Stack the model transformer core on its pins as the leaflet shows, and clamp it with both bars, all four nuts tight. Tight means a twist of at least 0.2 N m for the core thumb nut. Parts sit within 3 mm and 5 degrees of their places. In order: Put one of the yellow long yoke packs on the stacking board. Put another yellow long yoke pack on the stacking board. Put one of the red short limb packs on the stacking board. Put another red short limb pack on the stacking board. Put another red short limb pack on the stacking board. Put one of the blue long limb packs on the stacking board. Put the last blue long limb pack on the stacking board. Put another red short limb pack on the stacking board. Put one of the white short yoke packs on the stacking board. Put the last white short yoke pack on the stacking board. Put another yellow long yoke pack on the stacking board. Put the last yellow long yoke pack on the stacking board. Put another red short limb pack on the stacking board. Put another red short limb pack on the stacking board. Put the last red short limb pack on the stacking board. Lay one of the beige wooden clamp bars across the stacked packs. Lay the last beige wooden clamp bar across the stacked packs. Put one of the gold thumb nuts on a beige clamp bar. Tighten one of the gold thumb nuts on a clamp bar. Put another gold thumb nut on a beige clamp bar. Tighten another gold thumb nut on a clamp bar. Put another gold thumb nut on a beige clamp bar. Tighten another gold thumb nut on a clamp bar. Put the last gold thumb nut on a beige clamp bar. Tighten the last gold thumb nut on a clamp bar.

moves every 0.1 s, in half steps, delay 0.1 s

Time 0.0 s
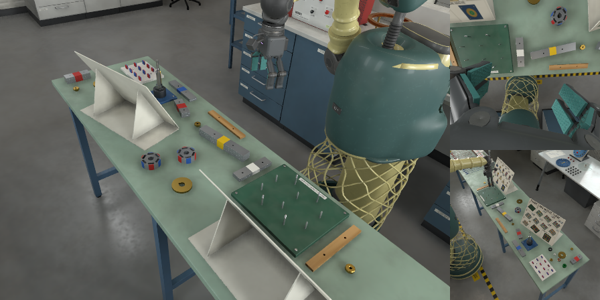C540 R538625487500600500470500595112e609540581

hold
R500498500
R500490500e500490500
R500482500e500480500
R502472500e500472500
R502466500e500466500
R500456500e500460500
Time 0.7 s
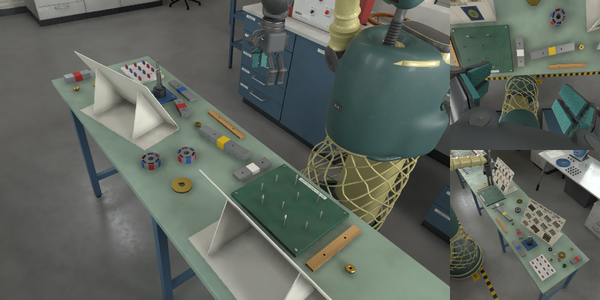C540 R538621487500600500470500595112e609536581

R500450500e500458500
R500452500e500458500
R500454500e500458500
R500458500e500458500
R500460500e500458500
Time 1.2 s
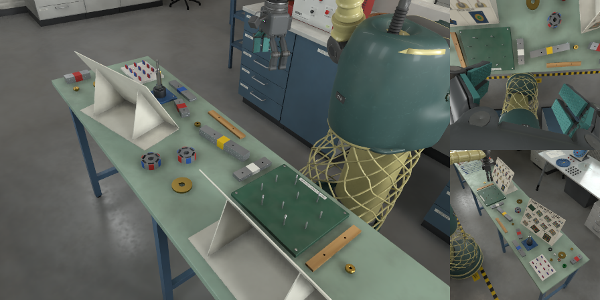C540 R538608487500600500470500595112e609525581

R502458500e500458500
R502456500e500458500
R500460500e500458500
R500460500e500458498
R500460498e500458498
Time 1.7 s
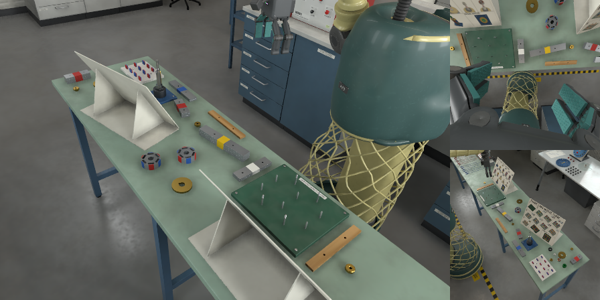C540 R538597487500600500470500595112e609513581

R500456498e500458500
R500456500e500458500
R500460500e500458500
R500460500e500458500
R500458500e500458500
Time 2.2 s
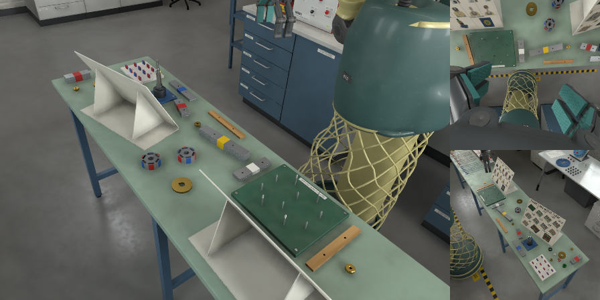C540 R538585487500600500470500595112e609501581

R502456500e500458502
R502458500e500458500
R500458500e500458500
R500458500e500458500
R500458500e500458500
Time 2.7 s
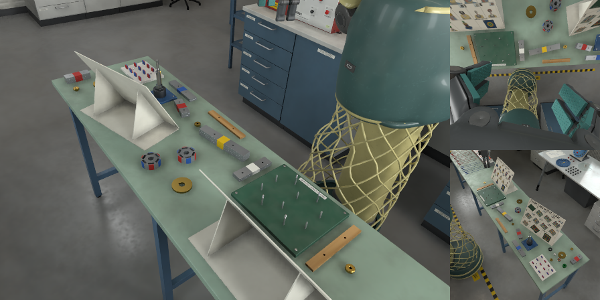C540 R538574487500600500470500595112e609490581

R500458500e500458500
R500458500e500458500
R500462500e500458500
R500470500e498460498
R502480500e498468498
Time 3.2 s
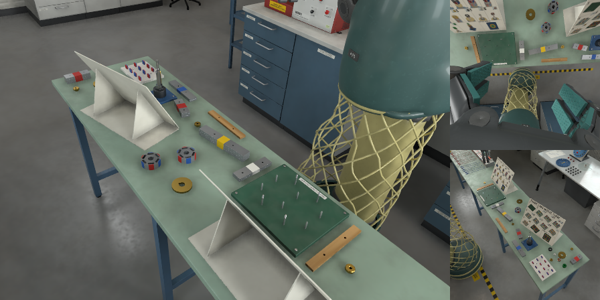C540 R538562487500600500470500595112e609478581

R500488500e498484500
R500494498
hold
hold
hold
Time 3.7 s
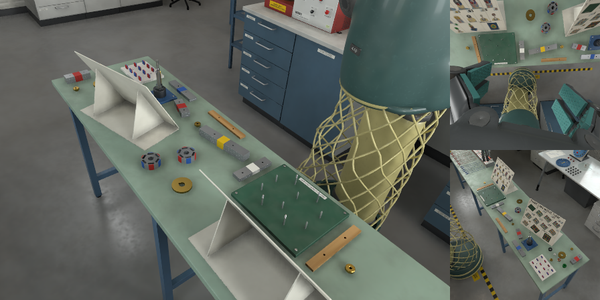C540 R538559487500600500470500595112e609474581

R496522506500506500460e475502514
R491548509500512500460e463506515
R483572515500518500460e474508500
R479588516500522500465
R480598518500524500500
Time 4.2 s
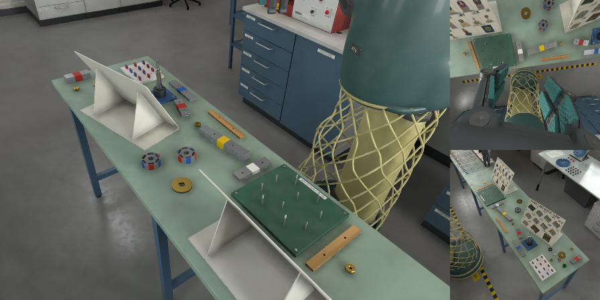C540 R535572490500600500480500598064e604475582

R478602520500524500500
R476604522500524502500
R476604522500524502500
R478604520500526500500
R480604518500526500500e464526469
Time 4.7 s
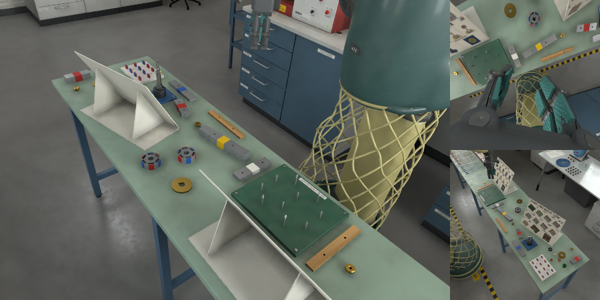C540 R529600495500600500503500600052e598480573

R478602522500524502500e445530488
R476600526500524502500e445532488
R476600526498526500500
R480600522500526500500
R480602520500524502500
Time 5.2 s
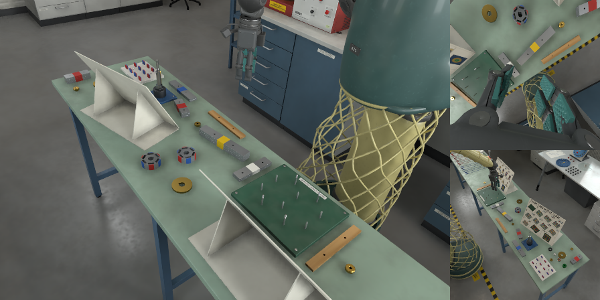C540 R523629502501600500527500596052e585489567

R478604520500524502500
R478604524500524502500
R478602524500524502500
R478600522500526502500
R478600518500526500500e450560470
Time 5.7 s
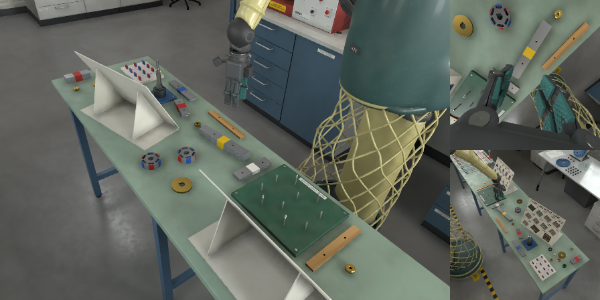C540 R517657508500600500549500587052e574502555

R476602518500524500500e446566472
R476600518500522502500e452568472
R481590513500518502500e460564473
R489578507500514502500
R494558504500508502500
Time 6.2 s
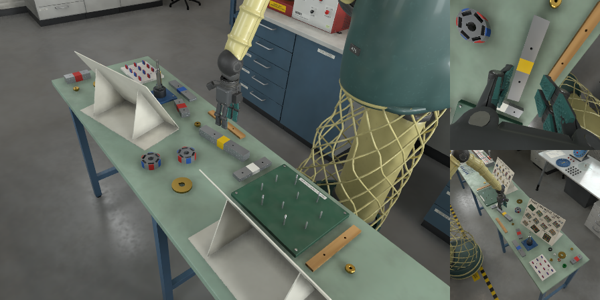C540 R511684512501600500566500575052e560520547

R496540502500504502500
R498518500
hold
hold
hold
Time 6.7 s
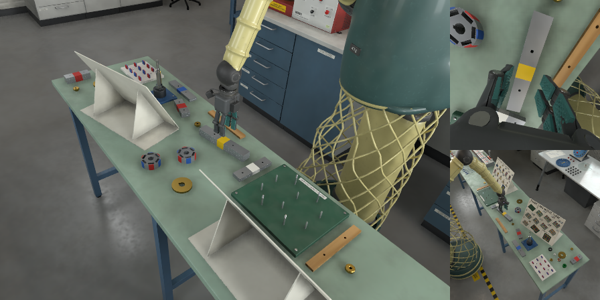C540 R510691513500600500568500573052e557527544

R500500500
R498510502
R498526502
R496536502
R494536502
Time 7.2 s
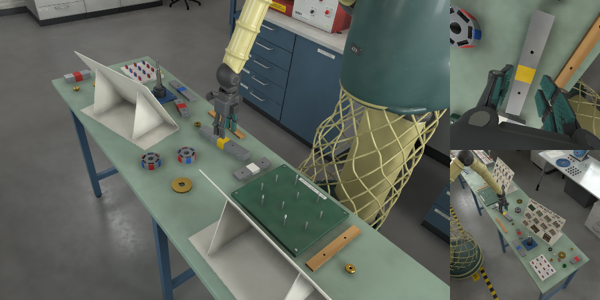C540 R510695513500600500568500573052e555529543

R496532502500502500500
R498526502
R502524502500500500500
R502522502
R502518502
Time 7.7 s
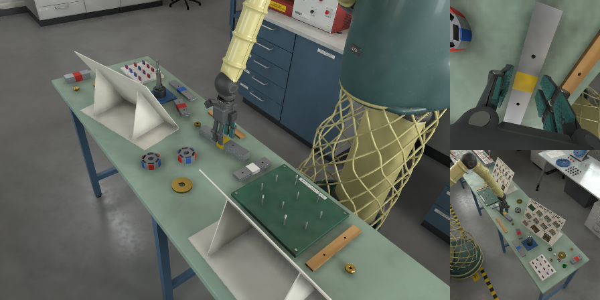C540 R509703513500600500568500573052e552536542

hold
R500500500
hold
hold
R500500500500500500460
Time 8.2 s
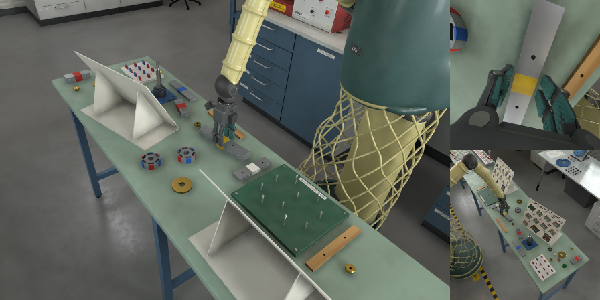C540 R509705514500600500568500573052e551538541

R500500500500500500460
R500500500500500500460
R500500500500500500490
R500500500500500500490
R502498500500500500490
R500486500
R500466500
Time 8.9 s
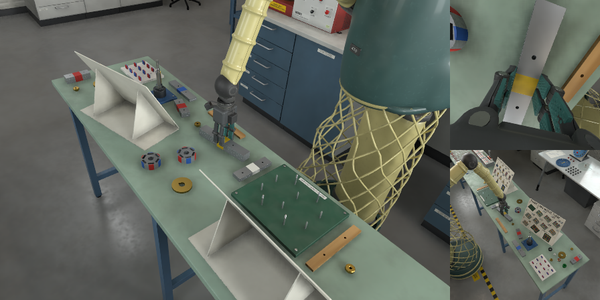C540 R509705514500600500568500573040e551538541

R500446500500498500500
R506436502500494500500
R510448503500488500500
R512468501500484500500
R514486501500482498500
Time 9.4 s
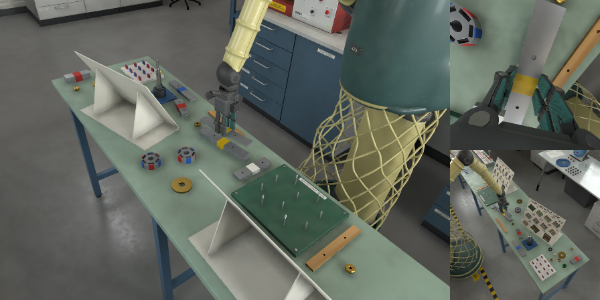C540 R511693514500600500563500577040e555528544

R516490501500482500500
R520494504500478500500
R526494504500472500500
R530496506500468500500
R530496506500466500500
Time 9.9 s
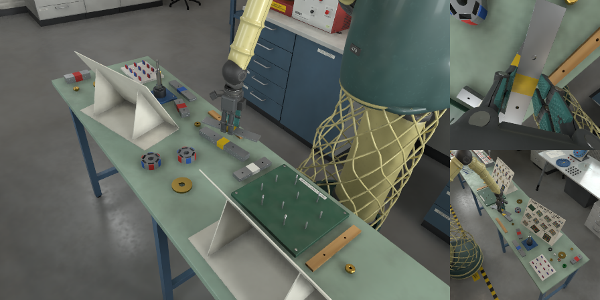C540 R516691515500600500544500590040e556525547

R532498507500464498500
R532496507500464498500
R532496507500464500500e495492516
R532496507500464500500e497492514
R532496507500464498500
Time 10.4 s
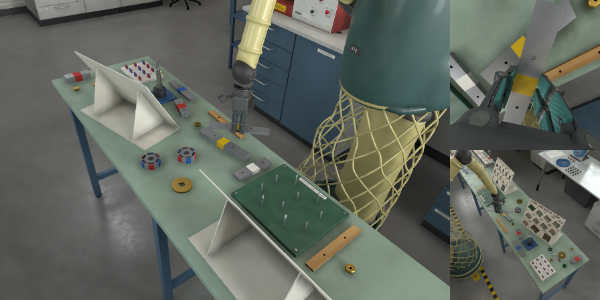C540 R524692517500600500511500599040e556523550

R530496506500464498500
R530496506500466500500
R532498507500466500500
R530496506500466500500
R526496506500470500500
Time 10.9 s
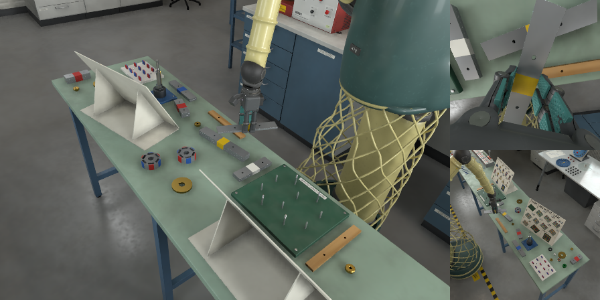C540 R532692518500600500477500597040e556521551

R520496504500476500500
R514496501500482498500
R508496501500490500500
hold
hold
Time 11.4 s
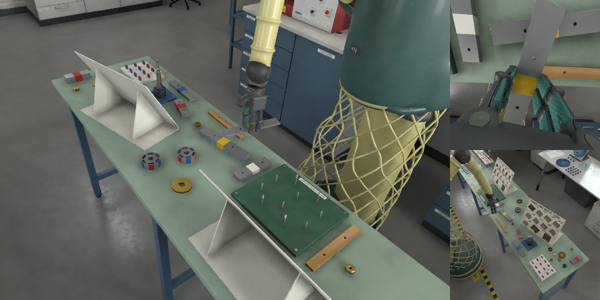C540 R536692519500600500460500592040e557520552

hold
B501500503
B503500513
B507500528
R500496494500498500500 B510500542
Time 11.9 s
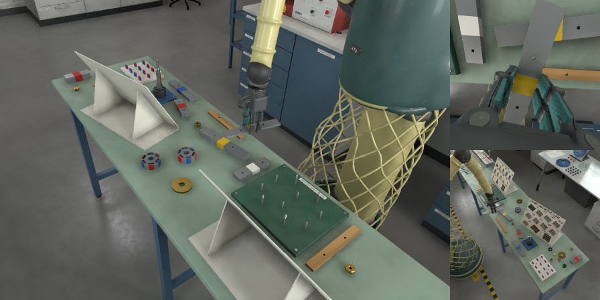C540 R537692516500600500458500591040e556520549

B513501554
R502496496 B516501563
B517501568
B518501572
B518501572
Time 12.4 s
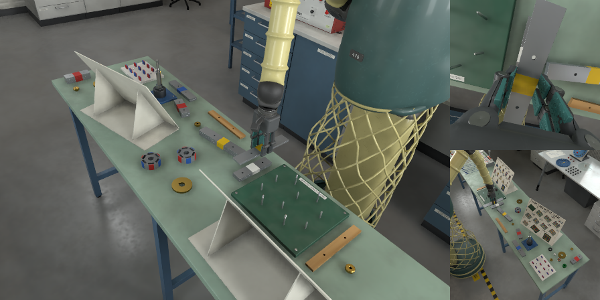C540 R545692481500600500438500578040e556520522

B517501569
B516501563
B513501553
B510501541
B507500527
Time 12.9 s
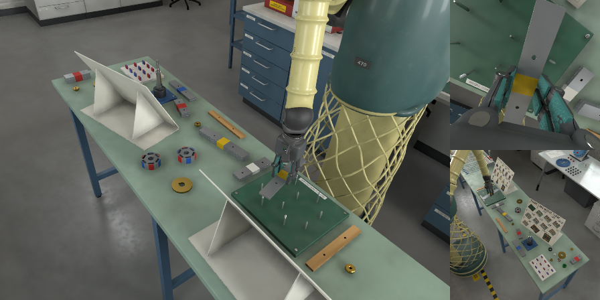C540 R560692449500600500421500562040e563520490

R500496504 B504500513
R498496506
hold
hold
hold
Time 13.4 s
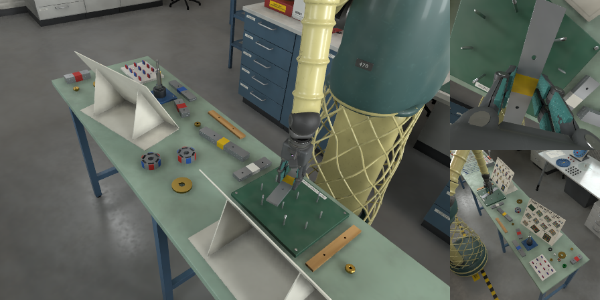C540 R563692446500600500419500559040e564520484

R504494500500492500500
R508492501500484500500
R514490503500476500500
R516490503500468500500
R518490503500466500500
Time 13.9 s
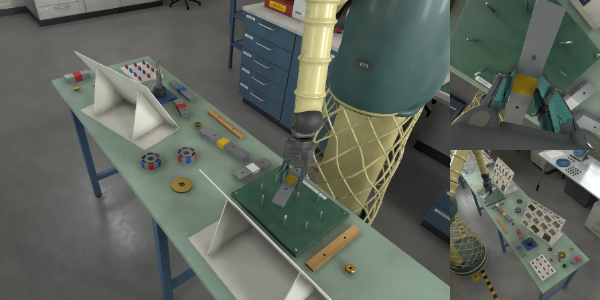C540 R565691446500600500411500546040e564519484

R520490502500466500500
R518490503500464500500
R516490503500464500500
R518488503500464500500
R518488501500466500500
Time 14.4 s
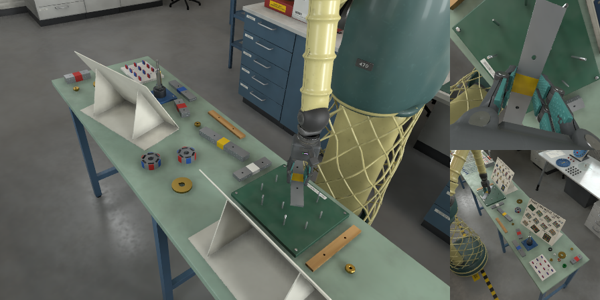C540 R569689446500600500401500514040e564518486

R518488501500466500500
R518488503500464500500
R518490503500464500500
R518490503500466500500
R516490501500466500500e481500511
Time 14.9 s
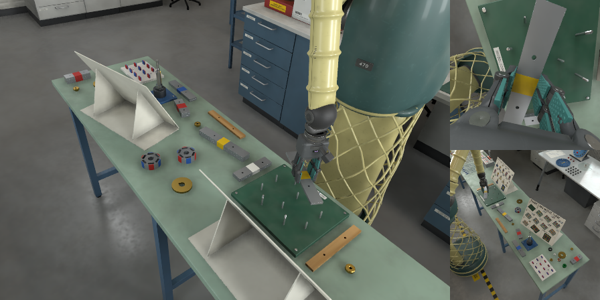C540 R574687447500600500402500479040e563516487

R516488501500468500500e481502511
R514490503500474500500e487500507
R512492503500480500500e494500504
R512494501500484498500e494500504
R510494501500486500500e496502504
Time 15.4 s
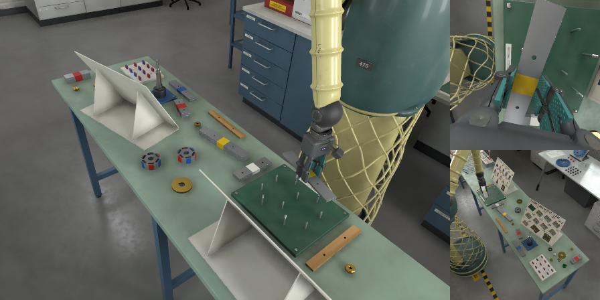C540 R578685448500600500411500455040e560516489

R506496502500486500500e496502504
R504498502500486500500
R506502502500488500500
R508508501500488500500
R508520501500488500500
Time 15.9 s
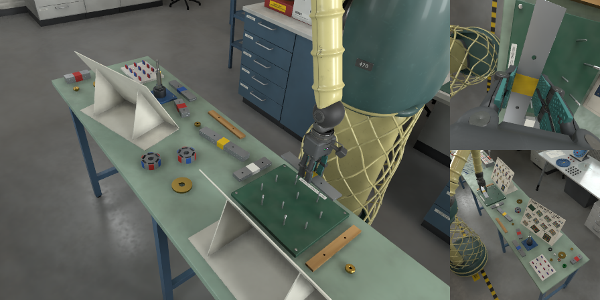C540 R580686448500600500417500444040e560517489

R506530500500490500500
R504528500
R502518500
R502506500
hold
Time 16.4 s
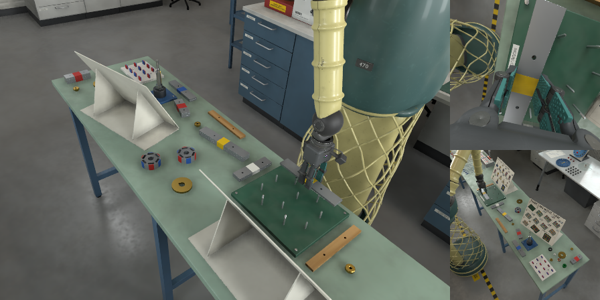C540 R581693448500600500421500439040e562522483

R500496500
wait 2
R500498500
R498500500
R498504502
R500506500
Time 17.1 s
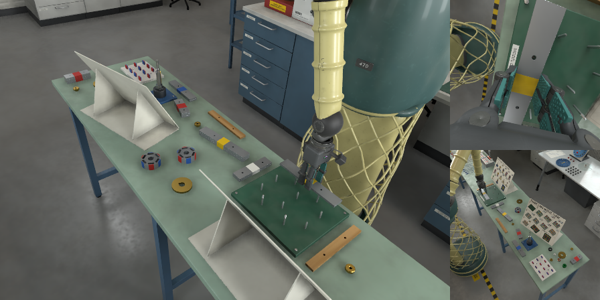C540 R581694448500600500421500439040e563522483

R500506500
R500506500
R500502502
hold
hold
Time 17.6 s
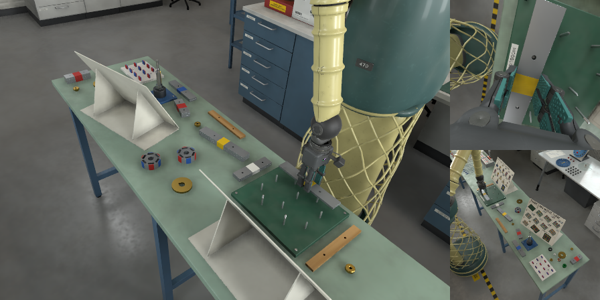C540 R580697448500600500421500439040e564524481

hold
hold
R504500500502498506500
R506504500501498510500
R506510500
R502514500
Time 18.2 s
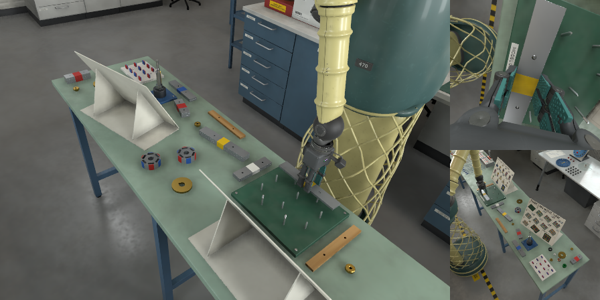C540 R581697448497600500421497439040e571524478

R500520502498500494500
R498524500499500490500
R498522500501500492500
R498520500
R500516502
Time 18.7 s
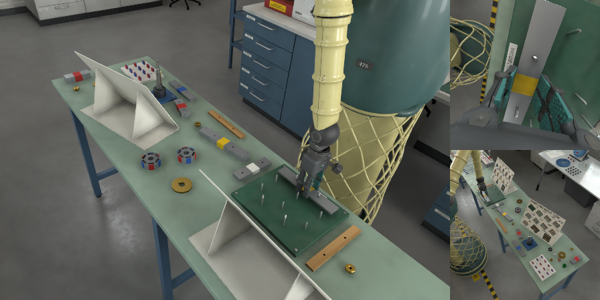C540 R580704448501600500421500439040e566530476

R500512502
R500506502
hold
hold
R500502502500500500514
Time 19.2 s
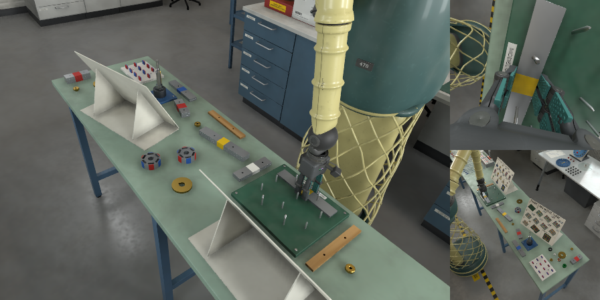C540 R580707448500600500421500439040e568532474

R500502502500500500512
hold
hold
R500500500
hold
R500486498
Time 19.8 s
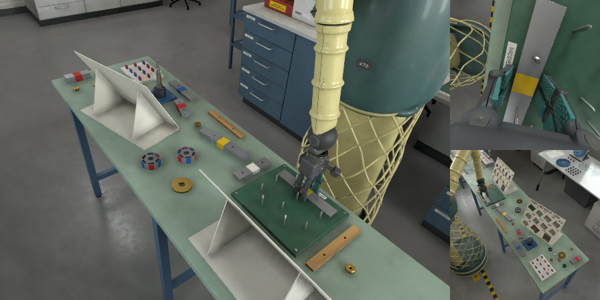C540 R580707448500600500421500439052e568532474

R500466498e478474524
R500448500e471460538
R502438500e468454544
R500434504e464452549
R489436511e459454555
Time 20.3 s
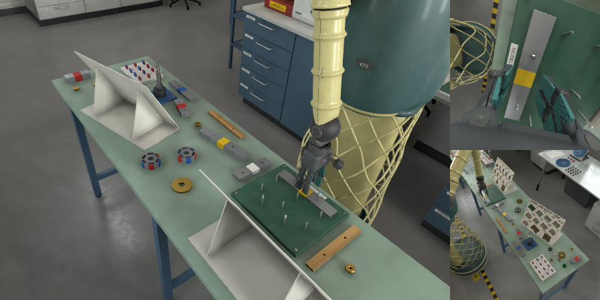C540 R580697448500600499421500439052e564524481

R466448527500498500500e453460558
R444464550500496500500
R429478562500496498500
R426490568500496498500
R424498570502494500500
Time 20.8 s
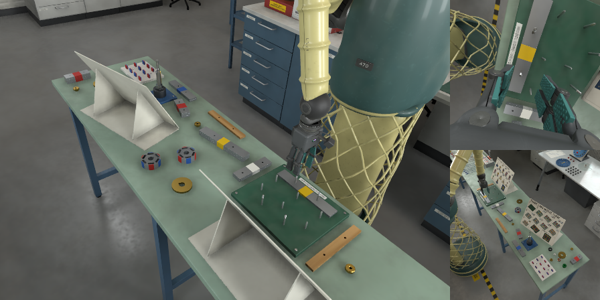C540 R569684458501600499422500437052e551514496

R426502570502494502500
R426500572502496502500
R426498572500496500500e449492556
R424498572500494500500e443496564
R422500572502494502500e445498564
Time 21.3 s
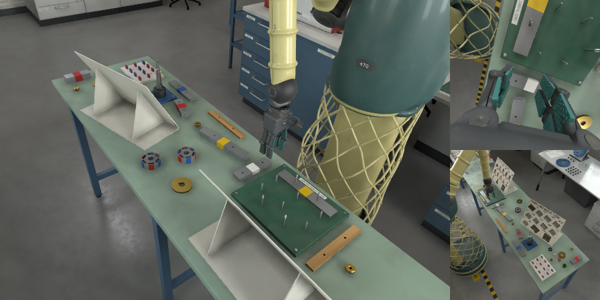C540 R549684477501600499425500433052e538511510

R424500570502496502500
R424500568502496502500
R424500568502496502500
R424500570502496500500
R426506570500494500500e447512590
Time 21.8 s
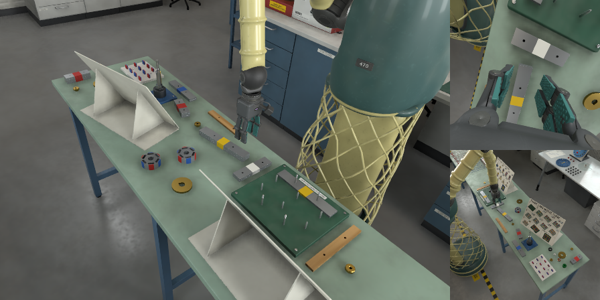C540 R528684496500600500429500430052e522511530

R428516568500494502500e456518569
R441532555e465526531
R461548537502498502500
R478550520
R489540507
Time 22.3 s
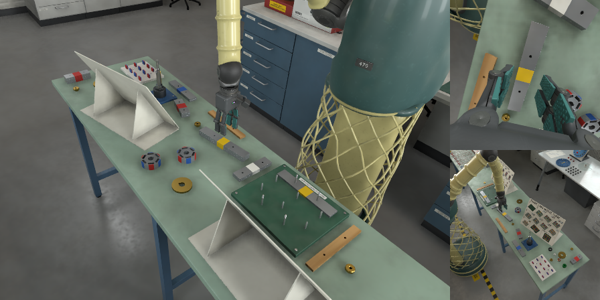C540 R511691513501600500432500427052e510518545

R498524502
R502508500
hold
R500500498500500500500
hold
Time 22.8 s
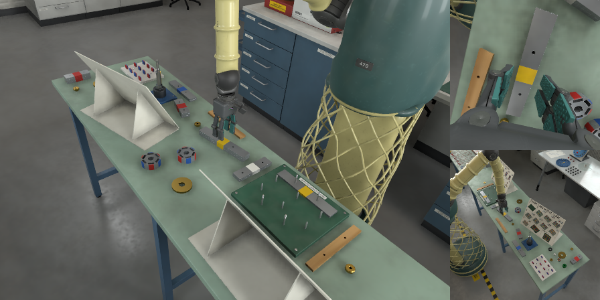C540 R509697514500600500432500427052e511521536

hold
R502514498
R502528496
R500532496
R500530494
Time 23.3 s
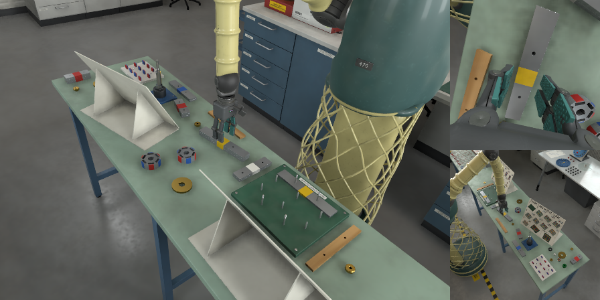C540 R509701513500600500432500427052e512524529

R502524498e546522407
R502516500e536520431
R500508500
R500502498
hold
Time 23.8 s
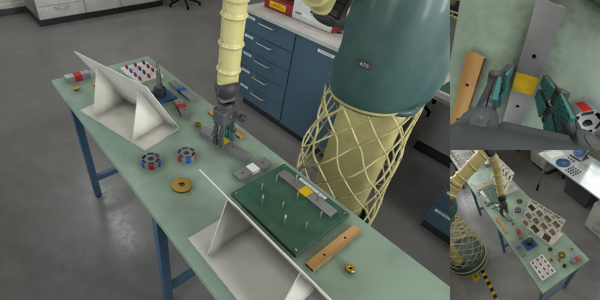C540 R510706513500600500432500427052e521529510

hold
hold
R500500500
R500500500500500500460
R500500502500500500460
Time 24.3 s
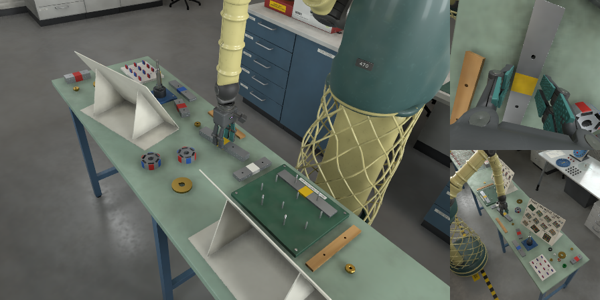C540 R510706513500600500432500427052e521529509

R500500502500500500460
R500500500500500500490
R500498500500500500490
R500498500500500500490
R500490498
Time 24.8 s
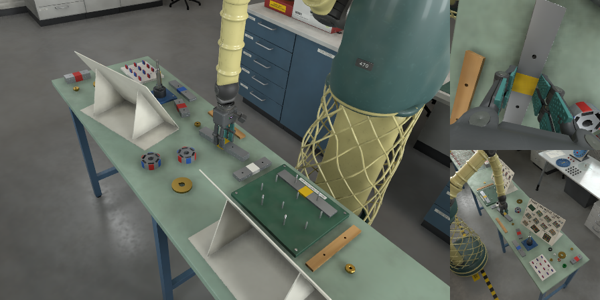C540 R509707513500600500432500427040e521529510

R500474498
R500460500e462464599
R504450500e467464606
R506454498e472470596
R502464498e480480573
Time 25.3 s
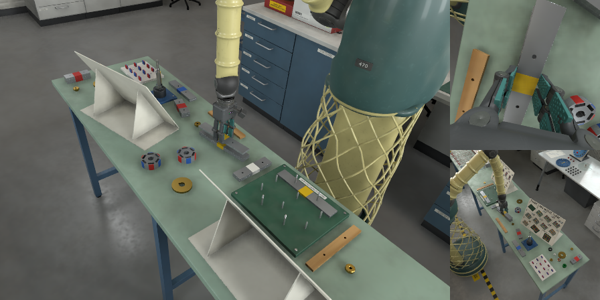C540 R509700513500600500432500427040e514522528

R502480500e488490543
Re494498520
hold
hold
hold
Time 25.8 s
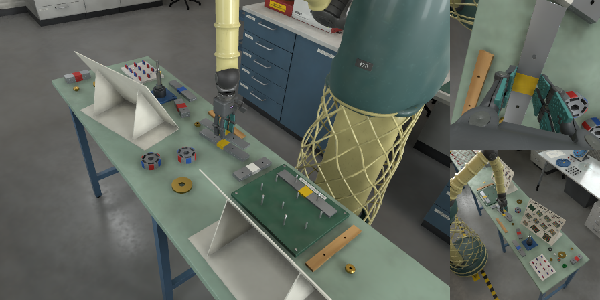C540 R509695513500600500432500427040e511520537

hold
R502474496
R505454486
R517446461500502500500e502476548
R527452438500504500500e509482517
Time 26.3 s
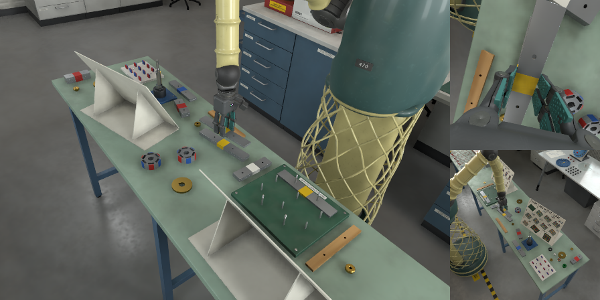C540 R510691511500600500432500427040e511517543

R535468417500504500500e516492479
R539484409500504500500e518502453
R542494407500504500500e519510441
R544494407498504500500e521512439
R544496407498504500500e521514439
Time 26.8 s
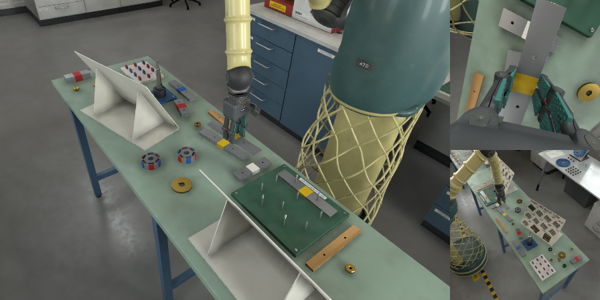C540 R519684490500600501429501430040e515515536

R542498405498506500500e521518439
R542500403498506500500e521520441
R544498401498504500500
R542496403498504500500
R542496405500504500500
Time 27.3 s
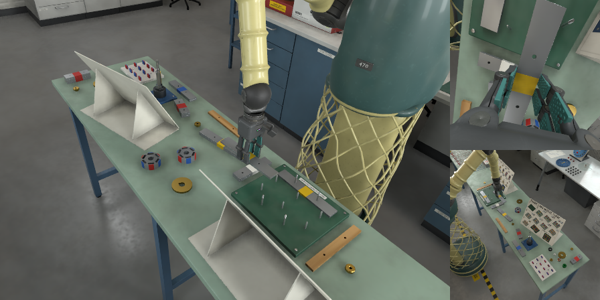C540 R531685464500600500426500433040e522520518

R544496407500504500500
R542496407498504500500
R539496409498504500500e520526453
R537496415498504500500e518530455
R534506427498504500500
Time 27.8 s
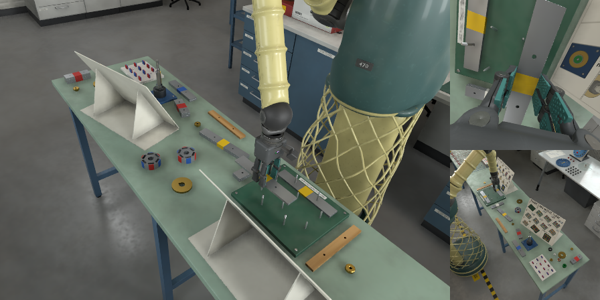C540 R542684438500600501423500436040e529527503

R527514440498504500500
R517524461
R508530479
R503528492
R502518498
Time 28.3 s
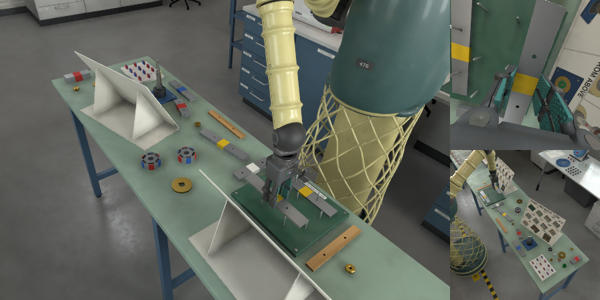C540 R548690424500600500421500439040e533535493

R502508502
hold
hold
hold
hold
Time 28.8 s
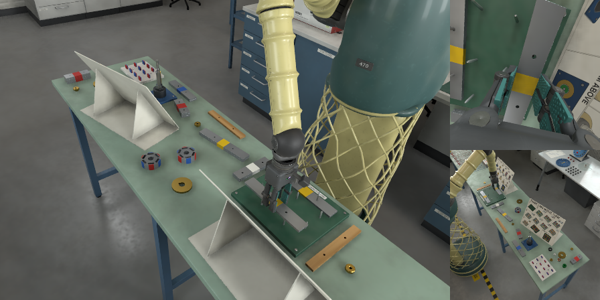C540 R548694423500600500421500438040e534537491

R502498502
hold
R502502500
R502504500
R502506500500502500500
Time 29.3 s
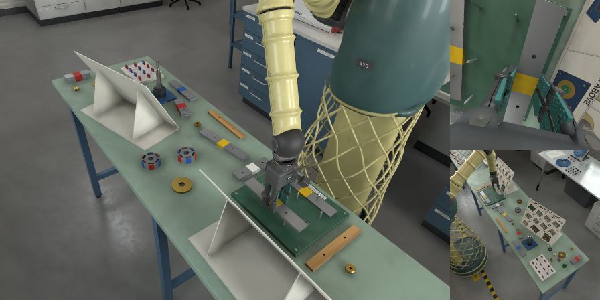C540 R548695424500600500421500438040e534537490

R500506500
hold
hold
hold
R504498500502500506500
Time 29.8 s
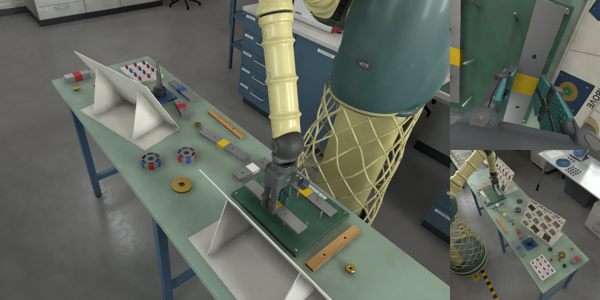C540 R548696424500600500421500439040e534539490

R506502500501500510500
R506510500501500508500
R504514500
R500520500500500494500
R498522500497500490500
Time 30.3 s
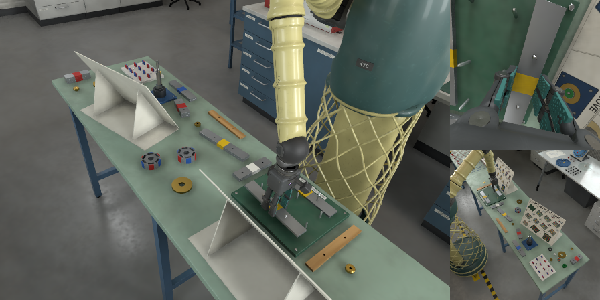C540 R549699423495600501421497439040e540538485

R498522498499500492500
R502520498e484526499
R502516498
R502512500
R502506500
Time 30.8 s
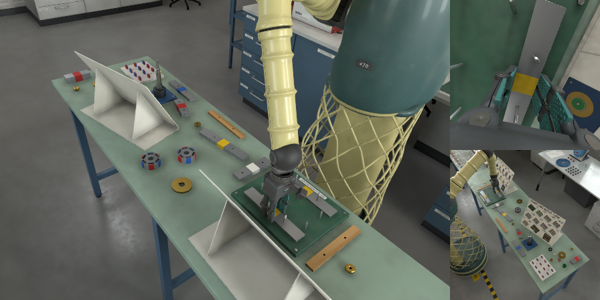C540 R549706423500600501421500439040e534546485

hold
R500498500
hold
R500500500500500500515
R500500500500500500512
hold
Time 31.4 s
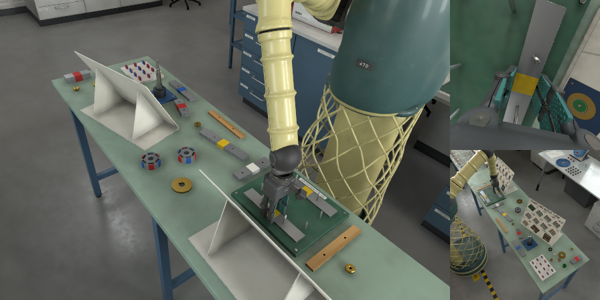C540 R549707423500600500421500439043e534547485

hold
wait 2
R500494502
R500474502
R500454502
R500440500
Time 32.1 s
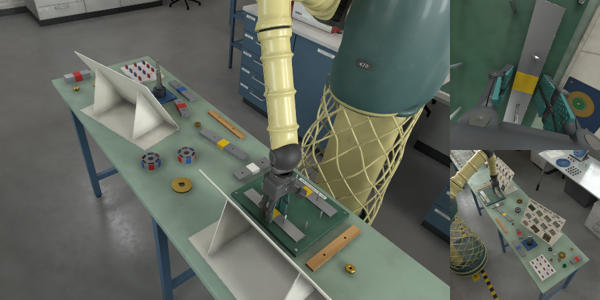C540 R549704424500600500421500439052e534545486

R500436502
R491434513500502500500
R481438533
R467452558500502500500e473454560
R456466577500504500500
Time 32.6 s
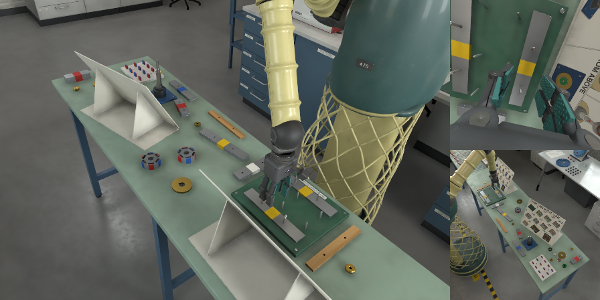C540 R546687427500600500421500439052e533531496

R449480588
R448490592502504500500
R450496592502506500500
R449498590502506500500e467480562
R446500594502506500500
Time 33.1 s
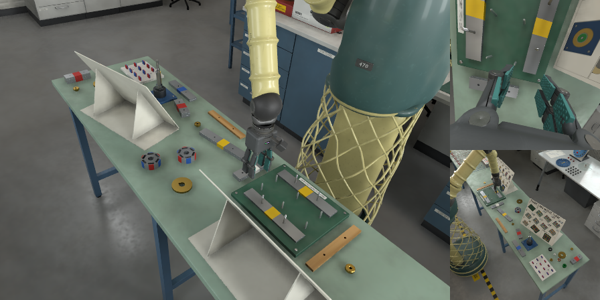C540 R533682450500600500418500442052e525521512

R444500596
R446502594500504500500
R450502592500504500500
R450502592502504500500
R448500592502506500500e472492570
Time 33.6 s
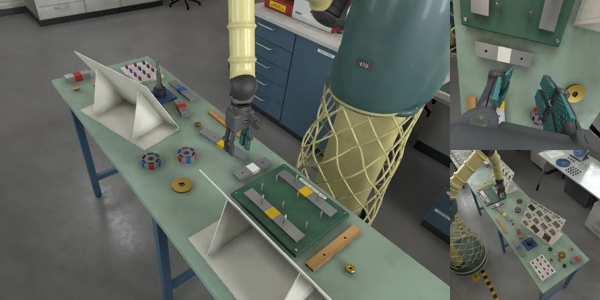C540 R518683476500600499416500446052e517517530

R446500592e472494576
R446500592502504500500e474496576
R448498592502504500500e478496578
R448498592500506502500e479496581
R448500592500506502500e481498585
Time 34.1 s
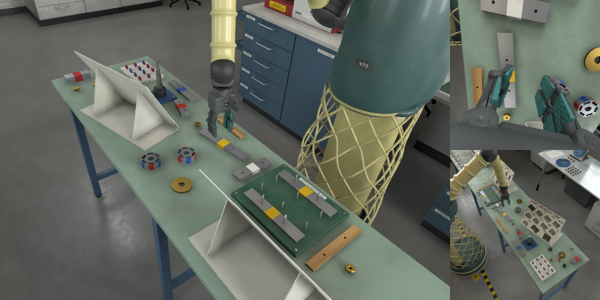C540 R504683502501600500414501450052e509516552

R450500594502504500500
R450500592502504500500
R449498590502504500500
R448498592502504500500
R446498592502504502500e496510596
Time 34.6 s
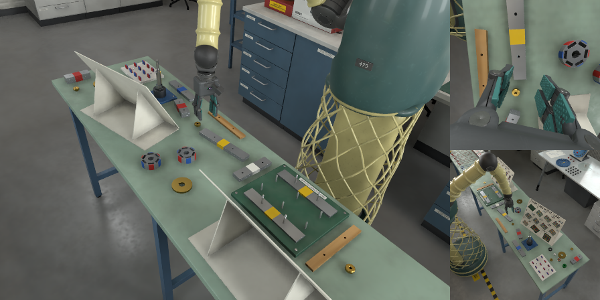C540 R489683527501600500412500453052e504517578

R446498592502506502500
R447498590
R449500588502504500500
R449504588502506500500
R449512590e504526579
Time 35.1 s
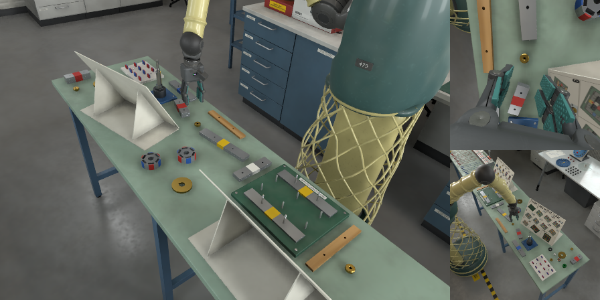C540 R475683552501600500410501457052e504521605

R451524588500504502500e500532570
R458538573500504502500e490536543
R470546552e484536521
R484542529e482532503
R493532509502502502500e485522491
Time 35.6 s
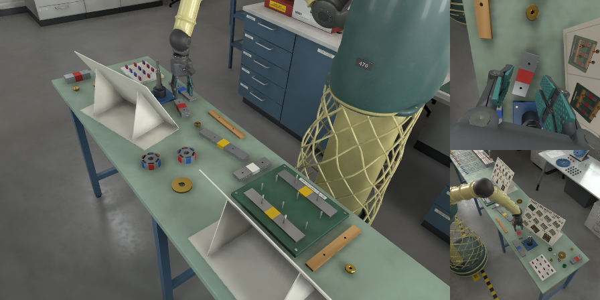C540 R463691573501600499408500460052e503530622

R500514500e491510489
R504502498e496502494
R502496498e498500498
hold
R500500498
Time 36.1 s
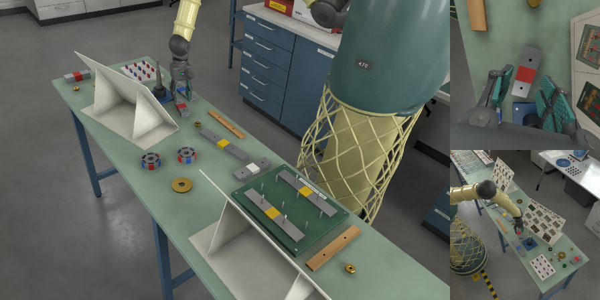C540 R462696575500600500408500461052e501533621

hold
hold
R500500498
hold
hold
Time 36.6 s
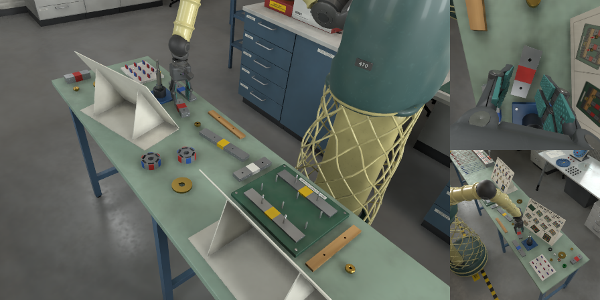C540 R462696575500600500408500461052e501533621

hold
hold
R502516502
R502532502
R502538500
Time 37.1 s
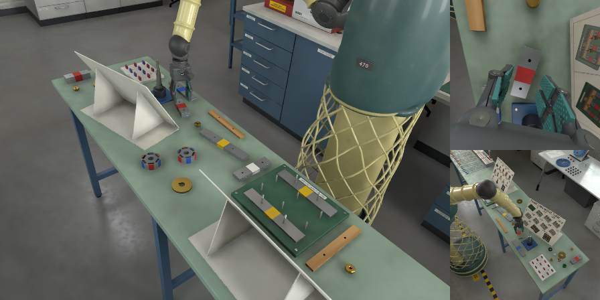C540 R462697575500600500408500461052e500534620

R500532498
R500526498
R502520500
R502510500
hold
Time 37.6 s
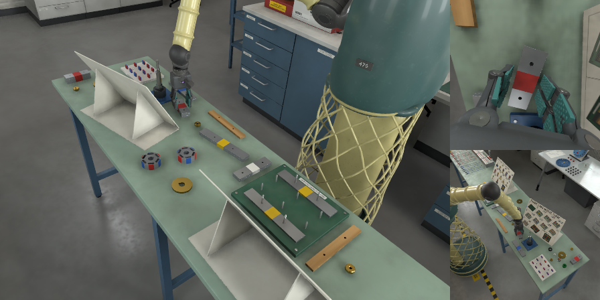C540 R462706575500600500408500461052e496540616

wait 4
R502498500
hold
hold
R502498498
hold
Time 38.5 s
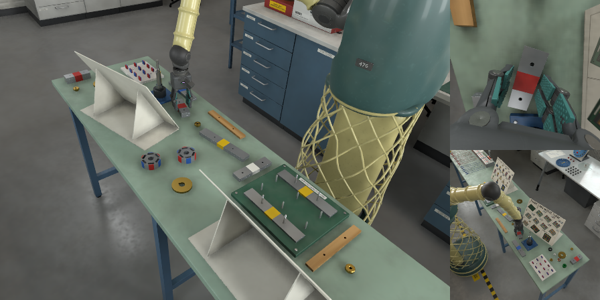C540 R462706575500600500408500461052e496540616

R502498500500500500460
R500498500500500500460
R500498500500500500460
R502500500500500500460
hold
R502498498
R500494498
R500482498e509492513
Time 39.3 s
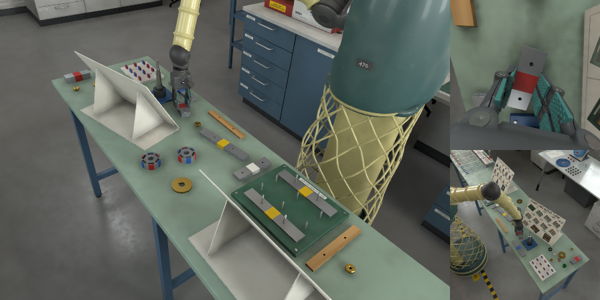C540 R462706575500600500408500461040e496540616

R502468498
R504458498
R502454496
R504462498
R504474500
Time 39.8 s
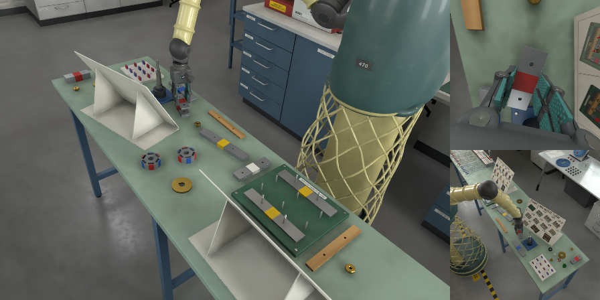C540 R462698575500600499408499461040e500535619

R502486500
R500494500
hold
hold
hold
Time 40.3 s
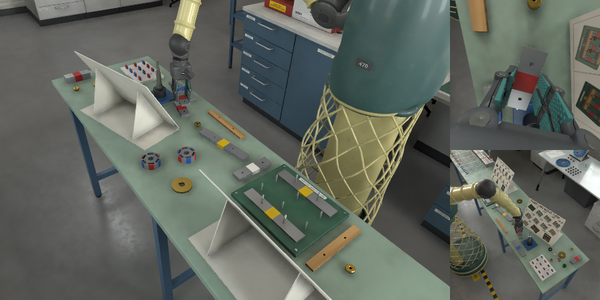C540 R462695575500600500408500461040e501532620

hold
hold
R500496498
hold
R502496498
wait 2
R507474493500502500500
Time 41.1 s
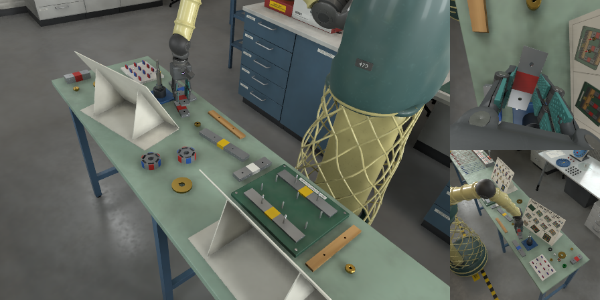C540 R463695575500600500408500461040e501532620

R513452483500504500500e520468502
R529442460502508500500e522454478
R549450436502514500500e516450447
R559464416500518500500e508454420
R566478409500520498500e501464408
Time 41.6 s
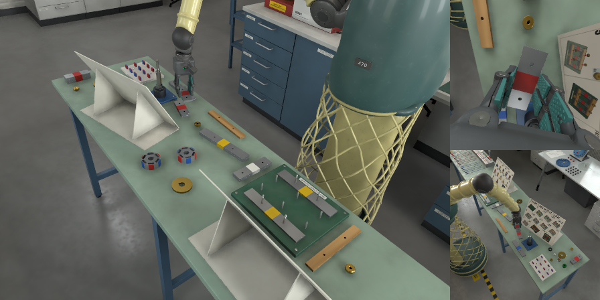C540 R468685567500600500406500467040e506522614

R569488411500520498500e500472398
R571494413500520500500e505476392
R569498413498522500500
R565500415498522500500
R561502415498520498500
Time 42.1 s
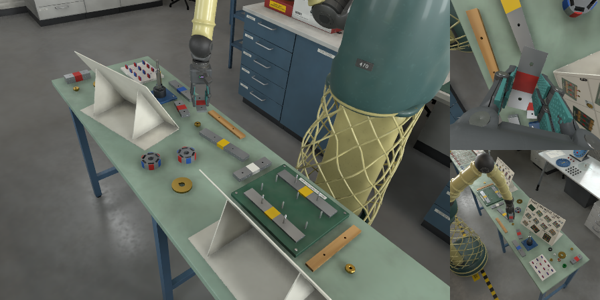C540 R487682542500600501401500486040e508512581

R565500413498520498500
R568496409498520500500
R570494405498520500500
R566496407500520500500
R563498413500520500500
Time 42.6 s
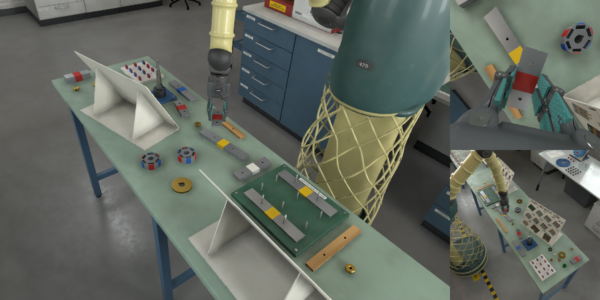C540 R504682518500600500400500506040e517508547

R561498415498522500500
R563496415498522500500
R565494413498520500500
R565496411498520500500e543502439
R563496411498520498500e543504443
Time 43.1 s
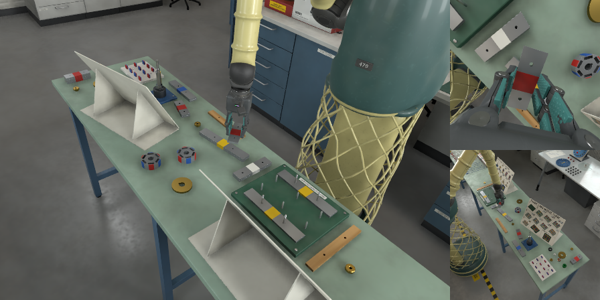C540 R522682495499600500403499526040e533507521

R559498414498520498500e549506444
R561498415498520500500e551506446
R563496413498520500500e552506448
R563494413500520500500e556506448
R563494413500520500500
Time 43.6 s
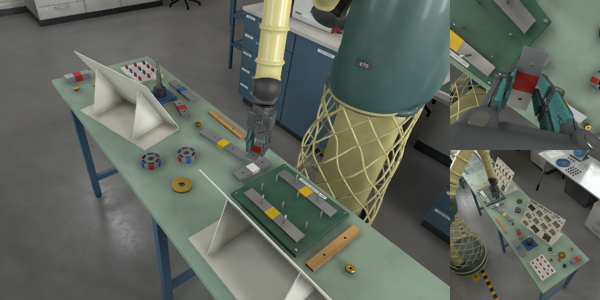C540 R539682471499600499410500544040e547509505

R565496415498520500500
R567498415498522500500
R565498415498520500500
R561500415498520500500
R561502413498520500500
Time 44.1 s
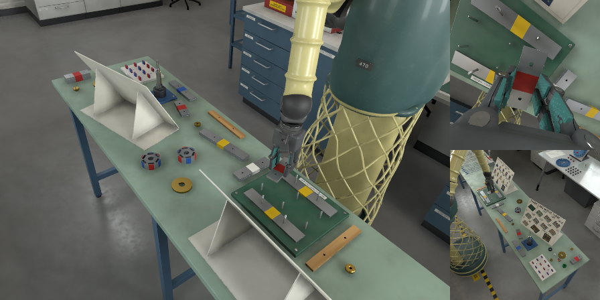C540 R557681447499600500421499561040e565511491

R563504413498520500500e543526461
R563508415498520500500e523532466
R561514419498520500500e509538467
R552526432500516500500e499546466
R538536449500512500500e493550467
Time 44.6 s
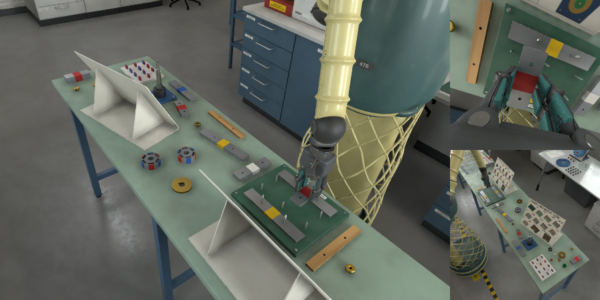C540 R574684424499600499434500575040e575519480

R523542468498508498500e486546475
R513540483e482540480
R504532494498500500500e481530486
R500522500e487522491
R500510502
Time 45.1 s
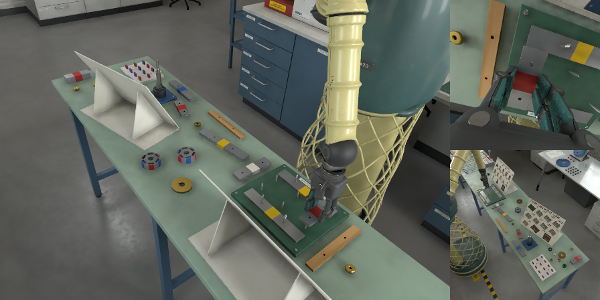C540 R580695415499600499439500579040e572531473

R498500502
hold
hold
hold
hold
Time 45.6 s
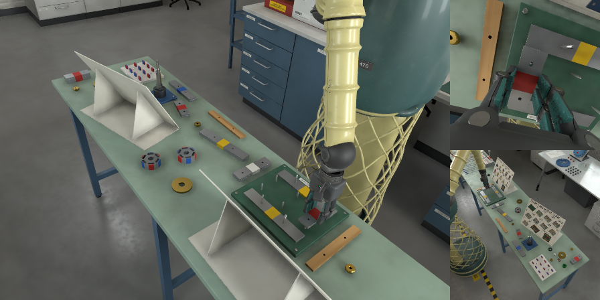C540 R580696416499600499439500579040e571532473

R502500502
hold
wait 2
R500500502
R498502502e488506501
R500506502e482510501
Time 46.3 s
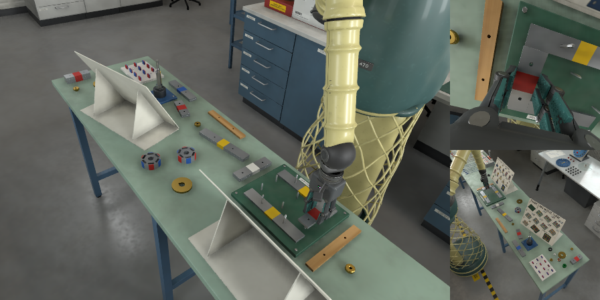C540 R580697416499600499439500579040e571533472

R500508500e484512499
R500508502e486512499
R500508502e486512499
R500514502e488516497
R500520500e491520493
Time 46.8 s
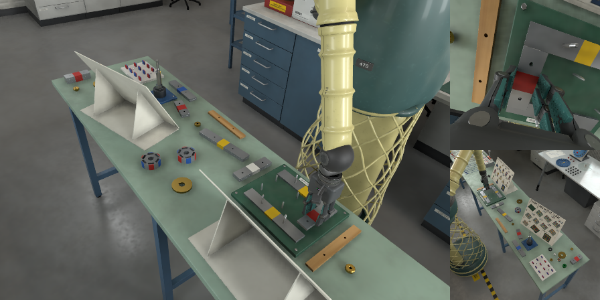C540 R580700416499600499439500579040e567536472

R500522500e495520492
R502522500e499518490
R502518500e497518492
R500514500e492516495
Re492510499
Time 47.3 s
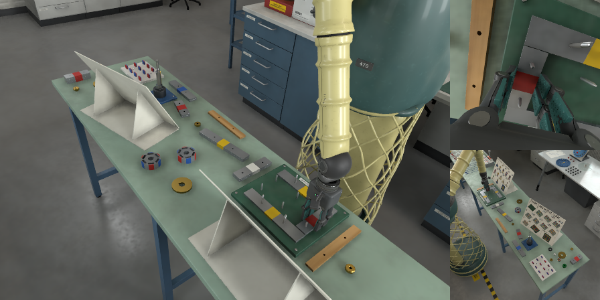C540 R580706416499600499439500579040e565541470

hold
R502500498
R502500500
R500502500500500500514
R502502500500500500512
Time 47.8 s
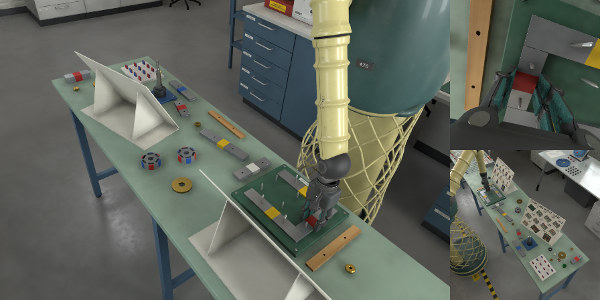C540 R580706416499600500439500579040e564542470

hold
hold
R500500500
R498500500
R498494500
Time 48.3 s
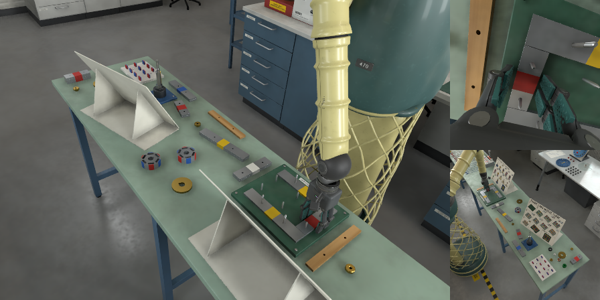C540 R580706416499600499439500579052e564542470

R500474502
R502454502
R502440500
R498434502500502500500
R487434515500506500500e487446539
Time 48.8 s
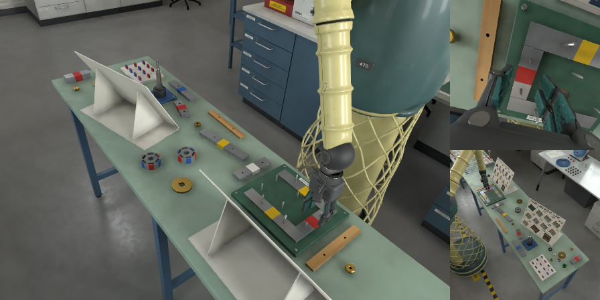C540 R580696416499600499439500579052e563535474

R475440536500512500500e480444545
R459452557500520500500e480446547
R446466572500524500500e478450546
R439480583502526500500e476458546
R437488587502528500500
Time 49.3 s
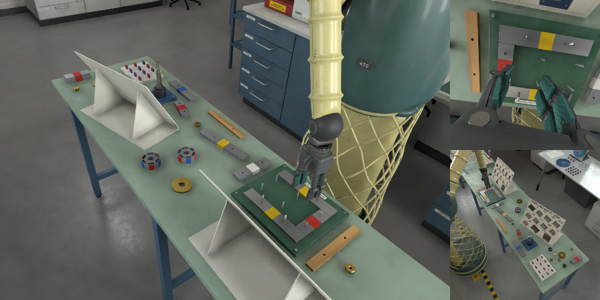C540 R570683430499600498453501588052e559520486

R437496587502528500500
R437500589502530500500
R436500591500530500500
R437500589500528500500
R437498589502528500500e463484541
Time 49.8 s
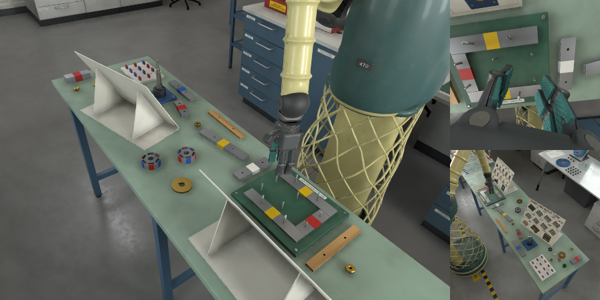C540 R552682455499600499478501598052e554512496

R437498587502528500500e460486545
R437498585502528500500e464486543
R437498585502528500500
R437498585500528500500
R439498587500528500500
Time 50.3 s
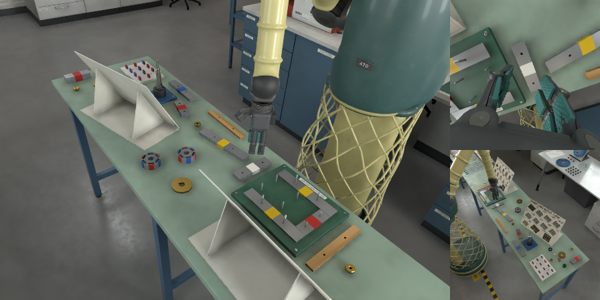C540 R534681478499600499505501600052e543508509

R439498585502528500500
R439500583502528500500
R437502583502528502500
R437502585502530502500
R437500587502530500500
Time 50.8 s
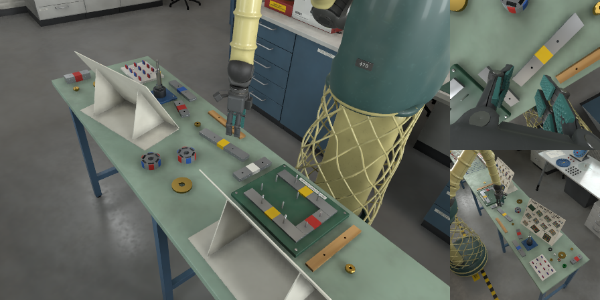C540 R517682502499600500532500595052e532506523

R435500587500528500500e454502577
R435502587500528500500e456502577
R437502587502528500500e462504573
R435500583502528502500e468504572
R435498581502528502500
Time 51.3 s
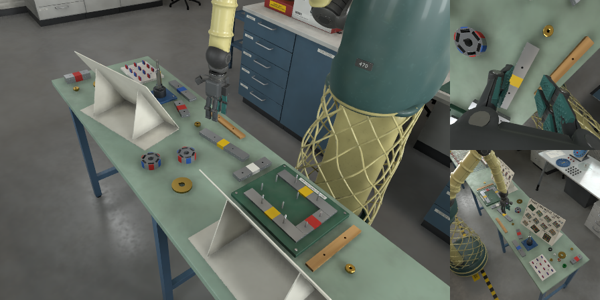C540 R499682526500600500556500583052e519507545

R437498583502528500500
R437500585500528500500
R437500585500528502500
R439500587502528502500
R439502585502528502500e480514573
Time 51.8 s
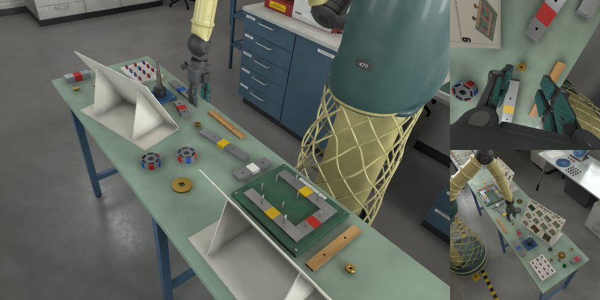C540 R482682549500600499576500565052e512509568

R441510586502528500500e478522572
R443524584502528500500e473532558
R446538574502526500500e470540546
R455550557500520502500e466548527
R469556538500512502500e465550511
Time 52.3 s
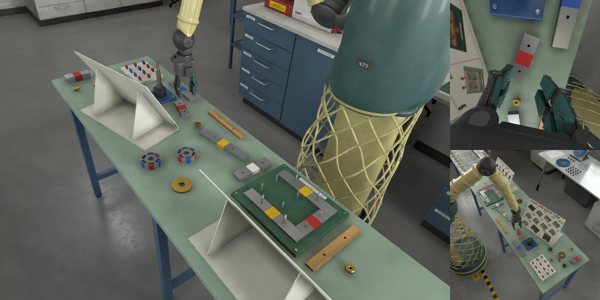C540 R466689571501600500590499543052e505516587

R484546519502506502500e470542500
R493532507e481528492
R498516500
hold
hold
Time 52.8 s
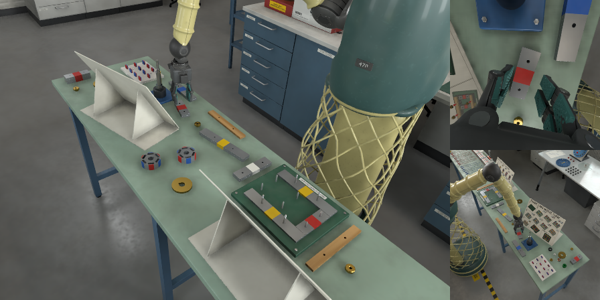C540 R463699575500600500592500539052e498526588

hold
R500514496
R498530494
R498536494
R496532496
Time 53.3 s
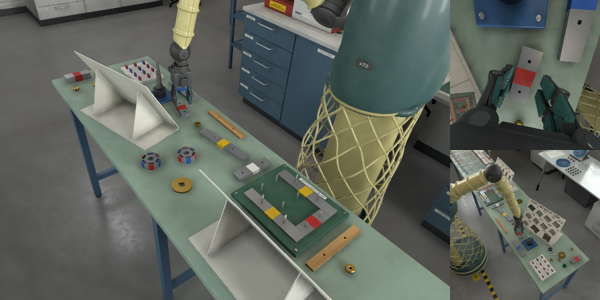C540 R463703575500600500592500539052e496529586

R498526498500502500500
R502518500
R504510502
R502502498
hold
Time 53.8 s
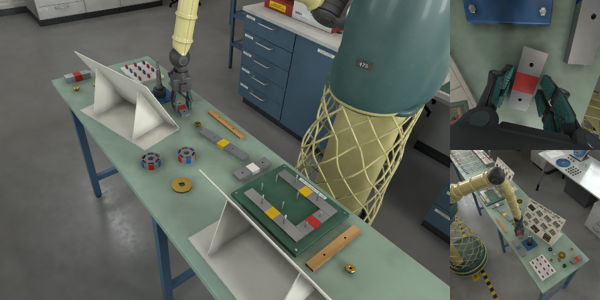C540 R462708575500600500592500539052e493535585

hold
R502498502
hold
R500500500500500500460
R500500498500500500460
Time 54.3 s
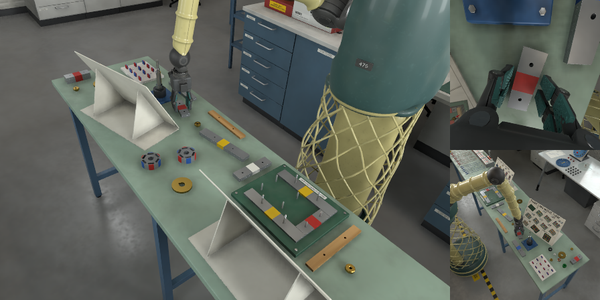C540 R462708575500600500592500539052e493534585

R502498498500500500460
R502498500500500500460
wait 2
R500498498
R500496498
R500488498
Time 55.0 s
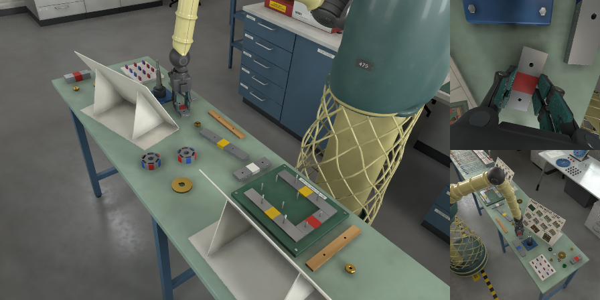C540 R462708575500600500592500539040e493535585

R502474500
R502462500
R504454500
R502456498
R502466498
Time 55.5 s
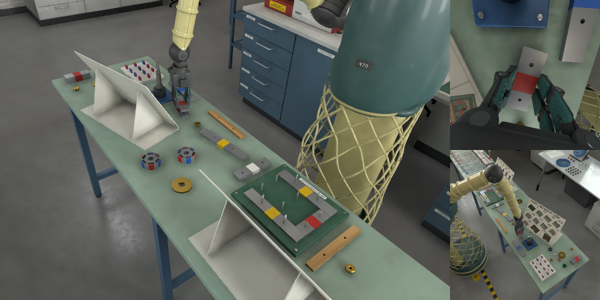C540 R462702575500600500592500539040e496529586

R502480498500500500500
hold
hold
hold
hold
hold
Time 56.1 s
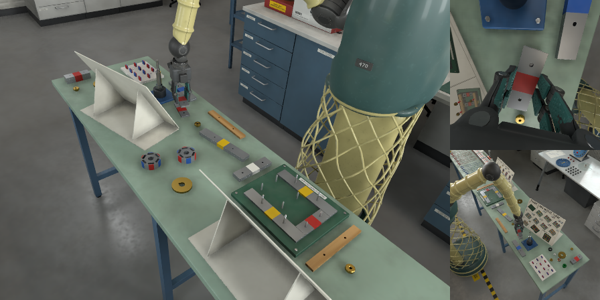C540 R462697574500600500592500539040e499525587

hold
R500496498
hold
R502496498
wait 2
R504474494500498500500
R509450485500494500500e526462506
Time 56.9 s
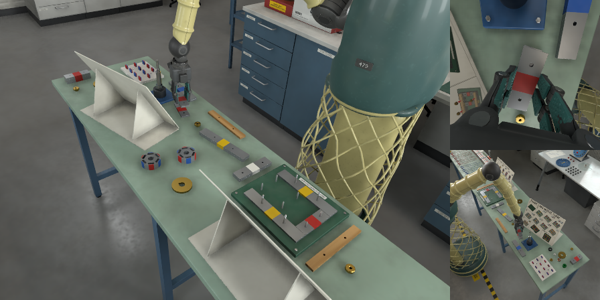C540 R462697574500600500592500539040e499525587

R525440464500486500500e533452491
R543444443500480500500e535452469
R554458424500474500500e532458450
R563470415502468500500e527468442
R565482413500466500500e523476436
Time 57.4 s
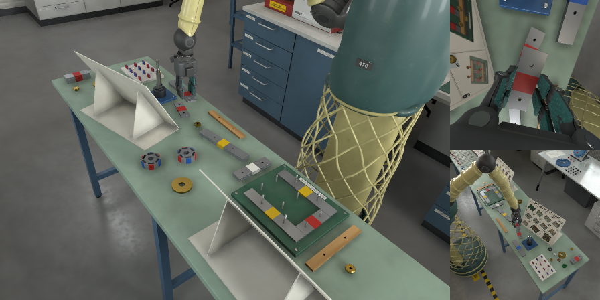C540 R470684563500600500585501552040e507513581

R565490417498468500500e520484431
R565494415500468498500e520488431
R565494413500468498500
R565498411500466500500
R566500409498466500500
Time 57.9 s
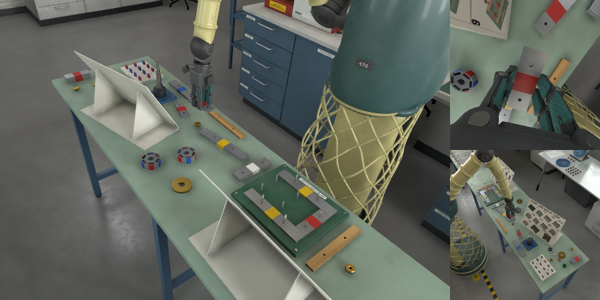C540 R488682539500600501565500576040e513508560

R564498409498466498500
R563498413498468498500
R563498415498468500500
R563496415500468500500
R563494413500468500500e535500441
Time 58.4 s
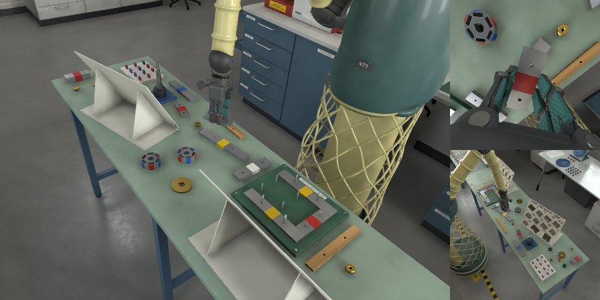C540 R505682515500600500538500592040e522507537

R565494413498466500500
R565496415498466500500
R565498415500468498500
R565500415500468498500
R565502413498468500500
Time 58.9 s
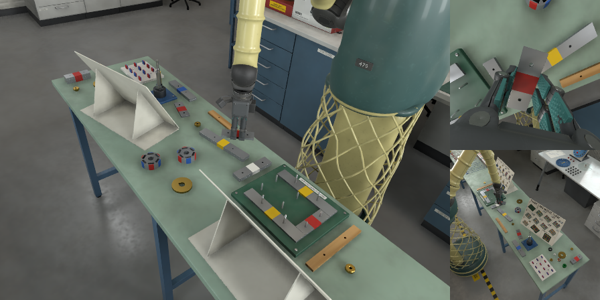C540 R523682491500600501508499600040e534508519

R567500411498466500500e532512452
R567498413500466500500
R567498415498468500500
R567498413498468498500
R565500411500468498500e517520465
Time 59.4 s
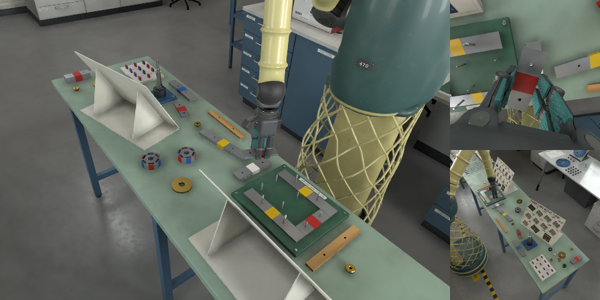C540 R542682468499600500476500597040e544510505

R563502411500468500500e515524463
R561508413498468500500e515530459
R559514418498468500500e515534459
R550526434498474500500e514540457
R538534449498480500500e514542457
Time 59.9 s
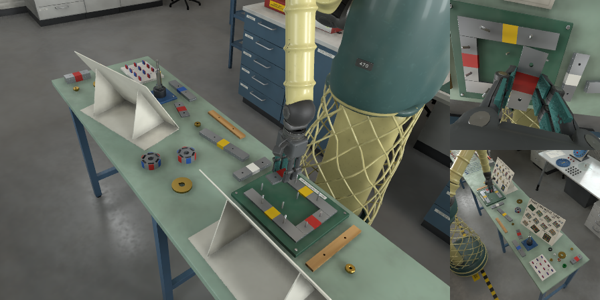C540 R559685444500600501448499585040e549518494

R521542470498488498500e509540463
R507542487498494498500e509536469
R502532496e506526478
R500520500e503516486
R500508502500500502500e502508494
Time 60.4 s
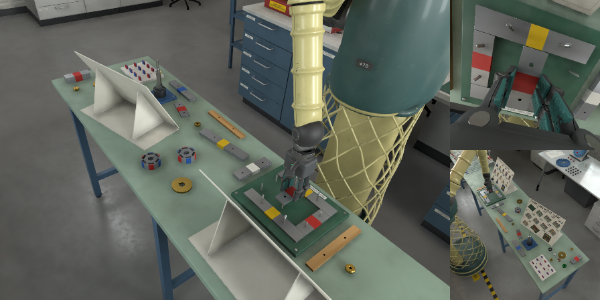C540 R564695436501600500439501579040e552528484

Re502502498
R500498500
R498498500
hold
hold
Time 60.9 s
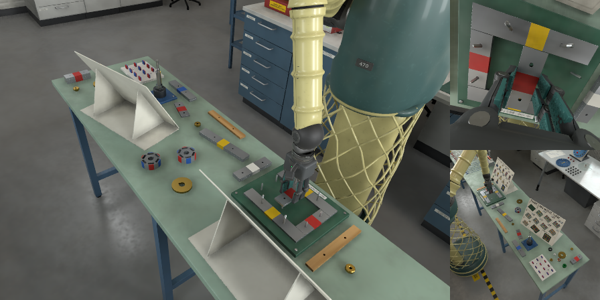C540 R564697436500600500439500579040e552529483

R500498502
hold
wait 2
R500500500
R502504500
R502506500
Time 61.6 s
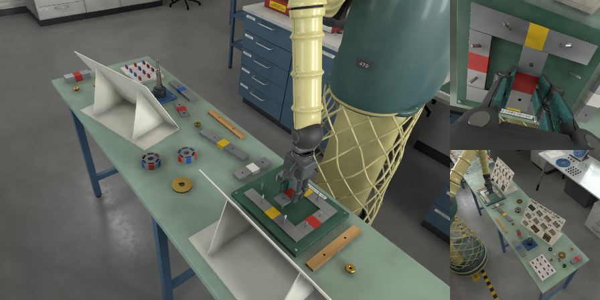C540 R564697436500600500439500579040e552529483

R502506498
R502508500
R502510502
R500514500
R500520500
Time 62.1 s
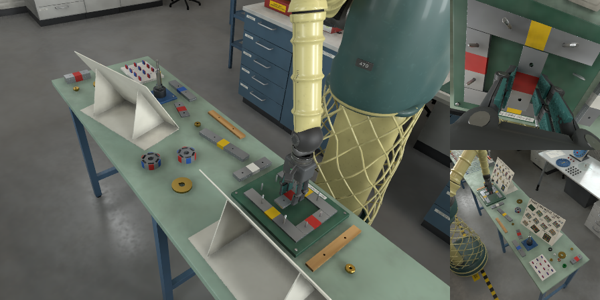C540 R564700436500600500439500579040e553531482

R502522502
R502520502
R502518500
R500514500
R500506500
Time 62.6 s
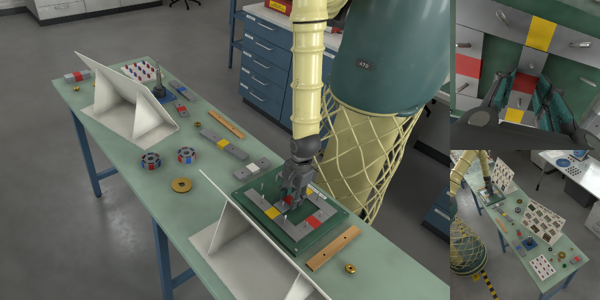C540 R564706436500600500439500579040e554535478

R500500500
hold
hold
R500502500500500500515
R500502500500500500512
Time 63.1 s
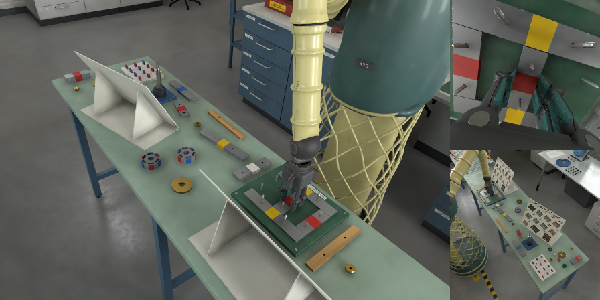C540 R564706436500600500439500579040e554536478

hold
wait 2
R500498502
R500486502
R500464500
R500444500
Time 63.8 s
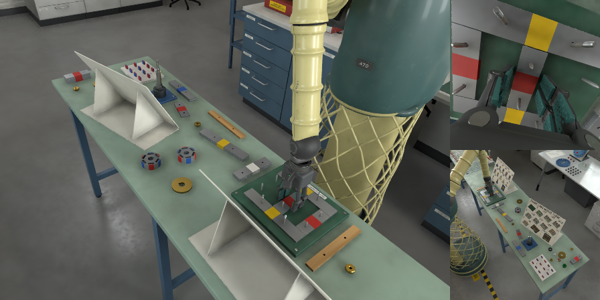C540 R564706436500600500439500579052e554535478

R502434502
R493432509500504500500e478452546
R482436521500510498500e474452552
R466448543502516498500e476454552
R448464566502524500500e476458554
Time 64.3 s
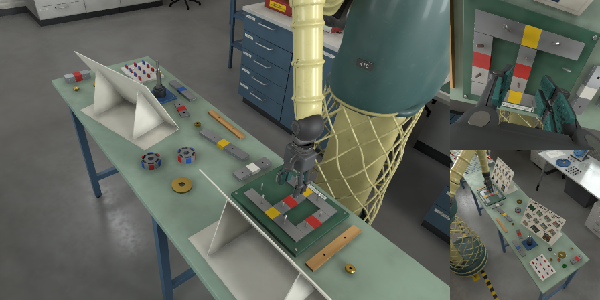C540 R563689439500600499442500581052e551522489

R439478579500530500500
R439486587500532500500
R441494586500534500500
R439498583502534500500
R437500583502532500500
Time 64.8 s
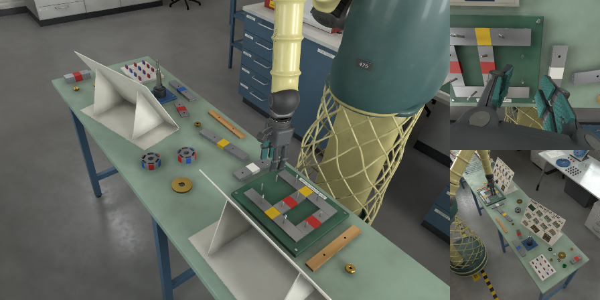C540 R547683460500600499466501594052e546512502

R435500585502532500500e464488545
R433498587500532500500e462488549
R435498587500532500500e464490549
R437498585502534502500e466490549
R439498587502534502500e468492552
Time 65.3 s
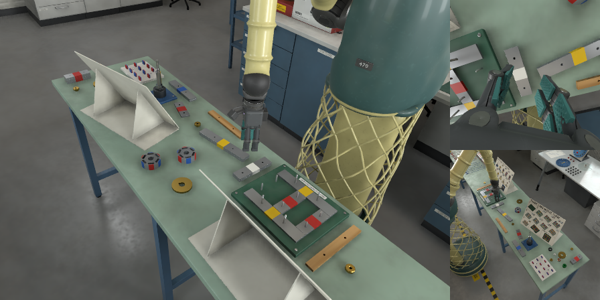C540 R529683483501600499496501600052e536509515

R439498587502532500500e468492554
R439500589502532500500e465496555
R439500587502532500500
R439498583502532502500
R439498583500532502500
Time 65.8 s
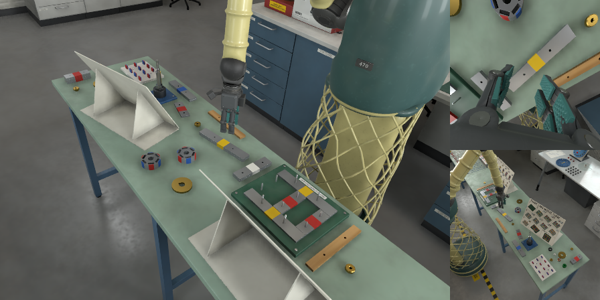C540 R512682507501600500528500596052e525508532

R441500584500532502500
R439502585502532500500
R435500585502534500500
R435500585502534500500e471506580
R439500587502532502500e473508580
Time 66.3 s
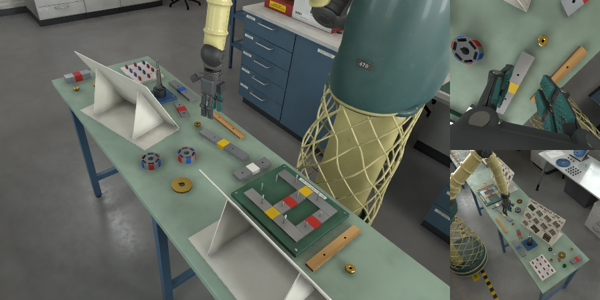C540 R495683531500600499556500583052e515508552

R437502587502532502500e478508574
R437502585502532500500e480510571
R435504583500532500500
R435506585500532502500
R439518585502532502500
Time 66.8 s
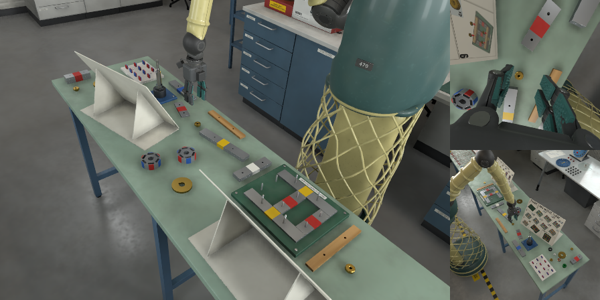C540 R477683554501600499579500562052e509511576

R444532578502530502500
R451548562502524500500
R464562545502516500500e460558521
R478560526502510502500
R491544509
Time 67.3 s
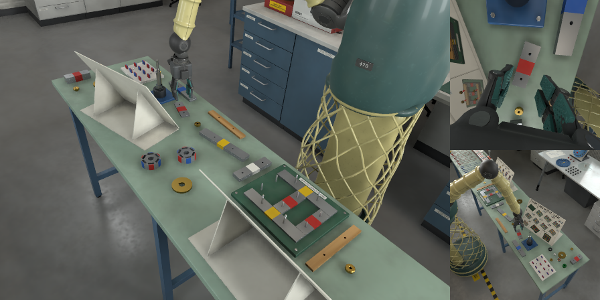C540 R463694573501600500591499541052e500523589

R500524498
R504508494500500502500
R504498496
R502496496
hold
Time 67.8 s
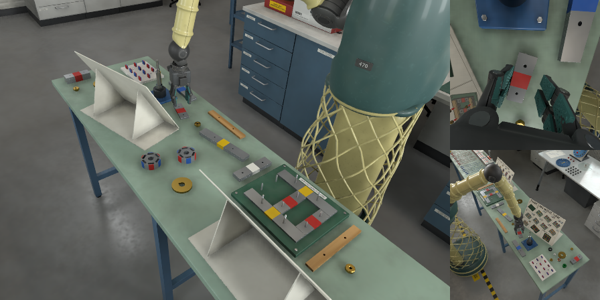C540 R462701575500600500592500539052e497528587

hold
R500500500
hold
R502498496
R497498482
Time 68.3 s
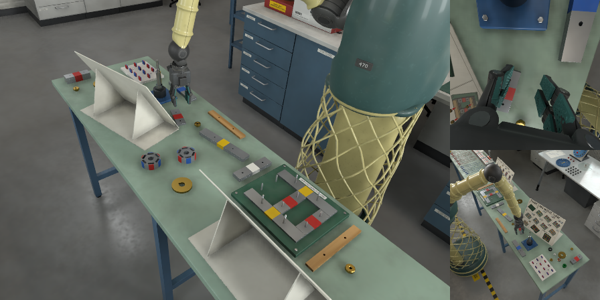C540 R462701574500600500592500539052e497528587

R493500465
R491500457500502500500
R492500455
R495498463500502500500
R496496474
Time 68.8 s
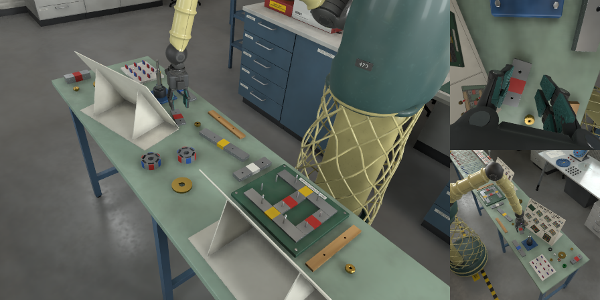C540 R460701566500600500592500538052e496529580

R497498488
R500500496
hold
hold
R498514498
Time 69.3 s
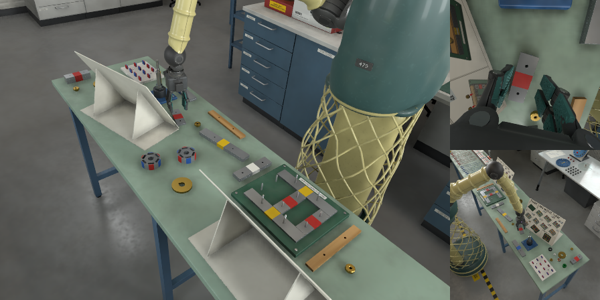C540 R459701562500600500593500538052e496529577

R498530496
R498536498
R498532498
R500522498
R502516498
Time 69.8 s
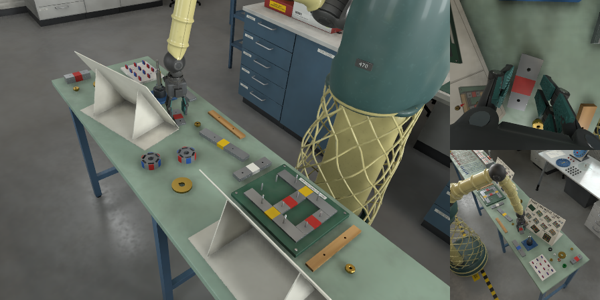C540 R458708562500600500593500538052e493535575

R502508498
hold
hold
hold
hold
hold
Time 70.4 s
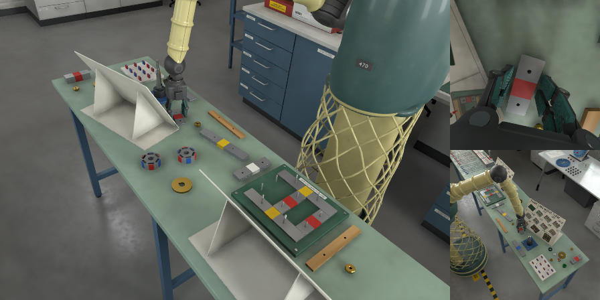C540 R458710562500600500593500538052e491538575

R500498498
hold
R502498498
R502498498
hold
R502498500500500500460
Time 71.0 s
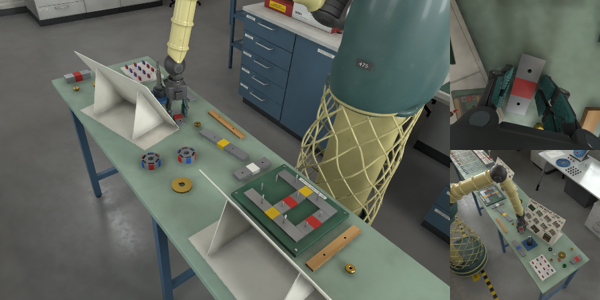C540 R458710561500600500593500538052e492537574

R502498500500500500460
R500500500500500500460
R500500498500500500490
R500500498500500500490
R502498500500500500490
R502496500
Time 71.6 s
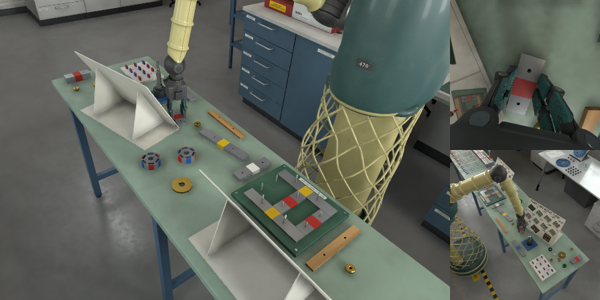C540 R458710561500600500593500537040e492537574

R500482500e505488512
R500468498
R502456498
R504452498
R504460498
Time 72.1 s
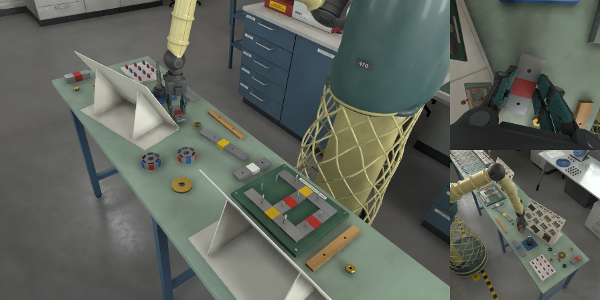C540 R458703561500600500593500538040e494533576

R504474500
hold
R500496500
hold
hold
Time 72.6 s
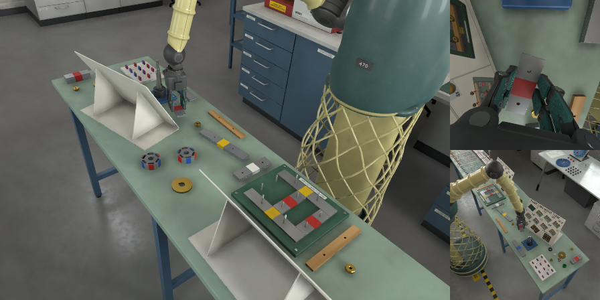C540 R459699561500600500593500538040e496528577

R504472496
R509446491500496500500
R524432472500486500500
R546434450500474500500e541444487
R558450430500468500500e537454469
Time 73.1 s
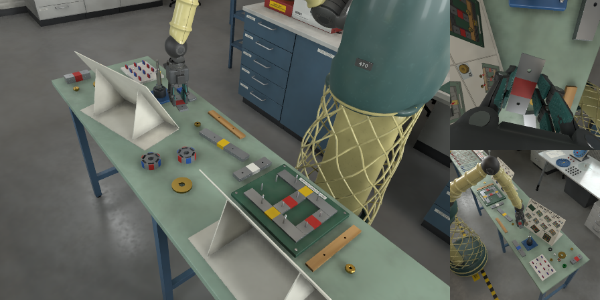C540 R462689557500600500590500544040e501521577

R564470423500464500500e530468452
R563488421500462500500e520482445
R560496423500462498500
R562498423498462498500
R564498423498462500500
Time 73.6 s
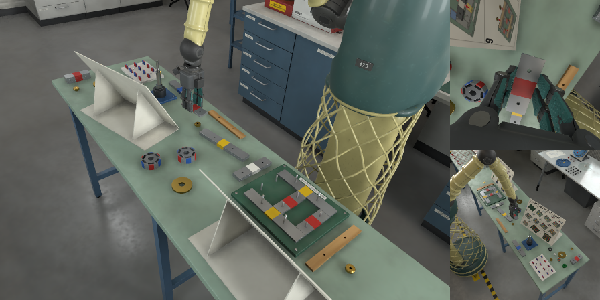C540 R479683536500600500569500572040e509512564

R564496423500462500500
R565494419500462500500
R565496419500462498500e522496446
R563498421498462498500e520500449
R562498423498462500500e524500448
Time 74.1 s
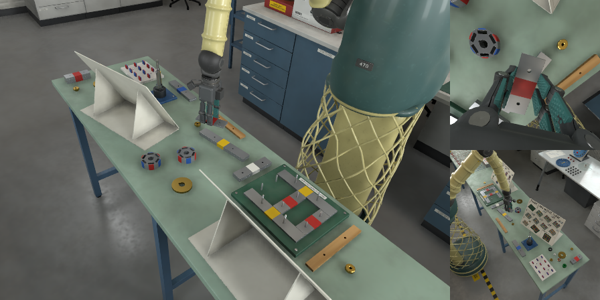C540 R496683515500600501538500592040e516510544

R565496421498462500500e526500446
R567496421500462498500e531500444
R566498423500462498500e530502446
R564498423498462500500e528504450
R562498423498462500500e528506452
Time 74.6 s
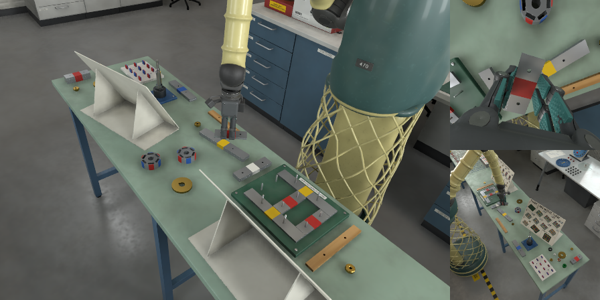C540 R514683494500600501503499600040e525510527

R563500421500462500500e526508454
R565500419500462500500e524512456
R565500421498462498500e523512458
R564500423498462498500e523512460
R564502423498462500500e519518459
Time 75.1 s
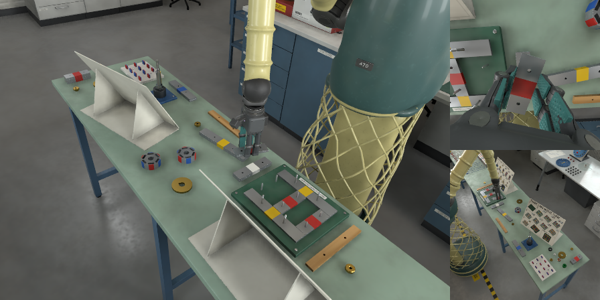C540 R531684472500600500467500594040e534512513

R562508427500464500500e518524457
R553520436500468498500
R544532449498474498500
R529540468498484500500
R515542483500492500500
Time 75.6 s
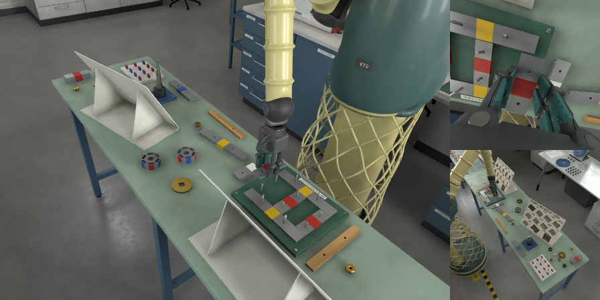C540 R546689455500600500441500580040e539519501

R504534494
R500524500
R500510500
hold
hold
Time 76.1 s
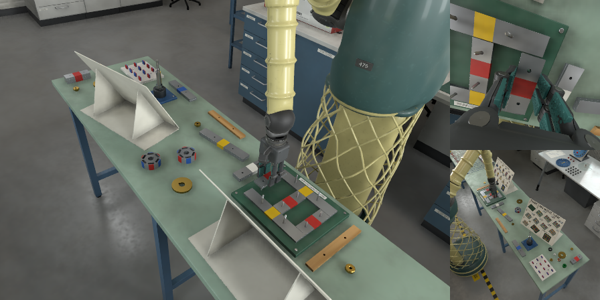C540 R547697453500600500439500579040e541526493

R498498502
hold
hold
R500498502
hold
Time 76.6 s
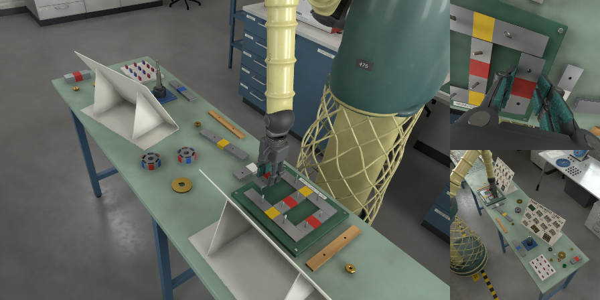C540 R547697454500600500439500579040e541526493

R500498502
hold
hold
hold
R502500500
R504502502
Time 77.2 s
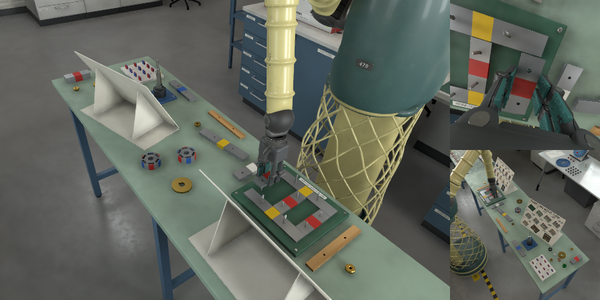C540 R547697454500600500439500579040e541526494

R502506502
R502506502
R502508500
R500510500
R500514500
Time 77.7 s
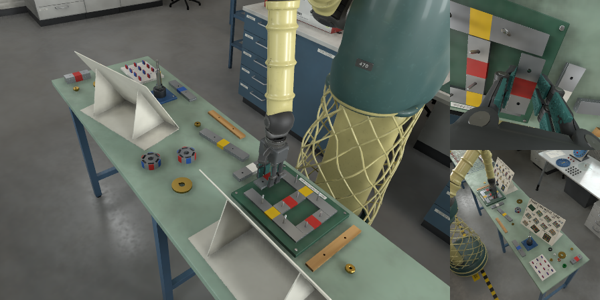C540 R547699454500600500439500579040e541527492

R502516500
R502518500
R502520500e501518486
R502518502e499516490
R502514502e503512490
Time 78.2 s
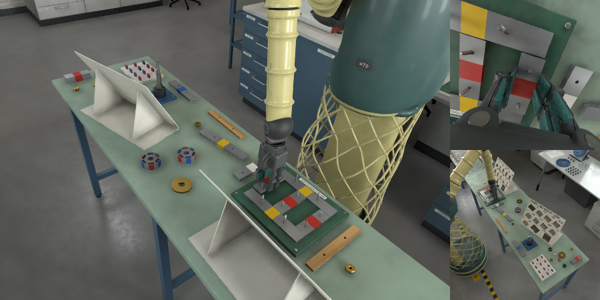C540 R547704454500600500439500579040e542531488

R502506500e500508496
Re498504500
hold
hold
R502500502500500500514
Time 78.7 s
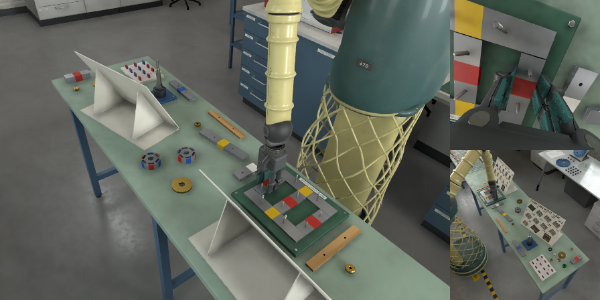C540 R547706454500600500439500579040e543533487

R502500502500500500512
hold
R500500500
hold
hold
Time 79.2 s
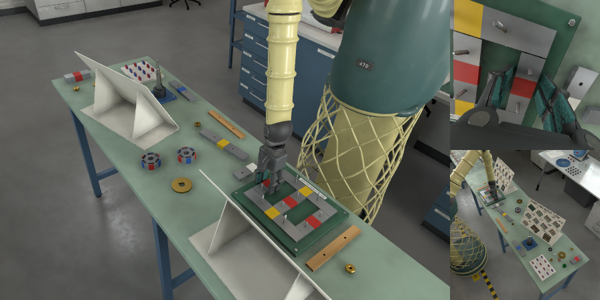C540 R547706454500600500439500579052e543533487

R500488500
R500468500
R498452500
R498442500e482458545
R498446504
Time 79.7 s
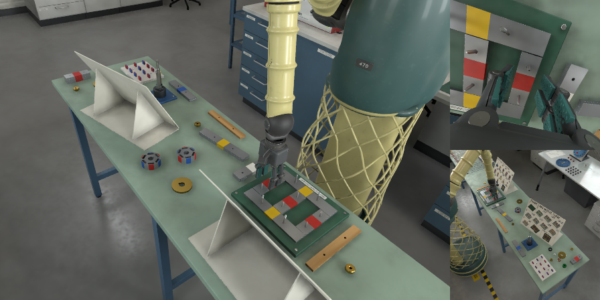C540 R547699455500600500439500579052e542528491

R493460511
R481476531500504500500
R468490554500510500500
R459498563500510500500
R459500561500510500500
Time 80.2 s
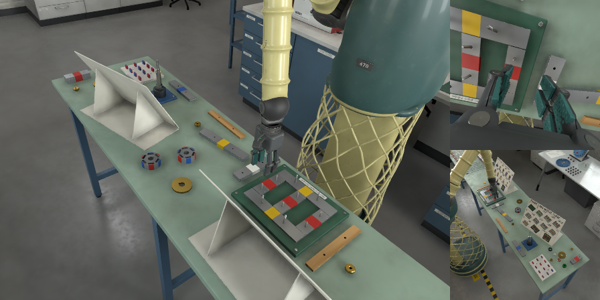C540 R542691463500600500442500582052e539519500

R468500550500508500500e473494530
R477500534500506500500e478496524
R486500521e491498511
R495500510e500498502
R500498502502500500500e502500498
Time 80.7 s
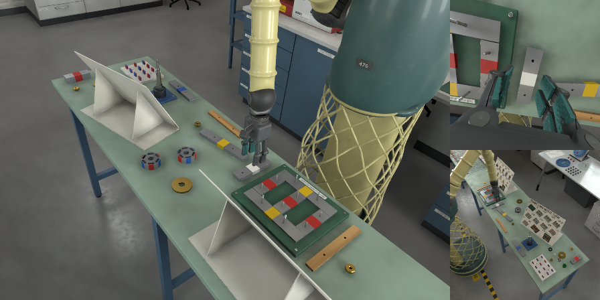C540 R535691473500600499447501585052e534518507

Re502500498
R500500498
hold
hold
hold
R502498498
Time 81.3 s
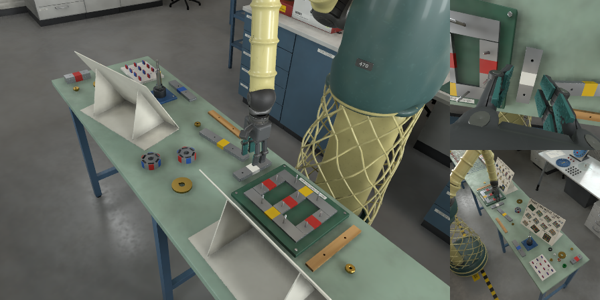C540 R535691473500600500447500585052e534518506

hold
R502500498
hold
hold
hold
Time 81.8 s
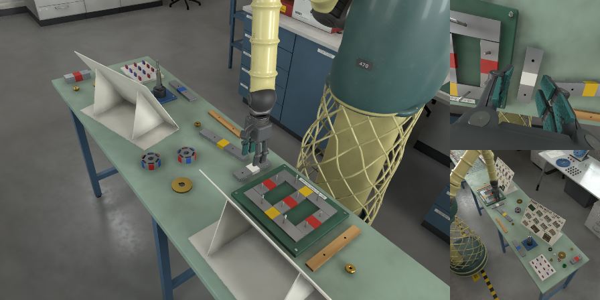C540 R535691473500600500447500585052e534518506

B500500490
B500500473
R498498504 B500500456
R498498506 B500500445
B500500442
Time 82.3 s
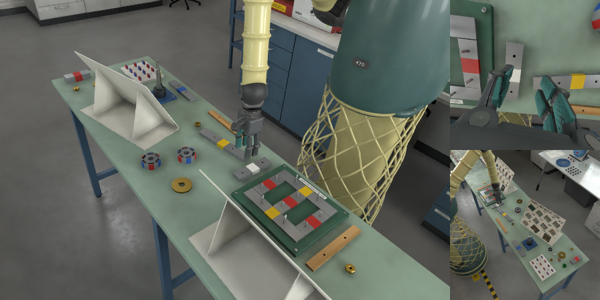C540 R527691485500600500455500589052e531518516

R500500502 B500500447
B500500460
R502500496 B500500478
hold
R502500494
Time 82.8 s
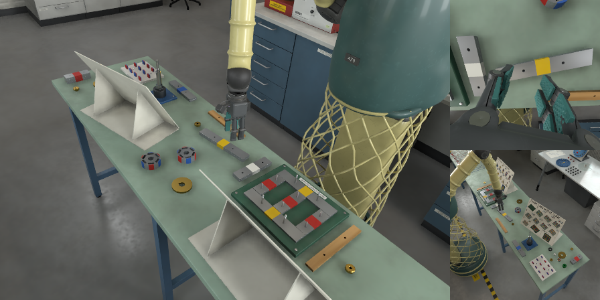C540 R519691506500600500469500595052e526518538

hold
hold
hold
hold
hold
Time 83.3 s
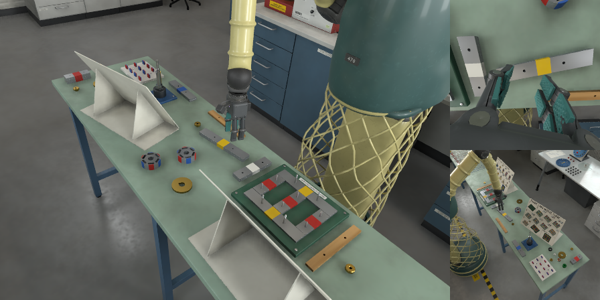C540 R519691505500600500469500595052e526518538

R490498519500506500500
R477498542500514500500
R463498565500522500500
R453498580500526500500
R449496590500528500500
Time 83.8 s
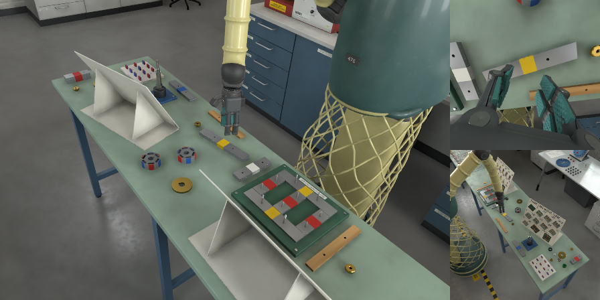C540 R513691516500600500481500598052e524517543

R450494592500530500500e472494578
R452494592500530500500e476494578
R454492593502530500500e480494577
R455492591502530500500e484494579
R453492588502530502500e485496581
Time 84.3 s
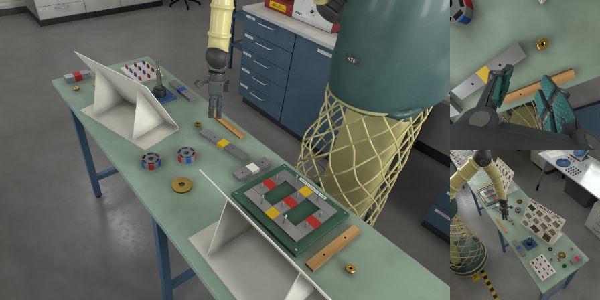C540 R499689541501600500509500600052e516515565

R449490588502530502500e487496585
R449488590502530500500e491496588
R450490592500530500500
R450492592500530500500
R450494594502530500500
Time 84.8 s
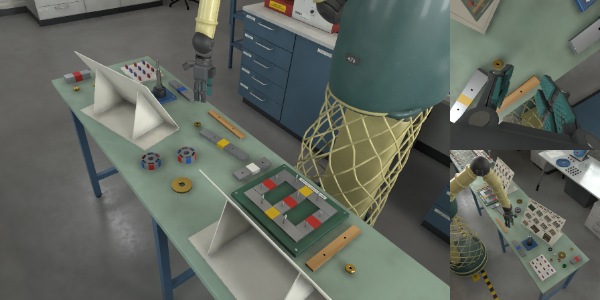C540 R485687566500600499537501593052e513515590

R450494594502530500500
R453494590502530502500e504508577
R455492591502530502500e506508575
R455494591502530500500e508508571
R453496590502530500500e507512563
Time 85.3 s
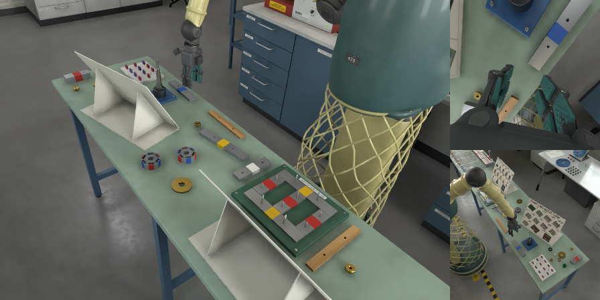C540 R472685592500600500562500579052e514517614

R453506588502528500500
R455518583500528502500
R465538563500522502500
R476552544502514500500
R486548521502508500500
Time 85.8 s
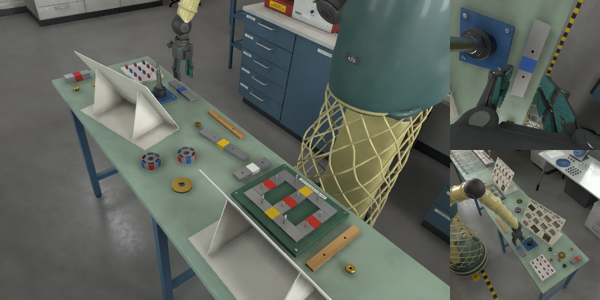C540 R461691613500600499579500562052e513524630

R494534505
R500516500
hold
hold
R500500498
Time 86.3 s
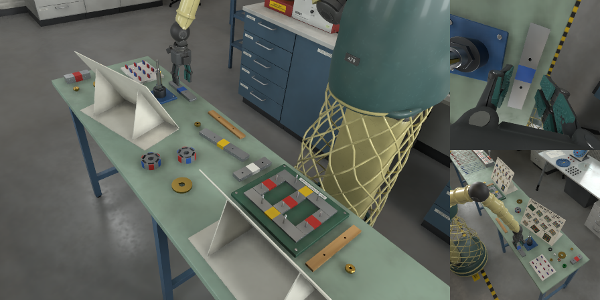C540 R459697615500600500580500560052e508531630

R500504498
R500516500e494514504
R502530502e488524505
R500538504
R498536502
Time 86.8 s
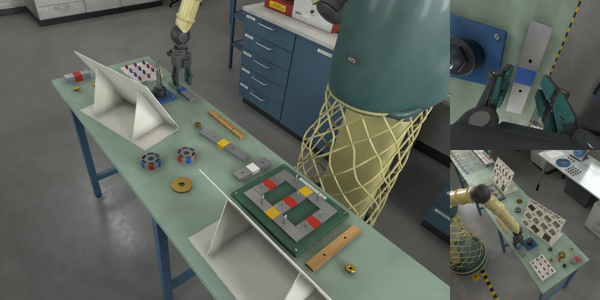C540 R459702615500600500580500560052e507534630

R500530500
R502522500
hold
R502502498
hold
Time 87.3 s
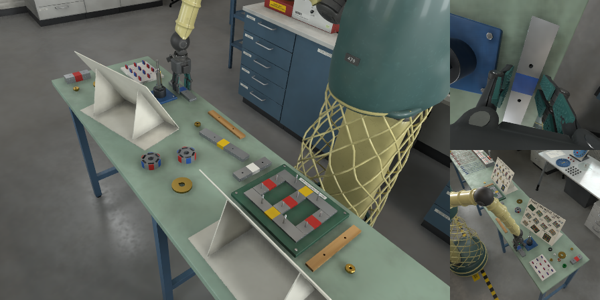C540 R459708616500600500580500560052e503540629

hold
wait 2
R502498500
R502496502
hold
hold
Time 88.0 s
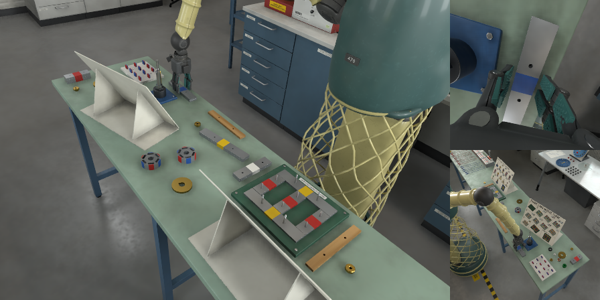C540 R459708616500600500580500560052e503539629

hold
R502500498500500500460
R502500498500500500460
R502498500500500500460
R502498500500500500460
hold
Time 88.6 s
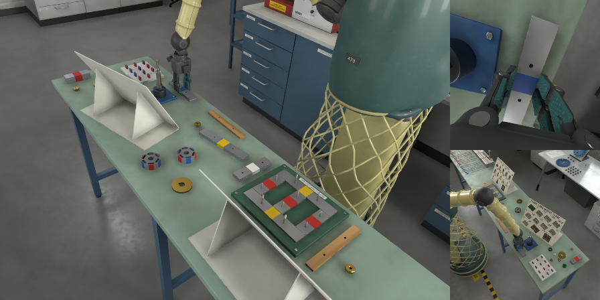C540 R459708616500600500580500560040e504539629

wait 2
R500496498
R500488498
R500474498
R502460498
R502450498
R502454498
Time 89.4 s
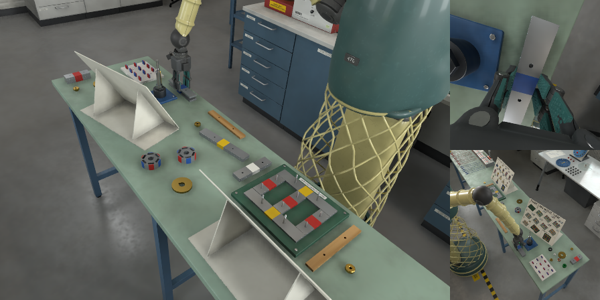C540 R459704616500600500580500560040e506536630

R500464500
R500478500e509488507
Re504496504
hold
hold
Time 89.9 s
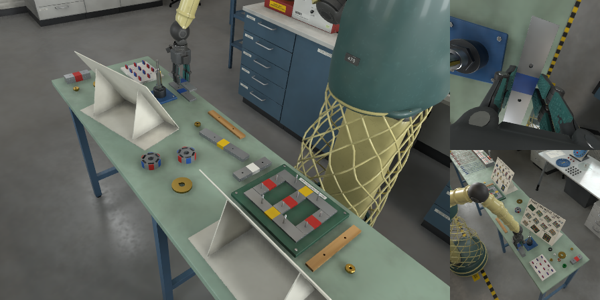C540 R459697616500600500580500560040e509531631

hold
R504472494
R511450485500496500500
R523438462500490500500e527450484
R537440437502484500500e527448470
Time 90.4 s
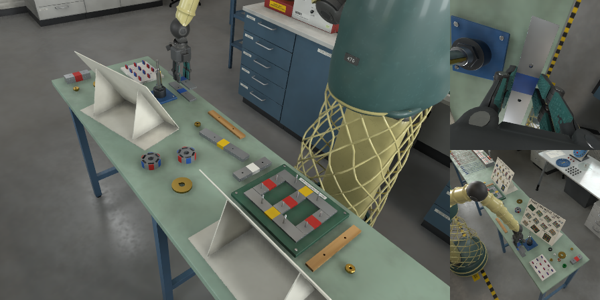C540 R459692615500600499579500561040e511527631

R547452418502478500500e518454451
R556470406500474500500e509466441
R556486402500474500500e501478436
R554492402500474500500e499486434
R552492406500472498500
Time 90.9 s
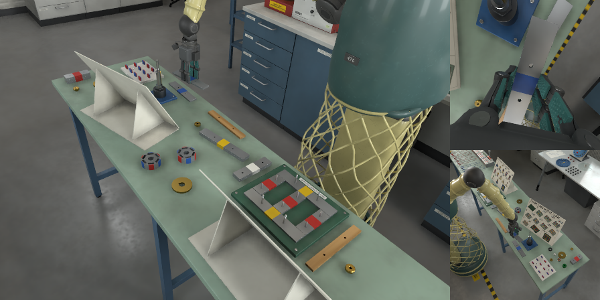C540 R472683593499600500565500576040e515515615

R554492408498472498500
R554492406498474500500
R556490402498474500500
R556492402500472500500e508490424
R554496408500472500500e510494423
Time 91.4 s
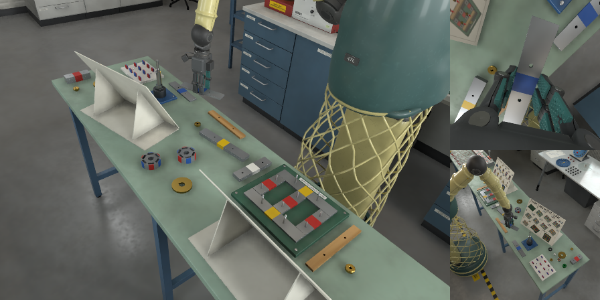C540 R486682567500600500544500590040e517510592

R553498410498474498500e512496421
R554498406498474498500e516496423
R554498406500474500500e516500423
R554498406500474500500e520502423
R554498404498474500500e522502426
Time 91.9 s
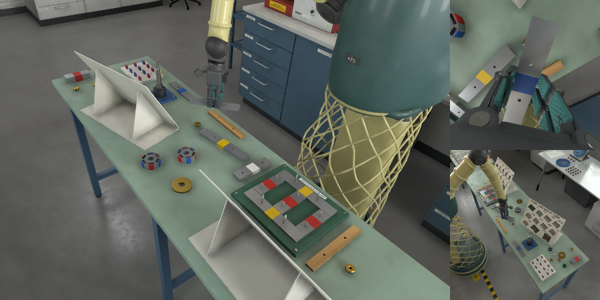C540 R501682542500600501519499598040e521509568

R554500406498472500500e524504430
R554500408498472500500e526506432
R552498406498474500500e525506438
R552496404500474500500e523506442
R552494404500474500500e524508446
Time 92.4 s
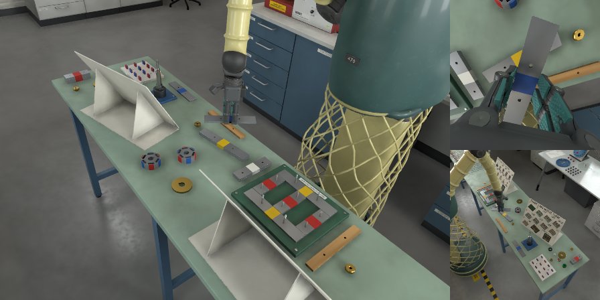C540 R516683516500600500494500600040e528509547

R552496406498474500500
R550494406498474498500
R550494408500472498500
R550496406498472500500e518516455
R554500404498474500500e518520451
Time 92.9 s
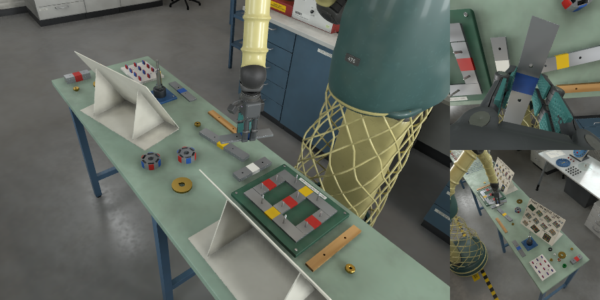C540 R530682490500600501468499595040e535512533

R556502404498474500500e516524451
R554508408498474500500e516530449
R551514414500476500500e512536449
R542524427500478500500
R533534444498484500500
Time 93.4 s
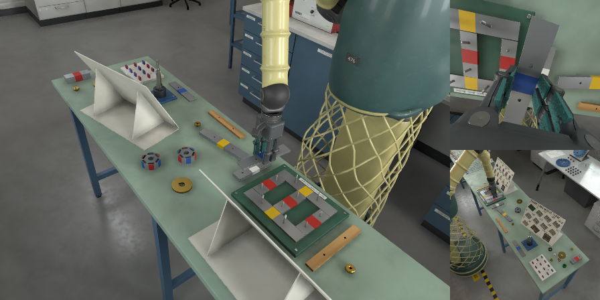C540 R544685465500600501446499584040e539520518

R521538466498490500500
R510536481
R502530494
R500520498
R500508500
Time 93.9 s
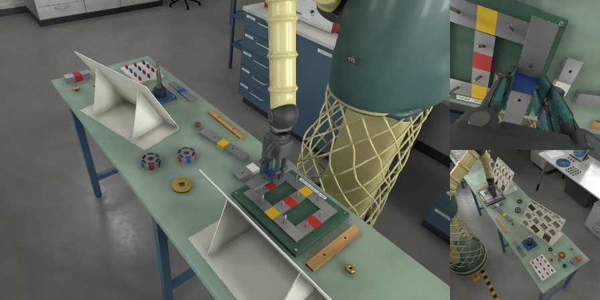C540 R549695456500600500439500579040e542529508

hold
hold
hold
hold
hold
R500496500
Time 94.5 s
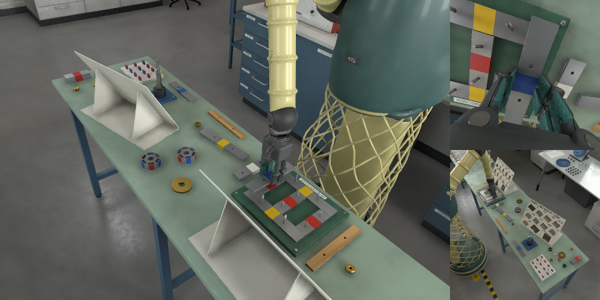C540 R549696455500600500439500579040e542530506

hold
R500498502
R500498502
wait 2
R500498500
R500502500500498500500
R500506500
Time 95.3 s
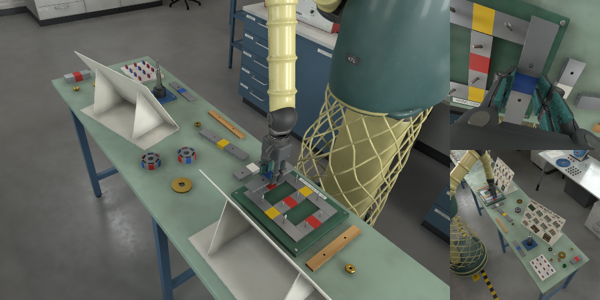C540 R549697456500600500439500579040e542530506

R500506500
R500506500
R502508500
R502516500
R502520500
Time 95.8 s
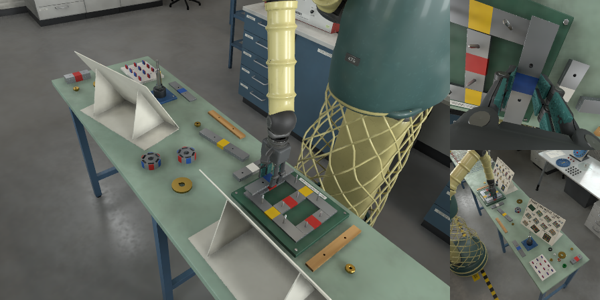C540 R549700456500600500439500579040e542532505

R502520500e495520492
R502514500
R502506500
hold
hold
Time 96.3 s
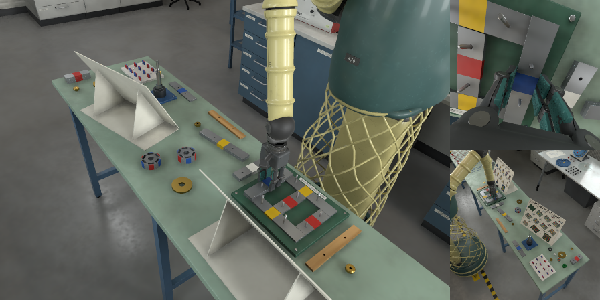C540 R549704456500600500439500579040e542536503

R502500500500500500515
R502500500500500500512
hold
hold
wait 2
R500484500
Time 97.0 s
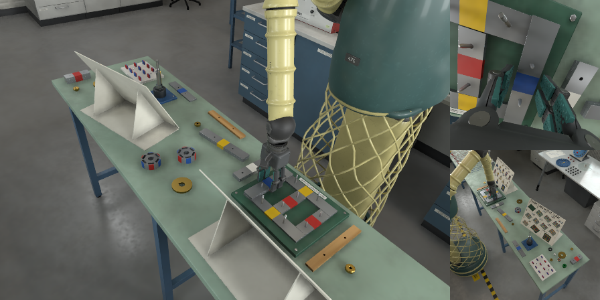C540 R549704456500600500438500579052e542536502

R502460500
R500442502
R500436506500502500500
R488436521500506498500
R472440546500514498500e481450565
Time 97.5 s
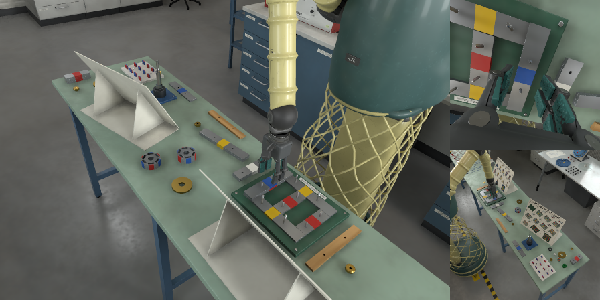C540 R549693456500600500439500579052e542528508

R460452569500520500500e481452567
R453470586500524500500
R450486594500526500500
R446496598502528500500
R444500596502528500500e476484552
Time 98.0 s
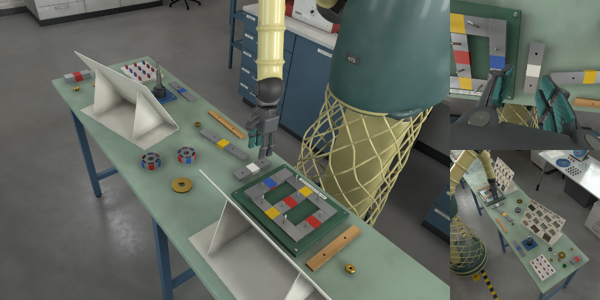C540 R538683475500600499455501589052e538515525

R444500594502528500500
R444500598500528500500
R444500600500528500500
R444498598502528500500
R444498596502526500500e473492562
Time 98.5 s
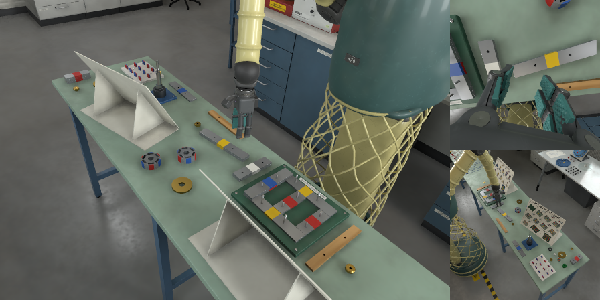C540 R523683502500600499480501598052e531511540

R446500596502526500500e473494564
R448500598502528500500e475496564
R448500596502528502500e477496566
R446500596502528502500e476498572
R446498596502528500500e478500576
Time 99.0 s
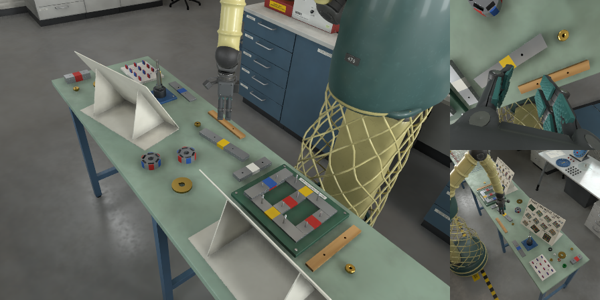C540 R508683529500600499506501600052e523509559

R444498596500528500500e480500579
R446498596500526500500e484502579
R448496594502526500500e488502579
R448496592502528502500e489504581
R448498594502528502500e491506582
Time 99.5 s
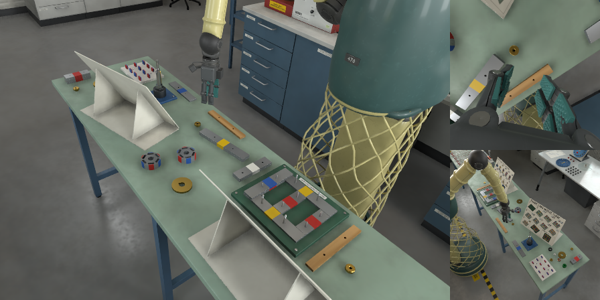C540 R493682555501600499532500595052e517510583

R448500596502528500500e493510582
R446500596502528500500e495512582
R442500596502528502500e498514580
R440500593502528502500e500516576
R442502594502528500500e498520572
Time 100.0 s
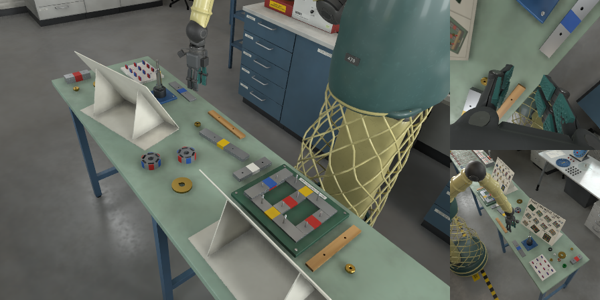C540 R478682582500600499556500583052e515513609

R444506596500526500500
R450520594500526500500
R455538589502526500500
R460552573502522502500
R468564552502514502500e468558518
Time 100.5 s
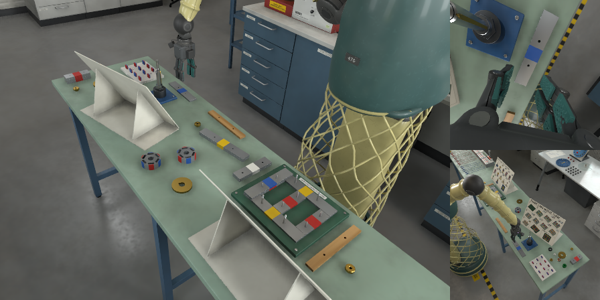C540 R463687608501600499575500566052e514522628

R481560531502508502500e469554510
R493546513e476538498
R498526502500502502500
R502510498
hold
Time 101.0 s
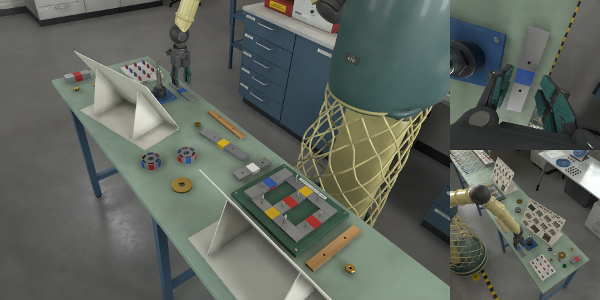C540 R458701616500600500580500559052e507534631

hold
hold
hold
R500516498
R502528494
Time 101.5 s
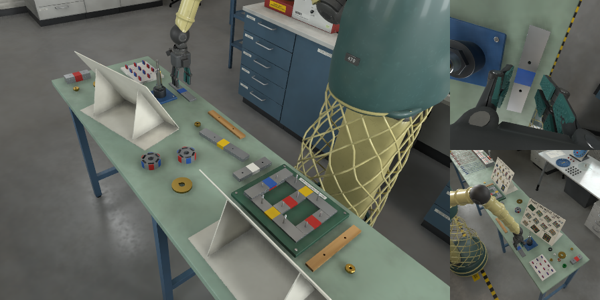C540 R458701616500600500580500559052e507534631

R504532494
R502528498
R502524500
R504520498
hold
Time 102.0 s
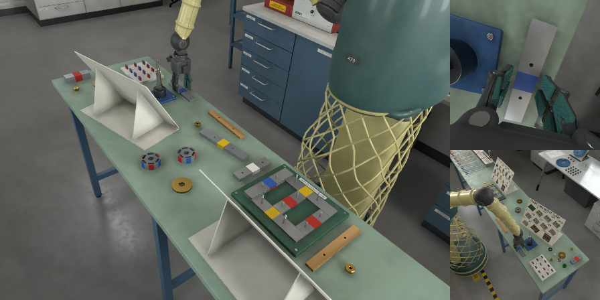C540 R459709616500600500580500559052e503540629

hold
hold
R502500500
hold
hold
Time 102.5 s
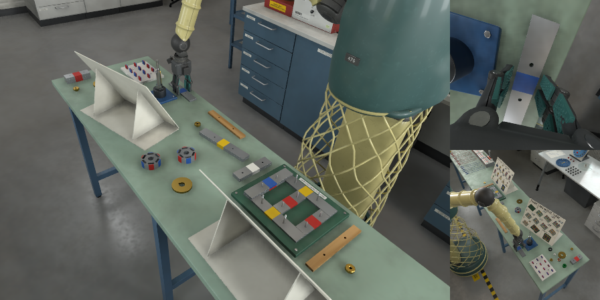C540 R459710615500600500580500559052e502541628

R500498498500500500460
R502498498500500500460
R502498500500500500460
R500498500502500500460
hold
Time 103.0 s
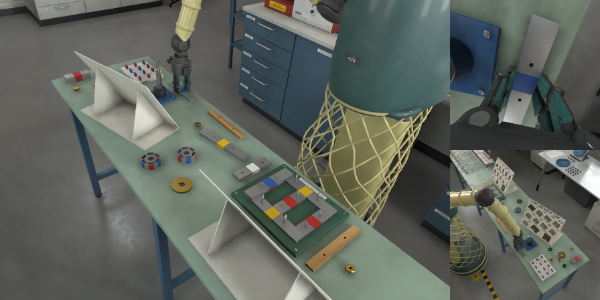C540 R459711615500600500580500559040e502541629

R500498498500500500500
hold
R502496500
R502486500
R500466498
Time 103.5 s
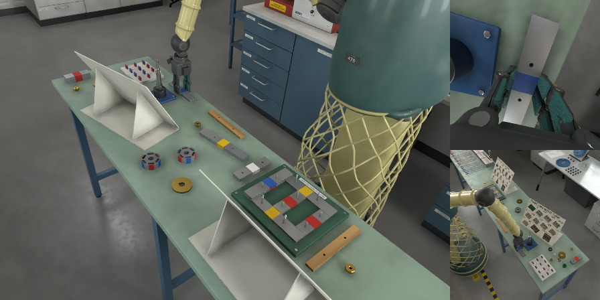C540 R459711615500600500580500559040e502541628

R500444496e525458510
R504424494e533448511
R511416491e540438507
R519412486e544432502
R532428479e539438489
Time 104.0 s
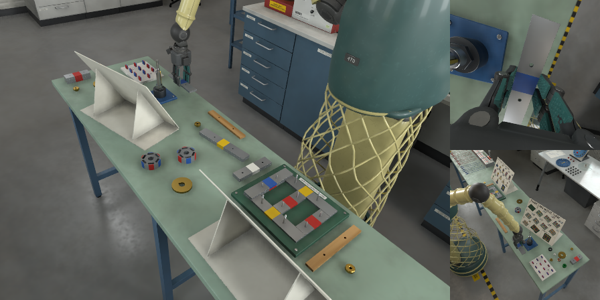C540 R460696615500600500580500559040e510530630

R547454470500502500500e526450474
R562476457e514460453
R577486442500502500500e509462435
R587492437e508466424
R593494437500504498500e507470416
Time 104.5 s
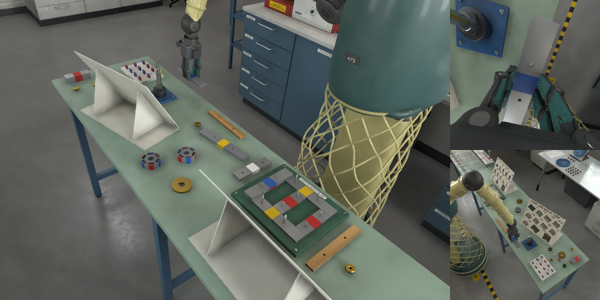C540 R473685605499600500581501558040e516516620

R589494443500504498500e506476420
R576492448e510478429
R560492459500502500500e510484447
R542492471e509492465
R524494482e505494482
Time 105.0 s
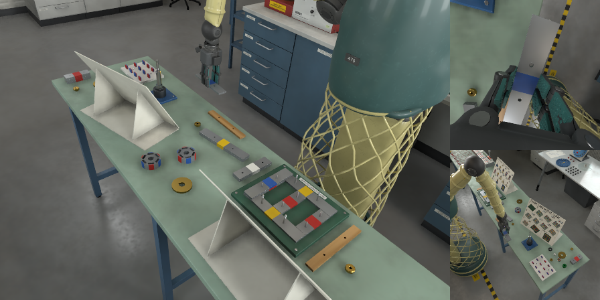C540 R495684590499600500583500556040e518509598

R511496493e502498496
R502496498e502500504
Re502500504
hold
hold
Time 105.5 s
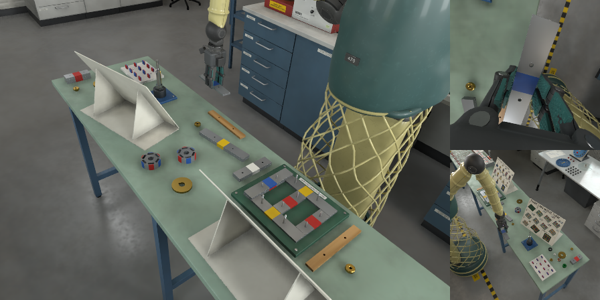C540 R498684588500600500583500556040e519508596

hold
hold
hold
R502496498
hold
hold
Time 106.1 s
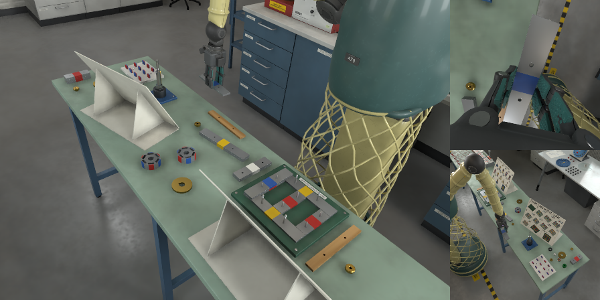C540 R498684588500600500583500556040e519508595

hold
B500500501
B500500505
B500500512
B500500519
B500500525
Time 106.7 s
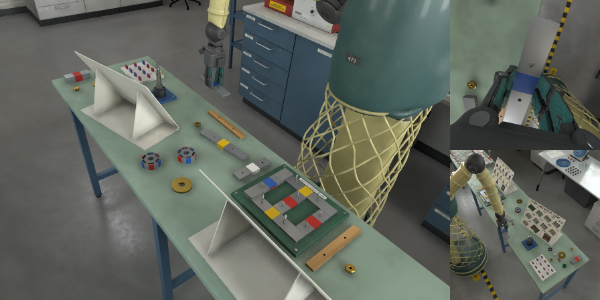C540 R498684585500600500582500557040e518508593

B500500531
R500496498 B500500537
B500500543
R502496496 B500500549
B500500554
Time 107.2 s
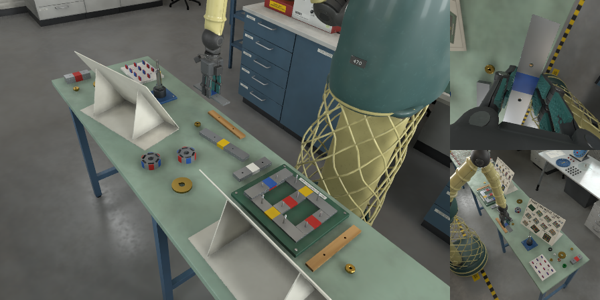C540 R495684564500600500574500567040e514508575

B500500559
B500500563
B500500567
R502496498 B500500571
B500500574
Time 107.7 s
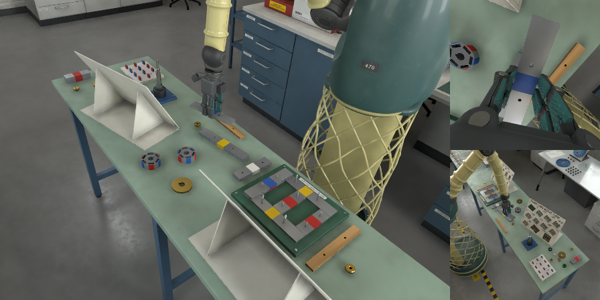C540 R498684526500600500557500582040e514508541

B500500577
B500500580
B500500582
B500500583
B500500584
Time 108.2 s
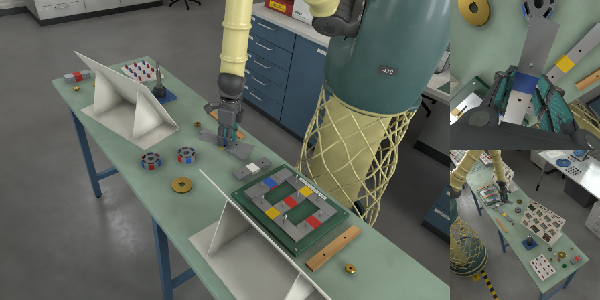C540 R514684479500600500530500595040e525508498

B500500585
B500500585
R502494500 B500500584
B500500583
B500500581
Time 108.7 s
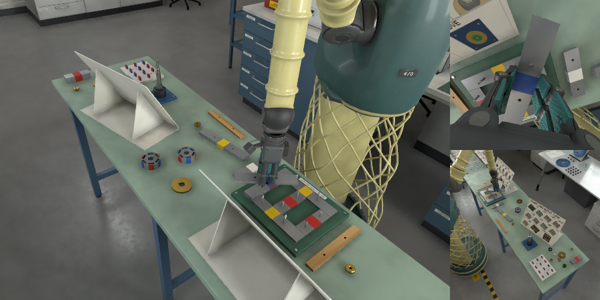C540 R546684437500600500498500600040e551508458

B500500579
B500500577
B500500574
B500500571
B500500567
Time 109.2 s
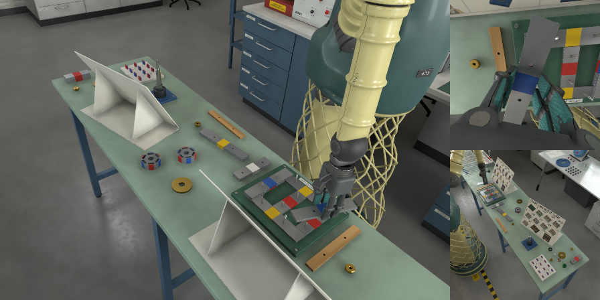C540 R586684408500600500469500595040e584508430

B500500563
R500496502 B500500558
B500500553
B500500548
R500496502 B500500542
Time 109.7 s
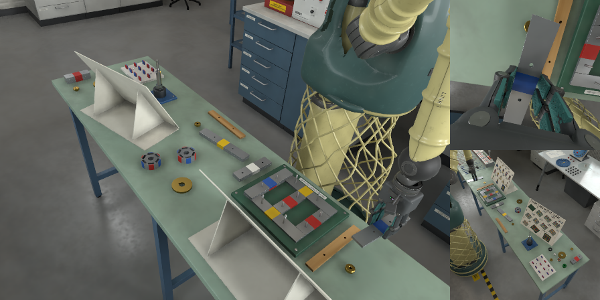C540 R622684395500600500448500585040e616508416

B500500537
R498496502 B500500531
B500500524
B500500518
R498496502 B500500512
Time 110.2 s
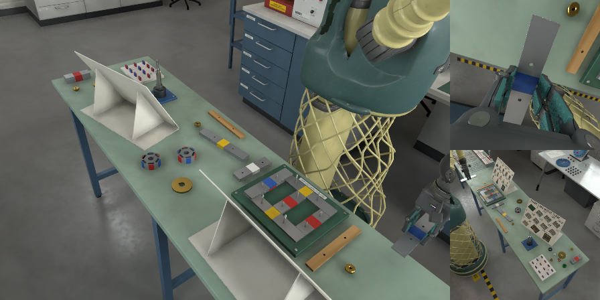C540 R644684391500600500437500578040e634508411

hold
B497500501
B490500500
B481500500
B473500501
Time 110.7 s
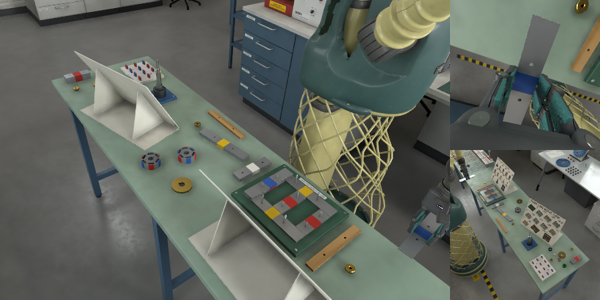C540 R646684392500600500435500576040e636508412

B466500501
B458500501
B451500501
B445500502
B440500502
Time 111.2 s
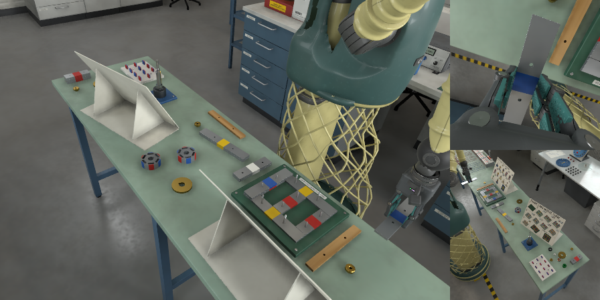C540 R633684407500600500435500576040e623508427

B436500502
B433500502
R500496502 B431500502
B430500502
B430500502
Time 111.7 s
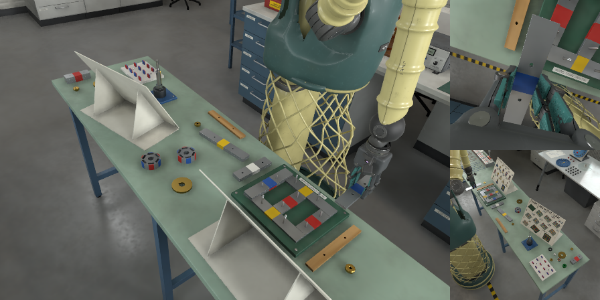C540 R611684434500600500434500576040e602508454

B431500503
B434500503
B437500502
B441500501
B446500502
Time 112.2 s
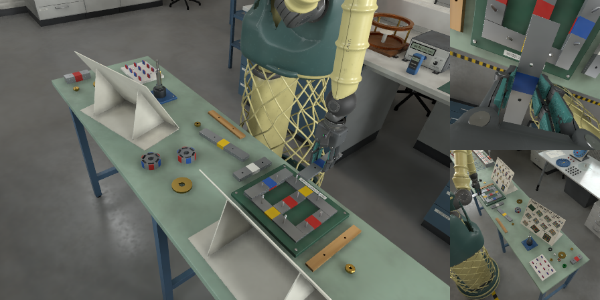C540 R589684462500600499434500575040e579508481

B453500502
B460500501
B467500501
B475500501
B483500500
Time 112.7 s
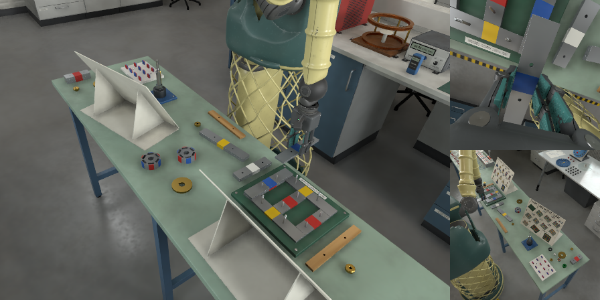C540 R573684480500600499433500575040e563508500

B492500500
hold
hold
hold
hold
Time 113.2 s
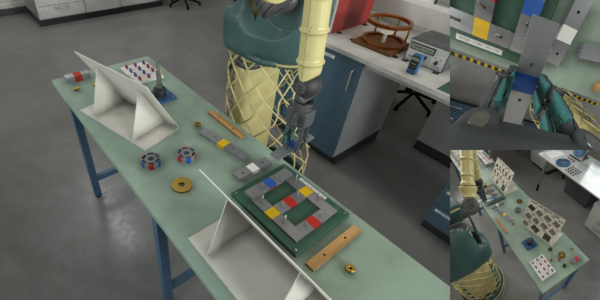C540 R571684483500600500433500575040e561508503

hold
hold
hold
R504496478
R506496454500502500500
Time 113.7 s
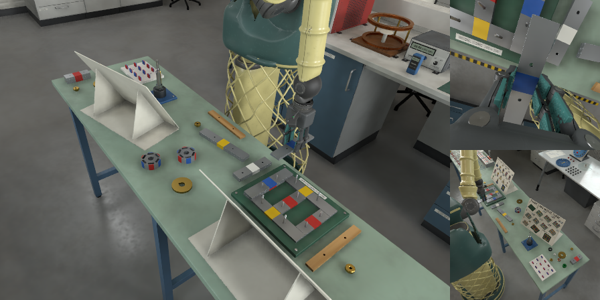C540 R571684483500600500433500575040e560508503

R510496431
R513498413500502500500
R516496403498504500500
R518494397e464532475
R518492397498502500500e464536473
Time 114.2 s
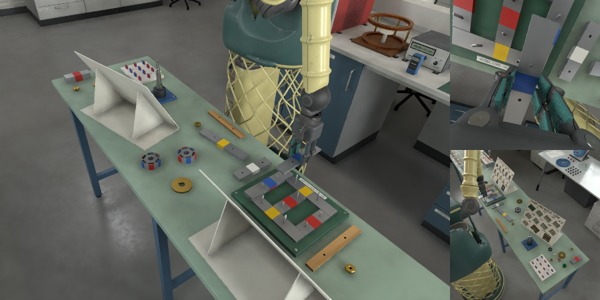C540 R574684463500600500435500576040e552513498

R516494401498504500500
R514498401
R514500399498502498500
R514502401498504498500
R514506407e494552469
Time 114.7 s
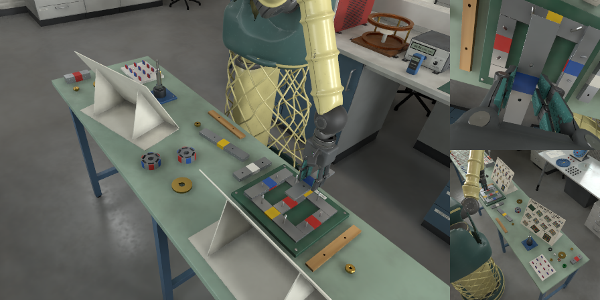C540 R578684435500600500437500578040e545524490

R512518427498502500500e500552470
R508528448e506550472
R504534472e510542477
R503536490e509534483
R502528500e509522489
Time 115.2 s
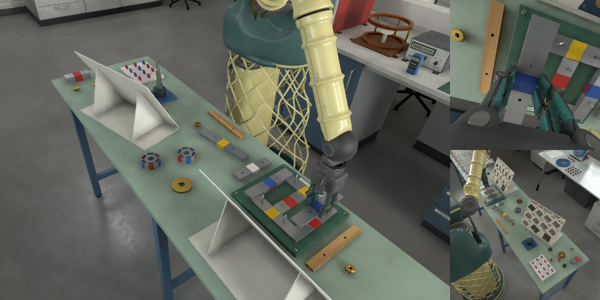C540 R580691417500600500438500579040e545538482

R500516502e505516492
R502506504e502508496
R502498504e502502498
hold
hold
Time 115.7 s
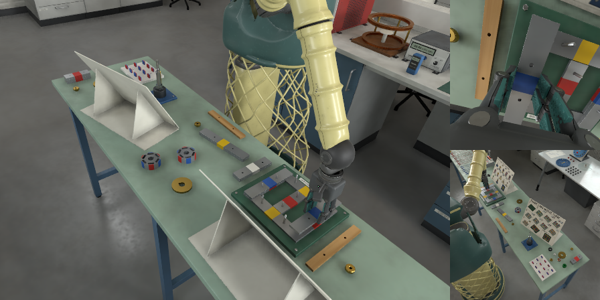C540 R580697416500600499438501579040e547542480

hold
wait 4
R500498504
R498502502500502502500
R498504502
R500506502500500500500
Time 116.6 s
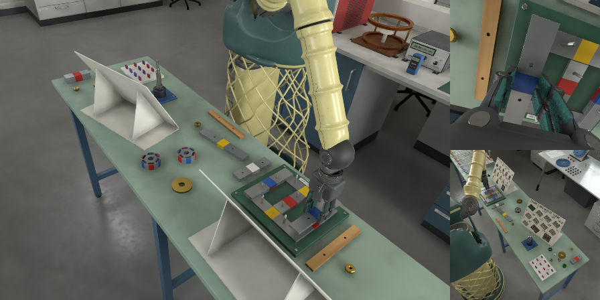C540 R580697417500600499439500579040e547542480

R500506502
R498508500
R500512500
R502518502
R500518502
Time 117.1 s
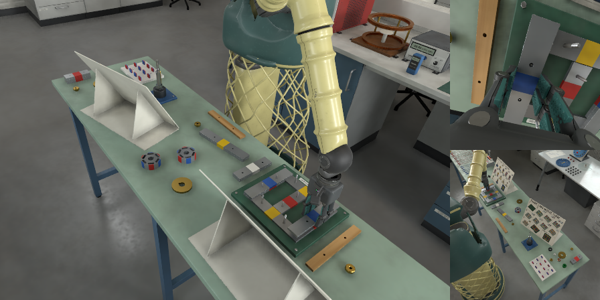C540 R580701416500600500439500579040e548545479

R500512502
R500504502
hold
hold
R500498502500500500514
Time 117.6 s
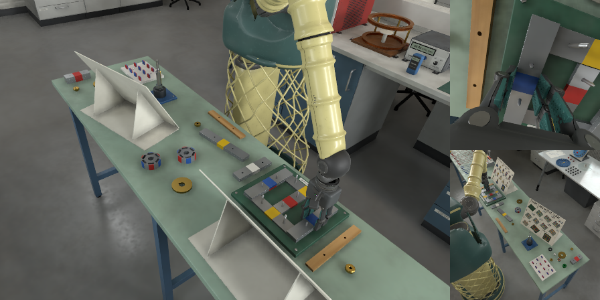C540 R580705416500600500439500579040e549548478

R500498502500500500512
hold
hold
hold
hold
R500494502
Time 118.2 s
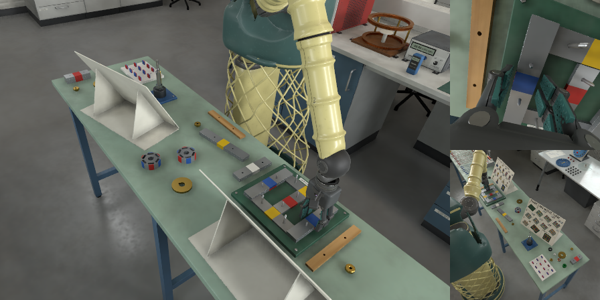C540 R579705416500600500439500579052e548548478

R500472502e491482507
R500450500e487466515
R504432500e486456519
R510424501500498502500e488452523
R525416488500490502500e492456521
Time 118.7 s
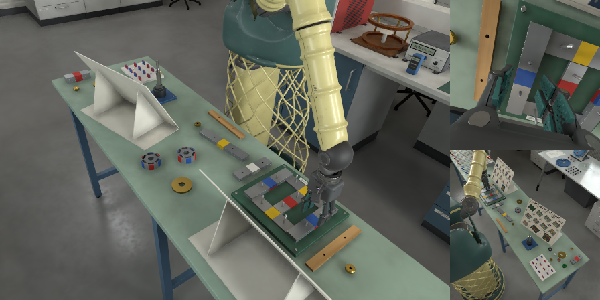C540 R579695416500600500439501579052e546541480

R540414473502480500500e499466518
R557416461502474500500e507482509
R568424455500470502500e516494503
R572426454500468502500
R572426454500468500500
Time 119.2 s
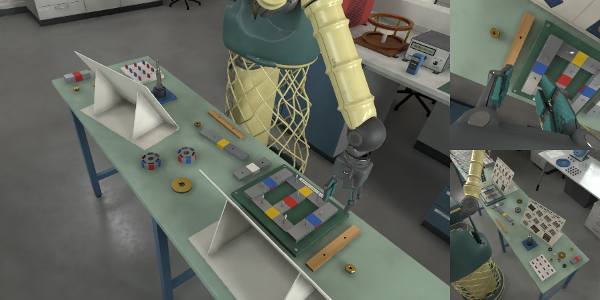C540 R591673408500600500425500566052e546533484

R570426453500468498500
R570426455500470500500
R564434459500472500500
R555444464500476500500e523514494
R538458475498482500500
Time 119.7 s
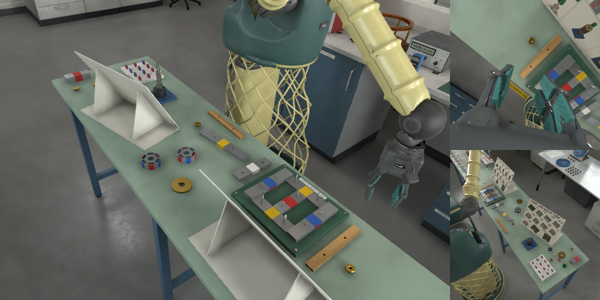C540 R610653396500600500409499541052e555535484

R523472484498488500500
R513486493
R506494498500498500500
hold
hold
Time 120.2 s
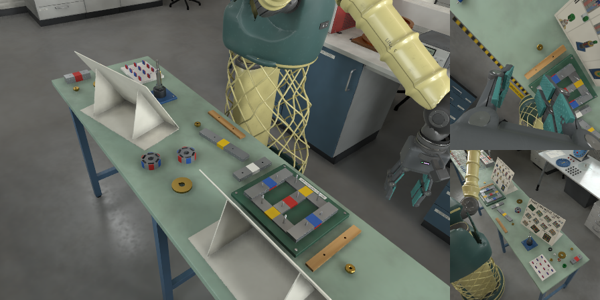C540 R617647391499600500405499532052e558537483

B499500499
B493500492
B483500479
R492494505 B472501465
B461502452
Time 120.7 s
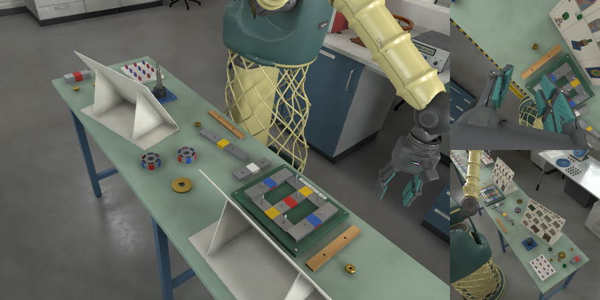C540 R608648392499600500406499535052e551537486

R487492509 B452502442
R493492509 B446503435
B442504429
R502498502 B441504429
B443504433
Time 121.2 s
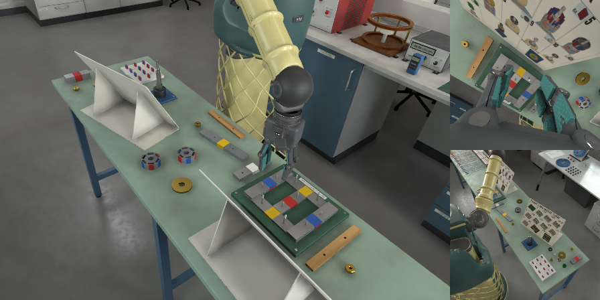C540 R532647415499600500416499555052e499537519

B448503438
B455502447
R510502497500500500500 B464502458
B475501470
R508502497 B488501486
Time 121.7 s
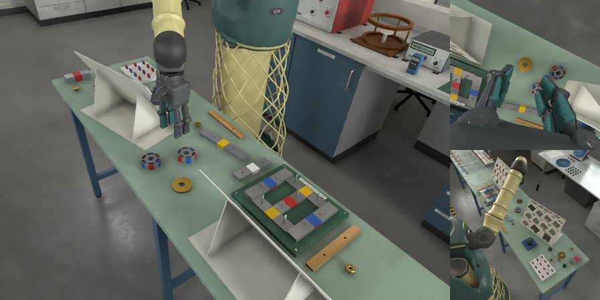C540 R467646453500600500431500572052e457537561

R512500495 B497501493
B500501486
R502502498 B500501475
R489496507 B501501465
B501501455
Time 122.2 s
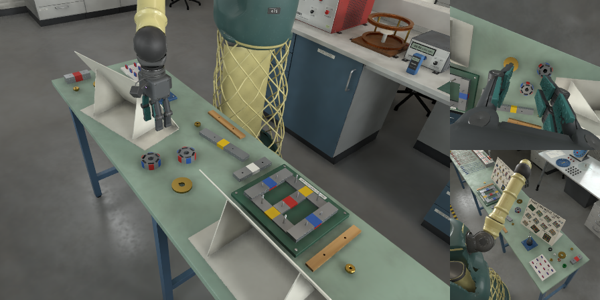C540 R453647461499600500435499576052e449537570

R498500500 B501501445
R502500500 B501501438
B500501432
B500501427
B501501424
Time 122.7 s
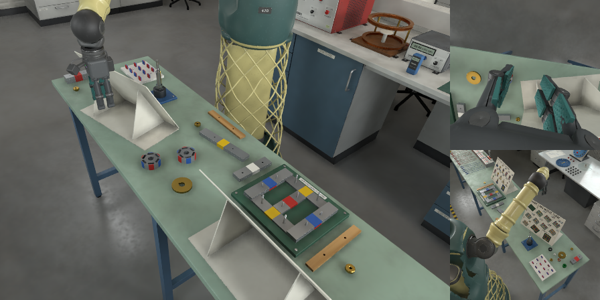C540 R403647489500600500453500588052e423537596

R502498500 B501501422
B500501422
R502498502 B500501424
B500501428
B501501433
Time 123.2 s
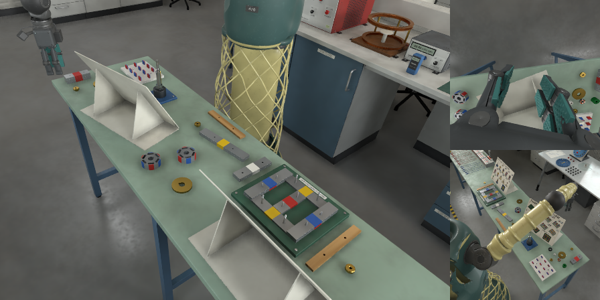C540 R348647541500600500480500598052e398537638

B501501441
R504498494 B501501448
R504498498 B501501458
R504498498 B500501468
R504498496 B500501478
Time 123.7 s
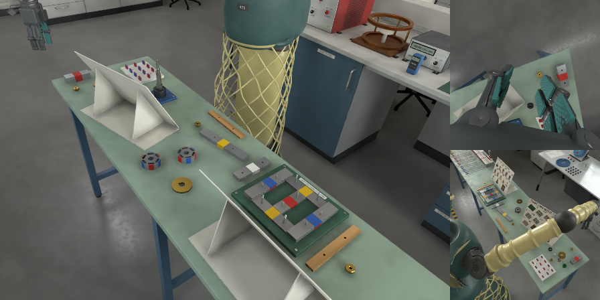C540 R319647589500600500501500600052e388537672

R504498494 B501501490
R505498492
hold
hold
hold
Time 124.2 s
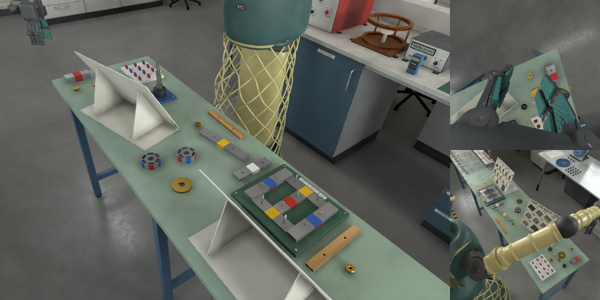C540 R315647597500600500505500600052e387537679

R507514517500492500500 B500500500
R512532531500482500500
R514550547500474500500
R515560561500468500500
R519568568500464500500
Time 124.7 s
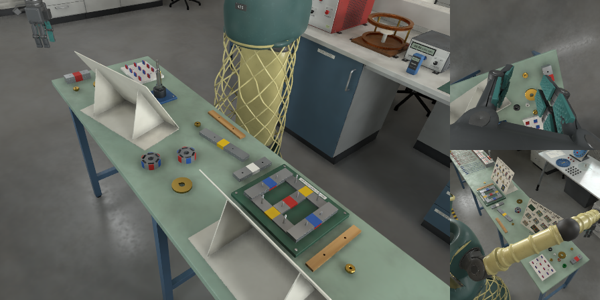C540 R317653604500600500493500600052e385537684

R521570568500464500500e477520560
R521572566500464500500
R519574566500464500500
R519572566500464500500
R519570564500464500500
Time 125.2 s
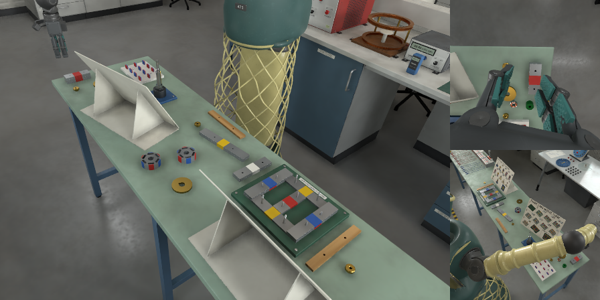C540 R322673622500600500460500592052e380542698

R518568554500472500500e483532539
R515564537500480500500
R509552519500488500500
R503536508
R502516500
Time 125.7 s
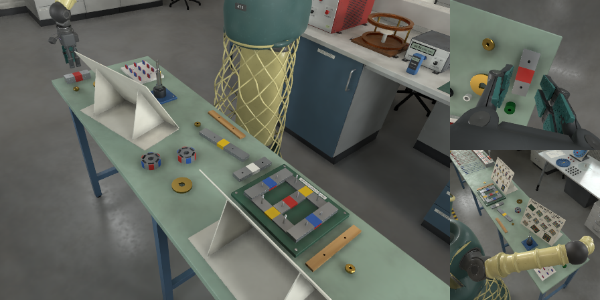C540 R325691634500600500439500580052e375550705

hold
hold
R502498500
hold
hold
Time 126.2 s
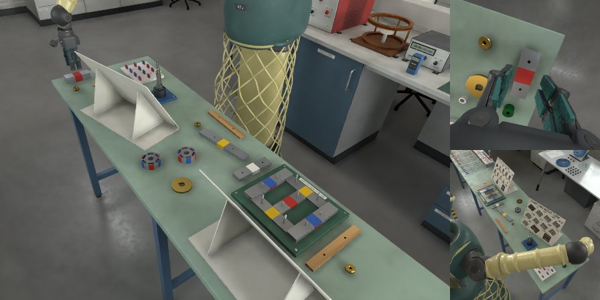C540 R325694635500600500440500580052e375551705

hold
R500498498
R500500498
hold
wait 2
R504512502
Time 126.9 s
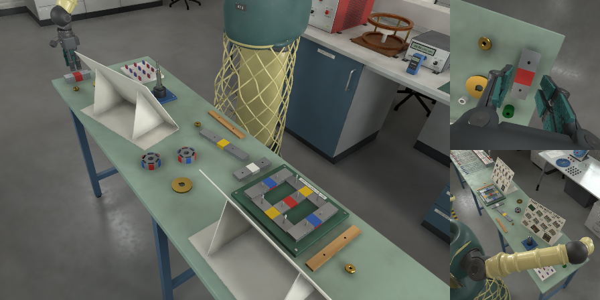C540 R325694634500600500440500580052e375552704

R508526505
R506530504
R502524502
R504520500
R504518500
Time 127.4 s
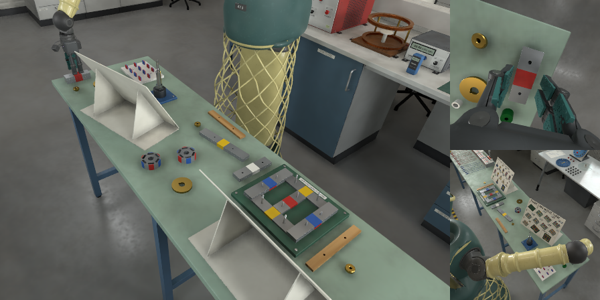C540 R326700635500600500440500580052e374555703

R502516500e494516502
R502514500e494516502
R500508500e498508500
Re500502498
R502498500
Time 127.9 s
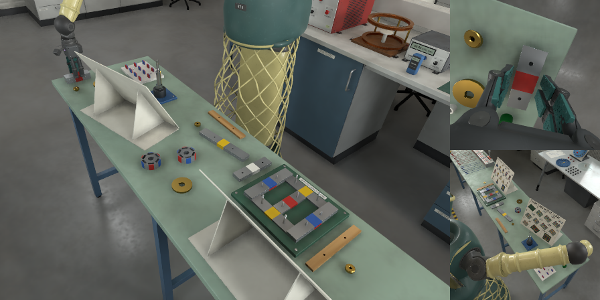C540 R326704635500600500440500580052e373558702

hold
R502498500
hold
R502500498500500500460
R502498500500500500460
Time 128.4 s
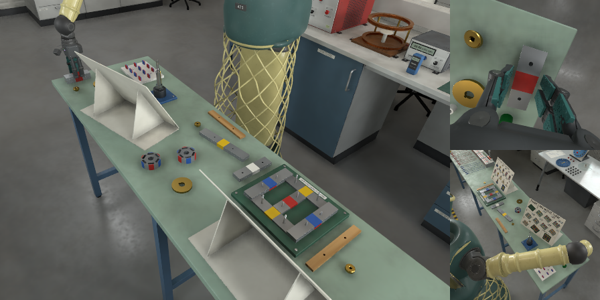C540 R326704635500600500440500580052e373558702

R502498500500500500460
R502498500500500500460
hold
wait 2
R500496500
R500484500
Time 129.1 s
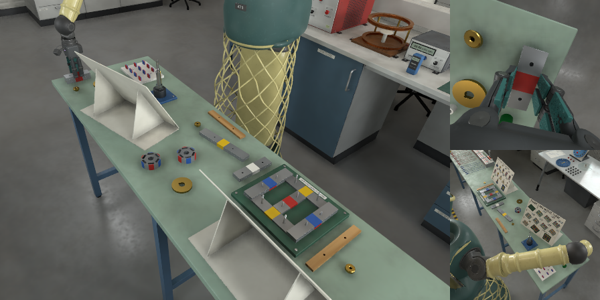C540 R326704635500600500440500580040e373558702

R502464500
R502444500
R500428500
R496414496500504500500e514454525
R491400491500512500500e516452523
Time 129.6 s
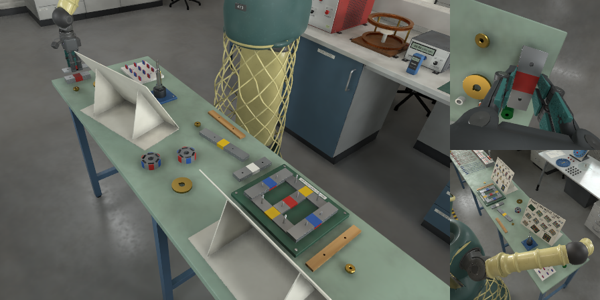C540 R326694636500600499440500580040e375551705

R485394491502518500500e519450518
R479392490502522500500
R477392488500526500500
R477392488500526498500
R475392488502526498500e520462502
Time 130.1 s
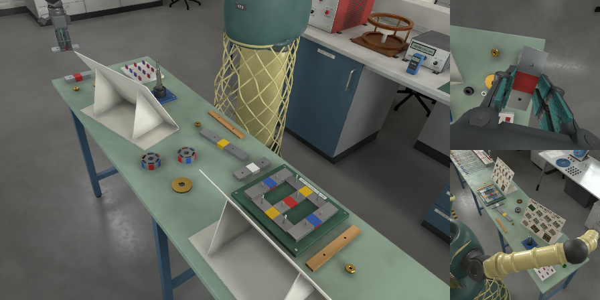C540 R321666633500600499454501589040e381537710

R475392486502526500500e520464500
R477400488500526502500
R481410488500522500500
R485428491500518500500
R489450493500512500500
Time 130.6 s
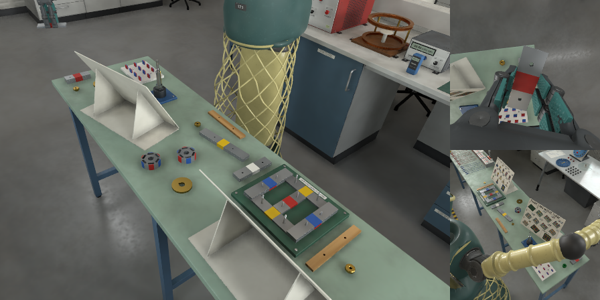C540 R314639630500600500476500597040e386527710

R494470496500506500500
R498486498
hold
hold
hold
B501500504
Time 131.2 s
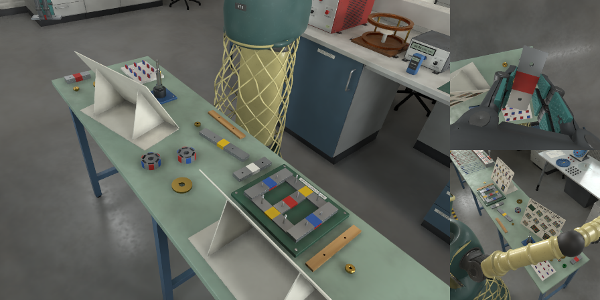C540 R312632629500600499482501598040e388525709

B502500512
B502500521
B503500529
R506496495 B505500538
R506494495 B506500545
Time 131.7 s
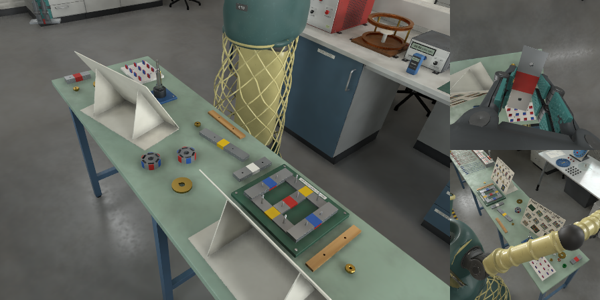C540 R316633614500600499476501597040e387525698

B507500552
R504496496 B508500559
R506496496 B509501564
R506496496 B510501570
B510501573
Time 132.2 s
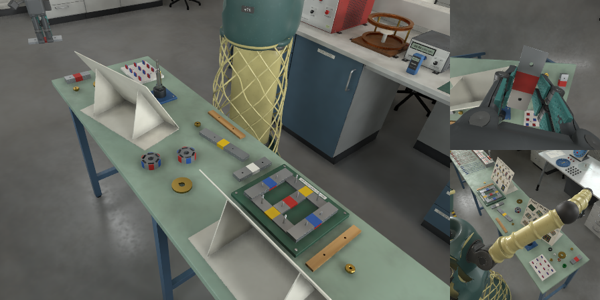C540 R337633563501600500457501590040e390524660

R506496498 B510501577
R506494500500500502500 B511501579
R506494500 B511501581
B511501582
B511501582
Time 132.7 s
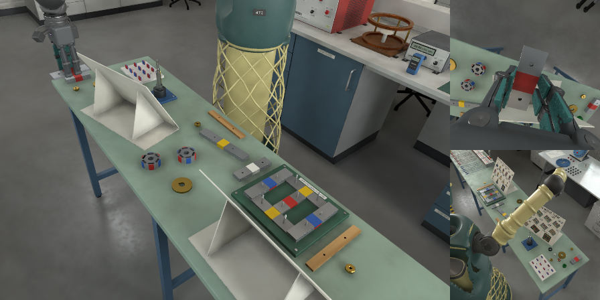C540 R385632500500600500432500574040e407524608

B510501580
B510501577
B510501574
B509501570
B509501566
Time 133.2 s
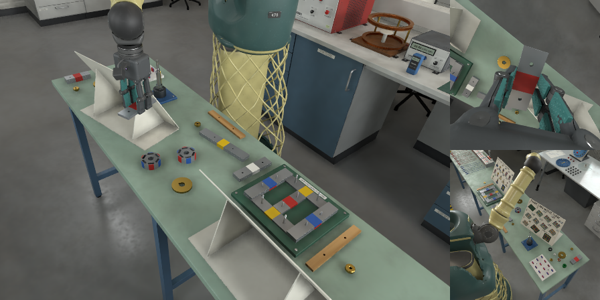C540 R450632454500600500414500550040e439524564

R494498504 B508501560
B507501553
B506501546
R500494504 B505501538
B504501530
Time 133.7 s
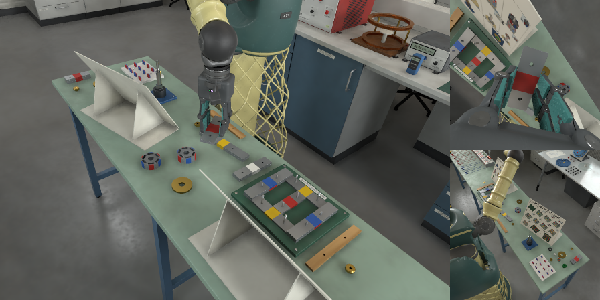C540 R504633434500600500405500530040e469525538

B503501523
R498496504 B502501514
R494496504e490504501
R496496504
hold
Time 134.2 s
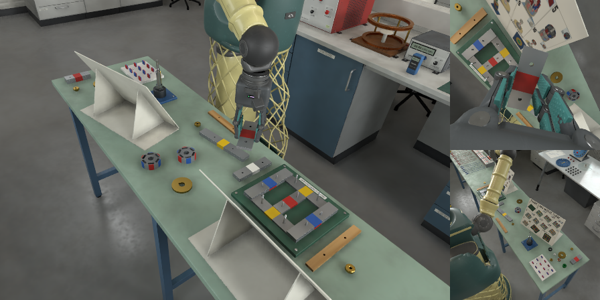C540 R522633430500600500403500523040e479525531

hold
hold
R518514505500506500500 B500500500
R529534508500514500500
R546556508500522500500
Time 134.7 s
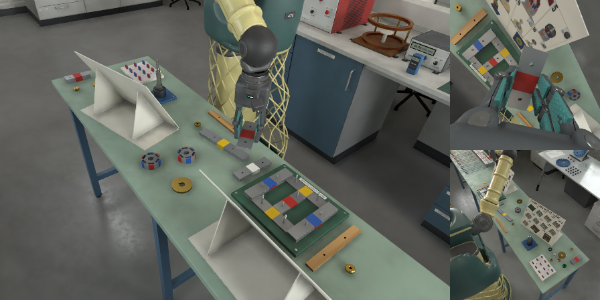C540 R523634430500600500403500525040e480525531

R560570505500526500500
R567576509498528500500e561520471
R569574514498530500500e560522473
R569574516498530500500e566524473
R571576514500530500500e571530472
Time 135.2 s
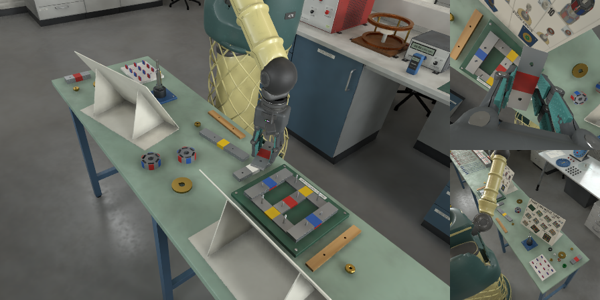C540 R538653432500600500412500548040e495530524

R571580512500530498500
R570580508498530498500
R567578509498530500500
R561576511498528500500
R547572510498520500500
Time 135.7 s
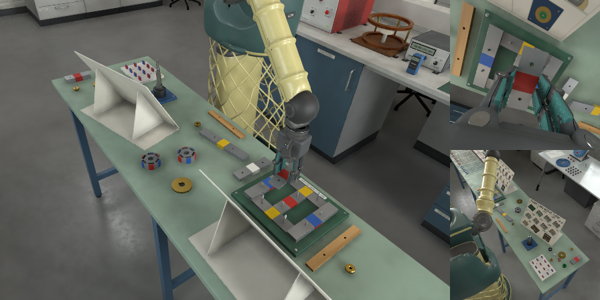C540 R557676435500600500429500571040e516540516

R530564506500514500500e532544482
R514554503500508498500
R504546502
R502532502
R502518502
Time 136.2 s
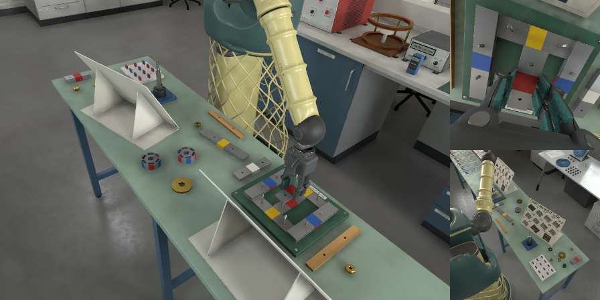C540 R564694436500600500438500579040e525551512

R502506502
hold
hold
hold
hold
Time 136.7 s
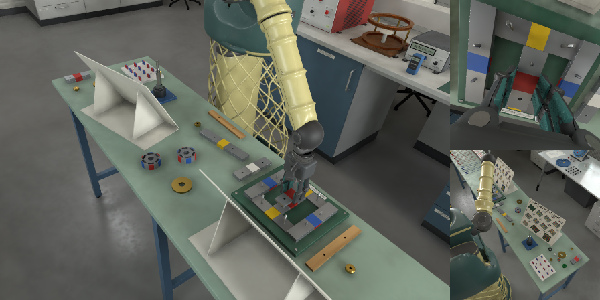C540 R565697436500600500438500579040e526553511

R502498504
R502502504500502500500
R500506504
R500508502
R500508502
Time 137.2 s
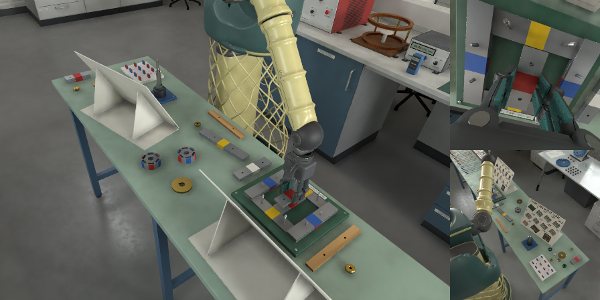C540 R564698436500600500439500579040e526554511

R500508502
R502514502
R500520502
R500520502
R500516502
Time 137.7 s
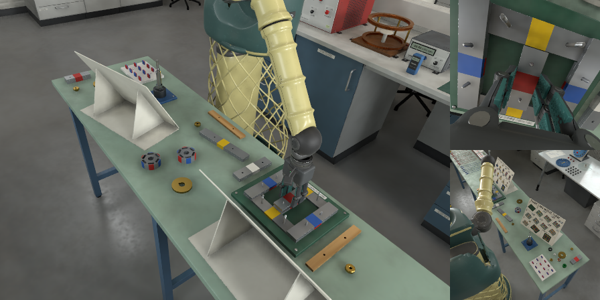C540 R564703436500600500439500579040e527557510

R500506502
hold
hold
R500502502500500502514
R500502502500500502512
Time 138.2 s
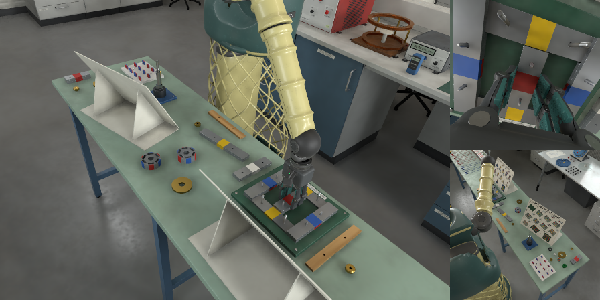C540 R564704436500600500439500579040e527559510

hold
hold
hold
hold
R502486500
R502464500
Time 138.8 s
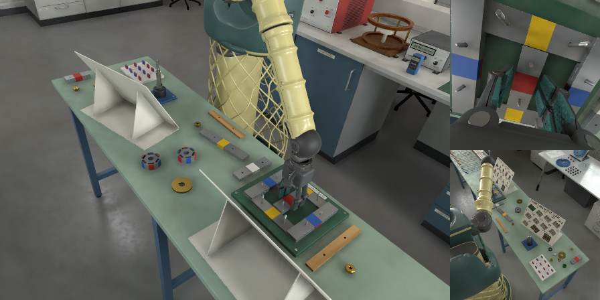C540 R564705436499600500439500579052e528559510

R500446502
R500434504e481454514
R493434511
R478444522
R459464539500500500500
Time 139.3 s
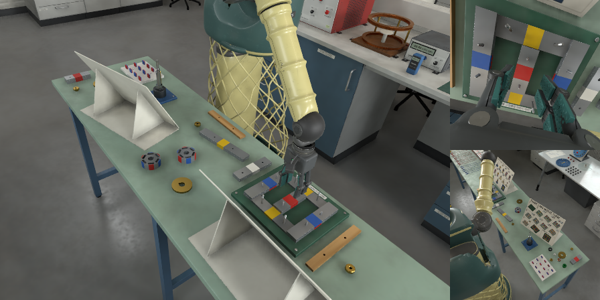C540 R563689438500600499439500579052e525548513

R441482555
R430492569
R426496572e446456524
R426498572
R422500572
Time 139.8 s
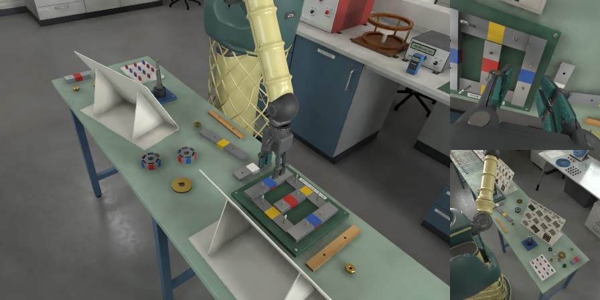C540 R546686454500600499439501579052e513534519

R426502566
R437508559
R454524546e474498504
R470544530e487520489
R483552517
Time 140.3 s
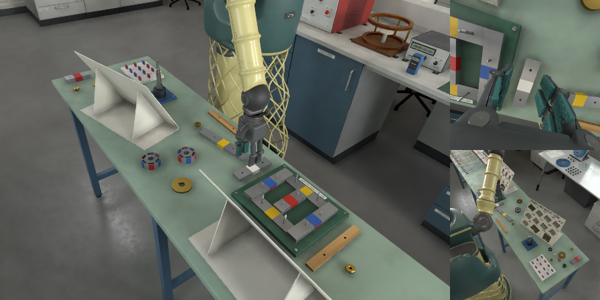C540 R529690470500600499439501579052e503527524

R491544507
R498526502
R500508502
hold
hold
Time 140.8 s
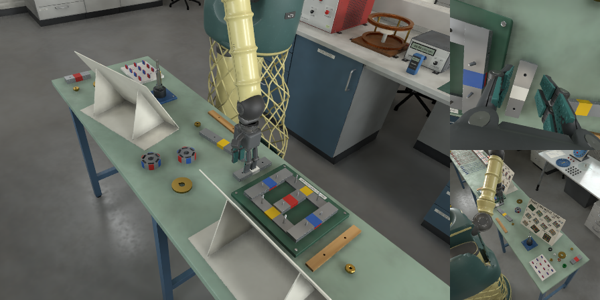C540 R527698471500600500439500579052e504533521

hold
R502518500500502500500
R502534500
R502540500
R500534500
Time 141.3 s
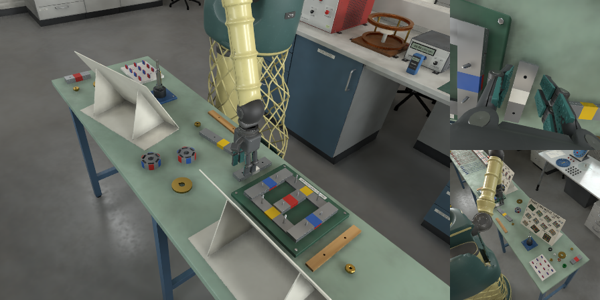C540 R527703471500600500440500580052e505536519

R498528500
R498520500
R500512502
hold
hold
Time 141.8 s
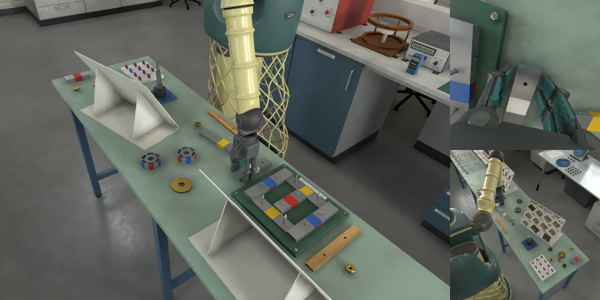C540 R527709471500600500440500580052e507541516

hold
R500498502500502500460
R500498500500502500460
R502498500500500500460
R502500500500500500460
hold
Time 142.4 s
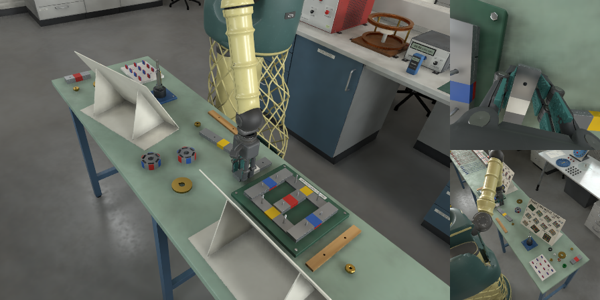C540 R527709471500600500440500580040e507541516

hold
R500498502
R502498502
R502488500
R502474500
R502462502
R502454502e479472516
R500456502
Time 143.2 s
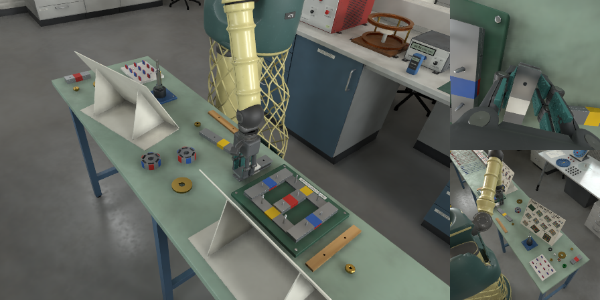C540 R527705471499600499440500580040e507538518

R500466502
R500480502
hold
hold
hold
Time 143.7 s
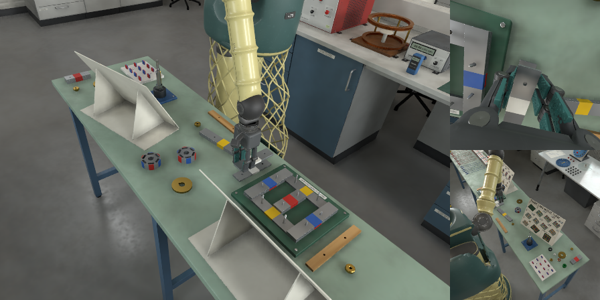C540 R527698471499600499440500580040e504533521

R504472498500498498500
R508450497500494498500
R519442493502486498500
R529450488502478500500
R540464481500472500500
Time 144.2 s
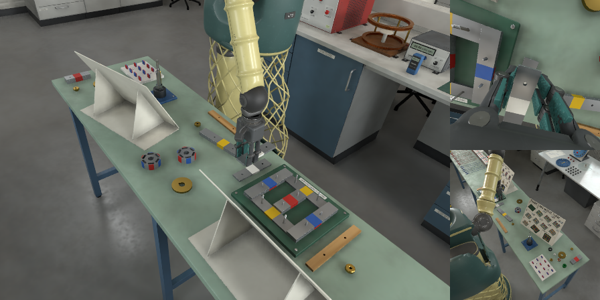C540 R529689470500600500434500575040e502528524

R544478477500468500500e494506498
R546488478500466498500e493516491
R546492476500466498500e497522488
R548496476500466498500e501524486
R550498478500464498500e501526484
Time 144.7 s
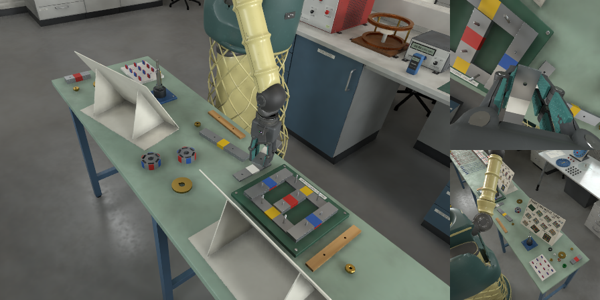C540 R541685463500600500414500551040e503529523

R550498478500464498500e501526484
R548496478500464500500e503528484
R548496476500464500500
R550498476500466498500
R550496476500466498500
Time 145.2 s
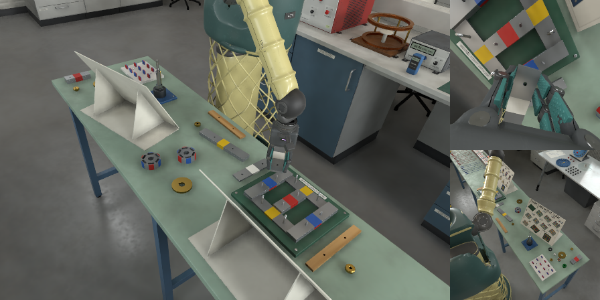C540 R555685456500600500402500519040e505536519

R548494476500464498500
R548494476500464500500
R548496476500466500500
R550496476500466500500e513532485
R550496476502464498500
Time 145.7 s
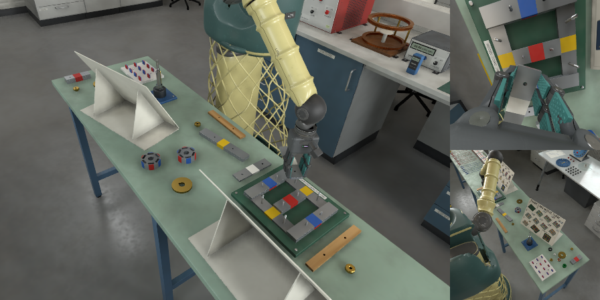C540 R568685449500600500401500485040e509543515

R548496478502464498500
R548496478500466500500
R550498478498466500500
R548500480500466500500
R537506483500472500500
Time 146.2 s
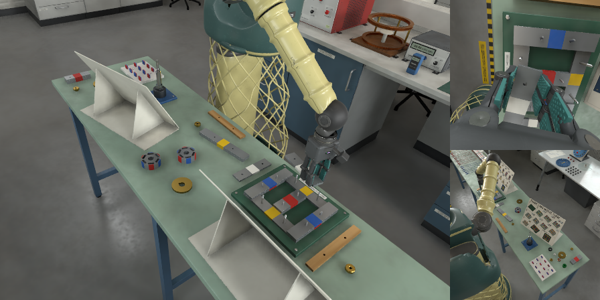C540 R581685442500600500412500453040e515552511

R529514484500478500500
R521526490500484500500
R513532493500490500500e509534491
R506528498
R502516500500498500500
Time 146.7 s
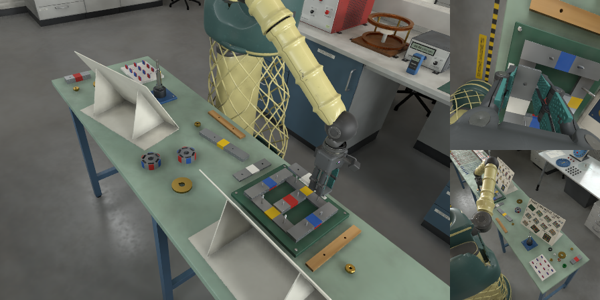C540 R587692439500600500421500439040e521561509

R502506502
hold
hold
hold
hold
R500496502502500502500
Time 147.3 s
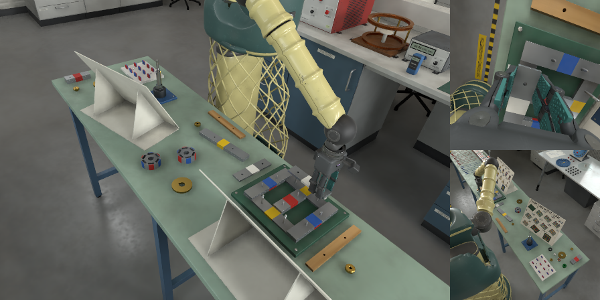C540 R588694439501600500421500439040e521563508

hold
R502498502
R500500502
R500504502
R500506500
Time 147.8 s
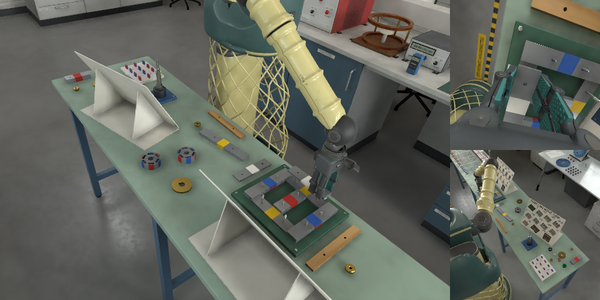C540 R588694439500600500421500439040e522563508

R502508500
R502504502
hold
R500496502
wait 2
R504502502502500506500
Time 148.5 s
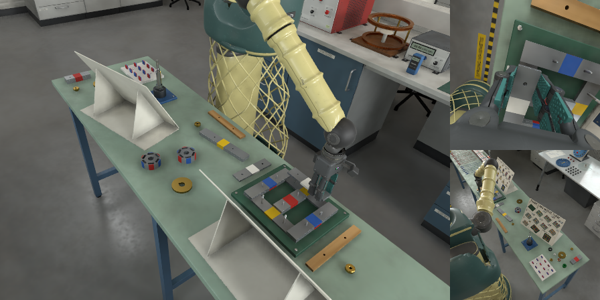C540 R588696438500600500421500439040e522565508

R506506502503500512500
R506512502
R504516500
R500520502498500494500
R498522502499500490500
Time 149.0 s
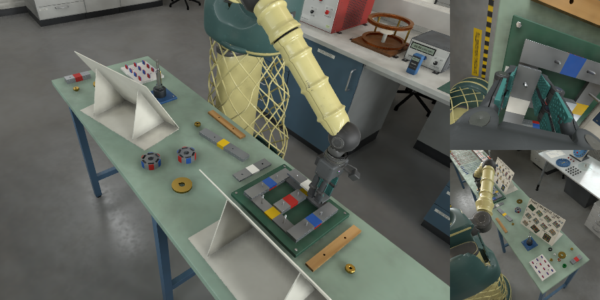C540 R588700438494600501421496439040e527567508

R498520502501500492500
R500516500
R502506500
R502500502
hold
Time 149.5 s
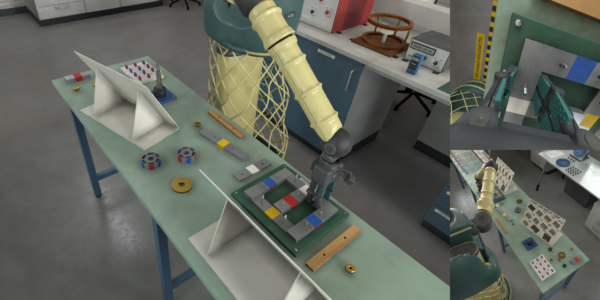C540 R588705438500600500421500439040e525571507

hold
R500502502498502500515
R500502502498502500512
hold
hold
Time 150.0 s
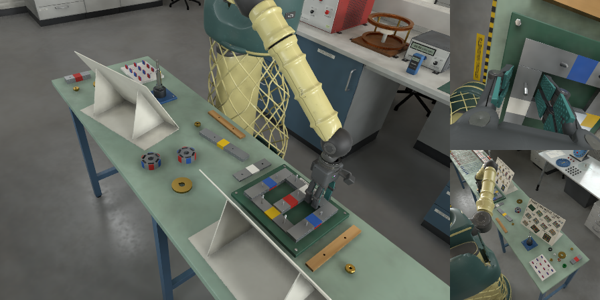C540 R588705439500600500421500439052e525570507

hold
R502496500
R502482502
R502460502e488478503
R500440502e479466506
R496430504
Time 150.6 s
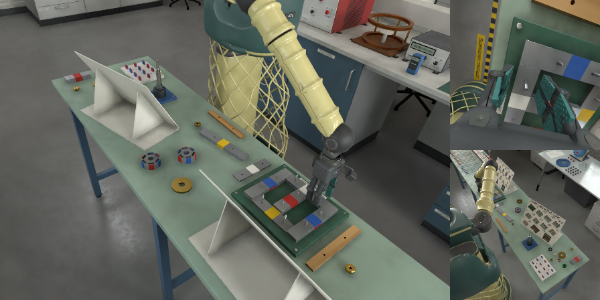C540 R588700438500600499421500439052e524568507

R487434507502508500500
R477448514502518500500
R466466521500526502500
R458480527500532502500
R454490528500536500500e469466512
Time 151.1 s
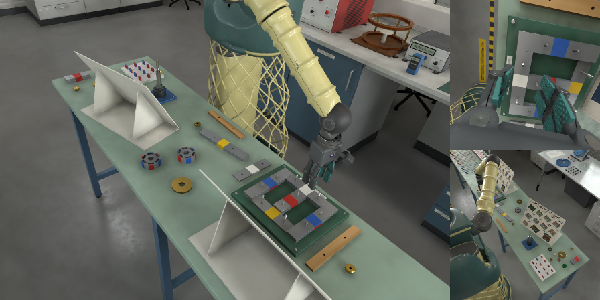C540 R582686442500600499412500452052e517555511

R452496528502538500500e467472511
R450498526502538500500e473472512
R450500528500538500500e477470512
R452498526500538500500
R450496526502538500500
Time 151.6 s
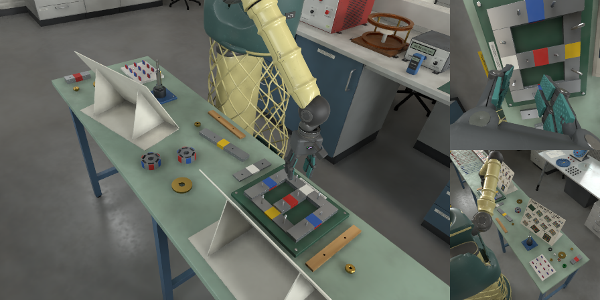C540 R568685449500600499401500486052e509546514

R450496526502538502500
R450496526500536502500
R450498526500536500500
R450498528500538500500e481476514
R450500528500538500500
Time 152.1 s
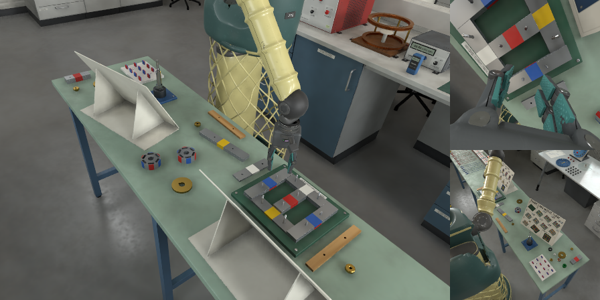C540 R554685456500600499402501522052e505537518

R452500528502538500500
R452498526502538502500
R452500526500538502500
R452500526500536500500
R452502528500536500500e487482513
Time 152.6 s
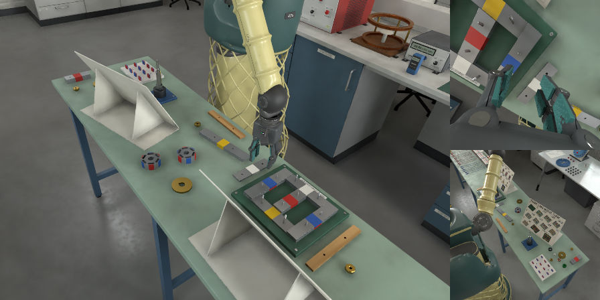C540 R540685463500600499417500555052e502530522

R454508524500534502500
R460520523502530502500
R468538520500526500500
R472560520500522500500
R479562514500514500500
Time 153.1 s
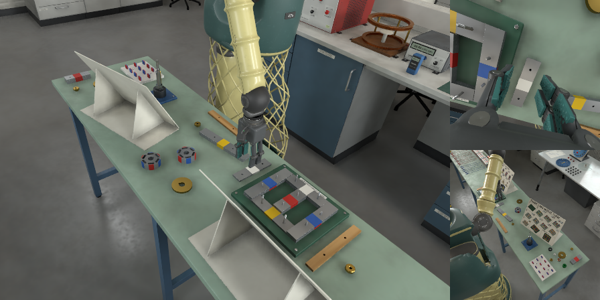C540 R529692470500600499436501577052e501529524

R490548505500506500500
R496528502
R500510502
R502500502
hold
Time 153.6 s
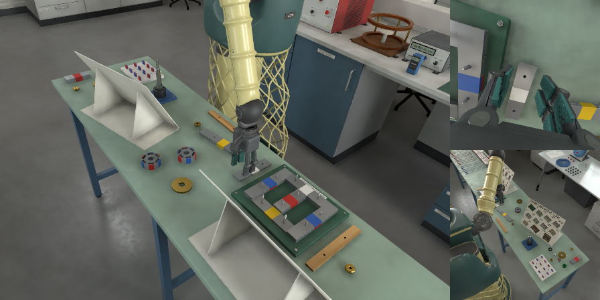C540 R526701471500600500440500580052e503536519

hold
R502514500
R502528500e503524488
R502532500e501528486
R500530500
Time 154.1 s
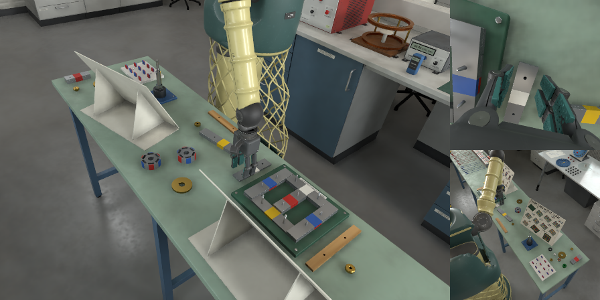C540 R527705471500600500440500580052e504538518

R500524500
R502520502
hold
R502502502
hold
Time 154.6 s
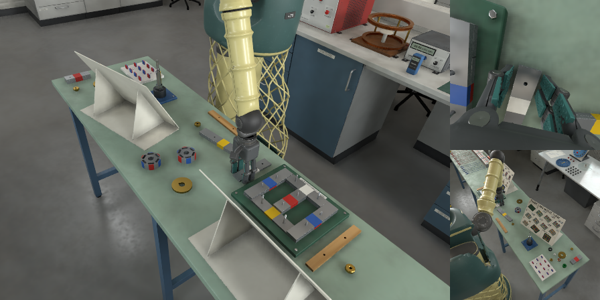C540 R527710471500600500440500580052e505543516

hold
R500500502500500500460
R500500500500500500460
R500498500500500500460
R502498500500500500490
R502498502500500500490
R502496502500500500490
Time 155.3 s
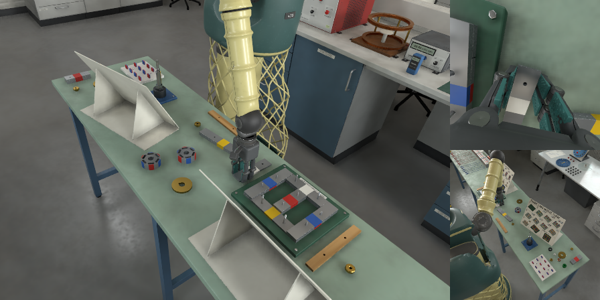C540 R527711471500600500440500580040e505543515

R502486500
R502472500
R502460500
R502452502
R502454502
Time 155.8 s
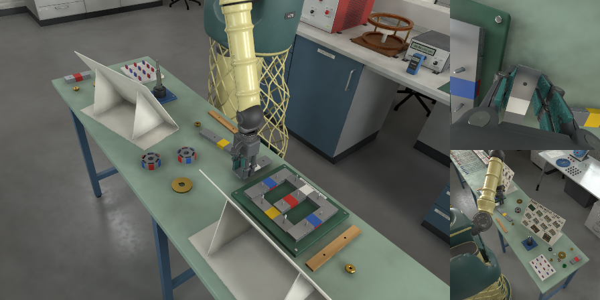C540 R527705470500600500440500580040e505539517

R502466500
R502482502
hold
hold
R502472500e485488509
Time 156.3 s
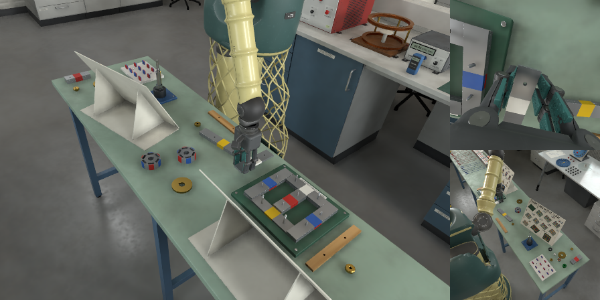C540 R527699470500600500440500580040e504534520

R504448496500496498500e474472520
R509438485500486498500e470472520
R514442475502478500500e471482514
R519458465502474500500e473498506
R517478465500472500500e478512498
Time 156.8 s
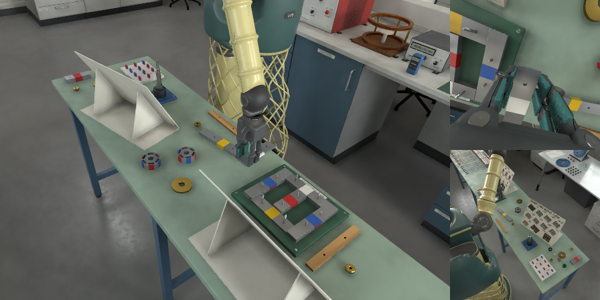C540 R529687466500600500430500572040e499528524

R519490463500470498500e481520492
R521492462500466498500e483526487
R525494460500464498500e483532485
R525494458498464498500e483534485
R524496456500466498500e487536485
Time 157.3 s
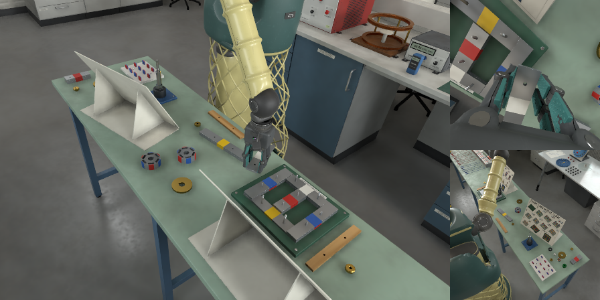C540 R535685455500600500411500546040e495534521

R524496454500464500500e491538483
R524496456500464500500e493538483
R524494456498464498500e495536484
R524494456500466498500e499536484
R524494456500466500500e503538482
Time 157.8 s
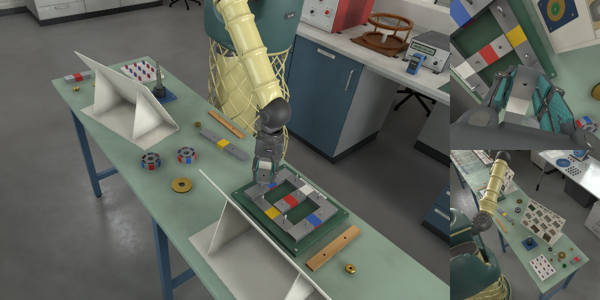C540 R541685442500600500401500513040e494544517

R524496456500464500500e503538484
R523494458500464498500e507536485
R523494458500464498500e511536485
R523494458498464500500e515534485
R523496458500464500500e517538485
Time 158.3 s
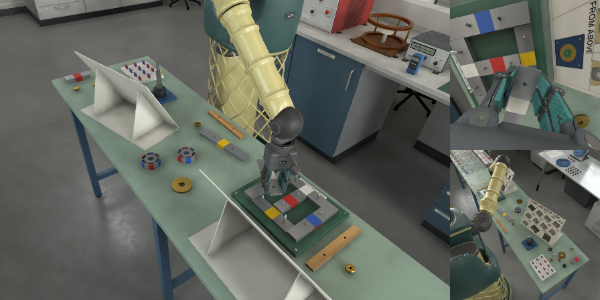C540 R547684430500600500402500479040e496554513

R523498458500464500500e517540485
R523500460500466500500
R523502462500468500500
R521504468500472500500
R516510475498478500500
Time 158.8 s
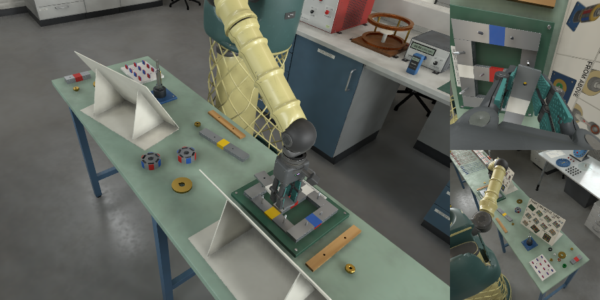C540 R554685418500600501414501448040e502565509

R511522483498484500500
R507532489500490500500
R506528495
R504518500500498500500
R500506504
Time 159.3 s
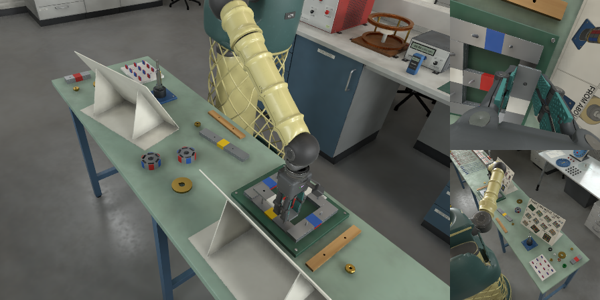C540 R556693414501600500421501439040e507573506

hold
R500496502502500502500
R502496502
R502496502
R500494502500500502500
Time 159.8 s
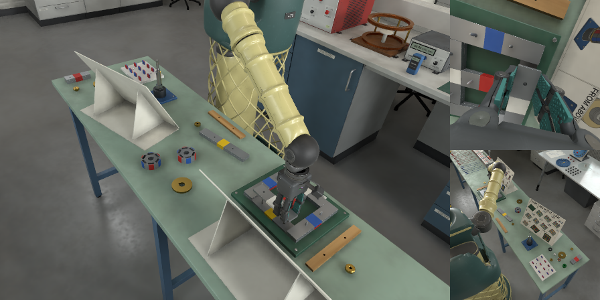C540 R556694414501600500421501439040e507574506

hold
R502496502
R502500502
R500502500
R500502500
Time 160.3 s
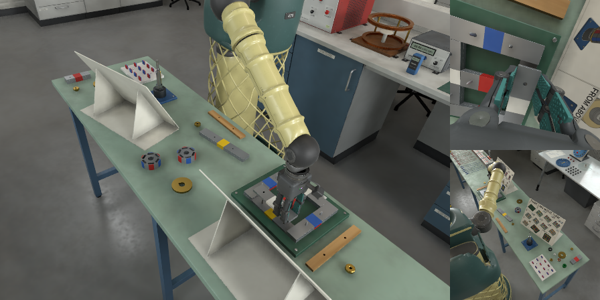C540 R556694414500600500421500439040e508574506

R502502502
R502504502
R500504502
R500500502
hold
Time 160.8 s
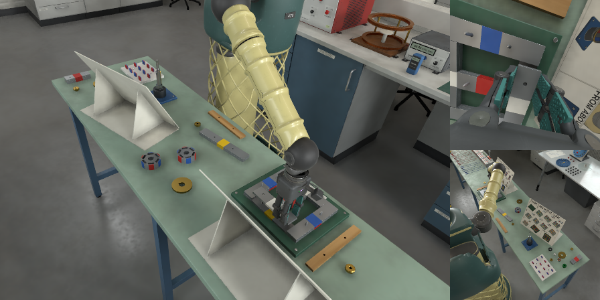C540 R556696414500600500421500439040e508576506

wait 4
R500494504
hold
hold
R504498502501500508500
R506504502503500512500
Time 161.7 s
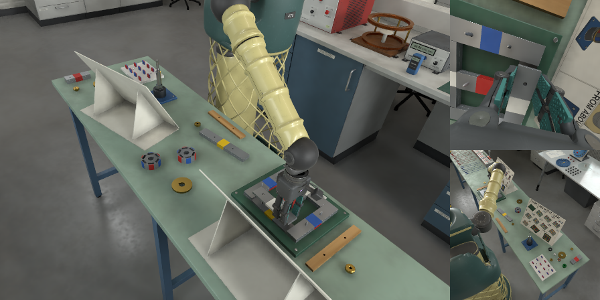C540 R556696414500600500421500439040e508576506

R506512502
R502518502
R498520504500500496500e482520501
R496520504499500492500e470520500
R496520504501502492500e486516499
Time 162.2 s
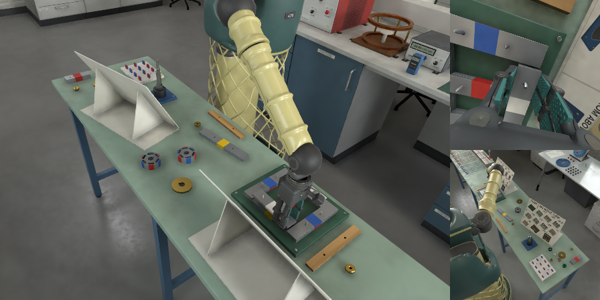C540 R556701414496600500421497439040e511579505

R500516504
R502508504
hold
hold
R500500504500500500515
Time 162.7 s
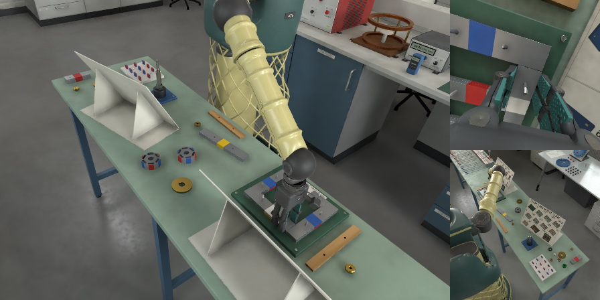C540 R556705414500600500421500439040e510582505

R500500504500500500512
hold
hold
R502498500
hold
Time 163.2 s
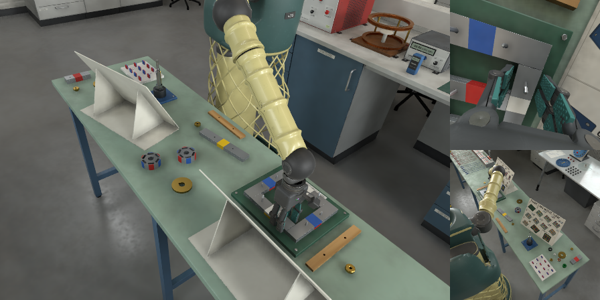C540 R556705414500600500421500439052e510582505

R500484500
R500460500
R500440502
R498430506
R490430521
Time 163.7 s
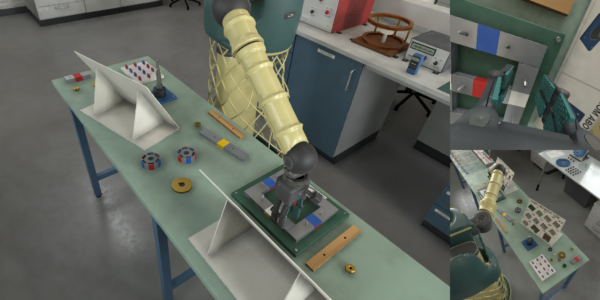C540 R556698414500600500421500439052e508577506

R478440544500498500500e446434518
R466456570500496500500e428432524
R457474589500496500500e421434530
R454488601502496500500e423440534
R454494603502496500500e427448534
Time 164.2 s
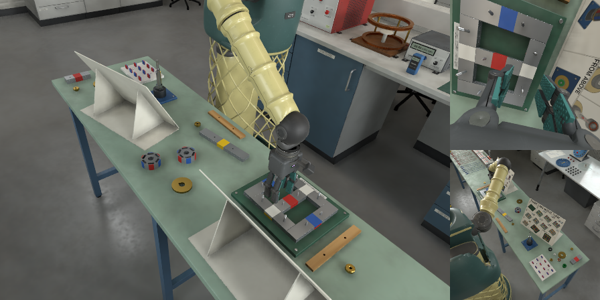C540 R549684428500600499422500437052e493559511

R456496601502496502500e433454535
R456498601502494502500e435460535
R458500603502494500500e437464537
R457502605502496500500e443464538
R455502605502496500500e447466538
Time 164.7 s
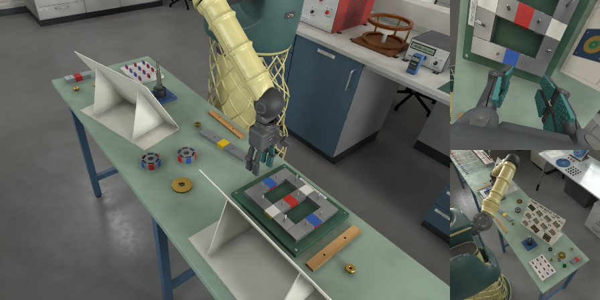C540 R536683455500600499425499434052e474546522

R455500605502496500500e449466540
R453500605502496502500e450468542
R452500602502496502500
R452500602502494502500
R454500601502494502500e467468539
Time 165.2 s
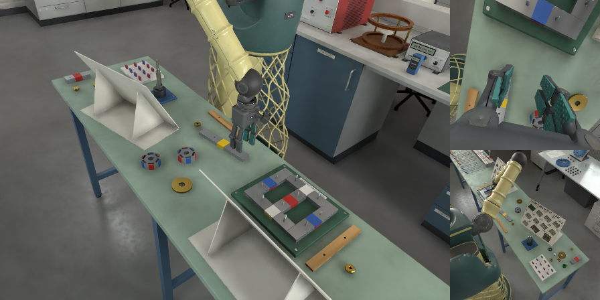C540 R524684483500600499428499431052e460536533

R454508599502496500500e469474536
R454518595502496500500e484478527
R461536579502496502500e497490508
R473556558e509516483
R483562535
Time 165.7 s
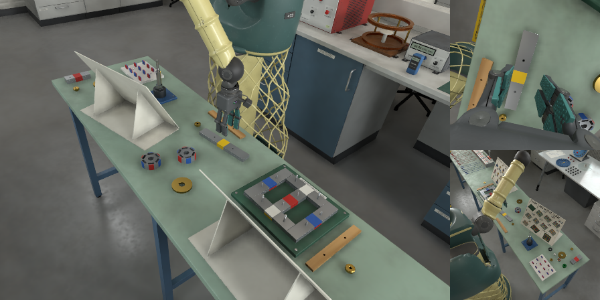C540 R512688509501600499431500428052e454529541

R493550515
R498530504
hold
R502498502500498500500
hold
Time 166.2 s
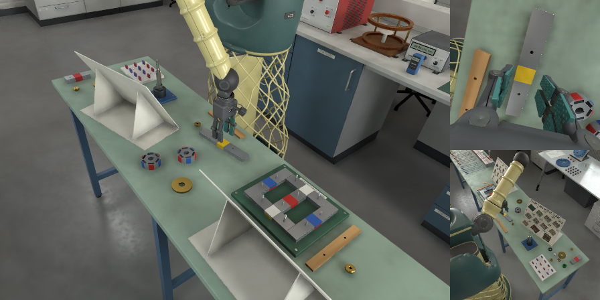C540 R509699513500600500431500428052e457535535

hold
R504516498
R506530498e501530482
R506534498
R504528498
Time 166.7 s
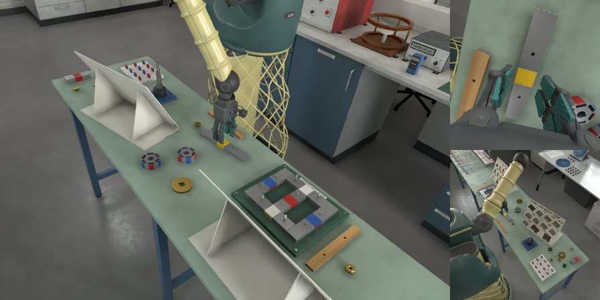C540 R510702513500600500432500427052e458538533

R502524500
R500518502
R500508502
R500502502
hold
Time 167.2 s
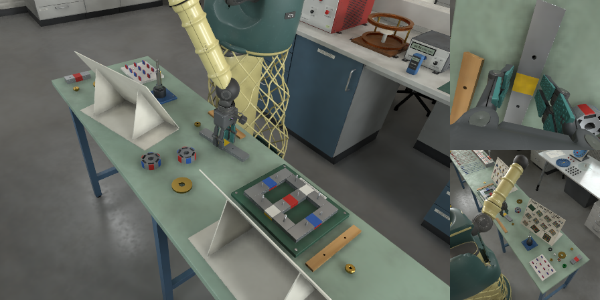C540 R510708513500600500432500427052e458543530

hold
hold
R502500500
R502500498
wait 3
R502500502500498500460
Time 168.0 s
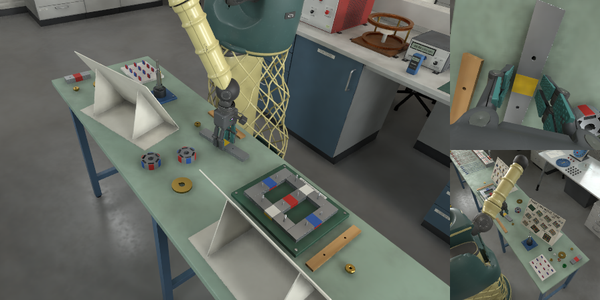C540 R510708513500600500432500427052e458543530

R502500502500498500460
R500498500500500500460
R500498500500500500460
hold
hold
hold
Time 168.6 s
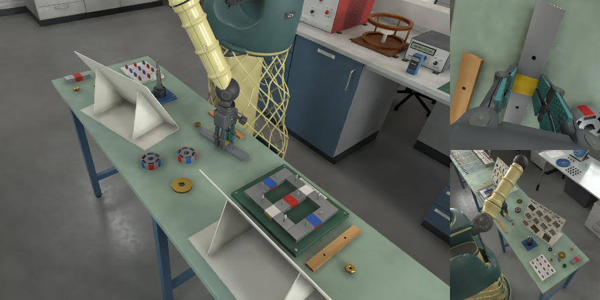C540 R510708513500600500432500427040e459543530

hold
R502488500
R502472500e491480515
R502460502
R502450504
R502454502
R502464498
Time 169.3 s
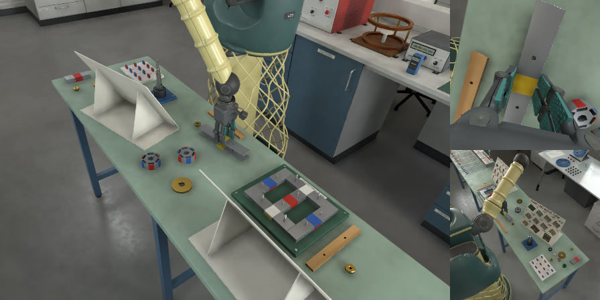C540 R510701513500600500432500426040e458537534

R500478498
R500490500
hold
hold
hold
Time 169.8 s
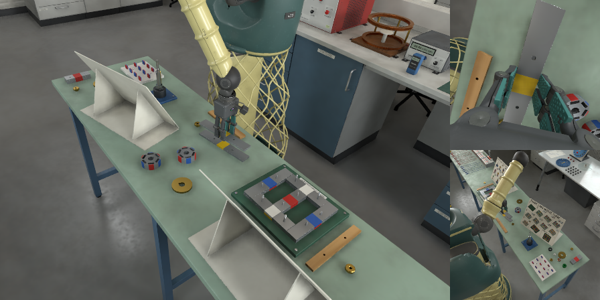C540 R510697512500600500432500426040e458533536

R504474498e491488513
R509452493500502500500e488476525
R524442480e496476522
R543444463500502500500e507484509
R563460445500504500500e525502486
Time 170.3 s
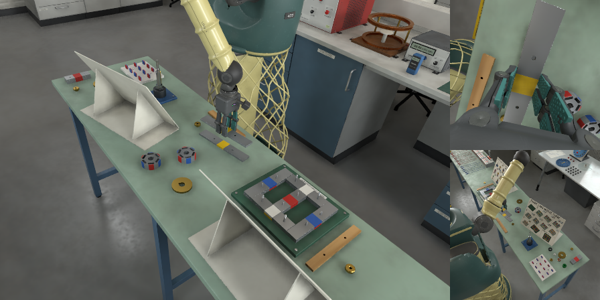C540 R512689510500600500432500427040e456530539

R572480434500504500500e537514469
R576490430500504500500e545522462
R576492430498506498500e549524460
R578494430498506498500e553524460
R580496430498504498500e559524461
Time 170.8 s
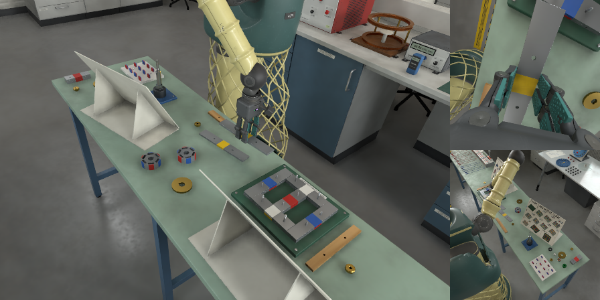C540 R531684493499600501428500430040e467533531

R580496430498504500500e563524463
R578494430498506500500e561524465
R576494432498506498500e561526467
R574494432498504498500e563526469
R576494430498504500500e565528471
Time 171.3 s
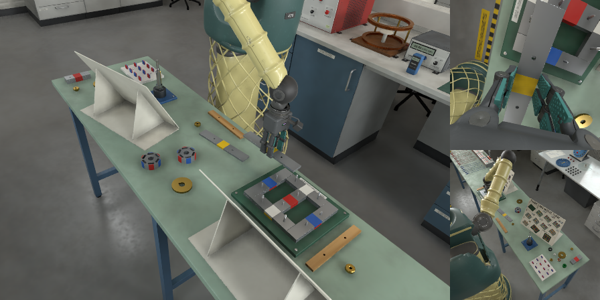C540 R552684473500600501425500434040e484540521

R578494428496506500500e566530473
R576496430
R574496434498504498500
R563504445498504498500
R548514456498504500500
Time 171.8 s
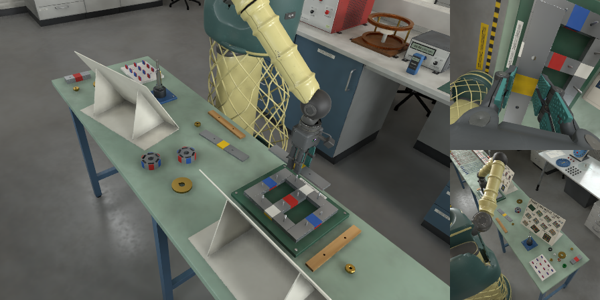C540 R573685455500600501422500437040e503549513

R528524472
R515530485e519532487
R504526496
R500516498
R500506502
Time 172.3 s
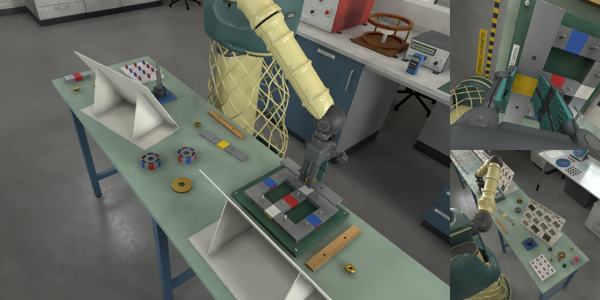C540 R581692447500600501421500439040e512558510

R500498502
hold
hold
R500494502
hold
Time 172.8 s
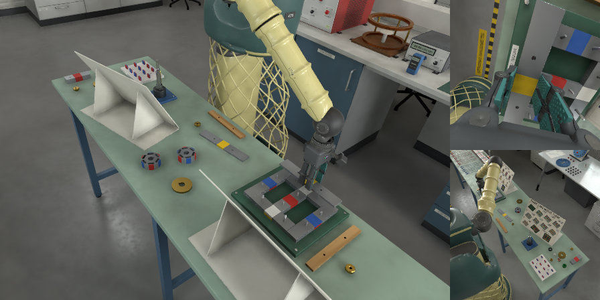C540 R581694447500600500421500439040e513558509

hold
R500492504
hold
R500494502
hold
hold
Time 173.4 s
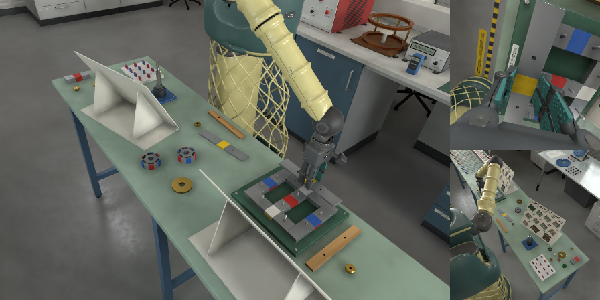C540 R580693448500600500421500439040e512558510

R502496502
R502498502
R500500502
R500504502
R500506502
R502506502
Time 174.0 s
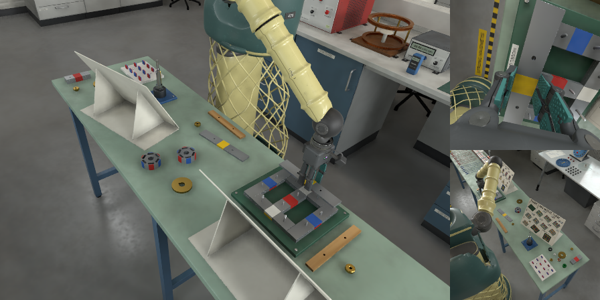C540 R581695447500600500421500439040e513559509

hold
hold
R500494502
hold
R500496502
R504498502500502504500
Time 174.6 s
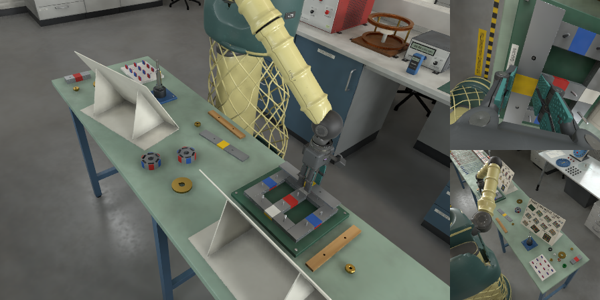C540 R581696448500600500421500439040e513560509

R506502502499502510500
R504508502
R502516502
R498520502498502494500
R496522504499500490500
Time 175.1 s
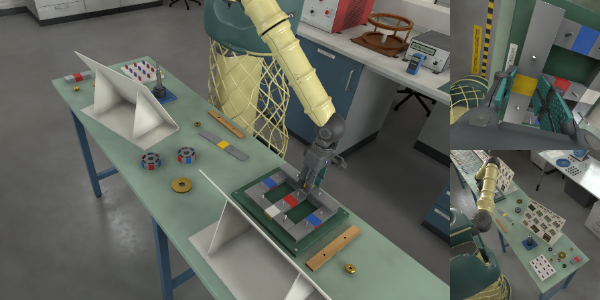C540 R581699448495600500421496439040e518561509

R496512504499500492500
hold
hold
R500502502500500500514
R500502502500500498512
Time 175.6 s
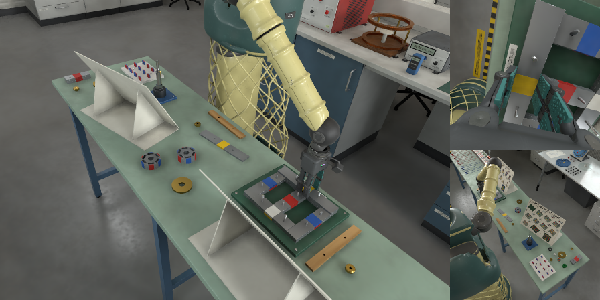C540 R581703448500600499421500439040e515563508

R500500502
hold
hold
R502498500
R502492500
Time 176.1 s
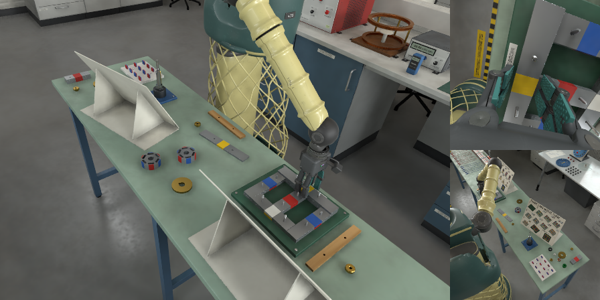C540 R580703448501600499421500439052e515563508

R502472500e492486503
R500452502e483472509
R495436508e479460512
R489432513e471454516
R470442530500498502500e458450519
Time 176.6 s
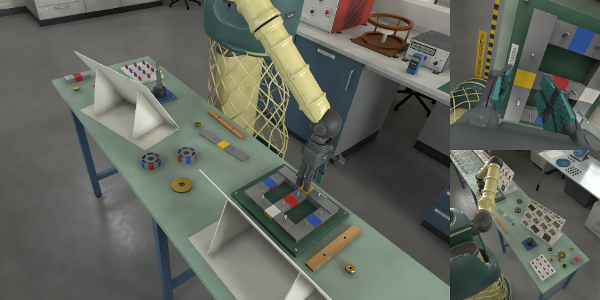C540 R580694448501600499421500439052e512558510

R448458552500496502500e440448523
R431474565500496500500
R422488572502496500500
R422496574502494500500e427468528
R422500572502494502500e427472530
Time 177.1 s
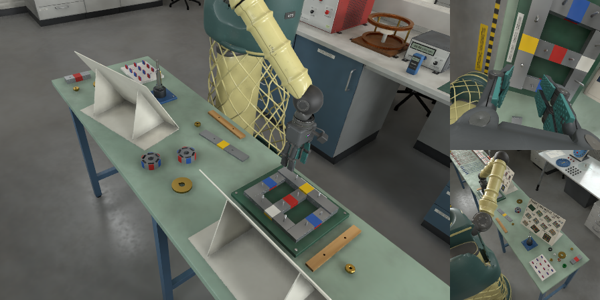C540 R565684462501600499423500437052e495544516

R420502572502494502500e431474531
R420500572502494502500e433476533
R420500574502494502500e433476535
R420500576502494500500e433476539
R419500578502496500500e434476541
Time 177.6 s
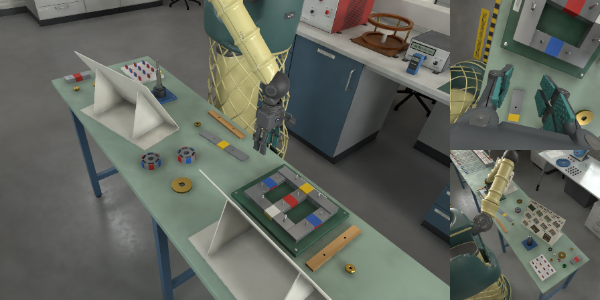C540 R543684481501600499427500432052e476536526

R419500580502496502500e438476543
R419498578502494502500e442476545
R420502574502494502500e446478546
R426516568502494502500e461486533
R435534559e479498514
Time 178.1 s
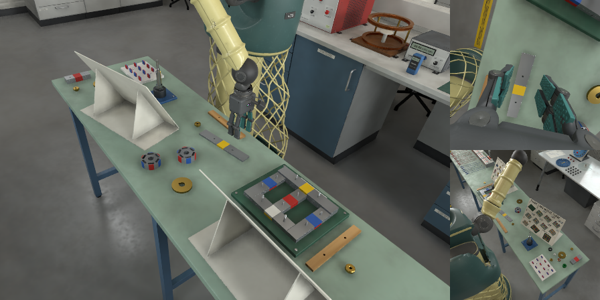C540 R521684502501600499430500429052e458530538

R454554542502498502500e497516490
R474566528500498502500e508534473
R487558515e510536471
R494540505e508528479
R498518504
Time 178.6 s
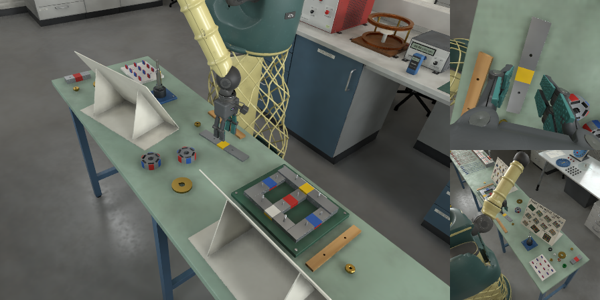C540 R510698512500600500432500427052e457535536

hold
hold
hold
hold
hold
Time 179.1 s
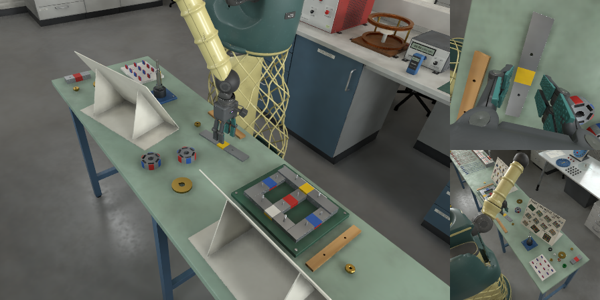C540 R510700513500600500432500427052e457537534

R502500500
R502500498
hold
hold
hold
R500516502
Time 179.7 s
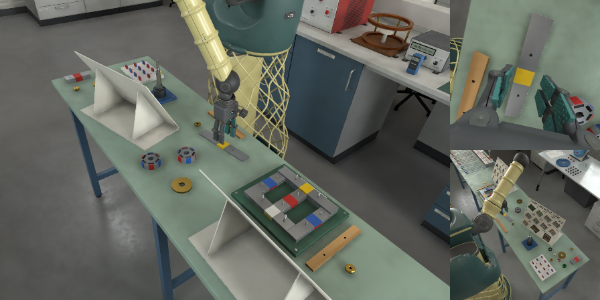C540 R510701512500600500432500427052e457537534

R500532504
R500536504e501532482
R500530504e495530488
R500524506
R500518504
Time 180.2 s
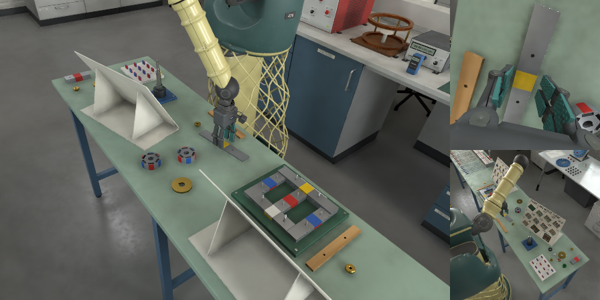C540 R510708513500600500432500427052e458543531

R502510502
R502502500
hold
hold
R500498502500500500460
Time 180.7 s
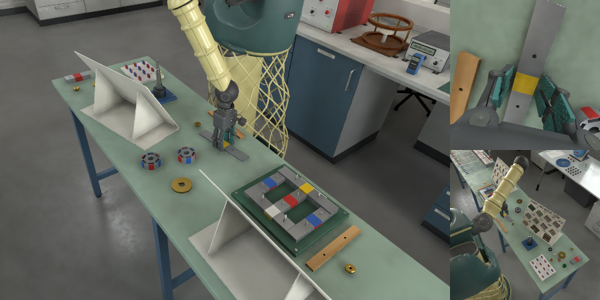C540 R510710513500600500432500427052e458545529

R500500502500500500460
R502500500500500500460
R502500500500500500490
R502500500500500500490
R502498500500500500490
R502496500
R502484502
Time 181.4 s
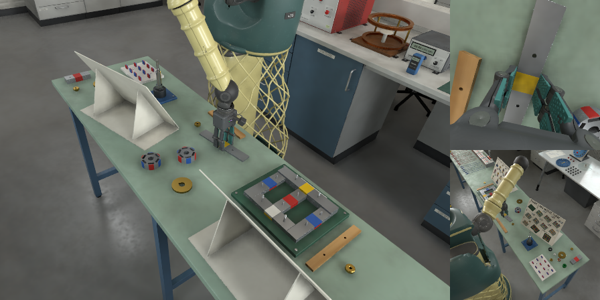C540 R510710513500600500432500427040e458545530

R504468502
R504456502e498464520
R504448504e498462524
R502458502
R502472500
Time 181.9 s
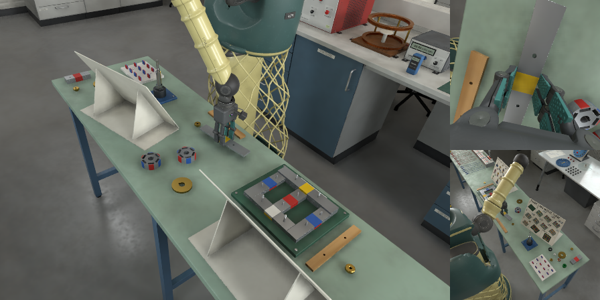C540 R510703513500600500432500427040e457538533

R500486500
hold
hold
hold
hold
hold
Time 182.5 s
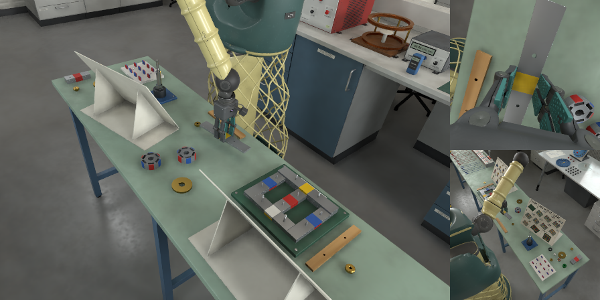C540 R510699513500600500432500427040e458535535

R502472498
R505448492e492468527
R512434475e485470531
R520434455500502500500e490480523
R532450428500504500500e498498504
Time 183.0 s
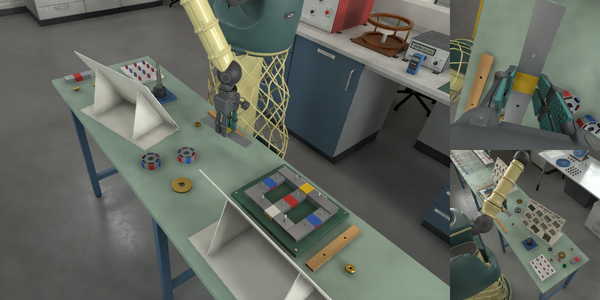C540 R511689509500600500432500427040e456530539

R539470411500506500500e505520484
R542486403500506500500e514530471
R542492401498504500500e523536464
R544492403498504500500e529534462
R544492405498506498500e537532461
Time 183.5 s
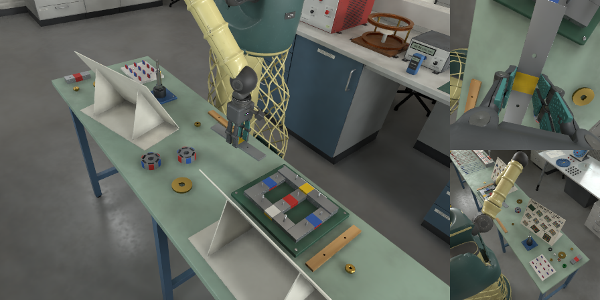C540 R522684484499600501428500430040e459535534

R544496407496506498500e541530463
R542498407496504500500e543532463
R544496407498504500500e549532462
R546494405498506500500e555532462
R546496403496506500500e557536462
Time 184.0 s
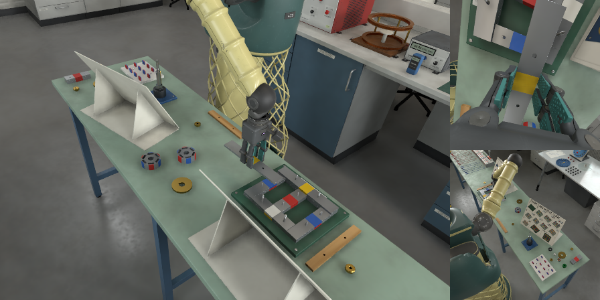C540 R534684458500600501425501434040e470545524

R544496403496504500500
R540494405498504500500
R538494407498506500500
R535500421
R529510436496504500500e544544477
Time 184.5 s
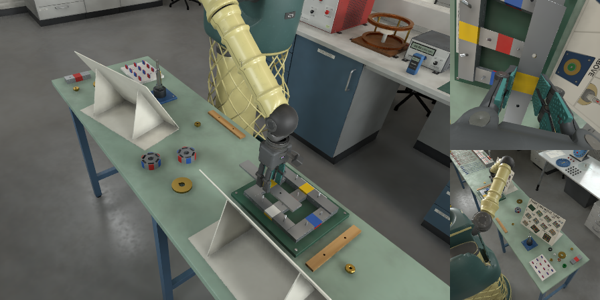C540 R545684433500600502422501438040e488555514

R519522457
R508530477
R503526488
R502518498
R502504502
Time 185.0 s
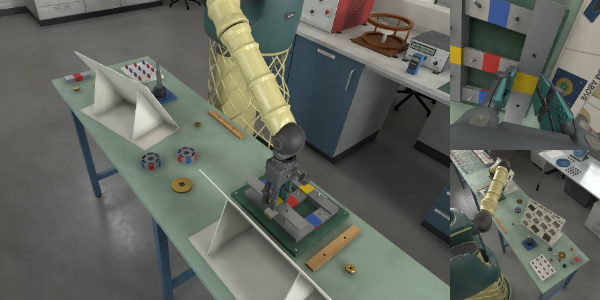C540 R548692424500600500421500439040e496566509

hold
hold
hold
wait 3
R500492504
hold
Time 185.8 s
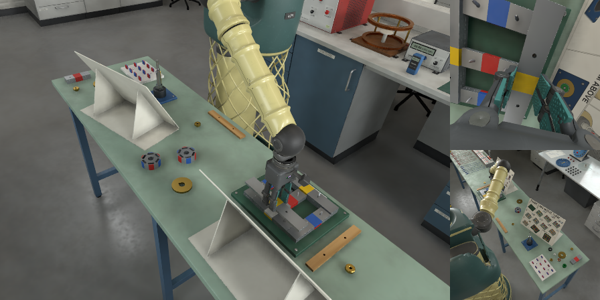C540 R548693424500600500421500439040e497567509

hold
R502494502
hold
R502496502
R502498502498500498500
R502500502
R502502502
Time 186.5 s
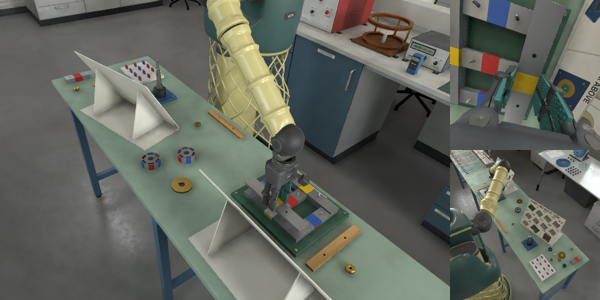C540 R548694424501600499421500439040e497567509

R502504502
R502506502
R502504502
hold
hold
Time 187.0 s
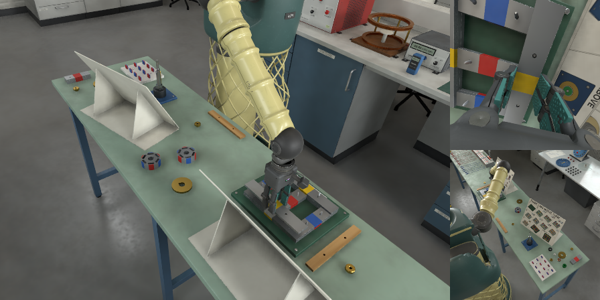C540 R548696424501600499421500439040e497568508

hold
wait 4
R506494502500502506500
R508498503501502510500
R508506503501500508500
R506514504
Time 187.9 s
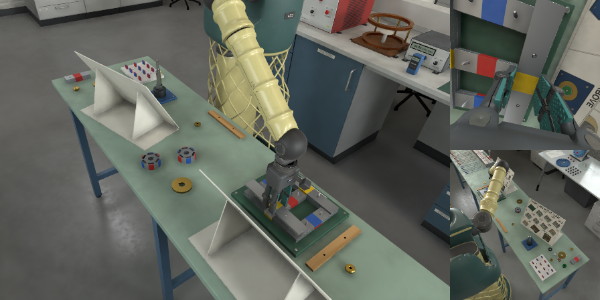C540 R549697424496600500421497439040e501568508

R502522504498502494500
R498526504499502488500
R498516504
R500500504498500496500
hold
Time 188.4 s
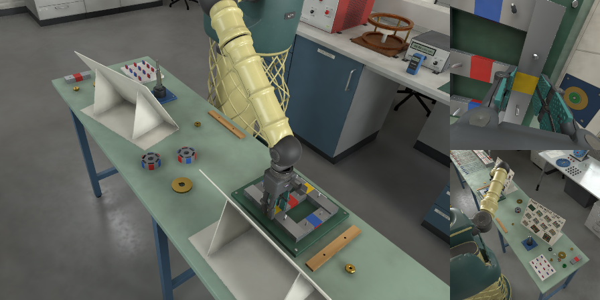C540 R548702424500600499421500439040e499572507

hold
R502500502500500500514
R502500502500502500512
hold
hold
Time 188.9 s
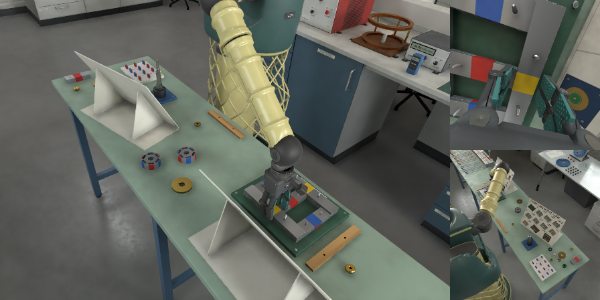C540 R549702424500600499421500439052e500572507

hold
R500498502
R500492502
R502476500
R502458500e488480505
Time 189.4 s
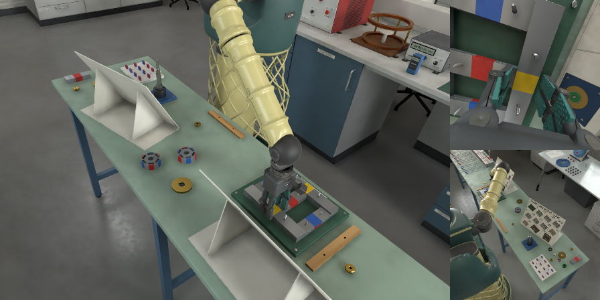C540 R548701424501600499420500440052e499571507

R502442502e481470509
R500430502e481460513
R500414502500502500500e483448517
R500404504500506500500e478446518
R502400504502508500500
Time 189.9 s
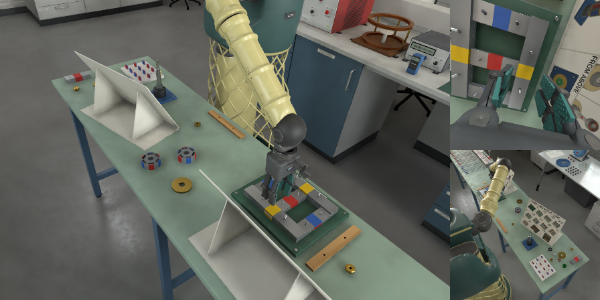C540 R548683424501600499420500441052e495562510

R500400502502508502500
R502402502502510502500
R504406502502510500500e490456519
R504414502502508500500e491464517
R502426500502506502500e497470514
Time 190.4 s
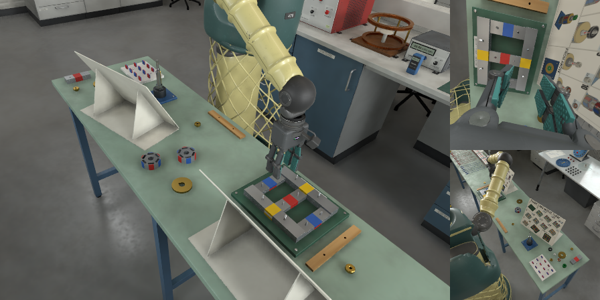C540 R548657425501600499415500448052e490547516

R502444498502506502500
R502464500
R502482500
R500494502500500500500
hold
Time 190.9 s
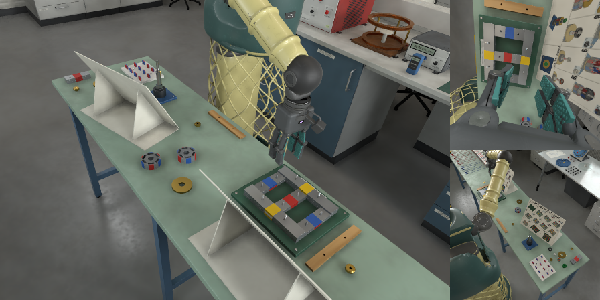C540 R549646424500600500413500450052e490542519

hold
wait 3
R502500500
hold
hold
hold
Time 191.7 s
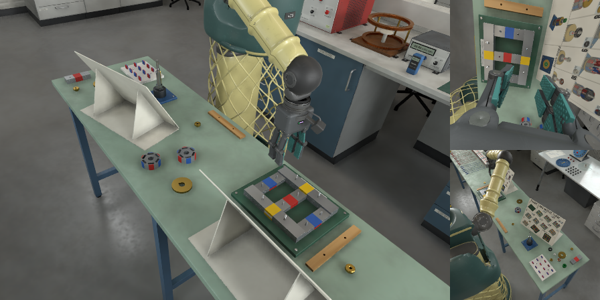C540 R549646424500600500413500450052e490542519

hold
B499500496
B499500488
B498500480
R496498502 B496500472
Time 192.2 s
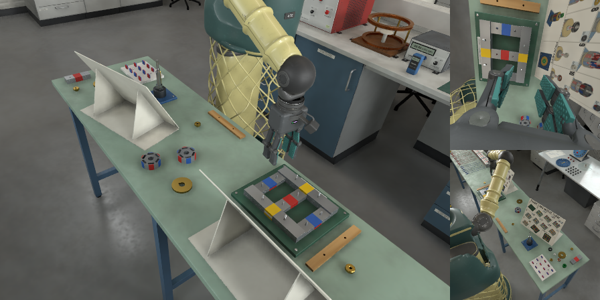C540 R543646425500600500412500453052e487542520

R496498504 B495500464
R496498504 B495500457
B494500450
B492500443
R498498502 B492500437
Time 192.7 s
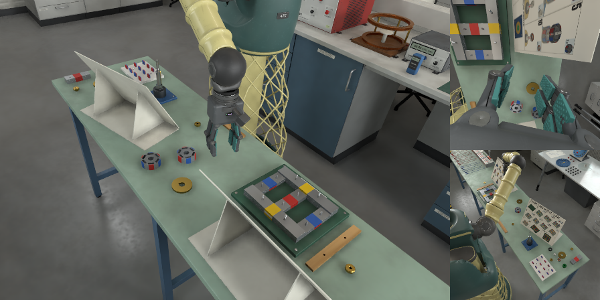C540 R500646432500600500406500467052e463542534

B491501432
B490501427
R502498504 B490501424
R502496504 B490501422
B490501420
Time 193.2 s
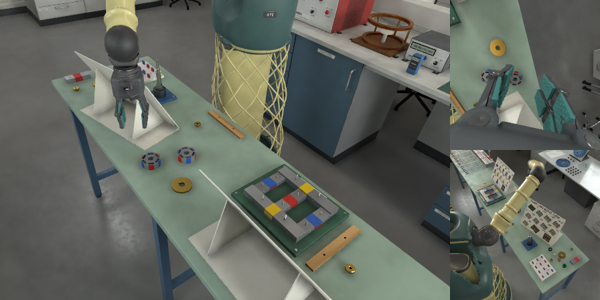C540 R433647461500600500400500494052e426542567

B490501418
B489501418
B489501419
B490501420
B490501422
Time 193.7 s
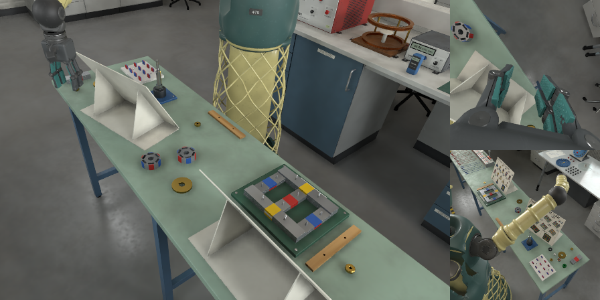C540 R369646514500600500403500525052e395542617

B490501425
B491501430
B492501435
B492501439
R504498496 B493501446
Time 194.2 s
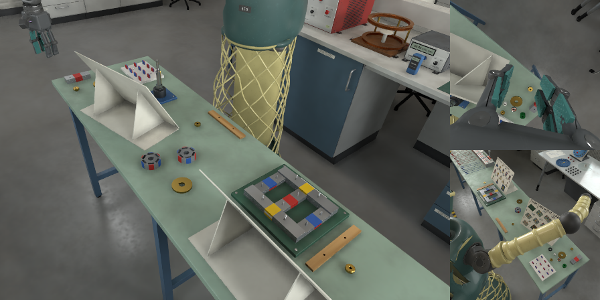C540 R329646574500600500413500550052e381542667

B494501453
B495501459
R502500496 B496501467
B497501475
R504498496 B498501483
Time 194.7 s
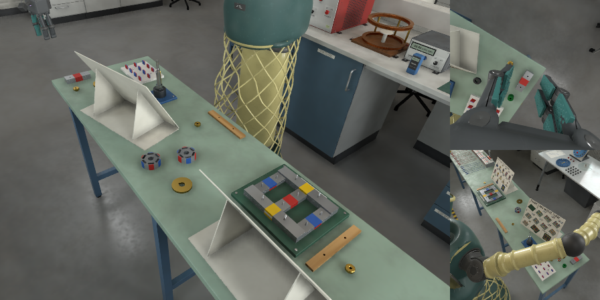C540 R314646613500600500422500563052e380542700

R504498494 B499501491
hold
hold
hold
hold
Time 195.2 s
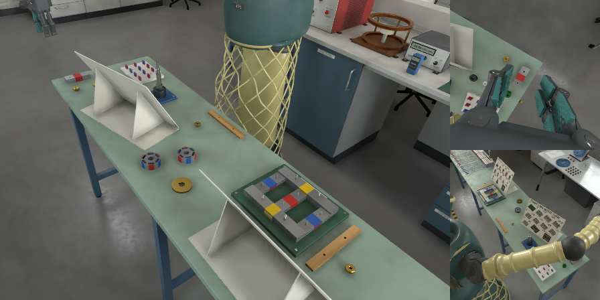C540 R312646618500600500424500565052e381542705

R509520509500504500500 B500500500
R519544518500508500500
R528570530500510500500
R533584537500512500500e492514523
R535592541500514500500e490520521
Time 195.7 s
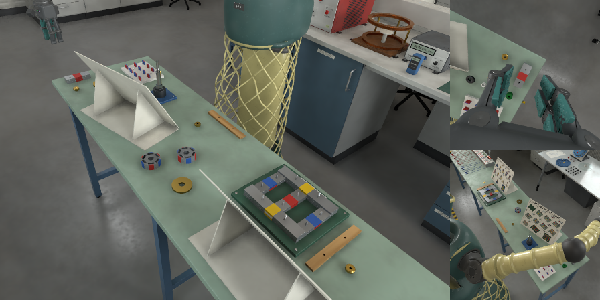C540 R317658623500600500428500569052e380543707

R535592541500516500500e491520515
R533592539500516500500
R531590533500514500500
R522588526500510500500
R511580519500506500500e487538493
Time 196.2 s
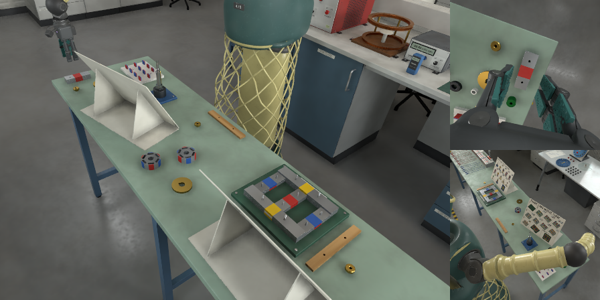C540 R325684633500600500438500578052e378548709

R505560510
R504540504
R504518500
hold
hold
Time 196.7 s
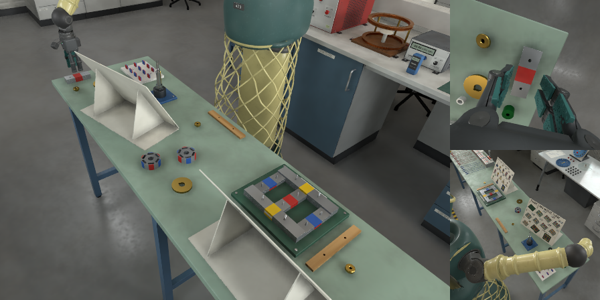C540 R326696635500600500439500579052e376555707

hold
hold
hold
R502516498
R502532500
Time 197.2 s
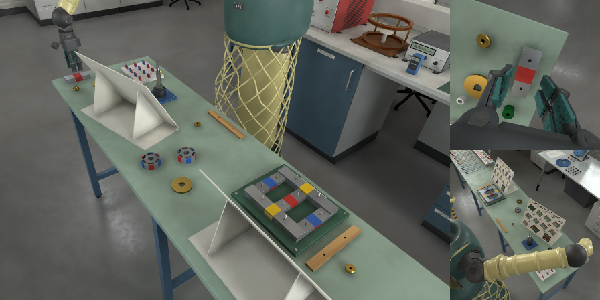C540 R326696635500600500439500579052e376555707

R500538500
R498532500
R500526500
R502518500
R502510498
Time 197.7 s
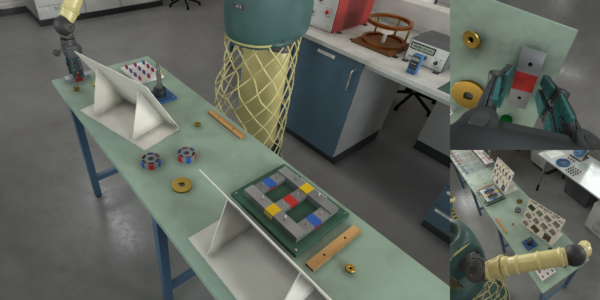C540 R326705635500600500439500579052e374561704

hold
hold
hold
R502498500500502500460
R502498500500502500460
R502498500500500500460
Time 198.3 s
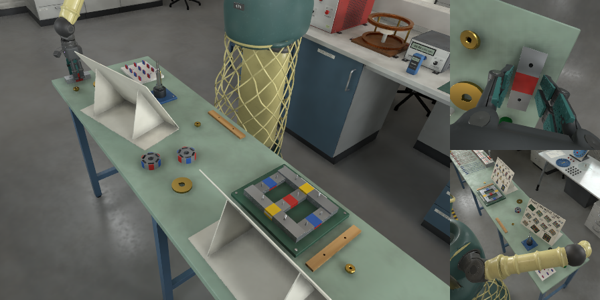C540 R326706635500600500440500580052e374562703

R502498500500500500460
hold
hold
R502494500
R502478500e501490512
R500458500e504476520
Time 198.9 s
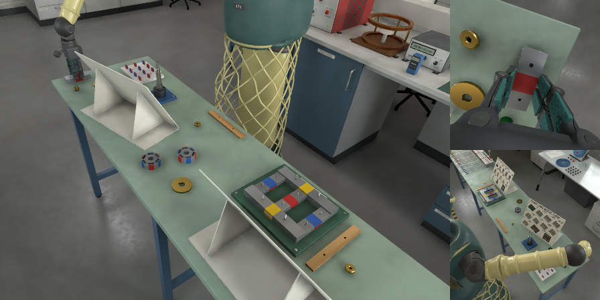C540 R326706635500600500440500580040e374562703

R500442500e508466523
R502430498e510460523
R496414500500506500500e514452527
R490402503500512500500e516448529
R485400509500518500500e518448528
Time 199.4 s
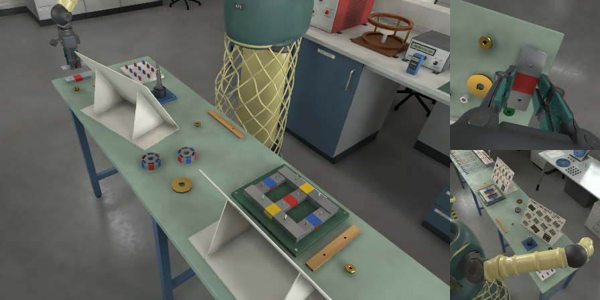C540 R325690635500600500441500581040e376552709

R479402512500526500500e518452526
R475404514502530500500e518456524
R473406514502532500500
R473406516500534500500
R472406518500534500500
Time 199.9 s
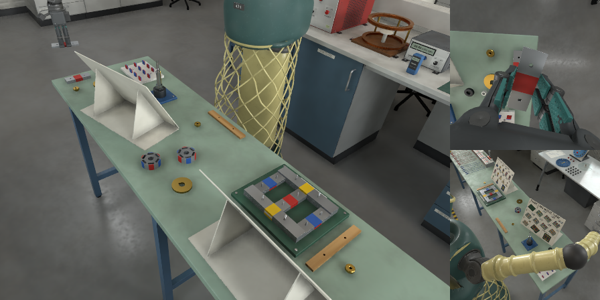C540 R319664638500600500462500593040e381539717

R472404518502532500500e519464516
R475404516502532500500
R475414514500528500500
R477426512500524500500
R483446509502518500500
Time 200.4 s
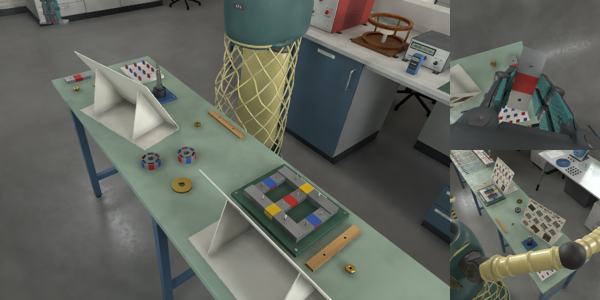C540 R311640643500600499491501600040e387529721

R490462505502512500500
R496482502
R500492500
hold
hold
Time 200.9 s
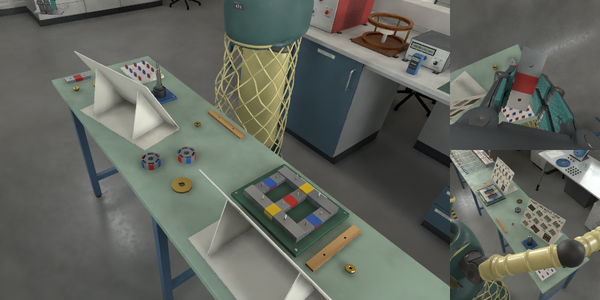C540 R308632645500600500501500600040e389526720

hold
B500500504
B501500510
B503500518
B504500525
R503498492 B504500532
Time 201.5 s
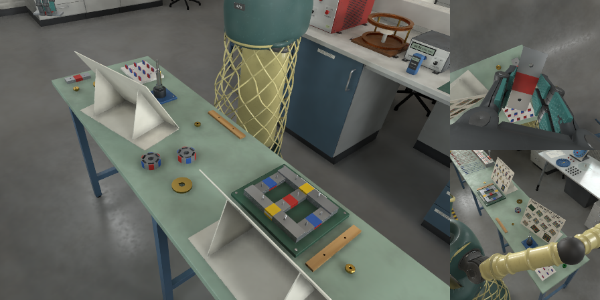C540 R310632637500600500498500600040e388526715

B505500539
R506494498 B506500546
B506500552
R504496496 B507500558
R504496496 B508501563
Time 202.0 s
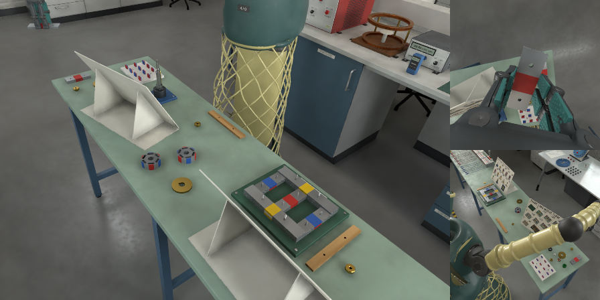C540 R321632597500600500482500598040e386526686

B509501568
B509501571
R504496498 B510501575
B510501578
B510501580
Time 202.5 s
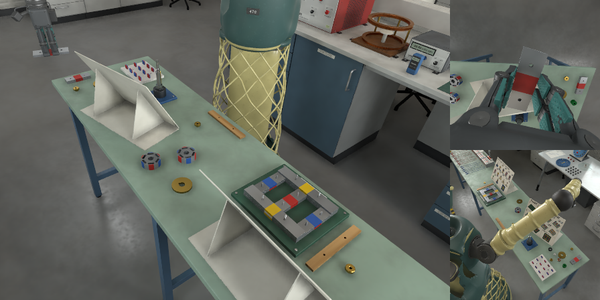C540 R354632535500600500457500590040e394526638

B511501582
R506494500 B511501583
R506494500 B510501583
B510501583
B511501581
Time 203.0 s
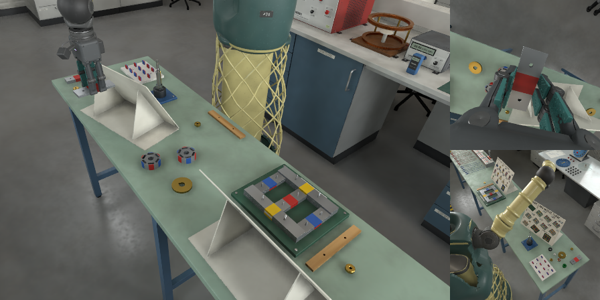C540 R413632476500600500431500573040e419526586

B510501579
B510501577
B510501574
B509501570
B508501566
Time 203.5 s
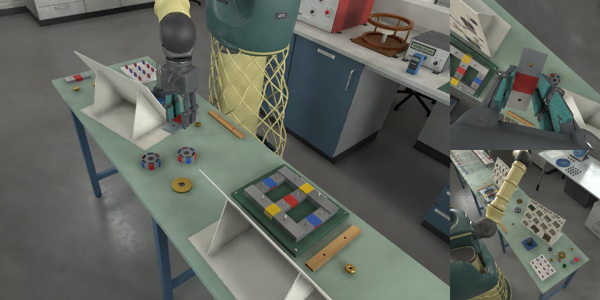C540 R483632439500600500413500549040e456525546

R496496504 B507501561
B507501556
R500496504 B506501550
B505501544
B505501537
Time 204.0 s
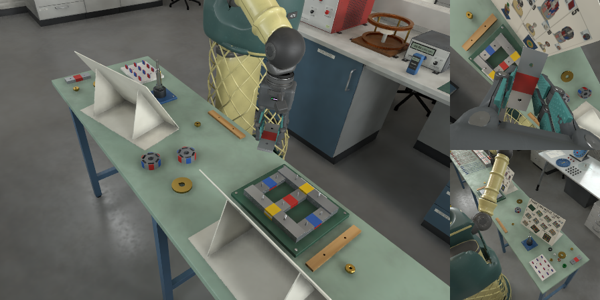C540 R541632427500600500404500528040e490526525

R498494504 B504501530
R496496502 B503501522
B502501515
R496496504 B501501508
hold
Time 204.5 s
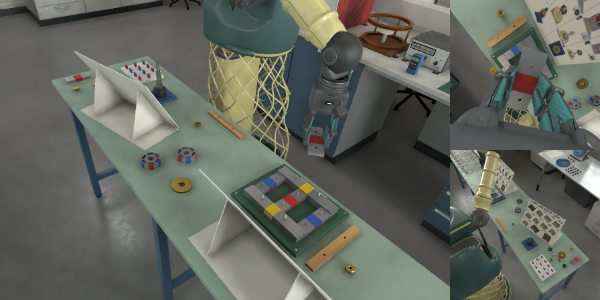C540 R568632425500600500402500518040e508526518

hold
hold
hold
R506520498500508500500 B500500500
R511544493500518500500
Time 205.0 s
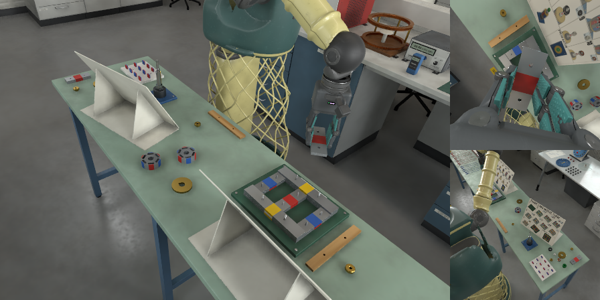C540 R569632425500600500402500518040e508526517

R515570489500528500500
R519588487498534500500e542538471
R521594488498536500500e545546470
R521592486498538500500
R521592486498538500500
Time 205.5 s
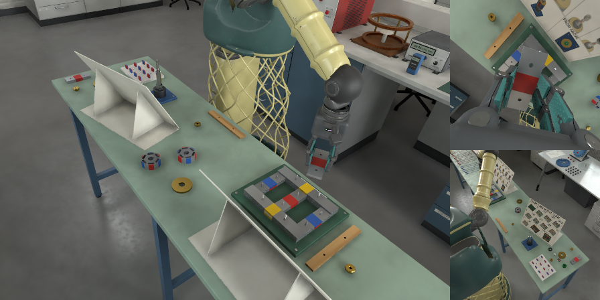C540 R573652422500600500410499543040e518534511

R521594484498538500500
R519596486498538500500e549564470
R515594487498536498500
R509586491498530498500
R506574495498522500500
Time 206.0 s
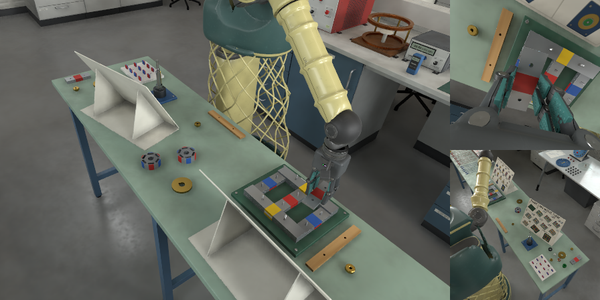C540 R578679417500600500430499572040e533550504

R508560499498512500500
R506548502498506500500
R504532504
R502520502
R502506502
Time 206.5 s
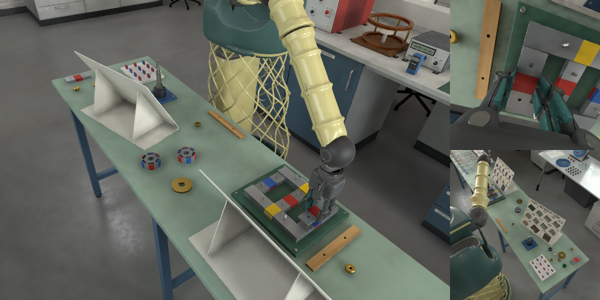C540 R580696417499600500439500579040e539561501

hold
hold
hold
hold
hold
R500498500
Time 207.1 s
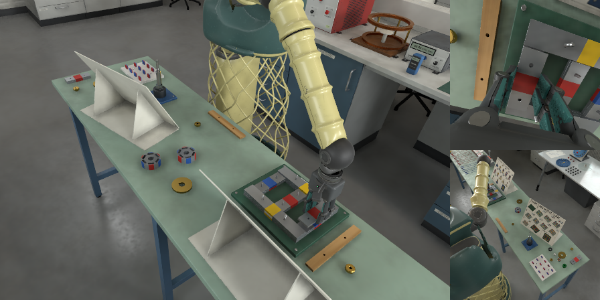C540 R580697417500600500439500579040e540562500

R498500498
R498504500
R500506502
R500506502
R500506502
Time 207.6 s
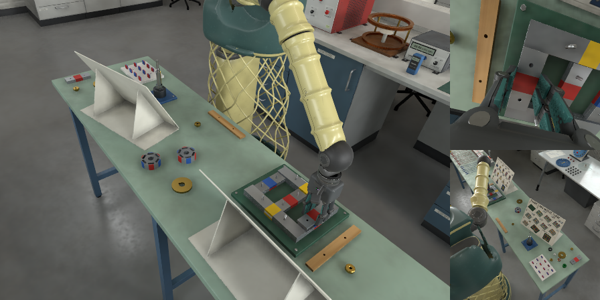C540 R579699416500600500439500579040e540564500

R500512502
R500520502e496518496
R500514502
hold
hold
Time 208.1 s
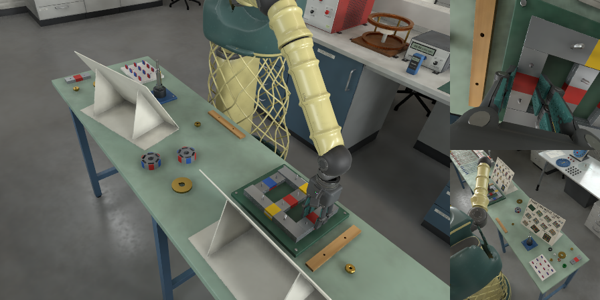C540 R579702416500600500439500579040e539567499

R500500502500500500514
R500500502500500500512
hold
hold
hold
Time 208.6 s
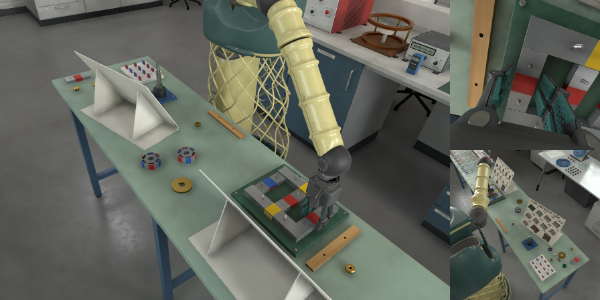C540 R579703416500600500439500579052e539567499

R502496502
R502484502
R500462502
R500442504
R498428506500498500500
R493416507502490500500
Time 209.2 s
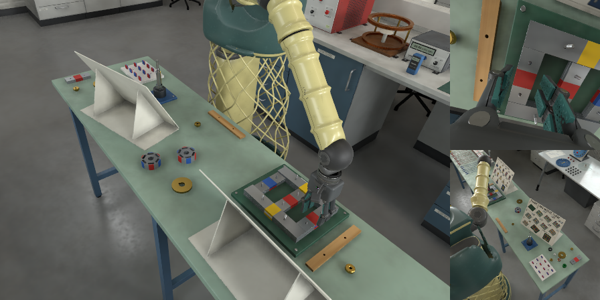C540 R579696416500600499439500579052e538561500

R487410513502480500500e460438519
R483406517500472500500e452436520
R478404520500466502500e448436524
R476404524502464502500
R476406524502464500500
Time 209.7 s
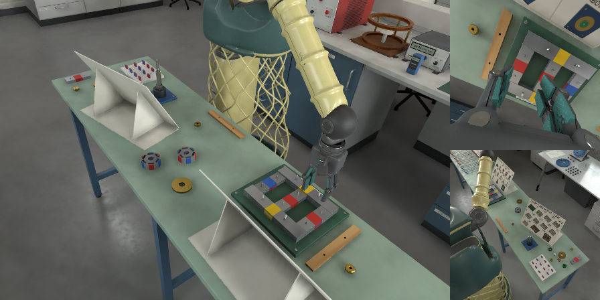C540 R575671420500600499424501565052e527544506

R478412520502466500500
R480422518502470502500
R485438515500476502500e462472519
R491456511500484500500e469484514
R494474505502490500500
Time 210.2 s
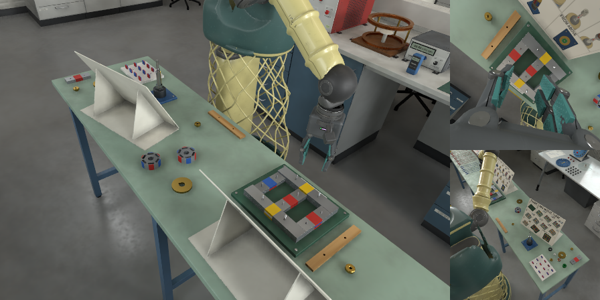C540 R570650425500600499408500540052e514531513

hold
hold
hold
R500498502
hold
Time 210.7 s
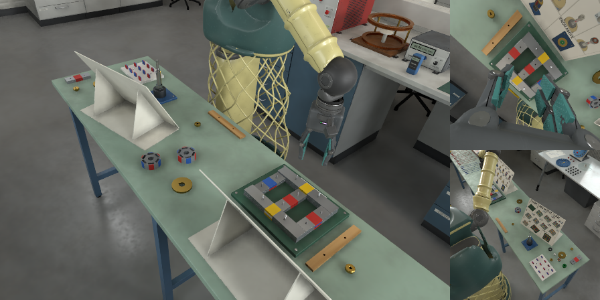C540 R569647425500600500407500536052e512530514

hold
R500498502
hold
hold
hold
B500500498
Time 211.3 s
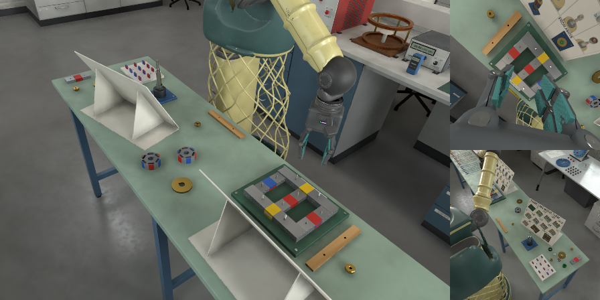C540 R568646426500600500407500536052e512530514

B499500493
B498500486
B497500478
R496498502 B496500471
R496498502 B495500464
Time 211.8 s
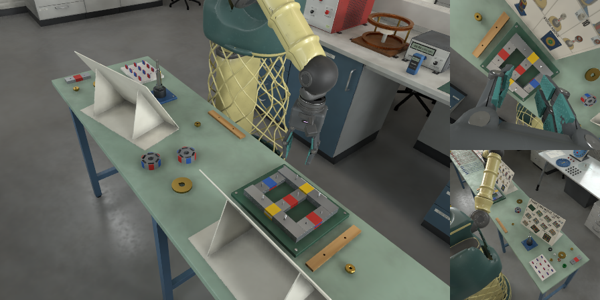C540 R555646426500600500409500541052e505530517

B494500457
B494500450
R498498504 B493500444
B491501438
B491501433
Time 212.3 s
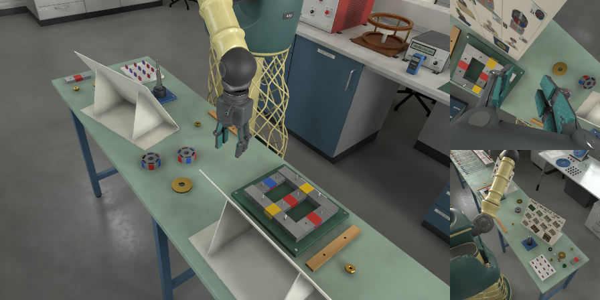C540 R506647433500600500418500557052e476530531

B491501430
R502496502 B490501426
B489501423
R500496504 B489501421
B489501418
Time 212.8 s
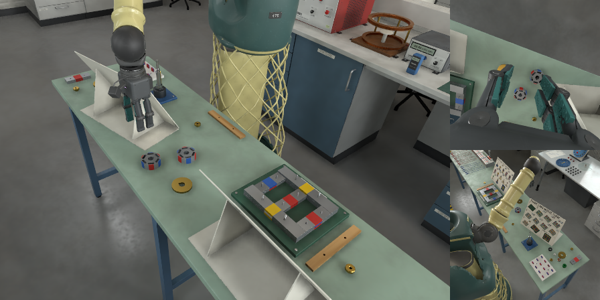C540 R436646461500600500437500578052e436530562

B489501417
B489501417
B489501418
B489501419
B489501420
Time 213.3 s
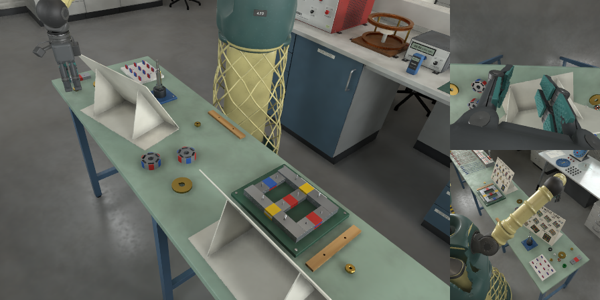C540 R371646514500600500464500593052e402530610

B490501423
B491501426
B491501430
R504498498 B491501435
B492501440
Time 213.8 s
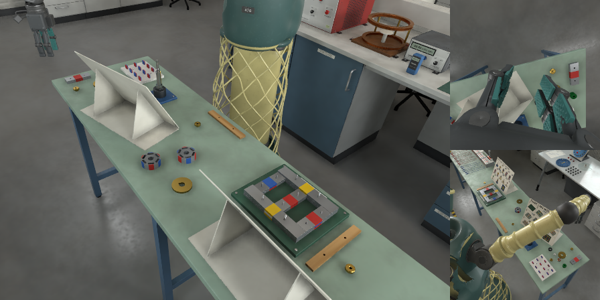C540 R330646577500600500492500600052e386530662

R504498498 B493501445
B493501451
R502500496 B494501458
R502498496 B496501465
B497501472
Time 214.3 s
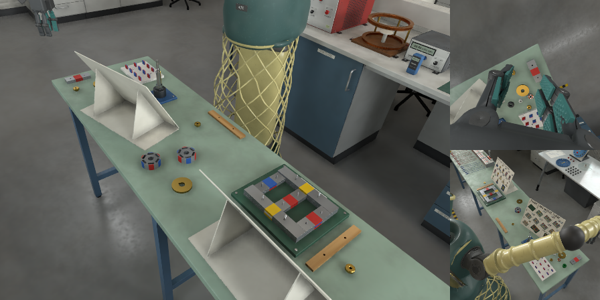C540 R313646623500600500511500599052e384530698

B497501479
R502498496 B498501486
R504498496
hold
hold
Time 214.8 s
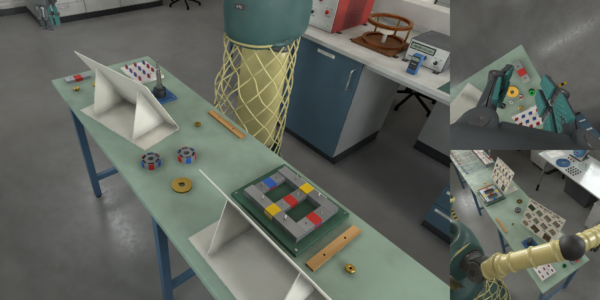C540 R310646637500600500516500599052e385530710

hold
hold
R508514501500492500500 B500500500
R512530497500482500500
R518546497500474500500
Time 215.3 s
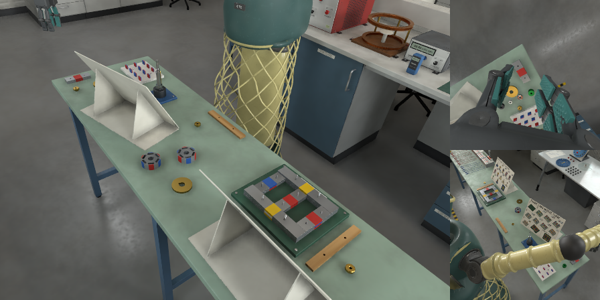C540 R311649637500600500512500599052e385530710

R520554498500468500500
R524558500500464500500
R528560500500462500500e485528511
R528560498498464500500e483532511
R526562496500464500500e484534505
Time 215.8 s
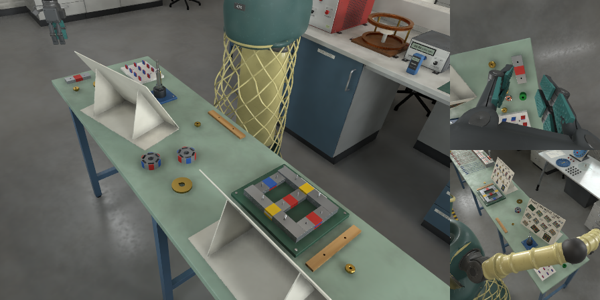C540 R317664636501600500480500598052e382537711

R523560494500464502500e486532499
R524564498500464500500
R526568498498464500500
R524574498498466500500
R518578499500476500500
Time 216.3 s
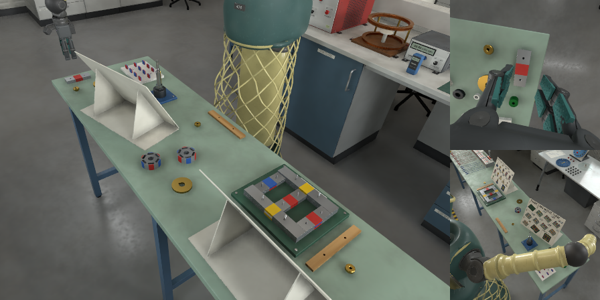C540 R323683636500600500448500585052e378546710

R512576499500486500500e485544485
R508558497498492502500e487538489
R504538500
R502516500
R502502500500500500500
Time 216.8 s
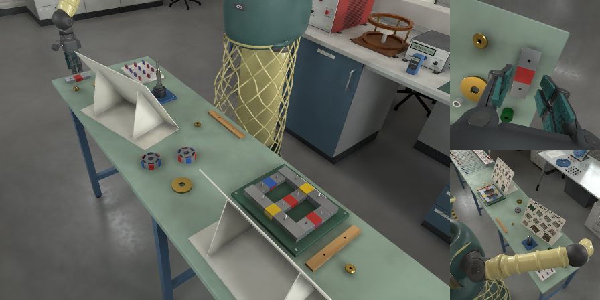C540 R326699635500600500439500579052e374556706

R502496498
hold
R502502500
R502514498500502500500
R504528496
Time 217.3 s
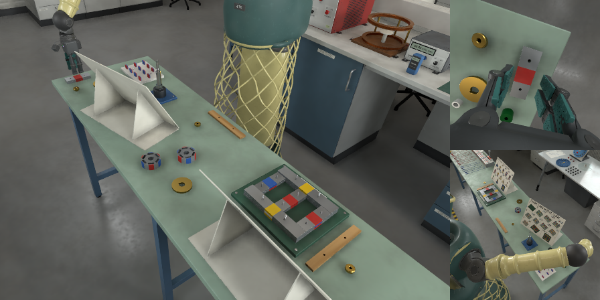C540 R326700635500600500439500580052e374556706

R504532498
R502530500
R502522500
R502518500
hold
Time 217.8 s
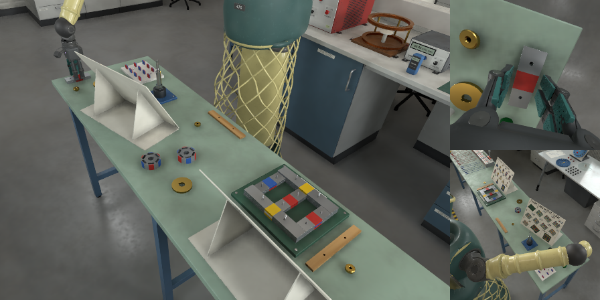C540 R326707635500600500440500580052e373561702

R502502500
hold
hold
R500498498500500500460
R500498498500500500460
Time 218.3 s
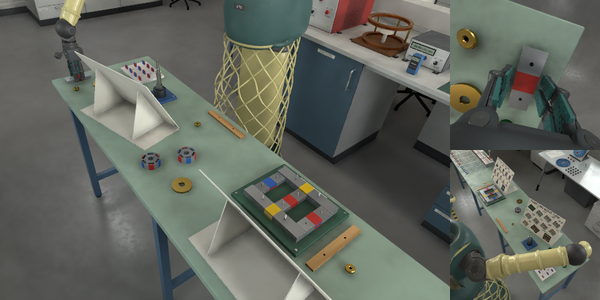C540 R326708635500600500440500580052e373562702

R502498500500500500460
R502498500500500500461
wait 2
R502494500
R502478500e501488512
R502458500e505476518
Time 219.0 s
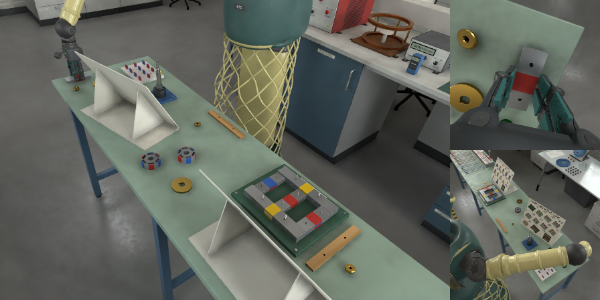C540 R326708635500600500440500580040e373562702

R502442500e508466521
R504432500502502500500e510460523
R500416500500504500500
R494404500500508500500
R486398501500516500500
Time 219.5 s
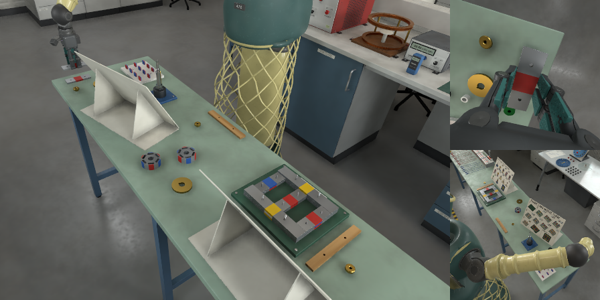C540 R326690635500600499442501581040e375552708

R478396502502522500500e518454522
R474398502502526498500
R474402504500528498500
R472400504500530500500
R474398504502530500500e519460510
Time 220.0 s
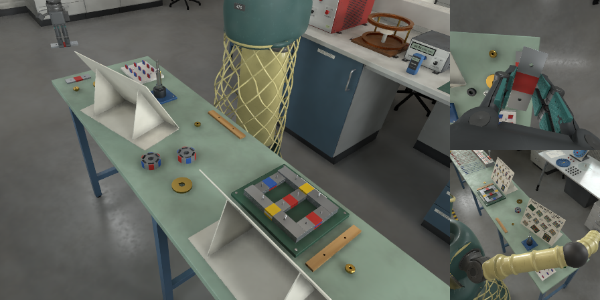C540 R319663636500600499461501592040e380539714

R474400502502530500500e518464505
R472404500500530500500e518466499
R476414498500526500500e518470497
R482428499502520500500e514476497
R488446501502516502500
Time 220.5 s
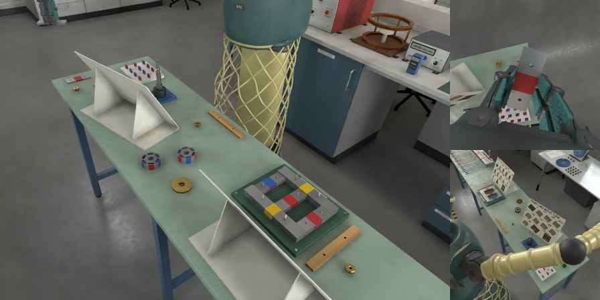C540 R312639637500600500487501599040e386529716

R492462499500512502500
R496478500
hold
hold
hold
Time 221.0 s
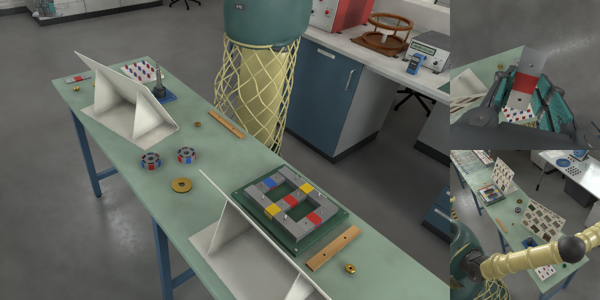C540 R310632637500600500494500600040e387526715

hold
hold
R504496498
hold
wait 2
B500500502
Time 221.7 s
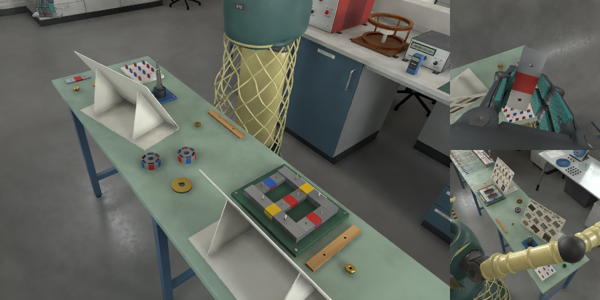C540 R310632637500600500494500600040e387526715

B501500507
B502500515
B503500524
R504498494 B504500532
B505500539
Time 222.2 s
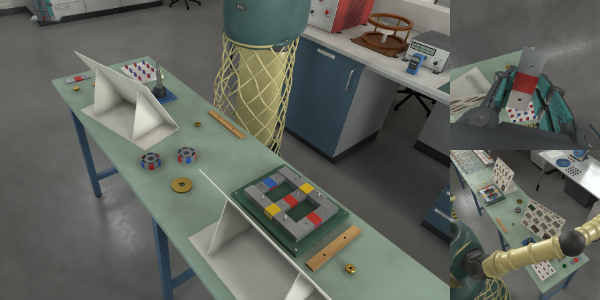C540 R313632622500600500488500599040e386526707

R506494495 B505500546
B506500553
B507500559
R504496496 B508501564
R504498496 B509501570
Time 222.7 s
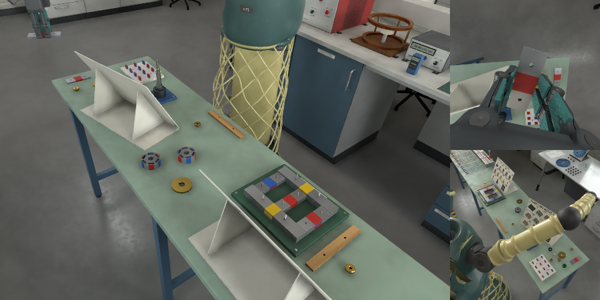C540 R332632573500600500469500595040e387526673

B509501573
B509501577
R506494500 B510501580
B510501581
B510501581
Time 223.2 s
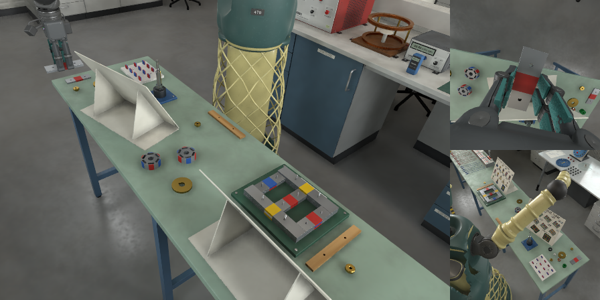C540 R376632510500600500443500582040e400526623

B510501582
B510501581
B510501579
B509501577
B509501574
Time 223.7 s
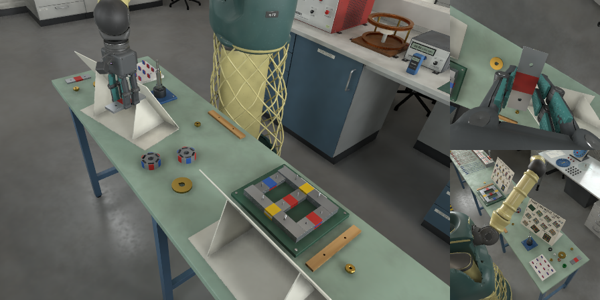C540 R441632460500600500421500561040e429525574

B509501571
B508501565
R496498502 B507501560
B506501554
R498494504 B505501547
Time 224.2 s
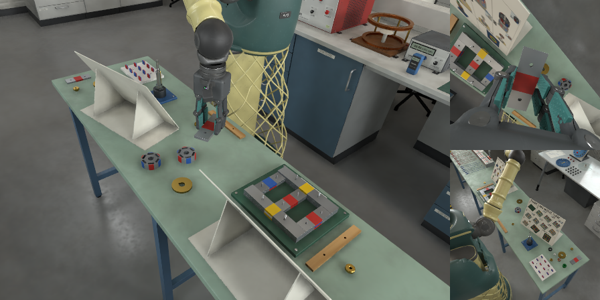C540 R502633435500600500408500539040e463526542

B505501540
R500494506 B504501533
B503501525
B502501517
R496496502 B501500509
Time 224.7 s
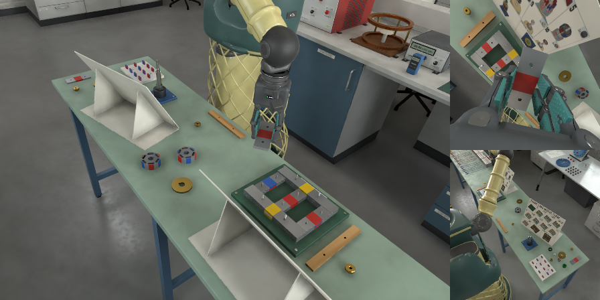C540 R535632429500600500404500527040e485526529

hold
hold
hold
hold
R514518505500508500500
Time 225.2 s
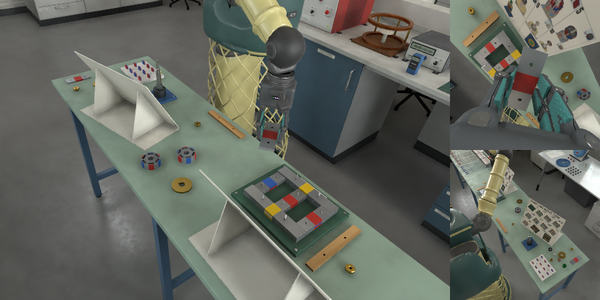C540 R537632429500600500403500526040e487526528

R525544508500516500500
R537570509500524500500
R547586510500530500500e550524474
R551594512498534500500e555530470
R551594512498534500500e559532471
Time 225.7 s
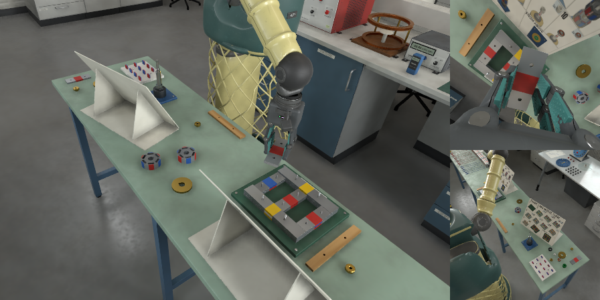C540 R546650431500600500411500545040e496530523

R551592514500534500500
R551592516500534498500
R549592516498534498500
R545590514498532500500e560542477
R537582511498524500500e552544478
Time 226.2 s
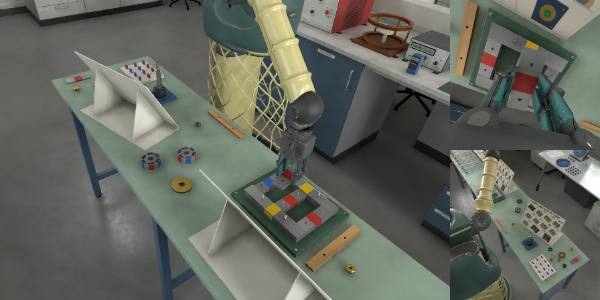C540 R559676434500600500430500571040e514539516

R527574510500518500500e538544481
R515560507500512500500
R508548503
R504532502
R502520502
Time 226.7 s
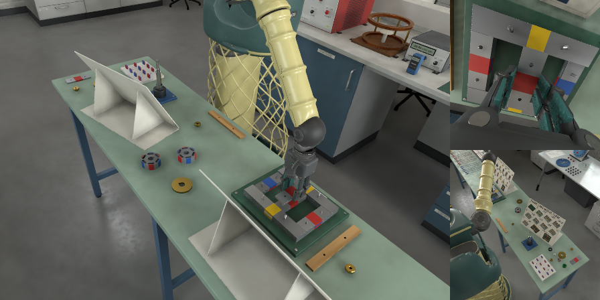C540 R564695435499600500439499579040e524551511

R502506502498500498500
hold
R500496502
hold
hold
hold
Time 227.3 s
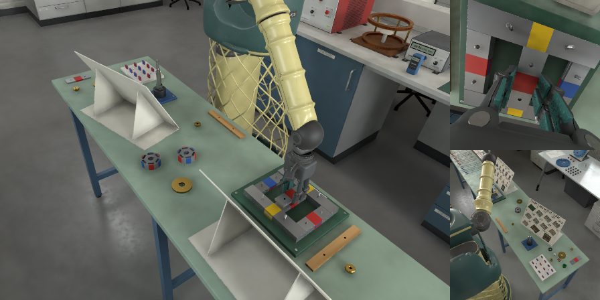C540 R564697435500600500439501579040e524553510

hold
R500496500
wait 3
R502500504
R502502506
R500506506
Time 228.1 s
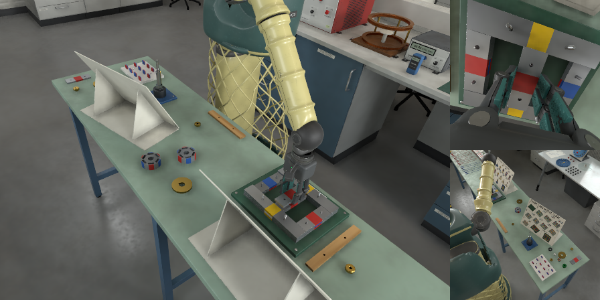C540 R564697435500600500439500579040e524553510

R500506504
R500508502
R502508500
R502516500
R500520500
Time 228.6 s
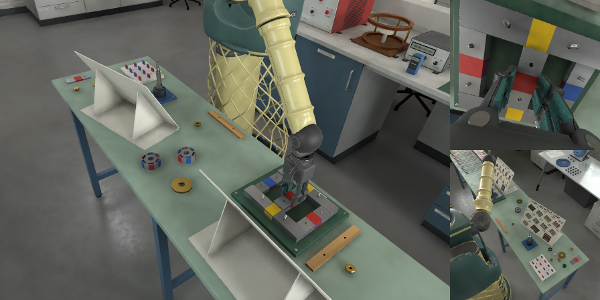C540 R564700436500600500439500579040e525555510

R500512500
R500502500500500502500
hold
hold
R500504500500500500514
R500504500500500500512
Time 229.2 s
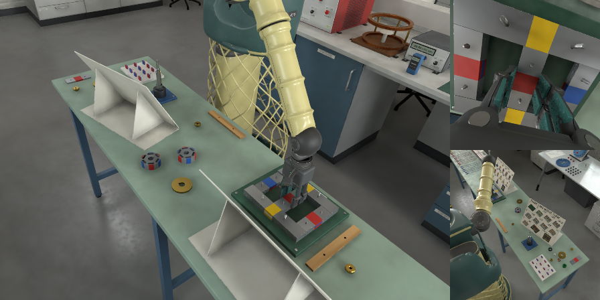C540 R564702436500600500439500579040e526557509

hold
R500498502
hold
hold
R500484502
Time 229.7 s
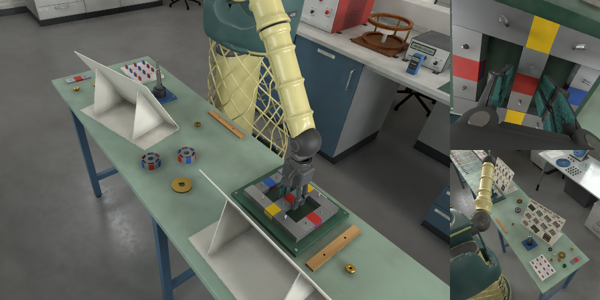C540 R564703436500600500439500579052e526557509

R500460502
R498438502e485458513
R494422502500498502500e476450518
R482412499500490502500
R467406491500480500500
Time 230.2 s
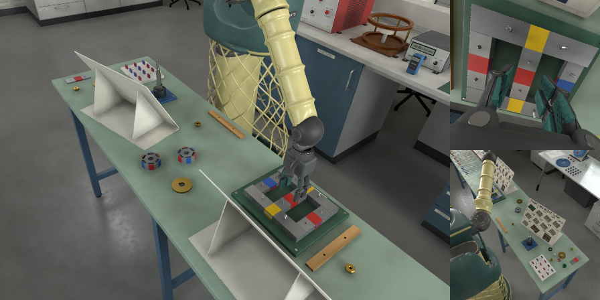C540 R563691436500600500438500579052e523549512

R453406486502472500500
R445408486502468500500
R441410485500466500500e424468522
R441412487500464500500e424472524
R443418487500466502500e434476523
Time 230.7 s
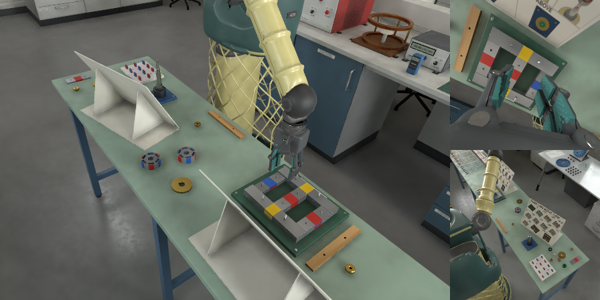C540 R551666432500600499420501560052e505536518

R449424490500470502500
R461438491502478502500
R472458494502484500500
R484476497500490500500
hold
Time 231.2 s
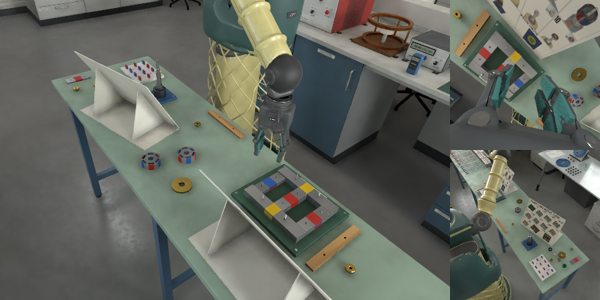C540 R538648429500600500408500538052e491531524

R500496502
hold
hold
B500500498
B500500493
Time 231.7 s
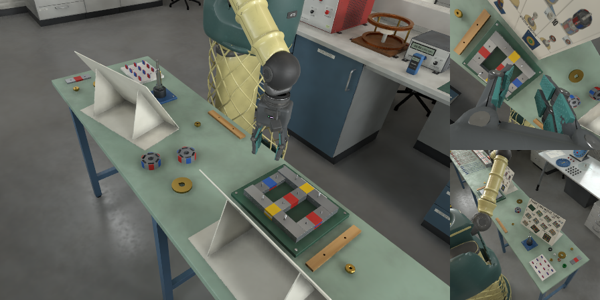C540 R537647429500600500407500537052e490530524

B499500486
B498500478
R496498502500500500500 B497500470
B496500463
R498498504 B496500456
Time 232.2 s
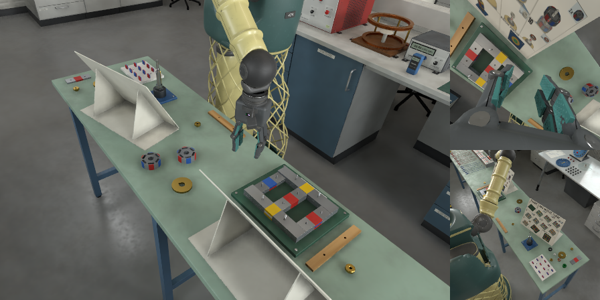C540 R520647432500600500410500543052e480530529

B495500449
B494500444
R498498504 B494500438
B494500433
R500498502 B493500428
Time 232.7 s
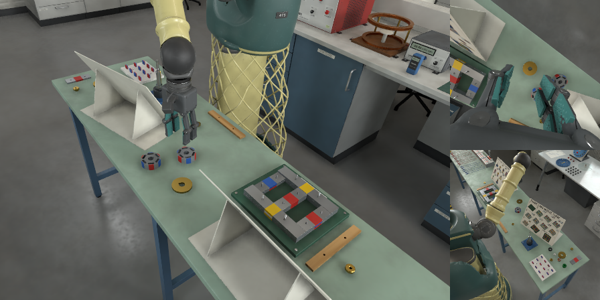C540 R469647446500600500420500560052e450530549

B493501425
B493501421
B492501420
R502498502 B492501419
B492501417
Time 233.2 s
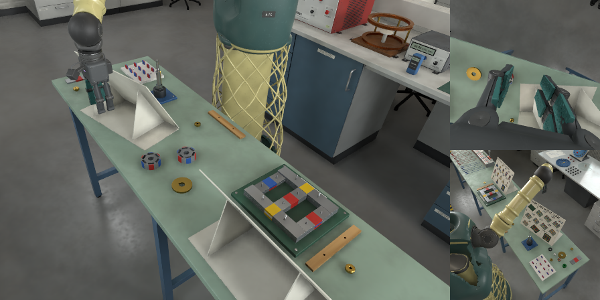C540 R403647483500600500441500580052e414530588

B492501417
B492501418
B492501419
B492501422
B493501424
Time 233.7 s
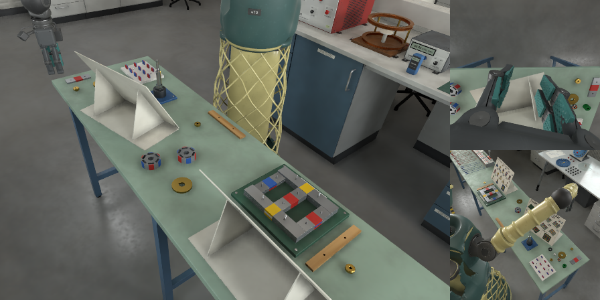C540 R348647544500600500468500595052e391531640

B493501428
B494501432
B494501437
R504498496 B494501442
B495500449
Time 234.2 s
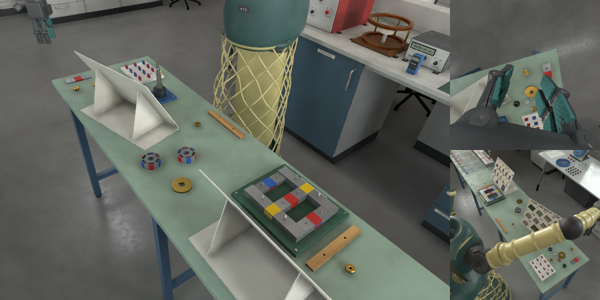C540 R317647607500600500495500600052e384531688

B496500455
R502498496 B497500461
R502498496 B497500468
R502498496 B498500475
R502498496 B499500483
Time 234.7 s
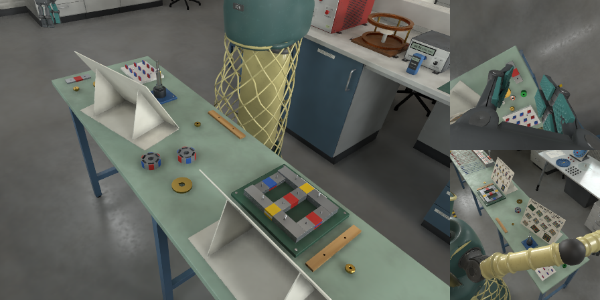C540 R307647648500600500511500599052e386530718

R503498492 B499500491
hold
hold
hold
hold
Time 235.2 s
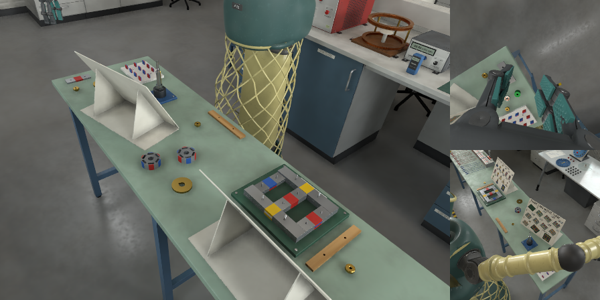C540 R306647655500600500514500599052e387530723

R509512493500492500500
R518528481500482500500
R526544472500474500500
R531554466500468500500
R533560467500464500500
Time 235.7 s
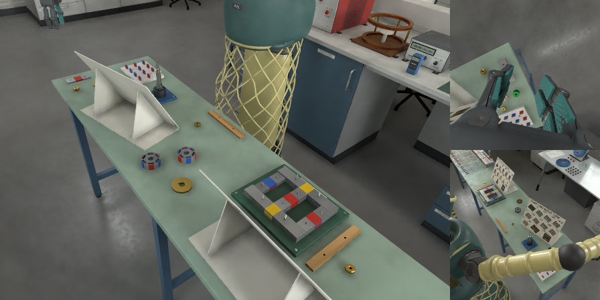C540 R309652652500600500502500600052e386532721

R535562467500462500500e485530487
R535560467500464500500e485532487
R533562467498464500500
R533562467498464500500
R533566469500464500500
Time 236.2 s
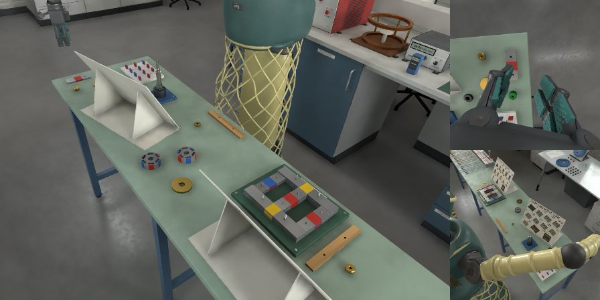C540 R318670643500600500468500595052e382541715

R530574470500466502500
R528584472498470502500e482548472
R520586482498478500500e480556474
R511582491500488500500e484552477
R504562494
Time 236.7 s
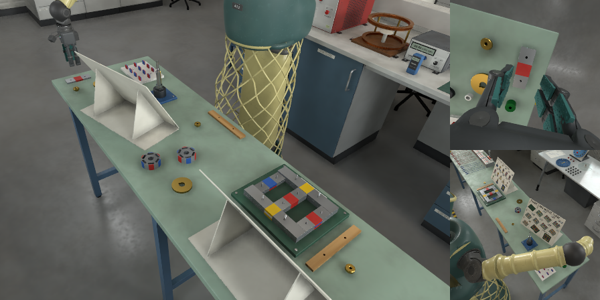C540 R325691635500600500442500581052e378552707

R504538496
R504514498498500500500
hold
hold
hold
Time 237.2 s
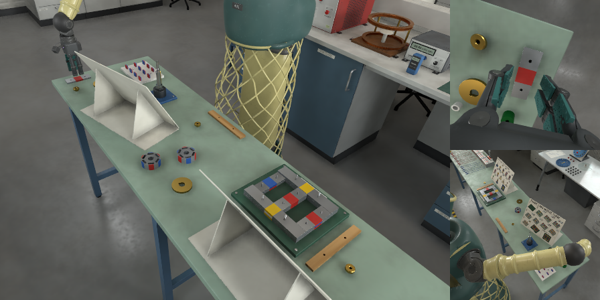C540 R326701635500600500440500580052e376559704

hold
hold
hold
R502500502
hold
hold
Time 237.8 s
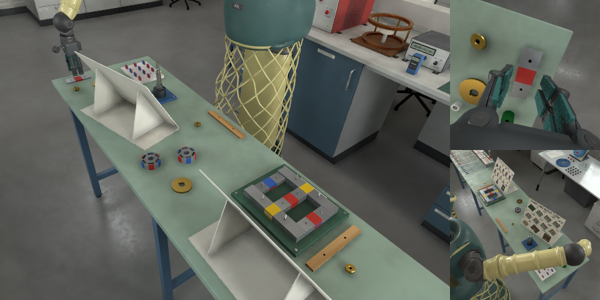C540 R326701635500600500440500580052e376558704

hold
R502514500
R502530500
R500534500
R500528498
R502522500
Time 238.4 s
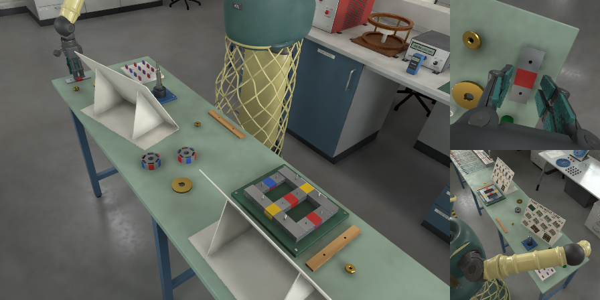C540 R326706635500600500440500580052e376562702

R502516500
R502510500
hold
hold
hold
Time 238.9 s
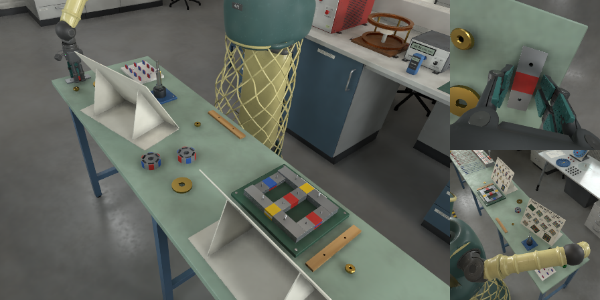C540 R326711635500600500440500580052e375565701

R502498498500500500460
R502498498500500500460
R500498500500500502460
R500498500500500502490
R500498500500500500490
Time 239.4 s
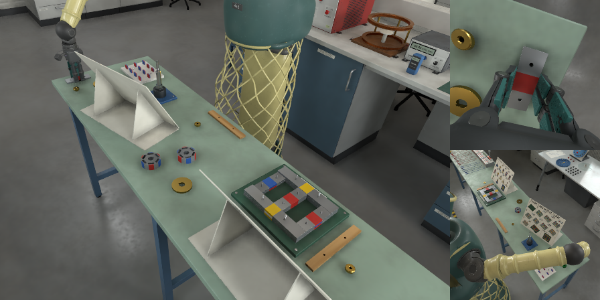C540 R326710635500600500440500580040e375564701

R502498498500498500490
R502494498
R502476498
R502452498e505472518
R500432500500502500500
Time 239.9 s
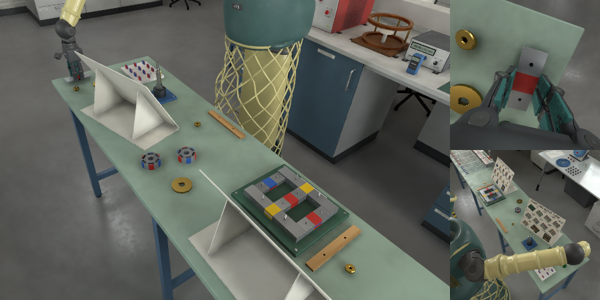C540 R326707635500600500440500580040e375563701

R498420502
R489418507500502500500
R479426514500506500500
R462450521500510498500e502490530
R445478530502512498500e494514522
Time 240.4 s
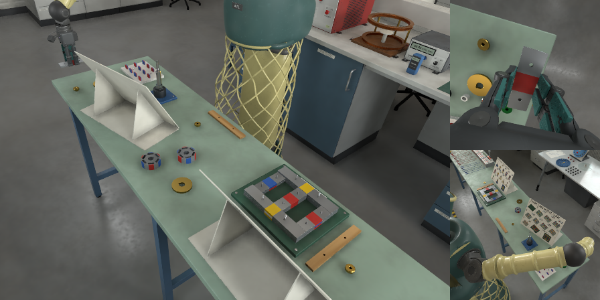C540 R322688637499600499443500582040e378551708

R427496540500516500500e488530519
R412498547500520502500e488532519
R416496547500520502500e487536513
R429494540500516502500
R447496530500512502500
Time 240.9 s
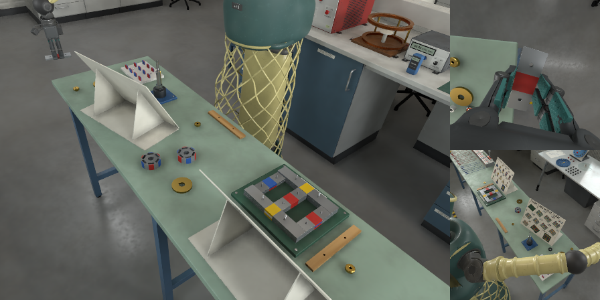C540 R301687648500600500457500590040e375559714

R466494517500508502500
R485496509
hold
hold
hold
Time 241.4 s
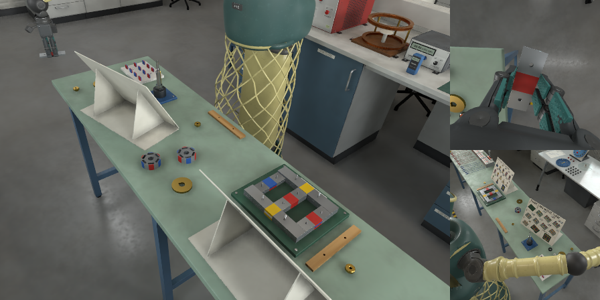C540 R294687652500600500461500592040e374563714

hold
R502496498500502500500
B500500502
B500500508
B500500517
B500500527
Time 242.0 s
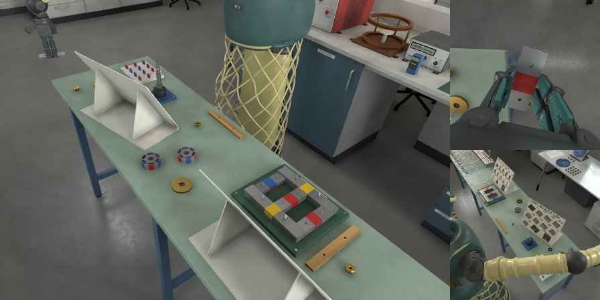C540 R295687648500600499460501592040e374563712

R504494494 B500500536
R505494492502498500500 B500500545
B500500552
R506494495 B500500559
B500500565
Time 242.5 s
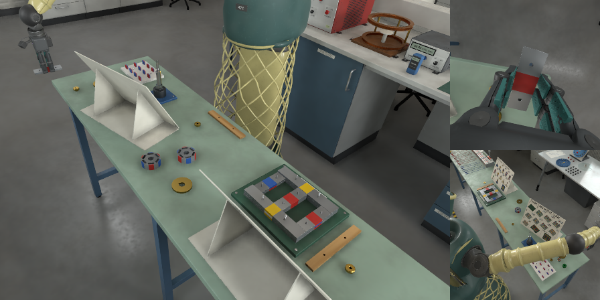C540 R306687606500600500445500584040e374562685

R508494495 B500500571
B500500575
B500500578
B500500580
B500500581
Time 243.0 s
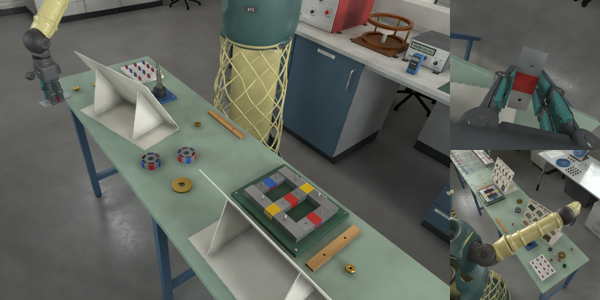C540 R342687541500600500424500565040e385561636

R506496500 B500500581
B500500579
B500500577
B500500573
B500500569
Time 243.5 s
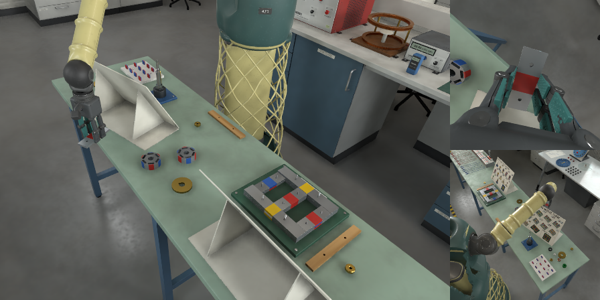C540 R399686484500600500408500540040e411561588

R496500504 B500500564
R492500503 B500500556
B500500549
R492500503 B500500541
R500496502 B500500533
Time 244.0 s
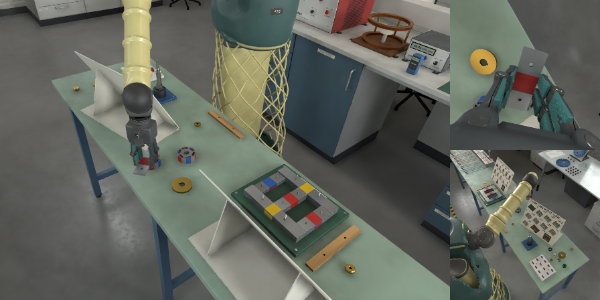C540 R448687456500600500402500519040e439563559

B500500524
R504492504 B500500515
R498494506
R496496504
hold
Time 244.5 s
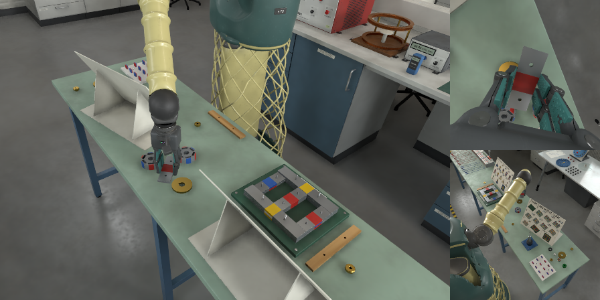C540 R463686450499600500401500513040e450563550

hold
hold
hold
hold
hold
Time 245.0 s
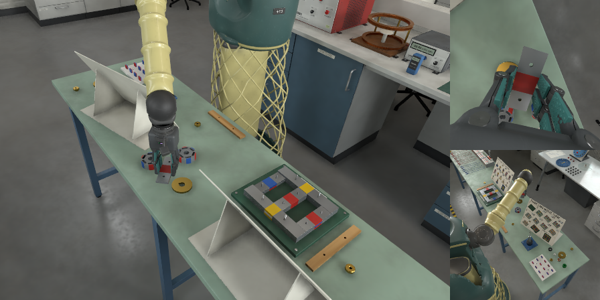C540 R462687450500600500401500513040e450562550

hold
hold
R524496504500506500500
R550496506500514500500
R582494507500520500500
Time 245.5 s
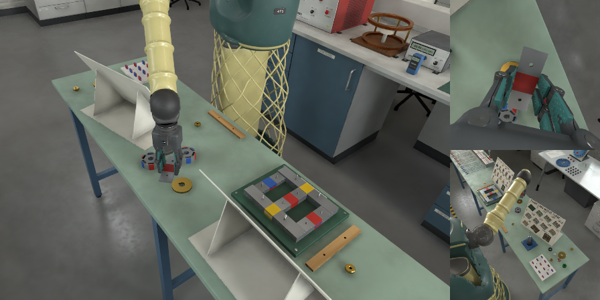C540 R466686451500600500401500516040e451562550

R602494506500524500500
R614492509500528502500e562478481
R616490509500528500500e564482481
R614492509500528500500e570482482
R612496509500528500500e572484484
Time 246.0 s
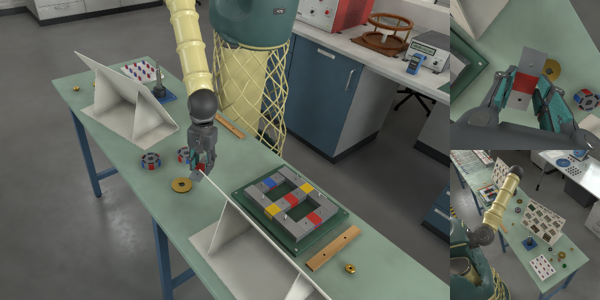C540 R494686452500600500408500540040e467555545

R608500509500528500500e574488484
R604500508500528498500
R606494507500528498500
R608490507500528500500
R608492507498528500500
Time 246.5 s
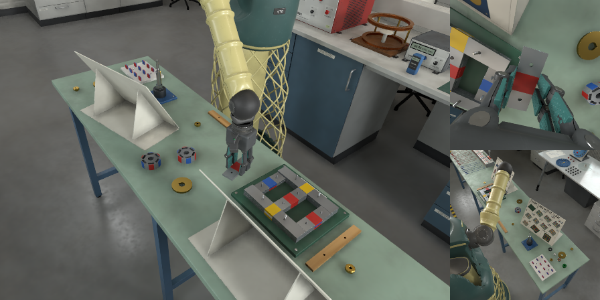C540 R523686454500600500422500563040e488551541

R604500508498528500500e579496494
R588512507500524500500e565510493
R570526506500518500500
R544538506500510498500
R522540504500504500500
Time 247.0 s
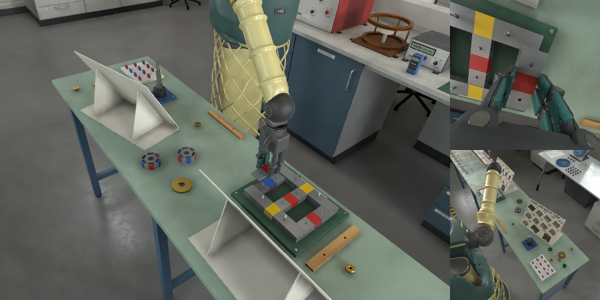C540 R547690456500600500438500578040e508553539

R506532502
R502520500
R500508500
hold
hold
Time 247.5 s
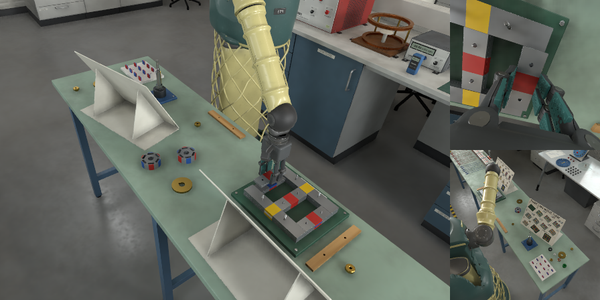C540 R549697456500600500438500579040e512558538

R502500502
R502502502
R502504502
R502506500
R502508500
R502510500
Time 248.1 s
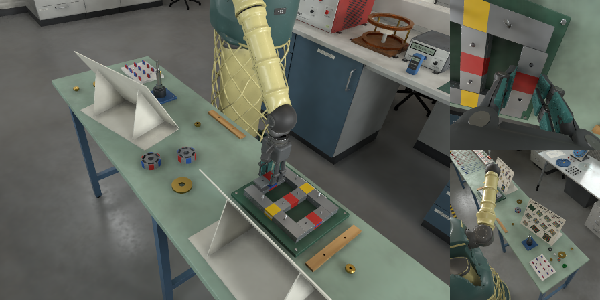C540 R549698456499600500438500579040e513559537

R500514502
R502520502
R502514502500500500500
hold
hold
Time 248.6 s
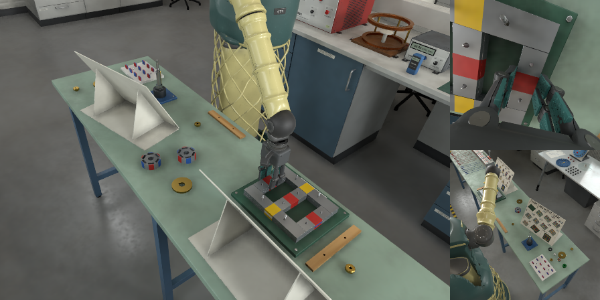C540 R549702456500600500439500579040e513562536

R500500502500500500515
R502500502500500500512
R500500502
hold
R500498500
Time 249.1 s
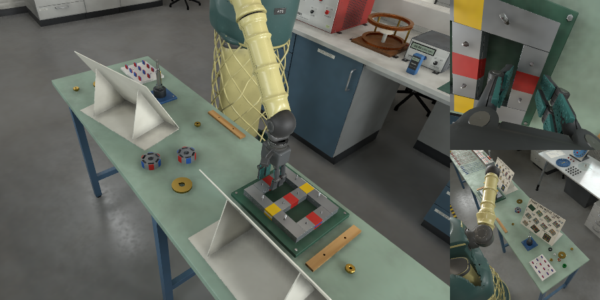C540 R549703456500600500439500579052e513563536

hold
R502484502
R500464502
R500446504e481462511
R499438510500496500500e479454514
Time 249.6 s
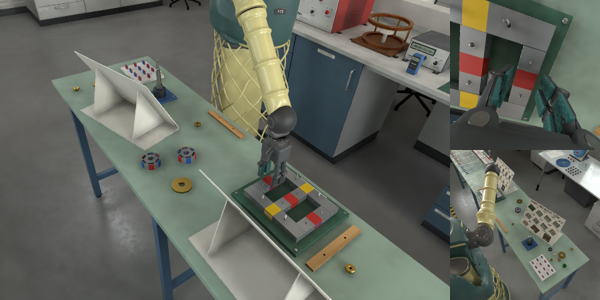C540 R549697456500600500439500579052e513560537

R492440523500488500500
R482450545500480500500
R477466562502472500500
R472482572502466500500
R472492574502464500500
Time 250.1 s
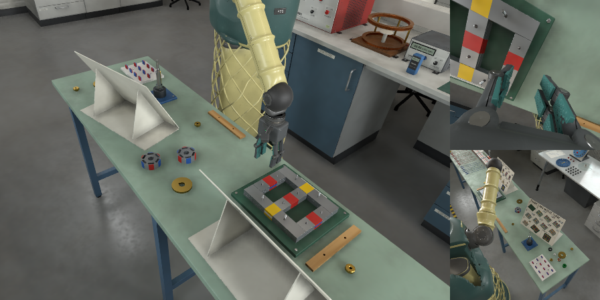C540 R545685467500600499426500567052e505544543

R472496574502464500500e454462520
R474498576500464500500e454466520
R472498576500464500500
R472498574502464500500
R472498574502464502500
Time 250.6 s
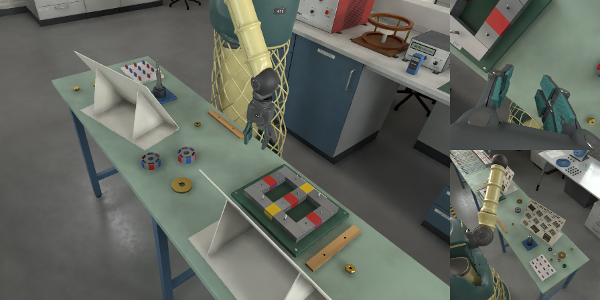C540 R537684488500600499407501538052e494533549

R474498576502464502500e466474521
R474496574502464500500
R472498576502464500500
R470500576502464500500
R470502576500464500500
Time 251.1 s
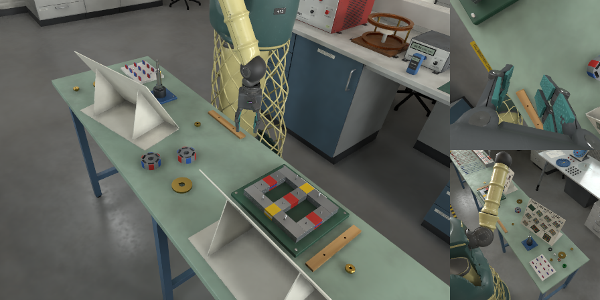C540 R529684508500600499400500504052e485525555

R472502574500464500500e474480520
R470500574502464502500e474482518
R470500574502464502500e482480519
R472500574502466500500e490478519
R474500576502466500500e494476520
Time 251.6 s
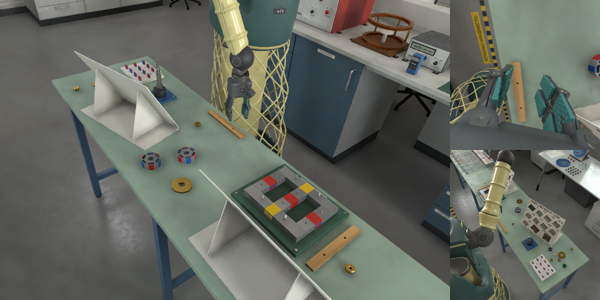C540 R521684528500600500405500469052e480519561

R474508576500464500500e509482513
R474524572500464500500e536490499
R479536557500472502500e570500484
R487546537502482502500e580516472
R494550526502488502500e561530467
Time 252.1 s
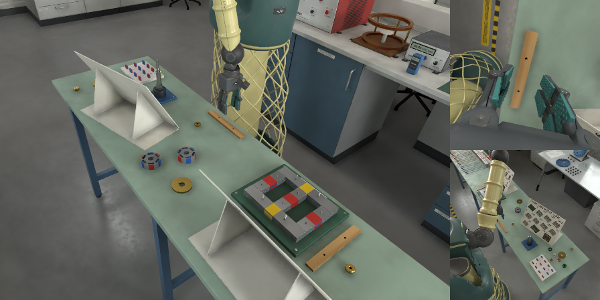C540 R514690546500600499418500443052e488515562

R497544516500492500500e517536469
R497534508e480536476
R498520502e475524488
Re488508497
hold
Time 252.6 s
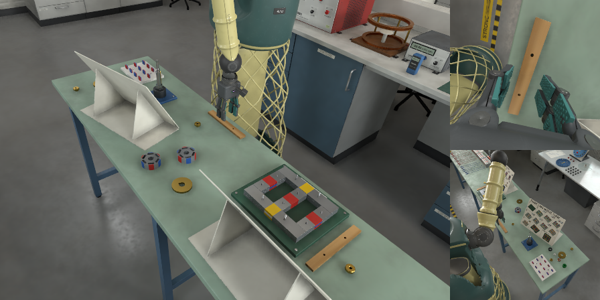C540 R513699549500600500421500439052e492523555

hold
R498516504500500500491
R496534504
R494540502
R496536502
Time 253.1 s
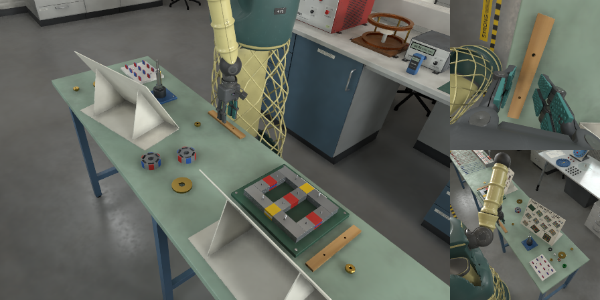C540 R513704549500600500421500439043e487528553

R500528502
R502522502
hold
R500504502
hold
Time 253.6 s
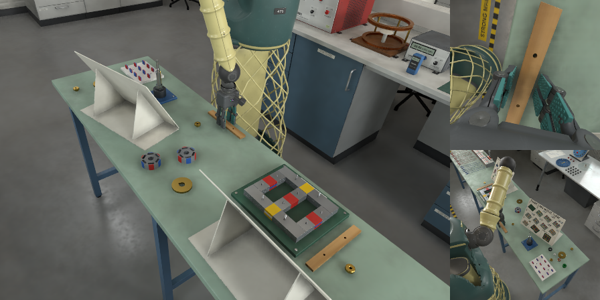C540 R512710550500600500421500439043e480537550

hold
hold
hold
R502500498
hold
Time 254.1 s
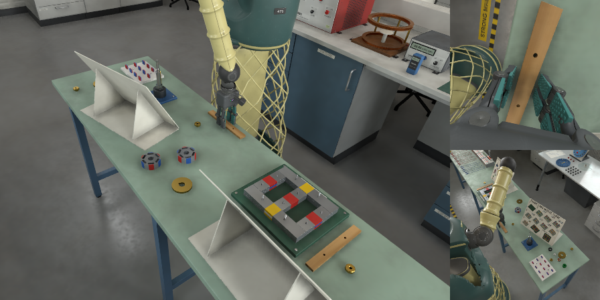C540 R512710550500600500421500439043e479537550

hold
hold
R500500500500500500460
R500500500500500500460
R500500500500500500462
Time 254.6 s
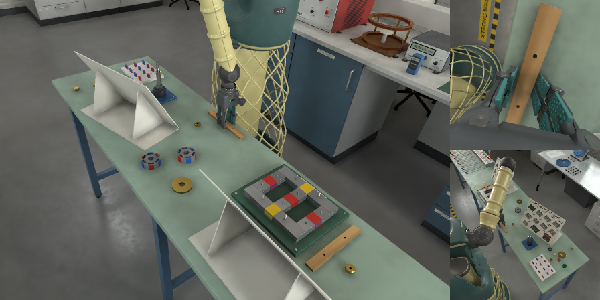C540 R513710549500600500421500439030e479537550

hold
hold
R502498502
R502486502
R500466502
R500446502e554434524
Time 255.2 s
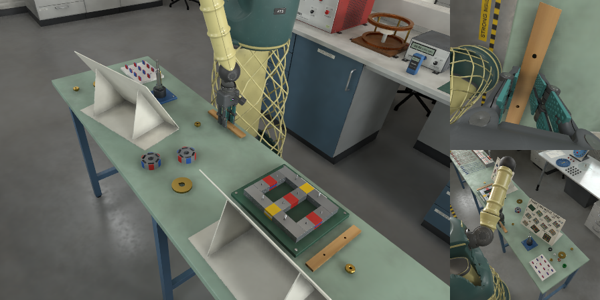C540 R512708550500600500421500439029e480536550

R500434500e575420534
R498434496502502502500e575422538
R491440489500504502500e541436539
R480458476500506500500e470466530
R469484465500508500500e408502517
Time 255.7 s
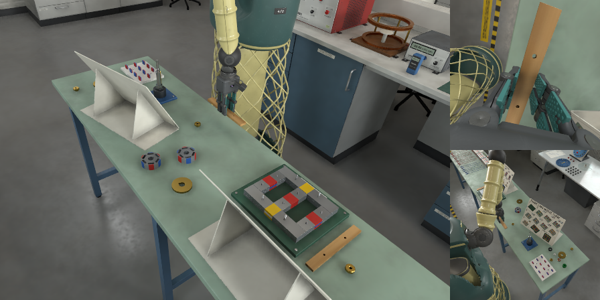C540 R511692548500600499420499440029e493517559

R460498453500510500500e389524511
R455502442500512500500e397528512
R462500449500512500500e419526511
R473498464500508500500e451518508
R484496477498504500500e480506504
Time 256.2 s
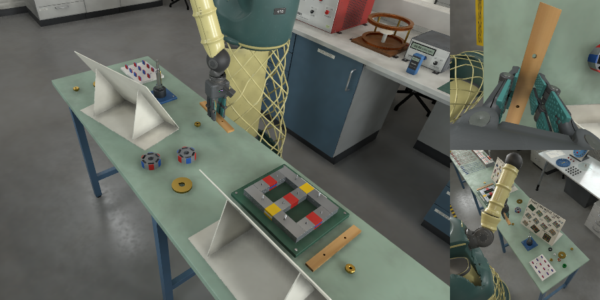C540 R500691535500600500414501449029e466522563

Re496502500
R500500498
hold
hold
B503500501
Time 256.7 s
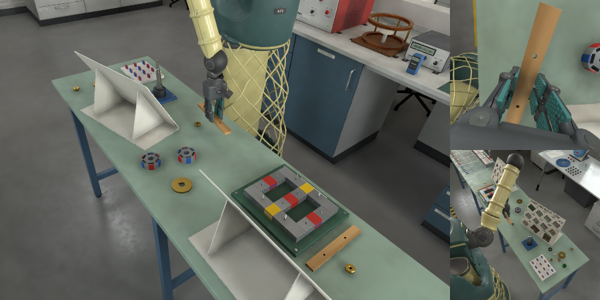C540 R499691533500600500414500449029e463522564

B510500506
B521500512
R504502496502500502500 B532501518
B541501523
B549501526
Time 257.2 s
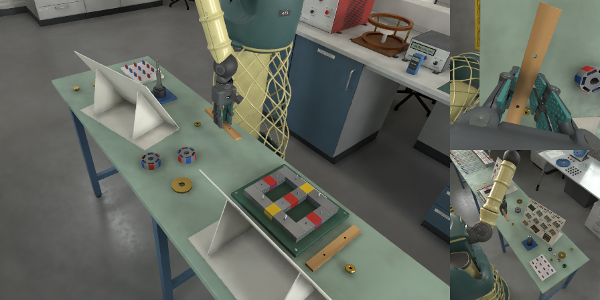C540 R510691521500600500416500446029e472522552

B555501530
R502498498 B560502533
R504500498 B562502535
B562502534
B560502533
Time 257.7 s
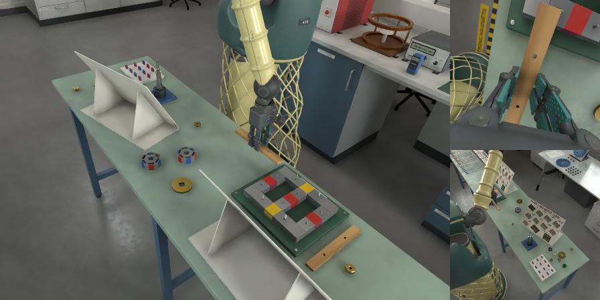C540 R545691487500600500423500436029e501522516

B555502530
B549501526
B541501521
B531501517
R496496504 B520500511
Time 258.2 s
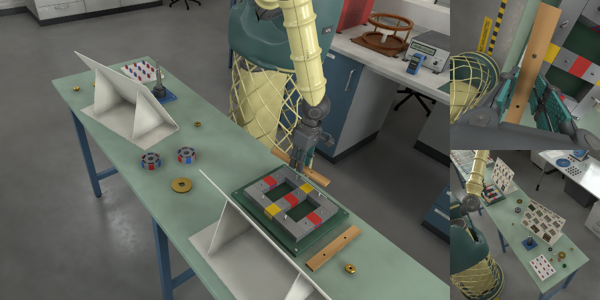C540 R577691463500600500430500428029e532523485

B509500504
hold
hold
hold
hold
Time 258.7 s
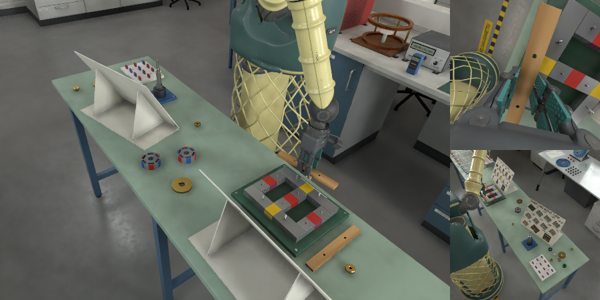C540 R580691460500600500431500428029e538522480

R502500500
hold
hold
hold
hold
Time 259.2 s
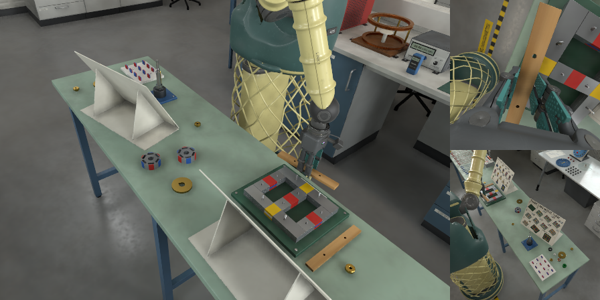C540 R580691460500600500431500428029e538522480

R501488484500506500500
R501478468500512500500
R499472458500514500500
R498474456500516500500
R501490466500512500500
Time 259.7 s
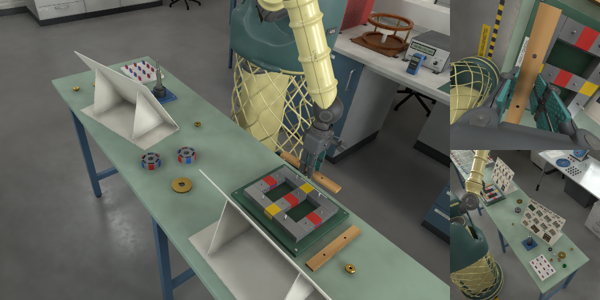C540 R580686453500600500425500434029e532522481

R504508476500508500500
R503524488e513518485
R502530494498502500500e517520483
R500528500
R500518500
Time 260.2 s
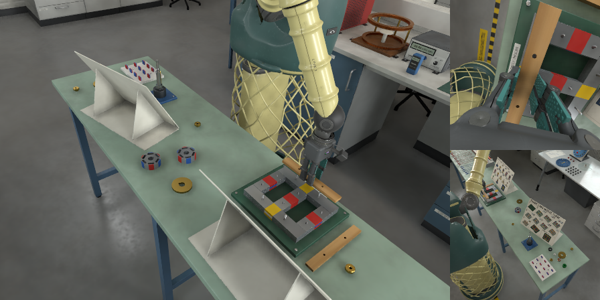C540 R581691448500600500421500438029e532527478

hold
R502500502
hold
hold
R500500500
R498504500
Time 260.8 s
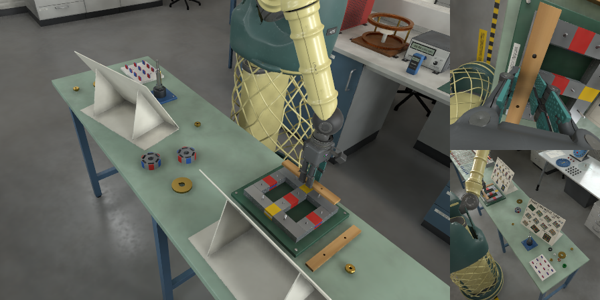C540 R580693448500600500421500438029e534528477

R500506500
R502508500
R502510502
R500510502
R500508502
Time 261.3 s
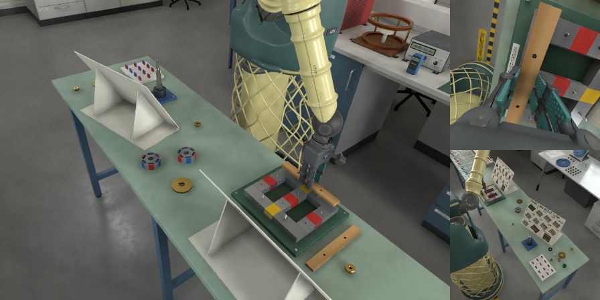C540 R580695448500600500421500439029e535529476

hold
R502498500
hold
hold
hold
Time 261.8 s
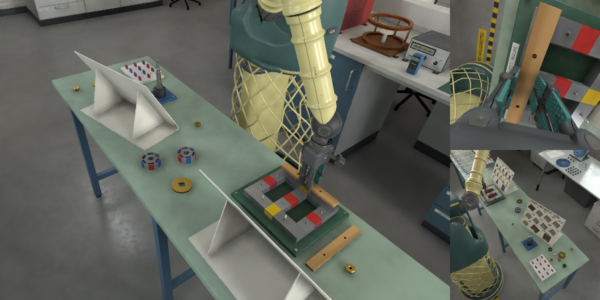C540 R580696448500600500421500438029e536530476

R504502500502500504500
R506506500501500508500
R506514500
R504520502
R500518502500500496500
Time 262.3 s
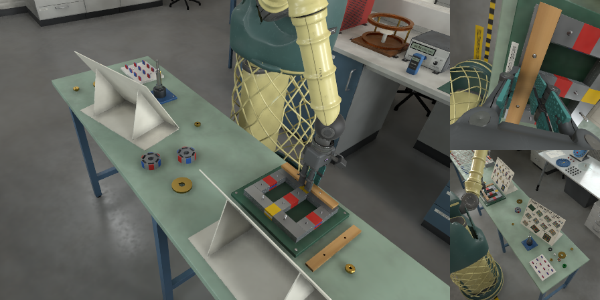C540 R580697448496600500421497439029e540530475

R498514502499500492500
hold
R500502502500500498500
hold
hold
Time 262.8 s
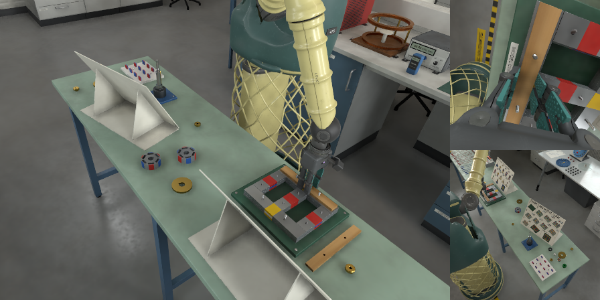C540 R580700448500600500421500439029e539532474

R500500502500500500514
hold
hold
R502500502
hold
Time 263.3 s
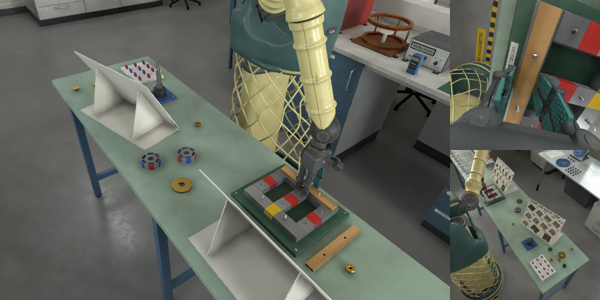C540 R580700448500600500421500439044e539532474

R500498502
R500484500e481494507
R500464500
R500448498500504500500
R503440490500510500500
R506448480500516500500
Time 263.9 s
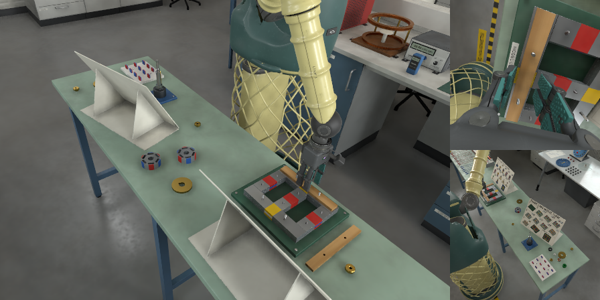C540 R580694448500600500420500440044e534528477

R508466473500522500500e485490509
R509484467500528500500e498500500
R509494465500532500500e508506495
R509498461500534500500
R511500459500536500500
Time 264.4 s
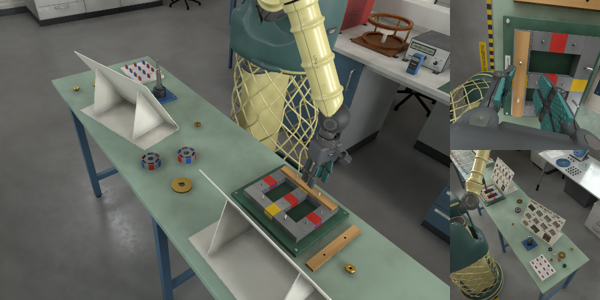C540 R582686440500600500409500459044e531526479

R511500459500538500500
R513500459500538500500
R513498459500536500500
R513500459500536500500e523510490
R511500459498536500500e523512490
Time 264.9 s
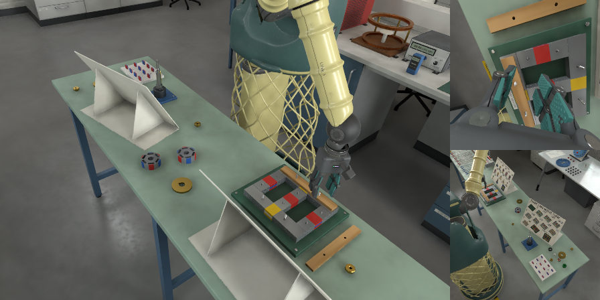C540 R585686429500600501400500493044e537528476

R511498459498536500500e523510492
R511498459500538500500e525512492
R511498459500538500500e525512492
R511498459498536500500e525512492
R511498459498536500500e527512490
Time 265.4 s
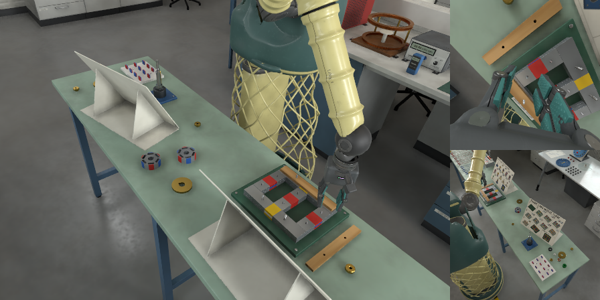C540 R588686417500600500404500528044e544532474

R511498459500536500500e527514490
R511500459500536500500e529516490
R511500461498534500500e527514492
R511500465498532500500e525514492
R509506469500528500500e523518490
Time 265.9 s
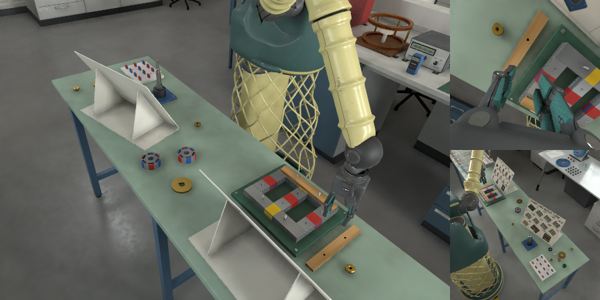C540 R591686406500600500419500559044e551535471

R510512473500526500500e523522490
R510530477498524500500e525530486
R508550479498520500500e526544480
R503556484500516500500e522548480
R501546492e513538485
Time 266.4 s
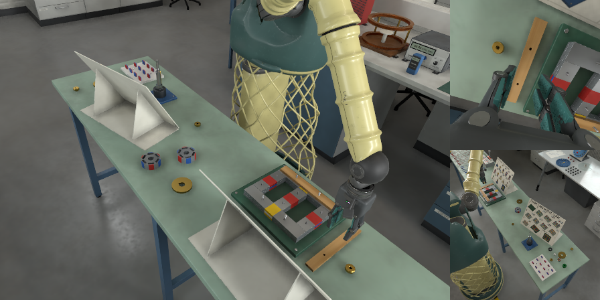C540 R593692398500600500436500577044e557543468

R500528498498502500500e507520493
R500508502e502506498
hold
hold
R500500502
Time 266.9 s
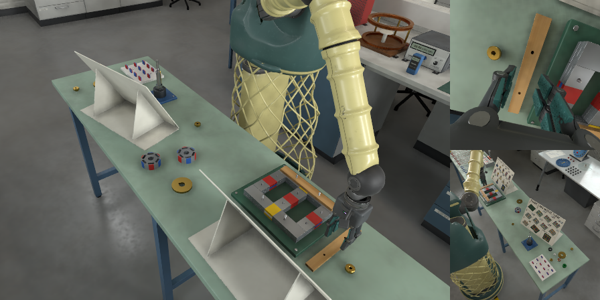C540 R593699397500600500439500579044e559549466

R500510500
R500526498
R500536498
R498536498
R498532500
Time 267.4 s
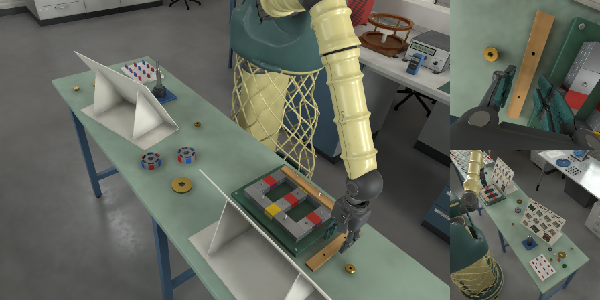C540 R593704396500600500439500579044e560553464

R500524502
R500516502
hold
hold
hold
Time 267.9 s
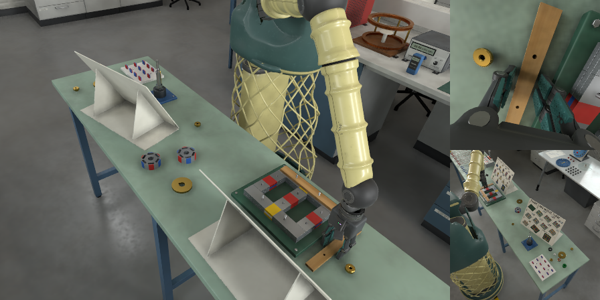C540 R593711396500600500439500579044e561557463

hold
R502498500500500500460
R502498500500500500460
R500498502500500500460
R500498502500500500470
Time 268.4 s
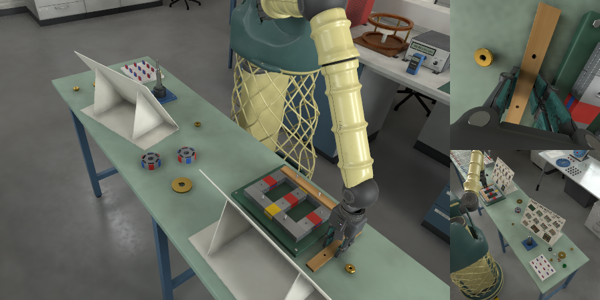C540 R593710396500600500439500579029e561557463

hold
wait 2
R502496502
R502488502
R502474500
R502462500e491474507
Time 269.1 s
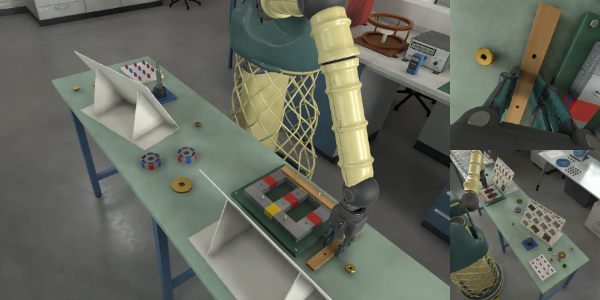C540 R593709396500600500439500579029e561556463

R502456502e489470509
R502460502e491472509
R500470502e495480508
R500482500e498488504
Re498498500
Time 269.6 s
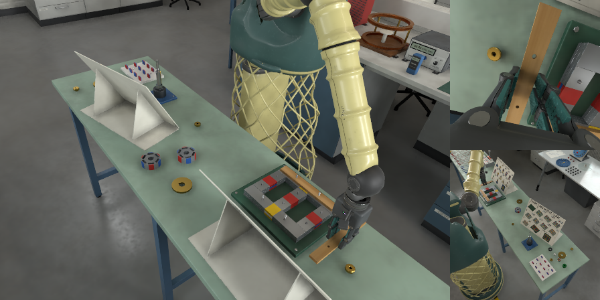C540 R593699396500600500439500579029e559549465

hold
hold
hold
R500474504500498500500
R496450506500494500500
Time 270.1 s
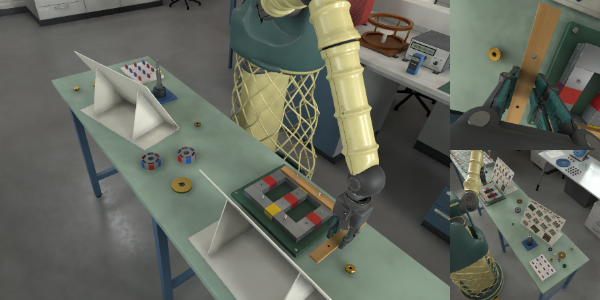C540 R593699396500600500438500579029e559549466

R487440511500486500500
R478446518500480502500
R477462516500476502500
R475480514502474500500e457484509
R472490518502470500500e451492506
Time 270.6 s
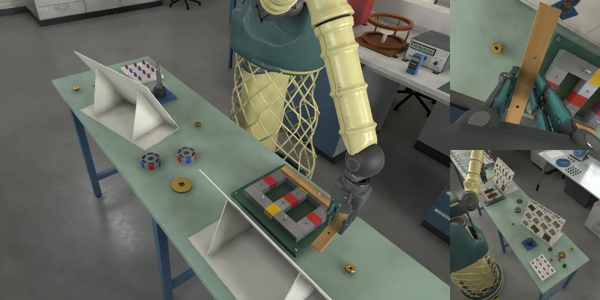C540 R588686399500600499426500567029e553538470

R468494520500468500500e453492506
R466496523500466500500
R464496523502464500500
R464496523502464500500
R464496523500464500500
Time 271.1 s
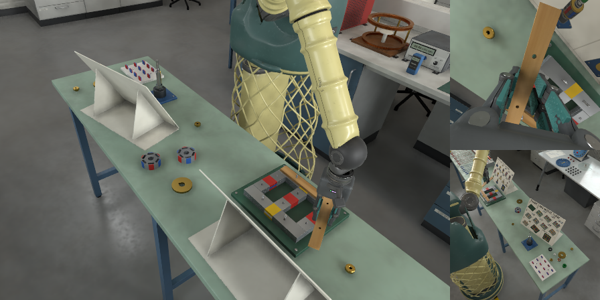C540 R579685405500600500409500540029e539536472

R464498523500464500500
R466496521500464500500e449500510
R466496523502464502500e447500512
R466496523502464502500
R466498525500464500500
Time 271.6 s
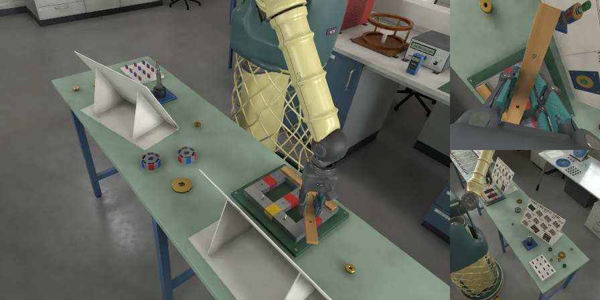C540 R569684411500600501400500507029e526535475

R466496523500464500500
R464496525502464500500
R466496523500464500500
R466498523500464500500
R466498521502464502500e448508518
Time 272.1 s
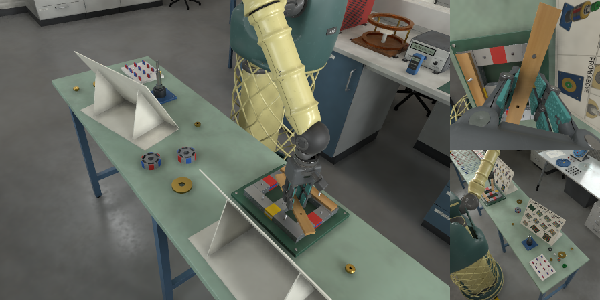C540 R559684417500600500404500472029e513535479

R466500523502464502500e448510518
R466502521500466500500e457506517
R472506518500472500500e465506513
R479514516500478500500
R485524511500484500500
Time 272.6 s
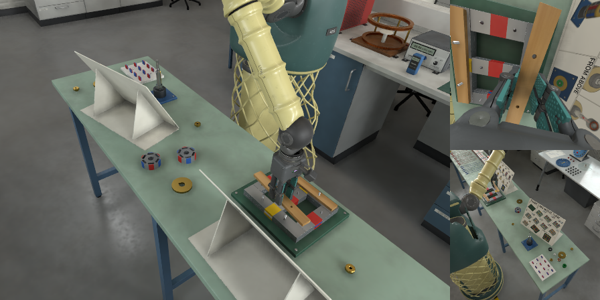C540 R551685422499600501417500444029e500537483

R489534509500488500500
R494532505
R500522502
hold
R502500500
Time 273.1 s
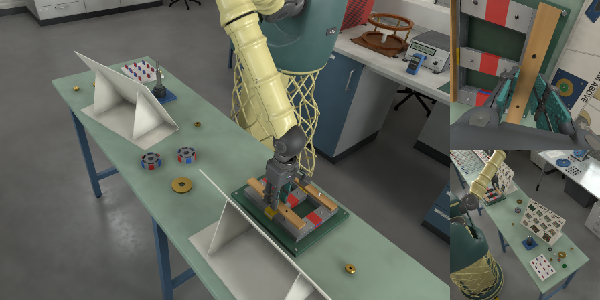C540 R548693424499600501421500439029e499542482

hold
hold
R500502500
R502504502498500500500
R502506502
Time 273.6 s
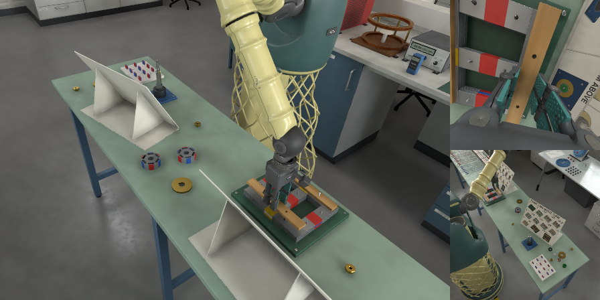C540 R548693423500600501421500439029e499542481

R502506502
R502508502
R500510502
R500506502
hold
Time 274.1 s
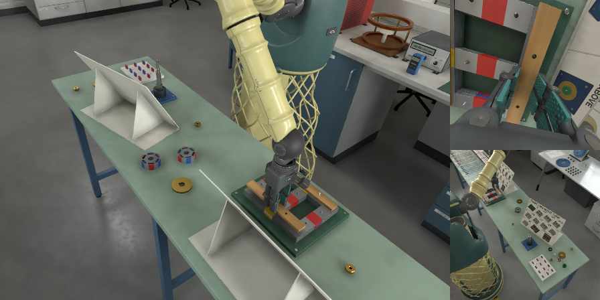C540 R548696424500600500421500439029e501543480

hold
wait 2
R504502500500500504500
R506506500501500508500e525500488
R506512500
R504518500
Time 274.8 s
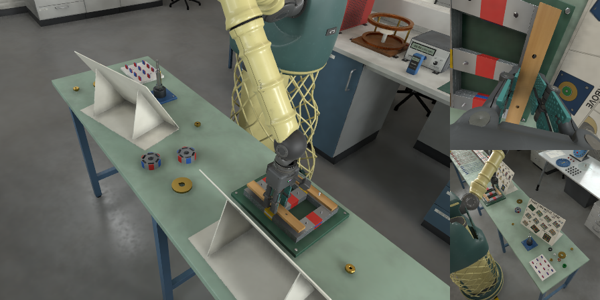C540 R549696424497600501421498439029e504543479

R500516502498500496500
R498514502499500492500
R498506502498500494500
hold
R502500502500500500500
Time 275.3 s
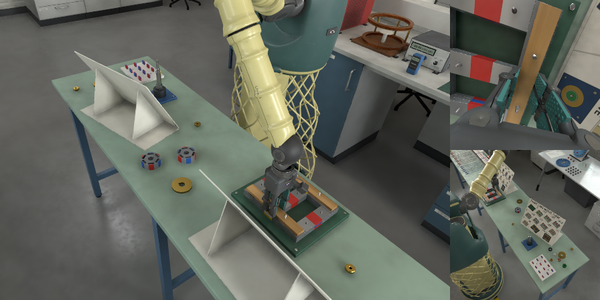C540 R548700424500600500421500439029e501546478

hold
R502500502500500500514
hold
hold
hold
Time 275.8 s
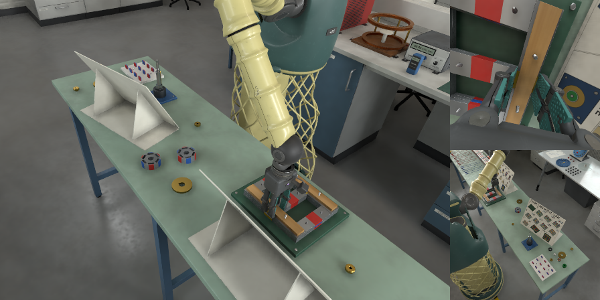C540 R549701424500600500421500439044e501546478

hold
hold
R500494500
R502474502
R504454504
R508440499e486470521
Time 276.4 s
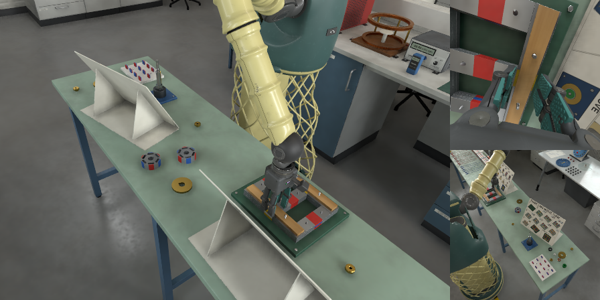C540 R549697424500600500421500439044e501545479

R515440487500498500500e489478517
R537454467500496500500e510492499
R556470448500494500500e534506481
R567486435502494500500e549520468
R574496432500494500500e557528461
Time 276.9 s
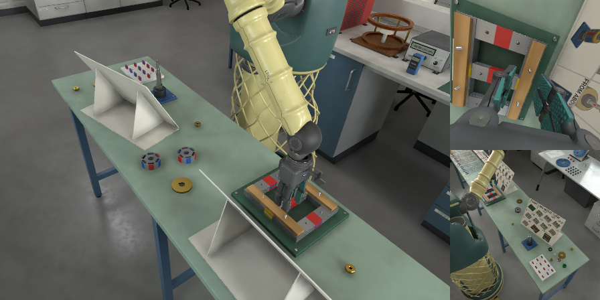C540 R558685415500600500423500436044e502540480

R576498434500492500500e563530461
R577498436498492500500e565530463
R577502436498492500500e567534465
R578502432498492500500e571536466
R578500432498494498500
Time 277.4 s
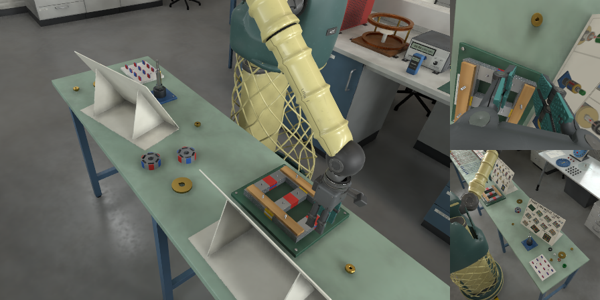C540 R579685397499600501428500431044e520549470

R573500436498494498500
R567510441498494500500
R560524449498494500500
R545544464498496500500
R528556478e536554483
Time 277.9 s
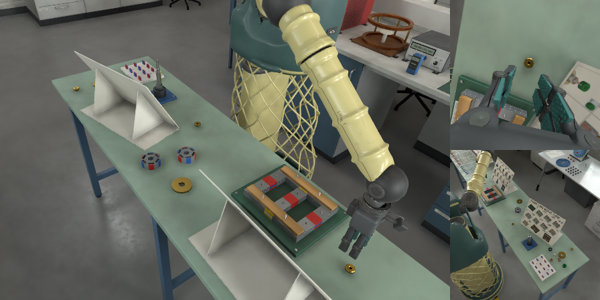C540 R597689381500600501432501427044e540561462

R513550489
R500534496
R498516500498498500500
R500504502498498500500
R502498502
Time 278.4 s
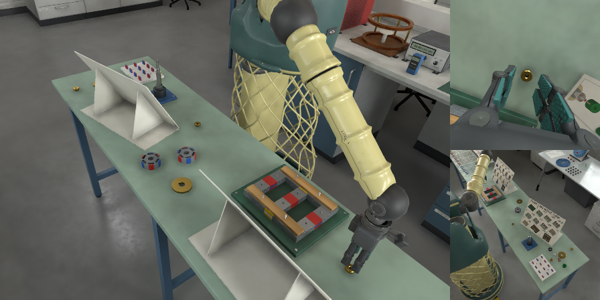C540 R599699379500600501433500426044e546570460

hold
R500500502500500500492
R498514500
R496526496
R496530496
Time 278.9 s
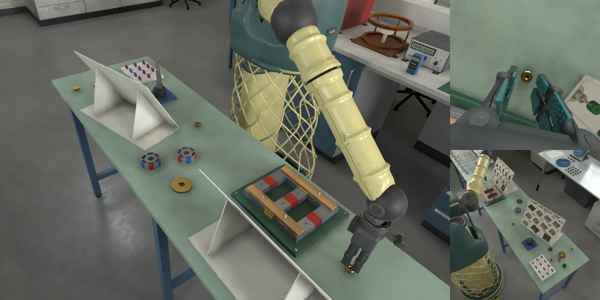C540 R599701379500600500433500426036e546571459

R498526498
R500522500
R500518502
R502516502
R500516502
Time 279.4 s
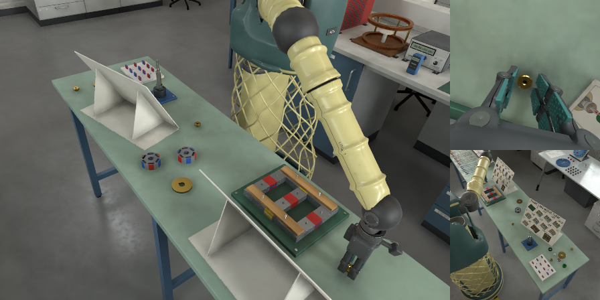C540 R599708378500600500433500426036e548576458

R500510502
hold
hold
hold
R500498502500500500465
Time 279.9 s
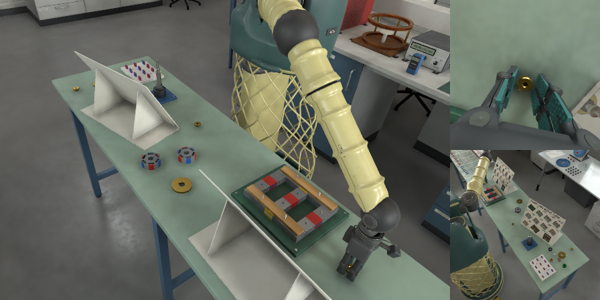C540 R599710378500600500433500426036e549578458

hold
hold
hold
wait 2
R502494500
R502482500
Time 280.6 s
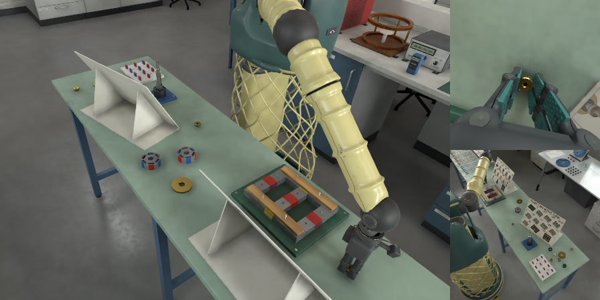C540 R598710378500600500433500426024e548578458

R502468502
R500460502
R500458502e484478505
R502466502500500500500
R500474500
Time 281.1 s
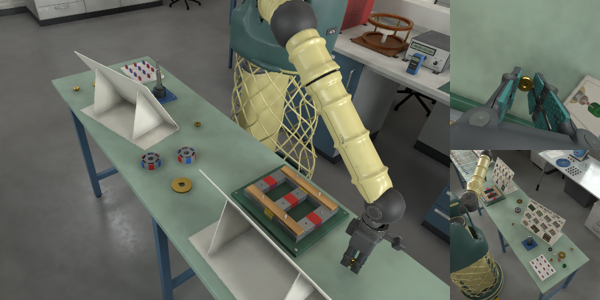C540 R599701378500600500433500426024e546572459

R500486500
hold
hold
R500474504
R495450508500496500500
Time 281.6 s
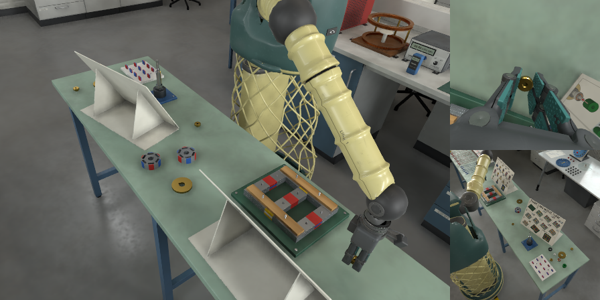C540 R599699378500600500433500426024e545570460

R485436517500488500500
R470440530500480500500
R457460539500474500500
R446482546502468500500e428476518
R442494549502464500500e422484520
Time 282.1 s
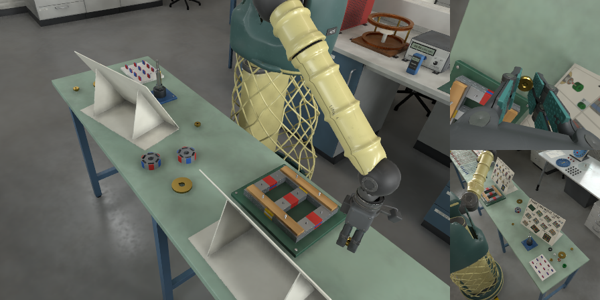C540 R591685385500600499446500416024e534558464

R440496549502464500500e424486522
R442494551502464502500e426488524
R442494551500462502500
R440496551500462500500
R440496551502462500500
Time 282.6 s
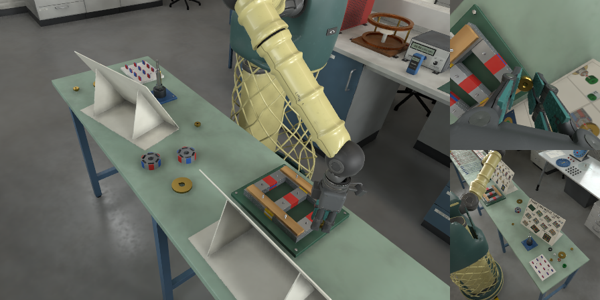C540 R574684398500600499479499402024e513554470

R442496549502462500500e421504534
R444498550500464502500e423508534
R450504544500468502500
R459512537502474500500
R472526526502482500500
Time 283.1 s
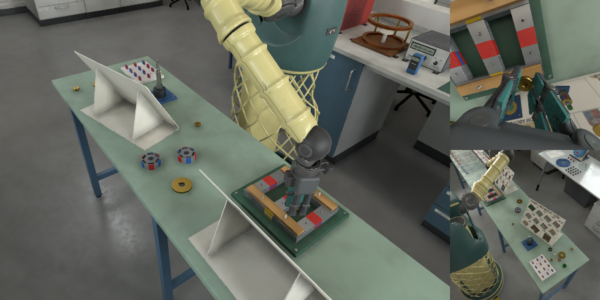C540 R559685411500600499512499401024e492555479

R485536515500488502500
R493534507
R500522502
R500510502
hold
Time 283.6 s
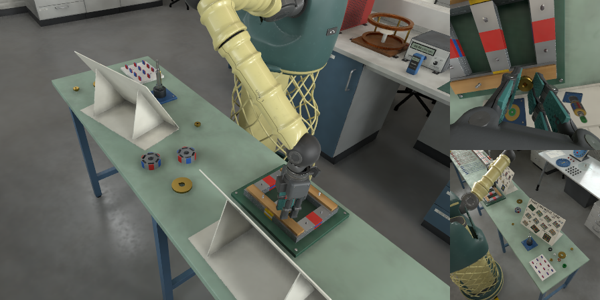C540 R556693414499600500519500402024e490558479

hold
hold
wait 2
R502496502
hold
hold
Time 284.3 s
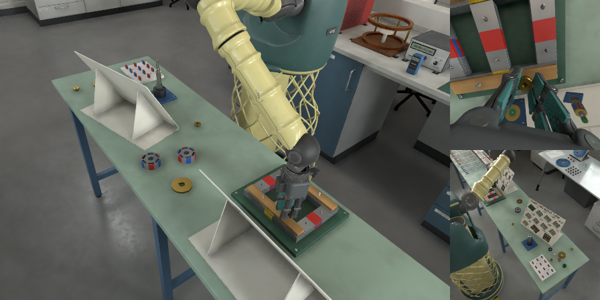C540 R556693414500600500519500402024e490558479

R502498500
hold
hold
R502500502
R500502502
R500504502e494508502
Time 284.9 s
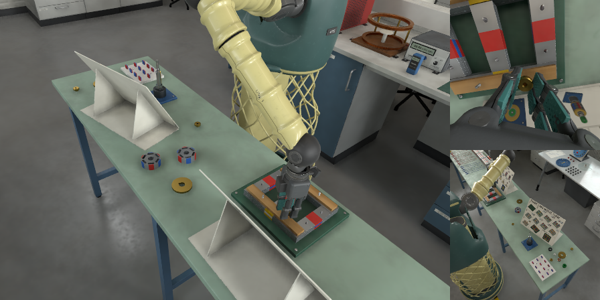C540 R556693414500600500519500402024e490558479

R500504502
R502506502
R502508502
R502510502
R502510502
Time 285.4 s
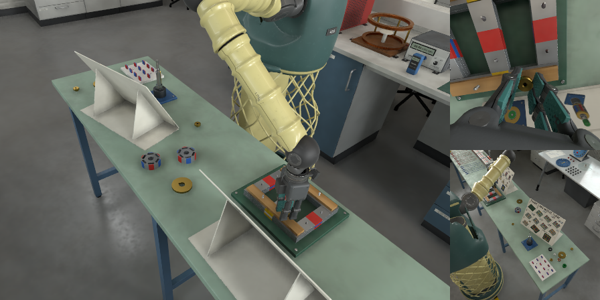C540 R556695414500600500519500402024e490560479

R502506500
hold
hold
R502498502500544500500
R502498502500588498500e518482495
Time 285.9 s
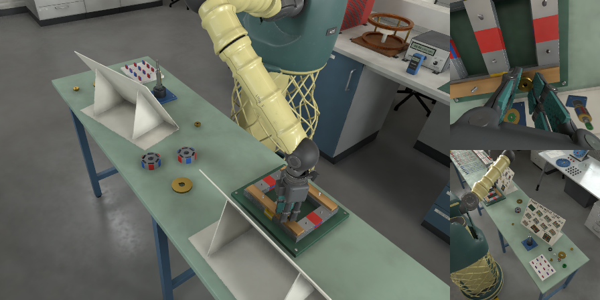C540 R556696414499600500519500402024e491560478

R502498502500604500500
R502498502500604500500e533472493
R502498500500604500500
R500498500500604500500e541470491
R502500500500604500500
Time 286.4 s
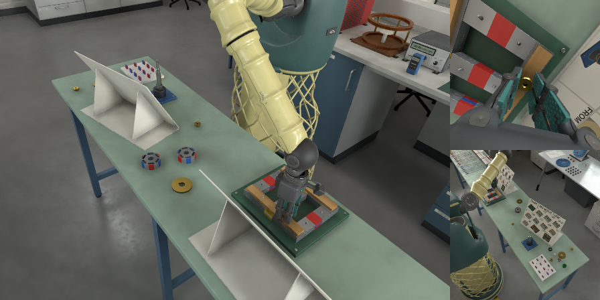C540 R556696414500600500433500425024e499553477

R502500502500604500500e549468492
R502500502500606502500
R500500502502604500500e557468493
R502500500500604500500e557472493
R500500500500604502500
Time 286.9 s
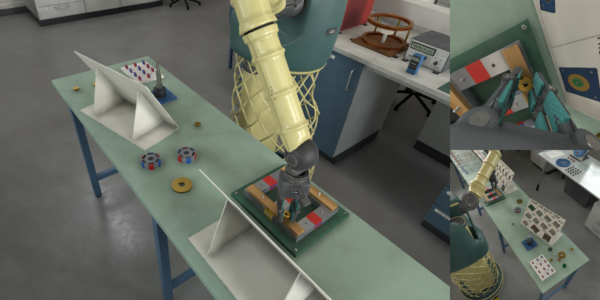C540 R556696414501600500401501515024e513544475

R500498500500604502500
R500498500500604502500e569474494
R500498502500604502500
R500498502500604500500
R500498502502606502500
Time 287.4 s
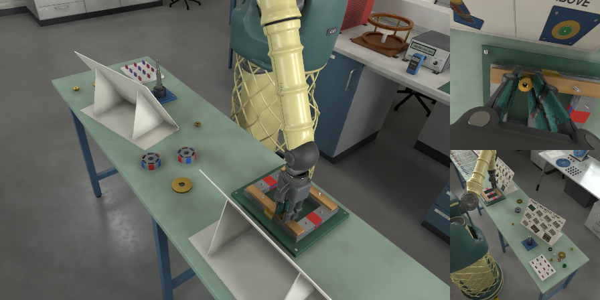C540 R556696414500600500459501591024e530537473

R500498502502604502500e566490497
R500498502500604502500
R498498502500598502500
R498498502500560502500
R498498502500520502500
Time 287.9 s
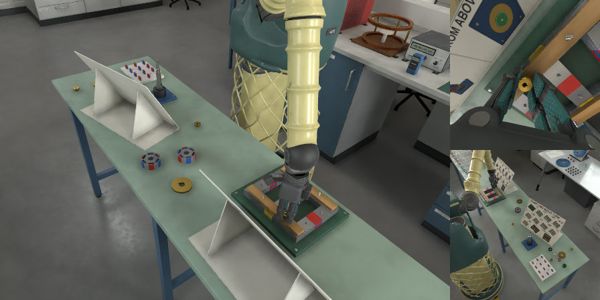C540 R556696414500600500553500585024e548534472

hold
hold
R498498502500500500514
R500498502500500500512
hold
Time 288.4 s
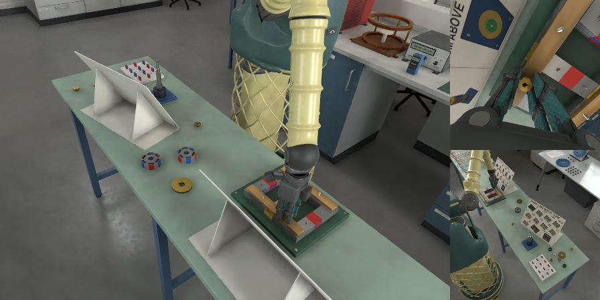C540 R556696414500600500560500580024e550534472

R500498502
R500498502500476502500
R502498502500434500500e458504501
R502498502500408500500
R498498500500400500500e434510501
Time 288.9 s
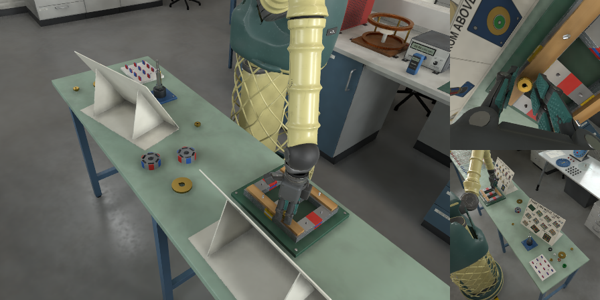C540 R556696414500600500541500591036e546534473

R500500500500398500500
R502500500500398500500e432518502
R504498500500398500500
R502498500500398500500e431522504
R500498500500400500500
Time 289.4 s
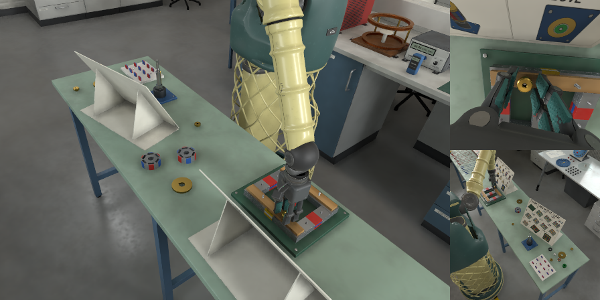C540 R556696414500600500448500585036e528537473

R500498502500400500500e433528507
R502500502500398500500
R502500502500398500500e437534507
R502500502500400500500
R500500502500400500500e443536507
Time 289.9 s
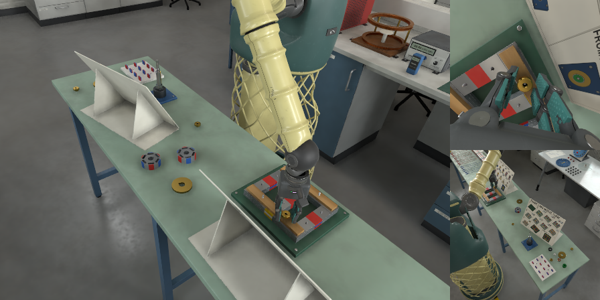C540 R556696414500600500400500505036e511545475

R500500502500398500500
R500500502500398500500
R502498502500400500500e459534507
R502498500500400500500
R500498500500398500500e465532507
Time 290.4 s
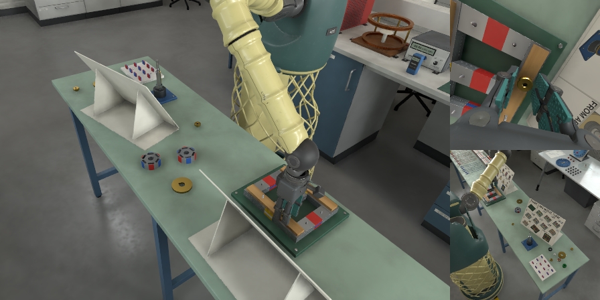C540 R556696414500600500439500421036e497554477

R502500502500398500500
R502500502500398500500e471528508
R502498500500398500500
R500498502500398500500
R502498502500398500500e477522506
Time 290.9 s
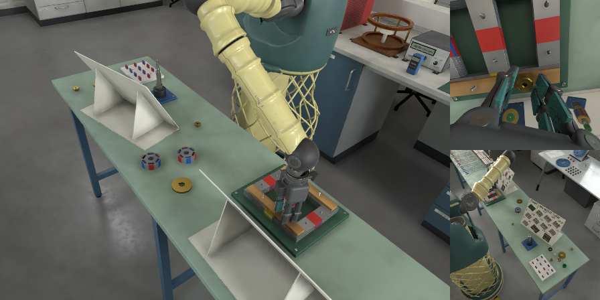C540 R556696414500600500531500405036e490562479

R502500502500398500500
R500502500500400500500
R500500500500398500500e484522505
R500498502500398500500
R500498502500422498500
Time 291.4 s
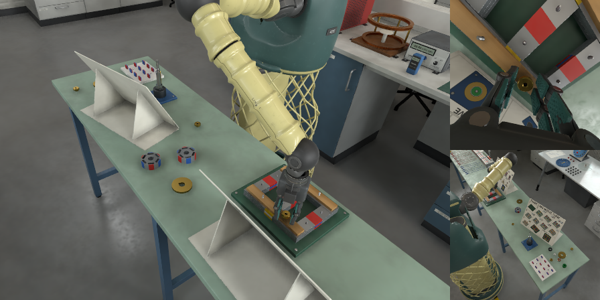C540 R556697414499600500596501472036e485567480

R502498500500462500500
hold
R502498502500500500500
hold
R502498502500500500464
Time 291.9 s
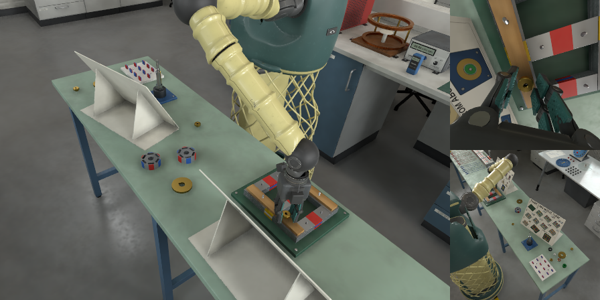C540 R556697414500600500600500507036e484569480

hold
hold
hold
R500498500500524500500
R500500500500564500500e504496498
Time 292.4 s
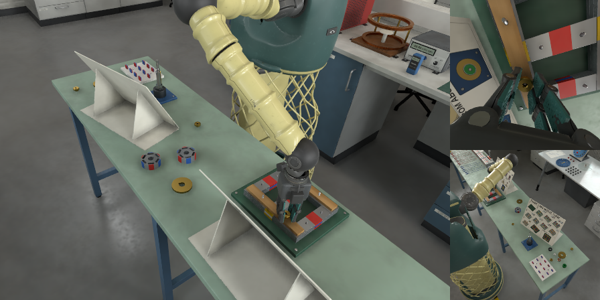C540 R556696414500600500600500508024e484568480

R502500500500592500500
R502500502500602500500e512484497
R502500502500602500500
R502498502500600500500e512484497
R500498502500602502500
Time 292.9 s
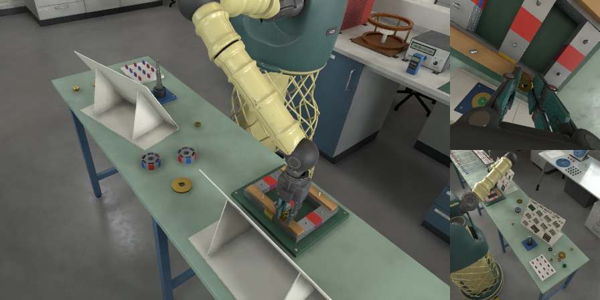C540 R556697414500600500575500434023e487565479

R500498502500604500500e521478494
R500498502500606500500e520476496
R500498502500606502500e525476494
R500498502500606502500
R500498500500606502500e533470493
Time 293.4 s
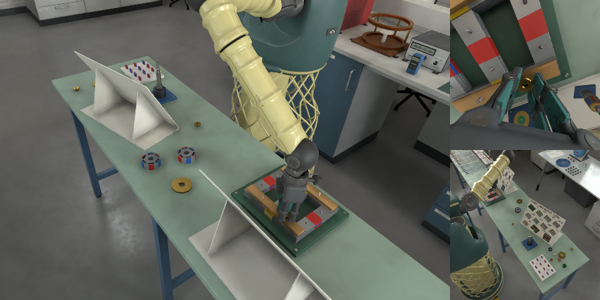C540 R556697414500600500486500401023e492559478

R502498500500606502500
R500498502500606500500
R500498502500606500500e545464492
R500498502502606502500
R500498502502606500500e553466492
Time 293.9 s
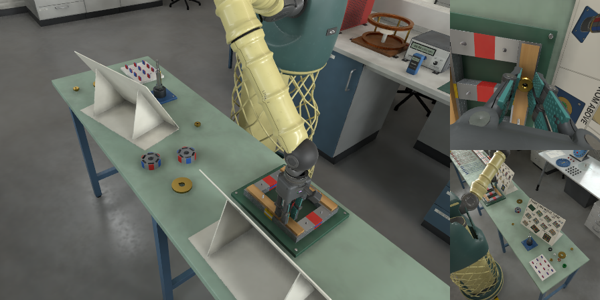C540 R556697414501600500409500459023e502550476

R502498502500606500500e555468492
R500498502500606502500
R500498502502606502500e565468493
R500498502500606500500
R500498502500606500500e569472496
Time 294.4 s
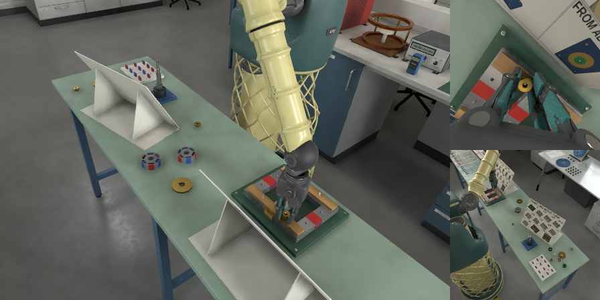C540 R556697414500600500417500556023e518541474

R500498502502606502500
R500498502502606502500e571480496
R500498502500606502500
R500498502500606502500e570486498
R500498502502606502500
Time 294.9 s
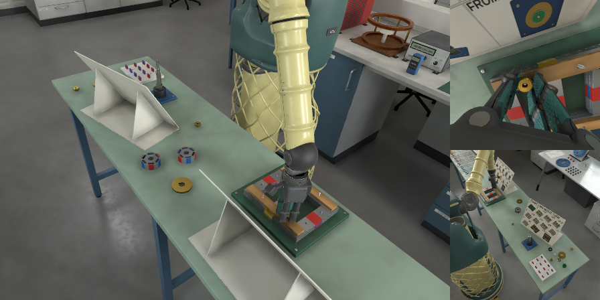C540 R556697414501600499503501600023e537535473

R500498502502606502500
R500498502502592502500
R500498502502552502500
hold
hold
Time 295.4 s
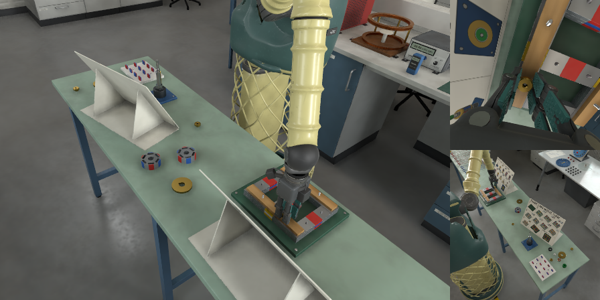C540 R556697414500600500576500565023e552534472

R500498502500500500514
R500498502500500500513
hold
hold
R502498500500498500500e492500499
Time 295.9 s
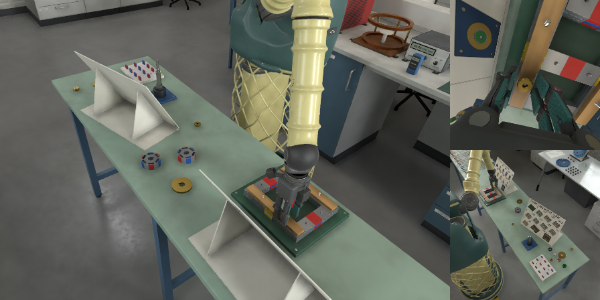C540 R556697414500600500577500564037e552534472

R502498500500466500500e474502500
R500498502500424500500
R500500502500402500500e440508499
R500500500500394500500
R500500500500394500500
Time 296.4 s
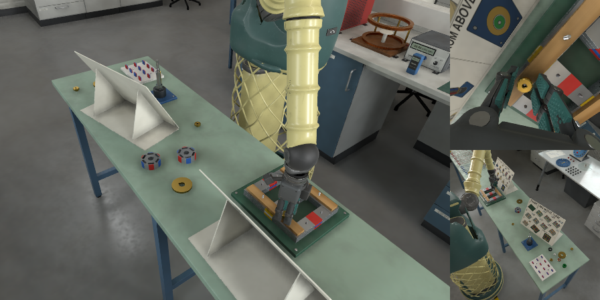C540 R556697414500600500539500592037e543534472

R502498502500396500500e432514502
R502498502500396500500
R500498502500396500500e427524504
R500500502500394500500
R502500500500394500500
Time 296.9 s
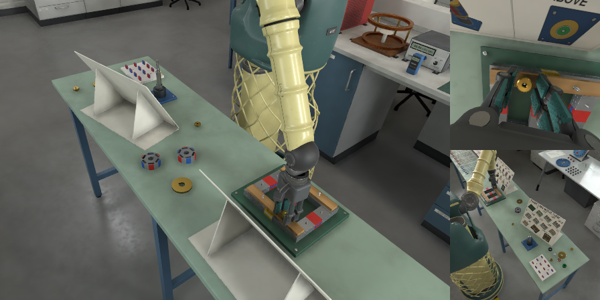C540 R556697414500600500443500582037e525539473

R502498500500396500500e431532506
R502496502500396500500
R500498502500394498500
R502498502500394500500e441538509
R500500502500396500500
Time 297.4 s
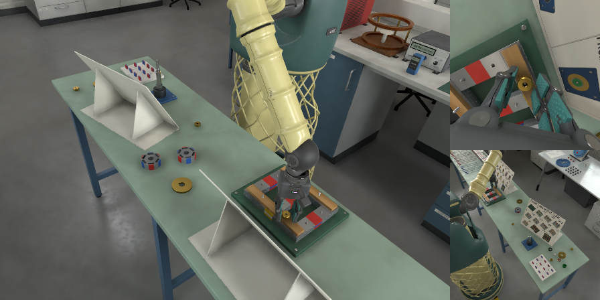C540 R556696414500600500400500495037e508547475

R500500502500396500500
R500500502500394500500e459534507
R502498502500394500500
R502500500500396500500e465532507
R502500500500394500500
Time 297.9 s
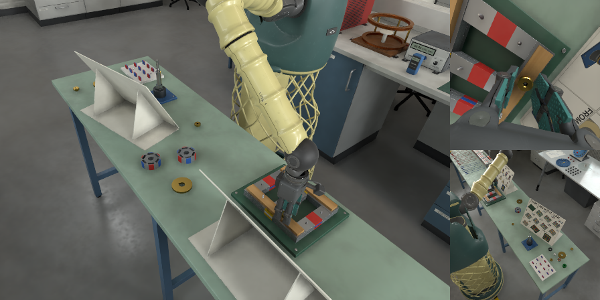C540 R556696414500600500450500413037e495556477

R502500502500394500500e473528506
R502498502500394500500
R500498502500396500500e477524506
R500498500500398500500
R500500500500400500500e479522506
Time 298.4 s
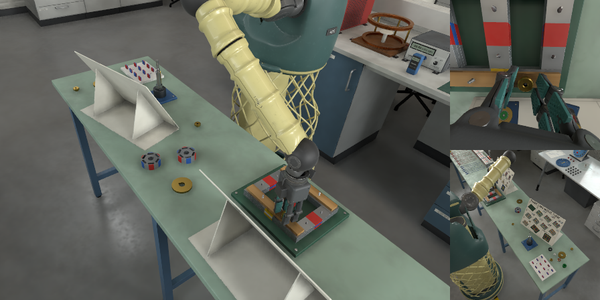C540 R556696414500600500546500411037e488563479

R502498500500400500500
R500500502500400500500
R502498502500400498500e486518505
R502498502500418500500
R502498502500458500500
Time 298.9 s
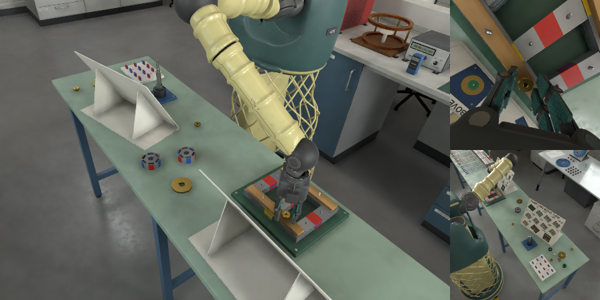C540 R556697414500600500599500486037e484568480

hold
hold
hold
R500498502500500500464
hold
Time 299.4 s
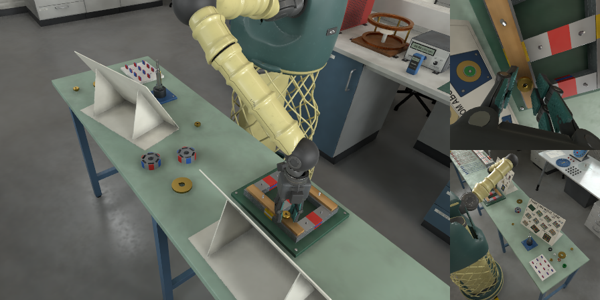C540 R556696414500600500600500505037e484569480

hold
hold
R500500502500520500500e514482495
R500500502500562500500e531462490
R500500502500592500500
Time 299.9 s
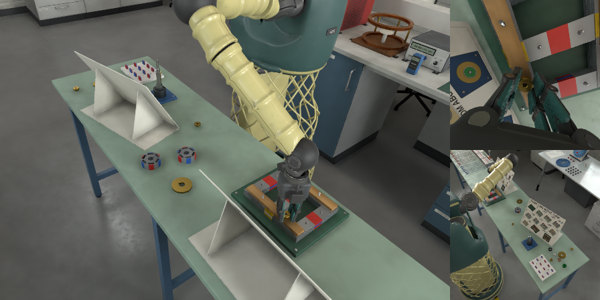C540 R556696414500600500600500499024e485567480

R500500500500602502500e523474494
R500500500500602502500
R500500500500604502500e529474492
R500500500500604502500
R500500500500606502500e533470493
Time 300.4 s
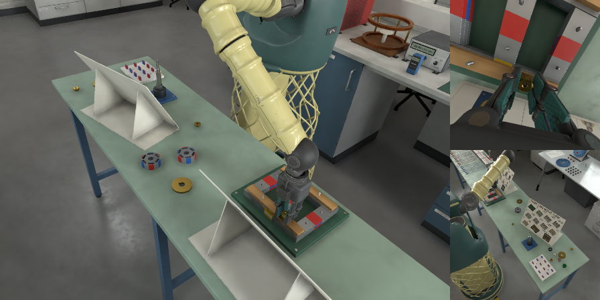C540 R556697414500600500559500419024e492560478

R500500500500606502500
R498500502500608500500
R498500502500608500500e545466492
R498500502502608502500
R498500502502608502500e555466490
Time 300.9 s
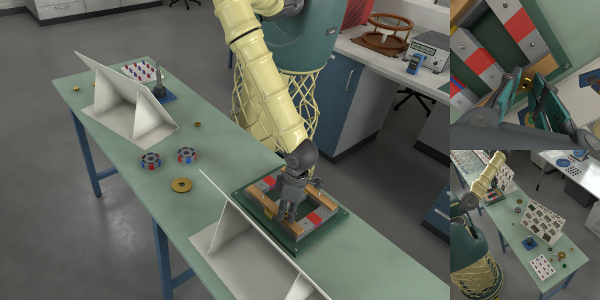C540 R556697414501600499463500407024e502551476

R500500502502608502500
R500500502502608502500
R498500502502608502500e567468491
R498500504500608502500
R498500504500608502500
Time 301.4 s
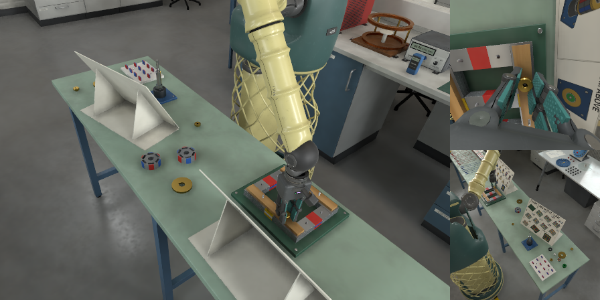C540 R556697414501600500401501484024e518542474

R500500504502608502500e573476494
R500500504502608502500
R500500504500608502500
R500500504500608502500
R500500504502608502500e568492498
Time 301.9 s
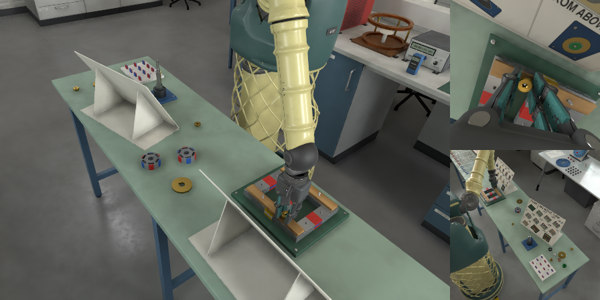C540 R556697414501600500435501576024e536535473

R500500504502608502500
R500500502500608502500
R502500502500608502500
R502500502500598502500e560500501
R502500502502558502500
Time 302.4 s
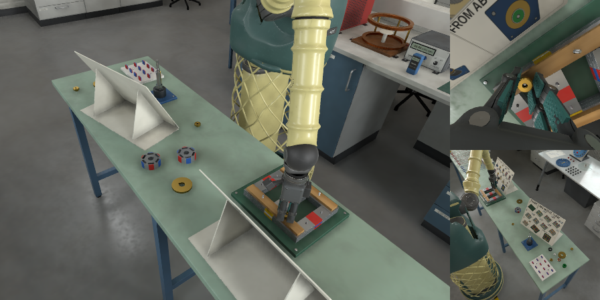C540 R556697414500600499532500595024e554534472

R500500502500518500500
R500500502500502500500
hold
R502500502500500500515
R502500502500500500512
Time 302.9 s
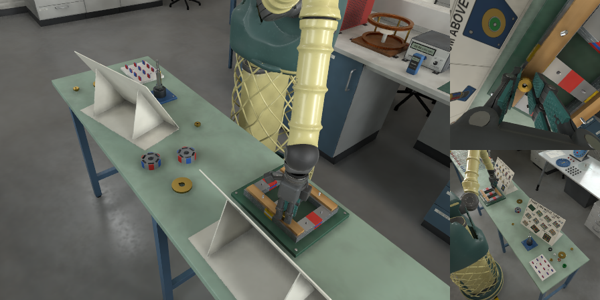C540 R556697414500600500555500583024e558534472

hold
hold
R500498500500488500500
R500498500500450500500
R500498500500412500500
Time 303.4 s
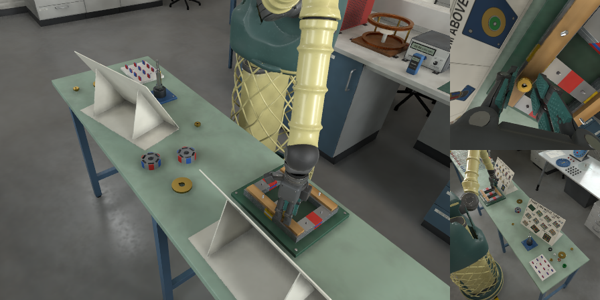C540 R556697414500600500552500585036e558534472

R500498500500394500500
R500500502500392500500
R502500502500392500500e432508500
R502498502500392500500
R500498502500392500500
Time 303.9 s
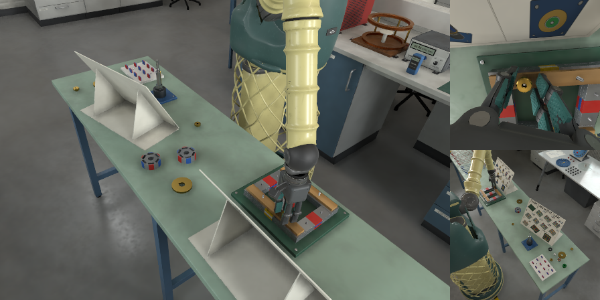C540 R556697414500600500461500592036e543535472

R502500502500392500500e430518502
R502498500500392500500
R502498500500392500500
R502498502500392500500e427528506
R502500502500394500500
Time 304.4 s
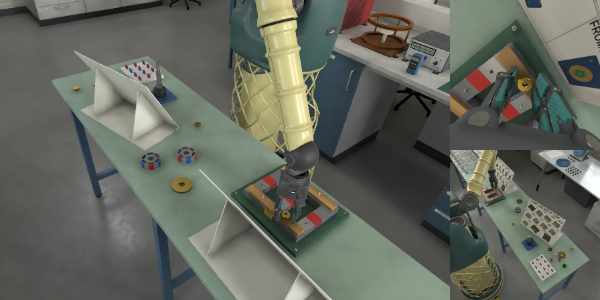C540 R556697414500600500401500514036e524539473

R500500500500394500500
R500498500500392500500e435536507
R500498500500392500500
R500500502500392500500e443538509
R502500502500392500500
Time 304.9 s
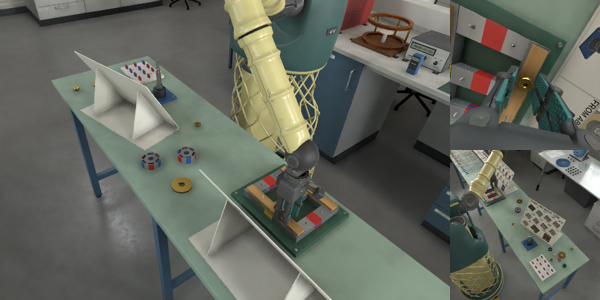C540 R556697414500600500437500422036e506548475

R502498502500392500500e453536508
R502498500500392500500
R500500502500394500500e463534507
R502500502500396500500
R502498502500396500500
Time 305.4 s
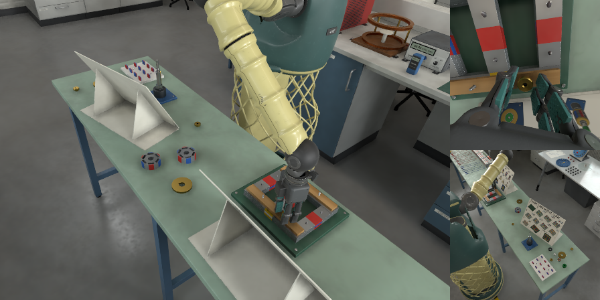C540 R556697414499600500534500406036e494558477

R502498500500396498500e473526508
R500500502500396500500
R498500502500398500500e477524506
R502498502500400500500
R502498502500432500500
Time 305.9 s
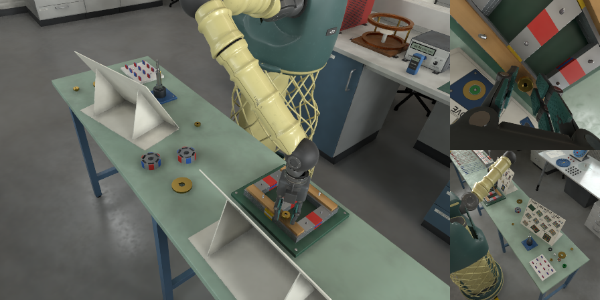C540 R556697414500600500597500476036e488564479

R502498500500474500500
hold
R502498502500500500500
R502498502500500500464
hold
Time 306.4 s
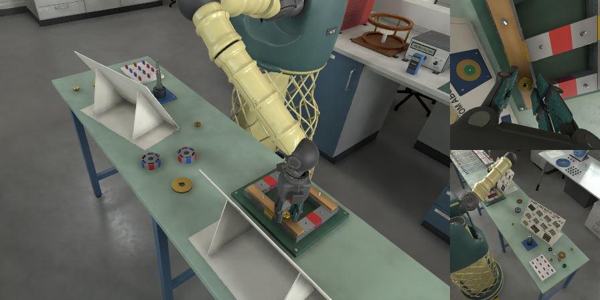C540 R556697414500600500600500507036e487566479

hold
hold
R500498502500504500500
R500500502500536500500e500500500
R500500502500576500500
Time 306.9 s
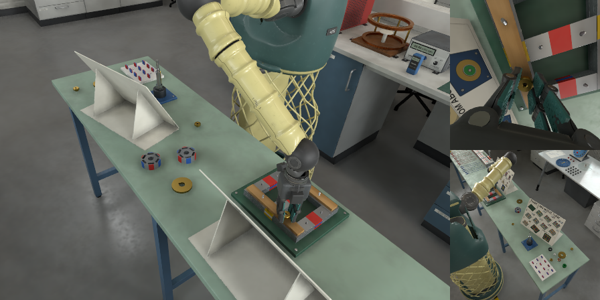C540 R556697414500600500600500505023e487565479

R500500502500596500500e512484497
R502500502500602500500
R500500502500604500500e520478496
R500500502500604500500
R500500502500602500500e525476494
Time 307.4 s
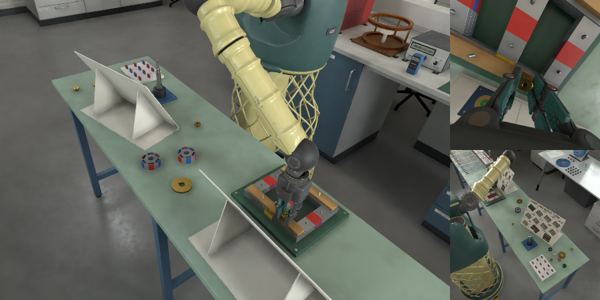C540 R556697414500600500569500428023e491561478

R500500502500602502500e527474494
R500500502500602502500
R500500502500604500500
R500500502500604500500e541468491
R500500502500602502500
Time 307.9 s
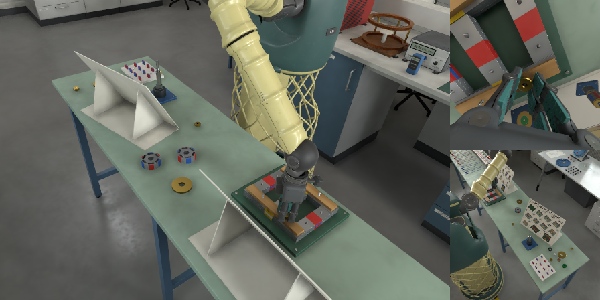C540 R556697414501600500479500402023e499553476

R500500502500602502500e551464492
R500498502502604502500
R500498502502604502500
R500498502500602502500e561468493
R500498502500602502500
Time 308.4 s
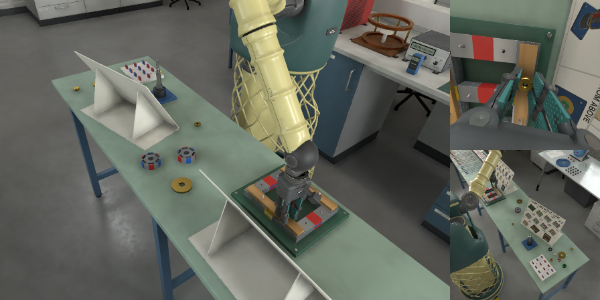C540 R556697414501600500407500463023e513544474

R500498502500602500500
R500498502500602500500
R500498502502602502500
R500498502502602502500e569482496
R500498502500604502500
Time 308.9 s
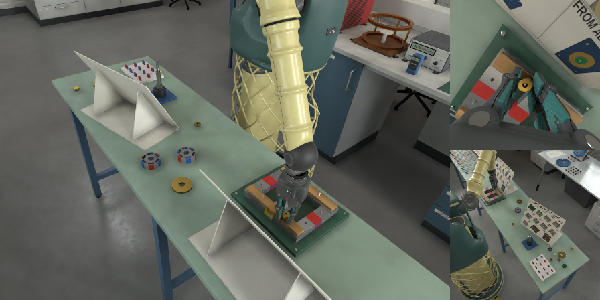C540 R556697414501600500417501556023e530537473

R500498502500602502500
R500498502502602502500e566490497
R500498502502602502500
R500498502502602502500
R500498502502602502500
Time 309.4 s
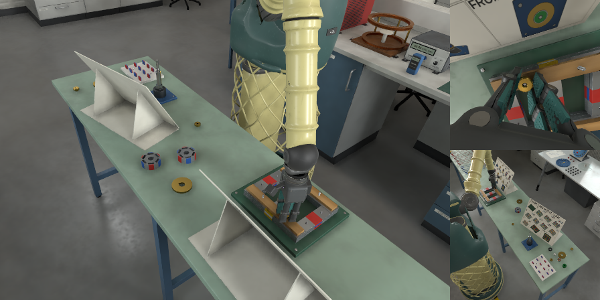C540 R556697414501600500500500600023e547534472

R500498502502602502500e564500499
R500498502502602502500
R500498502500600502500
R502498502500568502500
R502498502500526502500
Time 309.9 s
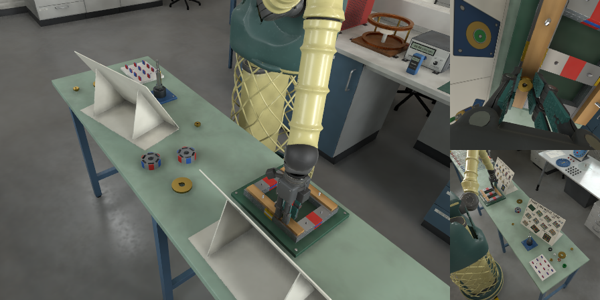C540 R556697414500600500583500557023e563534472

hold
hold
R500498502500500500514
R500498502500500500513
hold
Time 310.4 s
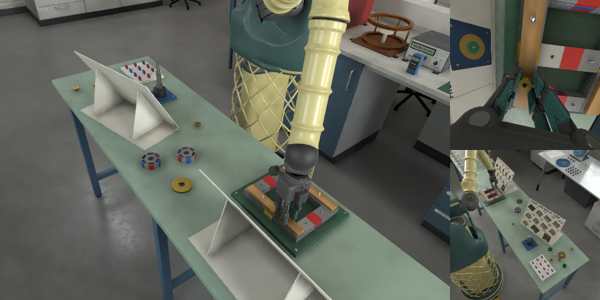C540 R556697414500600500589500546028e566534473

hold
R502500500500482502500
R502500502500442502500e464498499
R500498502500408500500
R498498500500394498500
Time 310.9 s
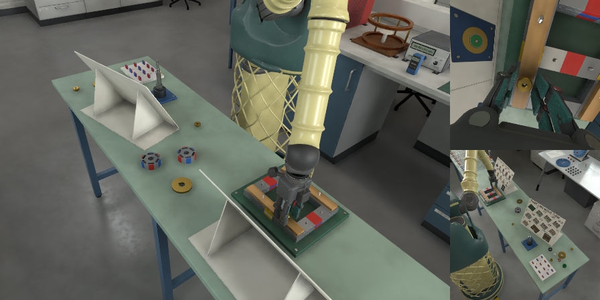C540 R556697414499600500578501563036e563534472

R500500500500392500500
R502500500500394500500
R502498502500394500500e434506499
R500498502500394500500
R500498502500394500500e434510503
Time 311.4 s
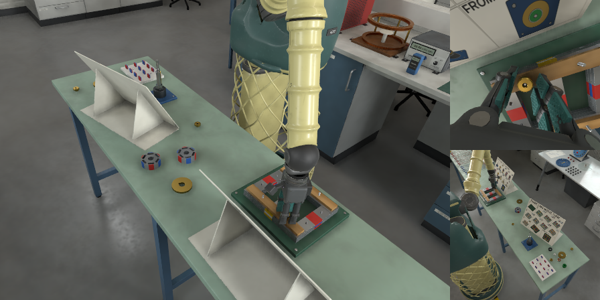C540 R556697414500600500487500599036e545534472

R500500500500394500500
R502500502500396500500
R502498502500394500500e429520504
R500498502500394500500
R500498502500394500500e427528506
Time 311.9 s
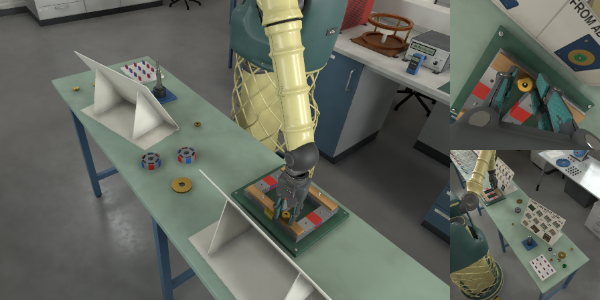C540 R556697414500600500409500542037e527538473

R502498500500394500500
R502498500500394500500
R500498502500394500500e437534507
R500500502500394500500
R500500502500394500500e443540507
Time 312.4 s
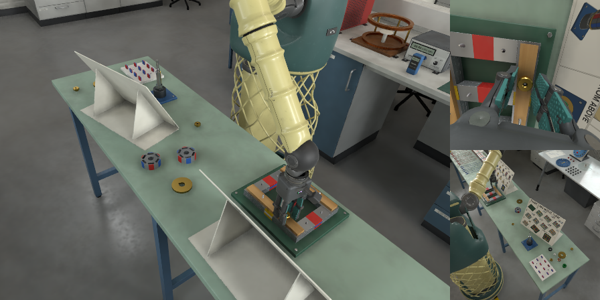C540 R556697414500600500417500445036e509546475

R502500502500394500500
R502498502500394500500e455534508
R504498502500394500500
R502500502500394500500e465532507
R500500500500394500500
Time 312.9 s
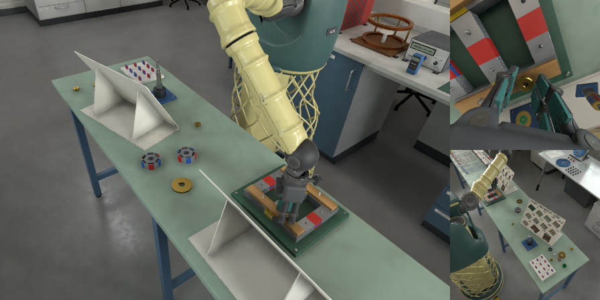C540 R556697414500600500503500400036e496556477

R500498500500394498500e469530508
R502498500500396498500
R500500502500398500500e475528506
R502498500500398500500
R502498502500408500500
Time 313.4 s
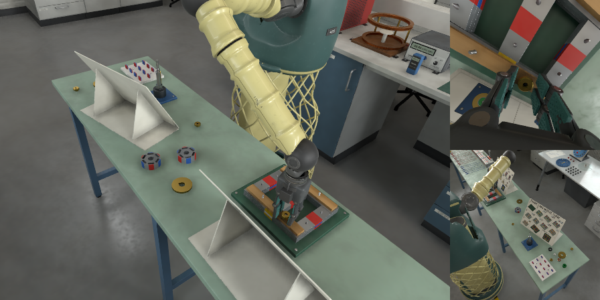C540 R556697414500600500585500448036e488563479

R502498500498446500500
hold
R500498502500498500500
hold
hold
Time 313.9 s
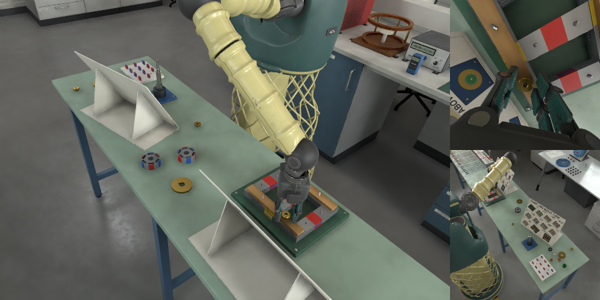C540 R556697414500600500599500489037e487565479

R502500500500500500464
hold
hold
hold
R500498502500510500500
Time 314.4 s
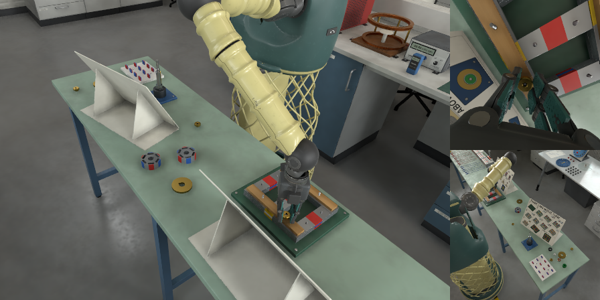C540 R556697414500600500599500489024e487565479

R500498502500548500500e502496500
R500498502500584500500
R500498502500600500500e516482495
R500500502500602500500
R500500502500604500500e523478494
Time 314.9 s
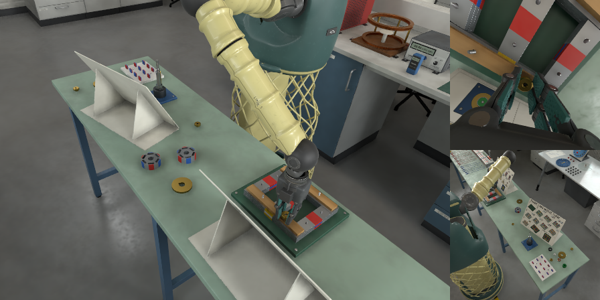C540 R556697414500600500574500433024e489563479

R500500502500606500500
R502500502500606500500e531472492
R502498502500606502500e533472493
R502498502500608502500
R500500502500608500500
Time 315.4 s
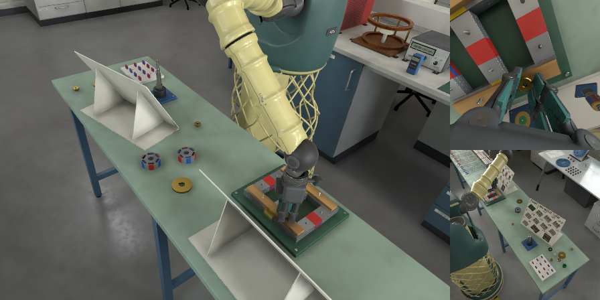C540 R556697414500600500483500401024e496556477

R502500502500606500500e545466492
R502500502502606502500
R502500502502608500500e557466491
R502498502500606500500
R500498502500606502500e561468493
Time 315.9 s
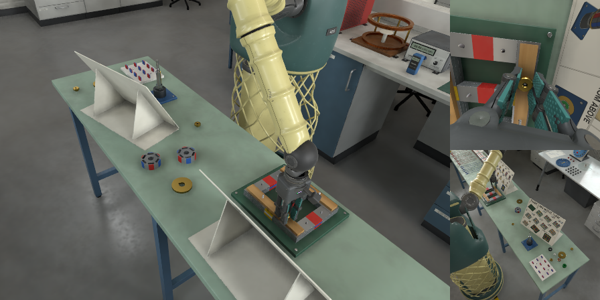C540 R556697414501600500407501463024e509546475

R500498502502608502500
R500498502500606502500
R500498502500606502500
R500498500500606502500e571478496
R500498502500606502500
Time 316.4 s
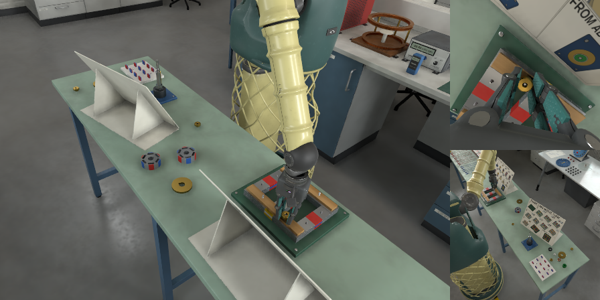C540 R556697414501600500420501559024e527538473

R500498502500606502500
R500498500502606502500
R500498502502608502500e566490497
R500498502500608502500
R498498502500608502500
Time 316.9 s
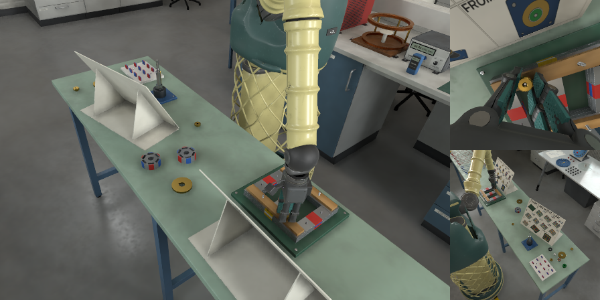C540 R556697414500600500508500600024e545535472

R498498502500608500500
R500498502500608500500e562500503
R500498502500602502500
R500498502500568502500
hold
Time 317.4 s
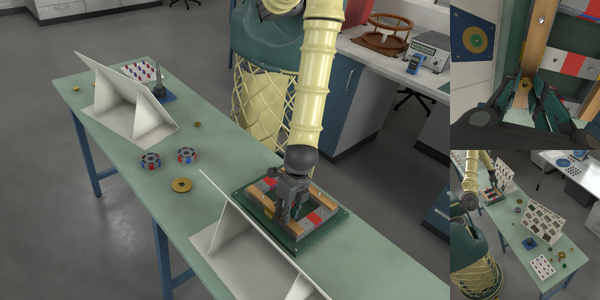C540 R556697414500600500585500552024e562534473

R500498502500508502500
hold
R500498502
R500498502500504500514
R500498502500504500512
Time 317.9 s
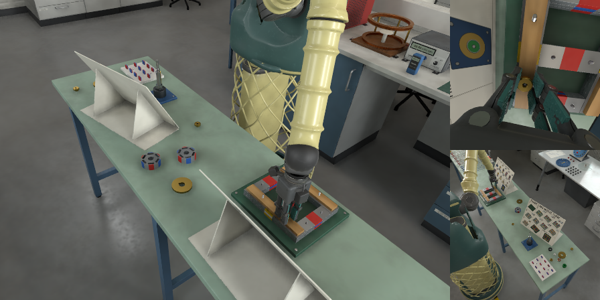C540 R556697414500600500588500548024e564534473

hold
hold
hold
hold
R500494502
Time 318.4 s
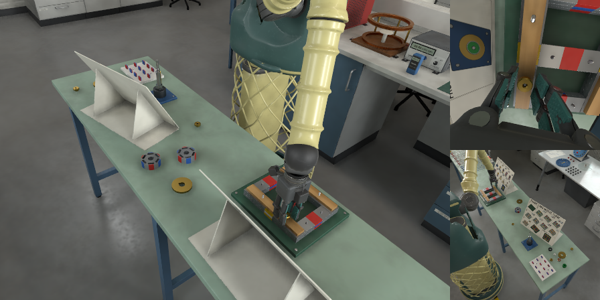C540 R556697414500600500589500546036e565534473

R500476502
R502458502500498500500e497468516
R512456505500492500500e499466518
R520462506500486500500e505472518
R527476508500482500500e509482513
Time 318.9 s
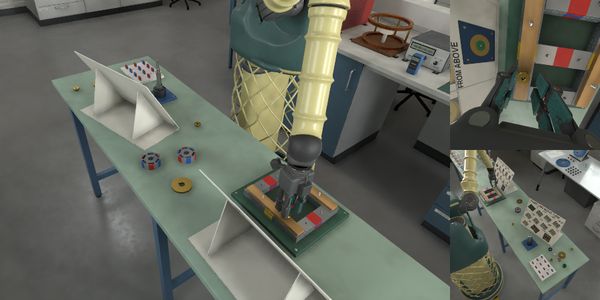C540 R557689415500600500587500550036e564529476

R533488509500478500500e509488509
R539496511500472500500e512492505
R543498516500468500500e514494505
R549498516500468500500e514494505
R551498518500468500500e514496505
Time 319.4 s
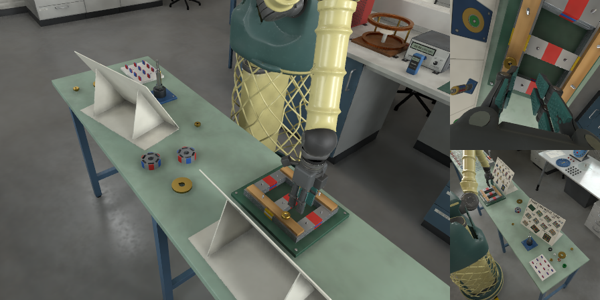C540 R567687418500600500572500570036e567525478

R549500516500466500500e514496505
R549500516500464500500e514498503
R547500514500466500500e514498503
R547500512500468500500e512498503
R541500511500470500500
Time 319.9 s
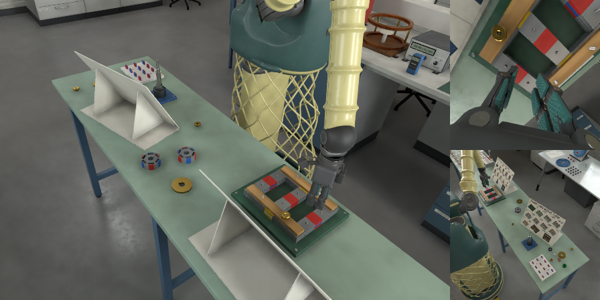C540 R580687421500600500546501589036e572524480

R535498511500474500500
R527498508500482500500
R517498507500488500500
R508500505
hold
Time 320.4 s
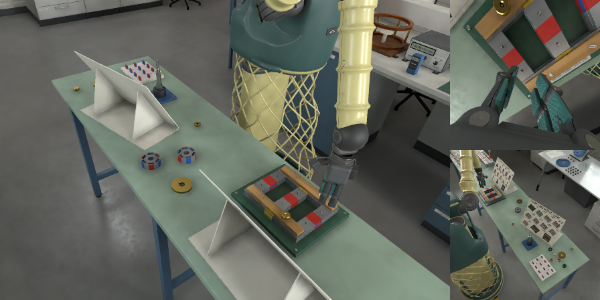C540 R588687424500600499528501596036e575524480

hold
hold
hold
hold
B497500497
B488500487
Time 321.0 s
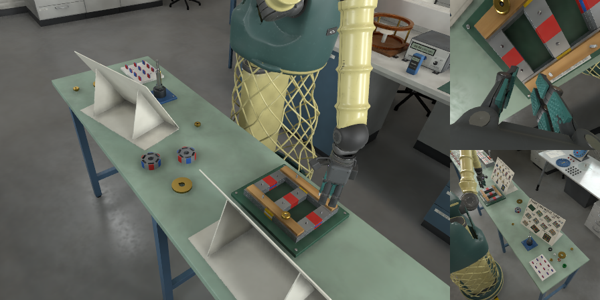C540 R588687424500600500529501596036e575524480

B476501473
R493494507 B463501459
R489492509 B452502449
B445503439
B440504435
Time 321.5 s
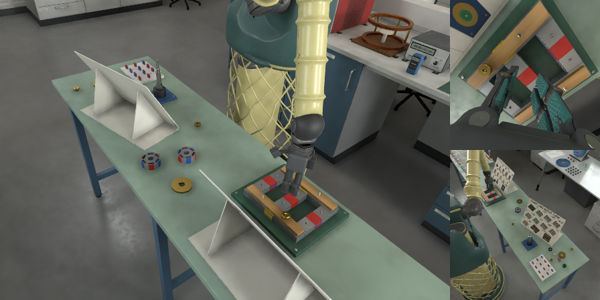C540 R555687438499600500540500592036e549524496

B439504436
R502500500 B442503439
B448503446
B457502455
B469501469
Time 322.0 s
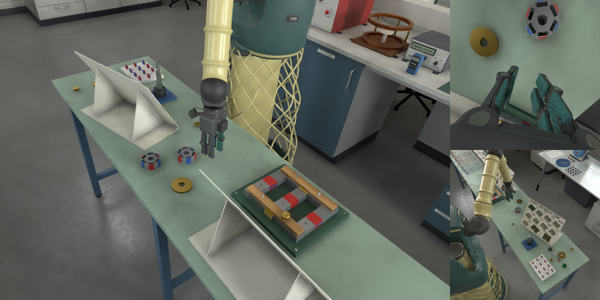C540 R494687479500600499560500580036e501524536

R506502495 B483501483
R509502493
R509502493502498500500
hold
hold
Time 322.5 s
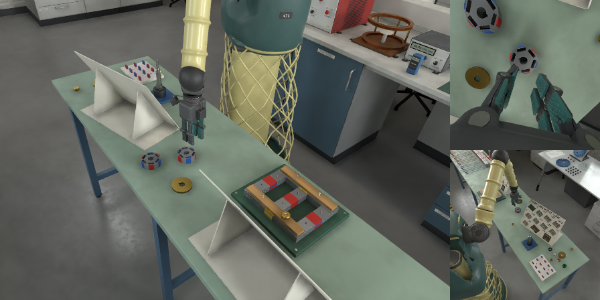C540 R481687491500600500564500577036e491524549

hold
hold
hold
hold
hold
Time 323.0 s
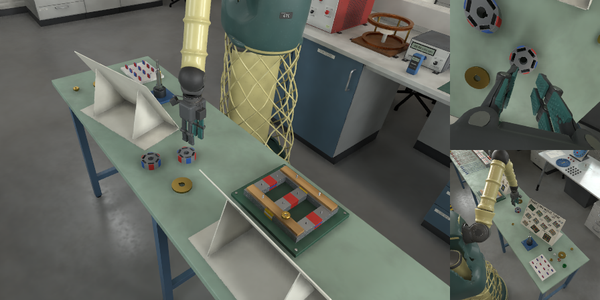C540 R481687491500600500564500577036e491524549

hold
R501498508500492500500
R503498516500482500500
R502498526500474500500
R501498532500470500500
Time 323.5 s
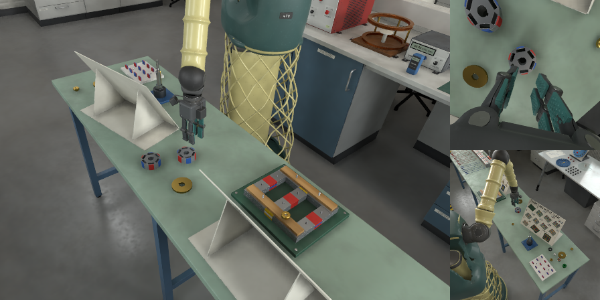C540 R481687493500600500559500581036e490523550

R501498534500466500500
R501498534500464500500
R501500534500464500500
R501500534500464500500
R501498534500464500500
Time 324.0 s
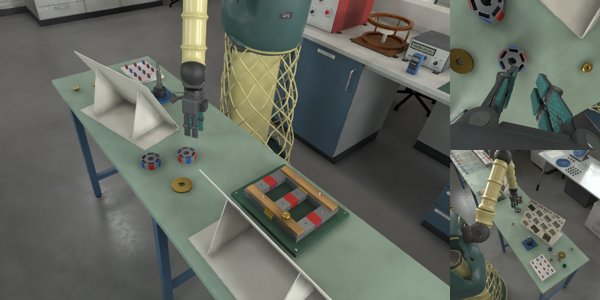C540 R481687502500600500530500595036e485520553

R501498534500464500500
R503498534500464500500e477492514
R503498536500464500500e477492514
R501498534500464500500e483492513
R501500534502464500500e485494511
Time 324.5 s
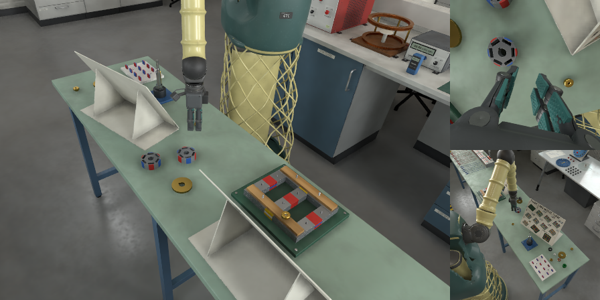C540 R481686512500600499496501600036e479517557

R503498532502464500500e485492513
R503496532500464500500e487492513
R501496534500464500500e489490511
R501498534500464500500e489492511
R503498534500464500500e489492511
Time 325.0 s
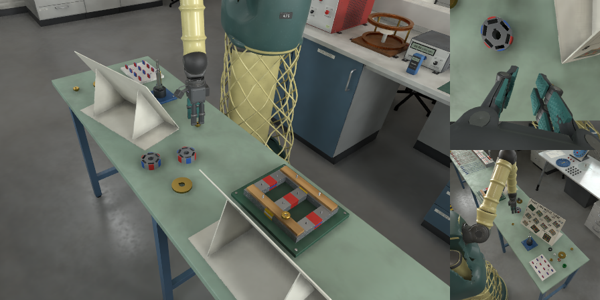C540 R481686521500600500462500593036e476515560

R501498534500464500500e489492511
R501498536500464500500e491492511
R501498536500466500500e493494509
R501498534500466500500e495494510
R501498534500464502500e495494508
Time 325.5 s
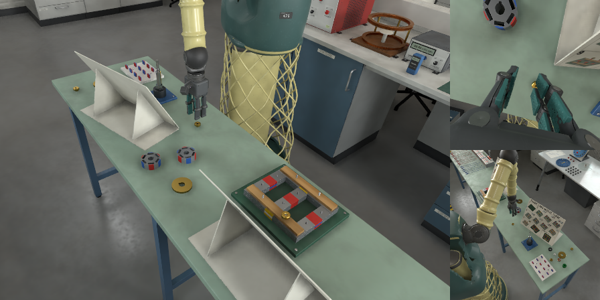C540 R482686530501600499433501575036e473512563

R501500534502466502500e498496506
R502500530502468500500e500496504
R502502526500470500500
R502506524500474500500
R502514526500476500500
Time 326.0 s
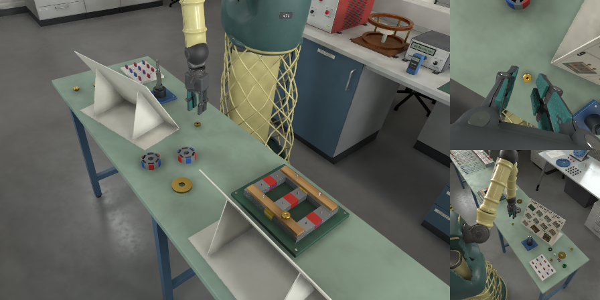C540 R482686538500600500413500550036e474511565

R502522524500478500500
R502536522500478500500
R500550520500480500500
R501548512500488500500
R502536506500494500500
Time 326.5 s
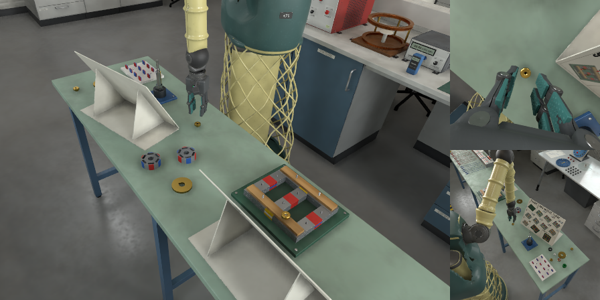C540 R482694545500600500405500530036e482517556

R500518504
hold
hold
hold
R500518498
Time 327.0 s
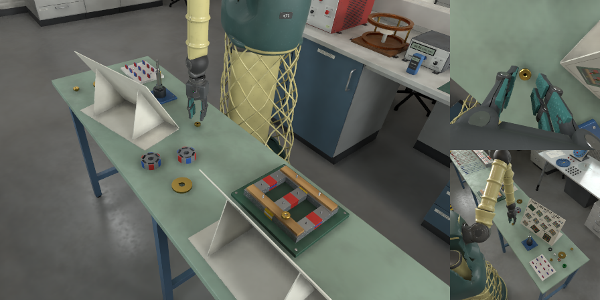C540 R482699546501600500404501528036e487521552

R498536496
R498540494
R500536496
R502528500
R502520500
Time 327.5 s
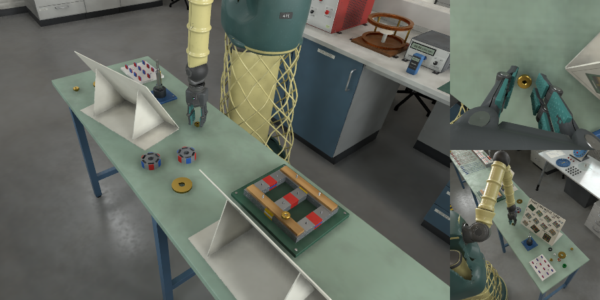C540 R481707545500600500404500528036e491529545

R502510500
hold
hold
hold
hold
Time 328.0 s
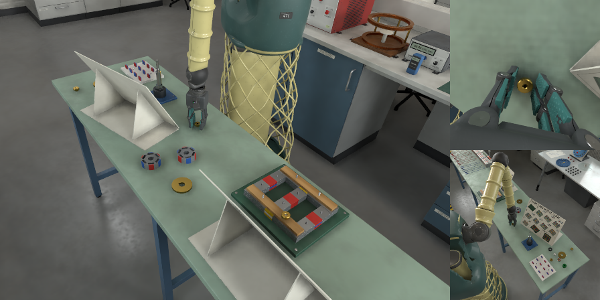C540 R482710544500600500404500528036e493532543

R500500500500500500464
hold
hold
hold
hold
R502498500
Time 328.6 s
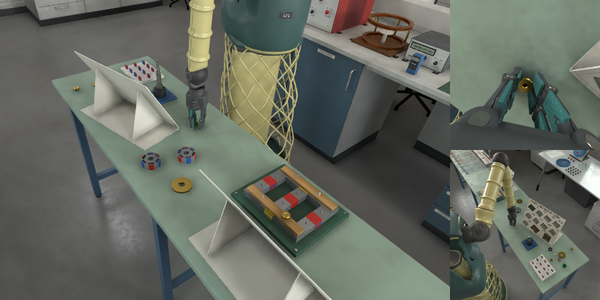C540 R482710544500600500404501528024e493533543

R502494500
R502482502
R500468502
R502458500
R502458500
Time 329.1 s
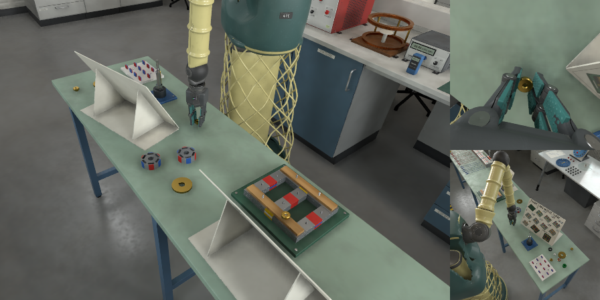C540 R482705545500600500404501528023e491529546

R502466500
R502476500
R500488500
R500496500
hold
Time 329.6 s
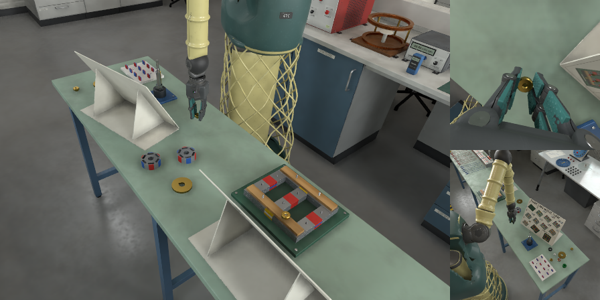C540 R482699545501600500404501528023e485521552

hold
hold
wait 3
R504476498500498500500
R509452493500496500500
R526440478500486500500e447454556
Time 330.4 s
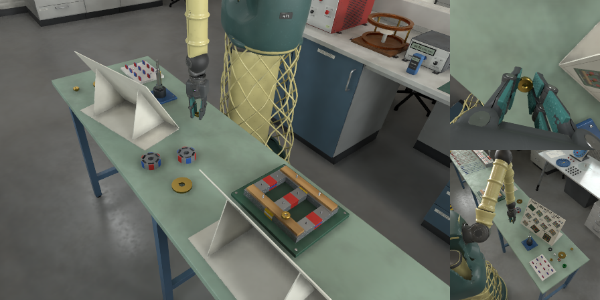C540 R482695544500600500404501527023e484519554

R543440463500476500500e441464553
R555456446502470500500e451484534
R561474439502466500500e463506511
R565490435500462500500e477522492
R565496435498462500500e487528481
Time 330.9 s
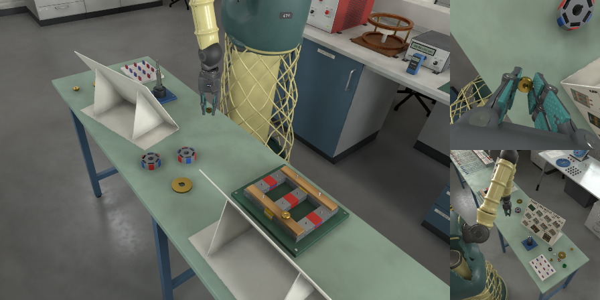C540 R496684531500600501400500501023e472512564

R565498439498464498500
R563498441498464498500
R563498439500464500500
R565498439500464500500
R567500439498464498500e502538472
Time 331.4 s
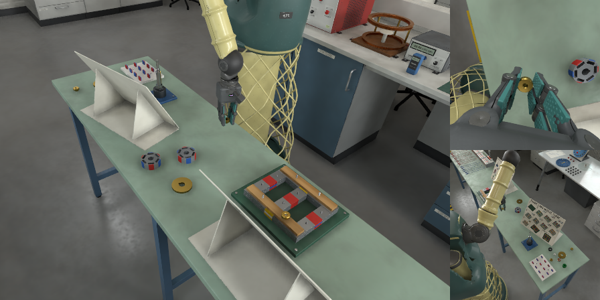C540 R513683514499600501406500467023e471520558

R567502439498464498500e504542470
R565502441498464498500
R565500441500462500500
R567498439500462500500
R567498439498464500500
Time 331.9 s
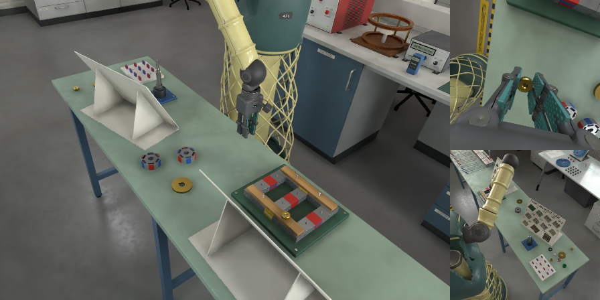C540 R531684497500600501423500436023e475531549

R567500441498464498500e525542470
R565502441498464498500e523546470
R563502441498464500500e528544470
R563498441498464500500
R565498439500464500500
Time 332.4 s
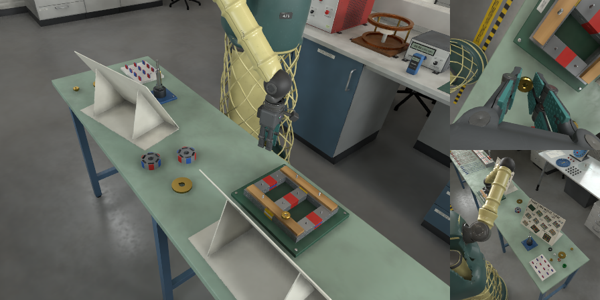C540 R549684481500600501450500414023e482543540

R567500439500464500500
R565502439498464498500
R563502441498464498500
R555506446498468500500e540546479
R546514458498474500500
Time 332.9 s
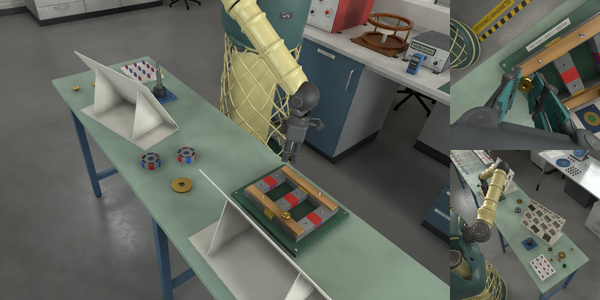C540 R566684464500600501482501402023e495555533

R532528471498482500500
R520536482498490500500
R507532493
R502522498
R500510502
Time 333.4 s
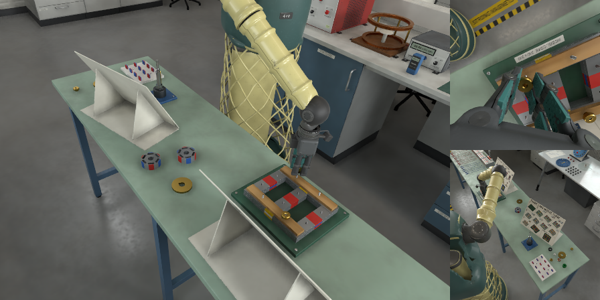C540 R572692458500600501493501400023e503566529

hold
hold
R500498500500498500500
hold
hold
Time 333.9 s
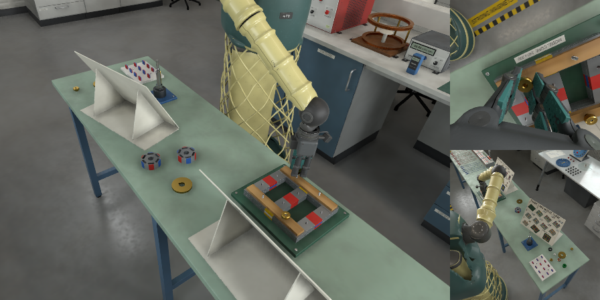C540 R572693458500600500494500400023e503566529

R502502500
R502506500
R502506500
R502506500
R500506500
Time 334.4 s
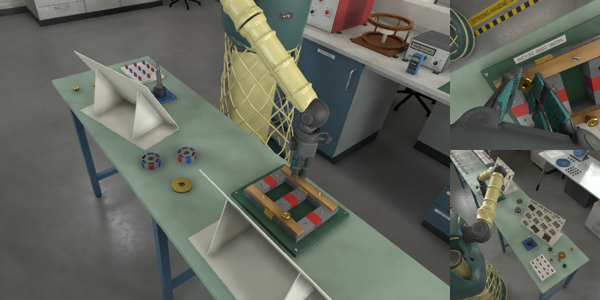C540 R573694458500600500494500400023e503567529

R500510500
R500510500
R500510500
R500506500
hold
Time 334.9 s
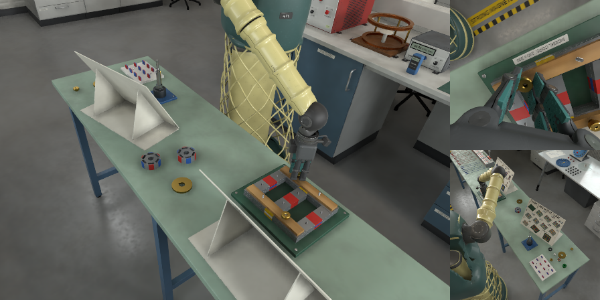C540 R573697458500600500494500400024e504569528

hold
R502500500500544500500e508494501
R502500500500588500500
R502500500500604500500e528476504
R502500500500604500500
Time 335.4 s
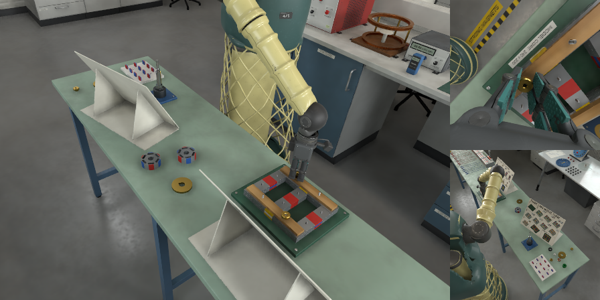C540 R572697458500600500454500411023e506567528

R502500500500604500500
R502500500500604500500e538474505
R502500500500604500500
R502500500500604500500
R502500500500604500500e544480508
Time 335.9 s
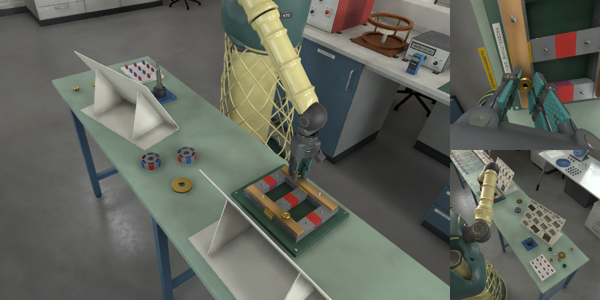C540 R572697458501600500400501490023e516560530

R502500500500604500500
R502500500500604500500
R502500500502604500500e548486508
R502500500500604500500
R502500500500604500500
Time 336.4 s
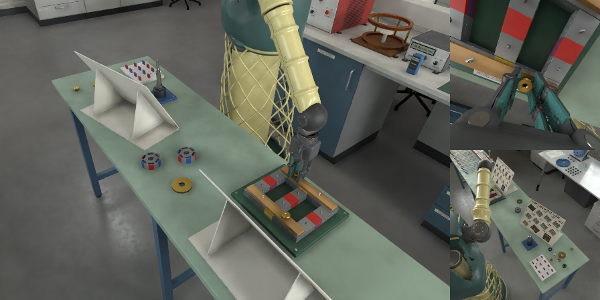C540 R572697458501600500437500578023e529555532

R502500500500604502500e553490512
R502500502500604502500
R500500502500604500500
R502500502500596500500
R502498502500560500500
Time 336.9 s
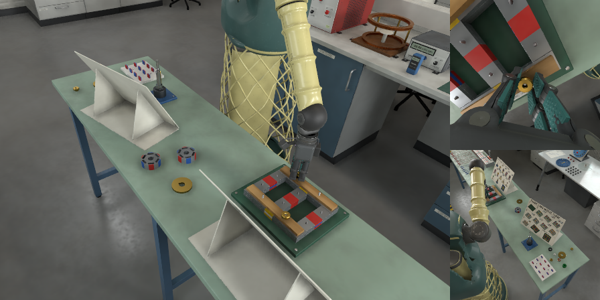C540 R572697458501600500530500595023e543552536

hold
hold
R500498502500500500500
hold
hold
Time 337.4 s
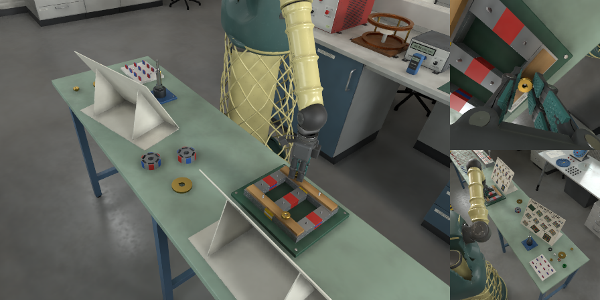C540 R572697458500600499547500588023e547551537

R502500502502498500515
R502500502502498500513
hold
hold
R498500500500492500500
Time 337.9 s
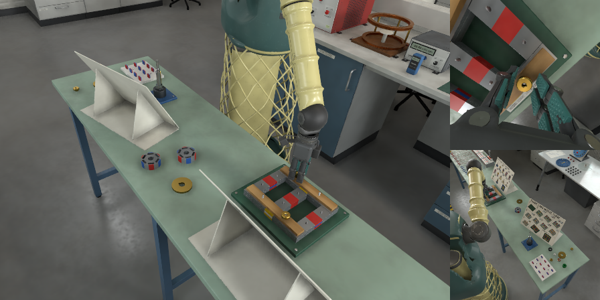C540 R573697458500600500547500588037e547552537

R498500500500456500500
R500500500500420500500e455502488
R500500500500402500500
R498500500498400500500
R502500500498400500500e445510488
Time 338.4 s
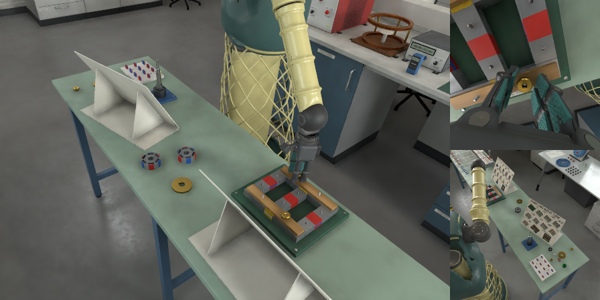C540 R572697458500600500488500599036e540552535

R502498500500400500500
R500498498500400500500
R500498500500400500500
R500500502500400500500
R500500502500400500500e447522490
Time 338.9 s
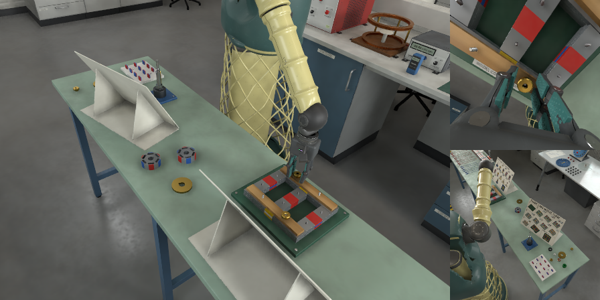C540 R572697458500600499412500547037e526555532

R500500500500400500500
R500498498500400500500
R500500500502400500500
R502498502500400500500e456528492
R502498502500400500500
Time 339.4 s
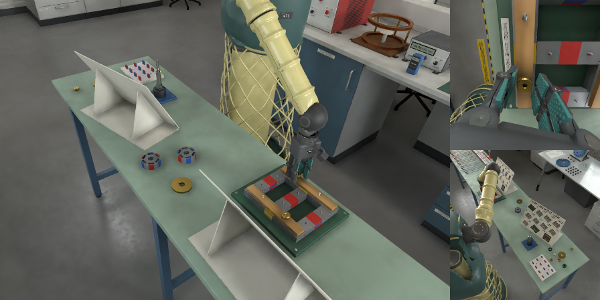C540 R572697458500600500411500455037e514561529

R500500502500400500500
R502500500500400500500
R502498500500400500500e466528495
R502500500500400498500
R500500500500400498500
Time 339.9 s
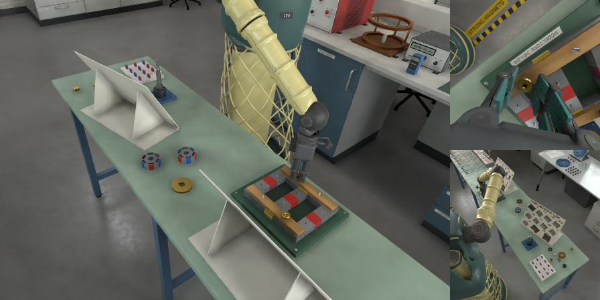C540 R573696458500600500485500401037e505568528

R500500500500400500500e476526498
R502500500500400500500
R500500500500400500500
R500500502500406500500e482522499
R500500502500442500500
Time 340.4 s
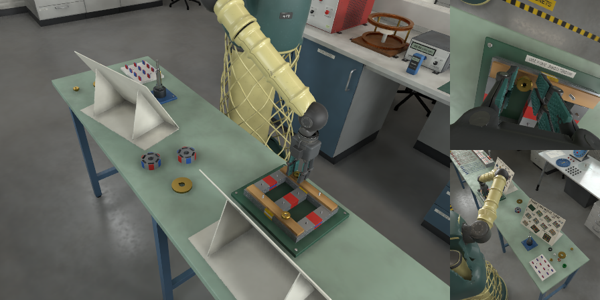C540 R573696458500600500572500430036e498575528

R500500500500480500500
hold
hold
R500498502500500500464
hold
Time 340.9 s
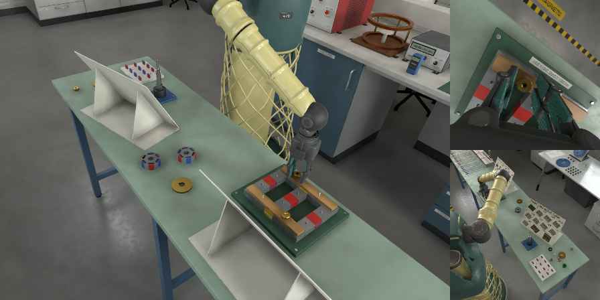C540 R573697458500600500583500444037e497577528

R500500500
hold
R500500500498508500500
R502500500498544500500
R502500500500580500500e514484501
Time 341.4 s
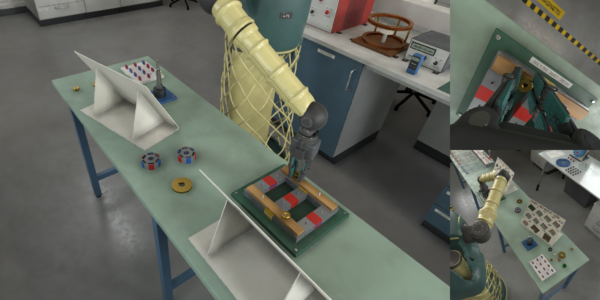C540 R572697458500600500579500439023e497576528

R502500500500598500500
R500500500500602500500
R500500500500600500500e522480500
R500500500500600500500
R500500500500602500500e524478502
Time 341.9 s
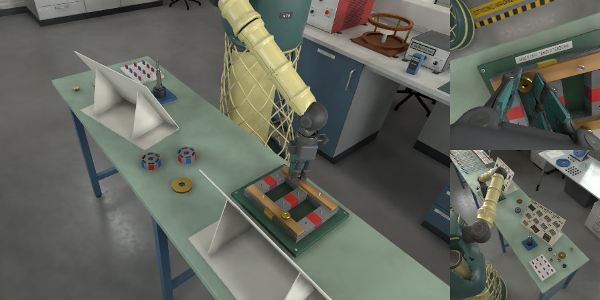C540 R573697458500600500499500400023e502571528

R502500500500602500500
R502500500500600500500
R502500500500600502500e534478503
R502500500500602500500
R500500500500602500500
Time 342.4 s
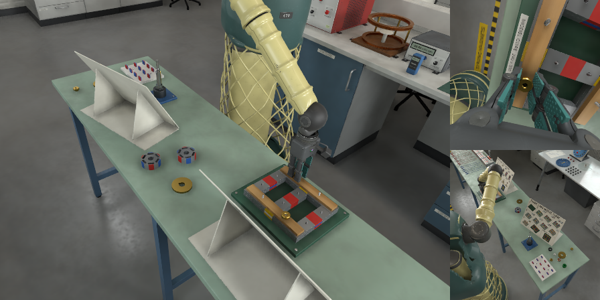C540 R572697458500600500417500444023e510564529

R500500500502600500500
R502502500500600500500
R502502500500600500500e544480508
R502502500500602500500
R502500500500602500500e546484508
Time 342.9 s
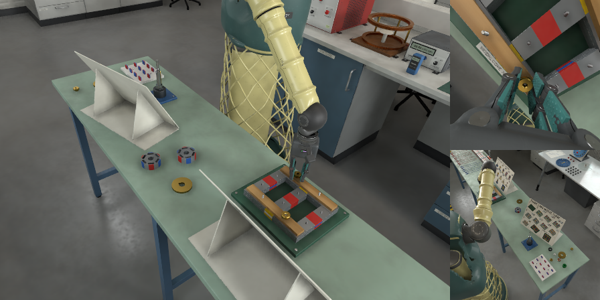C540 R572697458501600500407501535023e521558531

R502500498500600500500
R502500500500600500500
R502500500500600500500e551486510
R504500500502600500500
R502500500502602500500
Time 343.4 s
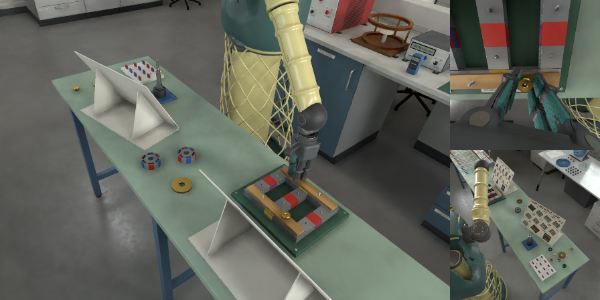C540 R572697458501600500476501597023e534553533

R502500500500600502500e553494514
R502500500500594502500
R502500500500558500500
R502500500500520500500
hold
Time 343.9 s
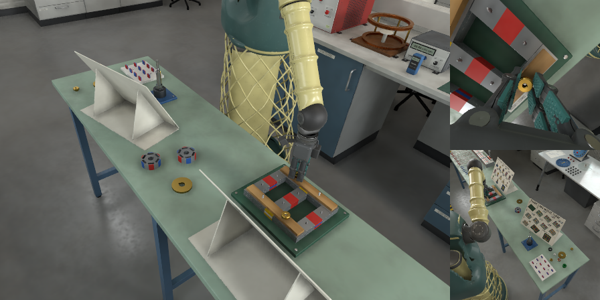C540 R572697458500600500548500588023e546551537

hold
R502500500500498500515
R502500500500498500513
hold
hold
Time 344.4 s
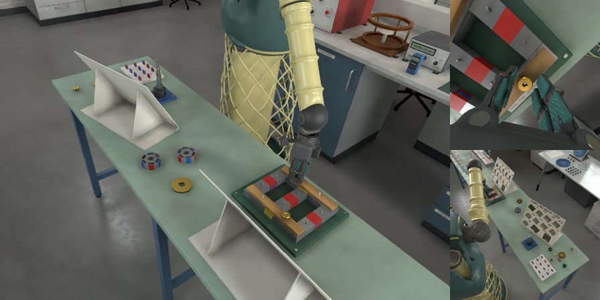C540 R573697458500600500548500588037e546552537

R498500502500476500500
R500500502500436500500
R500500500500410500500
R500500500500402500500e445508486
R500498500500400500500
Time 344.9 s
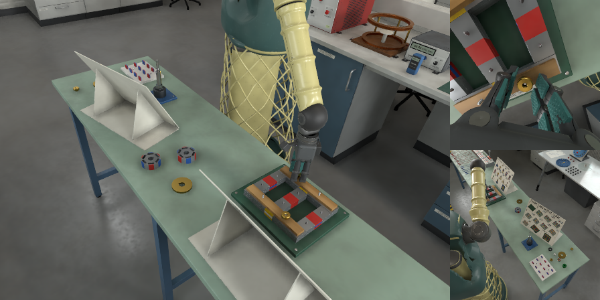C540 R572697458500600500499500600037e541552535

R500498500500400500500
R500500500500398500500
R502500500500398500500e443520487
R502500500500400500500
R498500500500400500500
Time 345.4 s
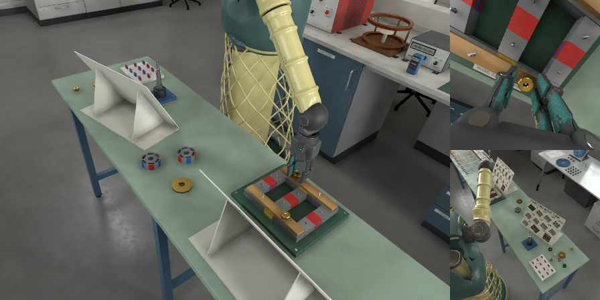C540 R573697458500600500417500556037e527556532

R500500500500400500500
R502500500500402500500e452524492
R502500502500400500500
R498500502500400500500
R500498500500400500500
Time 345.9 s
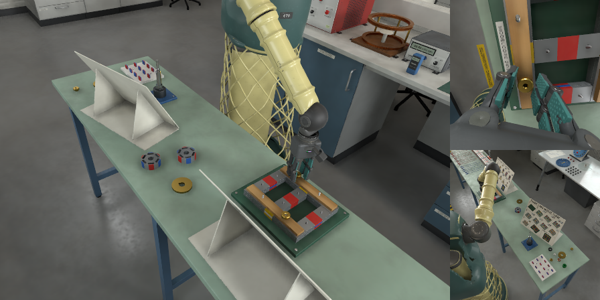C540 R573697458500600500406500465037e514561529

R502498500500400500500e460528495
R500500502500400500500
R500500500500400500500
R500500500500400500500e470526498
R502500500500400500500
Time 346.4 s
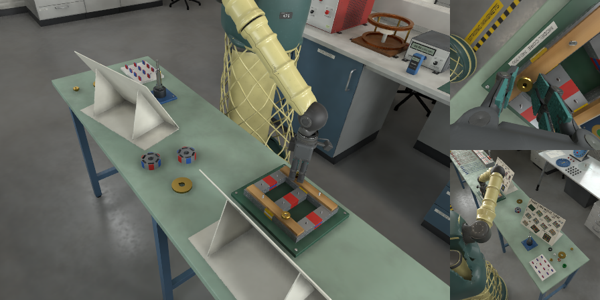C540 R573697458500600500474500403037e505568528

R500500502500400500500
R502500502500400500500e476524498
R500500500500400500500
R500500500500400500500
R502502500500422500500e486520499
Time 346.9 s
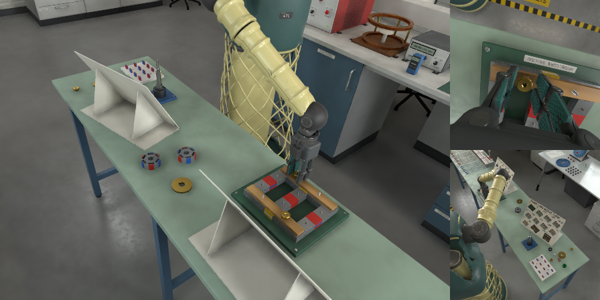C540 R572697458500600500564500423037e498574528

R502500500500464500500
R500498500500492500500
hold
hold
R500500502500500500464
hold
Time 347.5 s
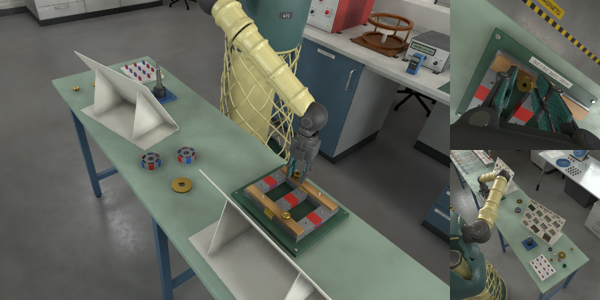C540 R573697458500600500582500442037e496577528

hold
hold
hold
hold
R502498500500524500500
R502498500500564500500e512490499
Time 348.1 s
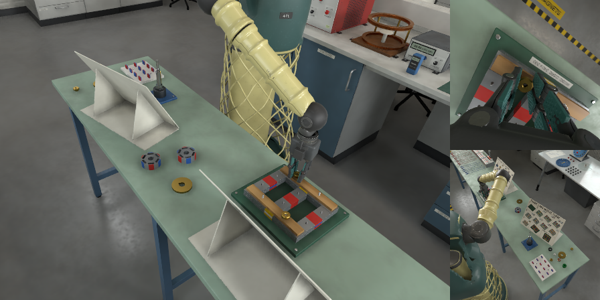C540 R572697458500600500582500442024e496577528

R502498500500594500500
R500498500500606500500
R500498500500606500500e522476502
R502498500500606500500
R502498500500608500500e528474502
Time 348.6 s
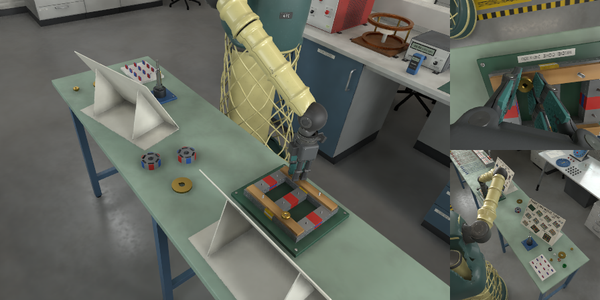C540 R572697458500600500513500401023e501572528

R502498500500608500500
R502498500500608500500e530476502
R502498500500608500500
R502498500502608500500
R502498500502608500500e542474505
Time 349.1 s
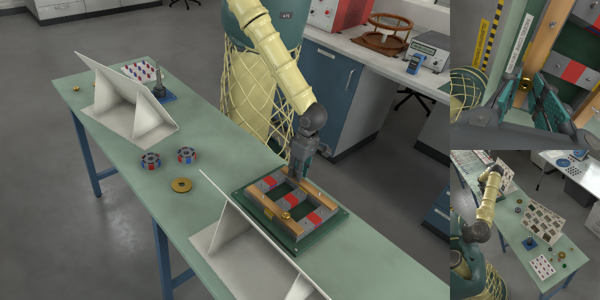C540 R572697458501600500422500438023e509565529

R502498500500608500500
R502498500500606502500e544476508
R502498500500606502500
R502498500500608500500
R502498500500608500500e551478510
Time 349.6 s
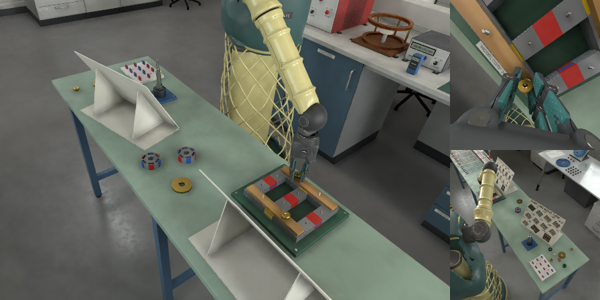C540 R572697458501600500406501534023e521558531

R502498500500608502500
R502498500500608502500e553484512
R502498500500608500500
R502498500500606500500
R502498500502606500500
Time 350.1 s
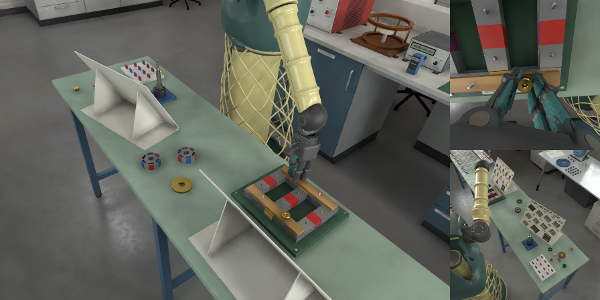C540 R572697458501600500481500598023e535553534

R502498500502586500500
R502498500500544502500
hold
hold
R502498500500500500515
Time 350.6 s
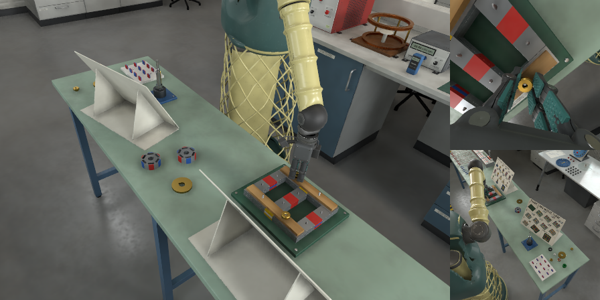C540 R572697458500600500540500592023e545552536

R502498500500500500513
R502498500500498500500
hold
R498500502500494500500
R498500502500460500500e473502492
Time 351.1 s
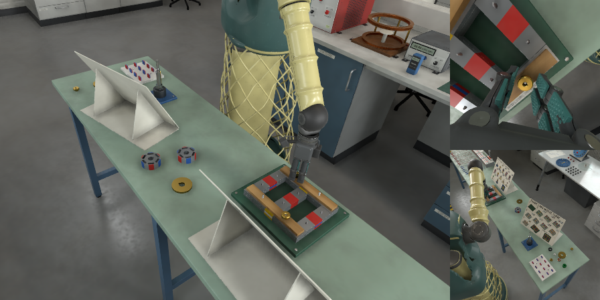C540 R573697458500600500540500592036e545552536

R500500500500422500500
R500500500500404500500
R500500500500400500500e445510488
R502498500500398500500
R500498500500398500500
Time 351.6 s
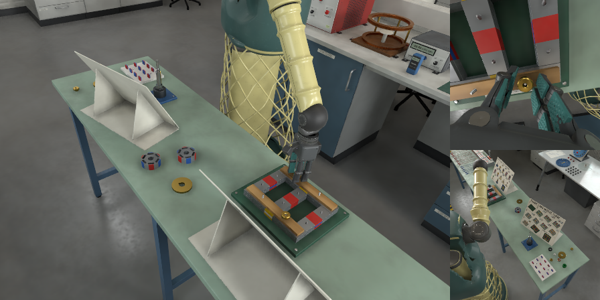C540 R573697458500600500473500596036e534553533

R500500502500400500500e447516490
R500500502500400500500
R500500500500400500500
R502500500500400498500
R502500500500398500500e450526492
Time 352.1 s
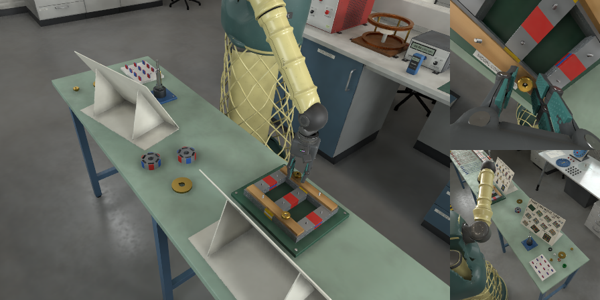C540 R573697458500600500406500533036e521558531

R500500500500398500500
R500500500500400500500
R500500500500400500500
R502500502500400500500e462528495
R500498500500398500500
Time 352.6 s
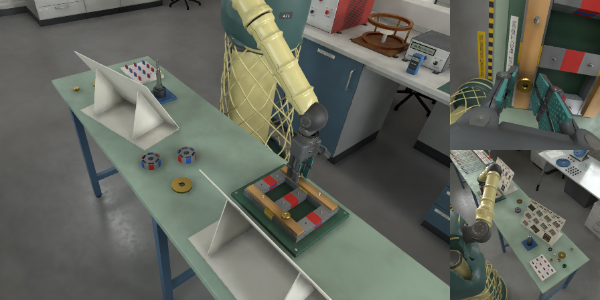C540 R573697458500600500419500441036e510564529

R498500500500398500500
R500500502500400500500e470524498
R502500502500400500500
R502500500500400500500
R502500500500400500500e476526498
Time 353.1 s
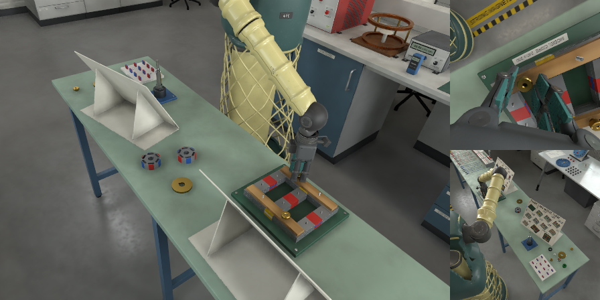C540 R573697458500600500502500400036e502571528

R500498500500398500500
R500500502500398500500
R502502502500404500500e480524500
R502500500500438500500
hold
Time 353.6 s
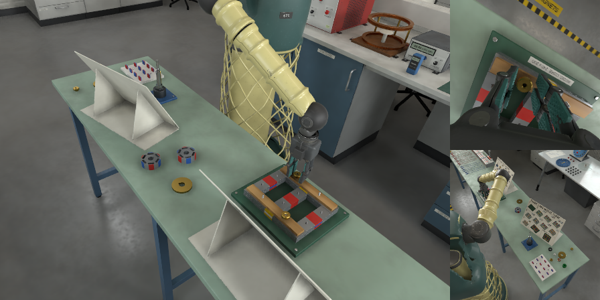C540 R573697458500600500582500443036e496577528

R500498500500496500500
hold
hold
R502500500500500500464
hold
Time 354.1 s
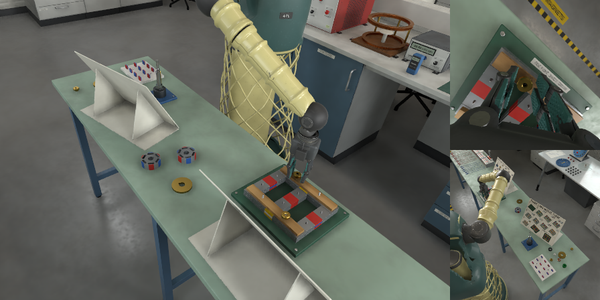C540 R573697458500600500588500452036e496578528

hold
hold
R502500500500506500500
R502500500500540500500
R502500500500578500500
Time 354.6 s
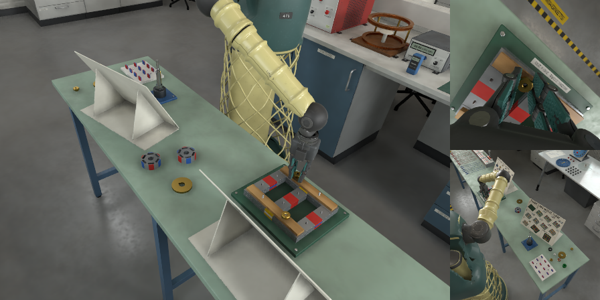C540 R572697458500600500587500451023e496578528

R502500500500596500500e514482501
R502500500500602500500
R502500500500602500500
R502500500500602500500e524476502
R502500500500602500500
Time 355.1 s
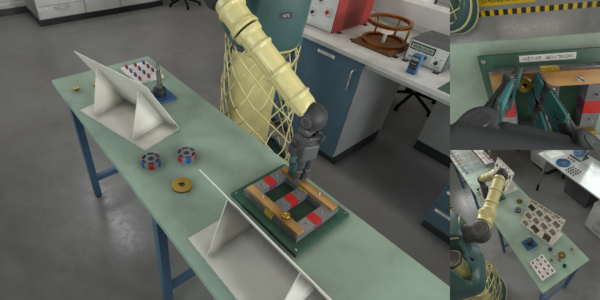C540 R572697458500600500520500402023e501573528

R502500500500600500500e524478502
R502500500500600500500
R502500500500602500500e530476502
R502500500500602502500
R502500500500600502500e538478503
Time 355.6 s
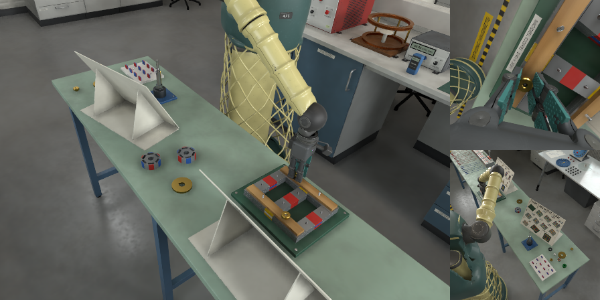C540 R572697458501600500431500428023e508566528

R502500500500600500500
R502500500500602500500
R502500500500602500500e542478505
R502500500500600500500
R502500500502600500500
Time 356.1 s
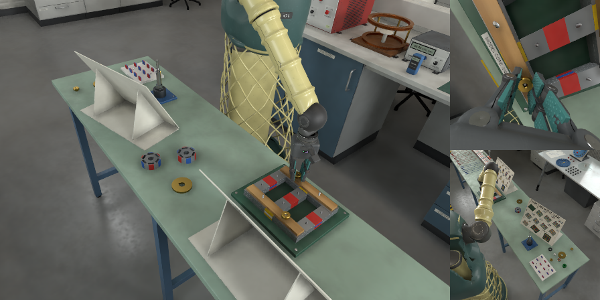C540 R572697458501600500401501515023e518560530

R502500500502602500500e546484508
R502500500500602502500
R502500500500600502500
R502500500500600502500e551488510
R502500500500600500500
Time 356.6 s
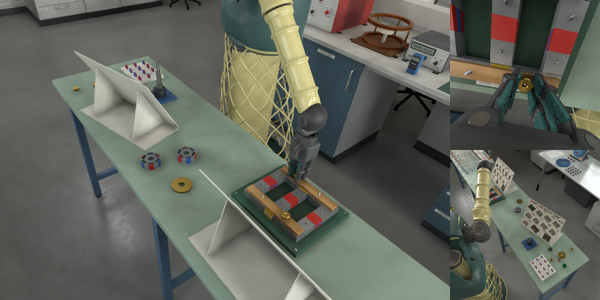C540 R572697458501600500455501590023e531554533

R502500500500602500500
R502500500502596500500
R502500498502562500500
R502500498500524502500
hold
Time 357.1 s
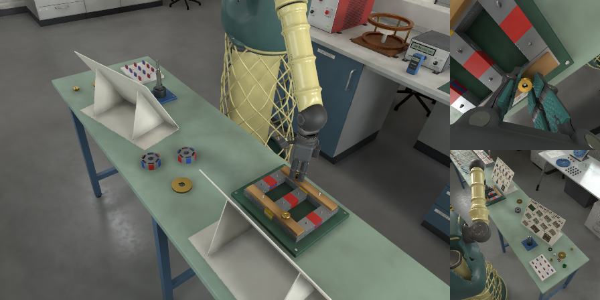C540 R572697458500600500537500593023e543552536

hold
R502498500500498500514
R502498500500498500513
hold
hold
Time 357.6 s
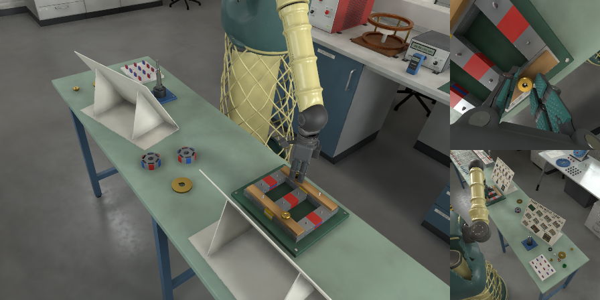C540 R573697458500600500539500592036e544552536

R500500500500494500500
R498502500500460500500e473504492
R498502500500422500500
R498500500500404500500
R500498502500398500500e445510488
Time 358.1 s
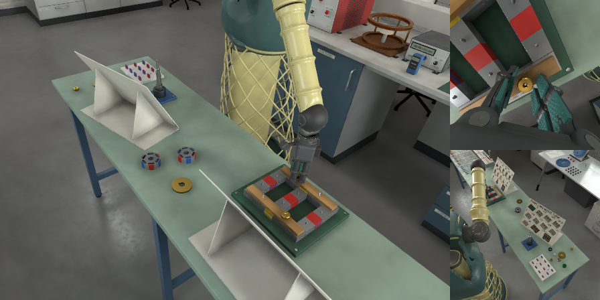C540 R573697458500600500510500600036e539553534

R502498502500398500500
R500498500500400500500
R500500500500400498500
R500500500500398498500e445522489
R502500500500398500500
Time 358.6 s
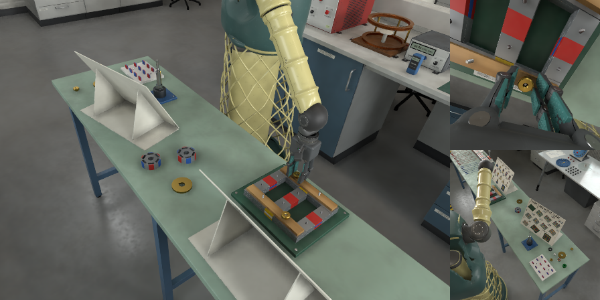C540 R573697458500600500424500565036e526556531

R502500500500400500500e455526490
R502500500500400500500
R498502500500400500500
R500500502500400500500e458526495
R500500502500398500500
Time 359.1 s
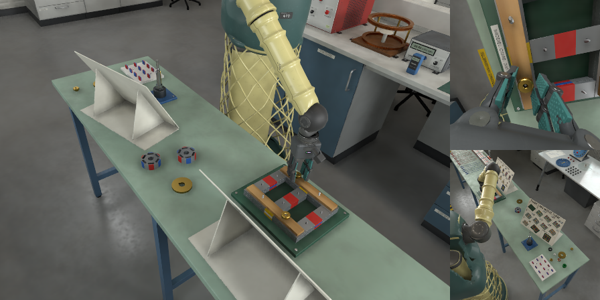C540 R573697458500600500403500474036e514562529

R500500502500398500500
R500500500500400500500e466524497
R500500502500400500500
R500500502500398500500
R500500500500398500500e472524500
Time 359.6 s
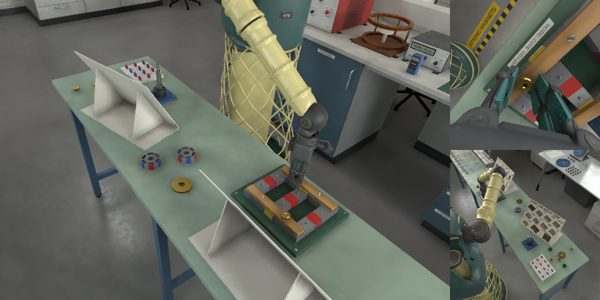C540 R573697458500600500466500406036e504569528

R502500500500400500500
R500498500500400500500e472526500
R502498500500398498500
R502502502500398500500
R502500500500404500500e488518499
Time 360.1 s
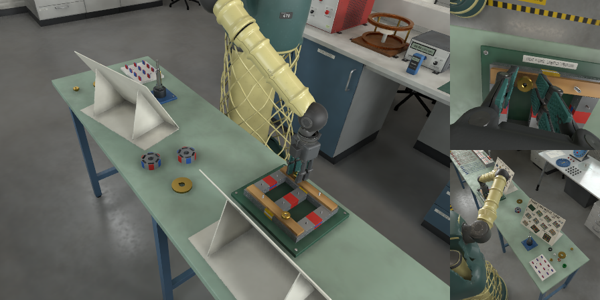C540 R573697458500600500558500418036e497576528

R502500500500438500500
R500500500
hold
R500500500500500500500
hold
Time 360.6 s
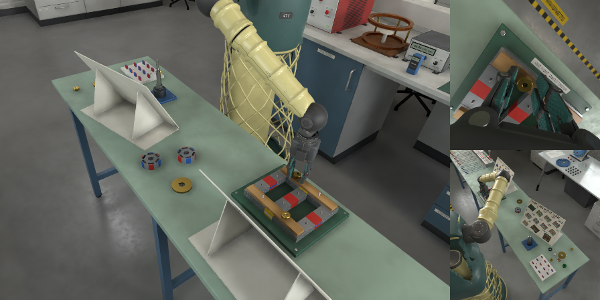C540 R573697458500600500589500454036e495579528

hold
R502498502500500500464
hold
hold
hold
R502500500500506500500
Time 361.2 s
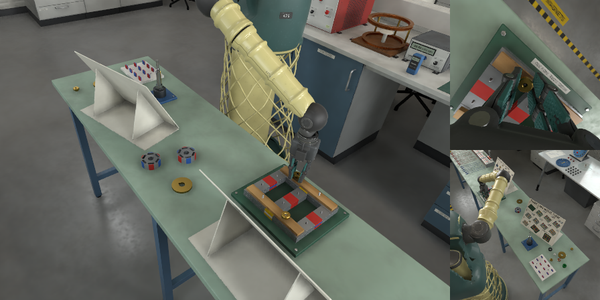C540 R572697458500600500589500454023e496578527

R502500500500538500500
R502500500500578500500e510488501
R502500500500598500500
R502500500500600500500e516480501
R502500500500600500500
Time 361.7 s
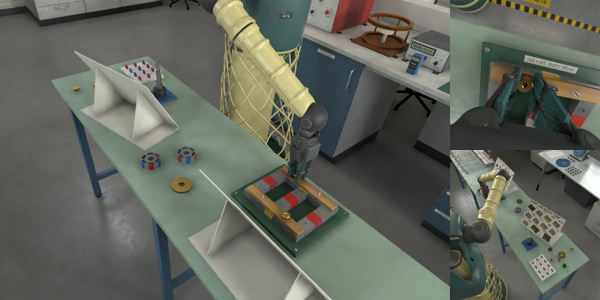C540 R572697458500600501548500412023e498576528

R502500500500602500500e520478502
R502500500500602500500
R502500500500600500500e526476502
R502500500500600502500
R502500500500602502500e532476503
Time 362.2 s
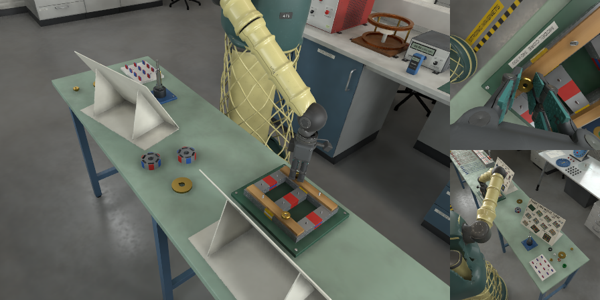C540 R572697458501600500456500410023e504570528

R502500500500602500500
R502500500500600500500
R502498500500600500500e536478503
R502498500500602500500
R502498500500602500500
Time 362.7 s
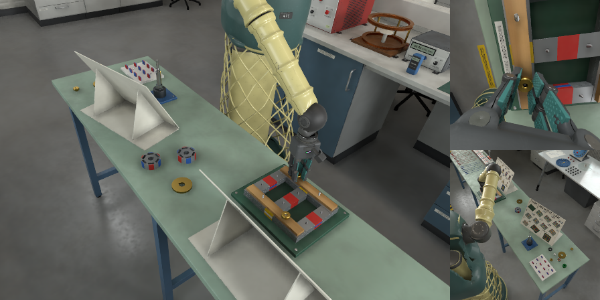C540 R572697458501600500401501484023e512563529

R502498500500600500500e544478506
R502498500502600500500
R502498500502600500500
R502498500500600502500e547482510
R502498500500602502500
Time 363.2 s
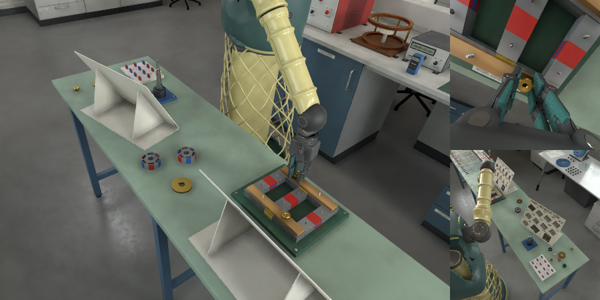C540 R572697458501600500430501572023e524557531

R502498500500602500500
R502498500500600500500
R502498500500600502500e551488512
R502498500500596502500
R502498500500562500500
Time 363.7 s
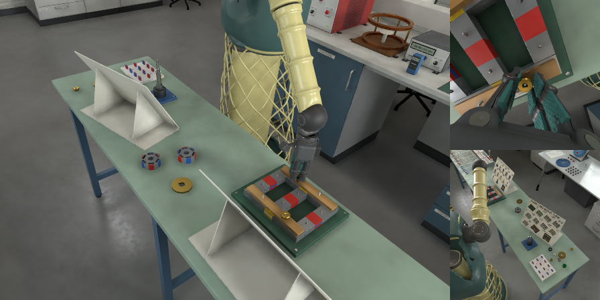C540 R572697458500600500519500598023e537553534

R502498500500524500500
hold
hold
R502498500500498500514
R502498500500498500513
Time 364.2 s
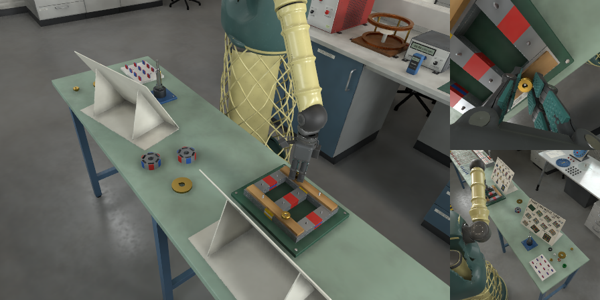C540 R572697458500600500538500593023e542552535

hold
hold
R498500500500494500500
R500500500500460500500
R500500502500422500500
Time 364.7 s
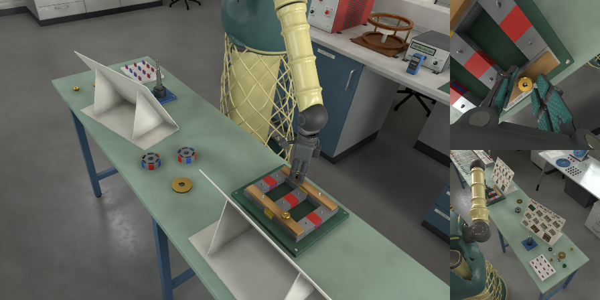C540 R573697458500600499532501595036e542552535

R500500502500402500500e447512486
R500500500500398500500
R500500500500398500500
R500500500500400500500e449518488
R502500500500400500500
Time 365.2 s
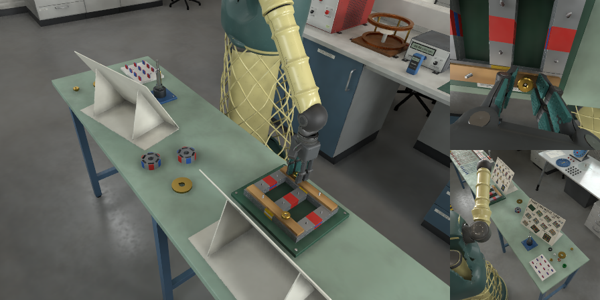C540 R573697458500600500443500582036e530555532

R500498500500398500500
R500498500500398500500e453524490
R500500500500398500500
R500502502500400500500
R500500502500400500500e458526493
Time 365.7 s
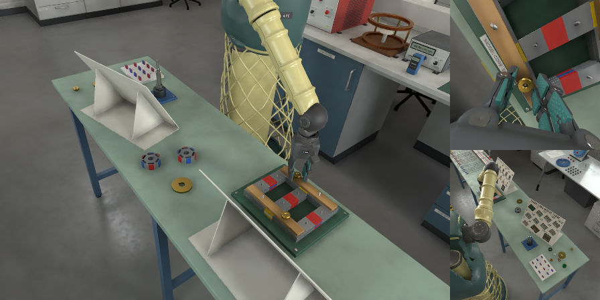C540 R573697458500600500400500500036e517561530

R500498502500398500500
R500500500500398500500
R500500500500400500500e466528495
R502500500500400500500
R500500500500398500500
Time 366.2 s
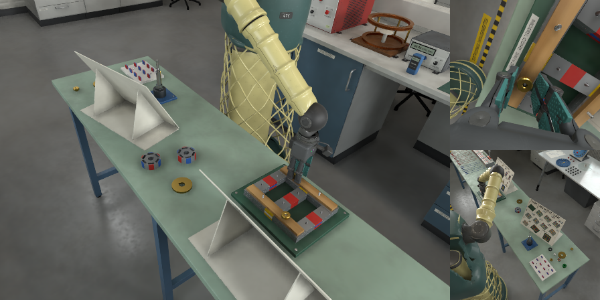C540 R572697458500600500443500418036e507567528

R502498500500398500500e470528498
R500500502500398500500
R500502502500400500500
R500500500500400498500e478524498
R502500500500398500500
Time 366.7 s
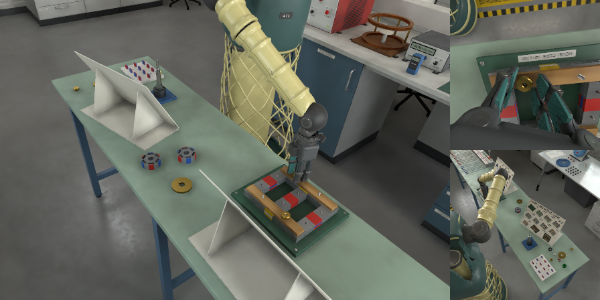C540 R573697458500600500535500406036e499574528

R500500500500398500500e482524499
R502498500500404500500
R500500502500438500500
R502500502500476500500
hold
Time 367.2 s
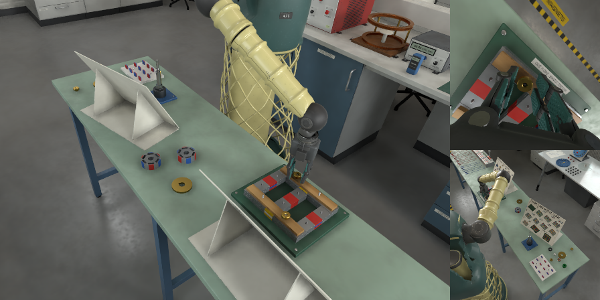C540 R572697458500600500590500456036e495579527

hold
R500498500500500500464
hold
hold
hold
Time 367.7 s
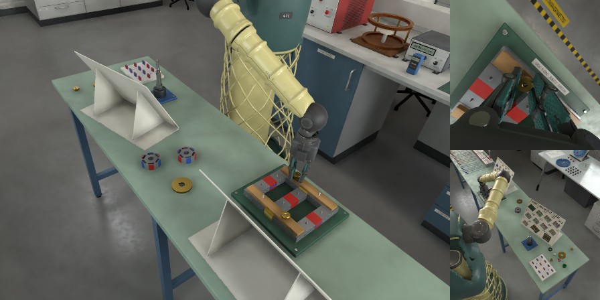C540 R572697458500600500590500457024e495579528

R502500500500506500500
R502500500500540500500e504496500
R502500500500578500500
R502500500500598500500e512484501
R502500500500602500500
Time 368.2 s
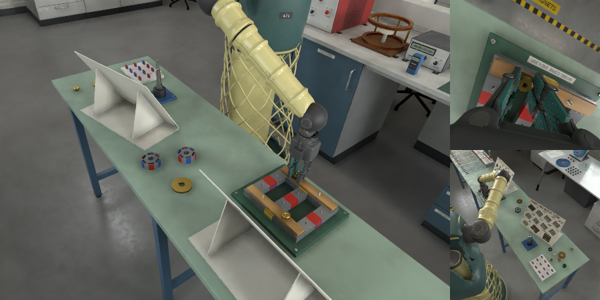C540 R572697458500600501567500425024e497577528

R500500500500602500500
R500500500500600500500e520476502
R502500500500600502500
R502500500500602502500e524478502
R502500500500602500500
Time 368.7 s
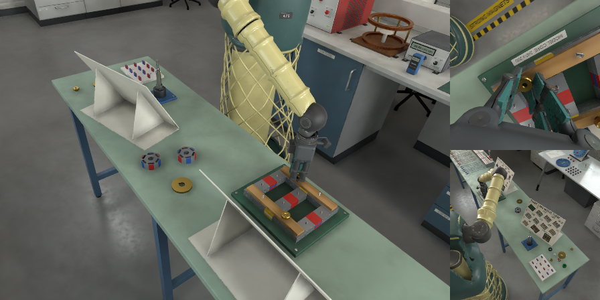C540 R572697458500600500477500403024e502571528

R502500500500602500500
R502500500500602500500e532476503
R502500500500602502500
R502500500500602500500
R502500498500602500500e538480503
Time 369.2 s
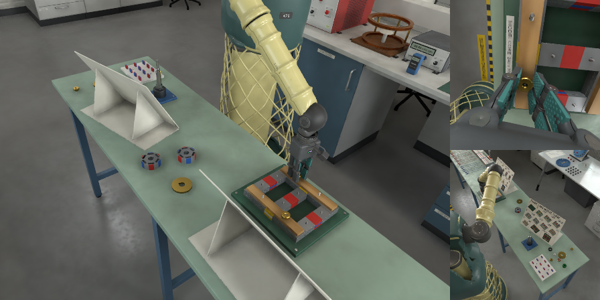C540 R572697458501600500407500464024e510565529

R502500498500602500500
R500500498500602500500
R500500498500602500500e544478508
R502500498500602500500
R502500500500602500500e548482508
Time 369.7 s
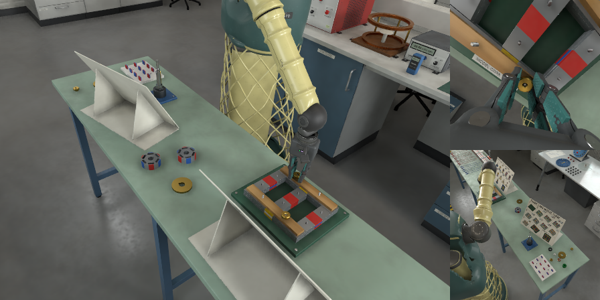C540 R572697458501600500417501556024e521558530

R502500500500602502500
R500500500502602502500
R500500498502604500500e549490510
R500498500500604500500
R502498500498600502500e553488512
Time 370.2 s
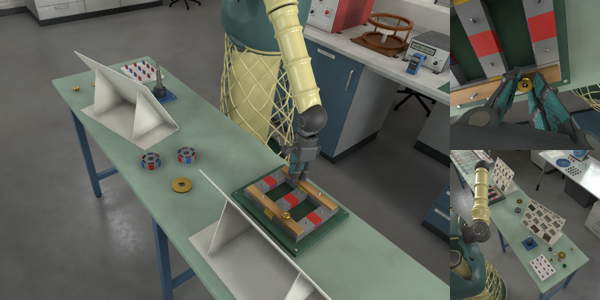C540 R572698458501600500499500600024e533554533

R502498500500566502500
hold
hold
R502498500500504500515
R502498500500504500513
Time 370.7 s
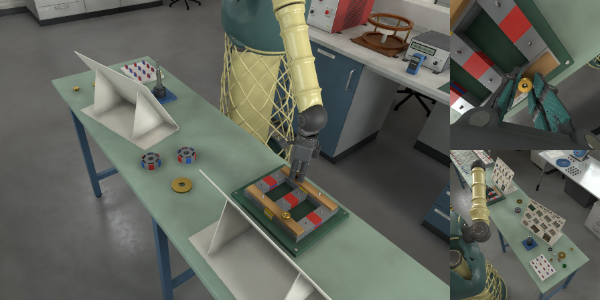C540 R572698458500600500535500594023e540553535

hold
hold
hold
R498498500
R500494500
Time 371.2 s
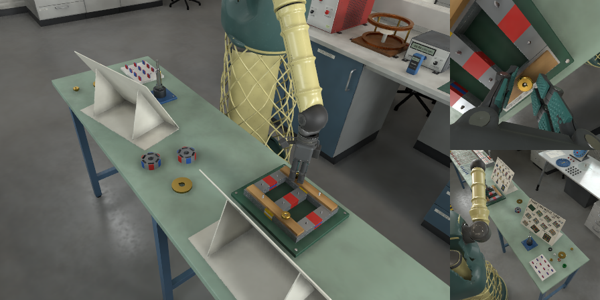C540 R573697458500600500537500593036e541553535

R500478502
R498456504500498500500
R487436515500492500500
R472424530500484500500
R454426544500476500500
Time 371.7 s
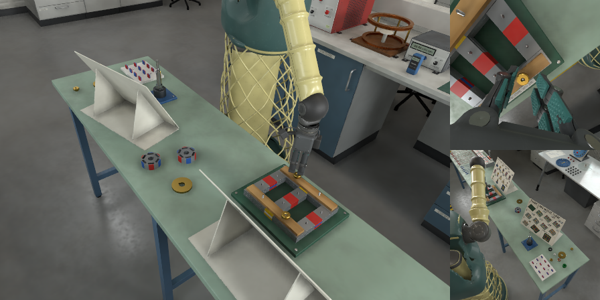C540 R570687460500600500533500594036e539545537

R441434553500468500500e433422531
R435442557502466500500
R435446557502466500500
R437446561502464500500
R439446565502464502500e426438542
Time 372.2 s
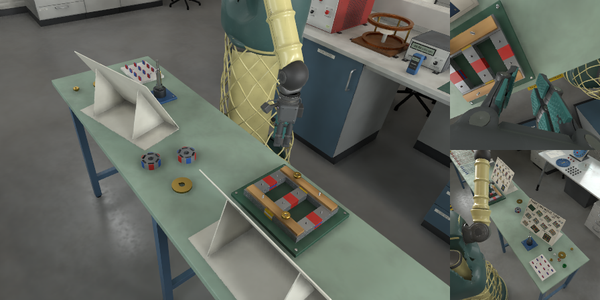C540 R554670475501600499504501600036e523524547

R437444565502466502500
R435444563502466500500
R435446559502464500500
R435448557502464500500
R442454551502470502500e424464548
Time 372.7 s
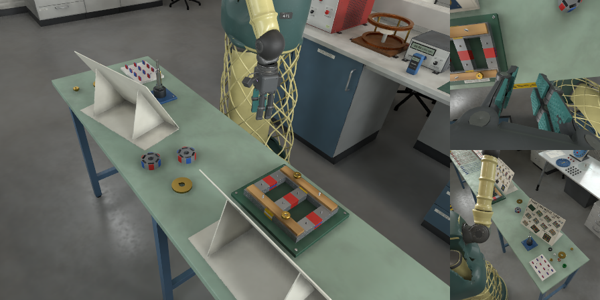C540 R537655492501600499471501596036e502507560

R450460544502474502500e434472543
R463472531502480502500
R474482522502486500500
R489490511
hold
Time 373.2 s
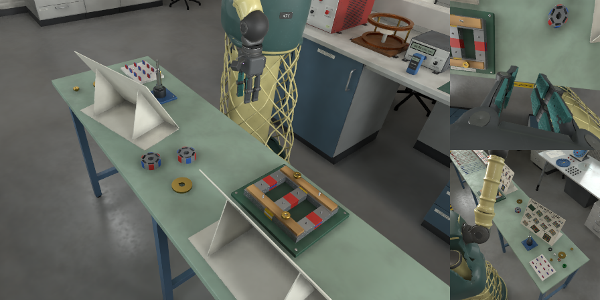C540 R526646501501600499453501588036e486500571

R500500500
hold
hold
B500500495
B500500486
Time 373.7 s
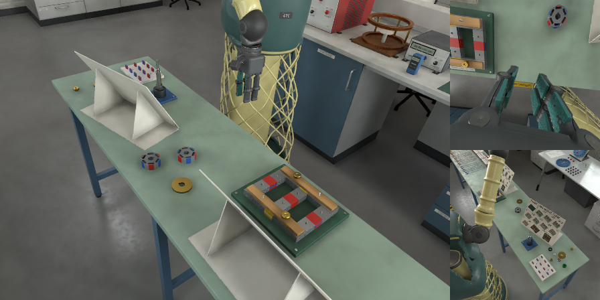C540 R526646501500600500453500588036e486500571

B500500475
B500500464
R496498502 B500500454
B500500446
B500500438
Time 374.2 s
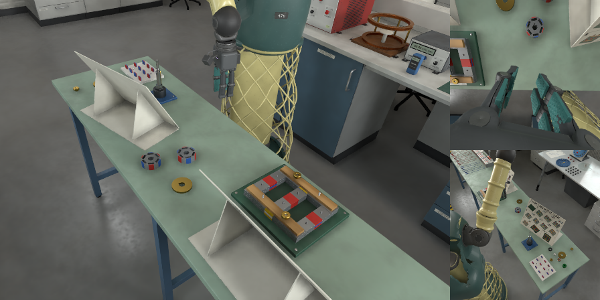C540 R502646508500600500465500594036e474500581

R500500502 B500500432
B501500427
B501500423
B501500421
R500498502 B501500422
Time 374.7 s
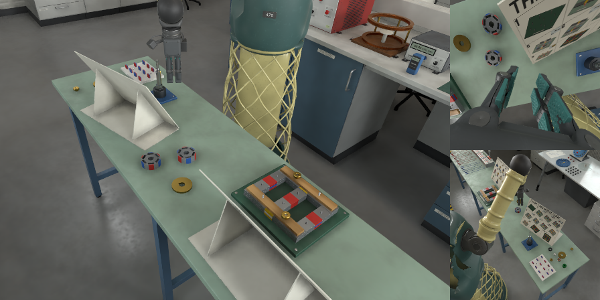C540 R457647531500600500491500600036e450500608

R502498502 B501500423
B501500426
B501500431
B501500437
B501500445
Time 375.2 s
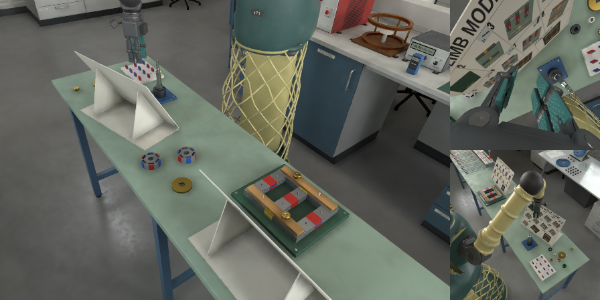C540 R419646567500600499519500598036e433500644

B501500454
R502500496 B500500464
B500500474
R504498496 B501500485
hold
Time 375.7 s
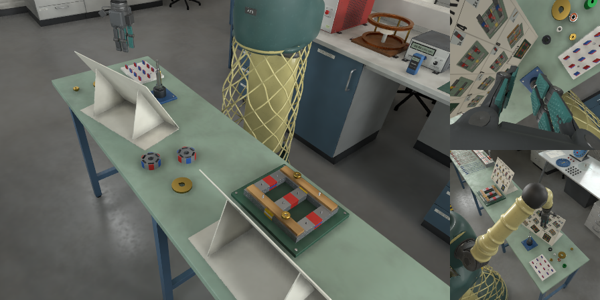C540 R404646589500600499533501594036e428500666

R502500496
hold
hold
R495512516500492500500
R485526533500482500500
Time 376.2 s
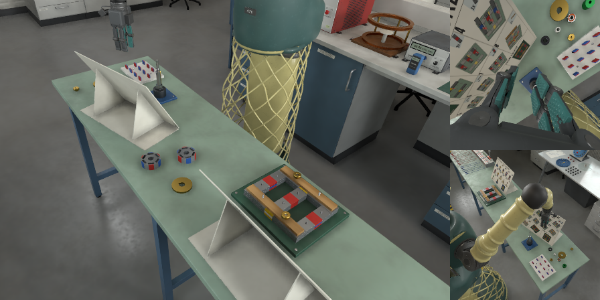C540 R404646590500600499532500595036e428500667

R478540550500472500500
R475546560500466500500
R475550566500462500500e454530546
R475550566500462500500e454532550
R474552568500462500500e456534547
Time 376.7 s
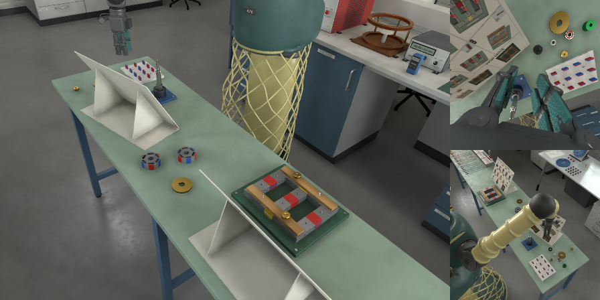C540 R397658605501600499503501600036e419506675

R472554568500462502500e460534545
R470552570500462502500
R472552570500462500500
R474550568500464500500
R475552566500464502500e468538546
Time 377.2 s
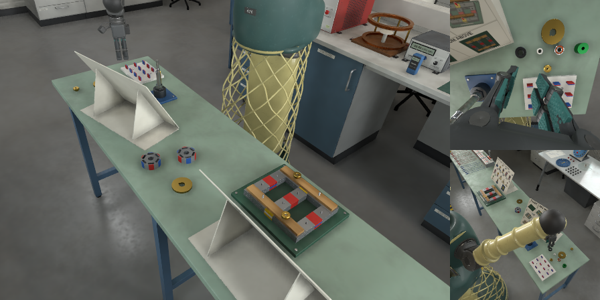C540 R389673623501600499467501594036e407516689

R474560568502464502500e467544541
R475572566502466500500
R480578549500474500500
R487576531500484502500e473546484
R495558514500492502500e480536474
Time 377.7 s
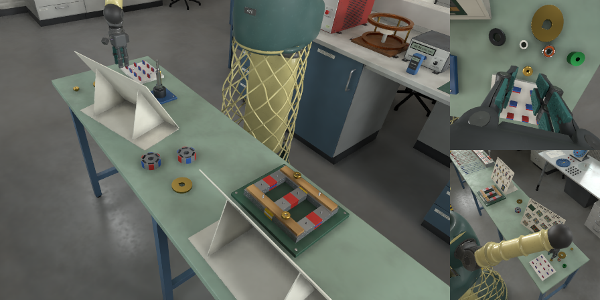C540 R383692640501600499441501581036e398529698

R500538504
R502518500
hold
hold
R502498498
hold
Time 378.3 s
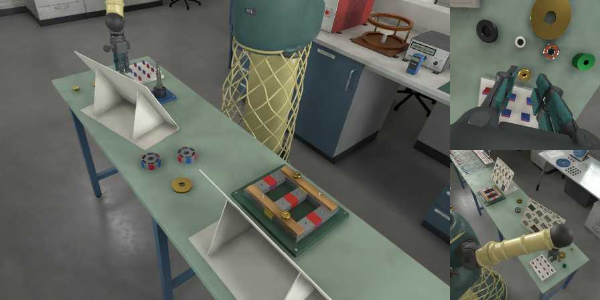C540 R382700641500600499440501580037e395534694

R500508498
R500522498
R498532498
R496536496
R496532496e489528485
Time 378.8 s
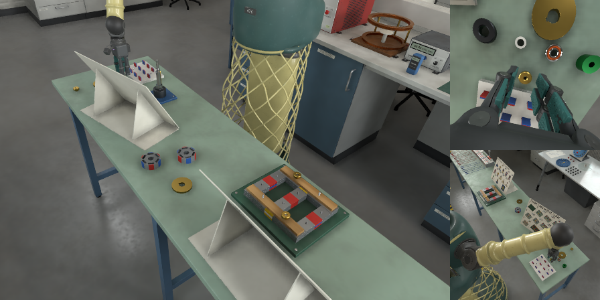C540 R382704640500600500440501580036e394537690

R502526498e493522487
R504514500e497510488
R502504500
hold
hold
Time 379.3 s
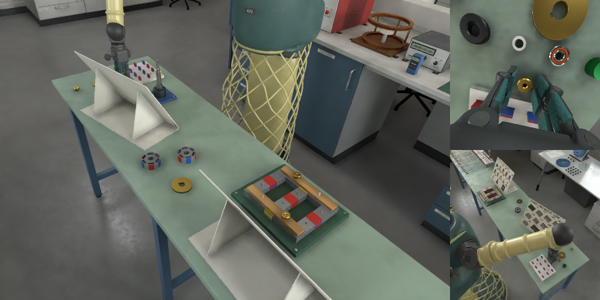C540 R382710640500600499440501580037e392542687

hold
R500500500500500500464
hold
hold
hold
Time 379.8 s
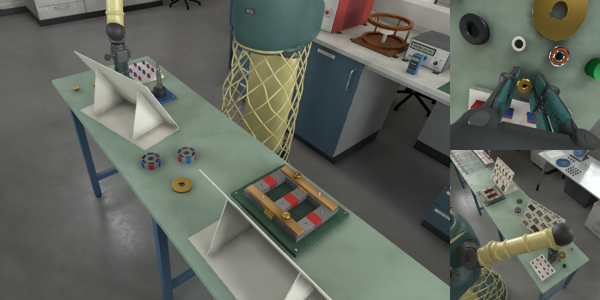C540 R382710640500600499440501580024e392542687

R502498498
R502496498
R502484498
R502464498
R502446498
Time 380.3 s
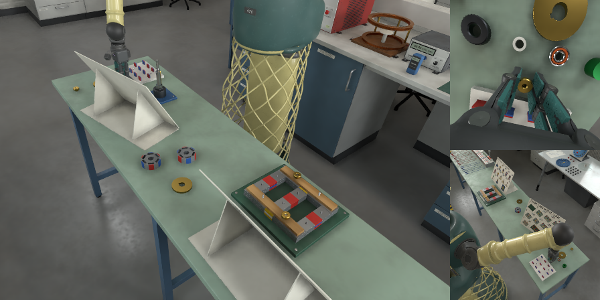C540 R382709640500600499440501580024e392541687

R502434498e516462545
R504420496502496500500e519456558
R508404497502490500500e527448564
R518400495500484500500e531446565
R529404492500474498500e531452561
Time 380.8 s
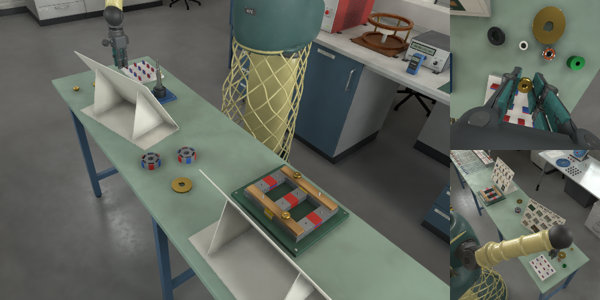C540 R382689639500600499437500577024e398529700

R535410491502466500500e530460555
R535416491502464500500
R535418493502464498500
R535414493500462498500e528474556
R535418493500464500500e526480556
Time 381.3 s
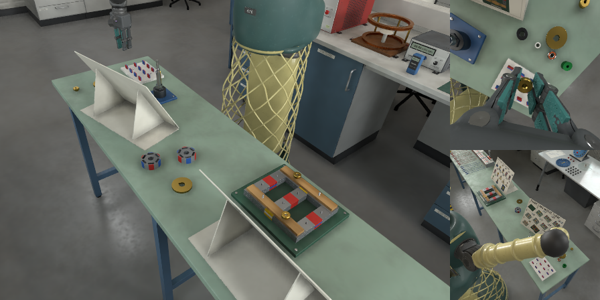C540 R391665637500600499417500556024e406517716

R531428492502468500500e522484546
R525444494502476500500
R516462495500482498500
R510478497500490498500
R504490498500496500500
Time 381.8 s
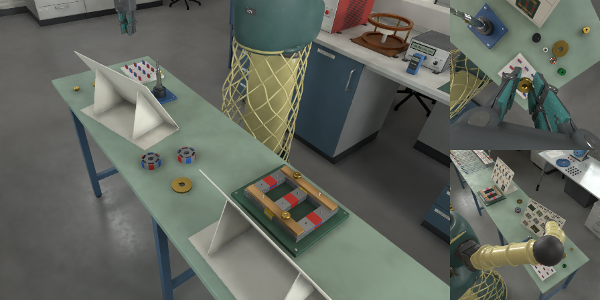C540 R398647636500600499405500532024e412513727

hold
R502500498
hold
hold
hold
B500500504
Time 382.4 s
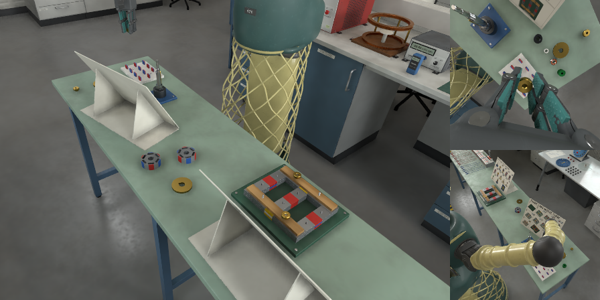C540 R398646635500600499405500531024e413512728

R502498498 B501500512
B503500521
R500500494 B504500529
B504500538
B505500546
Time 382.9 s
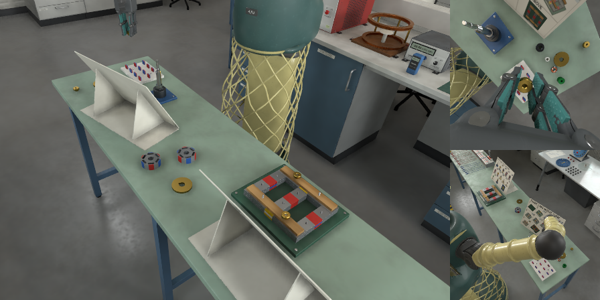C540 R401646625500600499403500525024e410512717

R504498498 B506500553
B507500559
B507500565
B508501571
B509501575
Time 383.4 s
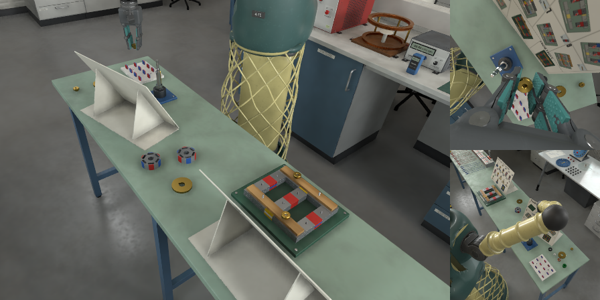C540 R415646589500600500400500504024e405512681

R504498498 B509501577
R504498498500498500500 B509501580
B509501581
B509501581
B509501581
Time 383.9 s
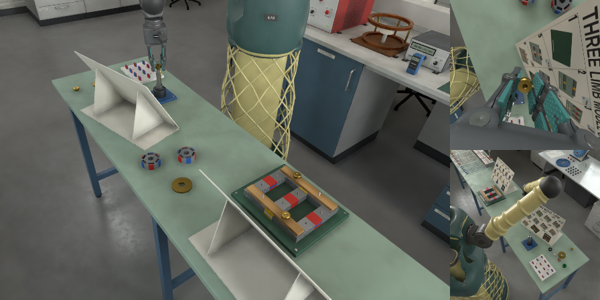C540 R448646544501600500404501474024e410512629

B509501579
B509501576
B509501573
B508501569
B507501563
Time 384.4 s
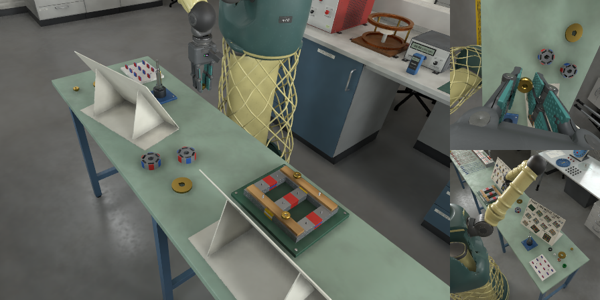C540 R492646511500600500415501447024e431512582

R500498502 B506501557
B505501550
B505501543
R498498502 B504501535
R498500502 B503501527
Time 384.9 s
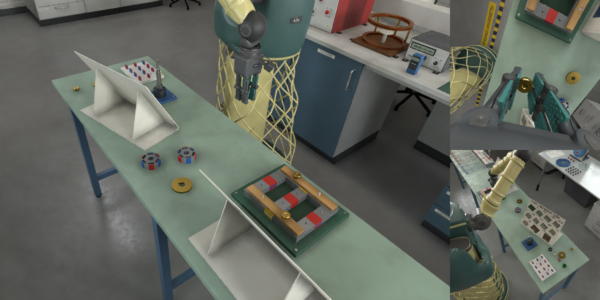C540 R528646497500600500428500430024e453512553

B502501518
B501500509
R498498502500502500500
R498498502
hold
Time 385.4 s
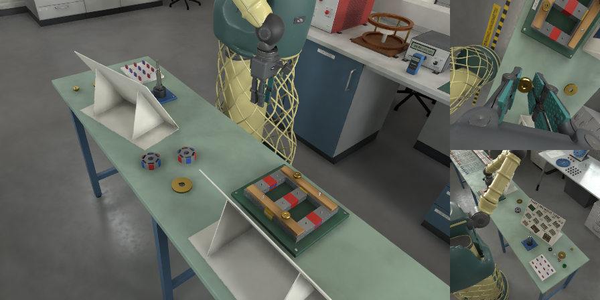C540 R538646494500600500432500427024e460512546

hold
R501508484500492500500
R503520466500482500500
R504534446500474500500
R503542434500468500500e504550450
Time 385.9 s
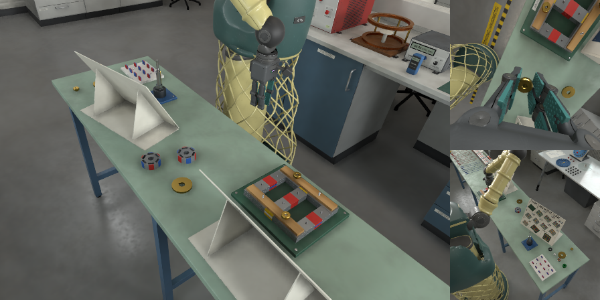C540 R538648491500600501437501422024e461515543

R504544426498466500500e502558448
R504544424498464500500
R506544424498464498500
R508546424498464498500
R508546424498464500500e520554453
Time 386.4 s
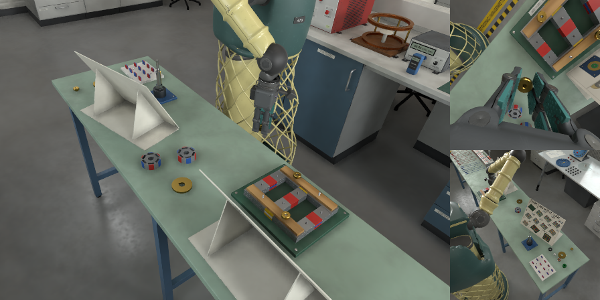C540 R539661471500600501465501406023e463529529

R506546424496464500500e522554456
R506546424496462498500e523554458
R504546422498462498500e525556458
R504548422498464500500e529556460
R506548424498466500500e531554462
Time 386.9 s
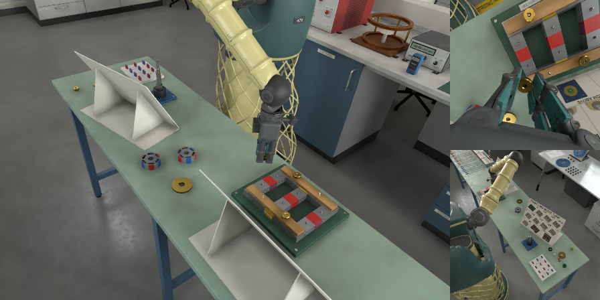C540 R540674450500600501499501400023e470545516

R507546436496470500500e529550466
R506546450496476500500
R504546470498484500500
R505542486498492498500
R502532496498496500500
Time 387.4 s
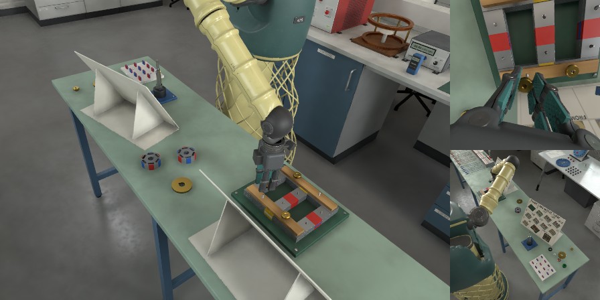C540 R541688434500600501524501403023e479558508

R500520500498498500500
hold
R502500502
hold
hold
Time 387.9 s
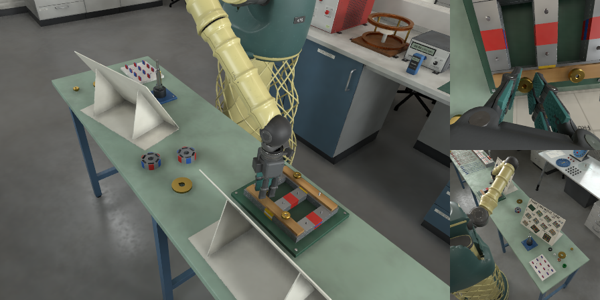C540 R541693434500600500525500403023e480561506

R500500502
R498500502
R498502502
R500504500
R500506500
R500508502
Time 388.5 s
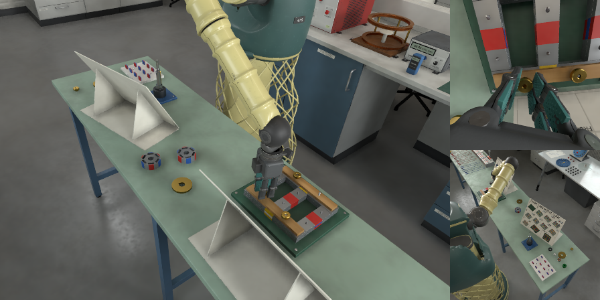C540 R541694434500600500525500403023e480561506

R500510502
R498510502
R498506502
hold
hold
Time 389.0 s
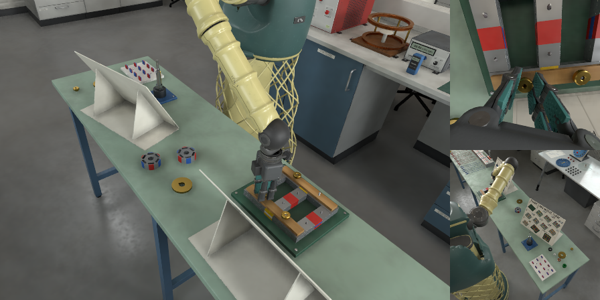C540 R541696434501600500525500403023e481562505

hold
R498500502500544502500e510494499
R498500502500588502500
R500500502502602500500
R500498502502602502500e539472495
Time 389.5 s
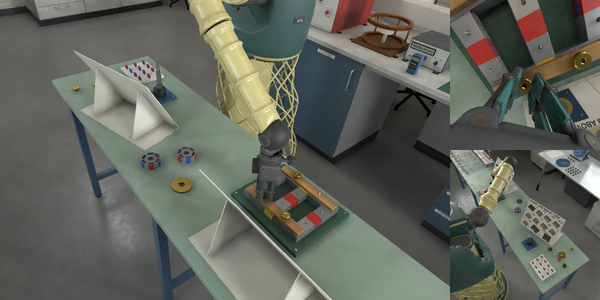C540 R541697434501600500484500401024e483561505

R498498502502604502500
R498496502502604502500
R498496502502604502500e546470498
R498498502502604502500
R498496504500604502500
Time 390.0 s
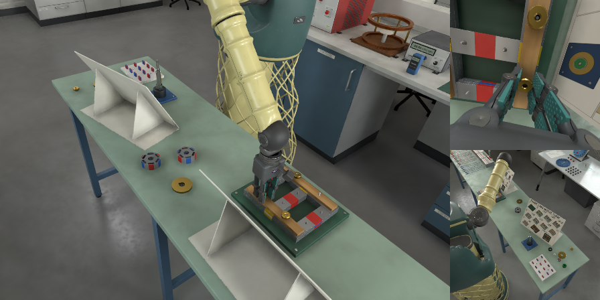C540 R541697433501600500409501458023e494553504

R500496502502604502500e554474498
R500496502502604502500
R500496502500604502500
R500496502500604502500e560480501
R500496502502602502500
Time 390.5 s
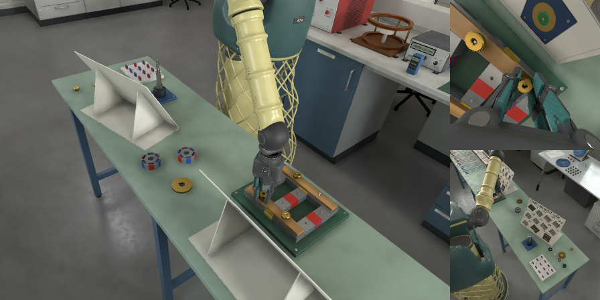C540 R541697433501600500414501552023e509546504

R500496502502602500500
R500496502500602502500
R502496502500602502500
R502496502500604502500e564492503
R502498502502602502500
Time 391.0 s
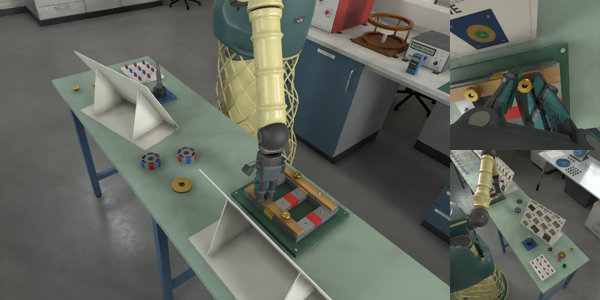C540 R540697434501600500495500600023e525543505

R500498500502602500500
R502498500500602500500
R502498500500594502500
R502496500500558502500
R500496500500520500500
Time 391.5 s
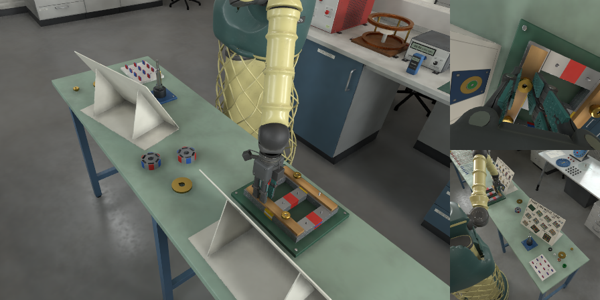C540 R541697434500600500576500565023e542542506

hold
hold
R500498500500500500514
R502498500500500500513
hold
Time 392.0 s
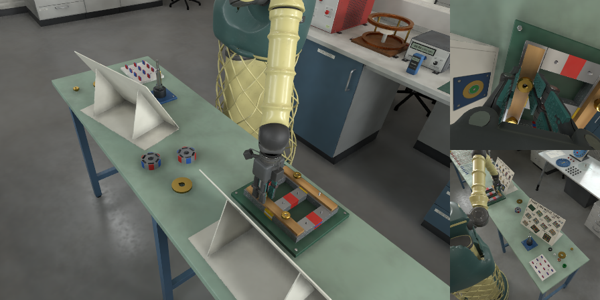C540 R541697434500600500579500562036e544543506

hold
R500498502500474500500e480498498
R500498500500432500500
R500498500500406500500e440496495
R500498500500398500500
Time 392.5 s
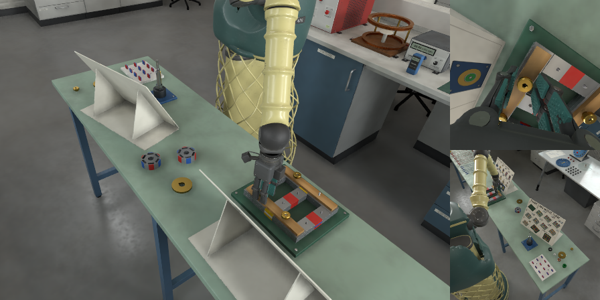C540 R541697434500600500554500584036e540542506

R502498502500396500500
R502500502500396500500
R502500502500396500500e430508496
R500498502500396498500
R498498500500396498500
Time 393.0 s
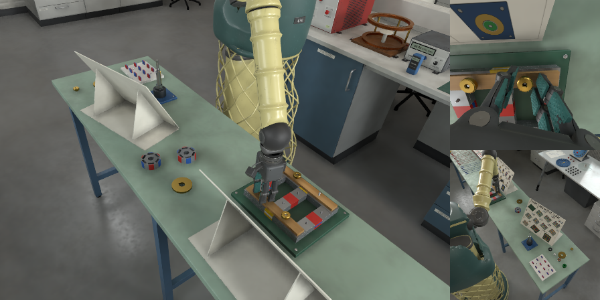C540 R541697434500600500459500591036e523543504

R500500500500396500500
R502498500500396500500
R502498502500396500500e436520501
R500498502500396498500
R500500502500398498500
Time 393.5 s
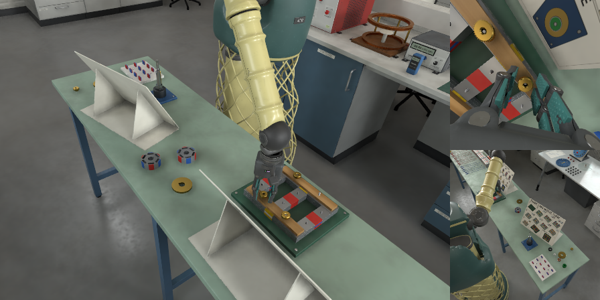C540 R541696434500600500401500515036e506547504

R502500500498398500500
R502498500500396500500e446530502
R502498502500396500500
R498500502500396500500
R500500502500396500500e457528505
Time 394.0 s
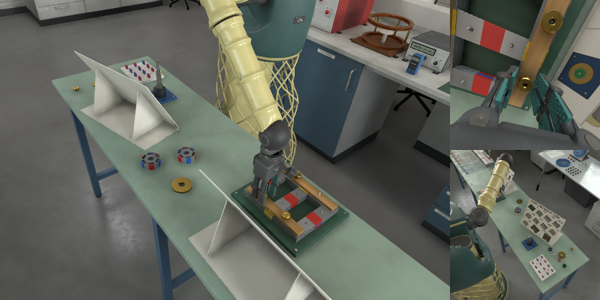C540 R541696434500600500433500426036e491555504

R502498500500396498500
R502498502500396498500
R502498502498396500500e468528503
R502500502498396500500
R502500502500396500500
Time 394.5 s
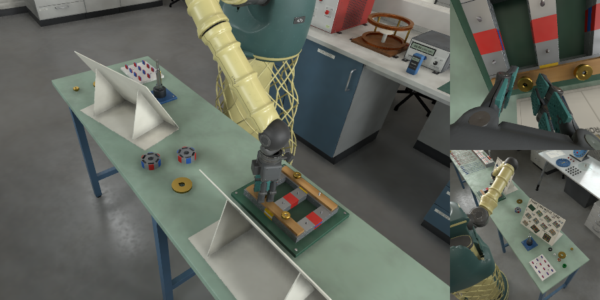C540 R541696434500600500526500403036e481562505

R502498500500396500500e478524502
R502498500500396500500
R500500500500396500500
R500498500500396500500e480522504
R502496500500420500500
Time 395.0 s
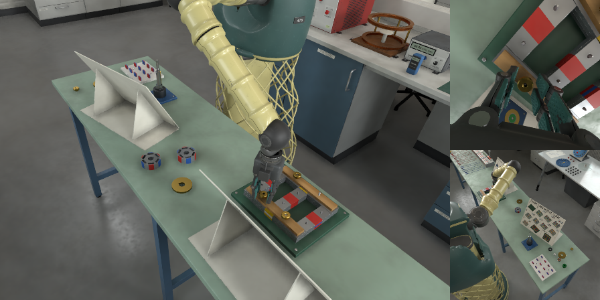C540 R541696434500600500595500469036e476568506

R500500502500462500500
hold
hold
hold
hold
R502498502500500500464
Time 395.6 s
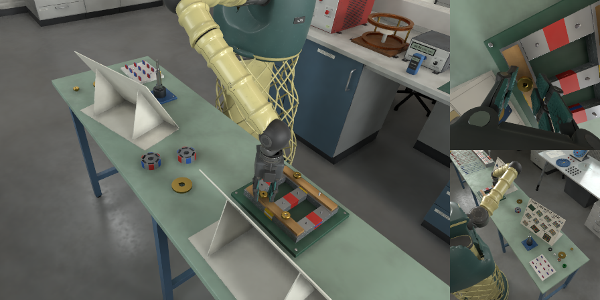C540 R541696434500600500600500495036e473571506

hold
hold
hold
R500498500500508500500
R500498500500544500500
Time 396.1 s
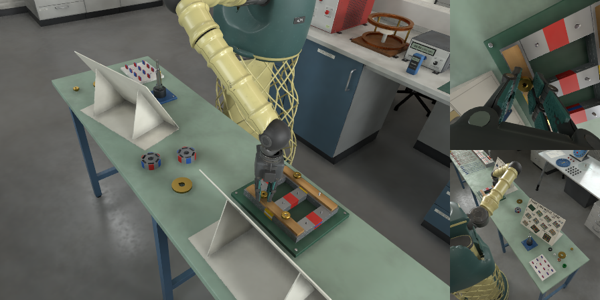C540 R541696434500600500600500494024e473570506

R500498500500582500500e510486499
R500498500500600500500
R500498500500604500500e516480497
R500498500500604500500
R500498500500604502500e522476498
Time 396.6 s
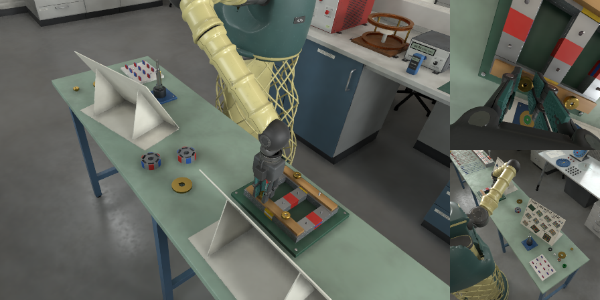C540 R541696434501600501565500424023e477567506

R500500500500604502500
R500500500500606502500e528476496
R500498502500606502500
R500498502500604500500
R500498502500604500500e536472497
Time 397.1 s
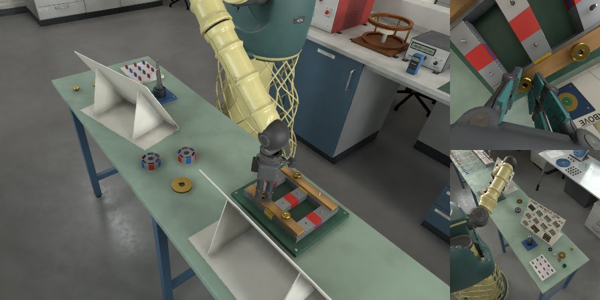C540 R541696434501600500471500404023e484560505

R500498502502604502500
R500498500502604502500e545474496
R502498500502604502500
R502498500500604500500
R500498502500604500500e552472498
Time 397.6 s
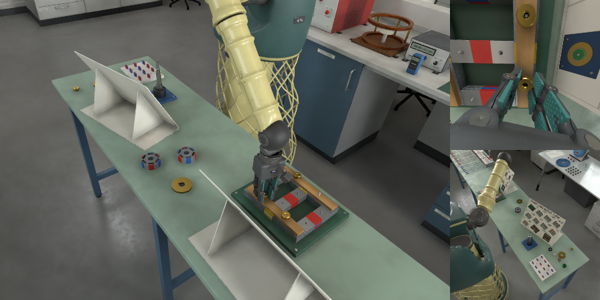C540 R541696434501600500404501472023e495553504

R500498502500604502500
R500498502500604502500e556478499
R500500502500604500500
R500500502502604500500
R500498500502604502500
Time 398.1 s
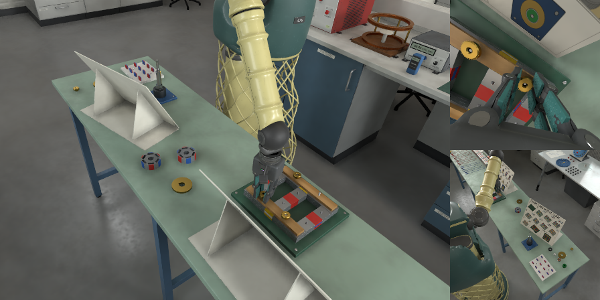C540 R541697434501600500424501565023e509546504

R502498502502604502500
R502498502502602502500e564488503
R500498502502602502500
R500498502502604502500
R500498502502604502500e566496505
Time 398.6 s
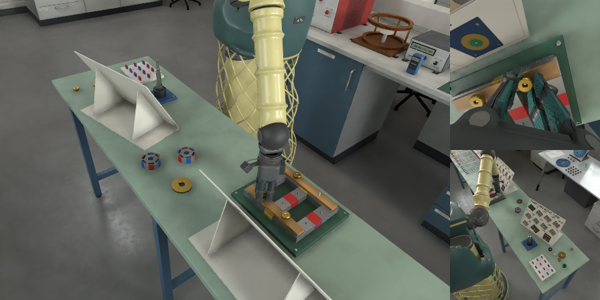C540 R541697434501600500512500599023e526542505

R500498502502604502500
R500498502500596502500
R500498502500560502500
hold
R500498502
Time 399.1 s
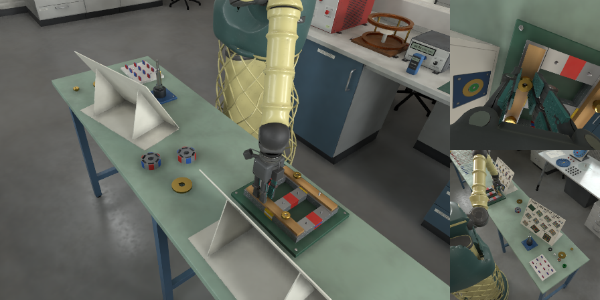C540 R541697434500600500578500563023e542542506

R500498502500500500500
hold
R500498502500500500515
R500498502500500500513
hold
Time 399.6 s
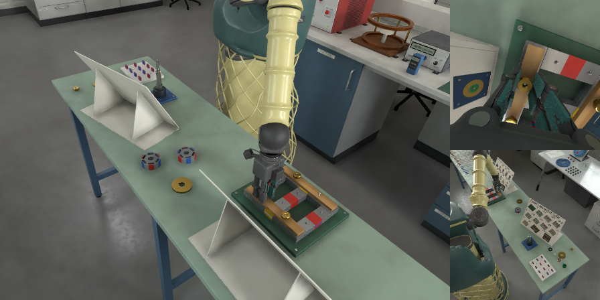C540 R541697434500600500578500563033e542542506

hold
R502498500500492500500
R502498500500454500500e470498498
R500498500500416500500
R498500500500400500500e436500495
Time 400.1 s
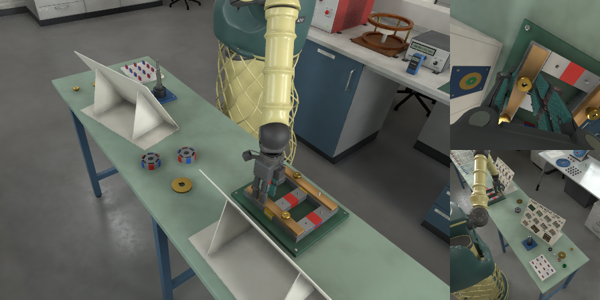C540 R541696434500600500561500579037e540542506

R500500502500396500500
R502500502500396500500
R502498502500396500500e434506497
R502498500500396500500
R500500500500396500500
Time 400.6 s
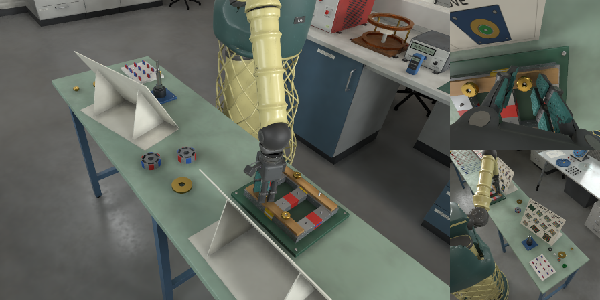C540 R541696434500600500467500594037e523543504

R500500500500396500500e434518499
R502500500500396498500
R500498502500398498500
R500498502500398500500
R502500502500396500500e444526499
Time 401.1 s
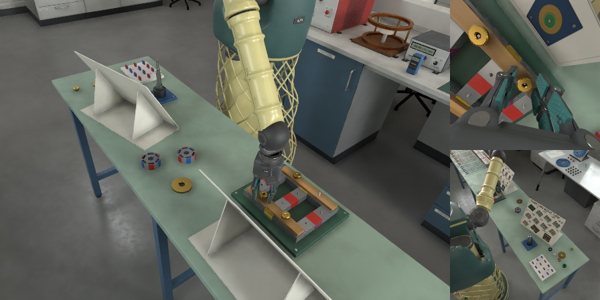C540 R540697434500600500403500524037e506548504

R502500500500396500500
R500500502500396500500
R500500502500396500500e448530504
R502498500500396498500
R502498500500396498500
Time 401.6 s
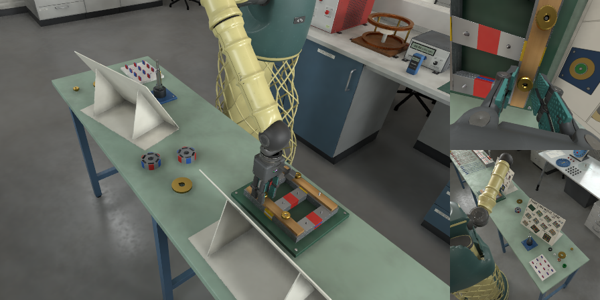C540 R541697434500600500427500432037e492555504

R502498502500396500500e464528503
R502500502498396500500
R502498500498396500500
R500498502500396500500e470528504
R500500502500396500500
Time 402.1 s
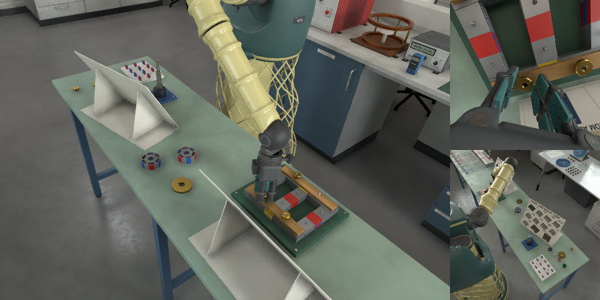C540 R541696434500600500517500401037e482562505

R500500502500396500500
R502498500500396500500e476524504
R502500502500396500500
R500500502500396500500
R502498500500402498500e484520503
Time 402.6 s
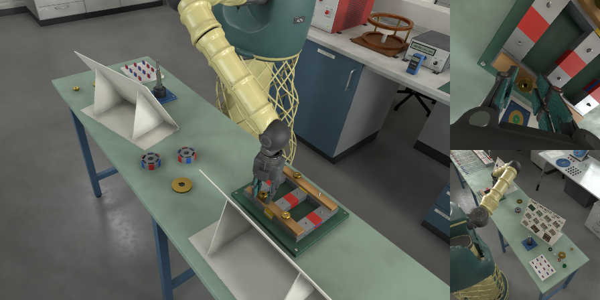C540 R541697434500600500592500460037e475569506

R502500500500440500500
R500500500500480500500
hold
R502498502
hold
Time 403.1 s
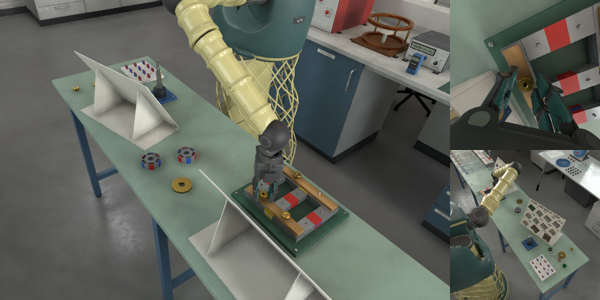C540 R541697434500600500600500496037e473571506

hold
R502498500500500500464
hold
hold
hold
hold
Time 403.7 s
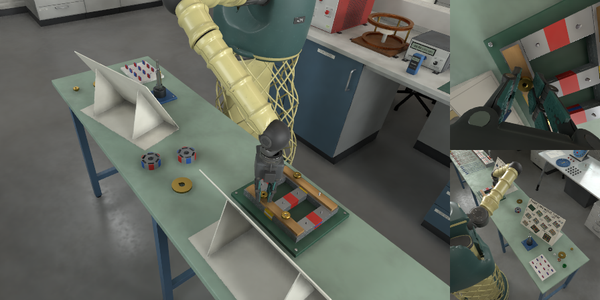C540 R541697434500600500600500496024e473571506

hold
R500498502500522500500
R500498502500564500500
R502498502500594500500e512482499
R502498502500602500500
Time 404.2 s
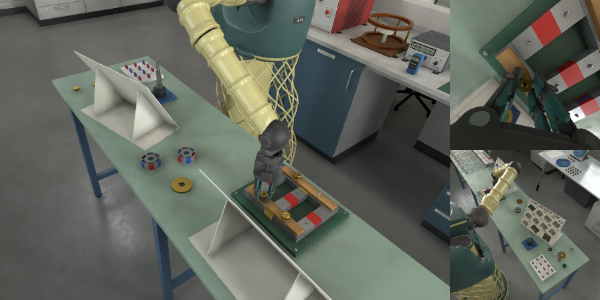C540 R541697434500600500594500465024e474570506

R500498502500602500500e516482497
R500498502500602500500
R500498502500602500500e518480497
R502498502500602502500
R502498502502602502500
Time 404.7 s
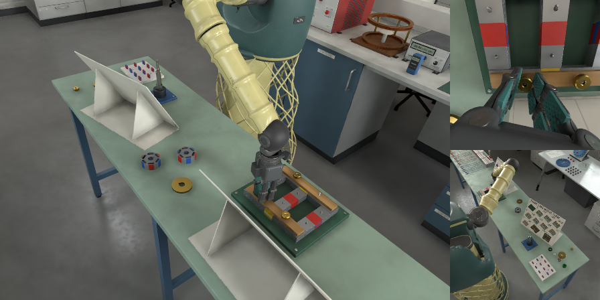C540 R541697434501600500524500403024e479565506

R502498500502602500500e528478496
R502498502500602500500
R502498502500602500500e534474497
R502498502502602500500
R502498502502602500500e543474495
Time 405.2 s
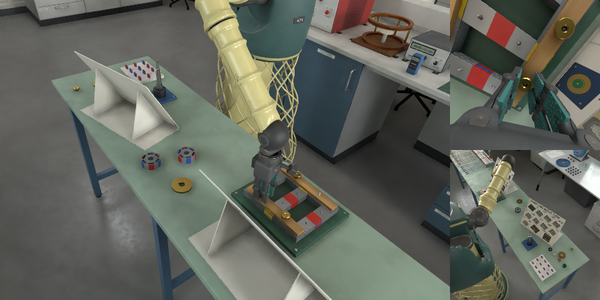C540 R541697434501600500433500425024e487557505

R502498502502602502500
R502498502502602502500e548474498
R502498500500604500500
R502498500500604500500
R502498500500602500500e554478498
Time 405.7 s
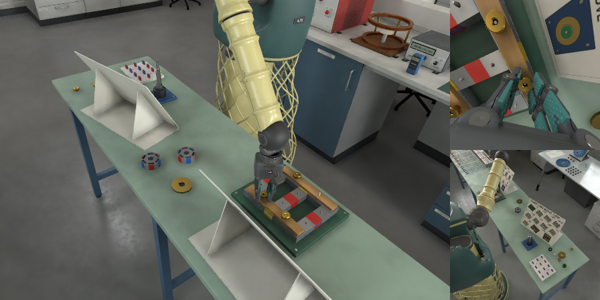C540 R541697434501600500401501514024e500550504

R502498500500602502500
R502498500502602502500
R500498500502602500500e558484501
R500498502500600502500
R500498502500600502500e562486503
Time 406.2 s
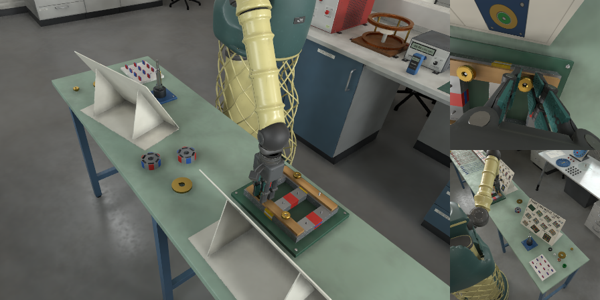C540 R541697434501600500455500590024e515545504

R500496502500602502500
R500496502502602502500
R500496502502602502500e562496503
R500496502502602502500
R500496502502578502500
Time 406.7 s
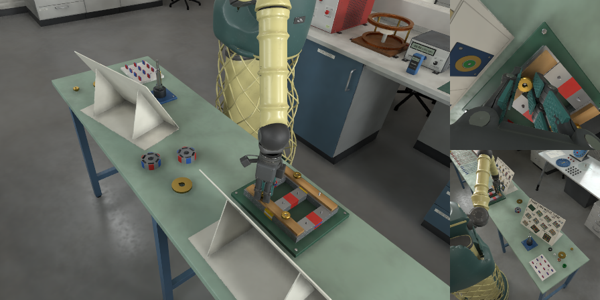C540 R541697434501600500549500587024e532542505

R500496502502538502500
hold
R500496502500500500500
hold
hold
R500496502500498500515
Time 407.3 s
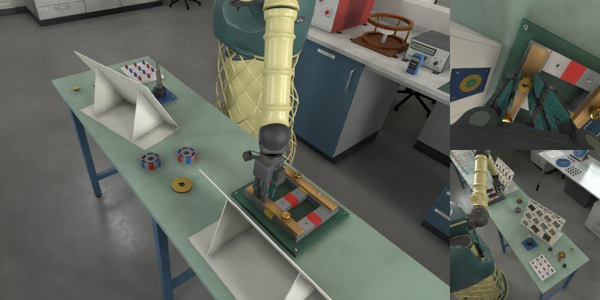C540 R541697434500600500570500571023e539542505

R500496502500498500512
hold
R502496502500500500500
R502500502500476500500
R502500500500432500500
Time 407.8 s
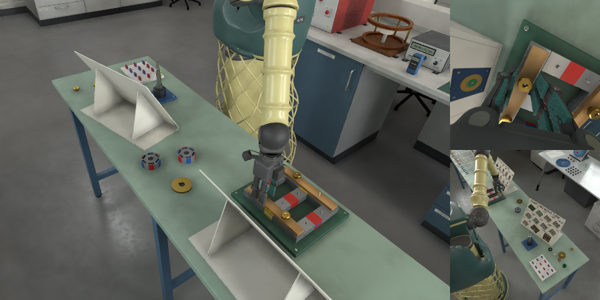C540 R541697434500600500570500572036e538542505

R500500500500400500500e438502495
R498500500500390500500
R498500502500392500500
R502500502500392500500e430510496
R502498500500390500500
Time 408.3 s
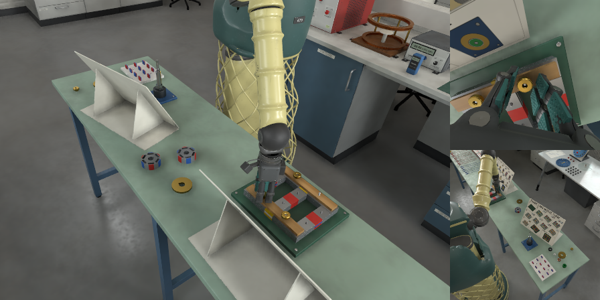C540 R540697434500600500491500600036e525543504

R500498500500392500500
R500498502500392498500
R502500502500392498500e430524500
R500498502500392500500
R500498502500390500500e438528501
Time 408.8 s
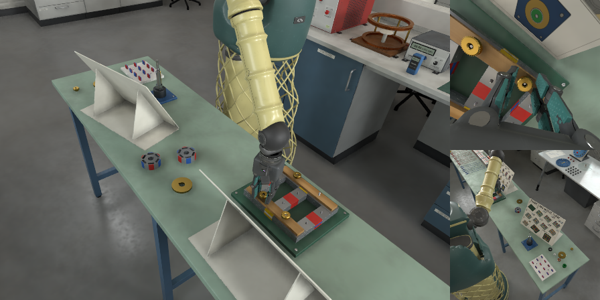C540 R541697434500600500409500542036e506547504

R502498500500390500500
R502500500500392500500
R502500502500392500500e446532504
R500500502500392498500
R500498502500392498500
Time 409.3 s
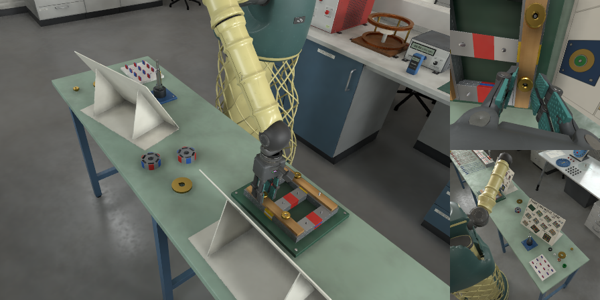C540 R541697434500600500418500443036e491555504

R500500502500390500500
R502500500498392500500e464530503
R504498500498394500500
R500498502500396500500
R500500502500396500500e472528504
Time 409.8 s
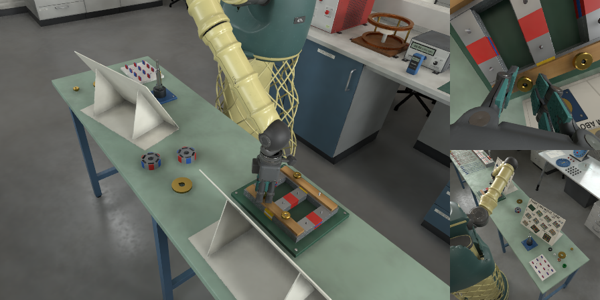C540 R541697434500600500506500400036e481563505

R502500500500396500500
R502500500500396500500
R502498502500396498500e478522504
R500498502500396498500
R500500502500406500500e484522503
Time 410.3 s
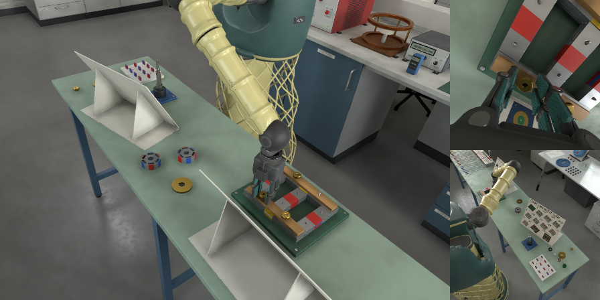C540 R541697434500600500587500450036e475569506

R500500500500444500500
hold
hold
hold
R502498502498500500465
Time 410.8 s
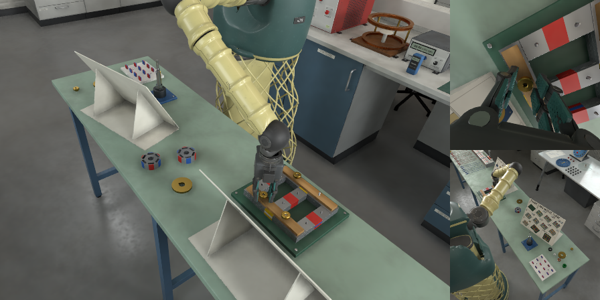C540 R541697434500600501600500493036e472572507

hold
hold
hold
R500498502500510500500
R500498502500548500500
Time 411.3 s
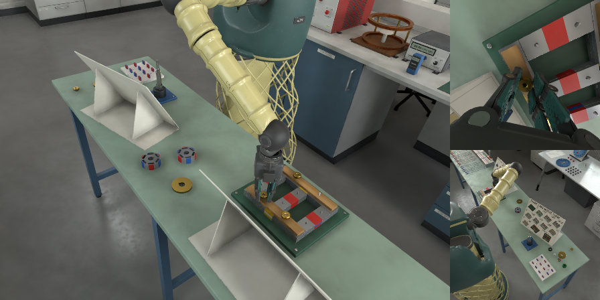C540 R541697434500600500600500493023e472572507

R500498502500586500500
R502498502502602500500e516482497
R502498502502606500500
R500498502500606500500e520480496
R500498502500604502500
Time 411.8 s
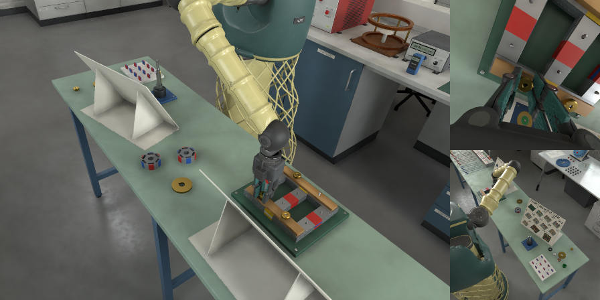C540 R541697434501600500568500427023e476568506

R500498502502604502500e524478496
R500498502502604500500
R500498502502604500500
R500498502502604502500e532474497
R502498502502604502500
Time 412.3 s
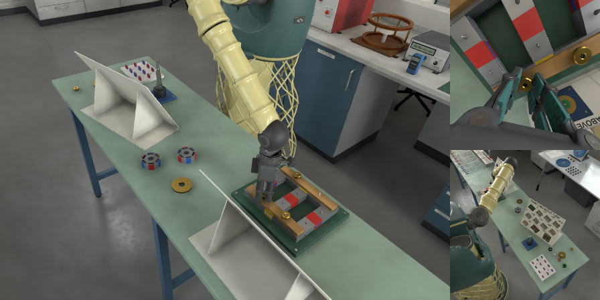C540 R541697434501600500477500403023e483561505

R500498502502604500500
R500498502502604500500e541474495
R500498502502604502500
R500498500502604502500e548474498
R500498500500604500500
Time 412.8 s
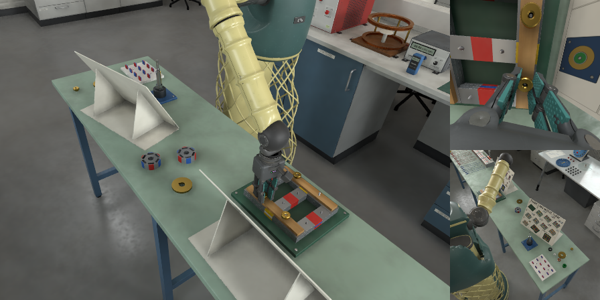C540 R541697434501600500406501466023e494554504

R500498502500604502500
R500498502500604502500e558472499
R500498502502604502500
R500498502502604502500
R500498502502604502500
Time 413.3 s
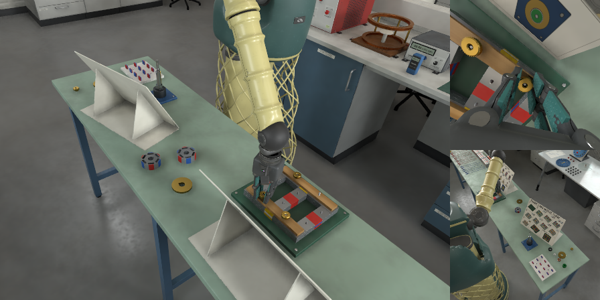C540 R541697434501600500420501560023e508547504

R502498502502604502500e564486501
R500498502502604502500
R500498500502604502500
R500498500502604502500e566492503
R502498500502604502500
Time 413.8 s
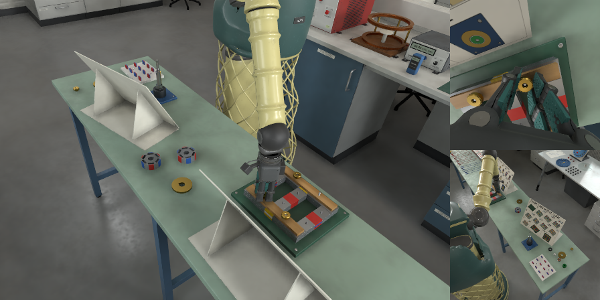C540 R541697434501600500507500600023e525543504

R502498502502604502500
R502498502502594502500e560500505
R502498502500554502500
R500498502500518500500
R500498502500502500500
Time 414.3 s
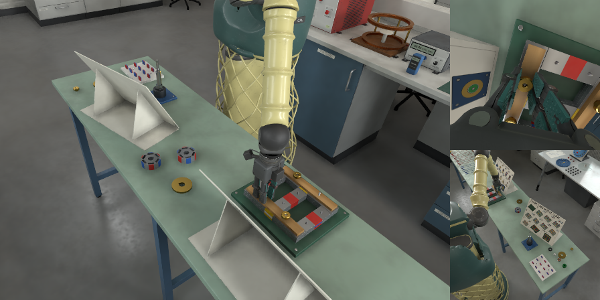C540 R541697434500600500578500562023e539542505

hold
R502498502500498500515
R502498502500500500513
hold
hold
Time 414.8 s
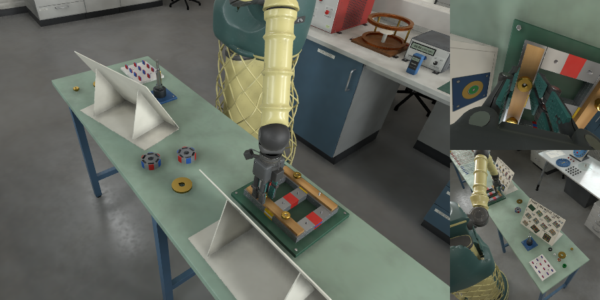C540 R541697434500600500579500561038e539542505

R500500500500488500500
R500500500500450500500
R500498500500412500500
R500498500500396500500e438502497
R502498500500394500500
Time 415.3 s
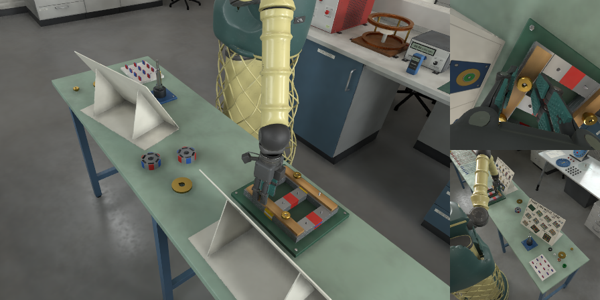C540 R541697434500600500553500585036e534542505

R500500500500396500500
R502500500500394500500e432510497
R502500502500394500500
R500498502500394498500
R500498502500396498500
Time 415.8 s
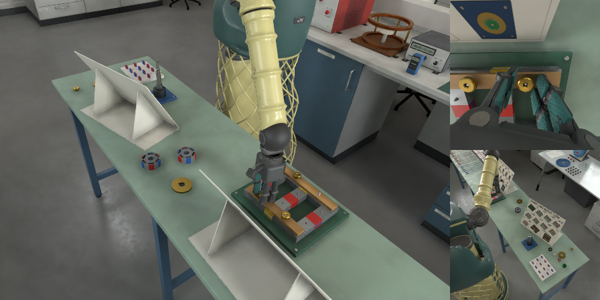C540 R541697434500600500456500590036e516545504

R500498502500396500500e436520501
R502500502500394500500
R500500502500394500500
R500500500500396498500e442528501
R502500500500396498500
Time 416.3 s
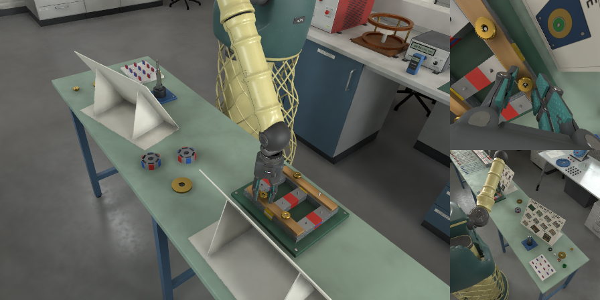C540 R541697434500600500401500511036e500550504

R500500502500394500500e450530504
R502498502498394500500
R502498502500394500500
R502498500500394500500e460530503
R502500502500394500500
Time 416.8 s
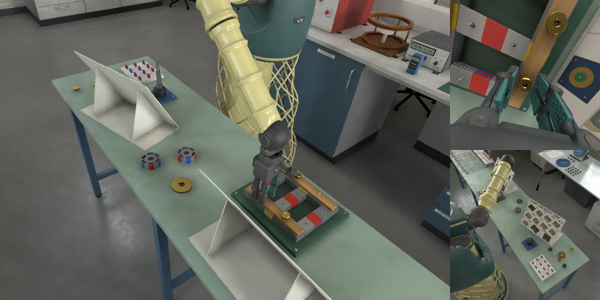C540 R541697434500600500438500422036e487558505

R500500502500394498500
R500500502500394498500e467528505
R500498500498394500500
R502498500498394500500e474526504
R504498502500396500500
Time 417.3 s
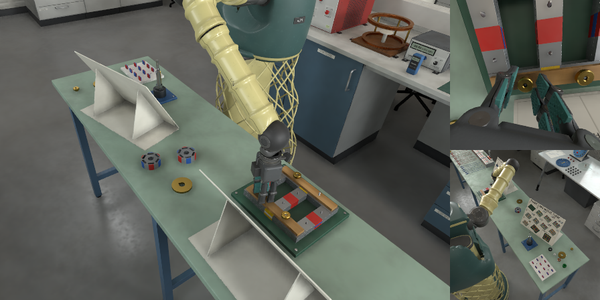C540 R541697434500600500533500406036e478565506

R500500502500398500500
R502498500500398500500e482518505
R502500502500398500500
R500500502500404500500
R502498500500438500500e488514503
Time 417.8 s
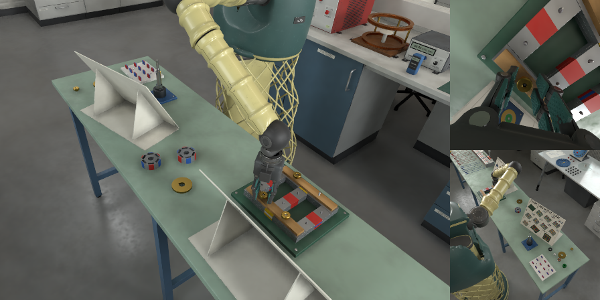C540 R541697434500600500597500475036e473571506

R502498500500476500500
hold
hold
R502498502500502500464
hold
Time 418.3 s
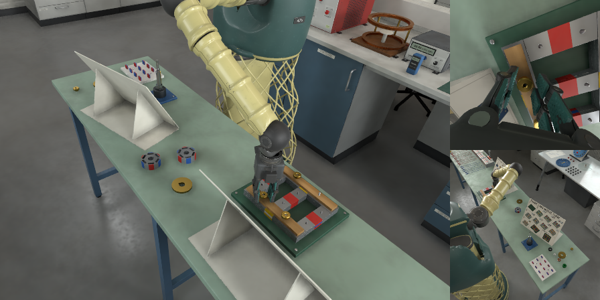C540 R541697434500600500600500504036e472573507

hold
hold
R502500502500504500500
R502498502500538500500
R500498502500578500500
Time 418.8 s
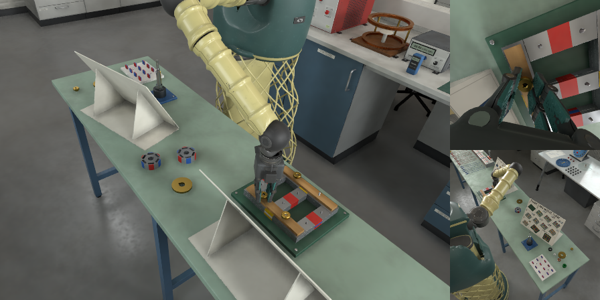C540 R541697434500600500600500502023e472573507

R500498502500598500500e512486497
R500498502500602500500
R500498502500604500500
R500498500500606500500e518478497
R502498500500606500500
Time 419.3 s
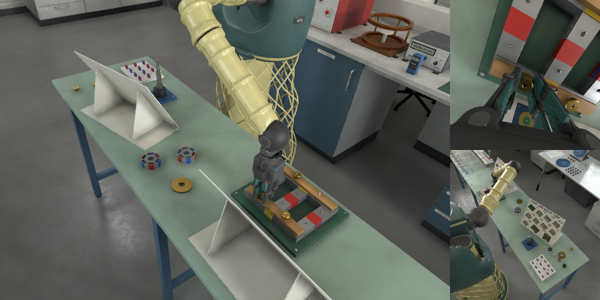C540 R541697434500600500566500425023e476568506

R500498500500606500500e522480496
R500498500500606500500
R500498500500608502500e526474498
R502498500500608502500
R502498502500606500500
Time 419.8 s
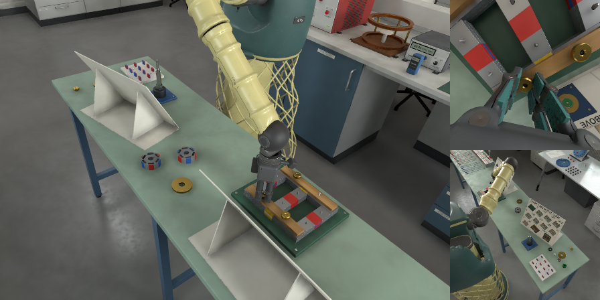C540 R541697434501600500471500404023e482562505

R502498502502606500500
R500498502502606502500e545472496
R500498502502606502500
R500498502500608500500
R500496502500608500500e550472498
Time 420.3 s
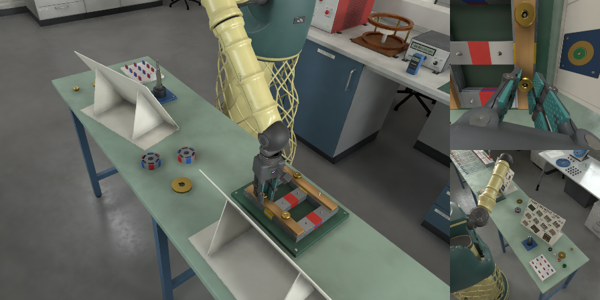C540 R541697434501600500403501474023e493554504

R500496502502606502500
R500496502502606502500
R502498500502608502500e560478499
R502498500500608502500
R500498502500606502500
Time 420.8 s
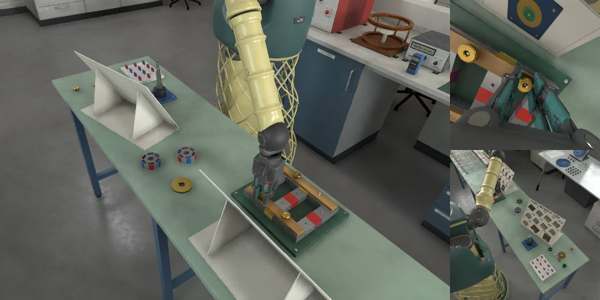C540 R541697434501600500428501569023e508547504

R500496502500606502500
R500496502502606502500e562488503
R500496502502606502500
R500496502502606502500
R500496502502608502500
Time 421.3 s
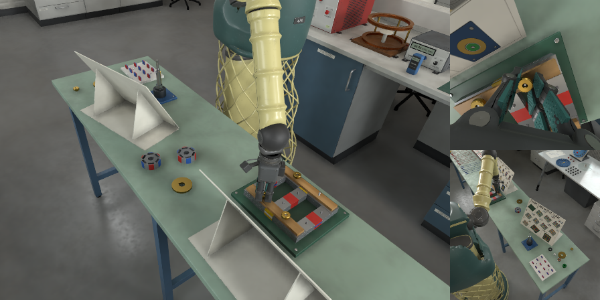C540 R541697434501600500520500598023e525543504

R502496500502606502500e564498505
R500496500500576502500
R500496500500534500500
hold
hold
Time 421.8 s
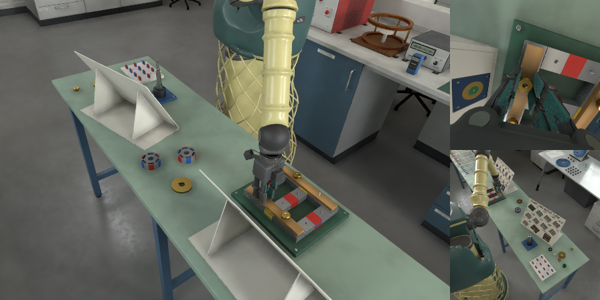C540 R541697434500600500580500560023e538543505

R500496500500504500515
R500496500500504500513
hold
hold
hold
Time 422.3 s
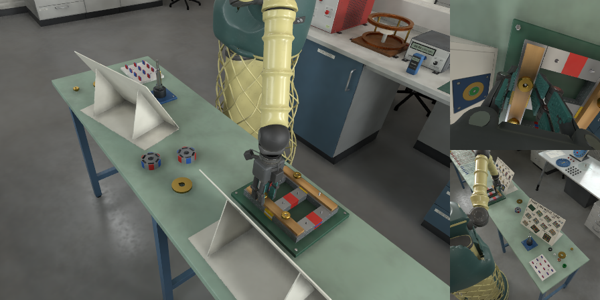C540 R541697433500600500581500559036e538543505

R502498502
R502492502
R502472500
R502448498500496500500
R504424496500484500500
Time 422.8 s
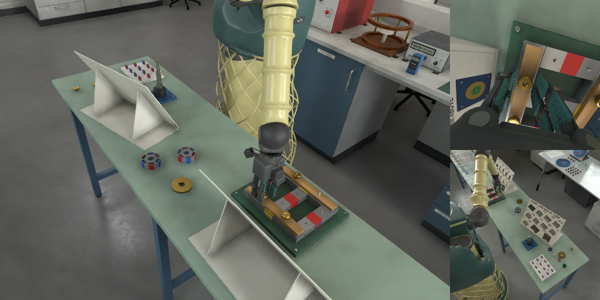C540 R541695433500600500581500558036e538541506

R505414492500474502500
R505418488500470502500
R505430486500468500500e472464518
R503436482500464500500e465470515
R499436482502464500500
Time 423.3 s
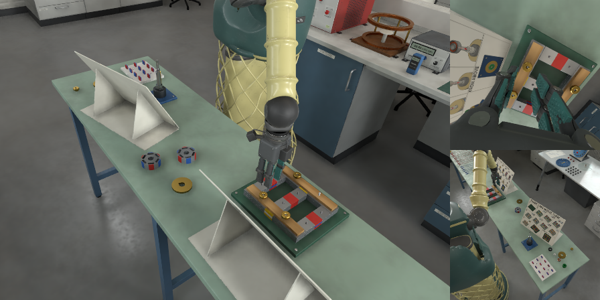C540 R542674431500600500566500575036e534528512

R503436486502466500500
R505434488500466500500
R507436489500464500500
R505436486500466500500
R503438484500466500500
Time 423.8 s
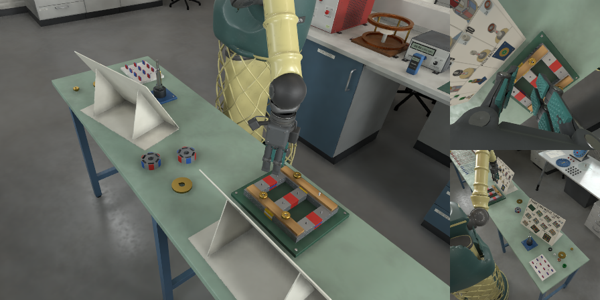C540 R543656427500600500537500593036e527521517

R501438484500466500500e469484512
R503440486500466500500e467486511
R505440486500466500500
R503446488500470500500
R503456488500476500500
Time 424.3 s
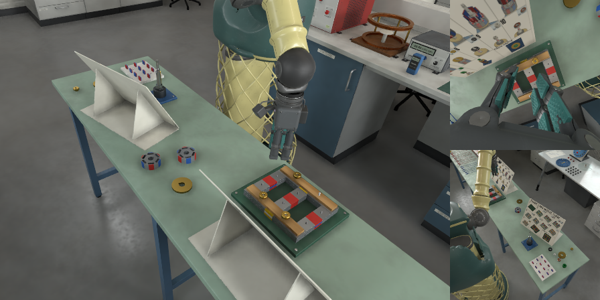C540 R543640422500600500505500600036e520516520

R503468490500482500500
R500480494500488500500
R500490498
hold
hold
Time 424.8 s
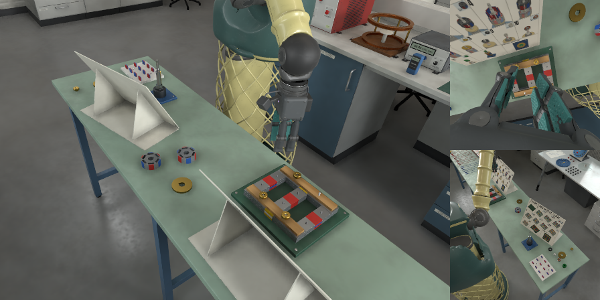C540 R543632420500600500490500599036e517515521

hold
hold
B500500497
B499500490
B498500481
R498498502500500500500 B497500472
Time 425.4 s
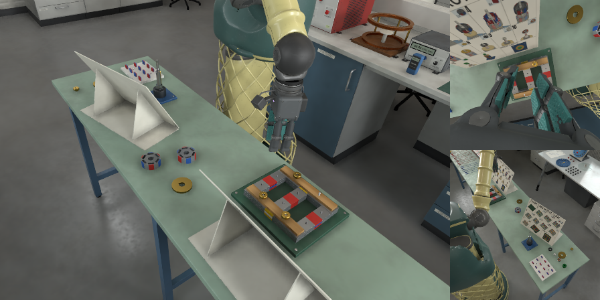C540 R539632421500600500492500600036e515515522

R496498502 B495500463
B494500455
R498498504 B494500448
R498498504 B493500441
B492500435
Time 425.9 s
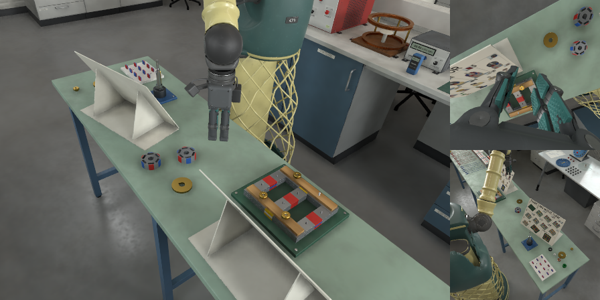C540 R497632431500600500509500600036e493515533

B492501430
R500496504 B491501425
B490501422
B490501421
R502498502 B490501420
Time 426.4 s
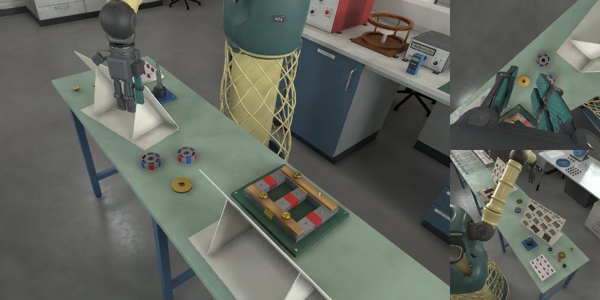C540 R432632463500600500536500593036e458515562

R502498500 B490501419
B490501420
B491501422
B491501425
B491501429
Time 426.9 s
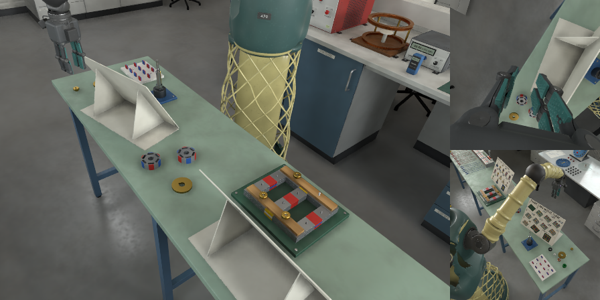C540 R375632517500600500562500578036e430515604

B492501434
R504498498 B493501440
B493501447
B494500454
R504498498 B496500462
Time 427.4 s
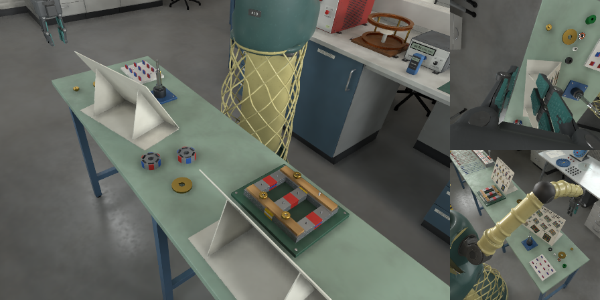C540 R345632569500600500578500562036e417515642

R504498496 B497500469
B497500478
R502500496 B498500488
R504498494
hold
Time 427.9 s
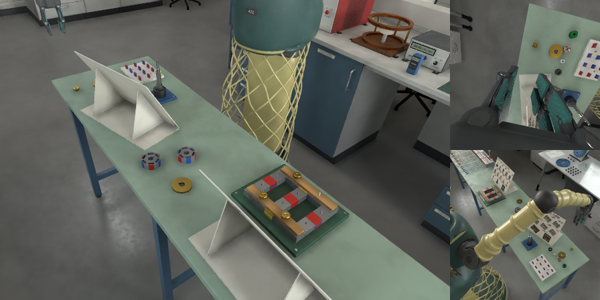C540 R337632589500600499583500555036e415515658

hold
hold
hold
R502510504500492500500
R502522506500482500500
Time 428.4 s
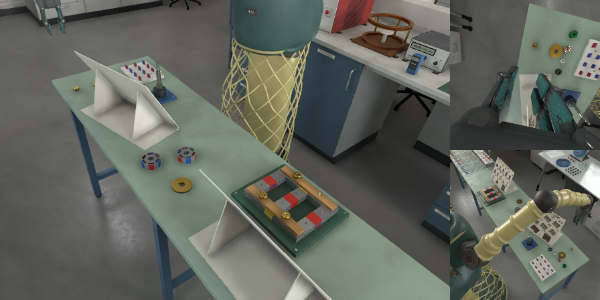C540 R337632588500600500583500556036e415515658

R497536512500472500500
R495544518500466500500
R494550520500462500500
R497548518500462500500
R501548516500462500500
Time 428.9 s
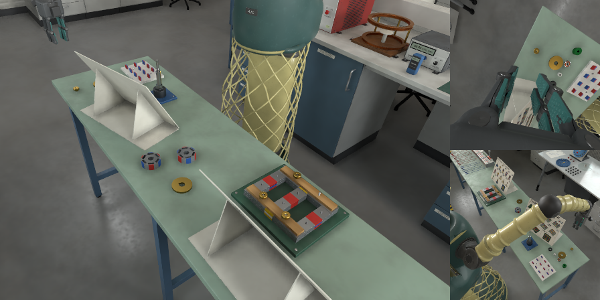C540 R336644592500600500563500578036e410520662

R501548518500462500500e472528526
R498548520500462500500e470530528
R496546520498462500500e474528526
R497548518500462502500e476530522
R499548518500462502500e476530520
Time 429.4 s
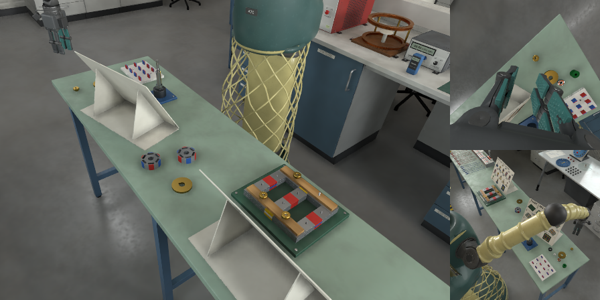C540 R335657597500600500531500595036e402527668

R499546518500462500500e476530520
R496546520500464500500
R496548520500464500500
R496548520500462500500
R497546518500462500500
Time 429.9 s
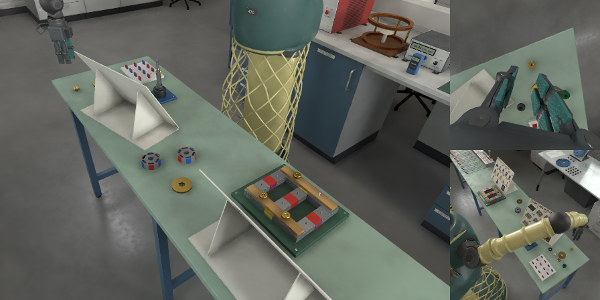C540 R334671602500600500495500600036e396536673

R499548518498462500500
R499556516498462502500
R499566516500464502500e477548514
R499574512500470500500
R501576512500478500500
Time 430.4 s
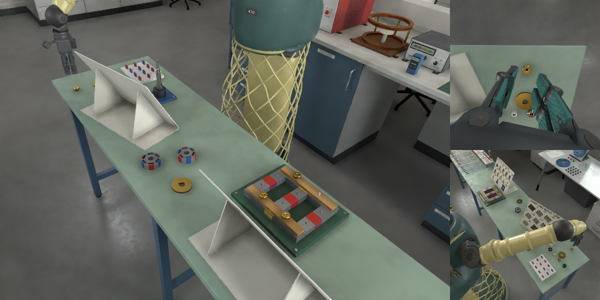C540 R333687607500600500461500592036e390547677

R501562508500488500500
R502540502
R502518500
hold
hold
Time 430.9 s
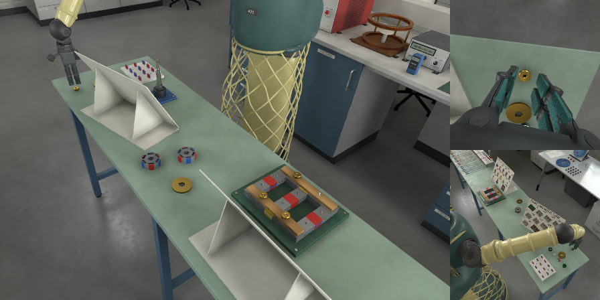C540 R333699608500600500454500589036e387557675

hold
hold
R502516500
R502534500
R500540498
R498534498
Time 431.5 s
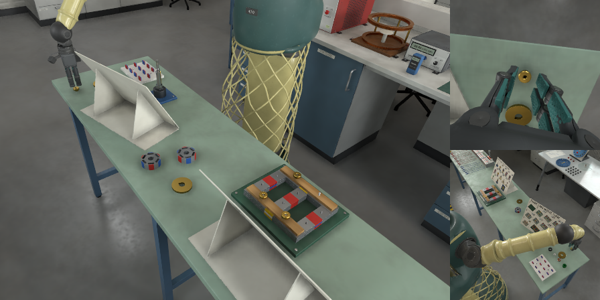C540 R333703608500600500454500589036e386559673

R500526500
R502518500e498514502
R502508498
R502502500
hold
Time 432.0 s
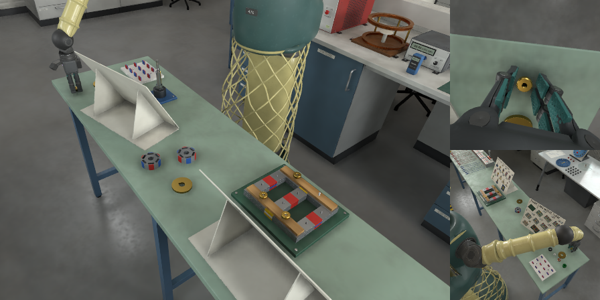C540 R332710608500600500454500589036e385564672

hold
hold
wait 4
R502498500500500500464
hold
hold
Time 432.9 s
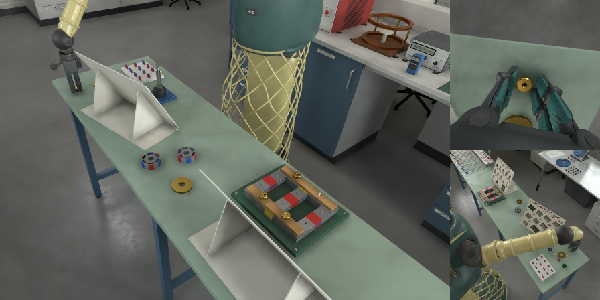C540 R333710608500600500454500589028e385564672

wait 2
R502496500
R502484500
R500466498
R502446498
R506432500
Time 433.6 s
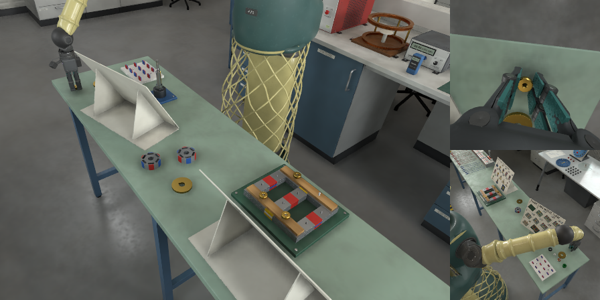C540 R332707608500600500454500589023e386562673

R504420496500496500500e510452525
R499408488500492500500e512452527
R494402475502484500500e513456519
R491404461502474500500
R490408449500468500500
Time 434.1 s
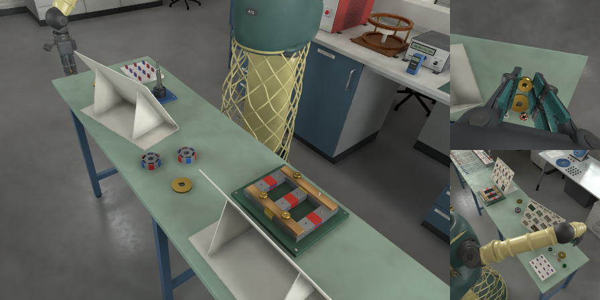C540 R332684606500600499448500586023e389549679

R491412443500464500500
R491416443500462500500
R489418441500464500500e508492479
R489422443500466500500e506496478
R490430451500470500500e506498480
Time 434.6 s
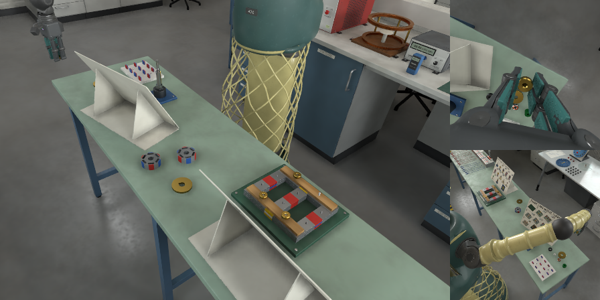C540 R329660591500600499423501564023e391544676

R493444463500476500500e505498482
R496458474500482500500e505498486
R499474482500490502500
R501490492500496502500
hold
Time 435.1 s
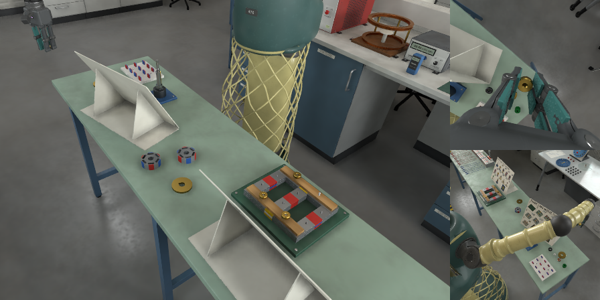C540 R327647581500600500412500547023e393543671

hold
hold
hold
B500500503
B500500510
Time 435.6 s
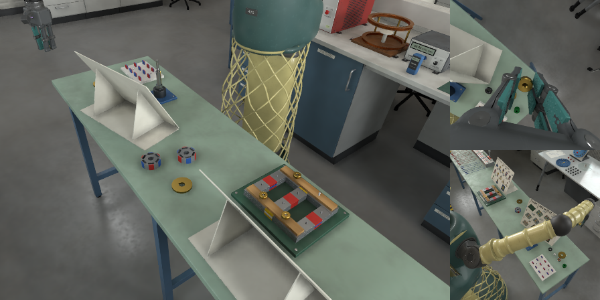C540 R327647581500600500411500547023e393543671

B500500519
B500500526
R504498494 B501500533
B501500541
R504498496 B501500548
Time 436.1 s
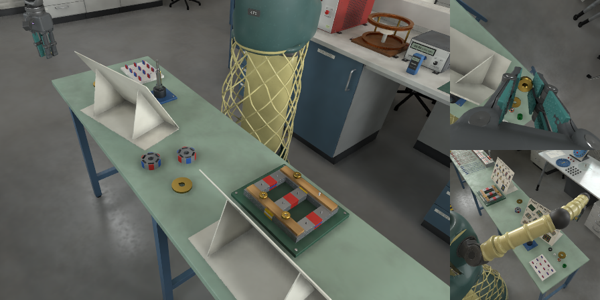C540 R336647563500600499408500539023e394543658

B501500553
B501500559
R504498498 B501500565
B501500569
B502500573
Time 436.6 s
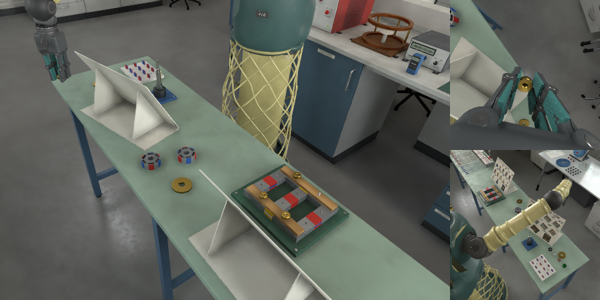C540 R367647516500600500402500519023e404543622

B502500577
B501500580
R504496500 B501500581
B502500582
B502500583
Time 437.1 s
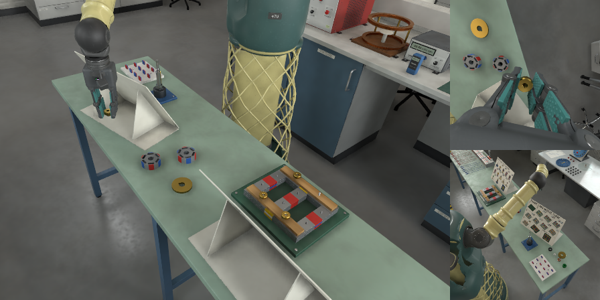C540 R424647465500600500401500490023e429543576

B502500583
B501500582
B501500580
B502500578
B502500575
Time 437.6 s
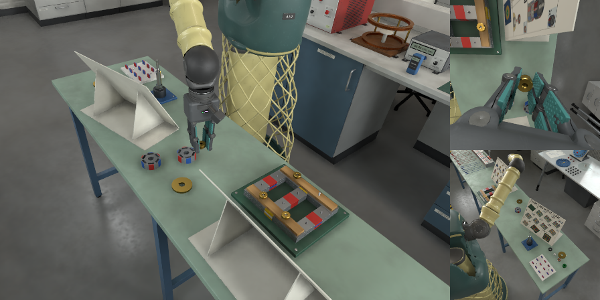C540 R498647432500600500408500460023e468543539

B501500571
B501500566
R498496504 B501500562
B501500556
B501500550
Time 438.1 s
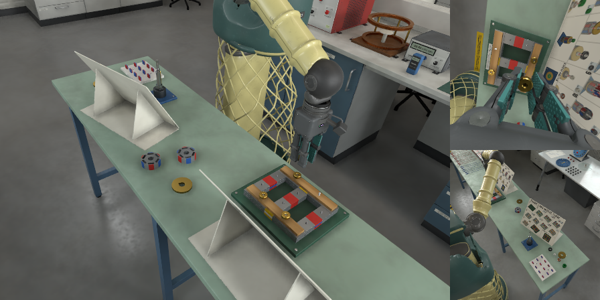C540 R566647422500600500422500437023e509543518

B501500544
R498498502 B501500537
R496498502 B501500529
B501500521
B500500514
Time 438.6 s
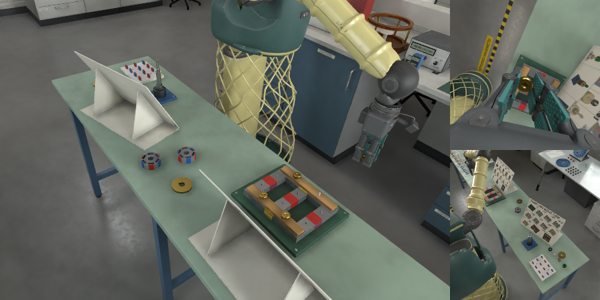C540 R607647425500600500433500426023e536543511

R496498502 B500500507
R496498502
hold
hold
hold
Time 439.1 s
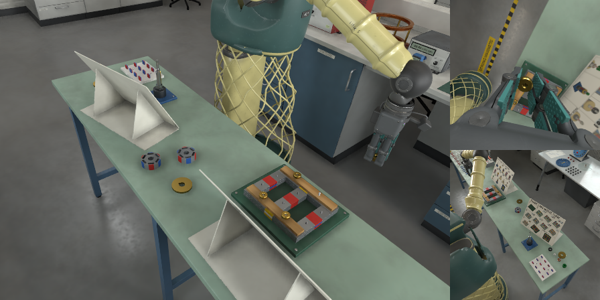C540 R613647426500600500435500424023e540543510

hold
R489516509500492500500
R475536516500482500500
R458556521500472500500
R450568526500466500500
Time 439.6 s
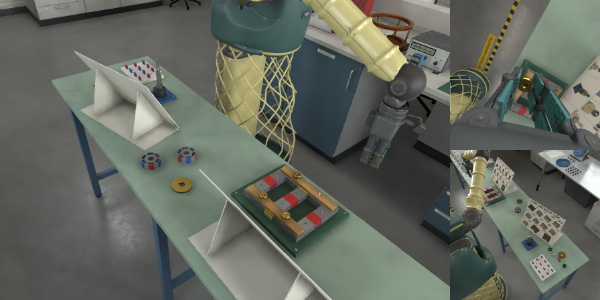C540 R610651428500600500440500420023e537544510

R447576530500464500500e445528491
R447574530500462500500
R445576530500462500500
R444576528500464500500
R454572522500468500500
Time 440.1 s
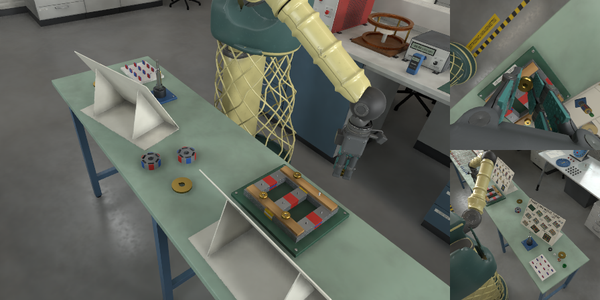C540 R596672435500600500471500404023e523551508

R467566515500476500500e475536492
R483558511500486500500e489534491
R492550505500492500500
R498536504
R502522502
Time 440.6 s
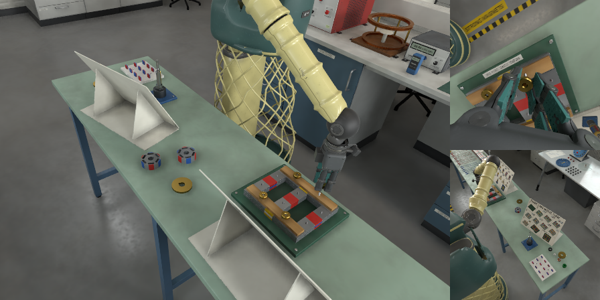C540 R587690438500600500490500400023e518560506

R502510502
hold
hold
hold
R504498502
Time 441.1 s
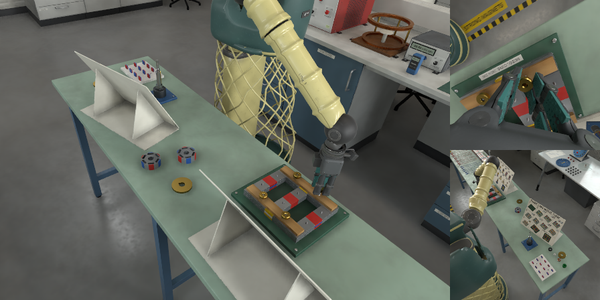C540 R587693439500600500490500400023e520561505

hold
R502500500
hold
R500502500
R500504500
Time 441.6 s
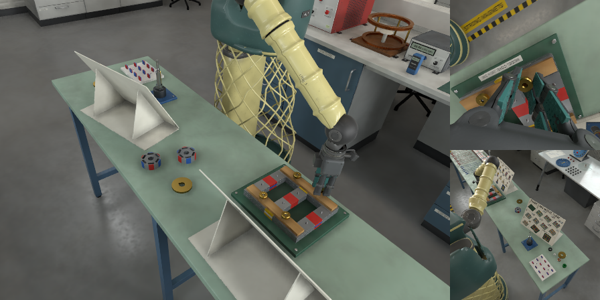C540 R588693438500600500490500400023e520561505

R502506500
R502508502
R500512502
R500516502
R500508500
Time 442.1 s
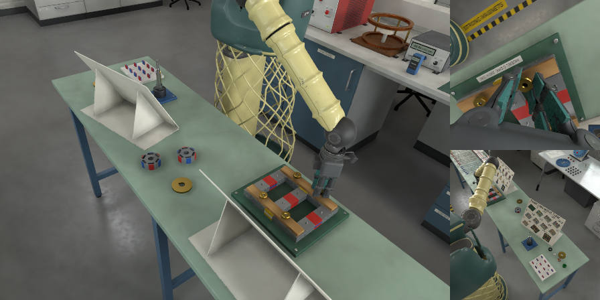C540 R588696438500600500490500400023e521563505

hold
hold
R500500502498544500500
R500500502498590500500e524480502
R500500500500606500500
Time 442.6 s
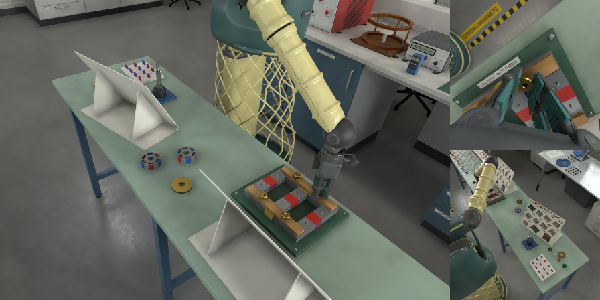C540 R588696438500600500468500405023e522562505

R500500500500608500500
R500500500500608500500
R500500500500608500500e546474506
R500500500500606500500
R500502500500606500500
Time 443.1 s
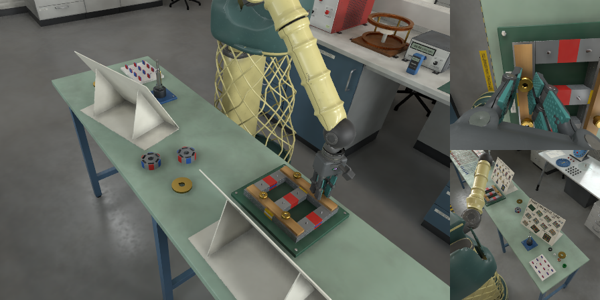C540 R588696438501600500402501478023e533555506

R500502500500608500500e554478508
R500502500502606500500
R500502500502606500500
R500502500500608500500
R502502500500608502500e563488511
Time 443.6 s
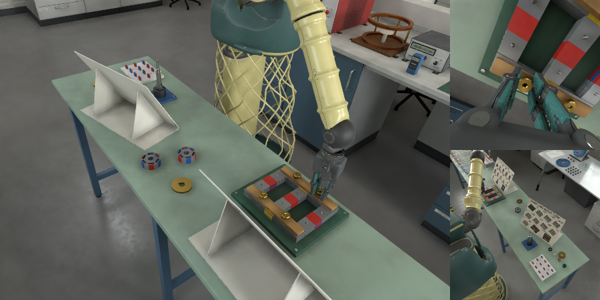C540 R588697438501600500430501571023e548549508

R500502500500606502500
R500500500500606500500
R502500500500606500500
R502500500500606502500e565500515
R502500500500600502500
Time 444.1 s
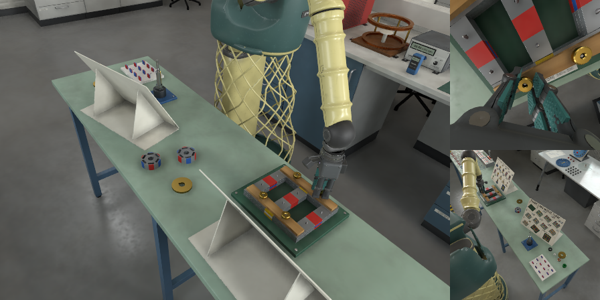C540 R588697438501600499524500597023e564546512

R500500500500562500500
R502500500
R502500500500502500500
hold
R504500500500500500515
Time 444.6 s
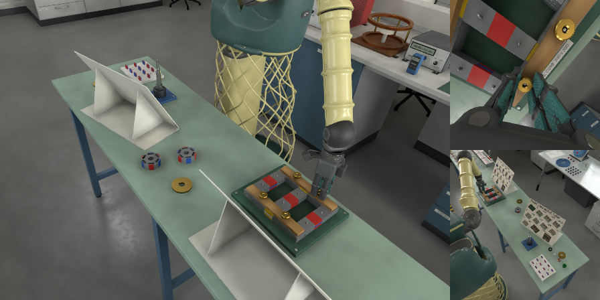C540 R588697438500600499558500581023e572546514

R502500500500498500513
hold
R498498502
R498498502500494500500
R500498502500456500500
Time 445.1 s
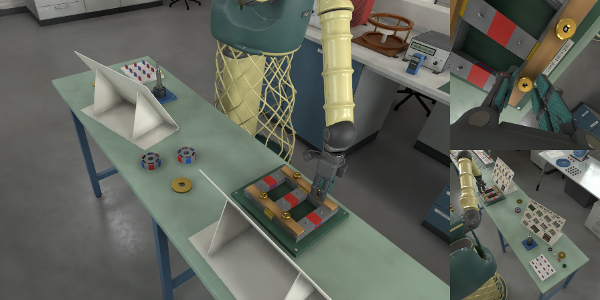C540 R588697438500600499557500582036e572546514

R502500502500416500500
R502500502500398500500
R500498500500394500500e437504485
R500496500500394500500
R500498500500396500500e437512485
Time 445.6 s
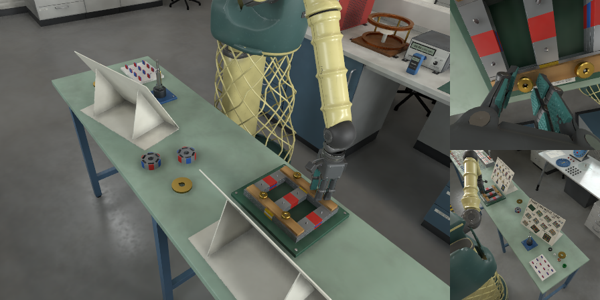C540 R588697438500600500479501598036e561547511

R502500502500396500500
R502500502500396500500e439516487
R500498502500394500500
R500498502500394500500
R500498502500396500500e445522491
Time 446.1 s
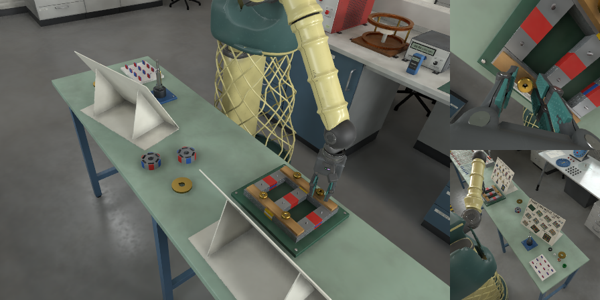C540 R588697438500600500406500535036e545550508

R500500500500396500500
R500500500500396500500
R502500502498396500500e448526494
R502498502498394500500
R500498502500394500500
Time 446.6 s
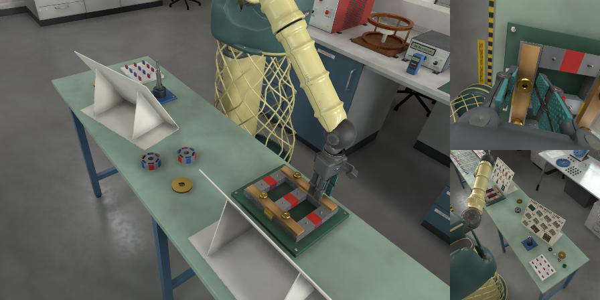C540 R588697438500600499420500440036e531557505

R500498502500396500500
R502500502500396500500e460530497
R502500502500394500500
R500498502500394500500
R500498502500396500500e470524500
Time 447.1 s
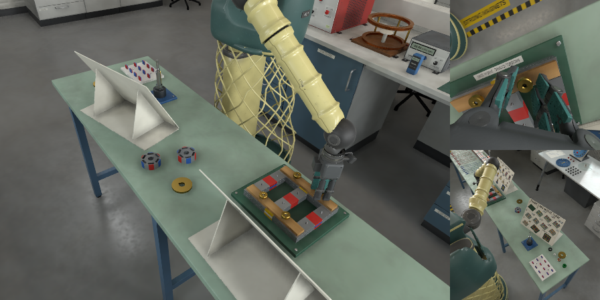C540 R588697438500600500508500400036e520564504

R502498502500396500500
R500500502500396500500
R500498502500394500500e476522500
R500500502500394500500
R500500500500396500500
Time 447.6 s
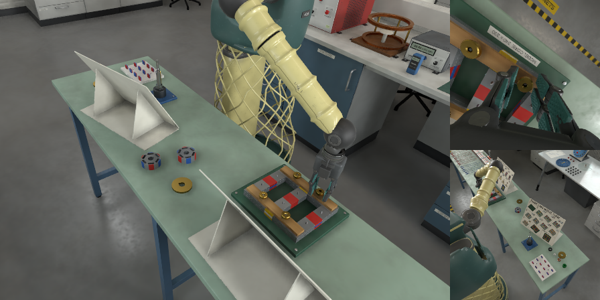C540 R588697438500600500588500453036e513570504

R502498500498396500500e482518501
R500498500498402500500
R500498502500438500500
hold
hold
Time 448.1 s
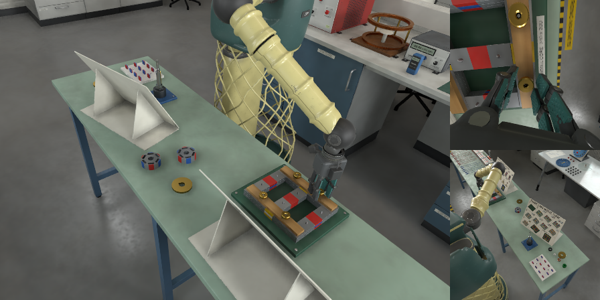C540 R587697438500600500596500528036e510575504

hold
hold
R502498500500500500500
R504498500
hold
hold
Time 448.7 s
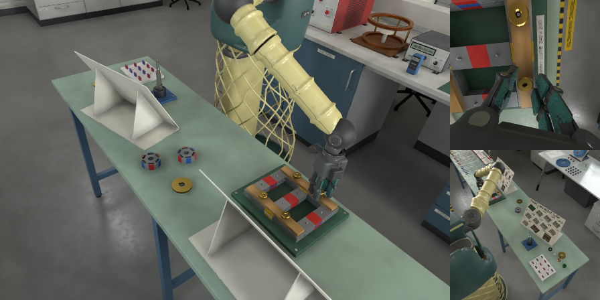C540 R588697438500600500596500527036e510575504

hold
R500498502500500500464
hold
hold
hold
R502498500500524500500
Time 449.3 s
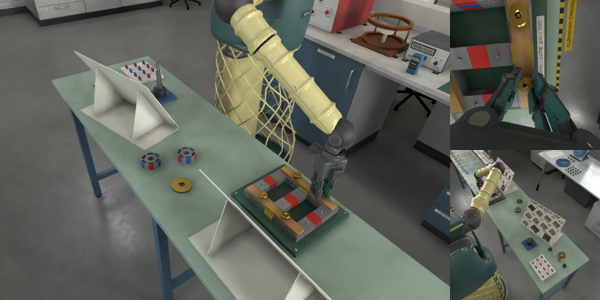C540 R588697438500600500596500528024e510575504

R502498500500564500500e504496500
R502498500500594500500
R504498502500604498500
R504498502498604500500
R506498500500602500500e520482500
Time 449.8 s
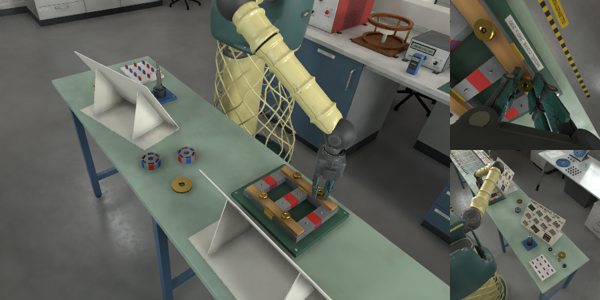C540 R588697438500600500594500467023e512572504

R506498500500604500500
R506498500498606500500
R506498500498608498500e524478500
R506498500500610498500
R506498500500610500500e530476502
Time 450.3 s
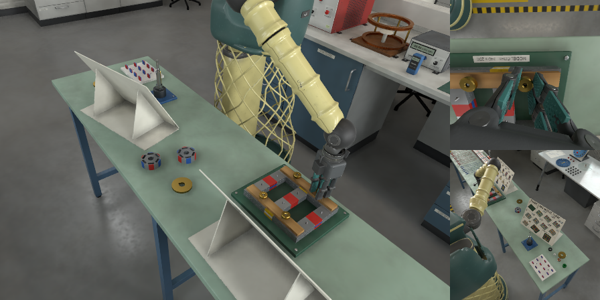C540 R588697438500600500524500403023e518566504

R506498500500608500500
R506498500498610500500
R506498500498610500500e540472503
R506500500500610500500
R504500500500608500500
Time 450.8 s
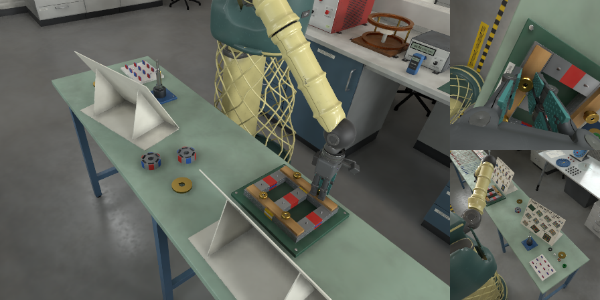C540 R588697438500600500429500430023e527559505

R504500498498608500500e548474506
R504500498498610500500
R502500498500610500500
R502500498500608500500
R502498500498610500500e557478511
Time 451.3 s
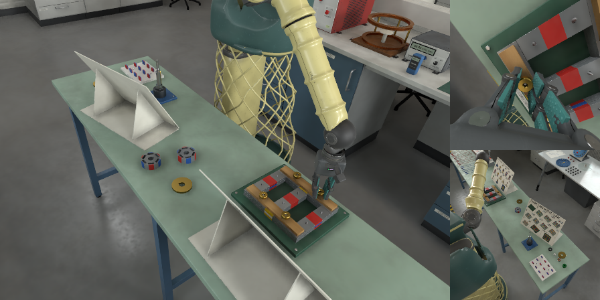C540 R588697438500600500403500524023e541552507

R502498500498610500500
R502498500500610500500
R502498500500608500500
R502498500500608500500e561490513
R502498500500608502500
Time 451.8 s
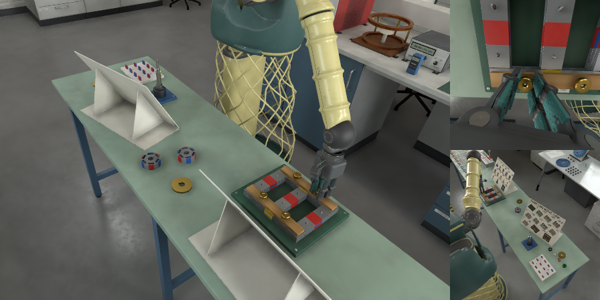C540 R588697438501600500471500596023e557547510

R502498500500608502500e563496515
R502498500500608500500
R502498500500594500500
R502498500500554500500
hold
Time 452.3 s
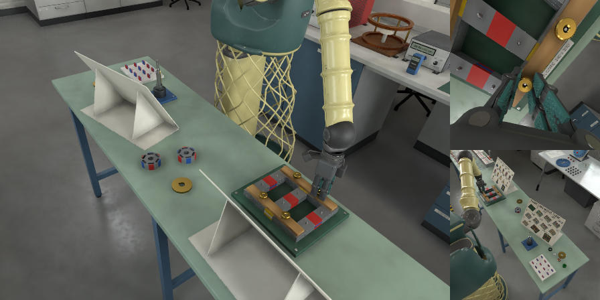C540 R588697438500600500564500577023e572547514

R504498500
hold
R504498500500498500514
R504498500500498500513
hold
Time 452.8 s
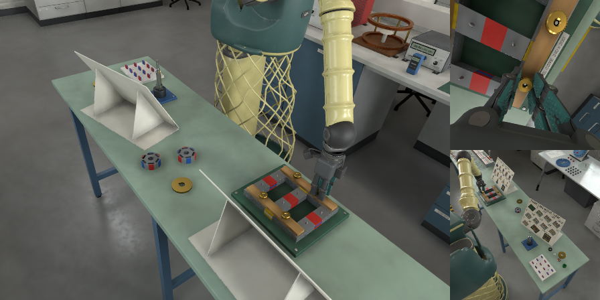C540 R588697438500600500570500572025e574547514

R498498502
R498498502500486500500
R500500502500446500500
R500500502500410500500
R498500502500396500500e435502483
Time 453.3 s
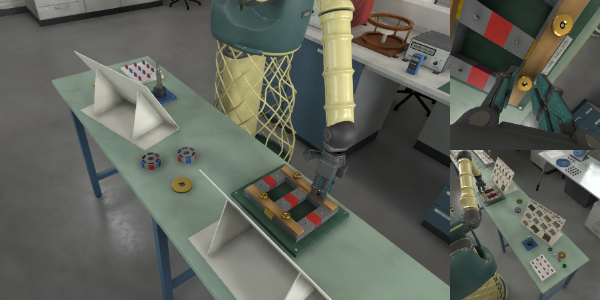C540 R588697438500600500555500583037e571547514

R500498502500392500500
R500498500500392500500
R502498500500394500500e437510487
R502498502500394500500
R500498502500394500500
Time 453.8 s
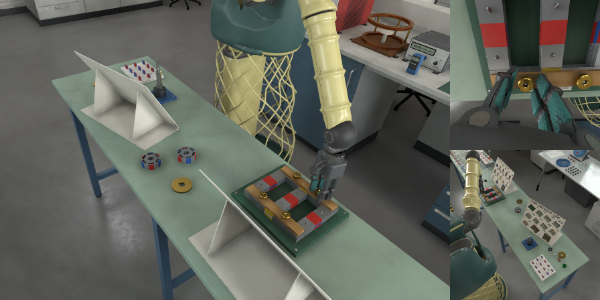C540 R588697438500600500459500591037e555548510

R500500502500394500500e439518487
R502500502500394500500
R500498502500394500500
R500498502500394500500e443526491
R500500502500394500500
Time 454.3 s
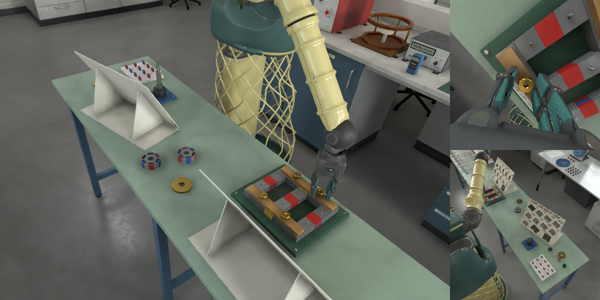C540 R588697438500600500401500513037e539553507

R500500502500394500500
R500498500500392500500e450530494
R502498500500394498500
R500498502500394498500
R500498502498394500500
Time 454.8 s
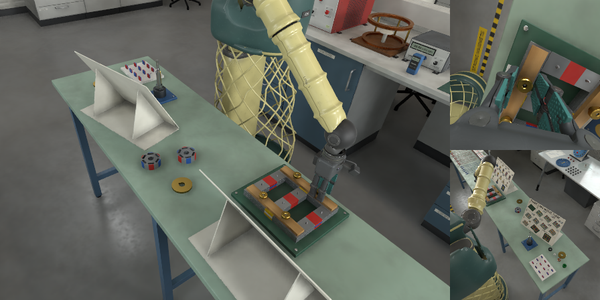C540 R588697438500600500437500422037e525561505

R502500502498394500500e466526497
R502498502500392500500
R500498500500392500500
R500500502500394500500e474524500
R502500502500394500500
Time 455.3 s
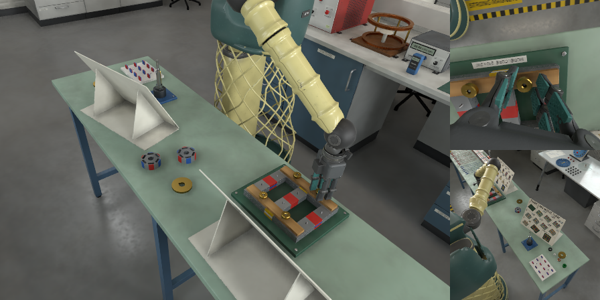C540 R588697438500600500533500406037e517567504

R500500502498394500500e476522500
R500498500498396500500
R500498502500398500500e480522500
R502498502500398500500
R500500502500404500500
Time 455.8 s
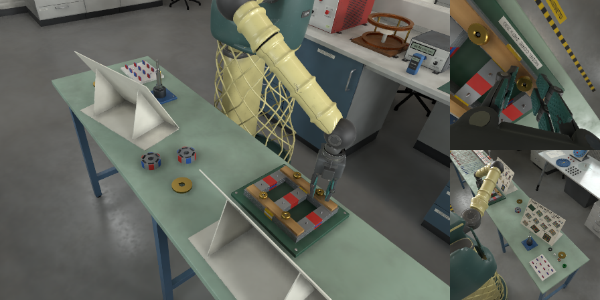C540 R588697438500600500597500476037e512573504

R502498500500440500500
hold
hold
hold
R500498502500500500464
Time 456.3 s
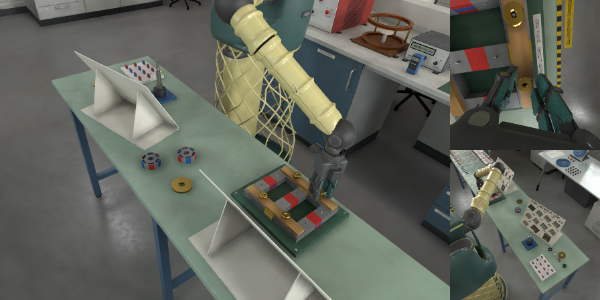C540 R588697438500600500598500522037e510575504

hold
hold
hold
R502498500500524500500
R502498502500564500500e506496498
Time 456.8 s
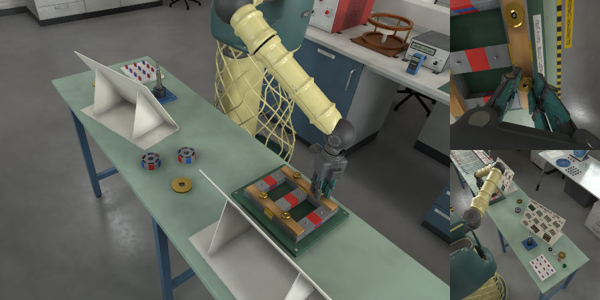C540 R588697438500600500598500522024e510575504

R502500502498592500500
R502500502500604500500
R504498500500606500500e520480500
R506498500500606500500
R506498500500606500500e520484500
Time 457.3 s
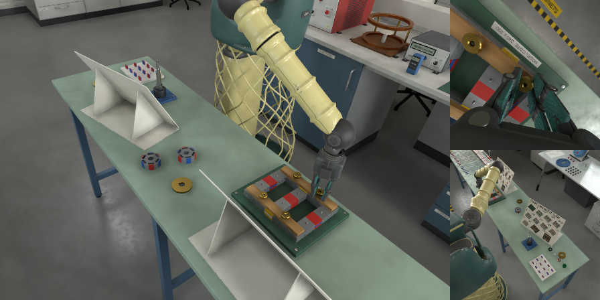C540 R588697438500600500583500444023e513571504

R506498500500606500500
R506498498500606500500
R506498498500606500500e530476500
R506498498500606500500
R506498498500606500500
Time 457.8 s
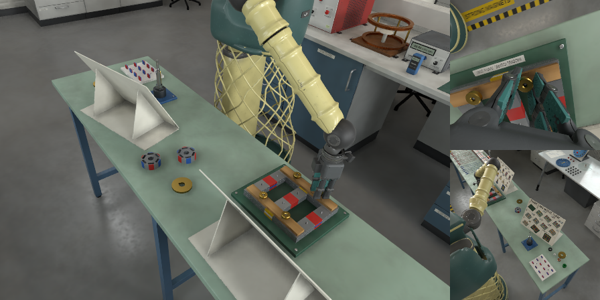C540 R588697438500600500497500400023e520565504

R506498498498606500500e534474503
R506498498498606500500
R506498498498606500500
R506498498498606500500
R504498498498608500500e544476506
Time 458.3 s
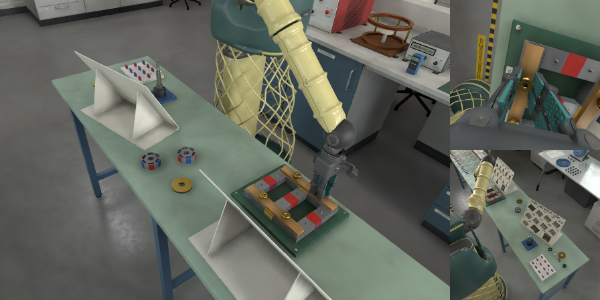C540 R588697438500600500414500449023e529558505

R502498498498608500500
R502498498500606500500
R502498498500606500500
R502498498498606500500
R502498498498606500500e559480511
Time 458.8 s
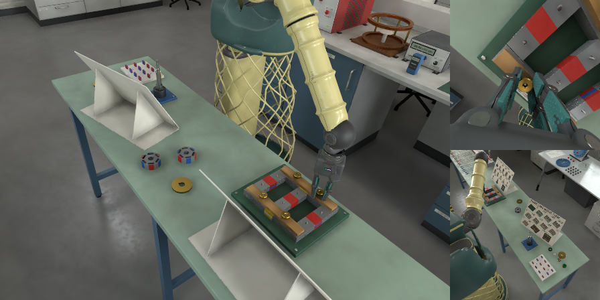C540 R588697438501600500411500546023e543552507

R502498498500606502500
R502498498500606502500
R502498500500606502500e561490513
R502498500500606502500
R502498500500606500500
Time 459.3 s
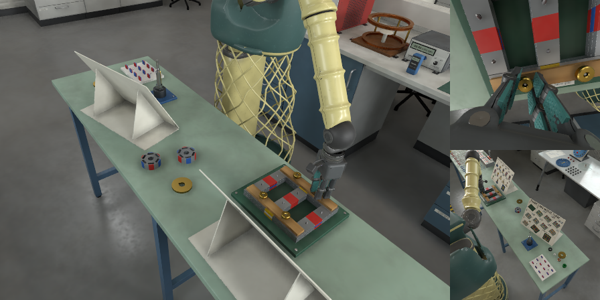C540 R588697438500600500492500600023e558547510

R502498500500606500500
R502498500500586500500
R502498500500544500500e524500506
R504498500
hold
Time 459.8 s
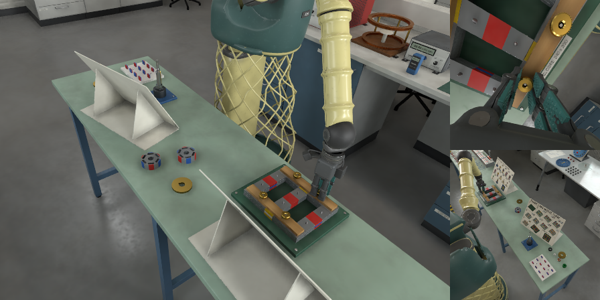C540 R588697438500600500566500575023e572547514

hold
R504498500500498500515
R504498500500498500513
hold
R498498502
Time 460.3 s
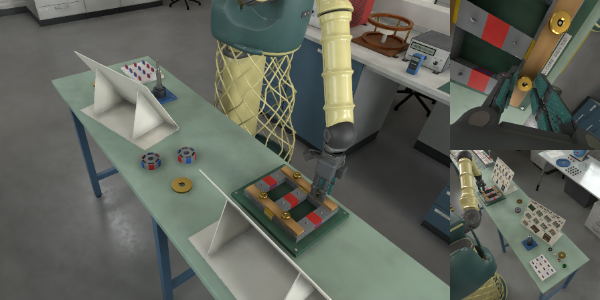C540 R588697438500600500566500575037e572547514

R498498502500480500500
R498500502500438500500
R500500502500404500500e443502485
R498498502500392500500
R500498502500392500500e437506485
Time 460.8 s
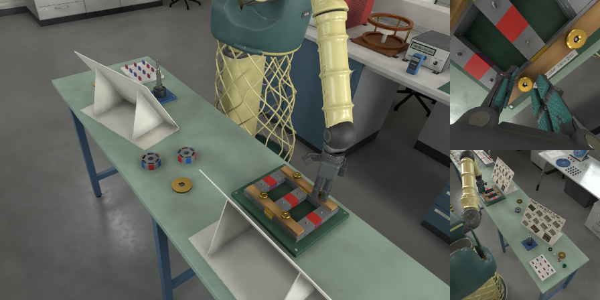C540 R588697438500600500530500595037e565547512

R502498500500394500500
R502498500498394500500e439512487
R502498502498392500500
R500498502500392500500
R500500502500394500500e441520489
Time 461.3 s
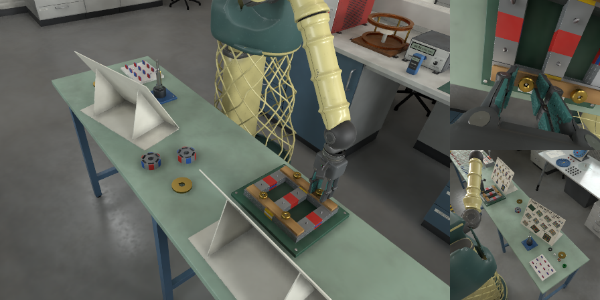C540 R588697438500600499434501575037e549549508

R500500502500394500500
R500500502500394500500e443526491
R500500502500394500500
R500500502500394500500e448530492
R502498502500392500500
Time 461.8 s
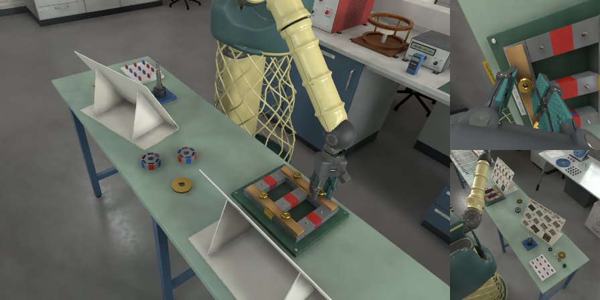C540 R588697438500600500401500483037e534556506

R502498502498392500500e454528494
R502498502498392500500
R500498500500394500500
R500498500500394500500e464530497
R502498502500394500500
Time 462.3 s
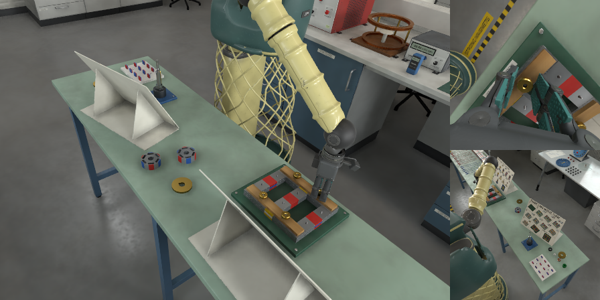C540 R588697438500600500463500407037e522563504

R500500502500392500500
R500498502500392500500e474522500
R500498500498394500500
R500498502498396500500e476522500
R500500502500398500500
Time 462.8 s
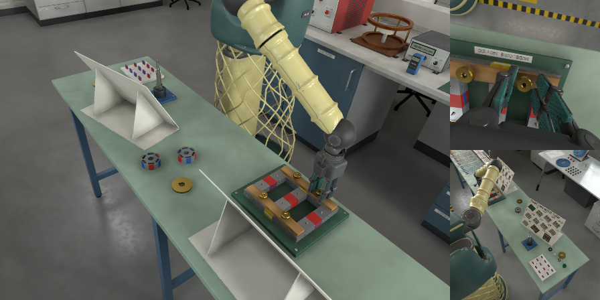C540 R588697438500600500560500420037e515569504

R502500502500398500500
R502498502500398500500e484516501
R502498502500398500500
R500498502500408500500e488518499
R502498500500444500500
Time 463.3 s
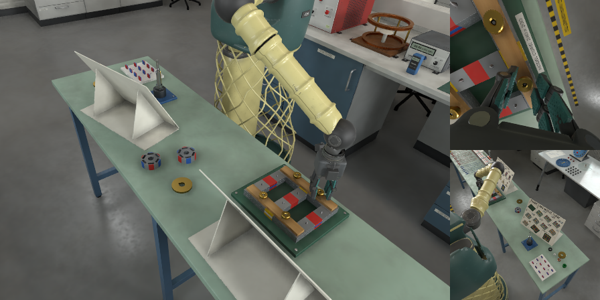C540 R588697438500600500600500504037e511574504

hold
hold
hold
R500498502498500500464
R500498502
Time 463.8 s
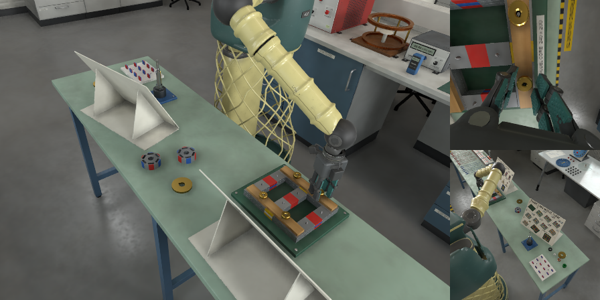C540 R588697438500600500596500529037e510576504

hold
hold
R502498502500510500500
R502500502500548500500
R504500502500584500500e512490499
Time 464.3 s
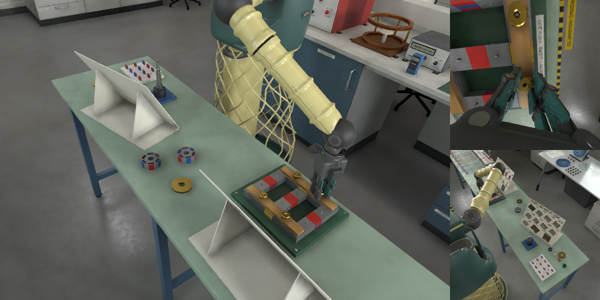C540 R588697438500600499598500521024e510575504

R504500502500600500500
R504500502500604498500
R504500502500604498500e516484499
R506500502500604500500
R506500502500604500500e520484500
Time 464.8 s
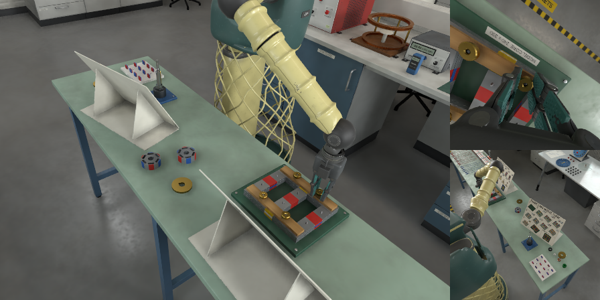C540 R588697438500600500574500433024e513571504

R506500502500604500500
R506500500500604498500
R506500500500606498500e526478500
R506498500500608500500
R506498500500608500500e532474503
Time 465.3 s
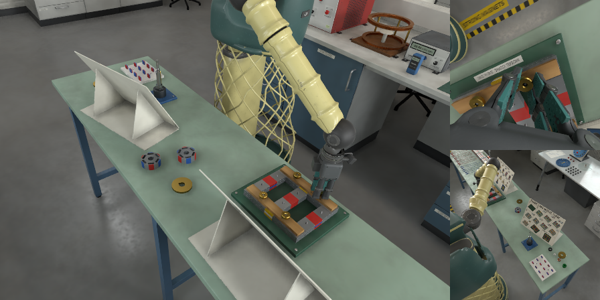C540 R588697438500600500484500401023e519565504

R506500500500610500500
R504500498500610500500e536474505
R504500498500608500500
R504500498498608500500
R504500498498608500500e546474506
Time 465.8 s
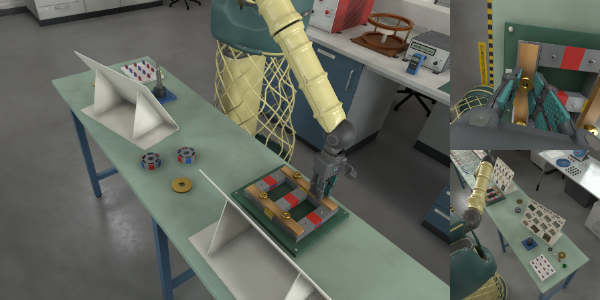C540 R588697438500600500407500463023e529559505

R504500498500610500500
R502500498500610500500
R502500498500608500500
R502500498500608502500e559478511
R502500500500608502500
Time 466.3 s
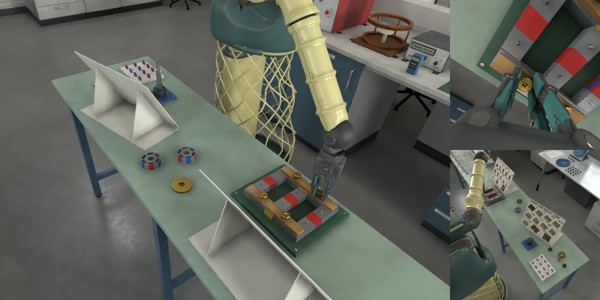C540 R588697438501600500420501560023e542552507

R502500500500608502500
R502500500500608502500e563486513
R502498500500608502500
R500498500500608500500
R502498500500608500500
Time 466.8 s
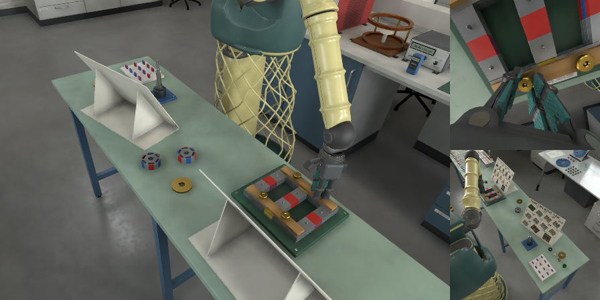C540 R588697438501600500510500599023e558547510

R502498500500608502500e563498515
R502498500500576502500
R502498500500530500500
R504498500
hold
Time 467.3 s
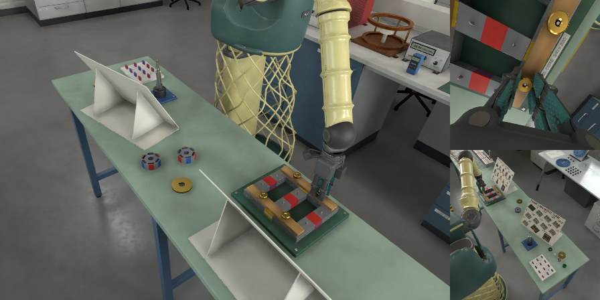C540 R588697438500600500569500573023e570547513

R504498500500500500515
R504498500500500500513
R502498502500498500500
hold
R498498502500498500500
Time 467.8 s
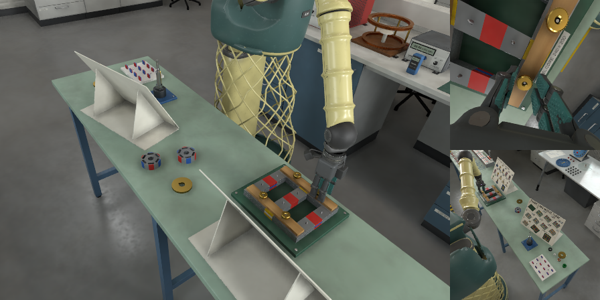C540 R588697438500600500569500573037e571547513

R498500500500468500500
R500500500500424500500
R500500502500400500500
R500498502500394500500e441506485
R500498500500394500500
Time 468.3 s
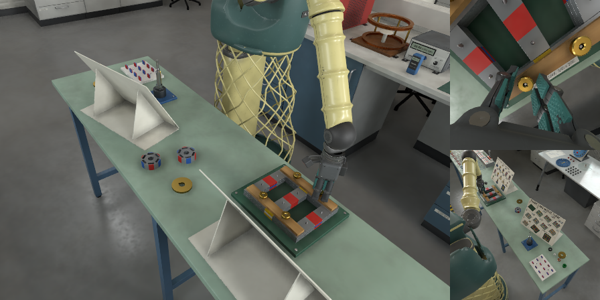C540 R588698438500600500518500598037e564547511

R502498500498394500500e437510487
R502498502498394500500
R500498502500396500500
R500500502500396500500e439520487
R500500502500394500500
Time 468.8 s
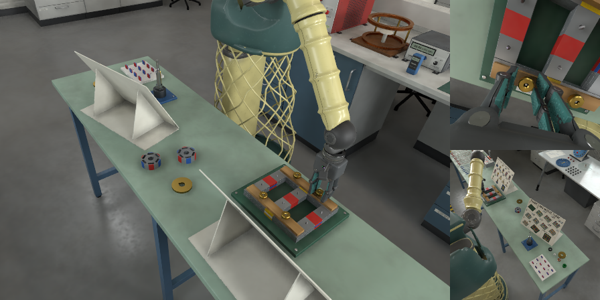C540 R588697438500600499426501568037e548550508

R500500502500394500500
R502500502500394500500e446528492
R502500502500394500500
R500498500500394500500
R500496500500394500500e456526494
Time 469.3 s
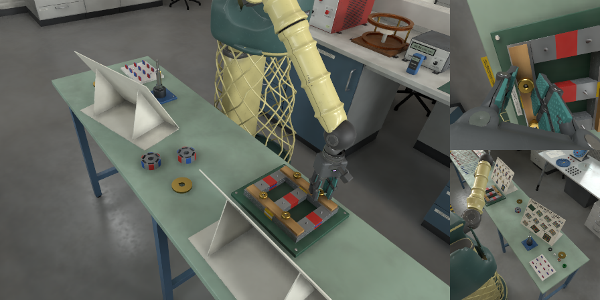C540 R588698438500600500404500473037e533557505

R502498502500394500500e454528496
R500498502498396500500
R500500502498396500500e462528497
R502498502500394500500
R500498502500394500500
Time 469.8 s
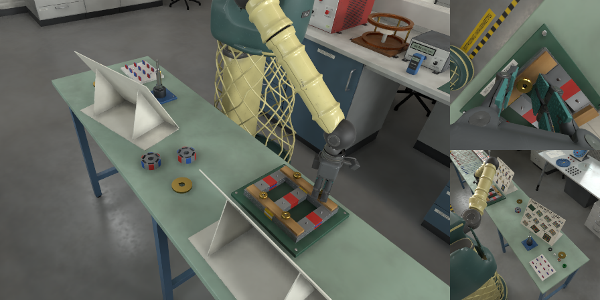C540 R588697438500600500471500404037e521564504

R500500500500394500500e474526498
R500500502500394500500
R502498502500394500500
R502498502500394500500e478522500
R500498500498396500500
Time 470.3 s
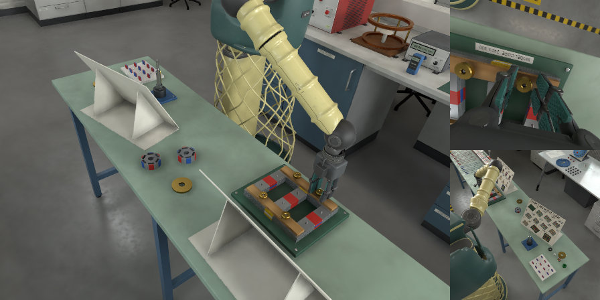C540 R588697438500600500566500425037e515570504

R500498502498398500500
R502498502500398500500e484518501
R500500500500400500500
R500500500500422500500
R502498502500462500500
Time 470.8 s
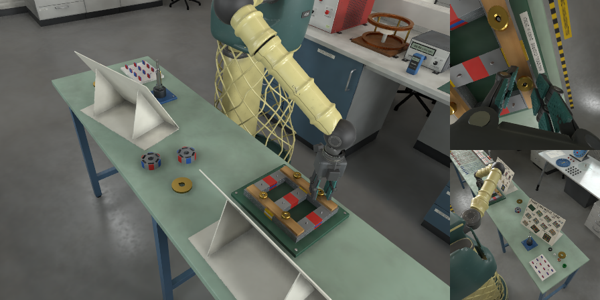C540 R588697438500600500600500509037e510575504

hold
hold
hold
R500498500500500500464
hold
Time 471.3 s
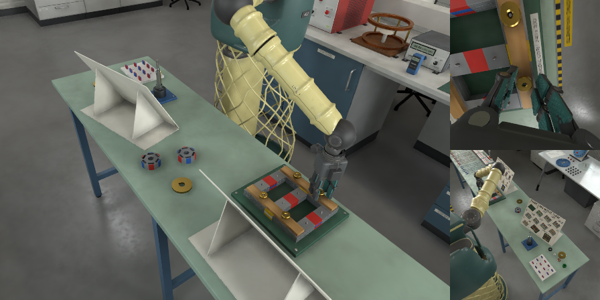C540 R588697438500600500598500519037e510575504

hold
hold
R504498500498524500500
R504498500498564500500e506496498
R504498500500592498500
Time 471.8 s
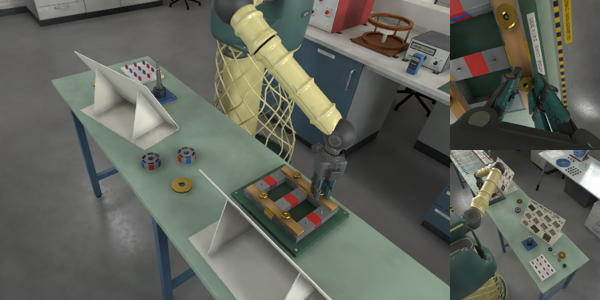C540 R588697438500600500600500505024e510575504

R504498500500602498500
R506498502500604500500e518482499
R506498500500604500500
R506498500500604500500
R506498500500606500500e522480500
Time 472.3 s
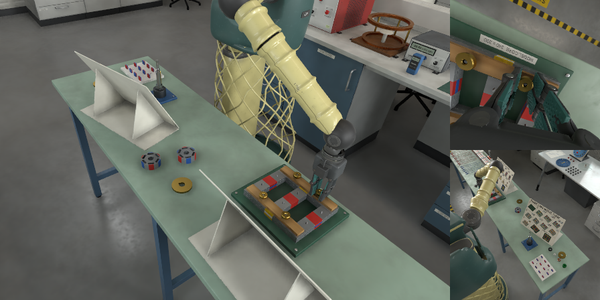C540 R588697438500600500562500422024e514571504

R506498500500608500500
R506498500500608498500
R506498500498608500500e524478502
R506498500498608500500
R506498498500608500500
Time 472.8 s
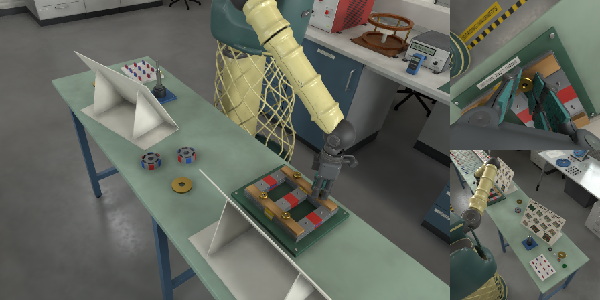C540 R588698438500600500467500406024e520565504

R504498498500608498500
R504498498500610500500e540474503
R504498498500608500500
R504498498498608500500
R504498498498608500500e550472506
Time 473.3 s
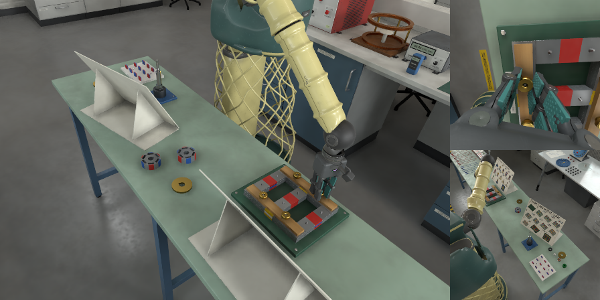C540 R588698438500600500402501478023e530558505

R504498498498608500500
R504498498500608500500e555474509
R504498500500610500500
R502498500500610502500e559480511
R502500500500608502500
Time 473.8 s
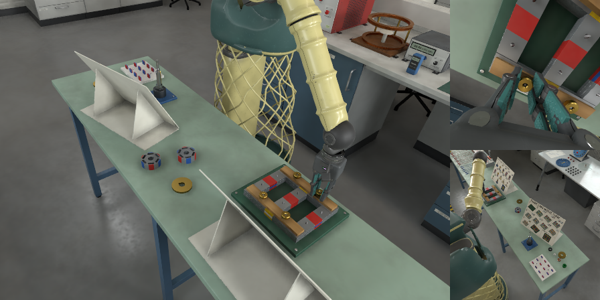C540 R588698438501600500430501572023e544551507

R502498500500608500500
R502498500500608500500
R502498500500608502500e563490513
R504498500500610502500
R502498498500610500500
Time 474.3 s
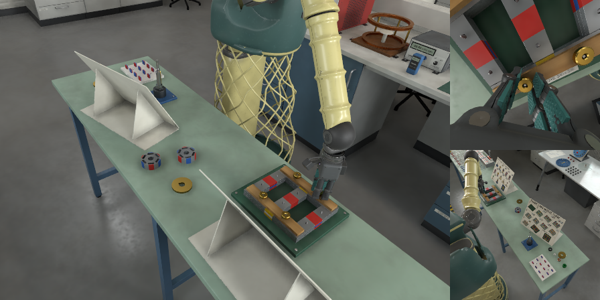C540 R588698438500600500523500597024e559548510

R502498498500596500500
R502496498500558500500
hold
hold
R504496498498506500529
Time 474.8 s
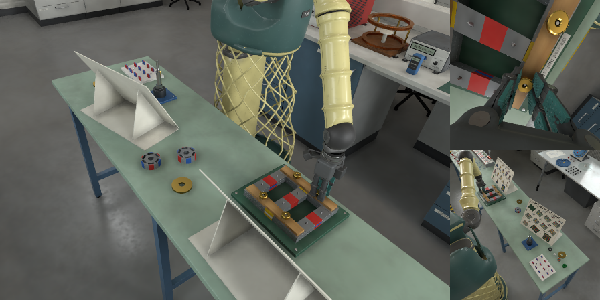C540 R588698438500600500569500572023e570547513

hold
R502496498
hold
hold
hold
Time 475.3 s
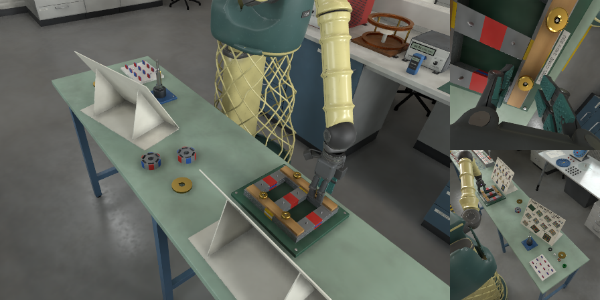C540 R588697438500600499571500571052e571547513

R502496502
R502480502
R500458504e489468511
R497434518500492500500e482446521
R493418536500482500500e477424532
R492416554500474500500e473416538
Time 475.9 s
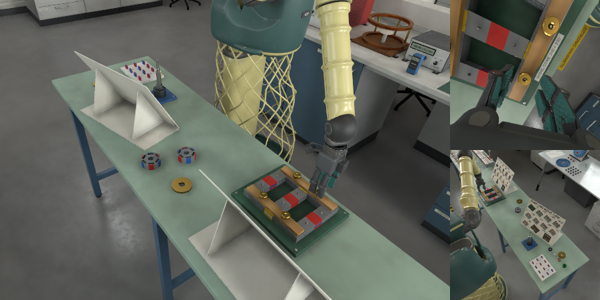C540 R587690439500600499569500572052e569540516

R489422567502468502500e469414542
R484428573502464502500
R480430575502462500500
R480436569502466500500
R483442559502470502500
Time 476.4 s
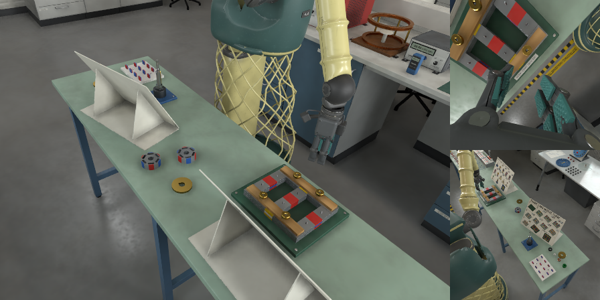C540 R584669456501600499545501589052e559516528

R488456545502476502500
R491468531502484500500
R495484518502490500500e481484513
R497494508e492496503
Re498500500
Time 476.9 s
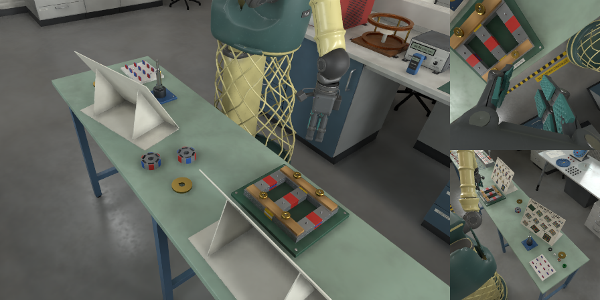C540 R581658467501600499527501596052e552505536

hold
hold
hold
hold
hold
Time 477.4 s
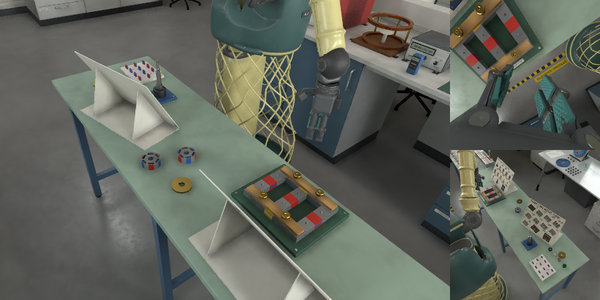C540 R580658467500600500526500596052e552505536

hold
hold
hold
hold
hold
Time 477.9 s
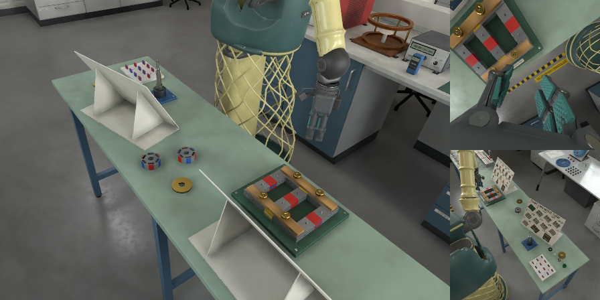C540 R580658467500600500526500596052e552505536

hold
hold
hold
hold
hold
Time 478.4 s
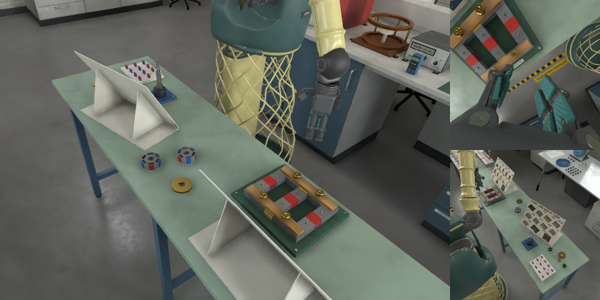C540 R580658467500600500526500596052e552505536

done
